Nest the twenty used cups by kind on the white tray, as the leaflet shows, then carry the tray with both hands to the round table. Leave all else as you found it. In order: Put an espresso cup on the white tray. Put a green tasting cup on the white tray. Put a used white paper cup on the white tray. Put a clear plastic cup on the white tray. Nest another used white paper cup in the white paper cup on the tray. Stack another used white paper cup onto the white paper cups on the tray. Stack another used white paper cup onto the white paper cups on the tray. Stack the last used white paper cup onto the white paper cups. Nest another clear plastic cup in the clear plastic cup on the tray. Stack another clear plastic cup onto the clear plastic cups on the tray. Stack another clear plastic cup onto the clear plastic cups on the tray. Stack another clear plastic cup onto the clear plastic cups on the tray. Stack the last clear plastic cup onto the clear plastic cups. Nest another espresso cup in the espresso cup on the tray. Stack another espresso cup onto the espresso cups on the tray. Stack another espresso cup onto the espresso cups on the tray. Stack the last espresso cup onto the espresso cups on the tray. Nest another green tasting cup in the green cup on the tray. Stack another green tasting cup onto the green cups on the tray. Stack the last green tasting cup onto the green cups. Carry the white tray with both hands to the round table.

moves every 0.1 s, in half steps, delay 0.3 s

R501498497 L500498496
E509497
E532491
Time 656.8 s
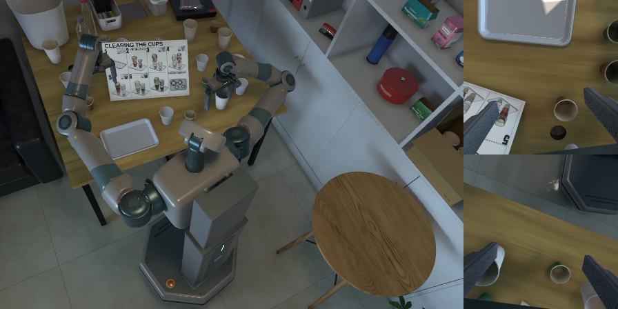C558 R528834522500600500424500435128e602805537 L392835527500600500424500435128e386800449

L501498497 E566481
R498498496 E600472
E627464
E642459
E643459
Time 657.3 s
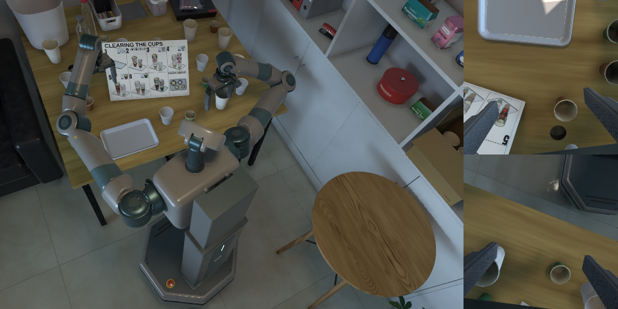C558 R528834522500600500424500435128e602805536 L392835527500600500424500435128e386800449

E628463
E600471
E563482
hold
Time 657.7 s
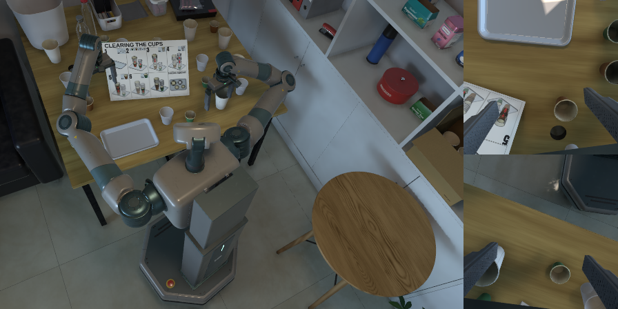C558 R528835522500600500424500435128e602805537 L392835527500600500424500435128e386800449

hold
hold
hold
hold
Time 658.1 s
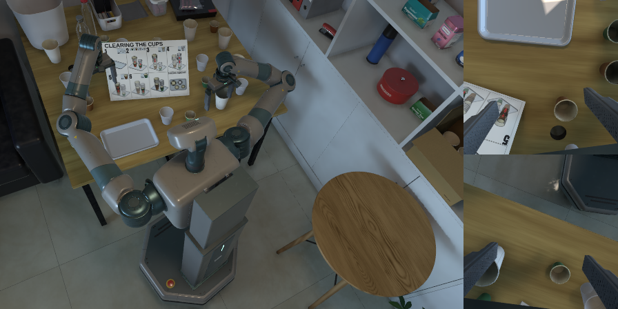C558 R528835522500600500424500435128e602805537 L392835527500600500424500435128e386800449

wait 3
Re503496499 L499500497e501498503
Re505490496 Le499496502
Re509482494
R499500497e513478491 Le498492499
Re515474491 Le499488497
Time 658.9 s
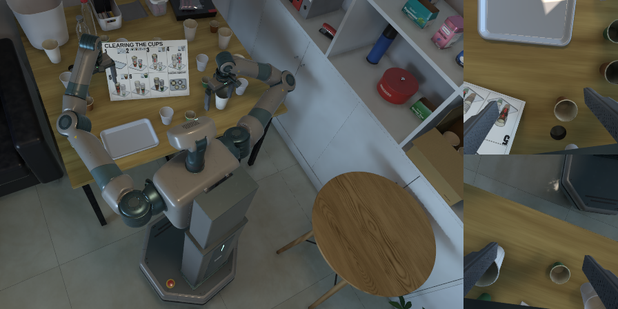C558 R528835522500600500424500435128e602805537 L392835527500600500424500435128e386800449

Re516470489 Le499488497
Re517464487 Le498484496
Re518458486 Le498484496
Re517458487 Le499482497
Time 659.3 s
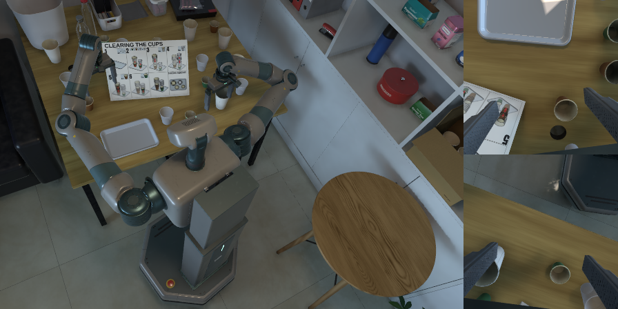C558 R528835522500600500424500435128e604802535 L392835527500600500424500435128e385799448

Re516458489 Le500482496
Re515456488 Le500480496
Re515454488 Le500478496
Re514452490 Le501478494
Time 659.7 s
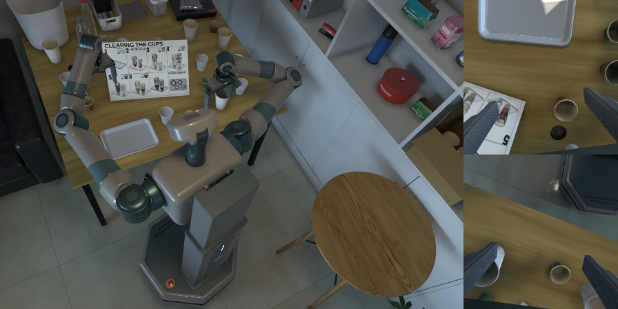C558 R528835522500600500424500435128e607795533 L392835527500600500424500435128e384796447

Re514452490 Le500476496
Re510456492 Le502480497
Re509462494 Le504480498
R499496497e506462494 Le504480498
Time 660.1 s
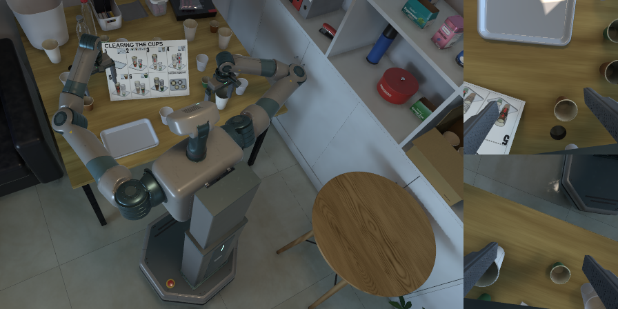C558 R528835522500600500424500435128e610788531 L391835527500600500424500435128e384793446

Re505466496 Le504480498
Re502472497 L500496496e504482498
R500496496 L500496496
hold
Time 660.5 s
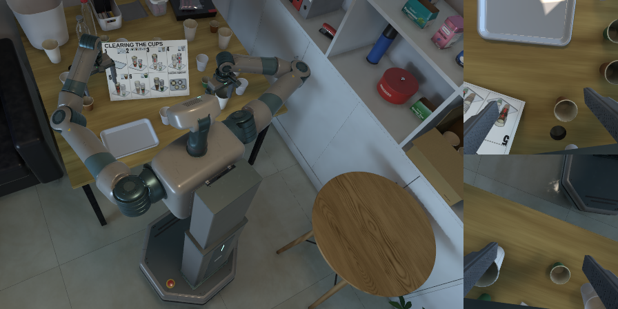C558 R528835522500600500424500435128e611781530 L392835527500600499424500435128e384790445

hold
R501496498
hold
hold
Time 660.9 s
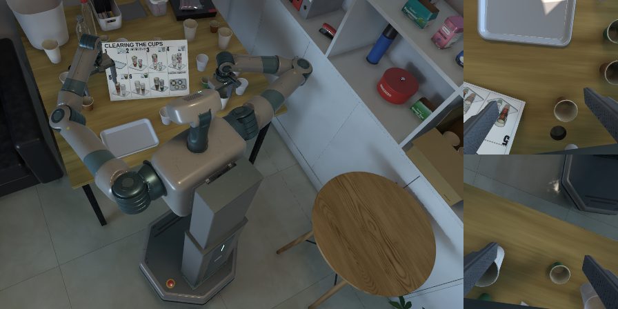C558 R528835522500600500424500435128e612777529 L392835527500600500424500435128e384788444

hold
R495500497 L496498495e498492499
R490502501500500500496 L490500489500500500497
R479508503500502500500 L480504483500502500500e480484483
R470514507500504500495 L472510473500502500497e471482475
R457522508500506500500 L460514466500504500500
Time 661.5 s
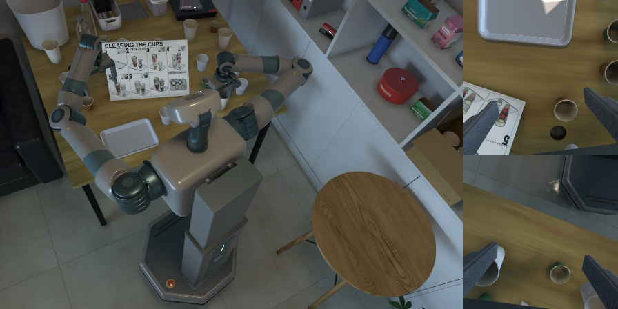C558 R528835522500600500424500435128e612777529 L392835527500600500424500435128e384787444

R444528510500506500493 L449518457501506498495
R432534514502510501500 L437522446501508498500
R423538518503512499492 L425528439501510498494
R412544520503516499500 L416534434500512500500
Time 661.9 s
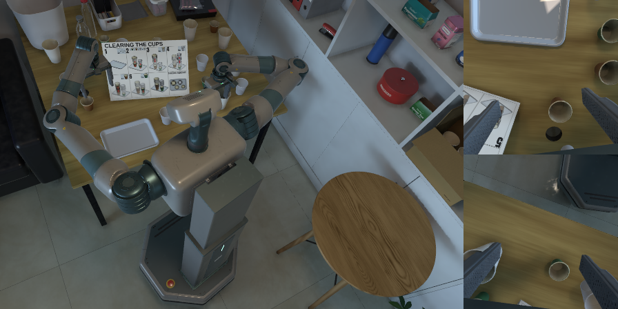C558 R524837524500600499423500436119e608780532 L388836524499600500423499436122e379785440

R406552522500518500492 L408538428500516500494
R412560523502520501500 L406540425500516500500e455514429
R426568520502520501494 L405540422500516500495
R446570515502516501500 L412542429500516500500
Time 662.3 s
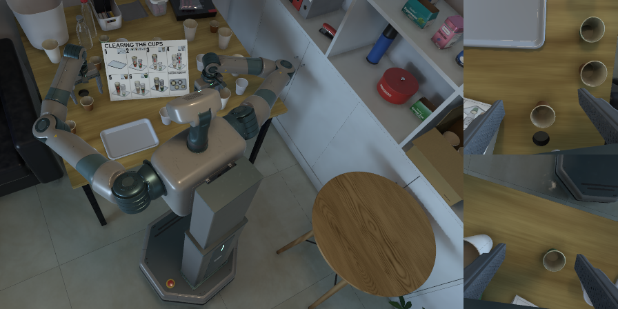C558 R512843527500600500419500441104e595790538 L376841515500600500420500440111e372788431

R463568510502514501497 L423548438500514500495
R478560505 L441556451500512500500
R487548501502506501500 L458560465500510500500
R494534501502504501500 L475556480502508501500
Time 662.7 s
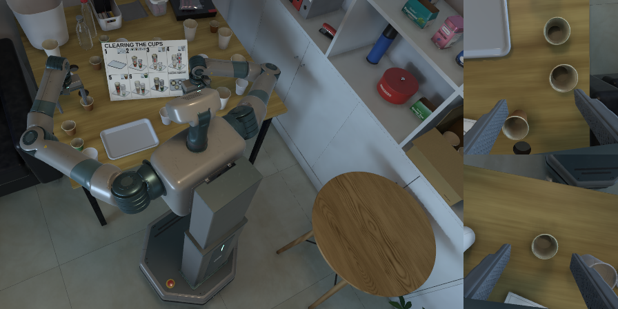C558 R499854530500600499413500450090e582800540 L361848504500600500415500448100e364791419

R498524499 L487550487500506500497
L494538494
R499504497500500500503 L498526496
hold
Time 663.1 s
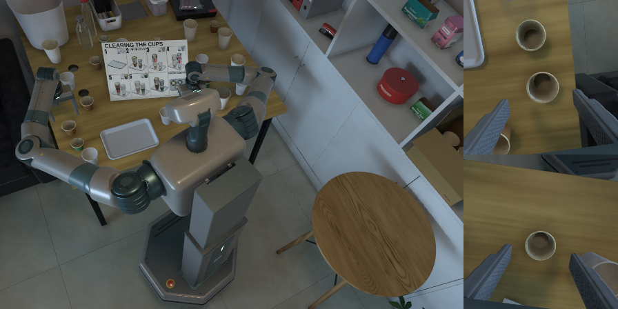C558 R496863531500600500411500454087e580805539 L353857497501600500412501453095e362795412

R499498497500500500496
hold
R501498498 L501498498
hold
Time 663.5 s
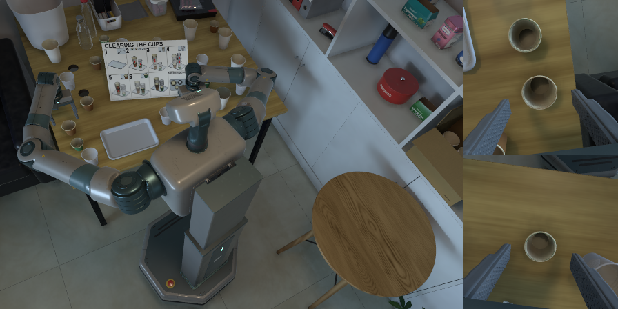C558 R496865531500600500411500455090e580806539 L352863497501600500411501454092e363798412

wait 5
R500496496 L500496496
hold
L500496496
L502496497
hold
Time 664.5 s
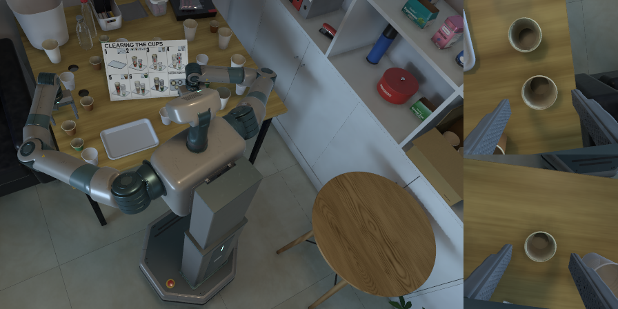C558 R496865531500600500411500455086e580806539 L352863497500600500411500454092e363798412

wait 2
R499502497 L501502498
R501510498 L501510498
R501524498 L504520498
R501536498 L506532499501500503500
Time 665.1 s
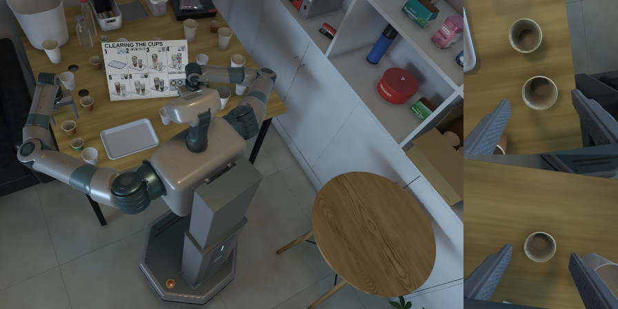C558 R496865531500600500411500455086e580806539 L352862496500600500411500454092e363798412

R501548498 L504542500
R501554498 L503550499
R502554501 L501550498
R502550501 L500546500
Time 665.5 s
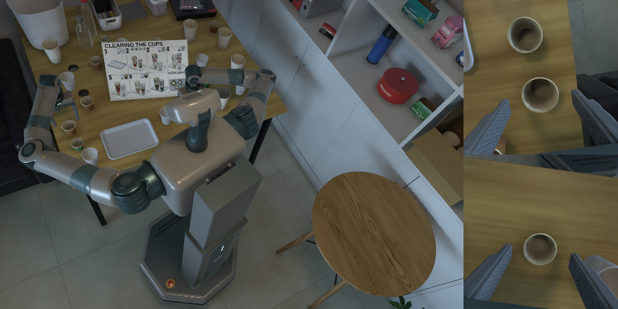C558 R496869531500600500411500455086e581807538 L352866497500600500411500454092e363799412

R502538501 L501534498
R501526498 L503524499
L501512498
R500504500502500501500
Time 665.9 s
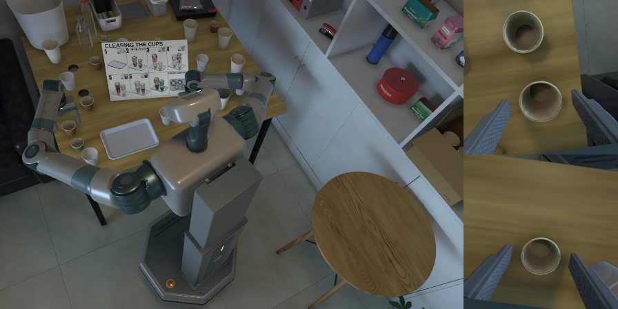C558 R496878532500600500411500455086e581810537 L353874497499600500411499454092e365803412

hold
hold
hold
R499498497500500500497 L501498498500500500497
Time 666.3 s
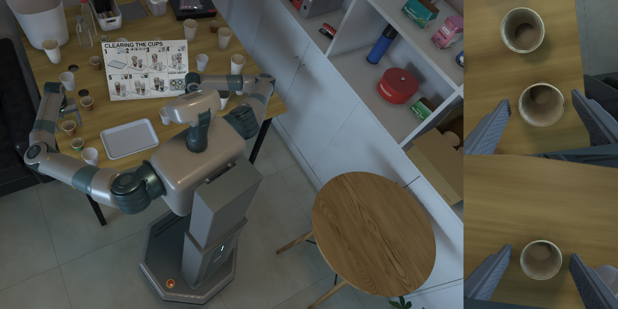C558 R496880532500600500411500455086e581812536 L353877497499600500411500454092e366805412

R499498497500500500496 L501498498500500500496
hold
R501498498500500500497 L499498497500500500497
hold
R501498498500500500497 L499498497500500500497
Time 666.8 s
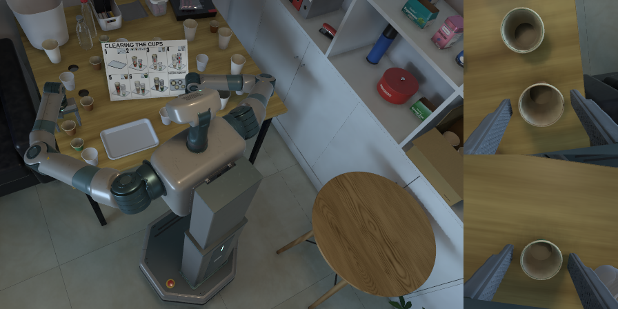C558 R496880532500600500411500454082e581812536 L353877497499600500411499454088e366805412

hold
R501498498500500500497 L501496498500500500497
hold
R499498497500500500497 L502498497500500500497
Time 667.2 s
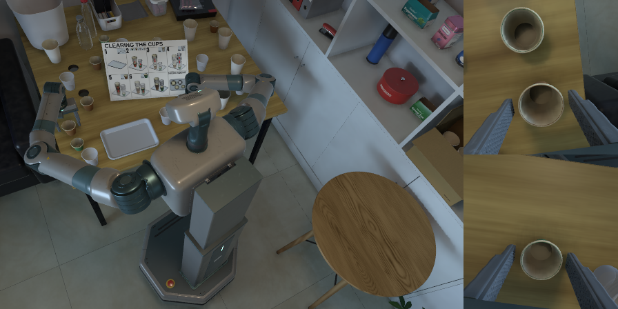C558 R496880532500600500411500454076e581812536 L353877497499600500411499454082e366805413

hold
R499498497500500500497 L502498497500500500497
L499498497
R501498498500500500497 L499498497502500501497
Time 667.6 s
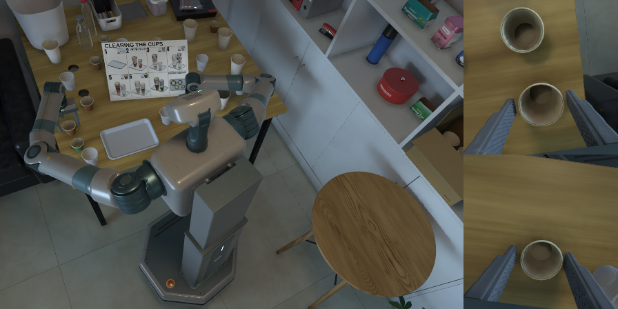C558 R496880532500600500411500454070e581812536 L353877497499600500411499454076e366804413

hold
R501498498502500501497 L501498498500500500497
L501498498
R501498498500500500497 L501498498500500500497
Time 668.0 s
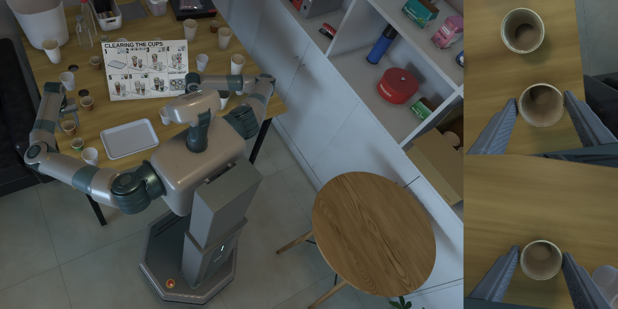C558 R496880532500600500411500454064e581812536 L353877497499600500411499454070e366805413

Le500494504
R499498497501500498497 L499498497500500500497
hold
R499498497500500500497 L501498498500500500497
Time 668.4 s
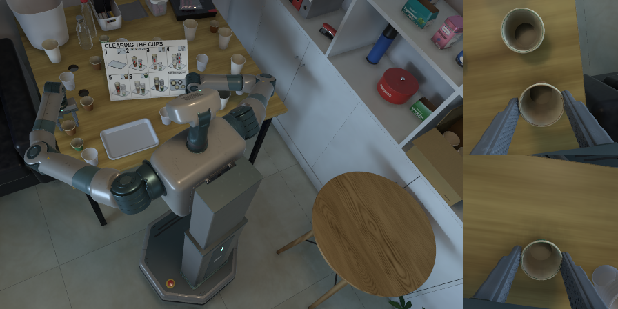C558 R496880532499600500411500454058e582812536 L353877497499600500411499454064e366805413

R501498498500500500500
hold
hold
L501498498501500498497
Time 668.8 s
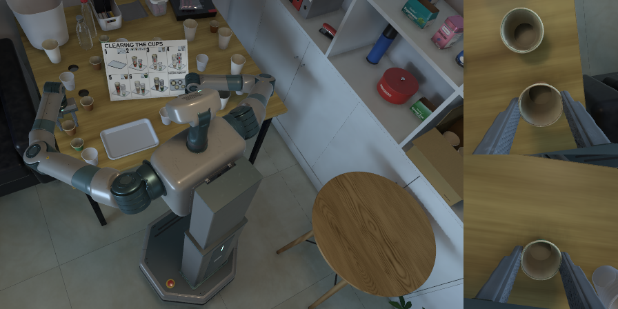C558 R496880532500600500411500454054e581812536 L353877497499600500411499454060e366804413

R499498497500500500497 L501498498501500498496
L499498497500500500508
hold
L499498497500500500508
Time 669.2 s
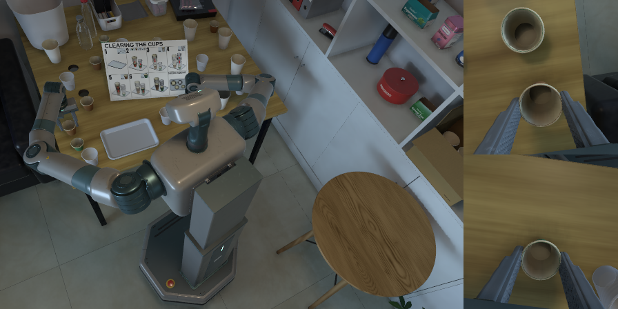C558 R496880532500600500411500454053e581812536 L353877497499600500411499454058e366804413

hold
hold
R501498498500500500497
R501498498500500500496 L502498497
R501498498500500500508 L502498497500500500508
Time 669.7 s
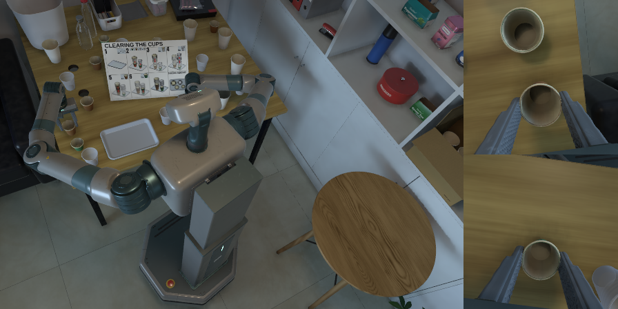C558 R496880532500600500411500454051e581812536 L353877497500600500411500454057e366804413

hold
R501498498502500501508
hold
hold
R499492497500500500500 L501498498502500501508
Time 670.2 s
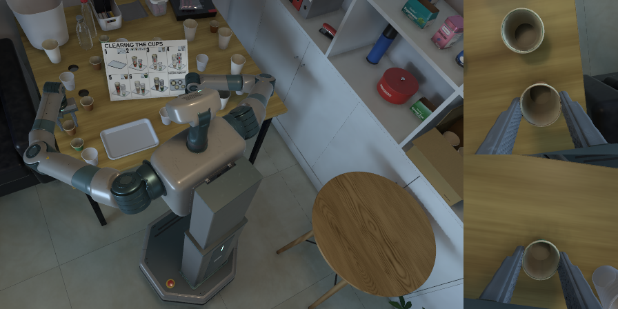C558 R496880532500600500411500454050e581812536 L353877497500600500411500454056e366804412

R499486497
R499472497
R499460497
R499442497
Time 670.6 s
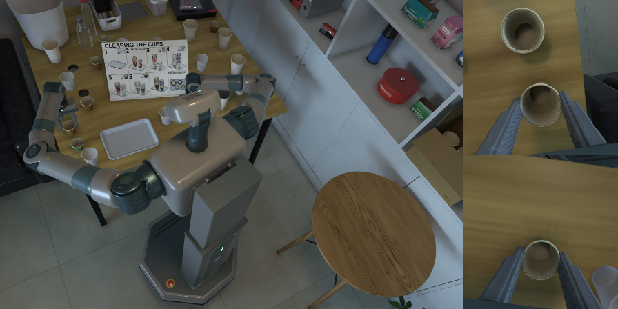C558 R496880532500600500411500454049e582812536 L353877497499600500411499454055e366804412

R499430494
R494418491
R485414486
R474420477
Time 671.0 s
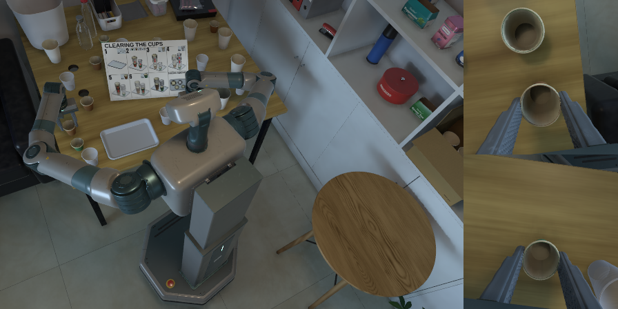C558 R496874532500600501411500454049e581809537 L353877497499600500411499454055e366804412

R460434466e440490524
R443452452e419488527
R426468442e400480532
R411482430e382480530
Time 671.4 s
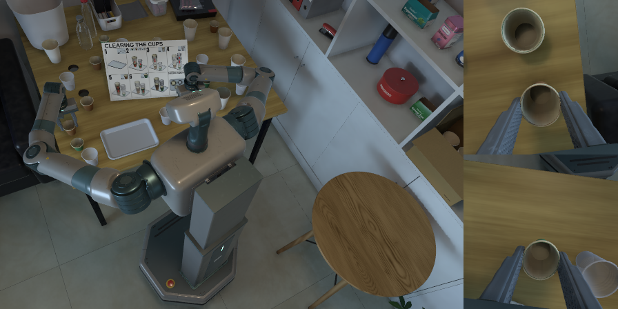C558 R494861529499600500411500454049e578806540 L353877497499600500411499454055e366804412

R404492423e372476528
R399496420
R396498418e360486509
R397498416e359488499
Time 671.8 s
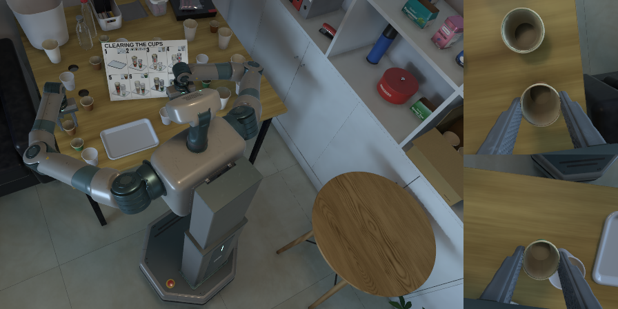C558 R482856520500600501411500454049e564803544 L353877497499600500411499454055e366804412

R397502416
R403506421
R411510428e383500479
R425522439e403492482
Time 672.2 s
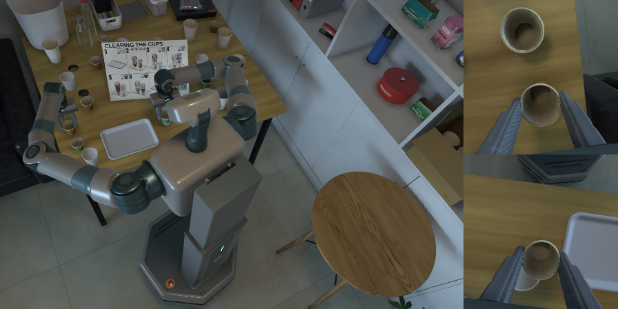C558 R465856507500600500411501454049e541801547 L353877497499600500411499454055e365804412

R439536450
R455552462
R468562475
R483560485
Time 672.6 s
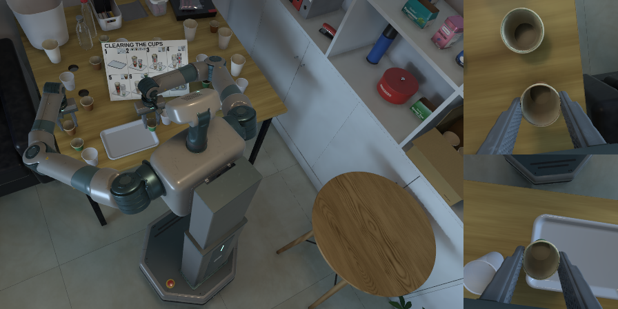C558 R450858496500600501411501454049e521800544 L353877497499600500411500454055e365804412

R494554491
R499538494
R501526498
R503514499
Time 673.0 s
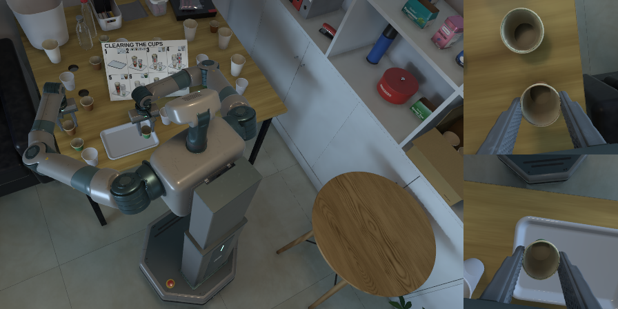C558 R445868492500600500411500454049e514804540 L353877497499600500411500454055e365804412

hold
hold
hold
hold
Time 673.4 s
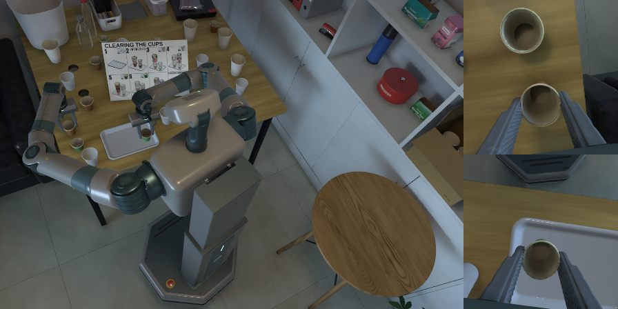C558 R445872492500600500411500454049e515807539 L353877497499600501411500454055e365804412

hold
hold
R502498501
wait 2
R503504499
R503508499
R504516500
R504520500
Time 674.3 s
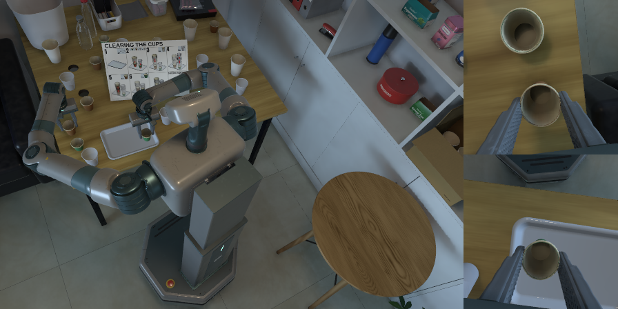C558 R445873492500600500411500454049e515807539 L353877497499600500411499454055e365804412

R504526500
R503526499
R503522499
R503516499
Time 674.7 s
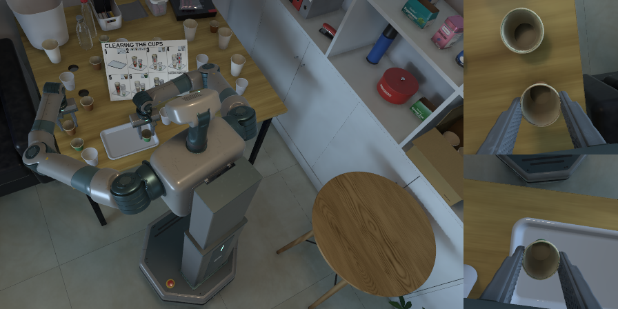C558 R445875492500600500411500454049e516809539 L353877497499600500411499454055e365804412

R501510498
R501504498500500500520
hold
hold
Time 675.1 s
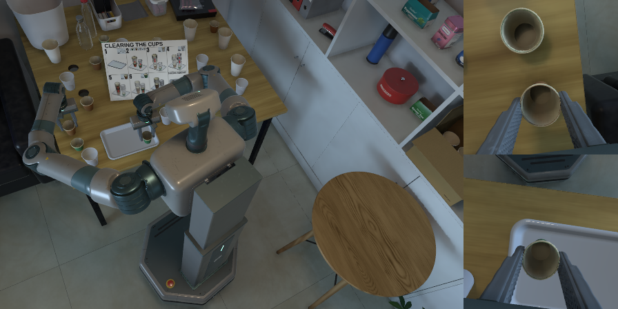C558 R446879492500600500411500454049e517811538 L353877497499600500411499454055e365804412

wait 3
R503494499
R503488499
R503476499
R503462499
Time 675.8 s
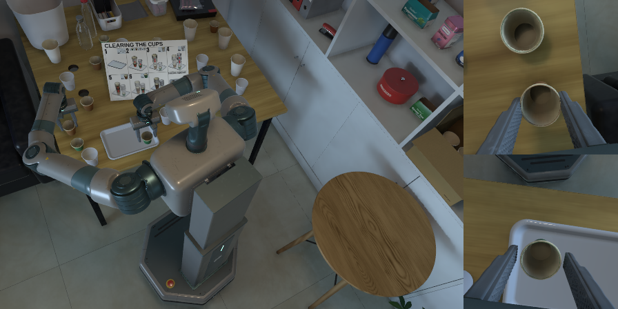C558 R445879492500600500411500454069e517811538 L353877497499600500411499454055e365804412

R503446499 L501494498
R503432499 L501486498
R504418500 L501474498
R508406505 L503462499
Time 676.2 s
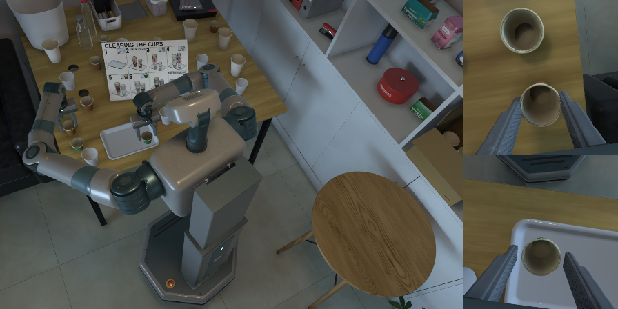C558 R446876492500600500411500454069e517809539 L353877497499600500411499454055e365804412

R520406510 L504446498
R532410517498500499504 L507434497
R547424527 L512422496
R558438539498500499507 L522418495
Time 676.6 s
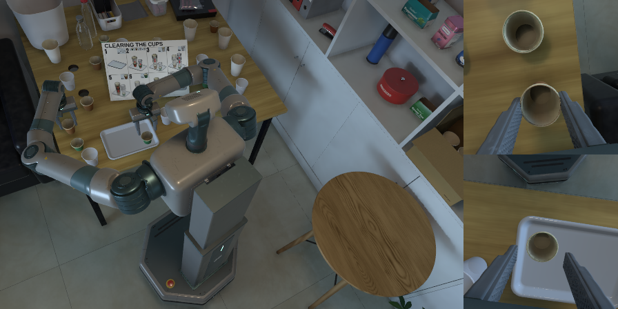C558 R446862493500600500411500454069e515803541 L353873497499600501411500454055e365803412

R574456551 L536424492498500499500e492468502
R585472560500500500504 L550434491
R596484569 L568452486
R600492574500500500504 L585470480
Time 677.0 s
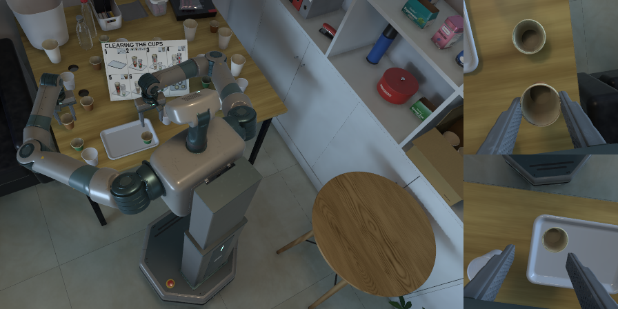C558 R453850498500600500411500454077e521795545 L355861496499600501411499454055e363798411

R603496574 L603482475
R603500574501500498504 L613490469
R604502575 L621496469
R605502577501500498503 L623498469e506510506
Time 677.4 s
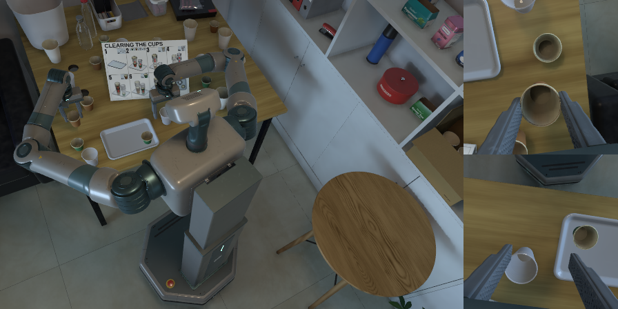C558 R468848509499600500411499454085e540791549 L366854494499600500411499454055e361796410

R604500579 L627500471499502497500e506502513
R604500579500500500504 L628500472e503484521
R604500579 L630500473
R603500576500502500504 L627500474e517498534
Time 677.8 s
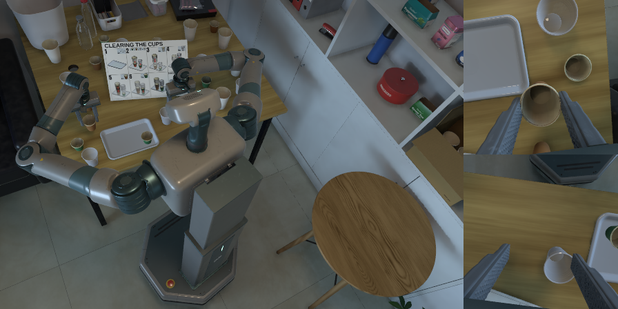C558 R485848522500600500411500454092e563788549 L385853490499600501411499454055e362799409

R603500576 L619504473
R603498576501502498504 L607510475e521506534
R604500575501500498500 L590522476
R604500572501500498503 L573534482499500497500
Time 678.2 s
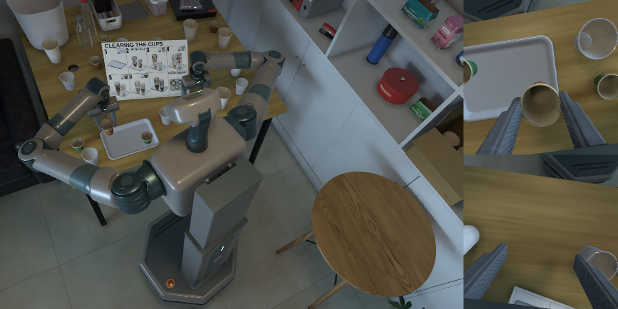C558 R502849535499600499411499454100e584783544 L406853486499600500411499455055e363798412

R600500570 L554550485
R591498566502500501503 L541558488
R582498558 L525558490
R570498551 L514552492
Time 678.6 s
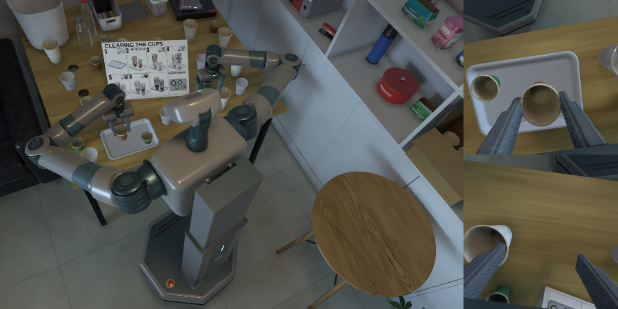C558 R519849547500600499411499455107e601778537 L420857483500600500411500455055e367800417

R557498541 L506538494
R545498530 L500526496
R532498520501500498500
R520498513501500498504
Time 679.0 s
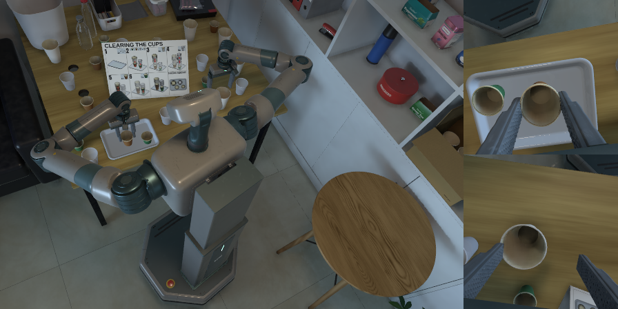C558 R532849557499600499411499455110e612773530 L424866481500600500411500455055e369806417

hold
R504498500501500498497
hold
R499498497500500500500
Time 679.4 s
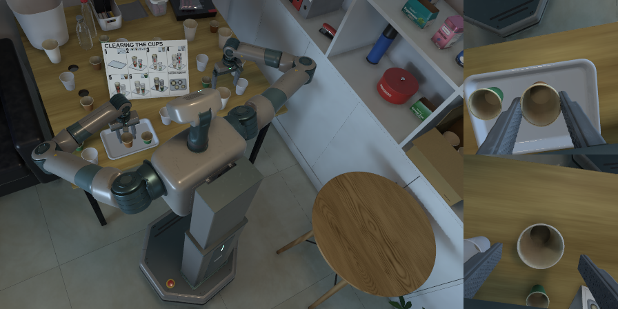C558 R537849561500600499411499455114e615772527 L424869481500600500411500455055e370808416

hold
hold
hold
hold
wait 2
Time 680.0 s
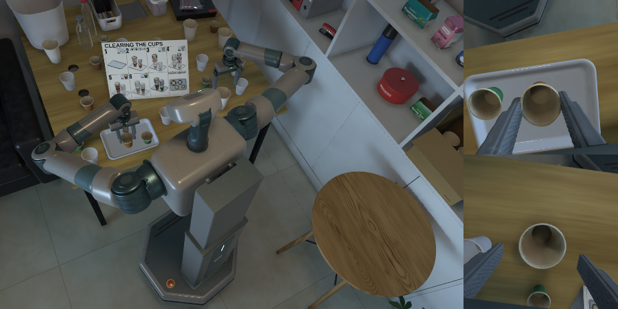C558 R537849561500600499411499455111e615772527 L424869481500600500411500455055e370808416

R499496494
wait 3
R499502497 L500504496
R499508497 L500508496
R500520496 L500516496
R500532496 L499522497
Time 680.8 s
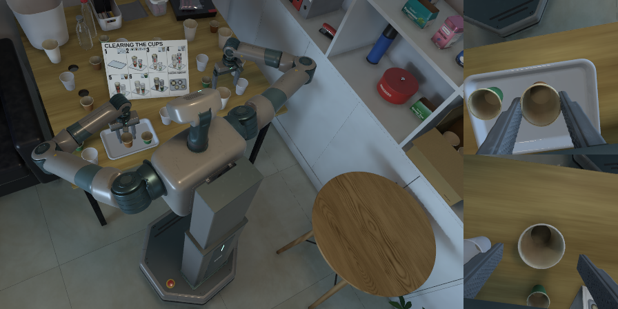C558 R537849561500600499411499455111e615772527 L424869481500600500411500455055e370808416

R500546496 L498526496
R499552497503500499500 L498526496e501508498
R499554497 L499522494500498500500
R498548496 L500516496
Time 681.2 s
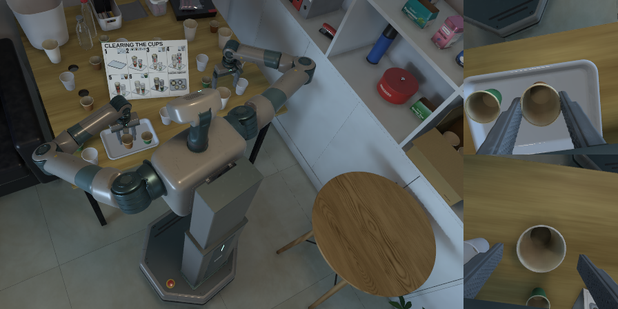C558 R537853561500600499411499455111e615772527 L424872481500600500411500455055e370810415

R498536496
R498524496 L499504497
hold
hold
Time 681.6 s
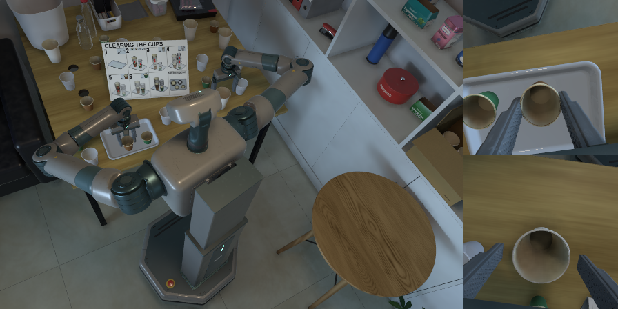C558 R537862561500600500411500455111e614775528 L424875481500600500411500454055e370811415

hold
R501498498500500500497 L501498498500500500521
R501498498500500500496
hold
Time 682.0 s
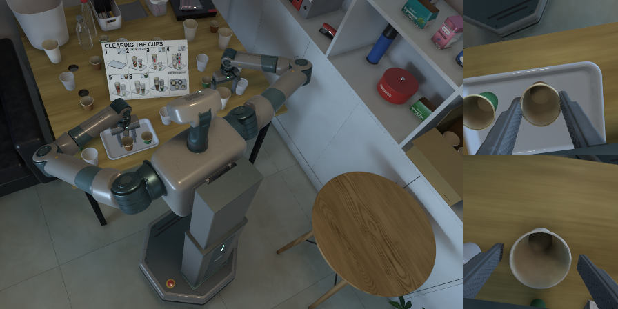C558 R537864561500600500411500455111e613776528 L424876481500600500411500454055e370811415

R499498497500500500497
L499498497
R499496497500500500497
hold
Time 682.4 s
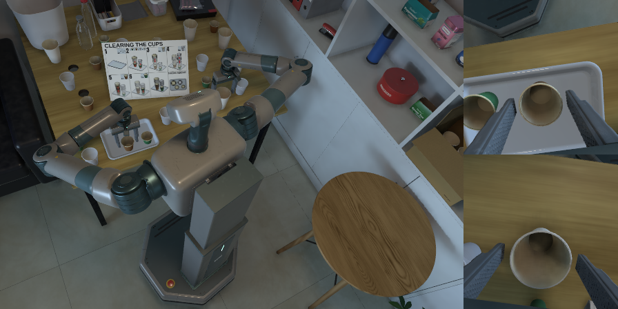C558 R537864561500600500411500455104e613776528 L424876481500600500411500454076e370811415

R499496497500500500497
hold
R499498497500500500497
hold
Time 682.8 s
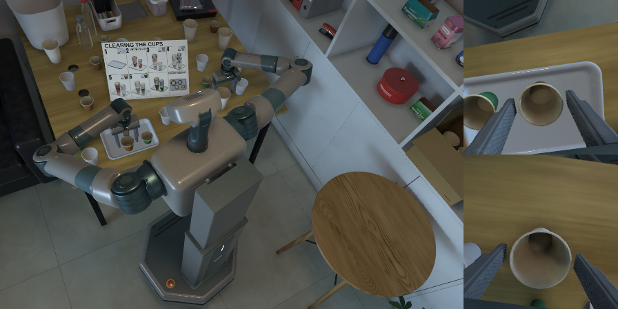C558 R537864561500600500411500455098e613776529 L424876481500600500411500454076e370811415

R501498498500500500497
hold
R501498498502500501497
hold
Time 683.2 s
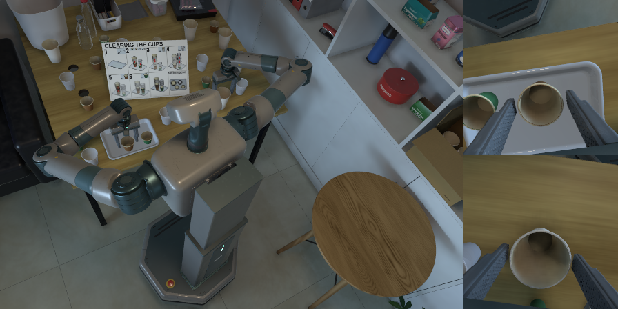C558 R537864561500600500411500455092e613776529 L424876481500600500411500454076e370811415

R499498497500500500497
hold
R499496497500500500497
R499496497
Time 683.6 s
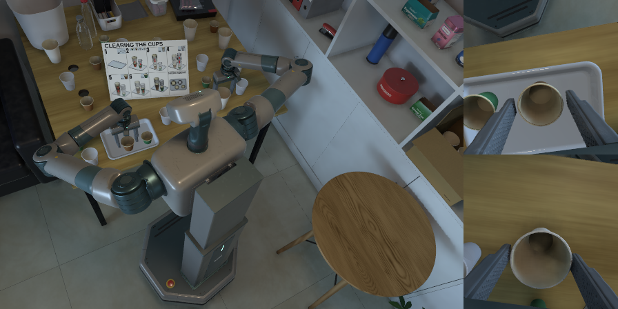C558 R537864561500600500411500455086e613776528 L424876481500600500411500454076e370811415

R499496497501500498497
hold
R499498497500500500497
hold
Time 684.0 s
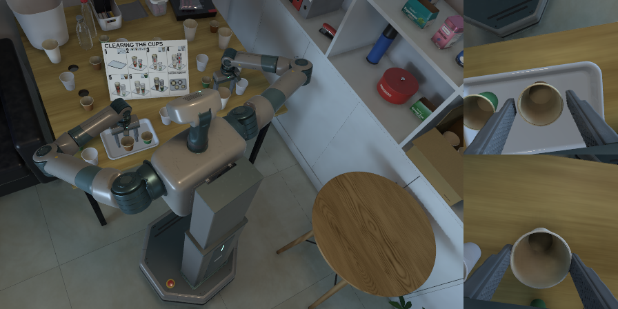C558 R537864561500600500411500455081e613776528 L424876481500600500411500454076e370811415

hold
hold
hold
L499494497
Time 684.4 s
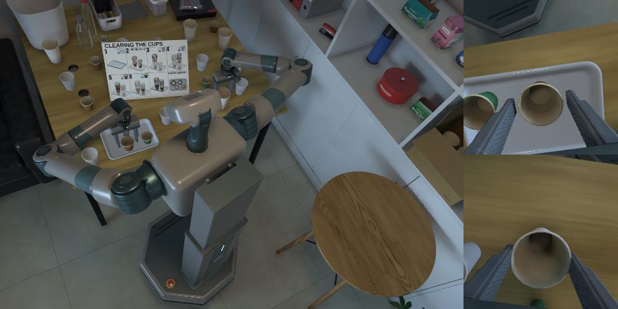C558 R537864561500600500411500455080e613776529 L424876481500600500411500454076e370811415

L499488497
L499476497
L500466496
R499498497500500500497 L500450496
R499498497500500500496 L498440496
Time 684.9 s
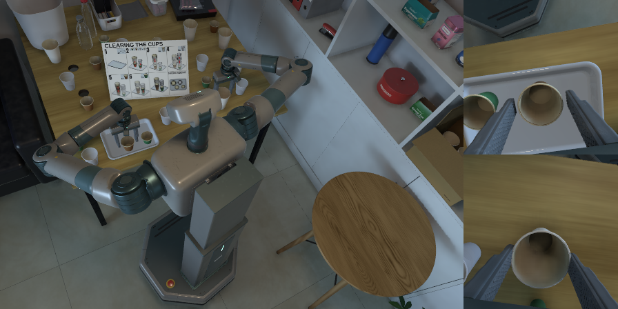C558 R537864561500600500411500455079e613776528 L424875481500600500411500454076e370811415

R499498497500500500509 L489430491
L479428485500500500504
L465434476
L454446469500500500506
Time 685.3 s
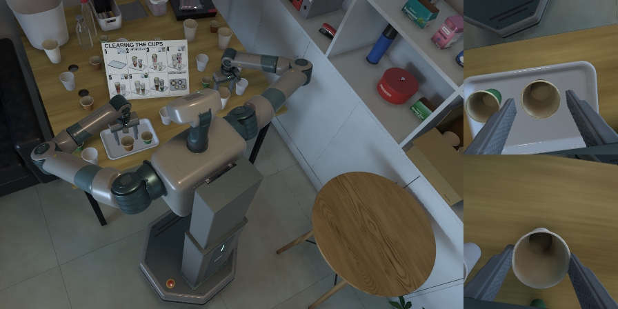C558 R537864561500600500411500455077e613776528 L424869480500600500411500454076e369808416

L438464456
L424476448500500500505
L412488440
L407496437499500502504e460476406
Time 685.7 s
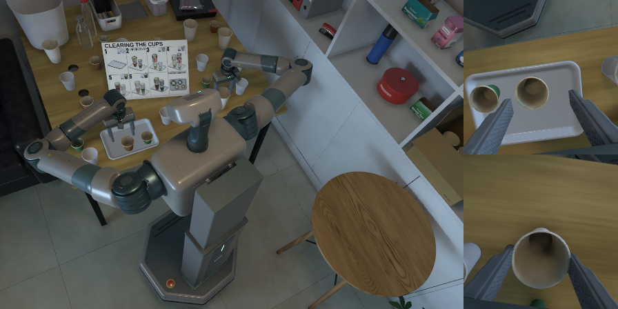C558 R537864561500600500411500455078e613776528 L420858478500600500411500454084e365802413

L409500438
L414502441
R501498498 L422502447
L433502453500500500504
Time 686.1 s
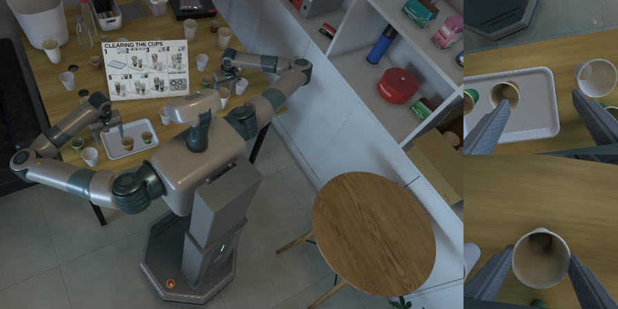C558 R537864560500600500411500455078e613776528 L406855469500600500411500454093e358799399

L445500463
L455500470
L469500478
L479500485
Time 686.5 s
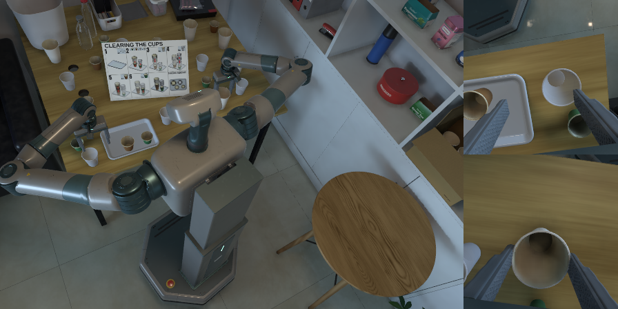C558 R537864561500600500411500455078e613776528 L393856461500600500411500455097e354796386

L487500490
hold
hold
hold
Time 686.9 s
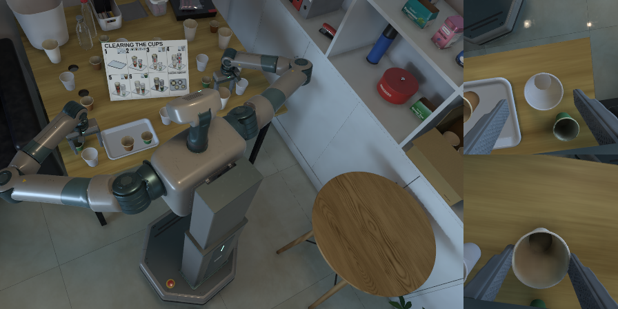C558 R537864561500600500411500455077e613776528 L387856457500600500411500455097e353795379

L501502498
L501510498
L502522497
L499534497
L498544496
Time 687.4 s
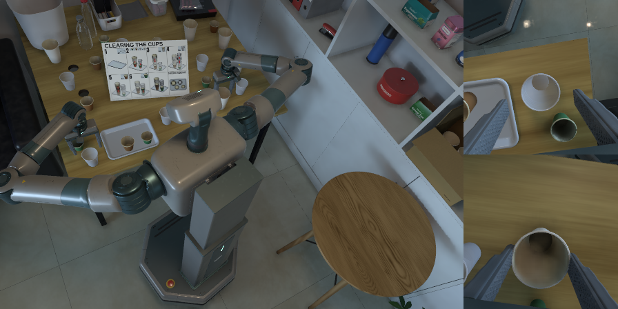C558 R537864561500600500411500455077e613776528 L386856456500600500411500454097e353794378

L498552496
L498554496
L499550497
L499538497
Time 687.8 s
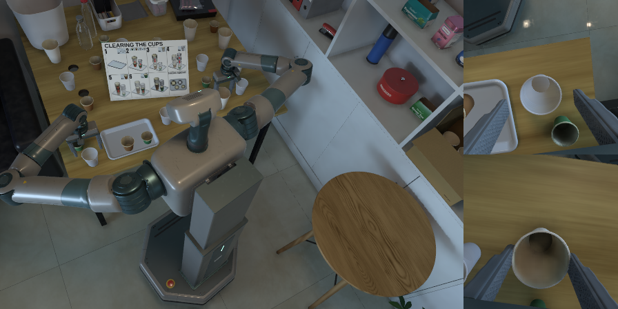C558 R537864561500600500411500455077e613776528 L386861456500600500411500454097e353797378

L501526498
hold
hold
hold
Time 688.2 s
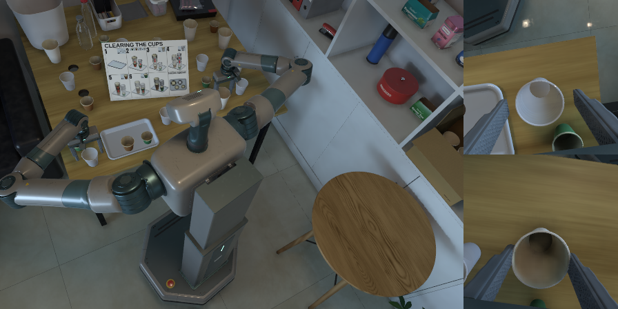C558 R537864561500600500411500455077e613776528 L386869456500600500411500454097e354801377

L498498499501502498497
L498498499501502498496
L498498499500500500509
L499500497502500501497
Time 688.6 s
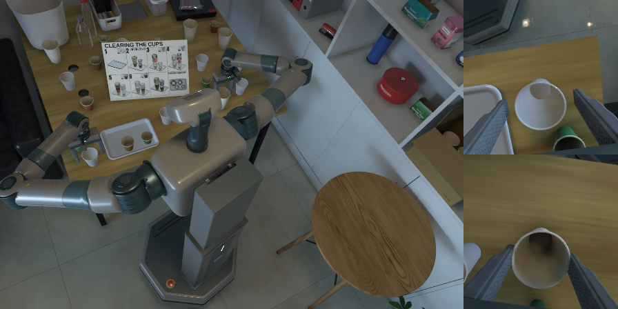C558 R537864561500600500411500455077e613776528 L386871456500600500411500455097e355802377

hold
L501498498500500500497
L501498498500500500500
L501498498500500500497
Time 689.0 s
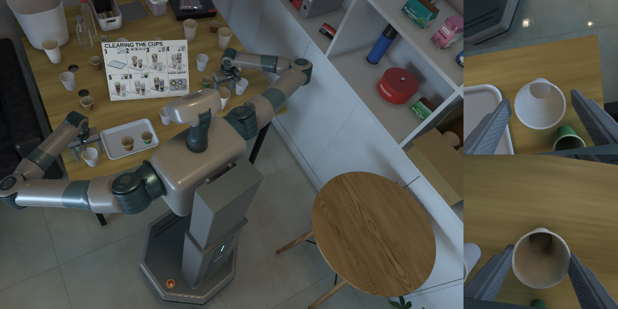C558 R537864561500600500411500455078e613776528 L386871456500600500411500455090e355802377

hold
L499498497500500500497
L499498497
L499498497500500500497
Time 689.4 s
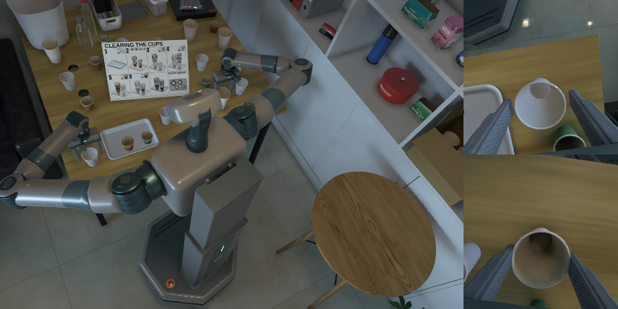C558 R537864561500600500411500455078e613776528 L386871456500600500411500455084e355802377

hold
L499498497500500500497
hold
L499500497500500500497
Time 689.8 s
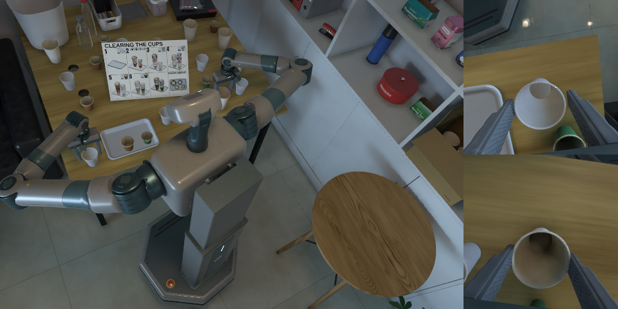C558 R537864561500600500411500455078e613776528 L386871456500600500411500455078e355802377

L501500498
L501500498500500500497
hold
L499498497500500500497
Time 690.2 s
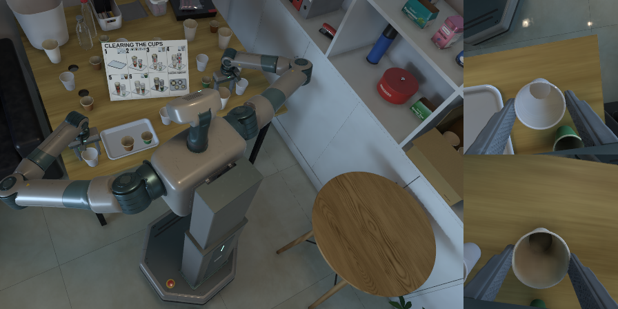C558 R537864561500600500411500455077e613776528 L386871456500600500411500455072e355802377

hold
hold
hold
hold
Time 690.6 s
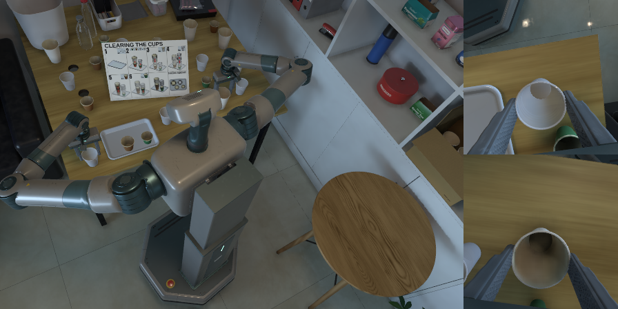C558 R537864561500600500411500455077e613776528 L386871456500600500411500455068e355802377

L501494498
L501488498
L501476498
L501464498
L501448498
L504436500e489466510
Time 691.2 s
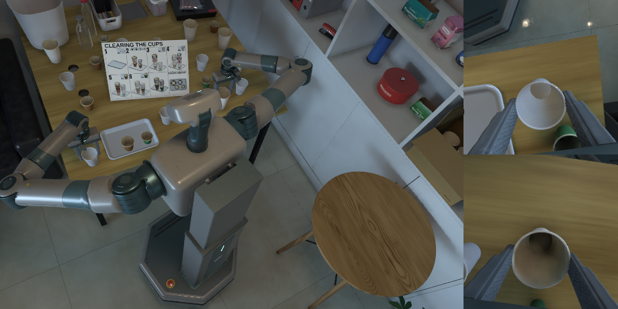C558 R537864561500600500411500455077e613776528 L386870456500600500411500455067e355802377

L509426508
L519424519
L531432534
L541444544
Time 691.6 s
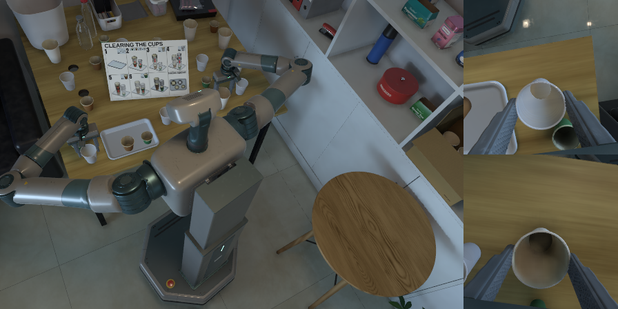C558 R537864561500600500411500455077e613776528 L386862456500600500411500455067e354798378

L553464559
L561478571
L572490581
L580496588
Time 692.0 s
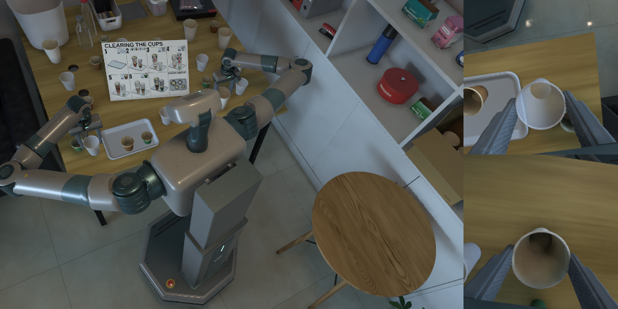C558 R537864561500600500411500455077e613776528 L391852462500600500411500455067e353794385

L585498591503500499500
L586500592
L585498591e556500610
L583498590
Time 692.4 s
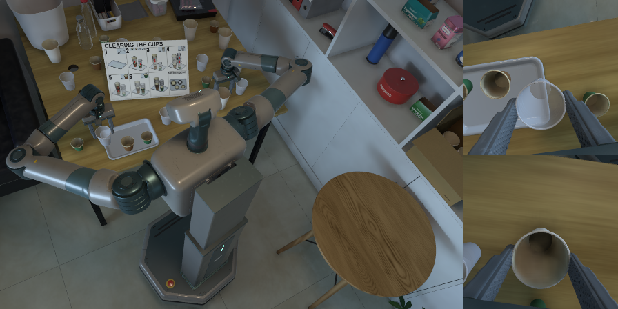C558 R537864561500600500411500455078e613776528 L403850476500600499411500455067e358794402

L576498583
L569504574
L556512561
L546522550
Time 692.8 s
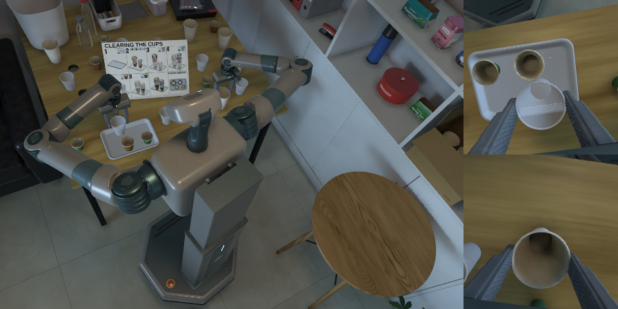C558 R537864561500600500411500455078e613776528 L417850491500600500411500455067e367795420

L533538535
L521550523
L511554512
L504550505
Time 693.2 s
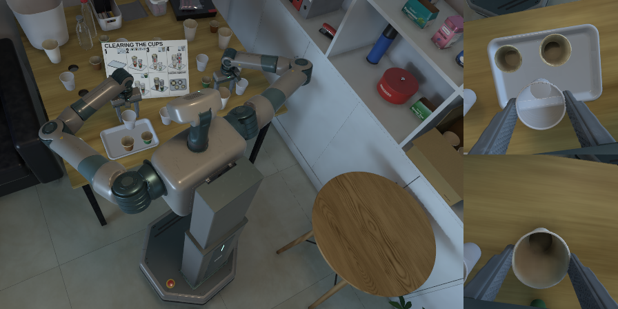C558 R537864561500600500411500455078e613776528 L426853501500600500411500455067e375796432

L502538501
L501526498
L499512497
hold
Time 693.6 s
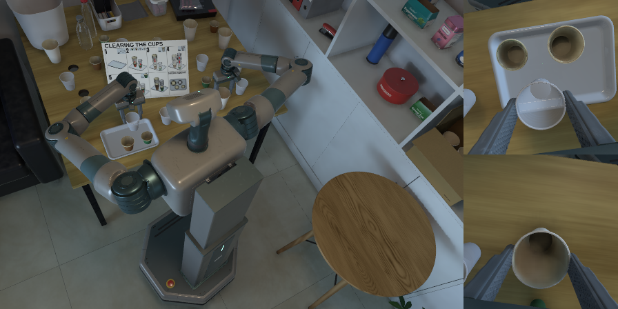C558 R537864561500600500411500455077e613776528 L428861504500600500411500455067e379800434

hold
hold
hold
L499502497500498500500
L499508497
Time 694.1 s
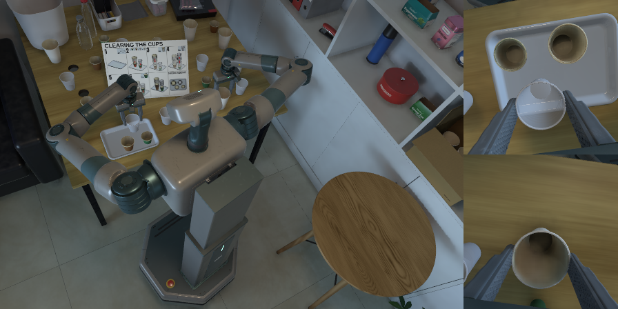C558 R537864561500600500411500455077e613776528 L428864504500600501411500455067e379802434

L498516496
L498522496
L496526495
L498526496499500502500
L498524496
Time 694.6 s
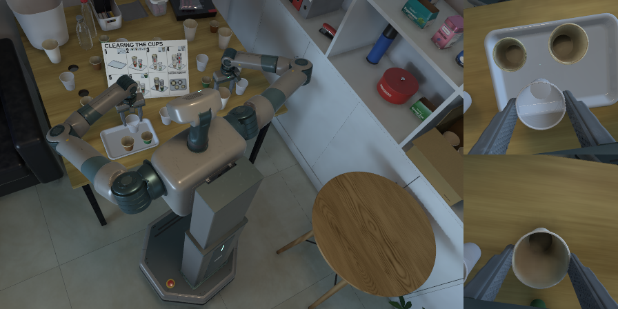C558 R537864561500600500411500455077e613776528 L428865504500600500411500454067e380803433

L499518497
hold
L502504497500500500516
hold
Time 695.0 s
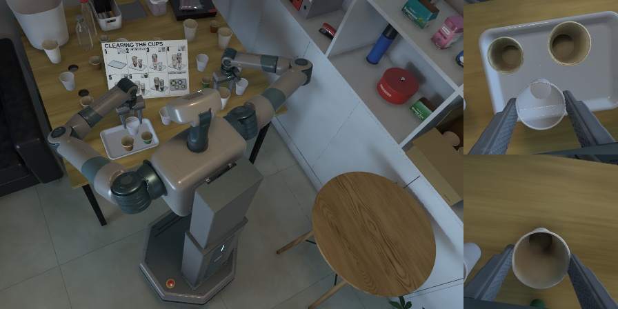C558 R537864561500600500411500455077e613776528 L427870504499600500411499454067e380805433

hold
L499498497
hold
hold
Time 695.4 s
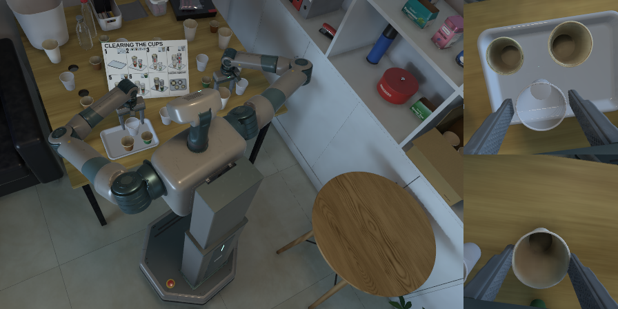C558 R537864561500600500411500455078e613776528 L428871504499600499411499454083e381806433

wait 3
L498498499
hold
hold
L499498497
hold
hold
R499492497 L499492497
R499486497 L499486497
R499472497 L499474497
R499458497 L499464497e494476506
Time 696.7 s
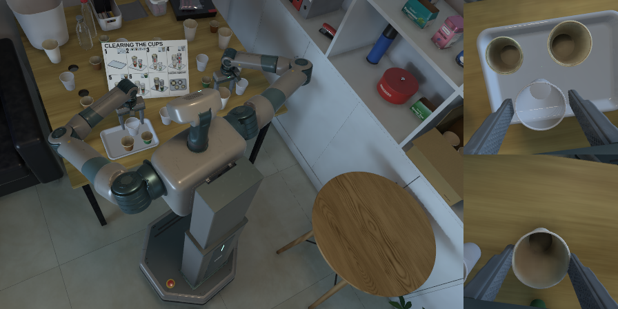C558 R537864561500600500411500455077e613776528 L427871504499600499411499454083e380806433

R499440497 L499448497
R498426499 L499434497
R494412494 L495420492
R485406490 L492410486
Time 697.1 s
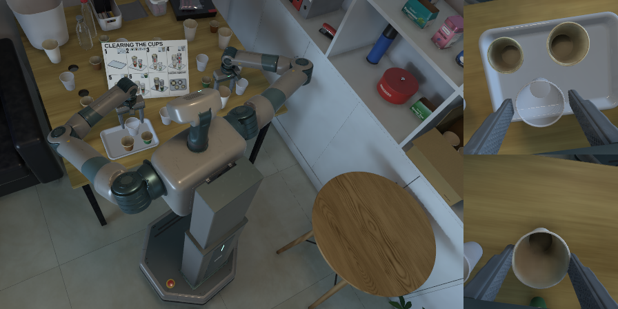C558 R537861561500600500411500455077e614775528 L427868504499600500411499454083e380804433

R472410485 L485410472
R457424478 L477416457e462440478
R441444470 L466430441e447434460
R426460461e444508540 L454442426500500500500
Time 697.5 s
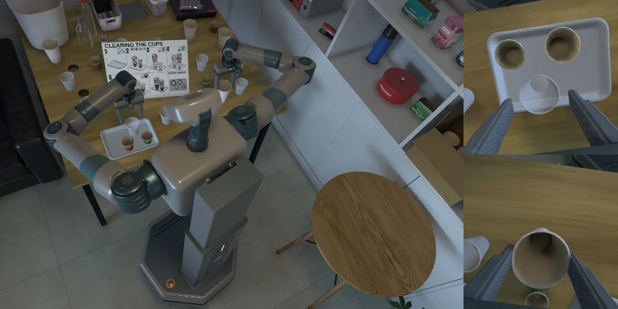C558 R536848560500600500411500455077e615772528 L427856503499600500411499454083e378798434

R412476452 L449460412
R403488444 L445474399
R396496440 L442482393
R394500439 L439484391
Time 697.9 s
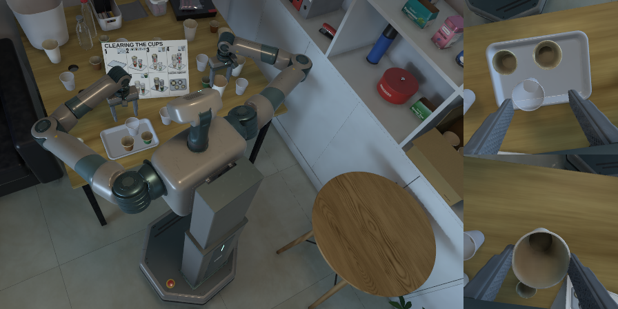C558 R528838556500600500411500455078e609773532 L422844495499600500411499454083e370788428

R392498439e391522550 L436484391
R392496439500500500500 L434486390
R391496437 L434486390
R391496437 L434484390e461482374
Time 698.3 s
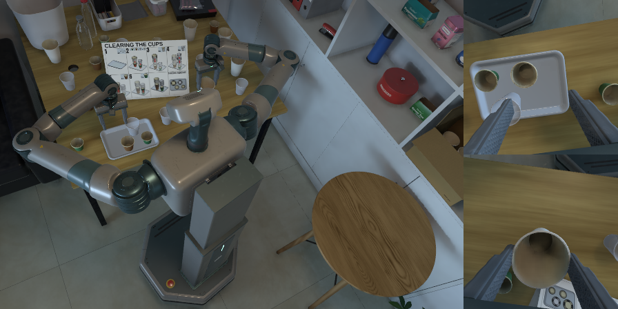C558 R511837548500600500411500455078e596776540 L413840479499600501411500454083e361786413

R393498438 L435484389
R394498439 L435484389500500500500
R392498439 L437484390
R392498439 L439484391
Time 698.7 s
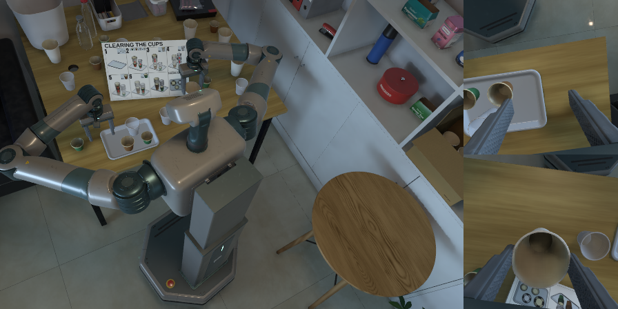C558 R494837538500600500411500455078e577779547 L402838462499600501411500454083e353785393

R391496441 L442484397
R393498440 L444488404498500499500
R395498441 L451490415
R398500441e376500491 L457490426
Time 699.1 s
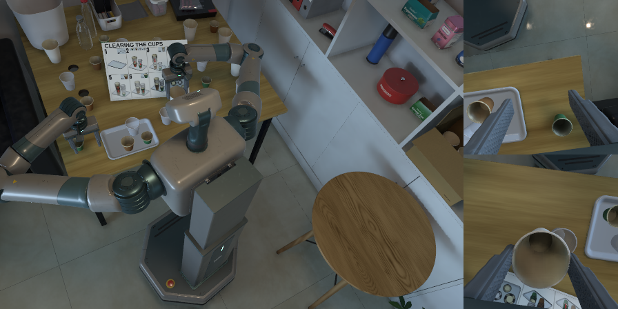C558 R476837529500600500411500455078e557782551 L391836444500600501411500454083e349781371

R395500441e377476489 L464492440
R394498443 L471492451
R393498445 L481494467
R391498444 L489494476
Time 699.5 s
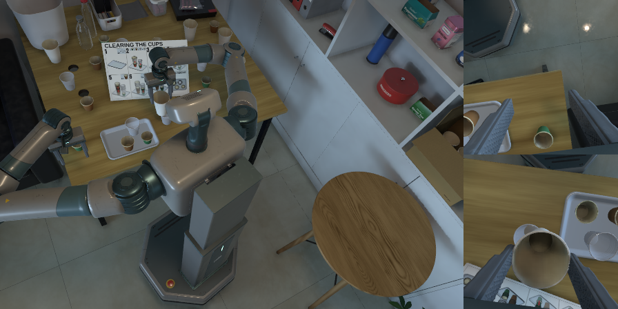C558 R459837519501600500411501455077e536784550 L382834430500600501411501454083e350778352

R391498444 L496496488
R392498442
R394498443
R397498443
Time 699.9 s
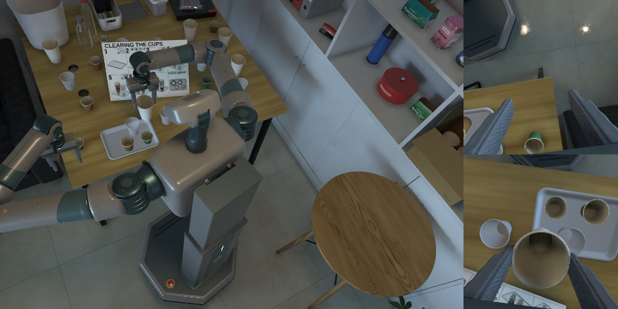C558 R441837510501600500411501455077e516781547 L378833423500600501411500455083e351777343

R403498444 L503498499
R410498448
R424504455
R438512464
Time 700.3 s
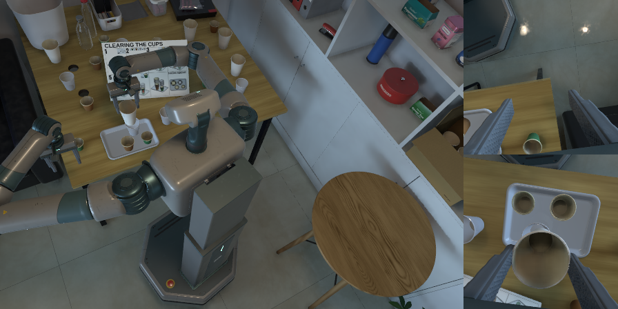C558 R423837501501600500411501455077e497780539 L378833422500600500411500454083e351777342

R455530474
R470546484
R484562492
R493570496
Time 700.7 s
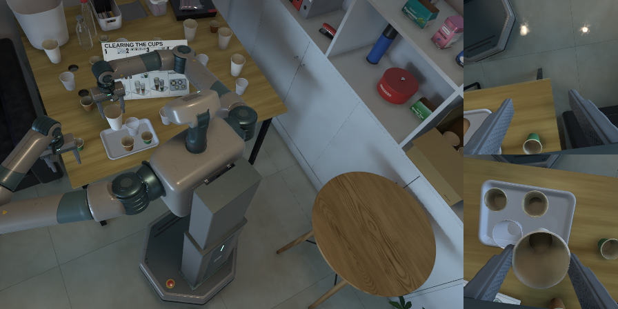C558 R409838493501600500411501455078e484780531 L378833422500600500411500454083e351777342

R499568497
R501558498
R504542498
R503528499
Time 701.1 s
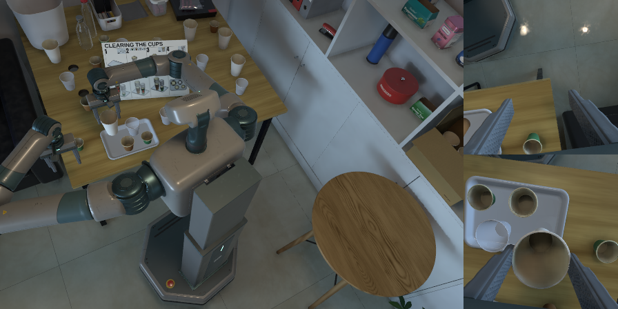C558 R405847491501600500411500455078e481785528 L378833422500600500411500454083e351777342

hold
hold
R503500499
hold
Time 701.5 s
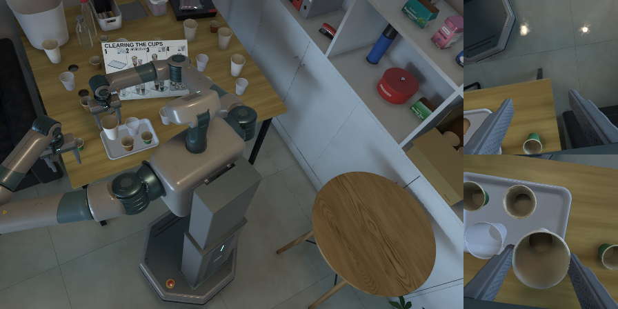C558 R405855491500600500411500455078e481789527 L378833422500600500411500454083e351777342

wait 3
R506498501 L506496501
hold
hold
L504498500
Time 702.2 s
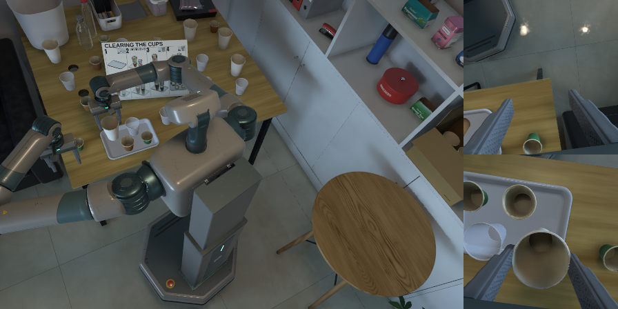C558 R405856491500600500411500455077e482790527 L378833422500600500411500454083e351777342

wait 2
R502502501
R503508502
R503518502
R506524501
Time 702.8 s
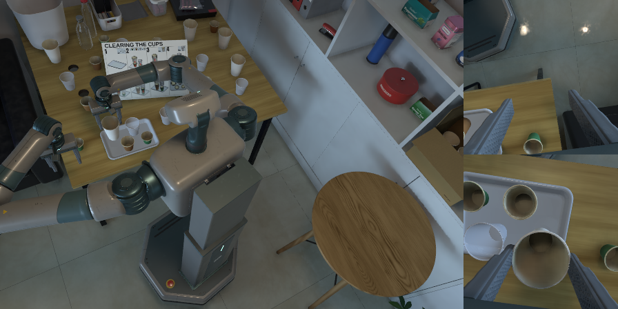C558 R405856491500600500411500455077e482790528 L378833423500600500411500454083e351777343

R506528501
R505528503
R505524503
R503520502
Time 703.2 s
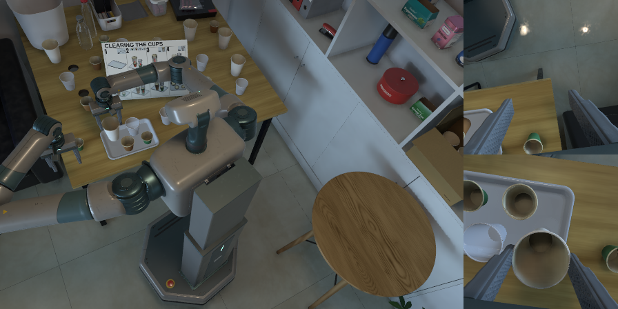C558 R405859491500600500411500455077e482791528 L378833423500600500411500454083e351777343

R504512500
R503506499502502501520
R503500499
hold
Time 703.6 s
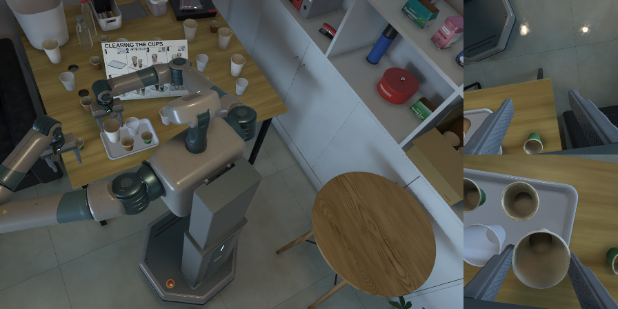C558 R406863492500600500411500455078e483794527 L378833423500600500411500454083e351777343

R503496499500500500500
hold
hold
hold
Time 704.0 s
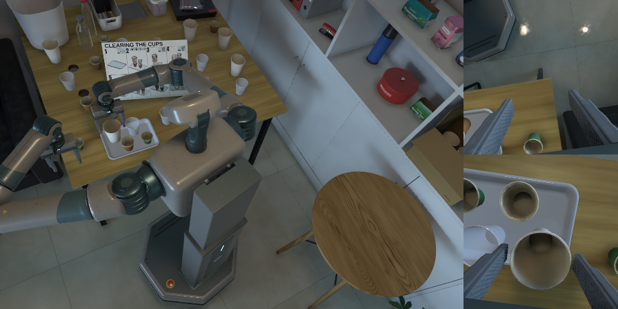C558 R406864492500600501411500455098e483794527 L378833423500600500411500454083e351777343

R502494501
R502486501
R502474501
R503460499
R504442500
R508430503
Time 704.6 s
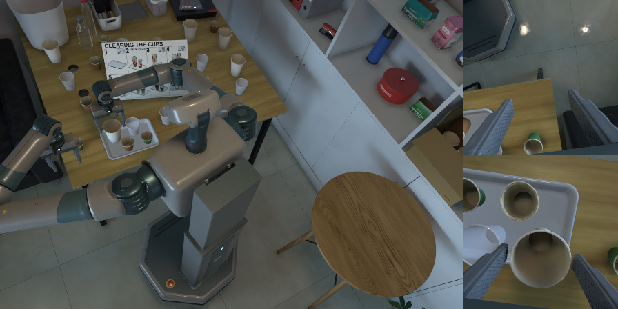C558 R406863492500600501411500455098e483794527 L378833423500600500411500454083e351777343

R515426510
R525432516
R542448527
R555462537500500500504
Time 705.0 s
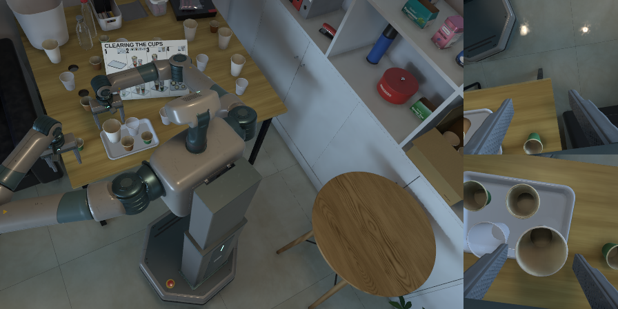C558 R406854492500600501411500455098e483789528 L378833423500600500411500454083e351777343

R575478547
R587488557500500500497
R601494565
R609496568
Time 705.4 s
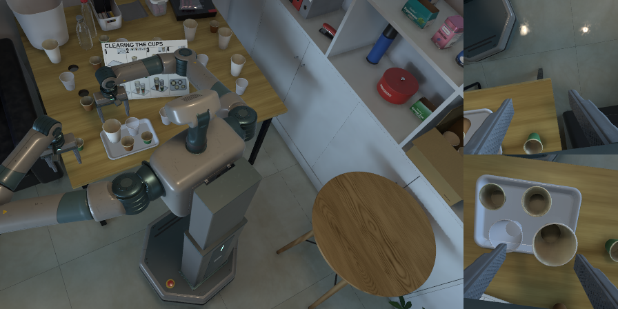C558 R412846497500600501411500455102e487784533 L378833423500600500411500454083e351777343

R611496572
R613494573
R611496574
R611498574499500497503
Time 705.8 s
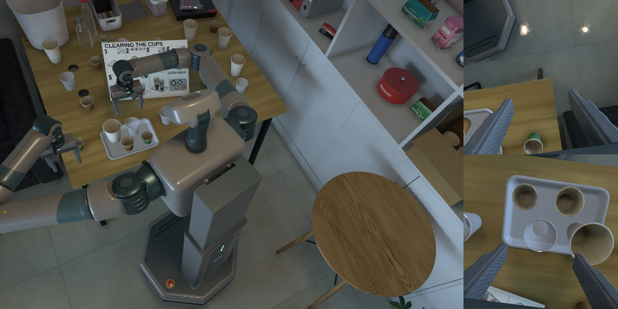C558 R428845507499600501411500455099e503783542 L378833423500600500411500454083e351777343

R613500573
R614500574
R614502574
R613504576
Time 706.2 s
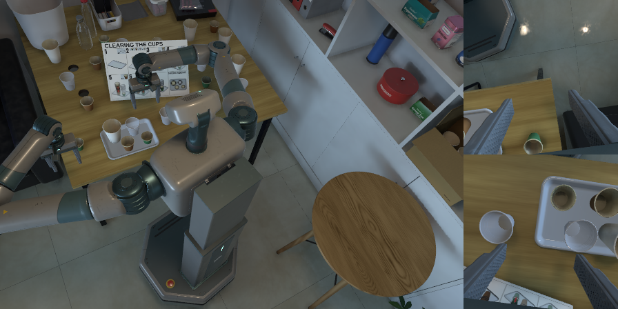C558 R445844519500600501411500455102e523783548 L378833423500600500411500454083e351777343

R612504577500500500500
R613502580500500500506
R609500582
R607500581
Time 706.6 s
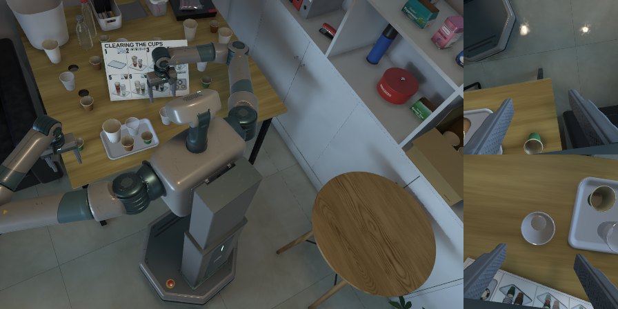C558 R464845531500600500411500455102e544782551 L378833423500600500411500454083e351777342

R603500584500500500497
R603498584
R603498588
R603498588
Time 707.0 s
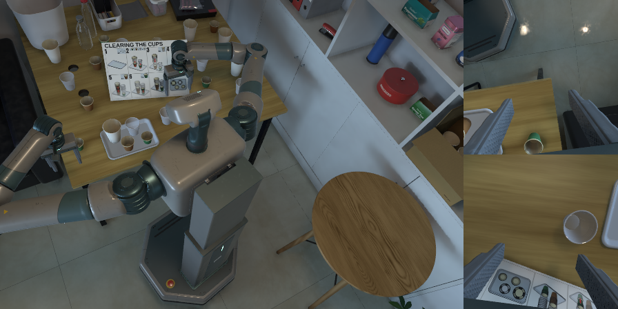C558 R481845545500600500411500455108e564780550 L378833423500600500411500454083e351777343

R602500590e574480476
R599500590
R598500592501500498506
R597500594501500498503
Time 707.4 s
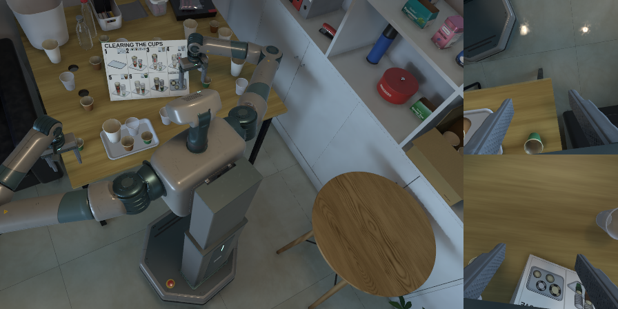C558 R498846559499600500411499455105e580778546 L378833423500600500411500454083e351777343

R594502594
R590504597
R587504599
R584504600
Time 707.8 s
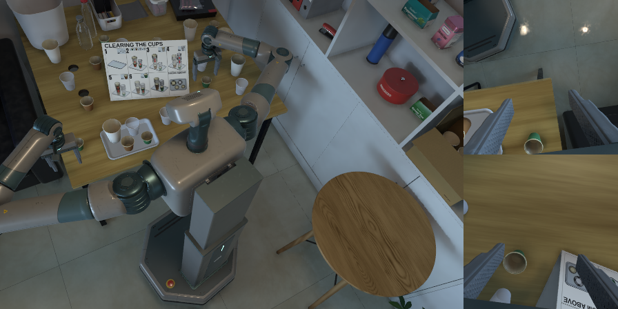C558 R513846574500600500411500455108e591776542 L378833423500600500411500454083e351777343

R584504600
R585506598503500499503
R587508599
R585508598
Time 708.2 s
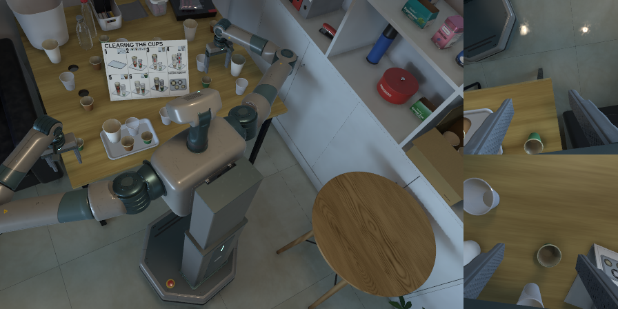C558 R527847591500600499411499455108e596775540 L378833423500600500411500454083e351777343

R571506582
R554504564
R539502548e475496513
R532500539e477480514
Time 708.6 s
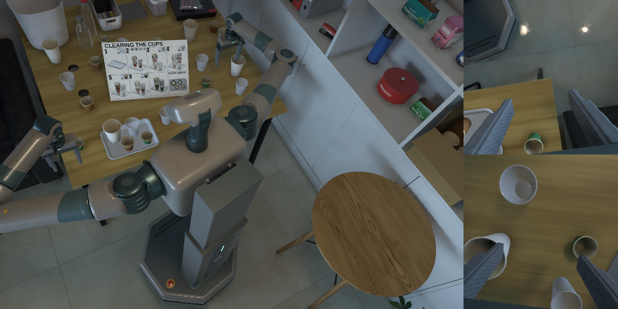C558 R541849607499600499411499455111e595775540 L379833423500600500411500454083e351777343

R522498528 Le499496502
R515496517
hold
R503498499
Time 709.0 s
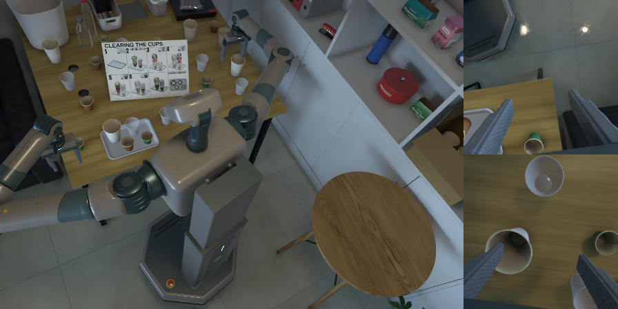C558 R548850615500600500411499455111e592775542 L379833423500600500411500454083e351777343

hold
hold
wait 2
R499496497
R498496496
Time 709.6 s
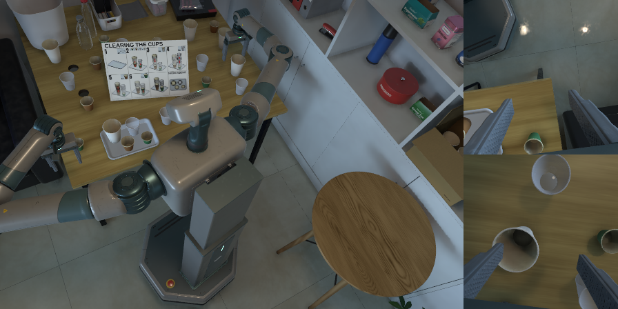C558 R549849617500600500411500455111e591773542 L378833423500600500411500454083e351776342

hold
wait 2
R503498499500502500500
R504498500500504500500
R508498503500508500500
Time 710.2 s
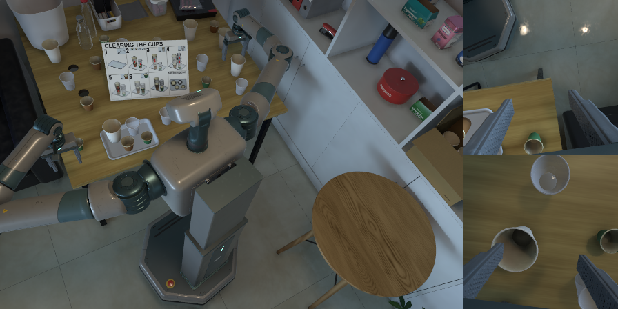C558 R549849617500600500411500455111e591773542 L378833423500600500411500454083e351776342

R510500504500512500500
R513502506500516500500
R515504510500520500500
R518504513500526500500
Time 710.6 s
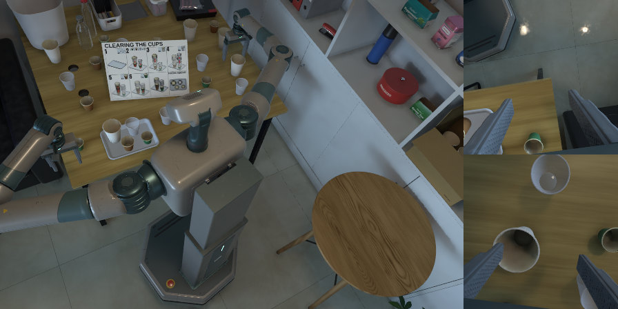C558 R550849617500600500410500457111e591773543 L378833423500600500411500454083e351776342

R518504513500532500500
R518506516500534500500
R517506515500534500504
R517506515500532500500
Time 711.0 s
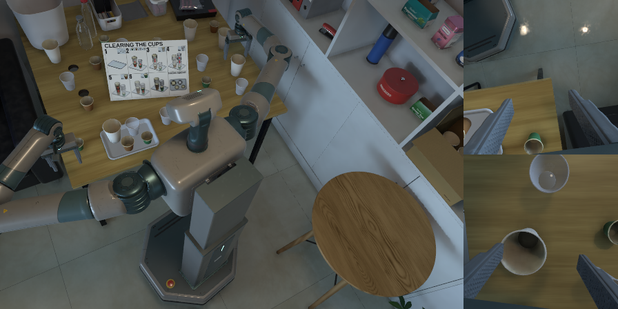C558 R552850619500600500405500468111e590773543 L379833423500600500411500454083e351776342

R518504513500530500497
R516504512500524500500
R514502511502518501500
R511502509503512499500
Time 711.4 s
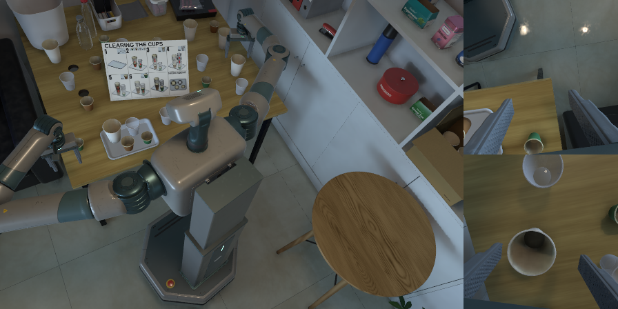C558 R555852622500600499401500487113e588774544 L378833423500600500411500454083e351776342

R508500505501508498500
hold
R503498499500502500500
hold
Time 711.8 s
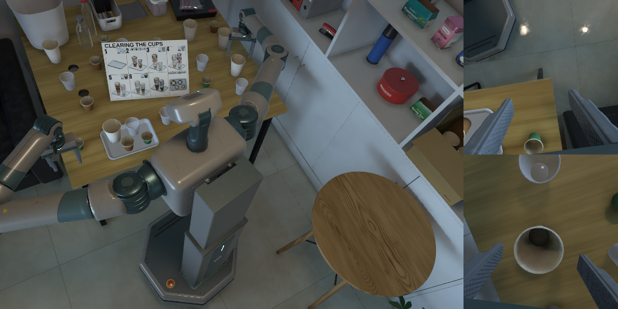C558 R557853624500600500400500497112e586775544 L379833423500600500411500454083e351776342

hold
hold
hold
R499500497
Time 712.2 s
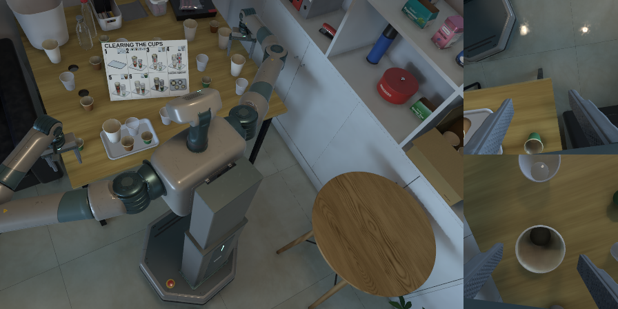C558 R558853625500600500400500499112e585775545 L378833423500600500411500454083e351776342

R499506497
R499514497
R499522497
R499530497
R499536497
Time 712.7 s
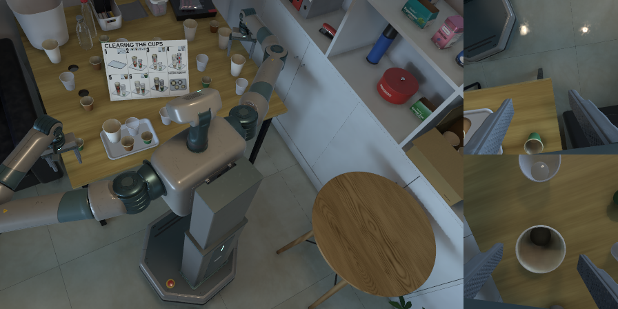C558 R558853625500600500400500499112e585775545 L378833423500600500411500454083e351776342

R501538498
R501534498
R501526498
R499518497
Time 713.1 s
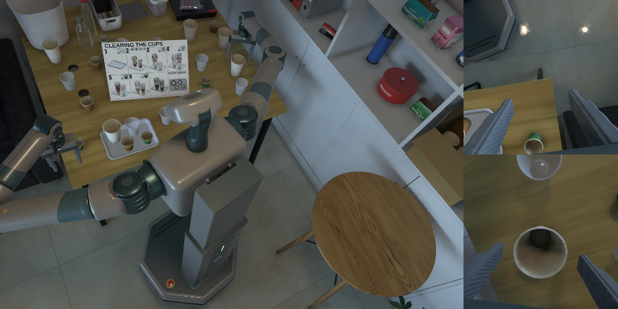C558 R558858625500600500400500499112e584777545 L379833423500600500411500454083e351776342

hold
hold
hold
R502498497500500500497
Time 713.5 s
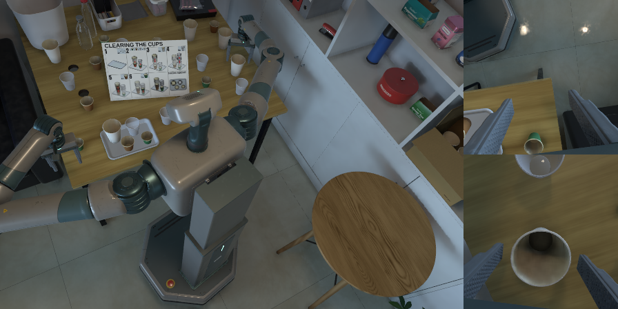C558 R558864625500600500400500499112e583779545 L379833423500600500411500454083e351776342

R502498497500500500496
hold
R499496497500500500497
R499496497
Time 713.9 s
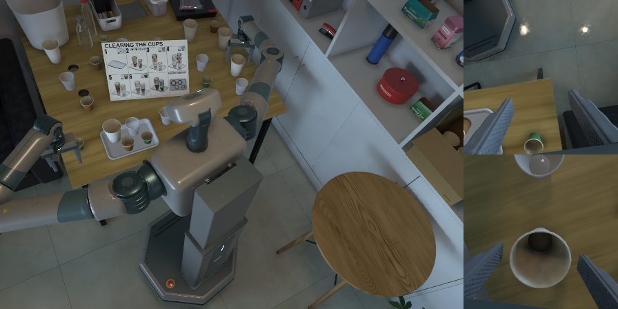C558 R558864625500600500400500499109e583780545 L379833423500600500411500454083e351776342

R499496497500500500497
hold
R499498497500500500497
hold
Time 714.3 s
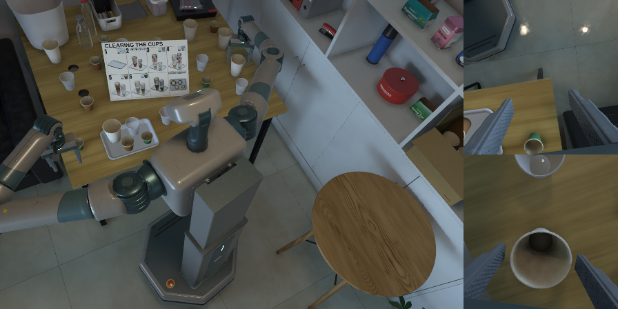C558 R558864625500600500400500499105e583780545 L379833423500600500411500454083e351776342

R499498497501500498497
hold
R502496497500500500497
hold
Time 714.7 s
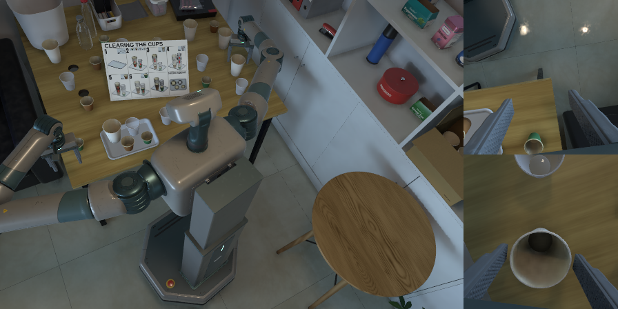C558 R558864625500600500400500499099e583780545 L379833423500600500411500454083e351776342

R501496498502500501497
hold
R499498497500500500497
R499498497500500500500
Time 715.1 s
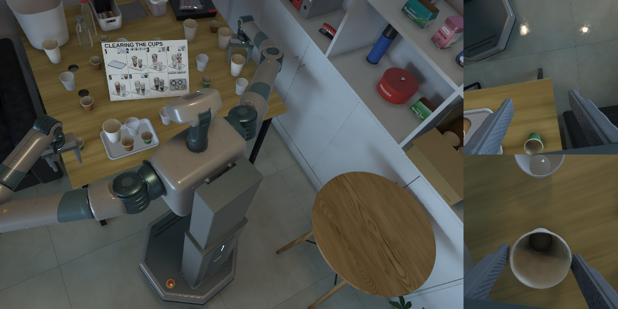C558 R558864625500600500400500499093e583780545 L378833423500600500411500454083e351776342

R499496497500500500497
hold
R500496496500500500497
hold
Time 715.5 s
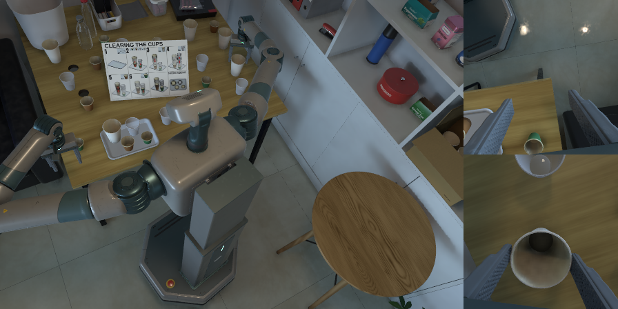C558 R558864625500600500400500499087e583780545 L379833423500600500411500454083e351776342

R499498497500500500497
hold
hold
R499498497500500500496
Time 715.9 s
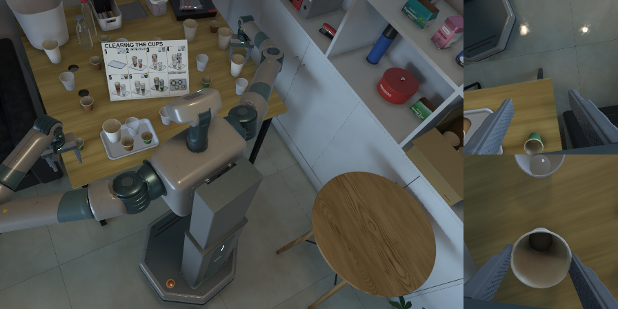C558 R558864625500600500400500499080e583780545 L379833423500600500411500454083e351776342

R501498498500500500509
R501498498500500500497
R501498498500500500509
hold
hold
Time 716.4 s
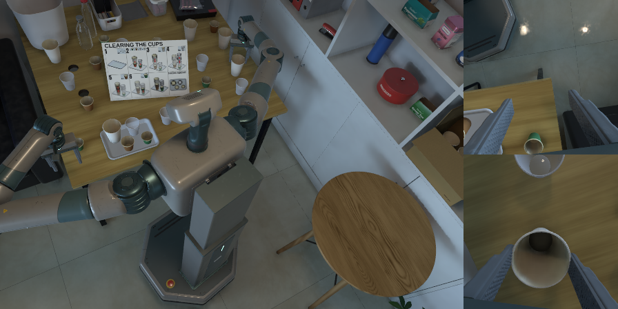C558 R558864625500600500400500499078e583780545 L378833423500600500411500454083e351776342

R500496496
hold
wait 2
R499492497
R500486500
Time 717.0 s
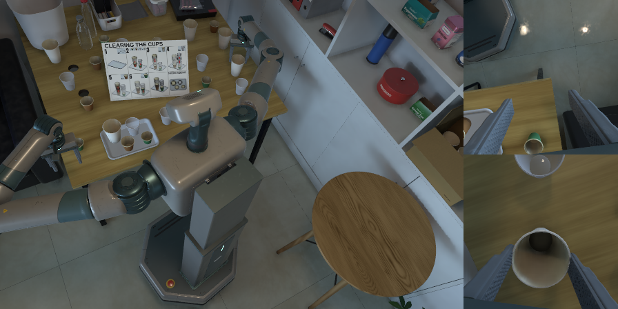C558 R558864625500600500400500499078e583780545 L378833423500600500411500454083e351776342

R500474500
R498460499
R498442499
R498428496
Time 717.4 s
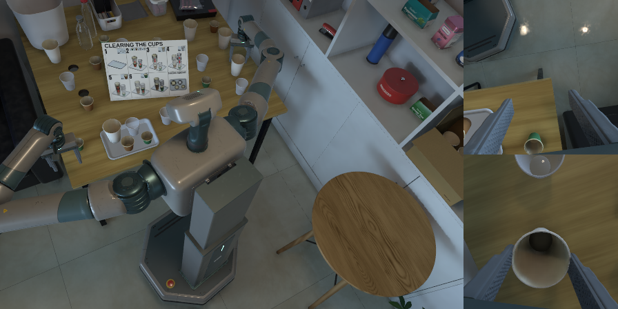C558 R558863625500600500400500499078e583779545 L379833423500600500411500454083e351776342

R497412493
R493404489
R485404479e520458494
R476412466
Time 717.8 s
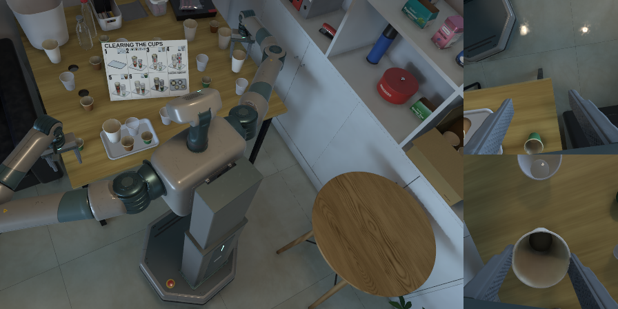C558 R558854625500600500400500499078e584776545 L379833423500600500411500454083e351776342

R464428449500500500500
R453442435
R438460421
R429472413
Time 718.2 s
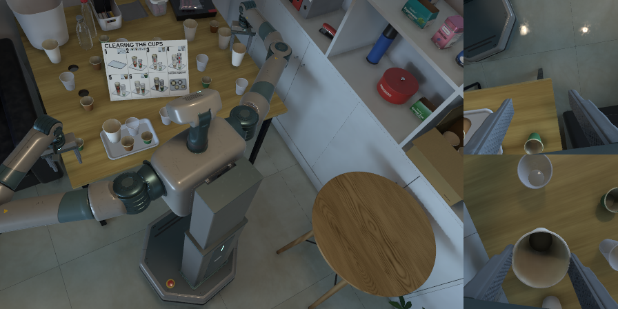C558 R555840622500600500400500499078e588770544 L379833423500600500411500454083e351776343

R422482409
R421488408
R420490405
R419492402
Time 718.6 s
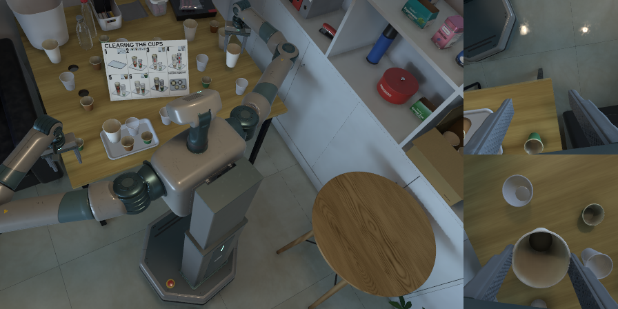C558 R545833610500600501400500499078e595767541 L379833423500600500411500454083e351776343

R421494401
R419496400e490496505
R418496401
R415496402
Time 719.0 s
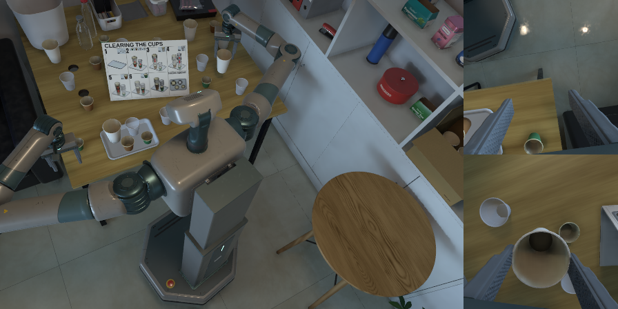C558 R532832595500600501400500499078e597767540 L378833423500600500411500454083e351776343

R414496404
R411494404
R412492407
R414494408e444496526
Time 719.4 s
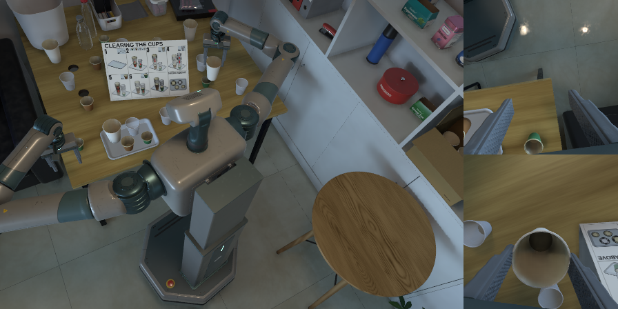C558 R519831580500600501400500499078e596767540 L378833423500600500411500454083e351776343

R412496410
R409498412
R405498415
R402496415
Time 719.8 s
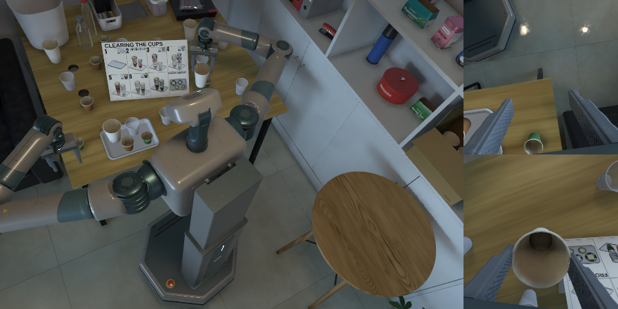C558 R505831565500600501400500499078e588767544 L378833423500600500411500454083e351776343

R401496417e400498527
R402496420
R403500421
R404502423
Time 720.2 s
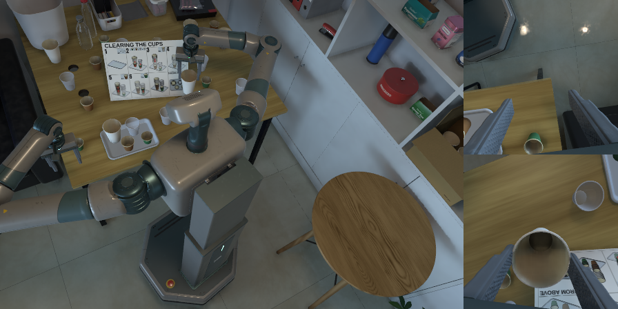C558 R489830551500600500400500499078e576767548 L378833423500600500411500454083e351776343

R403502425
R403502425
R401500424e381498501
R400502423
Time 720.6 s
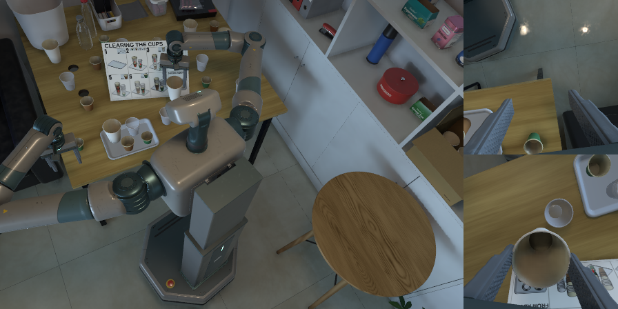C558 R473831539500600500400500499078e559767552 L378833423500600500411500454083e351776343

R398500425
R397500426
R398498429
R398498429
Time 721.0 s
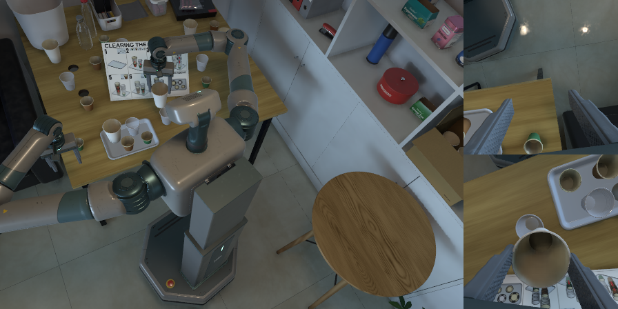C558 R456831527501600500400501499078e540767552 L378833423500600500411500454083e351776343

R400498430
R402498430
R403500430
R402502430e390498453
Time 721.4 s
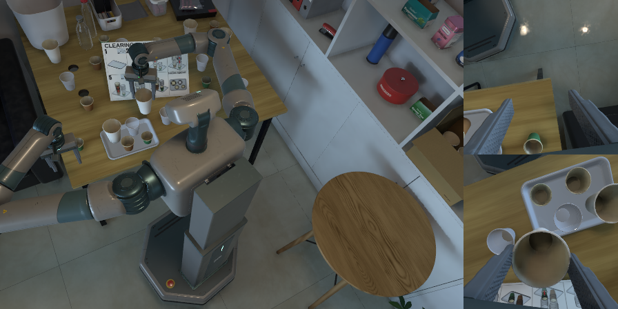C558 R439831515501600500400501499078e520767549 L378833423500600500411500454083e351776343

R406502432
R410502437
R422500444
R434498454
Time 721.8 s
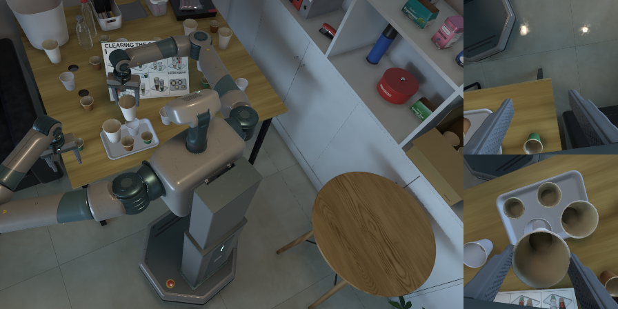C558 R423832504501600500400501499078e501767542 L378833423500600500411500454083e351776343

R448498465
R460500473
R474504481
R486506489
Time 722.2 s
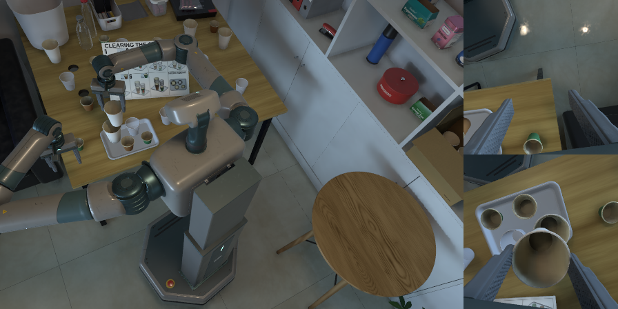C558 R410832495501600500400501499078e487767534 L378833423500600500411500454083e351776343

R496504495
R501502498
hold
hold
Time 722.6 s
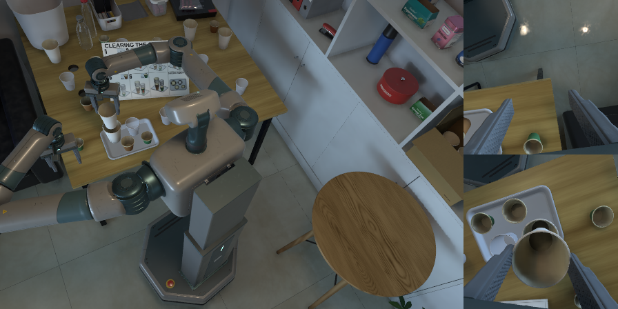C558 R405833492500600500400500499078e481767530 L378833423500600500411500454083e351776343

R503498499
hold
hold
hold
R506498501
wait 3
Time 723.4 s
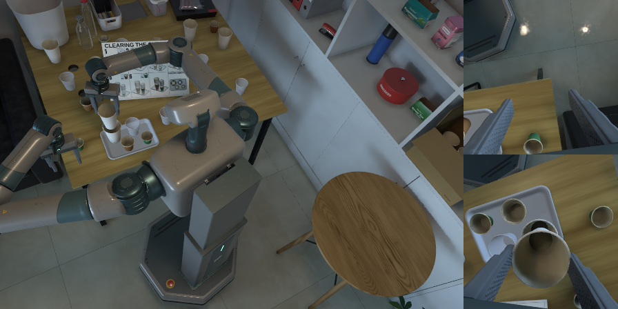C558 R405833492500600500400500499078e481767530 L378833423500600500411500454083e351776343

hold
R503502499
R504508498
R506518499
R507528497
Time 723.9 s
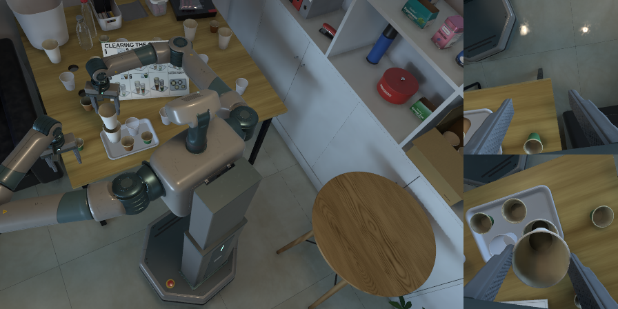C558 R405833492500600500400500499078e482767531 L378833423500600500411500454083e351776343

R507542497
R507552497
R507560497
R506562499
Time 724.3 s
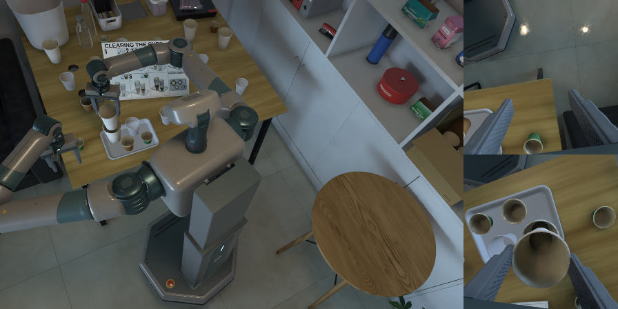C558 R406836492500600500400500499078e482769531 L378833423500600500411500454083e351776343

R506558499
R503552499
R503540499
R504532498
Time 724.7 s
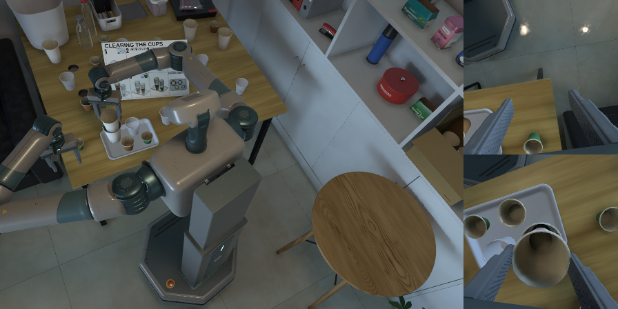C558 R406845492500600500400500499078e482774530 L378833423500600500411500454083e351776343

R503526499
R501522498
R500520500
R500518500
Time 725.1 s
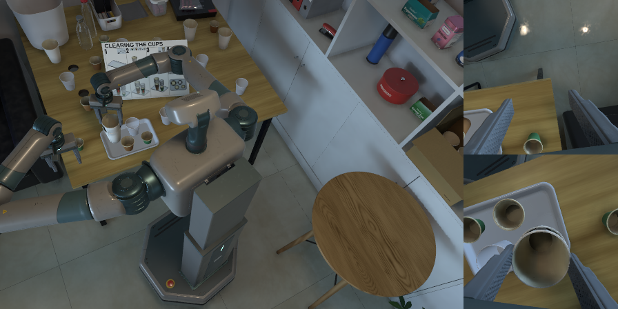C558 R406853492500600500400500499078e482779530 L378833423500600500411500454083e351776343

R502516501
R504514500
hold
R503502499502500501519
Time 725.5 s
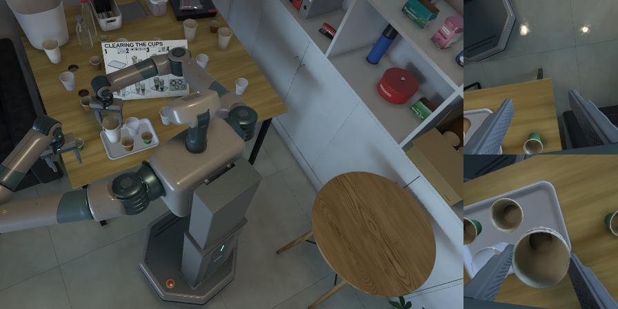C558 R406857492500600500400500499078e482781530 L378833423500600500411500454083e351776343

hold
hold
hold
hold
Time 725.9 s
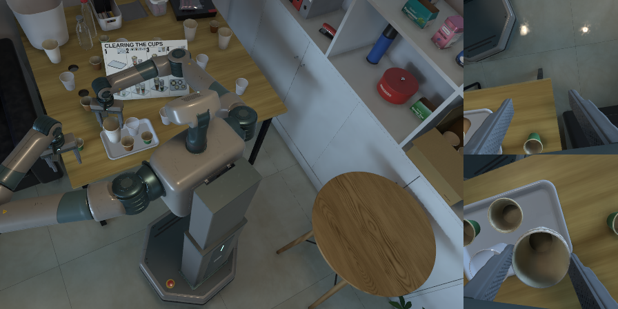C558 R406859492500600500400500499092e482782530 L378833423500600500411500454083e351776343

hold
R503494499
R503488499
R502474501
R503460502
R507444504
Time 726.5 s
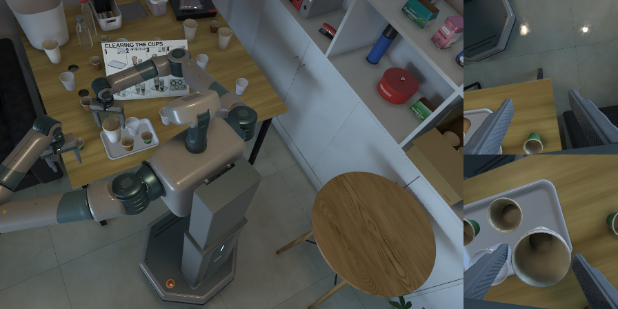C558 R406858492500600501400500499097e482782529 L378833423500600500411500454083e351776343

R511430505
R521420511
R533414516
R544420520
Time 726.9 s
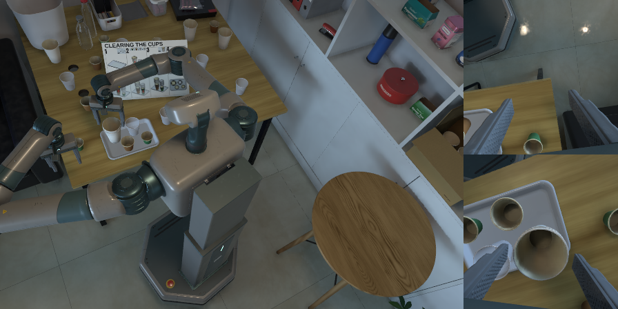C558 R406853492500600501400500499097e482779530 L378833423500600500411500454083e351776343

R549428524
R547444522
R538456519
R528470513
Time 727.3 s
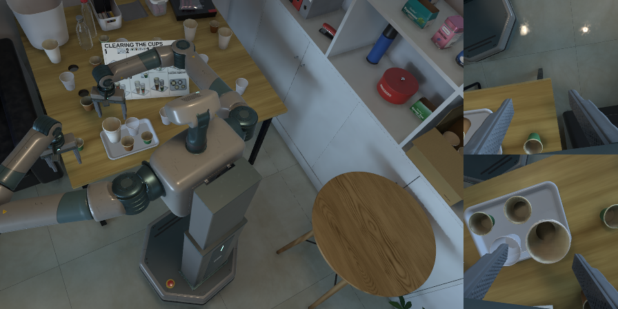C558 R410840494499600501400499499097e486772533 L378833423500600500411500454083e351776343

R518478509
hold
hold
hold
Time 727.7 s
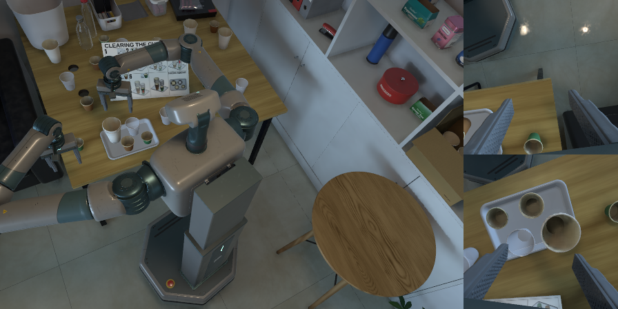C558 R416833497499600501400499499097e492767537 L378833423500600500411500454083e351776343

R504498500
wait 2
R503498499
hold
B499494506
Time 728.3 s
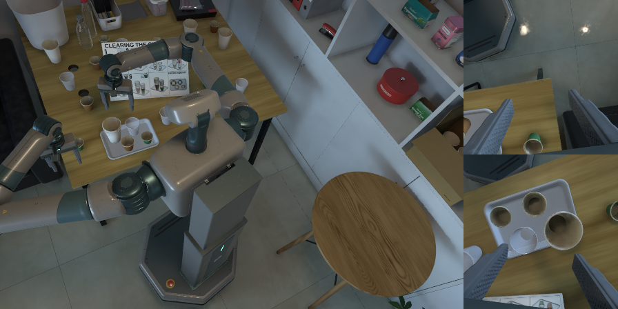C558 R417831498500600501400500499097e492766538 L378833423500600500411500454083e351776343

B498484517
B496471531
B495460542
B494450551
B494442560
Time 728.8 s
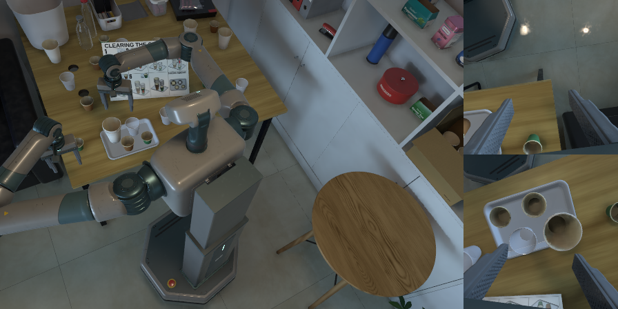C558 R417831497500600501400500497097e492766539 L379834421500600500412501453083e355776341

B494436567
B494433571
B493432572
B493432571
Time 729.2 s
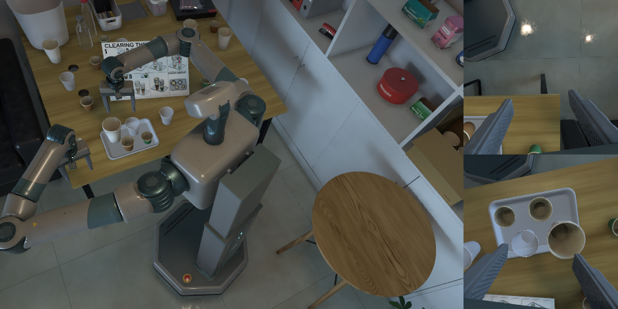C558 R420831495500600501401500483097e488766546 L393833414500600500419500441083e379776331

B494435568
B494441562
B494449554
B495458545
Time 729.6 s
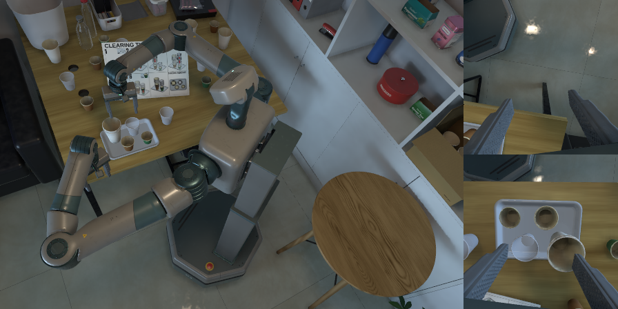C558 R423831490500600501407500463097e479766554 L414833406500600500433500426083e417776322

B496468534
B497480521
hold
hold
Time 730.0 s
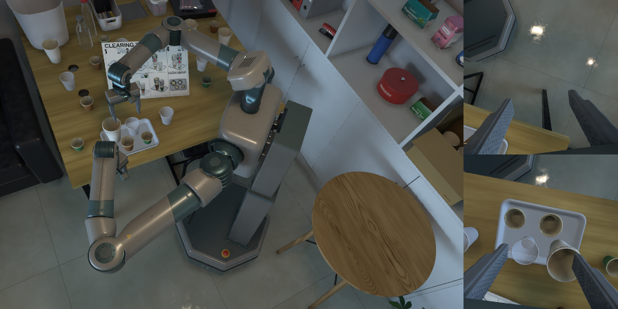C558 R427831488499600500414500449097e471766560 L431833403500600500446500416083e447776320

hold
hold
hold
hold
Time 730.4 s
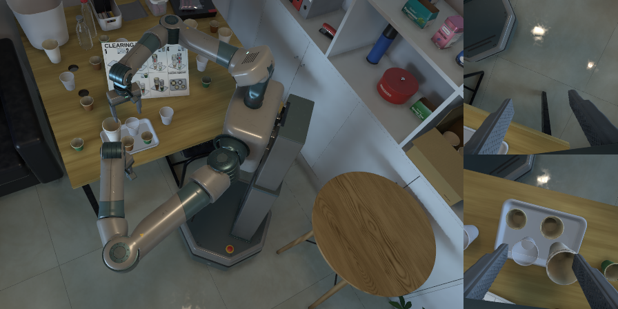C558 R427831488499600500416500446097e470766561 L434833403500600500449500414083e454776321

hold
hold
hold
R503498501 L503498501 E497500
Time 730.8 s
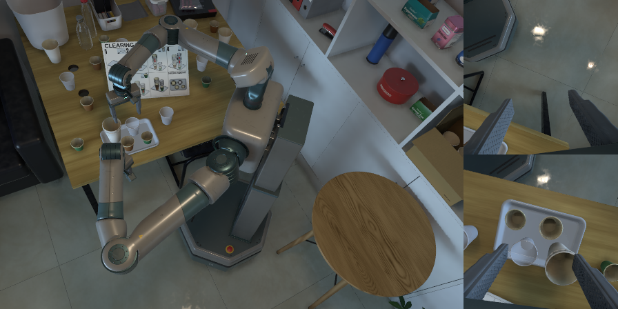C558 R427831487499600501416500446097e470766561 L434833403500600500449500414083e454776321

E479502
E450506
E421509
E407511
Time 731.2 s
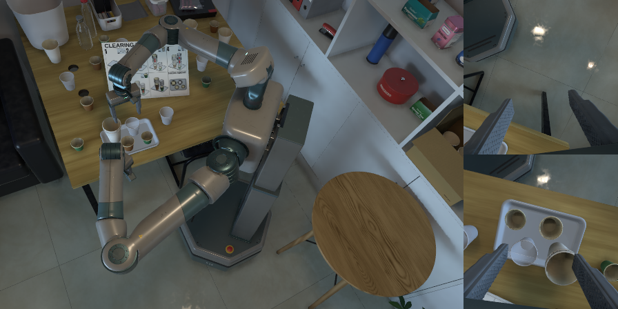C558 R427831487500600501416500446097e470766561 L434833403500600500449500414083e454776321

E417509
E445506
hold
hold
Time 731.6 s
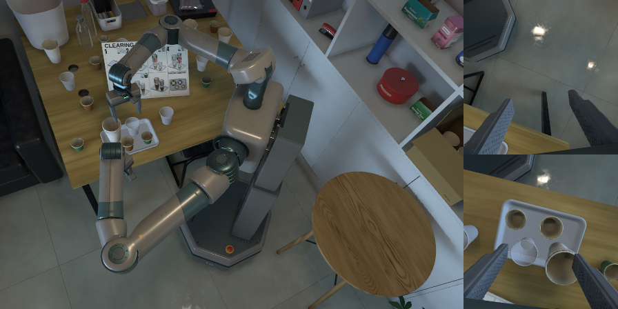C558 R427831487500600501416500446097e470766561 L434833403500600500449500414083e454776321

hold
hold
hold
hold
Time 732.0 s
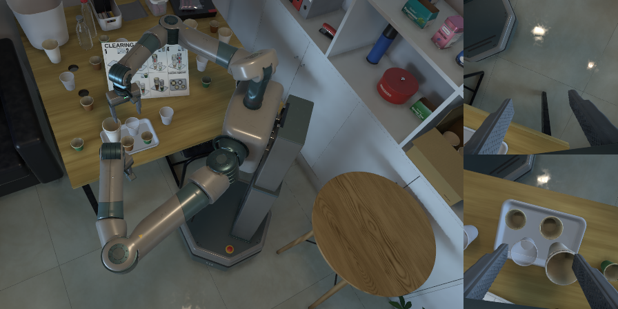C558 R427831487500600501416500446097e470766561 L434833403500600500449500414083e454776321

R506498505
R511498509
R519500521
R528502530500502500504
R540502542500504500500
R552502554500504500500
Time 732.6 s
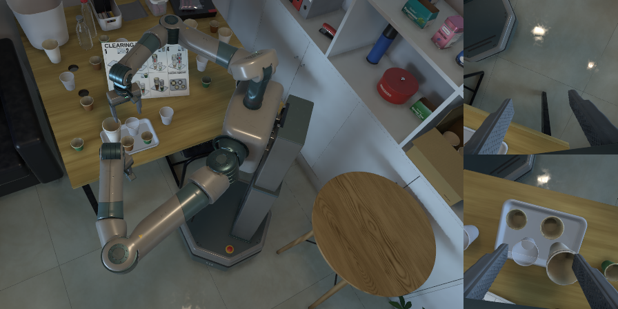C558 R428831488499600501416500446097e470766562 L434833403500600500449500414083e454776321

R566500568500506500497
R576500578500506500500
R586500588500508500500
R591500595498510499500
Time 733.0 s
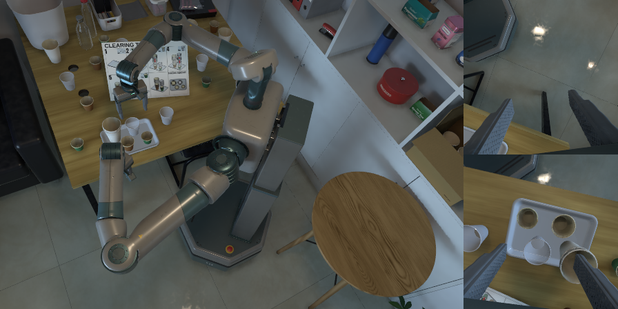C558 R434832495499600501415500447101e474767568 L434833403500600500449500414083e454776321

R595500599500512497500
R595500599500512497503
R595502599501512498500
R594502597501512498503e606498585
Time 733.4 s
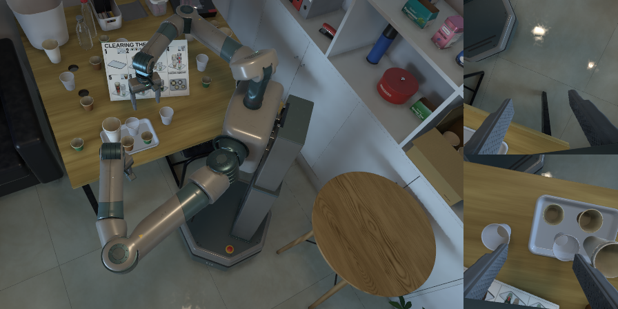C558 R447832509499600500413499451098e485768583 L434833403500600500449500414083e454776321

R592502599501512498500
R591500601500512497500
R591498598500512497500
R588500595498512499500
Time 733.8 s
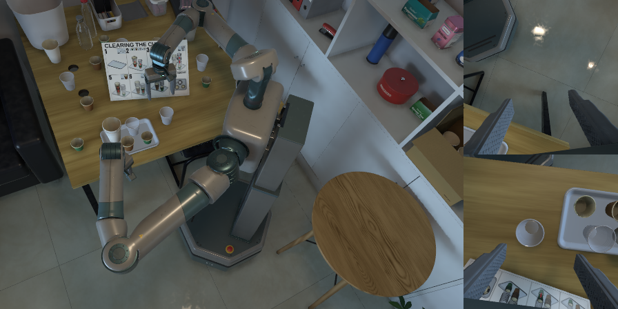C558 R462832525499600500410499457102e501768598 L434833403500600500449500414083e454776321

R589502594500512500505e637496556
R589504597501512498503
R588504601501512498500
R586504604501512498500
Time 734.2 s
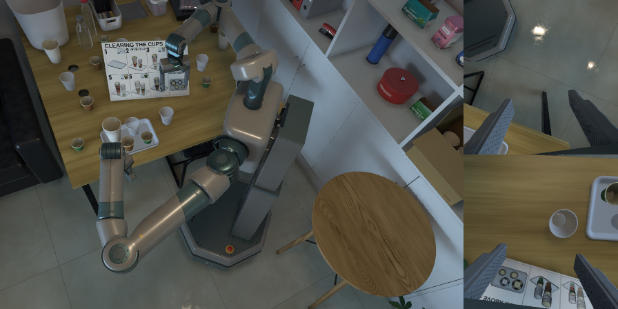C558 R476832541499600500407499463107e522768610 L434833403500600500449500414083e454777321

R581506608500510500500
R578508611501508498500
R575508611501508498500
R572508611501506498505
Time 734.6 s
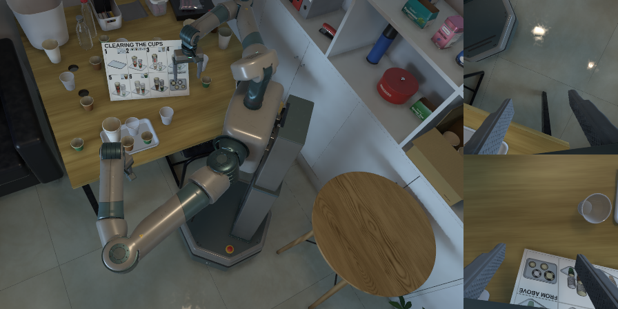C558 R490833557499600500405499470105e547768617 L434833403500600500449500414083e454777321

R571508613500506500500
R569508616500506500503
R562508621503508500500
R557508622503508500500
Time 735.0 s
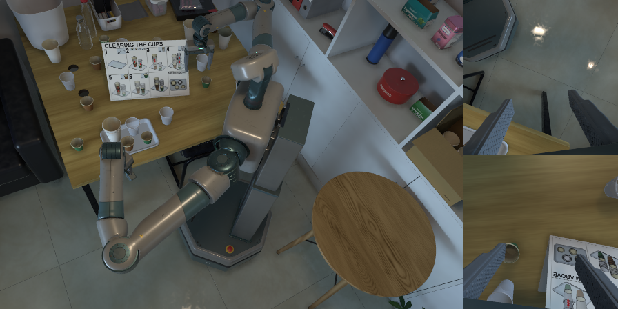C558 R502835575500600499404499474105e573768618 L434833403500600500449500414083e454777321

R549510621503508500500
R547510621500508500500
R546510626501508498500
R544510627503508500500
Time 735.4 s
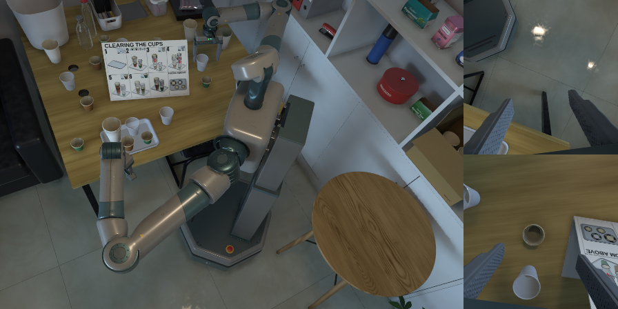C558 R512837595500600499403499477108e593767615 L435833403500600500449500414083e454777321

R543508626503510500505e533500488 Le500500500
R544508624502510501503
R543508623502510501500
R544510624503510500500
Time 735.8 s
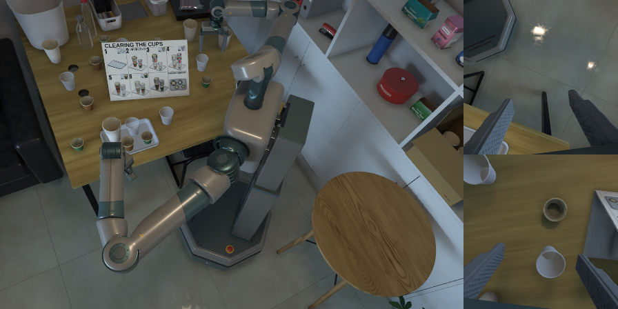C558 R519839615500600499402500482109e603766611 L434833403500600500449500414083e454777321

R544510624503510500500
R544510624503508500500
R543512623503508500500
R540514624503508500505
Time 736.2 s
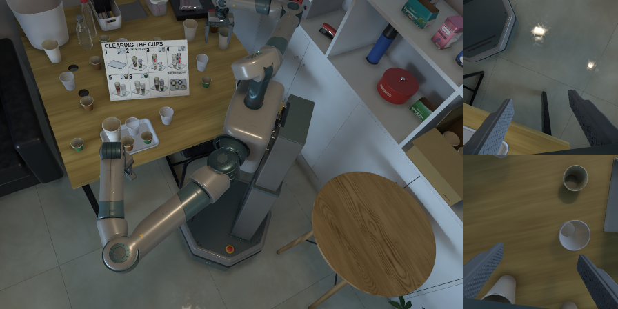C558 R526840636500600499401499487111e607766610 L435833403500600500449500414083e454777321

R535518620503508500500
R533522613503506500500
R527526601503506500497
R524528586
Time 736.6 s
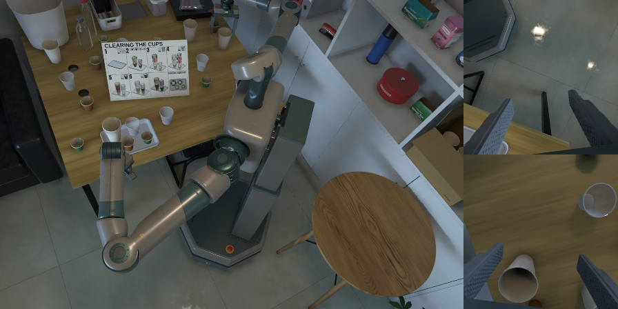C558 R533843656500600499400499492116e605765611 L435833403500600500449500414083e454777321

R518528568
R515526552503502500500
R510518536
R505512522
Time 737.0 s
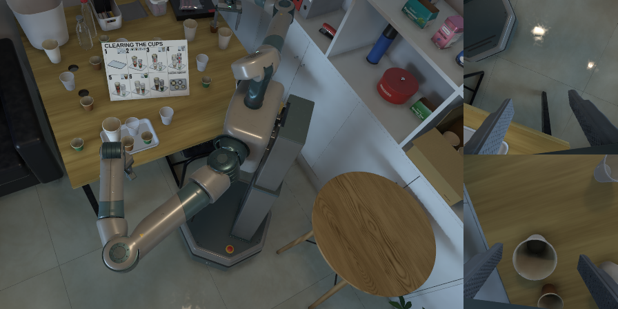C558 R538847673499600499400499495113e598766613 L434833403500600500449500414083e454777321

R503504510503500500504
hold
R501498498500500500497
hold
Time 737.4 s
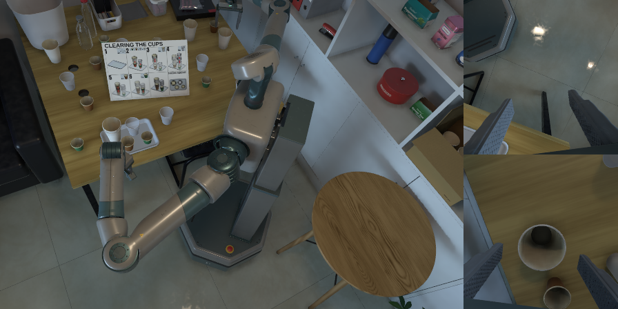C558 R539851679500600499400500495115e593768615 L435833403500600500449500414083e454777321

hold
hold
hold
hold
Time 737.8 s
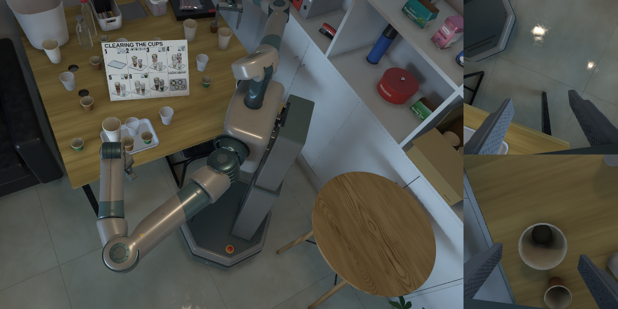C558 R539851679500600500400500496114e593768615 L435833403500600500449500414083e454777321

hold
hold
R499496494
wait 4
R501500498
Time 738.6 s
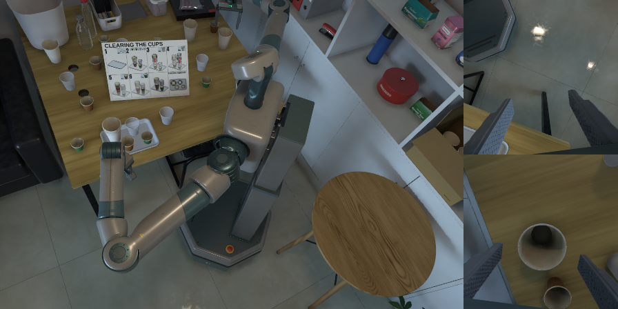C558 R539851679500600499400500495114e593768615 L435833403500600500449500414083e454777321

R500506497
R500518497
R500528497
R500540497503502500500
R500546497
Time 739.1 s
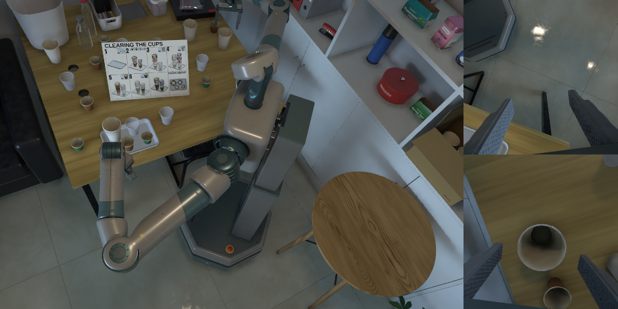C558 R539852679500600499400500496114e593768615 L435833403500600500449500414083e454777321

R500546497
R500538497
R501528498
R501518498
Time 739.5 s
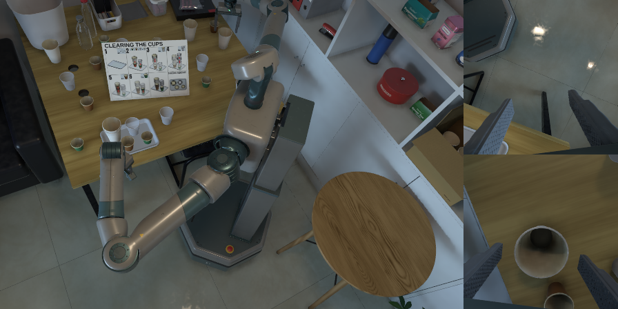C558 R538859679500600500400500496114e592769615 L435833403500600500449500414083e454777321

hold
hold
hold
R500496497500500500497
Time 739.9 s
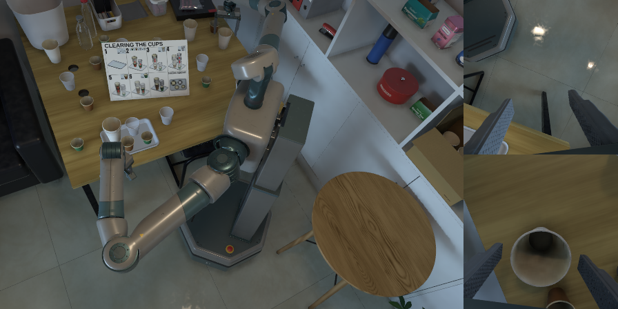C558 R538864679500600500400500496114e590770616 L435833403500600500449500414083e454777321

R500496497500500500496
hold
R501498498500500500497
hold
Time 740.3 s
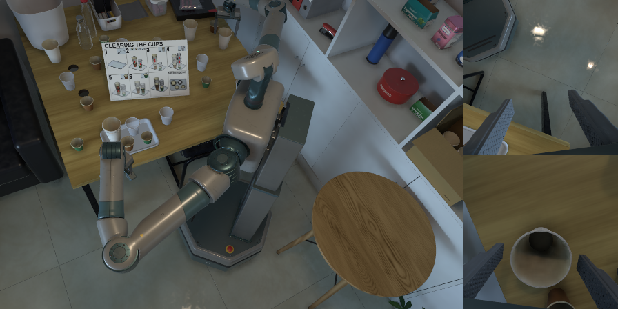C558 R538864679500600500400500496110e590770616 L435833403500600500449500414083e454777321

R501498498500500500497
hold
R501496498500500500497
hold
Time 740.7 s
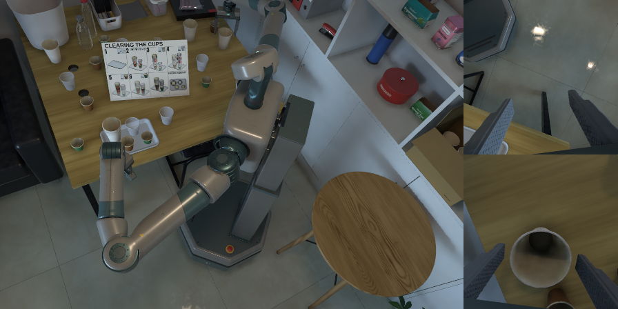C558 R538864679500600500400500496104e590770616 L435833403500600500449500414083e454777321

R502496497502500501497
hold
R502496497500500500497
R501496498500500500500
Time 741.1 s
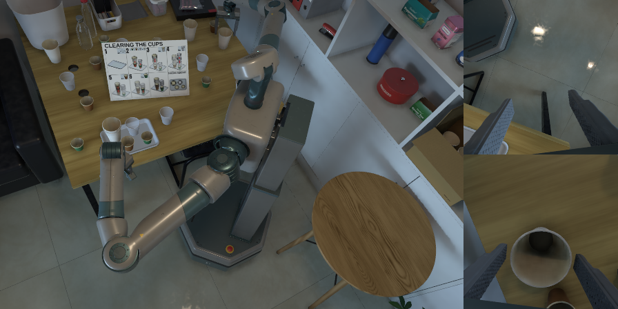C558 R538864679500600500400500496098e589770616 L435833403500600500449500414083e454777321

R500498497500500500497
R500498497
R501498498500500500497
hold
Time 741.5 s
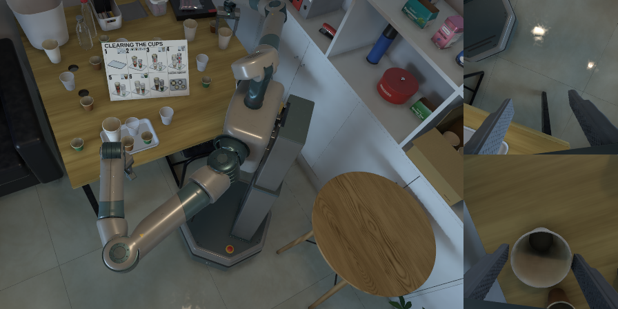C558 R538864679500600500400500496092e590770616 L435833403500600500449500414083e454777321

R501496498500500500497
hold
R500496497500500500497
hold
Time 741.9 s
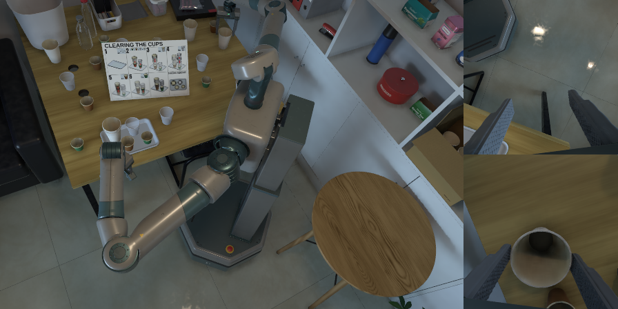C558 R538864679500600500400500496086e590770616 L435833403500600500449500414083e454777321

R501496498500500500497
hold
hold
hold
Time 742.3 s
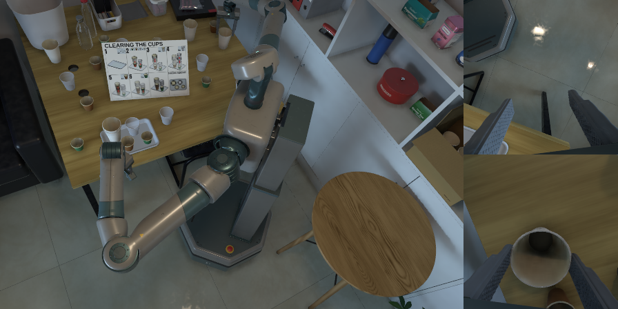C558 R538864679500600500400500496082e590770616 L435833403500600500449500414083e454777321

hold
R500492497
R500486497500500500497
R502472497502500501496
R502458497500498500509
R502442497
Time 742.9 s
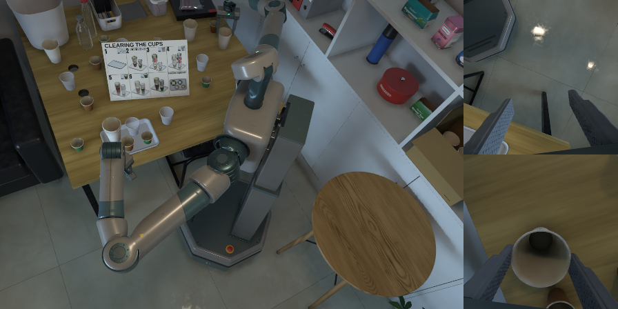C558 R538864679500600500400500496080e589770616 L435833403500600500449500414083e454777321

R501428496500498500497
R499414489500498500500
R495406481500498500500
R492408465500496500496
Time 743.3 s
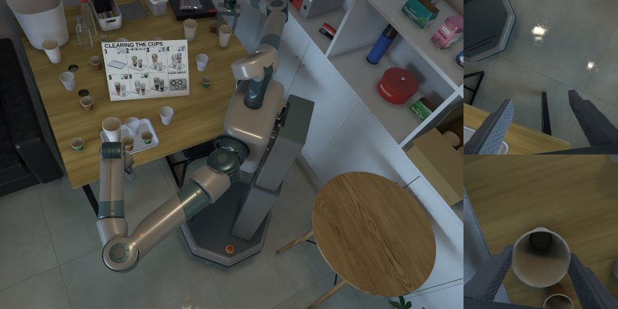C558 R538857679500600500400500496079e591769615 L435833403500600500449500414083e454777321

R489418450500496500490
R483436428500494500514
R481450411
R475466396500496500500
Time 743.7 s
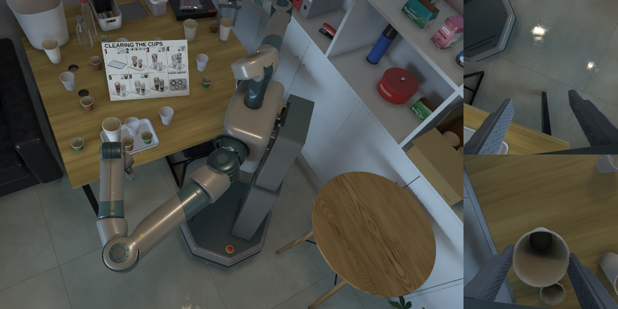C558 R537843676500600501400500494076e595766614 L435833403500600500449500414083e454777321

R474476385498496499497e536496487
R469484378497494500500
R466486376497494500497
R466488376497494500500
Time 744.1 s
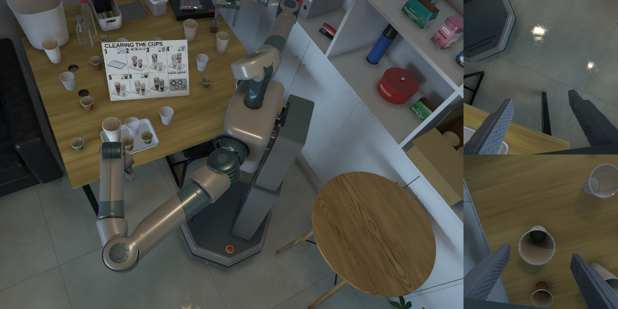C558 R534835662500600502400500492090e602764612 L435833403500600500449500414083e454777321

R466488379497494500497
R466488379497494500500
R465486377497494500497
R466488376497494500500e487508507
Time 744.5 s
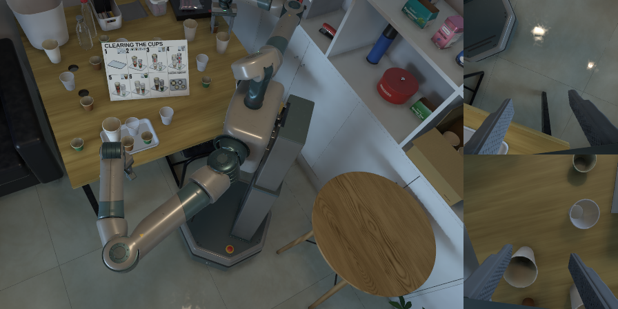C558 R528833642500600502401500488082e607764610 L435833403500600500449500414083e454777321

R464488375497494500500
R466490376497494500500
R465490377497492500500
R462490378
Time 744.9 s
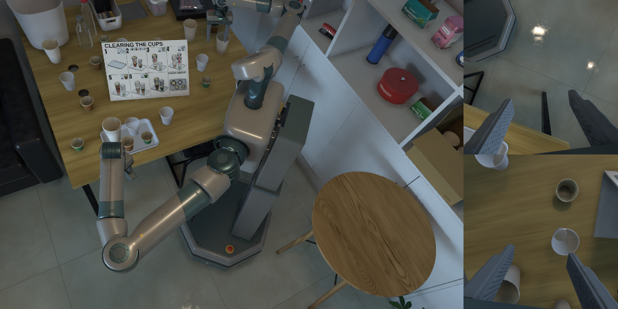C558 R523831623500600501401500485079e607763610 L434833403500600500449500414083e454777321

R458490380499492502503
R454492381
R450492383498492499497
R446492385498492499500
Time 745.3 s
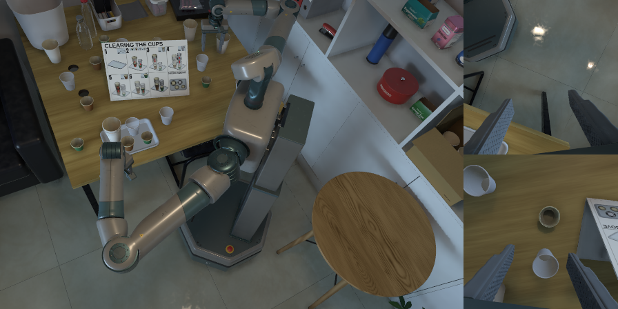C558 R516830604500600501402500482079e602764612 L435833403500600500449500414083e454777321

R442490387497492500500
R438492392499492502500
R434492394499492502500e359510513
R428494397
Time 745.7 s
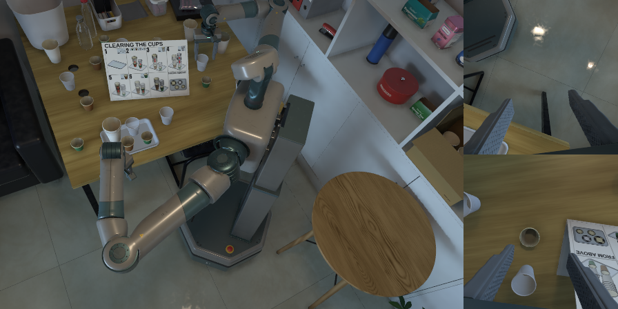C558 R508829585500600501403500477079e588766616 L434833403500600500449500414083e454777321

R422494402498494499503
R417496406498492499500
R414496409499492502497
R412498412499492502500
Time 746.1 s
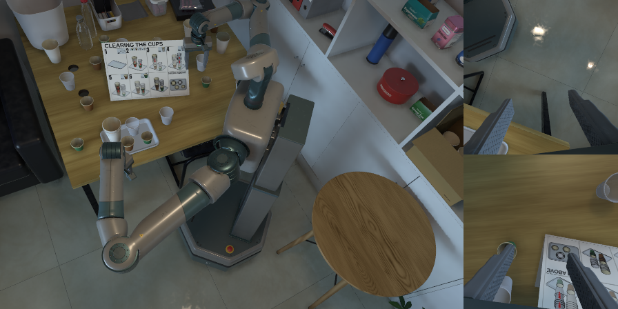C558 R497828568500600501403500474079e567769619 L434833403500600500449500414083e454777321

R409498415499494502500
R405498417499494502500e358504454
R404498418499494502509
R403498420499494502500
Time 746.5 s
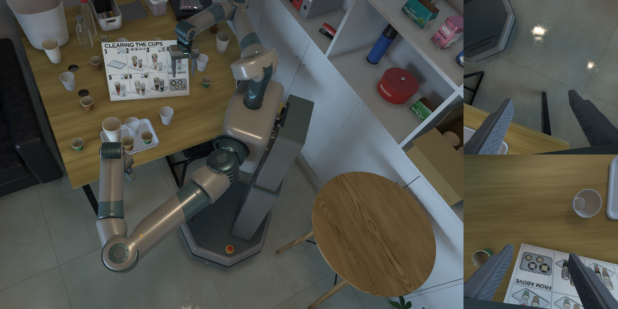C558 R482827553500600501405500470082e542771616 L434833403500600500449500414083e454777321

R404502421499494502497
R403502423502494501500
R403500423500494503500
R404500421500494503500e396498428
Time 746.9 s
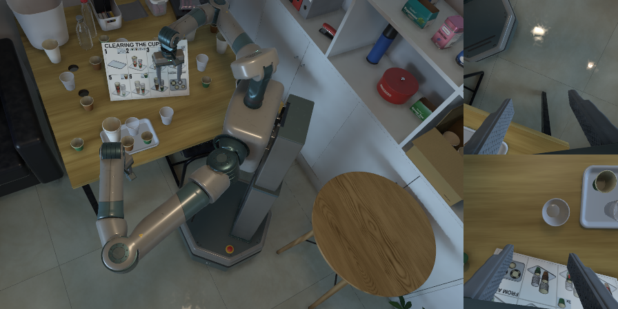C558 R466827540500600500406500467080e519771608 L434833403500600500449500414083e454776321

R404498421499494502500
R405498420499494502500
R404496421500494503500
R406498423
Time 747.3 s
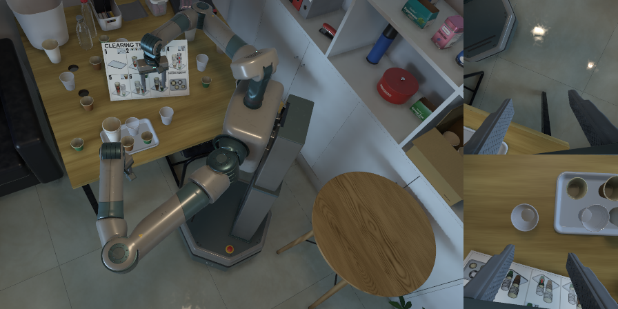C558 R450828528500600500407500463078e501772597 L434833403500600500449500414083e454776321

R406498425500496503500
R406500425499496502500
R408500427499496502500
R412498427500496503500
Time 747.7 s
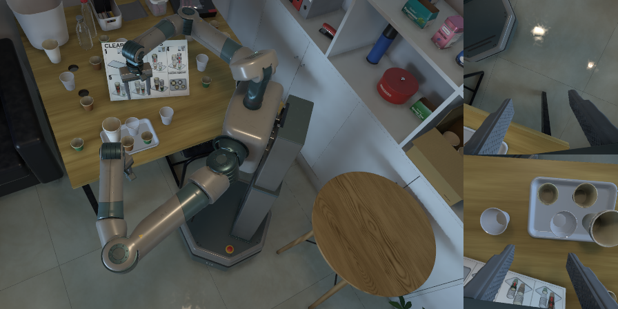C558 R434828515500600501408501461078e486771584 L434833403500600500449500414083e454777321

R418496432500496503500
R428496440
R437498450
R448500459500498503500
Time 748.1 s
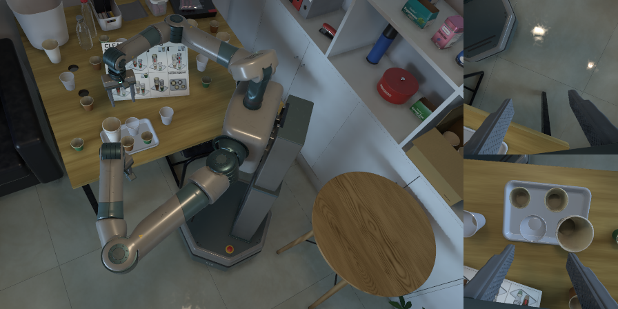C558 R419828502501600501409501459078e474771569 L434833403500600500449500414083e454777321

R459502468
R475506477
R487510487
R497508495499500502500
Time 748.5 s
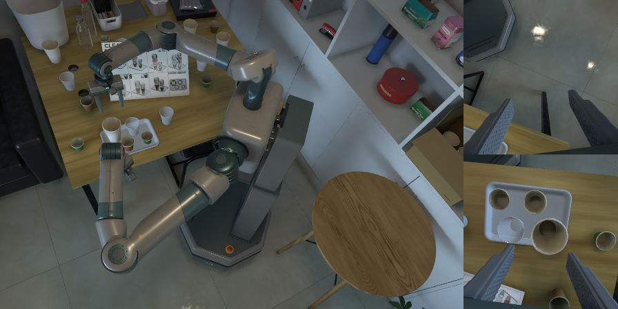C558 R408828494501600501409501458078e467770556 L434833403500600500449500414083e454777321

hold
hold
hold
hold
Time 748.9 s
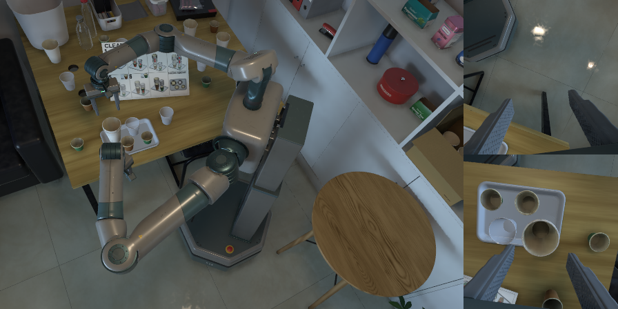C558 R406829491500600501410500457078e465770552 L434833403500600500449500414083e454777321

hold
R505498504
R505500507
hold
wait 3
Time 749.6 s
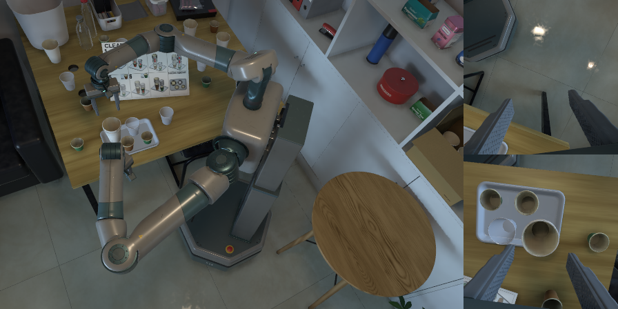C558 R406829492500600500410500457078e466770552 L434833403500600500449500414083e454777321

R506498505
R513498510
R523498519
R534498525
R545498536
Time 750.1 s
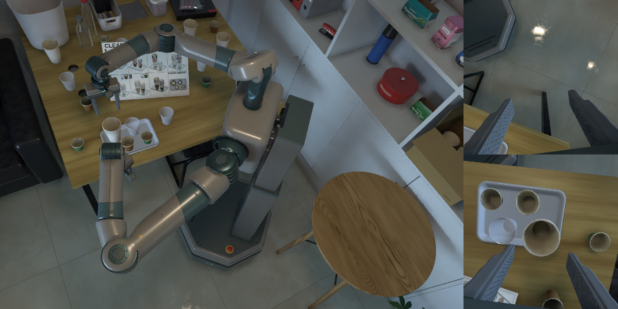C558 R406830492500600501410500457078e466770552 L434833403500600500449500414083e454777321

R558498546500502500505
R572500557
R585500567500504500497
R598500573498504499500
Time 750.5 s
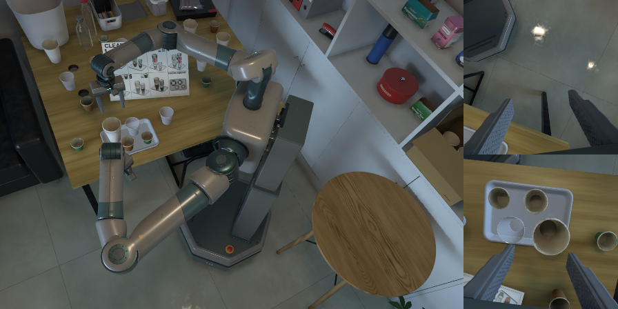C558 R411830496499600501410500457078e468771558 L434833403500600500449500414083e454777321

R605500576498506499500
R611500578500506497500
R615500581500506497504
R613500582500506497500
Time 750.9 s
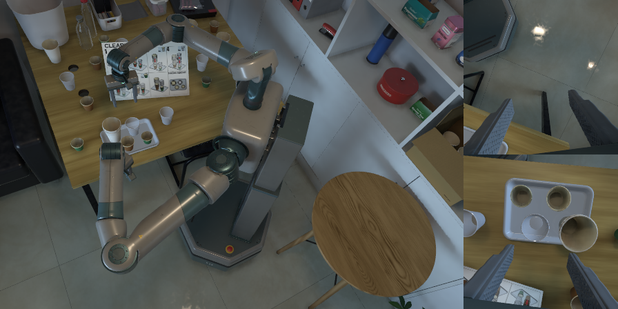C558 R424830507499600500409499459080e476772571 L434833403500600500449500414083e454777321

R613500582500506497500
R611500583501506498500
R611498583501506498500
R611498583501506498500e608496576
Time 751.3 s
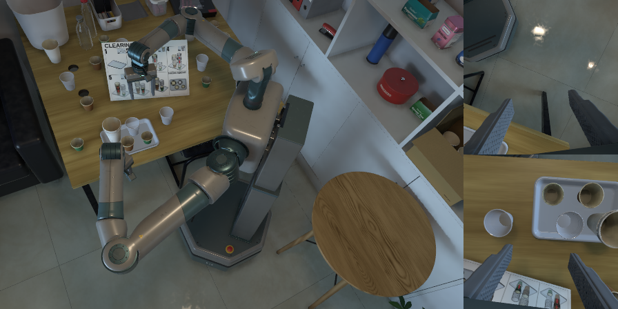C558 R442830520499600500407499462084e489773587 L434833403500600500449500414083e454777321

R611500583500506497504
R611500583500506497500
R609500584500506497500
R608498586500506497500
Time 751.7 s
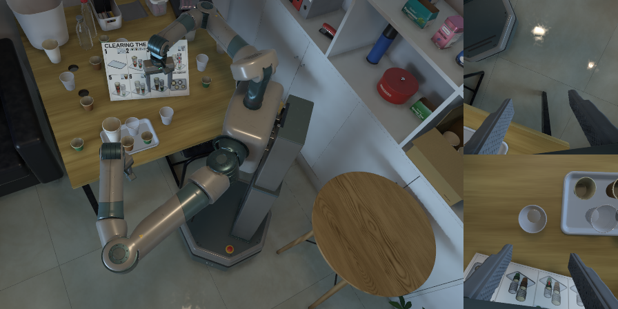C558 R460830533499600501406499465086e506774601 L434833403500600500449500414083e454777321

R607498587500506500500
R604500591500506500500
R601504591501506498503
R598504596500506497500
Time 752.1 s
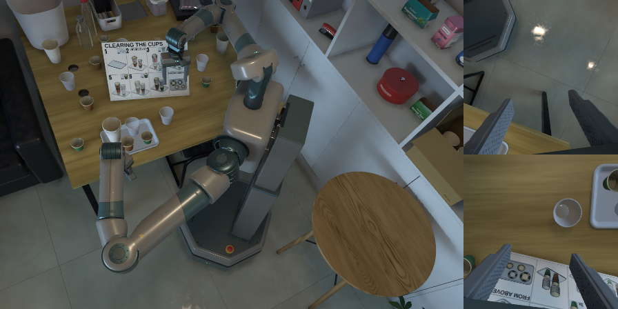C558 R477830547499600500405499468088e527773612 L434833403500600500449500414083e454777321

R592502599
R589502604501504498500
R583504607501504498503
R578506608500506500500
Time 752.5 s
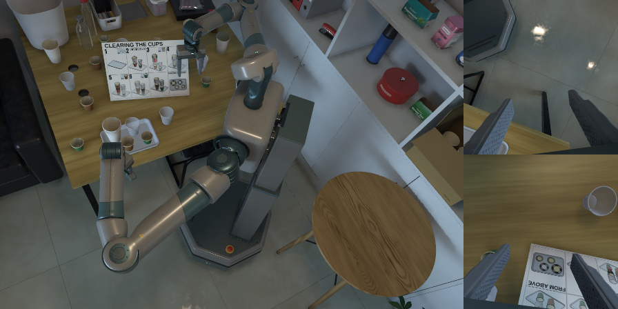C558 R493831562499600500404499472091e553772618 L435833403500600500449500414083e454777321

R571506610500506500500
R564506615500506500500
R559506619503506500503
R554508622503508500500e583486476
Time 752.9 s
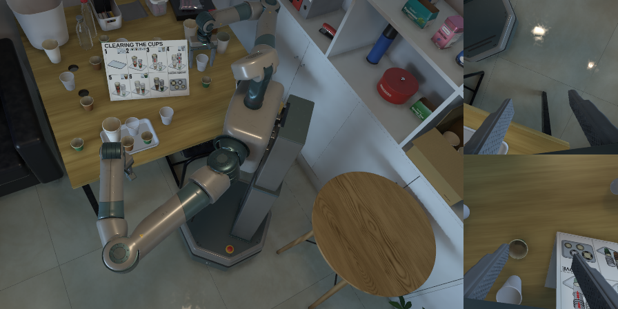C558 R506832579500600499403500474094e580768618 L435833403500600500449500414083e454777321

R551508625503508500500
R546508629502510501500
R542508628502510501500
R540510629501510498500
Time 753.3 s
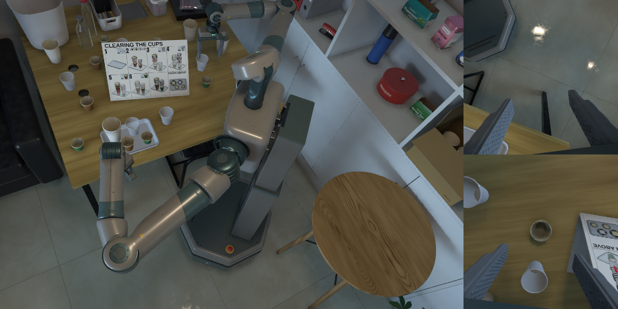C558 R516833599500600499403500477097e598765613 L435833403500600500449500414083e454777321

R539512628501510498503e518502494
R539512628503510500500
R539510628503510500500
R539508628503508500500
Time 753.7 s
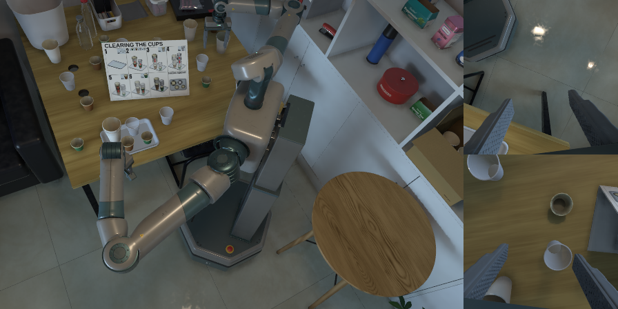C558 R522835620500600499402500483097e607763610 L435833403500600500449500414083e454777321

R536506628503508500503
R534506627503508500500
R534510624503508500500
R533520619503508500500
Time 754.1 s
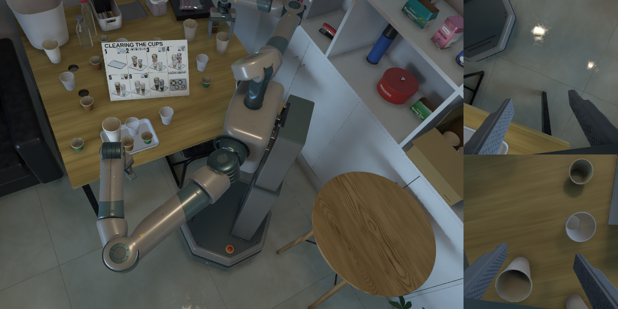C558 R529837641500600499401500488103e608763610 L435833403500600500449500414083e454777321

R530530610503508500500
R525538597
R522540581503504500505
R516538564
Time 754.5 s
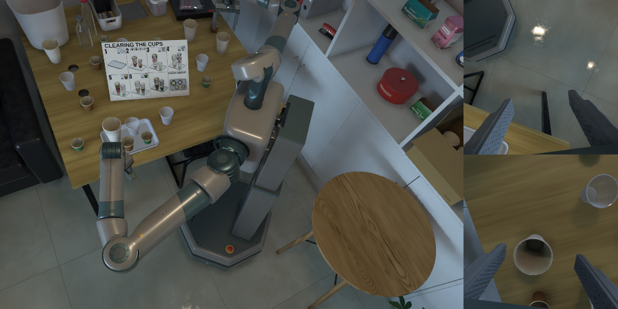C558 R534839661500600499400500492103e604764611 L434833403500600500449500414083e454777321

R511534550503502500497
R507526533503502500500
R505518522
R503508510
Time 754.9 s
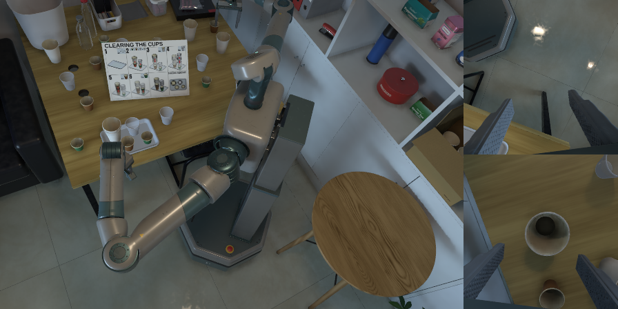C558 R538846675500600499400500494108e597766614 L434833403500600500449500414083e454777321

hold
hold
hold
R501498498500500500504
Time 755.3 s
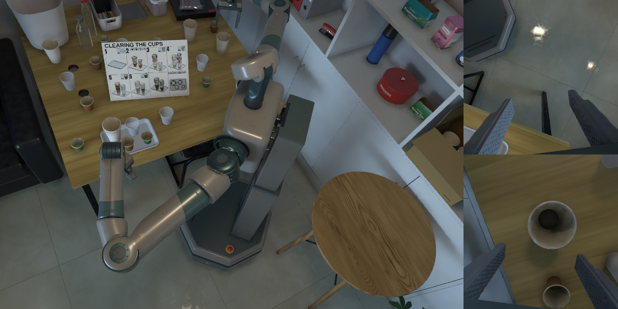C558 R539849679500600500400500495105e593768615 L435833403500600500449500414083e454777321

hold
hold
R501496498500500500497
hold
hold
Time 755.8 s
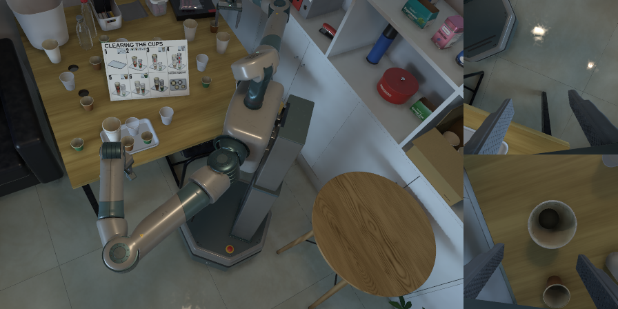C558 R539850679500600500400500495109e593768615 L435833403500600500449500414083e454777321

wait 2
R499498494
R498496493
hold
R501496496
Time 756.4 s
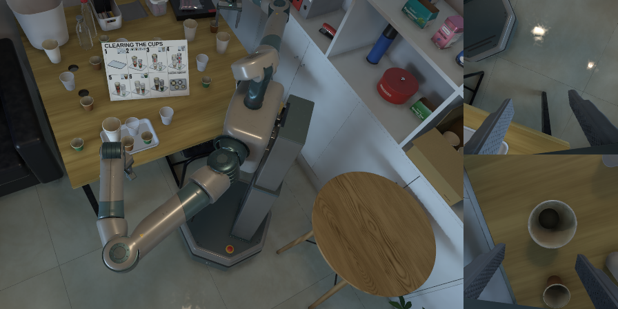C558 R539849679500600500400500495106e593768615 L435833403500600500449500414083e454777321

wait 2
R501500493
R499504489500500500503
R497512478
R495518468502500501497
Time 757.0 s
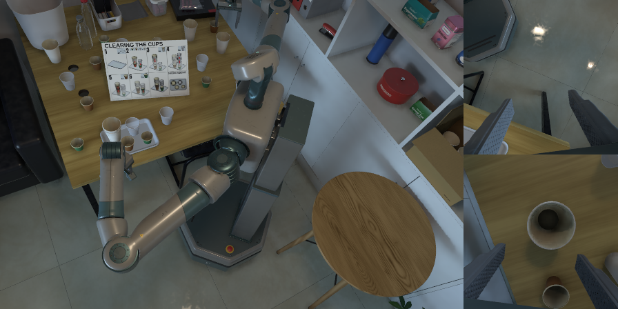C558 R538849678500600500400500495106e593768615 L435833403500600500449500414083e454777321

R492524458
R490528454
R491538457500502500497
R493546467
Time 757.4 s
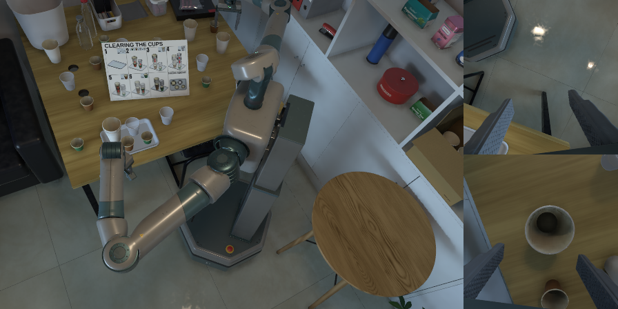C558 R538851676500600500400500495109e594767614 L434833403500600500449500414083e454777321

R496550479500502500497
R499548489
R501538496
R500524497
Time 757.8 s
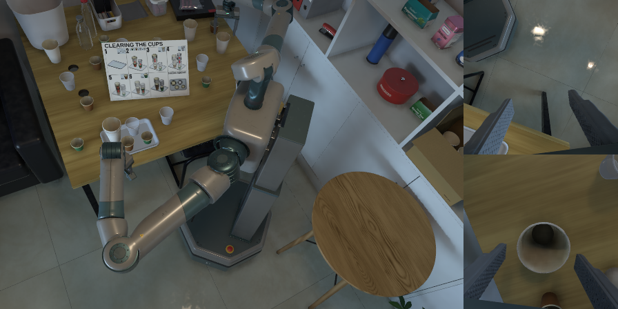C558 R536857670500600501400500496102e597767614 L435833403500600500449500414083e454777321

R500512497
R500504497
hold
hold
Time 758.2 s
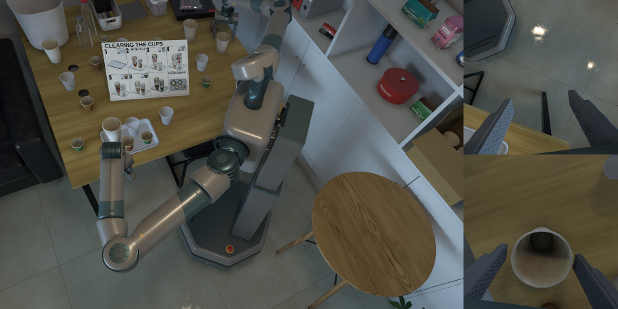C558 R536865668500600500400500496099e595768614 L435833403500600500449500414083e454777321

R501498498500498500497
R501498498500500500496
hold
R501496498500500500497
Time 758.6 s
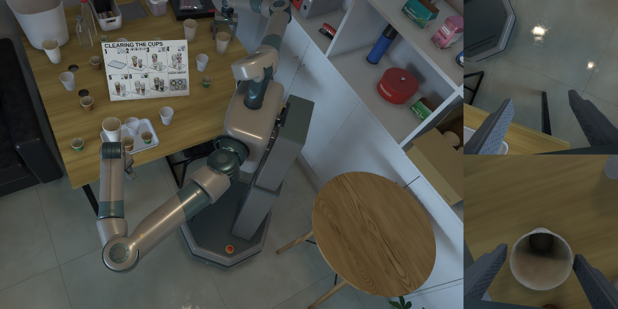C558 R536865668500600501400500496099e595768614 L435833403500600500449500414083e454777321

hold
R501496498500500500497
hold
R500498497500500500497
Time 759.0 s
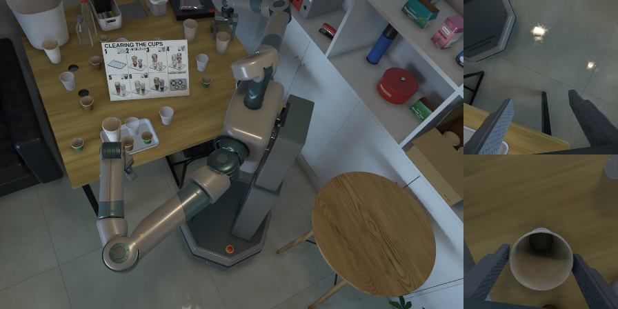C558 R536866669500600500400500496092e595768614 L435833403500600500449500414083e454777321

hold
R501496496500500500497
R502496497
R502496497500500500497
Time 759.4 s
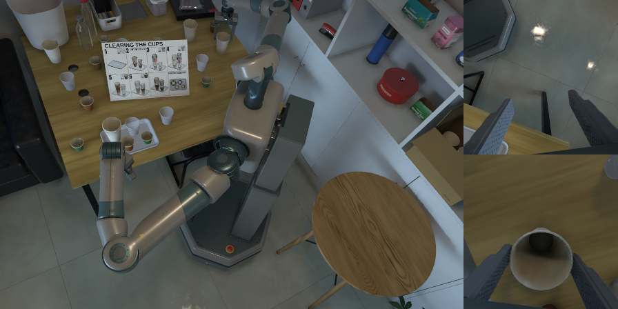C558 R536866669500600500400500496086e595768614 L435833403500600500449500414083e454777321

hold
R501498498500500500497
hold
hold
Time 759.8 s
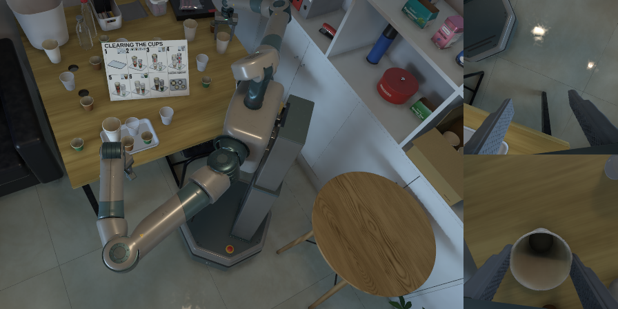C558 R536865668500600500400500496080e595768614 L435833403500600500449500414083e454777321

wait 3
R501498498502500501497
R501498498502500501496
R501498498502500501508
hold
R501498498500500500508
hold
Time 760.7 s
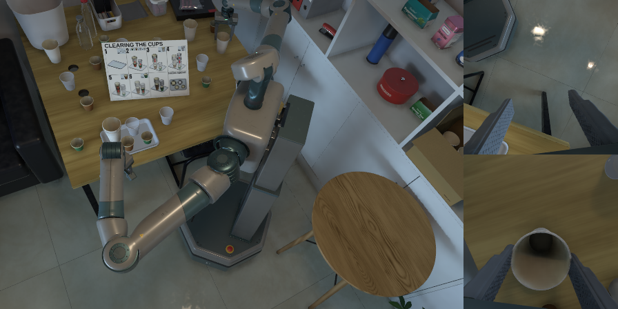C558 R536865668500600500400500496077e595768614 L435833403500600500449500414083e454777321

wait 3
R500492497
R500488497
R500478497
R500472497
R500472497
R500478497500500500508
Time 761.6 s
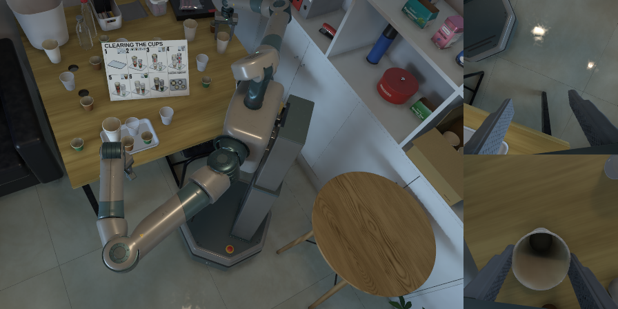C558 R536865668500600500400500496076e595768614 L435833403500600500449500414083e454777321

R501486498
R501492498
hold
hold
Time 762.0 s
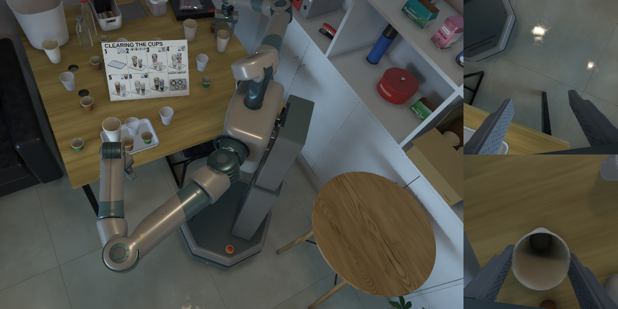C558 R535861668500600500400500496076e596767614 L435833403500600500449500414083e454777321

hold
R502492497
R502484497
R502472497
R502458497500498500500
R501442496
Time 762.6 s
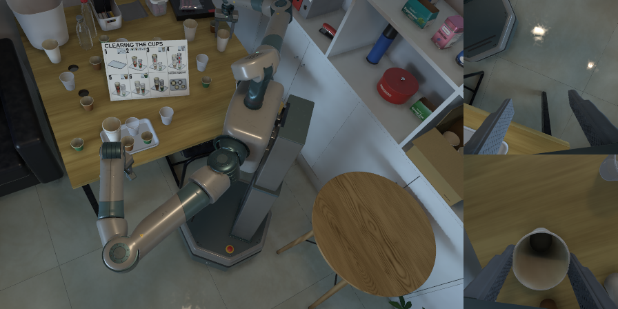C558 R535861668500600500400500496075e596767614 L435833403500600500449500414083e454777321

R499428492
R496418479500498500500
R495416465500496500500
R491424450
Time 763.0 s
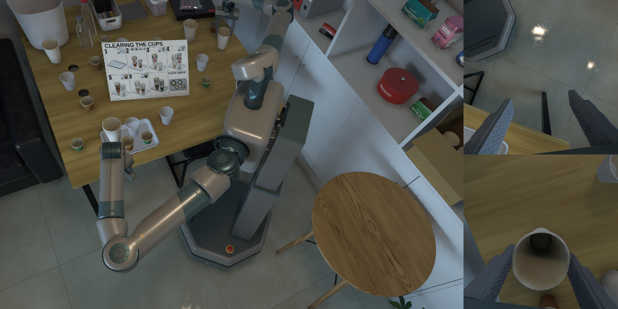C558 R536855668500600500400500495075e598766613 L435833403500600500449500414083e454777321

R485436435499496502500
R479454417499496502500
R475470403497494500500
R469480394e515498494
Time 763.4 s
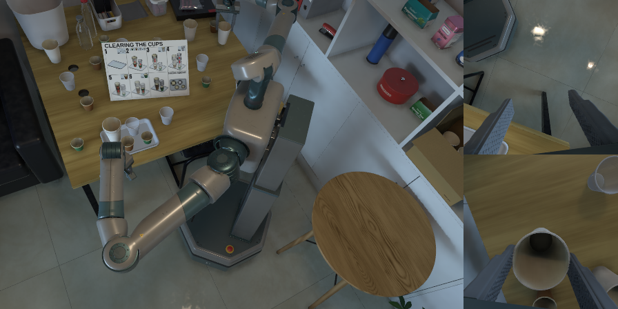C558 R535842664500600501400500494075e602763612 L435833403500600500449500414083e454777321

R467486387498494499500
R467488384
R468488383500494500500
R470488384497494500500
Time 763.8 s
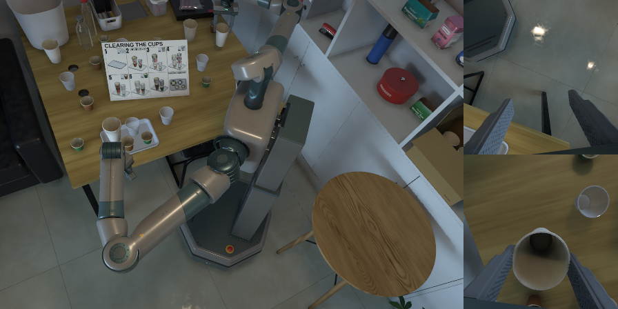C558 R531836650500600501400500491075e606761610 L435833403500600500449500414083e454777321

R470486387497494500500
R470486387497494500500
R470486387497494500500
R470486387499494502500
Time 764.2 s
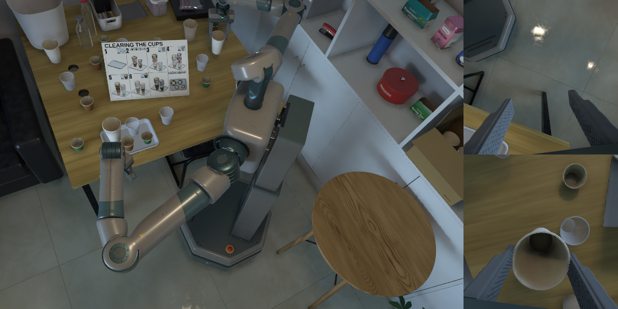C558 R525835632500600501401500488075e607761610 L434833403500600500449500414083e454777321

R469486388499494502500
R466488389499494502500
R460490389497494500500
R458492390498492499500
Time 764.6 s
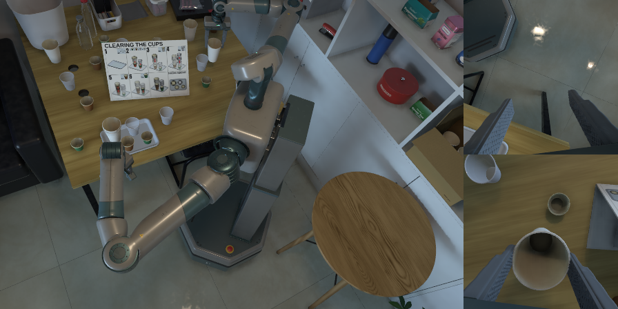C558 R520833614500600501401500485075e605761611 L434833403500600500449500414083e454777321

R452490393498492499500
R448490395498492499500
R444490397499494502500e390532523
R439492400499494502500
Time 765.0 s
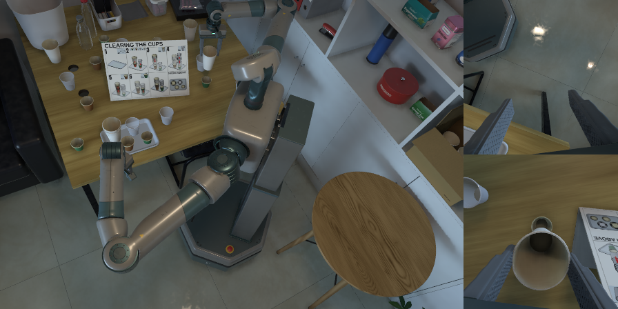C558 R514831596499600501402500482075e597764614 L435833403500600500449500414083e454777321

R436494403499494502500e369528514
R432494405500492500500
R429494406500492500500
R427492409500492500500
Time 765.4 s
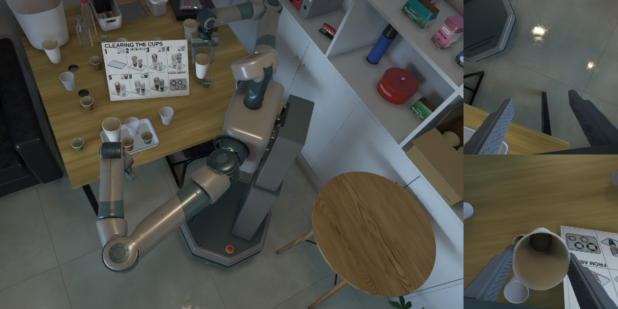C558 R505830579500600501402500478075e580769617 L434833403500600500449500414083e454777321

R426492410499494502500
R423494413499494502500
R419496415499494502500
R417500418500492500500e362514462
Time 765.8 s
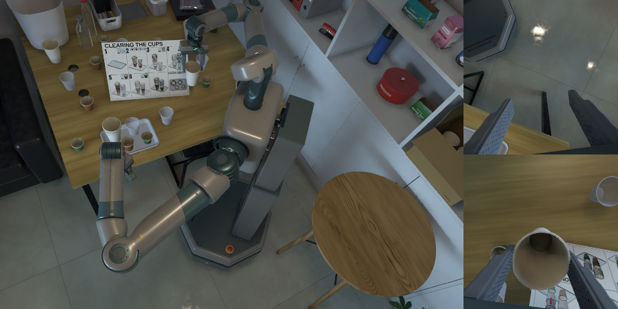C558 R493829564500600501403500474075e557774618 L434833403500600500449500414083e454777321

R413500423500492500500
R412500425
R410498426499494502500
R409496428499494502500e391482447
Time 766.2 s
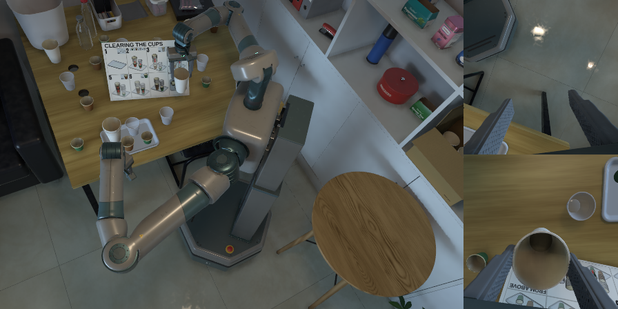C558 R480829550500600500404500471075e534778614 L434833403500600500449500414083e454777321

R409494428499494502500
R410494431500494503500
R411498429500494503500
R412500427500494503500e408496429
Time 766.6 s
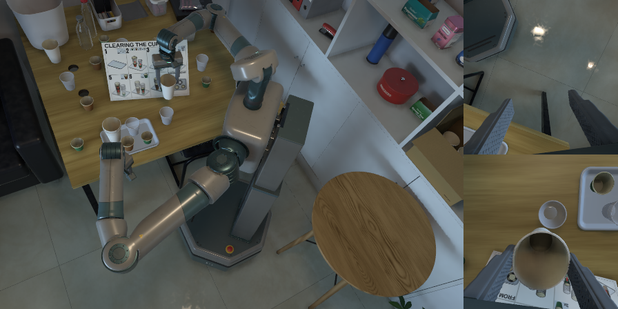C558 R465829538501600500406500467075e514778605 L434833403500600500449500414083e454777321

R410502426499494502500
R410502426499494502500
R411502429
R410502431500496503500
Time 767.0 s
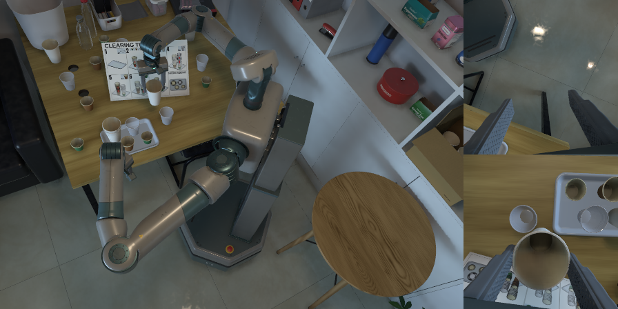C558 R450829527500600500407500464075e498776595 L434833403500600500449500414083e454777321

R411502429500496503500
R411500429500496503500
R414500429500496503500
R415498433500496503500
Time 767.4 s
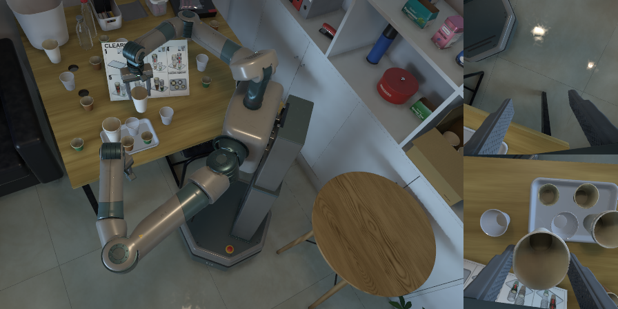C558 R435829515501600500408501461075e485775582 L434833403500600500449500414083e454777321

R420498437500496503500
R428496443
R437496450499496502500
R450498460
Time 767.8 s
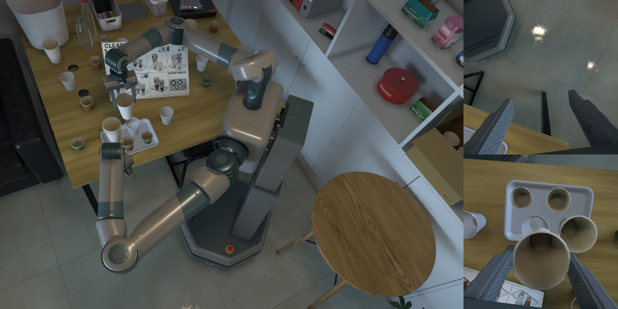C558 R420830503501600500409501459075e474774568 L434833403500600500449500414083e454777321

R462500470
R477504481
R490506490
hold
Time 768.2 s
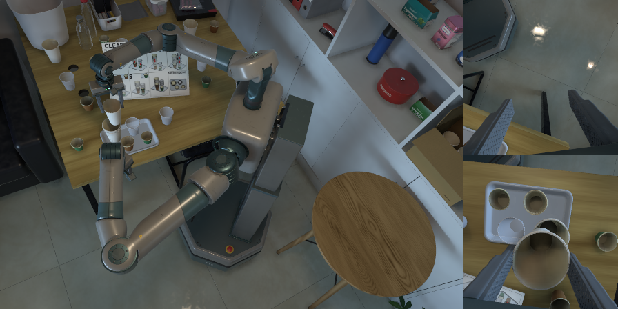C558 R409829494501600500410501457075e467773556 L434833403500600500449500414083e454777321

hold
hold
R502498501
hold
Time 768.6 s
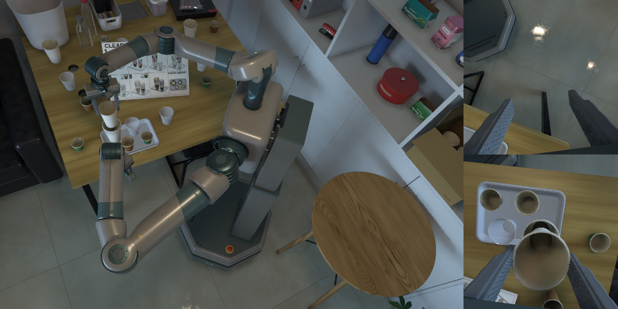C558 R406830492500600500410500457075e466773552 L434833403500600500449500414083e454777321

hold
R503504500
R504510501
R504524501
R506536502
R503552502
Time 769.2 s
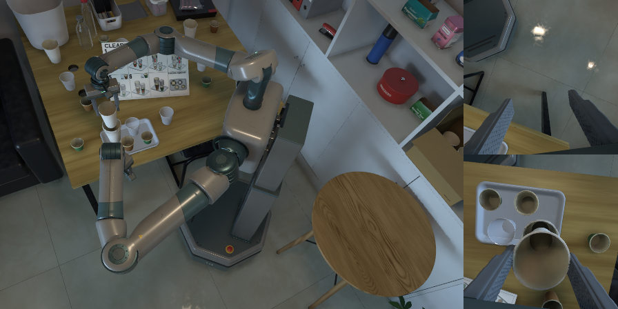C558 R406831492500600500410500457075e466773552 L434833403500600500449500414083e454777321

R503562502
R504566501
R503564500500500503500
R503554500
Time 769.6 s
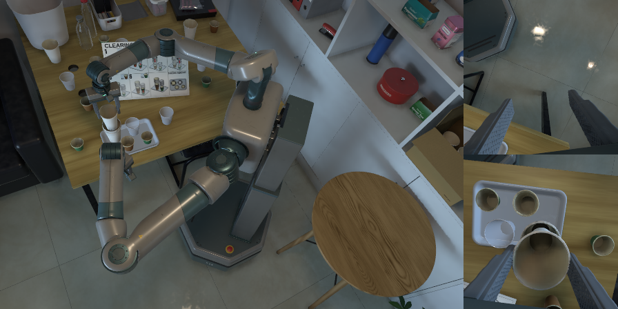C558 R406837492500600500410500457075e466776552 L434833403500600500449500414083e454777321

R503544500
R502534501
R503528502
R503524502
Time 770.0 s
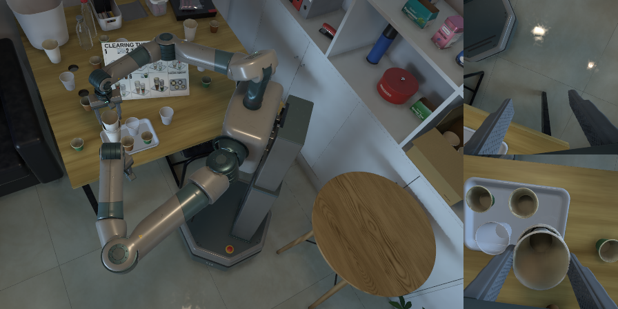C558 R406848491499600500410500457075e466782552 L434833403500600500449500414083e454777321

R503522502
R503518502
R502516501
hold
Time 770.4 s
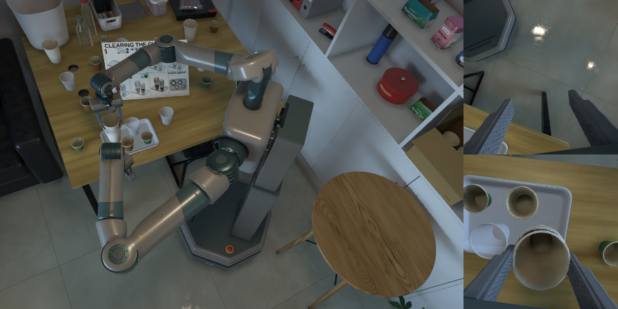C558 R406853492499600500410499457075e467785552 L434833403500600500449500414083e454777321

R503504500500500500523
hold
hold
hold
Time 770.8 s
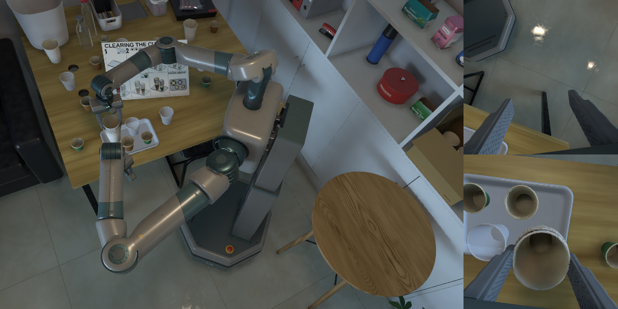C558 R406855492499600500410500457075e467787552 L434833403500600500449500414083e454777321

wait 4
R503498505
hold
hold
hold
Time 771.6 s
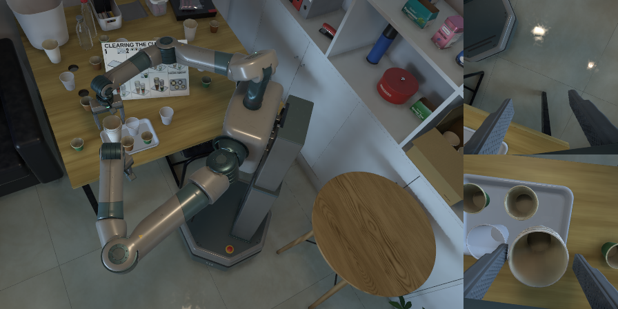C558 R406855492499600500410500457098e467787551 L434833403500600500449500414083e454777321

hold
R502494501
R502486501
R502472501
R502458501500498500500
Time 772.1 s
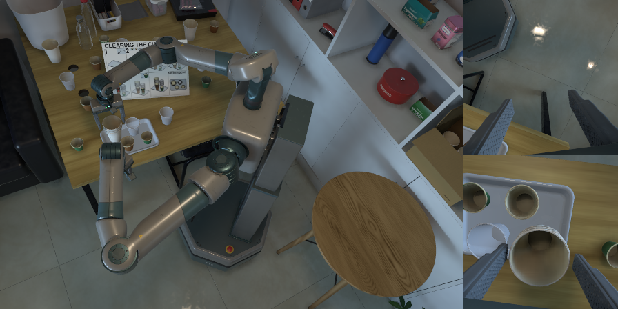C558 R406855492499600500410500457098e467787552 L434833403500600500449500414083e454777321

R505442504
R508430506500496500500
R519424515502496501500
R530426526502496501500
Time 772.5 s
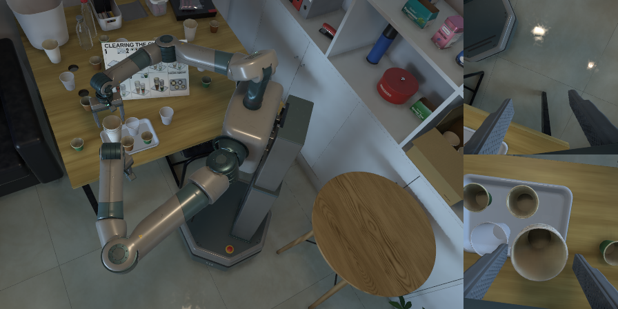C558 R406851492499600500410500457098e467785552 L434833403500600500449500414083e454777321

R546436542502494501500
R560448556502494501500
R575456570503494500500
R585460580503494500500
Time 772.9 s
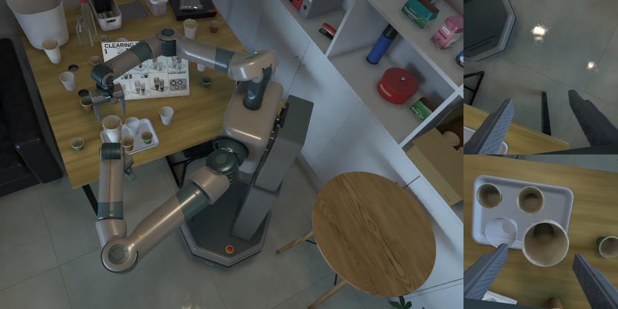C558 R409840494499600501411499455098e467779555 L434833403500600500449500414083e454777321

R591462588503492500500
R596462592503490500505
R599460594503490500500
R599458594503490500497
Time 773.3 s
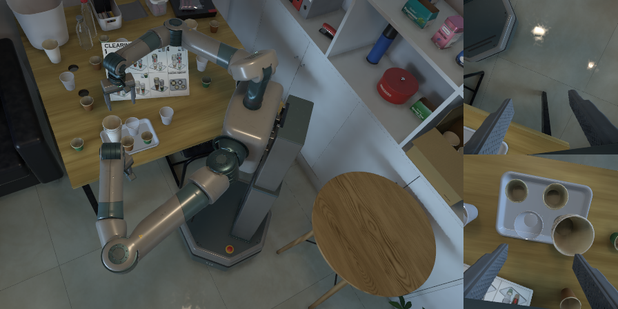C558 R420832506497600502413499452098e474775568 L434833403500600500449500414083e454777321

R598458596504490501500e586466591
R597460593503490500500e591454585
R597462593503492500500
R599460591503492500500
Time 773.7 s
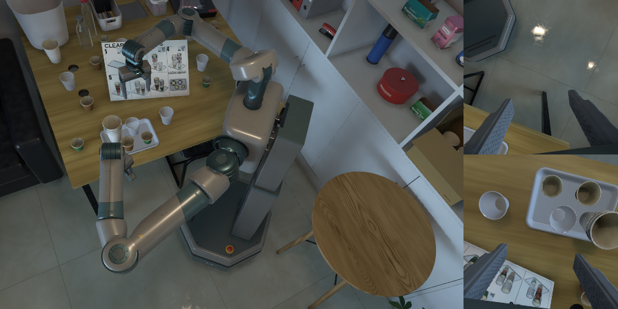C558 R435826521496600504415499447100e486772584 L434833403500600500449500414083e454777321

R600460592503492500500
R599460591503490500505
R596460592503492500500e614482562
R592462593503492500497
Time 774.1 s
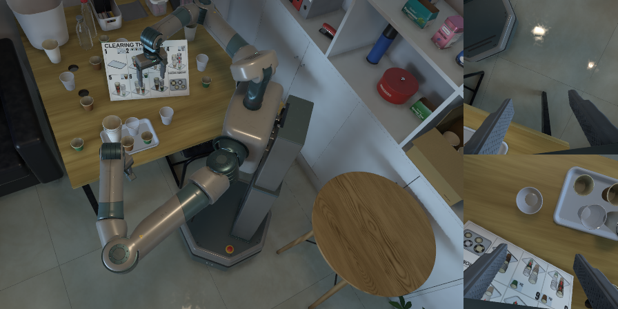C558 R451820535495600505418499442100e502766598 L434833403500600500449500414083e454777321

R585466598503492500500
R577472602503492500500
R568472610503494500500
R559472616504494501500
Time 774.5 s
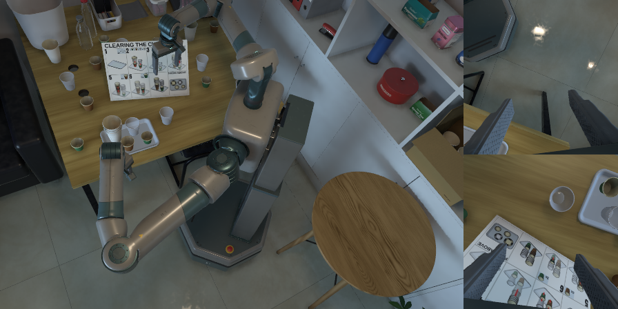C558 R466814550493600506421499438102e521763609 L434833403500600500449500414083e454776321

R550476624506494502500
R540478626508492503503
R529484630508490506500
R522488633509488507500
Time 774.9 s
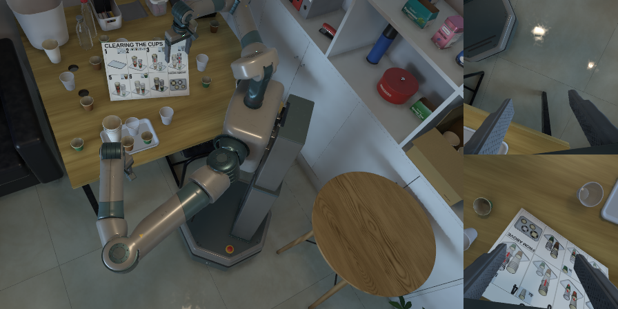C558 R476809568493599507424499435102e542762616 L434833403500600500449500414083e454776321

R513492635510488510500
R504496636511486512500
R497496638511486512500
R491498636511486512504
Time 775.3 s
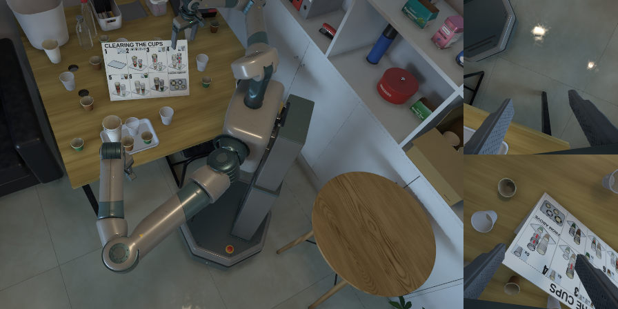C558 R481807590489599510428499431105e560763618 L434833403500600500449500414083e454776321

R489498637511486512500
R487500635513488510500
R488502631513488510500
R490500622511490509500
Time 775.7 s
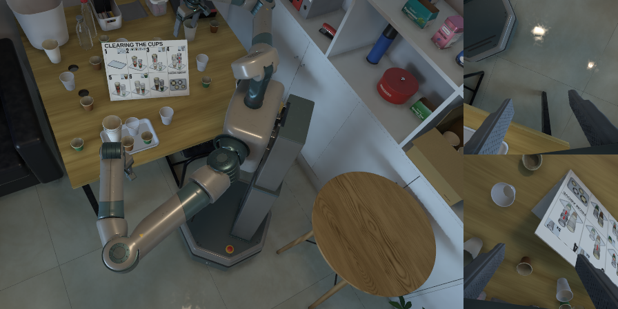C558 R480807612482597514434498425109e572764618 L434833403500600500449500414083e454776321

R491500608508492509500
R492498593507494508500
R495498577506496505503
R496498563505496504500
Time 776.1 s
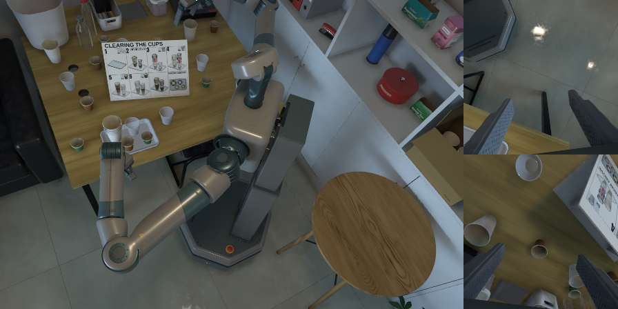C558 R478807633476596518439499421109e576765618 L434833403500600500449500414083e454776321

R496498543505498504497
R498496529503498502500
hold
R501496506
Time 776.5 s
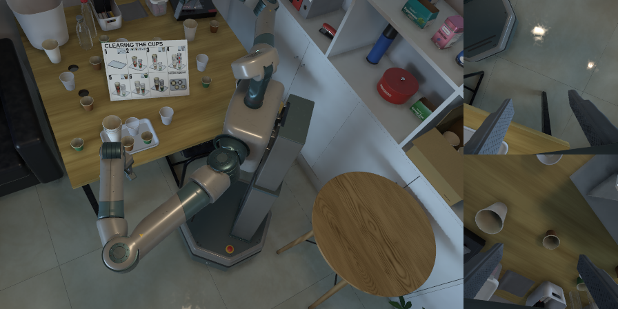C558 R477807646473594519441500419112e577765618 L434833403500600500449500414083e454776321

hold
hold
hold
hold
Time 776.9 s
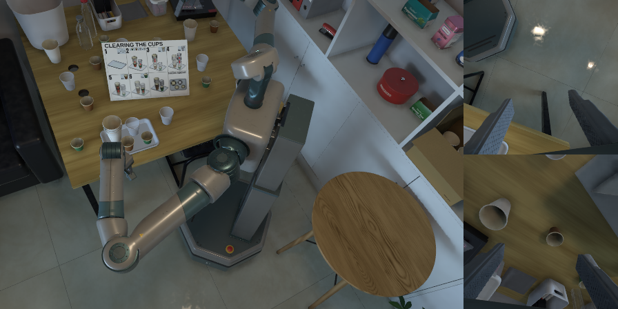C558 R477807649472594520442500419108e576765618 L435833403500600500449500414083e454776321

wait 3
R501496496
R501496493
hold
R501498496
hold
hold
R502500501
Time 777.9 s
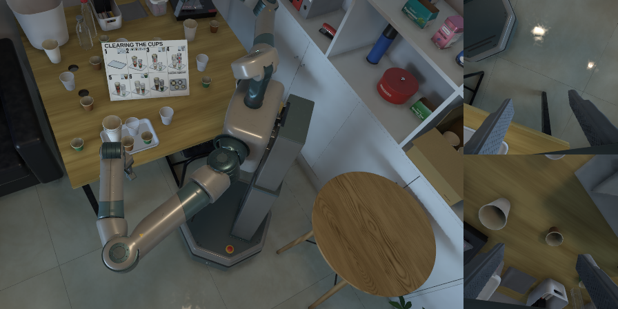C558 R477807648472594520442500419108e576765618 L434833403500600500449500414083e454776321

R503502505500502500500
R504510514500504500500
R505518522498508499500
R508528535498512499500
R511536544497518498500
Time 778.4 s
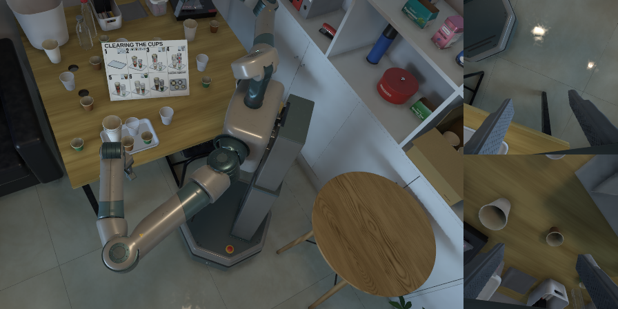C558 R477808649472594520441500419108e576765618 L434833403500600500449500414083e454776321

R515544552497524498500
R518550561497528498500
R518556568495534496500
R518560573495538496500
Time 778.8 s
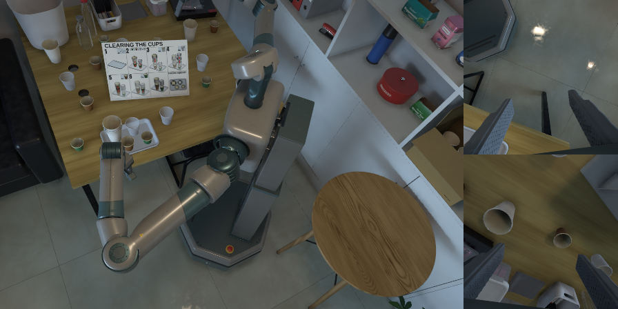C558 R478813655475595520436499423108e576766618 L434833403500600500449500414083e454776321

R517564575494542495500
R516564576495542496500
R519564579497542495500
R519566582497542495500
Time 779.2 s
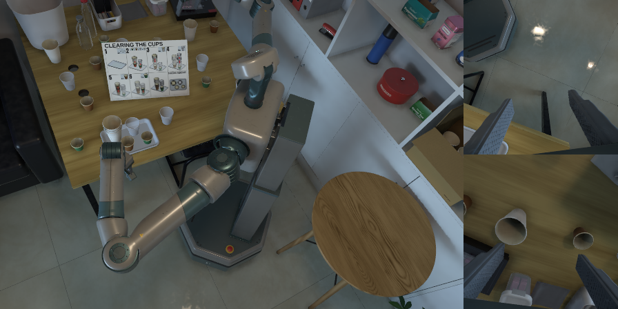C558 R481822666481596521422499437108e572768618 L435833403500600500449500414083e454776321

R520568577497538495500
R516572569497532498500
R513570551498522499500
R510566536
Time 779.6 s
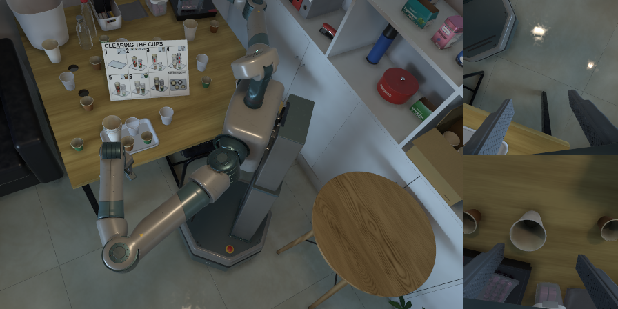C558 R483833679489597521410499457108e564771618 L435833403500600500449500414083e454776321

R507556521
R504544511
R503532502
R500520500
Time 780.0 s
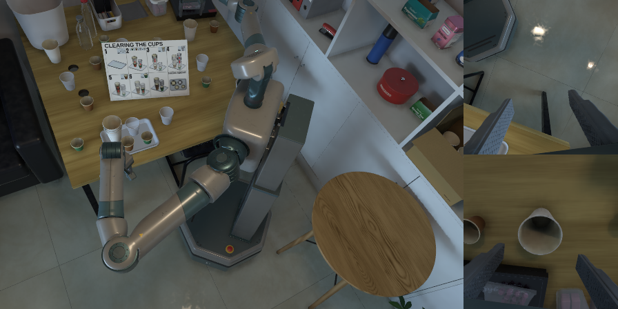C558 R485845688492598521405499468108e555775618 L434833403500600500449500414083e454776321

hold
hold
hold
hold
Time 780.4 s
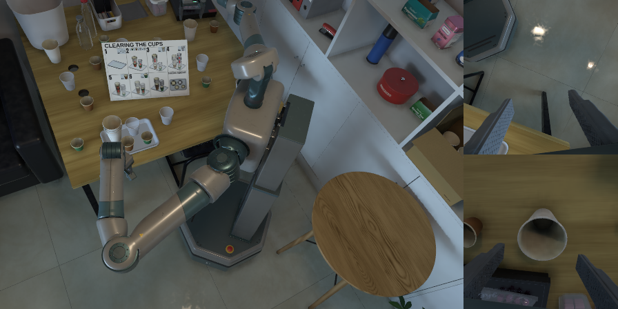C558 R485851689492597521405500468108e553778617 L435833403500600500449500414083e454776321

R502500497
R501506496500500500497
R501516496500500500508
R499526494500500500497
R499538494
R502546494
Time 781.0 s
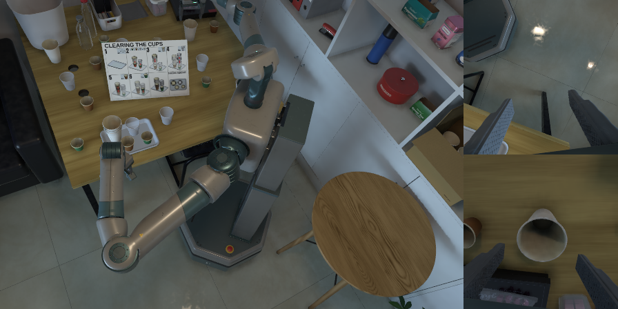C558 R485852689492597521405500468105e553778617 L435833403500600500449500414083e454776321

R502546494501500498497
R501542496
R501532496
R501520496
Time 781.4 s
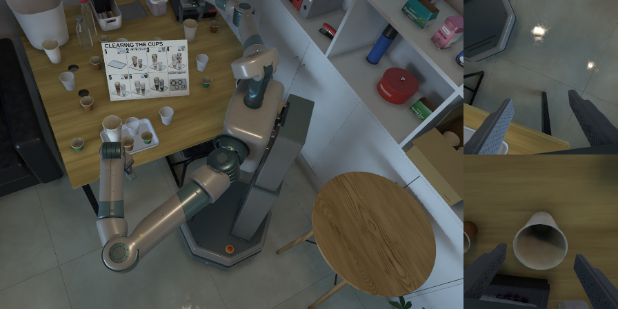C558 R485858689493597521405500468102e552780617 L434833403500600500449500414083e454776321

R502510497
hold
hold
hold
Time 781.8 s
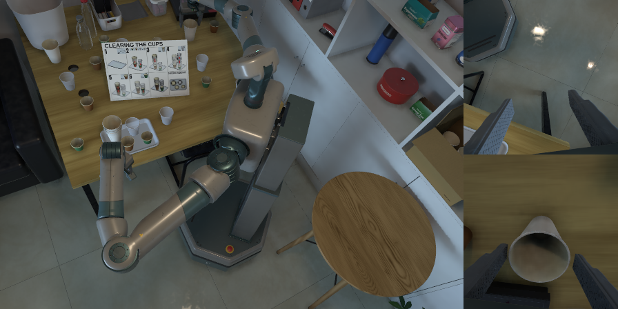C558 R485864688493597522405500468099e551783616 L434833403500600500449500414083e454776321

R502496497500500500497
R502496497500500500496
R502496497500500500497
hold
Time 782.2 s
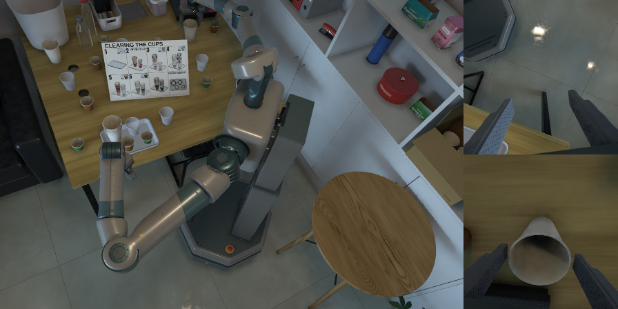C558 R485865688493597522405500468098e551783616 L435833403500600500449500414083e454776321

R501496498500500500497
hold
R500496497500500500497
hold
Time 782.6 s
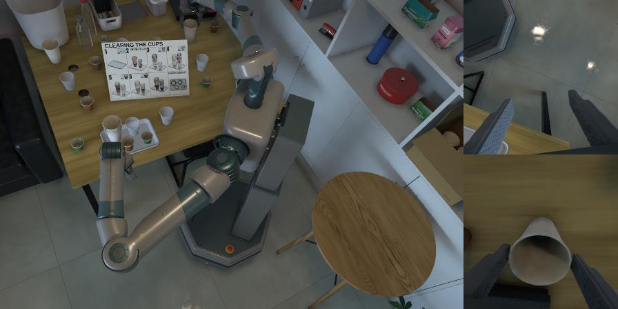C558 R485865688493597521405500468090e551783616 L435833403500600500449500414083e454776321

R501496498500500500497
hold
R501498498500500500497
hold
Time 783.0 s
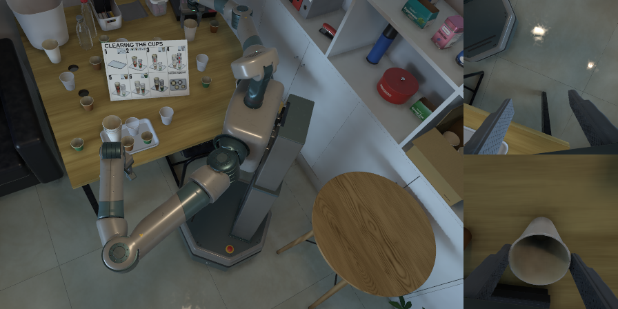C558 R485865688493597521405501468084e551783616 L434833403500600500449500414083e454776321

R502498497502502501497
hold
hold
R501498498500500500500
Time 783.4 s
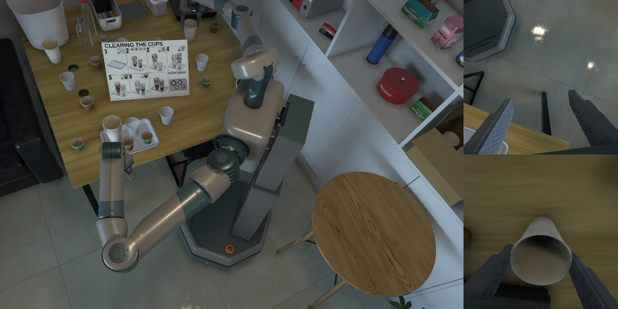C558 R485865688493598521405501468081e550783616 L435833403500600500449500414083e454776321

R501498498500498500497
hold
hold
R500496497500500500500
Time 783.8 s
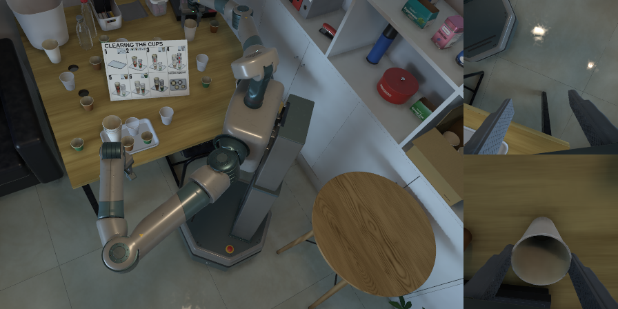C558 R485865688493597522405500469079e551783616 L435833403500600500449500414083e454776321

R500496497500500500497
R500496497500500500496
R502496497500500500508
hold
R502498497500500500508
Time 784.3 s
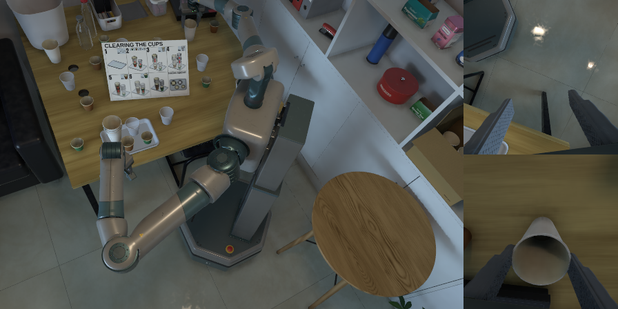C558 R485865688493597522405500468077e551783616 L435833403500600500449500414083e454776321

R501498498
hold
hold
hold
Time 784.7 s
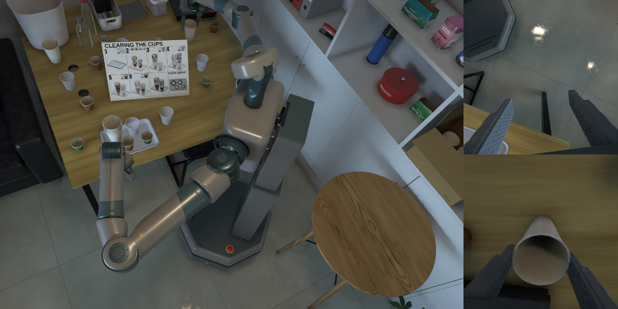C558 R485865688493597521405500468075e551783616 L435833403500600500449500414083e454776321

R501492498
R502484497
R501470498500502500490
R501458498
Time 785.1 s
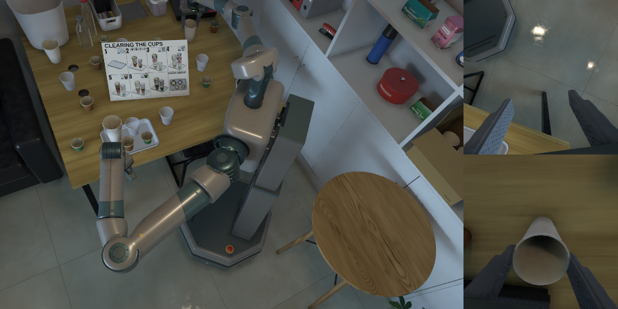C558 R485865688493597521405500468075e551783616 L434833403500600500449500414083e454776321

R501444496
R502430494500500500503
R507418488500502500500
R515412478
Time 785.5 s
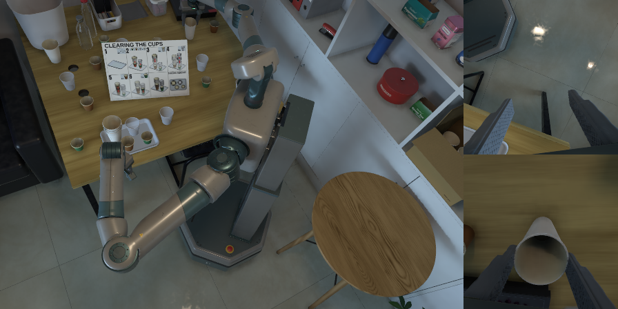C558 R485861689493597521405500469070e551782617 L435833403500600500449500414083e454776321

R524416460
R535426443500502500500
R545440424500504500500
R554452410
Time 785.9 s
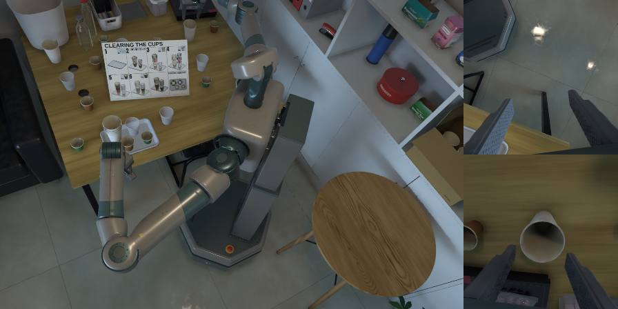C558 R486848687494597522405500470074e555777618 L434833403500600500449500414083e454776321

R558464401
R562472396497502500500
R562474396497504500500
R561474398
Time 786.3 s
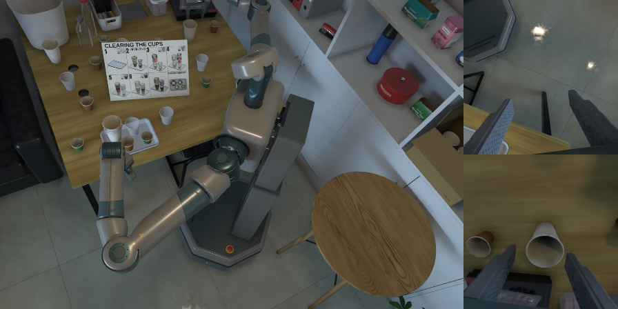C558 R493838675494597523404500471074e570772618 L435833403500600500449500414083e454776321

R558472398497504500500
R555474398
R554476397498504499500
R548478395498504499500
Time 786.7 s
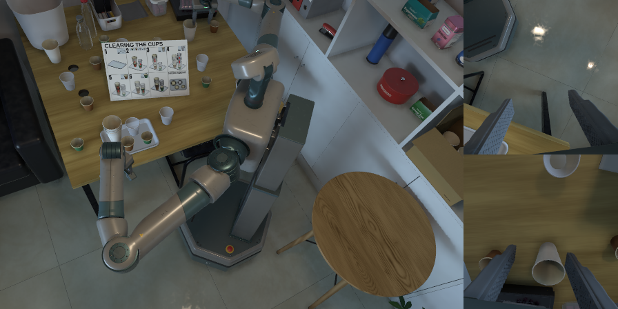C558 R502834659494597523404500473074e586767617 L435833403500600500449500414083e454776321

R540480391498504499500e547492486
R531480387497504500500
R521482384497504500500
R509482382497504500500
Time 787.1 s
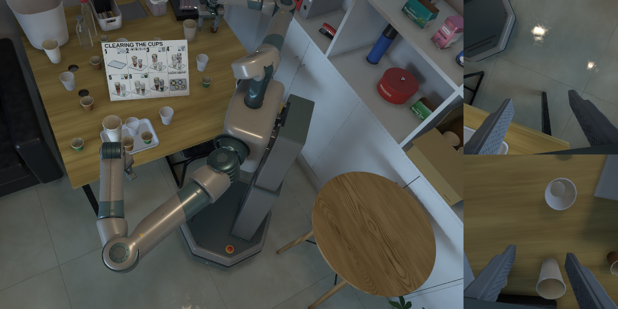C558 R511830643494597523403500475074e598763613 L435833403500600500449500414083e454776321

R499486382498504499500
R489486382498504499500
R477490384498504499500
R467492387
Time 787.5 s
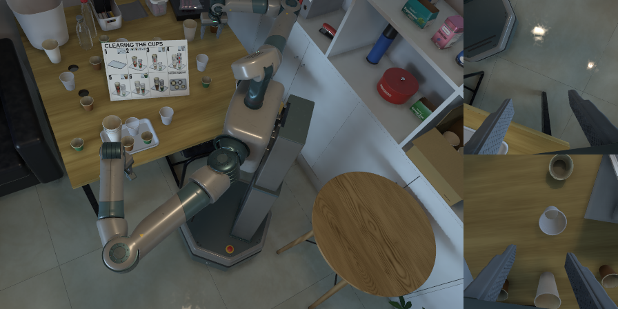C558 R514827624494597523403500477074e603762612 L435833403500600500449500414083e454777321

R456494391497504500500
R448494392e392524527
R444492394
R444492394498502499500e370522519 Le499496502
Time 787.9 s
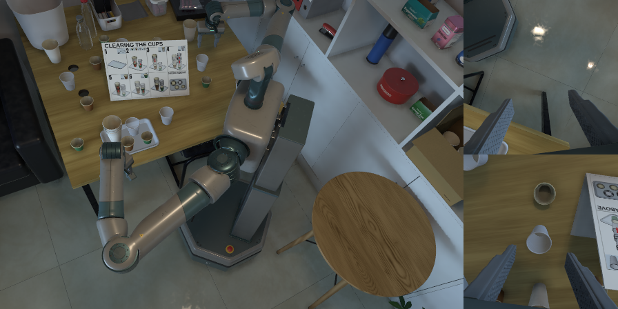C558 R510826606495597523402500479074e596764614 L434833403500600500449500414083e454777321

R443494398
R440494401500502500500
R438494405500502500500
R438496405
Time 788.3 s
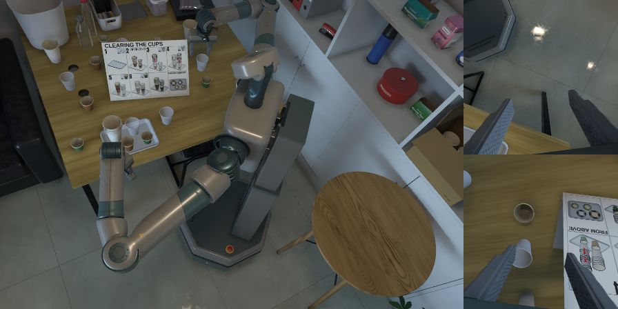C558 R501825589496597523402500481074e578768618 L434833403500600500449500414083e454776321

R432496405500496500500e354506484
R427498406499492502500e357480474
R424498409500490500500e363462470
R423498411500488500500e371454464 Le499500502
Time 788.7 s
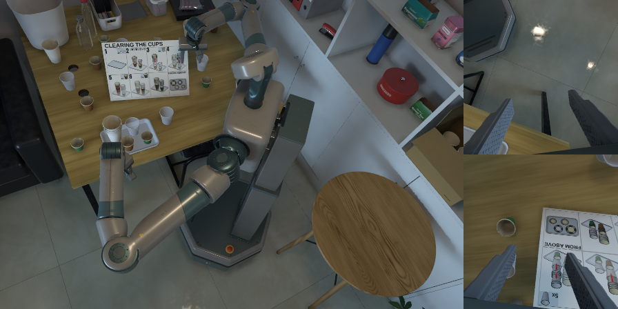C558 R490824574496597523402500482074e555772618 L434833403500600500449500414083e454776321

R422500412500486500500
R422498415499486502500e385462455
R421498417497484500500e392462450
R418496420499484502500
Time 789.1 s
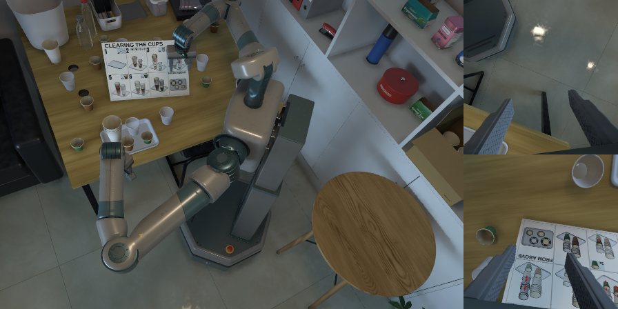C558 R478825559495597523403500477074e532767614 L434833403500600500449500414083e454776321

R417496421499482502500
R415496420499482502500
R415500420499482502500
R418502420499482502500e413498433
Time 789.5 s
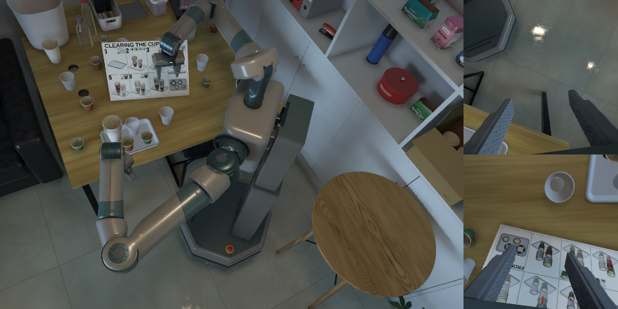C558 R464824545493597522405501468074e513761605 L434833403500600500449500414083e454776321

R418502420499480502500
R418500420499480502500
R415500420499480502500
R414502422500482503500
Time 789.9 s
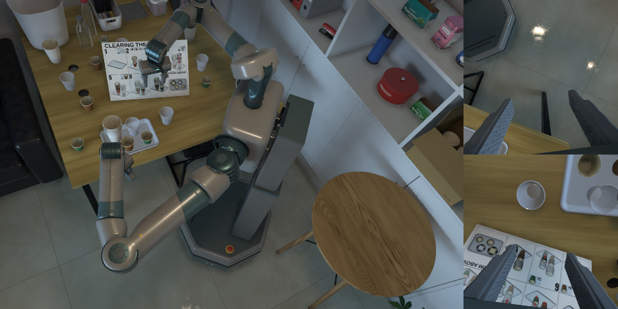C558 R450825532491597521409501459074e498761595 L434833403500600500449500414083e454776321

R413500423500482503500
R413500423500484503500
R415498424499484502500
R417496424499484502500
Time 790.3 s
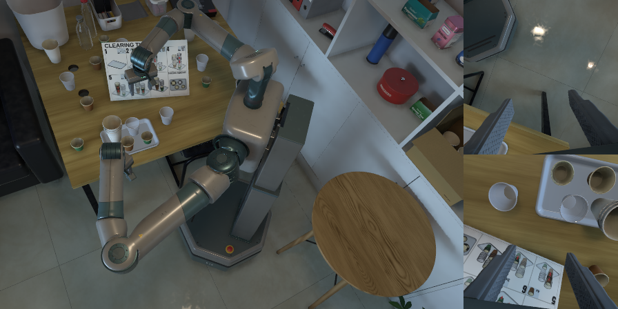C558 R436825519489597520414501449074e485761583 L434833403500600500449500414083e454776321

R419496425499486502500
R422496428500486503500
R431496435500490503500
R442496444500492503500
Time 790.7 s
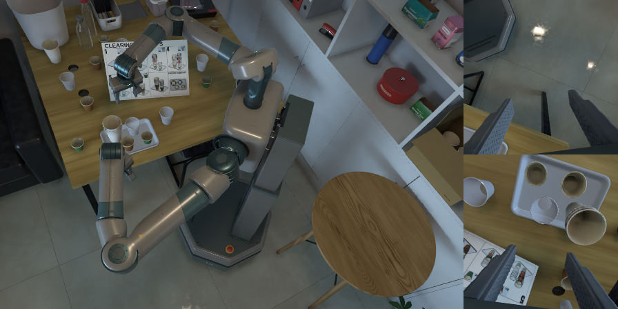C558 R422825507488597519419501442074e475761569 L434833403500600500449500414083e454776321

R455498454499494502500
R466500465499494502500
R477506477
R489508488
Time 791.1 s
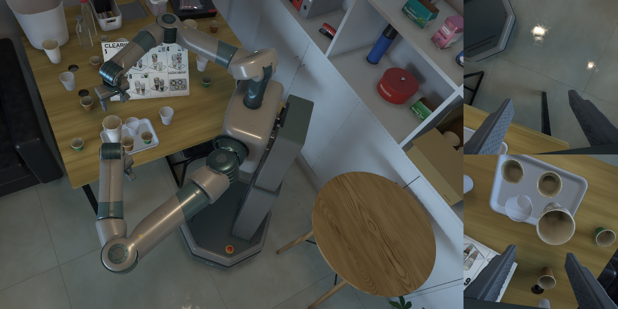C558 R410825496486597518422501437074e467760556 L434833403500600500449500414083e454776321

R497508495
hold
hold
hold
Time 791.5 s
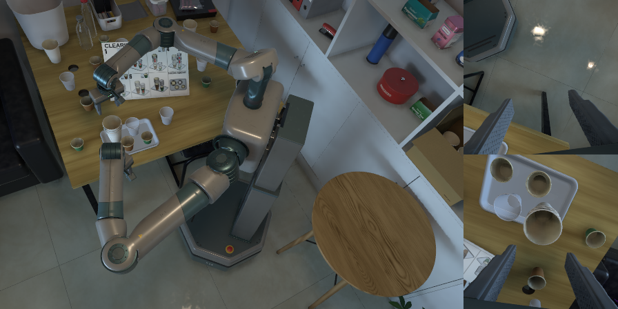C558 R406826492486597517423500436074e465761550 L434833403500600500449500414083e454776321

hold
hold
R503498505
hold
R503498505
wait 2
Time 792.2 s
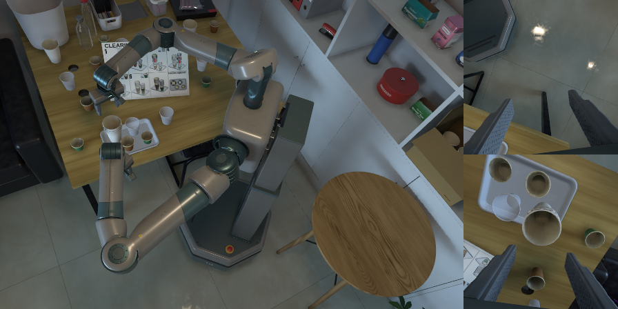C558 R406826492486597517423500436074e465761550 L434833403500600500449500414083e454776321

R508498506
R513498510500500500504
R522498520
R532498528500502500500
R545496536500504500500
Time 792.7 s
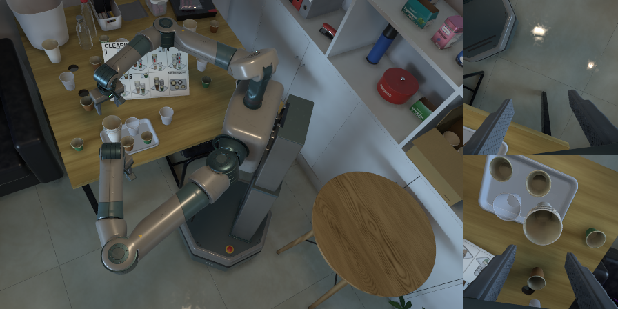C558 R406826493486597517423500436074e465761551 L434833403500600500449500414083e454776321

R556496545500506500500
R569496555498508499500
R580496563498510499504
R591494572497512498500
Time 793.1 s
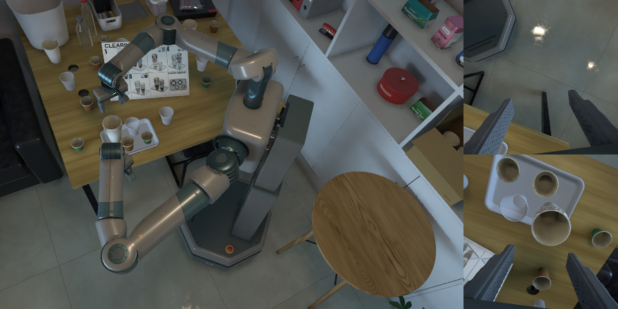C558 R410826496486597518423500436078e467761556 L434833403500600500449500414083e454776321

R600496577497514498500
R605498581497516498500
R606500585497518498500
R606500585497518498500
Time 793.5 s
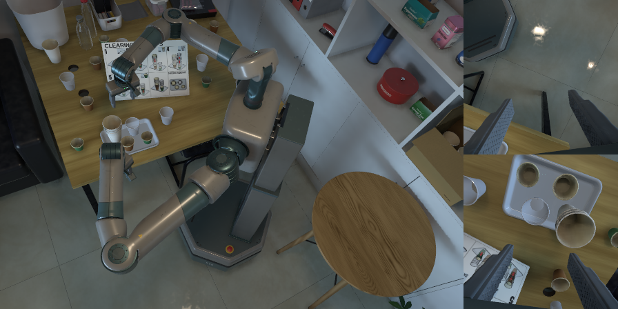C558 R422826506486597517420499440082e474761568 L434833403500600500449500414083e454776321

R606500585497518498505e581502585
R605502583498518496500
R603504582498520496500
R605504581498520496500
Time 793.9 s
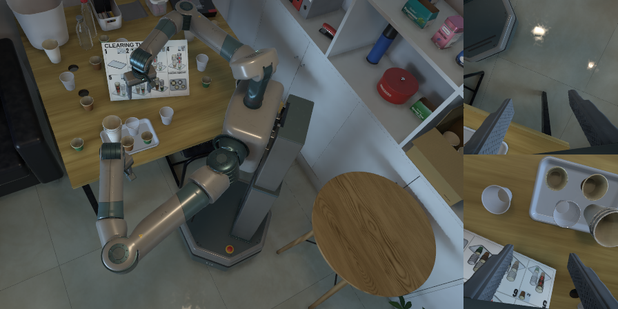C558 R438826519488598517415498448082e485762583 L434833403500600500449500414083e454776321

R606500582497520498500
R608498583497520498500
R609498584497520498505e622498569
R609500584498518496500
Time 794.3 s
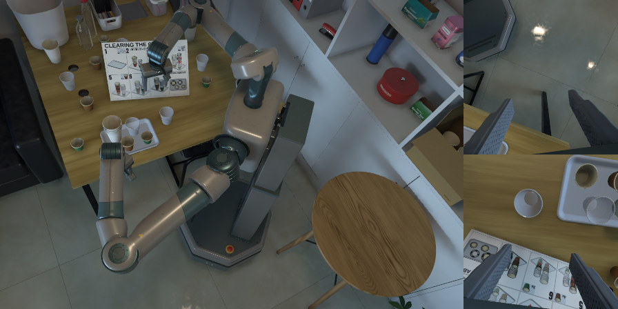C558 R455826532491598516410499457087e500763597 L434833403500600500449500414083e454776321

R608502586498518496500
R602500587497518498500
R597498590498516499500
R592498593498516499500
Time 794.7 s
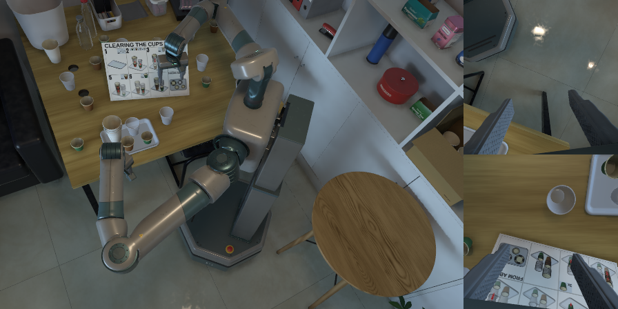C558 R472827546493599515406499467092e519763608 L435833403500600500449500414083e454776321

R588498598500514497505
R584498603500512497500e661500516
R578496608500508497500
R571494610
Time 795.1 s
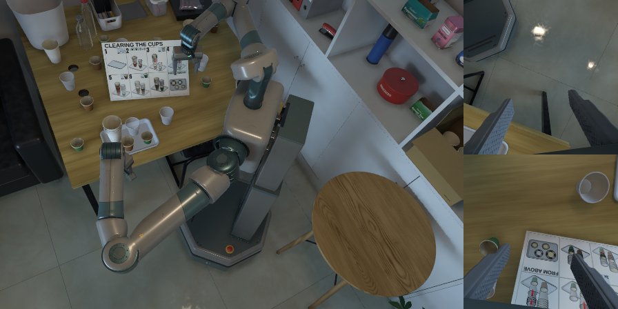C558 R488827560495599514403499476092e544764617 L434833403500600500449500414083e454776321

R564494612500500500500
R559494616
R551492619500496500503
R545492623
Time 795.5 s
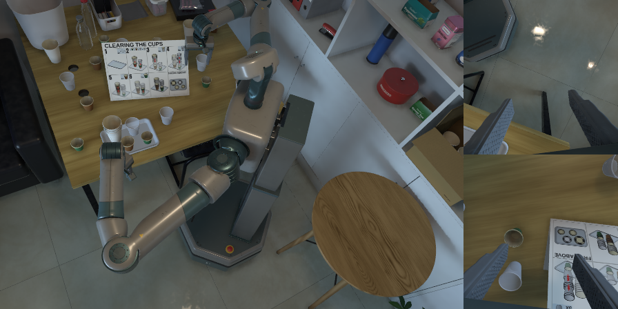C558 R501826577497599514402500481097e571765618 L435833403500600500449500414083e454776321

R540492624503496500504
R533494626503496500500
R530494626503496500500
R529494628503496500500
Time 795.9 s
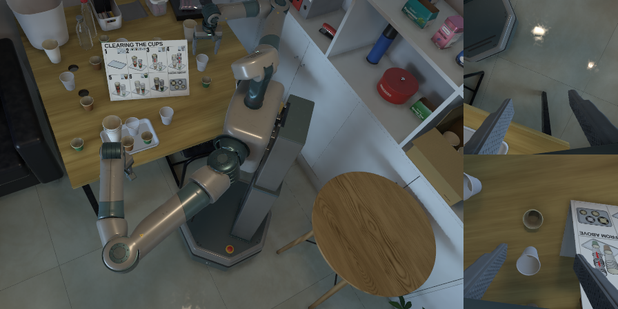C558 R509825597497599513402499480100e592766615 L435833403500600500449500414083e454776321

R529494628503496500504
R528494629502496501500
R524496627502496501500
R524496624
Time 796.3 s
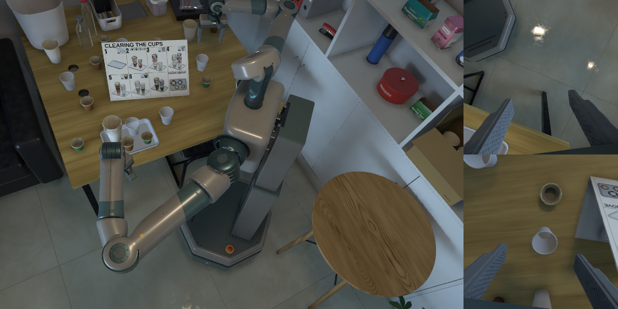C558 R514825617497599513403500477101e601766612 L434833403500600500449500414083e454776321

R522494617503496500500
R520494603
R517494588503498500503
R514494570
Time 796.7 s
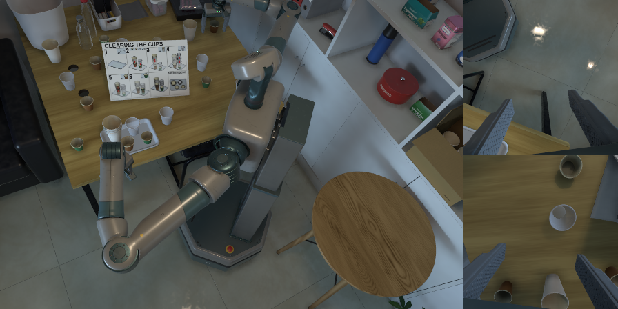C558 R518824638496599512403499475105e604765611 L435833403500600500449500414083e454776321

R512494556
R509496537
R507496523
R504498511
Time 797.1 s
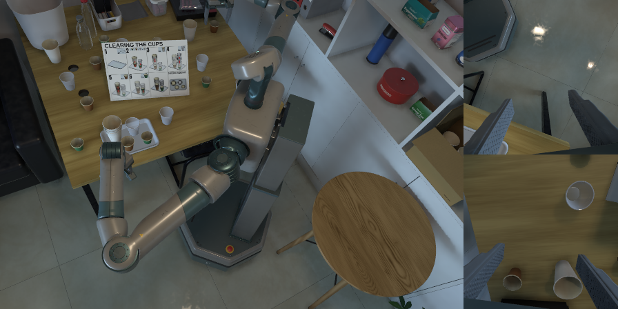C558 R522824654496599513404500474108e602765612 L434833403500600500449500414083e454776321

hold
hold
hold
hold
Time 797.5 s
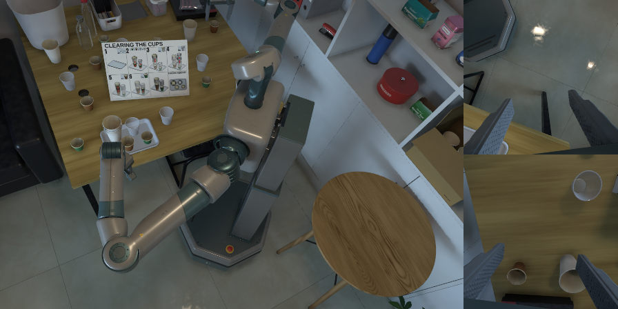C558 R523824659496599513404500474108e601765612 L435833403500600500449500414083e454776321

hold
R501496496
R499496494
hold
R499496494
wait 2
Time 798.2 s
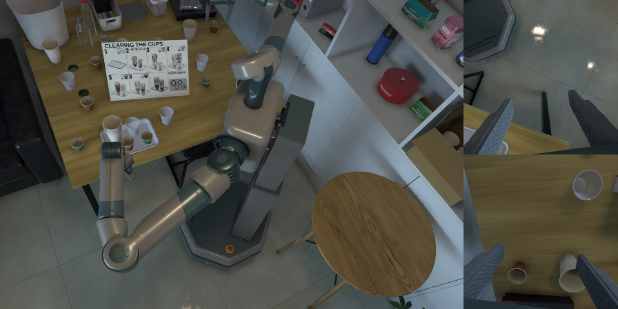C558 R523824659496599513403500474108e601765612 L435833403500600500449500414083e454776321

hold
R497500500
R492502504
R484506510
R476510517502498501500
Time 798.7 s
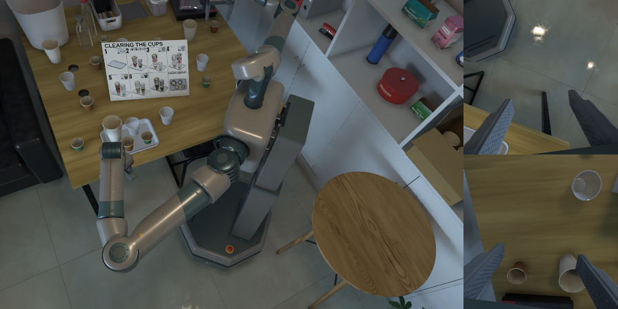C558 R522824659496599514403500474108e601765612 L435833403500600500449500414083e454776321

R466518524
R455524528
R445530538503498500500
R435536546504496501500
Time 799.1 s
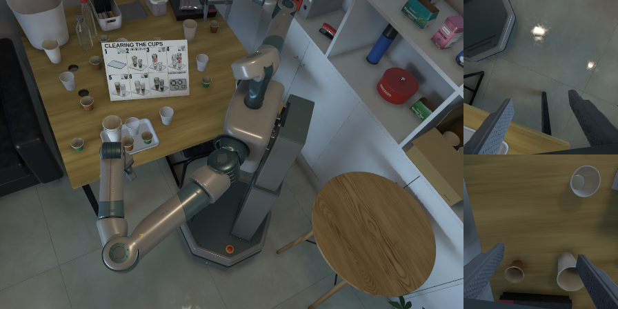C558 R519825661496599514404500473108e599765613 L434833403500600500449500414083e454776321

R425540556504496501500e411504519
R417542562506494502500
R412544566506496502500e388504516 Le499496502
R412548566506496502500
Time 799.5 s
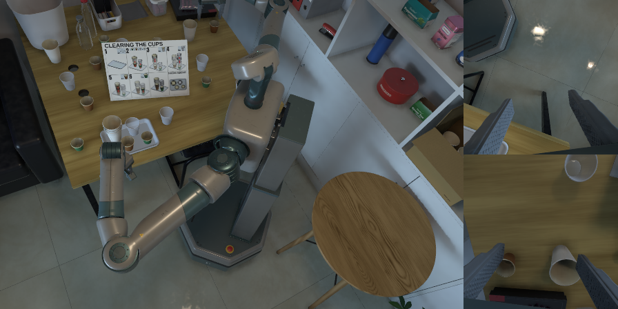C558 R510831668496599514404500472108e589766616 L434833403500600500449500414083e454776321

R417548562506496502500
R426550554507496501500
R442552544
R458552533
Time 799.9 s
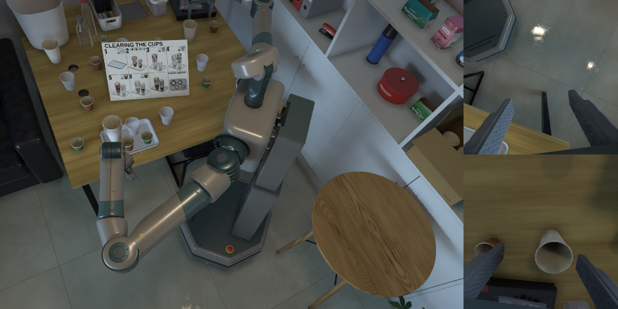C558 R496839678494599516405499470108e572767618 L434833403500600500449500414083e454776321

R473548524
R483542515
R490530510
R495520503
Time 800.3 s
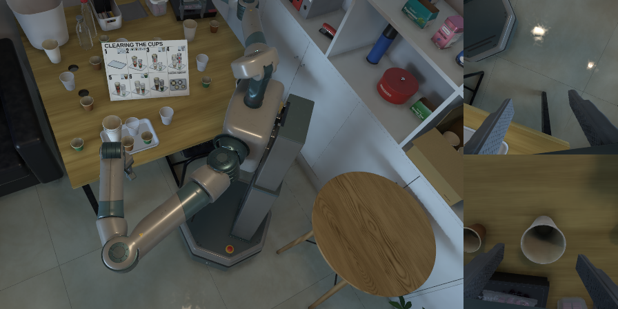C558 R487848686494598518405500468108e556771618 L434833403500600500449500414083e454776321

hold
hold
R501498498
hold
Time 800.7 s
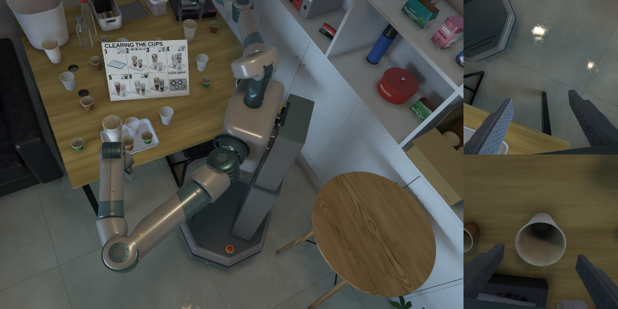C558 R485853688494598518405500468108e550774617 L435833403500600500449500414083e454776321

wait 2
R502500497
R502506497500500500497
R502514497500500500508
R503524500499500502497
R503534500
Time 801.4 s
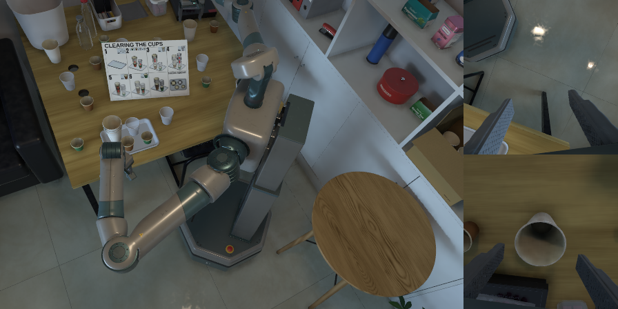C558 R484854688494598518405500468108e550774617 L434833403500600500449500414083e454776321

R504542501502500501497
R503542500
R503538500
R503526500
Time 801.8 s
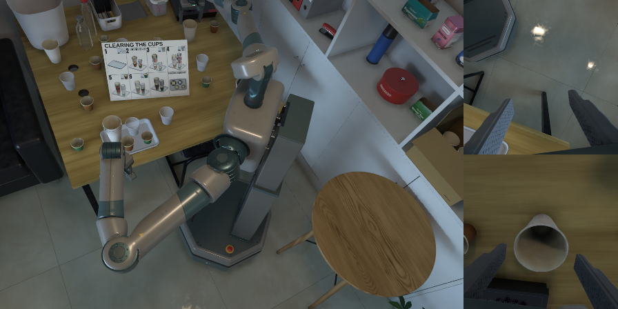C558 R485858688493598518405500468099e549776617 L434833403500600500449500414083e454776321

R504516498
R502506497
R502502497500500500503
hold
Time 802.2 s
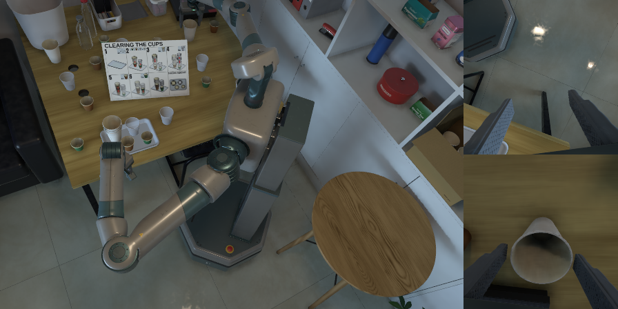C558 R485865688494598519405500468099e548779616 L434833403500600500449500414083e454776321

R501498498500500500497
hold
R502496497500500500497
R502496497
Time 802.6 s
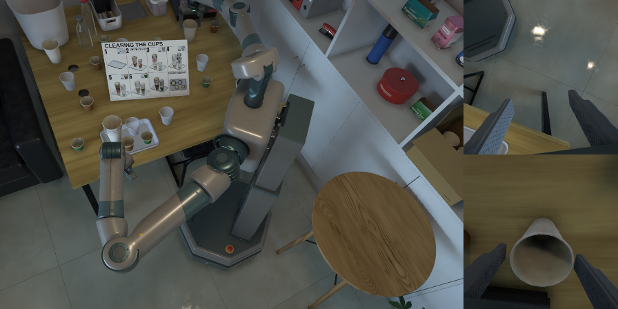C558 R485866688494598518405500468101e548779616 L435833403500600500449500414083e454776321

R502496497500500500497
hold
R501496498500500500497
hold
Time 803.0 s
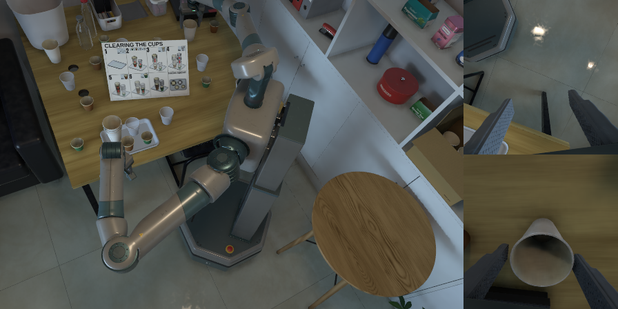C558 R485866688494598518405500468093e548779616 L434833403500600500449500414083e454776321

R501496498500500500497
hold
R501496496500500500497
hold
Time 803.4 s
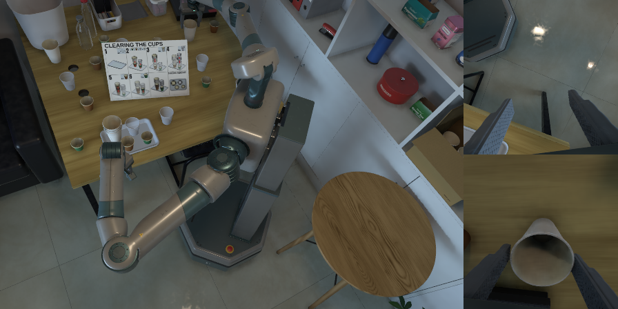C558 R485865689494598518405500468087e547779616 L434833403500600500449500414083e454776321

R501496496500500500497
R501498498
R501498498500500500497
hold
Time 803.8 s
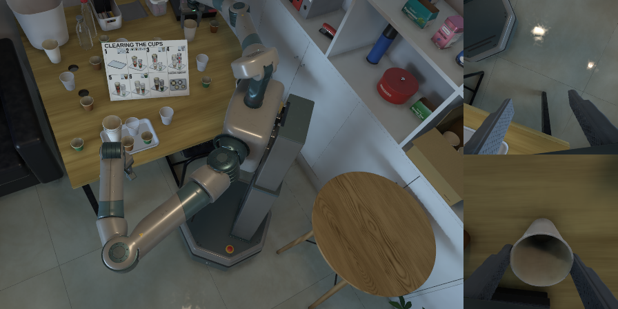C558 R485865688494598518405500468081e547779616 L435833403500600500449500414083e454776321

hold
hold
hold
R501498498502500501497
R501498498502500501496
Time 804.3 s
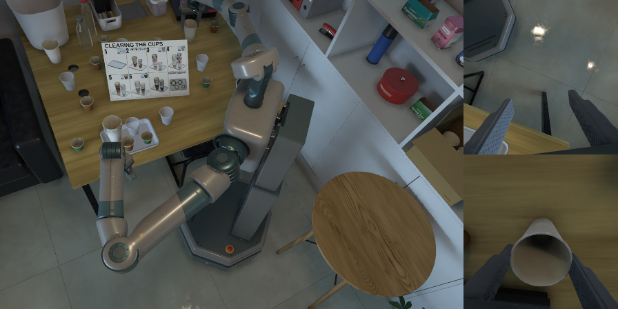C558 R485865688494598518405500468079e547779616 L434833403500600500449500414083e454776321

R501498498500500500508
hold
R502496497500500500508
hold
hold
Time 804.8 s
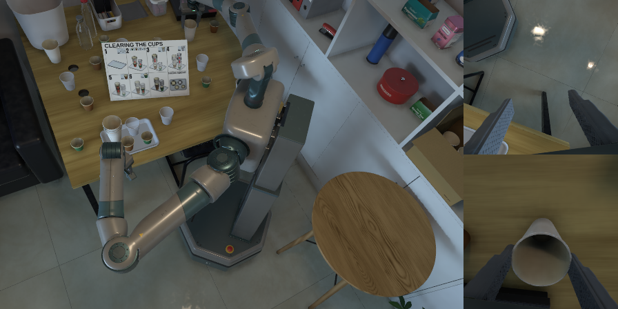C558 R485865688494598518405500468077e547779616 L435833403500600500449500414083e454776321

hold
R501498498
hold
hold
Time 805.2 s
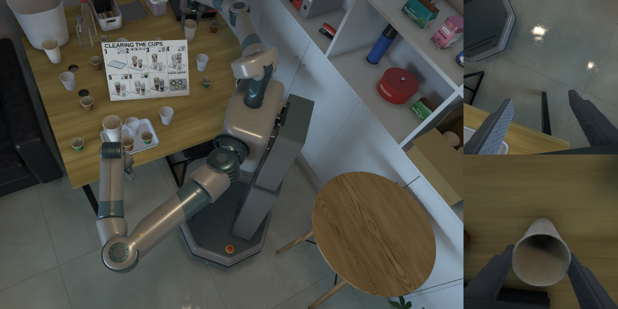C558 R485865688494598518405500468076e548779616 L434833403500600500449500414083e454776321

hold
R501492498500500500508
R501488498
R501478498
R502470497
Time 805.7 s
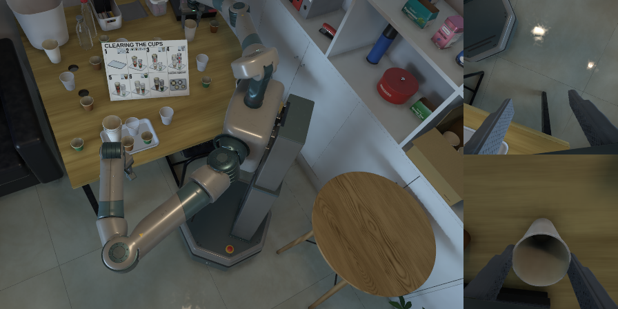C558 R485865688494598518405500468076e547779616 L434833403500600500449500414083e454776321

R502464497
R502464497
R502470497
R501478496
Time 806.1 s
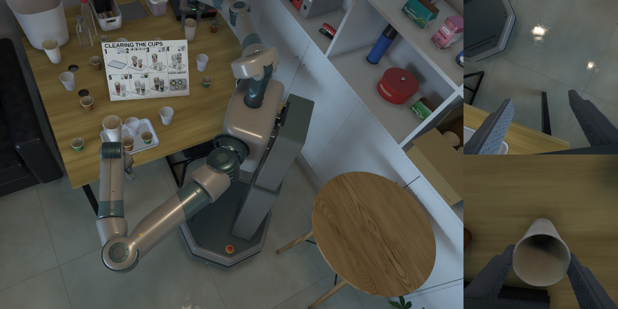C558 R485863689494598518405500468075e548778617 L434833403500600500449500414083e454776321

R500486497
hold
hold
hold
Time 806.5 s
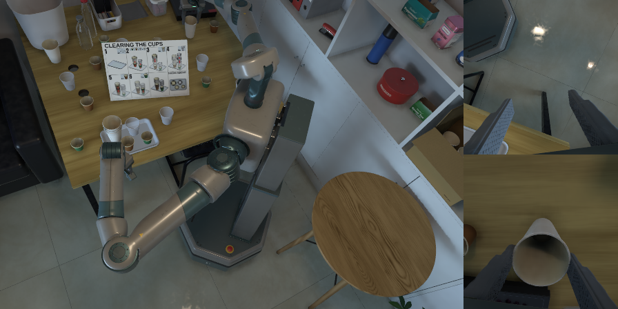C558 R485859688494598518405500468074e549776617 L435833403500600500449500414083e454776321

R502490497
R502484497
R502470497
R502458494
R505442491500502500500
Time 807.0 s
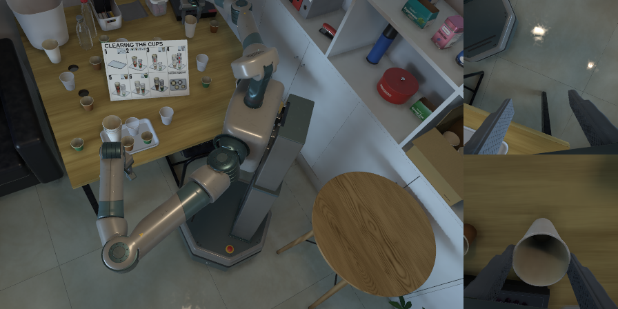C558 R485858688494598518405500468074e549776617 L434833403500600500449500414083e454776321

R510428485e525466504
R519426469
R529430454499502502500
R539444434499504502500
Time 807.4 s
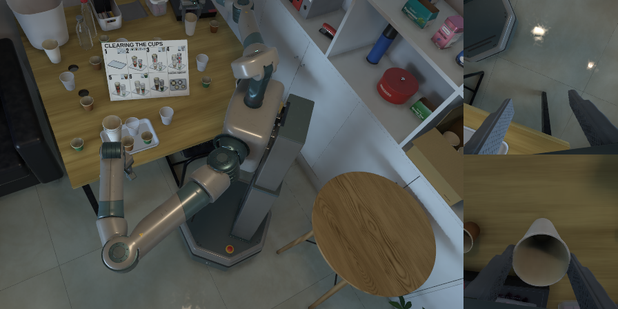C558 R485852688494598518405500468074e551774617 L434833403500600500449500414083e454776321

R548456421
R554466410
R557470405498502499500
R559474404498504499500
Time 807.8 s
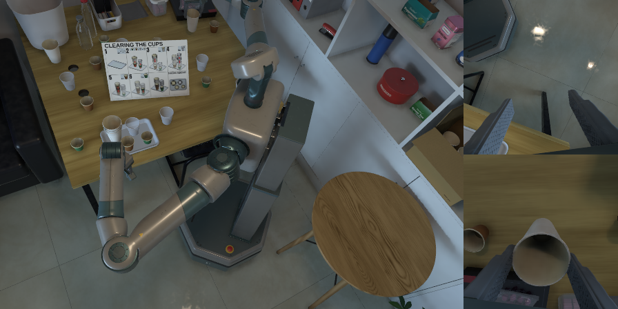C558 R489842682494598519405500470074e562768619 L434833403500600500449500414083e454776321

R560474402
R558476401497504500500
R558476401497504500500
R557476400
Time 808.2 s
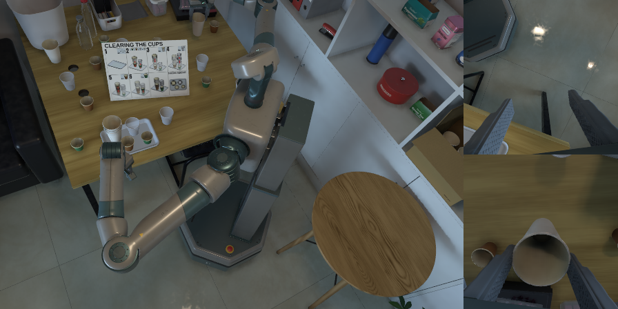C558 R498837668494598519404500471074e579767618 L435833403500600500449500414083e454776321

R552476399497504500500e563502481
R547474396
R538476395498504499500
R529480393498504499500
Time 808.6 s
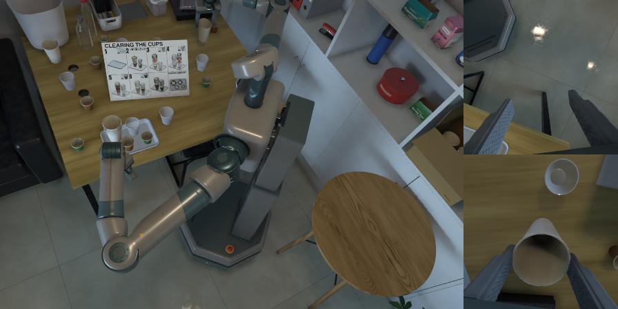C558 R507833652494598519404499473074e593766615 L435833403500600500449500414083e454776321

R519484390498504499500
R510486385498504499500
R500488385498504499500
R490488384497504500500
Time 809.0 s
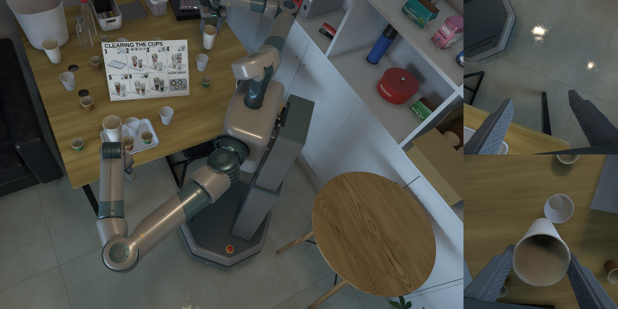C558 R513829636494598520403499476074e602766612 L435833403500600500449500414083e454776321

R481490385497504500500
R472492388497504500500
R461494392
R454494394498504499500
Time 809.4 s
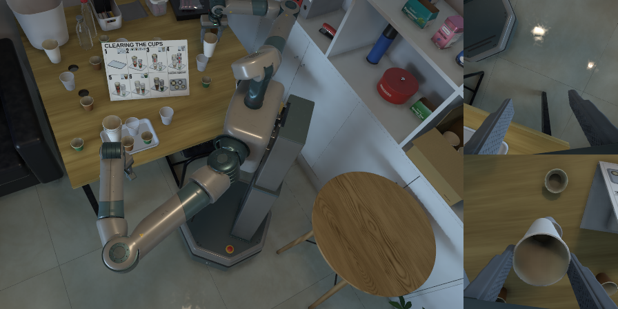C558 R514827618495598520402500478074e602765612 L435833403500600500449500414083e454776321

R450494396e392498524
R448492398 Le499502502
R447494399498502499500e379490517 Le499502502
R445496402
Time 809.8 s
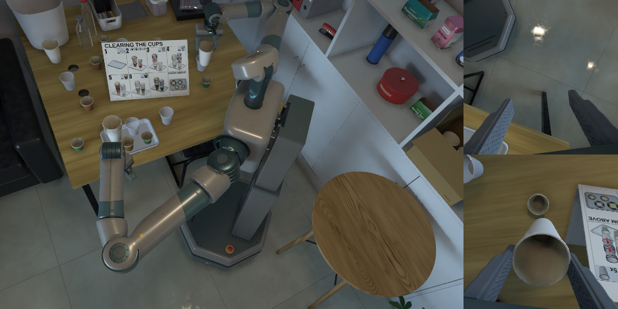C558 R508826600495598519402499480074e591766615 L435833403500600500449500414083e454776321

R442494406500502500500
R439496406
R435498405499498502500
R428496407499496502500
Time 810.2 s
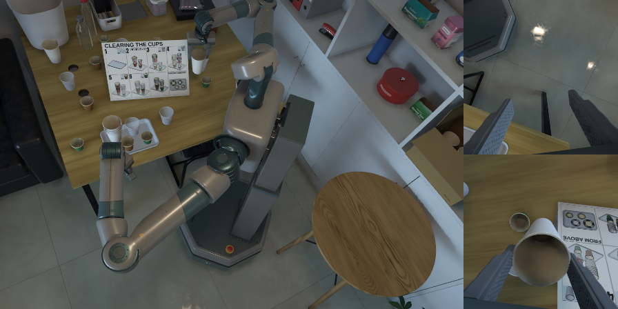C558 R499826584496598519402500481074e572765618 L434833403500600500449500414083e454776321

R426496410499492502500e361494476
R424496412499490502500 Le499502502
R425498415499488502500e370492461
R424502416499486502500
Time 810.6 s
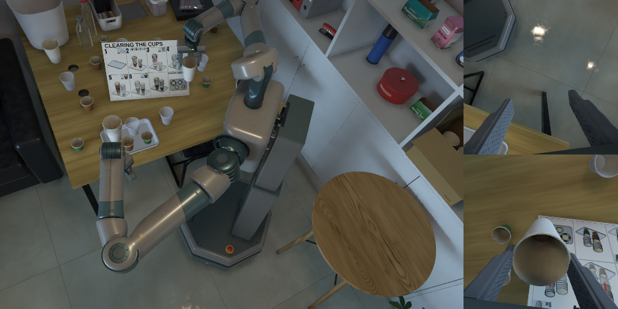C558 R488825569496598519402500481074e549764617 L434833403500600500449500414083e454776321

R421500422500484500500
R420498424500484500500
R420496427500484500500
R420498427499484502500
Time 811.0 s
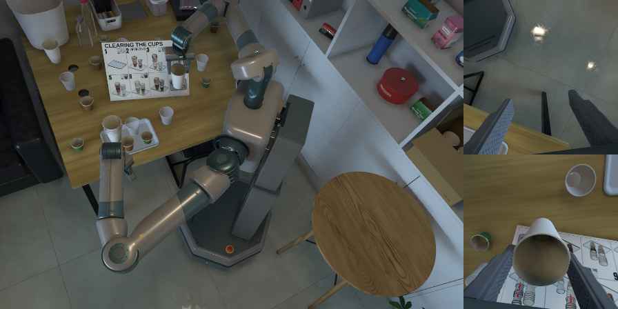C558 R476825555495598519403500475074e528763612 L434833403500600500449500414083e454777321

R419498425499482502500
R417498424499482502500e409496438
R416498423499482502500
R417498424500482503500
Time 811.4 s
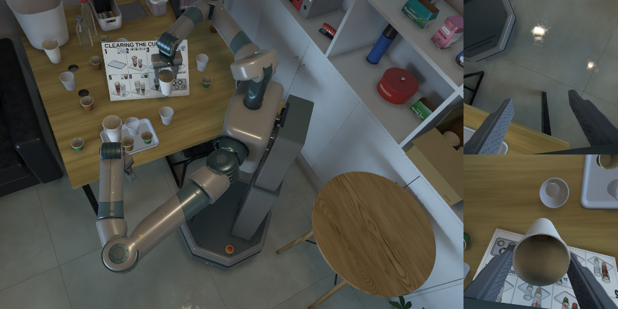C558 R462825543494598518406501467074e510763603 L434833403500600500449500414083e454777321

R417500424500482503500
R417498424500482503500
R416498426499482502500
R417498424499482502500
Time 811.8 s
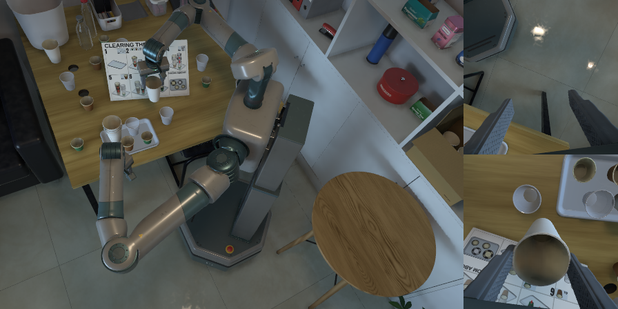C558 R449825530492598517409501457074e495762593 L434833403500600500449500414083e454776321

R417500421499482502500
R417498421499484502500
R417498421500484503500
R417500424500486503500
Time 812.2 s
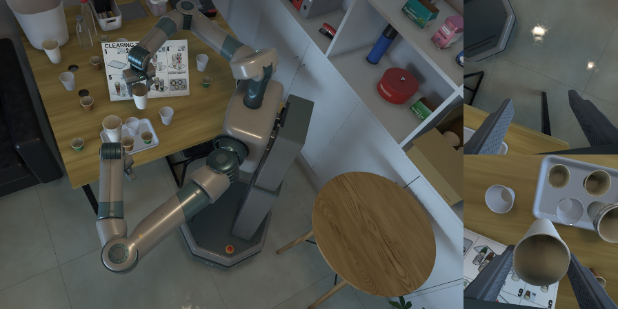C558 R434825518491598516414500449074e483762581 L434833403500600500449500414083e454776321

R421502429500486503500
R427502437499490502500
R437500447499492502500
R450500457499494502500
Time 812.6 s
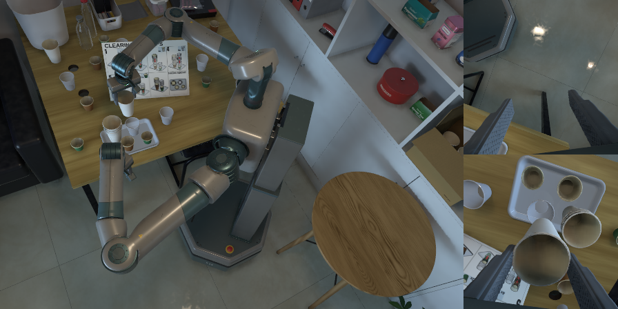C558 R421825505489598516419501441074e473762567 L434833403500600500449500414083e454776321

R462502467500494503500
R476506479
R489508488
R497506498
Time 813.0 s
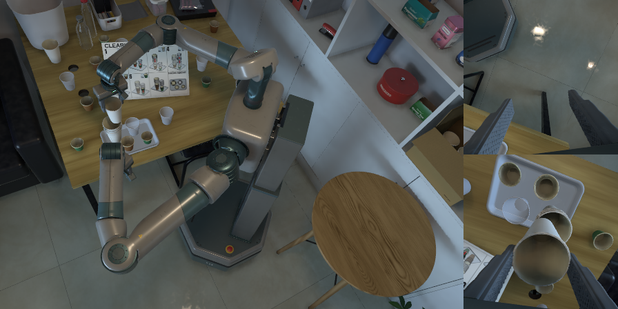C558 R409826495489598515422501437074e467762555 L434833403500600500449500414083e454776321

hold
hold
hold
hold
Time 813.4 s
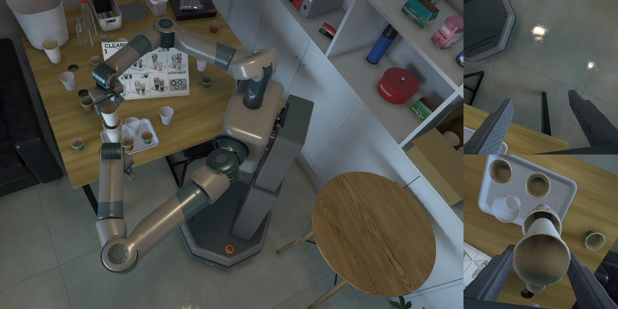C558 R406827492487598515424500436074e465763551 L434833403500600500449500414083e454776321

hold
hold
R505498504
hold
R503498505
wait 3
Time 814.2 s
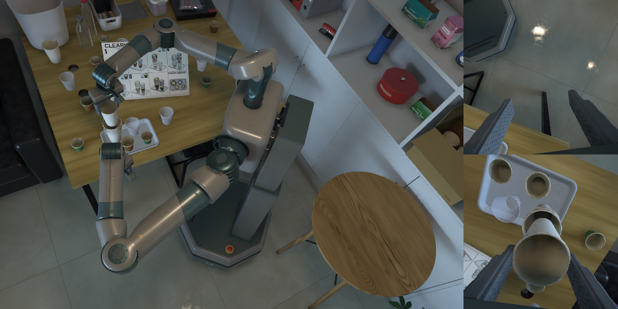C558 R406827493487598515423500436074e465763551 L434833403500600500449500414083e454776321

R503504502
R503510502
R503522502
R502534501500498500500
R500548503
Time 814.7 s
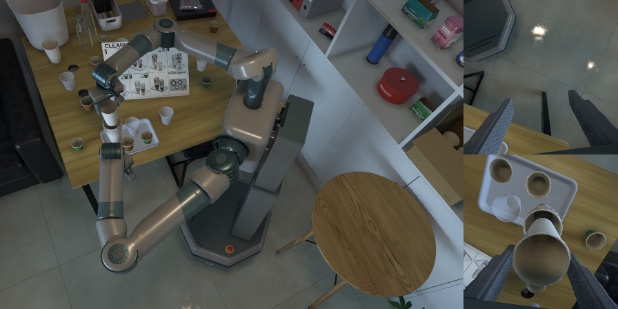C558 R406827493487598515423500436074e465763552 L434833403500600500449500414083e454776321

R499558502
R502564501
R503562502
R504552501499500502500
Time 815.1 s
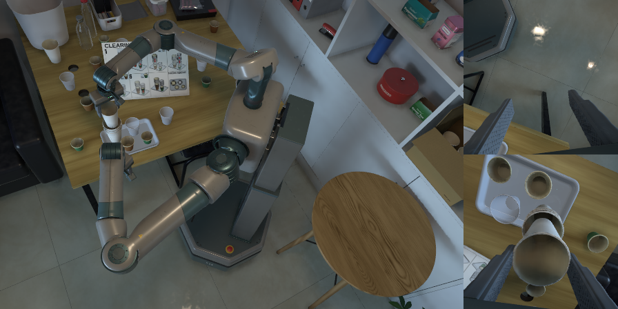C558 R406833493487598515424500435074e465766552 L434833403500600500449500414083e454776321

R504540501
R503530500
R504524501
R504522501
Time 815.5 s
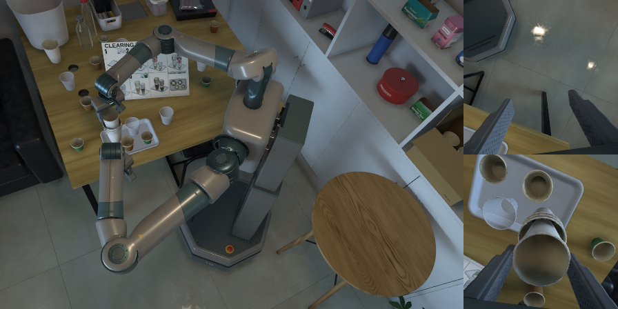C558 R406843493488598515424500435074e465772551 L434833403500600500449500414083e454776321

R502520501
R502518501
R502516501
hold
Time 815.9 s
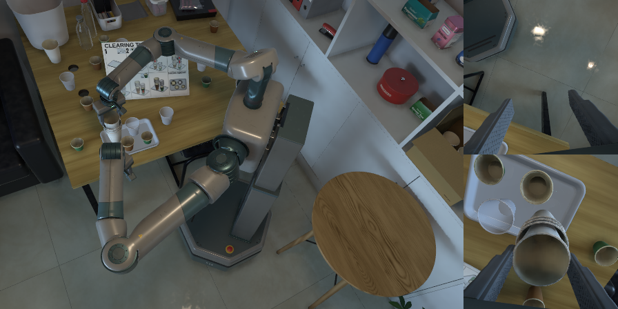C558 R406848493487598514424500435074e466775552 L434833403500600500449500414083e454776321

R503504500500500500523
hold
hold
hold
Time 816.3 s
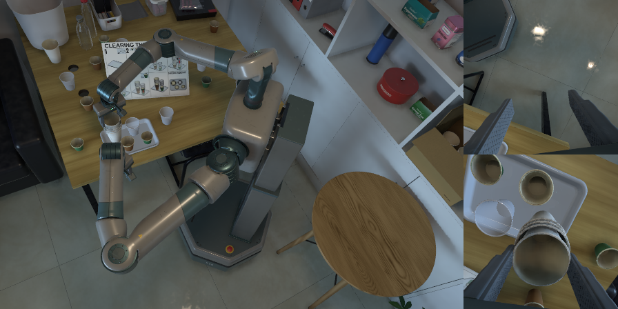C558 R406851493487598514424500435074e466776551 L434833403500600500449500414083e454776321

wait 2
R503492502
R503486502
R502474501
R503460500498500499500
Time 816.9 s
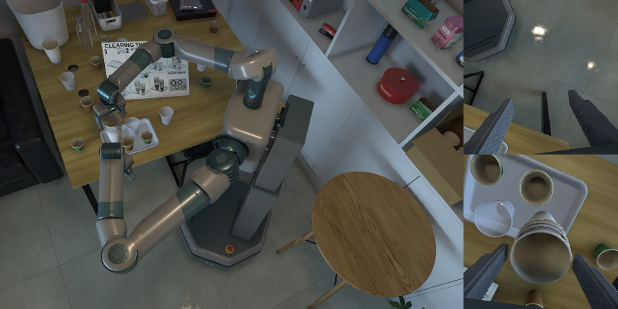C558 R406851493487598515424500435097e466777551 L434833403500600500449500414083e454776321

R504442501
R511430506497500498500
R521426512497500498500
R533432519495500496500
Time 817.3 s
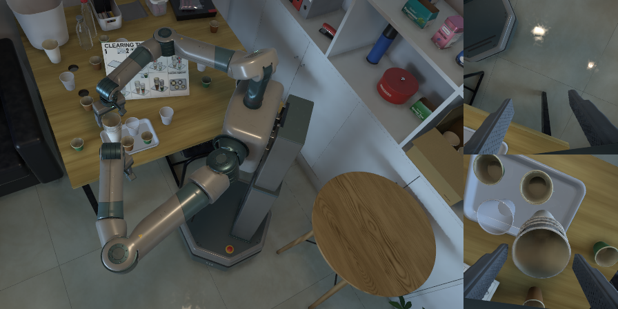C558 R406847493488598514424500435097e466775551 L434833403500600500449500414083e454776321

R550444530495500496500
R567460538495500496500
R584472549495500496500
R599482553494500495500
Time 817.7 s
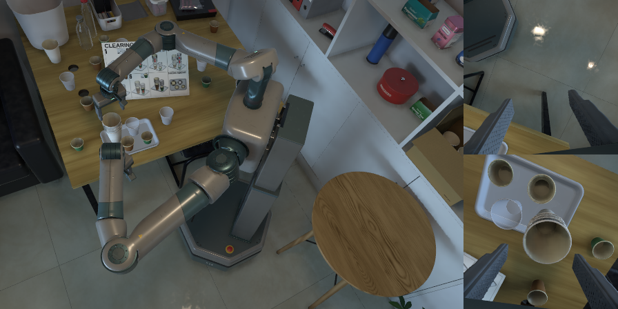C558 R409836495489599512424500435097e467769554 L434833403500600500449500414083e454776321

R609490559495500493500
R615496561493500492500
R618496563493500492500
R619496562493500492500
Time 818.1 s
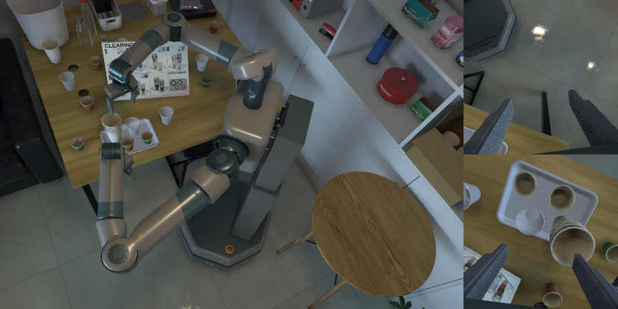C558 R422831502490599509424499435097e473766566 L434833403500600500449500414083e454776321

R621494563493500492500
R622494561493500492500
R623494564493500492500
R621492566493502492500e596496582
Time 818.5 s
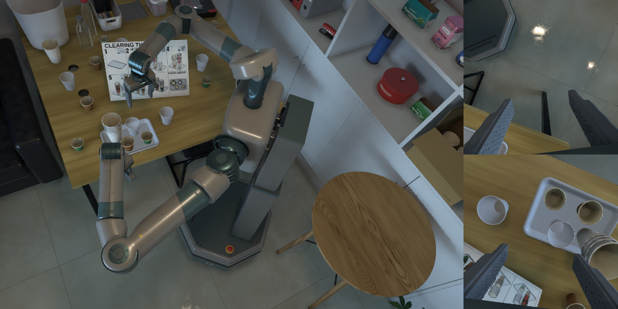C558 R440831512493600506424499435097e483767581 L434833403500600500449500414083e454776321

R617494565495502493500
R611494560495500493500
R599494553497500495500
R586494546
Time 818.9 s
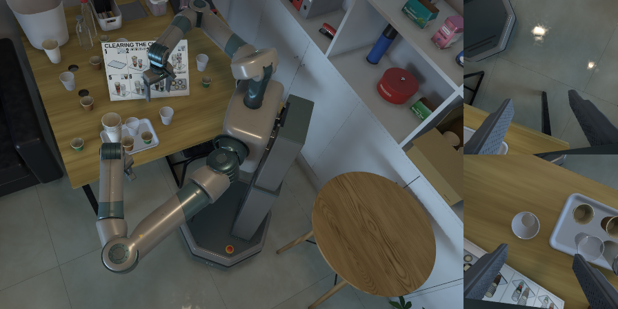C558 R460830522496600502424499435097e498768595 L434833403500600500449500414083e454776321

R569494539498500496500
R555496531
R540498524
R529498515
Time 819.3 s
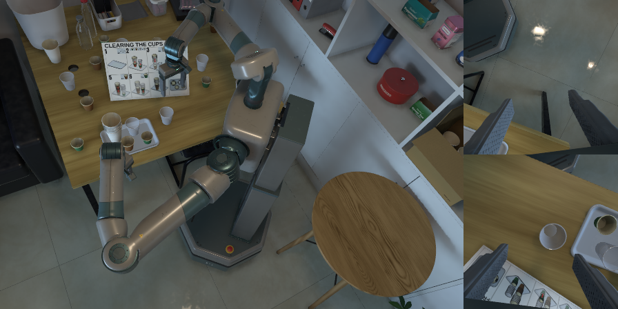C558 R475829531498600500424499435097e513767605 L434833403500600500449500414083e454776321

hold
hold
hold
hold
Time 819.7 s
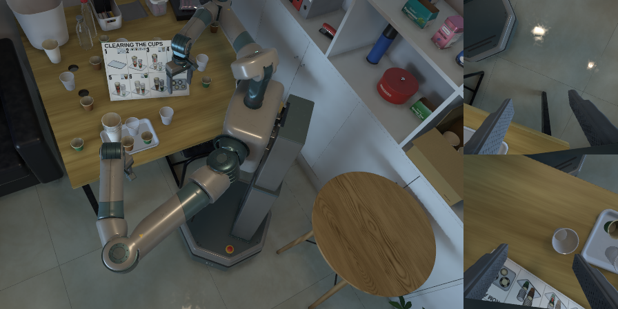C558 R481828535499600500424499435097e521767609 L434833403500600500449500414083e454776321

hold
hold
R501500498
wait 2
E507500
E529499
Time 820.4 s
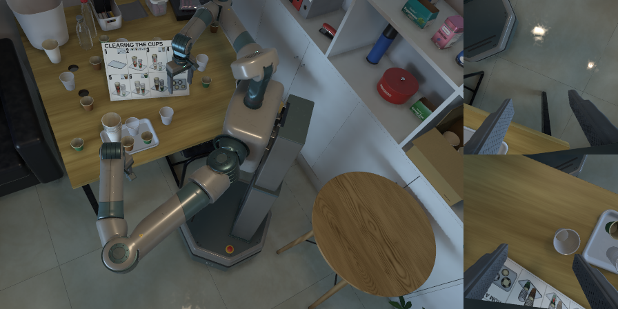C558 R482828535500600500424500435097e522767610 L434833403500600500449500414083e454776321

E561497
E596495
E624494
E642493
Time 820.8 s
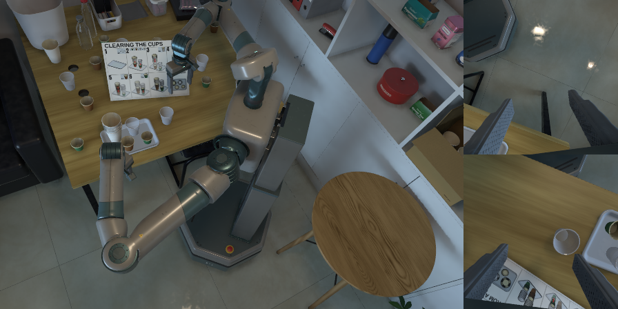C558 R482828535500600500424500435097e521767610 L434833403500600500449500414083e454776321

E645493
E635494
E612495
E578496
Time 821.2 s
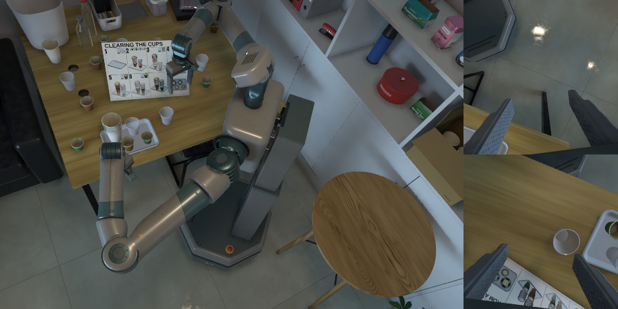C558 R482829535500600500424500435097e521767610 L434833403500600500449500414083e454776321

hold
hold
hold
hold
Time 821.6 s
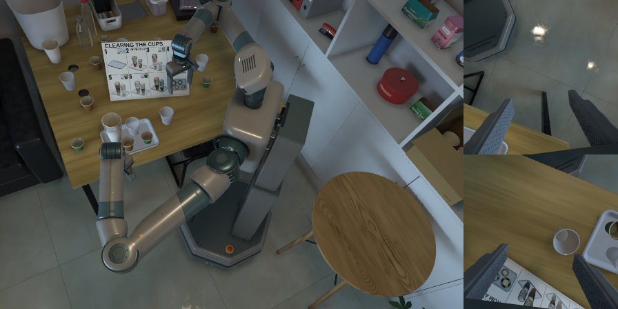C558 R482828535500600500424500435097e521767610 L434833403500600500449500414083e454776321

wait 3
B500501498
B500505494
B499510487
B499515479
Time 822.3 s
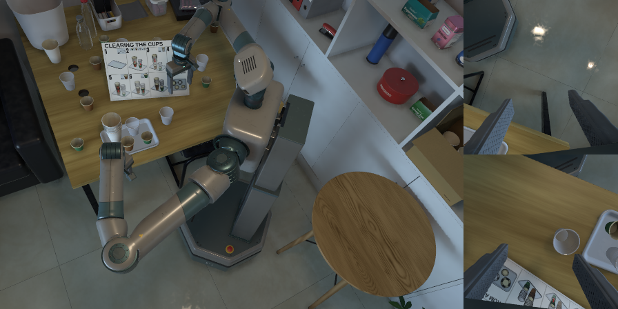C558 R482828535500600500424500435097e522767610 L434833403500600500449500414083e454776321

B499520472
B499526465
B499531458
B499536451
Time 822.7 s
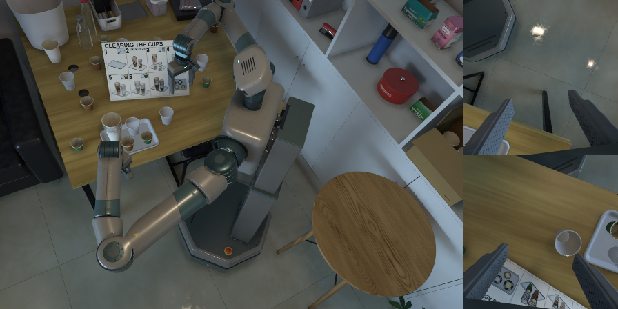C558 R484829534500600500422499438097e526767607 L432833404500600500446500416083e449776321

B499540446
B499544440
B499548434
B499552429
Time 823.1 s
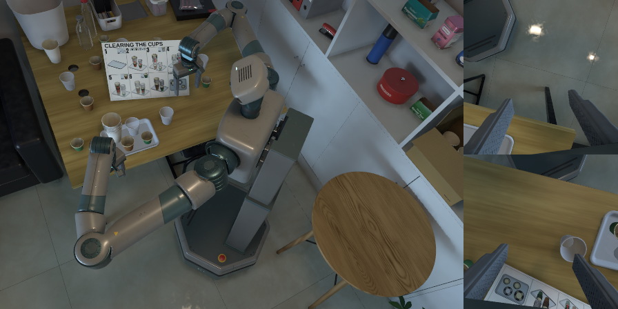C558 R491829531499600500415499447097e541767599 L424833408500600500437500423083e432776324

B500555425
B500557422
B500560418
B500562415
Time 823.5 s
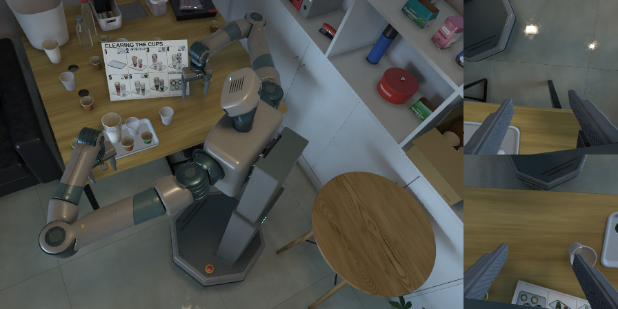C558 R501829525499600500407499464097e564767582 L413833416500600500423500436083e405776332

B500563413
B500564412
B501565411
B501565411
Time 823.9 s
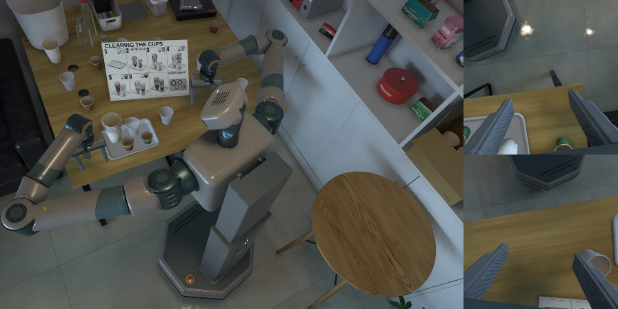C558 R512829514499600500401499486097e586767556 L402833429500600500411500455083e374776349

B501565411
B500564412
B500563414
B500561417
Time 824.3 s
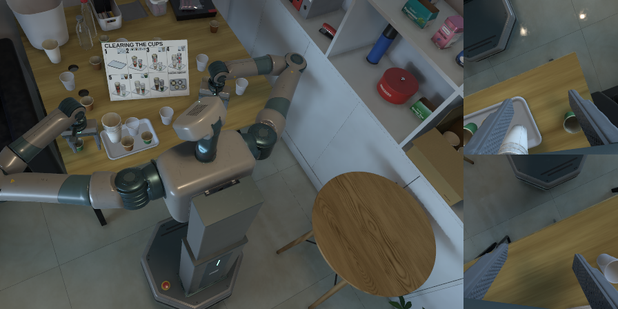C558 R521828500499600500401499512097e603767522 L392833445500600500402500479083e345776375

B500559419
B500557422
B500554427
B499550431
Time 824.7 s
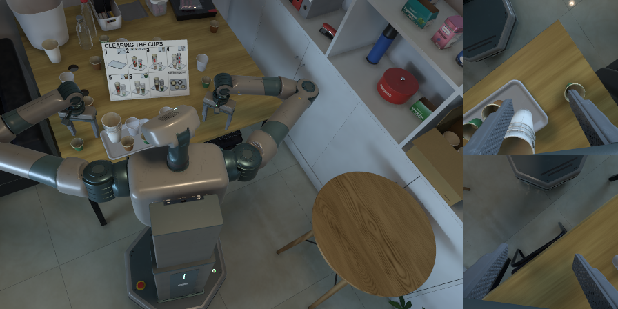C558 R526828484500600500407499536097e611767485 L388833463500600500400500504083e325776407

B499546436
B499542441
B499538448
B499534454
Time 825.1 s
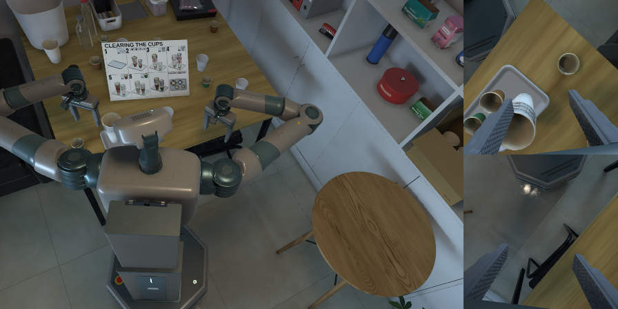C558 R527828471500600500416500555097e610767453 L387833479500600500403500525083e314776437

B499529460
B499524467
B499519475
B499514482
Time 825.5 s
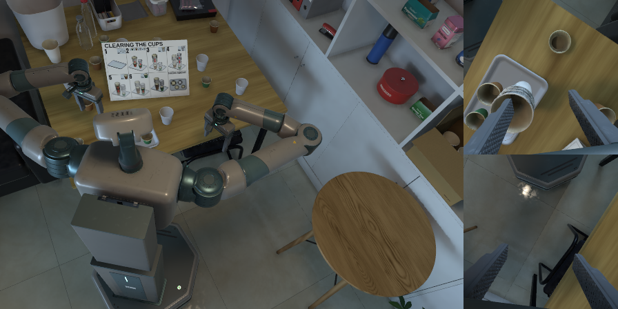C558 R526828461500600500426500567097e606767431 L389833490500600500408500540083e311776460

B500508489
B499504494
B495504492
B489510484
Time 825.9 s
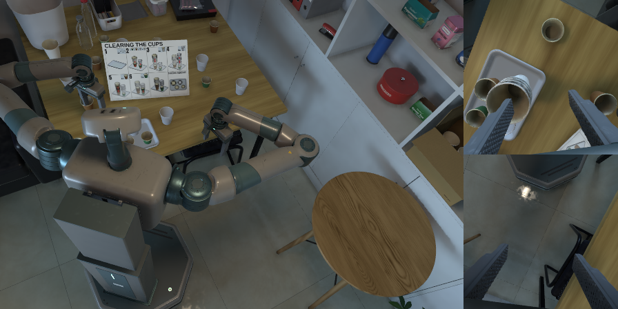C558 R525828456500600500431500573097e602767419 L391833496500600500412500547083e310776472

B482518473
B475525462
B469531452
B464537443
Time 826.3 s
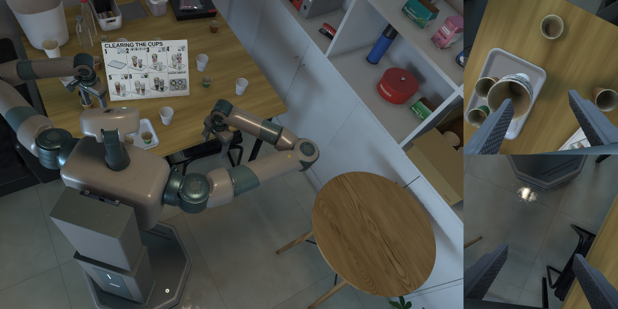C558 R525829452499600500434500575097e600767414 L393833497500600500413500549083e310776475

B460543436
B456547429
B453550424
B451552421
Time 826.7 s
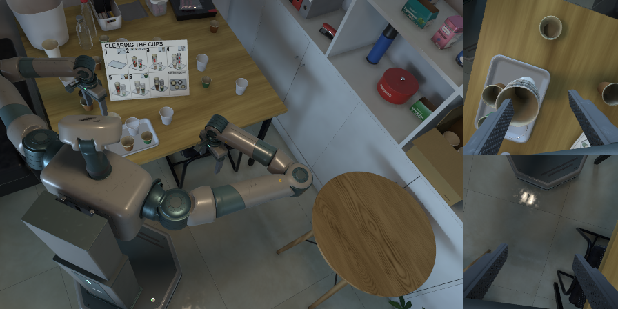C558 R520828432500600500444499583097e590767384 L394833494500600500420500560083e310776483

B451553420
B451554419
B451553421
B453551424
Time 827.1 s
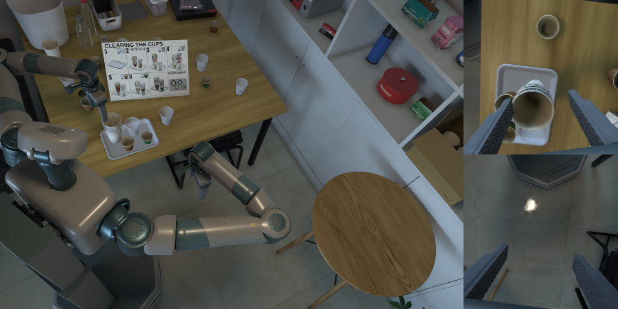C558 R506829402500600501463499593097e565767341 L396833489500600500435500576083e312776496

B456547429
B460543434
B464538441
B469532450
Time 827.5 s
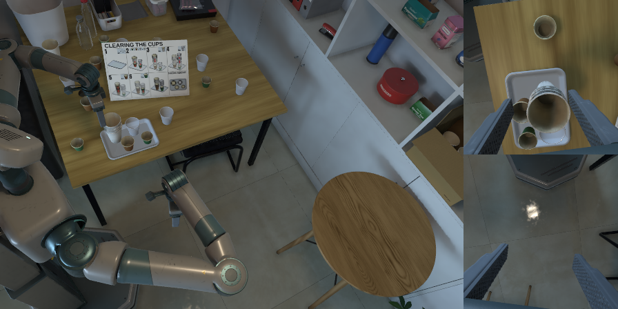C558 R485828375500600501484499599097e528767301 L398833484500600500453500588083e318776510

B474525460
B480519470
B487512481
B494506491
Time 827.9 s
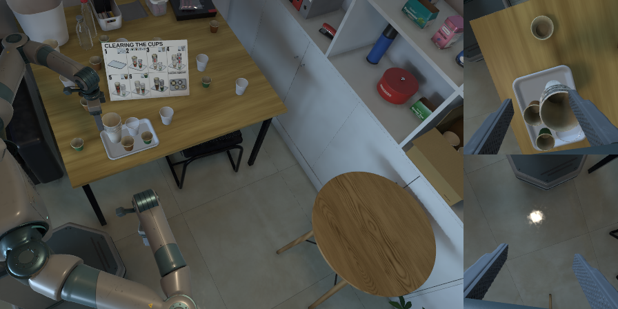C558 R466828357500600501502499600097e496767278 L398833480500600500469500595083e324776519

B496507491
B492516481
B485529467
B478541455
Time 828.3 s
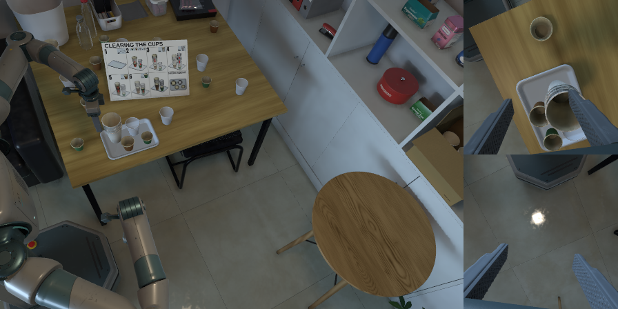C558 R458828352500600501508499600097e483767270 L398833478500600500475500597083e326776522

B474550445
B471555439
B471558435
B472558435
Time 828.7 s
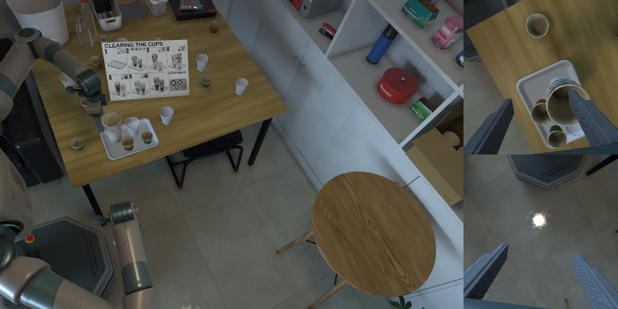C558 R449829348500600501516499599097e466767265 L400833479500600500484500599083e331776529

B474554439
B476547446
B480538456
B485527469
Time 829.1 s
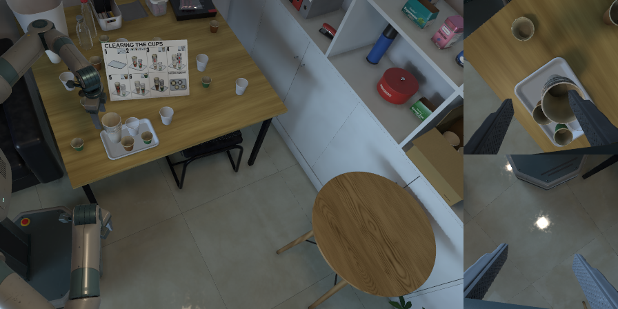C558 R424828345500600500534499594097e427767260 L400833482500600500502500600083e342776544

B492514484
hold
hold
hold
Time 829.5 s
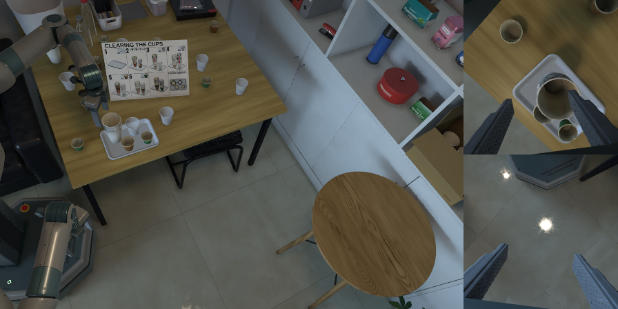C558 R407828345501600500546500589097e399767260 L401833485500600500515500599083e352776553

hold
hold
hold
hold
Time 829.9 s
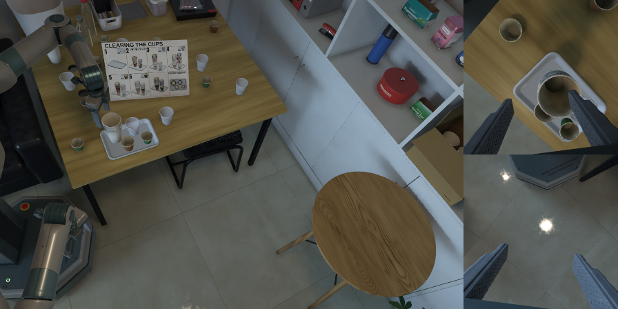C558 R407829344500600501547500588097e397767260 L402833484500600500516500599083e353776553

hold
hold
hold
hold
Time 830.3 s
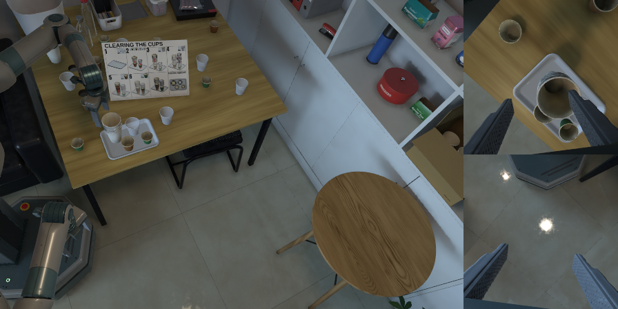C558 R406828345500600500546500589097e397767260 L401833485500600500515500599083e352776553

L495498504
L491498511500498500500
L482498519501494498500
L473498530501490498505
L463496543501486498500
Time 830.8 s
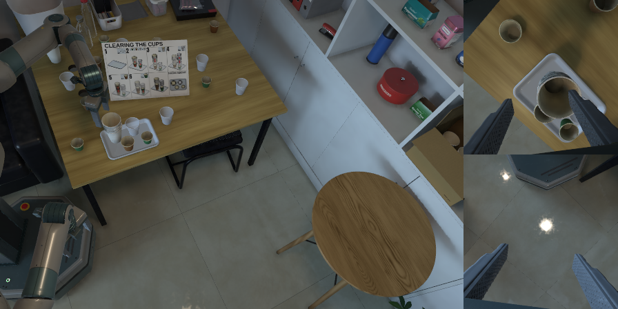C558 R406828345500600500546500589097e397767260 L401833485500600500515500599083e352776553

L455496557503480499500
L445494570504474498500
L435496582505468496500
L428496590505462496500
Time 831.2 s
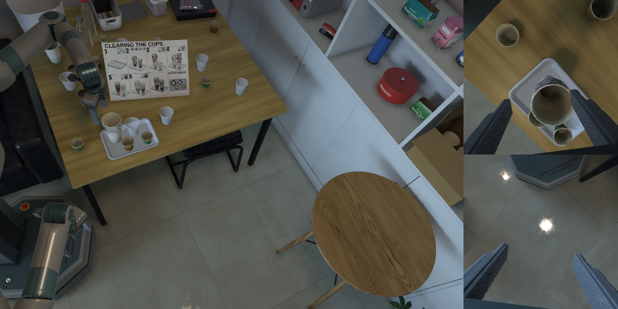C558 R406829345500600500546500589097e397767260 L398833489501600500511500599088e346775556

L425498595505456496505
L427498596506454497500
L431498594508452495500
L433498590508452495497
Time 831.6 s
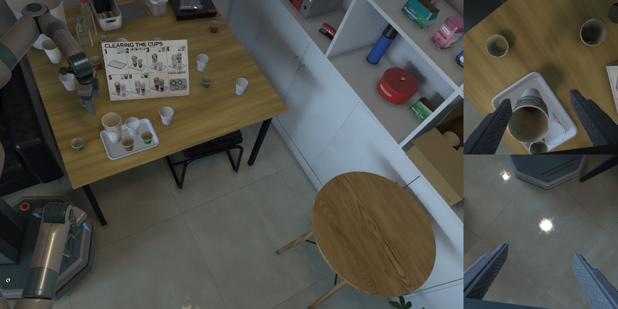C558 R406828345500600500546499589097e397767260 L388833501503600502494498600088e328771561

L433496586508454495500
L433498581508454495503
L437498579508454495504e398470484
L438502577506452494500
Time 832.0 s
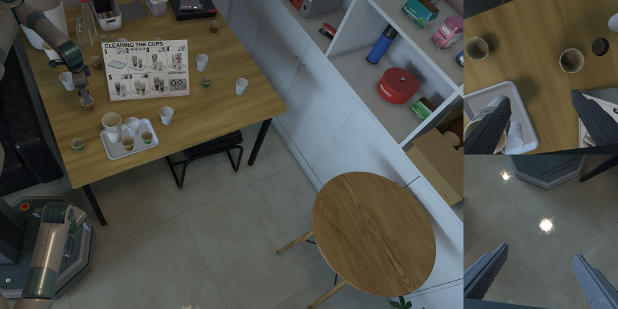C558 R406828345500600500546499589097e397767260 L377833517504600507468495595090e305765562

L439504576505452496500
L439504576505452496500
L439502576508454495503
L439500576508454495500e427480473
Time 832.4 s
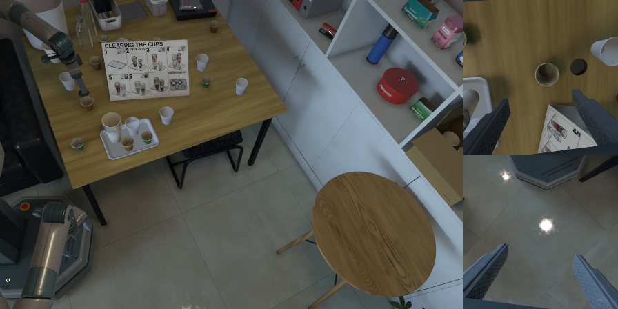C558 R406828345500600500546500589097e397767260 L367833530504599511445493583094e287759559

L437500575508454495500
L439500576508454495500
L438504573508454495500
L440506574508452495500
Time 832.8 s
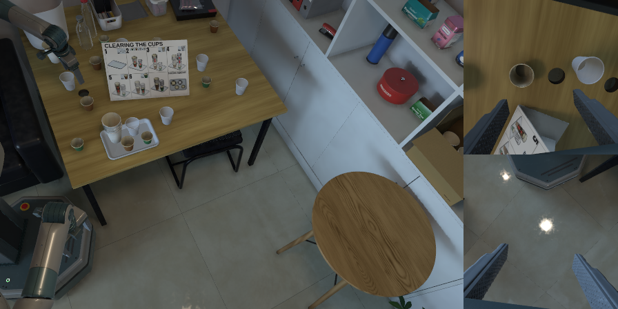C558 R406828345500600500546500589097e397767260 L357834543503599515424493565097e274754555

L439506576508452495504
L437506579506452494500e455494474
L434506580506454494500
L433508581508454495500
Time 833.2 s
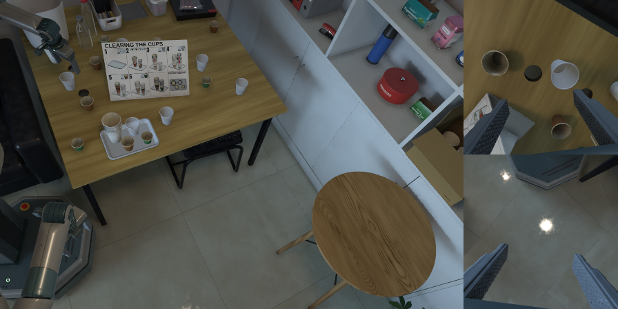C558 R406828345500600500546500589097e397767260 L348835555502598519410493543097e264751550

L432510583508454495503
L428512587506454497500e472500481
L426512591506454497500
L424512592508456495500
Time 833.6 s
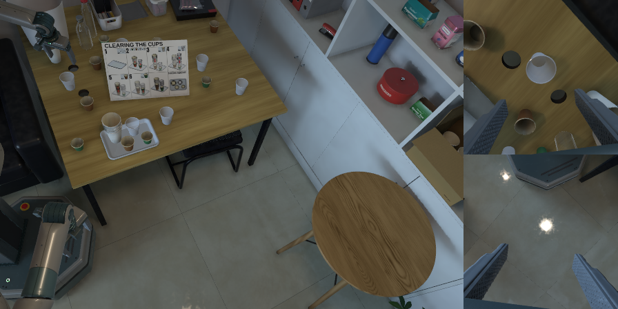C558 R406828345500600500546500589097e397767260 L338836569499597522402495517101e256750546

L426512591508458495503
L431512582505464496500e485508491
L438512573504472498500
L451510559504478498500
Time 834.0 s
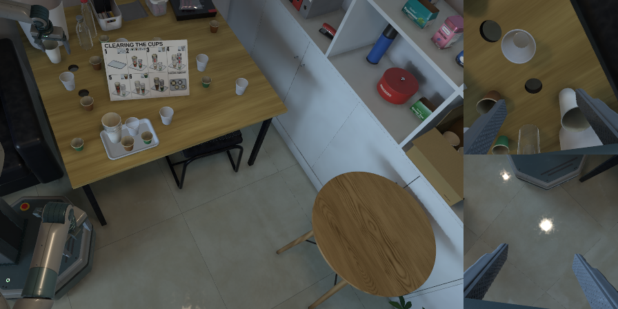C558 R406828345500600500546500589097e397767260 L326839583495597525400497491104e252749543

L463508548505484499500
L473504533
L481500521503494499504
hold
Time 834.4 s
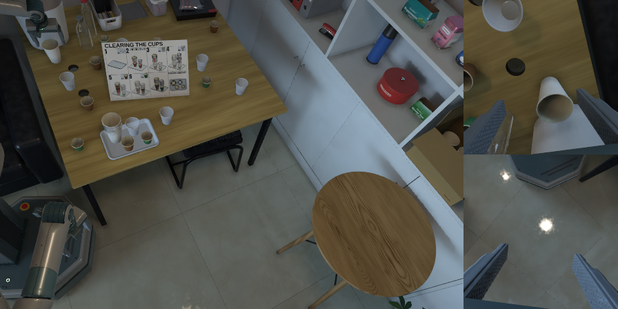C558 R406828345500600500546500589097e397767260 L316841596492596525404499473107e249751541

hold
L498498499500500500497
L498498499
hold
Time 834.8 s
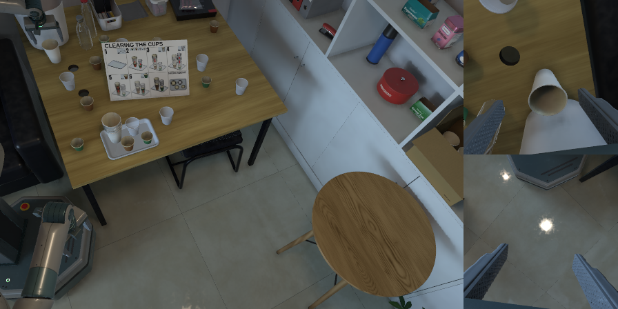C558 R406828345500600500546500589097e397767260 L313842601491596526405500468111e249751541

L498498499500500500509
hold
hold
L499498497500500500497
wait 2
L496500502
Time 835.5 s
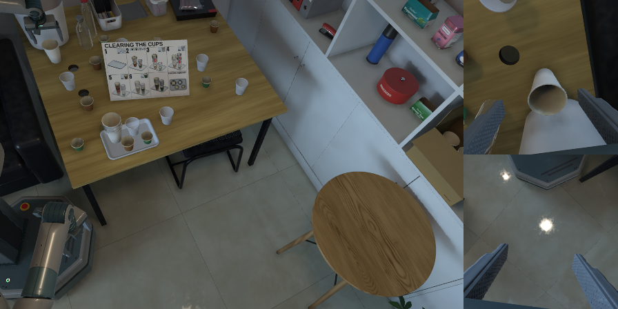C558 R406828345500600500546500589097e397767260 L312842601491596526405500468110e249751541

L493502508
L488510516500498500500
L484518523500496500503
L477524531502494501500
L473528538503494499497
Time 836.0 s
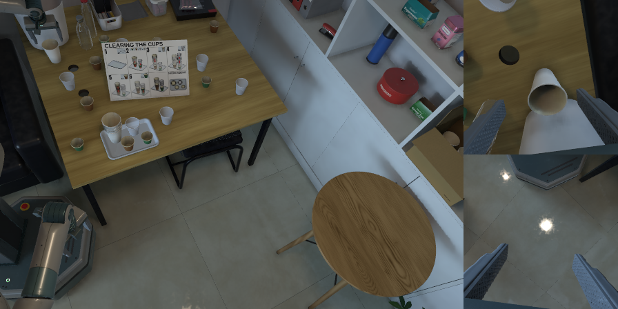C558 R406828345500600500546500589097e397767260 L312842602491596526405500468107e249751542

L472530544503492499500e510520511
L473534546501492498497
L478538541500494500500
L482546534500496500497
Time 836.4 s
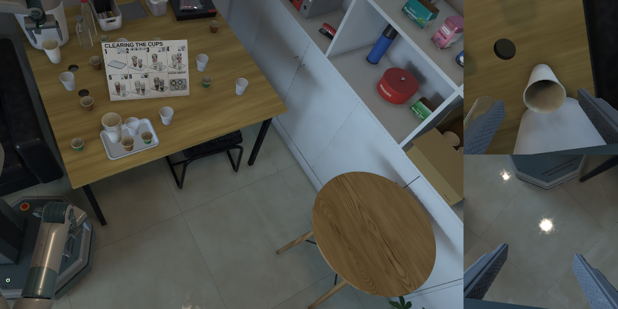C558 R406828345500600500546500589097e397767260 L310846606490596526406500466108e251752543

L486552520
L490556508502498501497
L493554500
L495546497
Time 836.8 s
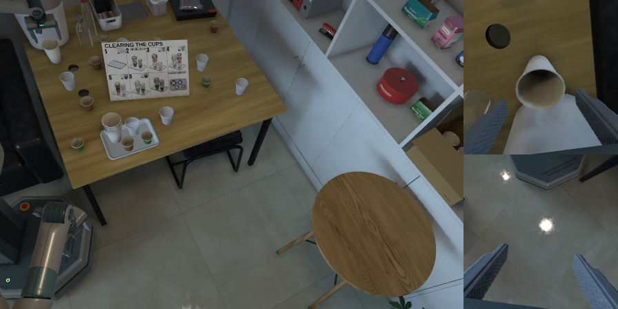C558 R406828345500600500546500589097e397767260 L306853614490596525407500463102e253756545

L498534499
L501524498e505512503
hold
hold
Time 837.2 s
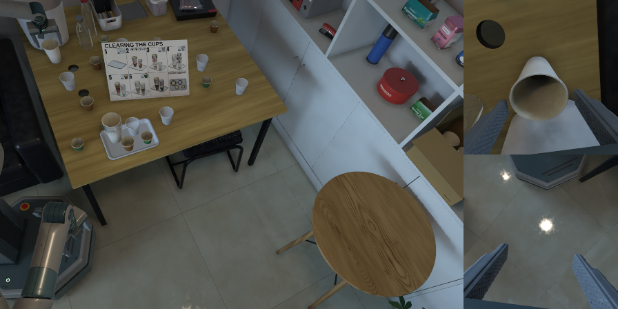C558 R406828345500600500546500589097e397767260 L305862615489596526408500462099e256758547

hold
L497496498500500500497
L498498499500500500496
L498498499
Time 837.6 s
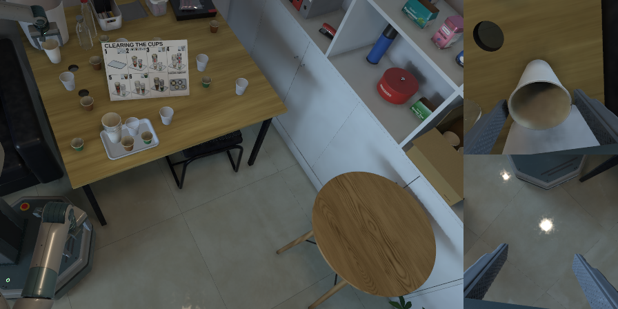C558 R406828345500600500546500589097e397768260 L305865615489596526408500462099e257760547

L498498499500500500497
hold
L498496499501500498497
hold
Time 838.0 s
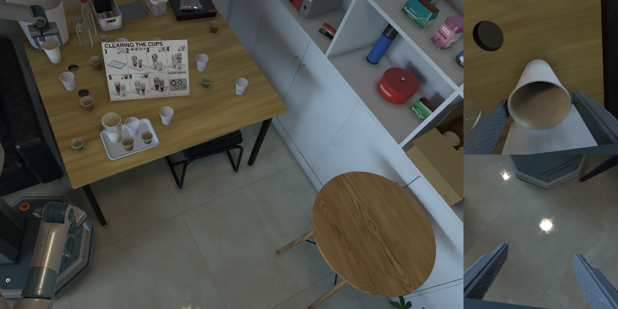C558 R406828345500600500546500589097e397767260 L305865615489596526408500462095e257760547

L499498497500500500497
L499498497500500500500
L499498497500500500497
hold
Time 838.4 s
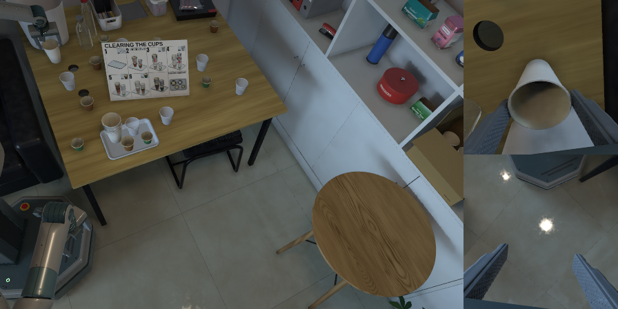C558 R406828345500600500546500589097e397767260 L305865615489596526408500462089e256760547

L497498498500500500497
hold
hold
hold
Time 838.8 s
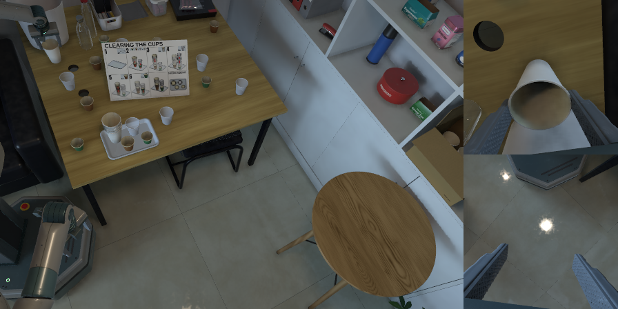C558 R406828345500600500546500589097e397768260 L305865615489596526408500462083e256760547

hold
L499498497500500500497
L499498497500500500496
L499498497500500500508
hold
L498498499500500500508
hold
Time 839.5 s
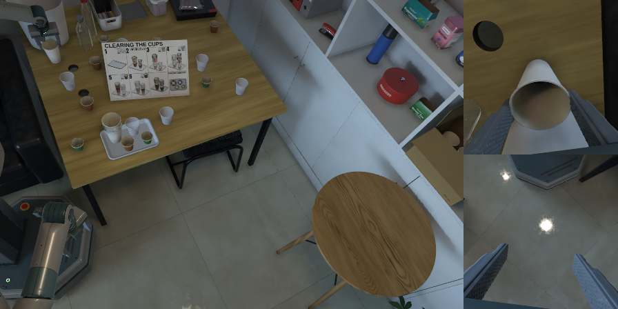C558 R406828345500600500546500589097e397767260 L305865615489596526408500462079e256760547

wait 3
L498494499
L499488497
L498480499
L498472499501500498508
L498468499
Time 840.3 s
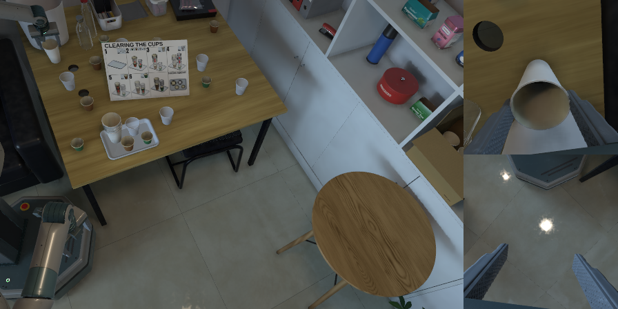C558 R406828345500600500546500589097e397767260 L305865615489596526408500462077e257760547

L499466497
L499470497500500500500
L499478497
L499486497
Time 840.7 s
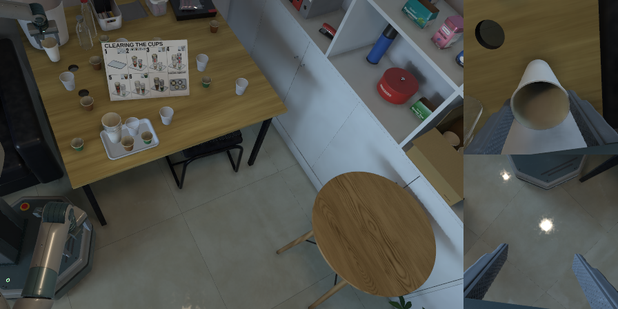C558 R406828345500600500546500589097e397767260 L305862615489596526408500462077e255758547

hold
hold
hold
L499492497500500500508
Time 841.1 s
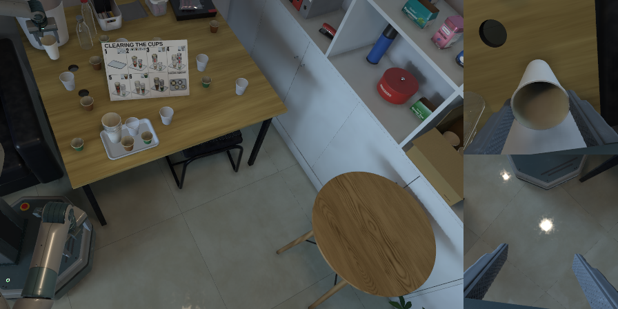C558 R406828345500600500546500589097e397767260 L305858615489596526408500462076e255757546

L500486496
L502474492500502500500
L504464486
L508450479500504500500e484488488
L515438471500504500500
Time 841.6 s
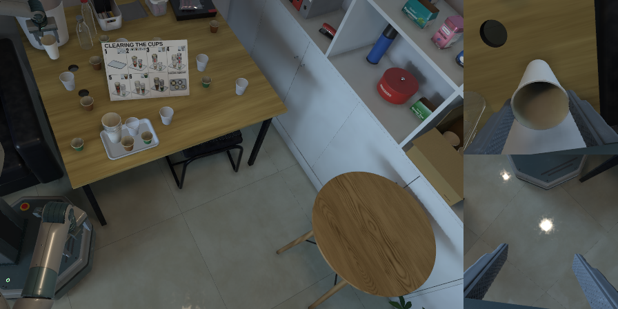C558 R406828345500600500546500589097e397767260 L305857615489596526408500462076e254757546

L522428462500506500500
L530424453500508500500
L540430440500510500500
L550440432500510500500e492482493
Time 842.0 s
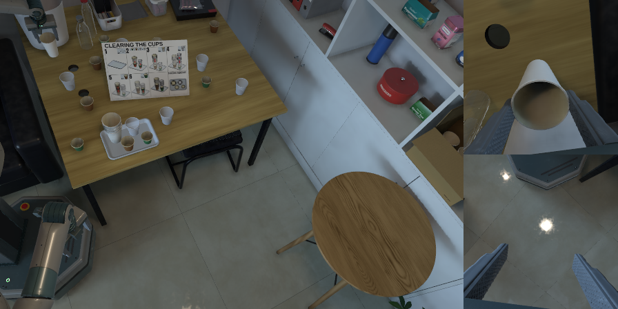C558 R406828345500600500546500589097e397768260 L307850612490596526407500463075e252755544

L558454425498510499500
L565466422498512499500
L568472420498512499500
L569472418500512500500
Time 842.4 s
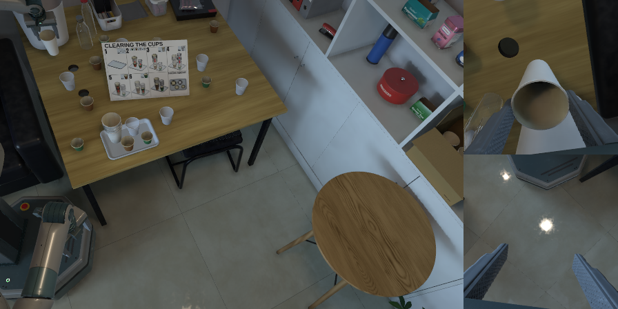C558 R406828345500600500546500589097e397767260 L313839604491596527405500468075e250750542

L568472417500512500500e524502514
L568472417498514499500
L568472417498514499500
L568472417498514499500
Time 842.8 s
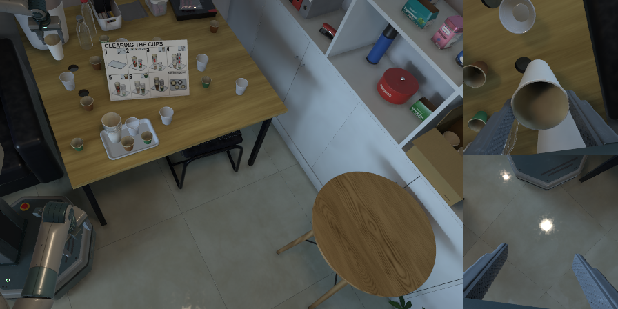C558 R406829345500600500546500589097e397767260 L324834591493596527403500474075e251749543

L568472417500514500500
L569474418500514500500e552512531
L569474418499514502500
L572474417498514499500
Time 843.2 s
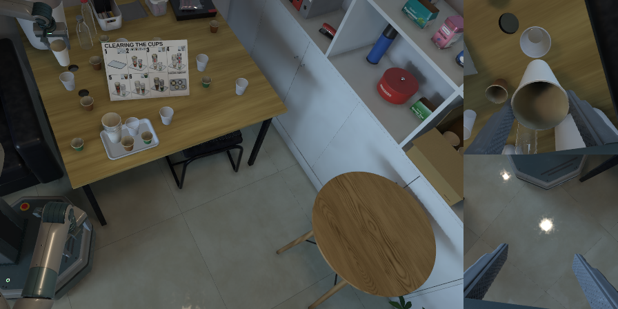C558 R406828345500600500546500589097e397767260 L335830578495596528402500482075e256749545

L572476417498514499500
L572478417498514499500
L570478416500514500500
L569478415500516500500
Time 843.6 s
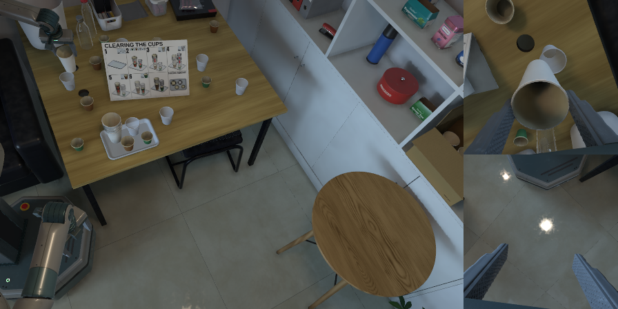C558 R406828345500600500546500589097e397767260 L347826565497596528401500489075e264751550

L569480415500514500500
L568484417500514500500
L568488417500514500500
L569490415500514500500
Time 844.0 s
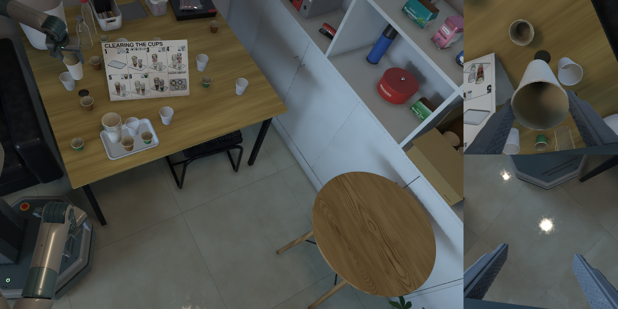C558 R406828345500600500546500589097e397767260 L359822552499596528400500498075e277754556

L568492412498514499500
L569492411498514499500
L568494412500512500500
L571496414500512500500e644542497
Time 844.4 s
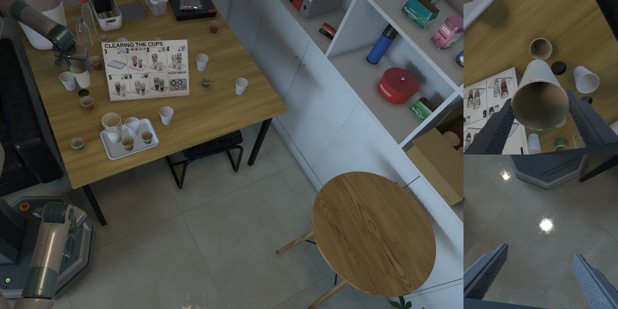C558 R406828345500600500546500589097e397767260 L370820538502596528400500506075e295760561

L570498416500512500500
L570500416500512500500
L568502412500512500500e636526474
L568502412500510500500e633512467
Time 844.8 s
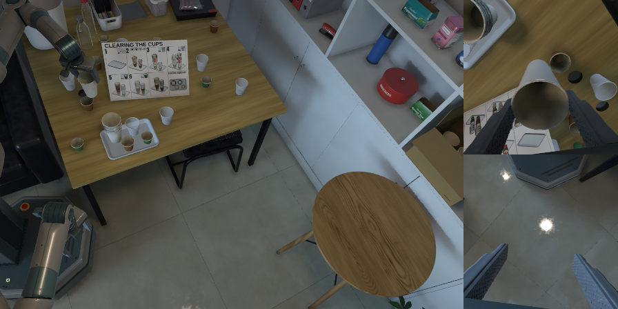C558 R406828345500600500546500589097e397767260 L381820524504596528401500513075e317768562

L565500413498510499500e622492463
L562500418498508499500e611480461
L554500428498508499500e594472463
L547500440e580470466
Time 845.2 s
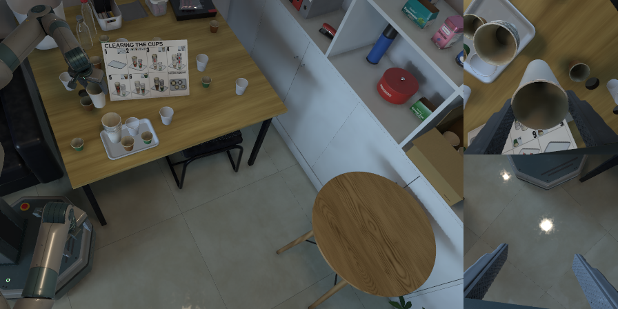C558 R406829345500600500546500589097e397767260 L393820511505596527402500519075e339772558

L538498451499506497500e561468471
Re501500498 L529502463e546470476
L517504475
Re501502498 L508508486500502500500e517482491
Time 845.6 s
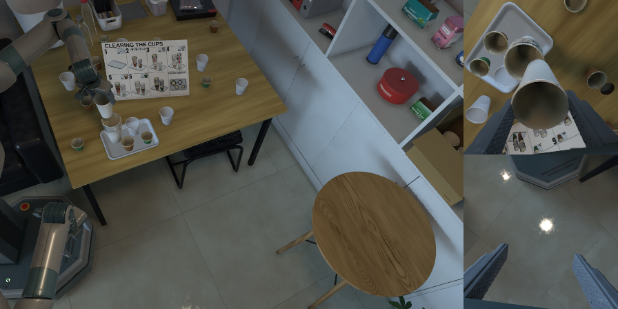C558 R406829345500600500546500589097e397767260 L403820498506596527403500523075e356768552

hold
hold
hold
hold
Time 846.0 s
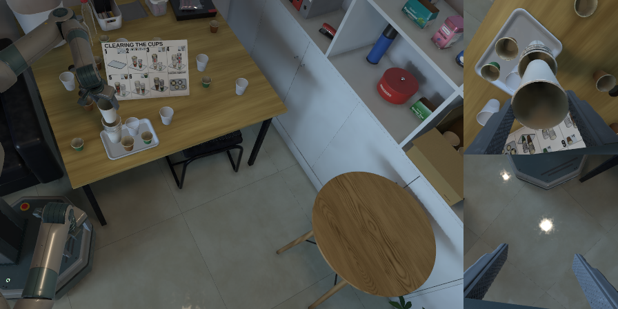C558 R406829345500600500546500589097e397767260 L407821493507596527403500525075e361764549

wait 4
L497500501
hold
hold
L498502499
L498510499
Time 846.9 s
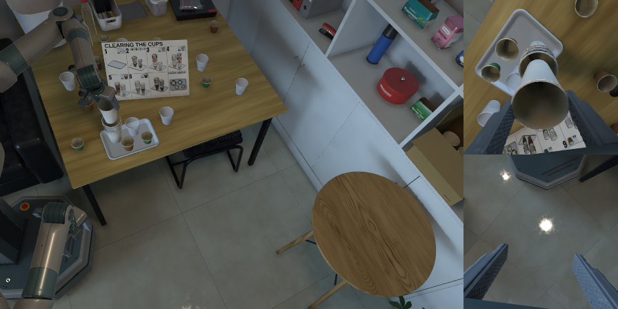C558 R406829345500600500546499589097e397767260 L407822493507596527403500525075e362763549

L497522501
L497534501
L497546501
L498558499
L498564499
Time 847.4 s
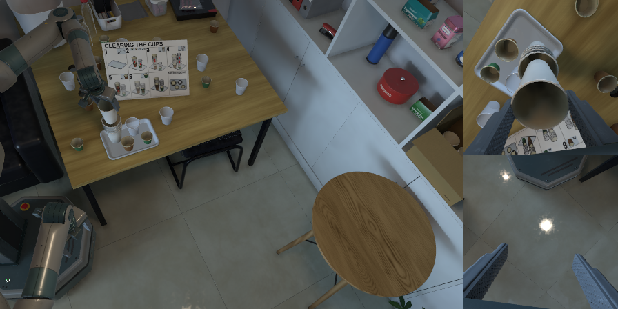C558 R406829345500600500546500589097e397767260 L407823493507596527403500525075e361764549

L497564498
L497554498
L497542498
L498532499
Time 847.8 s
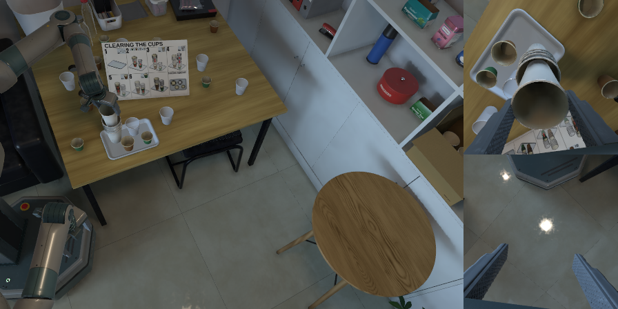C558 R406828345500600500546499589097e397767260 L407832494507596527403500525075e361768550

L500526500
L499522502
L497522501
L498518499
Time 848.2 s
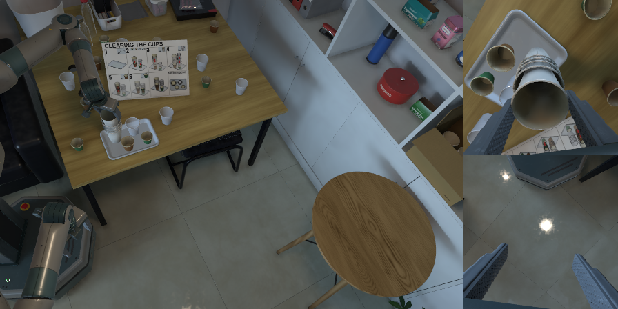C558 R406828345500600500546500589097e397767260 L407840493507596527403500525075e361772549

L498516499
L498510499
L497506501500500500523
hold
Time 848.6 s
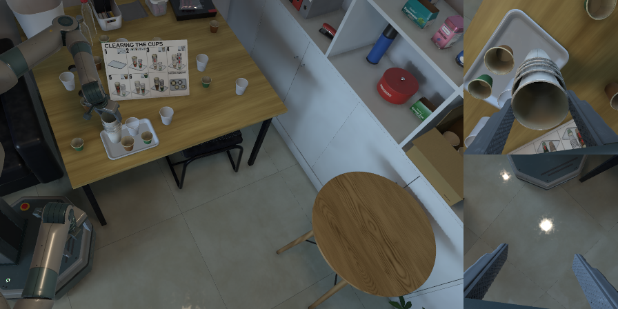C558 R406829345500600500546500589097e397767260 L407844494507596527403500525075e361774549

hold
L498498499
hold
hold
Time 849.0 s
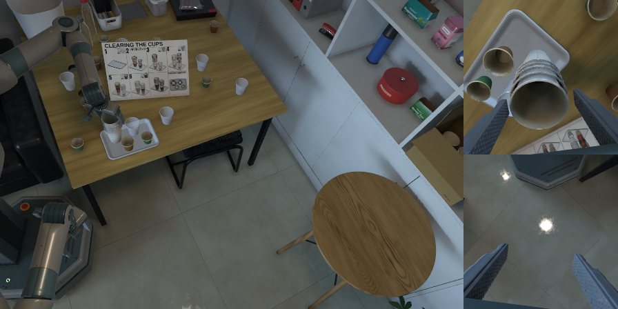C558 R406829345500600500546499589097e397767260 L407846494507596527403500525098e361775549

hold
L498496499497500501500
L500492500496500502500
L500488500492500502500
L498486499487500502500e483484509
L498484496482500503500
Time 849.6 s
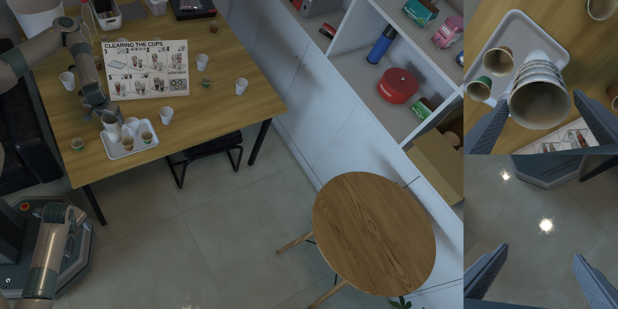C558 R406829345500600500546500589097e397767260 L407846493507596527403500525098e361775549

L498482496478500506500
L499480495474500508500
L498480496473500507500
L498482496475500506500
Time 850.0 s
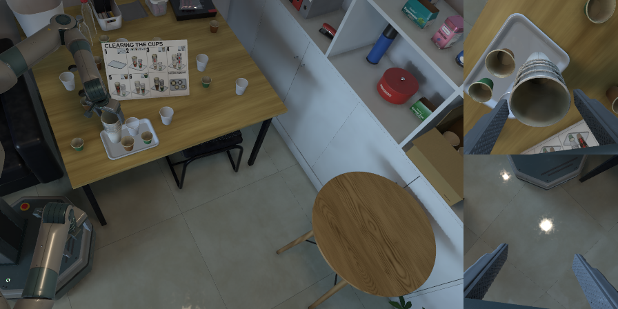C558 R406829345500600500546500589097e397767260 L407844493505598521403500525098e358773551

L498482496481500505500
L498484496486500504500
L499488497492500502500
L498492499
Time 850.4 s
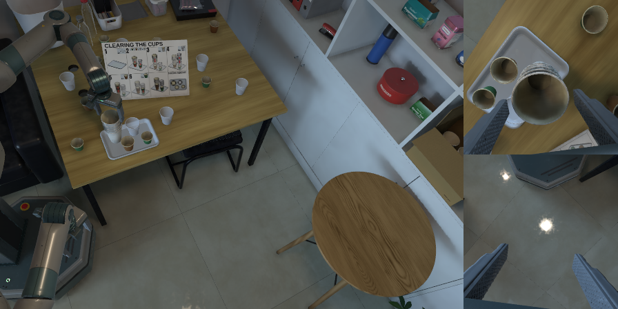C558 R406828345500600500546499589097e397767260 L407841493501600507403500525098e352772554

L498496499497500501500
hold
L498498499500500500497
L498498499500500500508
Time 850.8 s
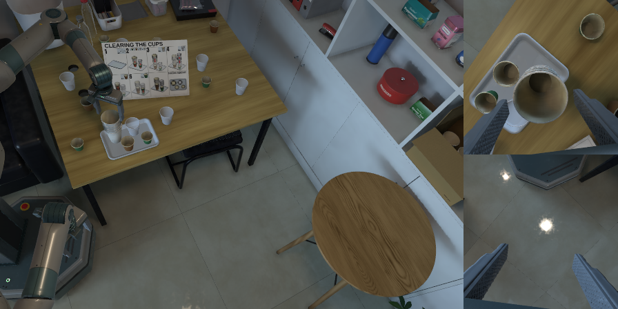C558 R406828345500600500546500589097e397767260 L407839493499600500403499526098e350771555

L498498499500500500497
hold
L498498499500500500497
hold
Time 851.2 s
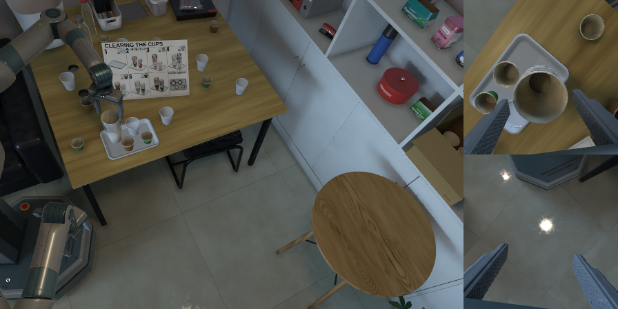C558 R406828345500600500546500589097e397767260 L407839493499600500403499525096e349771555

L498498499500500500497
hold
L498498499501500498497
hold
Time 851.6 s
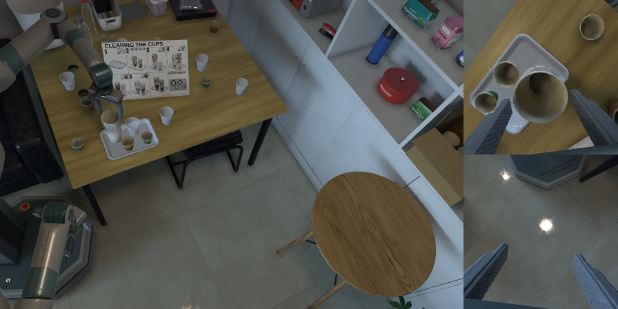C558 R406828345500600500546500589097e397767260 L407839493499600500403499525089e349771555

L498498499500500500497
hold
L498498499500500500497
hold
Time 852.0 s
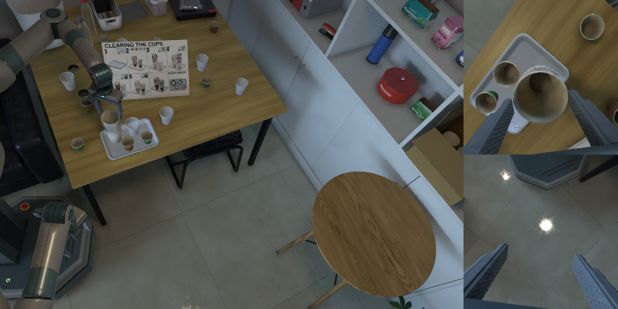C558 R406828345500600500546500589097e397767260 L407839493500600500403500525083e349771555

L497498498500500500497
hold
hold
L498500499
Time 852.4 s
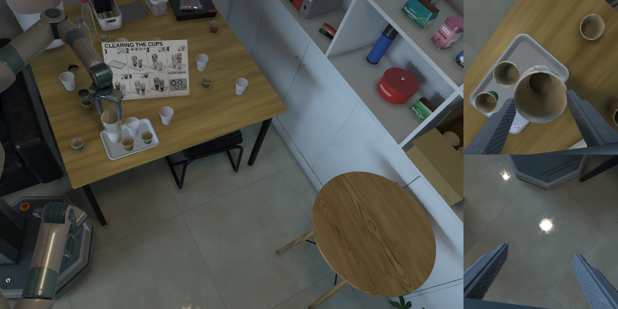C558 R406828345500600500546500589097e397767260 L407839493499600500403499525077e349771555

L498504499
L498506499
L498508499501500498503
L498510499
L498510499500500500497
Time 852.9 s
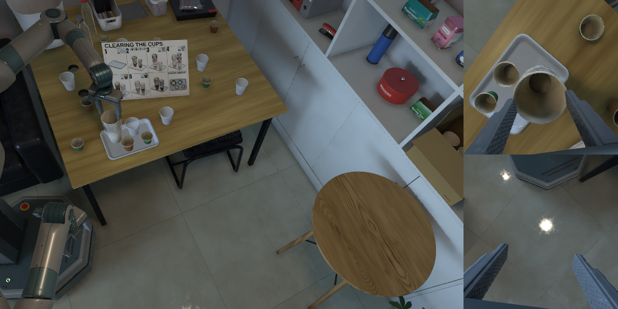C558 R406828345500600500546500589097e397767260 L407840493499600500403499525074e349771555

L497510498
L496510500
L496510500
hold
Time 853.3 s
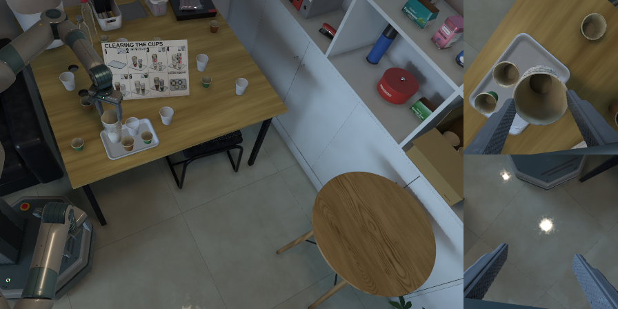C558 R406828345500600500546500589097e397767260 L407841492500600500403500525075e349772555

hold
L497504501
L496498500
L496484500
L495470501
L491458507500502500500
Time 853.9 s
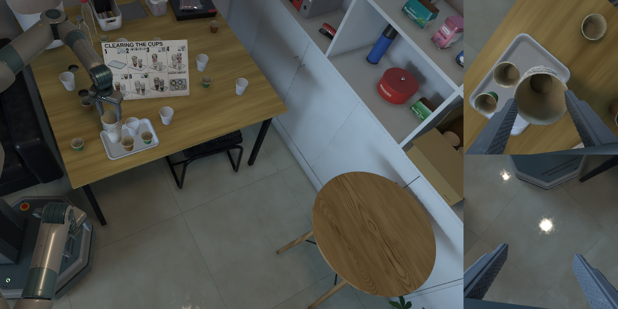C558 R406829345500600500546499589097e397767260 L407841492500600500403500525072e350772555

L486456512500502500505
L474466524500504500500
L465482535500504500504
L453496549500504500500
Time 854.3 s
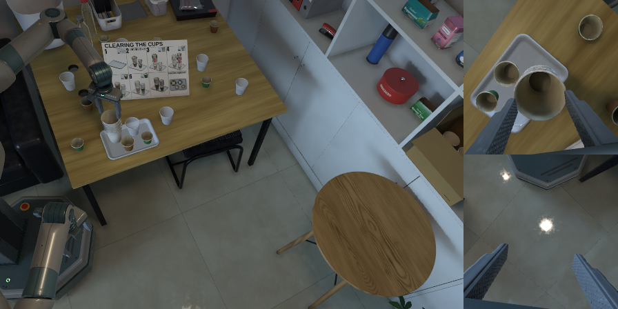C558 R406828345500600500546500589097e397767260 L407837493499600500403500526072e349771555

L442506559500504500500
L431512570500506500500
L421514579500508500504
L416516587500508500500
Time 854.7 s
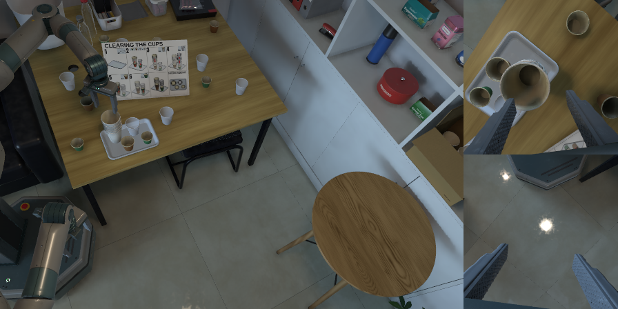C558 R406828345500600500546500589097e397767260 L401834499499600500404500528076e342769558

L414518591500508500504
L410520593500508500500
L408520592502510501500
L407520591502510501500
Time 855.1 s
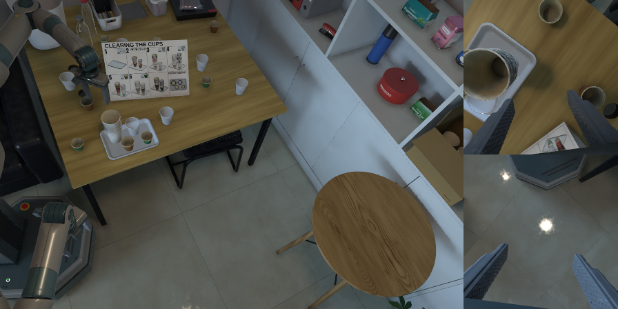C558 R406828345500600500546499589097e397767260 L389837512500600499405500532083e323768562

L407520591502510501504
L408518592502510501500e375482480
L410518593501510498503
L411520592501510498500
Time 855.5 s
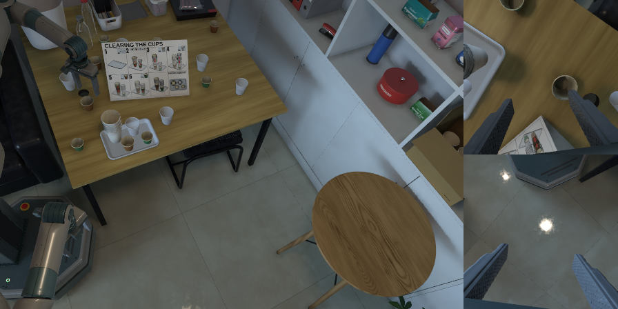C558 R406828345500600500546499589097e397767260 L375840527500600499407500537087e300765562

L411524592500510500500
L412532590502508501500e416488469
L415536589502508501504
L420542585502508501500
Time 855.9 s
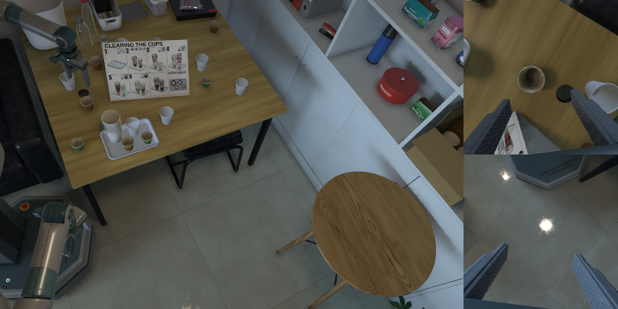C558 R406828345500600500546500589097e397767260 L360844543500600499409500542090e279762557

L426542577
L437540567502506501500e464498483
L448536557
L456530546
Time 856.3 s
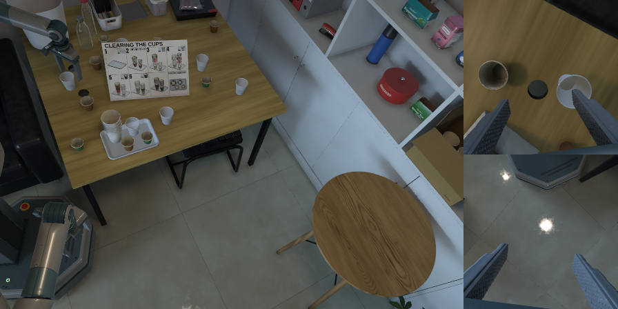C558 R406828345500600500546500589097e397767260 L347850557500600499412500547094e266760552

L465526535501502498505
L474518524
L482510515501500498497
L490504506502500501500
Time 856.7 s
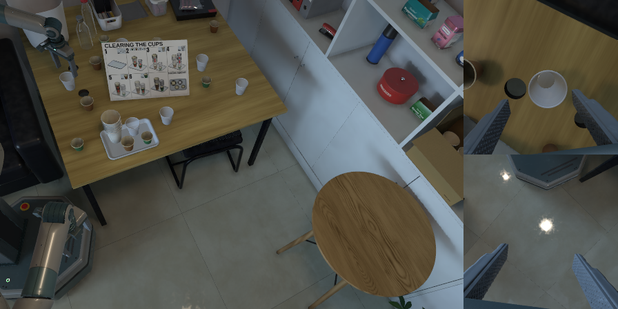C558 R406828345500600500546500589097e397767260 L338857567499600499413500549094e261760550

L495500501
hold
hold
hold
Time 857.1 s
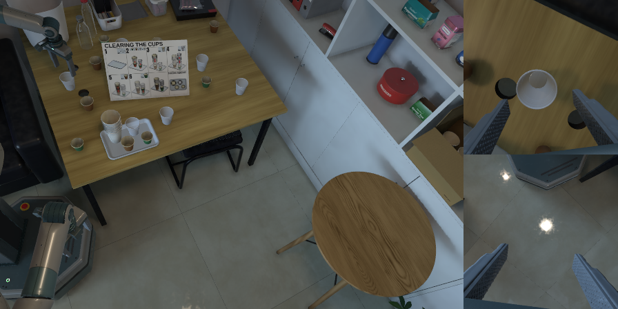C558 R406828345500600500546500589097e397767260 L336859569500600500413500549095e259759549

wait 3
L499498497
hold
hold
L499500495
L498506492500500500497
L498516487501500498508
L499526486501502498497
L500538484
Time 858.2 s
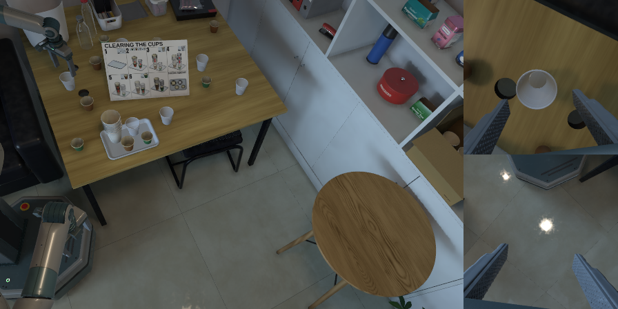C558 R406828345500600500546500589097e397767260 L336859569499600500413499549095e260759549

L499546486e514512508
L497548489500500500497
L497542494
L498532496498500499497
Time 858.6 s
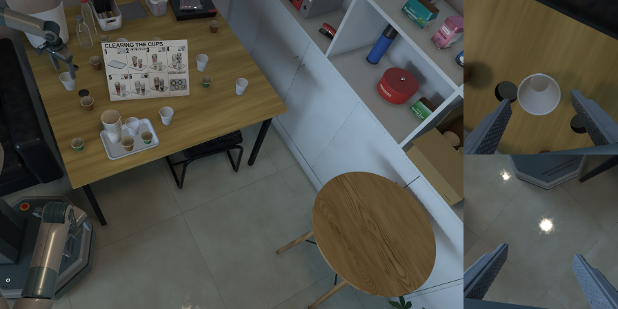C558 R406828345500600500546500589097e397767260 L336863567500600500413500550090e261760550

L498520496
L499510497
hold
hold
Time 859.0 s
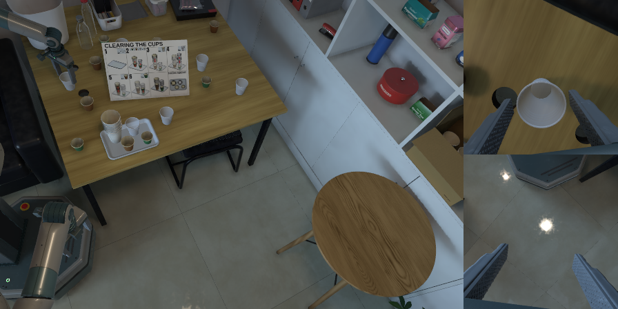C558 R406828345500600500546500589097e397767260 L336870566500600500413500550084e263761551

hold
L498498499503500499497
L498496499503500499496
L498496499500500500497
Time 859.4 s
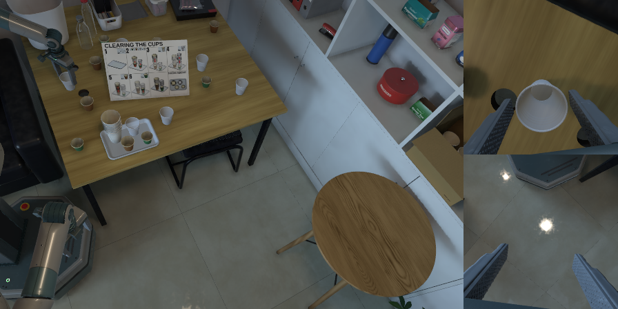C558 R406828345500600500546500589097e397767260 L336872566500600499413500550084e264761551

hold
L499498497500500500497
hold
L498498496500500500497
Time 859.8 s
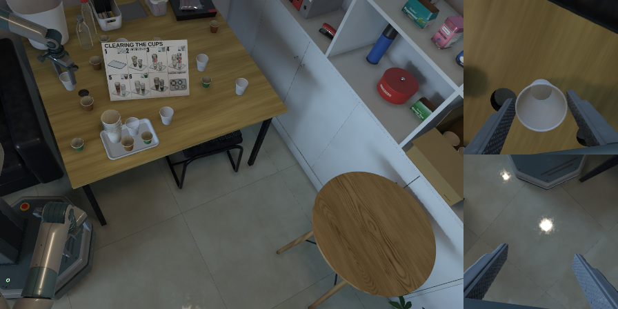C558 R406828345500600500546500589097e397767260 L336872566500600500413500550078e263761551

hold
L498498499500500500497
L498498499
L498498499500500500497
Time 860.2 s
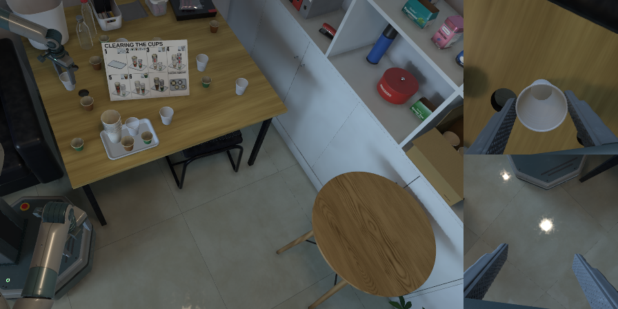C558 R406828345500600500546500589097e397767260 L336872566500600500413500550072e264761551

hold
hold
hold
hold
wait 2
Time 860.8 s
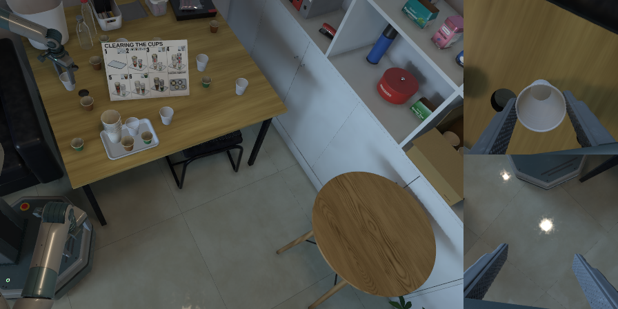C558 R406828345500600500546500589097e397767260 L336872566500600500413500550067e264761551

hold
L498494499
L498490499
L500482500
L498472499
L498464499
L498460499e480498491
L497464498
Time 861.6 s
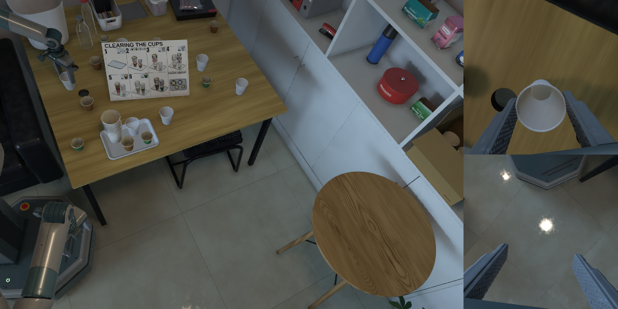C558 R406828345500600500546500589097e397767260 L336871566500600500413500550067e263761551

L498472499
L498480499
hold
hold
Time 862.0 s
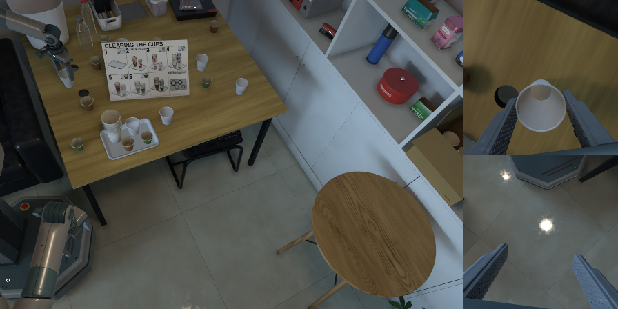C558 R406829345500600500546500589097e397767260 L336865566500600500413500550067e261760550

hold
hold
L498494496
L499486495
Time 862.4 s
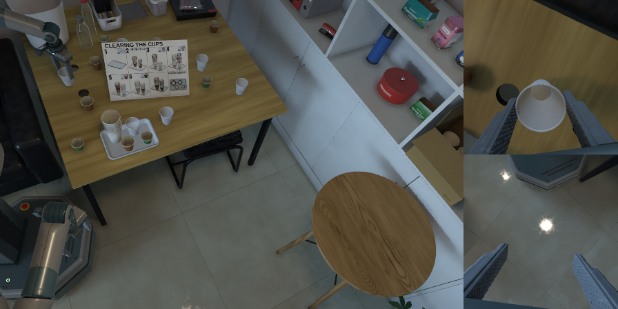C558 R406828345500600500546500589097e397767260 L336863566500600500413500550067e260760549

L501472491
L505460487501502498500
L513446482501504498500
L520438474
L535436468500506500500e512498507
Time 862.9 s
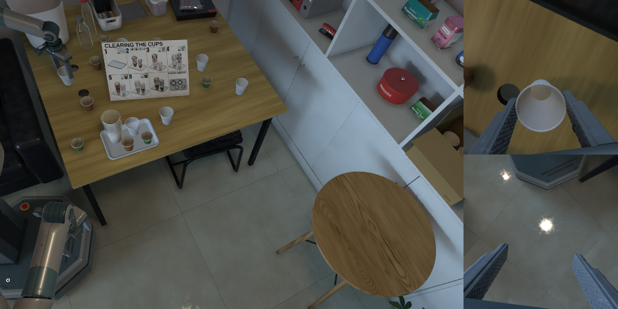C558 R406828345500600500546500589097e397767260 L336861566500600500413500550067e260760549

L550440462500508500500
L569456455500510500500
L582470451500510500500
L592484447499510502500e586518539
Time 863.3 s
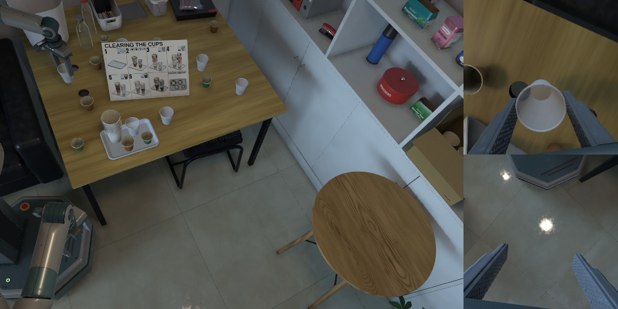C558 R406828345500600500546500589097e397767260 L340851562501600500415500552067e259758548

L596490448500510500500
L598492449500512500500
L599492450500512500500
L598494449500512500500
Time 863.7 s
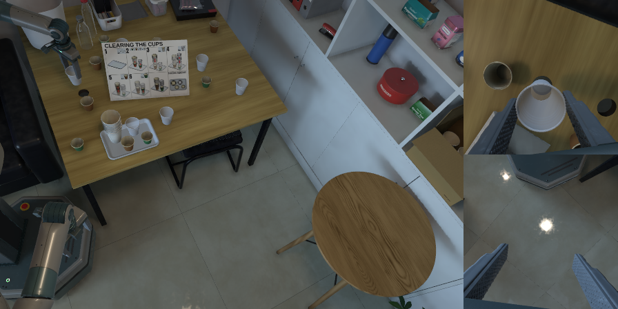C558 R406829345500600500546500589097e397767260 L353847554500600500418500557067e268759553

L599494447500512500500
L597496446501512498500
L598496444501512498500
L596498443499512497500
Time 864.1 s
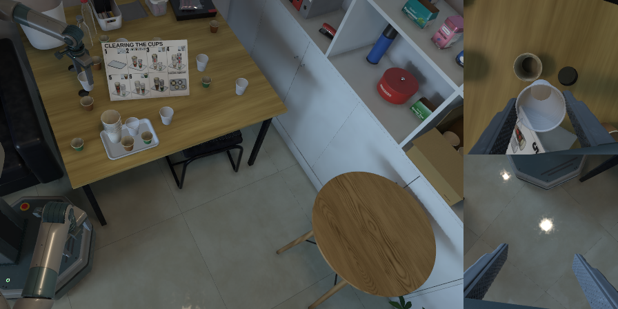C558 R406828345500600500546500589097e397767260 L369846546500600500422500562067e285763559

L596498443498512499500
L596496443500512500500e617516502
L595496442501510498500
L594496439501510498500
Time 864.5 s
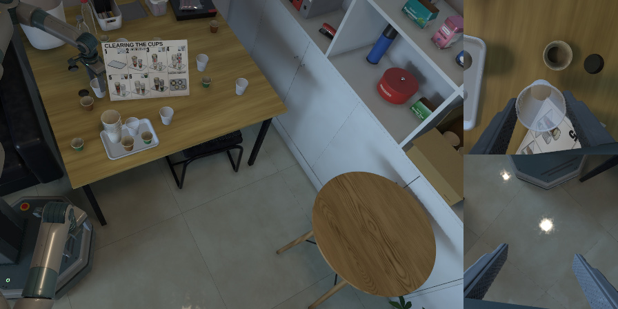C558 R406828345500600500546500589097e397767260 L386846538500600500426500567067e302766562

L590496437501510498500
L590496437501510498500e616514480
L590494437501508498500
L589496436500508500500
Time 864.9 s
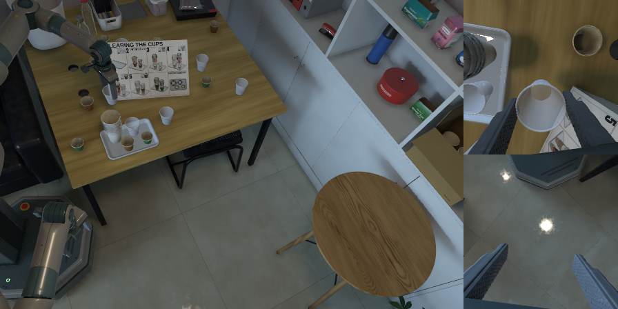C558 R406829345500600500546500589097e397767260 L401846529500600500430500571067e321769562

L584496433
L569500430500506500500
L553502429
L535506437
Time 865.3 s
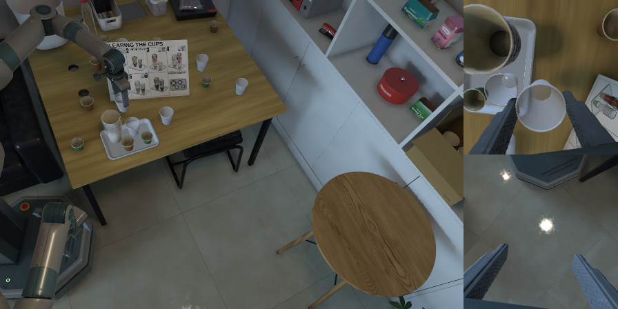C558 R406828345500600500546500589097e397767260 L416845519500600500434500575067e339771558

L522506448e546504481
L512506460
L505502473
L501500482
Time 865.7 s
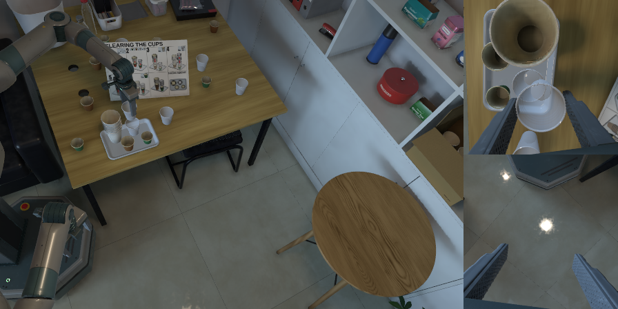C558 R406829345500600500546500589097e397767260 L425846508500600501435499576067e352773554

hold
hold
hold
hold
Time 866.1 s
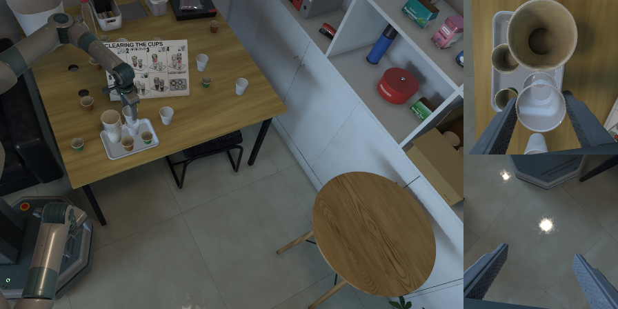C558 R406828345500600500546500589097e397767260 L426847503500600501435500576067e356773552

hold
L500502500
L500510500
L499522497
L499534497
L499546497
L498554499
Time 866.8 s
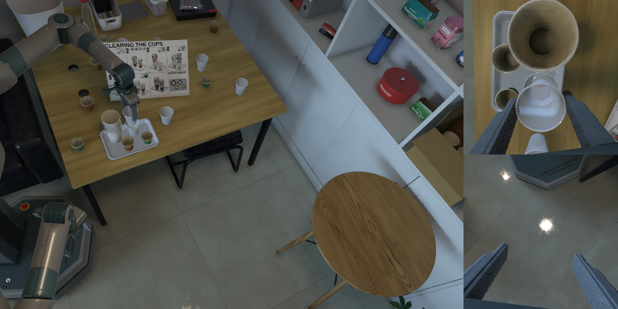C558 R406828345500600500546500589097e397767260 L427848503500600500435500576067e357774552

L498550499
L498542499
L498534499
L500528500
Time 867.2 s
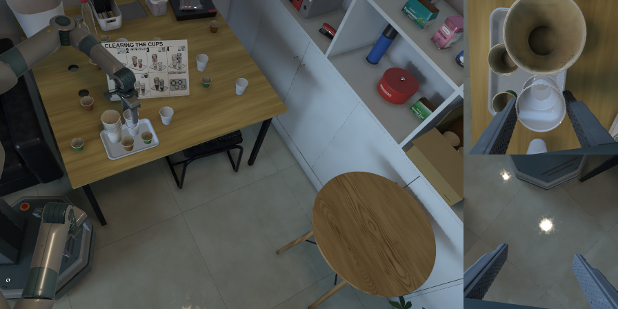C558 R406828345500600500546500589097e397767260 L427854503500600500435500576067e357777551

L498526499
L500522500
L498520499
L498516499
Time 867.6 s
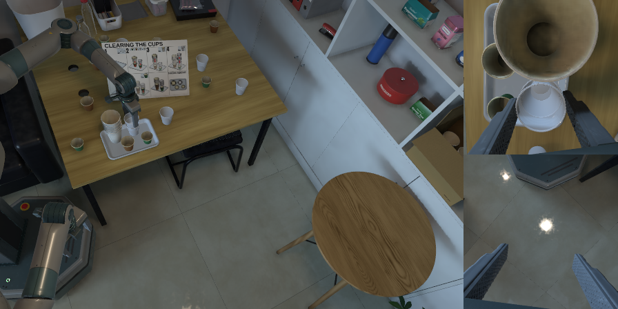C558 R406828345500600500546500589097e397767260 L427861503500600500435500576067e358779551

hold
L497502498500500500516
hold
L498498499
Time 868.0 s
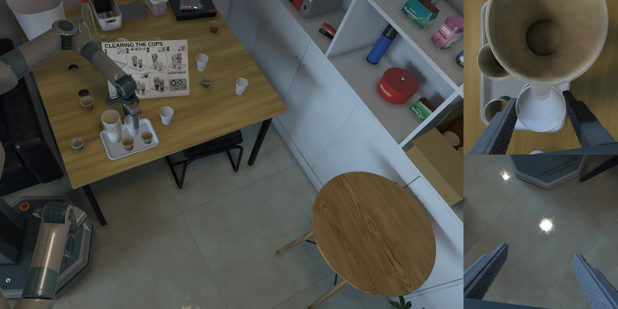C558 R406828345500600500546500589097e397767260 L427865503500600500435500576067e358781550

hold
hold
hold
hold
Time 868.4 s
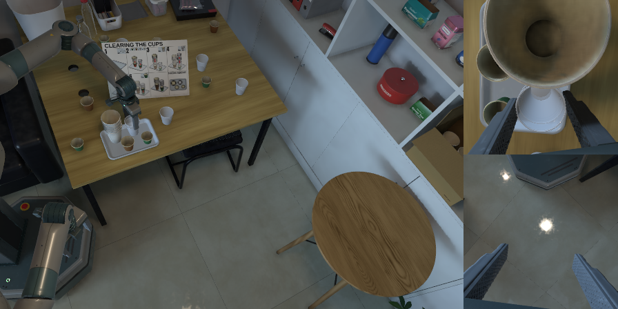C558 R406828345500600500546500589097e397767260 L427866503500600500435500576077e358781550

hold
L498492499
L498486499
L498474499
L498460499e502480501
L498442499
L500426500
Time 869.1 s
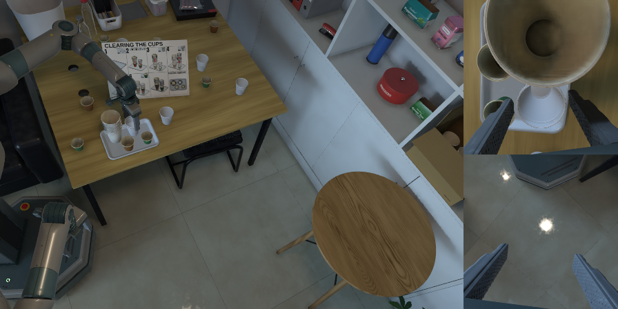C558 R406828345500600500546500589097e397767260 L427865503500600500435500576083e358781550

L498412503
L494404506
L483406513
L470416519
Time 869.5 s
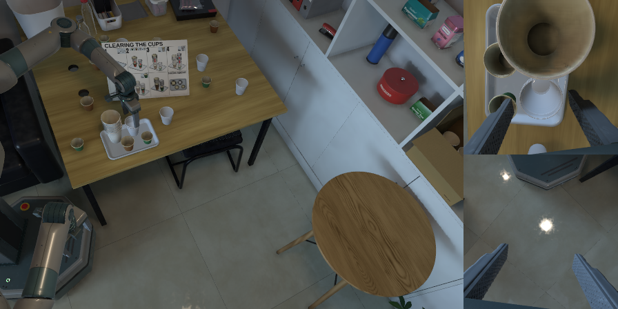C558 R406828345500600500546500589097e397767260 L427857503500600500435500576083e357777551

L453434528501498498500
L439450536502498497504
L421470544505496496500
L408484550505496496500
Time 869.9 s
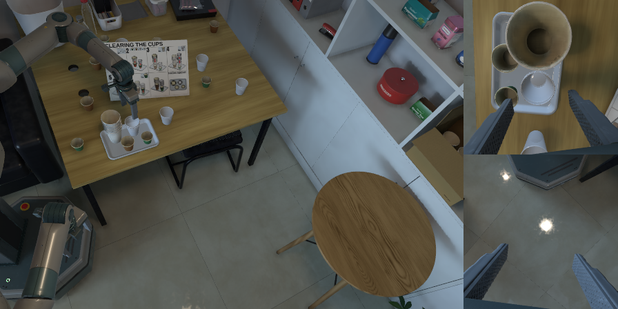C558 R406829345500600500546500589097e397767260 L425843505500600500435500576083e354772553

L399492557505496496500
L394494561506498494500
L391494563506498494500
L390494565507496492500
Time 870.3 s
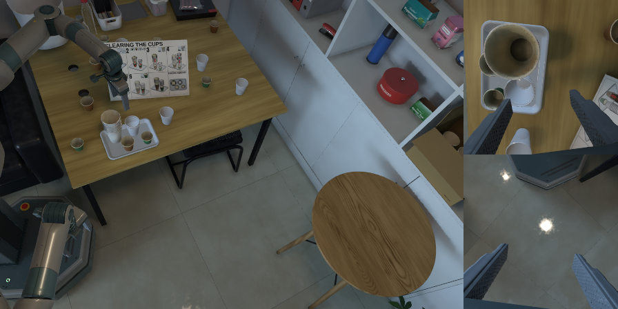C558 R406828345500600500546500589097e397767260 L414836512503600502434500575087e341769558

L390496568509496493500
L396496571509494493500
L401498576509494493500e361488492
L407498582509494493504
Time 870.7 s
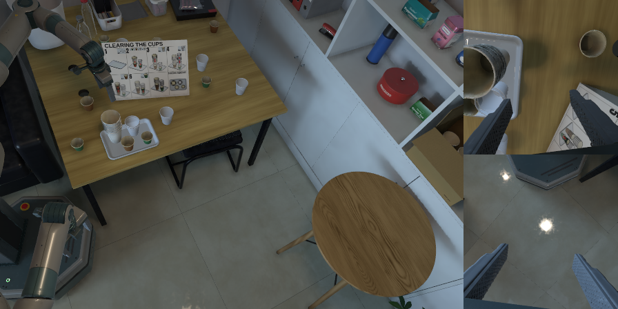C558 R406828345500600500546499589097e397767260 L397836522506600505433500574087e319767562

L412500590510496492500e364492478
L416500595510496492497
L420502599510496492500
L426504602510494492500
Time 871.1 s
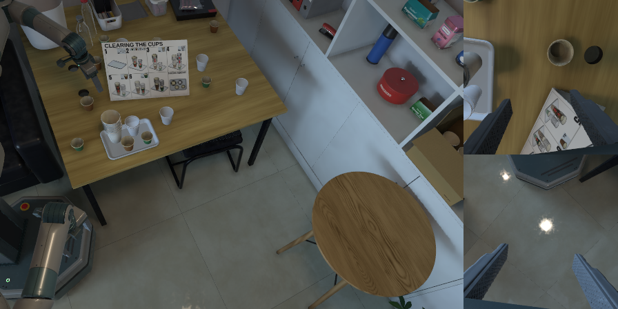C558 R406829345500600500546500589097e397768260 L381836534511599510430500572091e295765561

L433504609510494492500e403494464
L438506612510494492500
L445506616510496492500
L453508619510496492503e448500474
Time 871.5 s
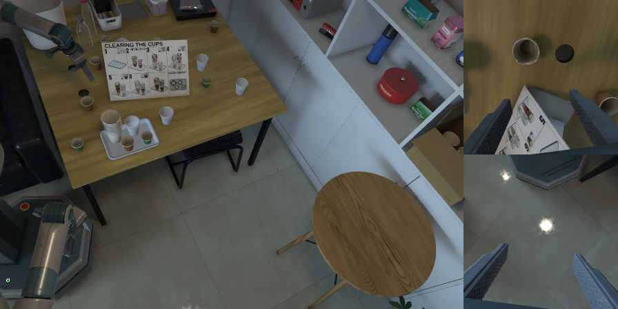C558 R406828345500600500546500589097e397767260 L368836550515598515429500570088e275763556

L461510621509496493500
L470514622507496492503
L482518624507496492500e500510500
L494522624506496494500
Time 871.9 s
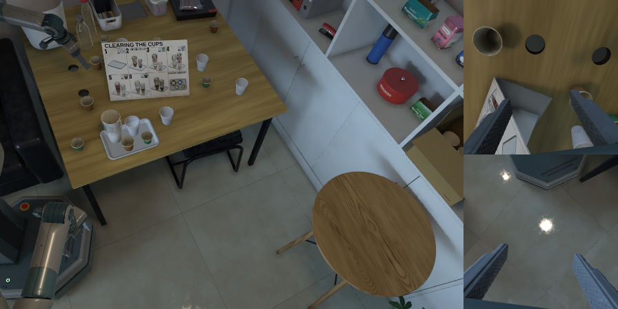C558 R406828345500600500546500589097e397767260 L359838569519596520427500568089e262762550

L513526619
L530528615505498499500
L548530607504498498504e578518537
L561530601
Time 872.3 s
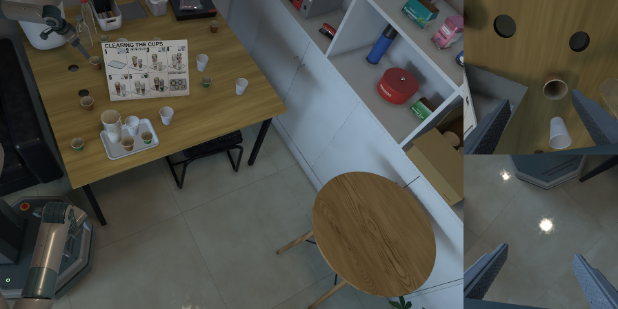C558 R406828345500600500546499589097e397767260 L356841589522595523426501567092e260763550

L572530594503500499500
L582528590
L587530584
L590532579
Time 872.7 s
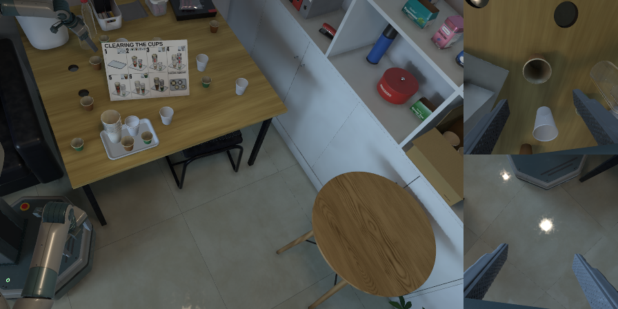C558 R406828345500600500546500589097e397767260 L362846608523594524425501566096e271765555

L588532575
L584530570
L576526564
L567520556
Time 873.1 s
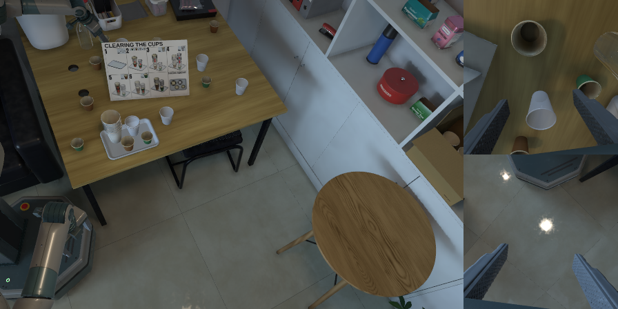C558 R406828345500600500546500589097e397767260 L375852623523594525425501567096e290767560

L556516547
L546510536
L533508527
L520504517
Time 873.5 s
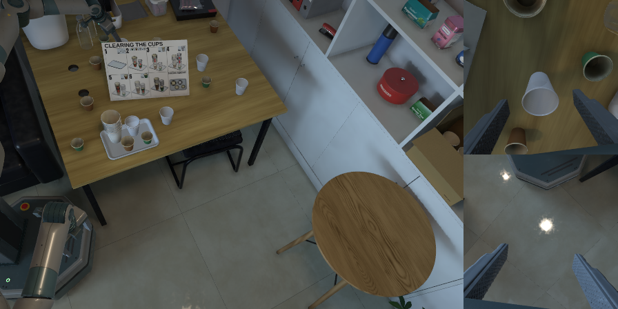C558 R406828345500600500546500589097e397767260 L387857634523594525425501567096e311769562

L511502509
hold
hold
L499496497
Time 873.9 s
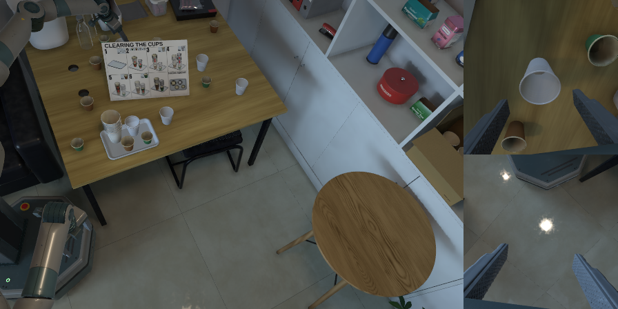C558 R406828345500600500546500589097e397767260 L394859640523594525425500567096e323772561

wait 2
L498500499
L498504499500500500497
L498514499500500500508
L498524499
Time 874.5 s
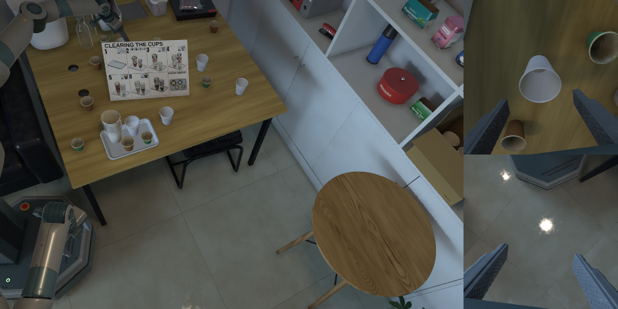C558 R406828345500600500546500589097e397767260 L394859640523594525425500567096e325772561

L498536499500498500497
L499542497
L497542498502500501497
L497538498
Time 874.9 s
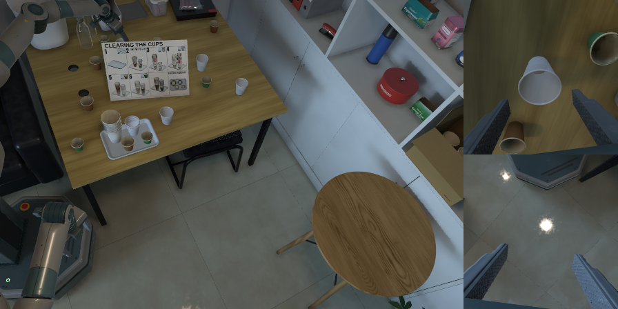C558 R406828345500600500546500589097e397767260 L394861640523594525425500566094e326773561

L497526498500500500497
L498516499
hold
L499502497
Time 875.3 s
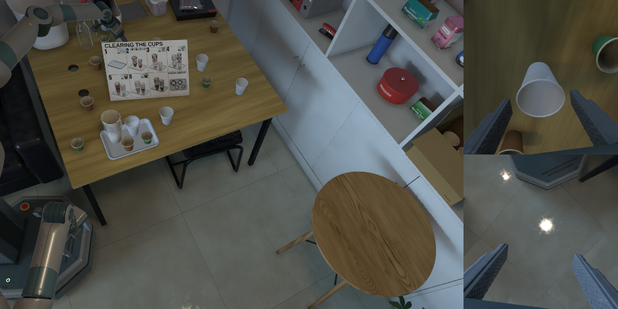C558 R406828345500600500546500589097e397767260 L394869640522594526425500566088e329776560

hold
hold
L499496497502500501503
L499496497502500501497
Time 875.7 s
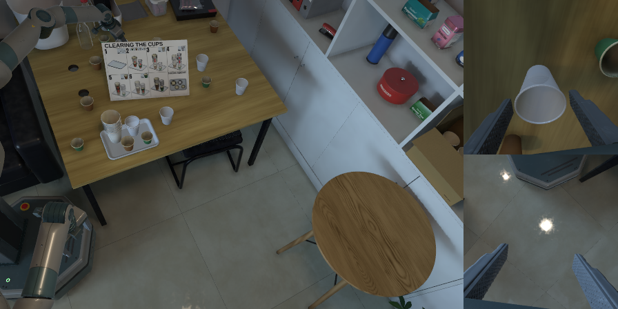C558 R406828345500600500546500589097e397767260 L394871641523594525425500566085e331778560

hold
L497496498501500498497
hold
L497496498500500500497
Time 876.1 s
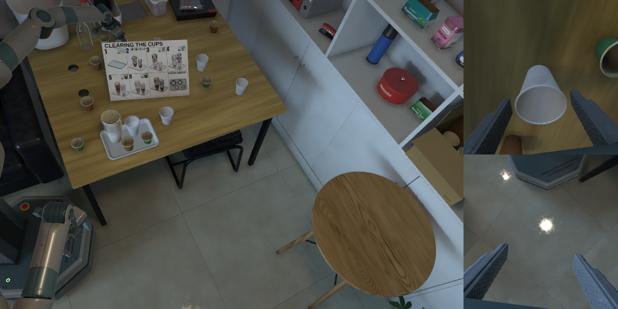C558 R406828345500600500546500589097e397767260 L395871641522594526425500566083e331778560

L499496497500500500500
L499496497500500500497
hold
L497496498500500500497
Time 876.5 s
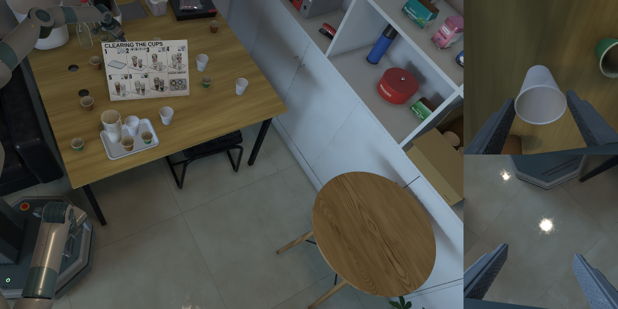C558 R406828345500600500546500589097e397767260 L394871641523594526425500566077e330778560

L497496498
L497496498500500500497
L499496497
L499496497500500500497
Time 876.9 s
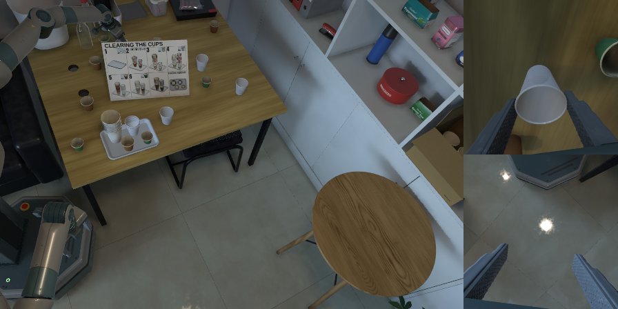C558 R406828345500600500546500589097e397767260 L395871641523594526425500566071e330778560

hold
hold
hold
hold
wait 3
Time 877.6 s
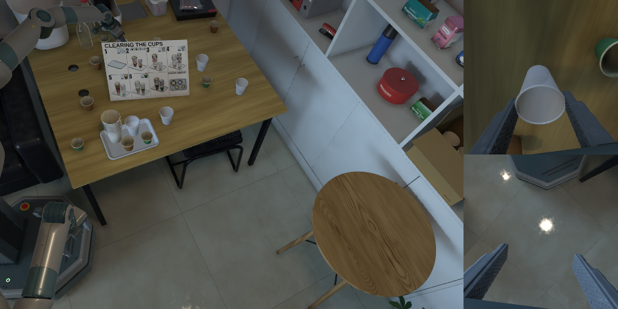C558 R406828345500600500546500589097e397767260 L394871641522594526425500566066e331778560

L498494496500500500497
L498490496500500500496
L497482498500500500508
L498472499
L498464499
L499458497
L498460496
L498466496
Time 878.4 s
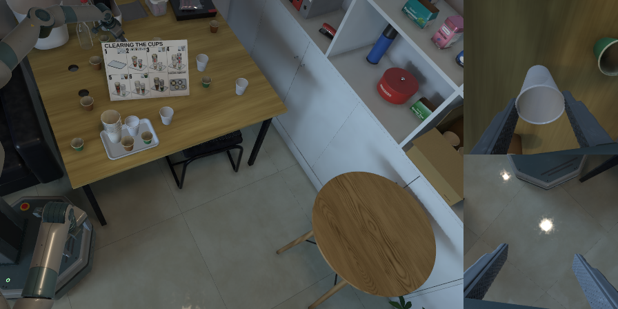C558 R406828345500600500546500589097e397767260 L394870641522594525425500566065e330777560

L499476497
hold
hold
hold
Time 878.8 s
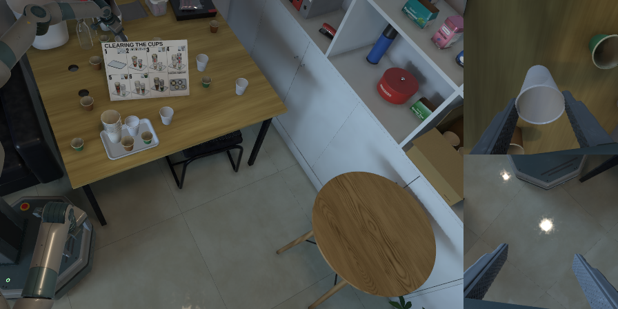C558 R406828345500600500546500589097e397767260 L394864641522594526425500566065e327774561

hold
L497492498
L497484498
L497470498
L497456498
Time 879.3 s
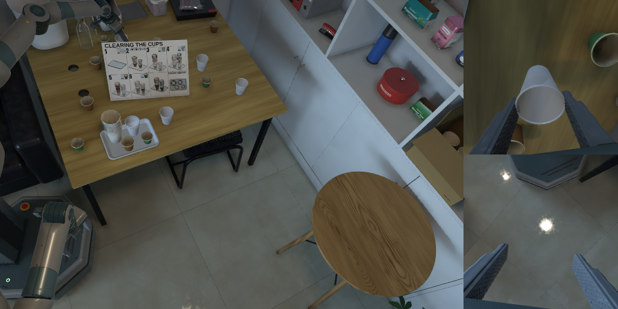C558 R406828345500600500546500589097e397767260 L395862641522594525425500566065e327774561

L498442496
L495432492500502500500
L487424487
L477424477501502498500
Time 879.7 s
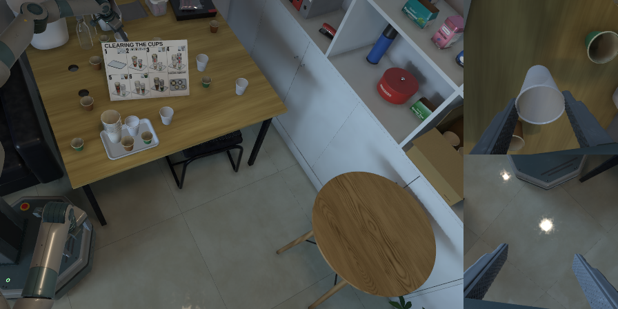C558 R406828345500600500546500589097e397767260 L394858641522594526425500566065e326773561

L461432463501502498500
L449446449500504500500
L434464435
L424480425498504499500
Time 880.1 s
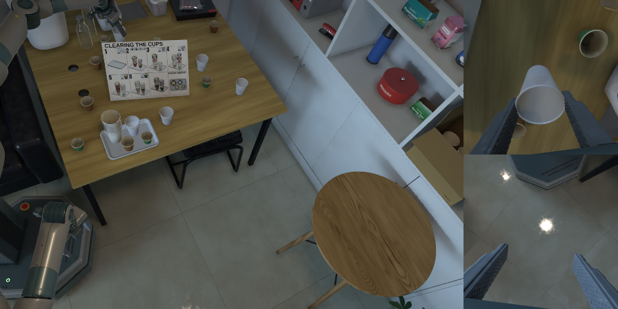C558 R406829345500600500546500589097e397767260 L392847639523594526425500567065e319769562

L412492418498504499500
L407496413498504499500
L407498410498506499500
L409500407
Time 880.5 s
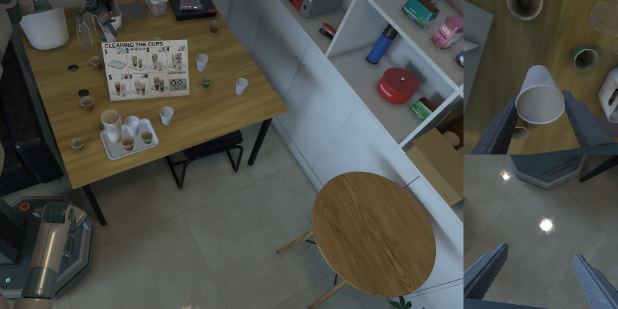C558 R406828345500600500546500589097e397767260 L382841629523594526427499568065e301767562

L414500403497506501500
Re503500499 L424498397e396540460
L435496390497506501500
L448498383497506501500
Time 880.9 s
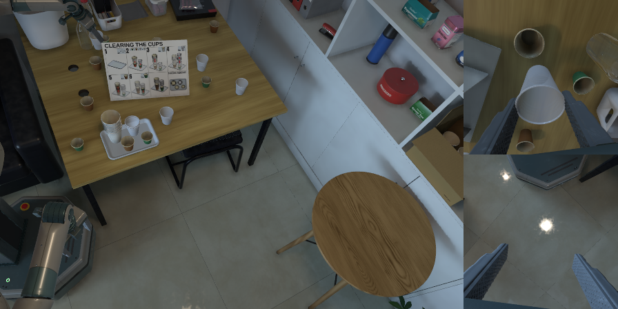C558 R406828345500600500546500589097e397767260 L367841615524593526428499570065e279765558

L465498375497506501500e434518466
L485498373497506501500
L506498371497506501500
L520502375497506501500e497502498
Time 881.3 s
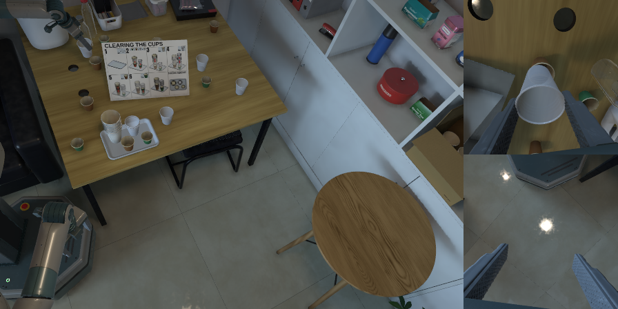C558 R406828345500600500546500589097e397767260 L357841598525594525430499572065e263769551

L535502377498506499500
L546500379498506499500
L552500380498506499500e550502525
L557502383500506500500
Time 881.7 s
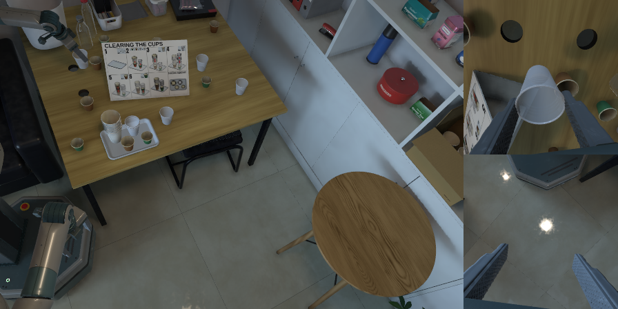C558 R406828345500600500546500589097e397766260 L358841578525594524433499574065e257769548

L562502388500506500500
L570498393500506500500
L581496402497506501500
L591494412
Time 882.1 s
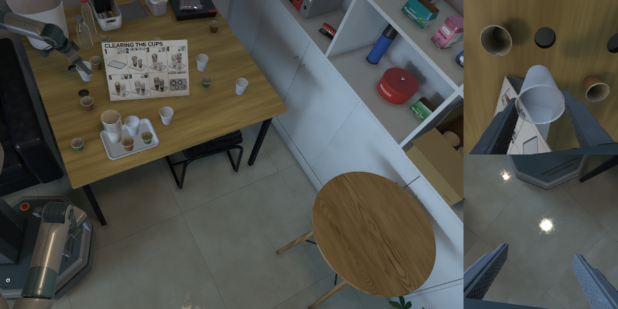C558 R406829345500600500546500589097e397767260 L367841559526594523435500576065e263769551

L600496422498504499500
L604496429500506500500
L608498436
L610496440501506498500
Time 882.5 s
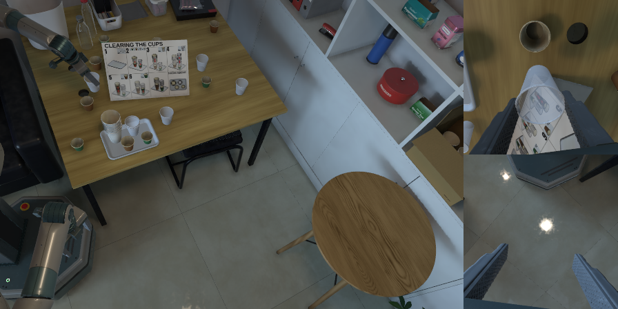C558 R406828345500600500546500589097e397767260 L380841543526594522437500578065e280768558

L609498437
L606496430499504497500
Re501500498 L600496422498504499500e646492489
L591496417
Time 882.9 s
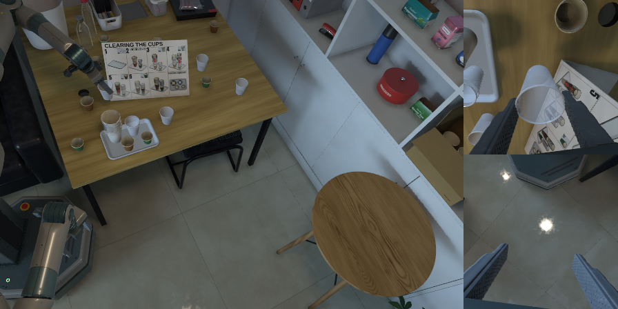C558 R406828345500600500546500589097e397767260 L398841533527594521439499579065e304767562

L581498413501504498500
L570500416
Re501502498 L560500422501504498500e609496469
L550500432
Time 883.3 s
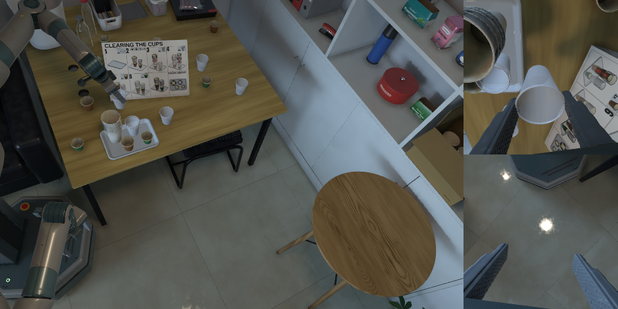C558 R406828345500600500546500589097e397766260 L414841521527594520440500580065e327767561

L540500445
L530500457
L517504471
L509508485
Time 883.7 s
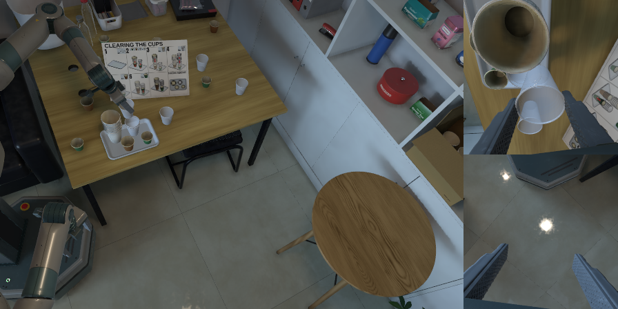C558 R406829345500600500546500589097e397767260 L425841509528594521442500581065e346766556

hold
hold
hold
L498498499
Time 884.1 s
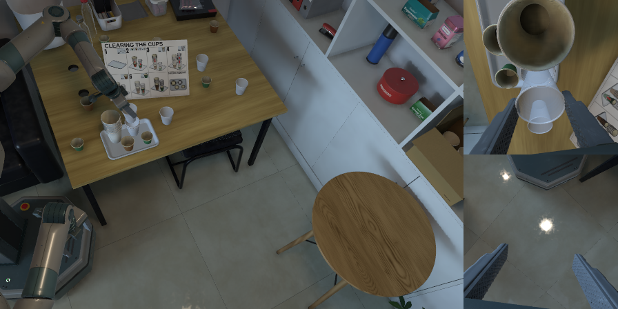C558 R406829345500600500546500589097e397766260 L428842504528594520442500581065e353766554

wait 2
L498504499
L500510500
L500524500499500502500
L502534501
L501548498
L501554498
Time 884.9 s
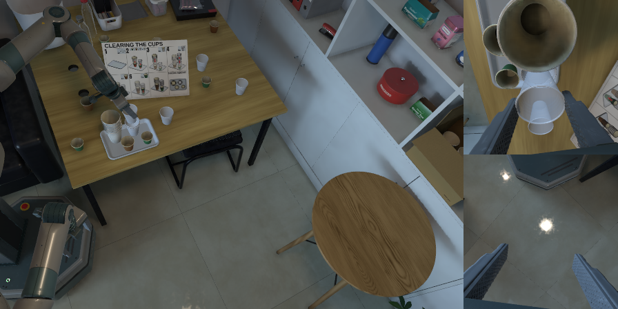C558 R406828345500600500546500589097e397767260 L428844504529594520442500581065e353767553

L498550499
L497542501e510512494
L497532501
L497526501
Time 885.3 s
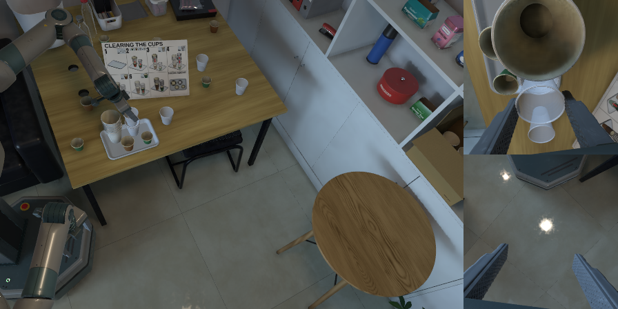C558 R406828345500600500546500589097e397767260 L429851504528594520442500581065e354770553

L498522499
L498522499
L498518499
L497514498
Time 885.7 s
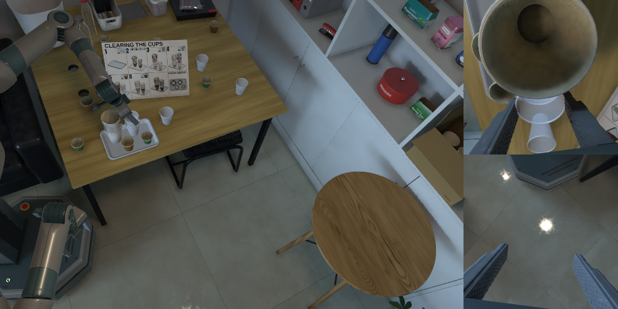C558 R406829345500600500546500589097e397767260 L429857504528594520442500581065e355771552

L498508499
L498504499500500500518
L498500499
hold
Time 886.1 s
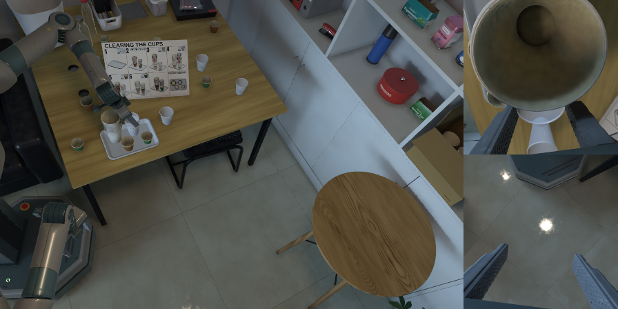C558 R406828345500600500546500589097e397767260 L429861504528594520442500581065e356773552

hold
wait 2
L498492499
L500486500
L502474501499500502500
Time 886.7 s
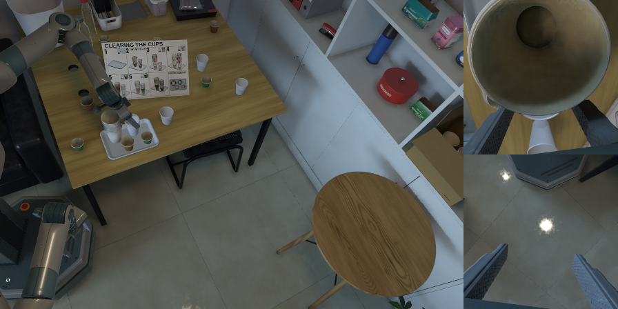C558 R406828345500600500546500589097e397767260 L428861504527594520442500581083e356773552

L503462502498500503500
L510454506496502507500
L517454510495502509505
L531464518492502509500
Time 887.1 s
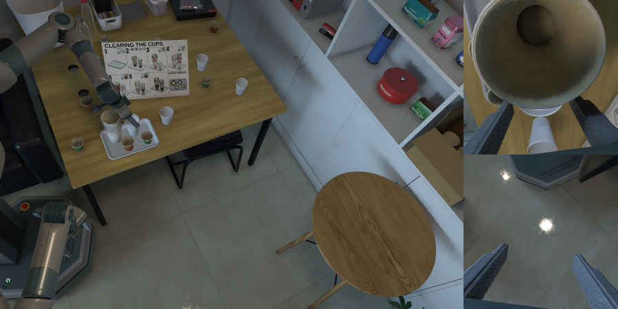C558 R406829345500600500546500589097e397767260 L429859504527594519442500581083e356773552

L544476524491502511497
L560490533489502514500
L573498538490502517503e549492476
L581502543488502516500
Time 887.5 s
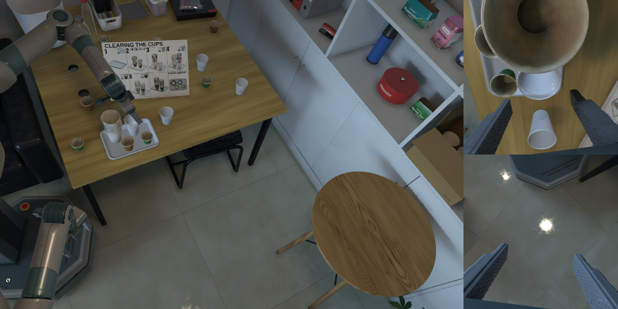C558 R406828345500600500546500589097e397767260 L432852506523596516443500582088e356770552

L584504543488502516500
L586504544488502516500
L584506543488502516503
L580510542491502515500
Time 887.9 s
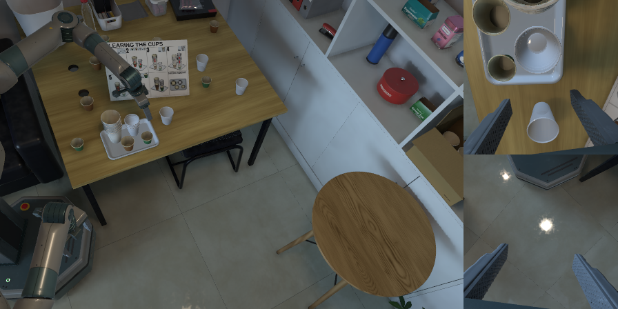C558 R406828345500600500546500589097e397767260 L444852513514599510444500583088e362768549

L570514539493502512500
L557518534495502509500e563512449
L542520527497500505500
L528516519
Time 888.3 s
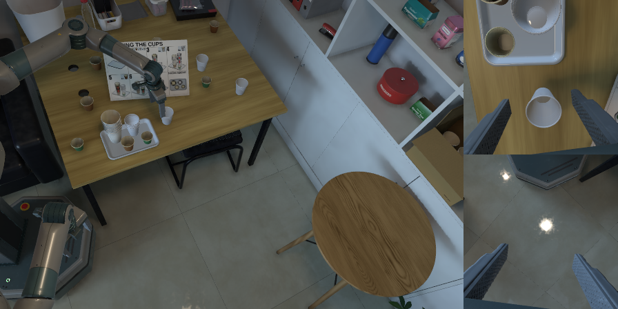C558 R406829345500600500546500589097e397767260 L458854520504600502445500583091e373770542

L516514512
L510506506500500500500
hold
hold
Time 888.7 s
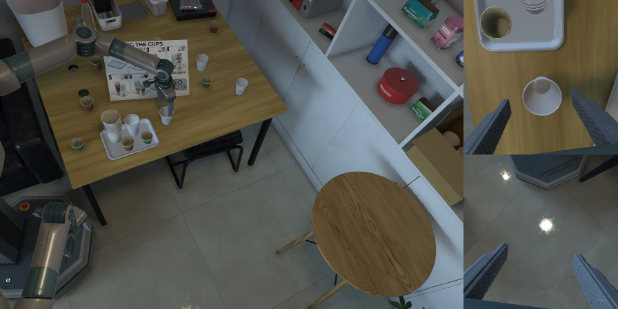C558 R406828345500600500546500589097e397766260 L465857524500600500445500584091e381772535

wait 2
L497502501
L497508501501500498503
L497518501
L499528502500500500497
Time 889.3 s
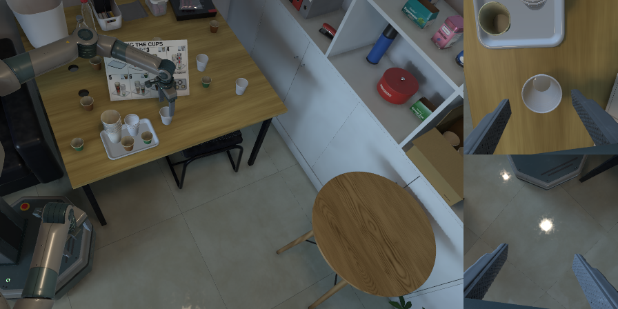C558 R406828345500600500546500589097e397766260 L466858525500600500445500584091e383773534

L499542502500500500500
L499550502
L499550502501500498497
L497544501
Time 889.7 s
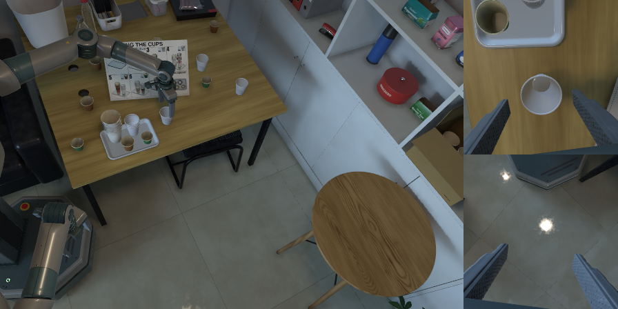C558 R406828345500600500546500589097e397766260 L466861525500600500445500584093e383774534

L497532501501500498497
L497522501
hold
hold
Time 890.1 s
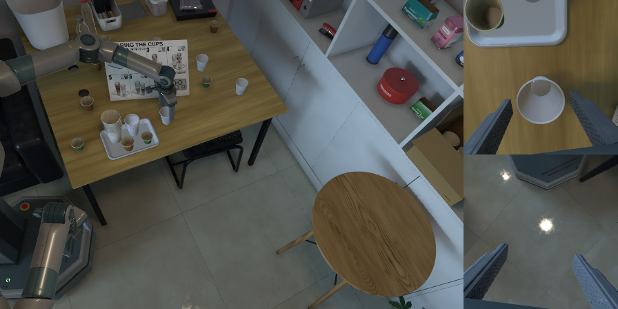C558 R406829345500600500546500589097e397766260 L467869526500600500445500584086e384779532

hold
L497498498500500500497
L497498498500500500508
L496498500500500500497
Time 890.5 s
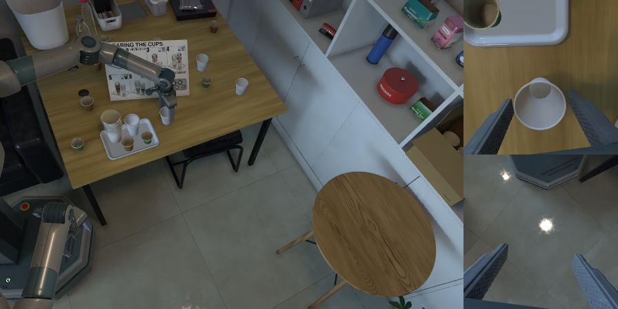C558 R406828345500600500546500589097e397766260 L467872526501600500445500584083e384780532

hold
hold
L498498499500500500497
hold
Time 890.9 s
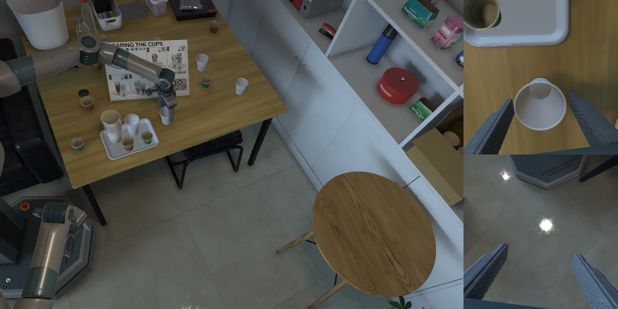C558 R406828345500600500546500589097e397766260 L466872526501600500445500584080e384780532

L498496499500500500497
L498496499
L498496499500500500497
hold
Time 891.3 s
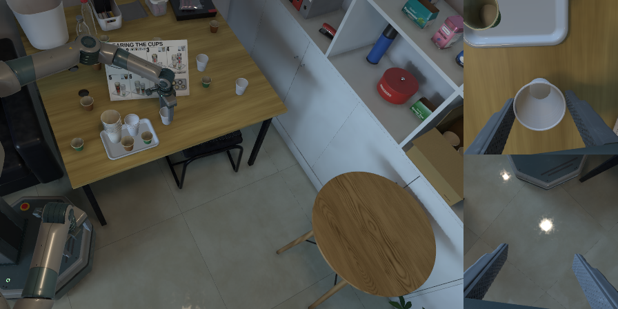C558 R406828345500600500546500589097e397766260 L466872526500600500445500584074e384780532

L498498499500500500497
hold
hold
hold
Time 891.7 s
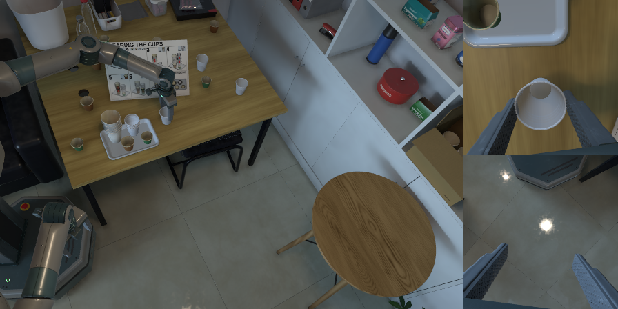C558 R406828345500600500546500589097e397766260 L466872526500600500445500584067e384780532

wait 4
L498494499500500500497
L498488499500500500496
L498478499500500500508
L497468501
L496460500
L496460500
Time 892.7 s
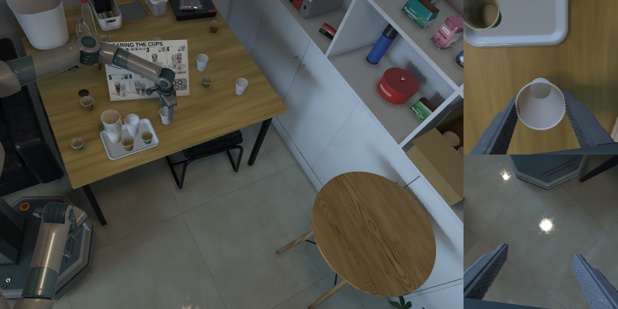C558 R406829345500600500546500589097e397766260 L466871526500600500445500584065e384780532

L497466498
L497476498
L498484499e508488495
hold
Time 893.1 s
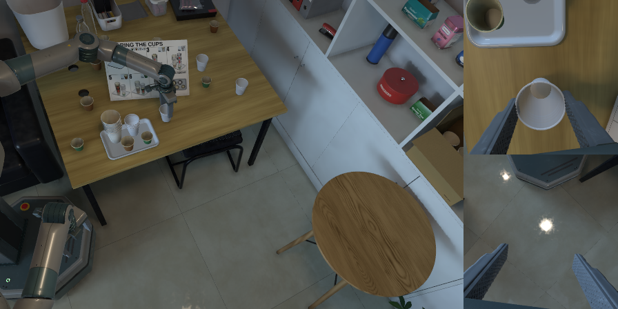C558 R406828345500600500546500589097e397766260 L466866526500600500445500584065e383778533

hold
hold
hold
L498492499
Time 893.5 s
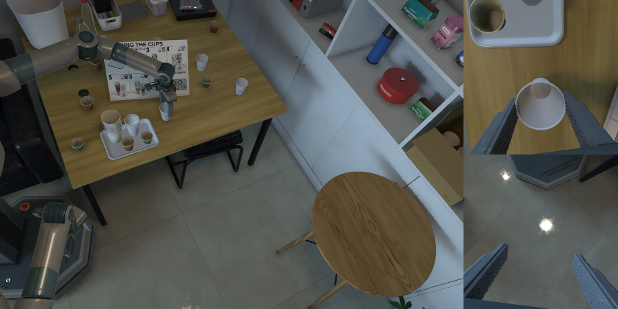C558 R406829345500600500546500589097e397766260 L466863526500600500445500584065e383775534

L499486497
L498474496
L498460496
L497444498
L493430496
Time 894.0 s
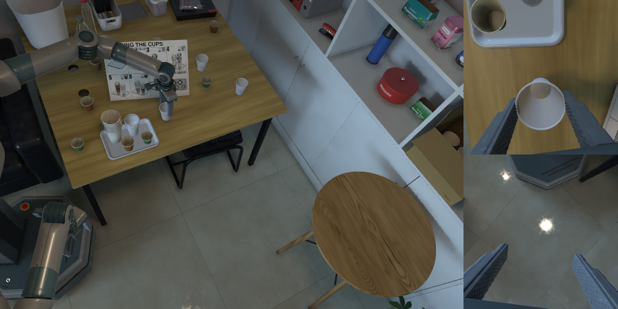C558 R406828345500600500546500589097e397766260 L466862526500600500445500584065e383775534

L485418494
L471414485
L456422476
Re503502502 L441436465e464466530
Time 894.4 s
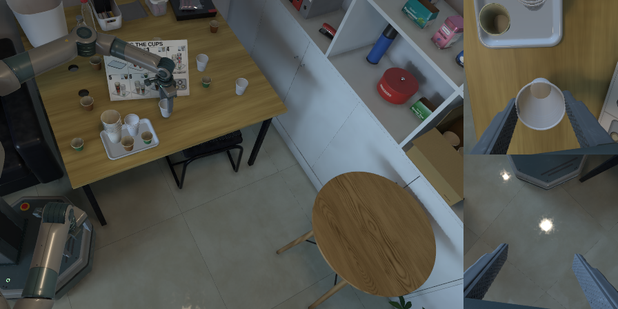C558 R406829345500600500546500589097e397766260 L466854525500600500445500584065e382772535

L427454459
L416470453
L409482449
L406490447
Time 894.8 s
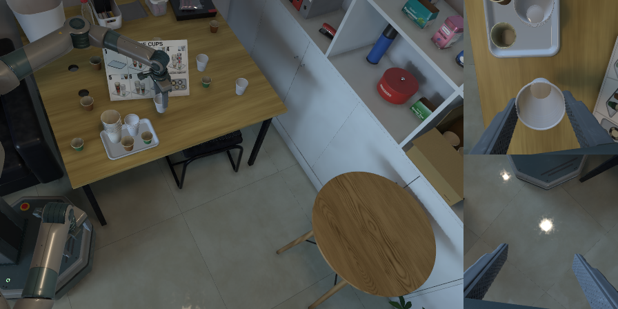C558 R406829345500600500546500589097e397766260 L459842522501600501445500584065e377766540

L406496447
L409496449e458496524
L416496453
L425496458
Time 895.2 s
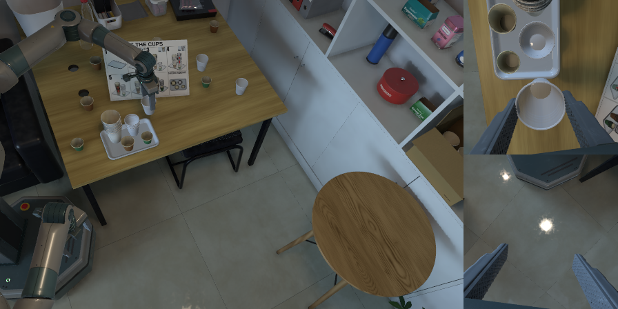C558 R406828345500600500546500589097e397766260 L445839514501600501445500584065e367763546

L439498466
L454502473
L472504481
L482508487
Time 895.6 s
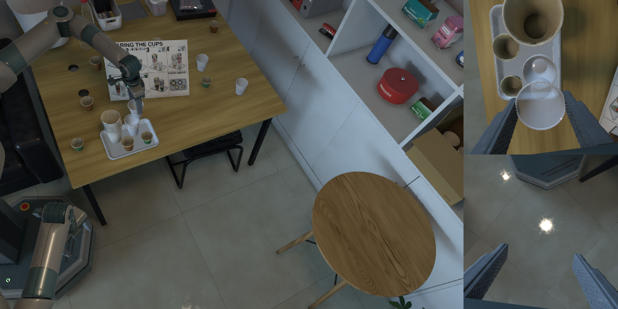C558 R406828345500600500546500589097e397767260 L432838506501600501445500584065e360763550

hold
hold
hold
hold
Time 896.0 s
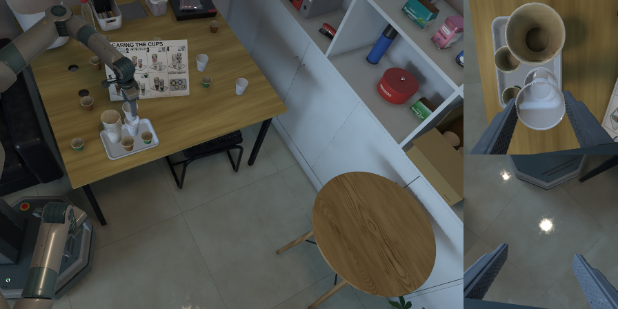C558 R406828345500600500546500589097e397767260 L428839503500600500445500584065e357763551

L498504499
L498510499
L500524500
L499536502
L499548502
L497554501500500500500
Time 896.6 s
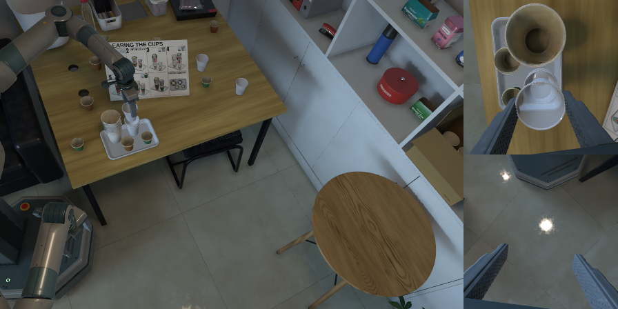C558 R406828345500600500546500589097e397767260 L427841503500600500445500584065e357764551

L497550498
L497544498
L498534496e510508494
L497528498
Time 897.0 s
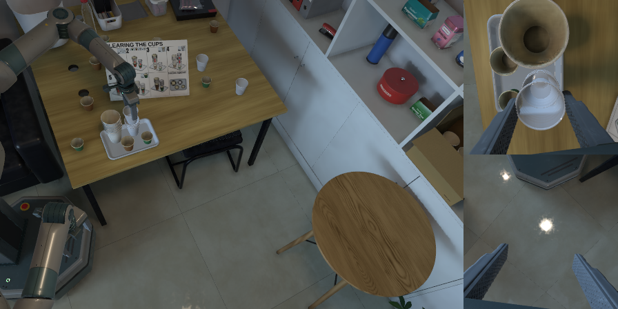C558 R406828345500600500546500589097e397767260 L428848504500600500445500584065e358767551

L498524499
L497522501
L498520499
L498514499
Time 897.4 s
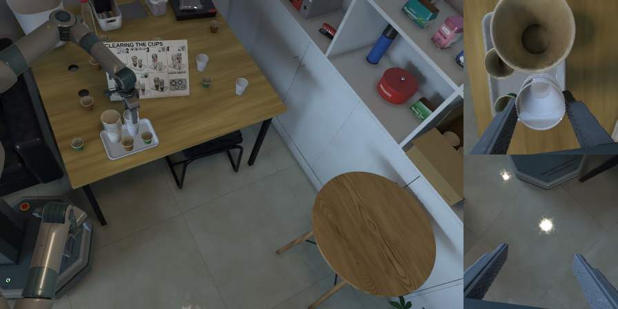C558 R406828345500600500546500589097e397766260 L427854503500600500445500584065e359769551

L499508497
L498502499500500500517
L498500499
hold
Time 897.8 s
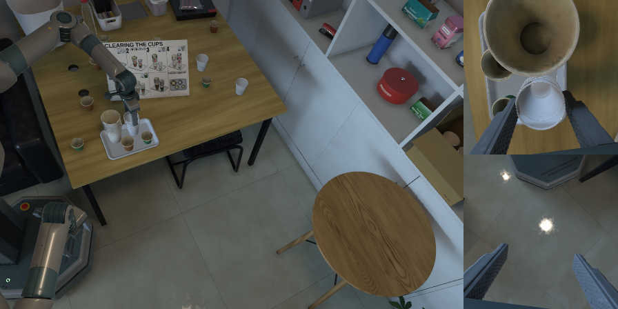C558 R406829345500600500546500589097e397766260 L427858503500600500445500584065e359770551

hold
hold
hold
L498492499
L498486499
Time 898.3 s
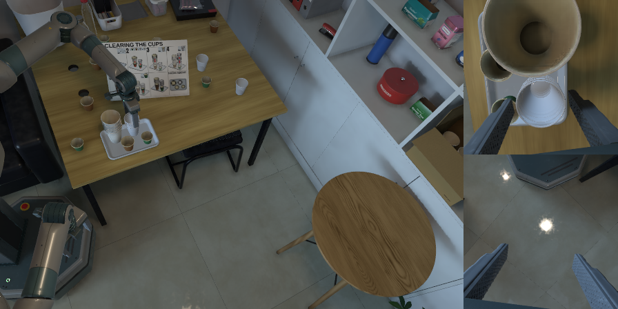C558 R406828345500600500546500589097e397766260 L427859503500600500445500584082e359770550

L500472500
L500458500
L501440498
L499424497
L498410496
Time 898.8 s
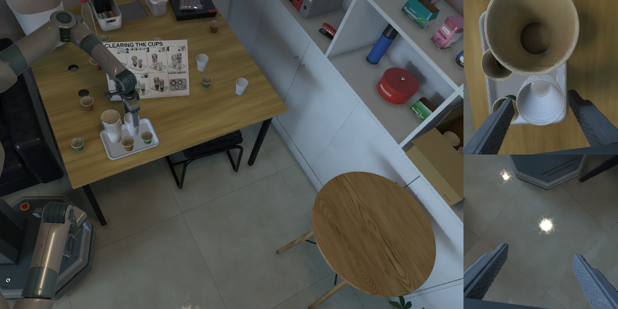C558 R406828345500600500546500589097e397766260 L427856504500600500445500584082e359770551

L495400492e501460498
L490404485
L483414474500502500504
L473434456500506500500
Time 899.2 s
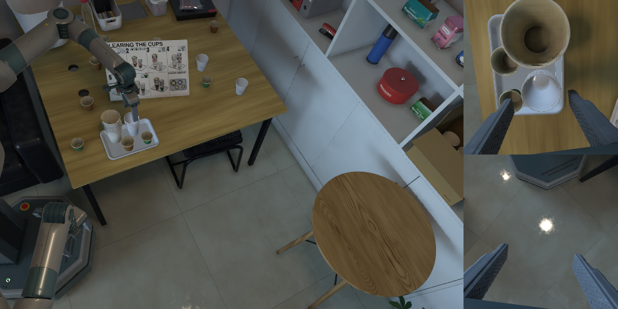C558 R406828345500600500546500589097e397766260 L428844503500600500445500584082e358766551

L461452440502512501497
L451470422500516500500
L440482409500520500500
L433490400499524502500
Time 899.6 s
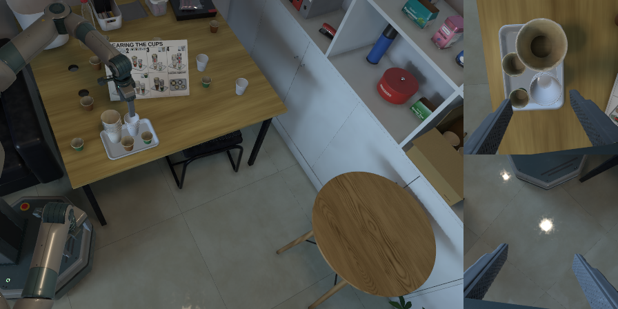C558 R406828345500600500546500589097e397766260 L425831499500600500446500584085e357760551

L430492398499526502500e539488477
L432494399499526502500
L435496401499524502505
L442494410499522502500
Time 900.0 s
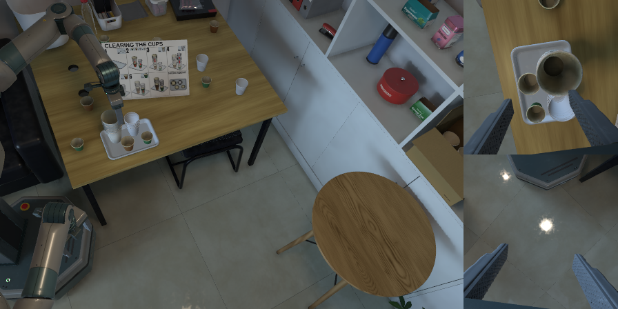C558 R406828345500600500546500589097e397766260 L416828484500600501457500590083e360759550

L447494420499518502497
L457494435499514502500
L463496448
L473496463500506500500
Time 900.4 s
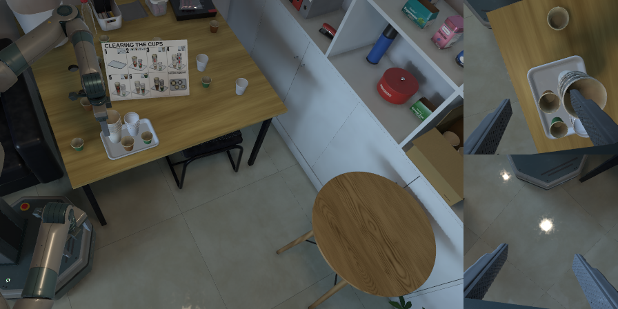C558 R406829345500600500546500589097e397766260 L406828469500600501469499595088e368757545

L482498475
hold
hold
hold
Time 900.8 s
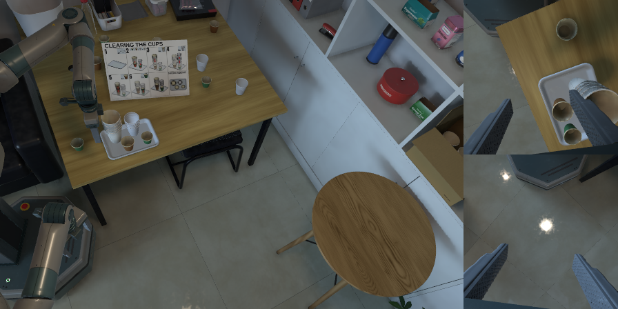C558 R406829345500600500546500589097e397766260 L400827461500600501474499597086e374756541

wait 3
L497498501
hold
hold
B502497503
B507488514
B514476529
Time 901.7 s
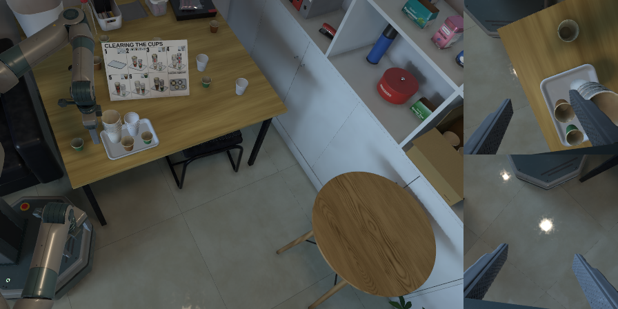C558 R406829345500600500546499589097e397766260 L400827460500600501475499597086e375756540

B521464543
L503500492500500500500 B527455554
B532449561
B534447565
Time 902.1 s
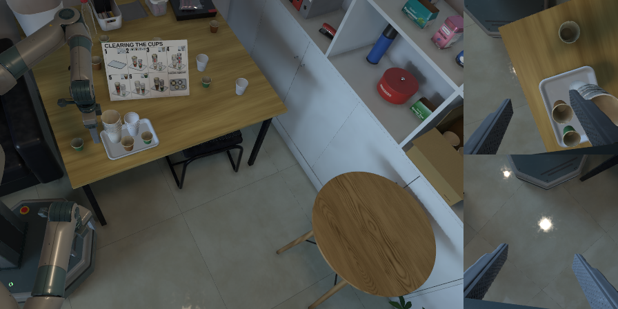C558 R413828345501600500541500591097e405766260 L400827460500600500469500595086e372756539

B533448564
L497498503 B530452559
B525460549
B518470536
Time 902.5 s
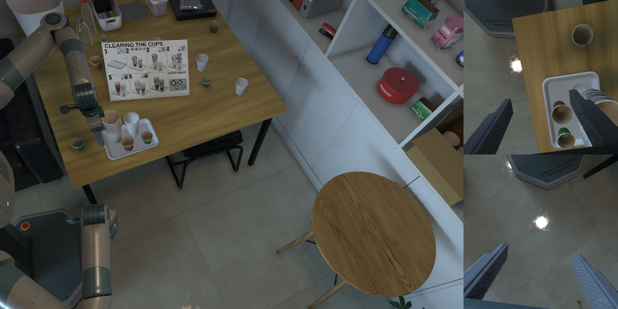C558 R436829346500600501525499597097e440766261 L403827456500600501453499588086e361756531

B510483521
B505493510
B506495509
B512489517
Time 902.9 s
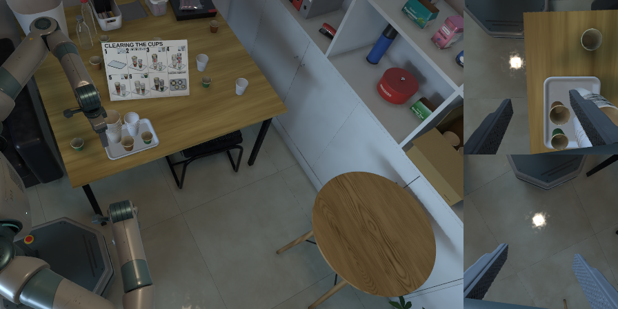C558 R452829349500600501513499599097e470766267 L405827455500600501442499582086e353756523

B520482528
B527476538
B534470548
B540465556
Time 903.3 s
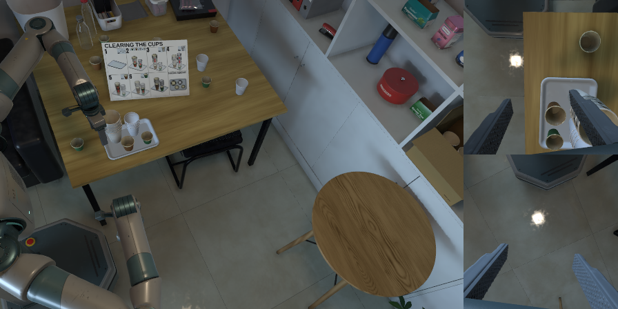C558 R455828354501600500508500600097e478766271 L404827457501600500439500579086e351756522

B545462563
B549459569
B553457574
B555455577
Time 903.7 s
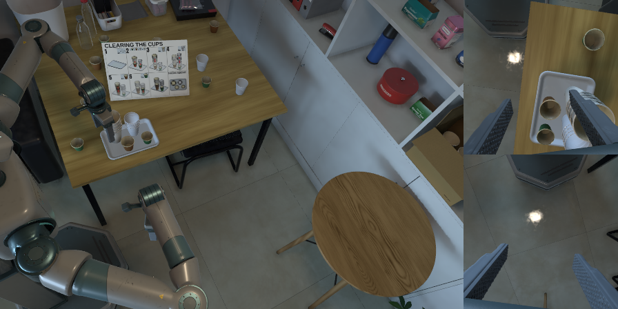C558 R474829366500600501494499600097e505766286 L409827461500600500428500570086e347756518

B556454578
B556453578
B556454577
B553456574
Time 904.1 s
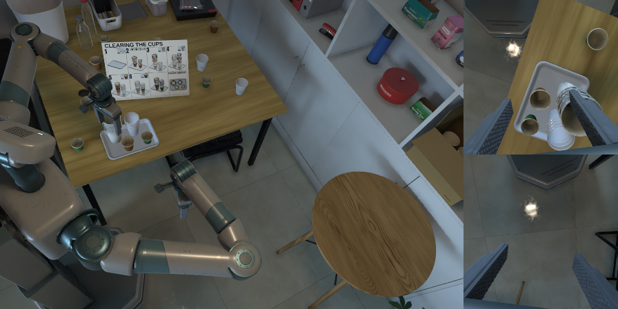C558 R497829390500600501473499596097e543766317 L413827469500600500415500553086e340756512

B550459570
B546462564
B541466557
B534470549
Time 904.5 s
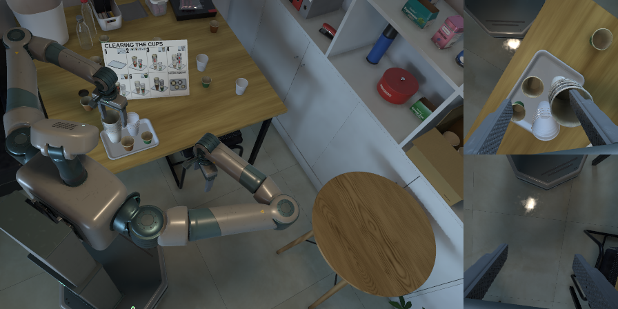C558 R515829419500600500453499588097e576766358 L416827478500600500406499533086e335756504

B528475541
B521481531
B514487520
B506494510
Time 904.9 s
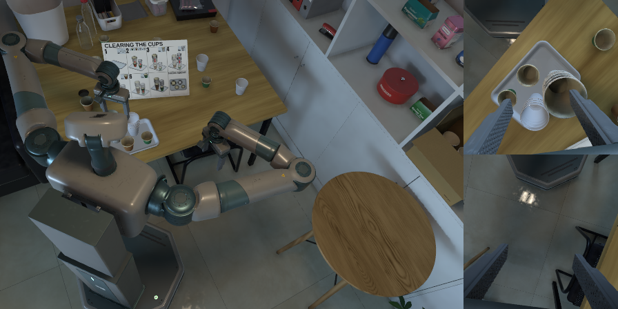C558 R524829442500600500440500580097e594766394 L417827485500600500402500518086e333756497

B502497506
B500495509
B501488517
B503482526
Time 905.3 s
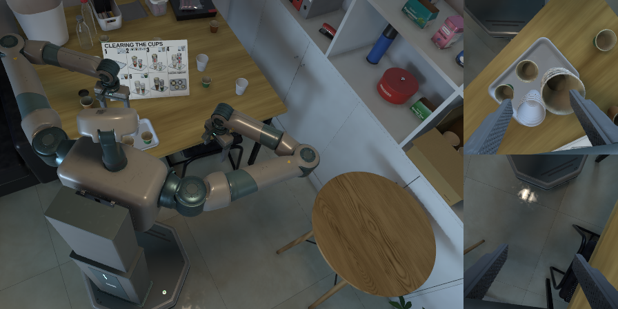C558 R526829449499600500436500577097e600766409 L416827487499600500401499513086e332756494

B504477535
B505473543
B505468550
B506464557
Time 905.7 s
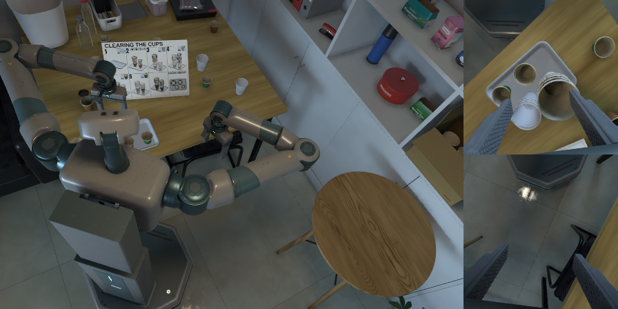C558 R525828453500600500431500573097e602766415 L414827484500600500400500507086e330756488

B507460563
B509457569
B509453574
B510450578
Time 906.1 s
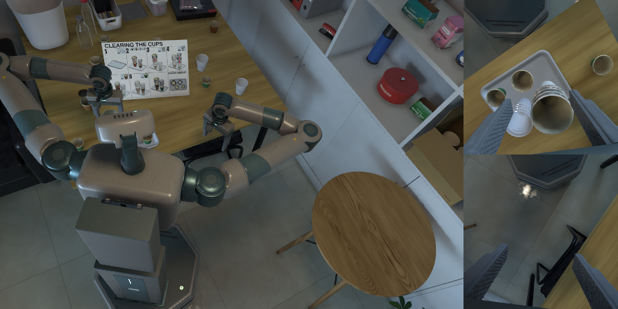C558 R525828464500600500421500562097e606766436 L411827478500600500400500492086e327756471

B510448582
B511447585
B511446587
B512445587
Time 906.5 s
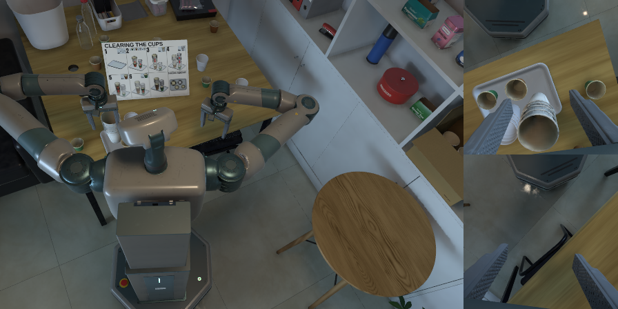C558 R523828479500600500410500543097e608766468 L408827468500600500404500471086e328756444

B512445587
B511445587
B511446586
B510447583
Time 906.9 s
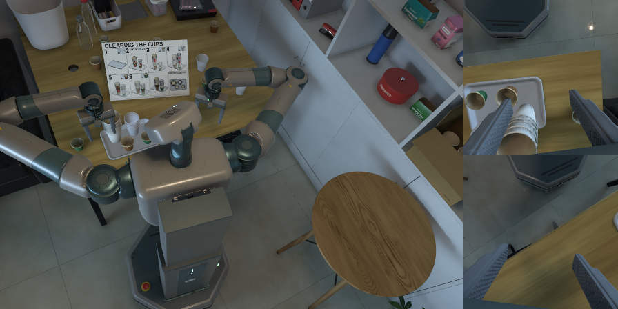C558 R516828495500600500402500520097e601766505 L407827456500600500414500449086e335756413

B510450579
B509452576
B509455571
B508459566
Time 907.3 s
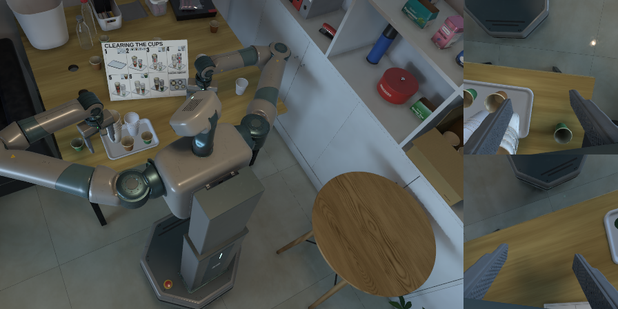C558 R505829508500600500400500496097e585766539 L409827445500600500429500429086e350756385

B507463559
B506467553
B505471545
B504476538
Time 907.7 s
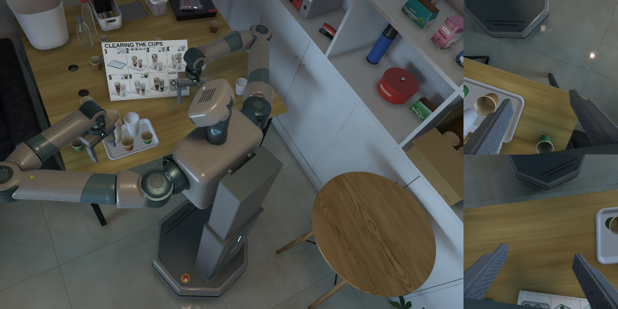C558 R494829517499600500403499476097e566766564 L413827436500600500445500417086e367756365

B503481530
B502486521
B501492512
hold
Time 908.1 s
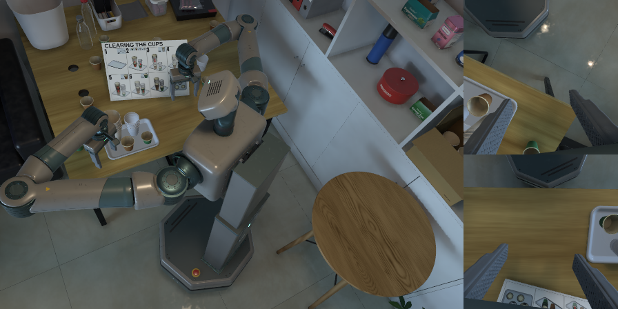C558 R487829522500600500407499464097e551766578 L416827431500600500456500410086e380756354

hold
hold
hold
hold
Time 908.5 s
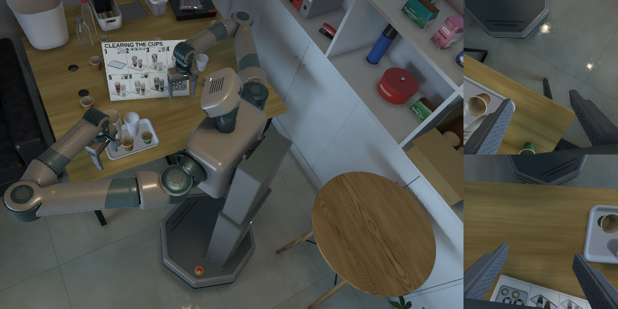C558 R485829523500600500408499461097e545766582 L417827429500600500458500409086e385756351

hold
E489501
E465502
E432504
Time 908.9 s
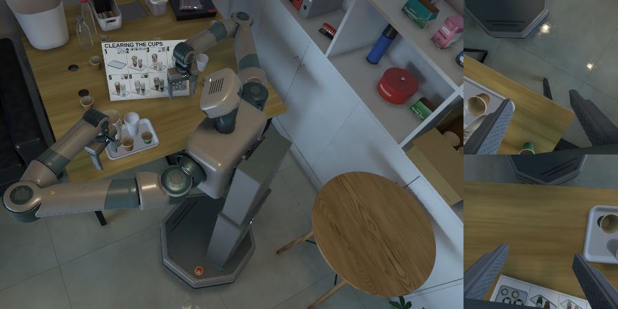C558 R485829522500600500408499461097e545766582 L417827429500600500458500409086e385756351

E398505
E371506
E356507
E355507
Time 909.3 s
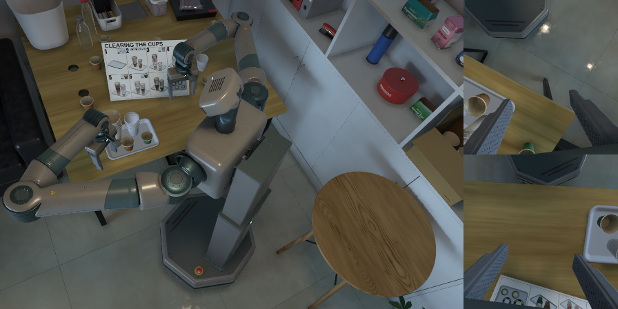C558 R485829522500600500408500461097e546766582 L417827429500600500458500409086e385756351

E368506
E394505
E430503
hold
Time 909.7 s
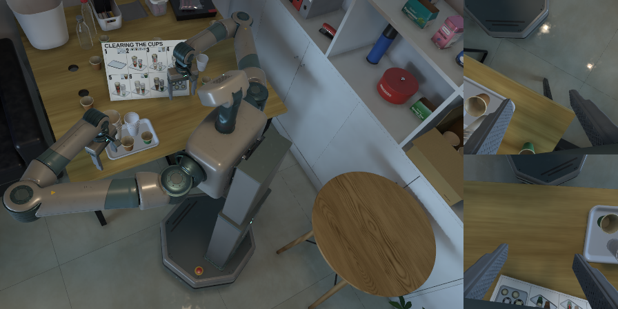C558 R485829522500600500408499461097e546766582 L417827429500600500458500409086e385756351

hold
hold
hold
hold
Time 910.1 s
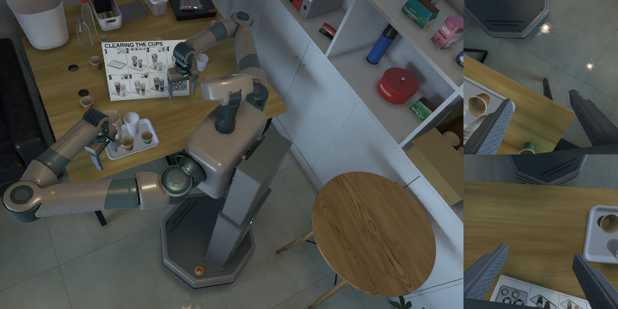C558 R485829522500600500408499461097e545766582 L417827429500600500458500409086e385756351

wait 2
B499495505
B497483517
B494468532
B492455545
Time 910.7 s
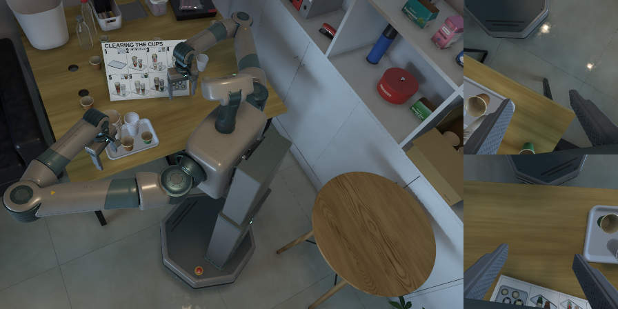C558 R485829522500600500408500461097e545766582 L417827429500600500458500409086e385756351

B491445554
B490439559
B490440560
B491445555
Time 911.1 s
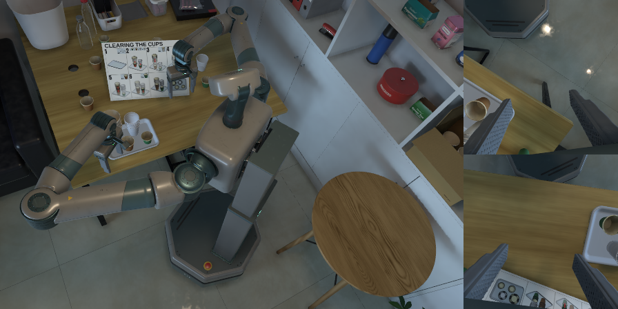C558 R484828527500600500412500452097e541766590 L426827427500600500468500405086e398756347

B493454546
B495467534
B497482519
hold
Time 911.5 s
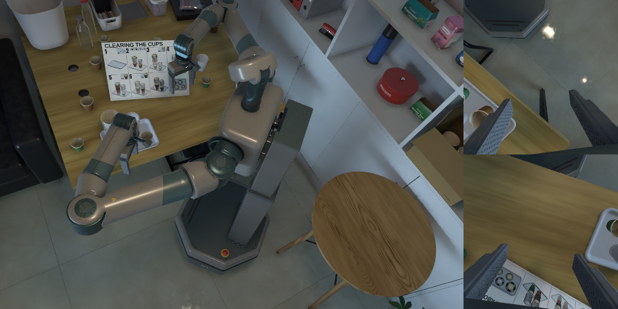C558 R484829535499600500421499439097e528766606 L442827428500600500483499401086e428756343

hold
hold
hold
hold
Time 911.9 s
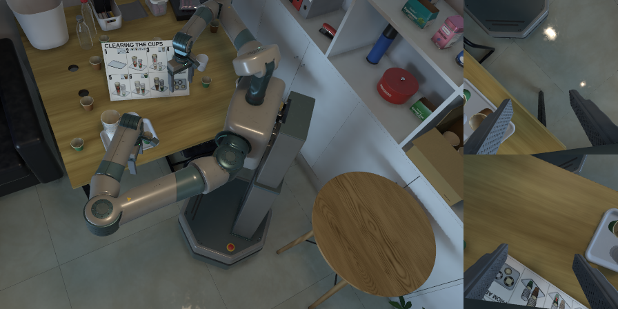C558 R482829537500600500424499435097e522766612 L446827428500600500488500401086e440756343

R505500507
R508502509
R515504517
R523506526
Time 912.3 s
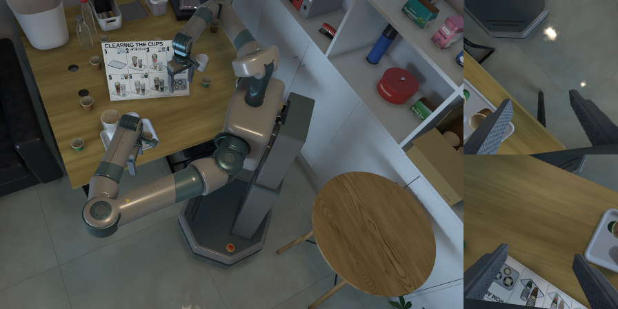C558 R482829537500600500424499435097e522766612 L446827427500600500488500401086e440756343

R533510539
R540514552
R547518563
R554520574500500500503
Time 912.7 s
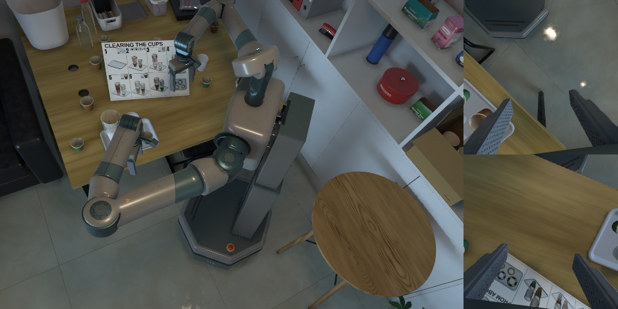C558 R484829540500600500424499435097e526767613 L446827427500600500488500401086e440756343

R561522584
R567526592500500500497
R571526597
R573528597501500498497
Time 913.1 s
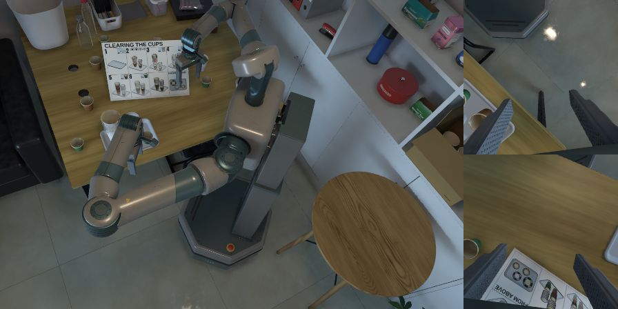C558 R492833550499600499424499435100e540768618 L446827427500600500488500401086e440756343

R577528590
R583528582
R588530576
R592532571
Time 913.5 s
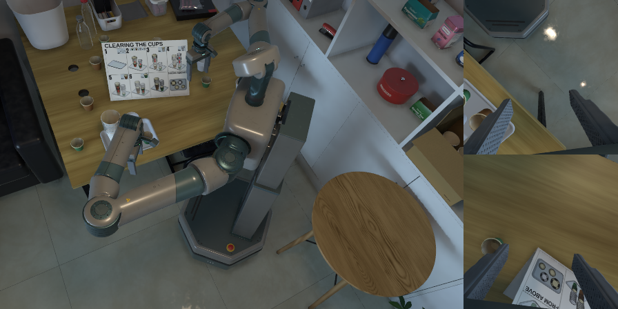C558 R503837566500600499424499435095e565769621 L446827428500600500488500401086e440756343

R597534565
R600534557502500501503e632478460
R605532551
R609532543502500501497
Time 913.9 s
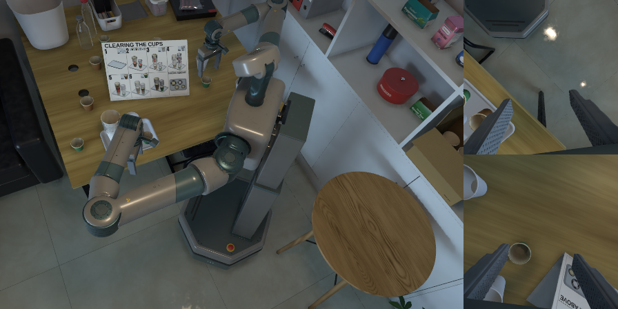C558 R517843579500600499424499435095e589767618 L446827428500600500488500401086e440756343

R612532539
R613534531e611472435
R611532522
R607530511501500498497
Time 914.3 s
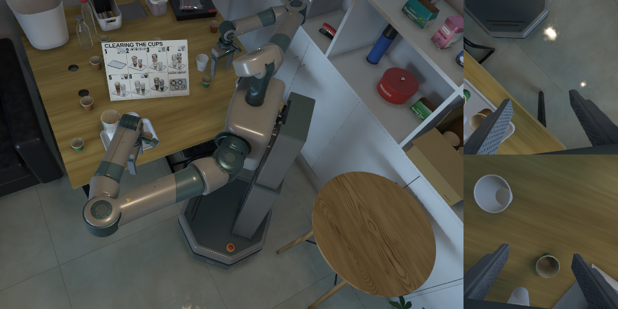C558 R534848587499600499424499435094e612763611 L446827428500600500488500401086e440756343

R595526499501500498496
R583522492e564480446
R566516488500500500500
R552514486
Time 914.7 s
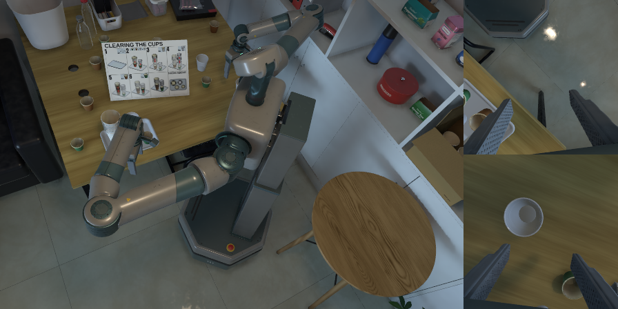C558 R551854591499600500424499434090e629757600 L446827428500600500488500401086e439756343

R537510489
R525506492
R514504496500500500505
hold
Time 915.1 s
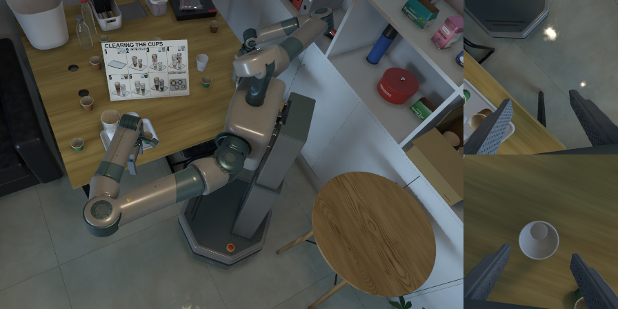C558 R562857589499600500424499435090e639754591 L446827428500600500488500401086e439756343

hold
R501498498500500500497
hold
hold
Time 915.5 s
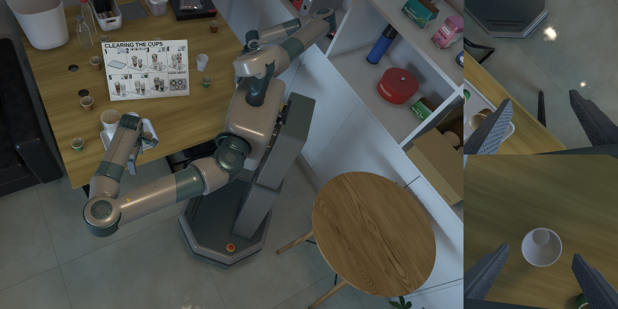C558 R564858589499600500424499434095e641753589 L446827428500600500488500401086e439756343

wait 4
R500498497
hold
hold
hold
R500502497500500500503
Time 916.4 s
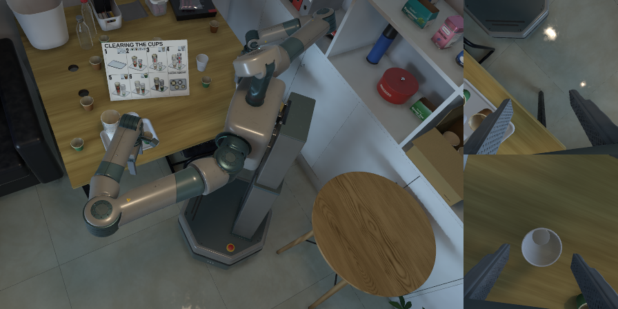C558 R564858589500600499424499434092e641753589 L446827428500600500488500401086e439756343

R501508498500500500497
R501520498
R501532498501500498497
R502542497e481518521
R501550496501500498497
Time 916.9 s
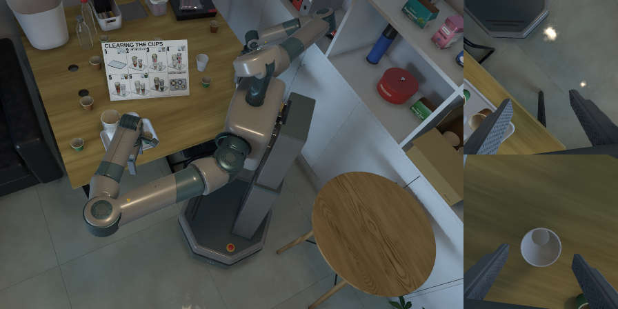C558 R564858588500600499424499434089e640753590 L446827428500600500488500401086e439756343

R500550497
R500544497
R501532498
R502520497502500501500
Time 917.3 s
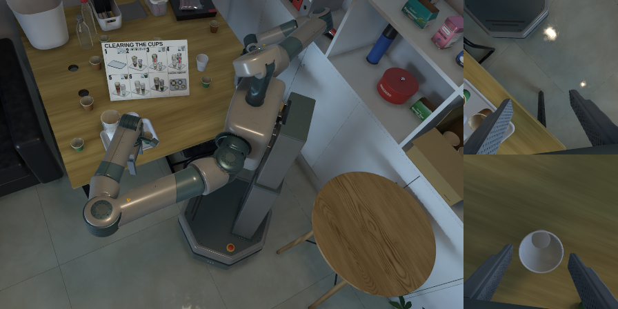C558 R564865588500600500424500434083e638756593 L446827428500600500488500401086e439756343

R502510497
hold
hold
hold
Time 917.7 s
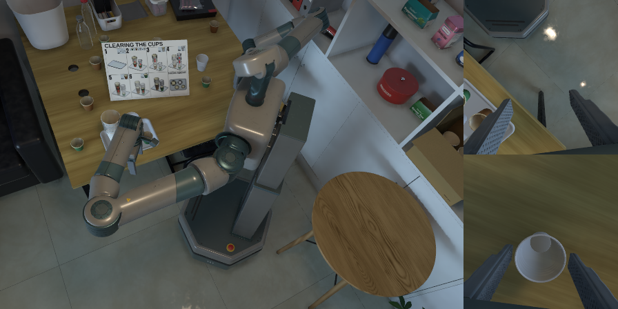C558 R564871588501600500424500435083e634758596 L446827428500600500488500401086e439756343

R501498498500500500497
R501498498500500500496
hold
R501498498500500500497
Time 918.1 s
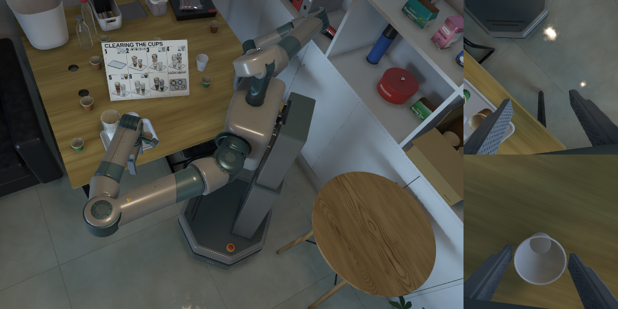C558 R564872588500600500424500435083e634758596 L446827428500600500488500401086e439756343

hold
R501498498500500500497
hold
R501498498500500500497
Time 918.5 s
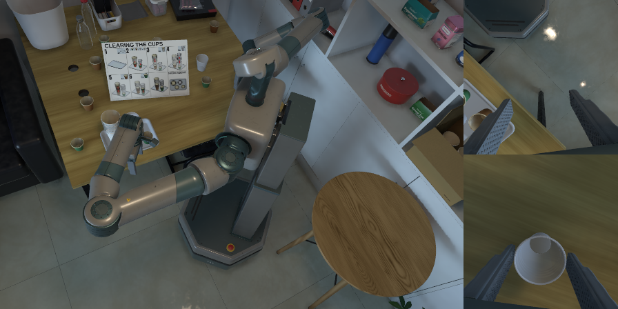C558 R564872588500600500424500435076e634758596 L446827428500600500488500401086e439756343

hold
R501498498500500500497
hold
R501498498500500500497
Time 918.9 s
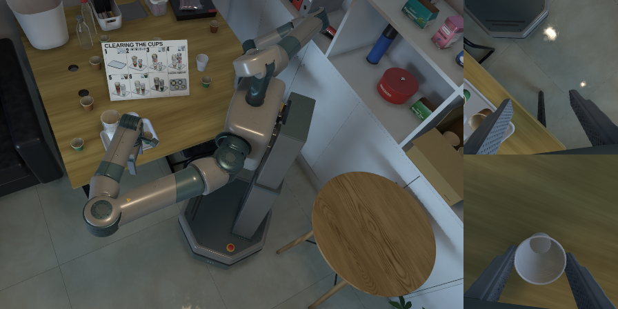C558 R564872588500600500424500435070e634758596 L446827428500600500488500401086e439756343

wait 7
R501494498
R501488498
R502478497e510498490
R502470497
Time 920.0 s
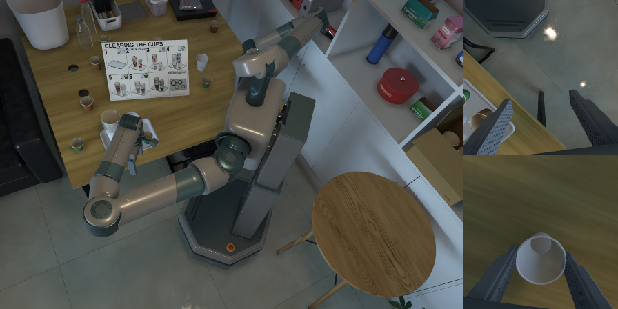C558 R564872588500600500424500435066e634758596 L446827428500600500488500401086e439756343

R501464498
R501460498
R501466498
R501474498
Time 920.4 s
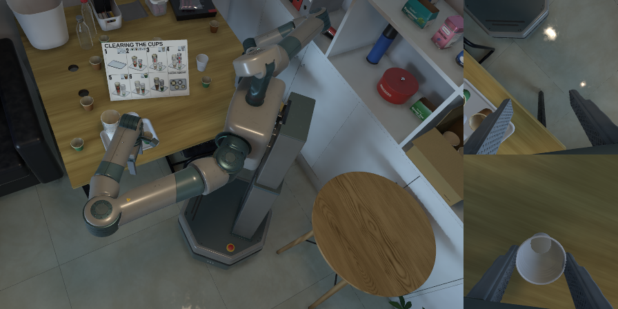C558 R564869588500600500424500435066e636757595 L446827428500600500488500401086e439756343

hold
hold
hold
hold
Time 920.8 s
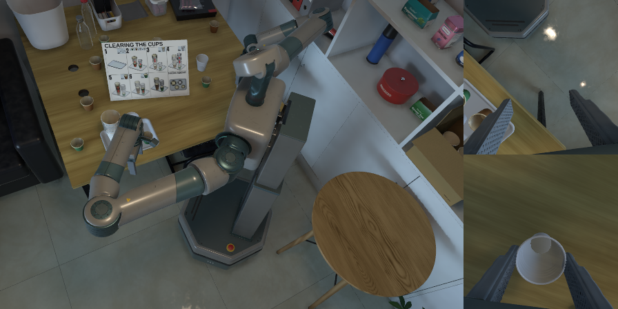C558 R564863588500600500424500435066e638755592 L446827428500600500488500401086e439756343

R499494502
R498490506
R492480514500498500500
R487472520e500502500
R476462524500494500500
R467454525502492501500
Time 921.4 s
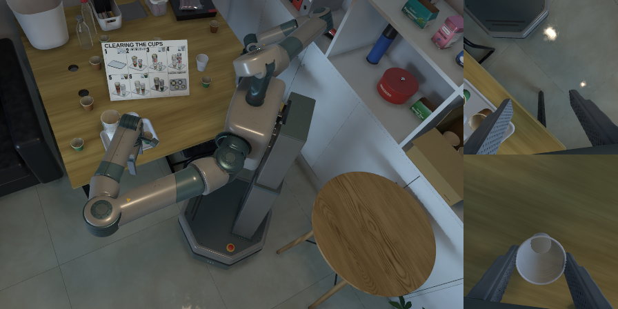C558 R564863589500600500424500435066e638755592 L446827428500600500488500401086e439756343

R452452515502490501500
R436456503500490500500
R419462489500488500500
R407466479500484500500
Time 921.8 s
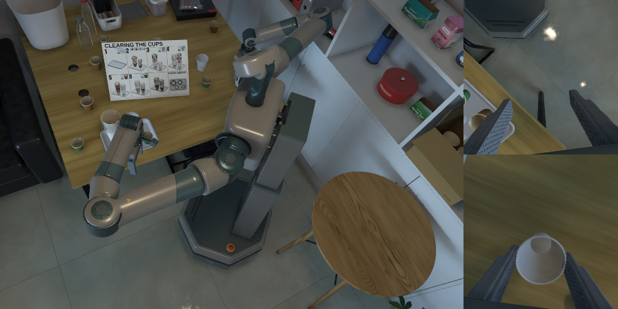C558 R560857592500600500426500433066e637755593 L446827428500600500488500401086e439756343

R396466473500482500500
R391464469500480500500
R389464463500480500500
R390466455500478500500
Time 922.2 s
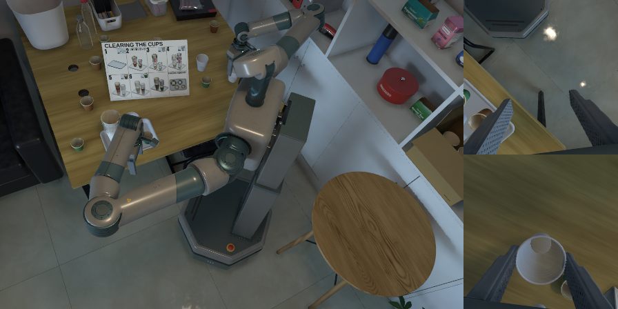C558 R548851592500600500431500428066e628757600 L446827428500600500488500401086e439756343

R392468450499478502500
R392470447499476502500
R394472444500474503500
R393474438502474501500e346526536
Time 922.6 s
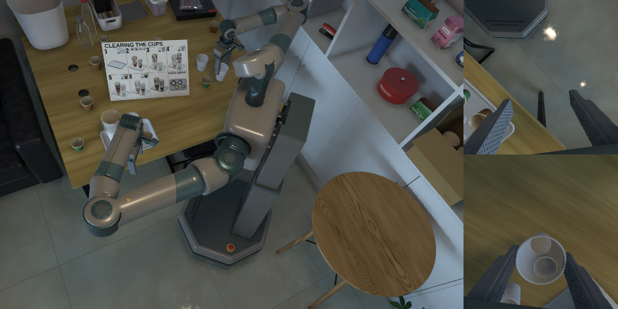C558 R530846587501600500439501420066e610762611 L446827428500600500488499401086e439756343

R398478429500474500500
R403480423500474500500e338516517
R408486416500472500500
R412486414500472503500
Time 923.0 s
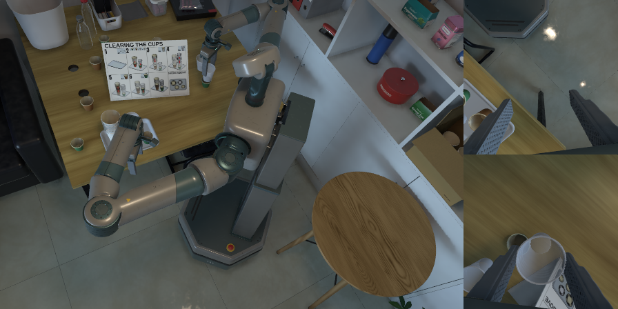C558 R513841578500600500451500413066e587768619 L446827428500600500488499401086e439756343

R415488411499472502500
R417488411499474502500e350508480
R415488411499474502500
R415486414500474500500
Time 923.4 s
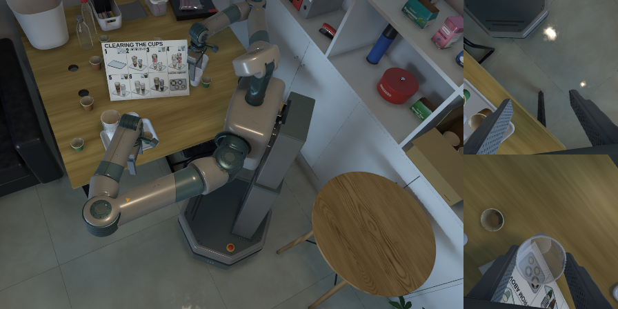C558 R497839566500600500465501406066e561770621 L446827428500600500488499401086e439756343

R413484413500474500500
R412486414500474500500
R413490413499476502500
R412492414499476502500
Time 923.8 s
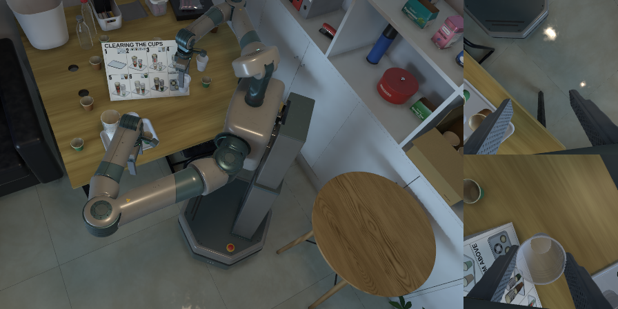C558 R483837551500600500479500402066e537772617 L446827427500600500488499401086e440756343

R411494416500476503500
R408494416500476503500
R407494418500478503500e395496424
R405496417499480502500
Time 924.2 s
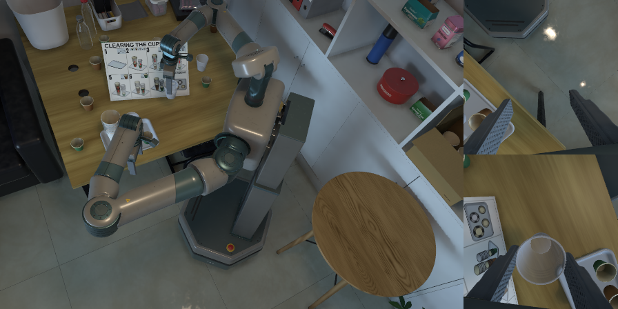C558 R468835538500600500493500400066e515772608 L446827427500600500488500401086e440756343

R407498418499480502500
R408502419499480502500
R412502424500482503500
R417502431500486503500
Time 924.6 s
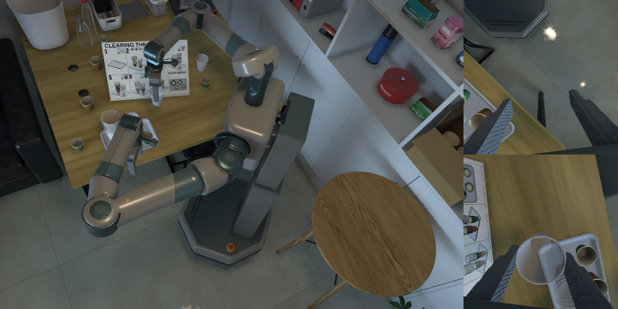C558 R453834524500600500506500400066e497772596 L446827427500600500488500401086e439756343

R428500440500488503500 L503498500
R439500451499492502500
R453500463499494502500
R464502471499496502500
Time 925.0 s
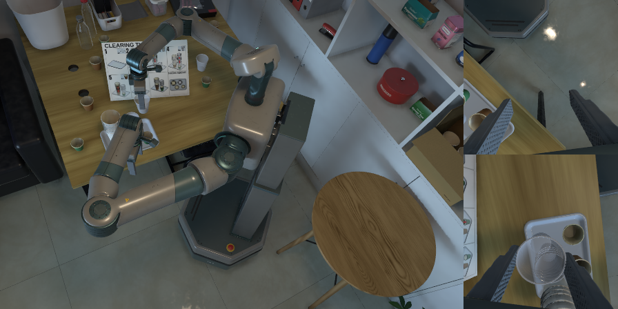C558 R438835512500600500516500401066e484772583 L446827427500600500488500401086e439755343

R477504481500496503500
R487508490
hold
hold
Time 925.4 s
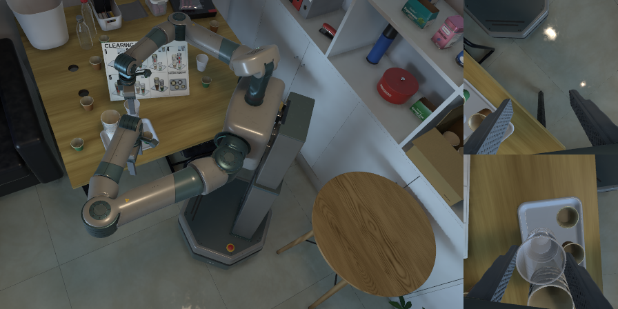C558 R429835504500600500520500402066e477772574 L446827427500600500488500401086e439755343

hold
hold
hold
hold
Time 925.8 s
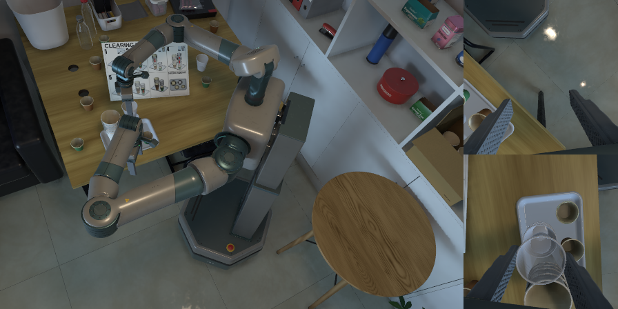C558 R427837503499600500522500402066e476773572 L446827427500600500488500401086e440756343

R503498502
R505498504
hold
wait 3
R503504500
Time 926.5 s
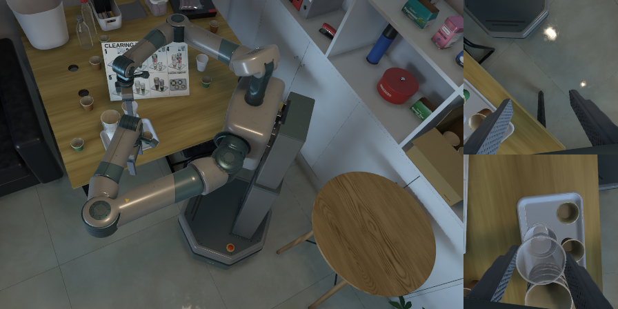C558 R427837503499600500522500402066e476773573 L446827427500600500488500401086e440756343

R503510500498498499500
R503522500
R502534501
R503546502
R503552502
R503550502
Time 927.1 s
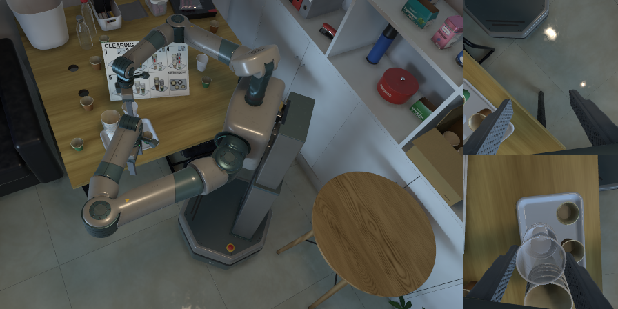C558 R427838503500600500522500403066e476774573 L446827427500600500488500401086e440756343

R503544502
R502534501
R502528501
R502524501
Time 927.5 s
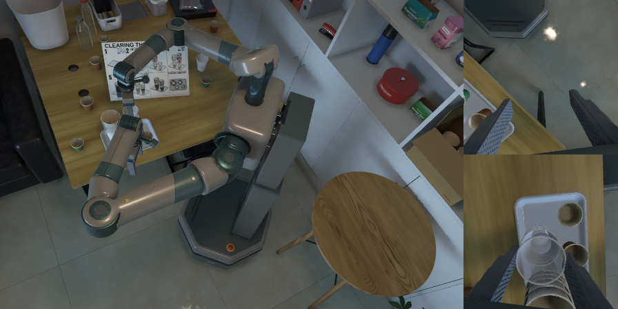C558 R427846503500600500522499403066e477779573 L446827427500600500488500401086e440756343

R502520501
R502518501
R502514501
R503510500
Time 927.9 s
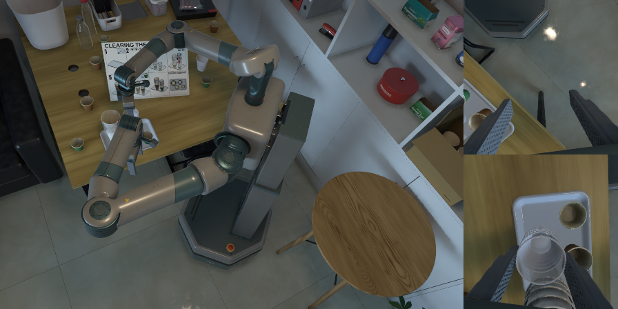C558 R427852503500600499522499403066e477782572 L446827427500600500488500401086e440756343

R503504500500500500516
hold
hold
R503498502
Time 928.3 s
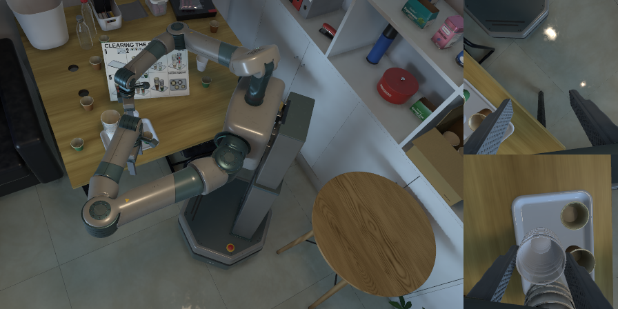C558 R427855503500600499522499403066e478783572 L446827427500600500488500401086e440756343

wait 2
R504494501
R504486501
R506474502
R509464505
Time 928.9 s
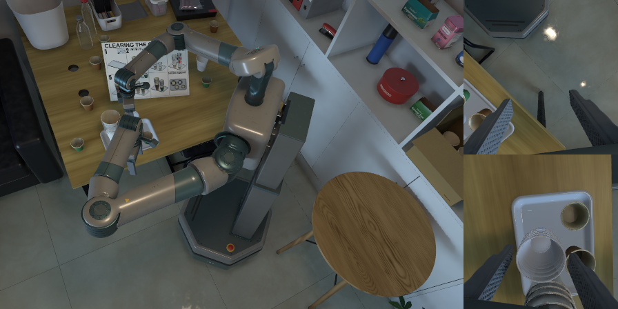C558 R427855504500600500522500403082e478784572 L446827427500600500488500401086e440756343

R515454510
R523450516
R537458524502504501500
R549470534502508501504
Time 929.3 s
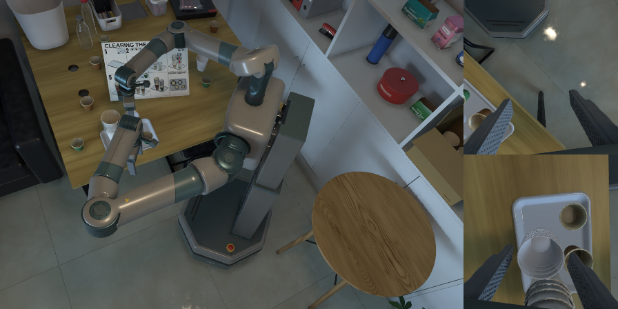C558 R428851504500600500522500403082e478782573 L446827427500600500488500401086e440756343

R562482547501512498500
R575488557501514498500
R586492566500518497497
R595494571498522499500
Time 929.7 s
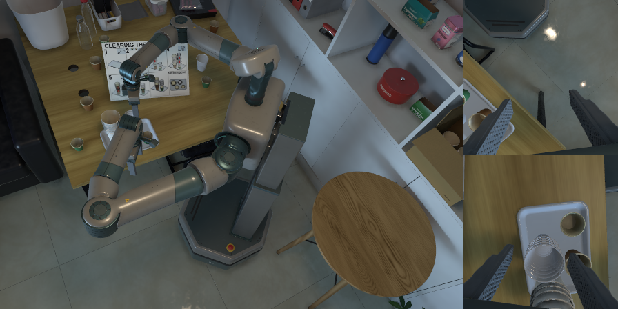C558 R434845508499600500520500402086e480778578 L446827427500600500488500401086e440756343

R600492577498526499500
R600492580500528500500
R599492581501530498500
R597494580501530498500
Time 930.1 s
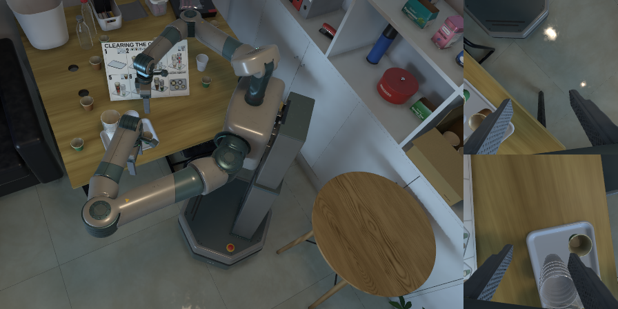C558 R447844518500600500510500400083e490778589 L446827427500600500488500401086e440756343

R596498582500532497505
R595500583500534497500
R593502585500534497497
R591502585500536500500
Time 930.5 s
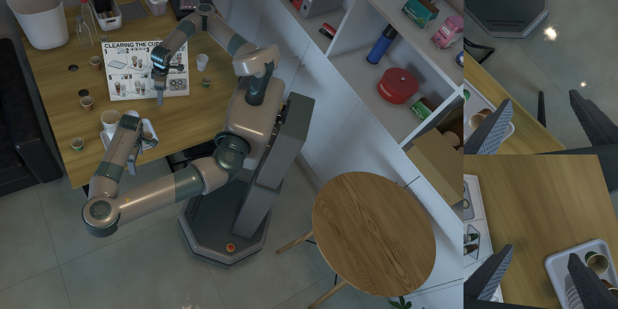C558 R463843531499600500493500400083e506777602 L446827427500600500488500401086e440756343

R588502586500536500500
R585502586500536500500
R587502587501536498500
R588504588501536498500
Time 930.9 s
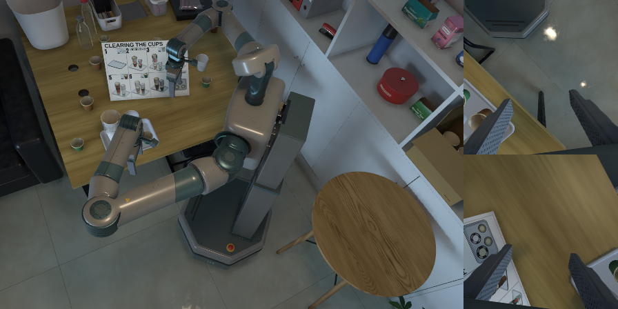C558 R477843545500600500474500404085e525777612 L446827427500600500488500401086e440756343

R590506590501538498500
R588506591501536498505
R588506591500536500500
R588506591500536500500
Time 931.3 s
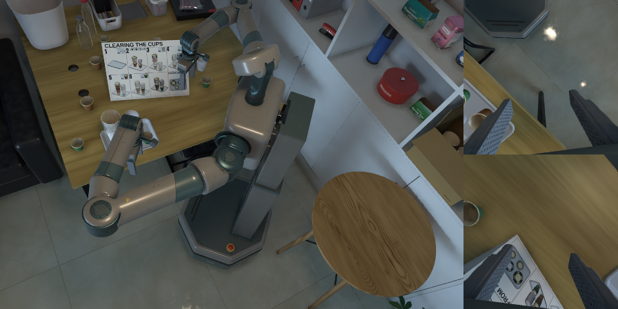C558 R491844560500600500454500411085e548775619 L446827427500600500488500401086e440756343

R589504594500536500500e648474488
R586504594501534498506
R579506596501534498506
R569508599501532498500
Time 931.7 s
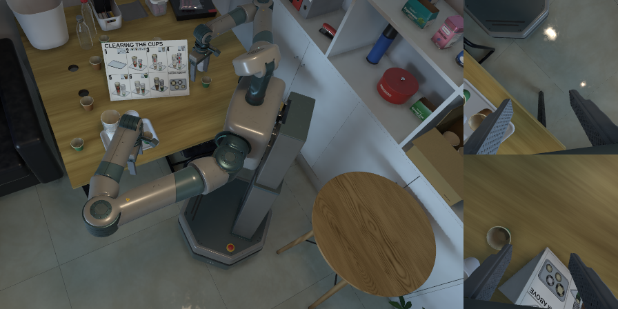C558 R505845575500600500437500422085e574770621 L446827427500600500488500401086e440756343

R553516604500532500497e583480477
R534520609500530500500
R510524613502528501500
R490526615503526500500
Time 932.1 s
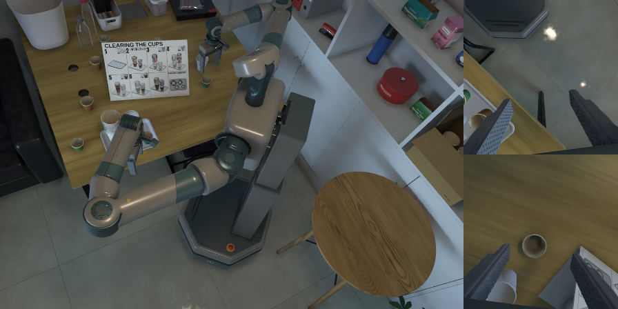C558 R518847591500600500424500436088e595766617 L446827427500600500488500401086e440756343

R478528611503522500500
R469528600503518500500
R459526583502512501504
R453524565
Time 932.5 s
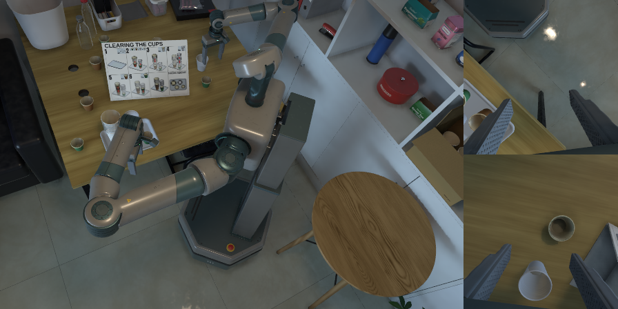C558 R519851609500600499414500448088e602764614 L446827427500600500488500401086e440757343

R453520547
R458518530503500500497
R469512519
R480508509
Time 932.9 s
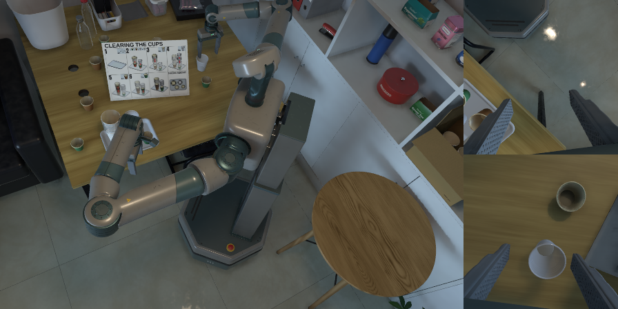C558 R513856623500600499411500454092e596766617 L446827428500600500488500401086e440757343

R491502505
hold
hold
hold
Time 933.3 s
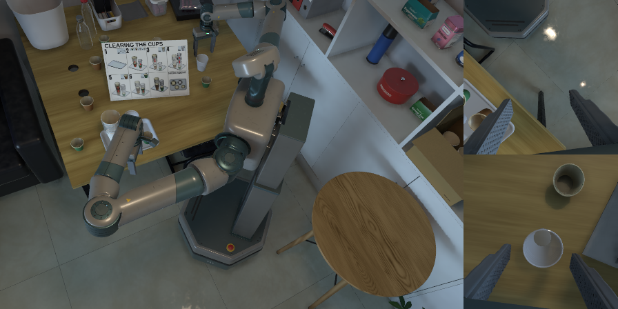C558 R508858627501600500411500454089e590769618 L446827428500600500488500401086e440757343

hold
hold
hold
hold
R499496494
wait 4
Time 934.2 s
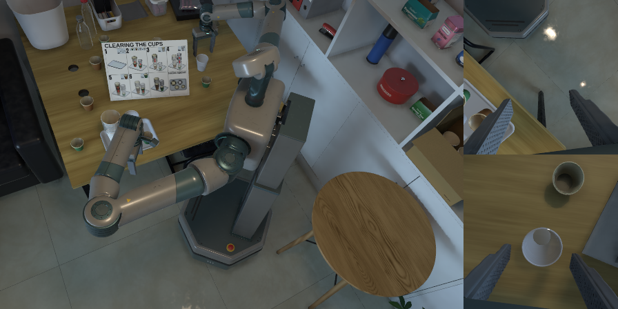C558 R507858627500600500411500454089e589769618 L446827428500600500488500401086e440756343

R501502498
R501506498500500500503
R500518497
R501530496500500500497
R501542496500500500497
R501550496
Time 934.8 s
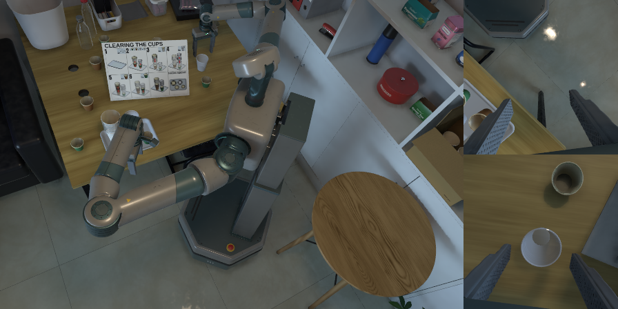C558 R507858626500600500411500454089e589769618 L446827428500600500488500401086e440757343

R501550496500502503497
R500546497
R501534498
R501522498500500500497
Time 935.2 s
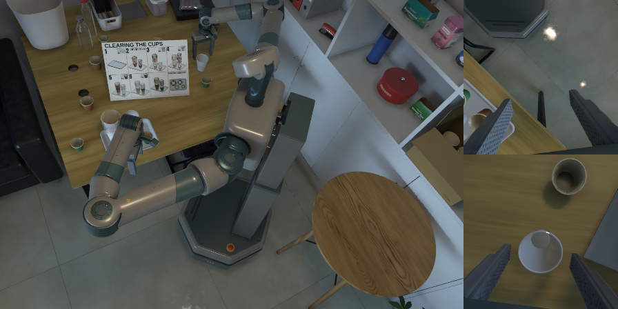C558 R507865626501600500411501454089e587770619 L446827428500600500488500401086e440757343

hold
hold
hold
R501498498500500500497
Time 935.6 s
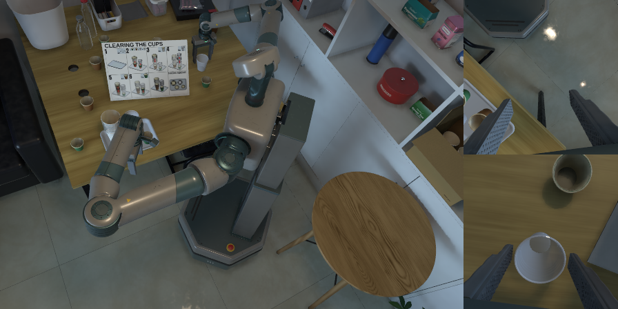C558 R507871626500600500411500455083e586772619 L446827428500600500488500401086e440756343

R501498498500500500496
hold
R501496498502500501497
hold
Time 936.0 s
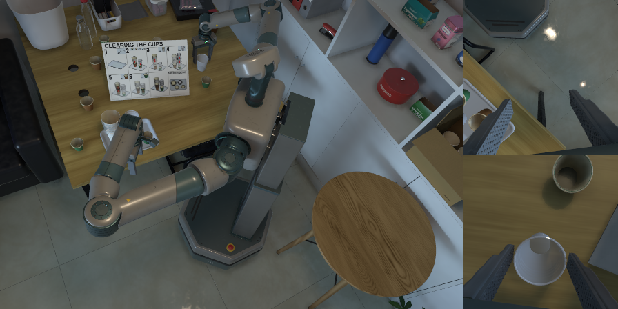C558 R507872626500600500411500455080e585772619 L446827428500600500488500401086e440756343

R501496498500500500497
R501498498500500500500
R501498498500500500497
hold
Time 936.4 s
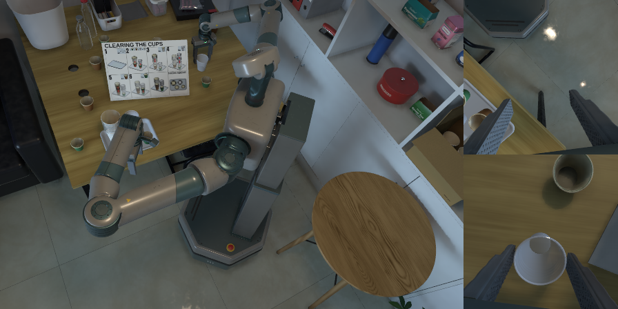C558 R507872626500600500411500455076e586772619 L446827428500600500488500401086e440756343

R502498497500500500497
hold
hold
R501496498500500500497
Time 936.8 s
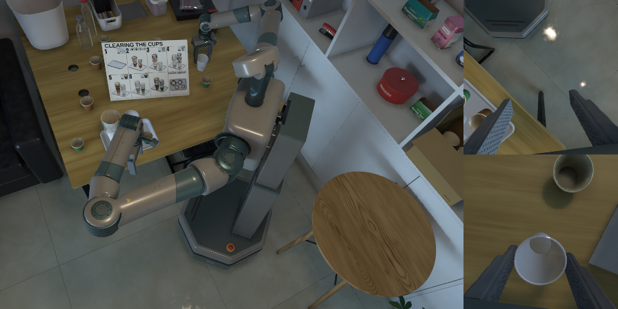C558 R507872626500600500411500455070e586772619 L446827428500600500488500401086e440756343

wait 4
R500492497
R500486497
R502476497
R502468497
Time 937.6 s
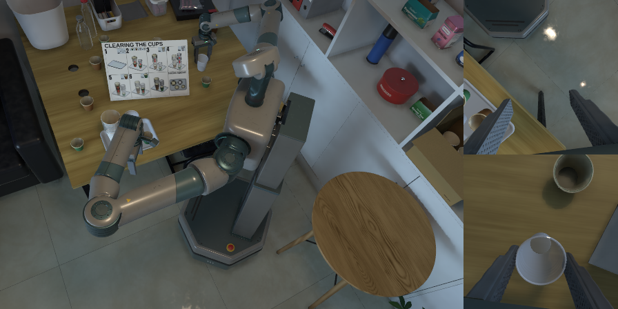C558 R507872626500600500411500455066e586772619 L446827428500600500488500401086e440756343

R502462497
R502460497
R501466498
R501474498
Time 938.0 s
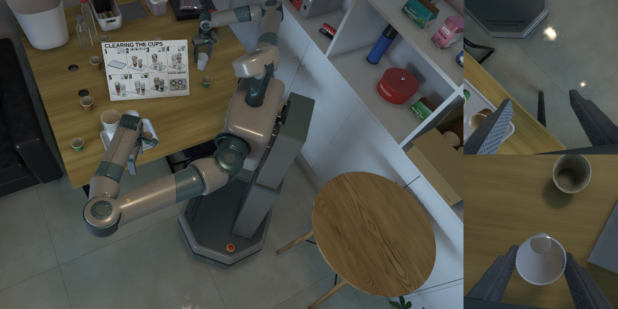C558 R507869626500600500411500455066e587771619 L446827428500600500488500401086e440756343

hold
R501492498
hold
hold
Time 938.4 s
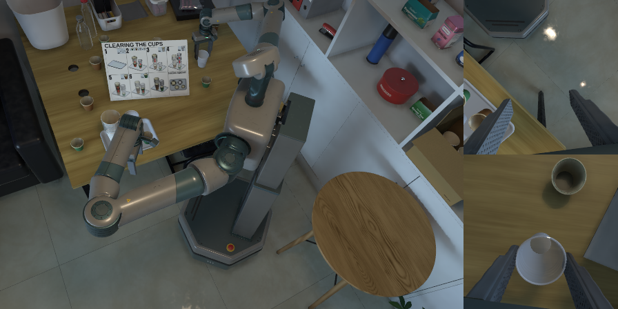C558 R507864626500600500411500455066e588770619 L446827428500600500488500401086e440756343

hold
R502494497
R505486497
R511474493
R517462488
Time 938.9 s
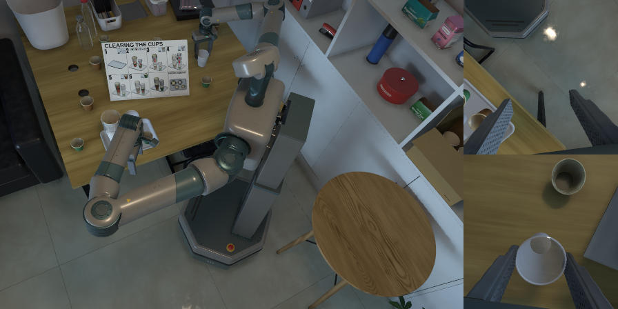C558 R507863626500600500411500455066e588770619 L446827428500600500488500401086e440756343

R523448480
R529440470
R533442452501496498500
R534448432501490498500
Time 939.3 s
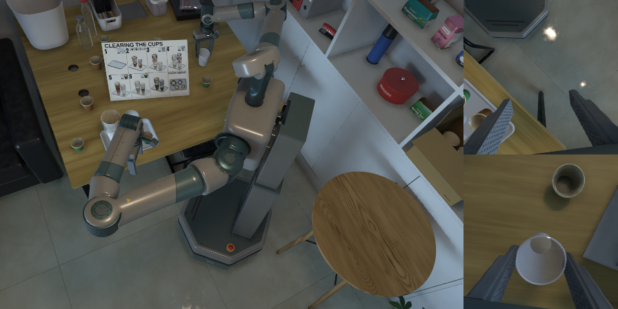C558 R509859625500600500411500455066e590769618 L446827428500600500488500401086e440756343

R534456412500486500500
R533462398500482500500e530496491 Le498500503
R529464387500478500500
R519466380498474499500
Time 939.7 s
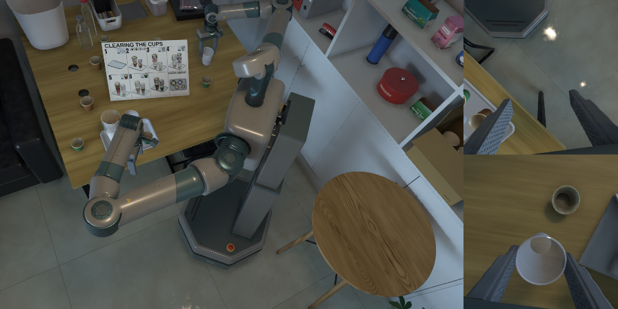C558 R513851617500600501412500452066e596766617 L446827428500600500488500401086e440757343

R503466374498472499500
R486468376498468499500
R462470380498466499500
R443474385498466499500
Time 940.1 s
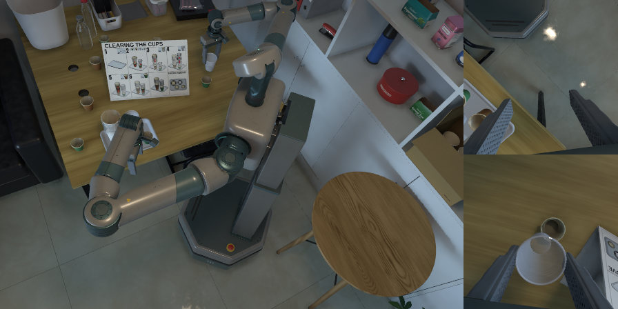C558 R518845600500600501419500442066e601765615 L446827427500600500488500401086e440756343

R428478394498466499500
R422480402498466499500
R418480407497464500500
R417480408499464502500
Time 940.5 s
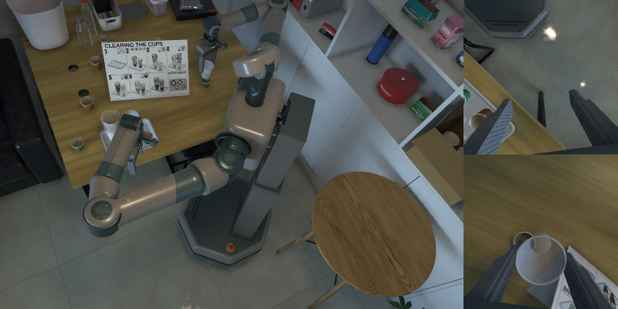C558 R511840581500600501431501428066e590767618 L446827427500600500488500401086e440756343

R417480408499464502500e344514493
R414480406500464500500
R414480406500464500500
R412478405500464500500
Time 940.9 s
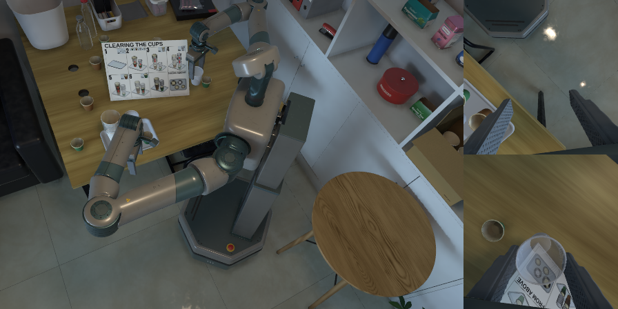C558 R498838566500600500446500416066e566771621 L446827428500600500488499401086e439756343

R411480406499464502500
R408480406499464502500e355498451
R406484409499466502500
R405486411499466502500
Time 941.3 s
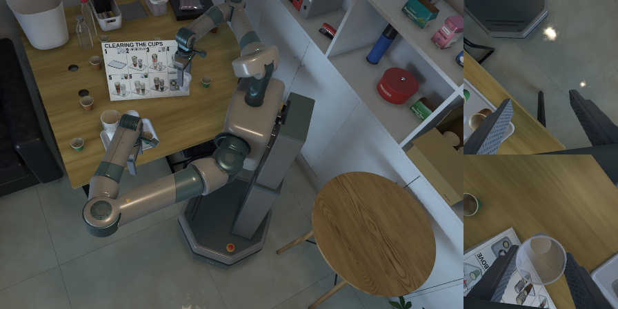C558 R483835551500600500465501406066e539773618 L446827427500600500488499401086e440756343

R405490414500466500500
R405492417499466502500
R407496418500468503500
R408498419500470503500
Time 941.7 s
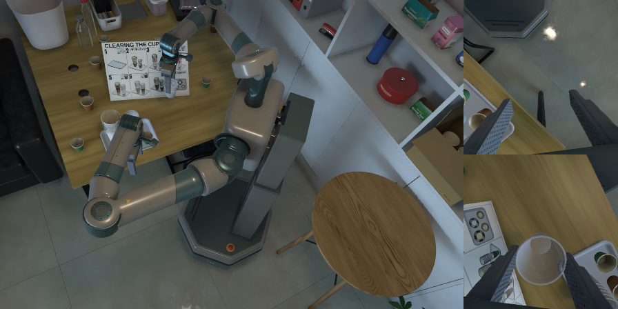C558 R468832536500600500484500401066e516773609 L446827427500600500488500401086e440757343

R407498418500472503500
R406498419499474502500
R405500424499476502500e420494418
R410502430499480502500
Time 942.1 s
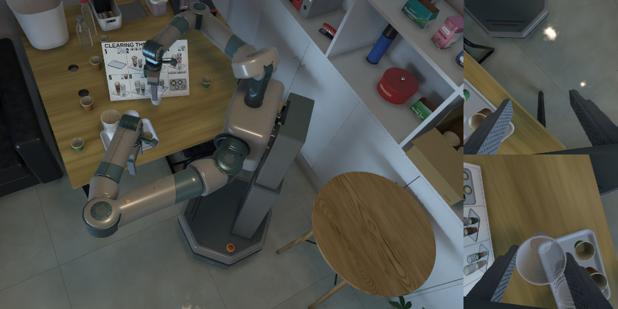C558 R452832523500600500502500400066e498773597 L446827427500600500488500401086e440757343

R418500439500484503500
R430500447500486503500
R446500459500490503500
R458502469499492502500
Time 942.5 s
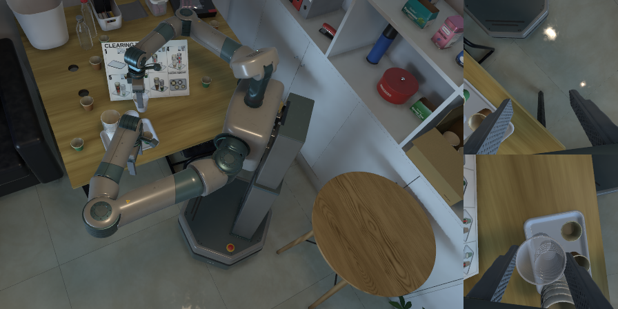C558 R437832511501600500515500401066e484772583 L446827427500600500488500401086e440757343

R475504480499494502500
R486508489
hold
hold
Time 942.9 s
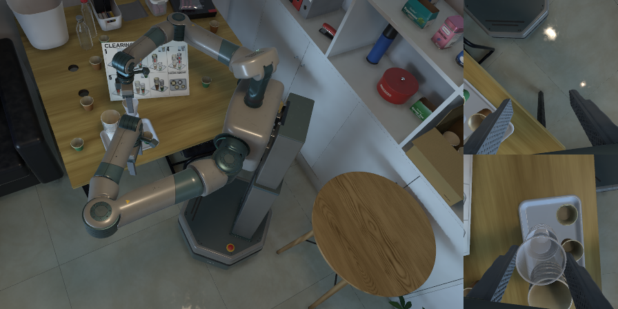C558 R427832504501600500521500402066e477772574 L446827427500600500488500401086e440757343

R502500501
hold
hold
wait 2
R505500504
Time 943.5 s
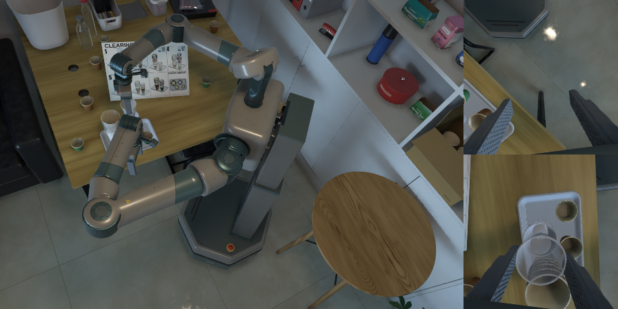C558 R426834503500600500522500402066e475773572 L446827427500600500488500401086e440757343

hold
hold
R503498502
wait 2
R504502501
R504508501
R504522501
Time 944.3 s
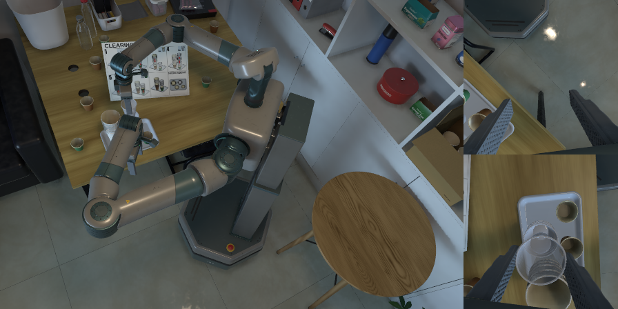C558 R426834503500600500522500402066e476773572 L446827427500600500488500401086e440757343

R504534501
R504548501
R506554499
R504552501502500501500
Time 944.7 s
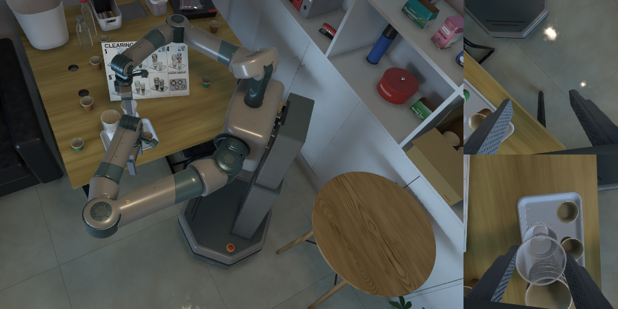C558 R426836503500600500522500402066e476774572 L446827427500600500488500401086e440757343

R504542501
R503532500
R504528501
R503524502
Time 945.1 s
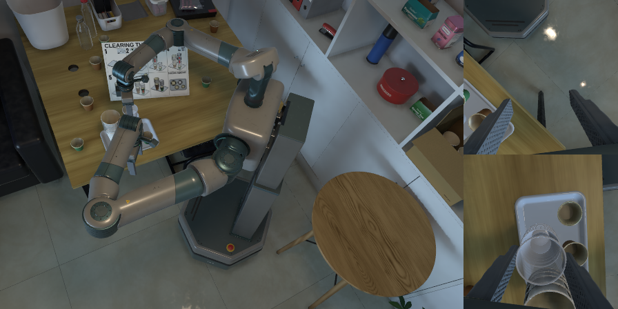C558 R427844503500600500522500402066e476778572 L446827427500600500488500401086e440757343

R503522502
R500520503
R502516501
hold
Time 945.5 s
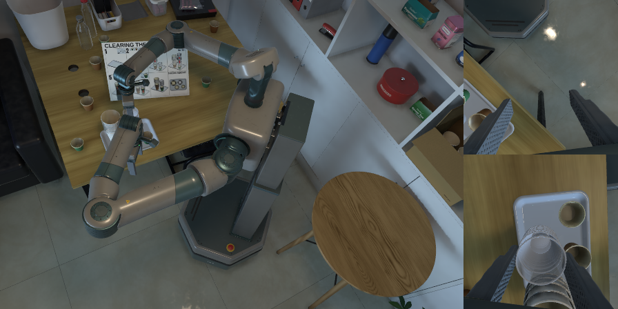C558 R427849503500600500522500402066e477781572 L446827427500600500488500401086e440757343

R503504500500500500516
hold
hold
hold
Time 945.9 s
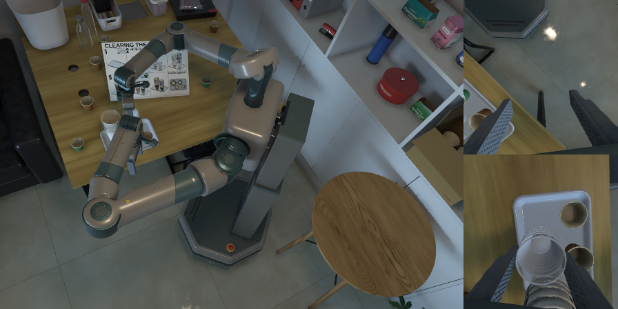C558 R427852503500600500522500402066e477783572 L446827427500600500488500401086e440757343

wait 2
R504492501
R504486501
R505474504
R506462505
R514454511497500500500
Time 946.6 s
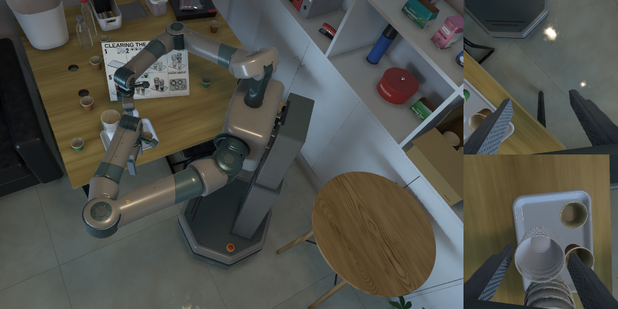C558 R427852503500600501522501402082e477783572 L446827427500600500488500401086e440757343

R525452517
R539460528499502502500
R550470537500506500500
R563480550500512500500
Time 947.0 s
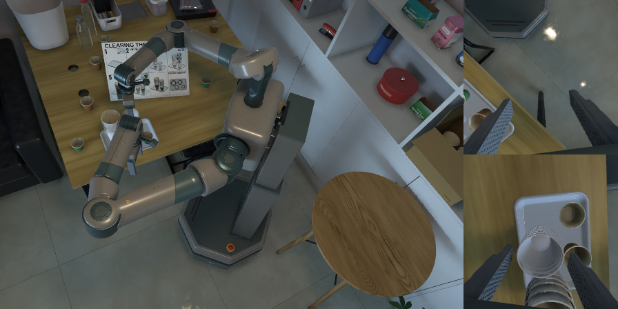C558 R428847504500600500522500402082e477780573 L446827427500600500488500401086e440757343

R573486559500516500500
R588490570500522500500
R598492576500524500500
R602492581500528500500
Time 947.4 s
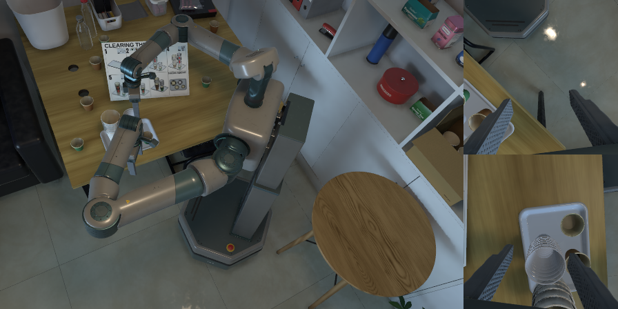C558 R434842509499600500519500402082e482778580 L446827427500600500488500401086e440757343

R602494581500530500500
R599496584502532501500
R598498589502532501504
R597500590502534501500
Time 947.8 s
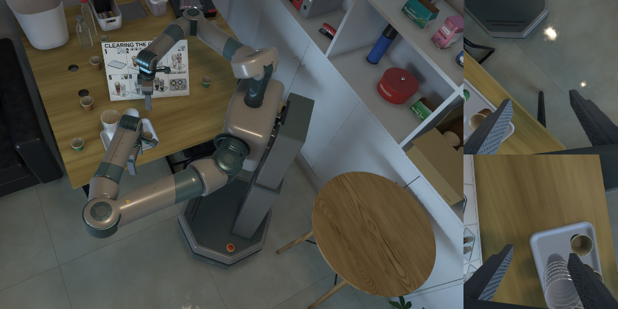C558 R449840521498600500507500400082e494778593 L446827427500600500488500401086e440757343

R596502592500536500497
R596502592501538498500e626490560
R594500591501538498500
R592500594502538501500
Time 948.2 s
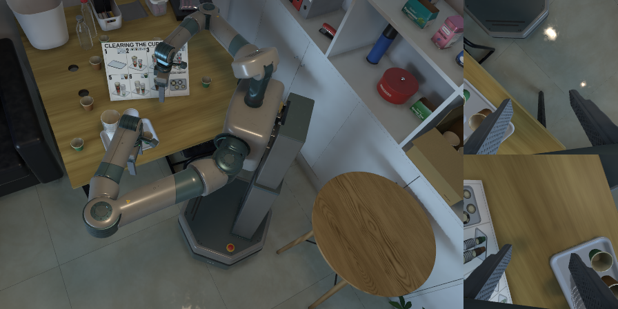C558 R464840535496600501488500401086e512778606 L446827427500600500488500401086e440757343

R589504594502538501500
R588506596502538501500
R586504597502536501500
R585502596502536501500
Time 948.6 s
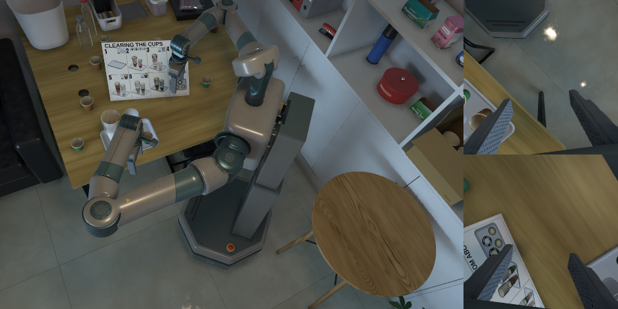C558 R479840550496600502468500405083e534776616 L446827427500600500488500401086e440756343

R586500594502536501500
R585500596502536501500
R583500597502534501500
R580500602502532501500
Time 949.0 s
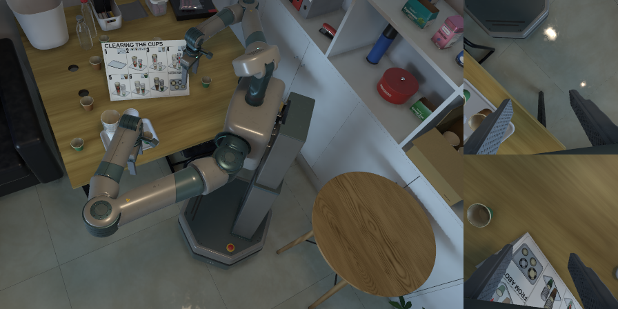C558 R493842566496600503448500414083e559773621 L446827427500600500488500401086e440756343

R576500604502530501500e631474474
R572504606502528501500
R566508609502526501500
R561510610502522501500e589482472
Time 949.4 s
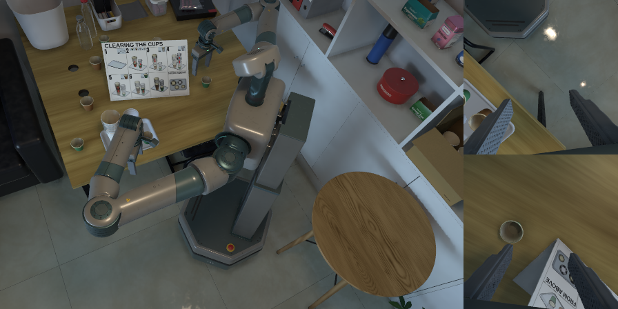C558 R506842582495600504433500426083e584768619 L446827427500600500488500401086e440756343

R557512612503520502500
R549512616506516502500
R540514619507514503500
R534514624509514502500
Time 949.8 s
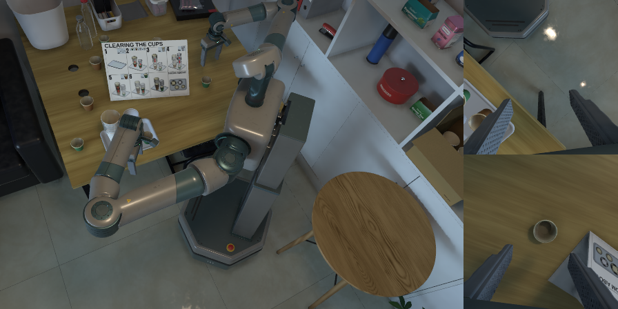C558 R517843599495600505422499437083e603764614 L446827427500600500488500401086e440757343

R527514626510514503500
R520514629512514504500
R513516631513516506500e496506502
R506516633513516506500
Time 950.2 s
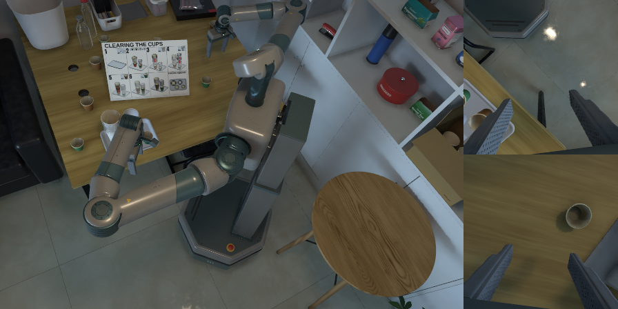C558 R524846619495600508417500444083e611762611 L446827427500600500488500401086e440757343

R500516631515518507504
R499516630516518505500
R496516627516518505500
R497516626516518505497
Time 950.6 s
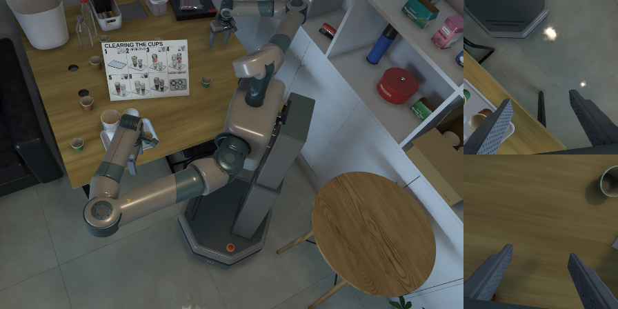C558 R527849640493599514413501451083e612762610 L446827428500600500488500401086e440757343

R499516627516518505500
R500516625515518507500
R501516626513518506500
R497520626513516506500
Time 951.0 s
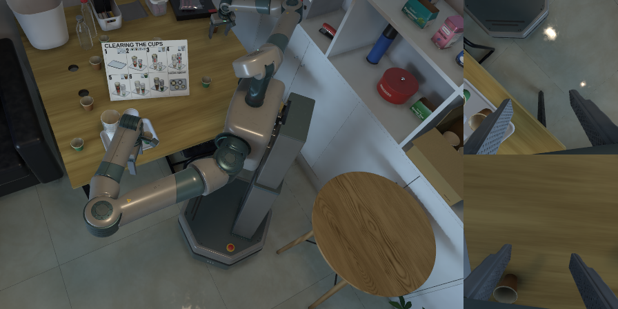C558 R527852662492597522408501460085e607763613 L446827428500600500488500401086e440757343

R491522626513516506500
R485526621513514506500
R480526612512514504500
R477528597510512503500e408530519
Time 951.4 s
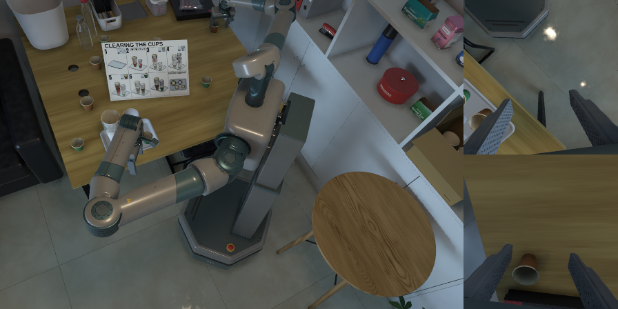C558 R527855683492595529405501470084e599766616 L446827428500600500488500401086e440757343

R475528582509508502500
R479524565507506501500
R483518550506504502500
R487510533
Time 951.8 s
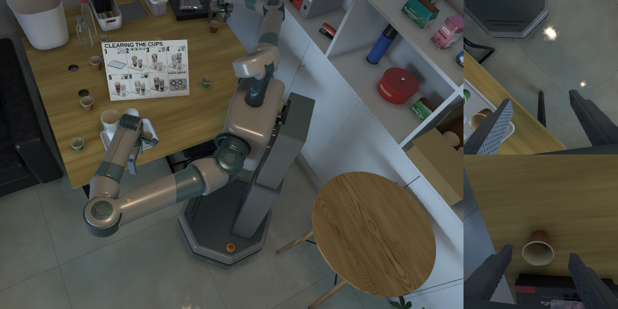C558 R524860702492593535403500477084e586771619 L446827428500600500488500401086e440757343

R491504521504502501500
R497500510
hold
R500498500
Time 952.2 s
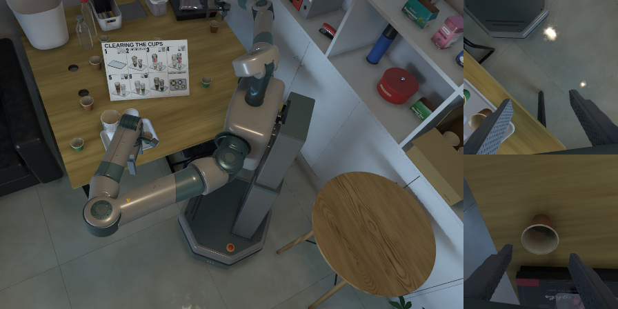C558 R522864711492592538402500480084e575775620 L446827428500600500488500401086e440756343

hold
hold
hold
hold
hold
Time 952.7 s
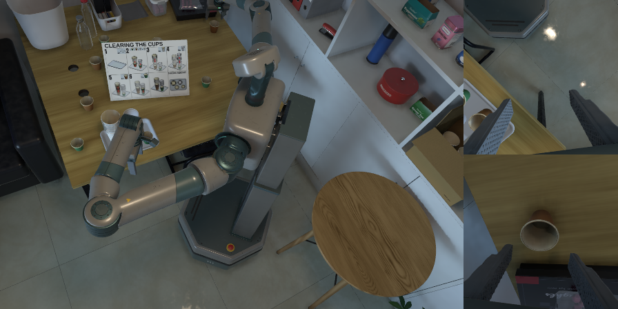C558 R521865713492592539402500481084e573776620 L446827428500600500488500401086e440756343

R499494494
hold
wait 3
R502500497
R502504497499500502497
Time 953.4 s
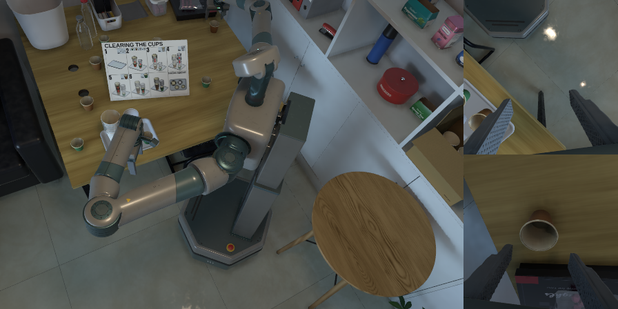C558 R521864713493592539402500481084e573776620 L446827428500600500488500401086e440756343

R507514495499500502508
R508524496499502502497
R511538496
R508546496
R505546497500500500497
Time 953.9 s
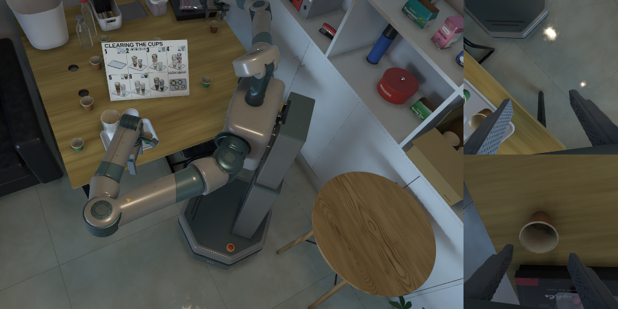C558 R521866713492592538402500481082e573776620 L446827428500600500488500401086e440756343

R502542497
R501530498
R501518498
R501508498
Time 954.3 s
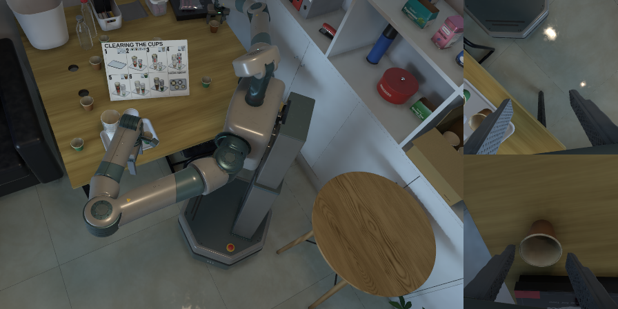C558 R522873713492592538402499481076e571779620 L446827428500600500488500401086e440756343

hold
hold
hold
R502496497500500500497
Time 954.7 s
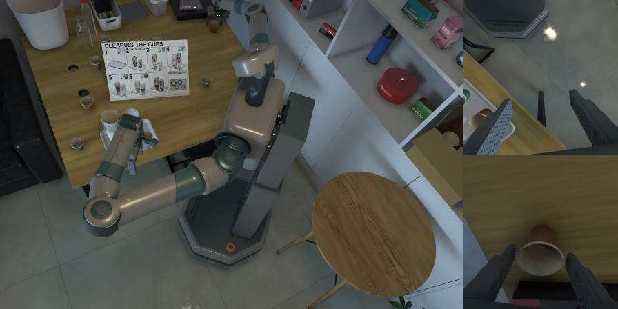C558 R522877713492592538402499481076e569781620 L446827428500600500488500401086e440756343

R502496497500500500508
R502496497500500500497
hold
hold
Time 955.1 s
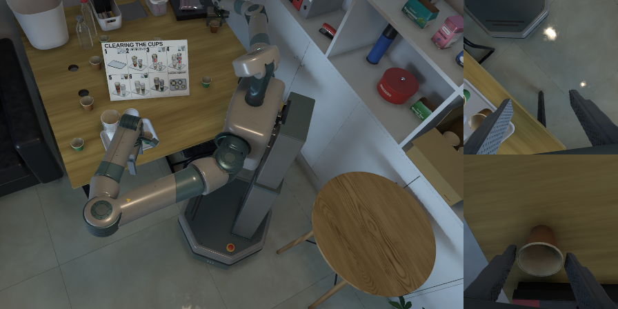C558 R522877713492592538402499481073e569781620 L446827428500600500488500401086e440756343

R500496497500500500497
hold
R500496497500500500497
hold
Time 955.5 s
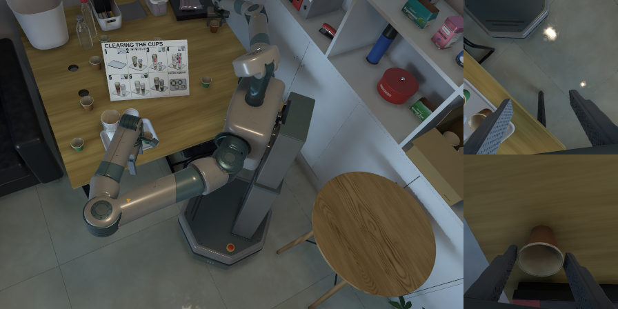C558 R522877713492592538402499481067e569781620 L446827428500600500488500401086e440756343

R501496498500500500497
hold
R501496498500500500497
hold
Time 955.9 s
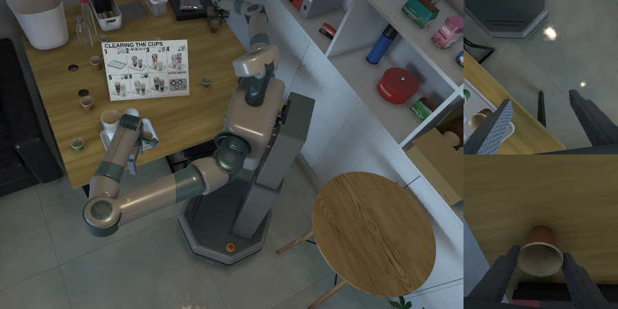C558 R522877713492592538402499481061e568782620 L446827428500600500488500401086e440756343

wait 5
R502494497502500501497
R501490498502500501496
R501482498500500500508
R500470497500500500500
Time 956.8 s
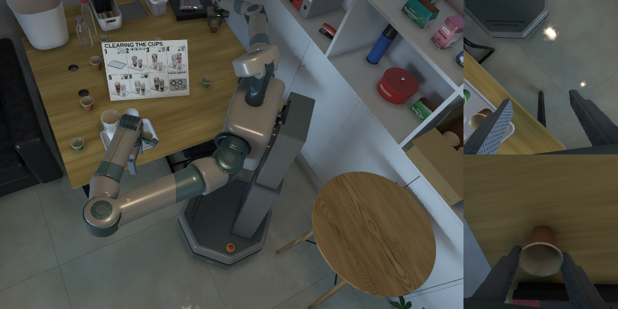C558 R522877713492592538402499481059e568782620 L446827428500600500488500401086e440756343

R500462497
R501456496
R502460497
R502468497500500500508
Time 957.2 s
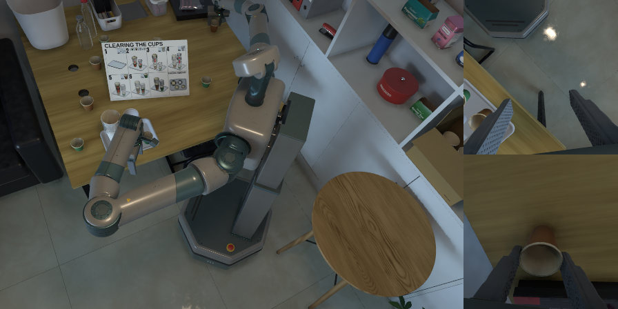C558 R522875713492592538402499481057e569781620 L446827428500600500488500401086e440756343

R501480496
R500488497
hold
hold
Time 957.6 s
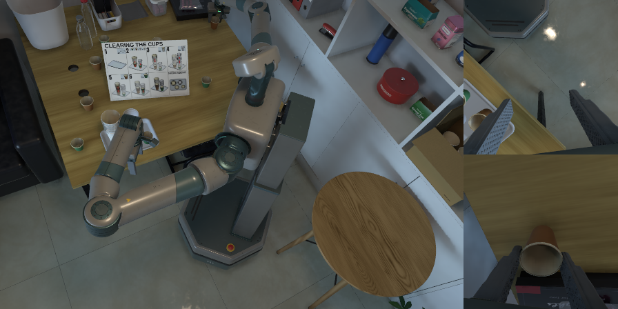C558 R522869713492592538402499481057e572778620 L446827427500600500488500401086e440756343

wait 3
R501492496
R503484493
R503472487
R505462478
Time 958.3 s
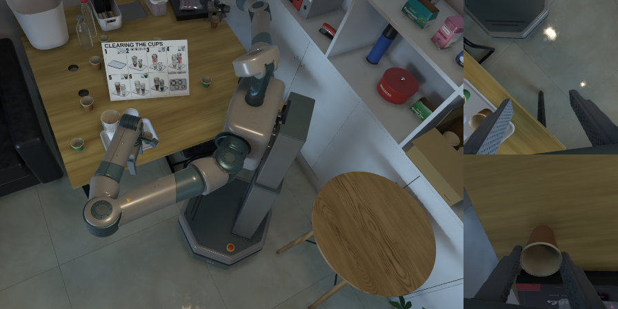C558 R522868713492592538402500481056e572777620 L446827428500600500488500401086e440756343

R506454464
R506450448503500500500
R506456428501502498500
R506466410500504500500
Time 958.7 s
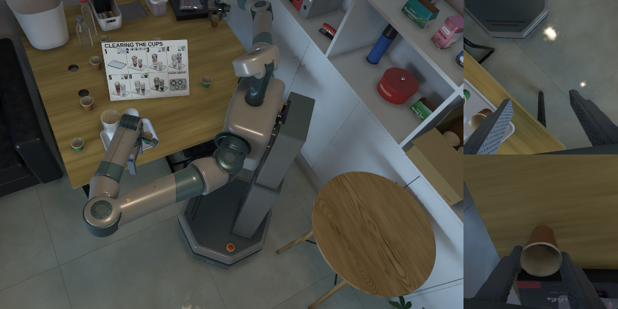C558 R522865711492592538402500481056e575775620 L446827428500600500488500401086e440756343

R504480393
R502488382499506502500
R503494374499506502500
R503494372500508500500e552488486
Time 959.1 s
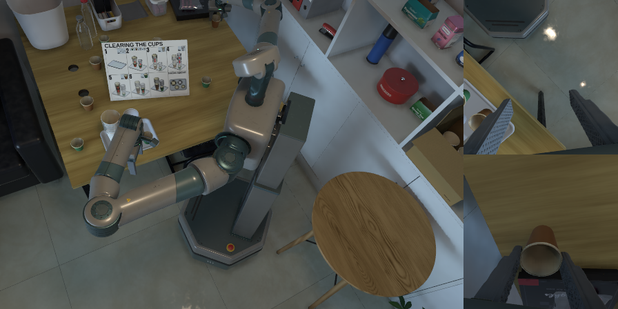C558 R523859701493592539402500482056e586770619 L446827427500600500488500401086e440756343

R502494369498508499500
R501490368498508499500
R502488369497510500500
R507488370497510500500
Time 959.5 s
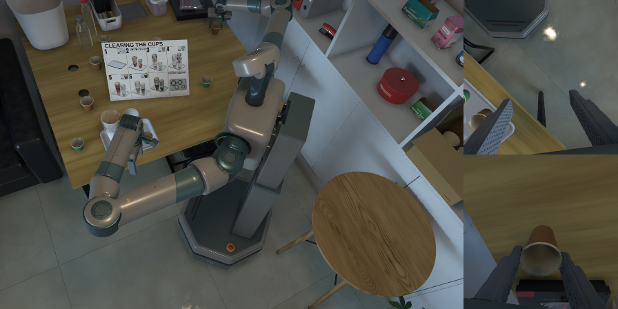C558 R523857682494591540401500486056e597766616 L446827428500600500488500401086e440757343

R508490368497510500500e521498493
R506492367498510499500
R502494366498510499500
R501494368498510499500
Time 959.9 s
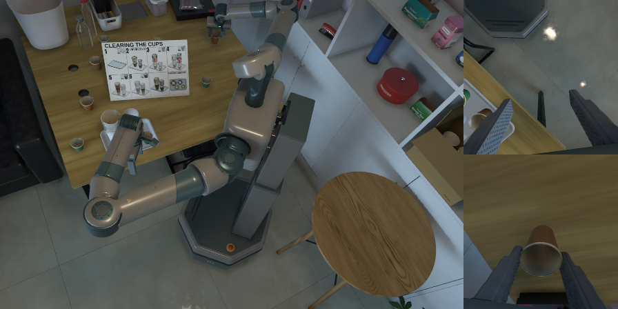C558 R523856662496592540400500491056e603764614 L446827428500600500488500401086e440757343

R495496368498510499500
R490494369498510499500
R481494373498510499500
R475494375498510499500
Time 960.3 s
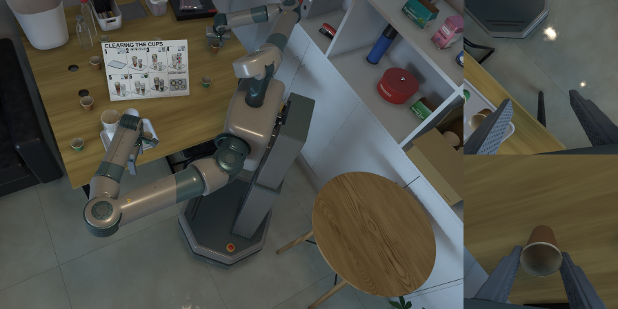C558 R524855641498592540400500496056e605764613 L446827428500600500488500401086e440757343

R466494379498510499500
R458492379498510499500e395532526
R450488383500510500500
R443486385500510500500e362532523
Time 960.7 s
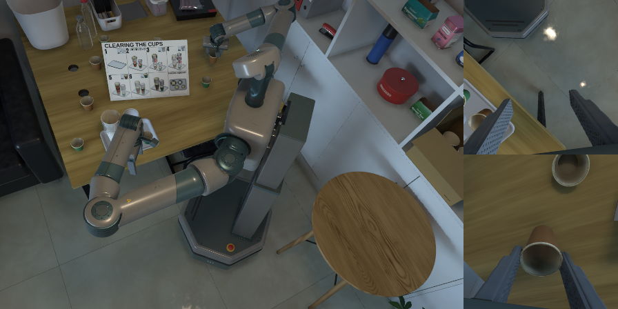C558 R521854620501592540400500502056e599766616 L446827427500600500488500401086e440757343

R439488390500508500500
R435488392500508500500
R432486389
R431490388500506500500
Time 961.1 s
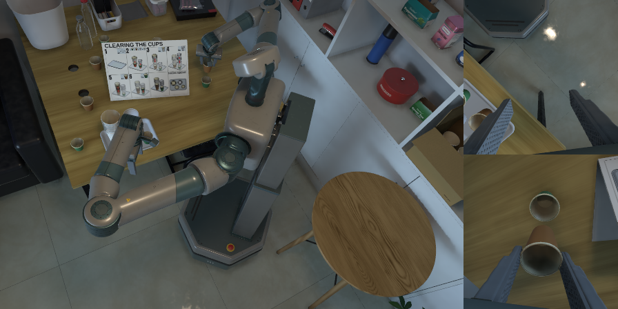C558 R514853601503592539400500507056e581772620 L446827428500600500488500401086e439756343

R429490390500502500500e331530475
R428492391e328508465
R427494393500494500500e330478456
R426496394500492500500e330452446
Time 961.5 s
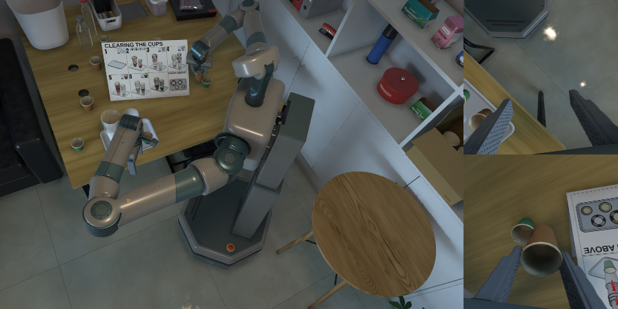C558 R503851584504592540401500511056e555778620 L446827427500600500488499401086e440757343

R424496396500488500500e335438435
R424498396497488500500e350446429
R424496396497488500500e357444419
R427496396497488500500
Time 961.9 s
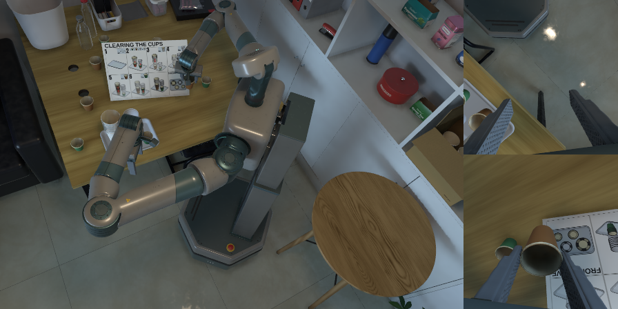C558 R490850566504592540400500510056e527777613 L446827427500600500488499401086e440756343

R430494393500490500500
R433498388500490500500e388496406
R437498386499488502500e395494398
R441496384499482502500e401468393
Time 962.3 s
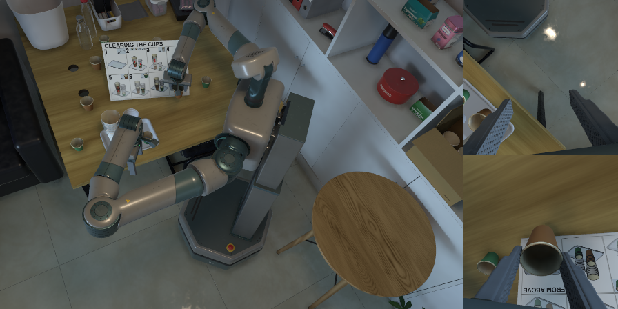C558 R478850549501592540400500503056e503768601 L446827427500600500488500401086e440757343

R447496384499476502500
R451494382499470502500
R455494380499466502500e430490393
R455492380499462502500
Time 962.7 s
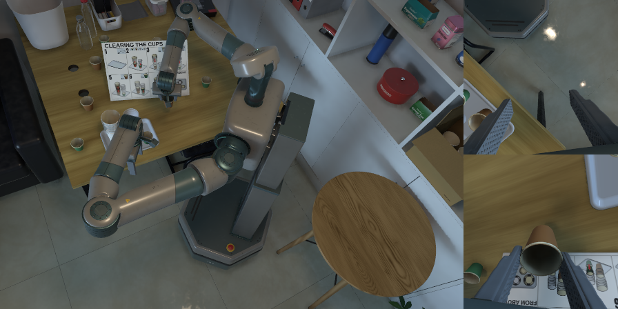C558 R467850531499592540400501496056e485766584 L446827427500600500488500401086e440756343

R451490382499460502500
R443490385498458499500
R430494395498458499500
R418498404499458502500
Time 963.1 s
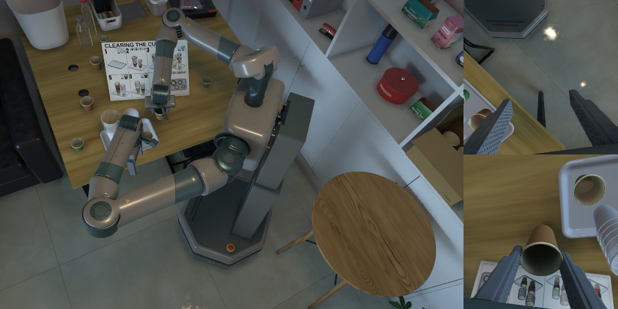C558 R459849512492592539402500479056e472763566 L446827427500600500488500401086e440757343

R411504416499462502500
R408508426499466502500
R411512439499472502500
R416516451498478503500
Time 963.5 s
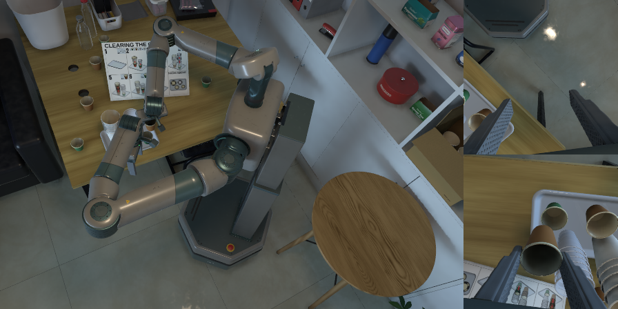C558 R448848494484592536410501457056e465762551 L446827427500600500488500401086e440757343

R430526469498484503500
R441534484
R457540499
R469540506
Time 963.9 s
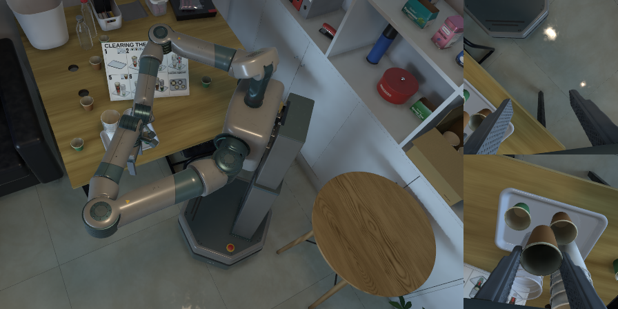C558 R433850483478592533419501442056e462763541 L446827427500600500488500401086e440757343

R481532508
R491522505
R495510503
R500504503
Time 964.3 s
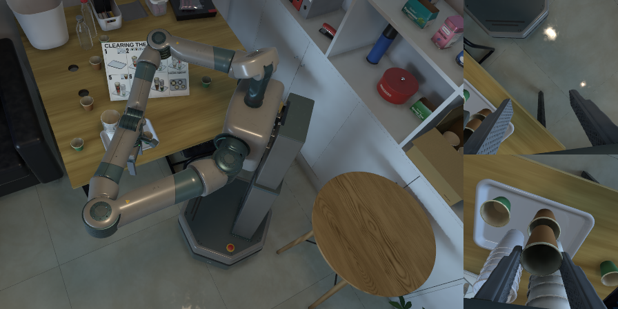C558 R424856481476592531421500439056e461767538 L446827427500600500488500401086e440757343

hold
hold
hold
hold
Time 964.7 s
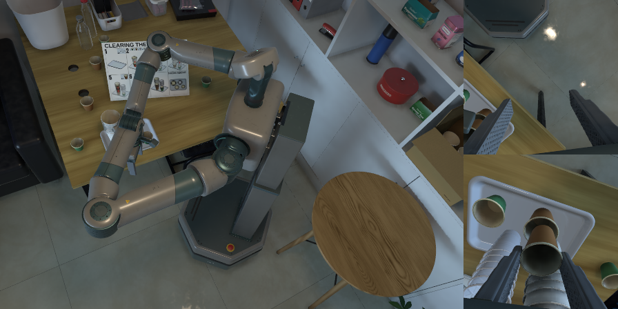C558 R422859481476592531421500439056e461769538 L446827427500600500488500401086e440757343

R505500504
hold
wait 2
R503504502
R503510502
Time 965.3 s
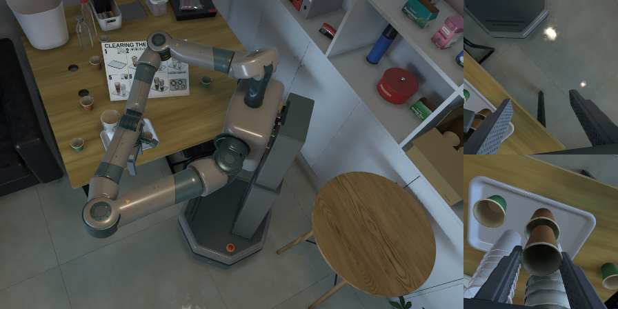C558 R423859482476592531421500439056e461769538 L446827427500600500488500401086e440757343

R501522506
R501528506501500498500
R501530506
R500526503
R500524503
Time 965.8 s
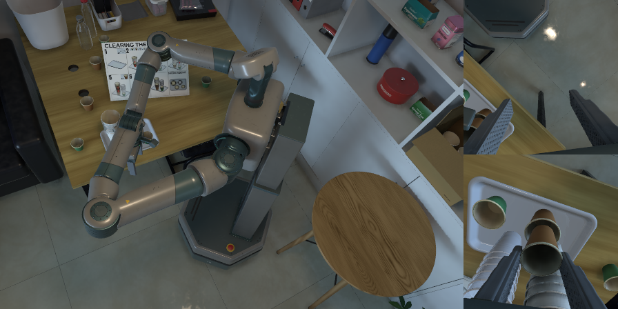C558 R423861482476592531421500439056e461771538 L446827427500600500488500401086e440757343

R502522501
R502522501
R502520501
R502518501
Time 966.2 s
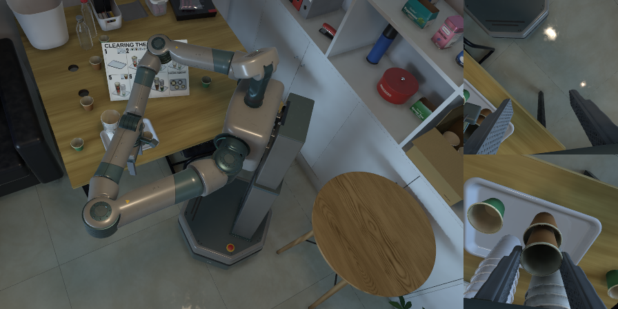C558 R423866482477592531421501439056e461774538 L446827427500600500488500401086e440757343

R503514500
R503510500
R503504500499500502519
hold
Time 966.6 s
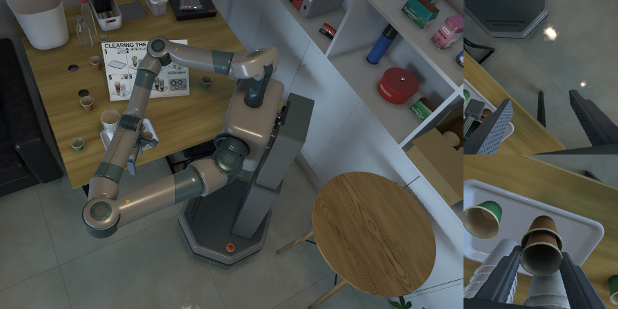C558 R422870483477592532421501439056e461776537 L446827427500600500488500401086e440757343

hold
hold
hold
hold
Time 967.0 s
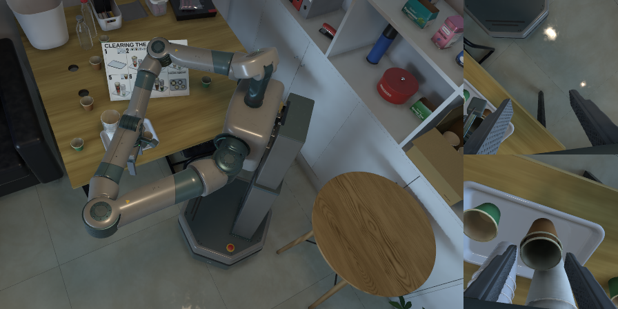C558 R423871482476592531421500439075e461777537 L446827427500600500488500401086e440757343

R504494501
R507488498
R509476495
R513464490
R520448488
R532436489
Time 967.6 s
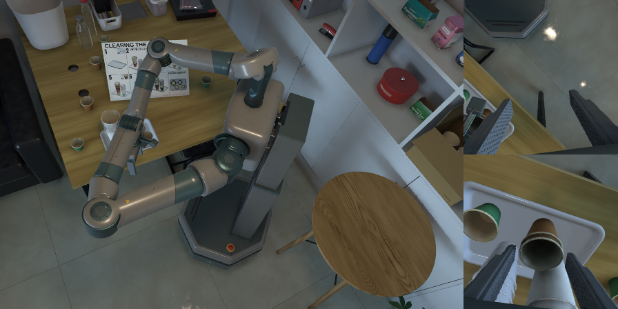C558 R423871482476592531421500439075e461777537 L446827427500600500488500401086e440757343

R547428499498502499500
R562426511497506498504
R576426527495508496500
R584430542493512497497
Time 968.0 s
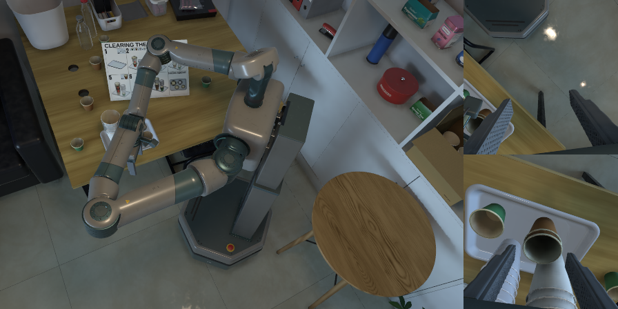C558 R425864480476592531421500439075e461772537 L446827427500600500488500401086e440757343

R585438560491514495500
R584446577489518494500e537462598
R580456592491520493500
R578462604489520491500
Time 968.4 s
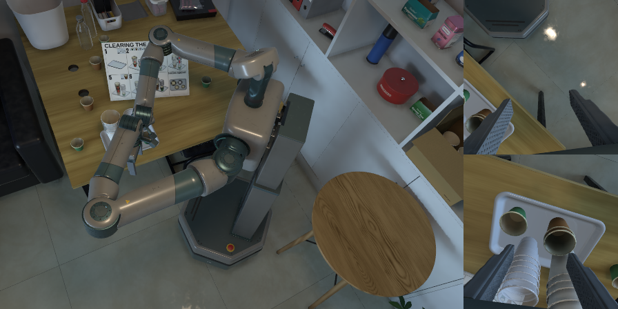C558 R436852483478593529419499441078e463765544 L446827427500600500488500401086e440757343

R573470610489520491500
R567474612488520493500
R560480614488520493504
R554486615488520493500
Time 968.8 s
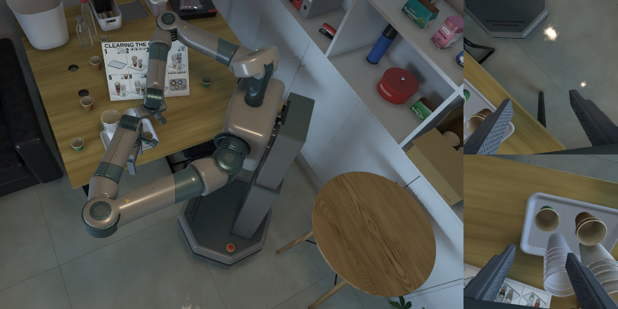C558 R449844496483595526414498450076e469759561 L446827427500600500488500401086e440756343

R550490617491520493497
R548492620491518493500
R550494620492516494500e620500606
R553494619491514495500
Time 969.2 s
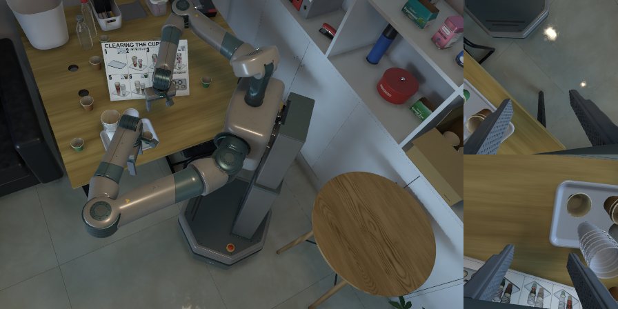C558 R459841515489597520408498460080e483758582 L446827427500600500488500401086e440756343

R559494619493510497500
R563494617495508496500
R569494612497504498504
R574496606
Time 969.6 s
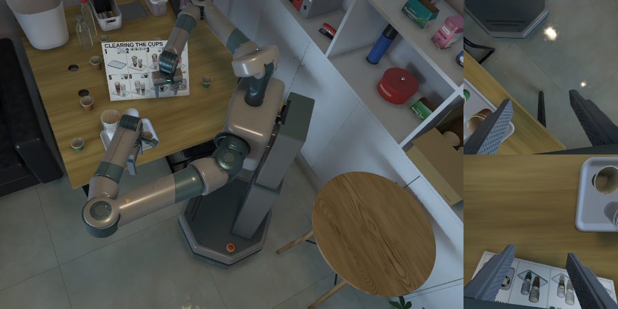C558 R466840534494599515405499469077e503759601 L446827427500600500488500401086e440756343

R580498602498498499497e650506553
R585500601
R589500597498496499500
R590500592498496499500
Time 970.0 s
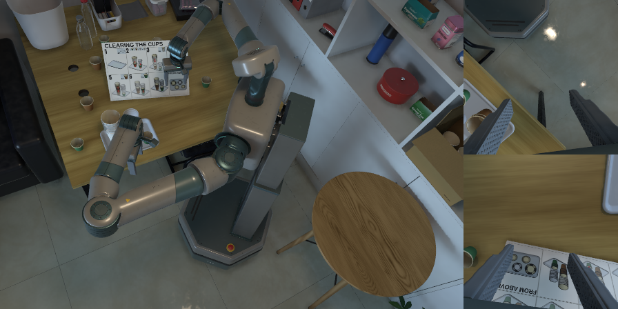C558 R477839553496599512404500472081e527760614 L446827427500600500488500401086e440756343

R590498592497496498500
R589498594497496498500
R589498597497496498505
R588498595498496499500
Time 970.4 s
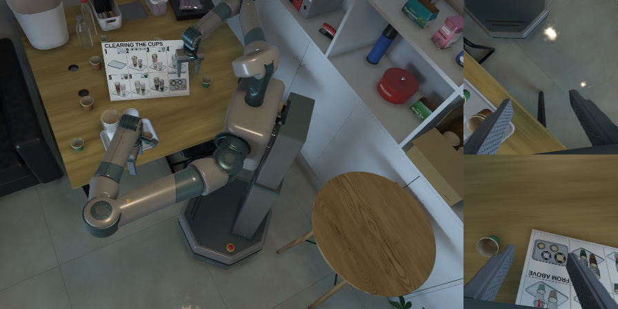C558 R491839569496599511405499470078e554762620 L446827427500600500488500401086e440756343

R583500597498496499497
R578500601498496499500
R566500606498496499500
R553498614498496499500e585520471
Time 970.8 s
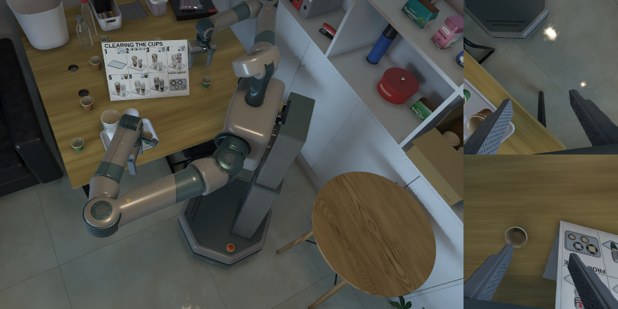C558 R505839584496600508406499467083e581766620 L446827427500600500488500401086e440756343

R533500619501496498500
R512500620501496498500
R488500621503494500505
R465498621504494501500
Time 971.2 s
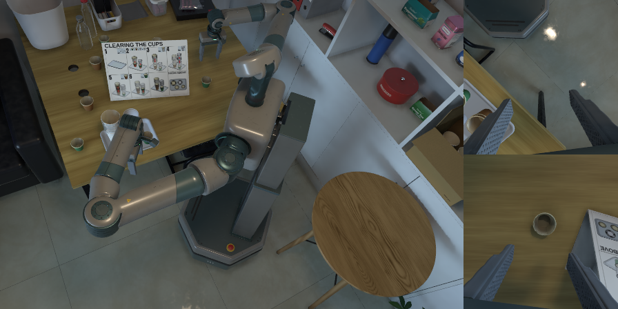C558 R516839602497600507406499465080e601769615 L446827427500600500488500401086e440757343

R446500618506492502500
R435500614507492503497
R427502611507492503500
R423502610507492503500
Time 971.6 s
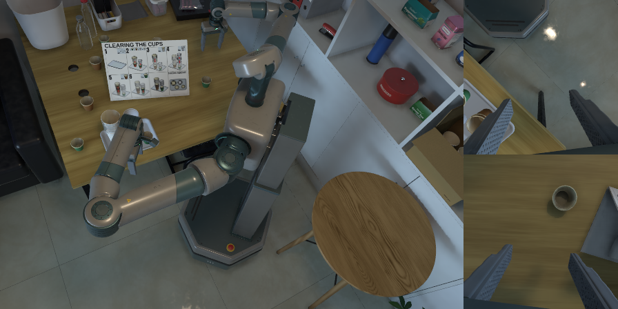C558 R516840621497600506408499462085e603769614 L446827428500600500488500401086e440757343

R418502606507492503500
R413502599507492503500e397484520
R406506589507492503500
R396512579507490503500
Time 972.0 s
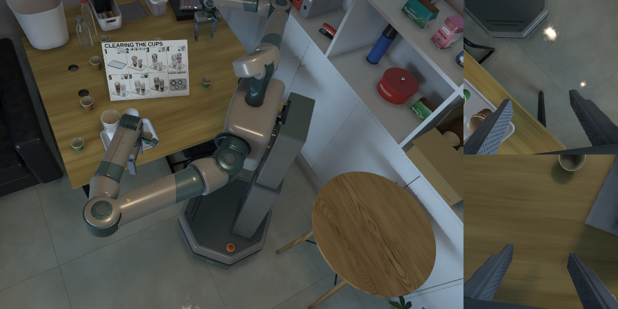C558 R505840640495600508409499458082e592768618 L446827428500600500488500401086e440757343

R387520561509490502504e371490507 Le500500500
R379526546509490502500
R374528527507492503500
R370532512507492503500
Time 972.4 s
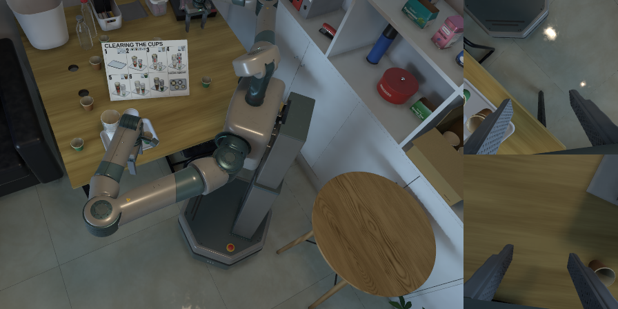C558 R491842656493599511411499454082e575765621 L446827428500600500488500401086e440756343

R369534498507494503500
R371536489507494503500
R377538484505494504503
R387542481505494504500e377524465
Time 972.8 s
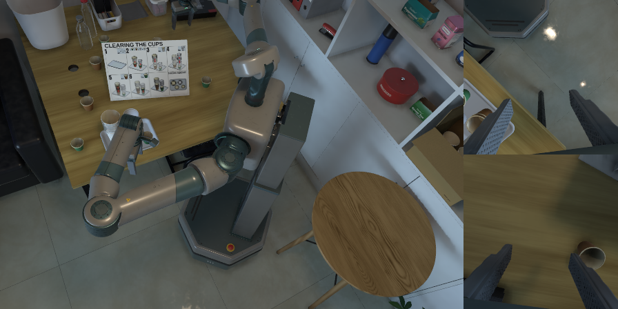C558 R471847663492599513414500449086e554765620 L446827428500600500488500401086e440756343

R408548480503496502497
R428550481
R451548481
R465544483
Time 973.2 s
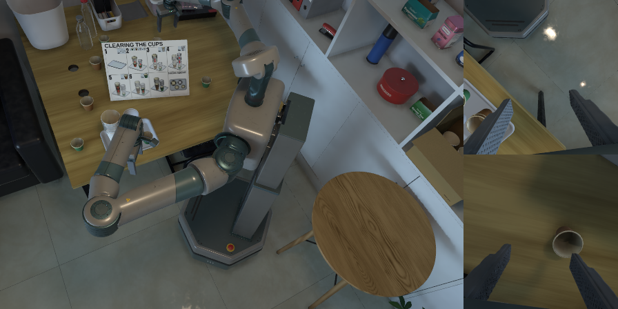C558 R452853662490598515416500446089e534769616 L446827428500600500488500401086e440756343

R480532487
R487522490
R494510495
R498504496502500501503
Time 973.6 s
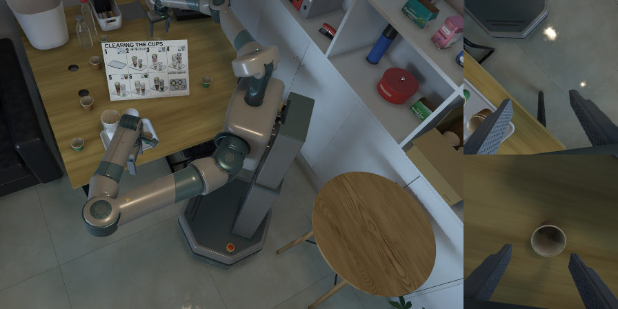C558 R442862659490598516416500445086e523773612 L446827427500600500488500401086e440756343

hold
R502498497500500500497
hold
hold
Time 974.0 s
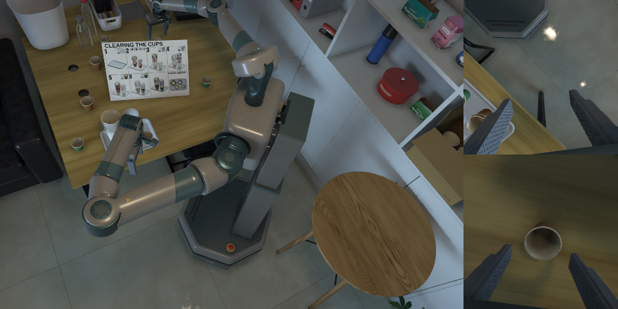C558 R440865659490598516416500445089e521775611 L446827427500600500488500401086e440756343

hold
hold
hold
R501496496500500500503
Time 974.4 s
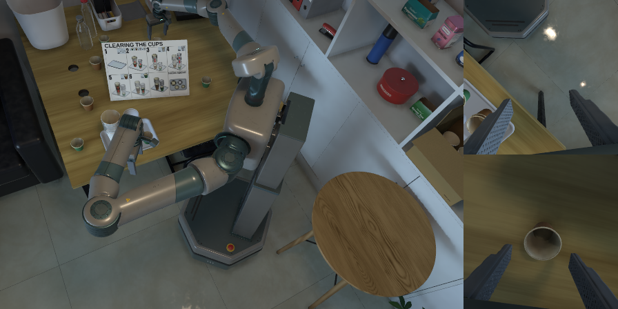C558 R440865658490598516416500445086e521775611 L446827427500600500488500401086e440756343

R499494494
R499494494500500500497
hold
hold
hold
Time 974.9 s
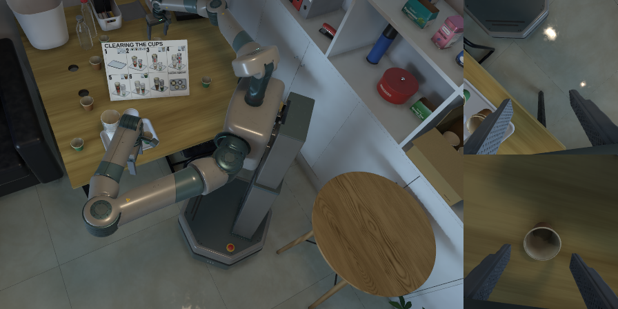C558 R440865658490598516416500445089e521775611 L446827427500600500488500401086e440756343

hold
R501502496
R501506496502500501497
R501516496502500501508
R501526498502500501497
R501538498
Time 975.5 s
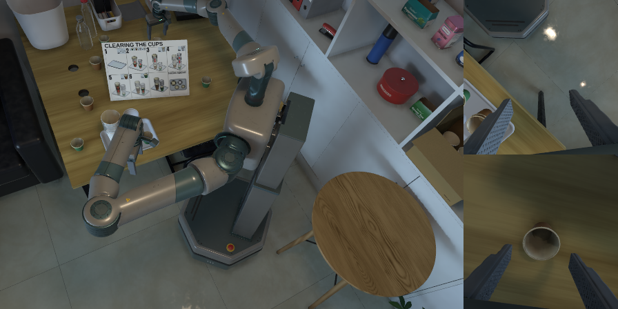C558 R439865658490598516416500445086e520775611 L446827427500600500488500401086e440756343

R501544498
R502546497500500500497
R501540498
R501530498
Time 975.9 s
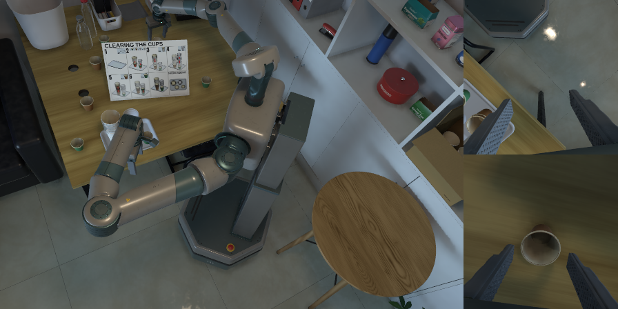C558 R439870658489598516416500445080e520777610 L446827427500600500488500401086e440756343

R501518498
hold
R502502497
R502498497
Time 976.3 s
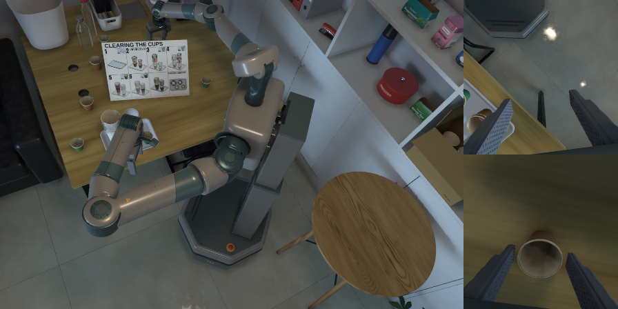C558 R439877658489598516416500445077e518781609 L446827428500600500488500401086e440756343

R502498497500500500497
R501496498500500500496
R501496498500500500497
hold
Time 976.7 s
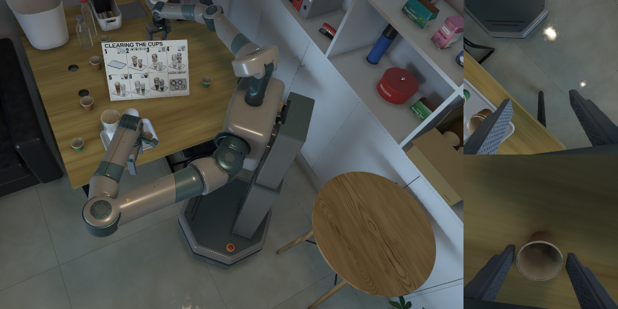C558 R439878658489598516416500445076e517782608 L446827427500600500488500401086e440756343

R502496497500500500497
hold
R502496497502500501497
hold
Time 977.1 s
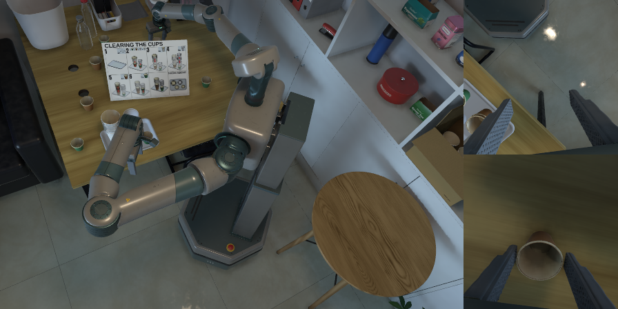C558 R439878658489598516416500445068e517782608 L446827427500600500488500401086e440756343

R501498498500500500497
R501498498500500500500
R502498497500500500497
hold
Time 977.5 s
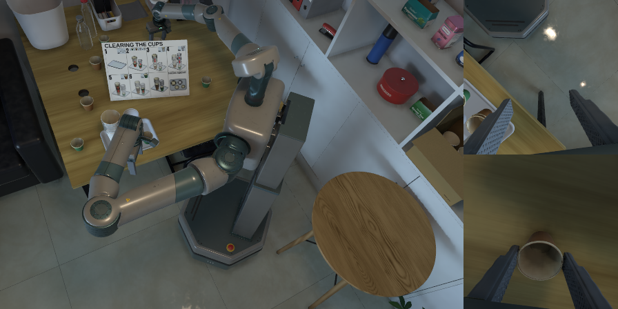C558 R439877658489598517416500446062e518782608 L446827427500600500488500401086e440756343

R502496497500500500497
hold
hold
hold
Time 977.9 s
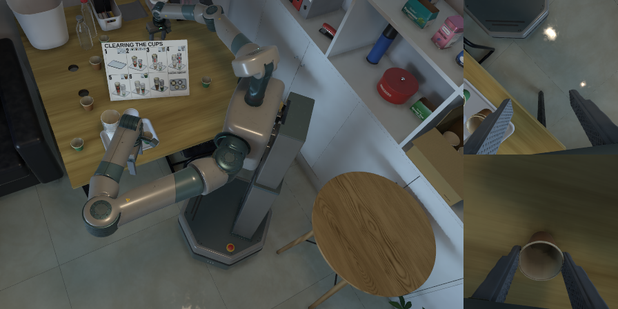C558 R439878658489598517416500446059e518782608 L446827427500600500488500401086e440756343

hold
R501492498
R501486498
R501476498500500500497
R501468498500500500496
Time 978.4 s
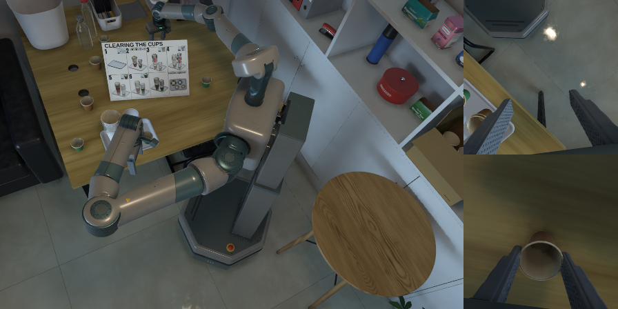C558 R439878658489598516416500445057e517782608 L446827427500600500488500401086e440756343

R501460498500500500508
R501458498
R501464498
R504472498500500500508
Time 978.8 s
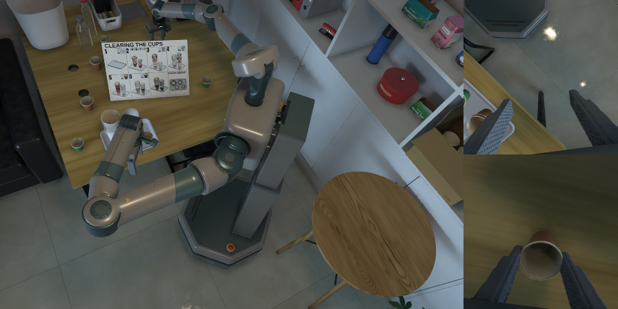C558 R439875658489598516416500445056e518781609 L446827427500600500488500401086e440756343

hold
hold
hold
hold
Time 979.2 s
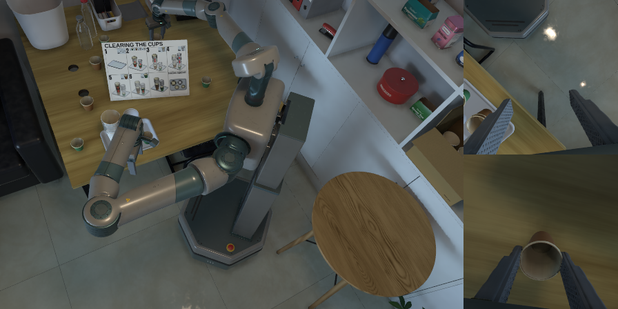C558 R439870658489598516416500445056e519778610 L446827427500600500488500401086e440756343

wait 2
R503492500
R504486501
R510474503
R515462504
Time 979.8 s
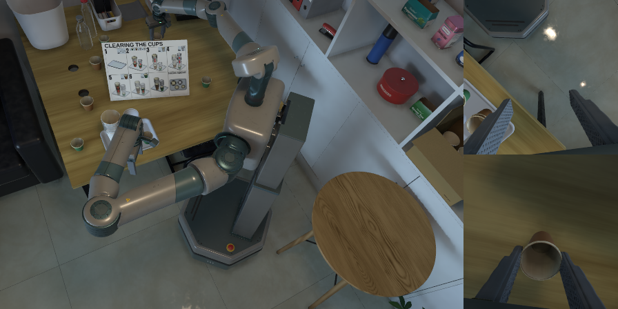C558 R439869658489598516416500446055e520777610 L446827427500600500488500401086e440756343

R524448509
R532438511
R548436513500502500500
R562442511
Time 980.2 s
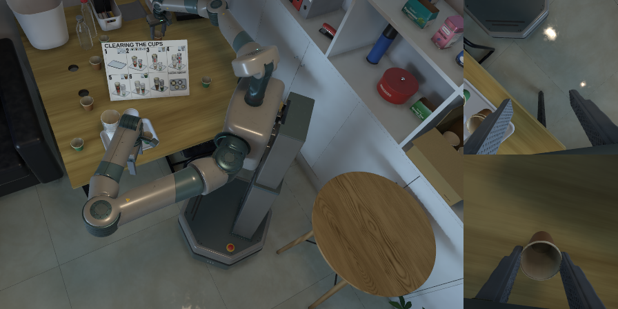C558 R441865659489598516416500445055e521776611 L446827428500600500488500401086e440756343

R582456509500504500500
R598468509498504499500e593474528
R613482509498506499500
R625488507498506499500
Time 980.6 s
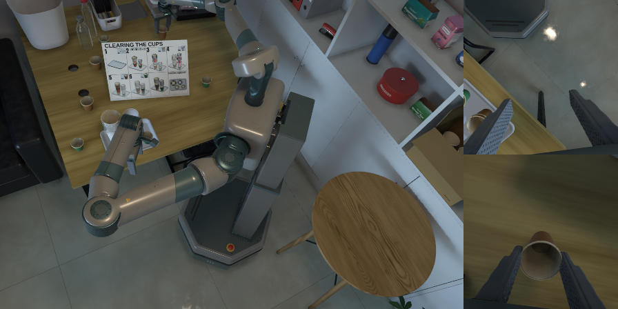C558 R448855661489598517416500446055e530770615 L446827427500600500488500401086e440756343

R630492501498508499500
R630492491500508500500
R624490479500510500500
R620488465500510500500
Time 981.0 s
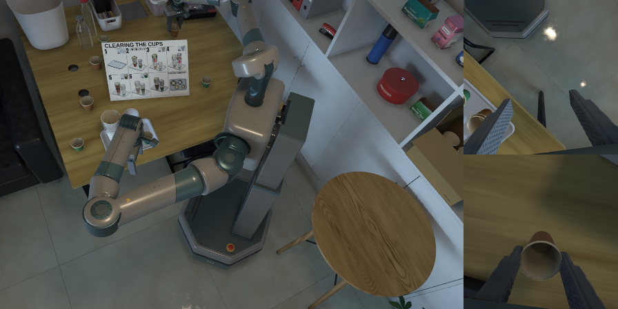C558 R466853663490598517414500449055e547767619 L446827428500600500488500401086e440756343

R612490449498510499500
R608492435498510499500
R601494422498510499500
R594496411498512499500
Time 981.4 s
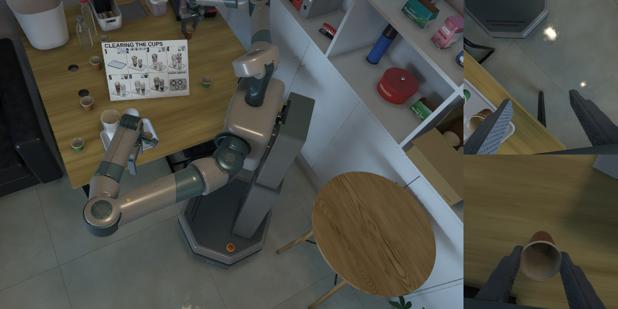C558 R486851660491598518411500453055e569767621 L446827428500600500488500401086e440756343

R586496405498512499500
R581498401498510499500
R578498399498510499500
R575498396497510500500e572510473
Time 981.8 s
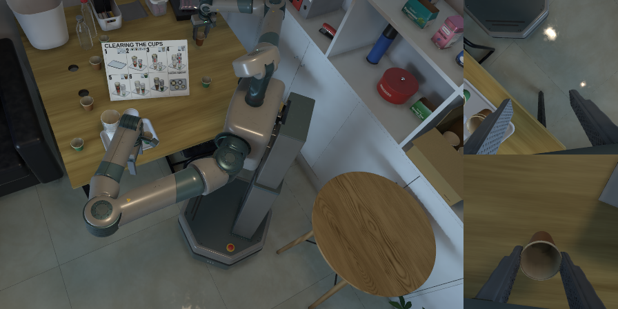C558 R502851648492598519409500459055e588768619 L446827428500600500488500401086e440756343

R566498392497512500500
R555498386497512500500
R541498379498512499500
R521496374498512499500
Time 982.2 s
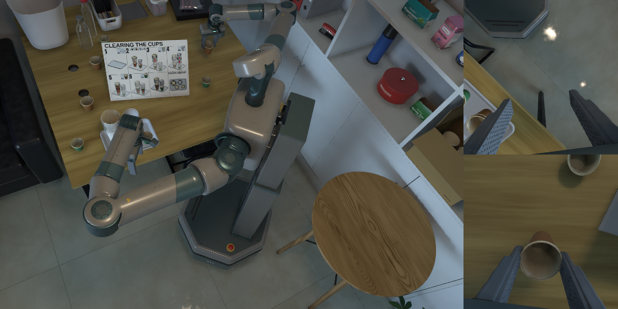C558 R515851632493598519407500464055e602769615 L446827428500600500488500401086e440756343

R499498374498512499500
R479500373498512499500
R462502380498510499500
R450500383498508499500
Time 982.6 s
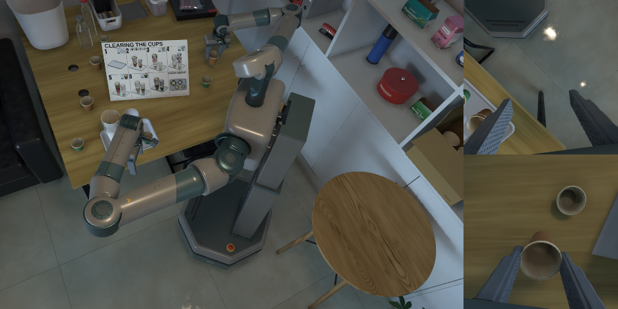C558 R521850613494598519404500471055e608770612 L446827427500600500488500401086e440756343

R441498389498508499500e360494534
R435496392500508500500e344488529 Le501498498
R432496392
R431494394499506502500
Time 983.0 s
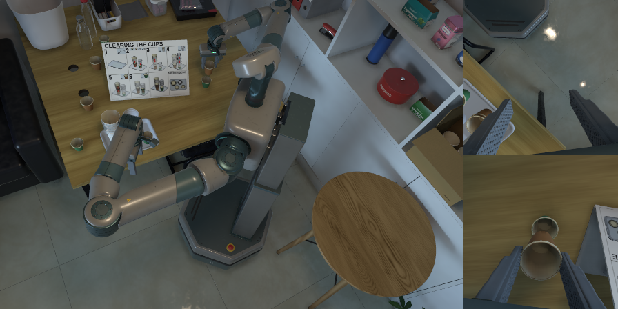C558 R515851594496598519403500477055e595769617 L446827428500600500488499401086e440756343

R430492393
R427494393497500500500
R426496395500496500500
R423496395500494500500
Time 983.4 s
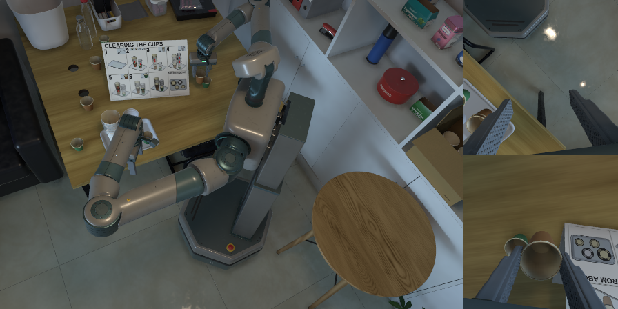C558 R504850577496598520402500480055e569767621 L446827427500600500488499401086e440756343

R422496396500494500500e331494455
R417494398499492502500
R418492401499492502500
R421492401499492502500
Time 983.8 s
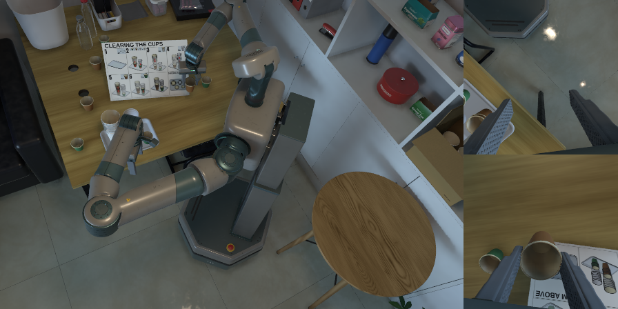C558 R491850560496598520402501479055e540766618 L446827427500600500488499401086e440756343

R425492399499494502500e369494426 Le500502500
R431492397499494502500
R434490394499492502500
R439488390500488500500
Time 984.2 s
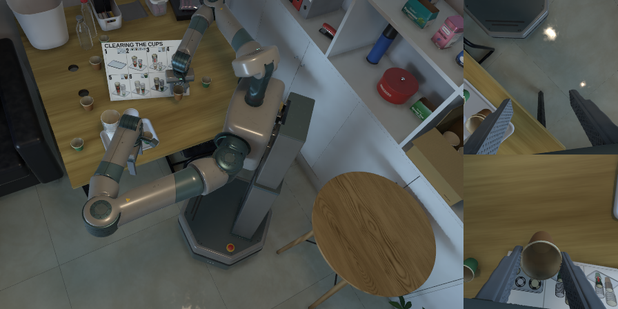C558 R478849544496598519403501475055e515766609 L446827427500600500488500401086e440755343

R445488387500486500500
R451488384500482500500
R456486383499480502500e412494402
R457486384499478502500
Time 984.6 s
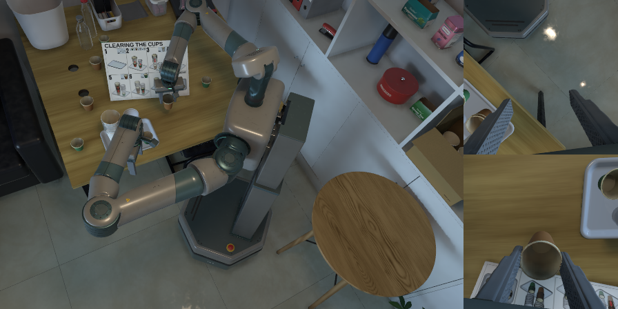C558 R467848526495598519404501470055e496765595 L446827427500600500488500401086e440755343

R450488386499476502500
R442492390499474502500
R429496397497474500500
R420500405497476500500
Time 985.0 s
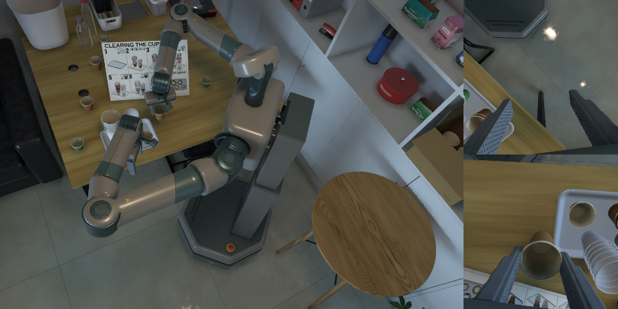C558 R459846507493598519408501460055e480764579 L446827427500600500488500401086e440755343

R412502417499478502500
R411502429499480502500
R415506443500482503500
R421510455499486502500
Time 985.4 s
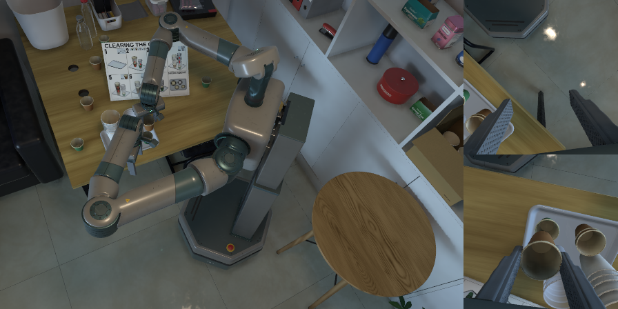C558 R447846491491598517415501448055e470764563 L446827427500600500488500401086e440755343

R433522472
R444534486
R460542499
R471542505
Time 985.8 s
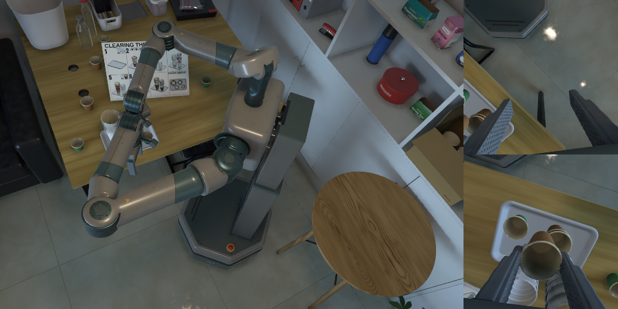C558 R433847481490598516420501440055e465765551 L446827427500600500488500401086e440755343

R482532506500498503500
R491522505
hold
R499504502499500502500
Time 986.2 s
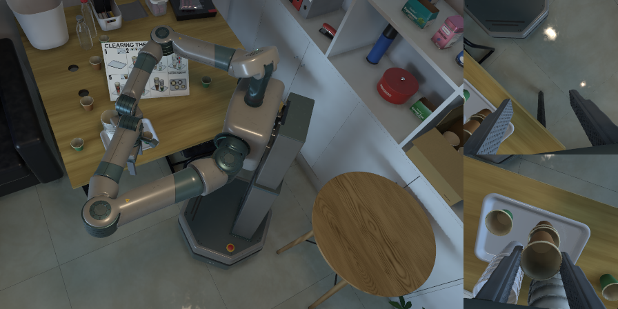C558 R426854480489598516421501439055e464770547 L446827427500600500488500401086e440755343

hold
hold
hold
hold
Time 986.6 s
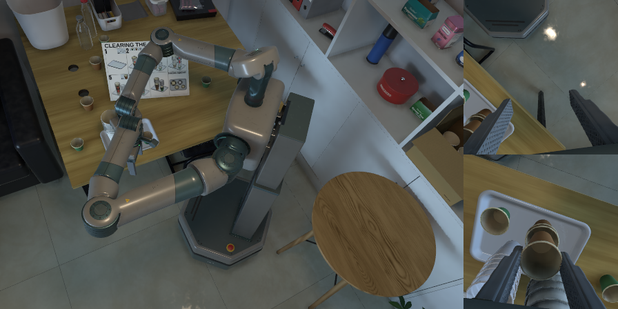C558 R425856480488598516421500438055e464771547 L446827427500600500488500401086e440755343

hold
R505498504
hold
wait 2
R503498502
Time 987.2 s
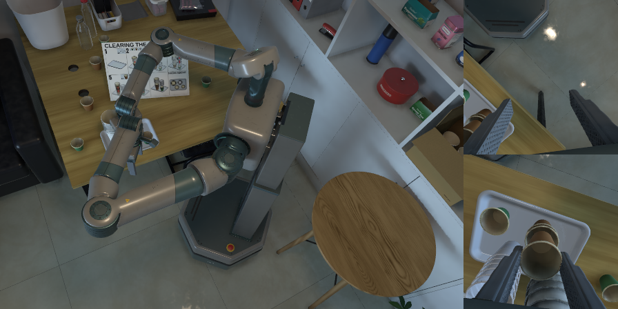C558 R425856480488598515421500439055e464771547 L446827427500600500488500401086e440755343

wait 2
R500504503
R499510502
R498522503
R498530503
R498532503
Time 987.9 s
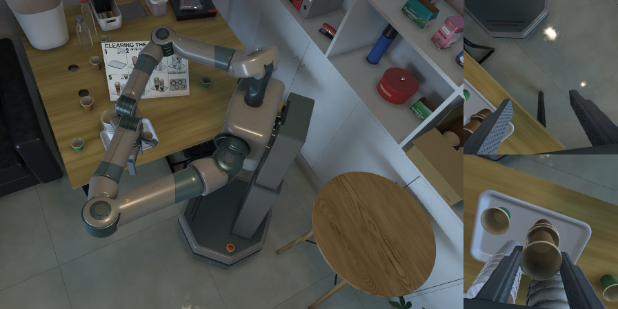C558 R425856481488598515421500439055e464771548 L446827427500600500488500401086e440755343

R498528503
R499524502
R500522500
R501522498
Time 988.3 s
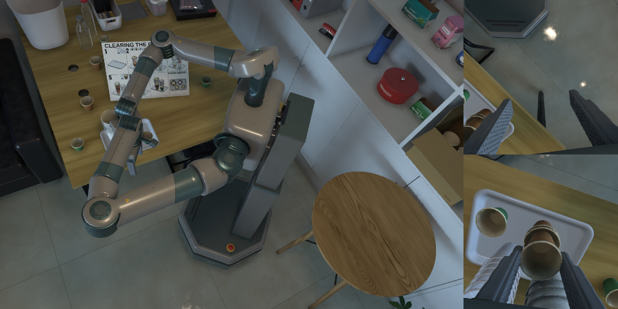C558 R424861481488598515421500439055e464774547 L446827427500600500488500401086e440755343

R500522500
R502520501
R502516501
hold
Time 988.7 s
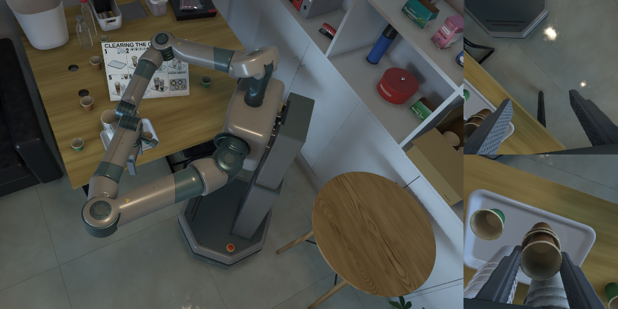C558 R423865481488598515421500439055e464777547 L446827427500600500488500401086e440755343

R502504501500500500521
hold
hold
hold
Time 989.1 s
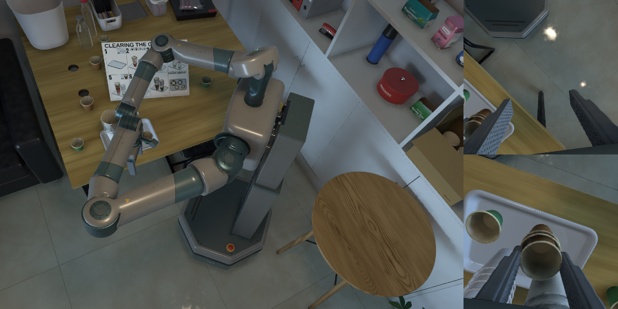C558 R423868481488598515421500439055e464779546 L446827427500600500488500401086e440755343

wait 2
R504494501
R507486498
R508474493
R512460492
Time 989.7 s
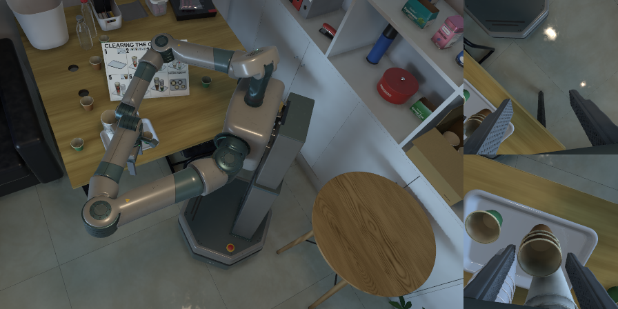C558 R423868481488598515421500439076e464779546 L446827427500600500488500401086e440755343

R519446489
R527432491
R538420500498496499500e504448521
R552412511497494498500 Le499510502
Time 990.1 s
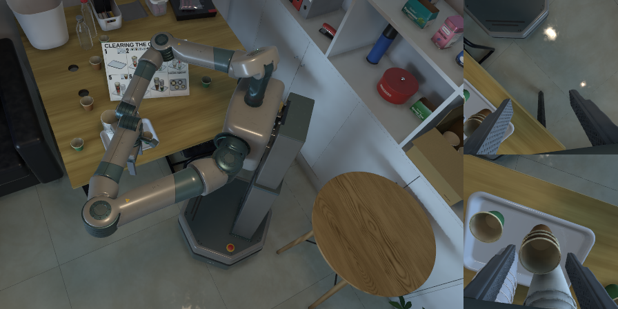C558 R424864480488598515421500439076e464777546 L446827427500600500488500401086e440755343

R562410524495490496500
R572416537495488493504
R578426557493486492500
R579440574495484491497
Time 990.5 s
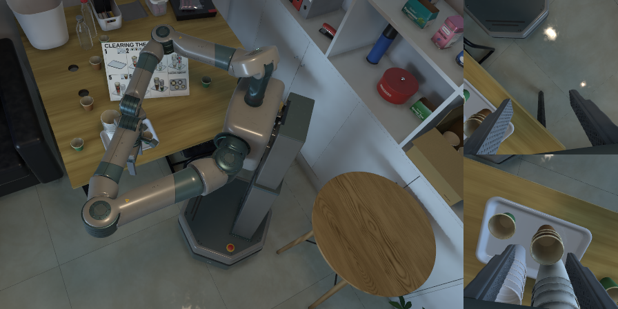C558 R430851480488598514422500437076e464769549 L446827427500600500488500401086e440755343

R581454588495482491500e558470607
R583462595495482491500
R581468598495482491500
R582472596493482489500
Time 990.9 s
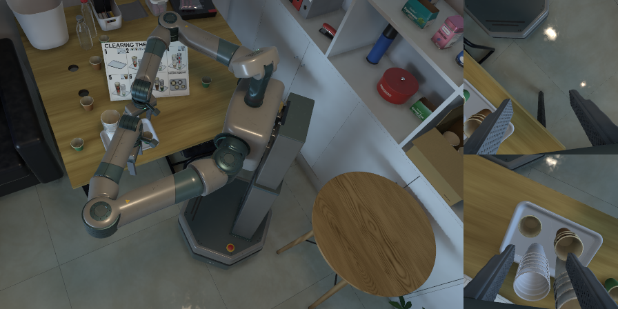C558 R442840489490599510428500431077e469762561 L446827427500600500488500401086e440756343

R579472596492482491500
R582472596493482492505
R582474596493484492500e602490597
R581476591496484492497
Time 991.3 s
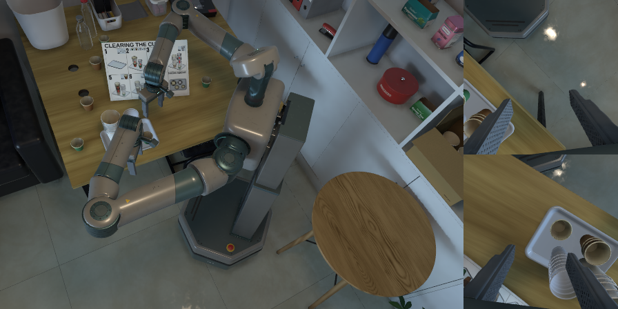C558 R455835504494600506435500424077e481759579 L446827427500600500488500401086e440756343

R573478581496488492500
R562480573497490495500
R551482558498494496500
R539486547500494497500
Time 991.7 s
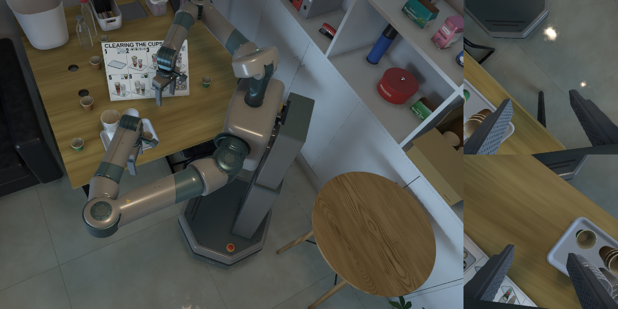C558 R468831519497600501443500418079e497757596 L446827427500600500488500401086e440757343

R528488532
R521492522500498497504
hold
R506498505500500500497
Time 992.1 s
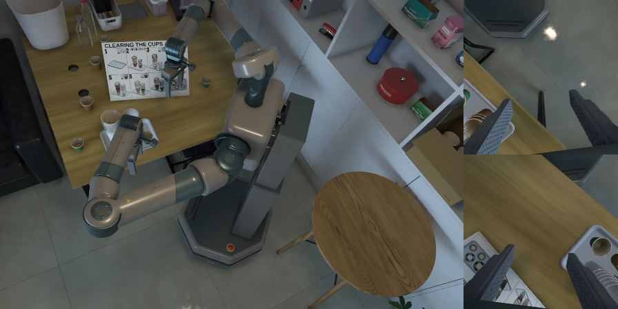C558 R476828529499600500446499416079e511757605 L446827427500600500488500401086e440757343

hold
hold
hold
hold
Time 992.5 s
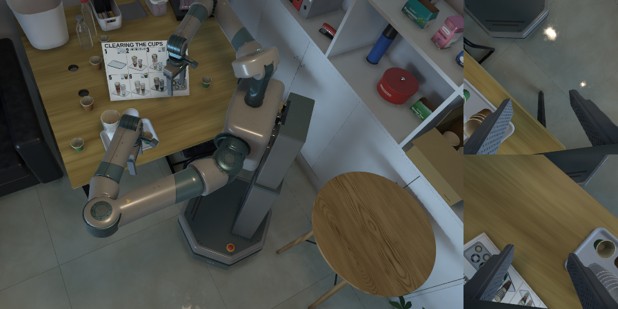C558 R477827531500600500447500415080e514757607 L446827427500600500488500401086e440757343

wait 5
B500501499
B500505494
B499510487
B499516480
R501498496 B498521473
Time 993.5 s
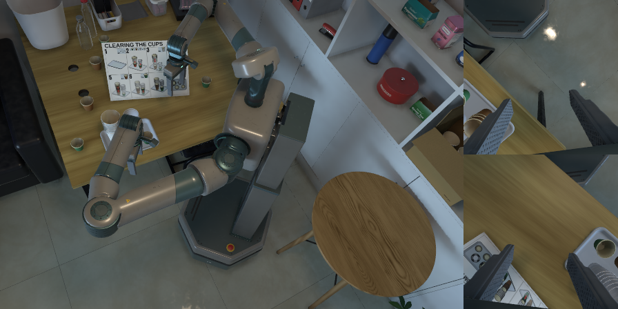C558 R477827531500600500447500415080e514757607 L446827427500600500488500401086e440757343

B498526466
B498531459
B498536453
B498540446
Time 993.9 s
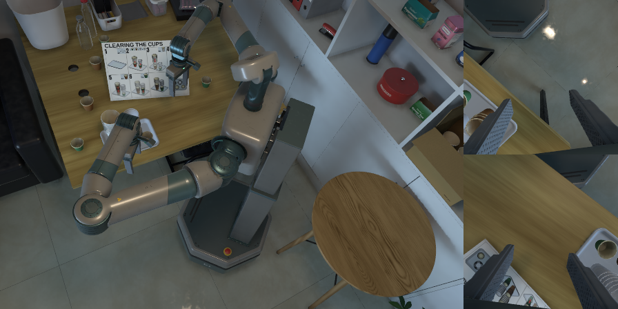C558 R481827530500600500441499419080e521757604 L443827428500600500481500402086e433757344

B498544441
B498549435
B498553431
B498556426
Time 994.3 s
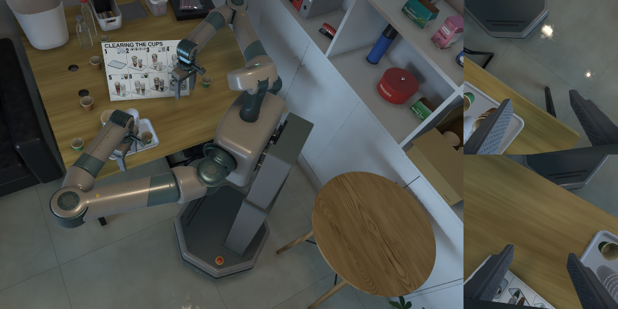C558 R489827526500600500431499428080e538757595 L437827431500600500468500405086e416757348

B498558423
B498561419
B498563416
B499565413
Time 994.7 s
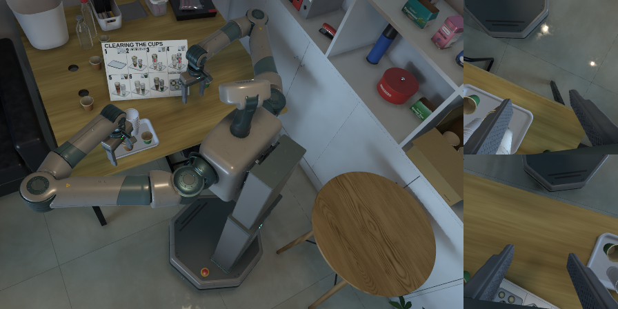C558 R499827518499600500418499443080e560757577 L429827436500600500449500414086e393757359

B499566412
B499567411
B498568411
B498568411
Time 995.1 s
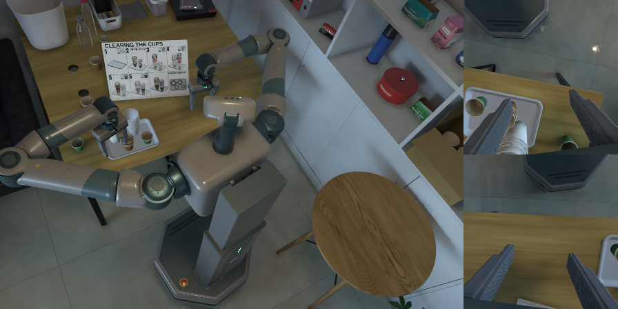C558 R509827507499600500406499465080e583757550 L421827444500600500430500428086e368757378

B499567411
B499566412
B499564414
B498562417
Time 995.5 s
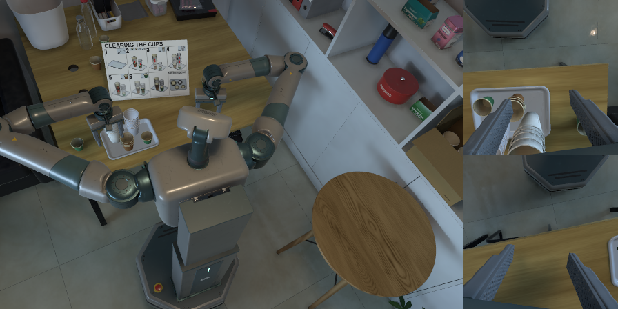C558 R516827493499600500401499490080e598757516 L415827454500600500414500449086e347757404

B498560420
B498558423
B498555427
B498552432
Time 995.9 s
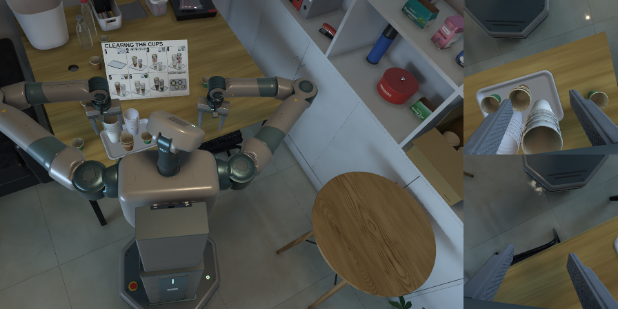C558 R520827479500600500401500514080e605757480 L412827466500600500404500471086e334757434

B498548437
B498544442
B498539448
B498534454
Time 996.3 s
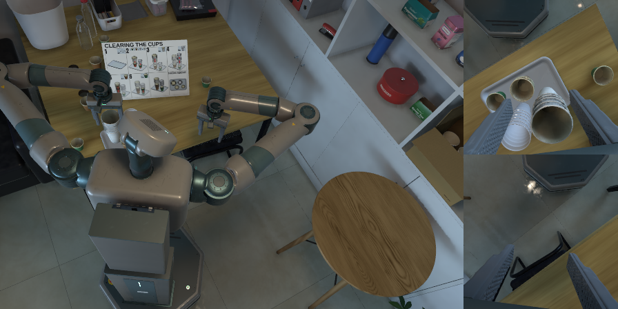C558 R520827466500600500406500534080e603757449 L412827475500600500400500491086e328757461

B498529461
B498525467
B499520474
B499514481
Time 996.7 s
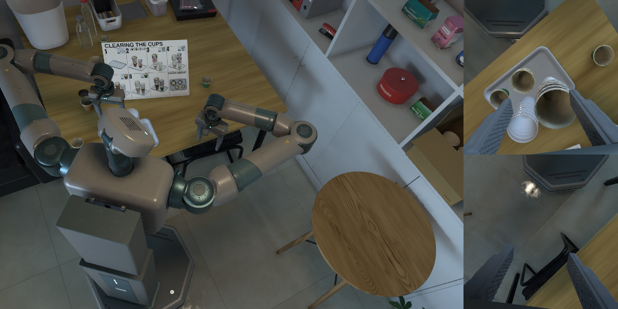C558 R518827457500600500412500548080e598757427 L413827482500600500400500506086e328757481

B499508489
B499504495
B496504493
B490509485
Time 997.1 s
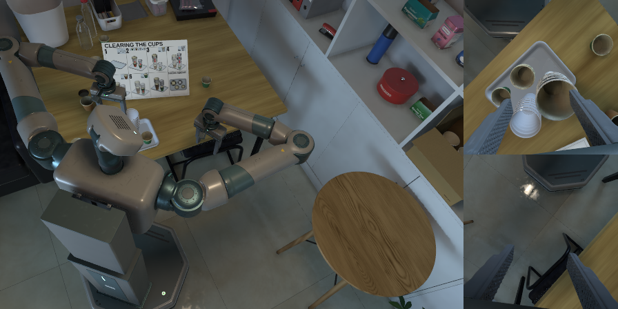C558 R517827454500600500416500554080e594757417 L413827485500600500401500512086e329757491

B483517474
B476524465
B470530455
B464536446
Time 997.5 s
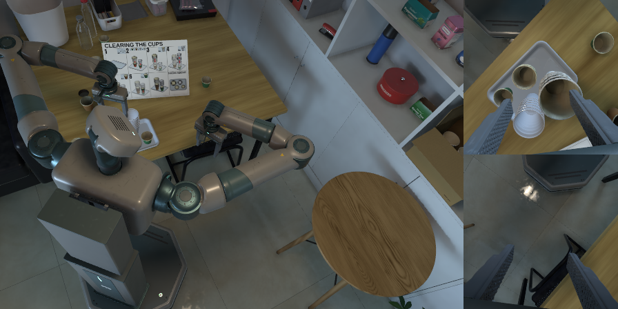C558 R517828449499600500417499556080e592757411 L415827485499600500401499516086e330757493

B460542438
B457546432
B454549427
B452551424
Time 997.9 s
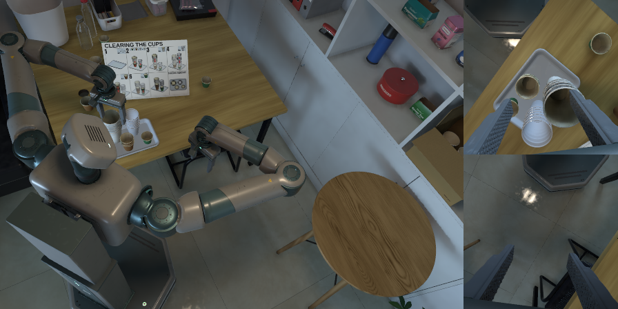C558 R511827429500600500426499567080e582757385 L414827478500600500404500529086e331756498

B450553422
B450554421
B451553421
B453551424
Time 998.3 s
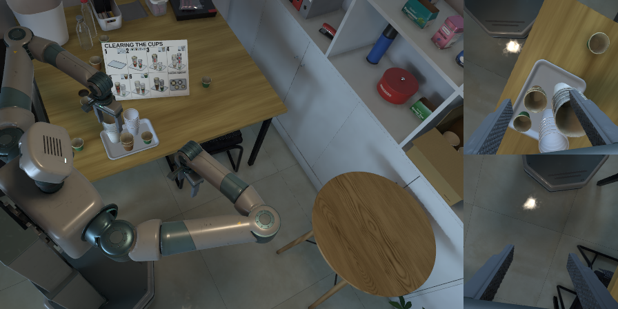C558 R497827401500600501441499581080e558757344 L412827469500600500412500548086e336757506

B455548428
B457545434
B461540440
B466535448
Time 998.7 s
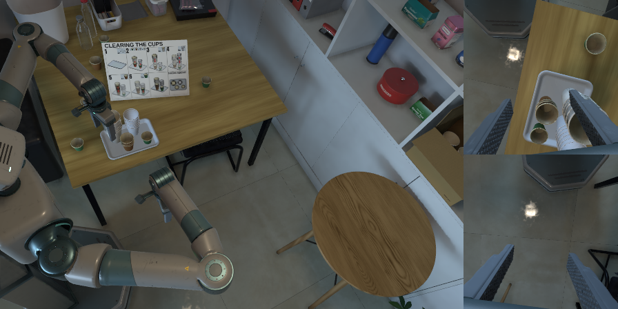C558 R476827376500600501461499592080e522757306 L408827461500600500425500566086e342757513

B472529456
B478522466
B485515476
B492508487
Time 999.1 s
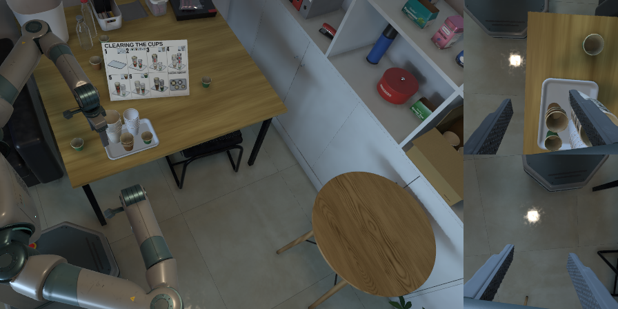C558 R456827360500600501476499597080e489757282 L404827455500600500437500578086e348757518

hold
hold
hold
hold
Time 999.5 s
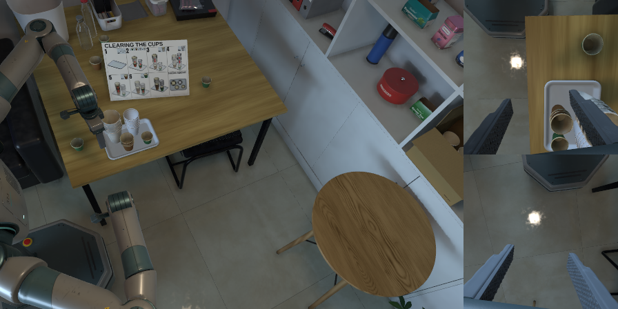C558 R449827356500600500482500598080e474757274 L403827453500600500442500582086e351757520

hold
hold
hold
hold
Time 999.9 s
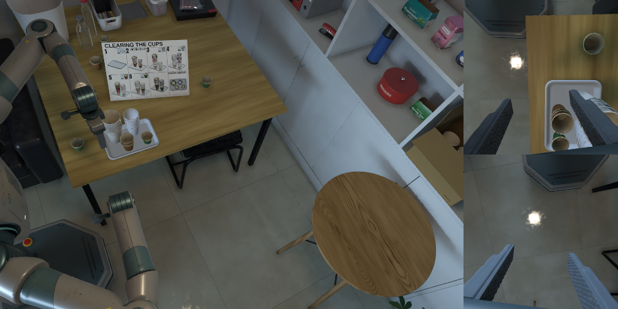C558 R450828355500600500482500598080e474757274 L403827453500600500442500582086e351757520

E502500
E517499
E544498
E579496
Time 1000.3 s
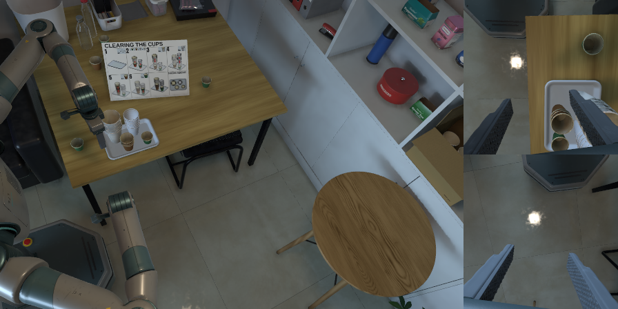C558 R450827355500600500482500598080e474757274 L403827453500600500442500581086e351757520

E611495
E635494
E645493
E642493
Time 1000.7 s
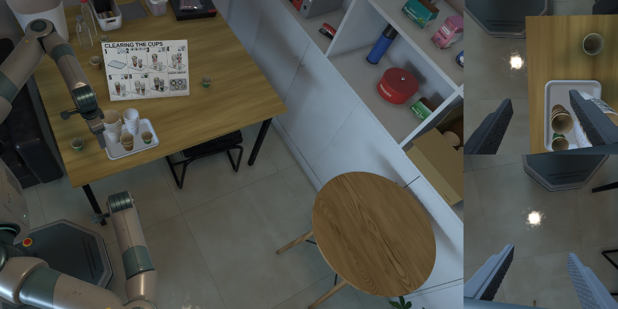C558 R450827355500600500482500598080e474757274 L403827453500600500442500581086e351757520

E625494
E596496
E559497
hold
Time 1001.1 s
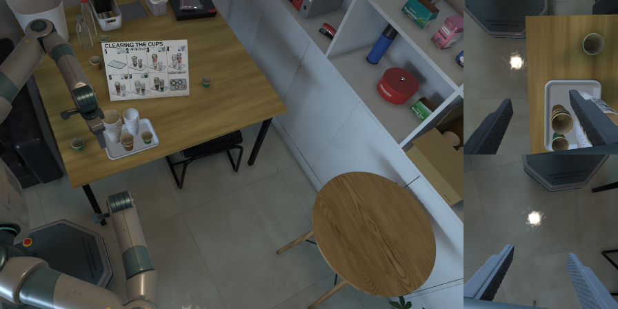C558 R450827355500600500482500598080e474757274 L403827453500600500442500581086e351757520

hold
hold
hold
hold
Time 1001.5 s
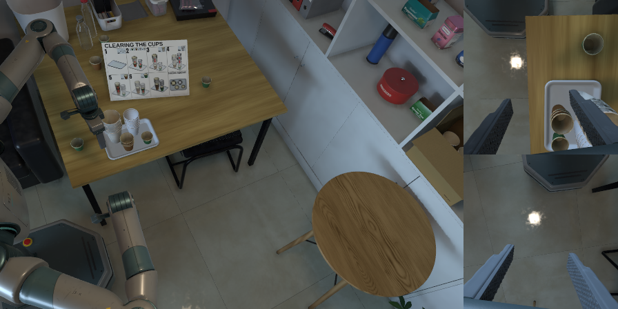C558 R450827355500600500482500598080e474757274 L403827453500600500442500581086e351757520

hold
B500500499
B497504493
B493512481
B488521466
B484529452
B481536441
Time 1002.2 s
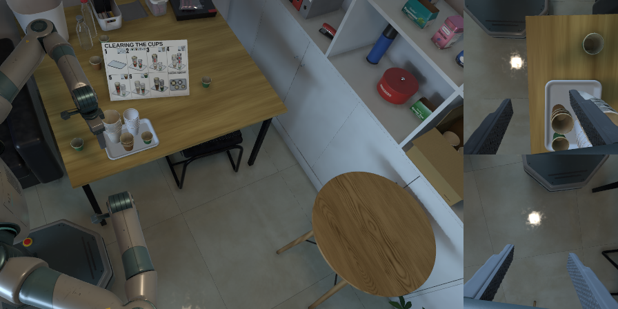C558 R449828355500600500483500599080e473757273 L403827453500600500443500582086e351757520

B478542432
B477546426
B476548423
B476548422
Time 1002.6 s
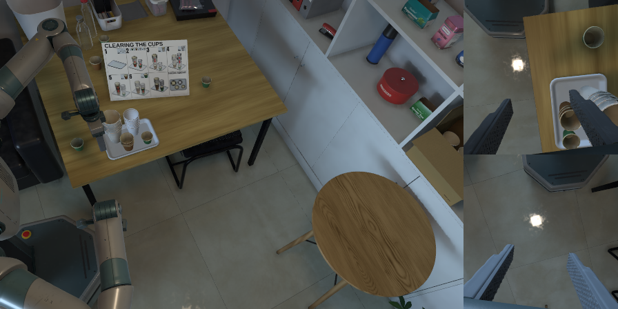C558 R438827347500600501495499600080e451757264 L405827450500600501453500588086e362757523

B476547424
B478543430
B480538438
B483531449
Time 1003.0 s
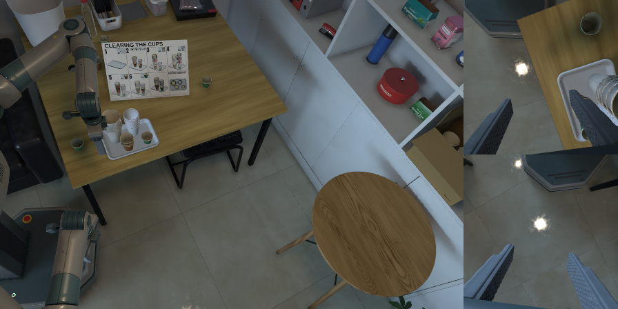C558 R417827339500600500517499599080e412757254 L407827446500600500474500596086e381757527

B487523462
B492514476
hold
hold
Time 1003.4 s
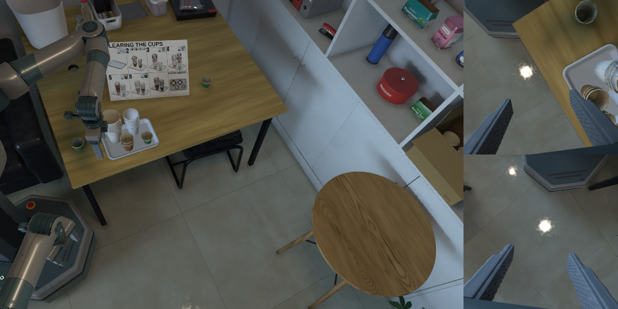C558 R399827335500600500535500594080e379757252 L408827443500600500491500600086e397757526

hold
hold
hold
hold
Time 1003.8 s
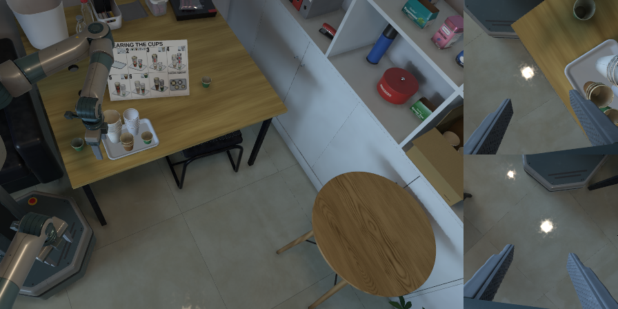C558 R395827334500600500539500592080e371757253 L409827442500600500496500600086e401757526

hold
hold
hold
L498498506
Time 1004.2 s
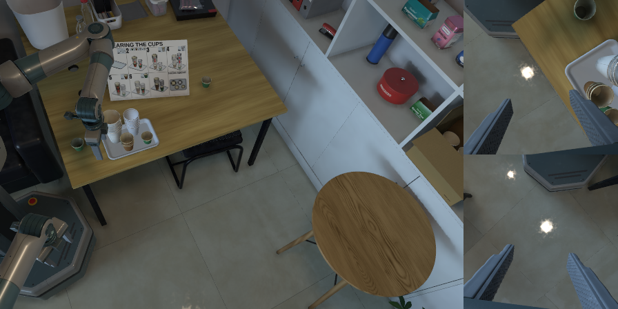C558 R395827334500600500538500592080e371757253 L409827441500600500496500600086e401757526

L498498512
L498500525500502500500
L496500537
L497502554500504500500
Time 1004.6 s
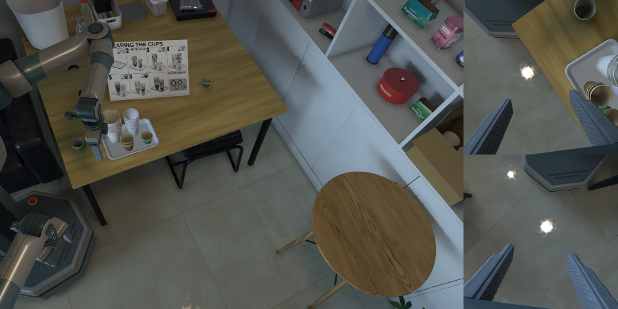C558 R395827334500600500538500592080e371757253 L409827442500600500496500600086e401757526

L496502568500506500500
L495504585500508500500
L495506599500508500500
L495506612500510500500
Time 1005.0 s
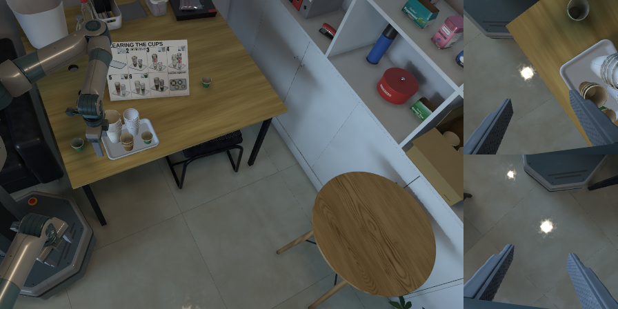C558 R395827334500600500538500592080e371757253 L409827447500600500497500600086e396758531

L494506620501512498500
L491506623503514499500
L485508623502516501500
L476512623502516501500
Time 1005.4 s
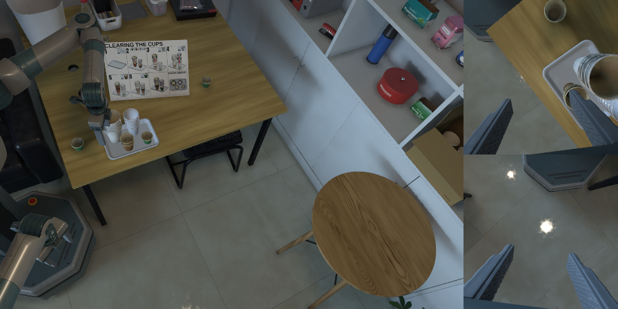C558 R395827334500600500538500592080e371757253 L408828462500600500501500600086e382761543

L468514622502518501500
L457518618501518498500
L448518613501518498500
L438522606502518501500
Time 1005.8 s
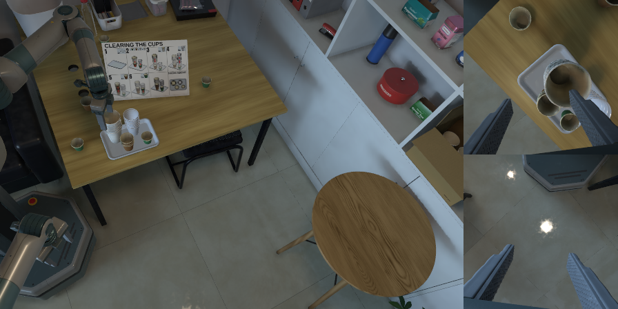C558 R395827334500600500538500592080e371757253 L407830482500600500510500600086e362764554

L433522600502518501500e367518519
L429524594502518501500
L425526593502516501500e364522504
L422528590502516501500
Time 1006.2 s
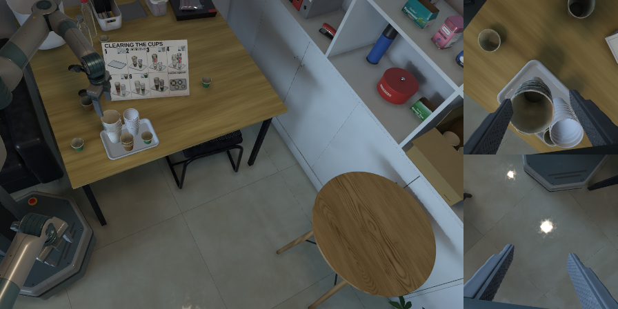C558 R395827334500600500538500592080e371757253 L399833501500600499520501598086e339767561

L420532589502516501500
L421546581500516500500
L422556575500514500500
L427568562502512501500e403508481
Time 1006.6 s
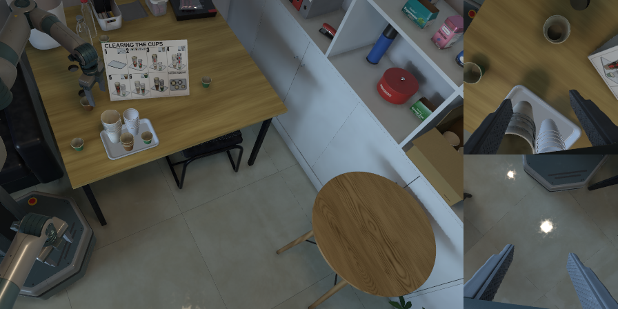C558 R395827334500600500538500592080e371757253 L388838517500600500530500596086e316770563

L433574550503510499500
L442574536503508499500
L453568527
L466558520500504500500e473504491
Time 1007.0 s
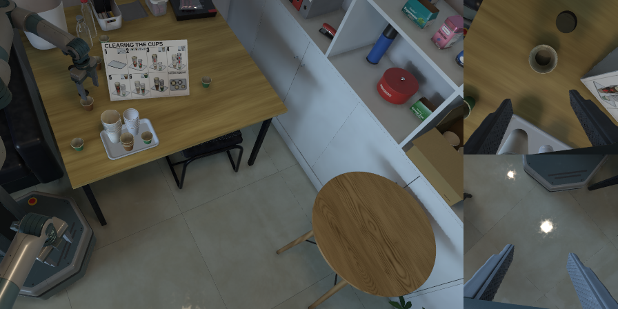C558 R395827334500600500538500592080e371757253 L375847529500600499538501593086e296771560

L477548513
L487536508
L492526504
hold
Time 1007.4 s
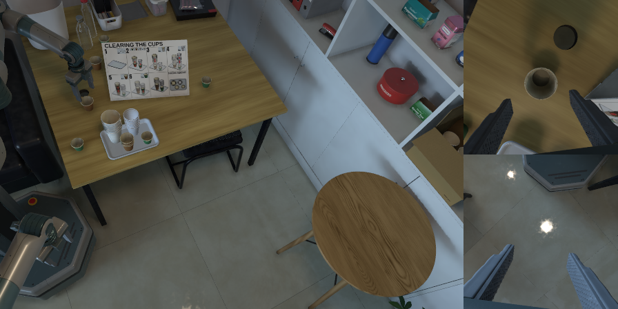C558 R395827334500600500538500592080e371757253 L367858535500600500541500591086e288772558

hold
hold
hold
hold
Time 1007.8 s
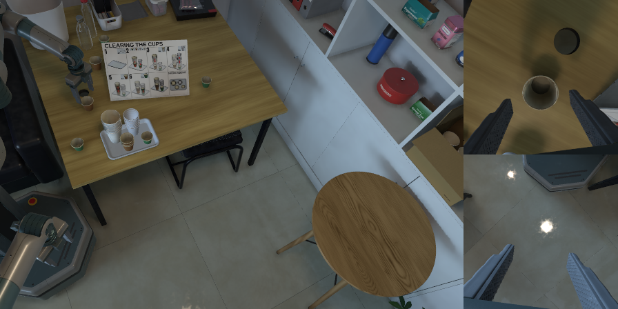C558 R395827334500600500538500592080e371757253 L366864536500600500542500591086e287772557

hold
L499496497
hold
hold
L497498497
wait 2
L498502499500500500503
L498508499500500500497
L498520499
L496530499502500501497e511508504
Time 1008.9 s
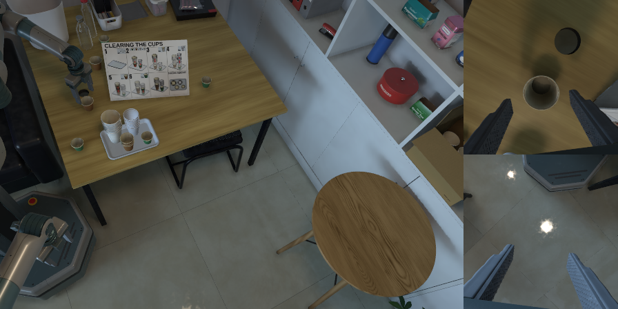C558 R395827334500600500538500592080e371757253 L366864536500600500542500591086e287772557

L498542499
L498550499501500498497
L498550499501500498500
L496544499
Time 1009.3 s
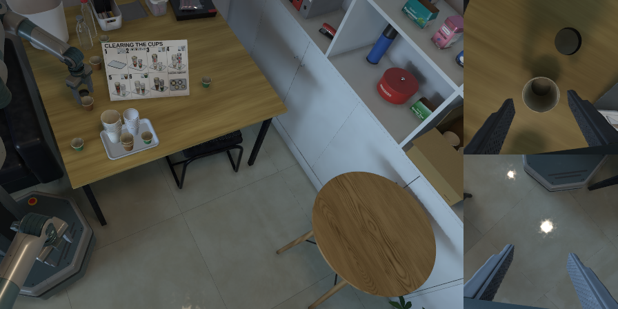C558 R395827334500600500538500592080e371757253 L366867536500600500542500591080e288772558

L496532499
L499520497e508508503
hold
hold
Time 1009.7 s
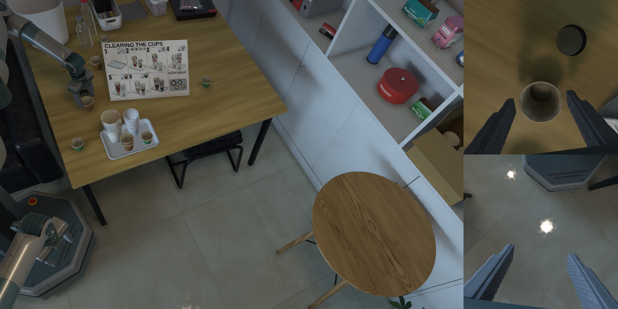C558 R395827334500600500538500592080e371757253 L365875536500600500541500591077e291773558

L498498499
hold
L498498499500500500497
L498498499500500500496
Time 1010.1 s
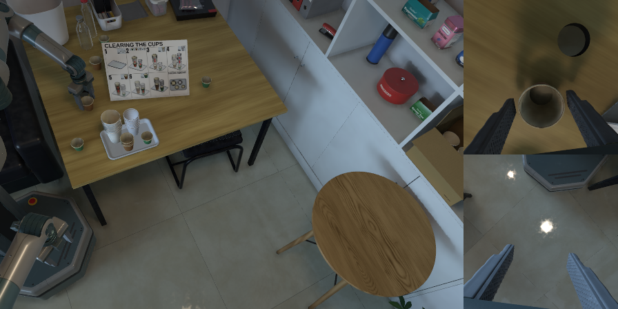C558 R395827334500600500538500592080e371757253 L365878536500600500542500591077e292774559

L498498499500500500508
L498498499500500500497
hold
L499498497500500500497
hold
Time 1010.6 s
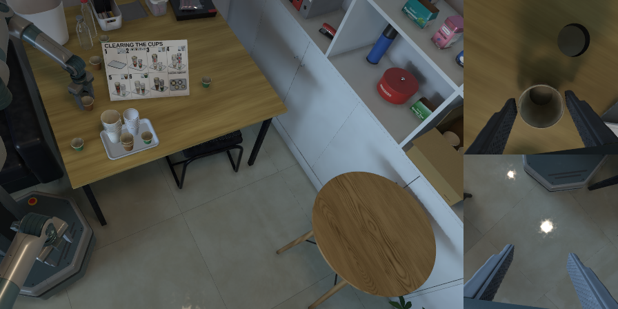C558 R395827334500600500538500592080e371757253 L365878536500600500542500591074e292774559

L499498497500500500497
hold
L498498499500500500497
hold
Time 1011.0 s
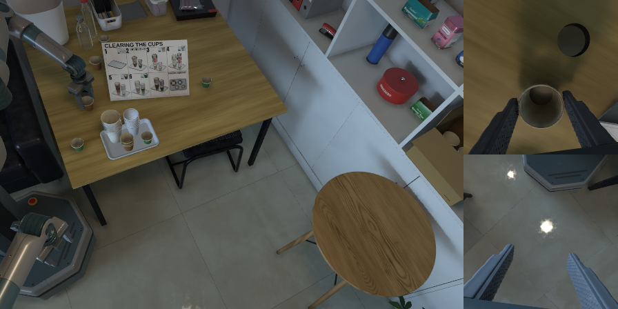C558 R395827334500600500538500592080e371757253 L365878536500600500541500591067e292774559

L498498499500500500497
hold
hold
hold
hold
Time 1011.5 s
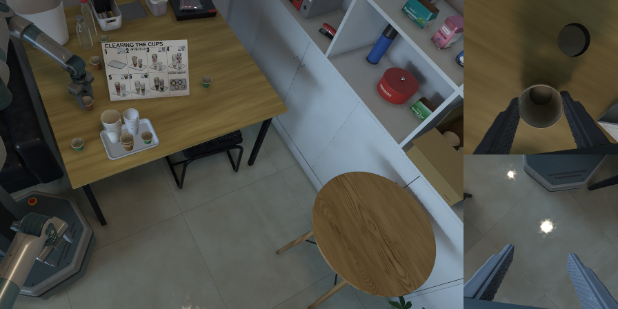C558 R395827334500600500538500592080e371757253 L365878536500600500542500591059e292774559

hold
L498498499500500500497
L498496499500500500496
L499492497500500500508
L499484497
L499474497
L498466499503500499508
L498460499
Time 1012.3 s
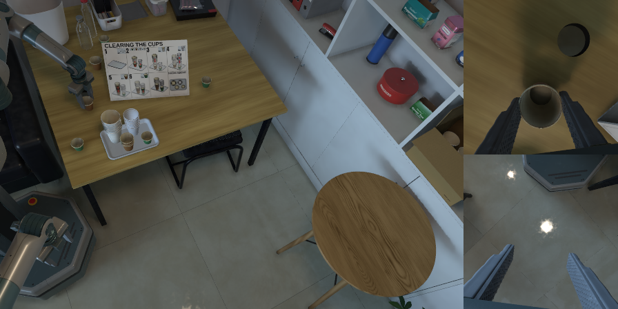C558 R395827334500600500538500592080e371757253 L366877536500600500542500591057e292774559

L497464497500500500500
L497470497e491500497
L499480497
hold
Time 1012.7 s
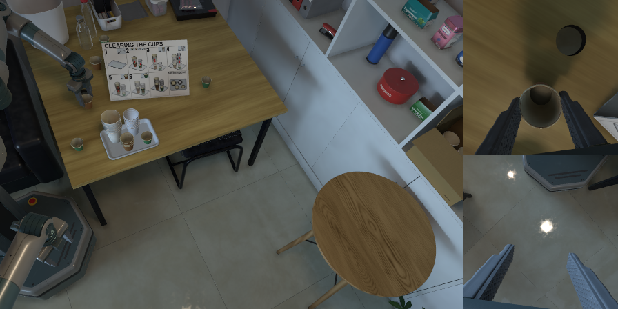C558 R395827334500600500538500592080e371757253 L366872536500600501542499591056e290773558

hold
hold
L499492497
L499486497
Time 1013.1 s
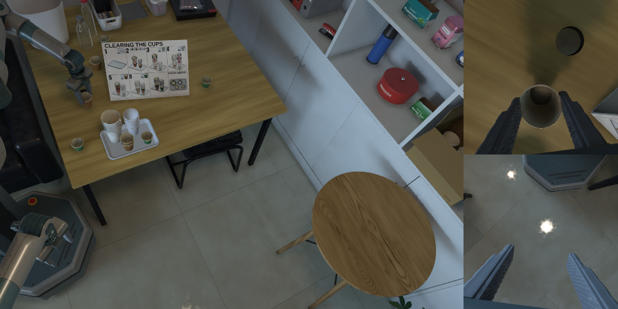C558 R395827334500600500538500592080e371757253 L366869536500600500541500591056e289773558

L501472496500502500500
L504460493500504500500
L507444492500506500500e498496499
L510432489500506500500
L516416484500508500500
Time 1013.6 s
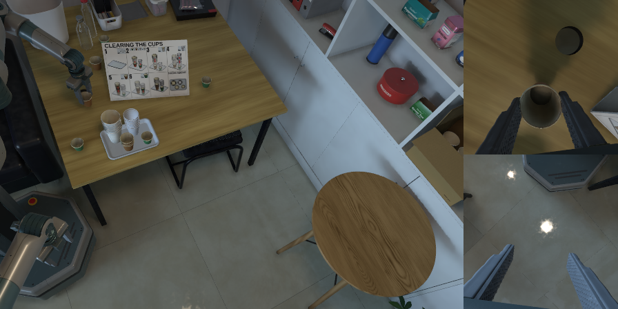C558 R395827334500600500538500592080e371757253 L366868536500600500542500591055e288773558

L524404478500512500500e519496506
L536396468502516501500
L548396457500518500500
L559404444500518500500
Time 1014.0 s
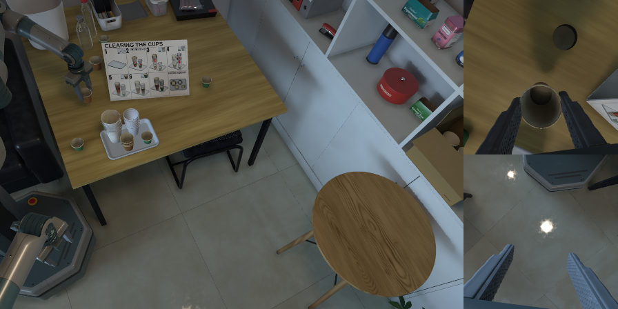C558 R395827334500600500538500592080e371757253 L368858534500600500545500589055e288772558

L567414432500520500500e611494522
L575428426500520500500
L582438424500520500500
L585448421500520500500
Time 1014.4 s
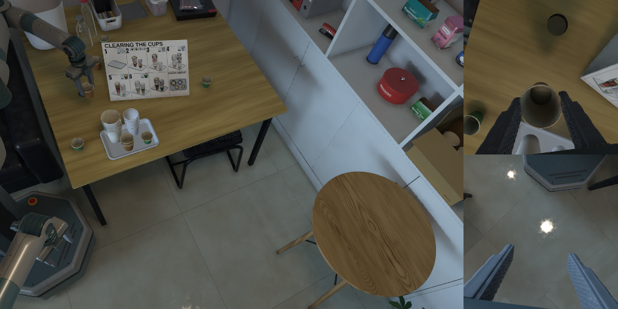C558 R395827334500600500538500592080e371757253 L375841528500600500553499585055e296770560

L585456416500520500500
L585464414500520500500
L588472413498520499500
L588480411498520499500
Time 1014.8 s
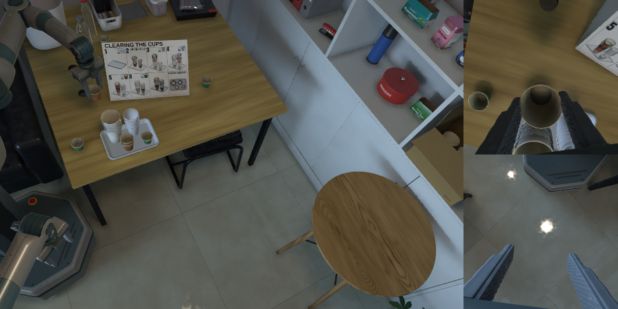C558 R395827334500600500538500592080e371757253 L388831516500600501562499579055e317769563

L589486409498520499500
L587490409501518498500
L584494412501516498500
L578496416501512498500e619484451
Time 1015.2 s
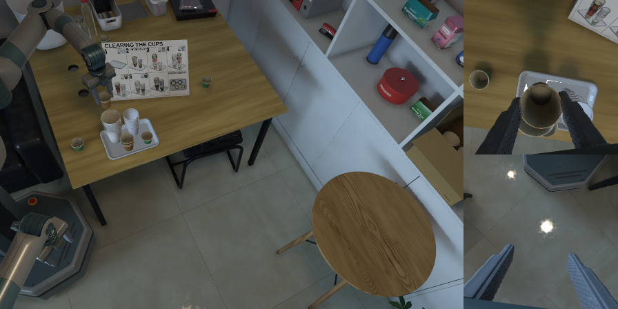C558 R395827334500600500538500592080e371757253 L402826503500600500570500571055e341766561

L571500425498510499500
L559508435498508499500
L549522449499506497500
L533540464501504498500
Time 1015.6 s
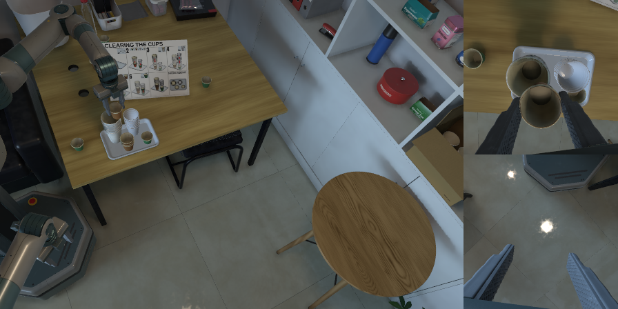C558 R395827334500600500538500592080e371757253 L416825488500600501577500564055e363764554

L520556477
L508572490
L501580498
L494582504
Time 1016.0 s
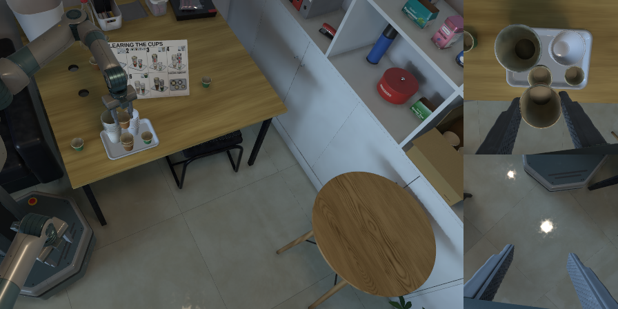C558 R395827334500600500538500592080e371757253 L426828479500600500579500561055e375763548

L491576508
L491564508
L493552508
L494538506
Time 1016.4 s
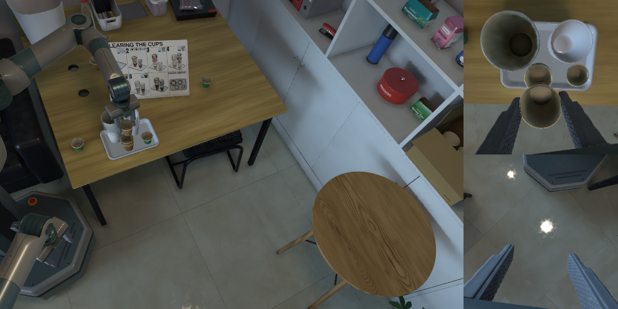C558 R395827334500600500538500592080e371757253 L427841478500600501579500561055e377768547

L494526504
L496514501
hold
hold
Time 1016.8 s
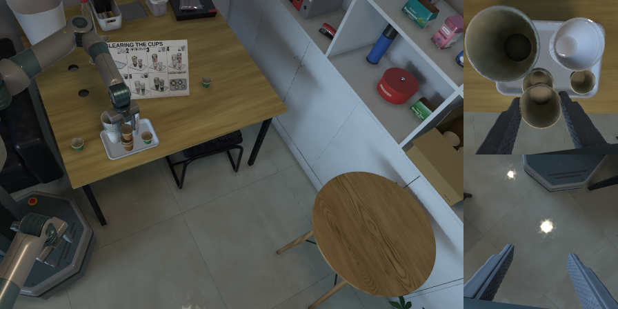C558 R395827334500600500538500592080e371757253 L426850480500600500579500561055e376771547

hold
L496502501
L496506501
L493516502
L491524501e500504500
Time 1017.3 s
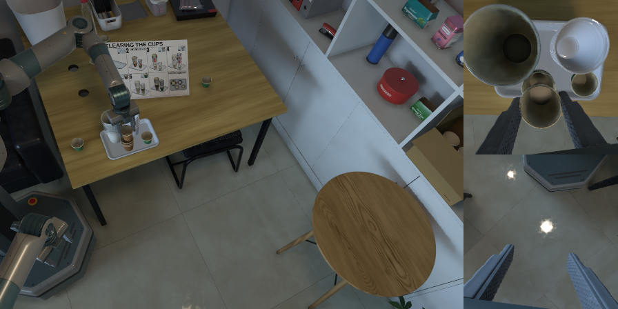C558 R395827334500600500538500592080e371757253 L425853480500600500579500561055e376772547

L491530501498500499500
L491530501
L493528502
L494522500
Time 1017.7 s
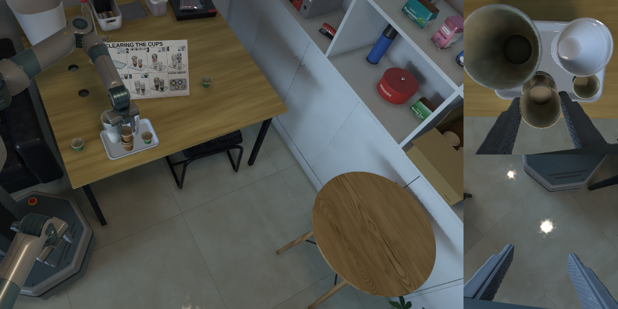C558 R395827334500600500538500592080e371757253 L425855480500600501579500561055e375773548

L496520499
L496518499
L496520499
L498518499
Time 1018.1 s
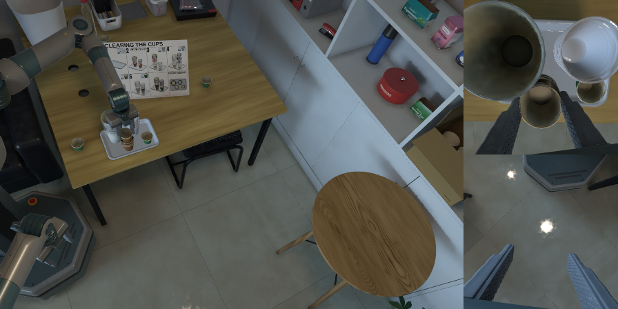C558 R395827334500600500538500592080e371757253 L424860481500600500579500561055e375774548

L498516499
L498512499
hold
L498502499500500500520
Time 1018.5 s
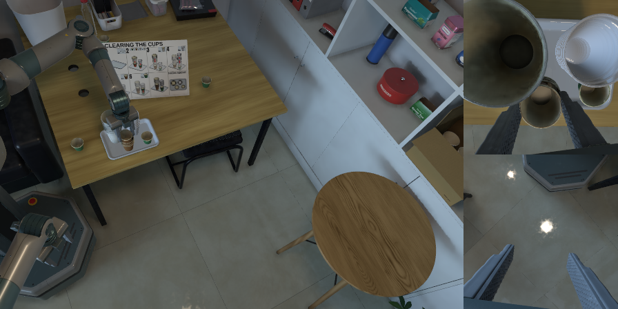C558 R395827334500600500538500592080e371757253 L424863480500600500579500561055e375775548

hold
hold
hold
hold
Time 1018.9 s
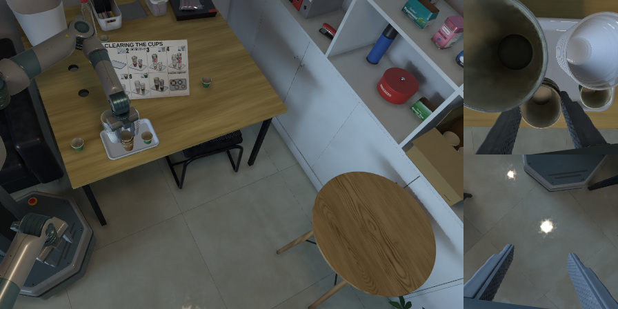C558 R395827334500600500538500592080e371757253 L424865481500600500579500561063e375776547

hold
L497496497
L497494497
L497490497
L497488497
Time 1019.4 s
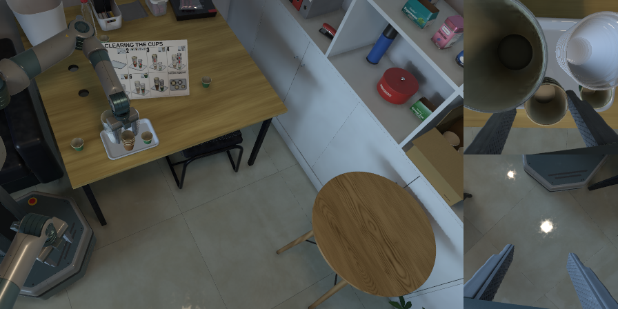C558 R395827334500600500538500592080e371757253 L424865481500600500579500561075e375776547

L497486497
L497484497
L497482497
L496480499502500501500
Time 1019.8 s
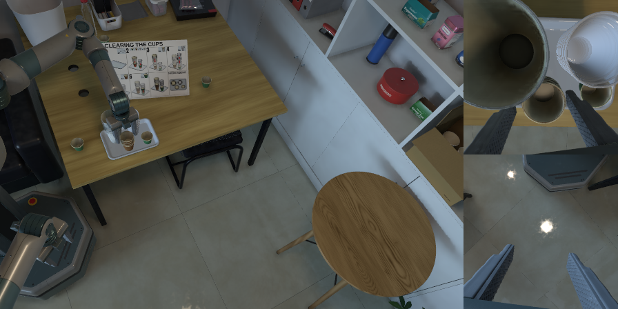C558 R395827334500600500538500592080e371757253 L423864480500600499579500561075e375775547

L498480499
L500482500
L501488498
hold
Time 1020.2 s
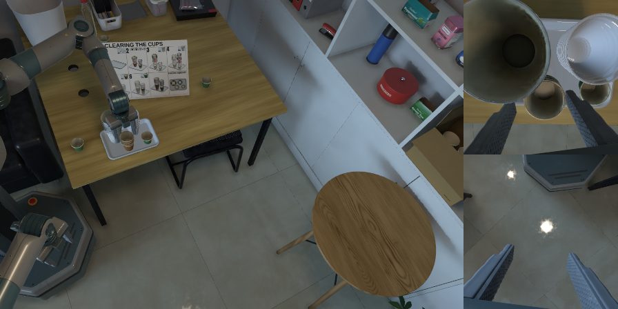C558 R395827334500600500538500592080e371757253 L423861480500600500579500561075e375775548

hold
hold
L498492499
L498486499
L499472497
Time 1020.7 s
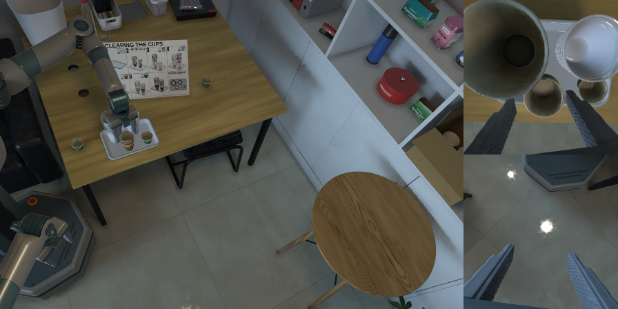C558 R395827334500600500538500592080e371757253 L423860480500600500579500561075e375774547

L497460495
L497442495e502478501
L499430497
L501416498
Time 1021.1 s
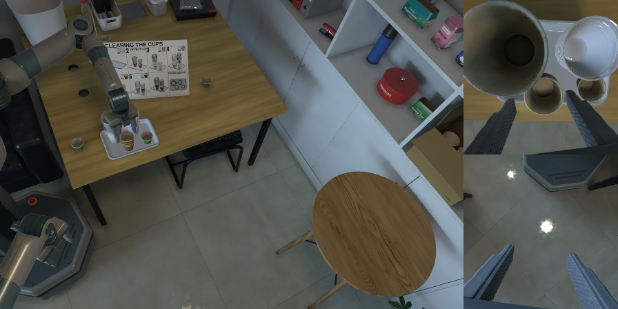C558 R395827334500600500538500592080e371757253 L424857480500600500579500561075e375774547

L500410500
L495414503
L487426508
L476444522500500500500
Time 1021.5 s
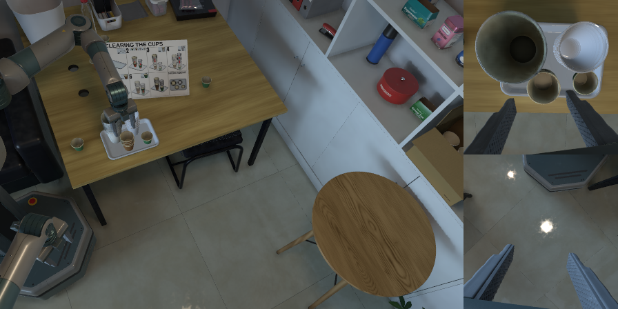C558 R395827334500600500538500592080e371757253 L424846479500600500579500561075e375770548

L467462536500498500504
L453478552
L441490563500496500497
L429496574500494500500
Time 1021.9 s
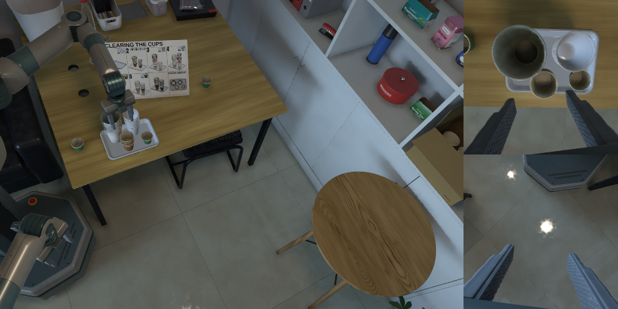C558 R395827334500600500538500592080e371757253 L422835481500600500579500561076e372766549

L422498584500494500500
L418498589500492500500
L415498590500492500500
L416498588500490500500e367510526
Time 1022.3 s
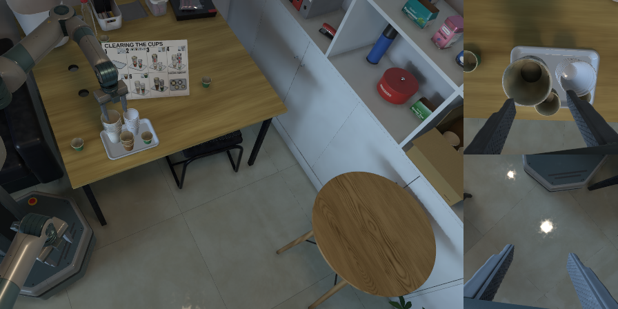C558 R395827334500600500538500592080e371757253 L413833492501600500578500563077e359766555

L414500588501490503500
Re502504501 L413500591501490503505e364516510
L412500595502490501503
L412502595500490500500
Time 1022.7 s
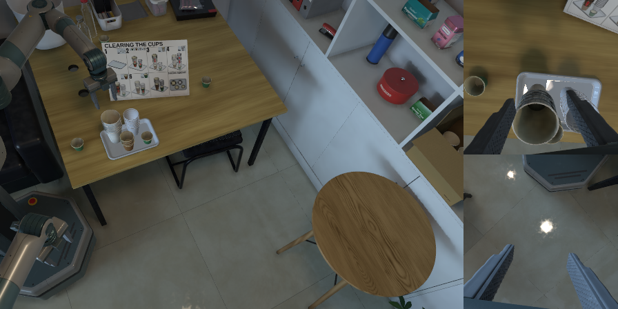C558 R395827334500600500538500592080e371757253 L400833506501600500575500566077e337766561

L412506595500490500500
L416504596500488500500
L420502596502488501500e379508477
L421504598502488501500
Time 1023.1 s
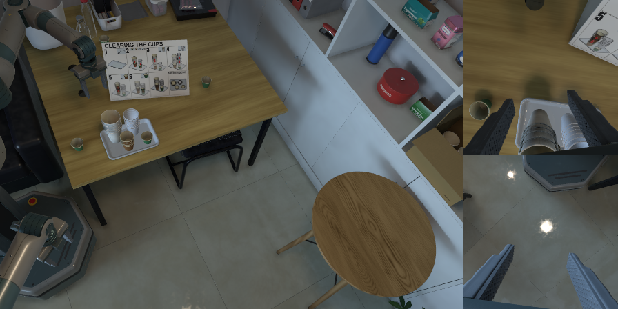C558 R395827334500600500538500592080e371757253 L386834522501600500571500571080e313769562

L421506600502490501500
L422508603502490501500e408506467
L426508604502490501505
L431510606502490501500e434508472
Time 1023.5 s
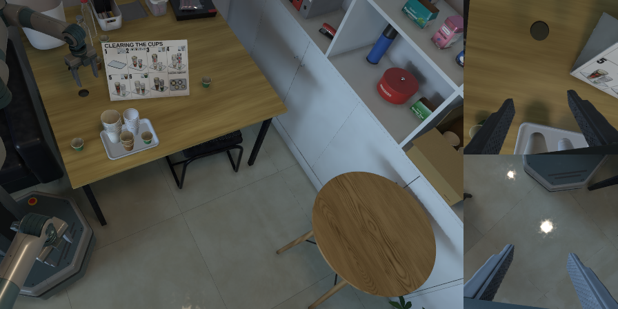C558 R395827334500600500538500592080e371757253 L373835538501600499566500575080e292770559

L437516608502488501497
L445520610502490501500
L450522612502490501500e473506487
L456524614502492501500
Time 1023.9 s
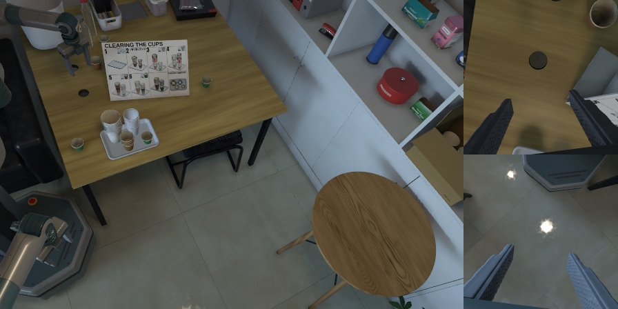C558 R395827334500600500538500592080e371757253 L361836555500600499562500579085e277771554

L462528616502492501500
L468532616502492501500e511510506
L476534612502494501505
L493540603503494499500
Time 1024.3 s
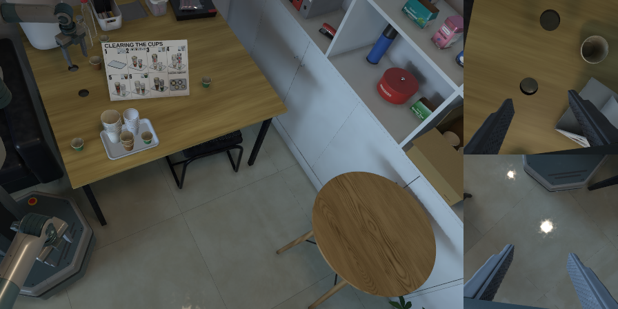C558 R395827334500600500538500592080e371757253 L354840574500600499558501582082e272772551

L512544590
L534552575503498499497
L549558561
L554558547e574518524
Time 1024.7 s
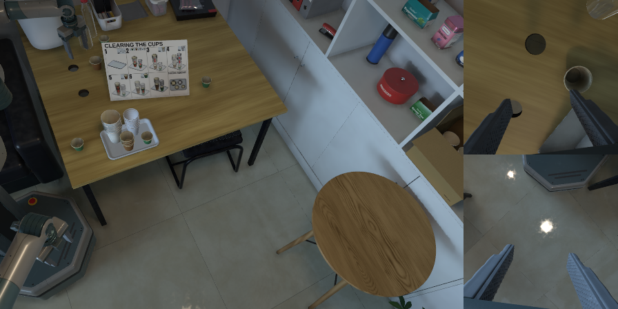C558 R395827334500600500538500592080e371758253 L350847592500600499555501584087e274773552

L551556538
L538550525
L526544517
L514532509502500501504
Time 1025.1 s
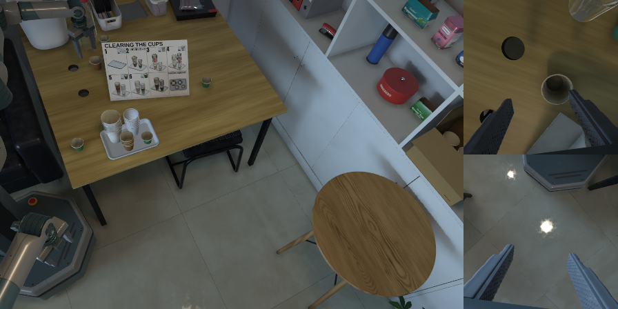C558 R395827334500600500538500592080e371758253 L358856602500600499554501584084e285775557

L509520505
hold
L502502501503500499497
hold
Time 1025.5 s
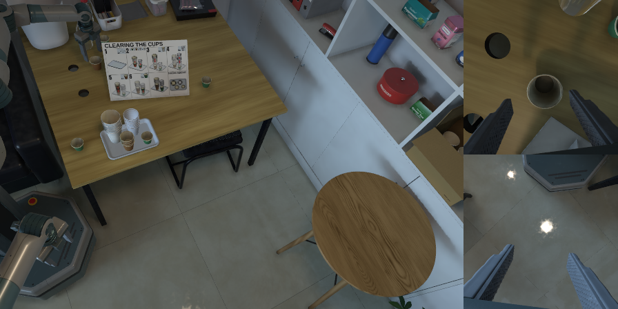C558 R395827334500600500538500592080e371757253 L362864605500600499554501584088e293777559

hold
hold
hold
hold
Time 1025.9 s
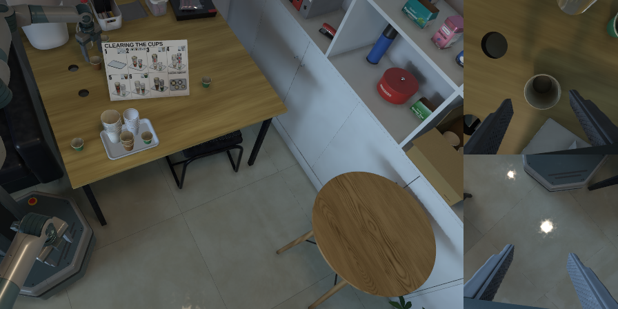C558 R395827334500600500538500592080e371757253 L363865605500600500554500584085e294777559

L496502499
L496506499500500500497
L497516501500500500508
L499526502
L499538504500500500497e516516503
L496544505
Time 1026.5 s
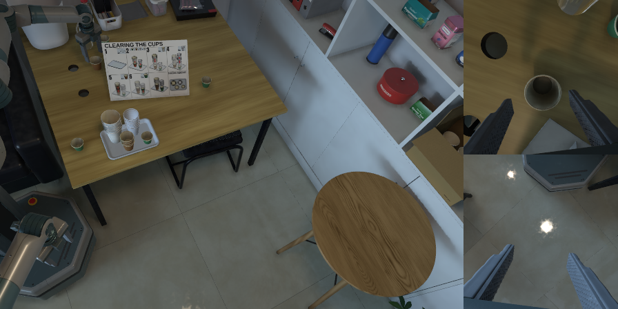C558 R395827334500600500538500592080e371757253 L362865605500600500554500584082e294777559

L497544503500500500497
L497536503
L497528501
L497518501
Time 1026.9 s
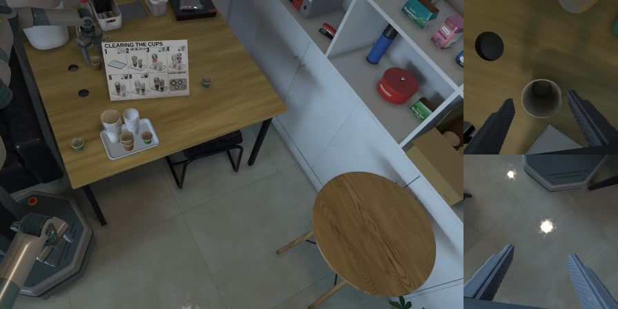C558 R395827334500600500538500592080e371757253 L362872606500600500554500584077e296779559

hold
L498502499
hold
L499498497500498500497
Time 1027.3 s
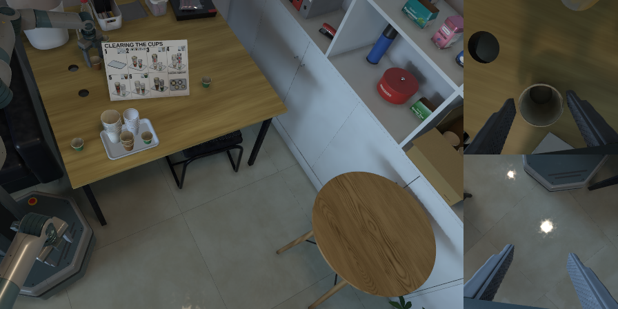C558 R395827334500600500538500592080e371757253 L362877607500600500554500584077e298781559

L498498499500500500496
L498496499500500500508
L498496499500500500497
hold
L499498497500500500497
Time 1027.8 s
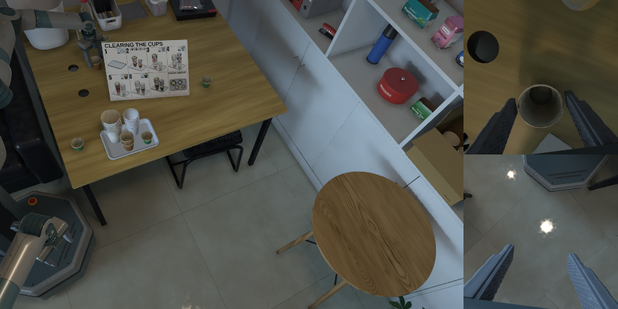C558 R395827334500600500538500592080e371757253 L362877607500600500554500584073e298781559

hold
L498498499500500500497
hold
L496496499500500500497
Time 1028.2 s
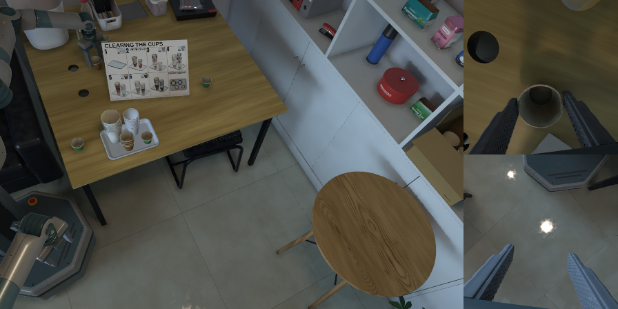C558 R395827334500600500538500592080e371757253 L362877607500600500554500584067e298781559

hold
L497498497500500500497
L499498497
hold
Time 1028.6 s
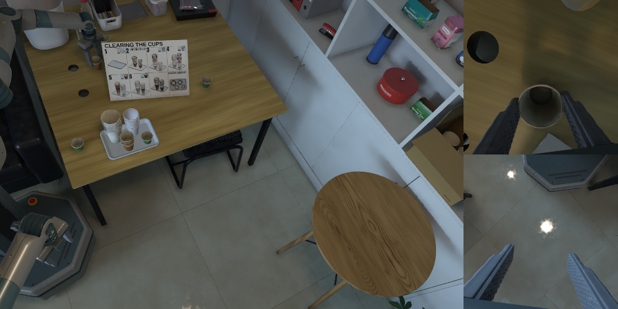C558 R395827334500600500538500592080e371757253 L362877607500600500554500584061e298781560

hold
L498498499
L498498499501500498497
L498498499501500498496
L498496499501500498508
L498494499500500500500
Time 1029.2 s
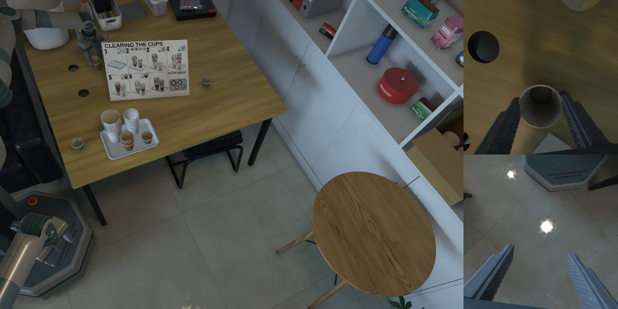C558 R395827334500600500538500592080e371757253 L362877607499600500554501584059e298780560

L498488499
L498478499
L499466497500500500508
L497460497
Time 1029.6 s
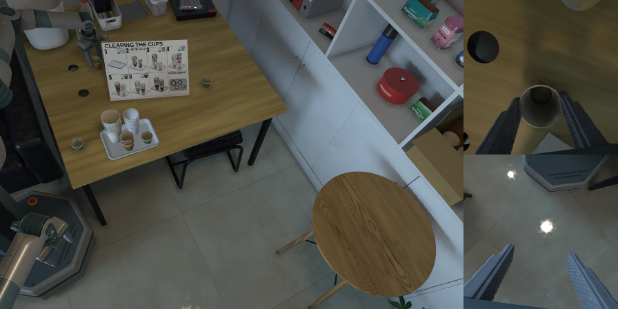C558 R395827334500600500538500592080e371757253 L362877607500600500554500584057e298781559

L496458499
L498466499
L499474497
hold
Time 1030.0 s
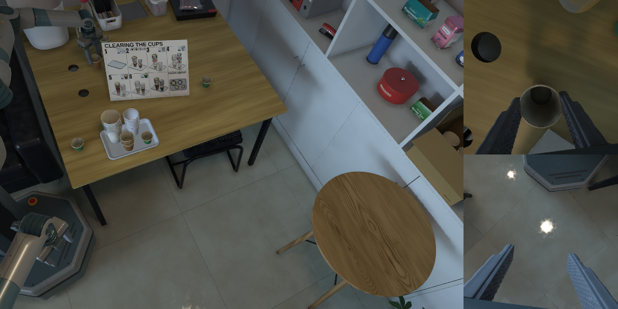C558 R395827334500600500538500592080e371757253 L362873607500600500554500584056e297779559

hold
hold
L498496499
hold
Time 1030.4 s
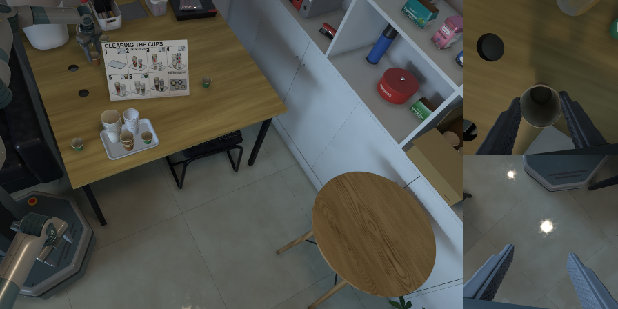C558 R395827334500600500538500592080e371757253 L362868607500600500554500584056e296778559

hold
L497492497
L495488496
L492476493e487502496
L490464492
L485450487
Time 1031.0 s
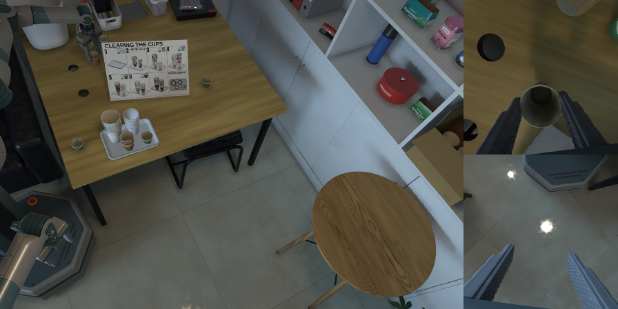C558 R395827334500600500538500592080e371757253 L362868607500600500554500584055e296778559

L479438480
L471430465
L464428448500502500500
L453432432e426488476
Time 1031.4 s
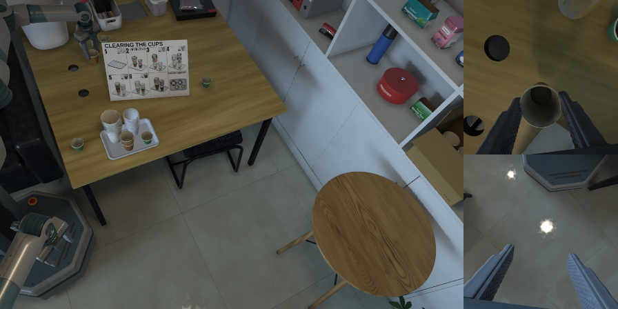C558 R395827334500600500538500592080e371757253 L361862606500600500554500584055e293777559

L445436419500504500500
L442442409500506500500
L447446400e423488464
L466450394498508499500
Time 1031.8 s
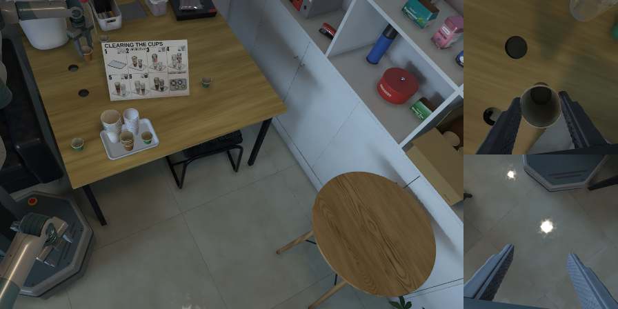C558 R395827334500600500538500592080e371757253 L355851597500600501555499584055e283774556

L488454391498508499500
L513456391497508501500e485488493
Re500496500 L534456391497508501500
L548458392496508501500e527494515
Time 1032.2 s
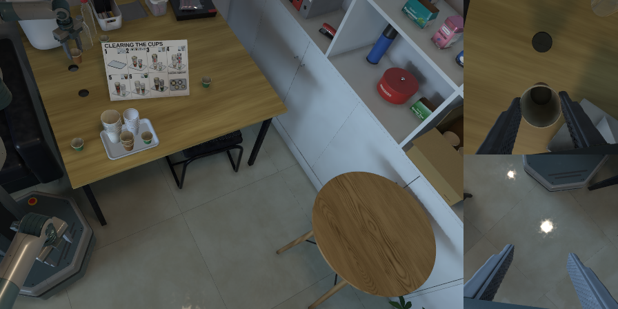C558 R395827334500600500538500592080e371758253 L348843582501600502557498582056e269772550

L558458395497510501500
L562462394498510499500e554498526
L564464397498510499500
L565468397498508499500
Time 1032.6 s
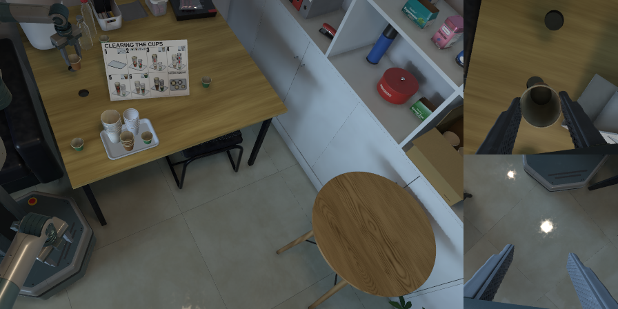C558 R395827334500600500538500592080e371757253 L353836565500600501561499579056e268770549

L567474400498508499500e585496535
L571476401498510499500
L574478402498510499500
L576478403498510499500
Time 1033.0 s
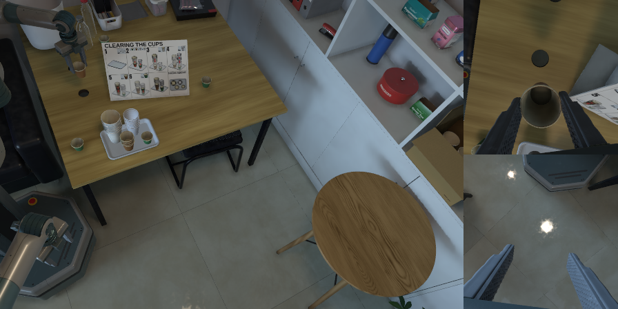C558 R395827334500600500538500592080e371756253 L364830548500600501565499576056e277769554

L579482402498510499500
L579486402498510499500
L579488402498510499500
L578490404500508500500
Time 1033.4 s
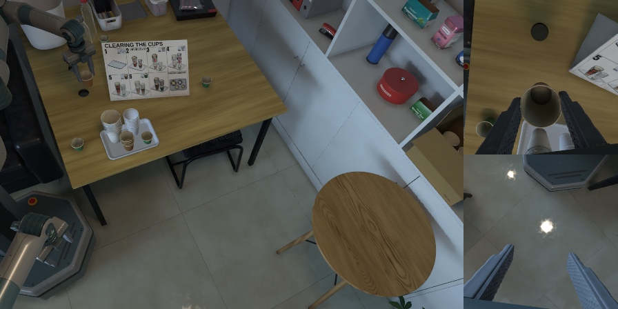C558 R395827334500600500538500592080e371757253 L376827533500600501569500572055e294768559

L578492406500508500500
L579492408501508498500
L583494409499508497500
L585494410498508499500
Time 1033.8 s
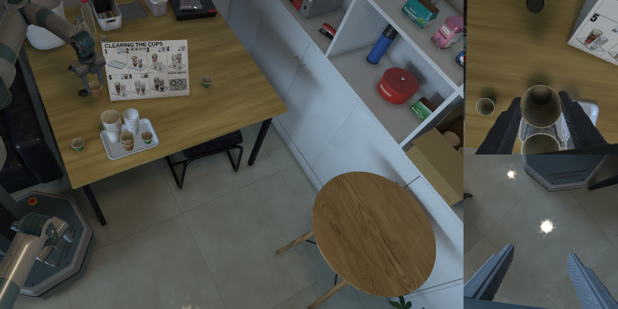C558 R395827334500600500538500592080e371757253 L389825517500600501573500569055e315766563

L587496409498508499500e647498471
L587496409500508500500
Re500500500 L586498411501508498500e636492457
L581498415
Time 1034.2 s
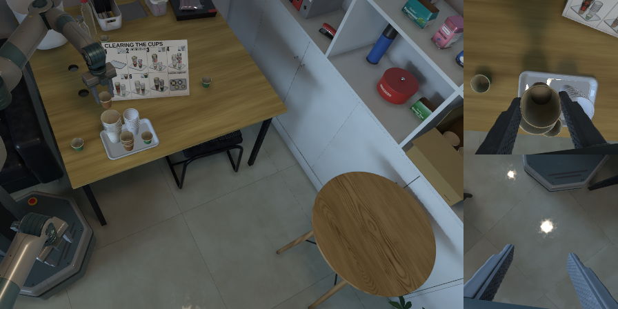C558 R395827334500600500538500592080e371757253 L403825503500600500576500565055e339766561

L576498424499504497500
L564502435499504497500
L554512446
L539526458
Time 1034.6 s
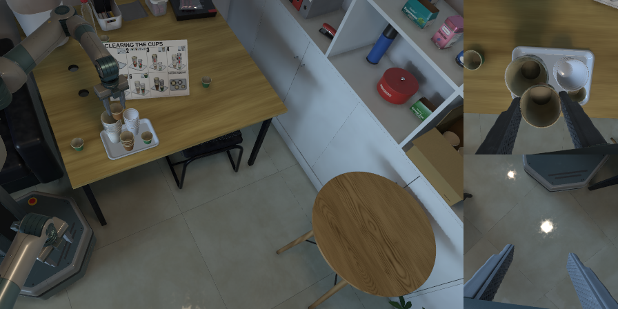C558 R395828334500600500538500592080e371757253 L417825489500600501578500562056e361765555

L526538471
L512556483
L500568494
L491572501
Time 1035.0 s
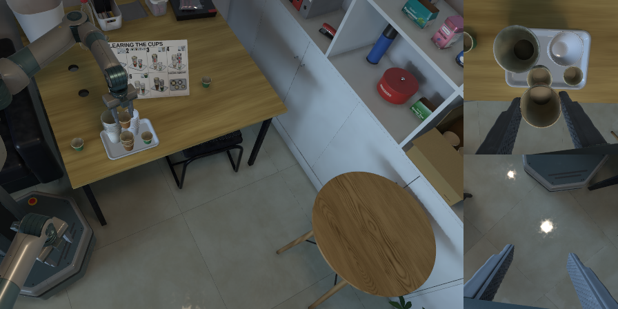C558 R395827334500600500538500592080e371757253 L426827480500600500579500561056e374766548

L487570506
L489562509
L491550508
L494536506
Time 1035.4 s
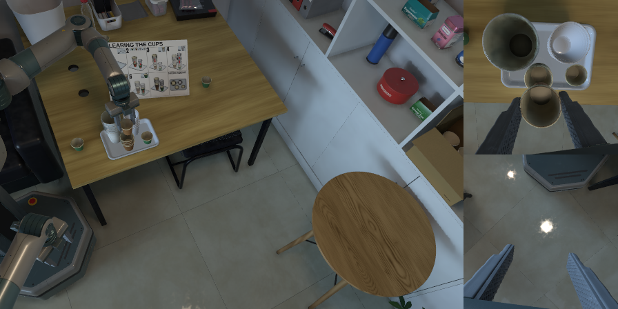C558 R395827334500600500538500592080e371757253 L427838479500600500579500561055e376769547

L494522504
L495512503
hold
L498500499
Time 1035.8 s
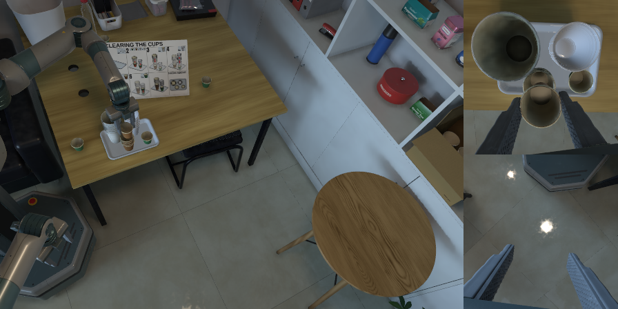C558 R395827334500600500538500592080e371757253 L426847480500600500579500561055e374772548

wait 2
L498502499
L496508501
L493520502500502500500
L492530504e503504497
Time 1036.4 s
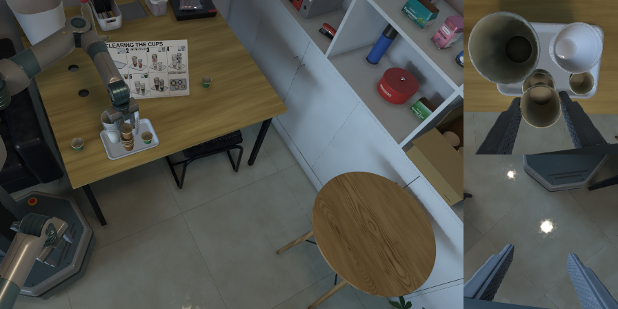C558 R395827334500600500538500592080e371757253 L425848480500600500579500561055e374773548

L492532504
L495528503500500500500
L496524501
L496524499
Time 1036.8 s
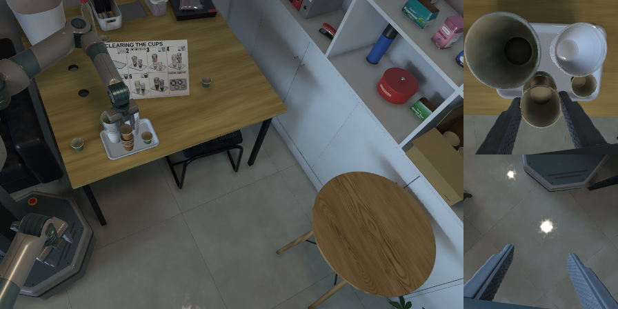C558 R395827334500600500538500592080e371757253 L425852481500600500580500561056e374774548

L497524497
L499522497
L499518497
L498516499
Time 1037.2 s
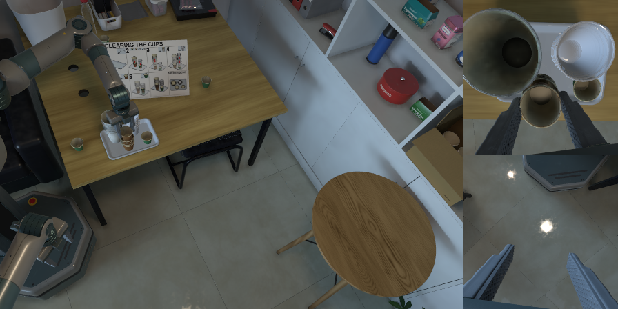C558 R395827334500600500538500592080e371757253 L424856481500600500580500561055e374774548

hold
L498504499500500500520
hold
hold
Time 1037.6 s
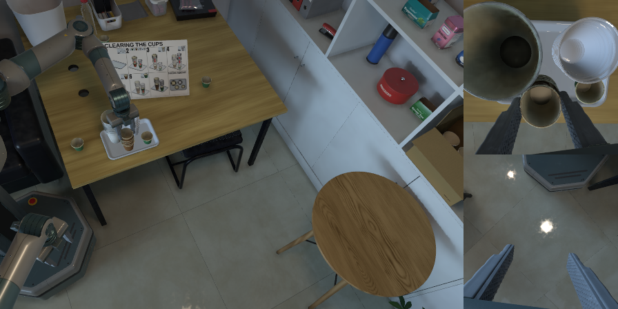C558 R395827334500600500538500592080e371757253 L424859481500600500580500561055e374776548

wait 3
L498492499
L498486499
L498472499
L499458497
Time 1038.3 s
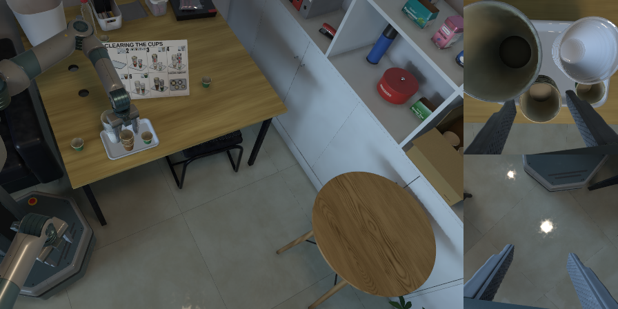C558 R395827334500600500538500592080e371757253 L424860481500600500580500561075e374776548

L499442497
L499430497
L499416497
L499410497
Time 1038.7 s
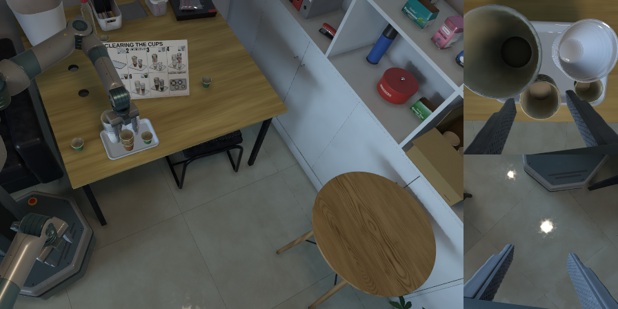C558 R395827334500600500538500592080e371757253 L424857481500600500580500561075e374775548

L495414503
L488426511502496501500
L475446525502488501500
L462460540501480498500
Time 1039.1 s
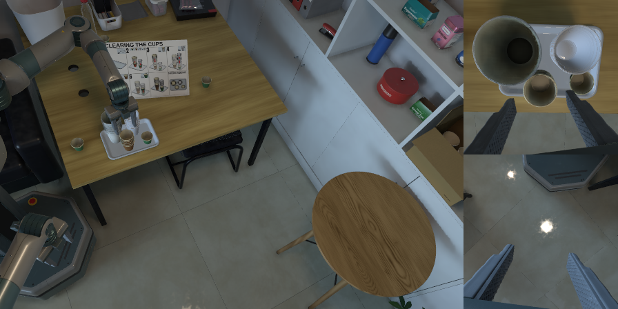C558 R395827334500600500538500592080e371757253 L425844481500600500580500561075e373772549

L448476555501472498500
L441484565499466497500
L437488570501460498500
L434490571501456496500
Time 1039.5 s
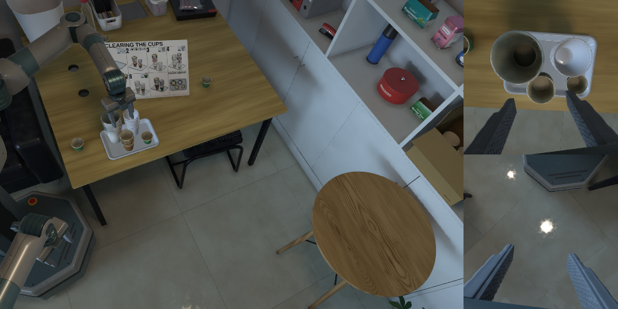C558 R395827334500600500538500592080e371757253 L422834484500600501576499565075e369769551

L438490568501454496500
L440490567501454496500
L445490566499454496500
L445490564501454496500
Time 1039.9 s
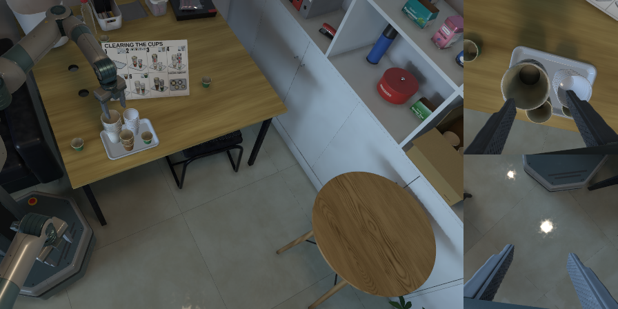C558 R395827334500600500538500592080e371757253 L412832495502600501561498579075e354768557

L448490563501452496500
L448488561501452498500
L451490560501452498500
L451490560499454496500e415502503
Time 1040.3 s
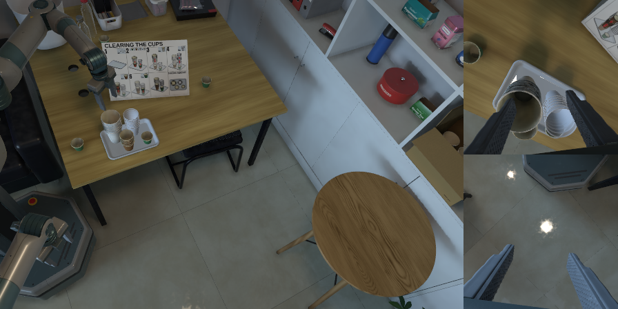C558 R395827334500600500538500592080e371757253 L403831506505600501539497592075e337767562

L451490558501454496500
L451490558501454496500
L451490558501452496500
L451490560499452496500
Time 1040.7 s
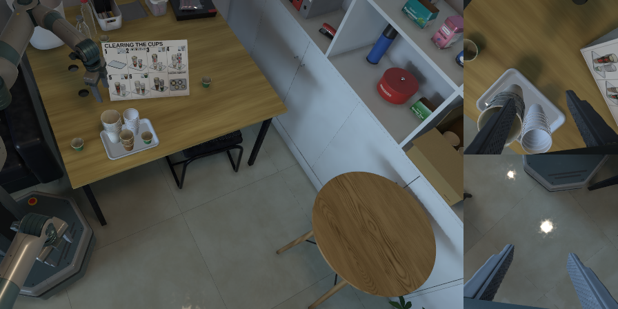C558 R395827334500600500538500592080e371757253 L395830516506600503512496599075e322766563

L451488560499452496500e421504491
L451488560501452496500
L451488560501452496500
L450490561501452496500
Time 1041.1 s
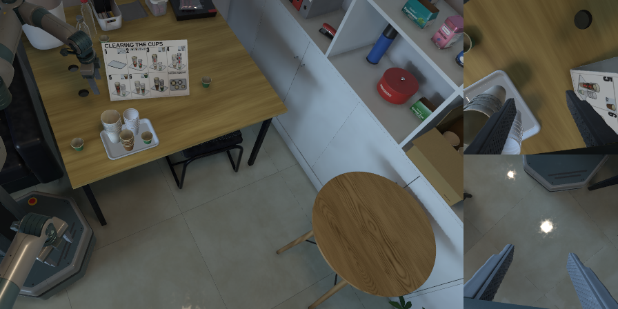C558 R395827334500600500538500592080e371757253 L388828526507600505486496599075e308766562

L448490563501454496500
L446488567501454496500e428506481
L445486570501454496500
L446486575501452496500
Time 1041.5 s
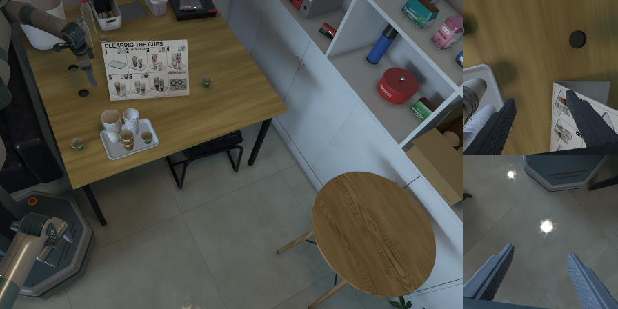C558 R395827334500600500538500592080e371757253 L380827536508599507460497591075e295766560

L445484583501452496500
L446484594501452496503e444504477
L448484605501456496500
L452486613503458497497
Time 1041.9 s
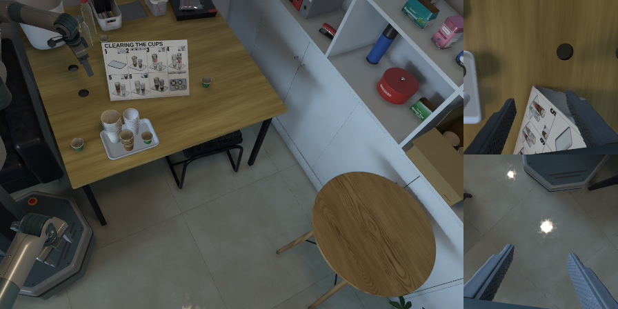C558 R395827334500600500538500592080e371757253 L372825547508599509437498578075e283767556

L460486615509458497500e476498490
L467488613514458496500
L476488606518456497500
L483492597518456497500e507496504
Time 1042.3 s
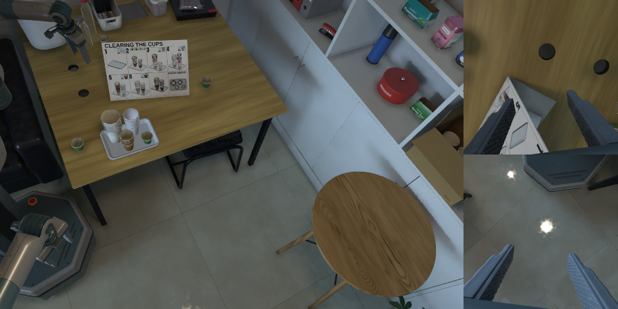C558 R395827334500600500538500592080e371757253 L364823564508599511419500559075e274767552

L489492589518456497500
L495494587518456496503
L497494585520456496500
L496494587520456498497e531496514
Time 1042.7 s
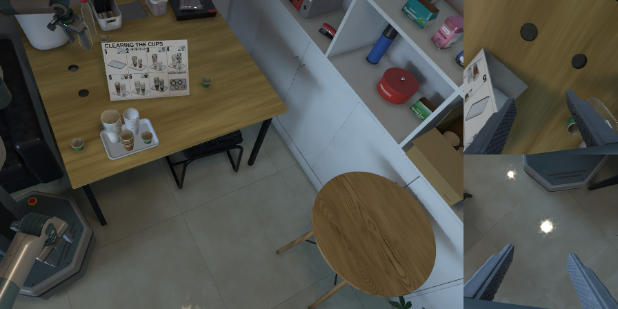C558 R395827334500600500538500592080e371757253 L359821582505598520407498538076e273766552

L499494586518456497500
L502494589518456497500
L504500596518456496500
L508506604518456497500e558502521
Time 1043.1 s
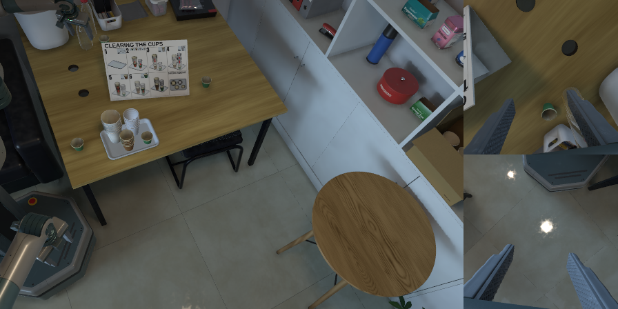C558 R395827334500600500538500592080e371757253 L359821596501595530401497513076e277765553

L514514612518460497500
L521522614516466501503
L530530613516466503500
L538536609517466506497
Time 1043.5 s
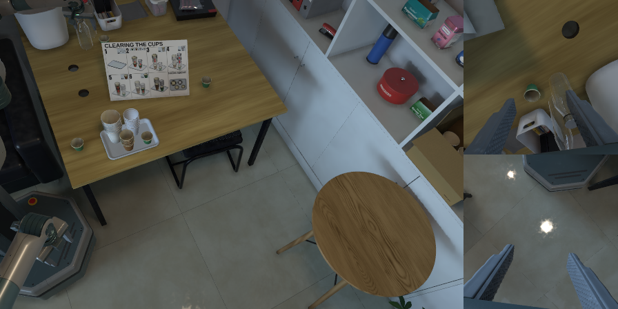C558 R395827334500600500538500592080e371757253 L360821612494592538401498488076e284765556

L541542604517464506500
L543548599519466506500
L537558586515470505500
L527566570514478502500
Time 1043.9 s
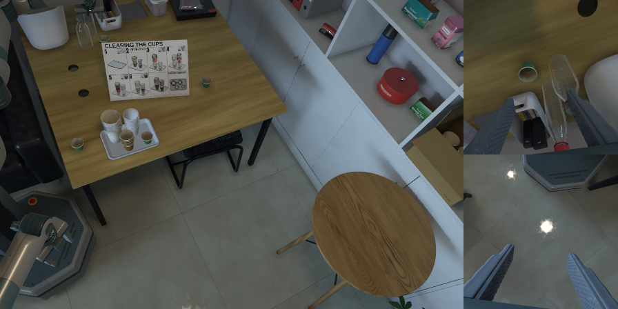C558 R395827334500600500538500592080e371757253 L364826630484589542405499468075e300765561

L515574551
L503578537506496500503
L494582525
L490584518501502498497
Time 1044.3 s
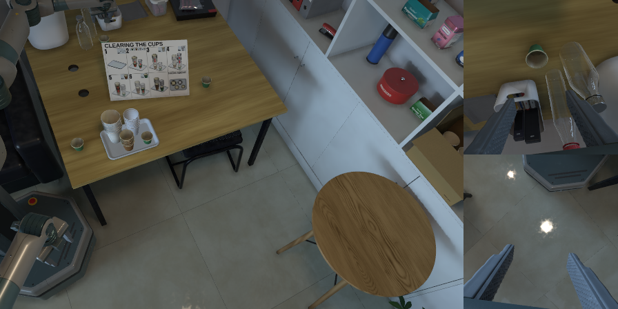C558 R395827334500600500538500592080e371757253 L370836645473585545413498451075e322767563

L490584511
L489580507
L490570505500500500500
L491556503
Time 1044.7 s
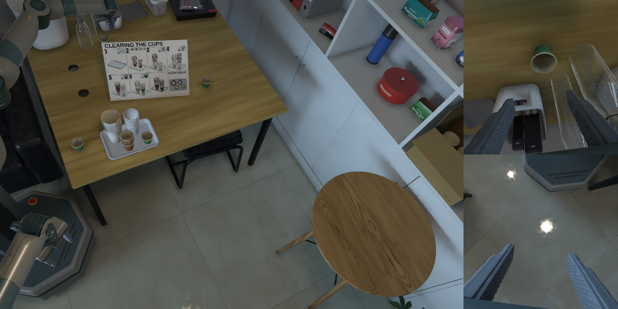C558 R395827334500600500538500592080e371757252 L371849651472584547414499449073e331768562

L493540502
L496524501
L498512499
hold
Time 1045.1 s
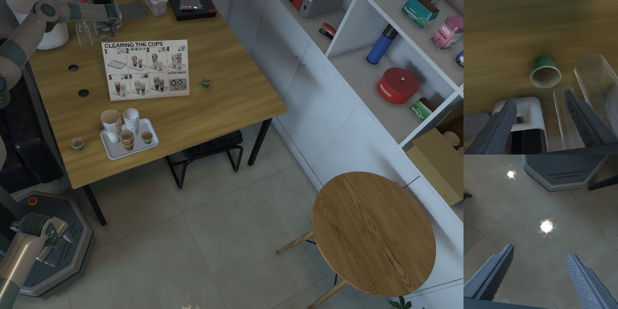C558 R395827334500600500538500592080e371757252 L369862652472584547414499449073e337771561

hold
hold
L496500499
L492506497501500498503
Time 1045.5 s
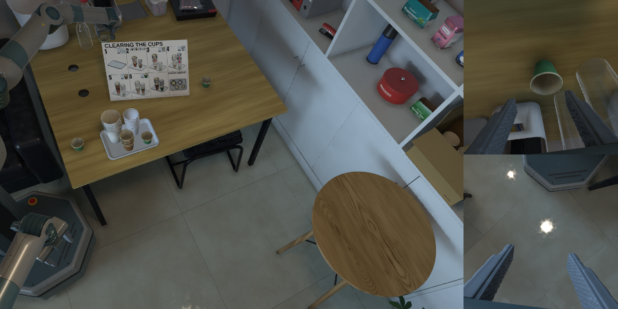C558 R395827334500600500538500592080e371757252 L369866653472584547414499449073e339772561

L487514500
L482522503501500498497
L478530503
L478536503500500500497
L482536503
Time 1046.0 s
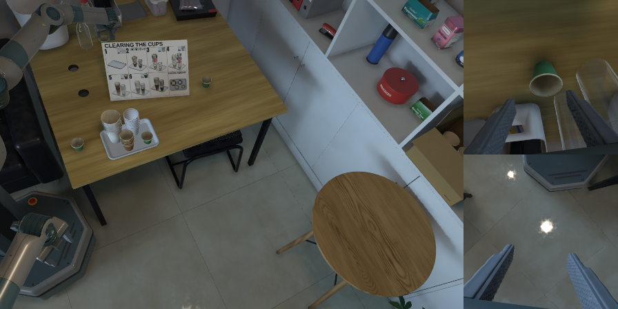C558 R395827334500600500538500592080e371757252 L368867653472584547414500449076e339772561

L486536504
L491534503
L494532504
L495524503
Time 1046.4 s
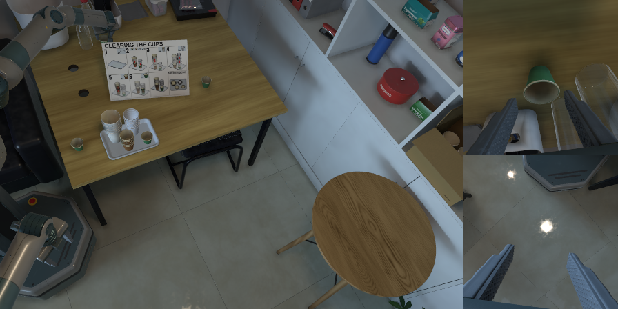C558 R395827334500600500538500592080e371757252 L365873653472584547414500449070e342774560

L497516501
hold
L498502499
hold
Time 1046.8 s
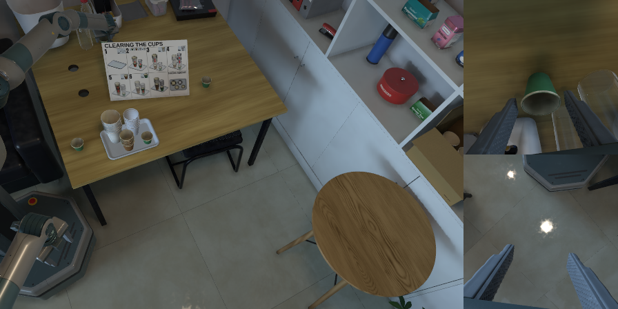C558 R395827334500600500538500592080e371757252 L364879655472584547414500449070e346779559

hold
hold
L499496497501500498497
L499496497501500498496
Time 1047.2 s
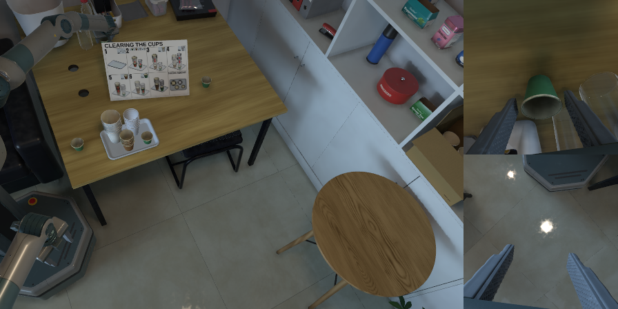C558 R395827334500600500538500592080e371757252 L364880655472584547414500449070e348780558

hold
L497496497500500500497
hold
L497496497500500500497
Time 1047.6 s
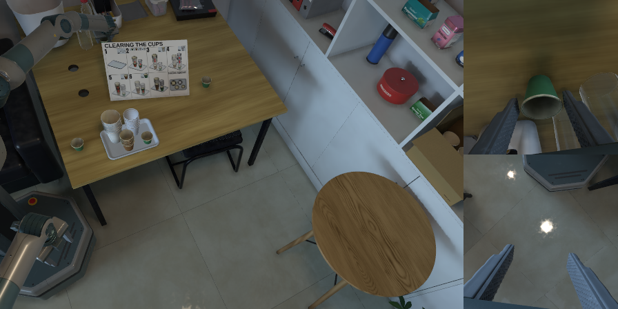C558 R395827334500600500538500592080e371757252 L364880655473584547414501449066e347780558

hold
L499496497502500501497
hold
L499496497500500500497
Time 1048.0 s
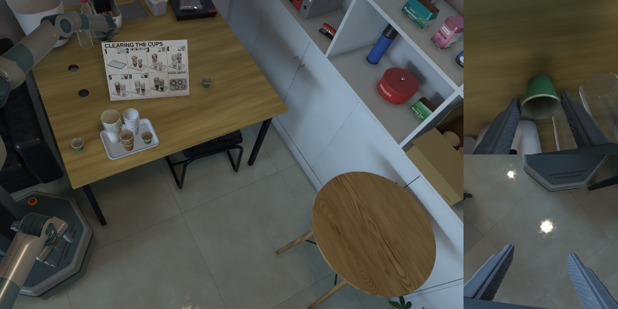C558 R395827334500600500538500592080e371757252 L364880655473584547414500449060e347780559

hold
hold
hold
L497498497500500500497
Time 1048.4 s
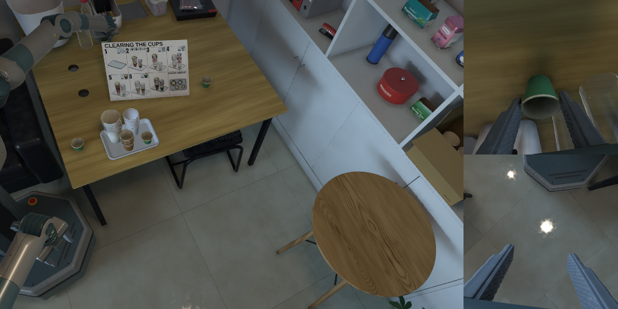C558 R395827334500600500538500592080e371757252 L364880655473584547414500449055e347780559

L497498497500500500496
L499498497500500500508
L499496497
L499492497
L499486496
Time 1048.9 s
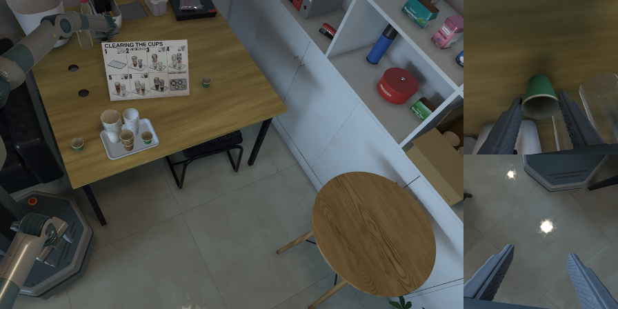C558 R395827334500600500538500592080e371757253 L364880655473584547414500449053e347780559

L501474496502500501508
L504462493
L509456492
L509454490
L509462490
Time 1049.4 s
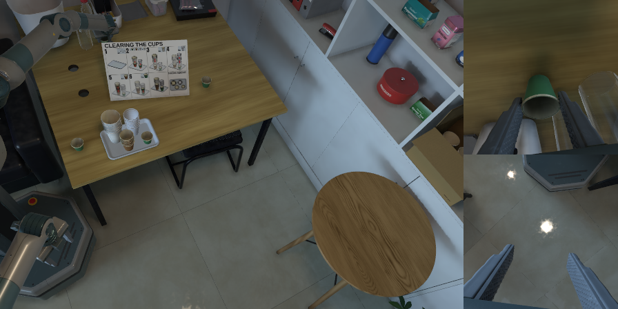C558 R395827334500600500538500592080e371757253 L364879655472584547414500449052e346778559

L506472494
L504482495
hold
hold
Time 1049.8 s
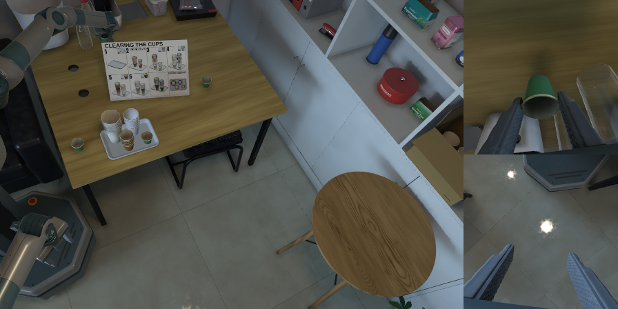C558 R395827334500600500538500592080e371757252 L366872654472584547414500449052e342774560

hold
hold
L499492497
L501486496
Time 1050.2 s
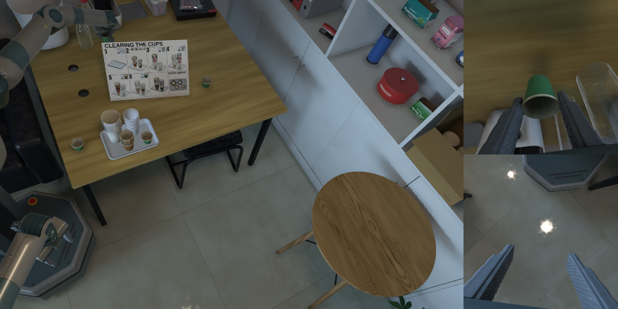C558 R395827334500600500538500592080e371757253 L367870653472584547414500449051e341773561

L504474495
L508462494
L511448493498500499500
L513434492
L513420492
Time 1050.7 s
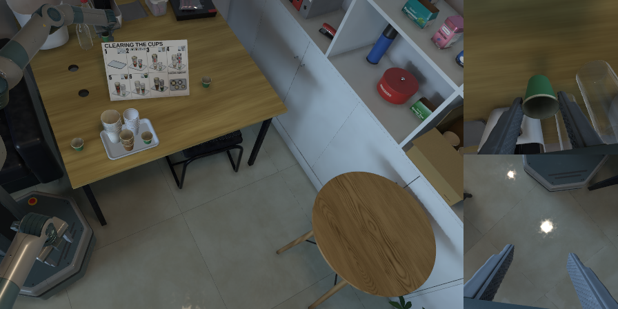C558 R395827334500600500538500592080e371757252 L367868653472584547414500449051e340773561

L515410488
L511398487
L509390484
L504384480
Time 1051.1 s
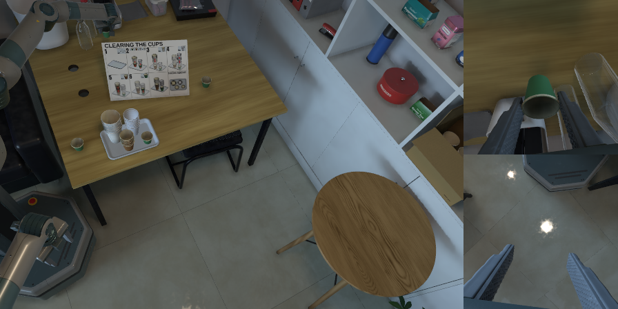C558 R395827334500600500538500592080e371757252 L370858652473584546414500449051e335770562

L498382474
L492392461500502500500
L483406450502506501500
L470424431502510501500
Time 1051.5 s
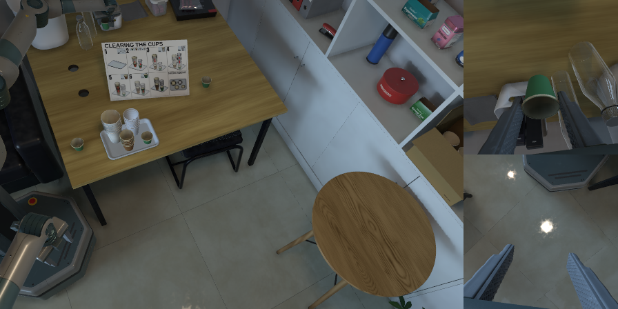C558 R395827334500600500538500592080e371757253 L372841649473584546414500449051e328767562

L461436415500516500500
L453446400498520499500e382484486
L450452391497522501500
L459460383497522501500
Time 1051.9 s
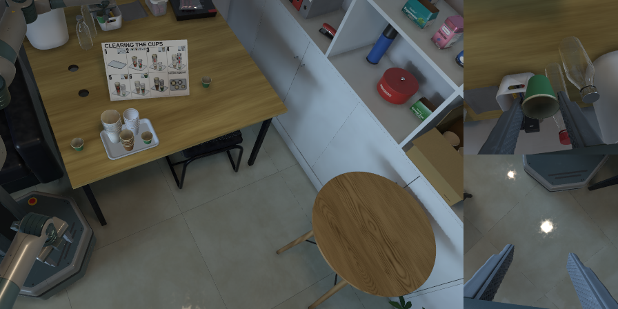C558 R395827334500600500538500592080e371757253 L369826641475584548412501453051e317763563

L468462380497520501500
L481468378497524501500e427492480
L490472379497528501500
L502480380497534501500
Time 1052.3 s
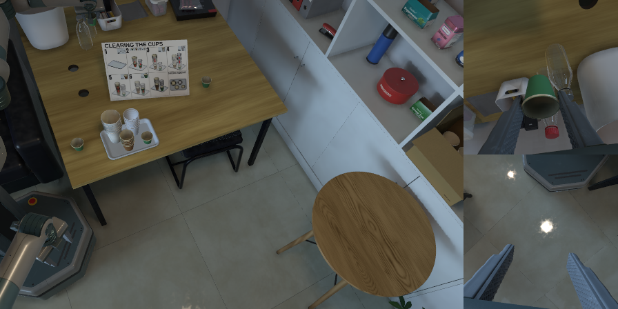C558 R395827334500600500538500592080e371757253 L362818624481584551407501464051e297760560

L509486385497540501500
L519492391498544499500e459502484
L526494395498546499500
L534496397498546499500
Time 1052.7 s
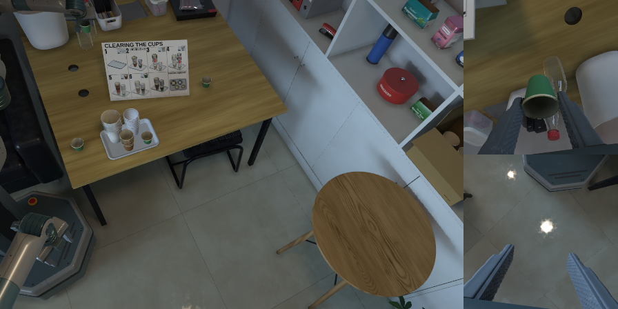C558 R395827334500600500538500592080e371757253 L361814605489584554402500479051e285759556

L542498398497546501500
L550498394497544501500
L557500390497540501500e528506511
L564500389498534499500
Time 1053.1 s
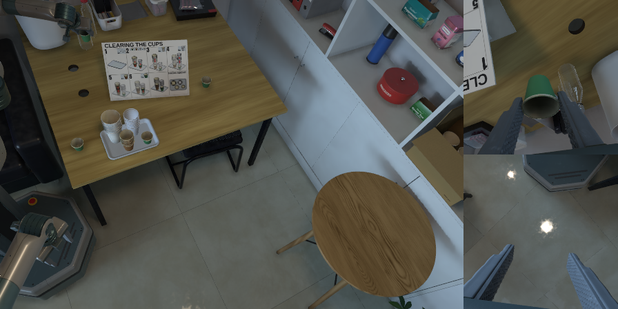C558 R395827334500600500538500592080e371757253 L366812589503584555400501505051e279759554

L571500393498528499500
L578504399498524499500
L586506406498524499500
L590510412500526500500
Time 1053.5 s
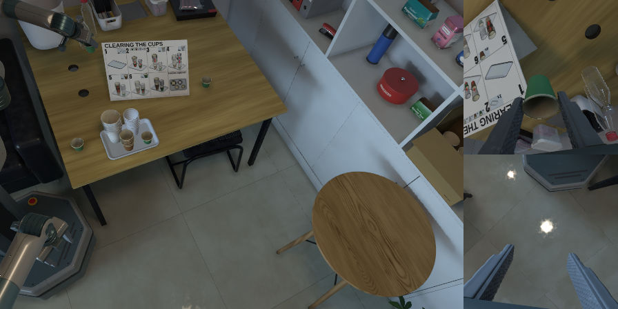C558 R395827334500600500538500592080e371757253 L375813571514584553403500526051e282759555

L593512417500528500500e610516524
L595514416500530500500
L598514414500532500500
L593512411500534500500
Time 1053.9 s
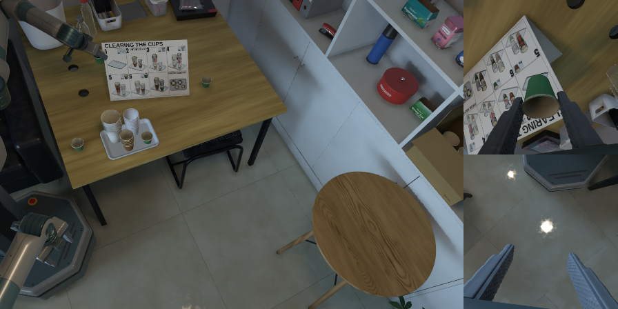C558 R395827334500600500538500592080e371757253 L390814556521584550408500539051e297760560

L590510407500534500500
L587508402499536497500
L584508399499536497500
L578508391498538499500
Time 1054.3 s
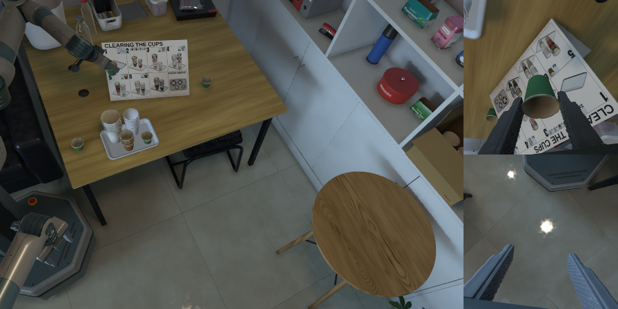C558 R395827334500600500538500592080e371757253 L405817543529584545416499555051e315762562

L571508387500538500500
L564508382500538500500
L558508380500536500500
L551508378498536499500
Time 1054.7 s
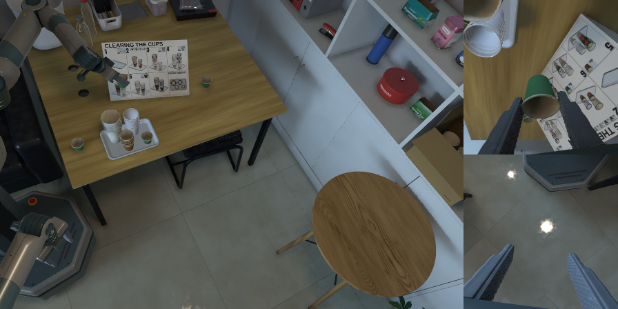C558 R395827334500600500538500592080e371757253 L419818526538584538429500571051e332765562

L545510376498534499500e608516466
L543510377499532497500
L542510379501530498500
L541510383500526500500
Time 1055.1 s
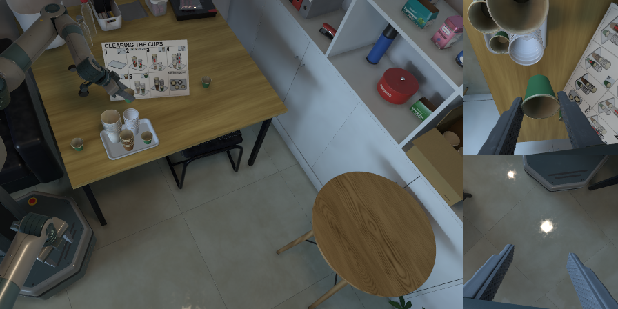C558 R395827334500600500538500592080e371757253 L429820507545584530445500584051e350768559

L540508387500524500500
L533506399498520499500
L529502413498518499500e575508451
L521502429
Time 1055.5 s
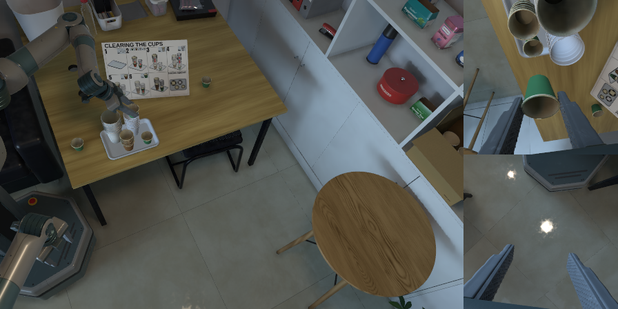C558 R395827334500600500538500592080e371757253 L436822488549584522459500591051e367771552

L517500442500510500500
L512502458
L508500471
hold
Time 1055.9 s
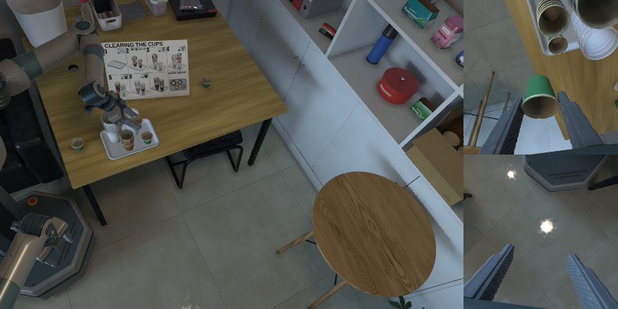C558 R395827334500600500538500592080e371756253 L441823474551584517468500595051e381773544

L500498494
hold
hold
B502497502
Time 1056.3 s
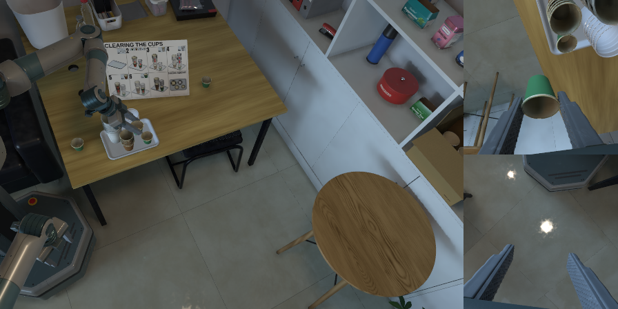C558 R395827334500600500538500592080e371756253 L443823469551584516470500595051e386774540

B508490508
B517479517
B527468526
B534459533
B539453538
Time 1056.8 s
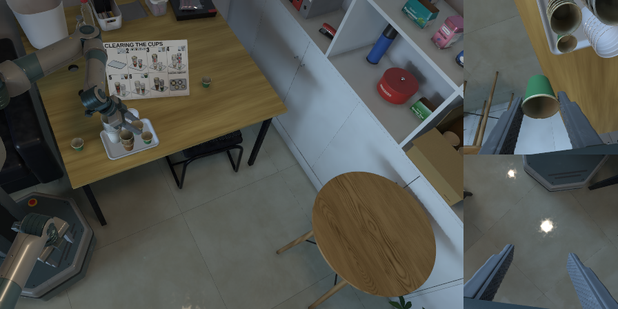C558 R397827334501600500537500593080e373756252 L443823469551584516468501595051e386774539

B541451540
B541452540
B538456537
B532462532
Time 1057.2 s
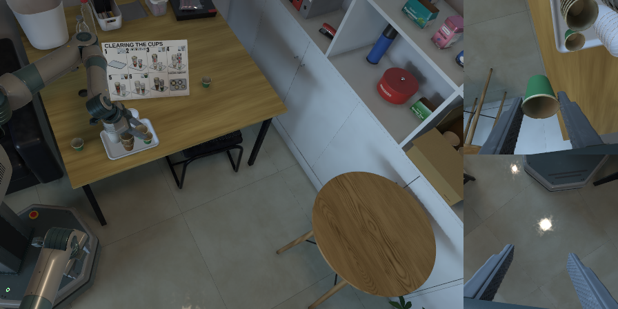C558 R416828324500600500528500596080e396757242 L449823463549584522459500591051e385774529

B524470525
B515481516
B507492508
B505496508
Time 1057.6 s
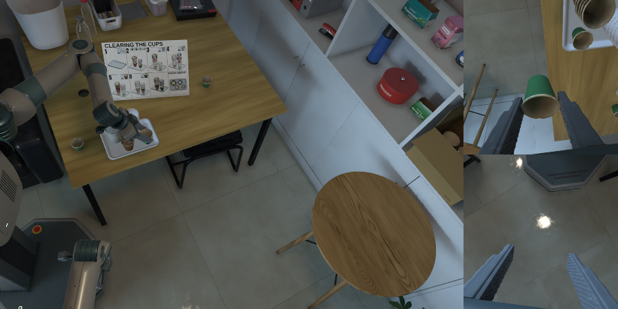C558 R435828318500600501518499598080e426756234 L454823459546584527450500587051e383774518

B510494516
B517488528
B525483540
B532479550
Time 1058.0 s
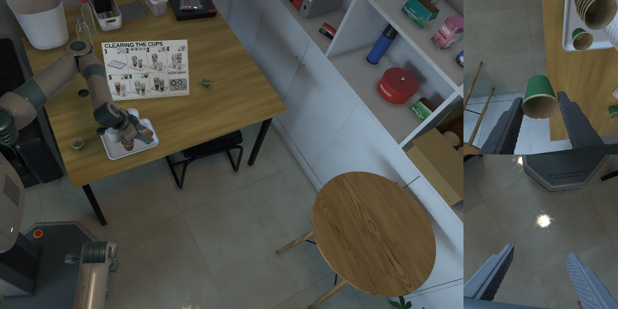C558 R439827318501600500515500599080e435756232 L453823461546584528448500585051e382774515

B538476559
B542473567
B546471575
B550470579
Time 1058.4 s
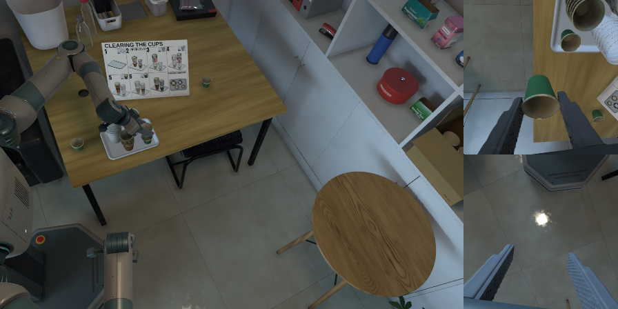C558 R456828326500600501503499600080e458756240 L453823469542584533438500578051e376774515

B552469582
B553469583
B552469583
B551469581
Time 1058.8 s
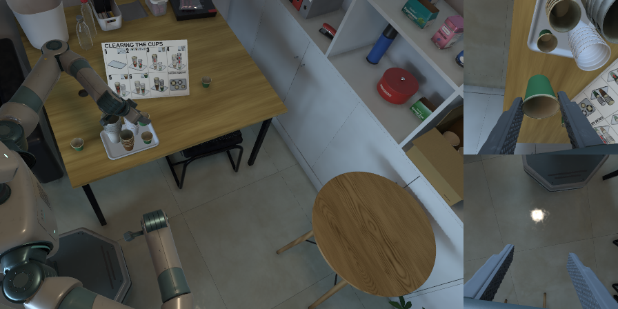C558 R480827345500600501482500598080e499756260 L446823484534584542422500563051e362774513

B548470577
B544473571
B539475563
B534478555
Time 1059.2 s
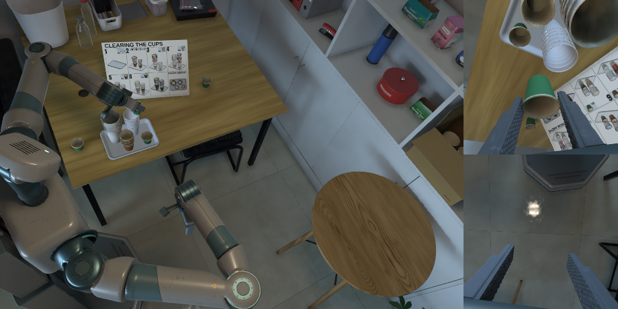C558 R501828371500600500459500591080e540756294 L436823499523584548410500543051e347774507

B528482545
B521486535
B514491523
B507495511
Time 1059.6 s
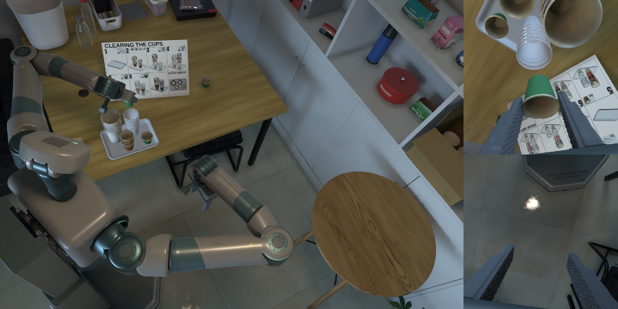C558 R513828394500600500444500583080e566756326 L426823508515584552404500527051e337774500

B502497506
B502495510
B505492520
B509487530
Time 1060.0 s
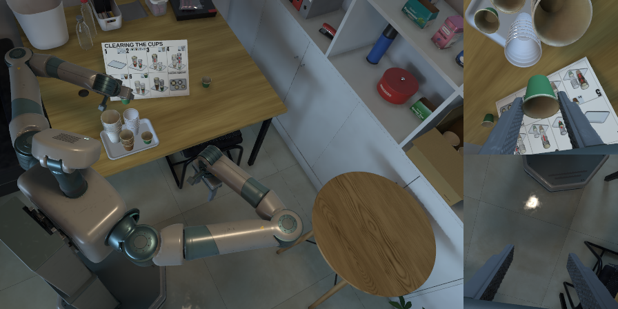C558 R516827402500600500439500579080e575756340 L423823511512584552402500521051e333774497

B511483539
B514479547
B516476555
B518473563
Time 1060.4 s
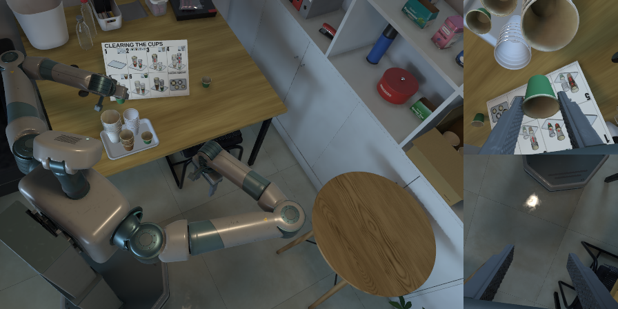C558 R516827408500600501434500575080e578756349 L416823511508584553401500515051e329774492

B520471569
B522469574
B524467579
B525465583
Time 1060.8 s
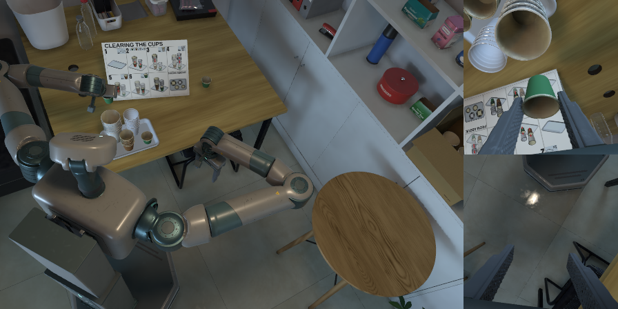C558 R517827424500600500423500563080e588756374 L402823509499584554400500498051e319774477

B525464585
B525464586
B526464586
B526464586
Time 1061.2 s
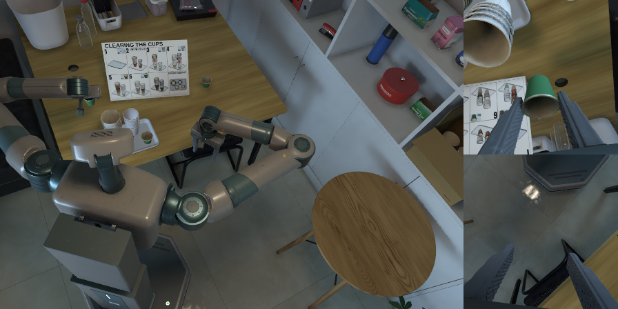C558 R514827447500600500410500544080e594756413 L382823503487584552403500476051e309774454

B525465584
B524467580
B523468576
B521470571
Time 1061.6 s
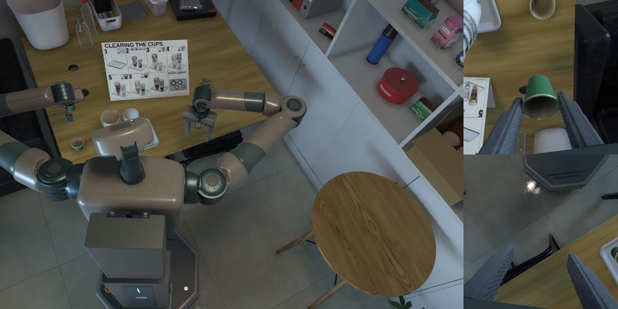C558 R505827469500600500402500521080e590756456 L363823492475584547412500453051e304774426

B519473565
B517476558
B515478551
B512481543
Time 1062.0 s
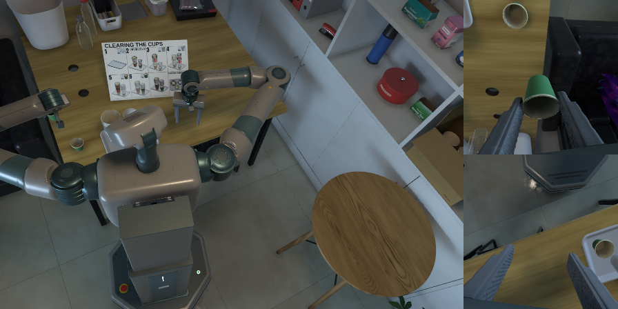C558 R492827487500600500400500499080e578756493 L349823478465584541424500435051e306774401

B509486533
B506490524
B504494514
hold
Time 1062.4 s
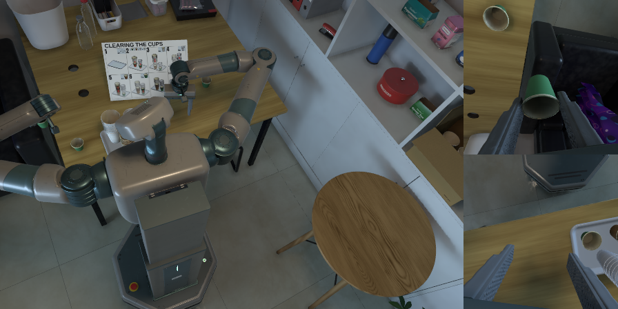C558 R482828496500600500401500486080e566756516 L342823468460584536434500425051e310774384

hold
hold
hold
E488503
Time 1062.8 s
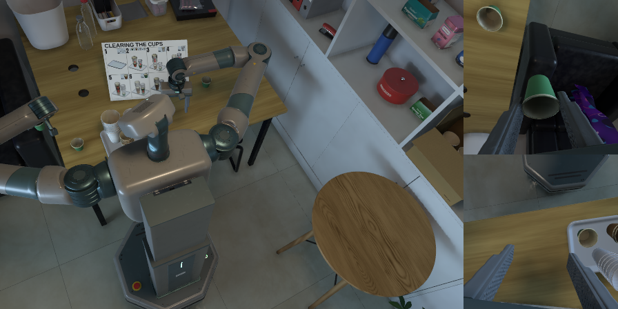C558 R480827498500600500402500482080e561756523 L340823465459584534436500423051e312774379

E462509
E431516
E410520
E410520
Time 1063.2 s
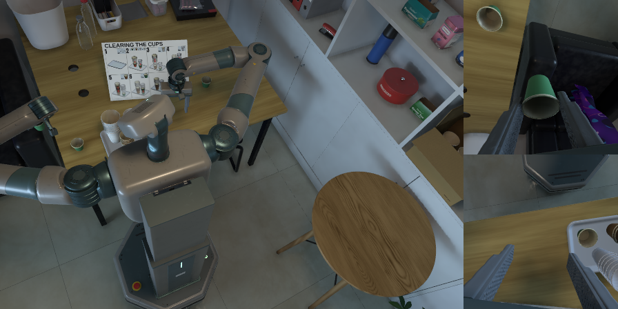C558 R480827498500600500402500482080e561756523 L340823465459584534436500423051e312774379

E433515
hold
hold
hold
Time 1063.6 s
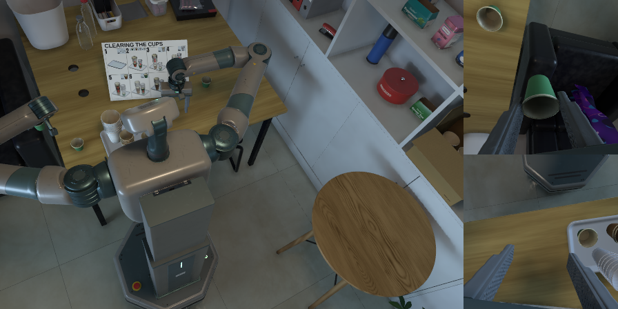C558 R480827498500600500402500482080e561756523 L340823465459584534436500423051e312774379

hold
hold
hold
R504500502 L506498501
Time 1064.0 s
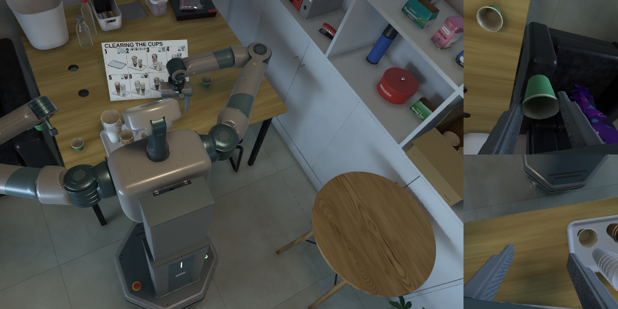C558 R480827498500600500402500482080e561756523 L340823465459584534436500423051e312774379

R507500508 L512498503
R516502518 L525500508500502500500
R521504530 L537500511500504500500
R531506541500502500500 L551500518500506500500
R539510554 L562498523500508500500
R548512567 L578498532500512500500
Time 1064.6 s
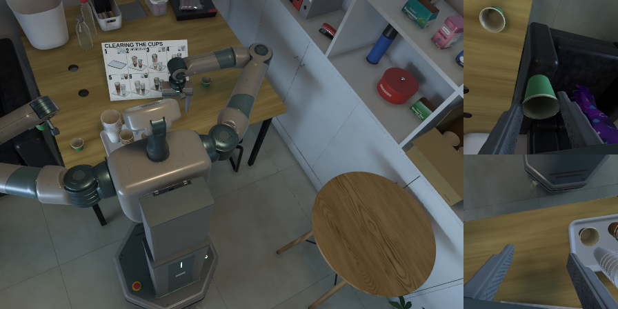C558 R481828500500600500402500482080e562757522 L342823466459584535436500423051e312774381

R556514578500502500500 L589500540500516500500
R563514587 L602500546500520500500e529508607
R566514594502504501500e561510469 L608500547502522501500e535492612
R566514598503504499500 L613498547502522501500e539464614
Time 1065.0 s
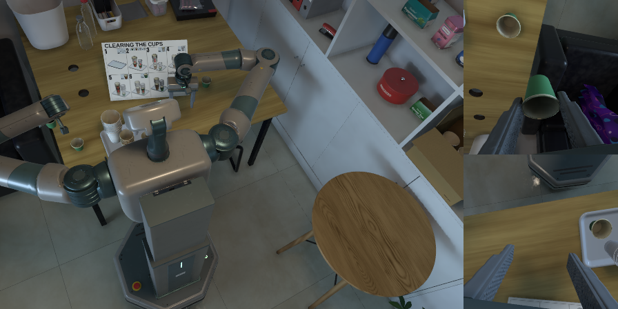C558 R487830509500600500401500483080e570759519 L352824470461584537432500426051e313776390

R566514598503506499500 L613496547502522501500
R565516600 L614498543500522500500e549458612
R567520601502506501500 L614502541500520500500e554462610
R567518601 L615504537500518500500e562452611
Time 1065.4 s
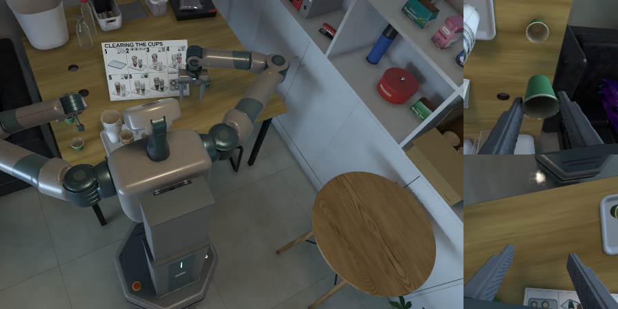C558 R497832525499600500401499485080e581761514 L370824479464584541424500435051e318775408

R568516599503504499500 L616506531500514500500e571454611
R565518600503504499500 L618508523501512498500e582450608
R559522603501506498503 L616508517e590454605
R548530605501506498500 L616510513499506497500e594452600
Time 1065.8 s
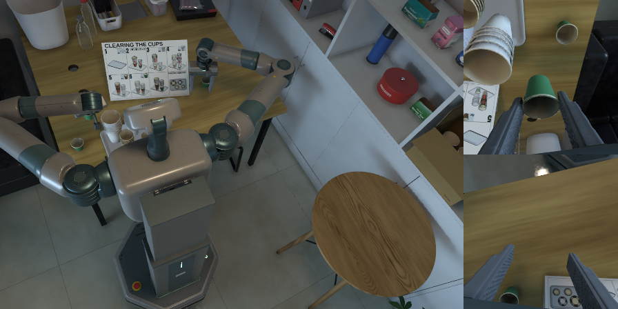C558 R508835541499600500401499487080e587763510 L388824486469584545417500444051e327768427

R536534606503506499497 L615510510498506499500e605454596
R524540604 L614512508498506499500
R513550604503504499500 L614516503500508500500e609476583
R500554602503504499500 L614518503e614476576
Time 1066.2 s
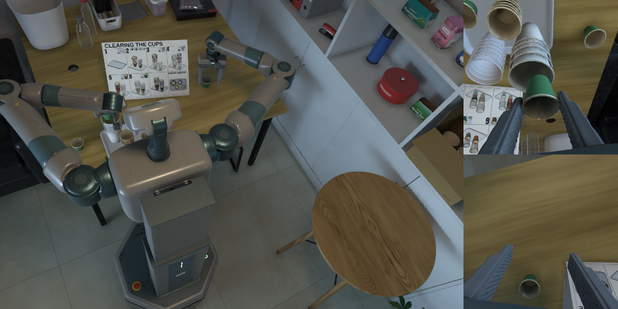C558 R518840558500600499400499490083e588765510 L407826489471584547415500447051e341760445

R491558602503504499500 L612524502501506498500
R486562595503504499500 L602536500501506498500
R482560589503504499497 L589546498e588534548
R481558573503504499496 L572556499
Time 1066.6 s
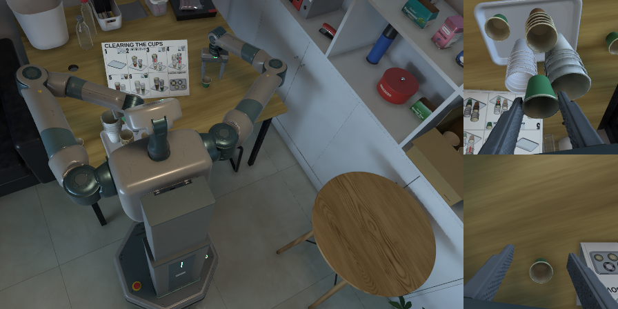C558 R520848576500600499400500493080e580767514 L426829491472584547413499450051e360755459

R480556557 L557564501
R482552538 L546572502
R483546523 L538576505
R486534511 L531576506e534558512
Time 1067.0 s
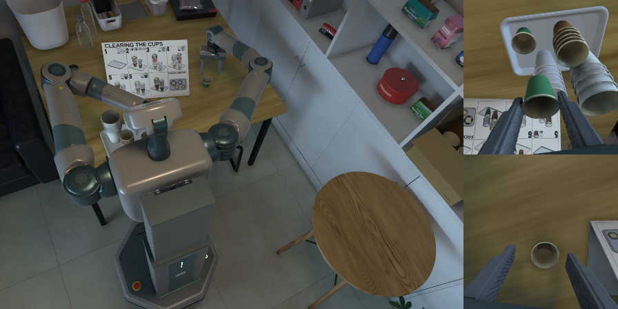C558 R518858590500600499400500495076e567773521 L440837491473584548412500452051e376758468

R489522504503500499505e475512506 L524576505
L512572503
L500566504
R498498499502500501497 L491560505
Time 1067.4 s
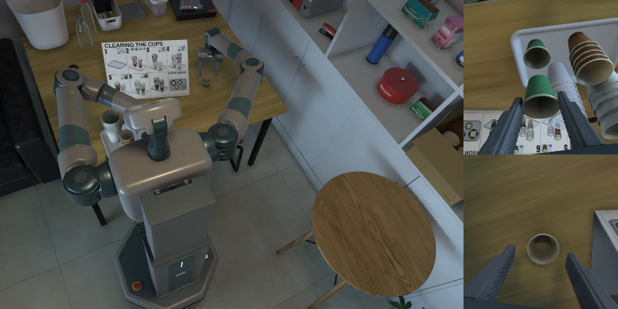C558 R516866594500600499400500495076e559778523 L447849492474584548412500452051e383768472

R499498497 L488548506
R499498497 L492536503
L493522501
L496512498
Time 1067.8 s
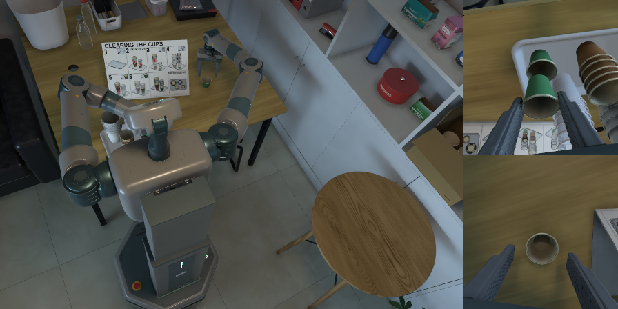C558 R515867595500600500400500495078e558778523 L447860493474584548412500452051e385776472

hold
hold
hold
hold
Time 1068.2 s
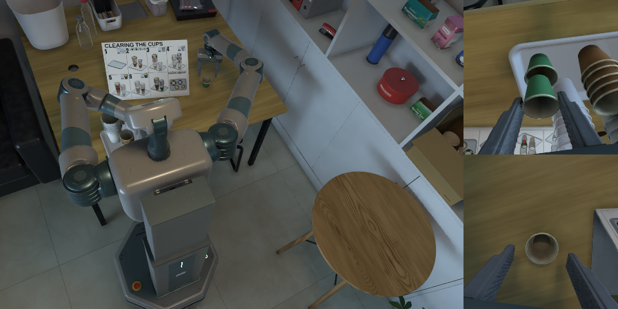C558 R515867595500600500400500495078e558778523 L446864494474584548412500452051e384780471

hold
L497498496
R497494496 L495498496
hold
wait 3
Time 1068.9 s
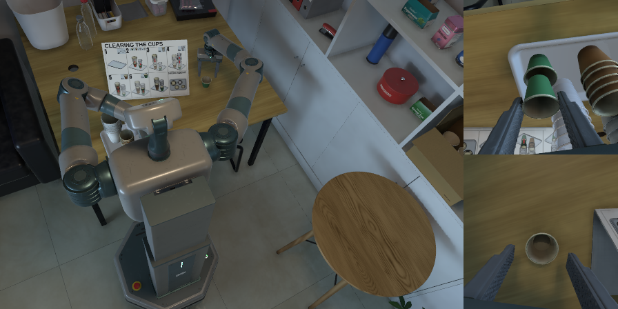C558 R515867595500600500400500495078e558778523 L446864494474584548412500452051e384780471

R501502498 L498502499
R501506498500500500497 L496508500
R499518497500500500508 L493516501
R498528499500500500497 L492520503
R496542498 L493522501e501508498
R497548501 L496522498
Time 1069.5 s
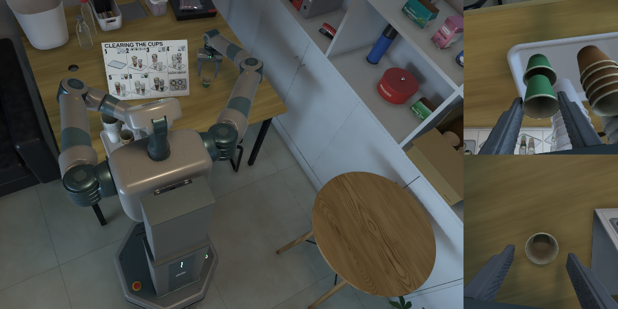C558 R515867595500600500400500495075e558778523 L445865494474584548412500452051e384780471

R498548499500502500500 L499522497
R498542499 L500522496
R497532496 L499520497
R497518496 L501516498500500500500
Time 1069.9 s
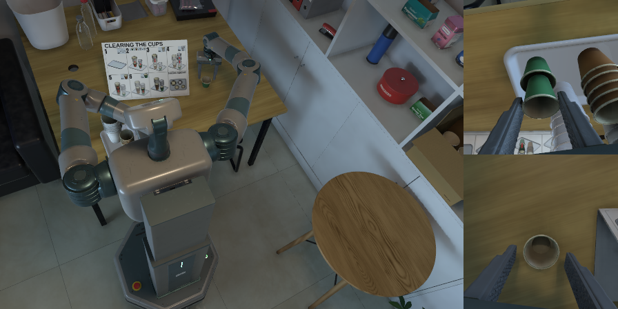C558 R515873595500600500400500495072e556781523 L444868495474584548412500452051e383782470

R498508495501500498503
R500502496
R500498496500500500497
hold
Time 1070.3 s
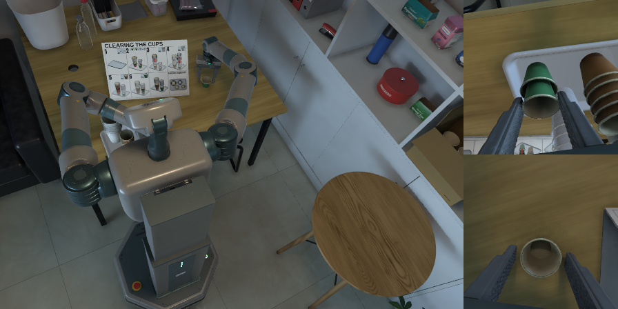C558 R515880595500600500400500496072e553785524 L444872494474584548412500452051e384784470

R499496497500500500497 L499498497500500500517
hold
R499496497500500500497
hold
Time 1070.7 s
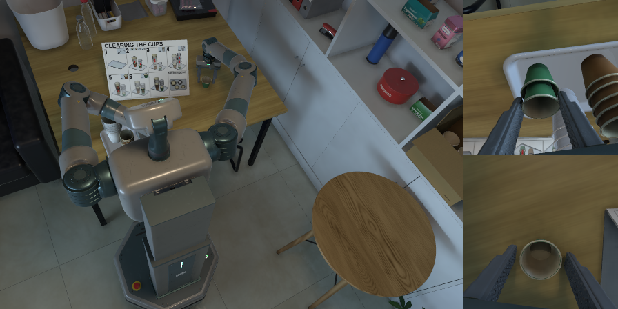C558 R515880595500600500400500496072e553785524 L445873494474584548412500452051e384785470

R499496497500500500497
hold
R499498497500500500497
hold
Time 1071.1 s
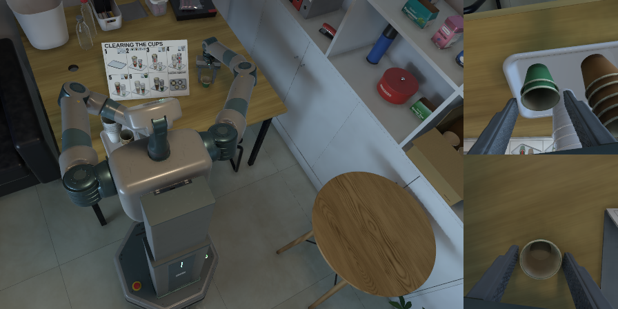C558 R515880595500600500400500496066e553785524 L445873494474584548412500452068e384785470

R500496496502500501497
hold
R499496497501500498497
R499496497
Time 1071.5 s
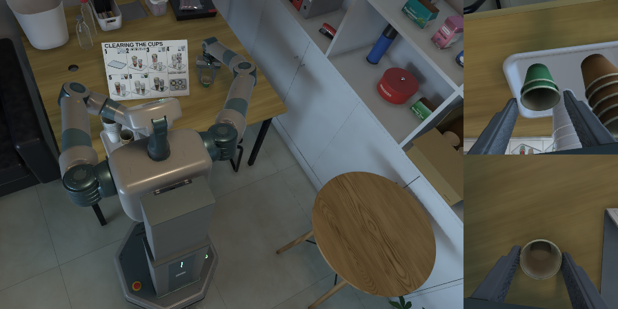C558 R515881595500600499400500496060e553786524 L445873494474584548412500452068e384785470

R499498497500500500497
hold
hold
hold
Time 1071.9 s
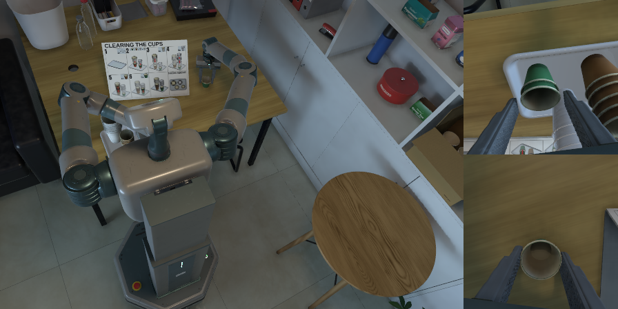C558 R515880595500600500400500496055e553785524 L445873494474584548412500452068e384785470

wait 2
R499496497
R499492497500500500497
R499488497500500500496
R499476497500500500508
R497466496
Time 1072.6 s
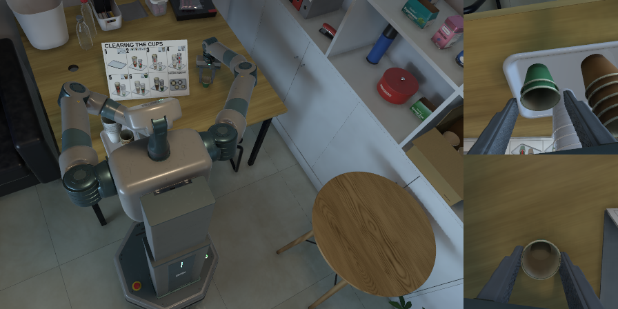C558 R515880595500600500400500496053e553785523 L445873494474584548412500452068e384785470

R497460496
R497458496
R499464497
R499472497
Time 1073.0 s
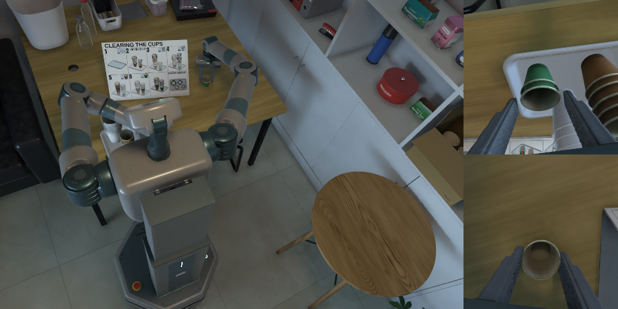C558 R515878595500600500400500496051e554784524 L445873494474584548412500452068e384785470

R500484496
hold
hold
hold
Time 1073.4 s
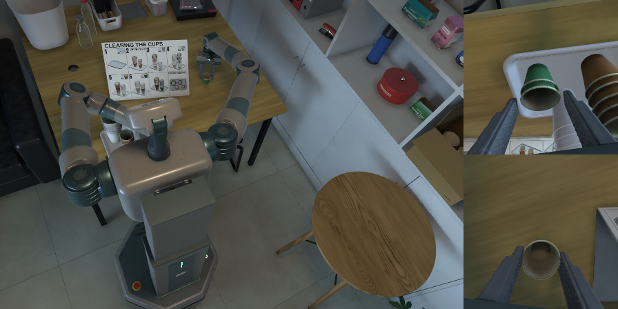C558 R515872595500600500400500496051e556781524 L445873494474584548412500452068e384785470

R502492496 L500496496
R504486495 L503490495
R509476491 L507478490
R513464486 L510466487
R521452479 L512450484
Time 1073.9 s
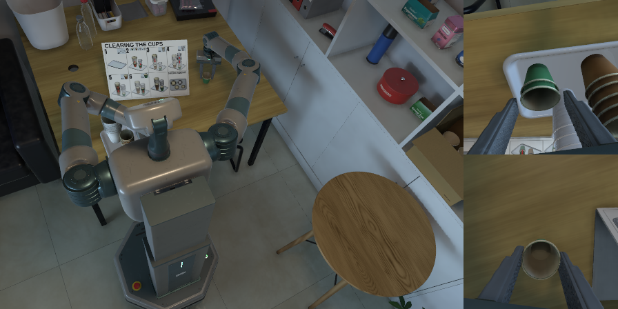C558 R515871595500600500400500496051e556781524 L445873494474584548412500452068e384785470

R525442470501498498500 L511436481498500499504e506460507
R526442455 L509422482496500498500
R519446442500496500500 L502410481495498497497
R509458425500494500500 L492406480493498497500
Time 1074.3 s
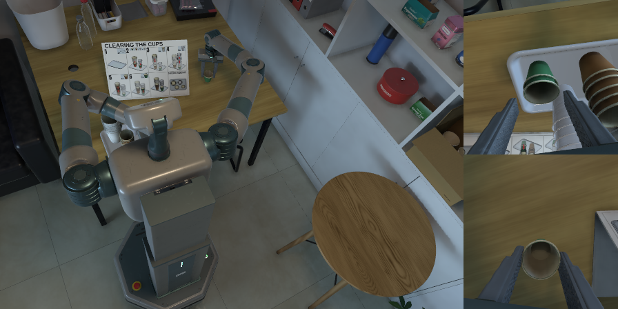C558 R517866593500600500400500496051e560778523 L446867493474584548412500452070e385783471

R500468411498492499500 L481408475492498494500e460432490
R491478398498490499500e558484472 L463418471490498493500
R485486391497490501500 L447428466490496493500
R479488386497488501500 L428440461488496492500
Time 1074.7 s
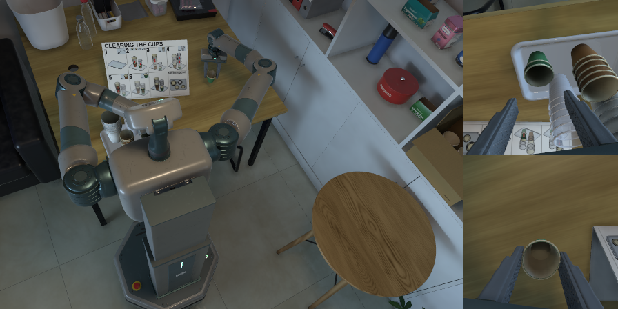C558 R520858584500600501400500493051e571773519 L447853490475586545412500452070e383774471

R474492383497486501500 L413450459486496491503
R466494386498484499500 L402456455485496490500
R459494392498484499500 L394458456482496491500
R450494396497484501500 L392462457483496490500
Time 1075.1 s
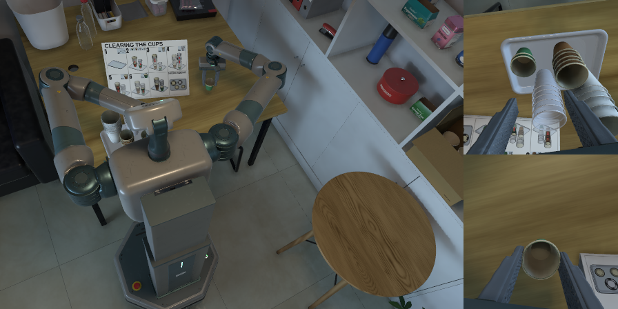C558 R518856567500600501401500487051e581771514 L438842485478589539413501450070e373764467

R444494403497482501500 L389470463483496490500
R436496407497482501500e478498514 L387482468483494490500e381482383
R427498412500482500500 L384494474481494489505
R421498418500482500500 L379504480481494489500
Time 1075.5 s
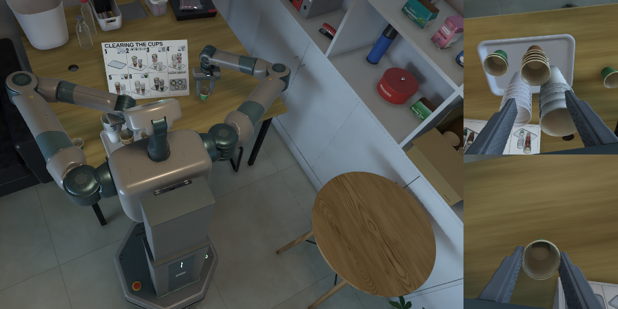C558 R511855550500600501402501479051e585770511 L421835478483594530414501449073e352759454

R416498420500482500500 L376510485483496490497
R415498422497482501500 L376514490483496490500
R413500421497484501500 L380518492485496490500
R413502423499484502500e421506536 L389526491485496490500e451516408
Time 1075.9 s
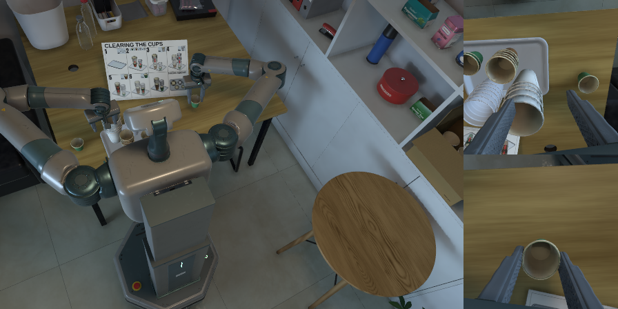C558 R500855536501600501405501469051e581770514 L402834474488597520416501446078e333757435

R413504423500484500500 L397538493486496493500
R414504426500484500500 L411554496486496493500
R415504427500484500500 L424570502487496494506
R415500427499486502500 L440582505490496493500
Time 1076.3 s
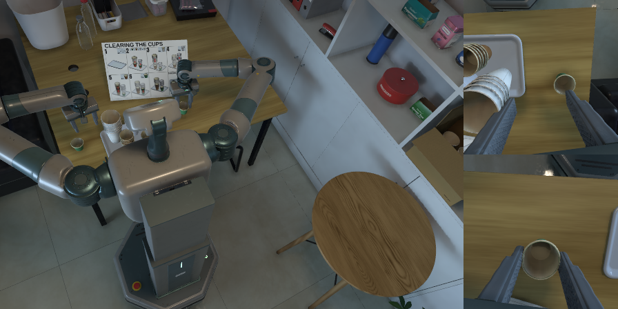C558 R485855524500600500408500460051e570772519 L383838473494599511417501444075e321760416

R415498427499486502500 L454588509492498494500
R418500426499488502500e395508521 L466588506493498497497
R419502428500490500500 L478582505495500497500e505540509
R427506434500492500500 L486570502
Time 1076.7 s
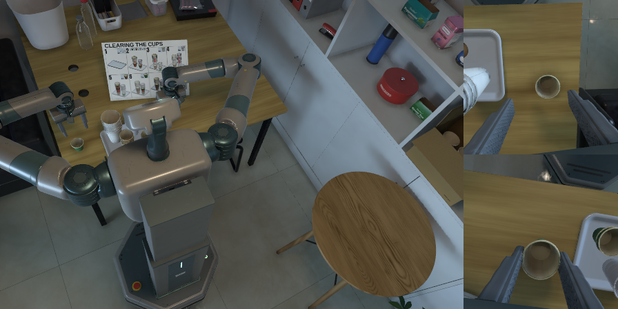C558 R471856512500600500412501452051e556773524 L371849474498600503418500442081e318765408

R434508444499494502500 L492554503
R444514451499496502500 L496538500
R449516458 L500524500
R455518465
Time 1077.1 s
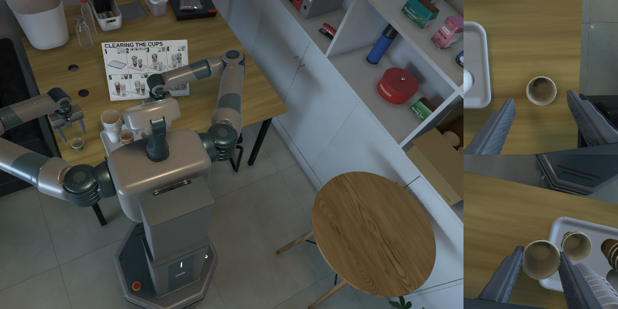C558 R458857501501600501415501447051e539774528 L367863475500600500418500442078e318772408

R460516472
R469512481
R480508486
hold
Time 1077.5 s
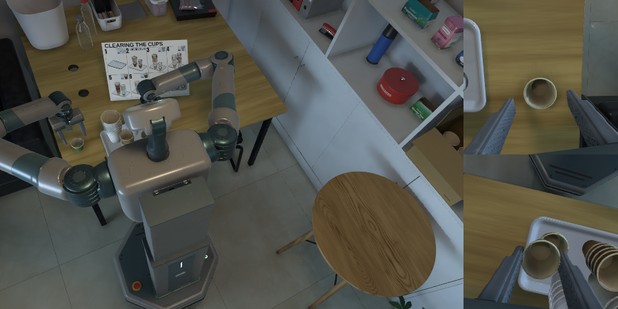C558 R450860495500600500416500446051e527778528 L366867475500600500418500442078e319775409

hold
R501500498
hold
hold
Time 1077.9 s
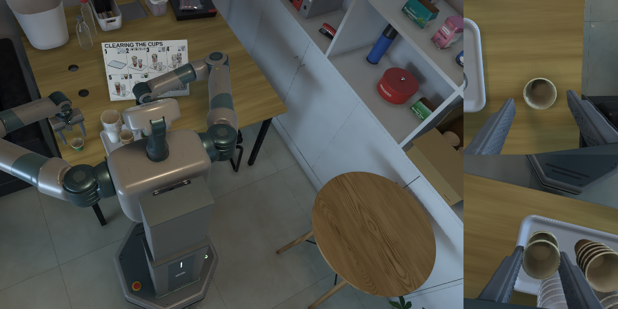C558 R446861493500600500416500446051e522779528 L366867475500600500418500442078e319775409

hold
hold
R504500500 L504498500
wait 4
R501502498 L500502500
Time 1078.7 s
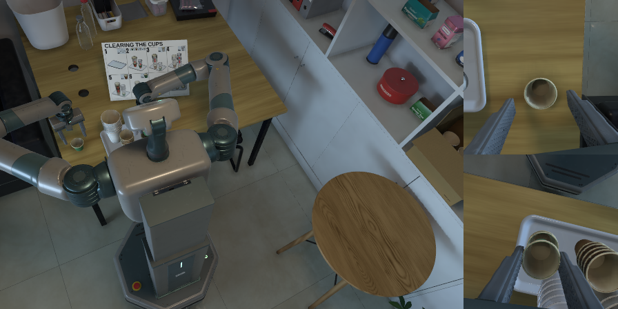C558 R446861493500600500416500446051e522780528 L366867475500600500418500442078e319775409

R499506497 L500508500500498500503
R497512496 L500520500
R497516496 L502530501500498500497
R497520496 L503542499
R499520497 L503548499500500500497
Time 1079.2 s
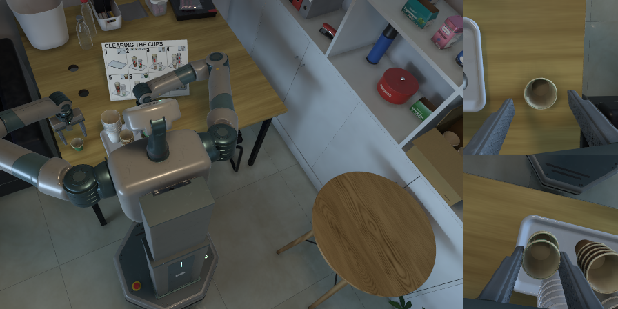C558 R446862493500600500416500446051e522780528 L366868475500600500419500442081e319776409

R501520498 L504550497
R503520499 L500542500500500500497
R503520499 L503532499e506514510
R503520499 L503520499
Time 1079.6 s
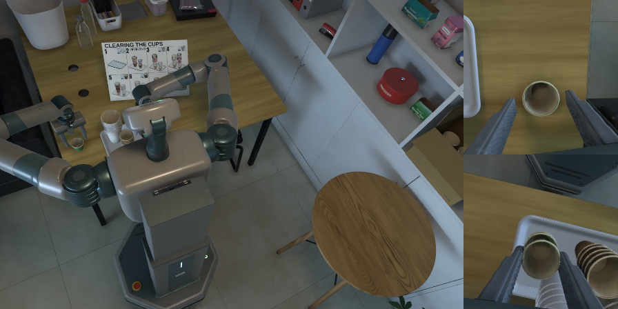C558 R445865492500600500416500446051e521782527 L366875475500600500419500441074e319779410

R503516499 L503510499
R503514499
hold
hold
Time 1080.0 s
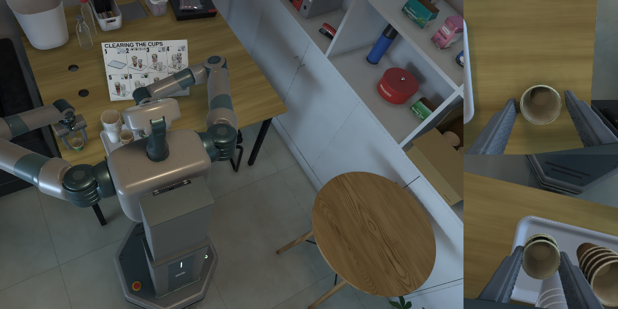C558 R445869492500600500416500446051e521784527 L366880476500600500419500441071e320782411

hold
L501498498500500500497
L501498498500500500508
L501498498500500500497
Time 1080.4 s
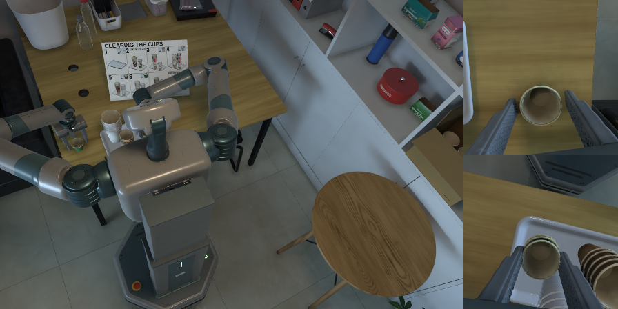C558 R446870493500600500416500446051e521786527 L366881476500600500419500441071e320782411

hold
L503498499500500500497
hold
L503498499500500500497
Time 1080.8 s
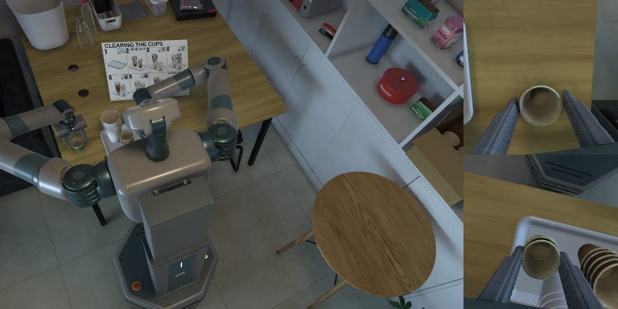C558 R446870492500600500416500446051e521786527 L366881475500600500419500441065e320782411

hold
L501498498500500500497
hold
L501498498500500500497
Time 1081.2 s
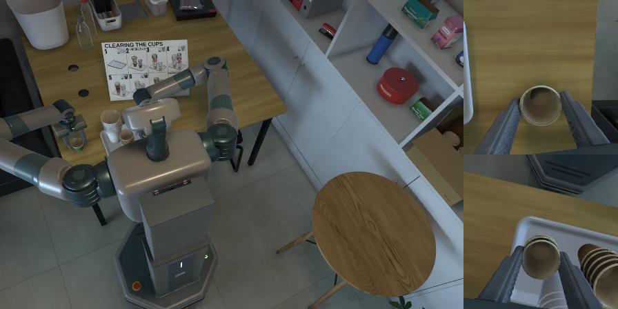C558 R446870492500600500416500446051e521786527 L366881476500600500419500441059e320782411

hold
R503498499500500500517
hold
L503498499499500502497
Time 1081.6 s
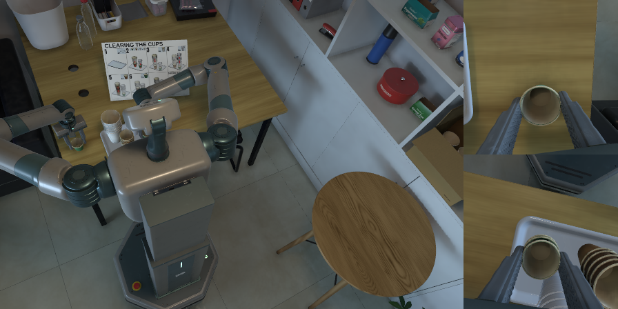C558 R446870492500600500416500446051e521786527 L366881475501600500419500441054e320782411

L503498499499500502496
L503498499500500500508
hold
hold
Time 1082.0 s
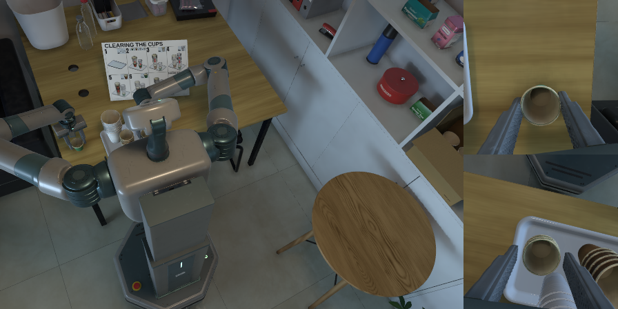C558 R446870492500600500416500446068e521786527 L366881475500600499419500441053e320782411

L501492498502500501508
L501486498
L503476499
L503468499
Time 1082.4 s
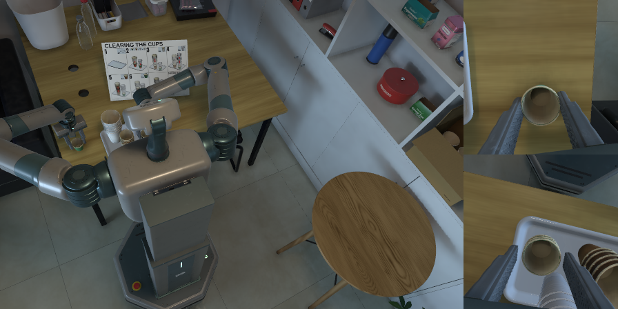C558 R446870493500600500416500446068e521786527 L366881475501600499419500441052e320782411

L503462499
L501460498
L501466498
L501476498
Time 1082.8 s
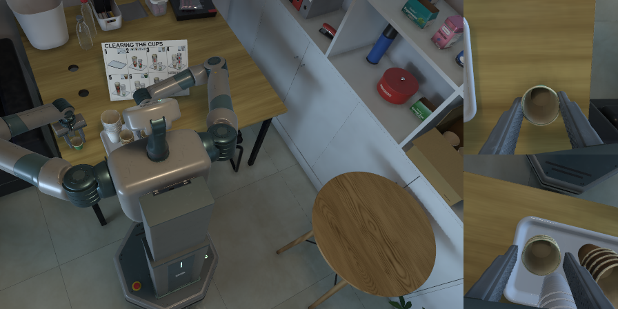C558 R446870493500600500416500446068e521786527 L367877475500600500419500441051e320781410

hold
R501500498
L503496499
hold
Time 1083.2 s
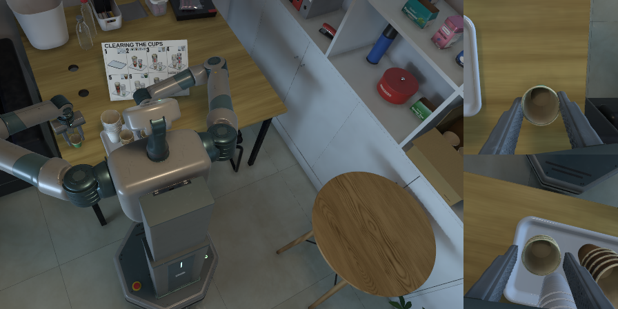C558 R446870492500600500416500446068e521786527 L366872475500600500419500441051e319778409

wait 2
R503494499 L503492499
R503488499 L504484497
R504476502 L504470497
R504466502 L504458495
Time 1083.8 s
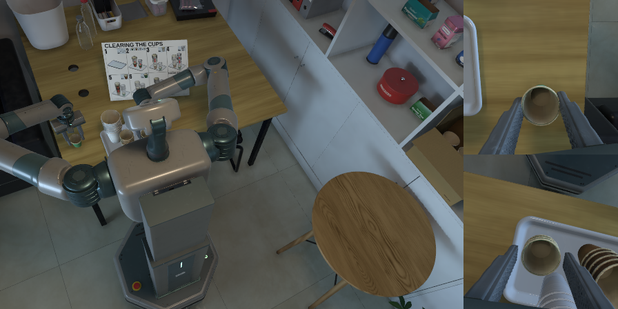C558 R446871492500600500416500446068e521786527 L366872475500600500419500441051e319778409

R511458505 L507442494
R517454510499500502497 L511428492e497460501
R527462517497500507508 L519414489
R536472526492502512497 L532406484497500501500
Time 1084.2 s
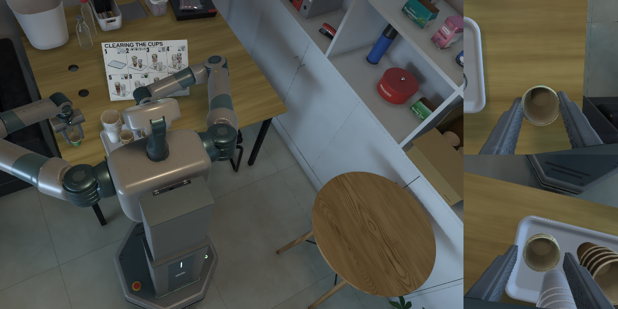C558 R446867493500600500416500446068e522784527 L367868475500600500419500442051e319776409

R547482536489504519500 L552406478497502501500
R555490544486504524497e637498486 L569414475
R559500548484504530500 L586428472498504499500
R560508551482506533497 L595438472498504499500
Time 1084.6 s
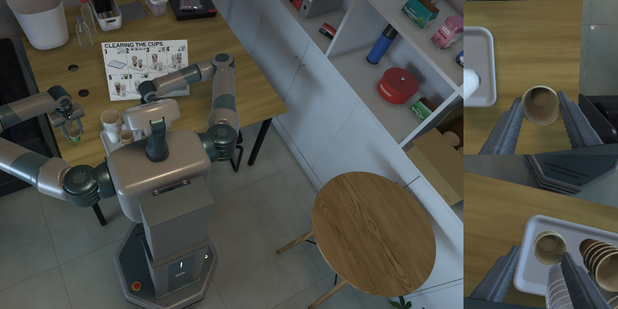C558 R450861496496600498416495447062e529781528 L370854473500600500419500441051e318770408

R557520552478506536500 L602448471498506499500
R555526553478508536497 L603450474
R551532551480508537500 L606454482500506500500
R549532550482508533497 L609458490500506500500e550470586
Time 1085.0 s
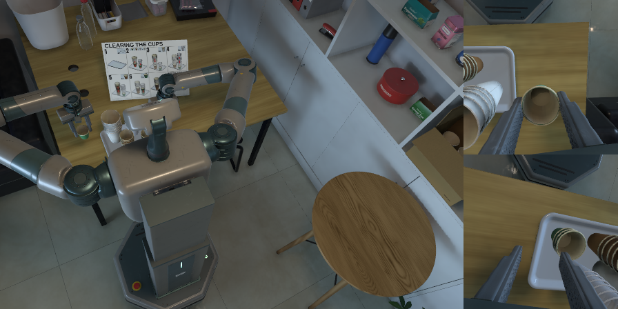C558 R459861504480597489417477450056e552781525 L383842469500600500418500443051e320763413

R547532546485506531500 L611468504500506500500
R541528544488504525497 L611476517501506498500
R538526536491504520500 L611490533499506497500
R530522530493504514497 L608498543499506497500
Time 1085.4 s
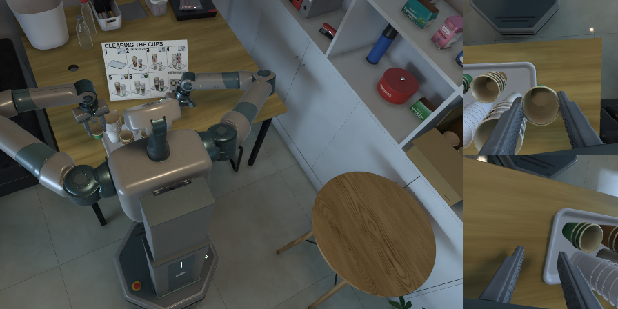C558 R467867512460589479421455457050e574786516 L400835467499600500416499446051e326759424

R522514519496502509500 L605504550501506498500
R515510510497502505497 L601506553e589502587
L600506554503504499500
R503500499500500500497 L597506557501504498500
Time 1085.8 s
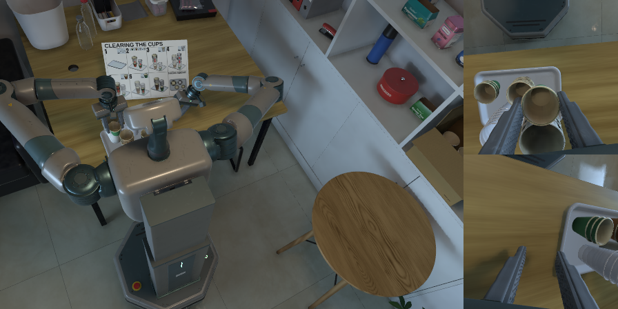C558 R473871518450583475426444462044e583788510 L418833472499600499414499449051e338757441

L593508555501504498500
R498498499500500500497 L584514551501504498500
L569526542
R499498497500500500497 L553538534502502501500
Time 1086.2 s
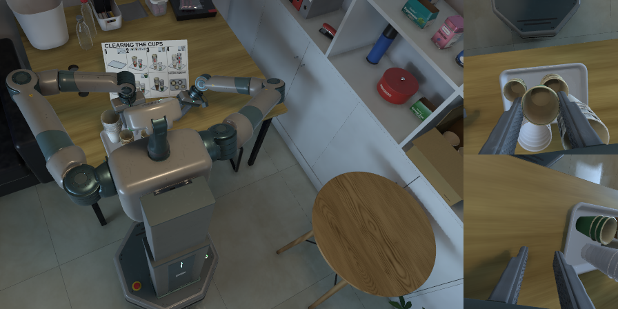C558 R475872519449582474427443463038e585789508 L435835482500600499413499451051e353757455

L534556527
R499496497502500501497 L520570523
L507576517
R499498497500500500497 L500574513
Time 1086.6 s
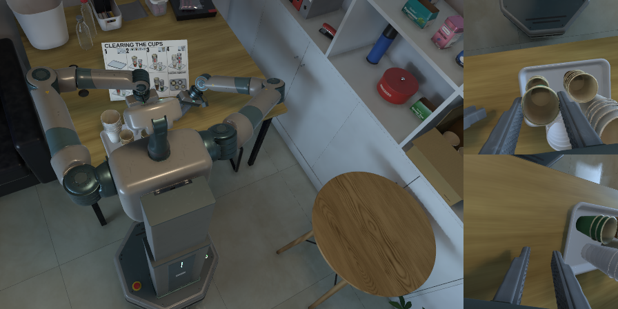C558 R475872520449582474427442463032e585789508 L446839489500600499412499452051e365760463

L496562509e500538500
R499498497501500498497e496500505 L493552506
L495540502
R499496497 L494526499
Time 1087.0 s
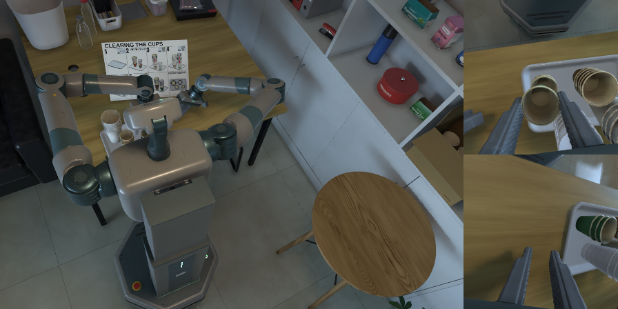C558 R475872519449582474427442463026e585789508 L448852492499600499412499452051e369768465

R500498496500500500500 L496516498
hold
R499498497
hold
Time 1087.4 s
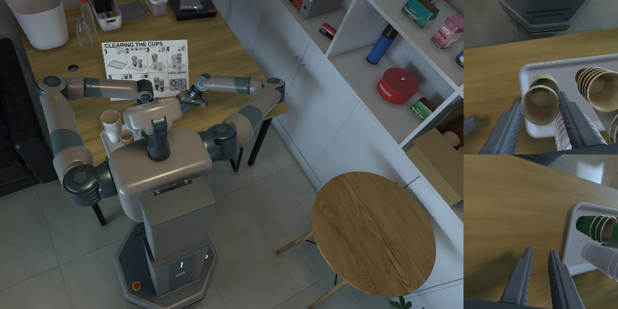C558 R475872519449582475427443462023e585789509 L447858493499600499412499452051e369772465

hold
hold
hold
R497498496 L498498495
L496498494
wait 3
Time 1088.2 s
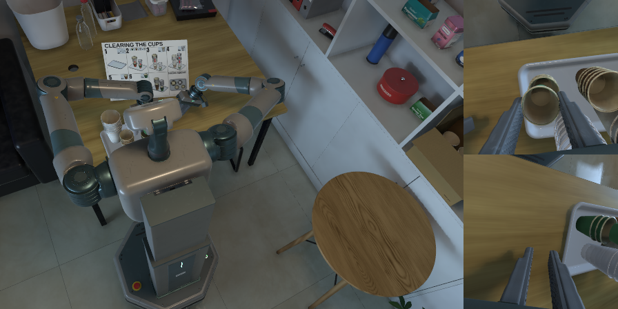C558 R475872519449582474427443463023e585789509 L447859493499600499412499452051e369773465

hold
L499502497
L497506496501500498500
L495514496
L493518497
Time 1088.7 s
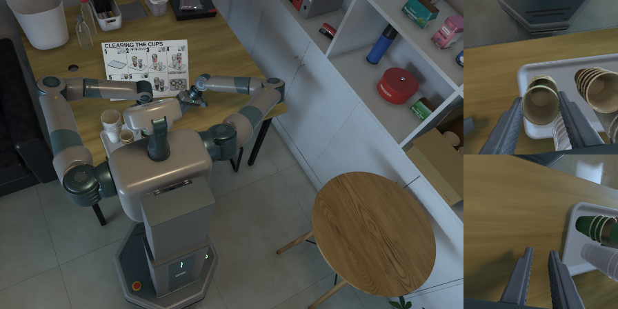C558 R475872519449582474427443463023e585789509 L446859493499600499412499452051e369773465

L493520497503500499500
L496518498
L498518499
L501518498
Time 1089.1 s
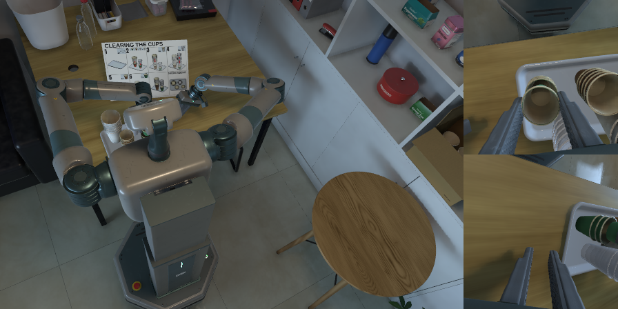C558 R474872519449582474427443463023e585789509 L446861493500600499412500452051e368774464

L501518498
L500518496
L500516496
L498514495
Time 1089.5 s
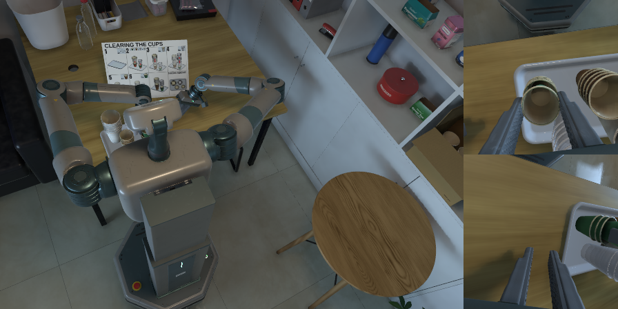C558 R475872519449582474427443463023e585789509 L445864493500600500412500452051e367777464

hold
L499502497500500500518
hold
L499498497
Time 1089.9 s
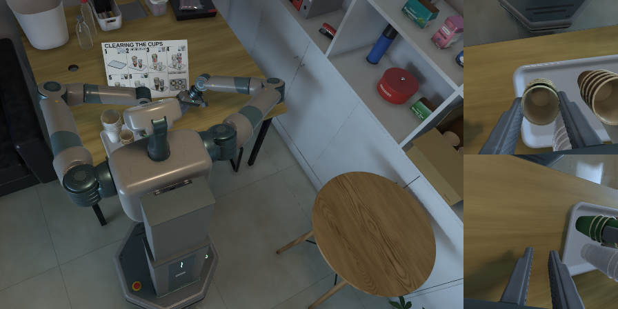C558 R475872519449582474427443463023e585789509 L446867492500600501412501452051e368779464

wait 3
L499494497
L502488496
L501476498
L501462498
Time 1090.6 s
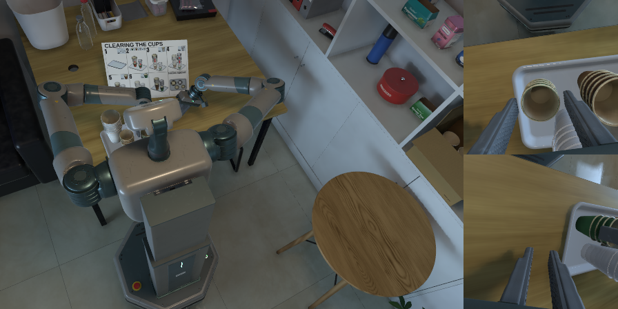C558 R475872519449582474427443463023e585789509 L445868492500600500412500452069e368779464

L501446498
L498434495500500500497
L493430488500500500508
L482432478501500498497
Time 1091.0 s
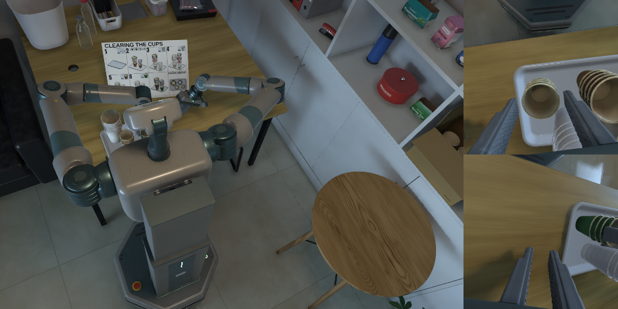C558 R475872519449582474427443463023e585789509 L446865492500600500412500452069e368777464

L470438466503502495500e453462473
L455446454504502491497
L442460446506502487500
L428472441508500484497
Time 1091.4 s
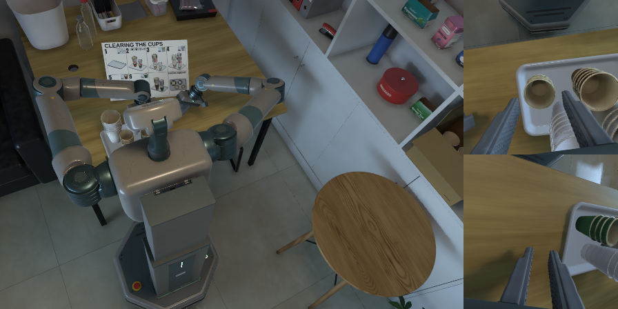C558 R475872519449582474427443463023e585789509 L445854491500600501412501452063e365771463

L417484436509500482500
L412492434509502480497
R495498496 L407498434509502480500e377516366
R493500492 L406504437509502480497
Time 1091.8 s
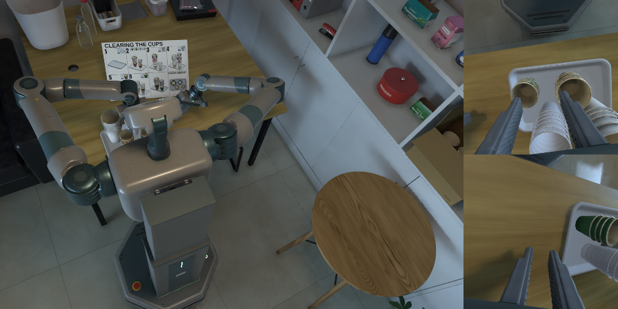C558 R474872519449582474427443463023e584788509 L437847484507600504412508453057e352767455

R484502488 L401512446509502482500
R475504482 L401522457509502482497
R464506478 L405534472510502478500
R455510474 L407546487512500475497
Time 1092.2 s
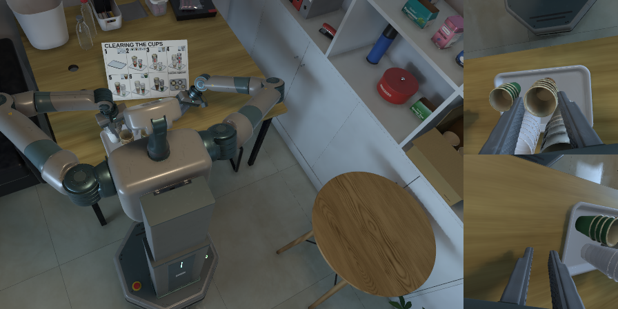C558 R474872519449582474427443463023e584789509 L422846474518598510413520455051e332770434

R448510473 L411552500515500469500
R447510472 L414556508517500468497
R448510473 L421558513517500468500
R450510474 L429558515517500473497
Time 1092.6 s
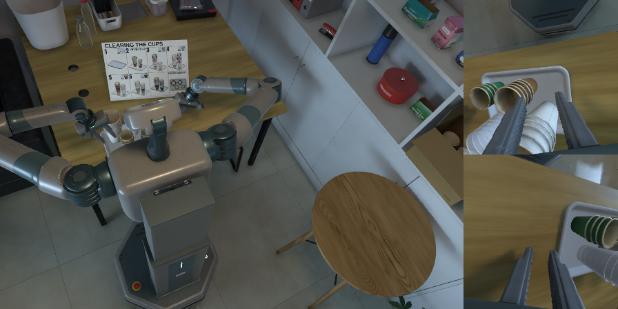C558 R469873516449582474427443463023e581791511 L406851469530594515416533457045e319775408

R456510477 L447558519512500479500e495530454
R461508479e464510516 L466560524509500486497
R472504484 L492560527
R483502490499500502500 L511558528504500497497
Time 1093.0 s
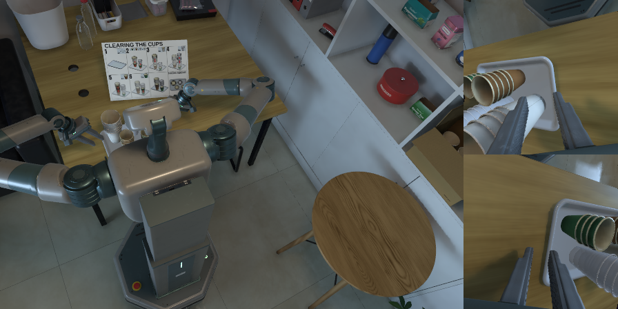C558 R460875512449582474427443463023e574794513 L393861470546586523424551461039e314782388

R492502494 L520552523
R497500496 L524542520502500501497
R499498497500500500500 L517530515
L514518509500500500497
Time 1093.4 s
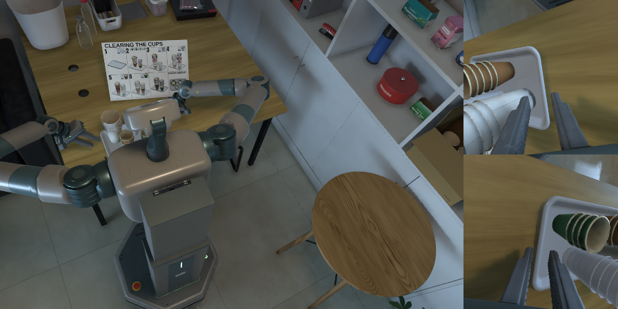C558 R455877509449582474427443463023e570795515 L389871475551582525427557463033e315787388

R501498498
L502502501500498500497
hold
hold
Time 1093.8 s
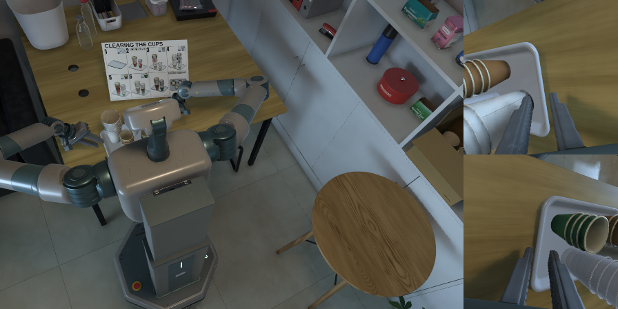C558 R454877509449582474427442463023e569795515 L393877477551582526427558463027e316791392

hold
hold
hold
L503498499
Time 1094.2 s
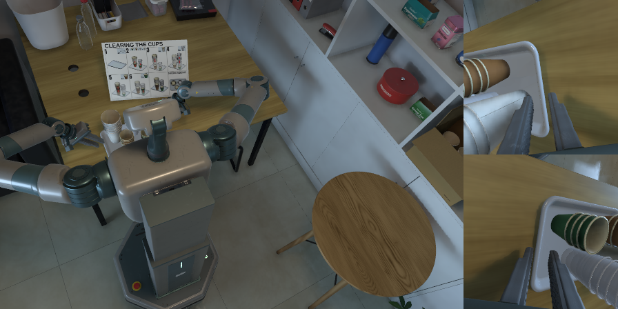C558 R454877509449582474427442463023e569795515 L393877478551582526427558463024e316791392

R503498499 L504498500
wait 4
R499502497 L503502499
R497506496 L506508501
R492512494 L512514503
R487516494 L514518504499502502500
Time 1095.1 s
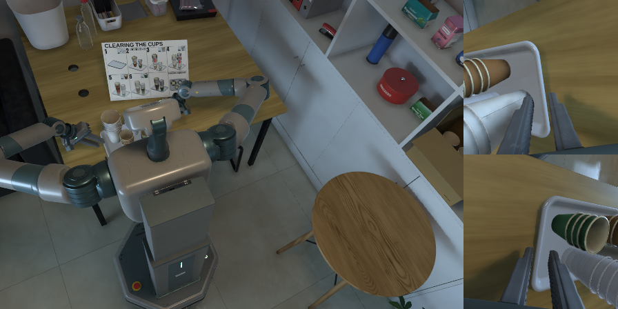C558 R455877509449582474427442463023e570795515 L393877478551582526427558463024e317791393

R487518494 L514518504
R490516493 L514518504
R493514492 L512516503500500500500
R494512493 L512514503
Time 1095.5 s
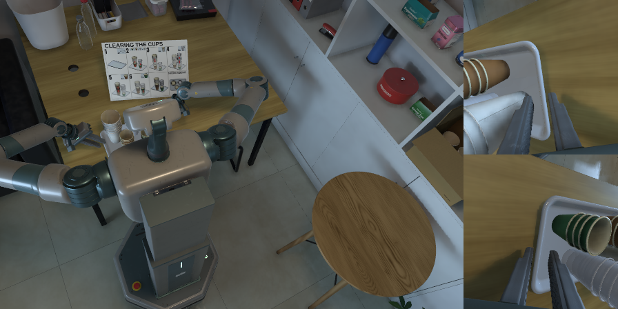C558 R454879509449582474427442463023e568797516 L394879479551582526427557463024e317793394

R494510493 L510512502
R494510495 L510510502
R494510495
R495508496
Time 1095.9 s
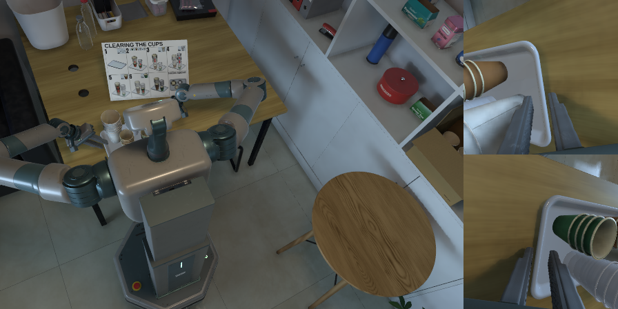C558 R452881508449582474427442463023e567798516 L396882479551582525427557463024e318795396

R497504496
hold
hold
hold
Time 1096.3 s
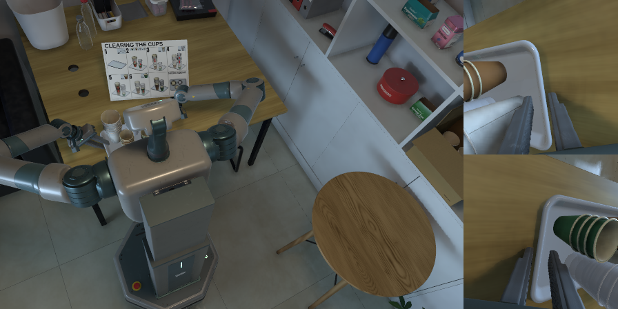C558 R451883507449582474427442463023e565800516 L397884480551582525427557463024e319796397

R499500497 L501500498
R499500497500500500496 L501502498502498501496
R499502497
R501502498500500500497 L501502498500500500497
R501504498 L499502497500500500500
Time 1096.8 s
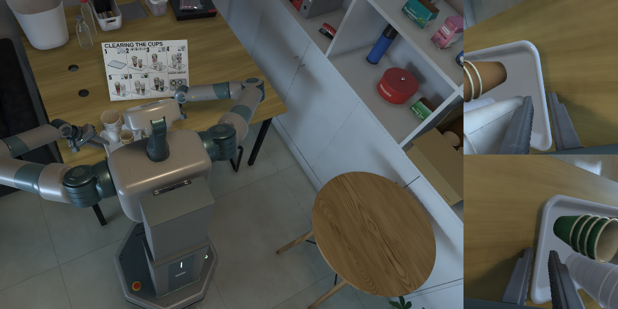C558 R451884507449582474427442463021e565800516 L397884480551582525427557463023e319796397

R501504498500500500496 L501504498500500500496
hold
hold
R501500498
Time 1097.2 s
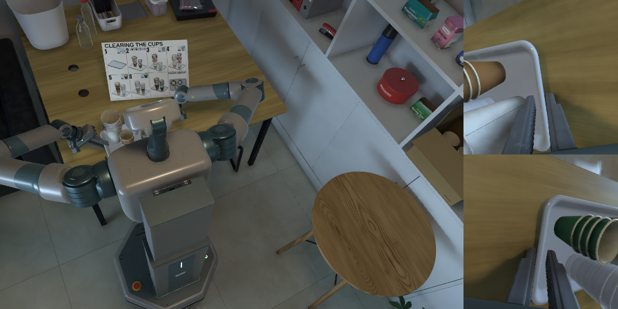C558 R451884507449582474427442463012e565800516 L397884480551582526427557463012e319796397

R501500498500500500497 L501498498500500500497
hold
hold
R499498497502500501495 L501498498500500500491
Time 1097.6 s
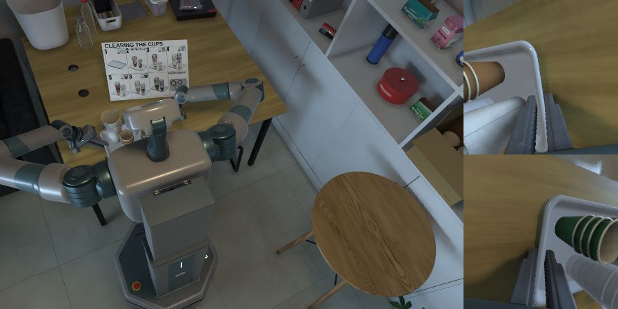C558 R451885507449582474427443463009e565801516 L397885480551582526427557463009e319796397

hold
hold
hold
hold
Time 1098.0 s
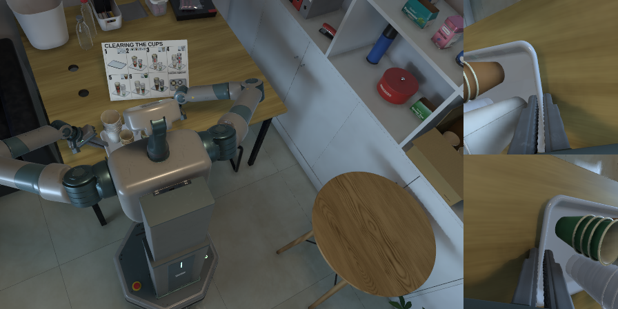C558 R451885507449582474427442463008e565801516 L397885480551582526427557463008e319796397

L503498499
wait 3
R501496498 L503496499
R501492498 L503492499
R501490498 L503490499
R500486500 L503486499
R500484500 L501484498
R498482499 L500482500
R499482497 L500482500
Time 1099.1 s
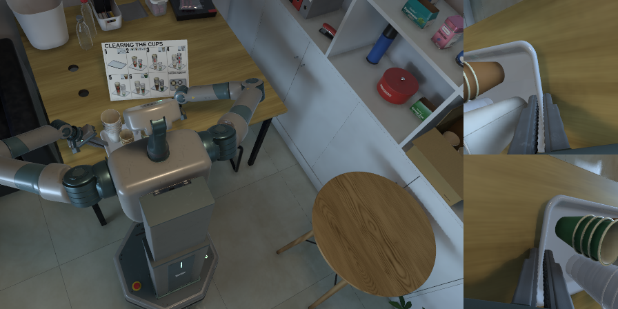C558 R451884507449582474427442463008e565800516 L397884480551582526427557463008e319796397

R499484497 L503484499
R501486498500500500500 L503486499
R501488498 L503488499
hold
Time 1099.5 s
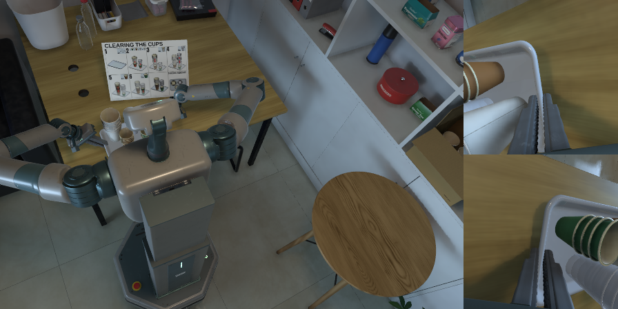C558 R450882507449582474427443463008e565799516 L397882480551582526427557463008e318795397

L503494499e501494507
L503496499
hold
hold
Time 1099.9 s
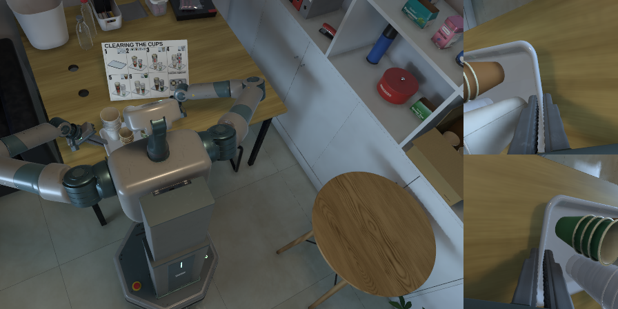C558 R451880507449582474427443463008e566798516 L397880480551582526427557463008e318794397

hold
R499496497 L503496499
R499494497 L503494499
R499490497 L503490499
R499486497 L503486499
R499482497 L503480499
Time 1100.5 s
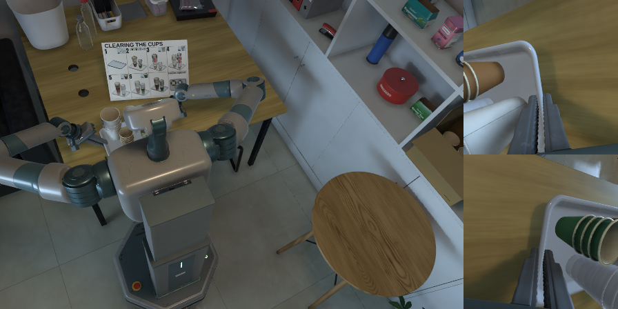C558 R451880507449582474427443463008e566798516 L397880480551582526427557463008e318793397

R499476497 L503476499
R500472496 L503470499
R500466496 L503466499
R500460496 L503462499
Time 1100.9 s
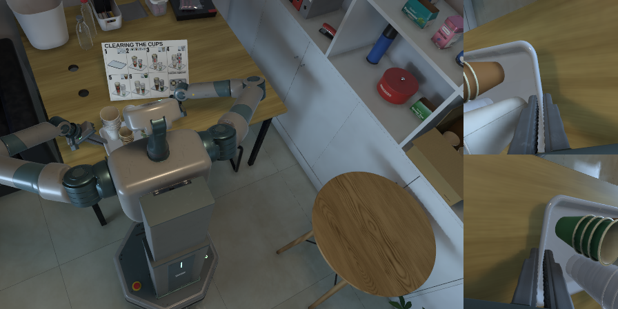C558 R451878507449582474427443463008e566797516 L397879480551582526427557463008e318793397

R499456497 L503458499
R499454497 L503456499
R498452499e501474507 L501454498
R499456497 L501456498
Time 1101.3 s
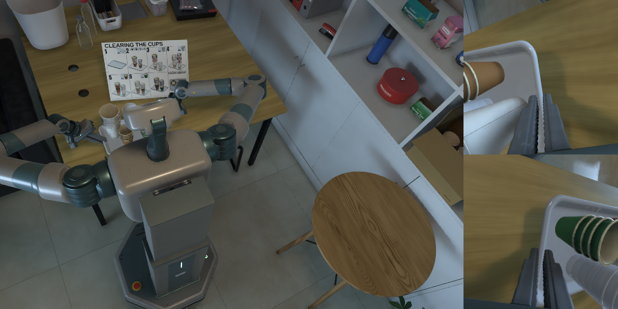C558 R451874507449582474427443463008e567795517 L397874480551582526427557463008e317790396

R501458498 L501460498
R501464498 L503466499
R501470498 L503472499
R501476498 L503476499e498486504
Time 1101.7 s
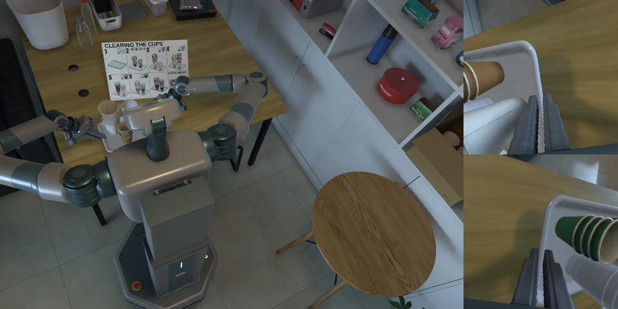C558 R450867507449582474427443463008e567791517 L397867480551582526427557463008e316787395

R501480498 L502480501
R499484497 L502484501
L502488501
R499494497
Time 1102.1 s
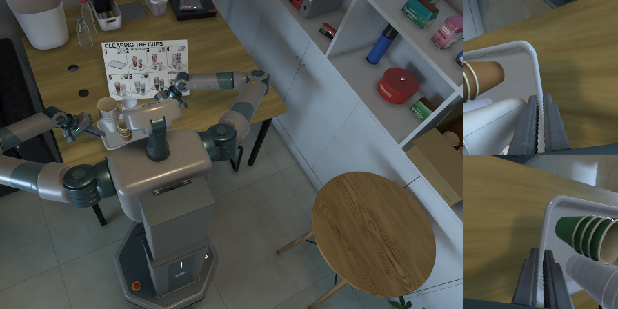C558 R451862507449582474427443463008e568789518 L397862480551582526427557463008e316785395

hold
R499498497
hold
hold
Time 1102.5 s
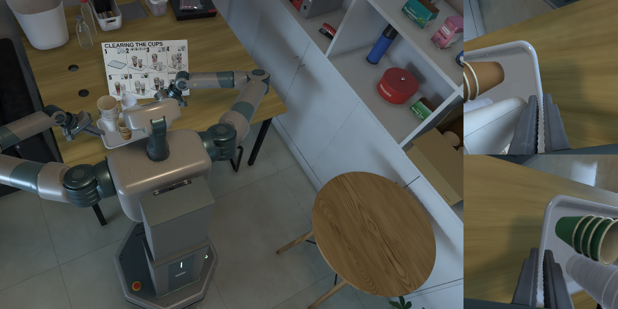C558 R451860507449582474427443463008e568788518 L397860480551582526427557463008e315784395

B500499499
B500497495
B501494488
B501490480
B501487474
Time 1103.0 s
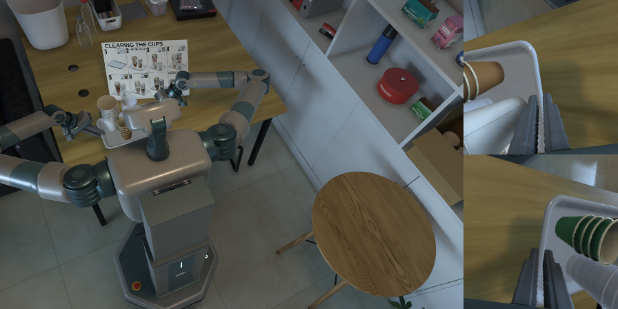C558 R451860507449582474427443463008e568788518 L397860480551582526427557463008e316784395

B500483468
B501480461
B501477455
B501475449
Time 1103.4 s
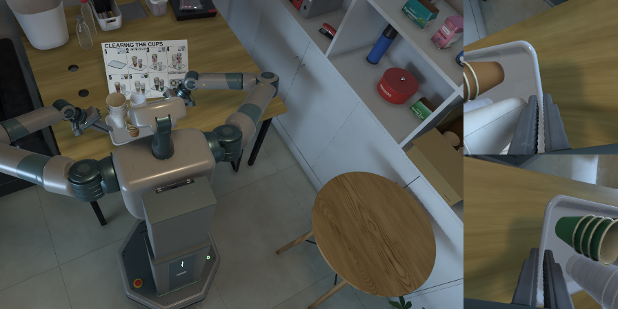C558 R462860511447582477425443467008e578788515 L407860487552582523425557467008e320784405

B501472443
B501469438
B500466433
B500464429
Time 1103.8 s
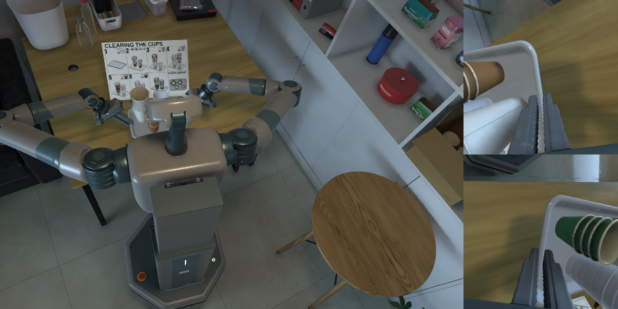C558 R489860517445582485421443478008e603788506 L431860500555582515421557478008e332784429

B500462425
B501460421
B500459418
B500458416
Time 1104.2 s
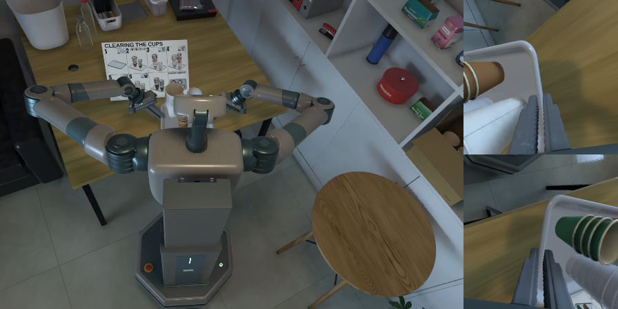C558 R528860518443582496418443494008e636788486 L468860513557582505418557494008e356784462

B500456414
B500455411
B500455410
B500455410
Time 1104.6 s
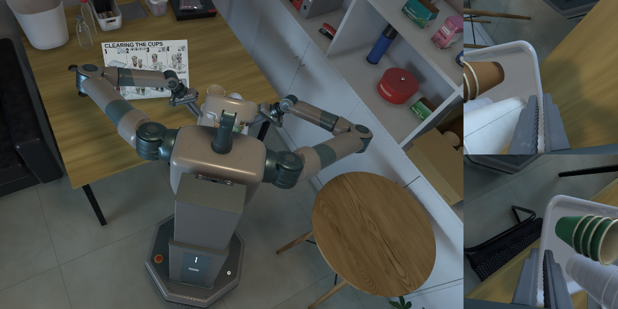C558 R575860510443582509419443513008e672788454 L516860519556582491419557513008e394784494

B500455411
B500455411
B500456411
B500456413
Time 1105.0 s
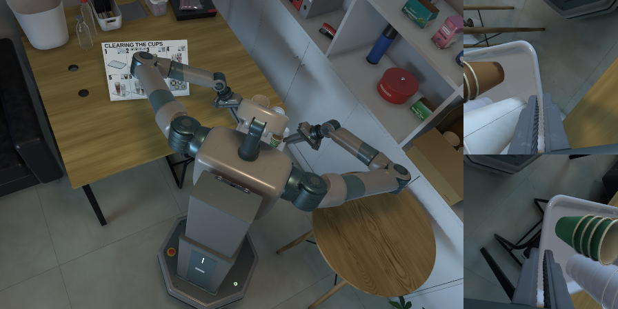C558 R622860488448582523425443533008e702788410 L567860513552582477425557533008e443784520

B500457415
B500459418
B500461421
B500462425
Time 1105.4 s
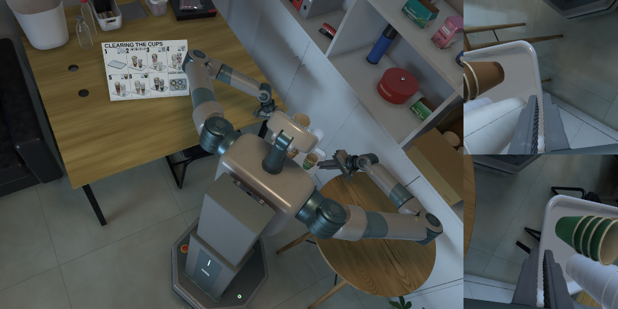C558 R661860456455582536436443551008e719788360 L615860494545582465436557551008e496784532

B500464429
B501466433
B501469438
B501471443
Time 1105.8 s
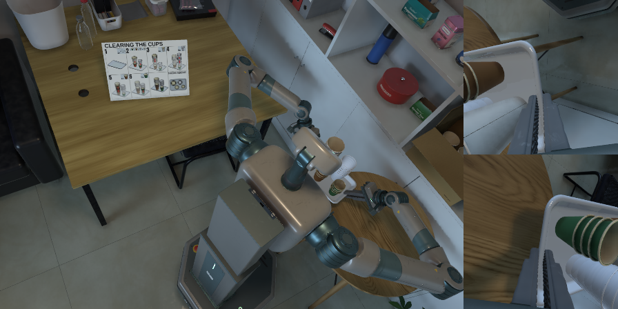C558 R689860420464582545449443564008e723788313 L651860467536582456449557564008e545784530

B500474449
B501477454
B501481460
B501484467
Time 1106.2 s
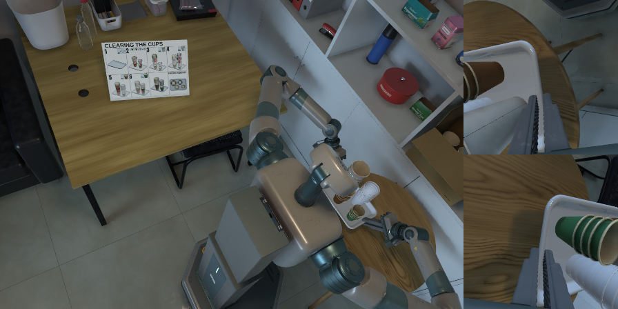C558 R704860389472582550461443572008e719788275 L675860441527582450460557572008e584784522

L498500499498500499500 B500487474
B501490480
B501493487
L498498499 B500497494
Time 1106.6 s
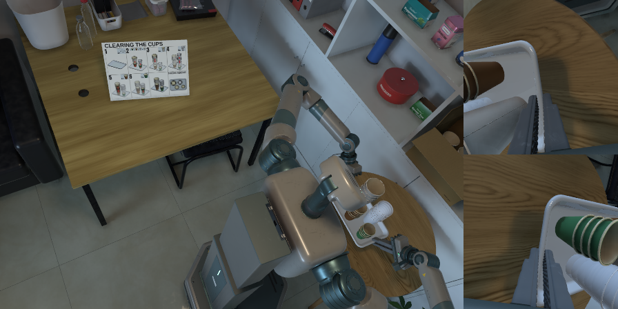C558 R711860368478582553469443576008e712788252 L688860423522582448469557576008e607784512

hold
hold
hold
hold
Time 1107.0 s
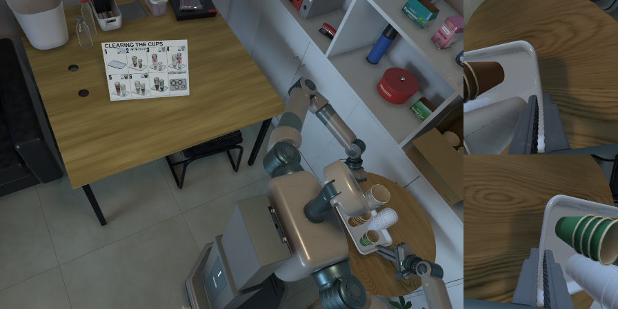C558 R712860361480582554471443577008e710788243 L691860417520582447471557577008e615784508

hold
R501498498 L501498498500500500500
R503498499 L503498499
R506500500 L506500500
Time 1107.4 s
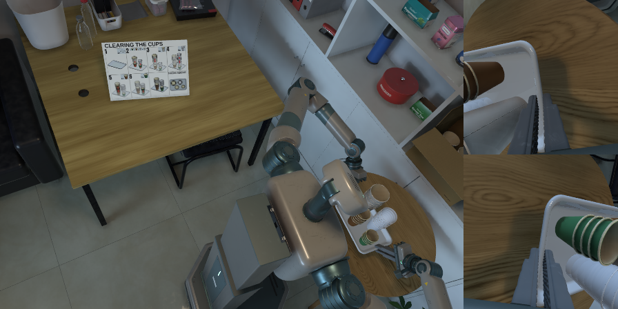C558 R712860362480582554471443577008e709788244 L691860418520582447471557577008e615784508

R508502501 L510502501
R515502501 L515504501
R519504500 L519502500
R525504500 L525504502
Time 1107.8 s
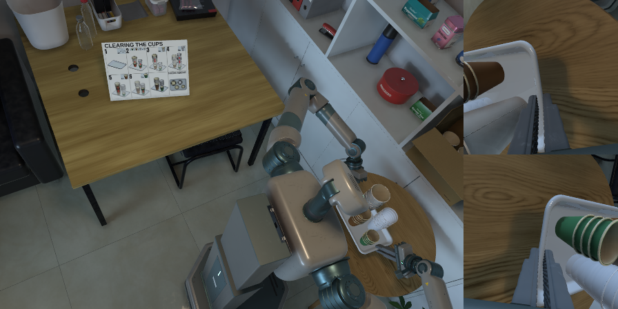C558 R713860362480582554471443577008e709788244 L692860418520582447471557577008e615784508

R529506502 L529504502
R535508504 L535506504
R539508503 L537508502
R541510504 L541510504
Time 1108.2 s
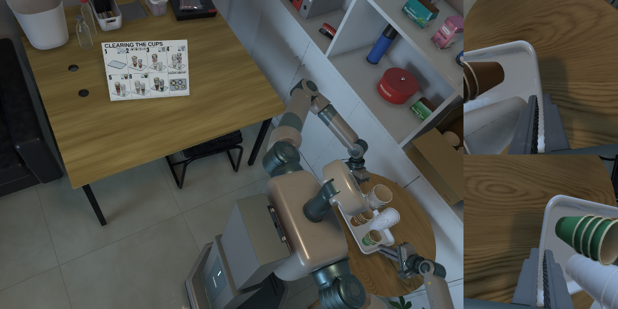C558 R716861362480582554471442577008e710788245 L695861418520582446471557577008e617785507

R541512504 L539510503
R535512504499502497500 L535512504
R530514504 L530514504
R525516502 L525516502
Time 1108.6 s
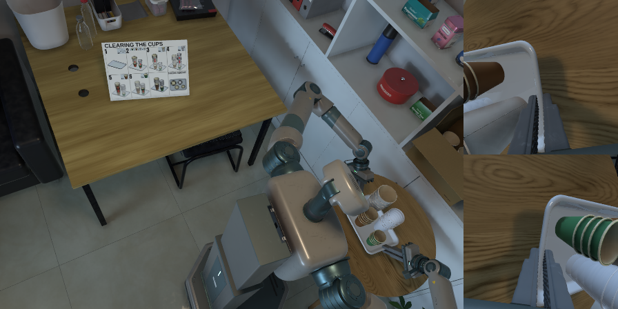C558 R723863363479582554471442576008e711790247 L701863419520582446471557577008e622786505

R523518502 L523518502
R519520500 L519520500
R517520500 L519520500
R515520501 L515522501
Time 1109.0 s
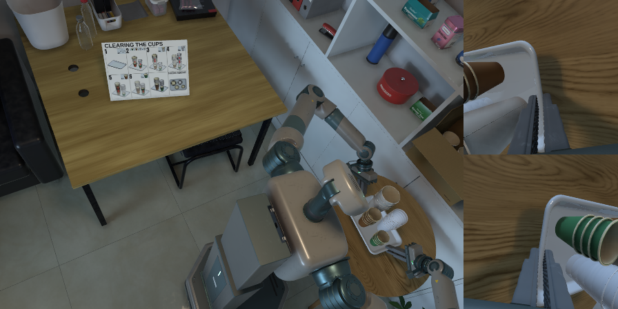C558 R728865363480582554471443577008e712791249 L707866419520582446471557577008e625788503

R513520500 L513520500e517508489
R510518501 L508518501
R506516502 L506516500
R504512501
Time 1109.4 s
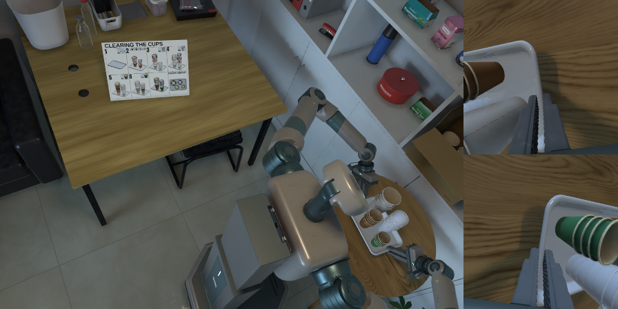C558 R731869363480582554471443577008e712793251 L710869419520582446471557577008e628790501

R501508498 L500508500
hold
hold
L498498499
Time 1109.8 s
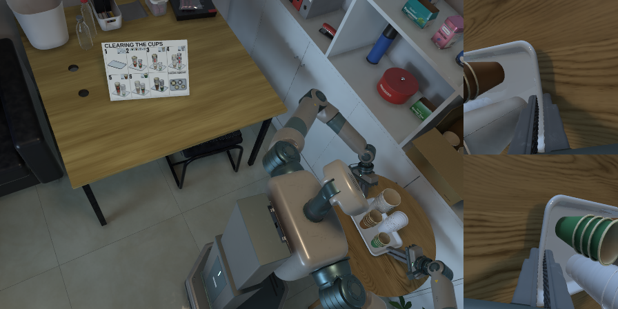C558 R732872364480582554471443577008e712795252 L711872420520582446471557577008e629791500

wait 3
R498498499 L498498499
R498500499 L498500499
R497502501 L498502499
R497504501 L498506499
R497506501 L498508499
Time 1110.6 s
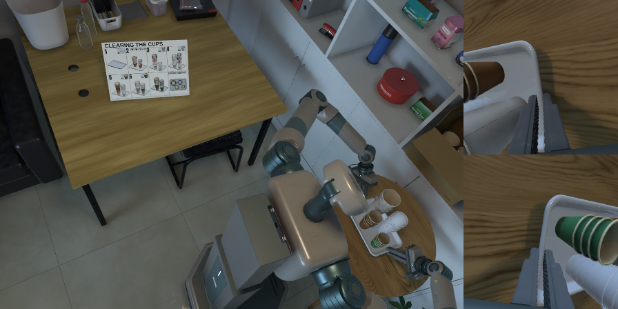C558 R732872363480582554471443577008e712795252 L711873420520582446471557577008e629792500

R497508501 L498508499
R498510499 L498510499
R498510499 L498512499
R500510500 L499510497
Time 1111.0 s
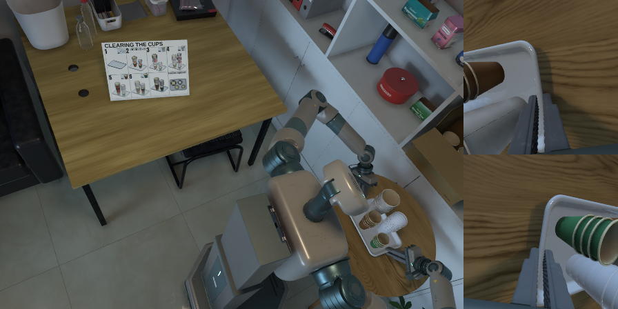C558 R732874364480582553471443577008e712795252 L711874420520582446471557577008e629792500

R500508500 L499508497
R498506499 L499504497
L498504499
R498500499500500500500
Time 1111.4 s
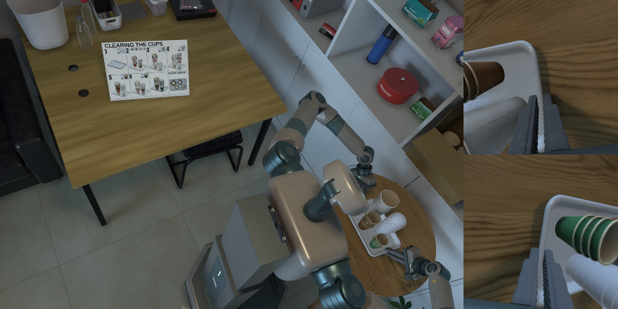C558 R732876364480582553471443577008e712796253 L711876420520582446471557577008e629793499

L498500499
hold
R497498501
hold
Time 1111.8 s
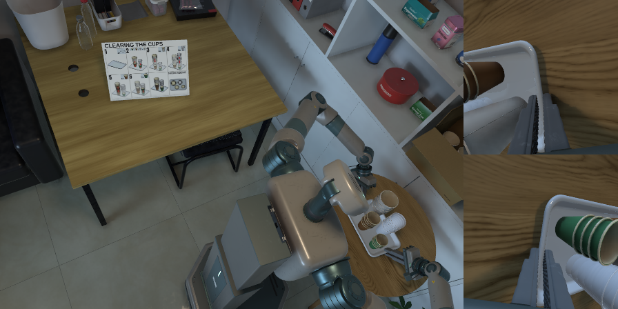C558 R732876363480582553471443577008e711797253 L711877419520582446471557577008e629794499

hold
R498498499
L498498499
R498500499 L498500499
L498502499
R497502501
R497502501 L497502501
hold
R498500499 L498502499
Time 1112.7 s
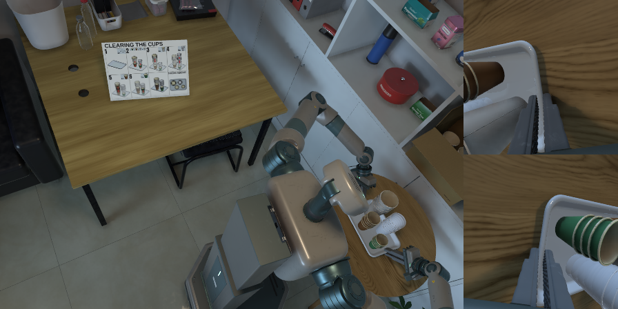C558 R732877364480582553471443577008e711797253 L711877420520582446471557577008e629794499

hold
hold
L498500499
R498496499500500500514e505494504 L498500499500500500515
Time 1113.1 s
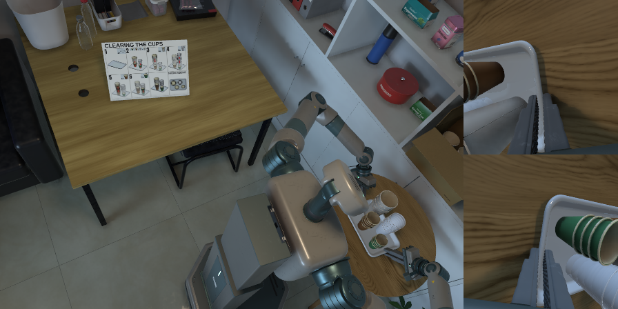C558 R732877364480582554471443577008e711798253 L711878420520582446471557577008e629794499

R498496499500500500506 L498498499500500500506
R499496496 L498496499500500500510
R499494497500500500504 L499498504
R499490497500500500508 L499492502500500500508
R499490497 L497492503
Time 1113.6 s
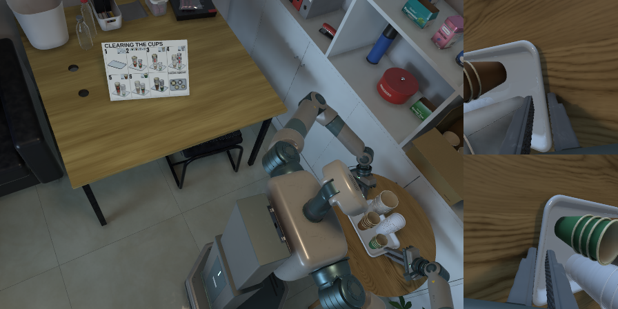C558 R732877364480582554471443577014e712797253 L711877419520582446471557577014e630795499

R499490497 L497492503
R499490496 L497490503
R500486494 L496488505
R501482490 L495484509
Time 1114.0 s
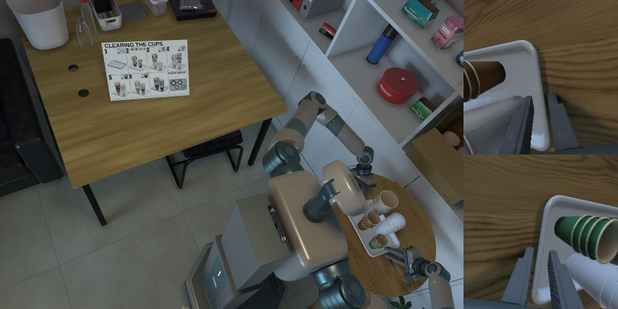C558 R732876363480582554471443577022e712796253 L711877420520582446471557577022e629794499

R502478488 L494478511
R503478486 L494476513
R503476484500500500504 L491472514500500500504
R507470481 L489468519e490478511
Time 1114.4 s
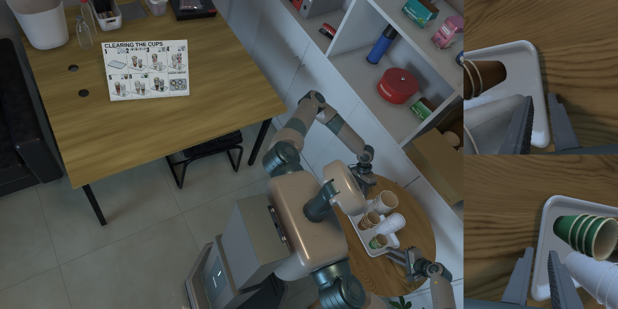C558 R733874362480582554471443577022e712795252 L711875421520582446471557577022e628793500

R509460475 L490460524
R511450468 L485450531
R511444463500500500507 L480442533500500500506
R507442456498500499500 L472438537502500501500
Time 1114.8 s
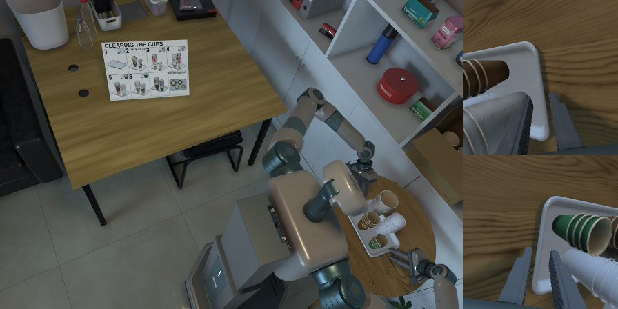C558 R734870360480582554471443577026e711793250 L710871424520582446471557577026e626791502

R498442451496500499517 L464440536504500501518
R483442439492500497500 L449442537508500503500
R469444430487500495518 L438444538513502505518
R462444421483500494500 L426448538517502506500
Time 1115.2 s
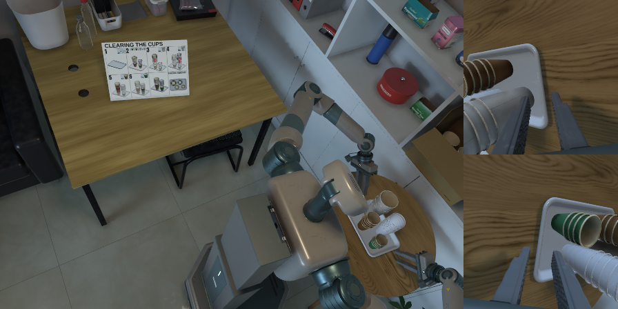C558 R736862354480582553471443577046e710789245 L707862429520582447471557577046e622786505

R461444419479500493517e473446448 L419450539521502507517
R460446414477502492500 L415452543522502510500
R460446414475502491518 L413450542524502510518
R460448414475502491500 L413448542524502510500
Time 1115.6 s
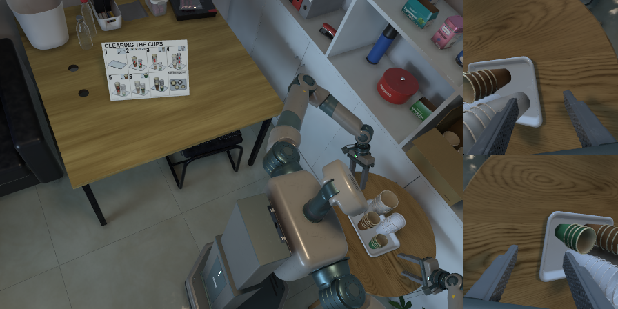C558 R731853342483586548470449581081e706782236 L697853436518586453470551581082e614779510

R460450414477500494513 L415446543524502510513
R463452417479500495500 L420448540520502509500e456458512
R465456424482500496509 L429452535516502508509
R470462439487500495500 L440460528513502506500
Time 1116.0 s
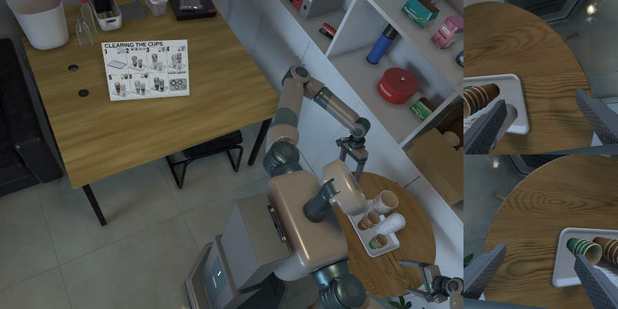C558 R725844328488593536469462587115e700774227 L683845443514593465469538587115e605772513

R475468451491500497500 L452466522509502505500
R482476466 L467476516508502503500
R488484479496500501500 L477484511
R493490489
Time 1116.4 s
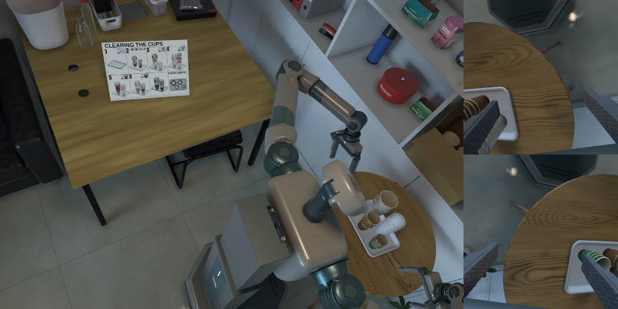C558 R720837317491596527468471590125e694770220 L672838448510596473468528590126e596766515

hold
hold
hold
hold
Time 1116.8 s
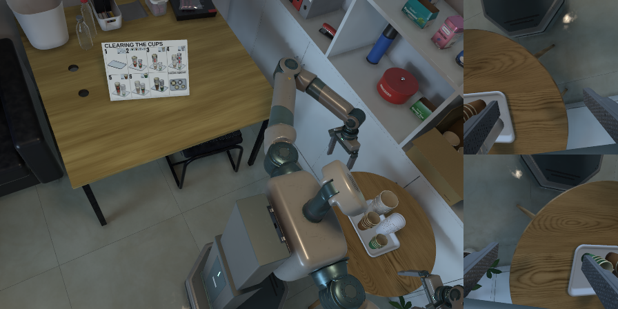C558 R718835313491596525468473591125e692768217 L669835450509597476469526591126e593764515

hold
hold
L498498499
hold
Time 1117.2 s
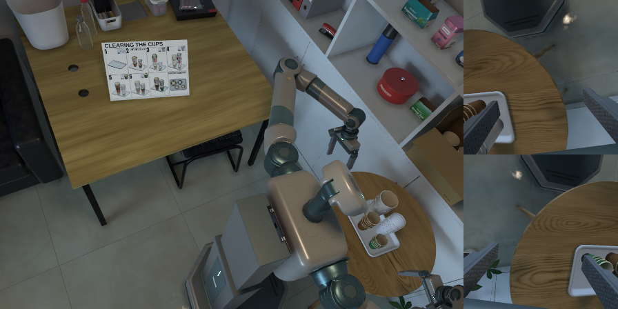C558 R718835313491596525468474591125e692768217 L669835450509597476469526591126e593764515

hold
hold
hold
hold
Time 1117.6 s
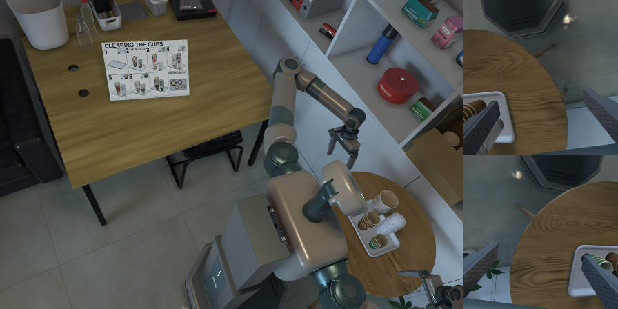C558 R718835313491596525468474591125e692768217 L669835450509597476469526591126e593764515

done
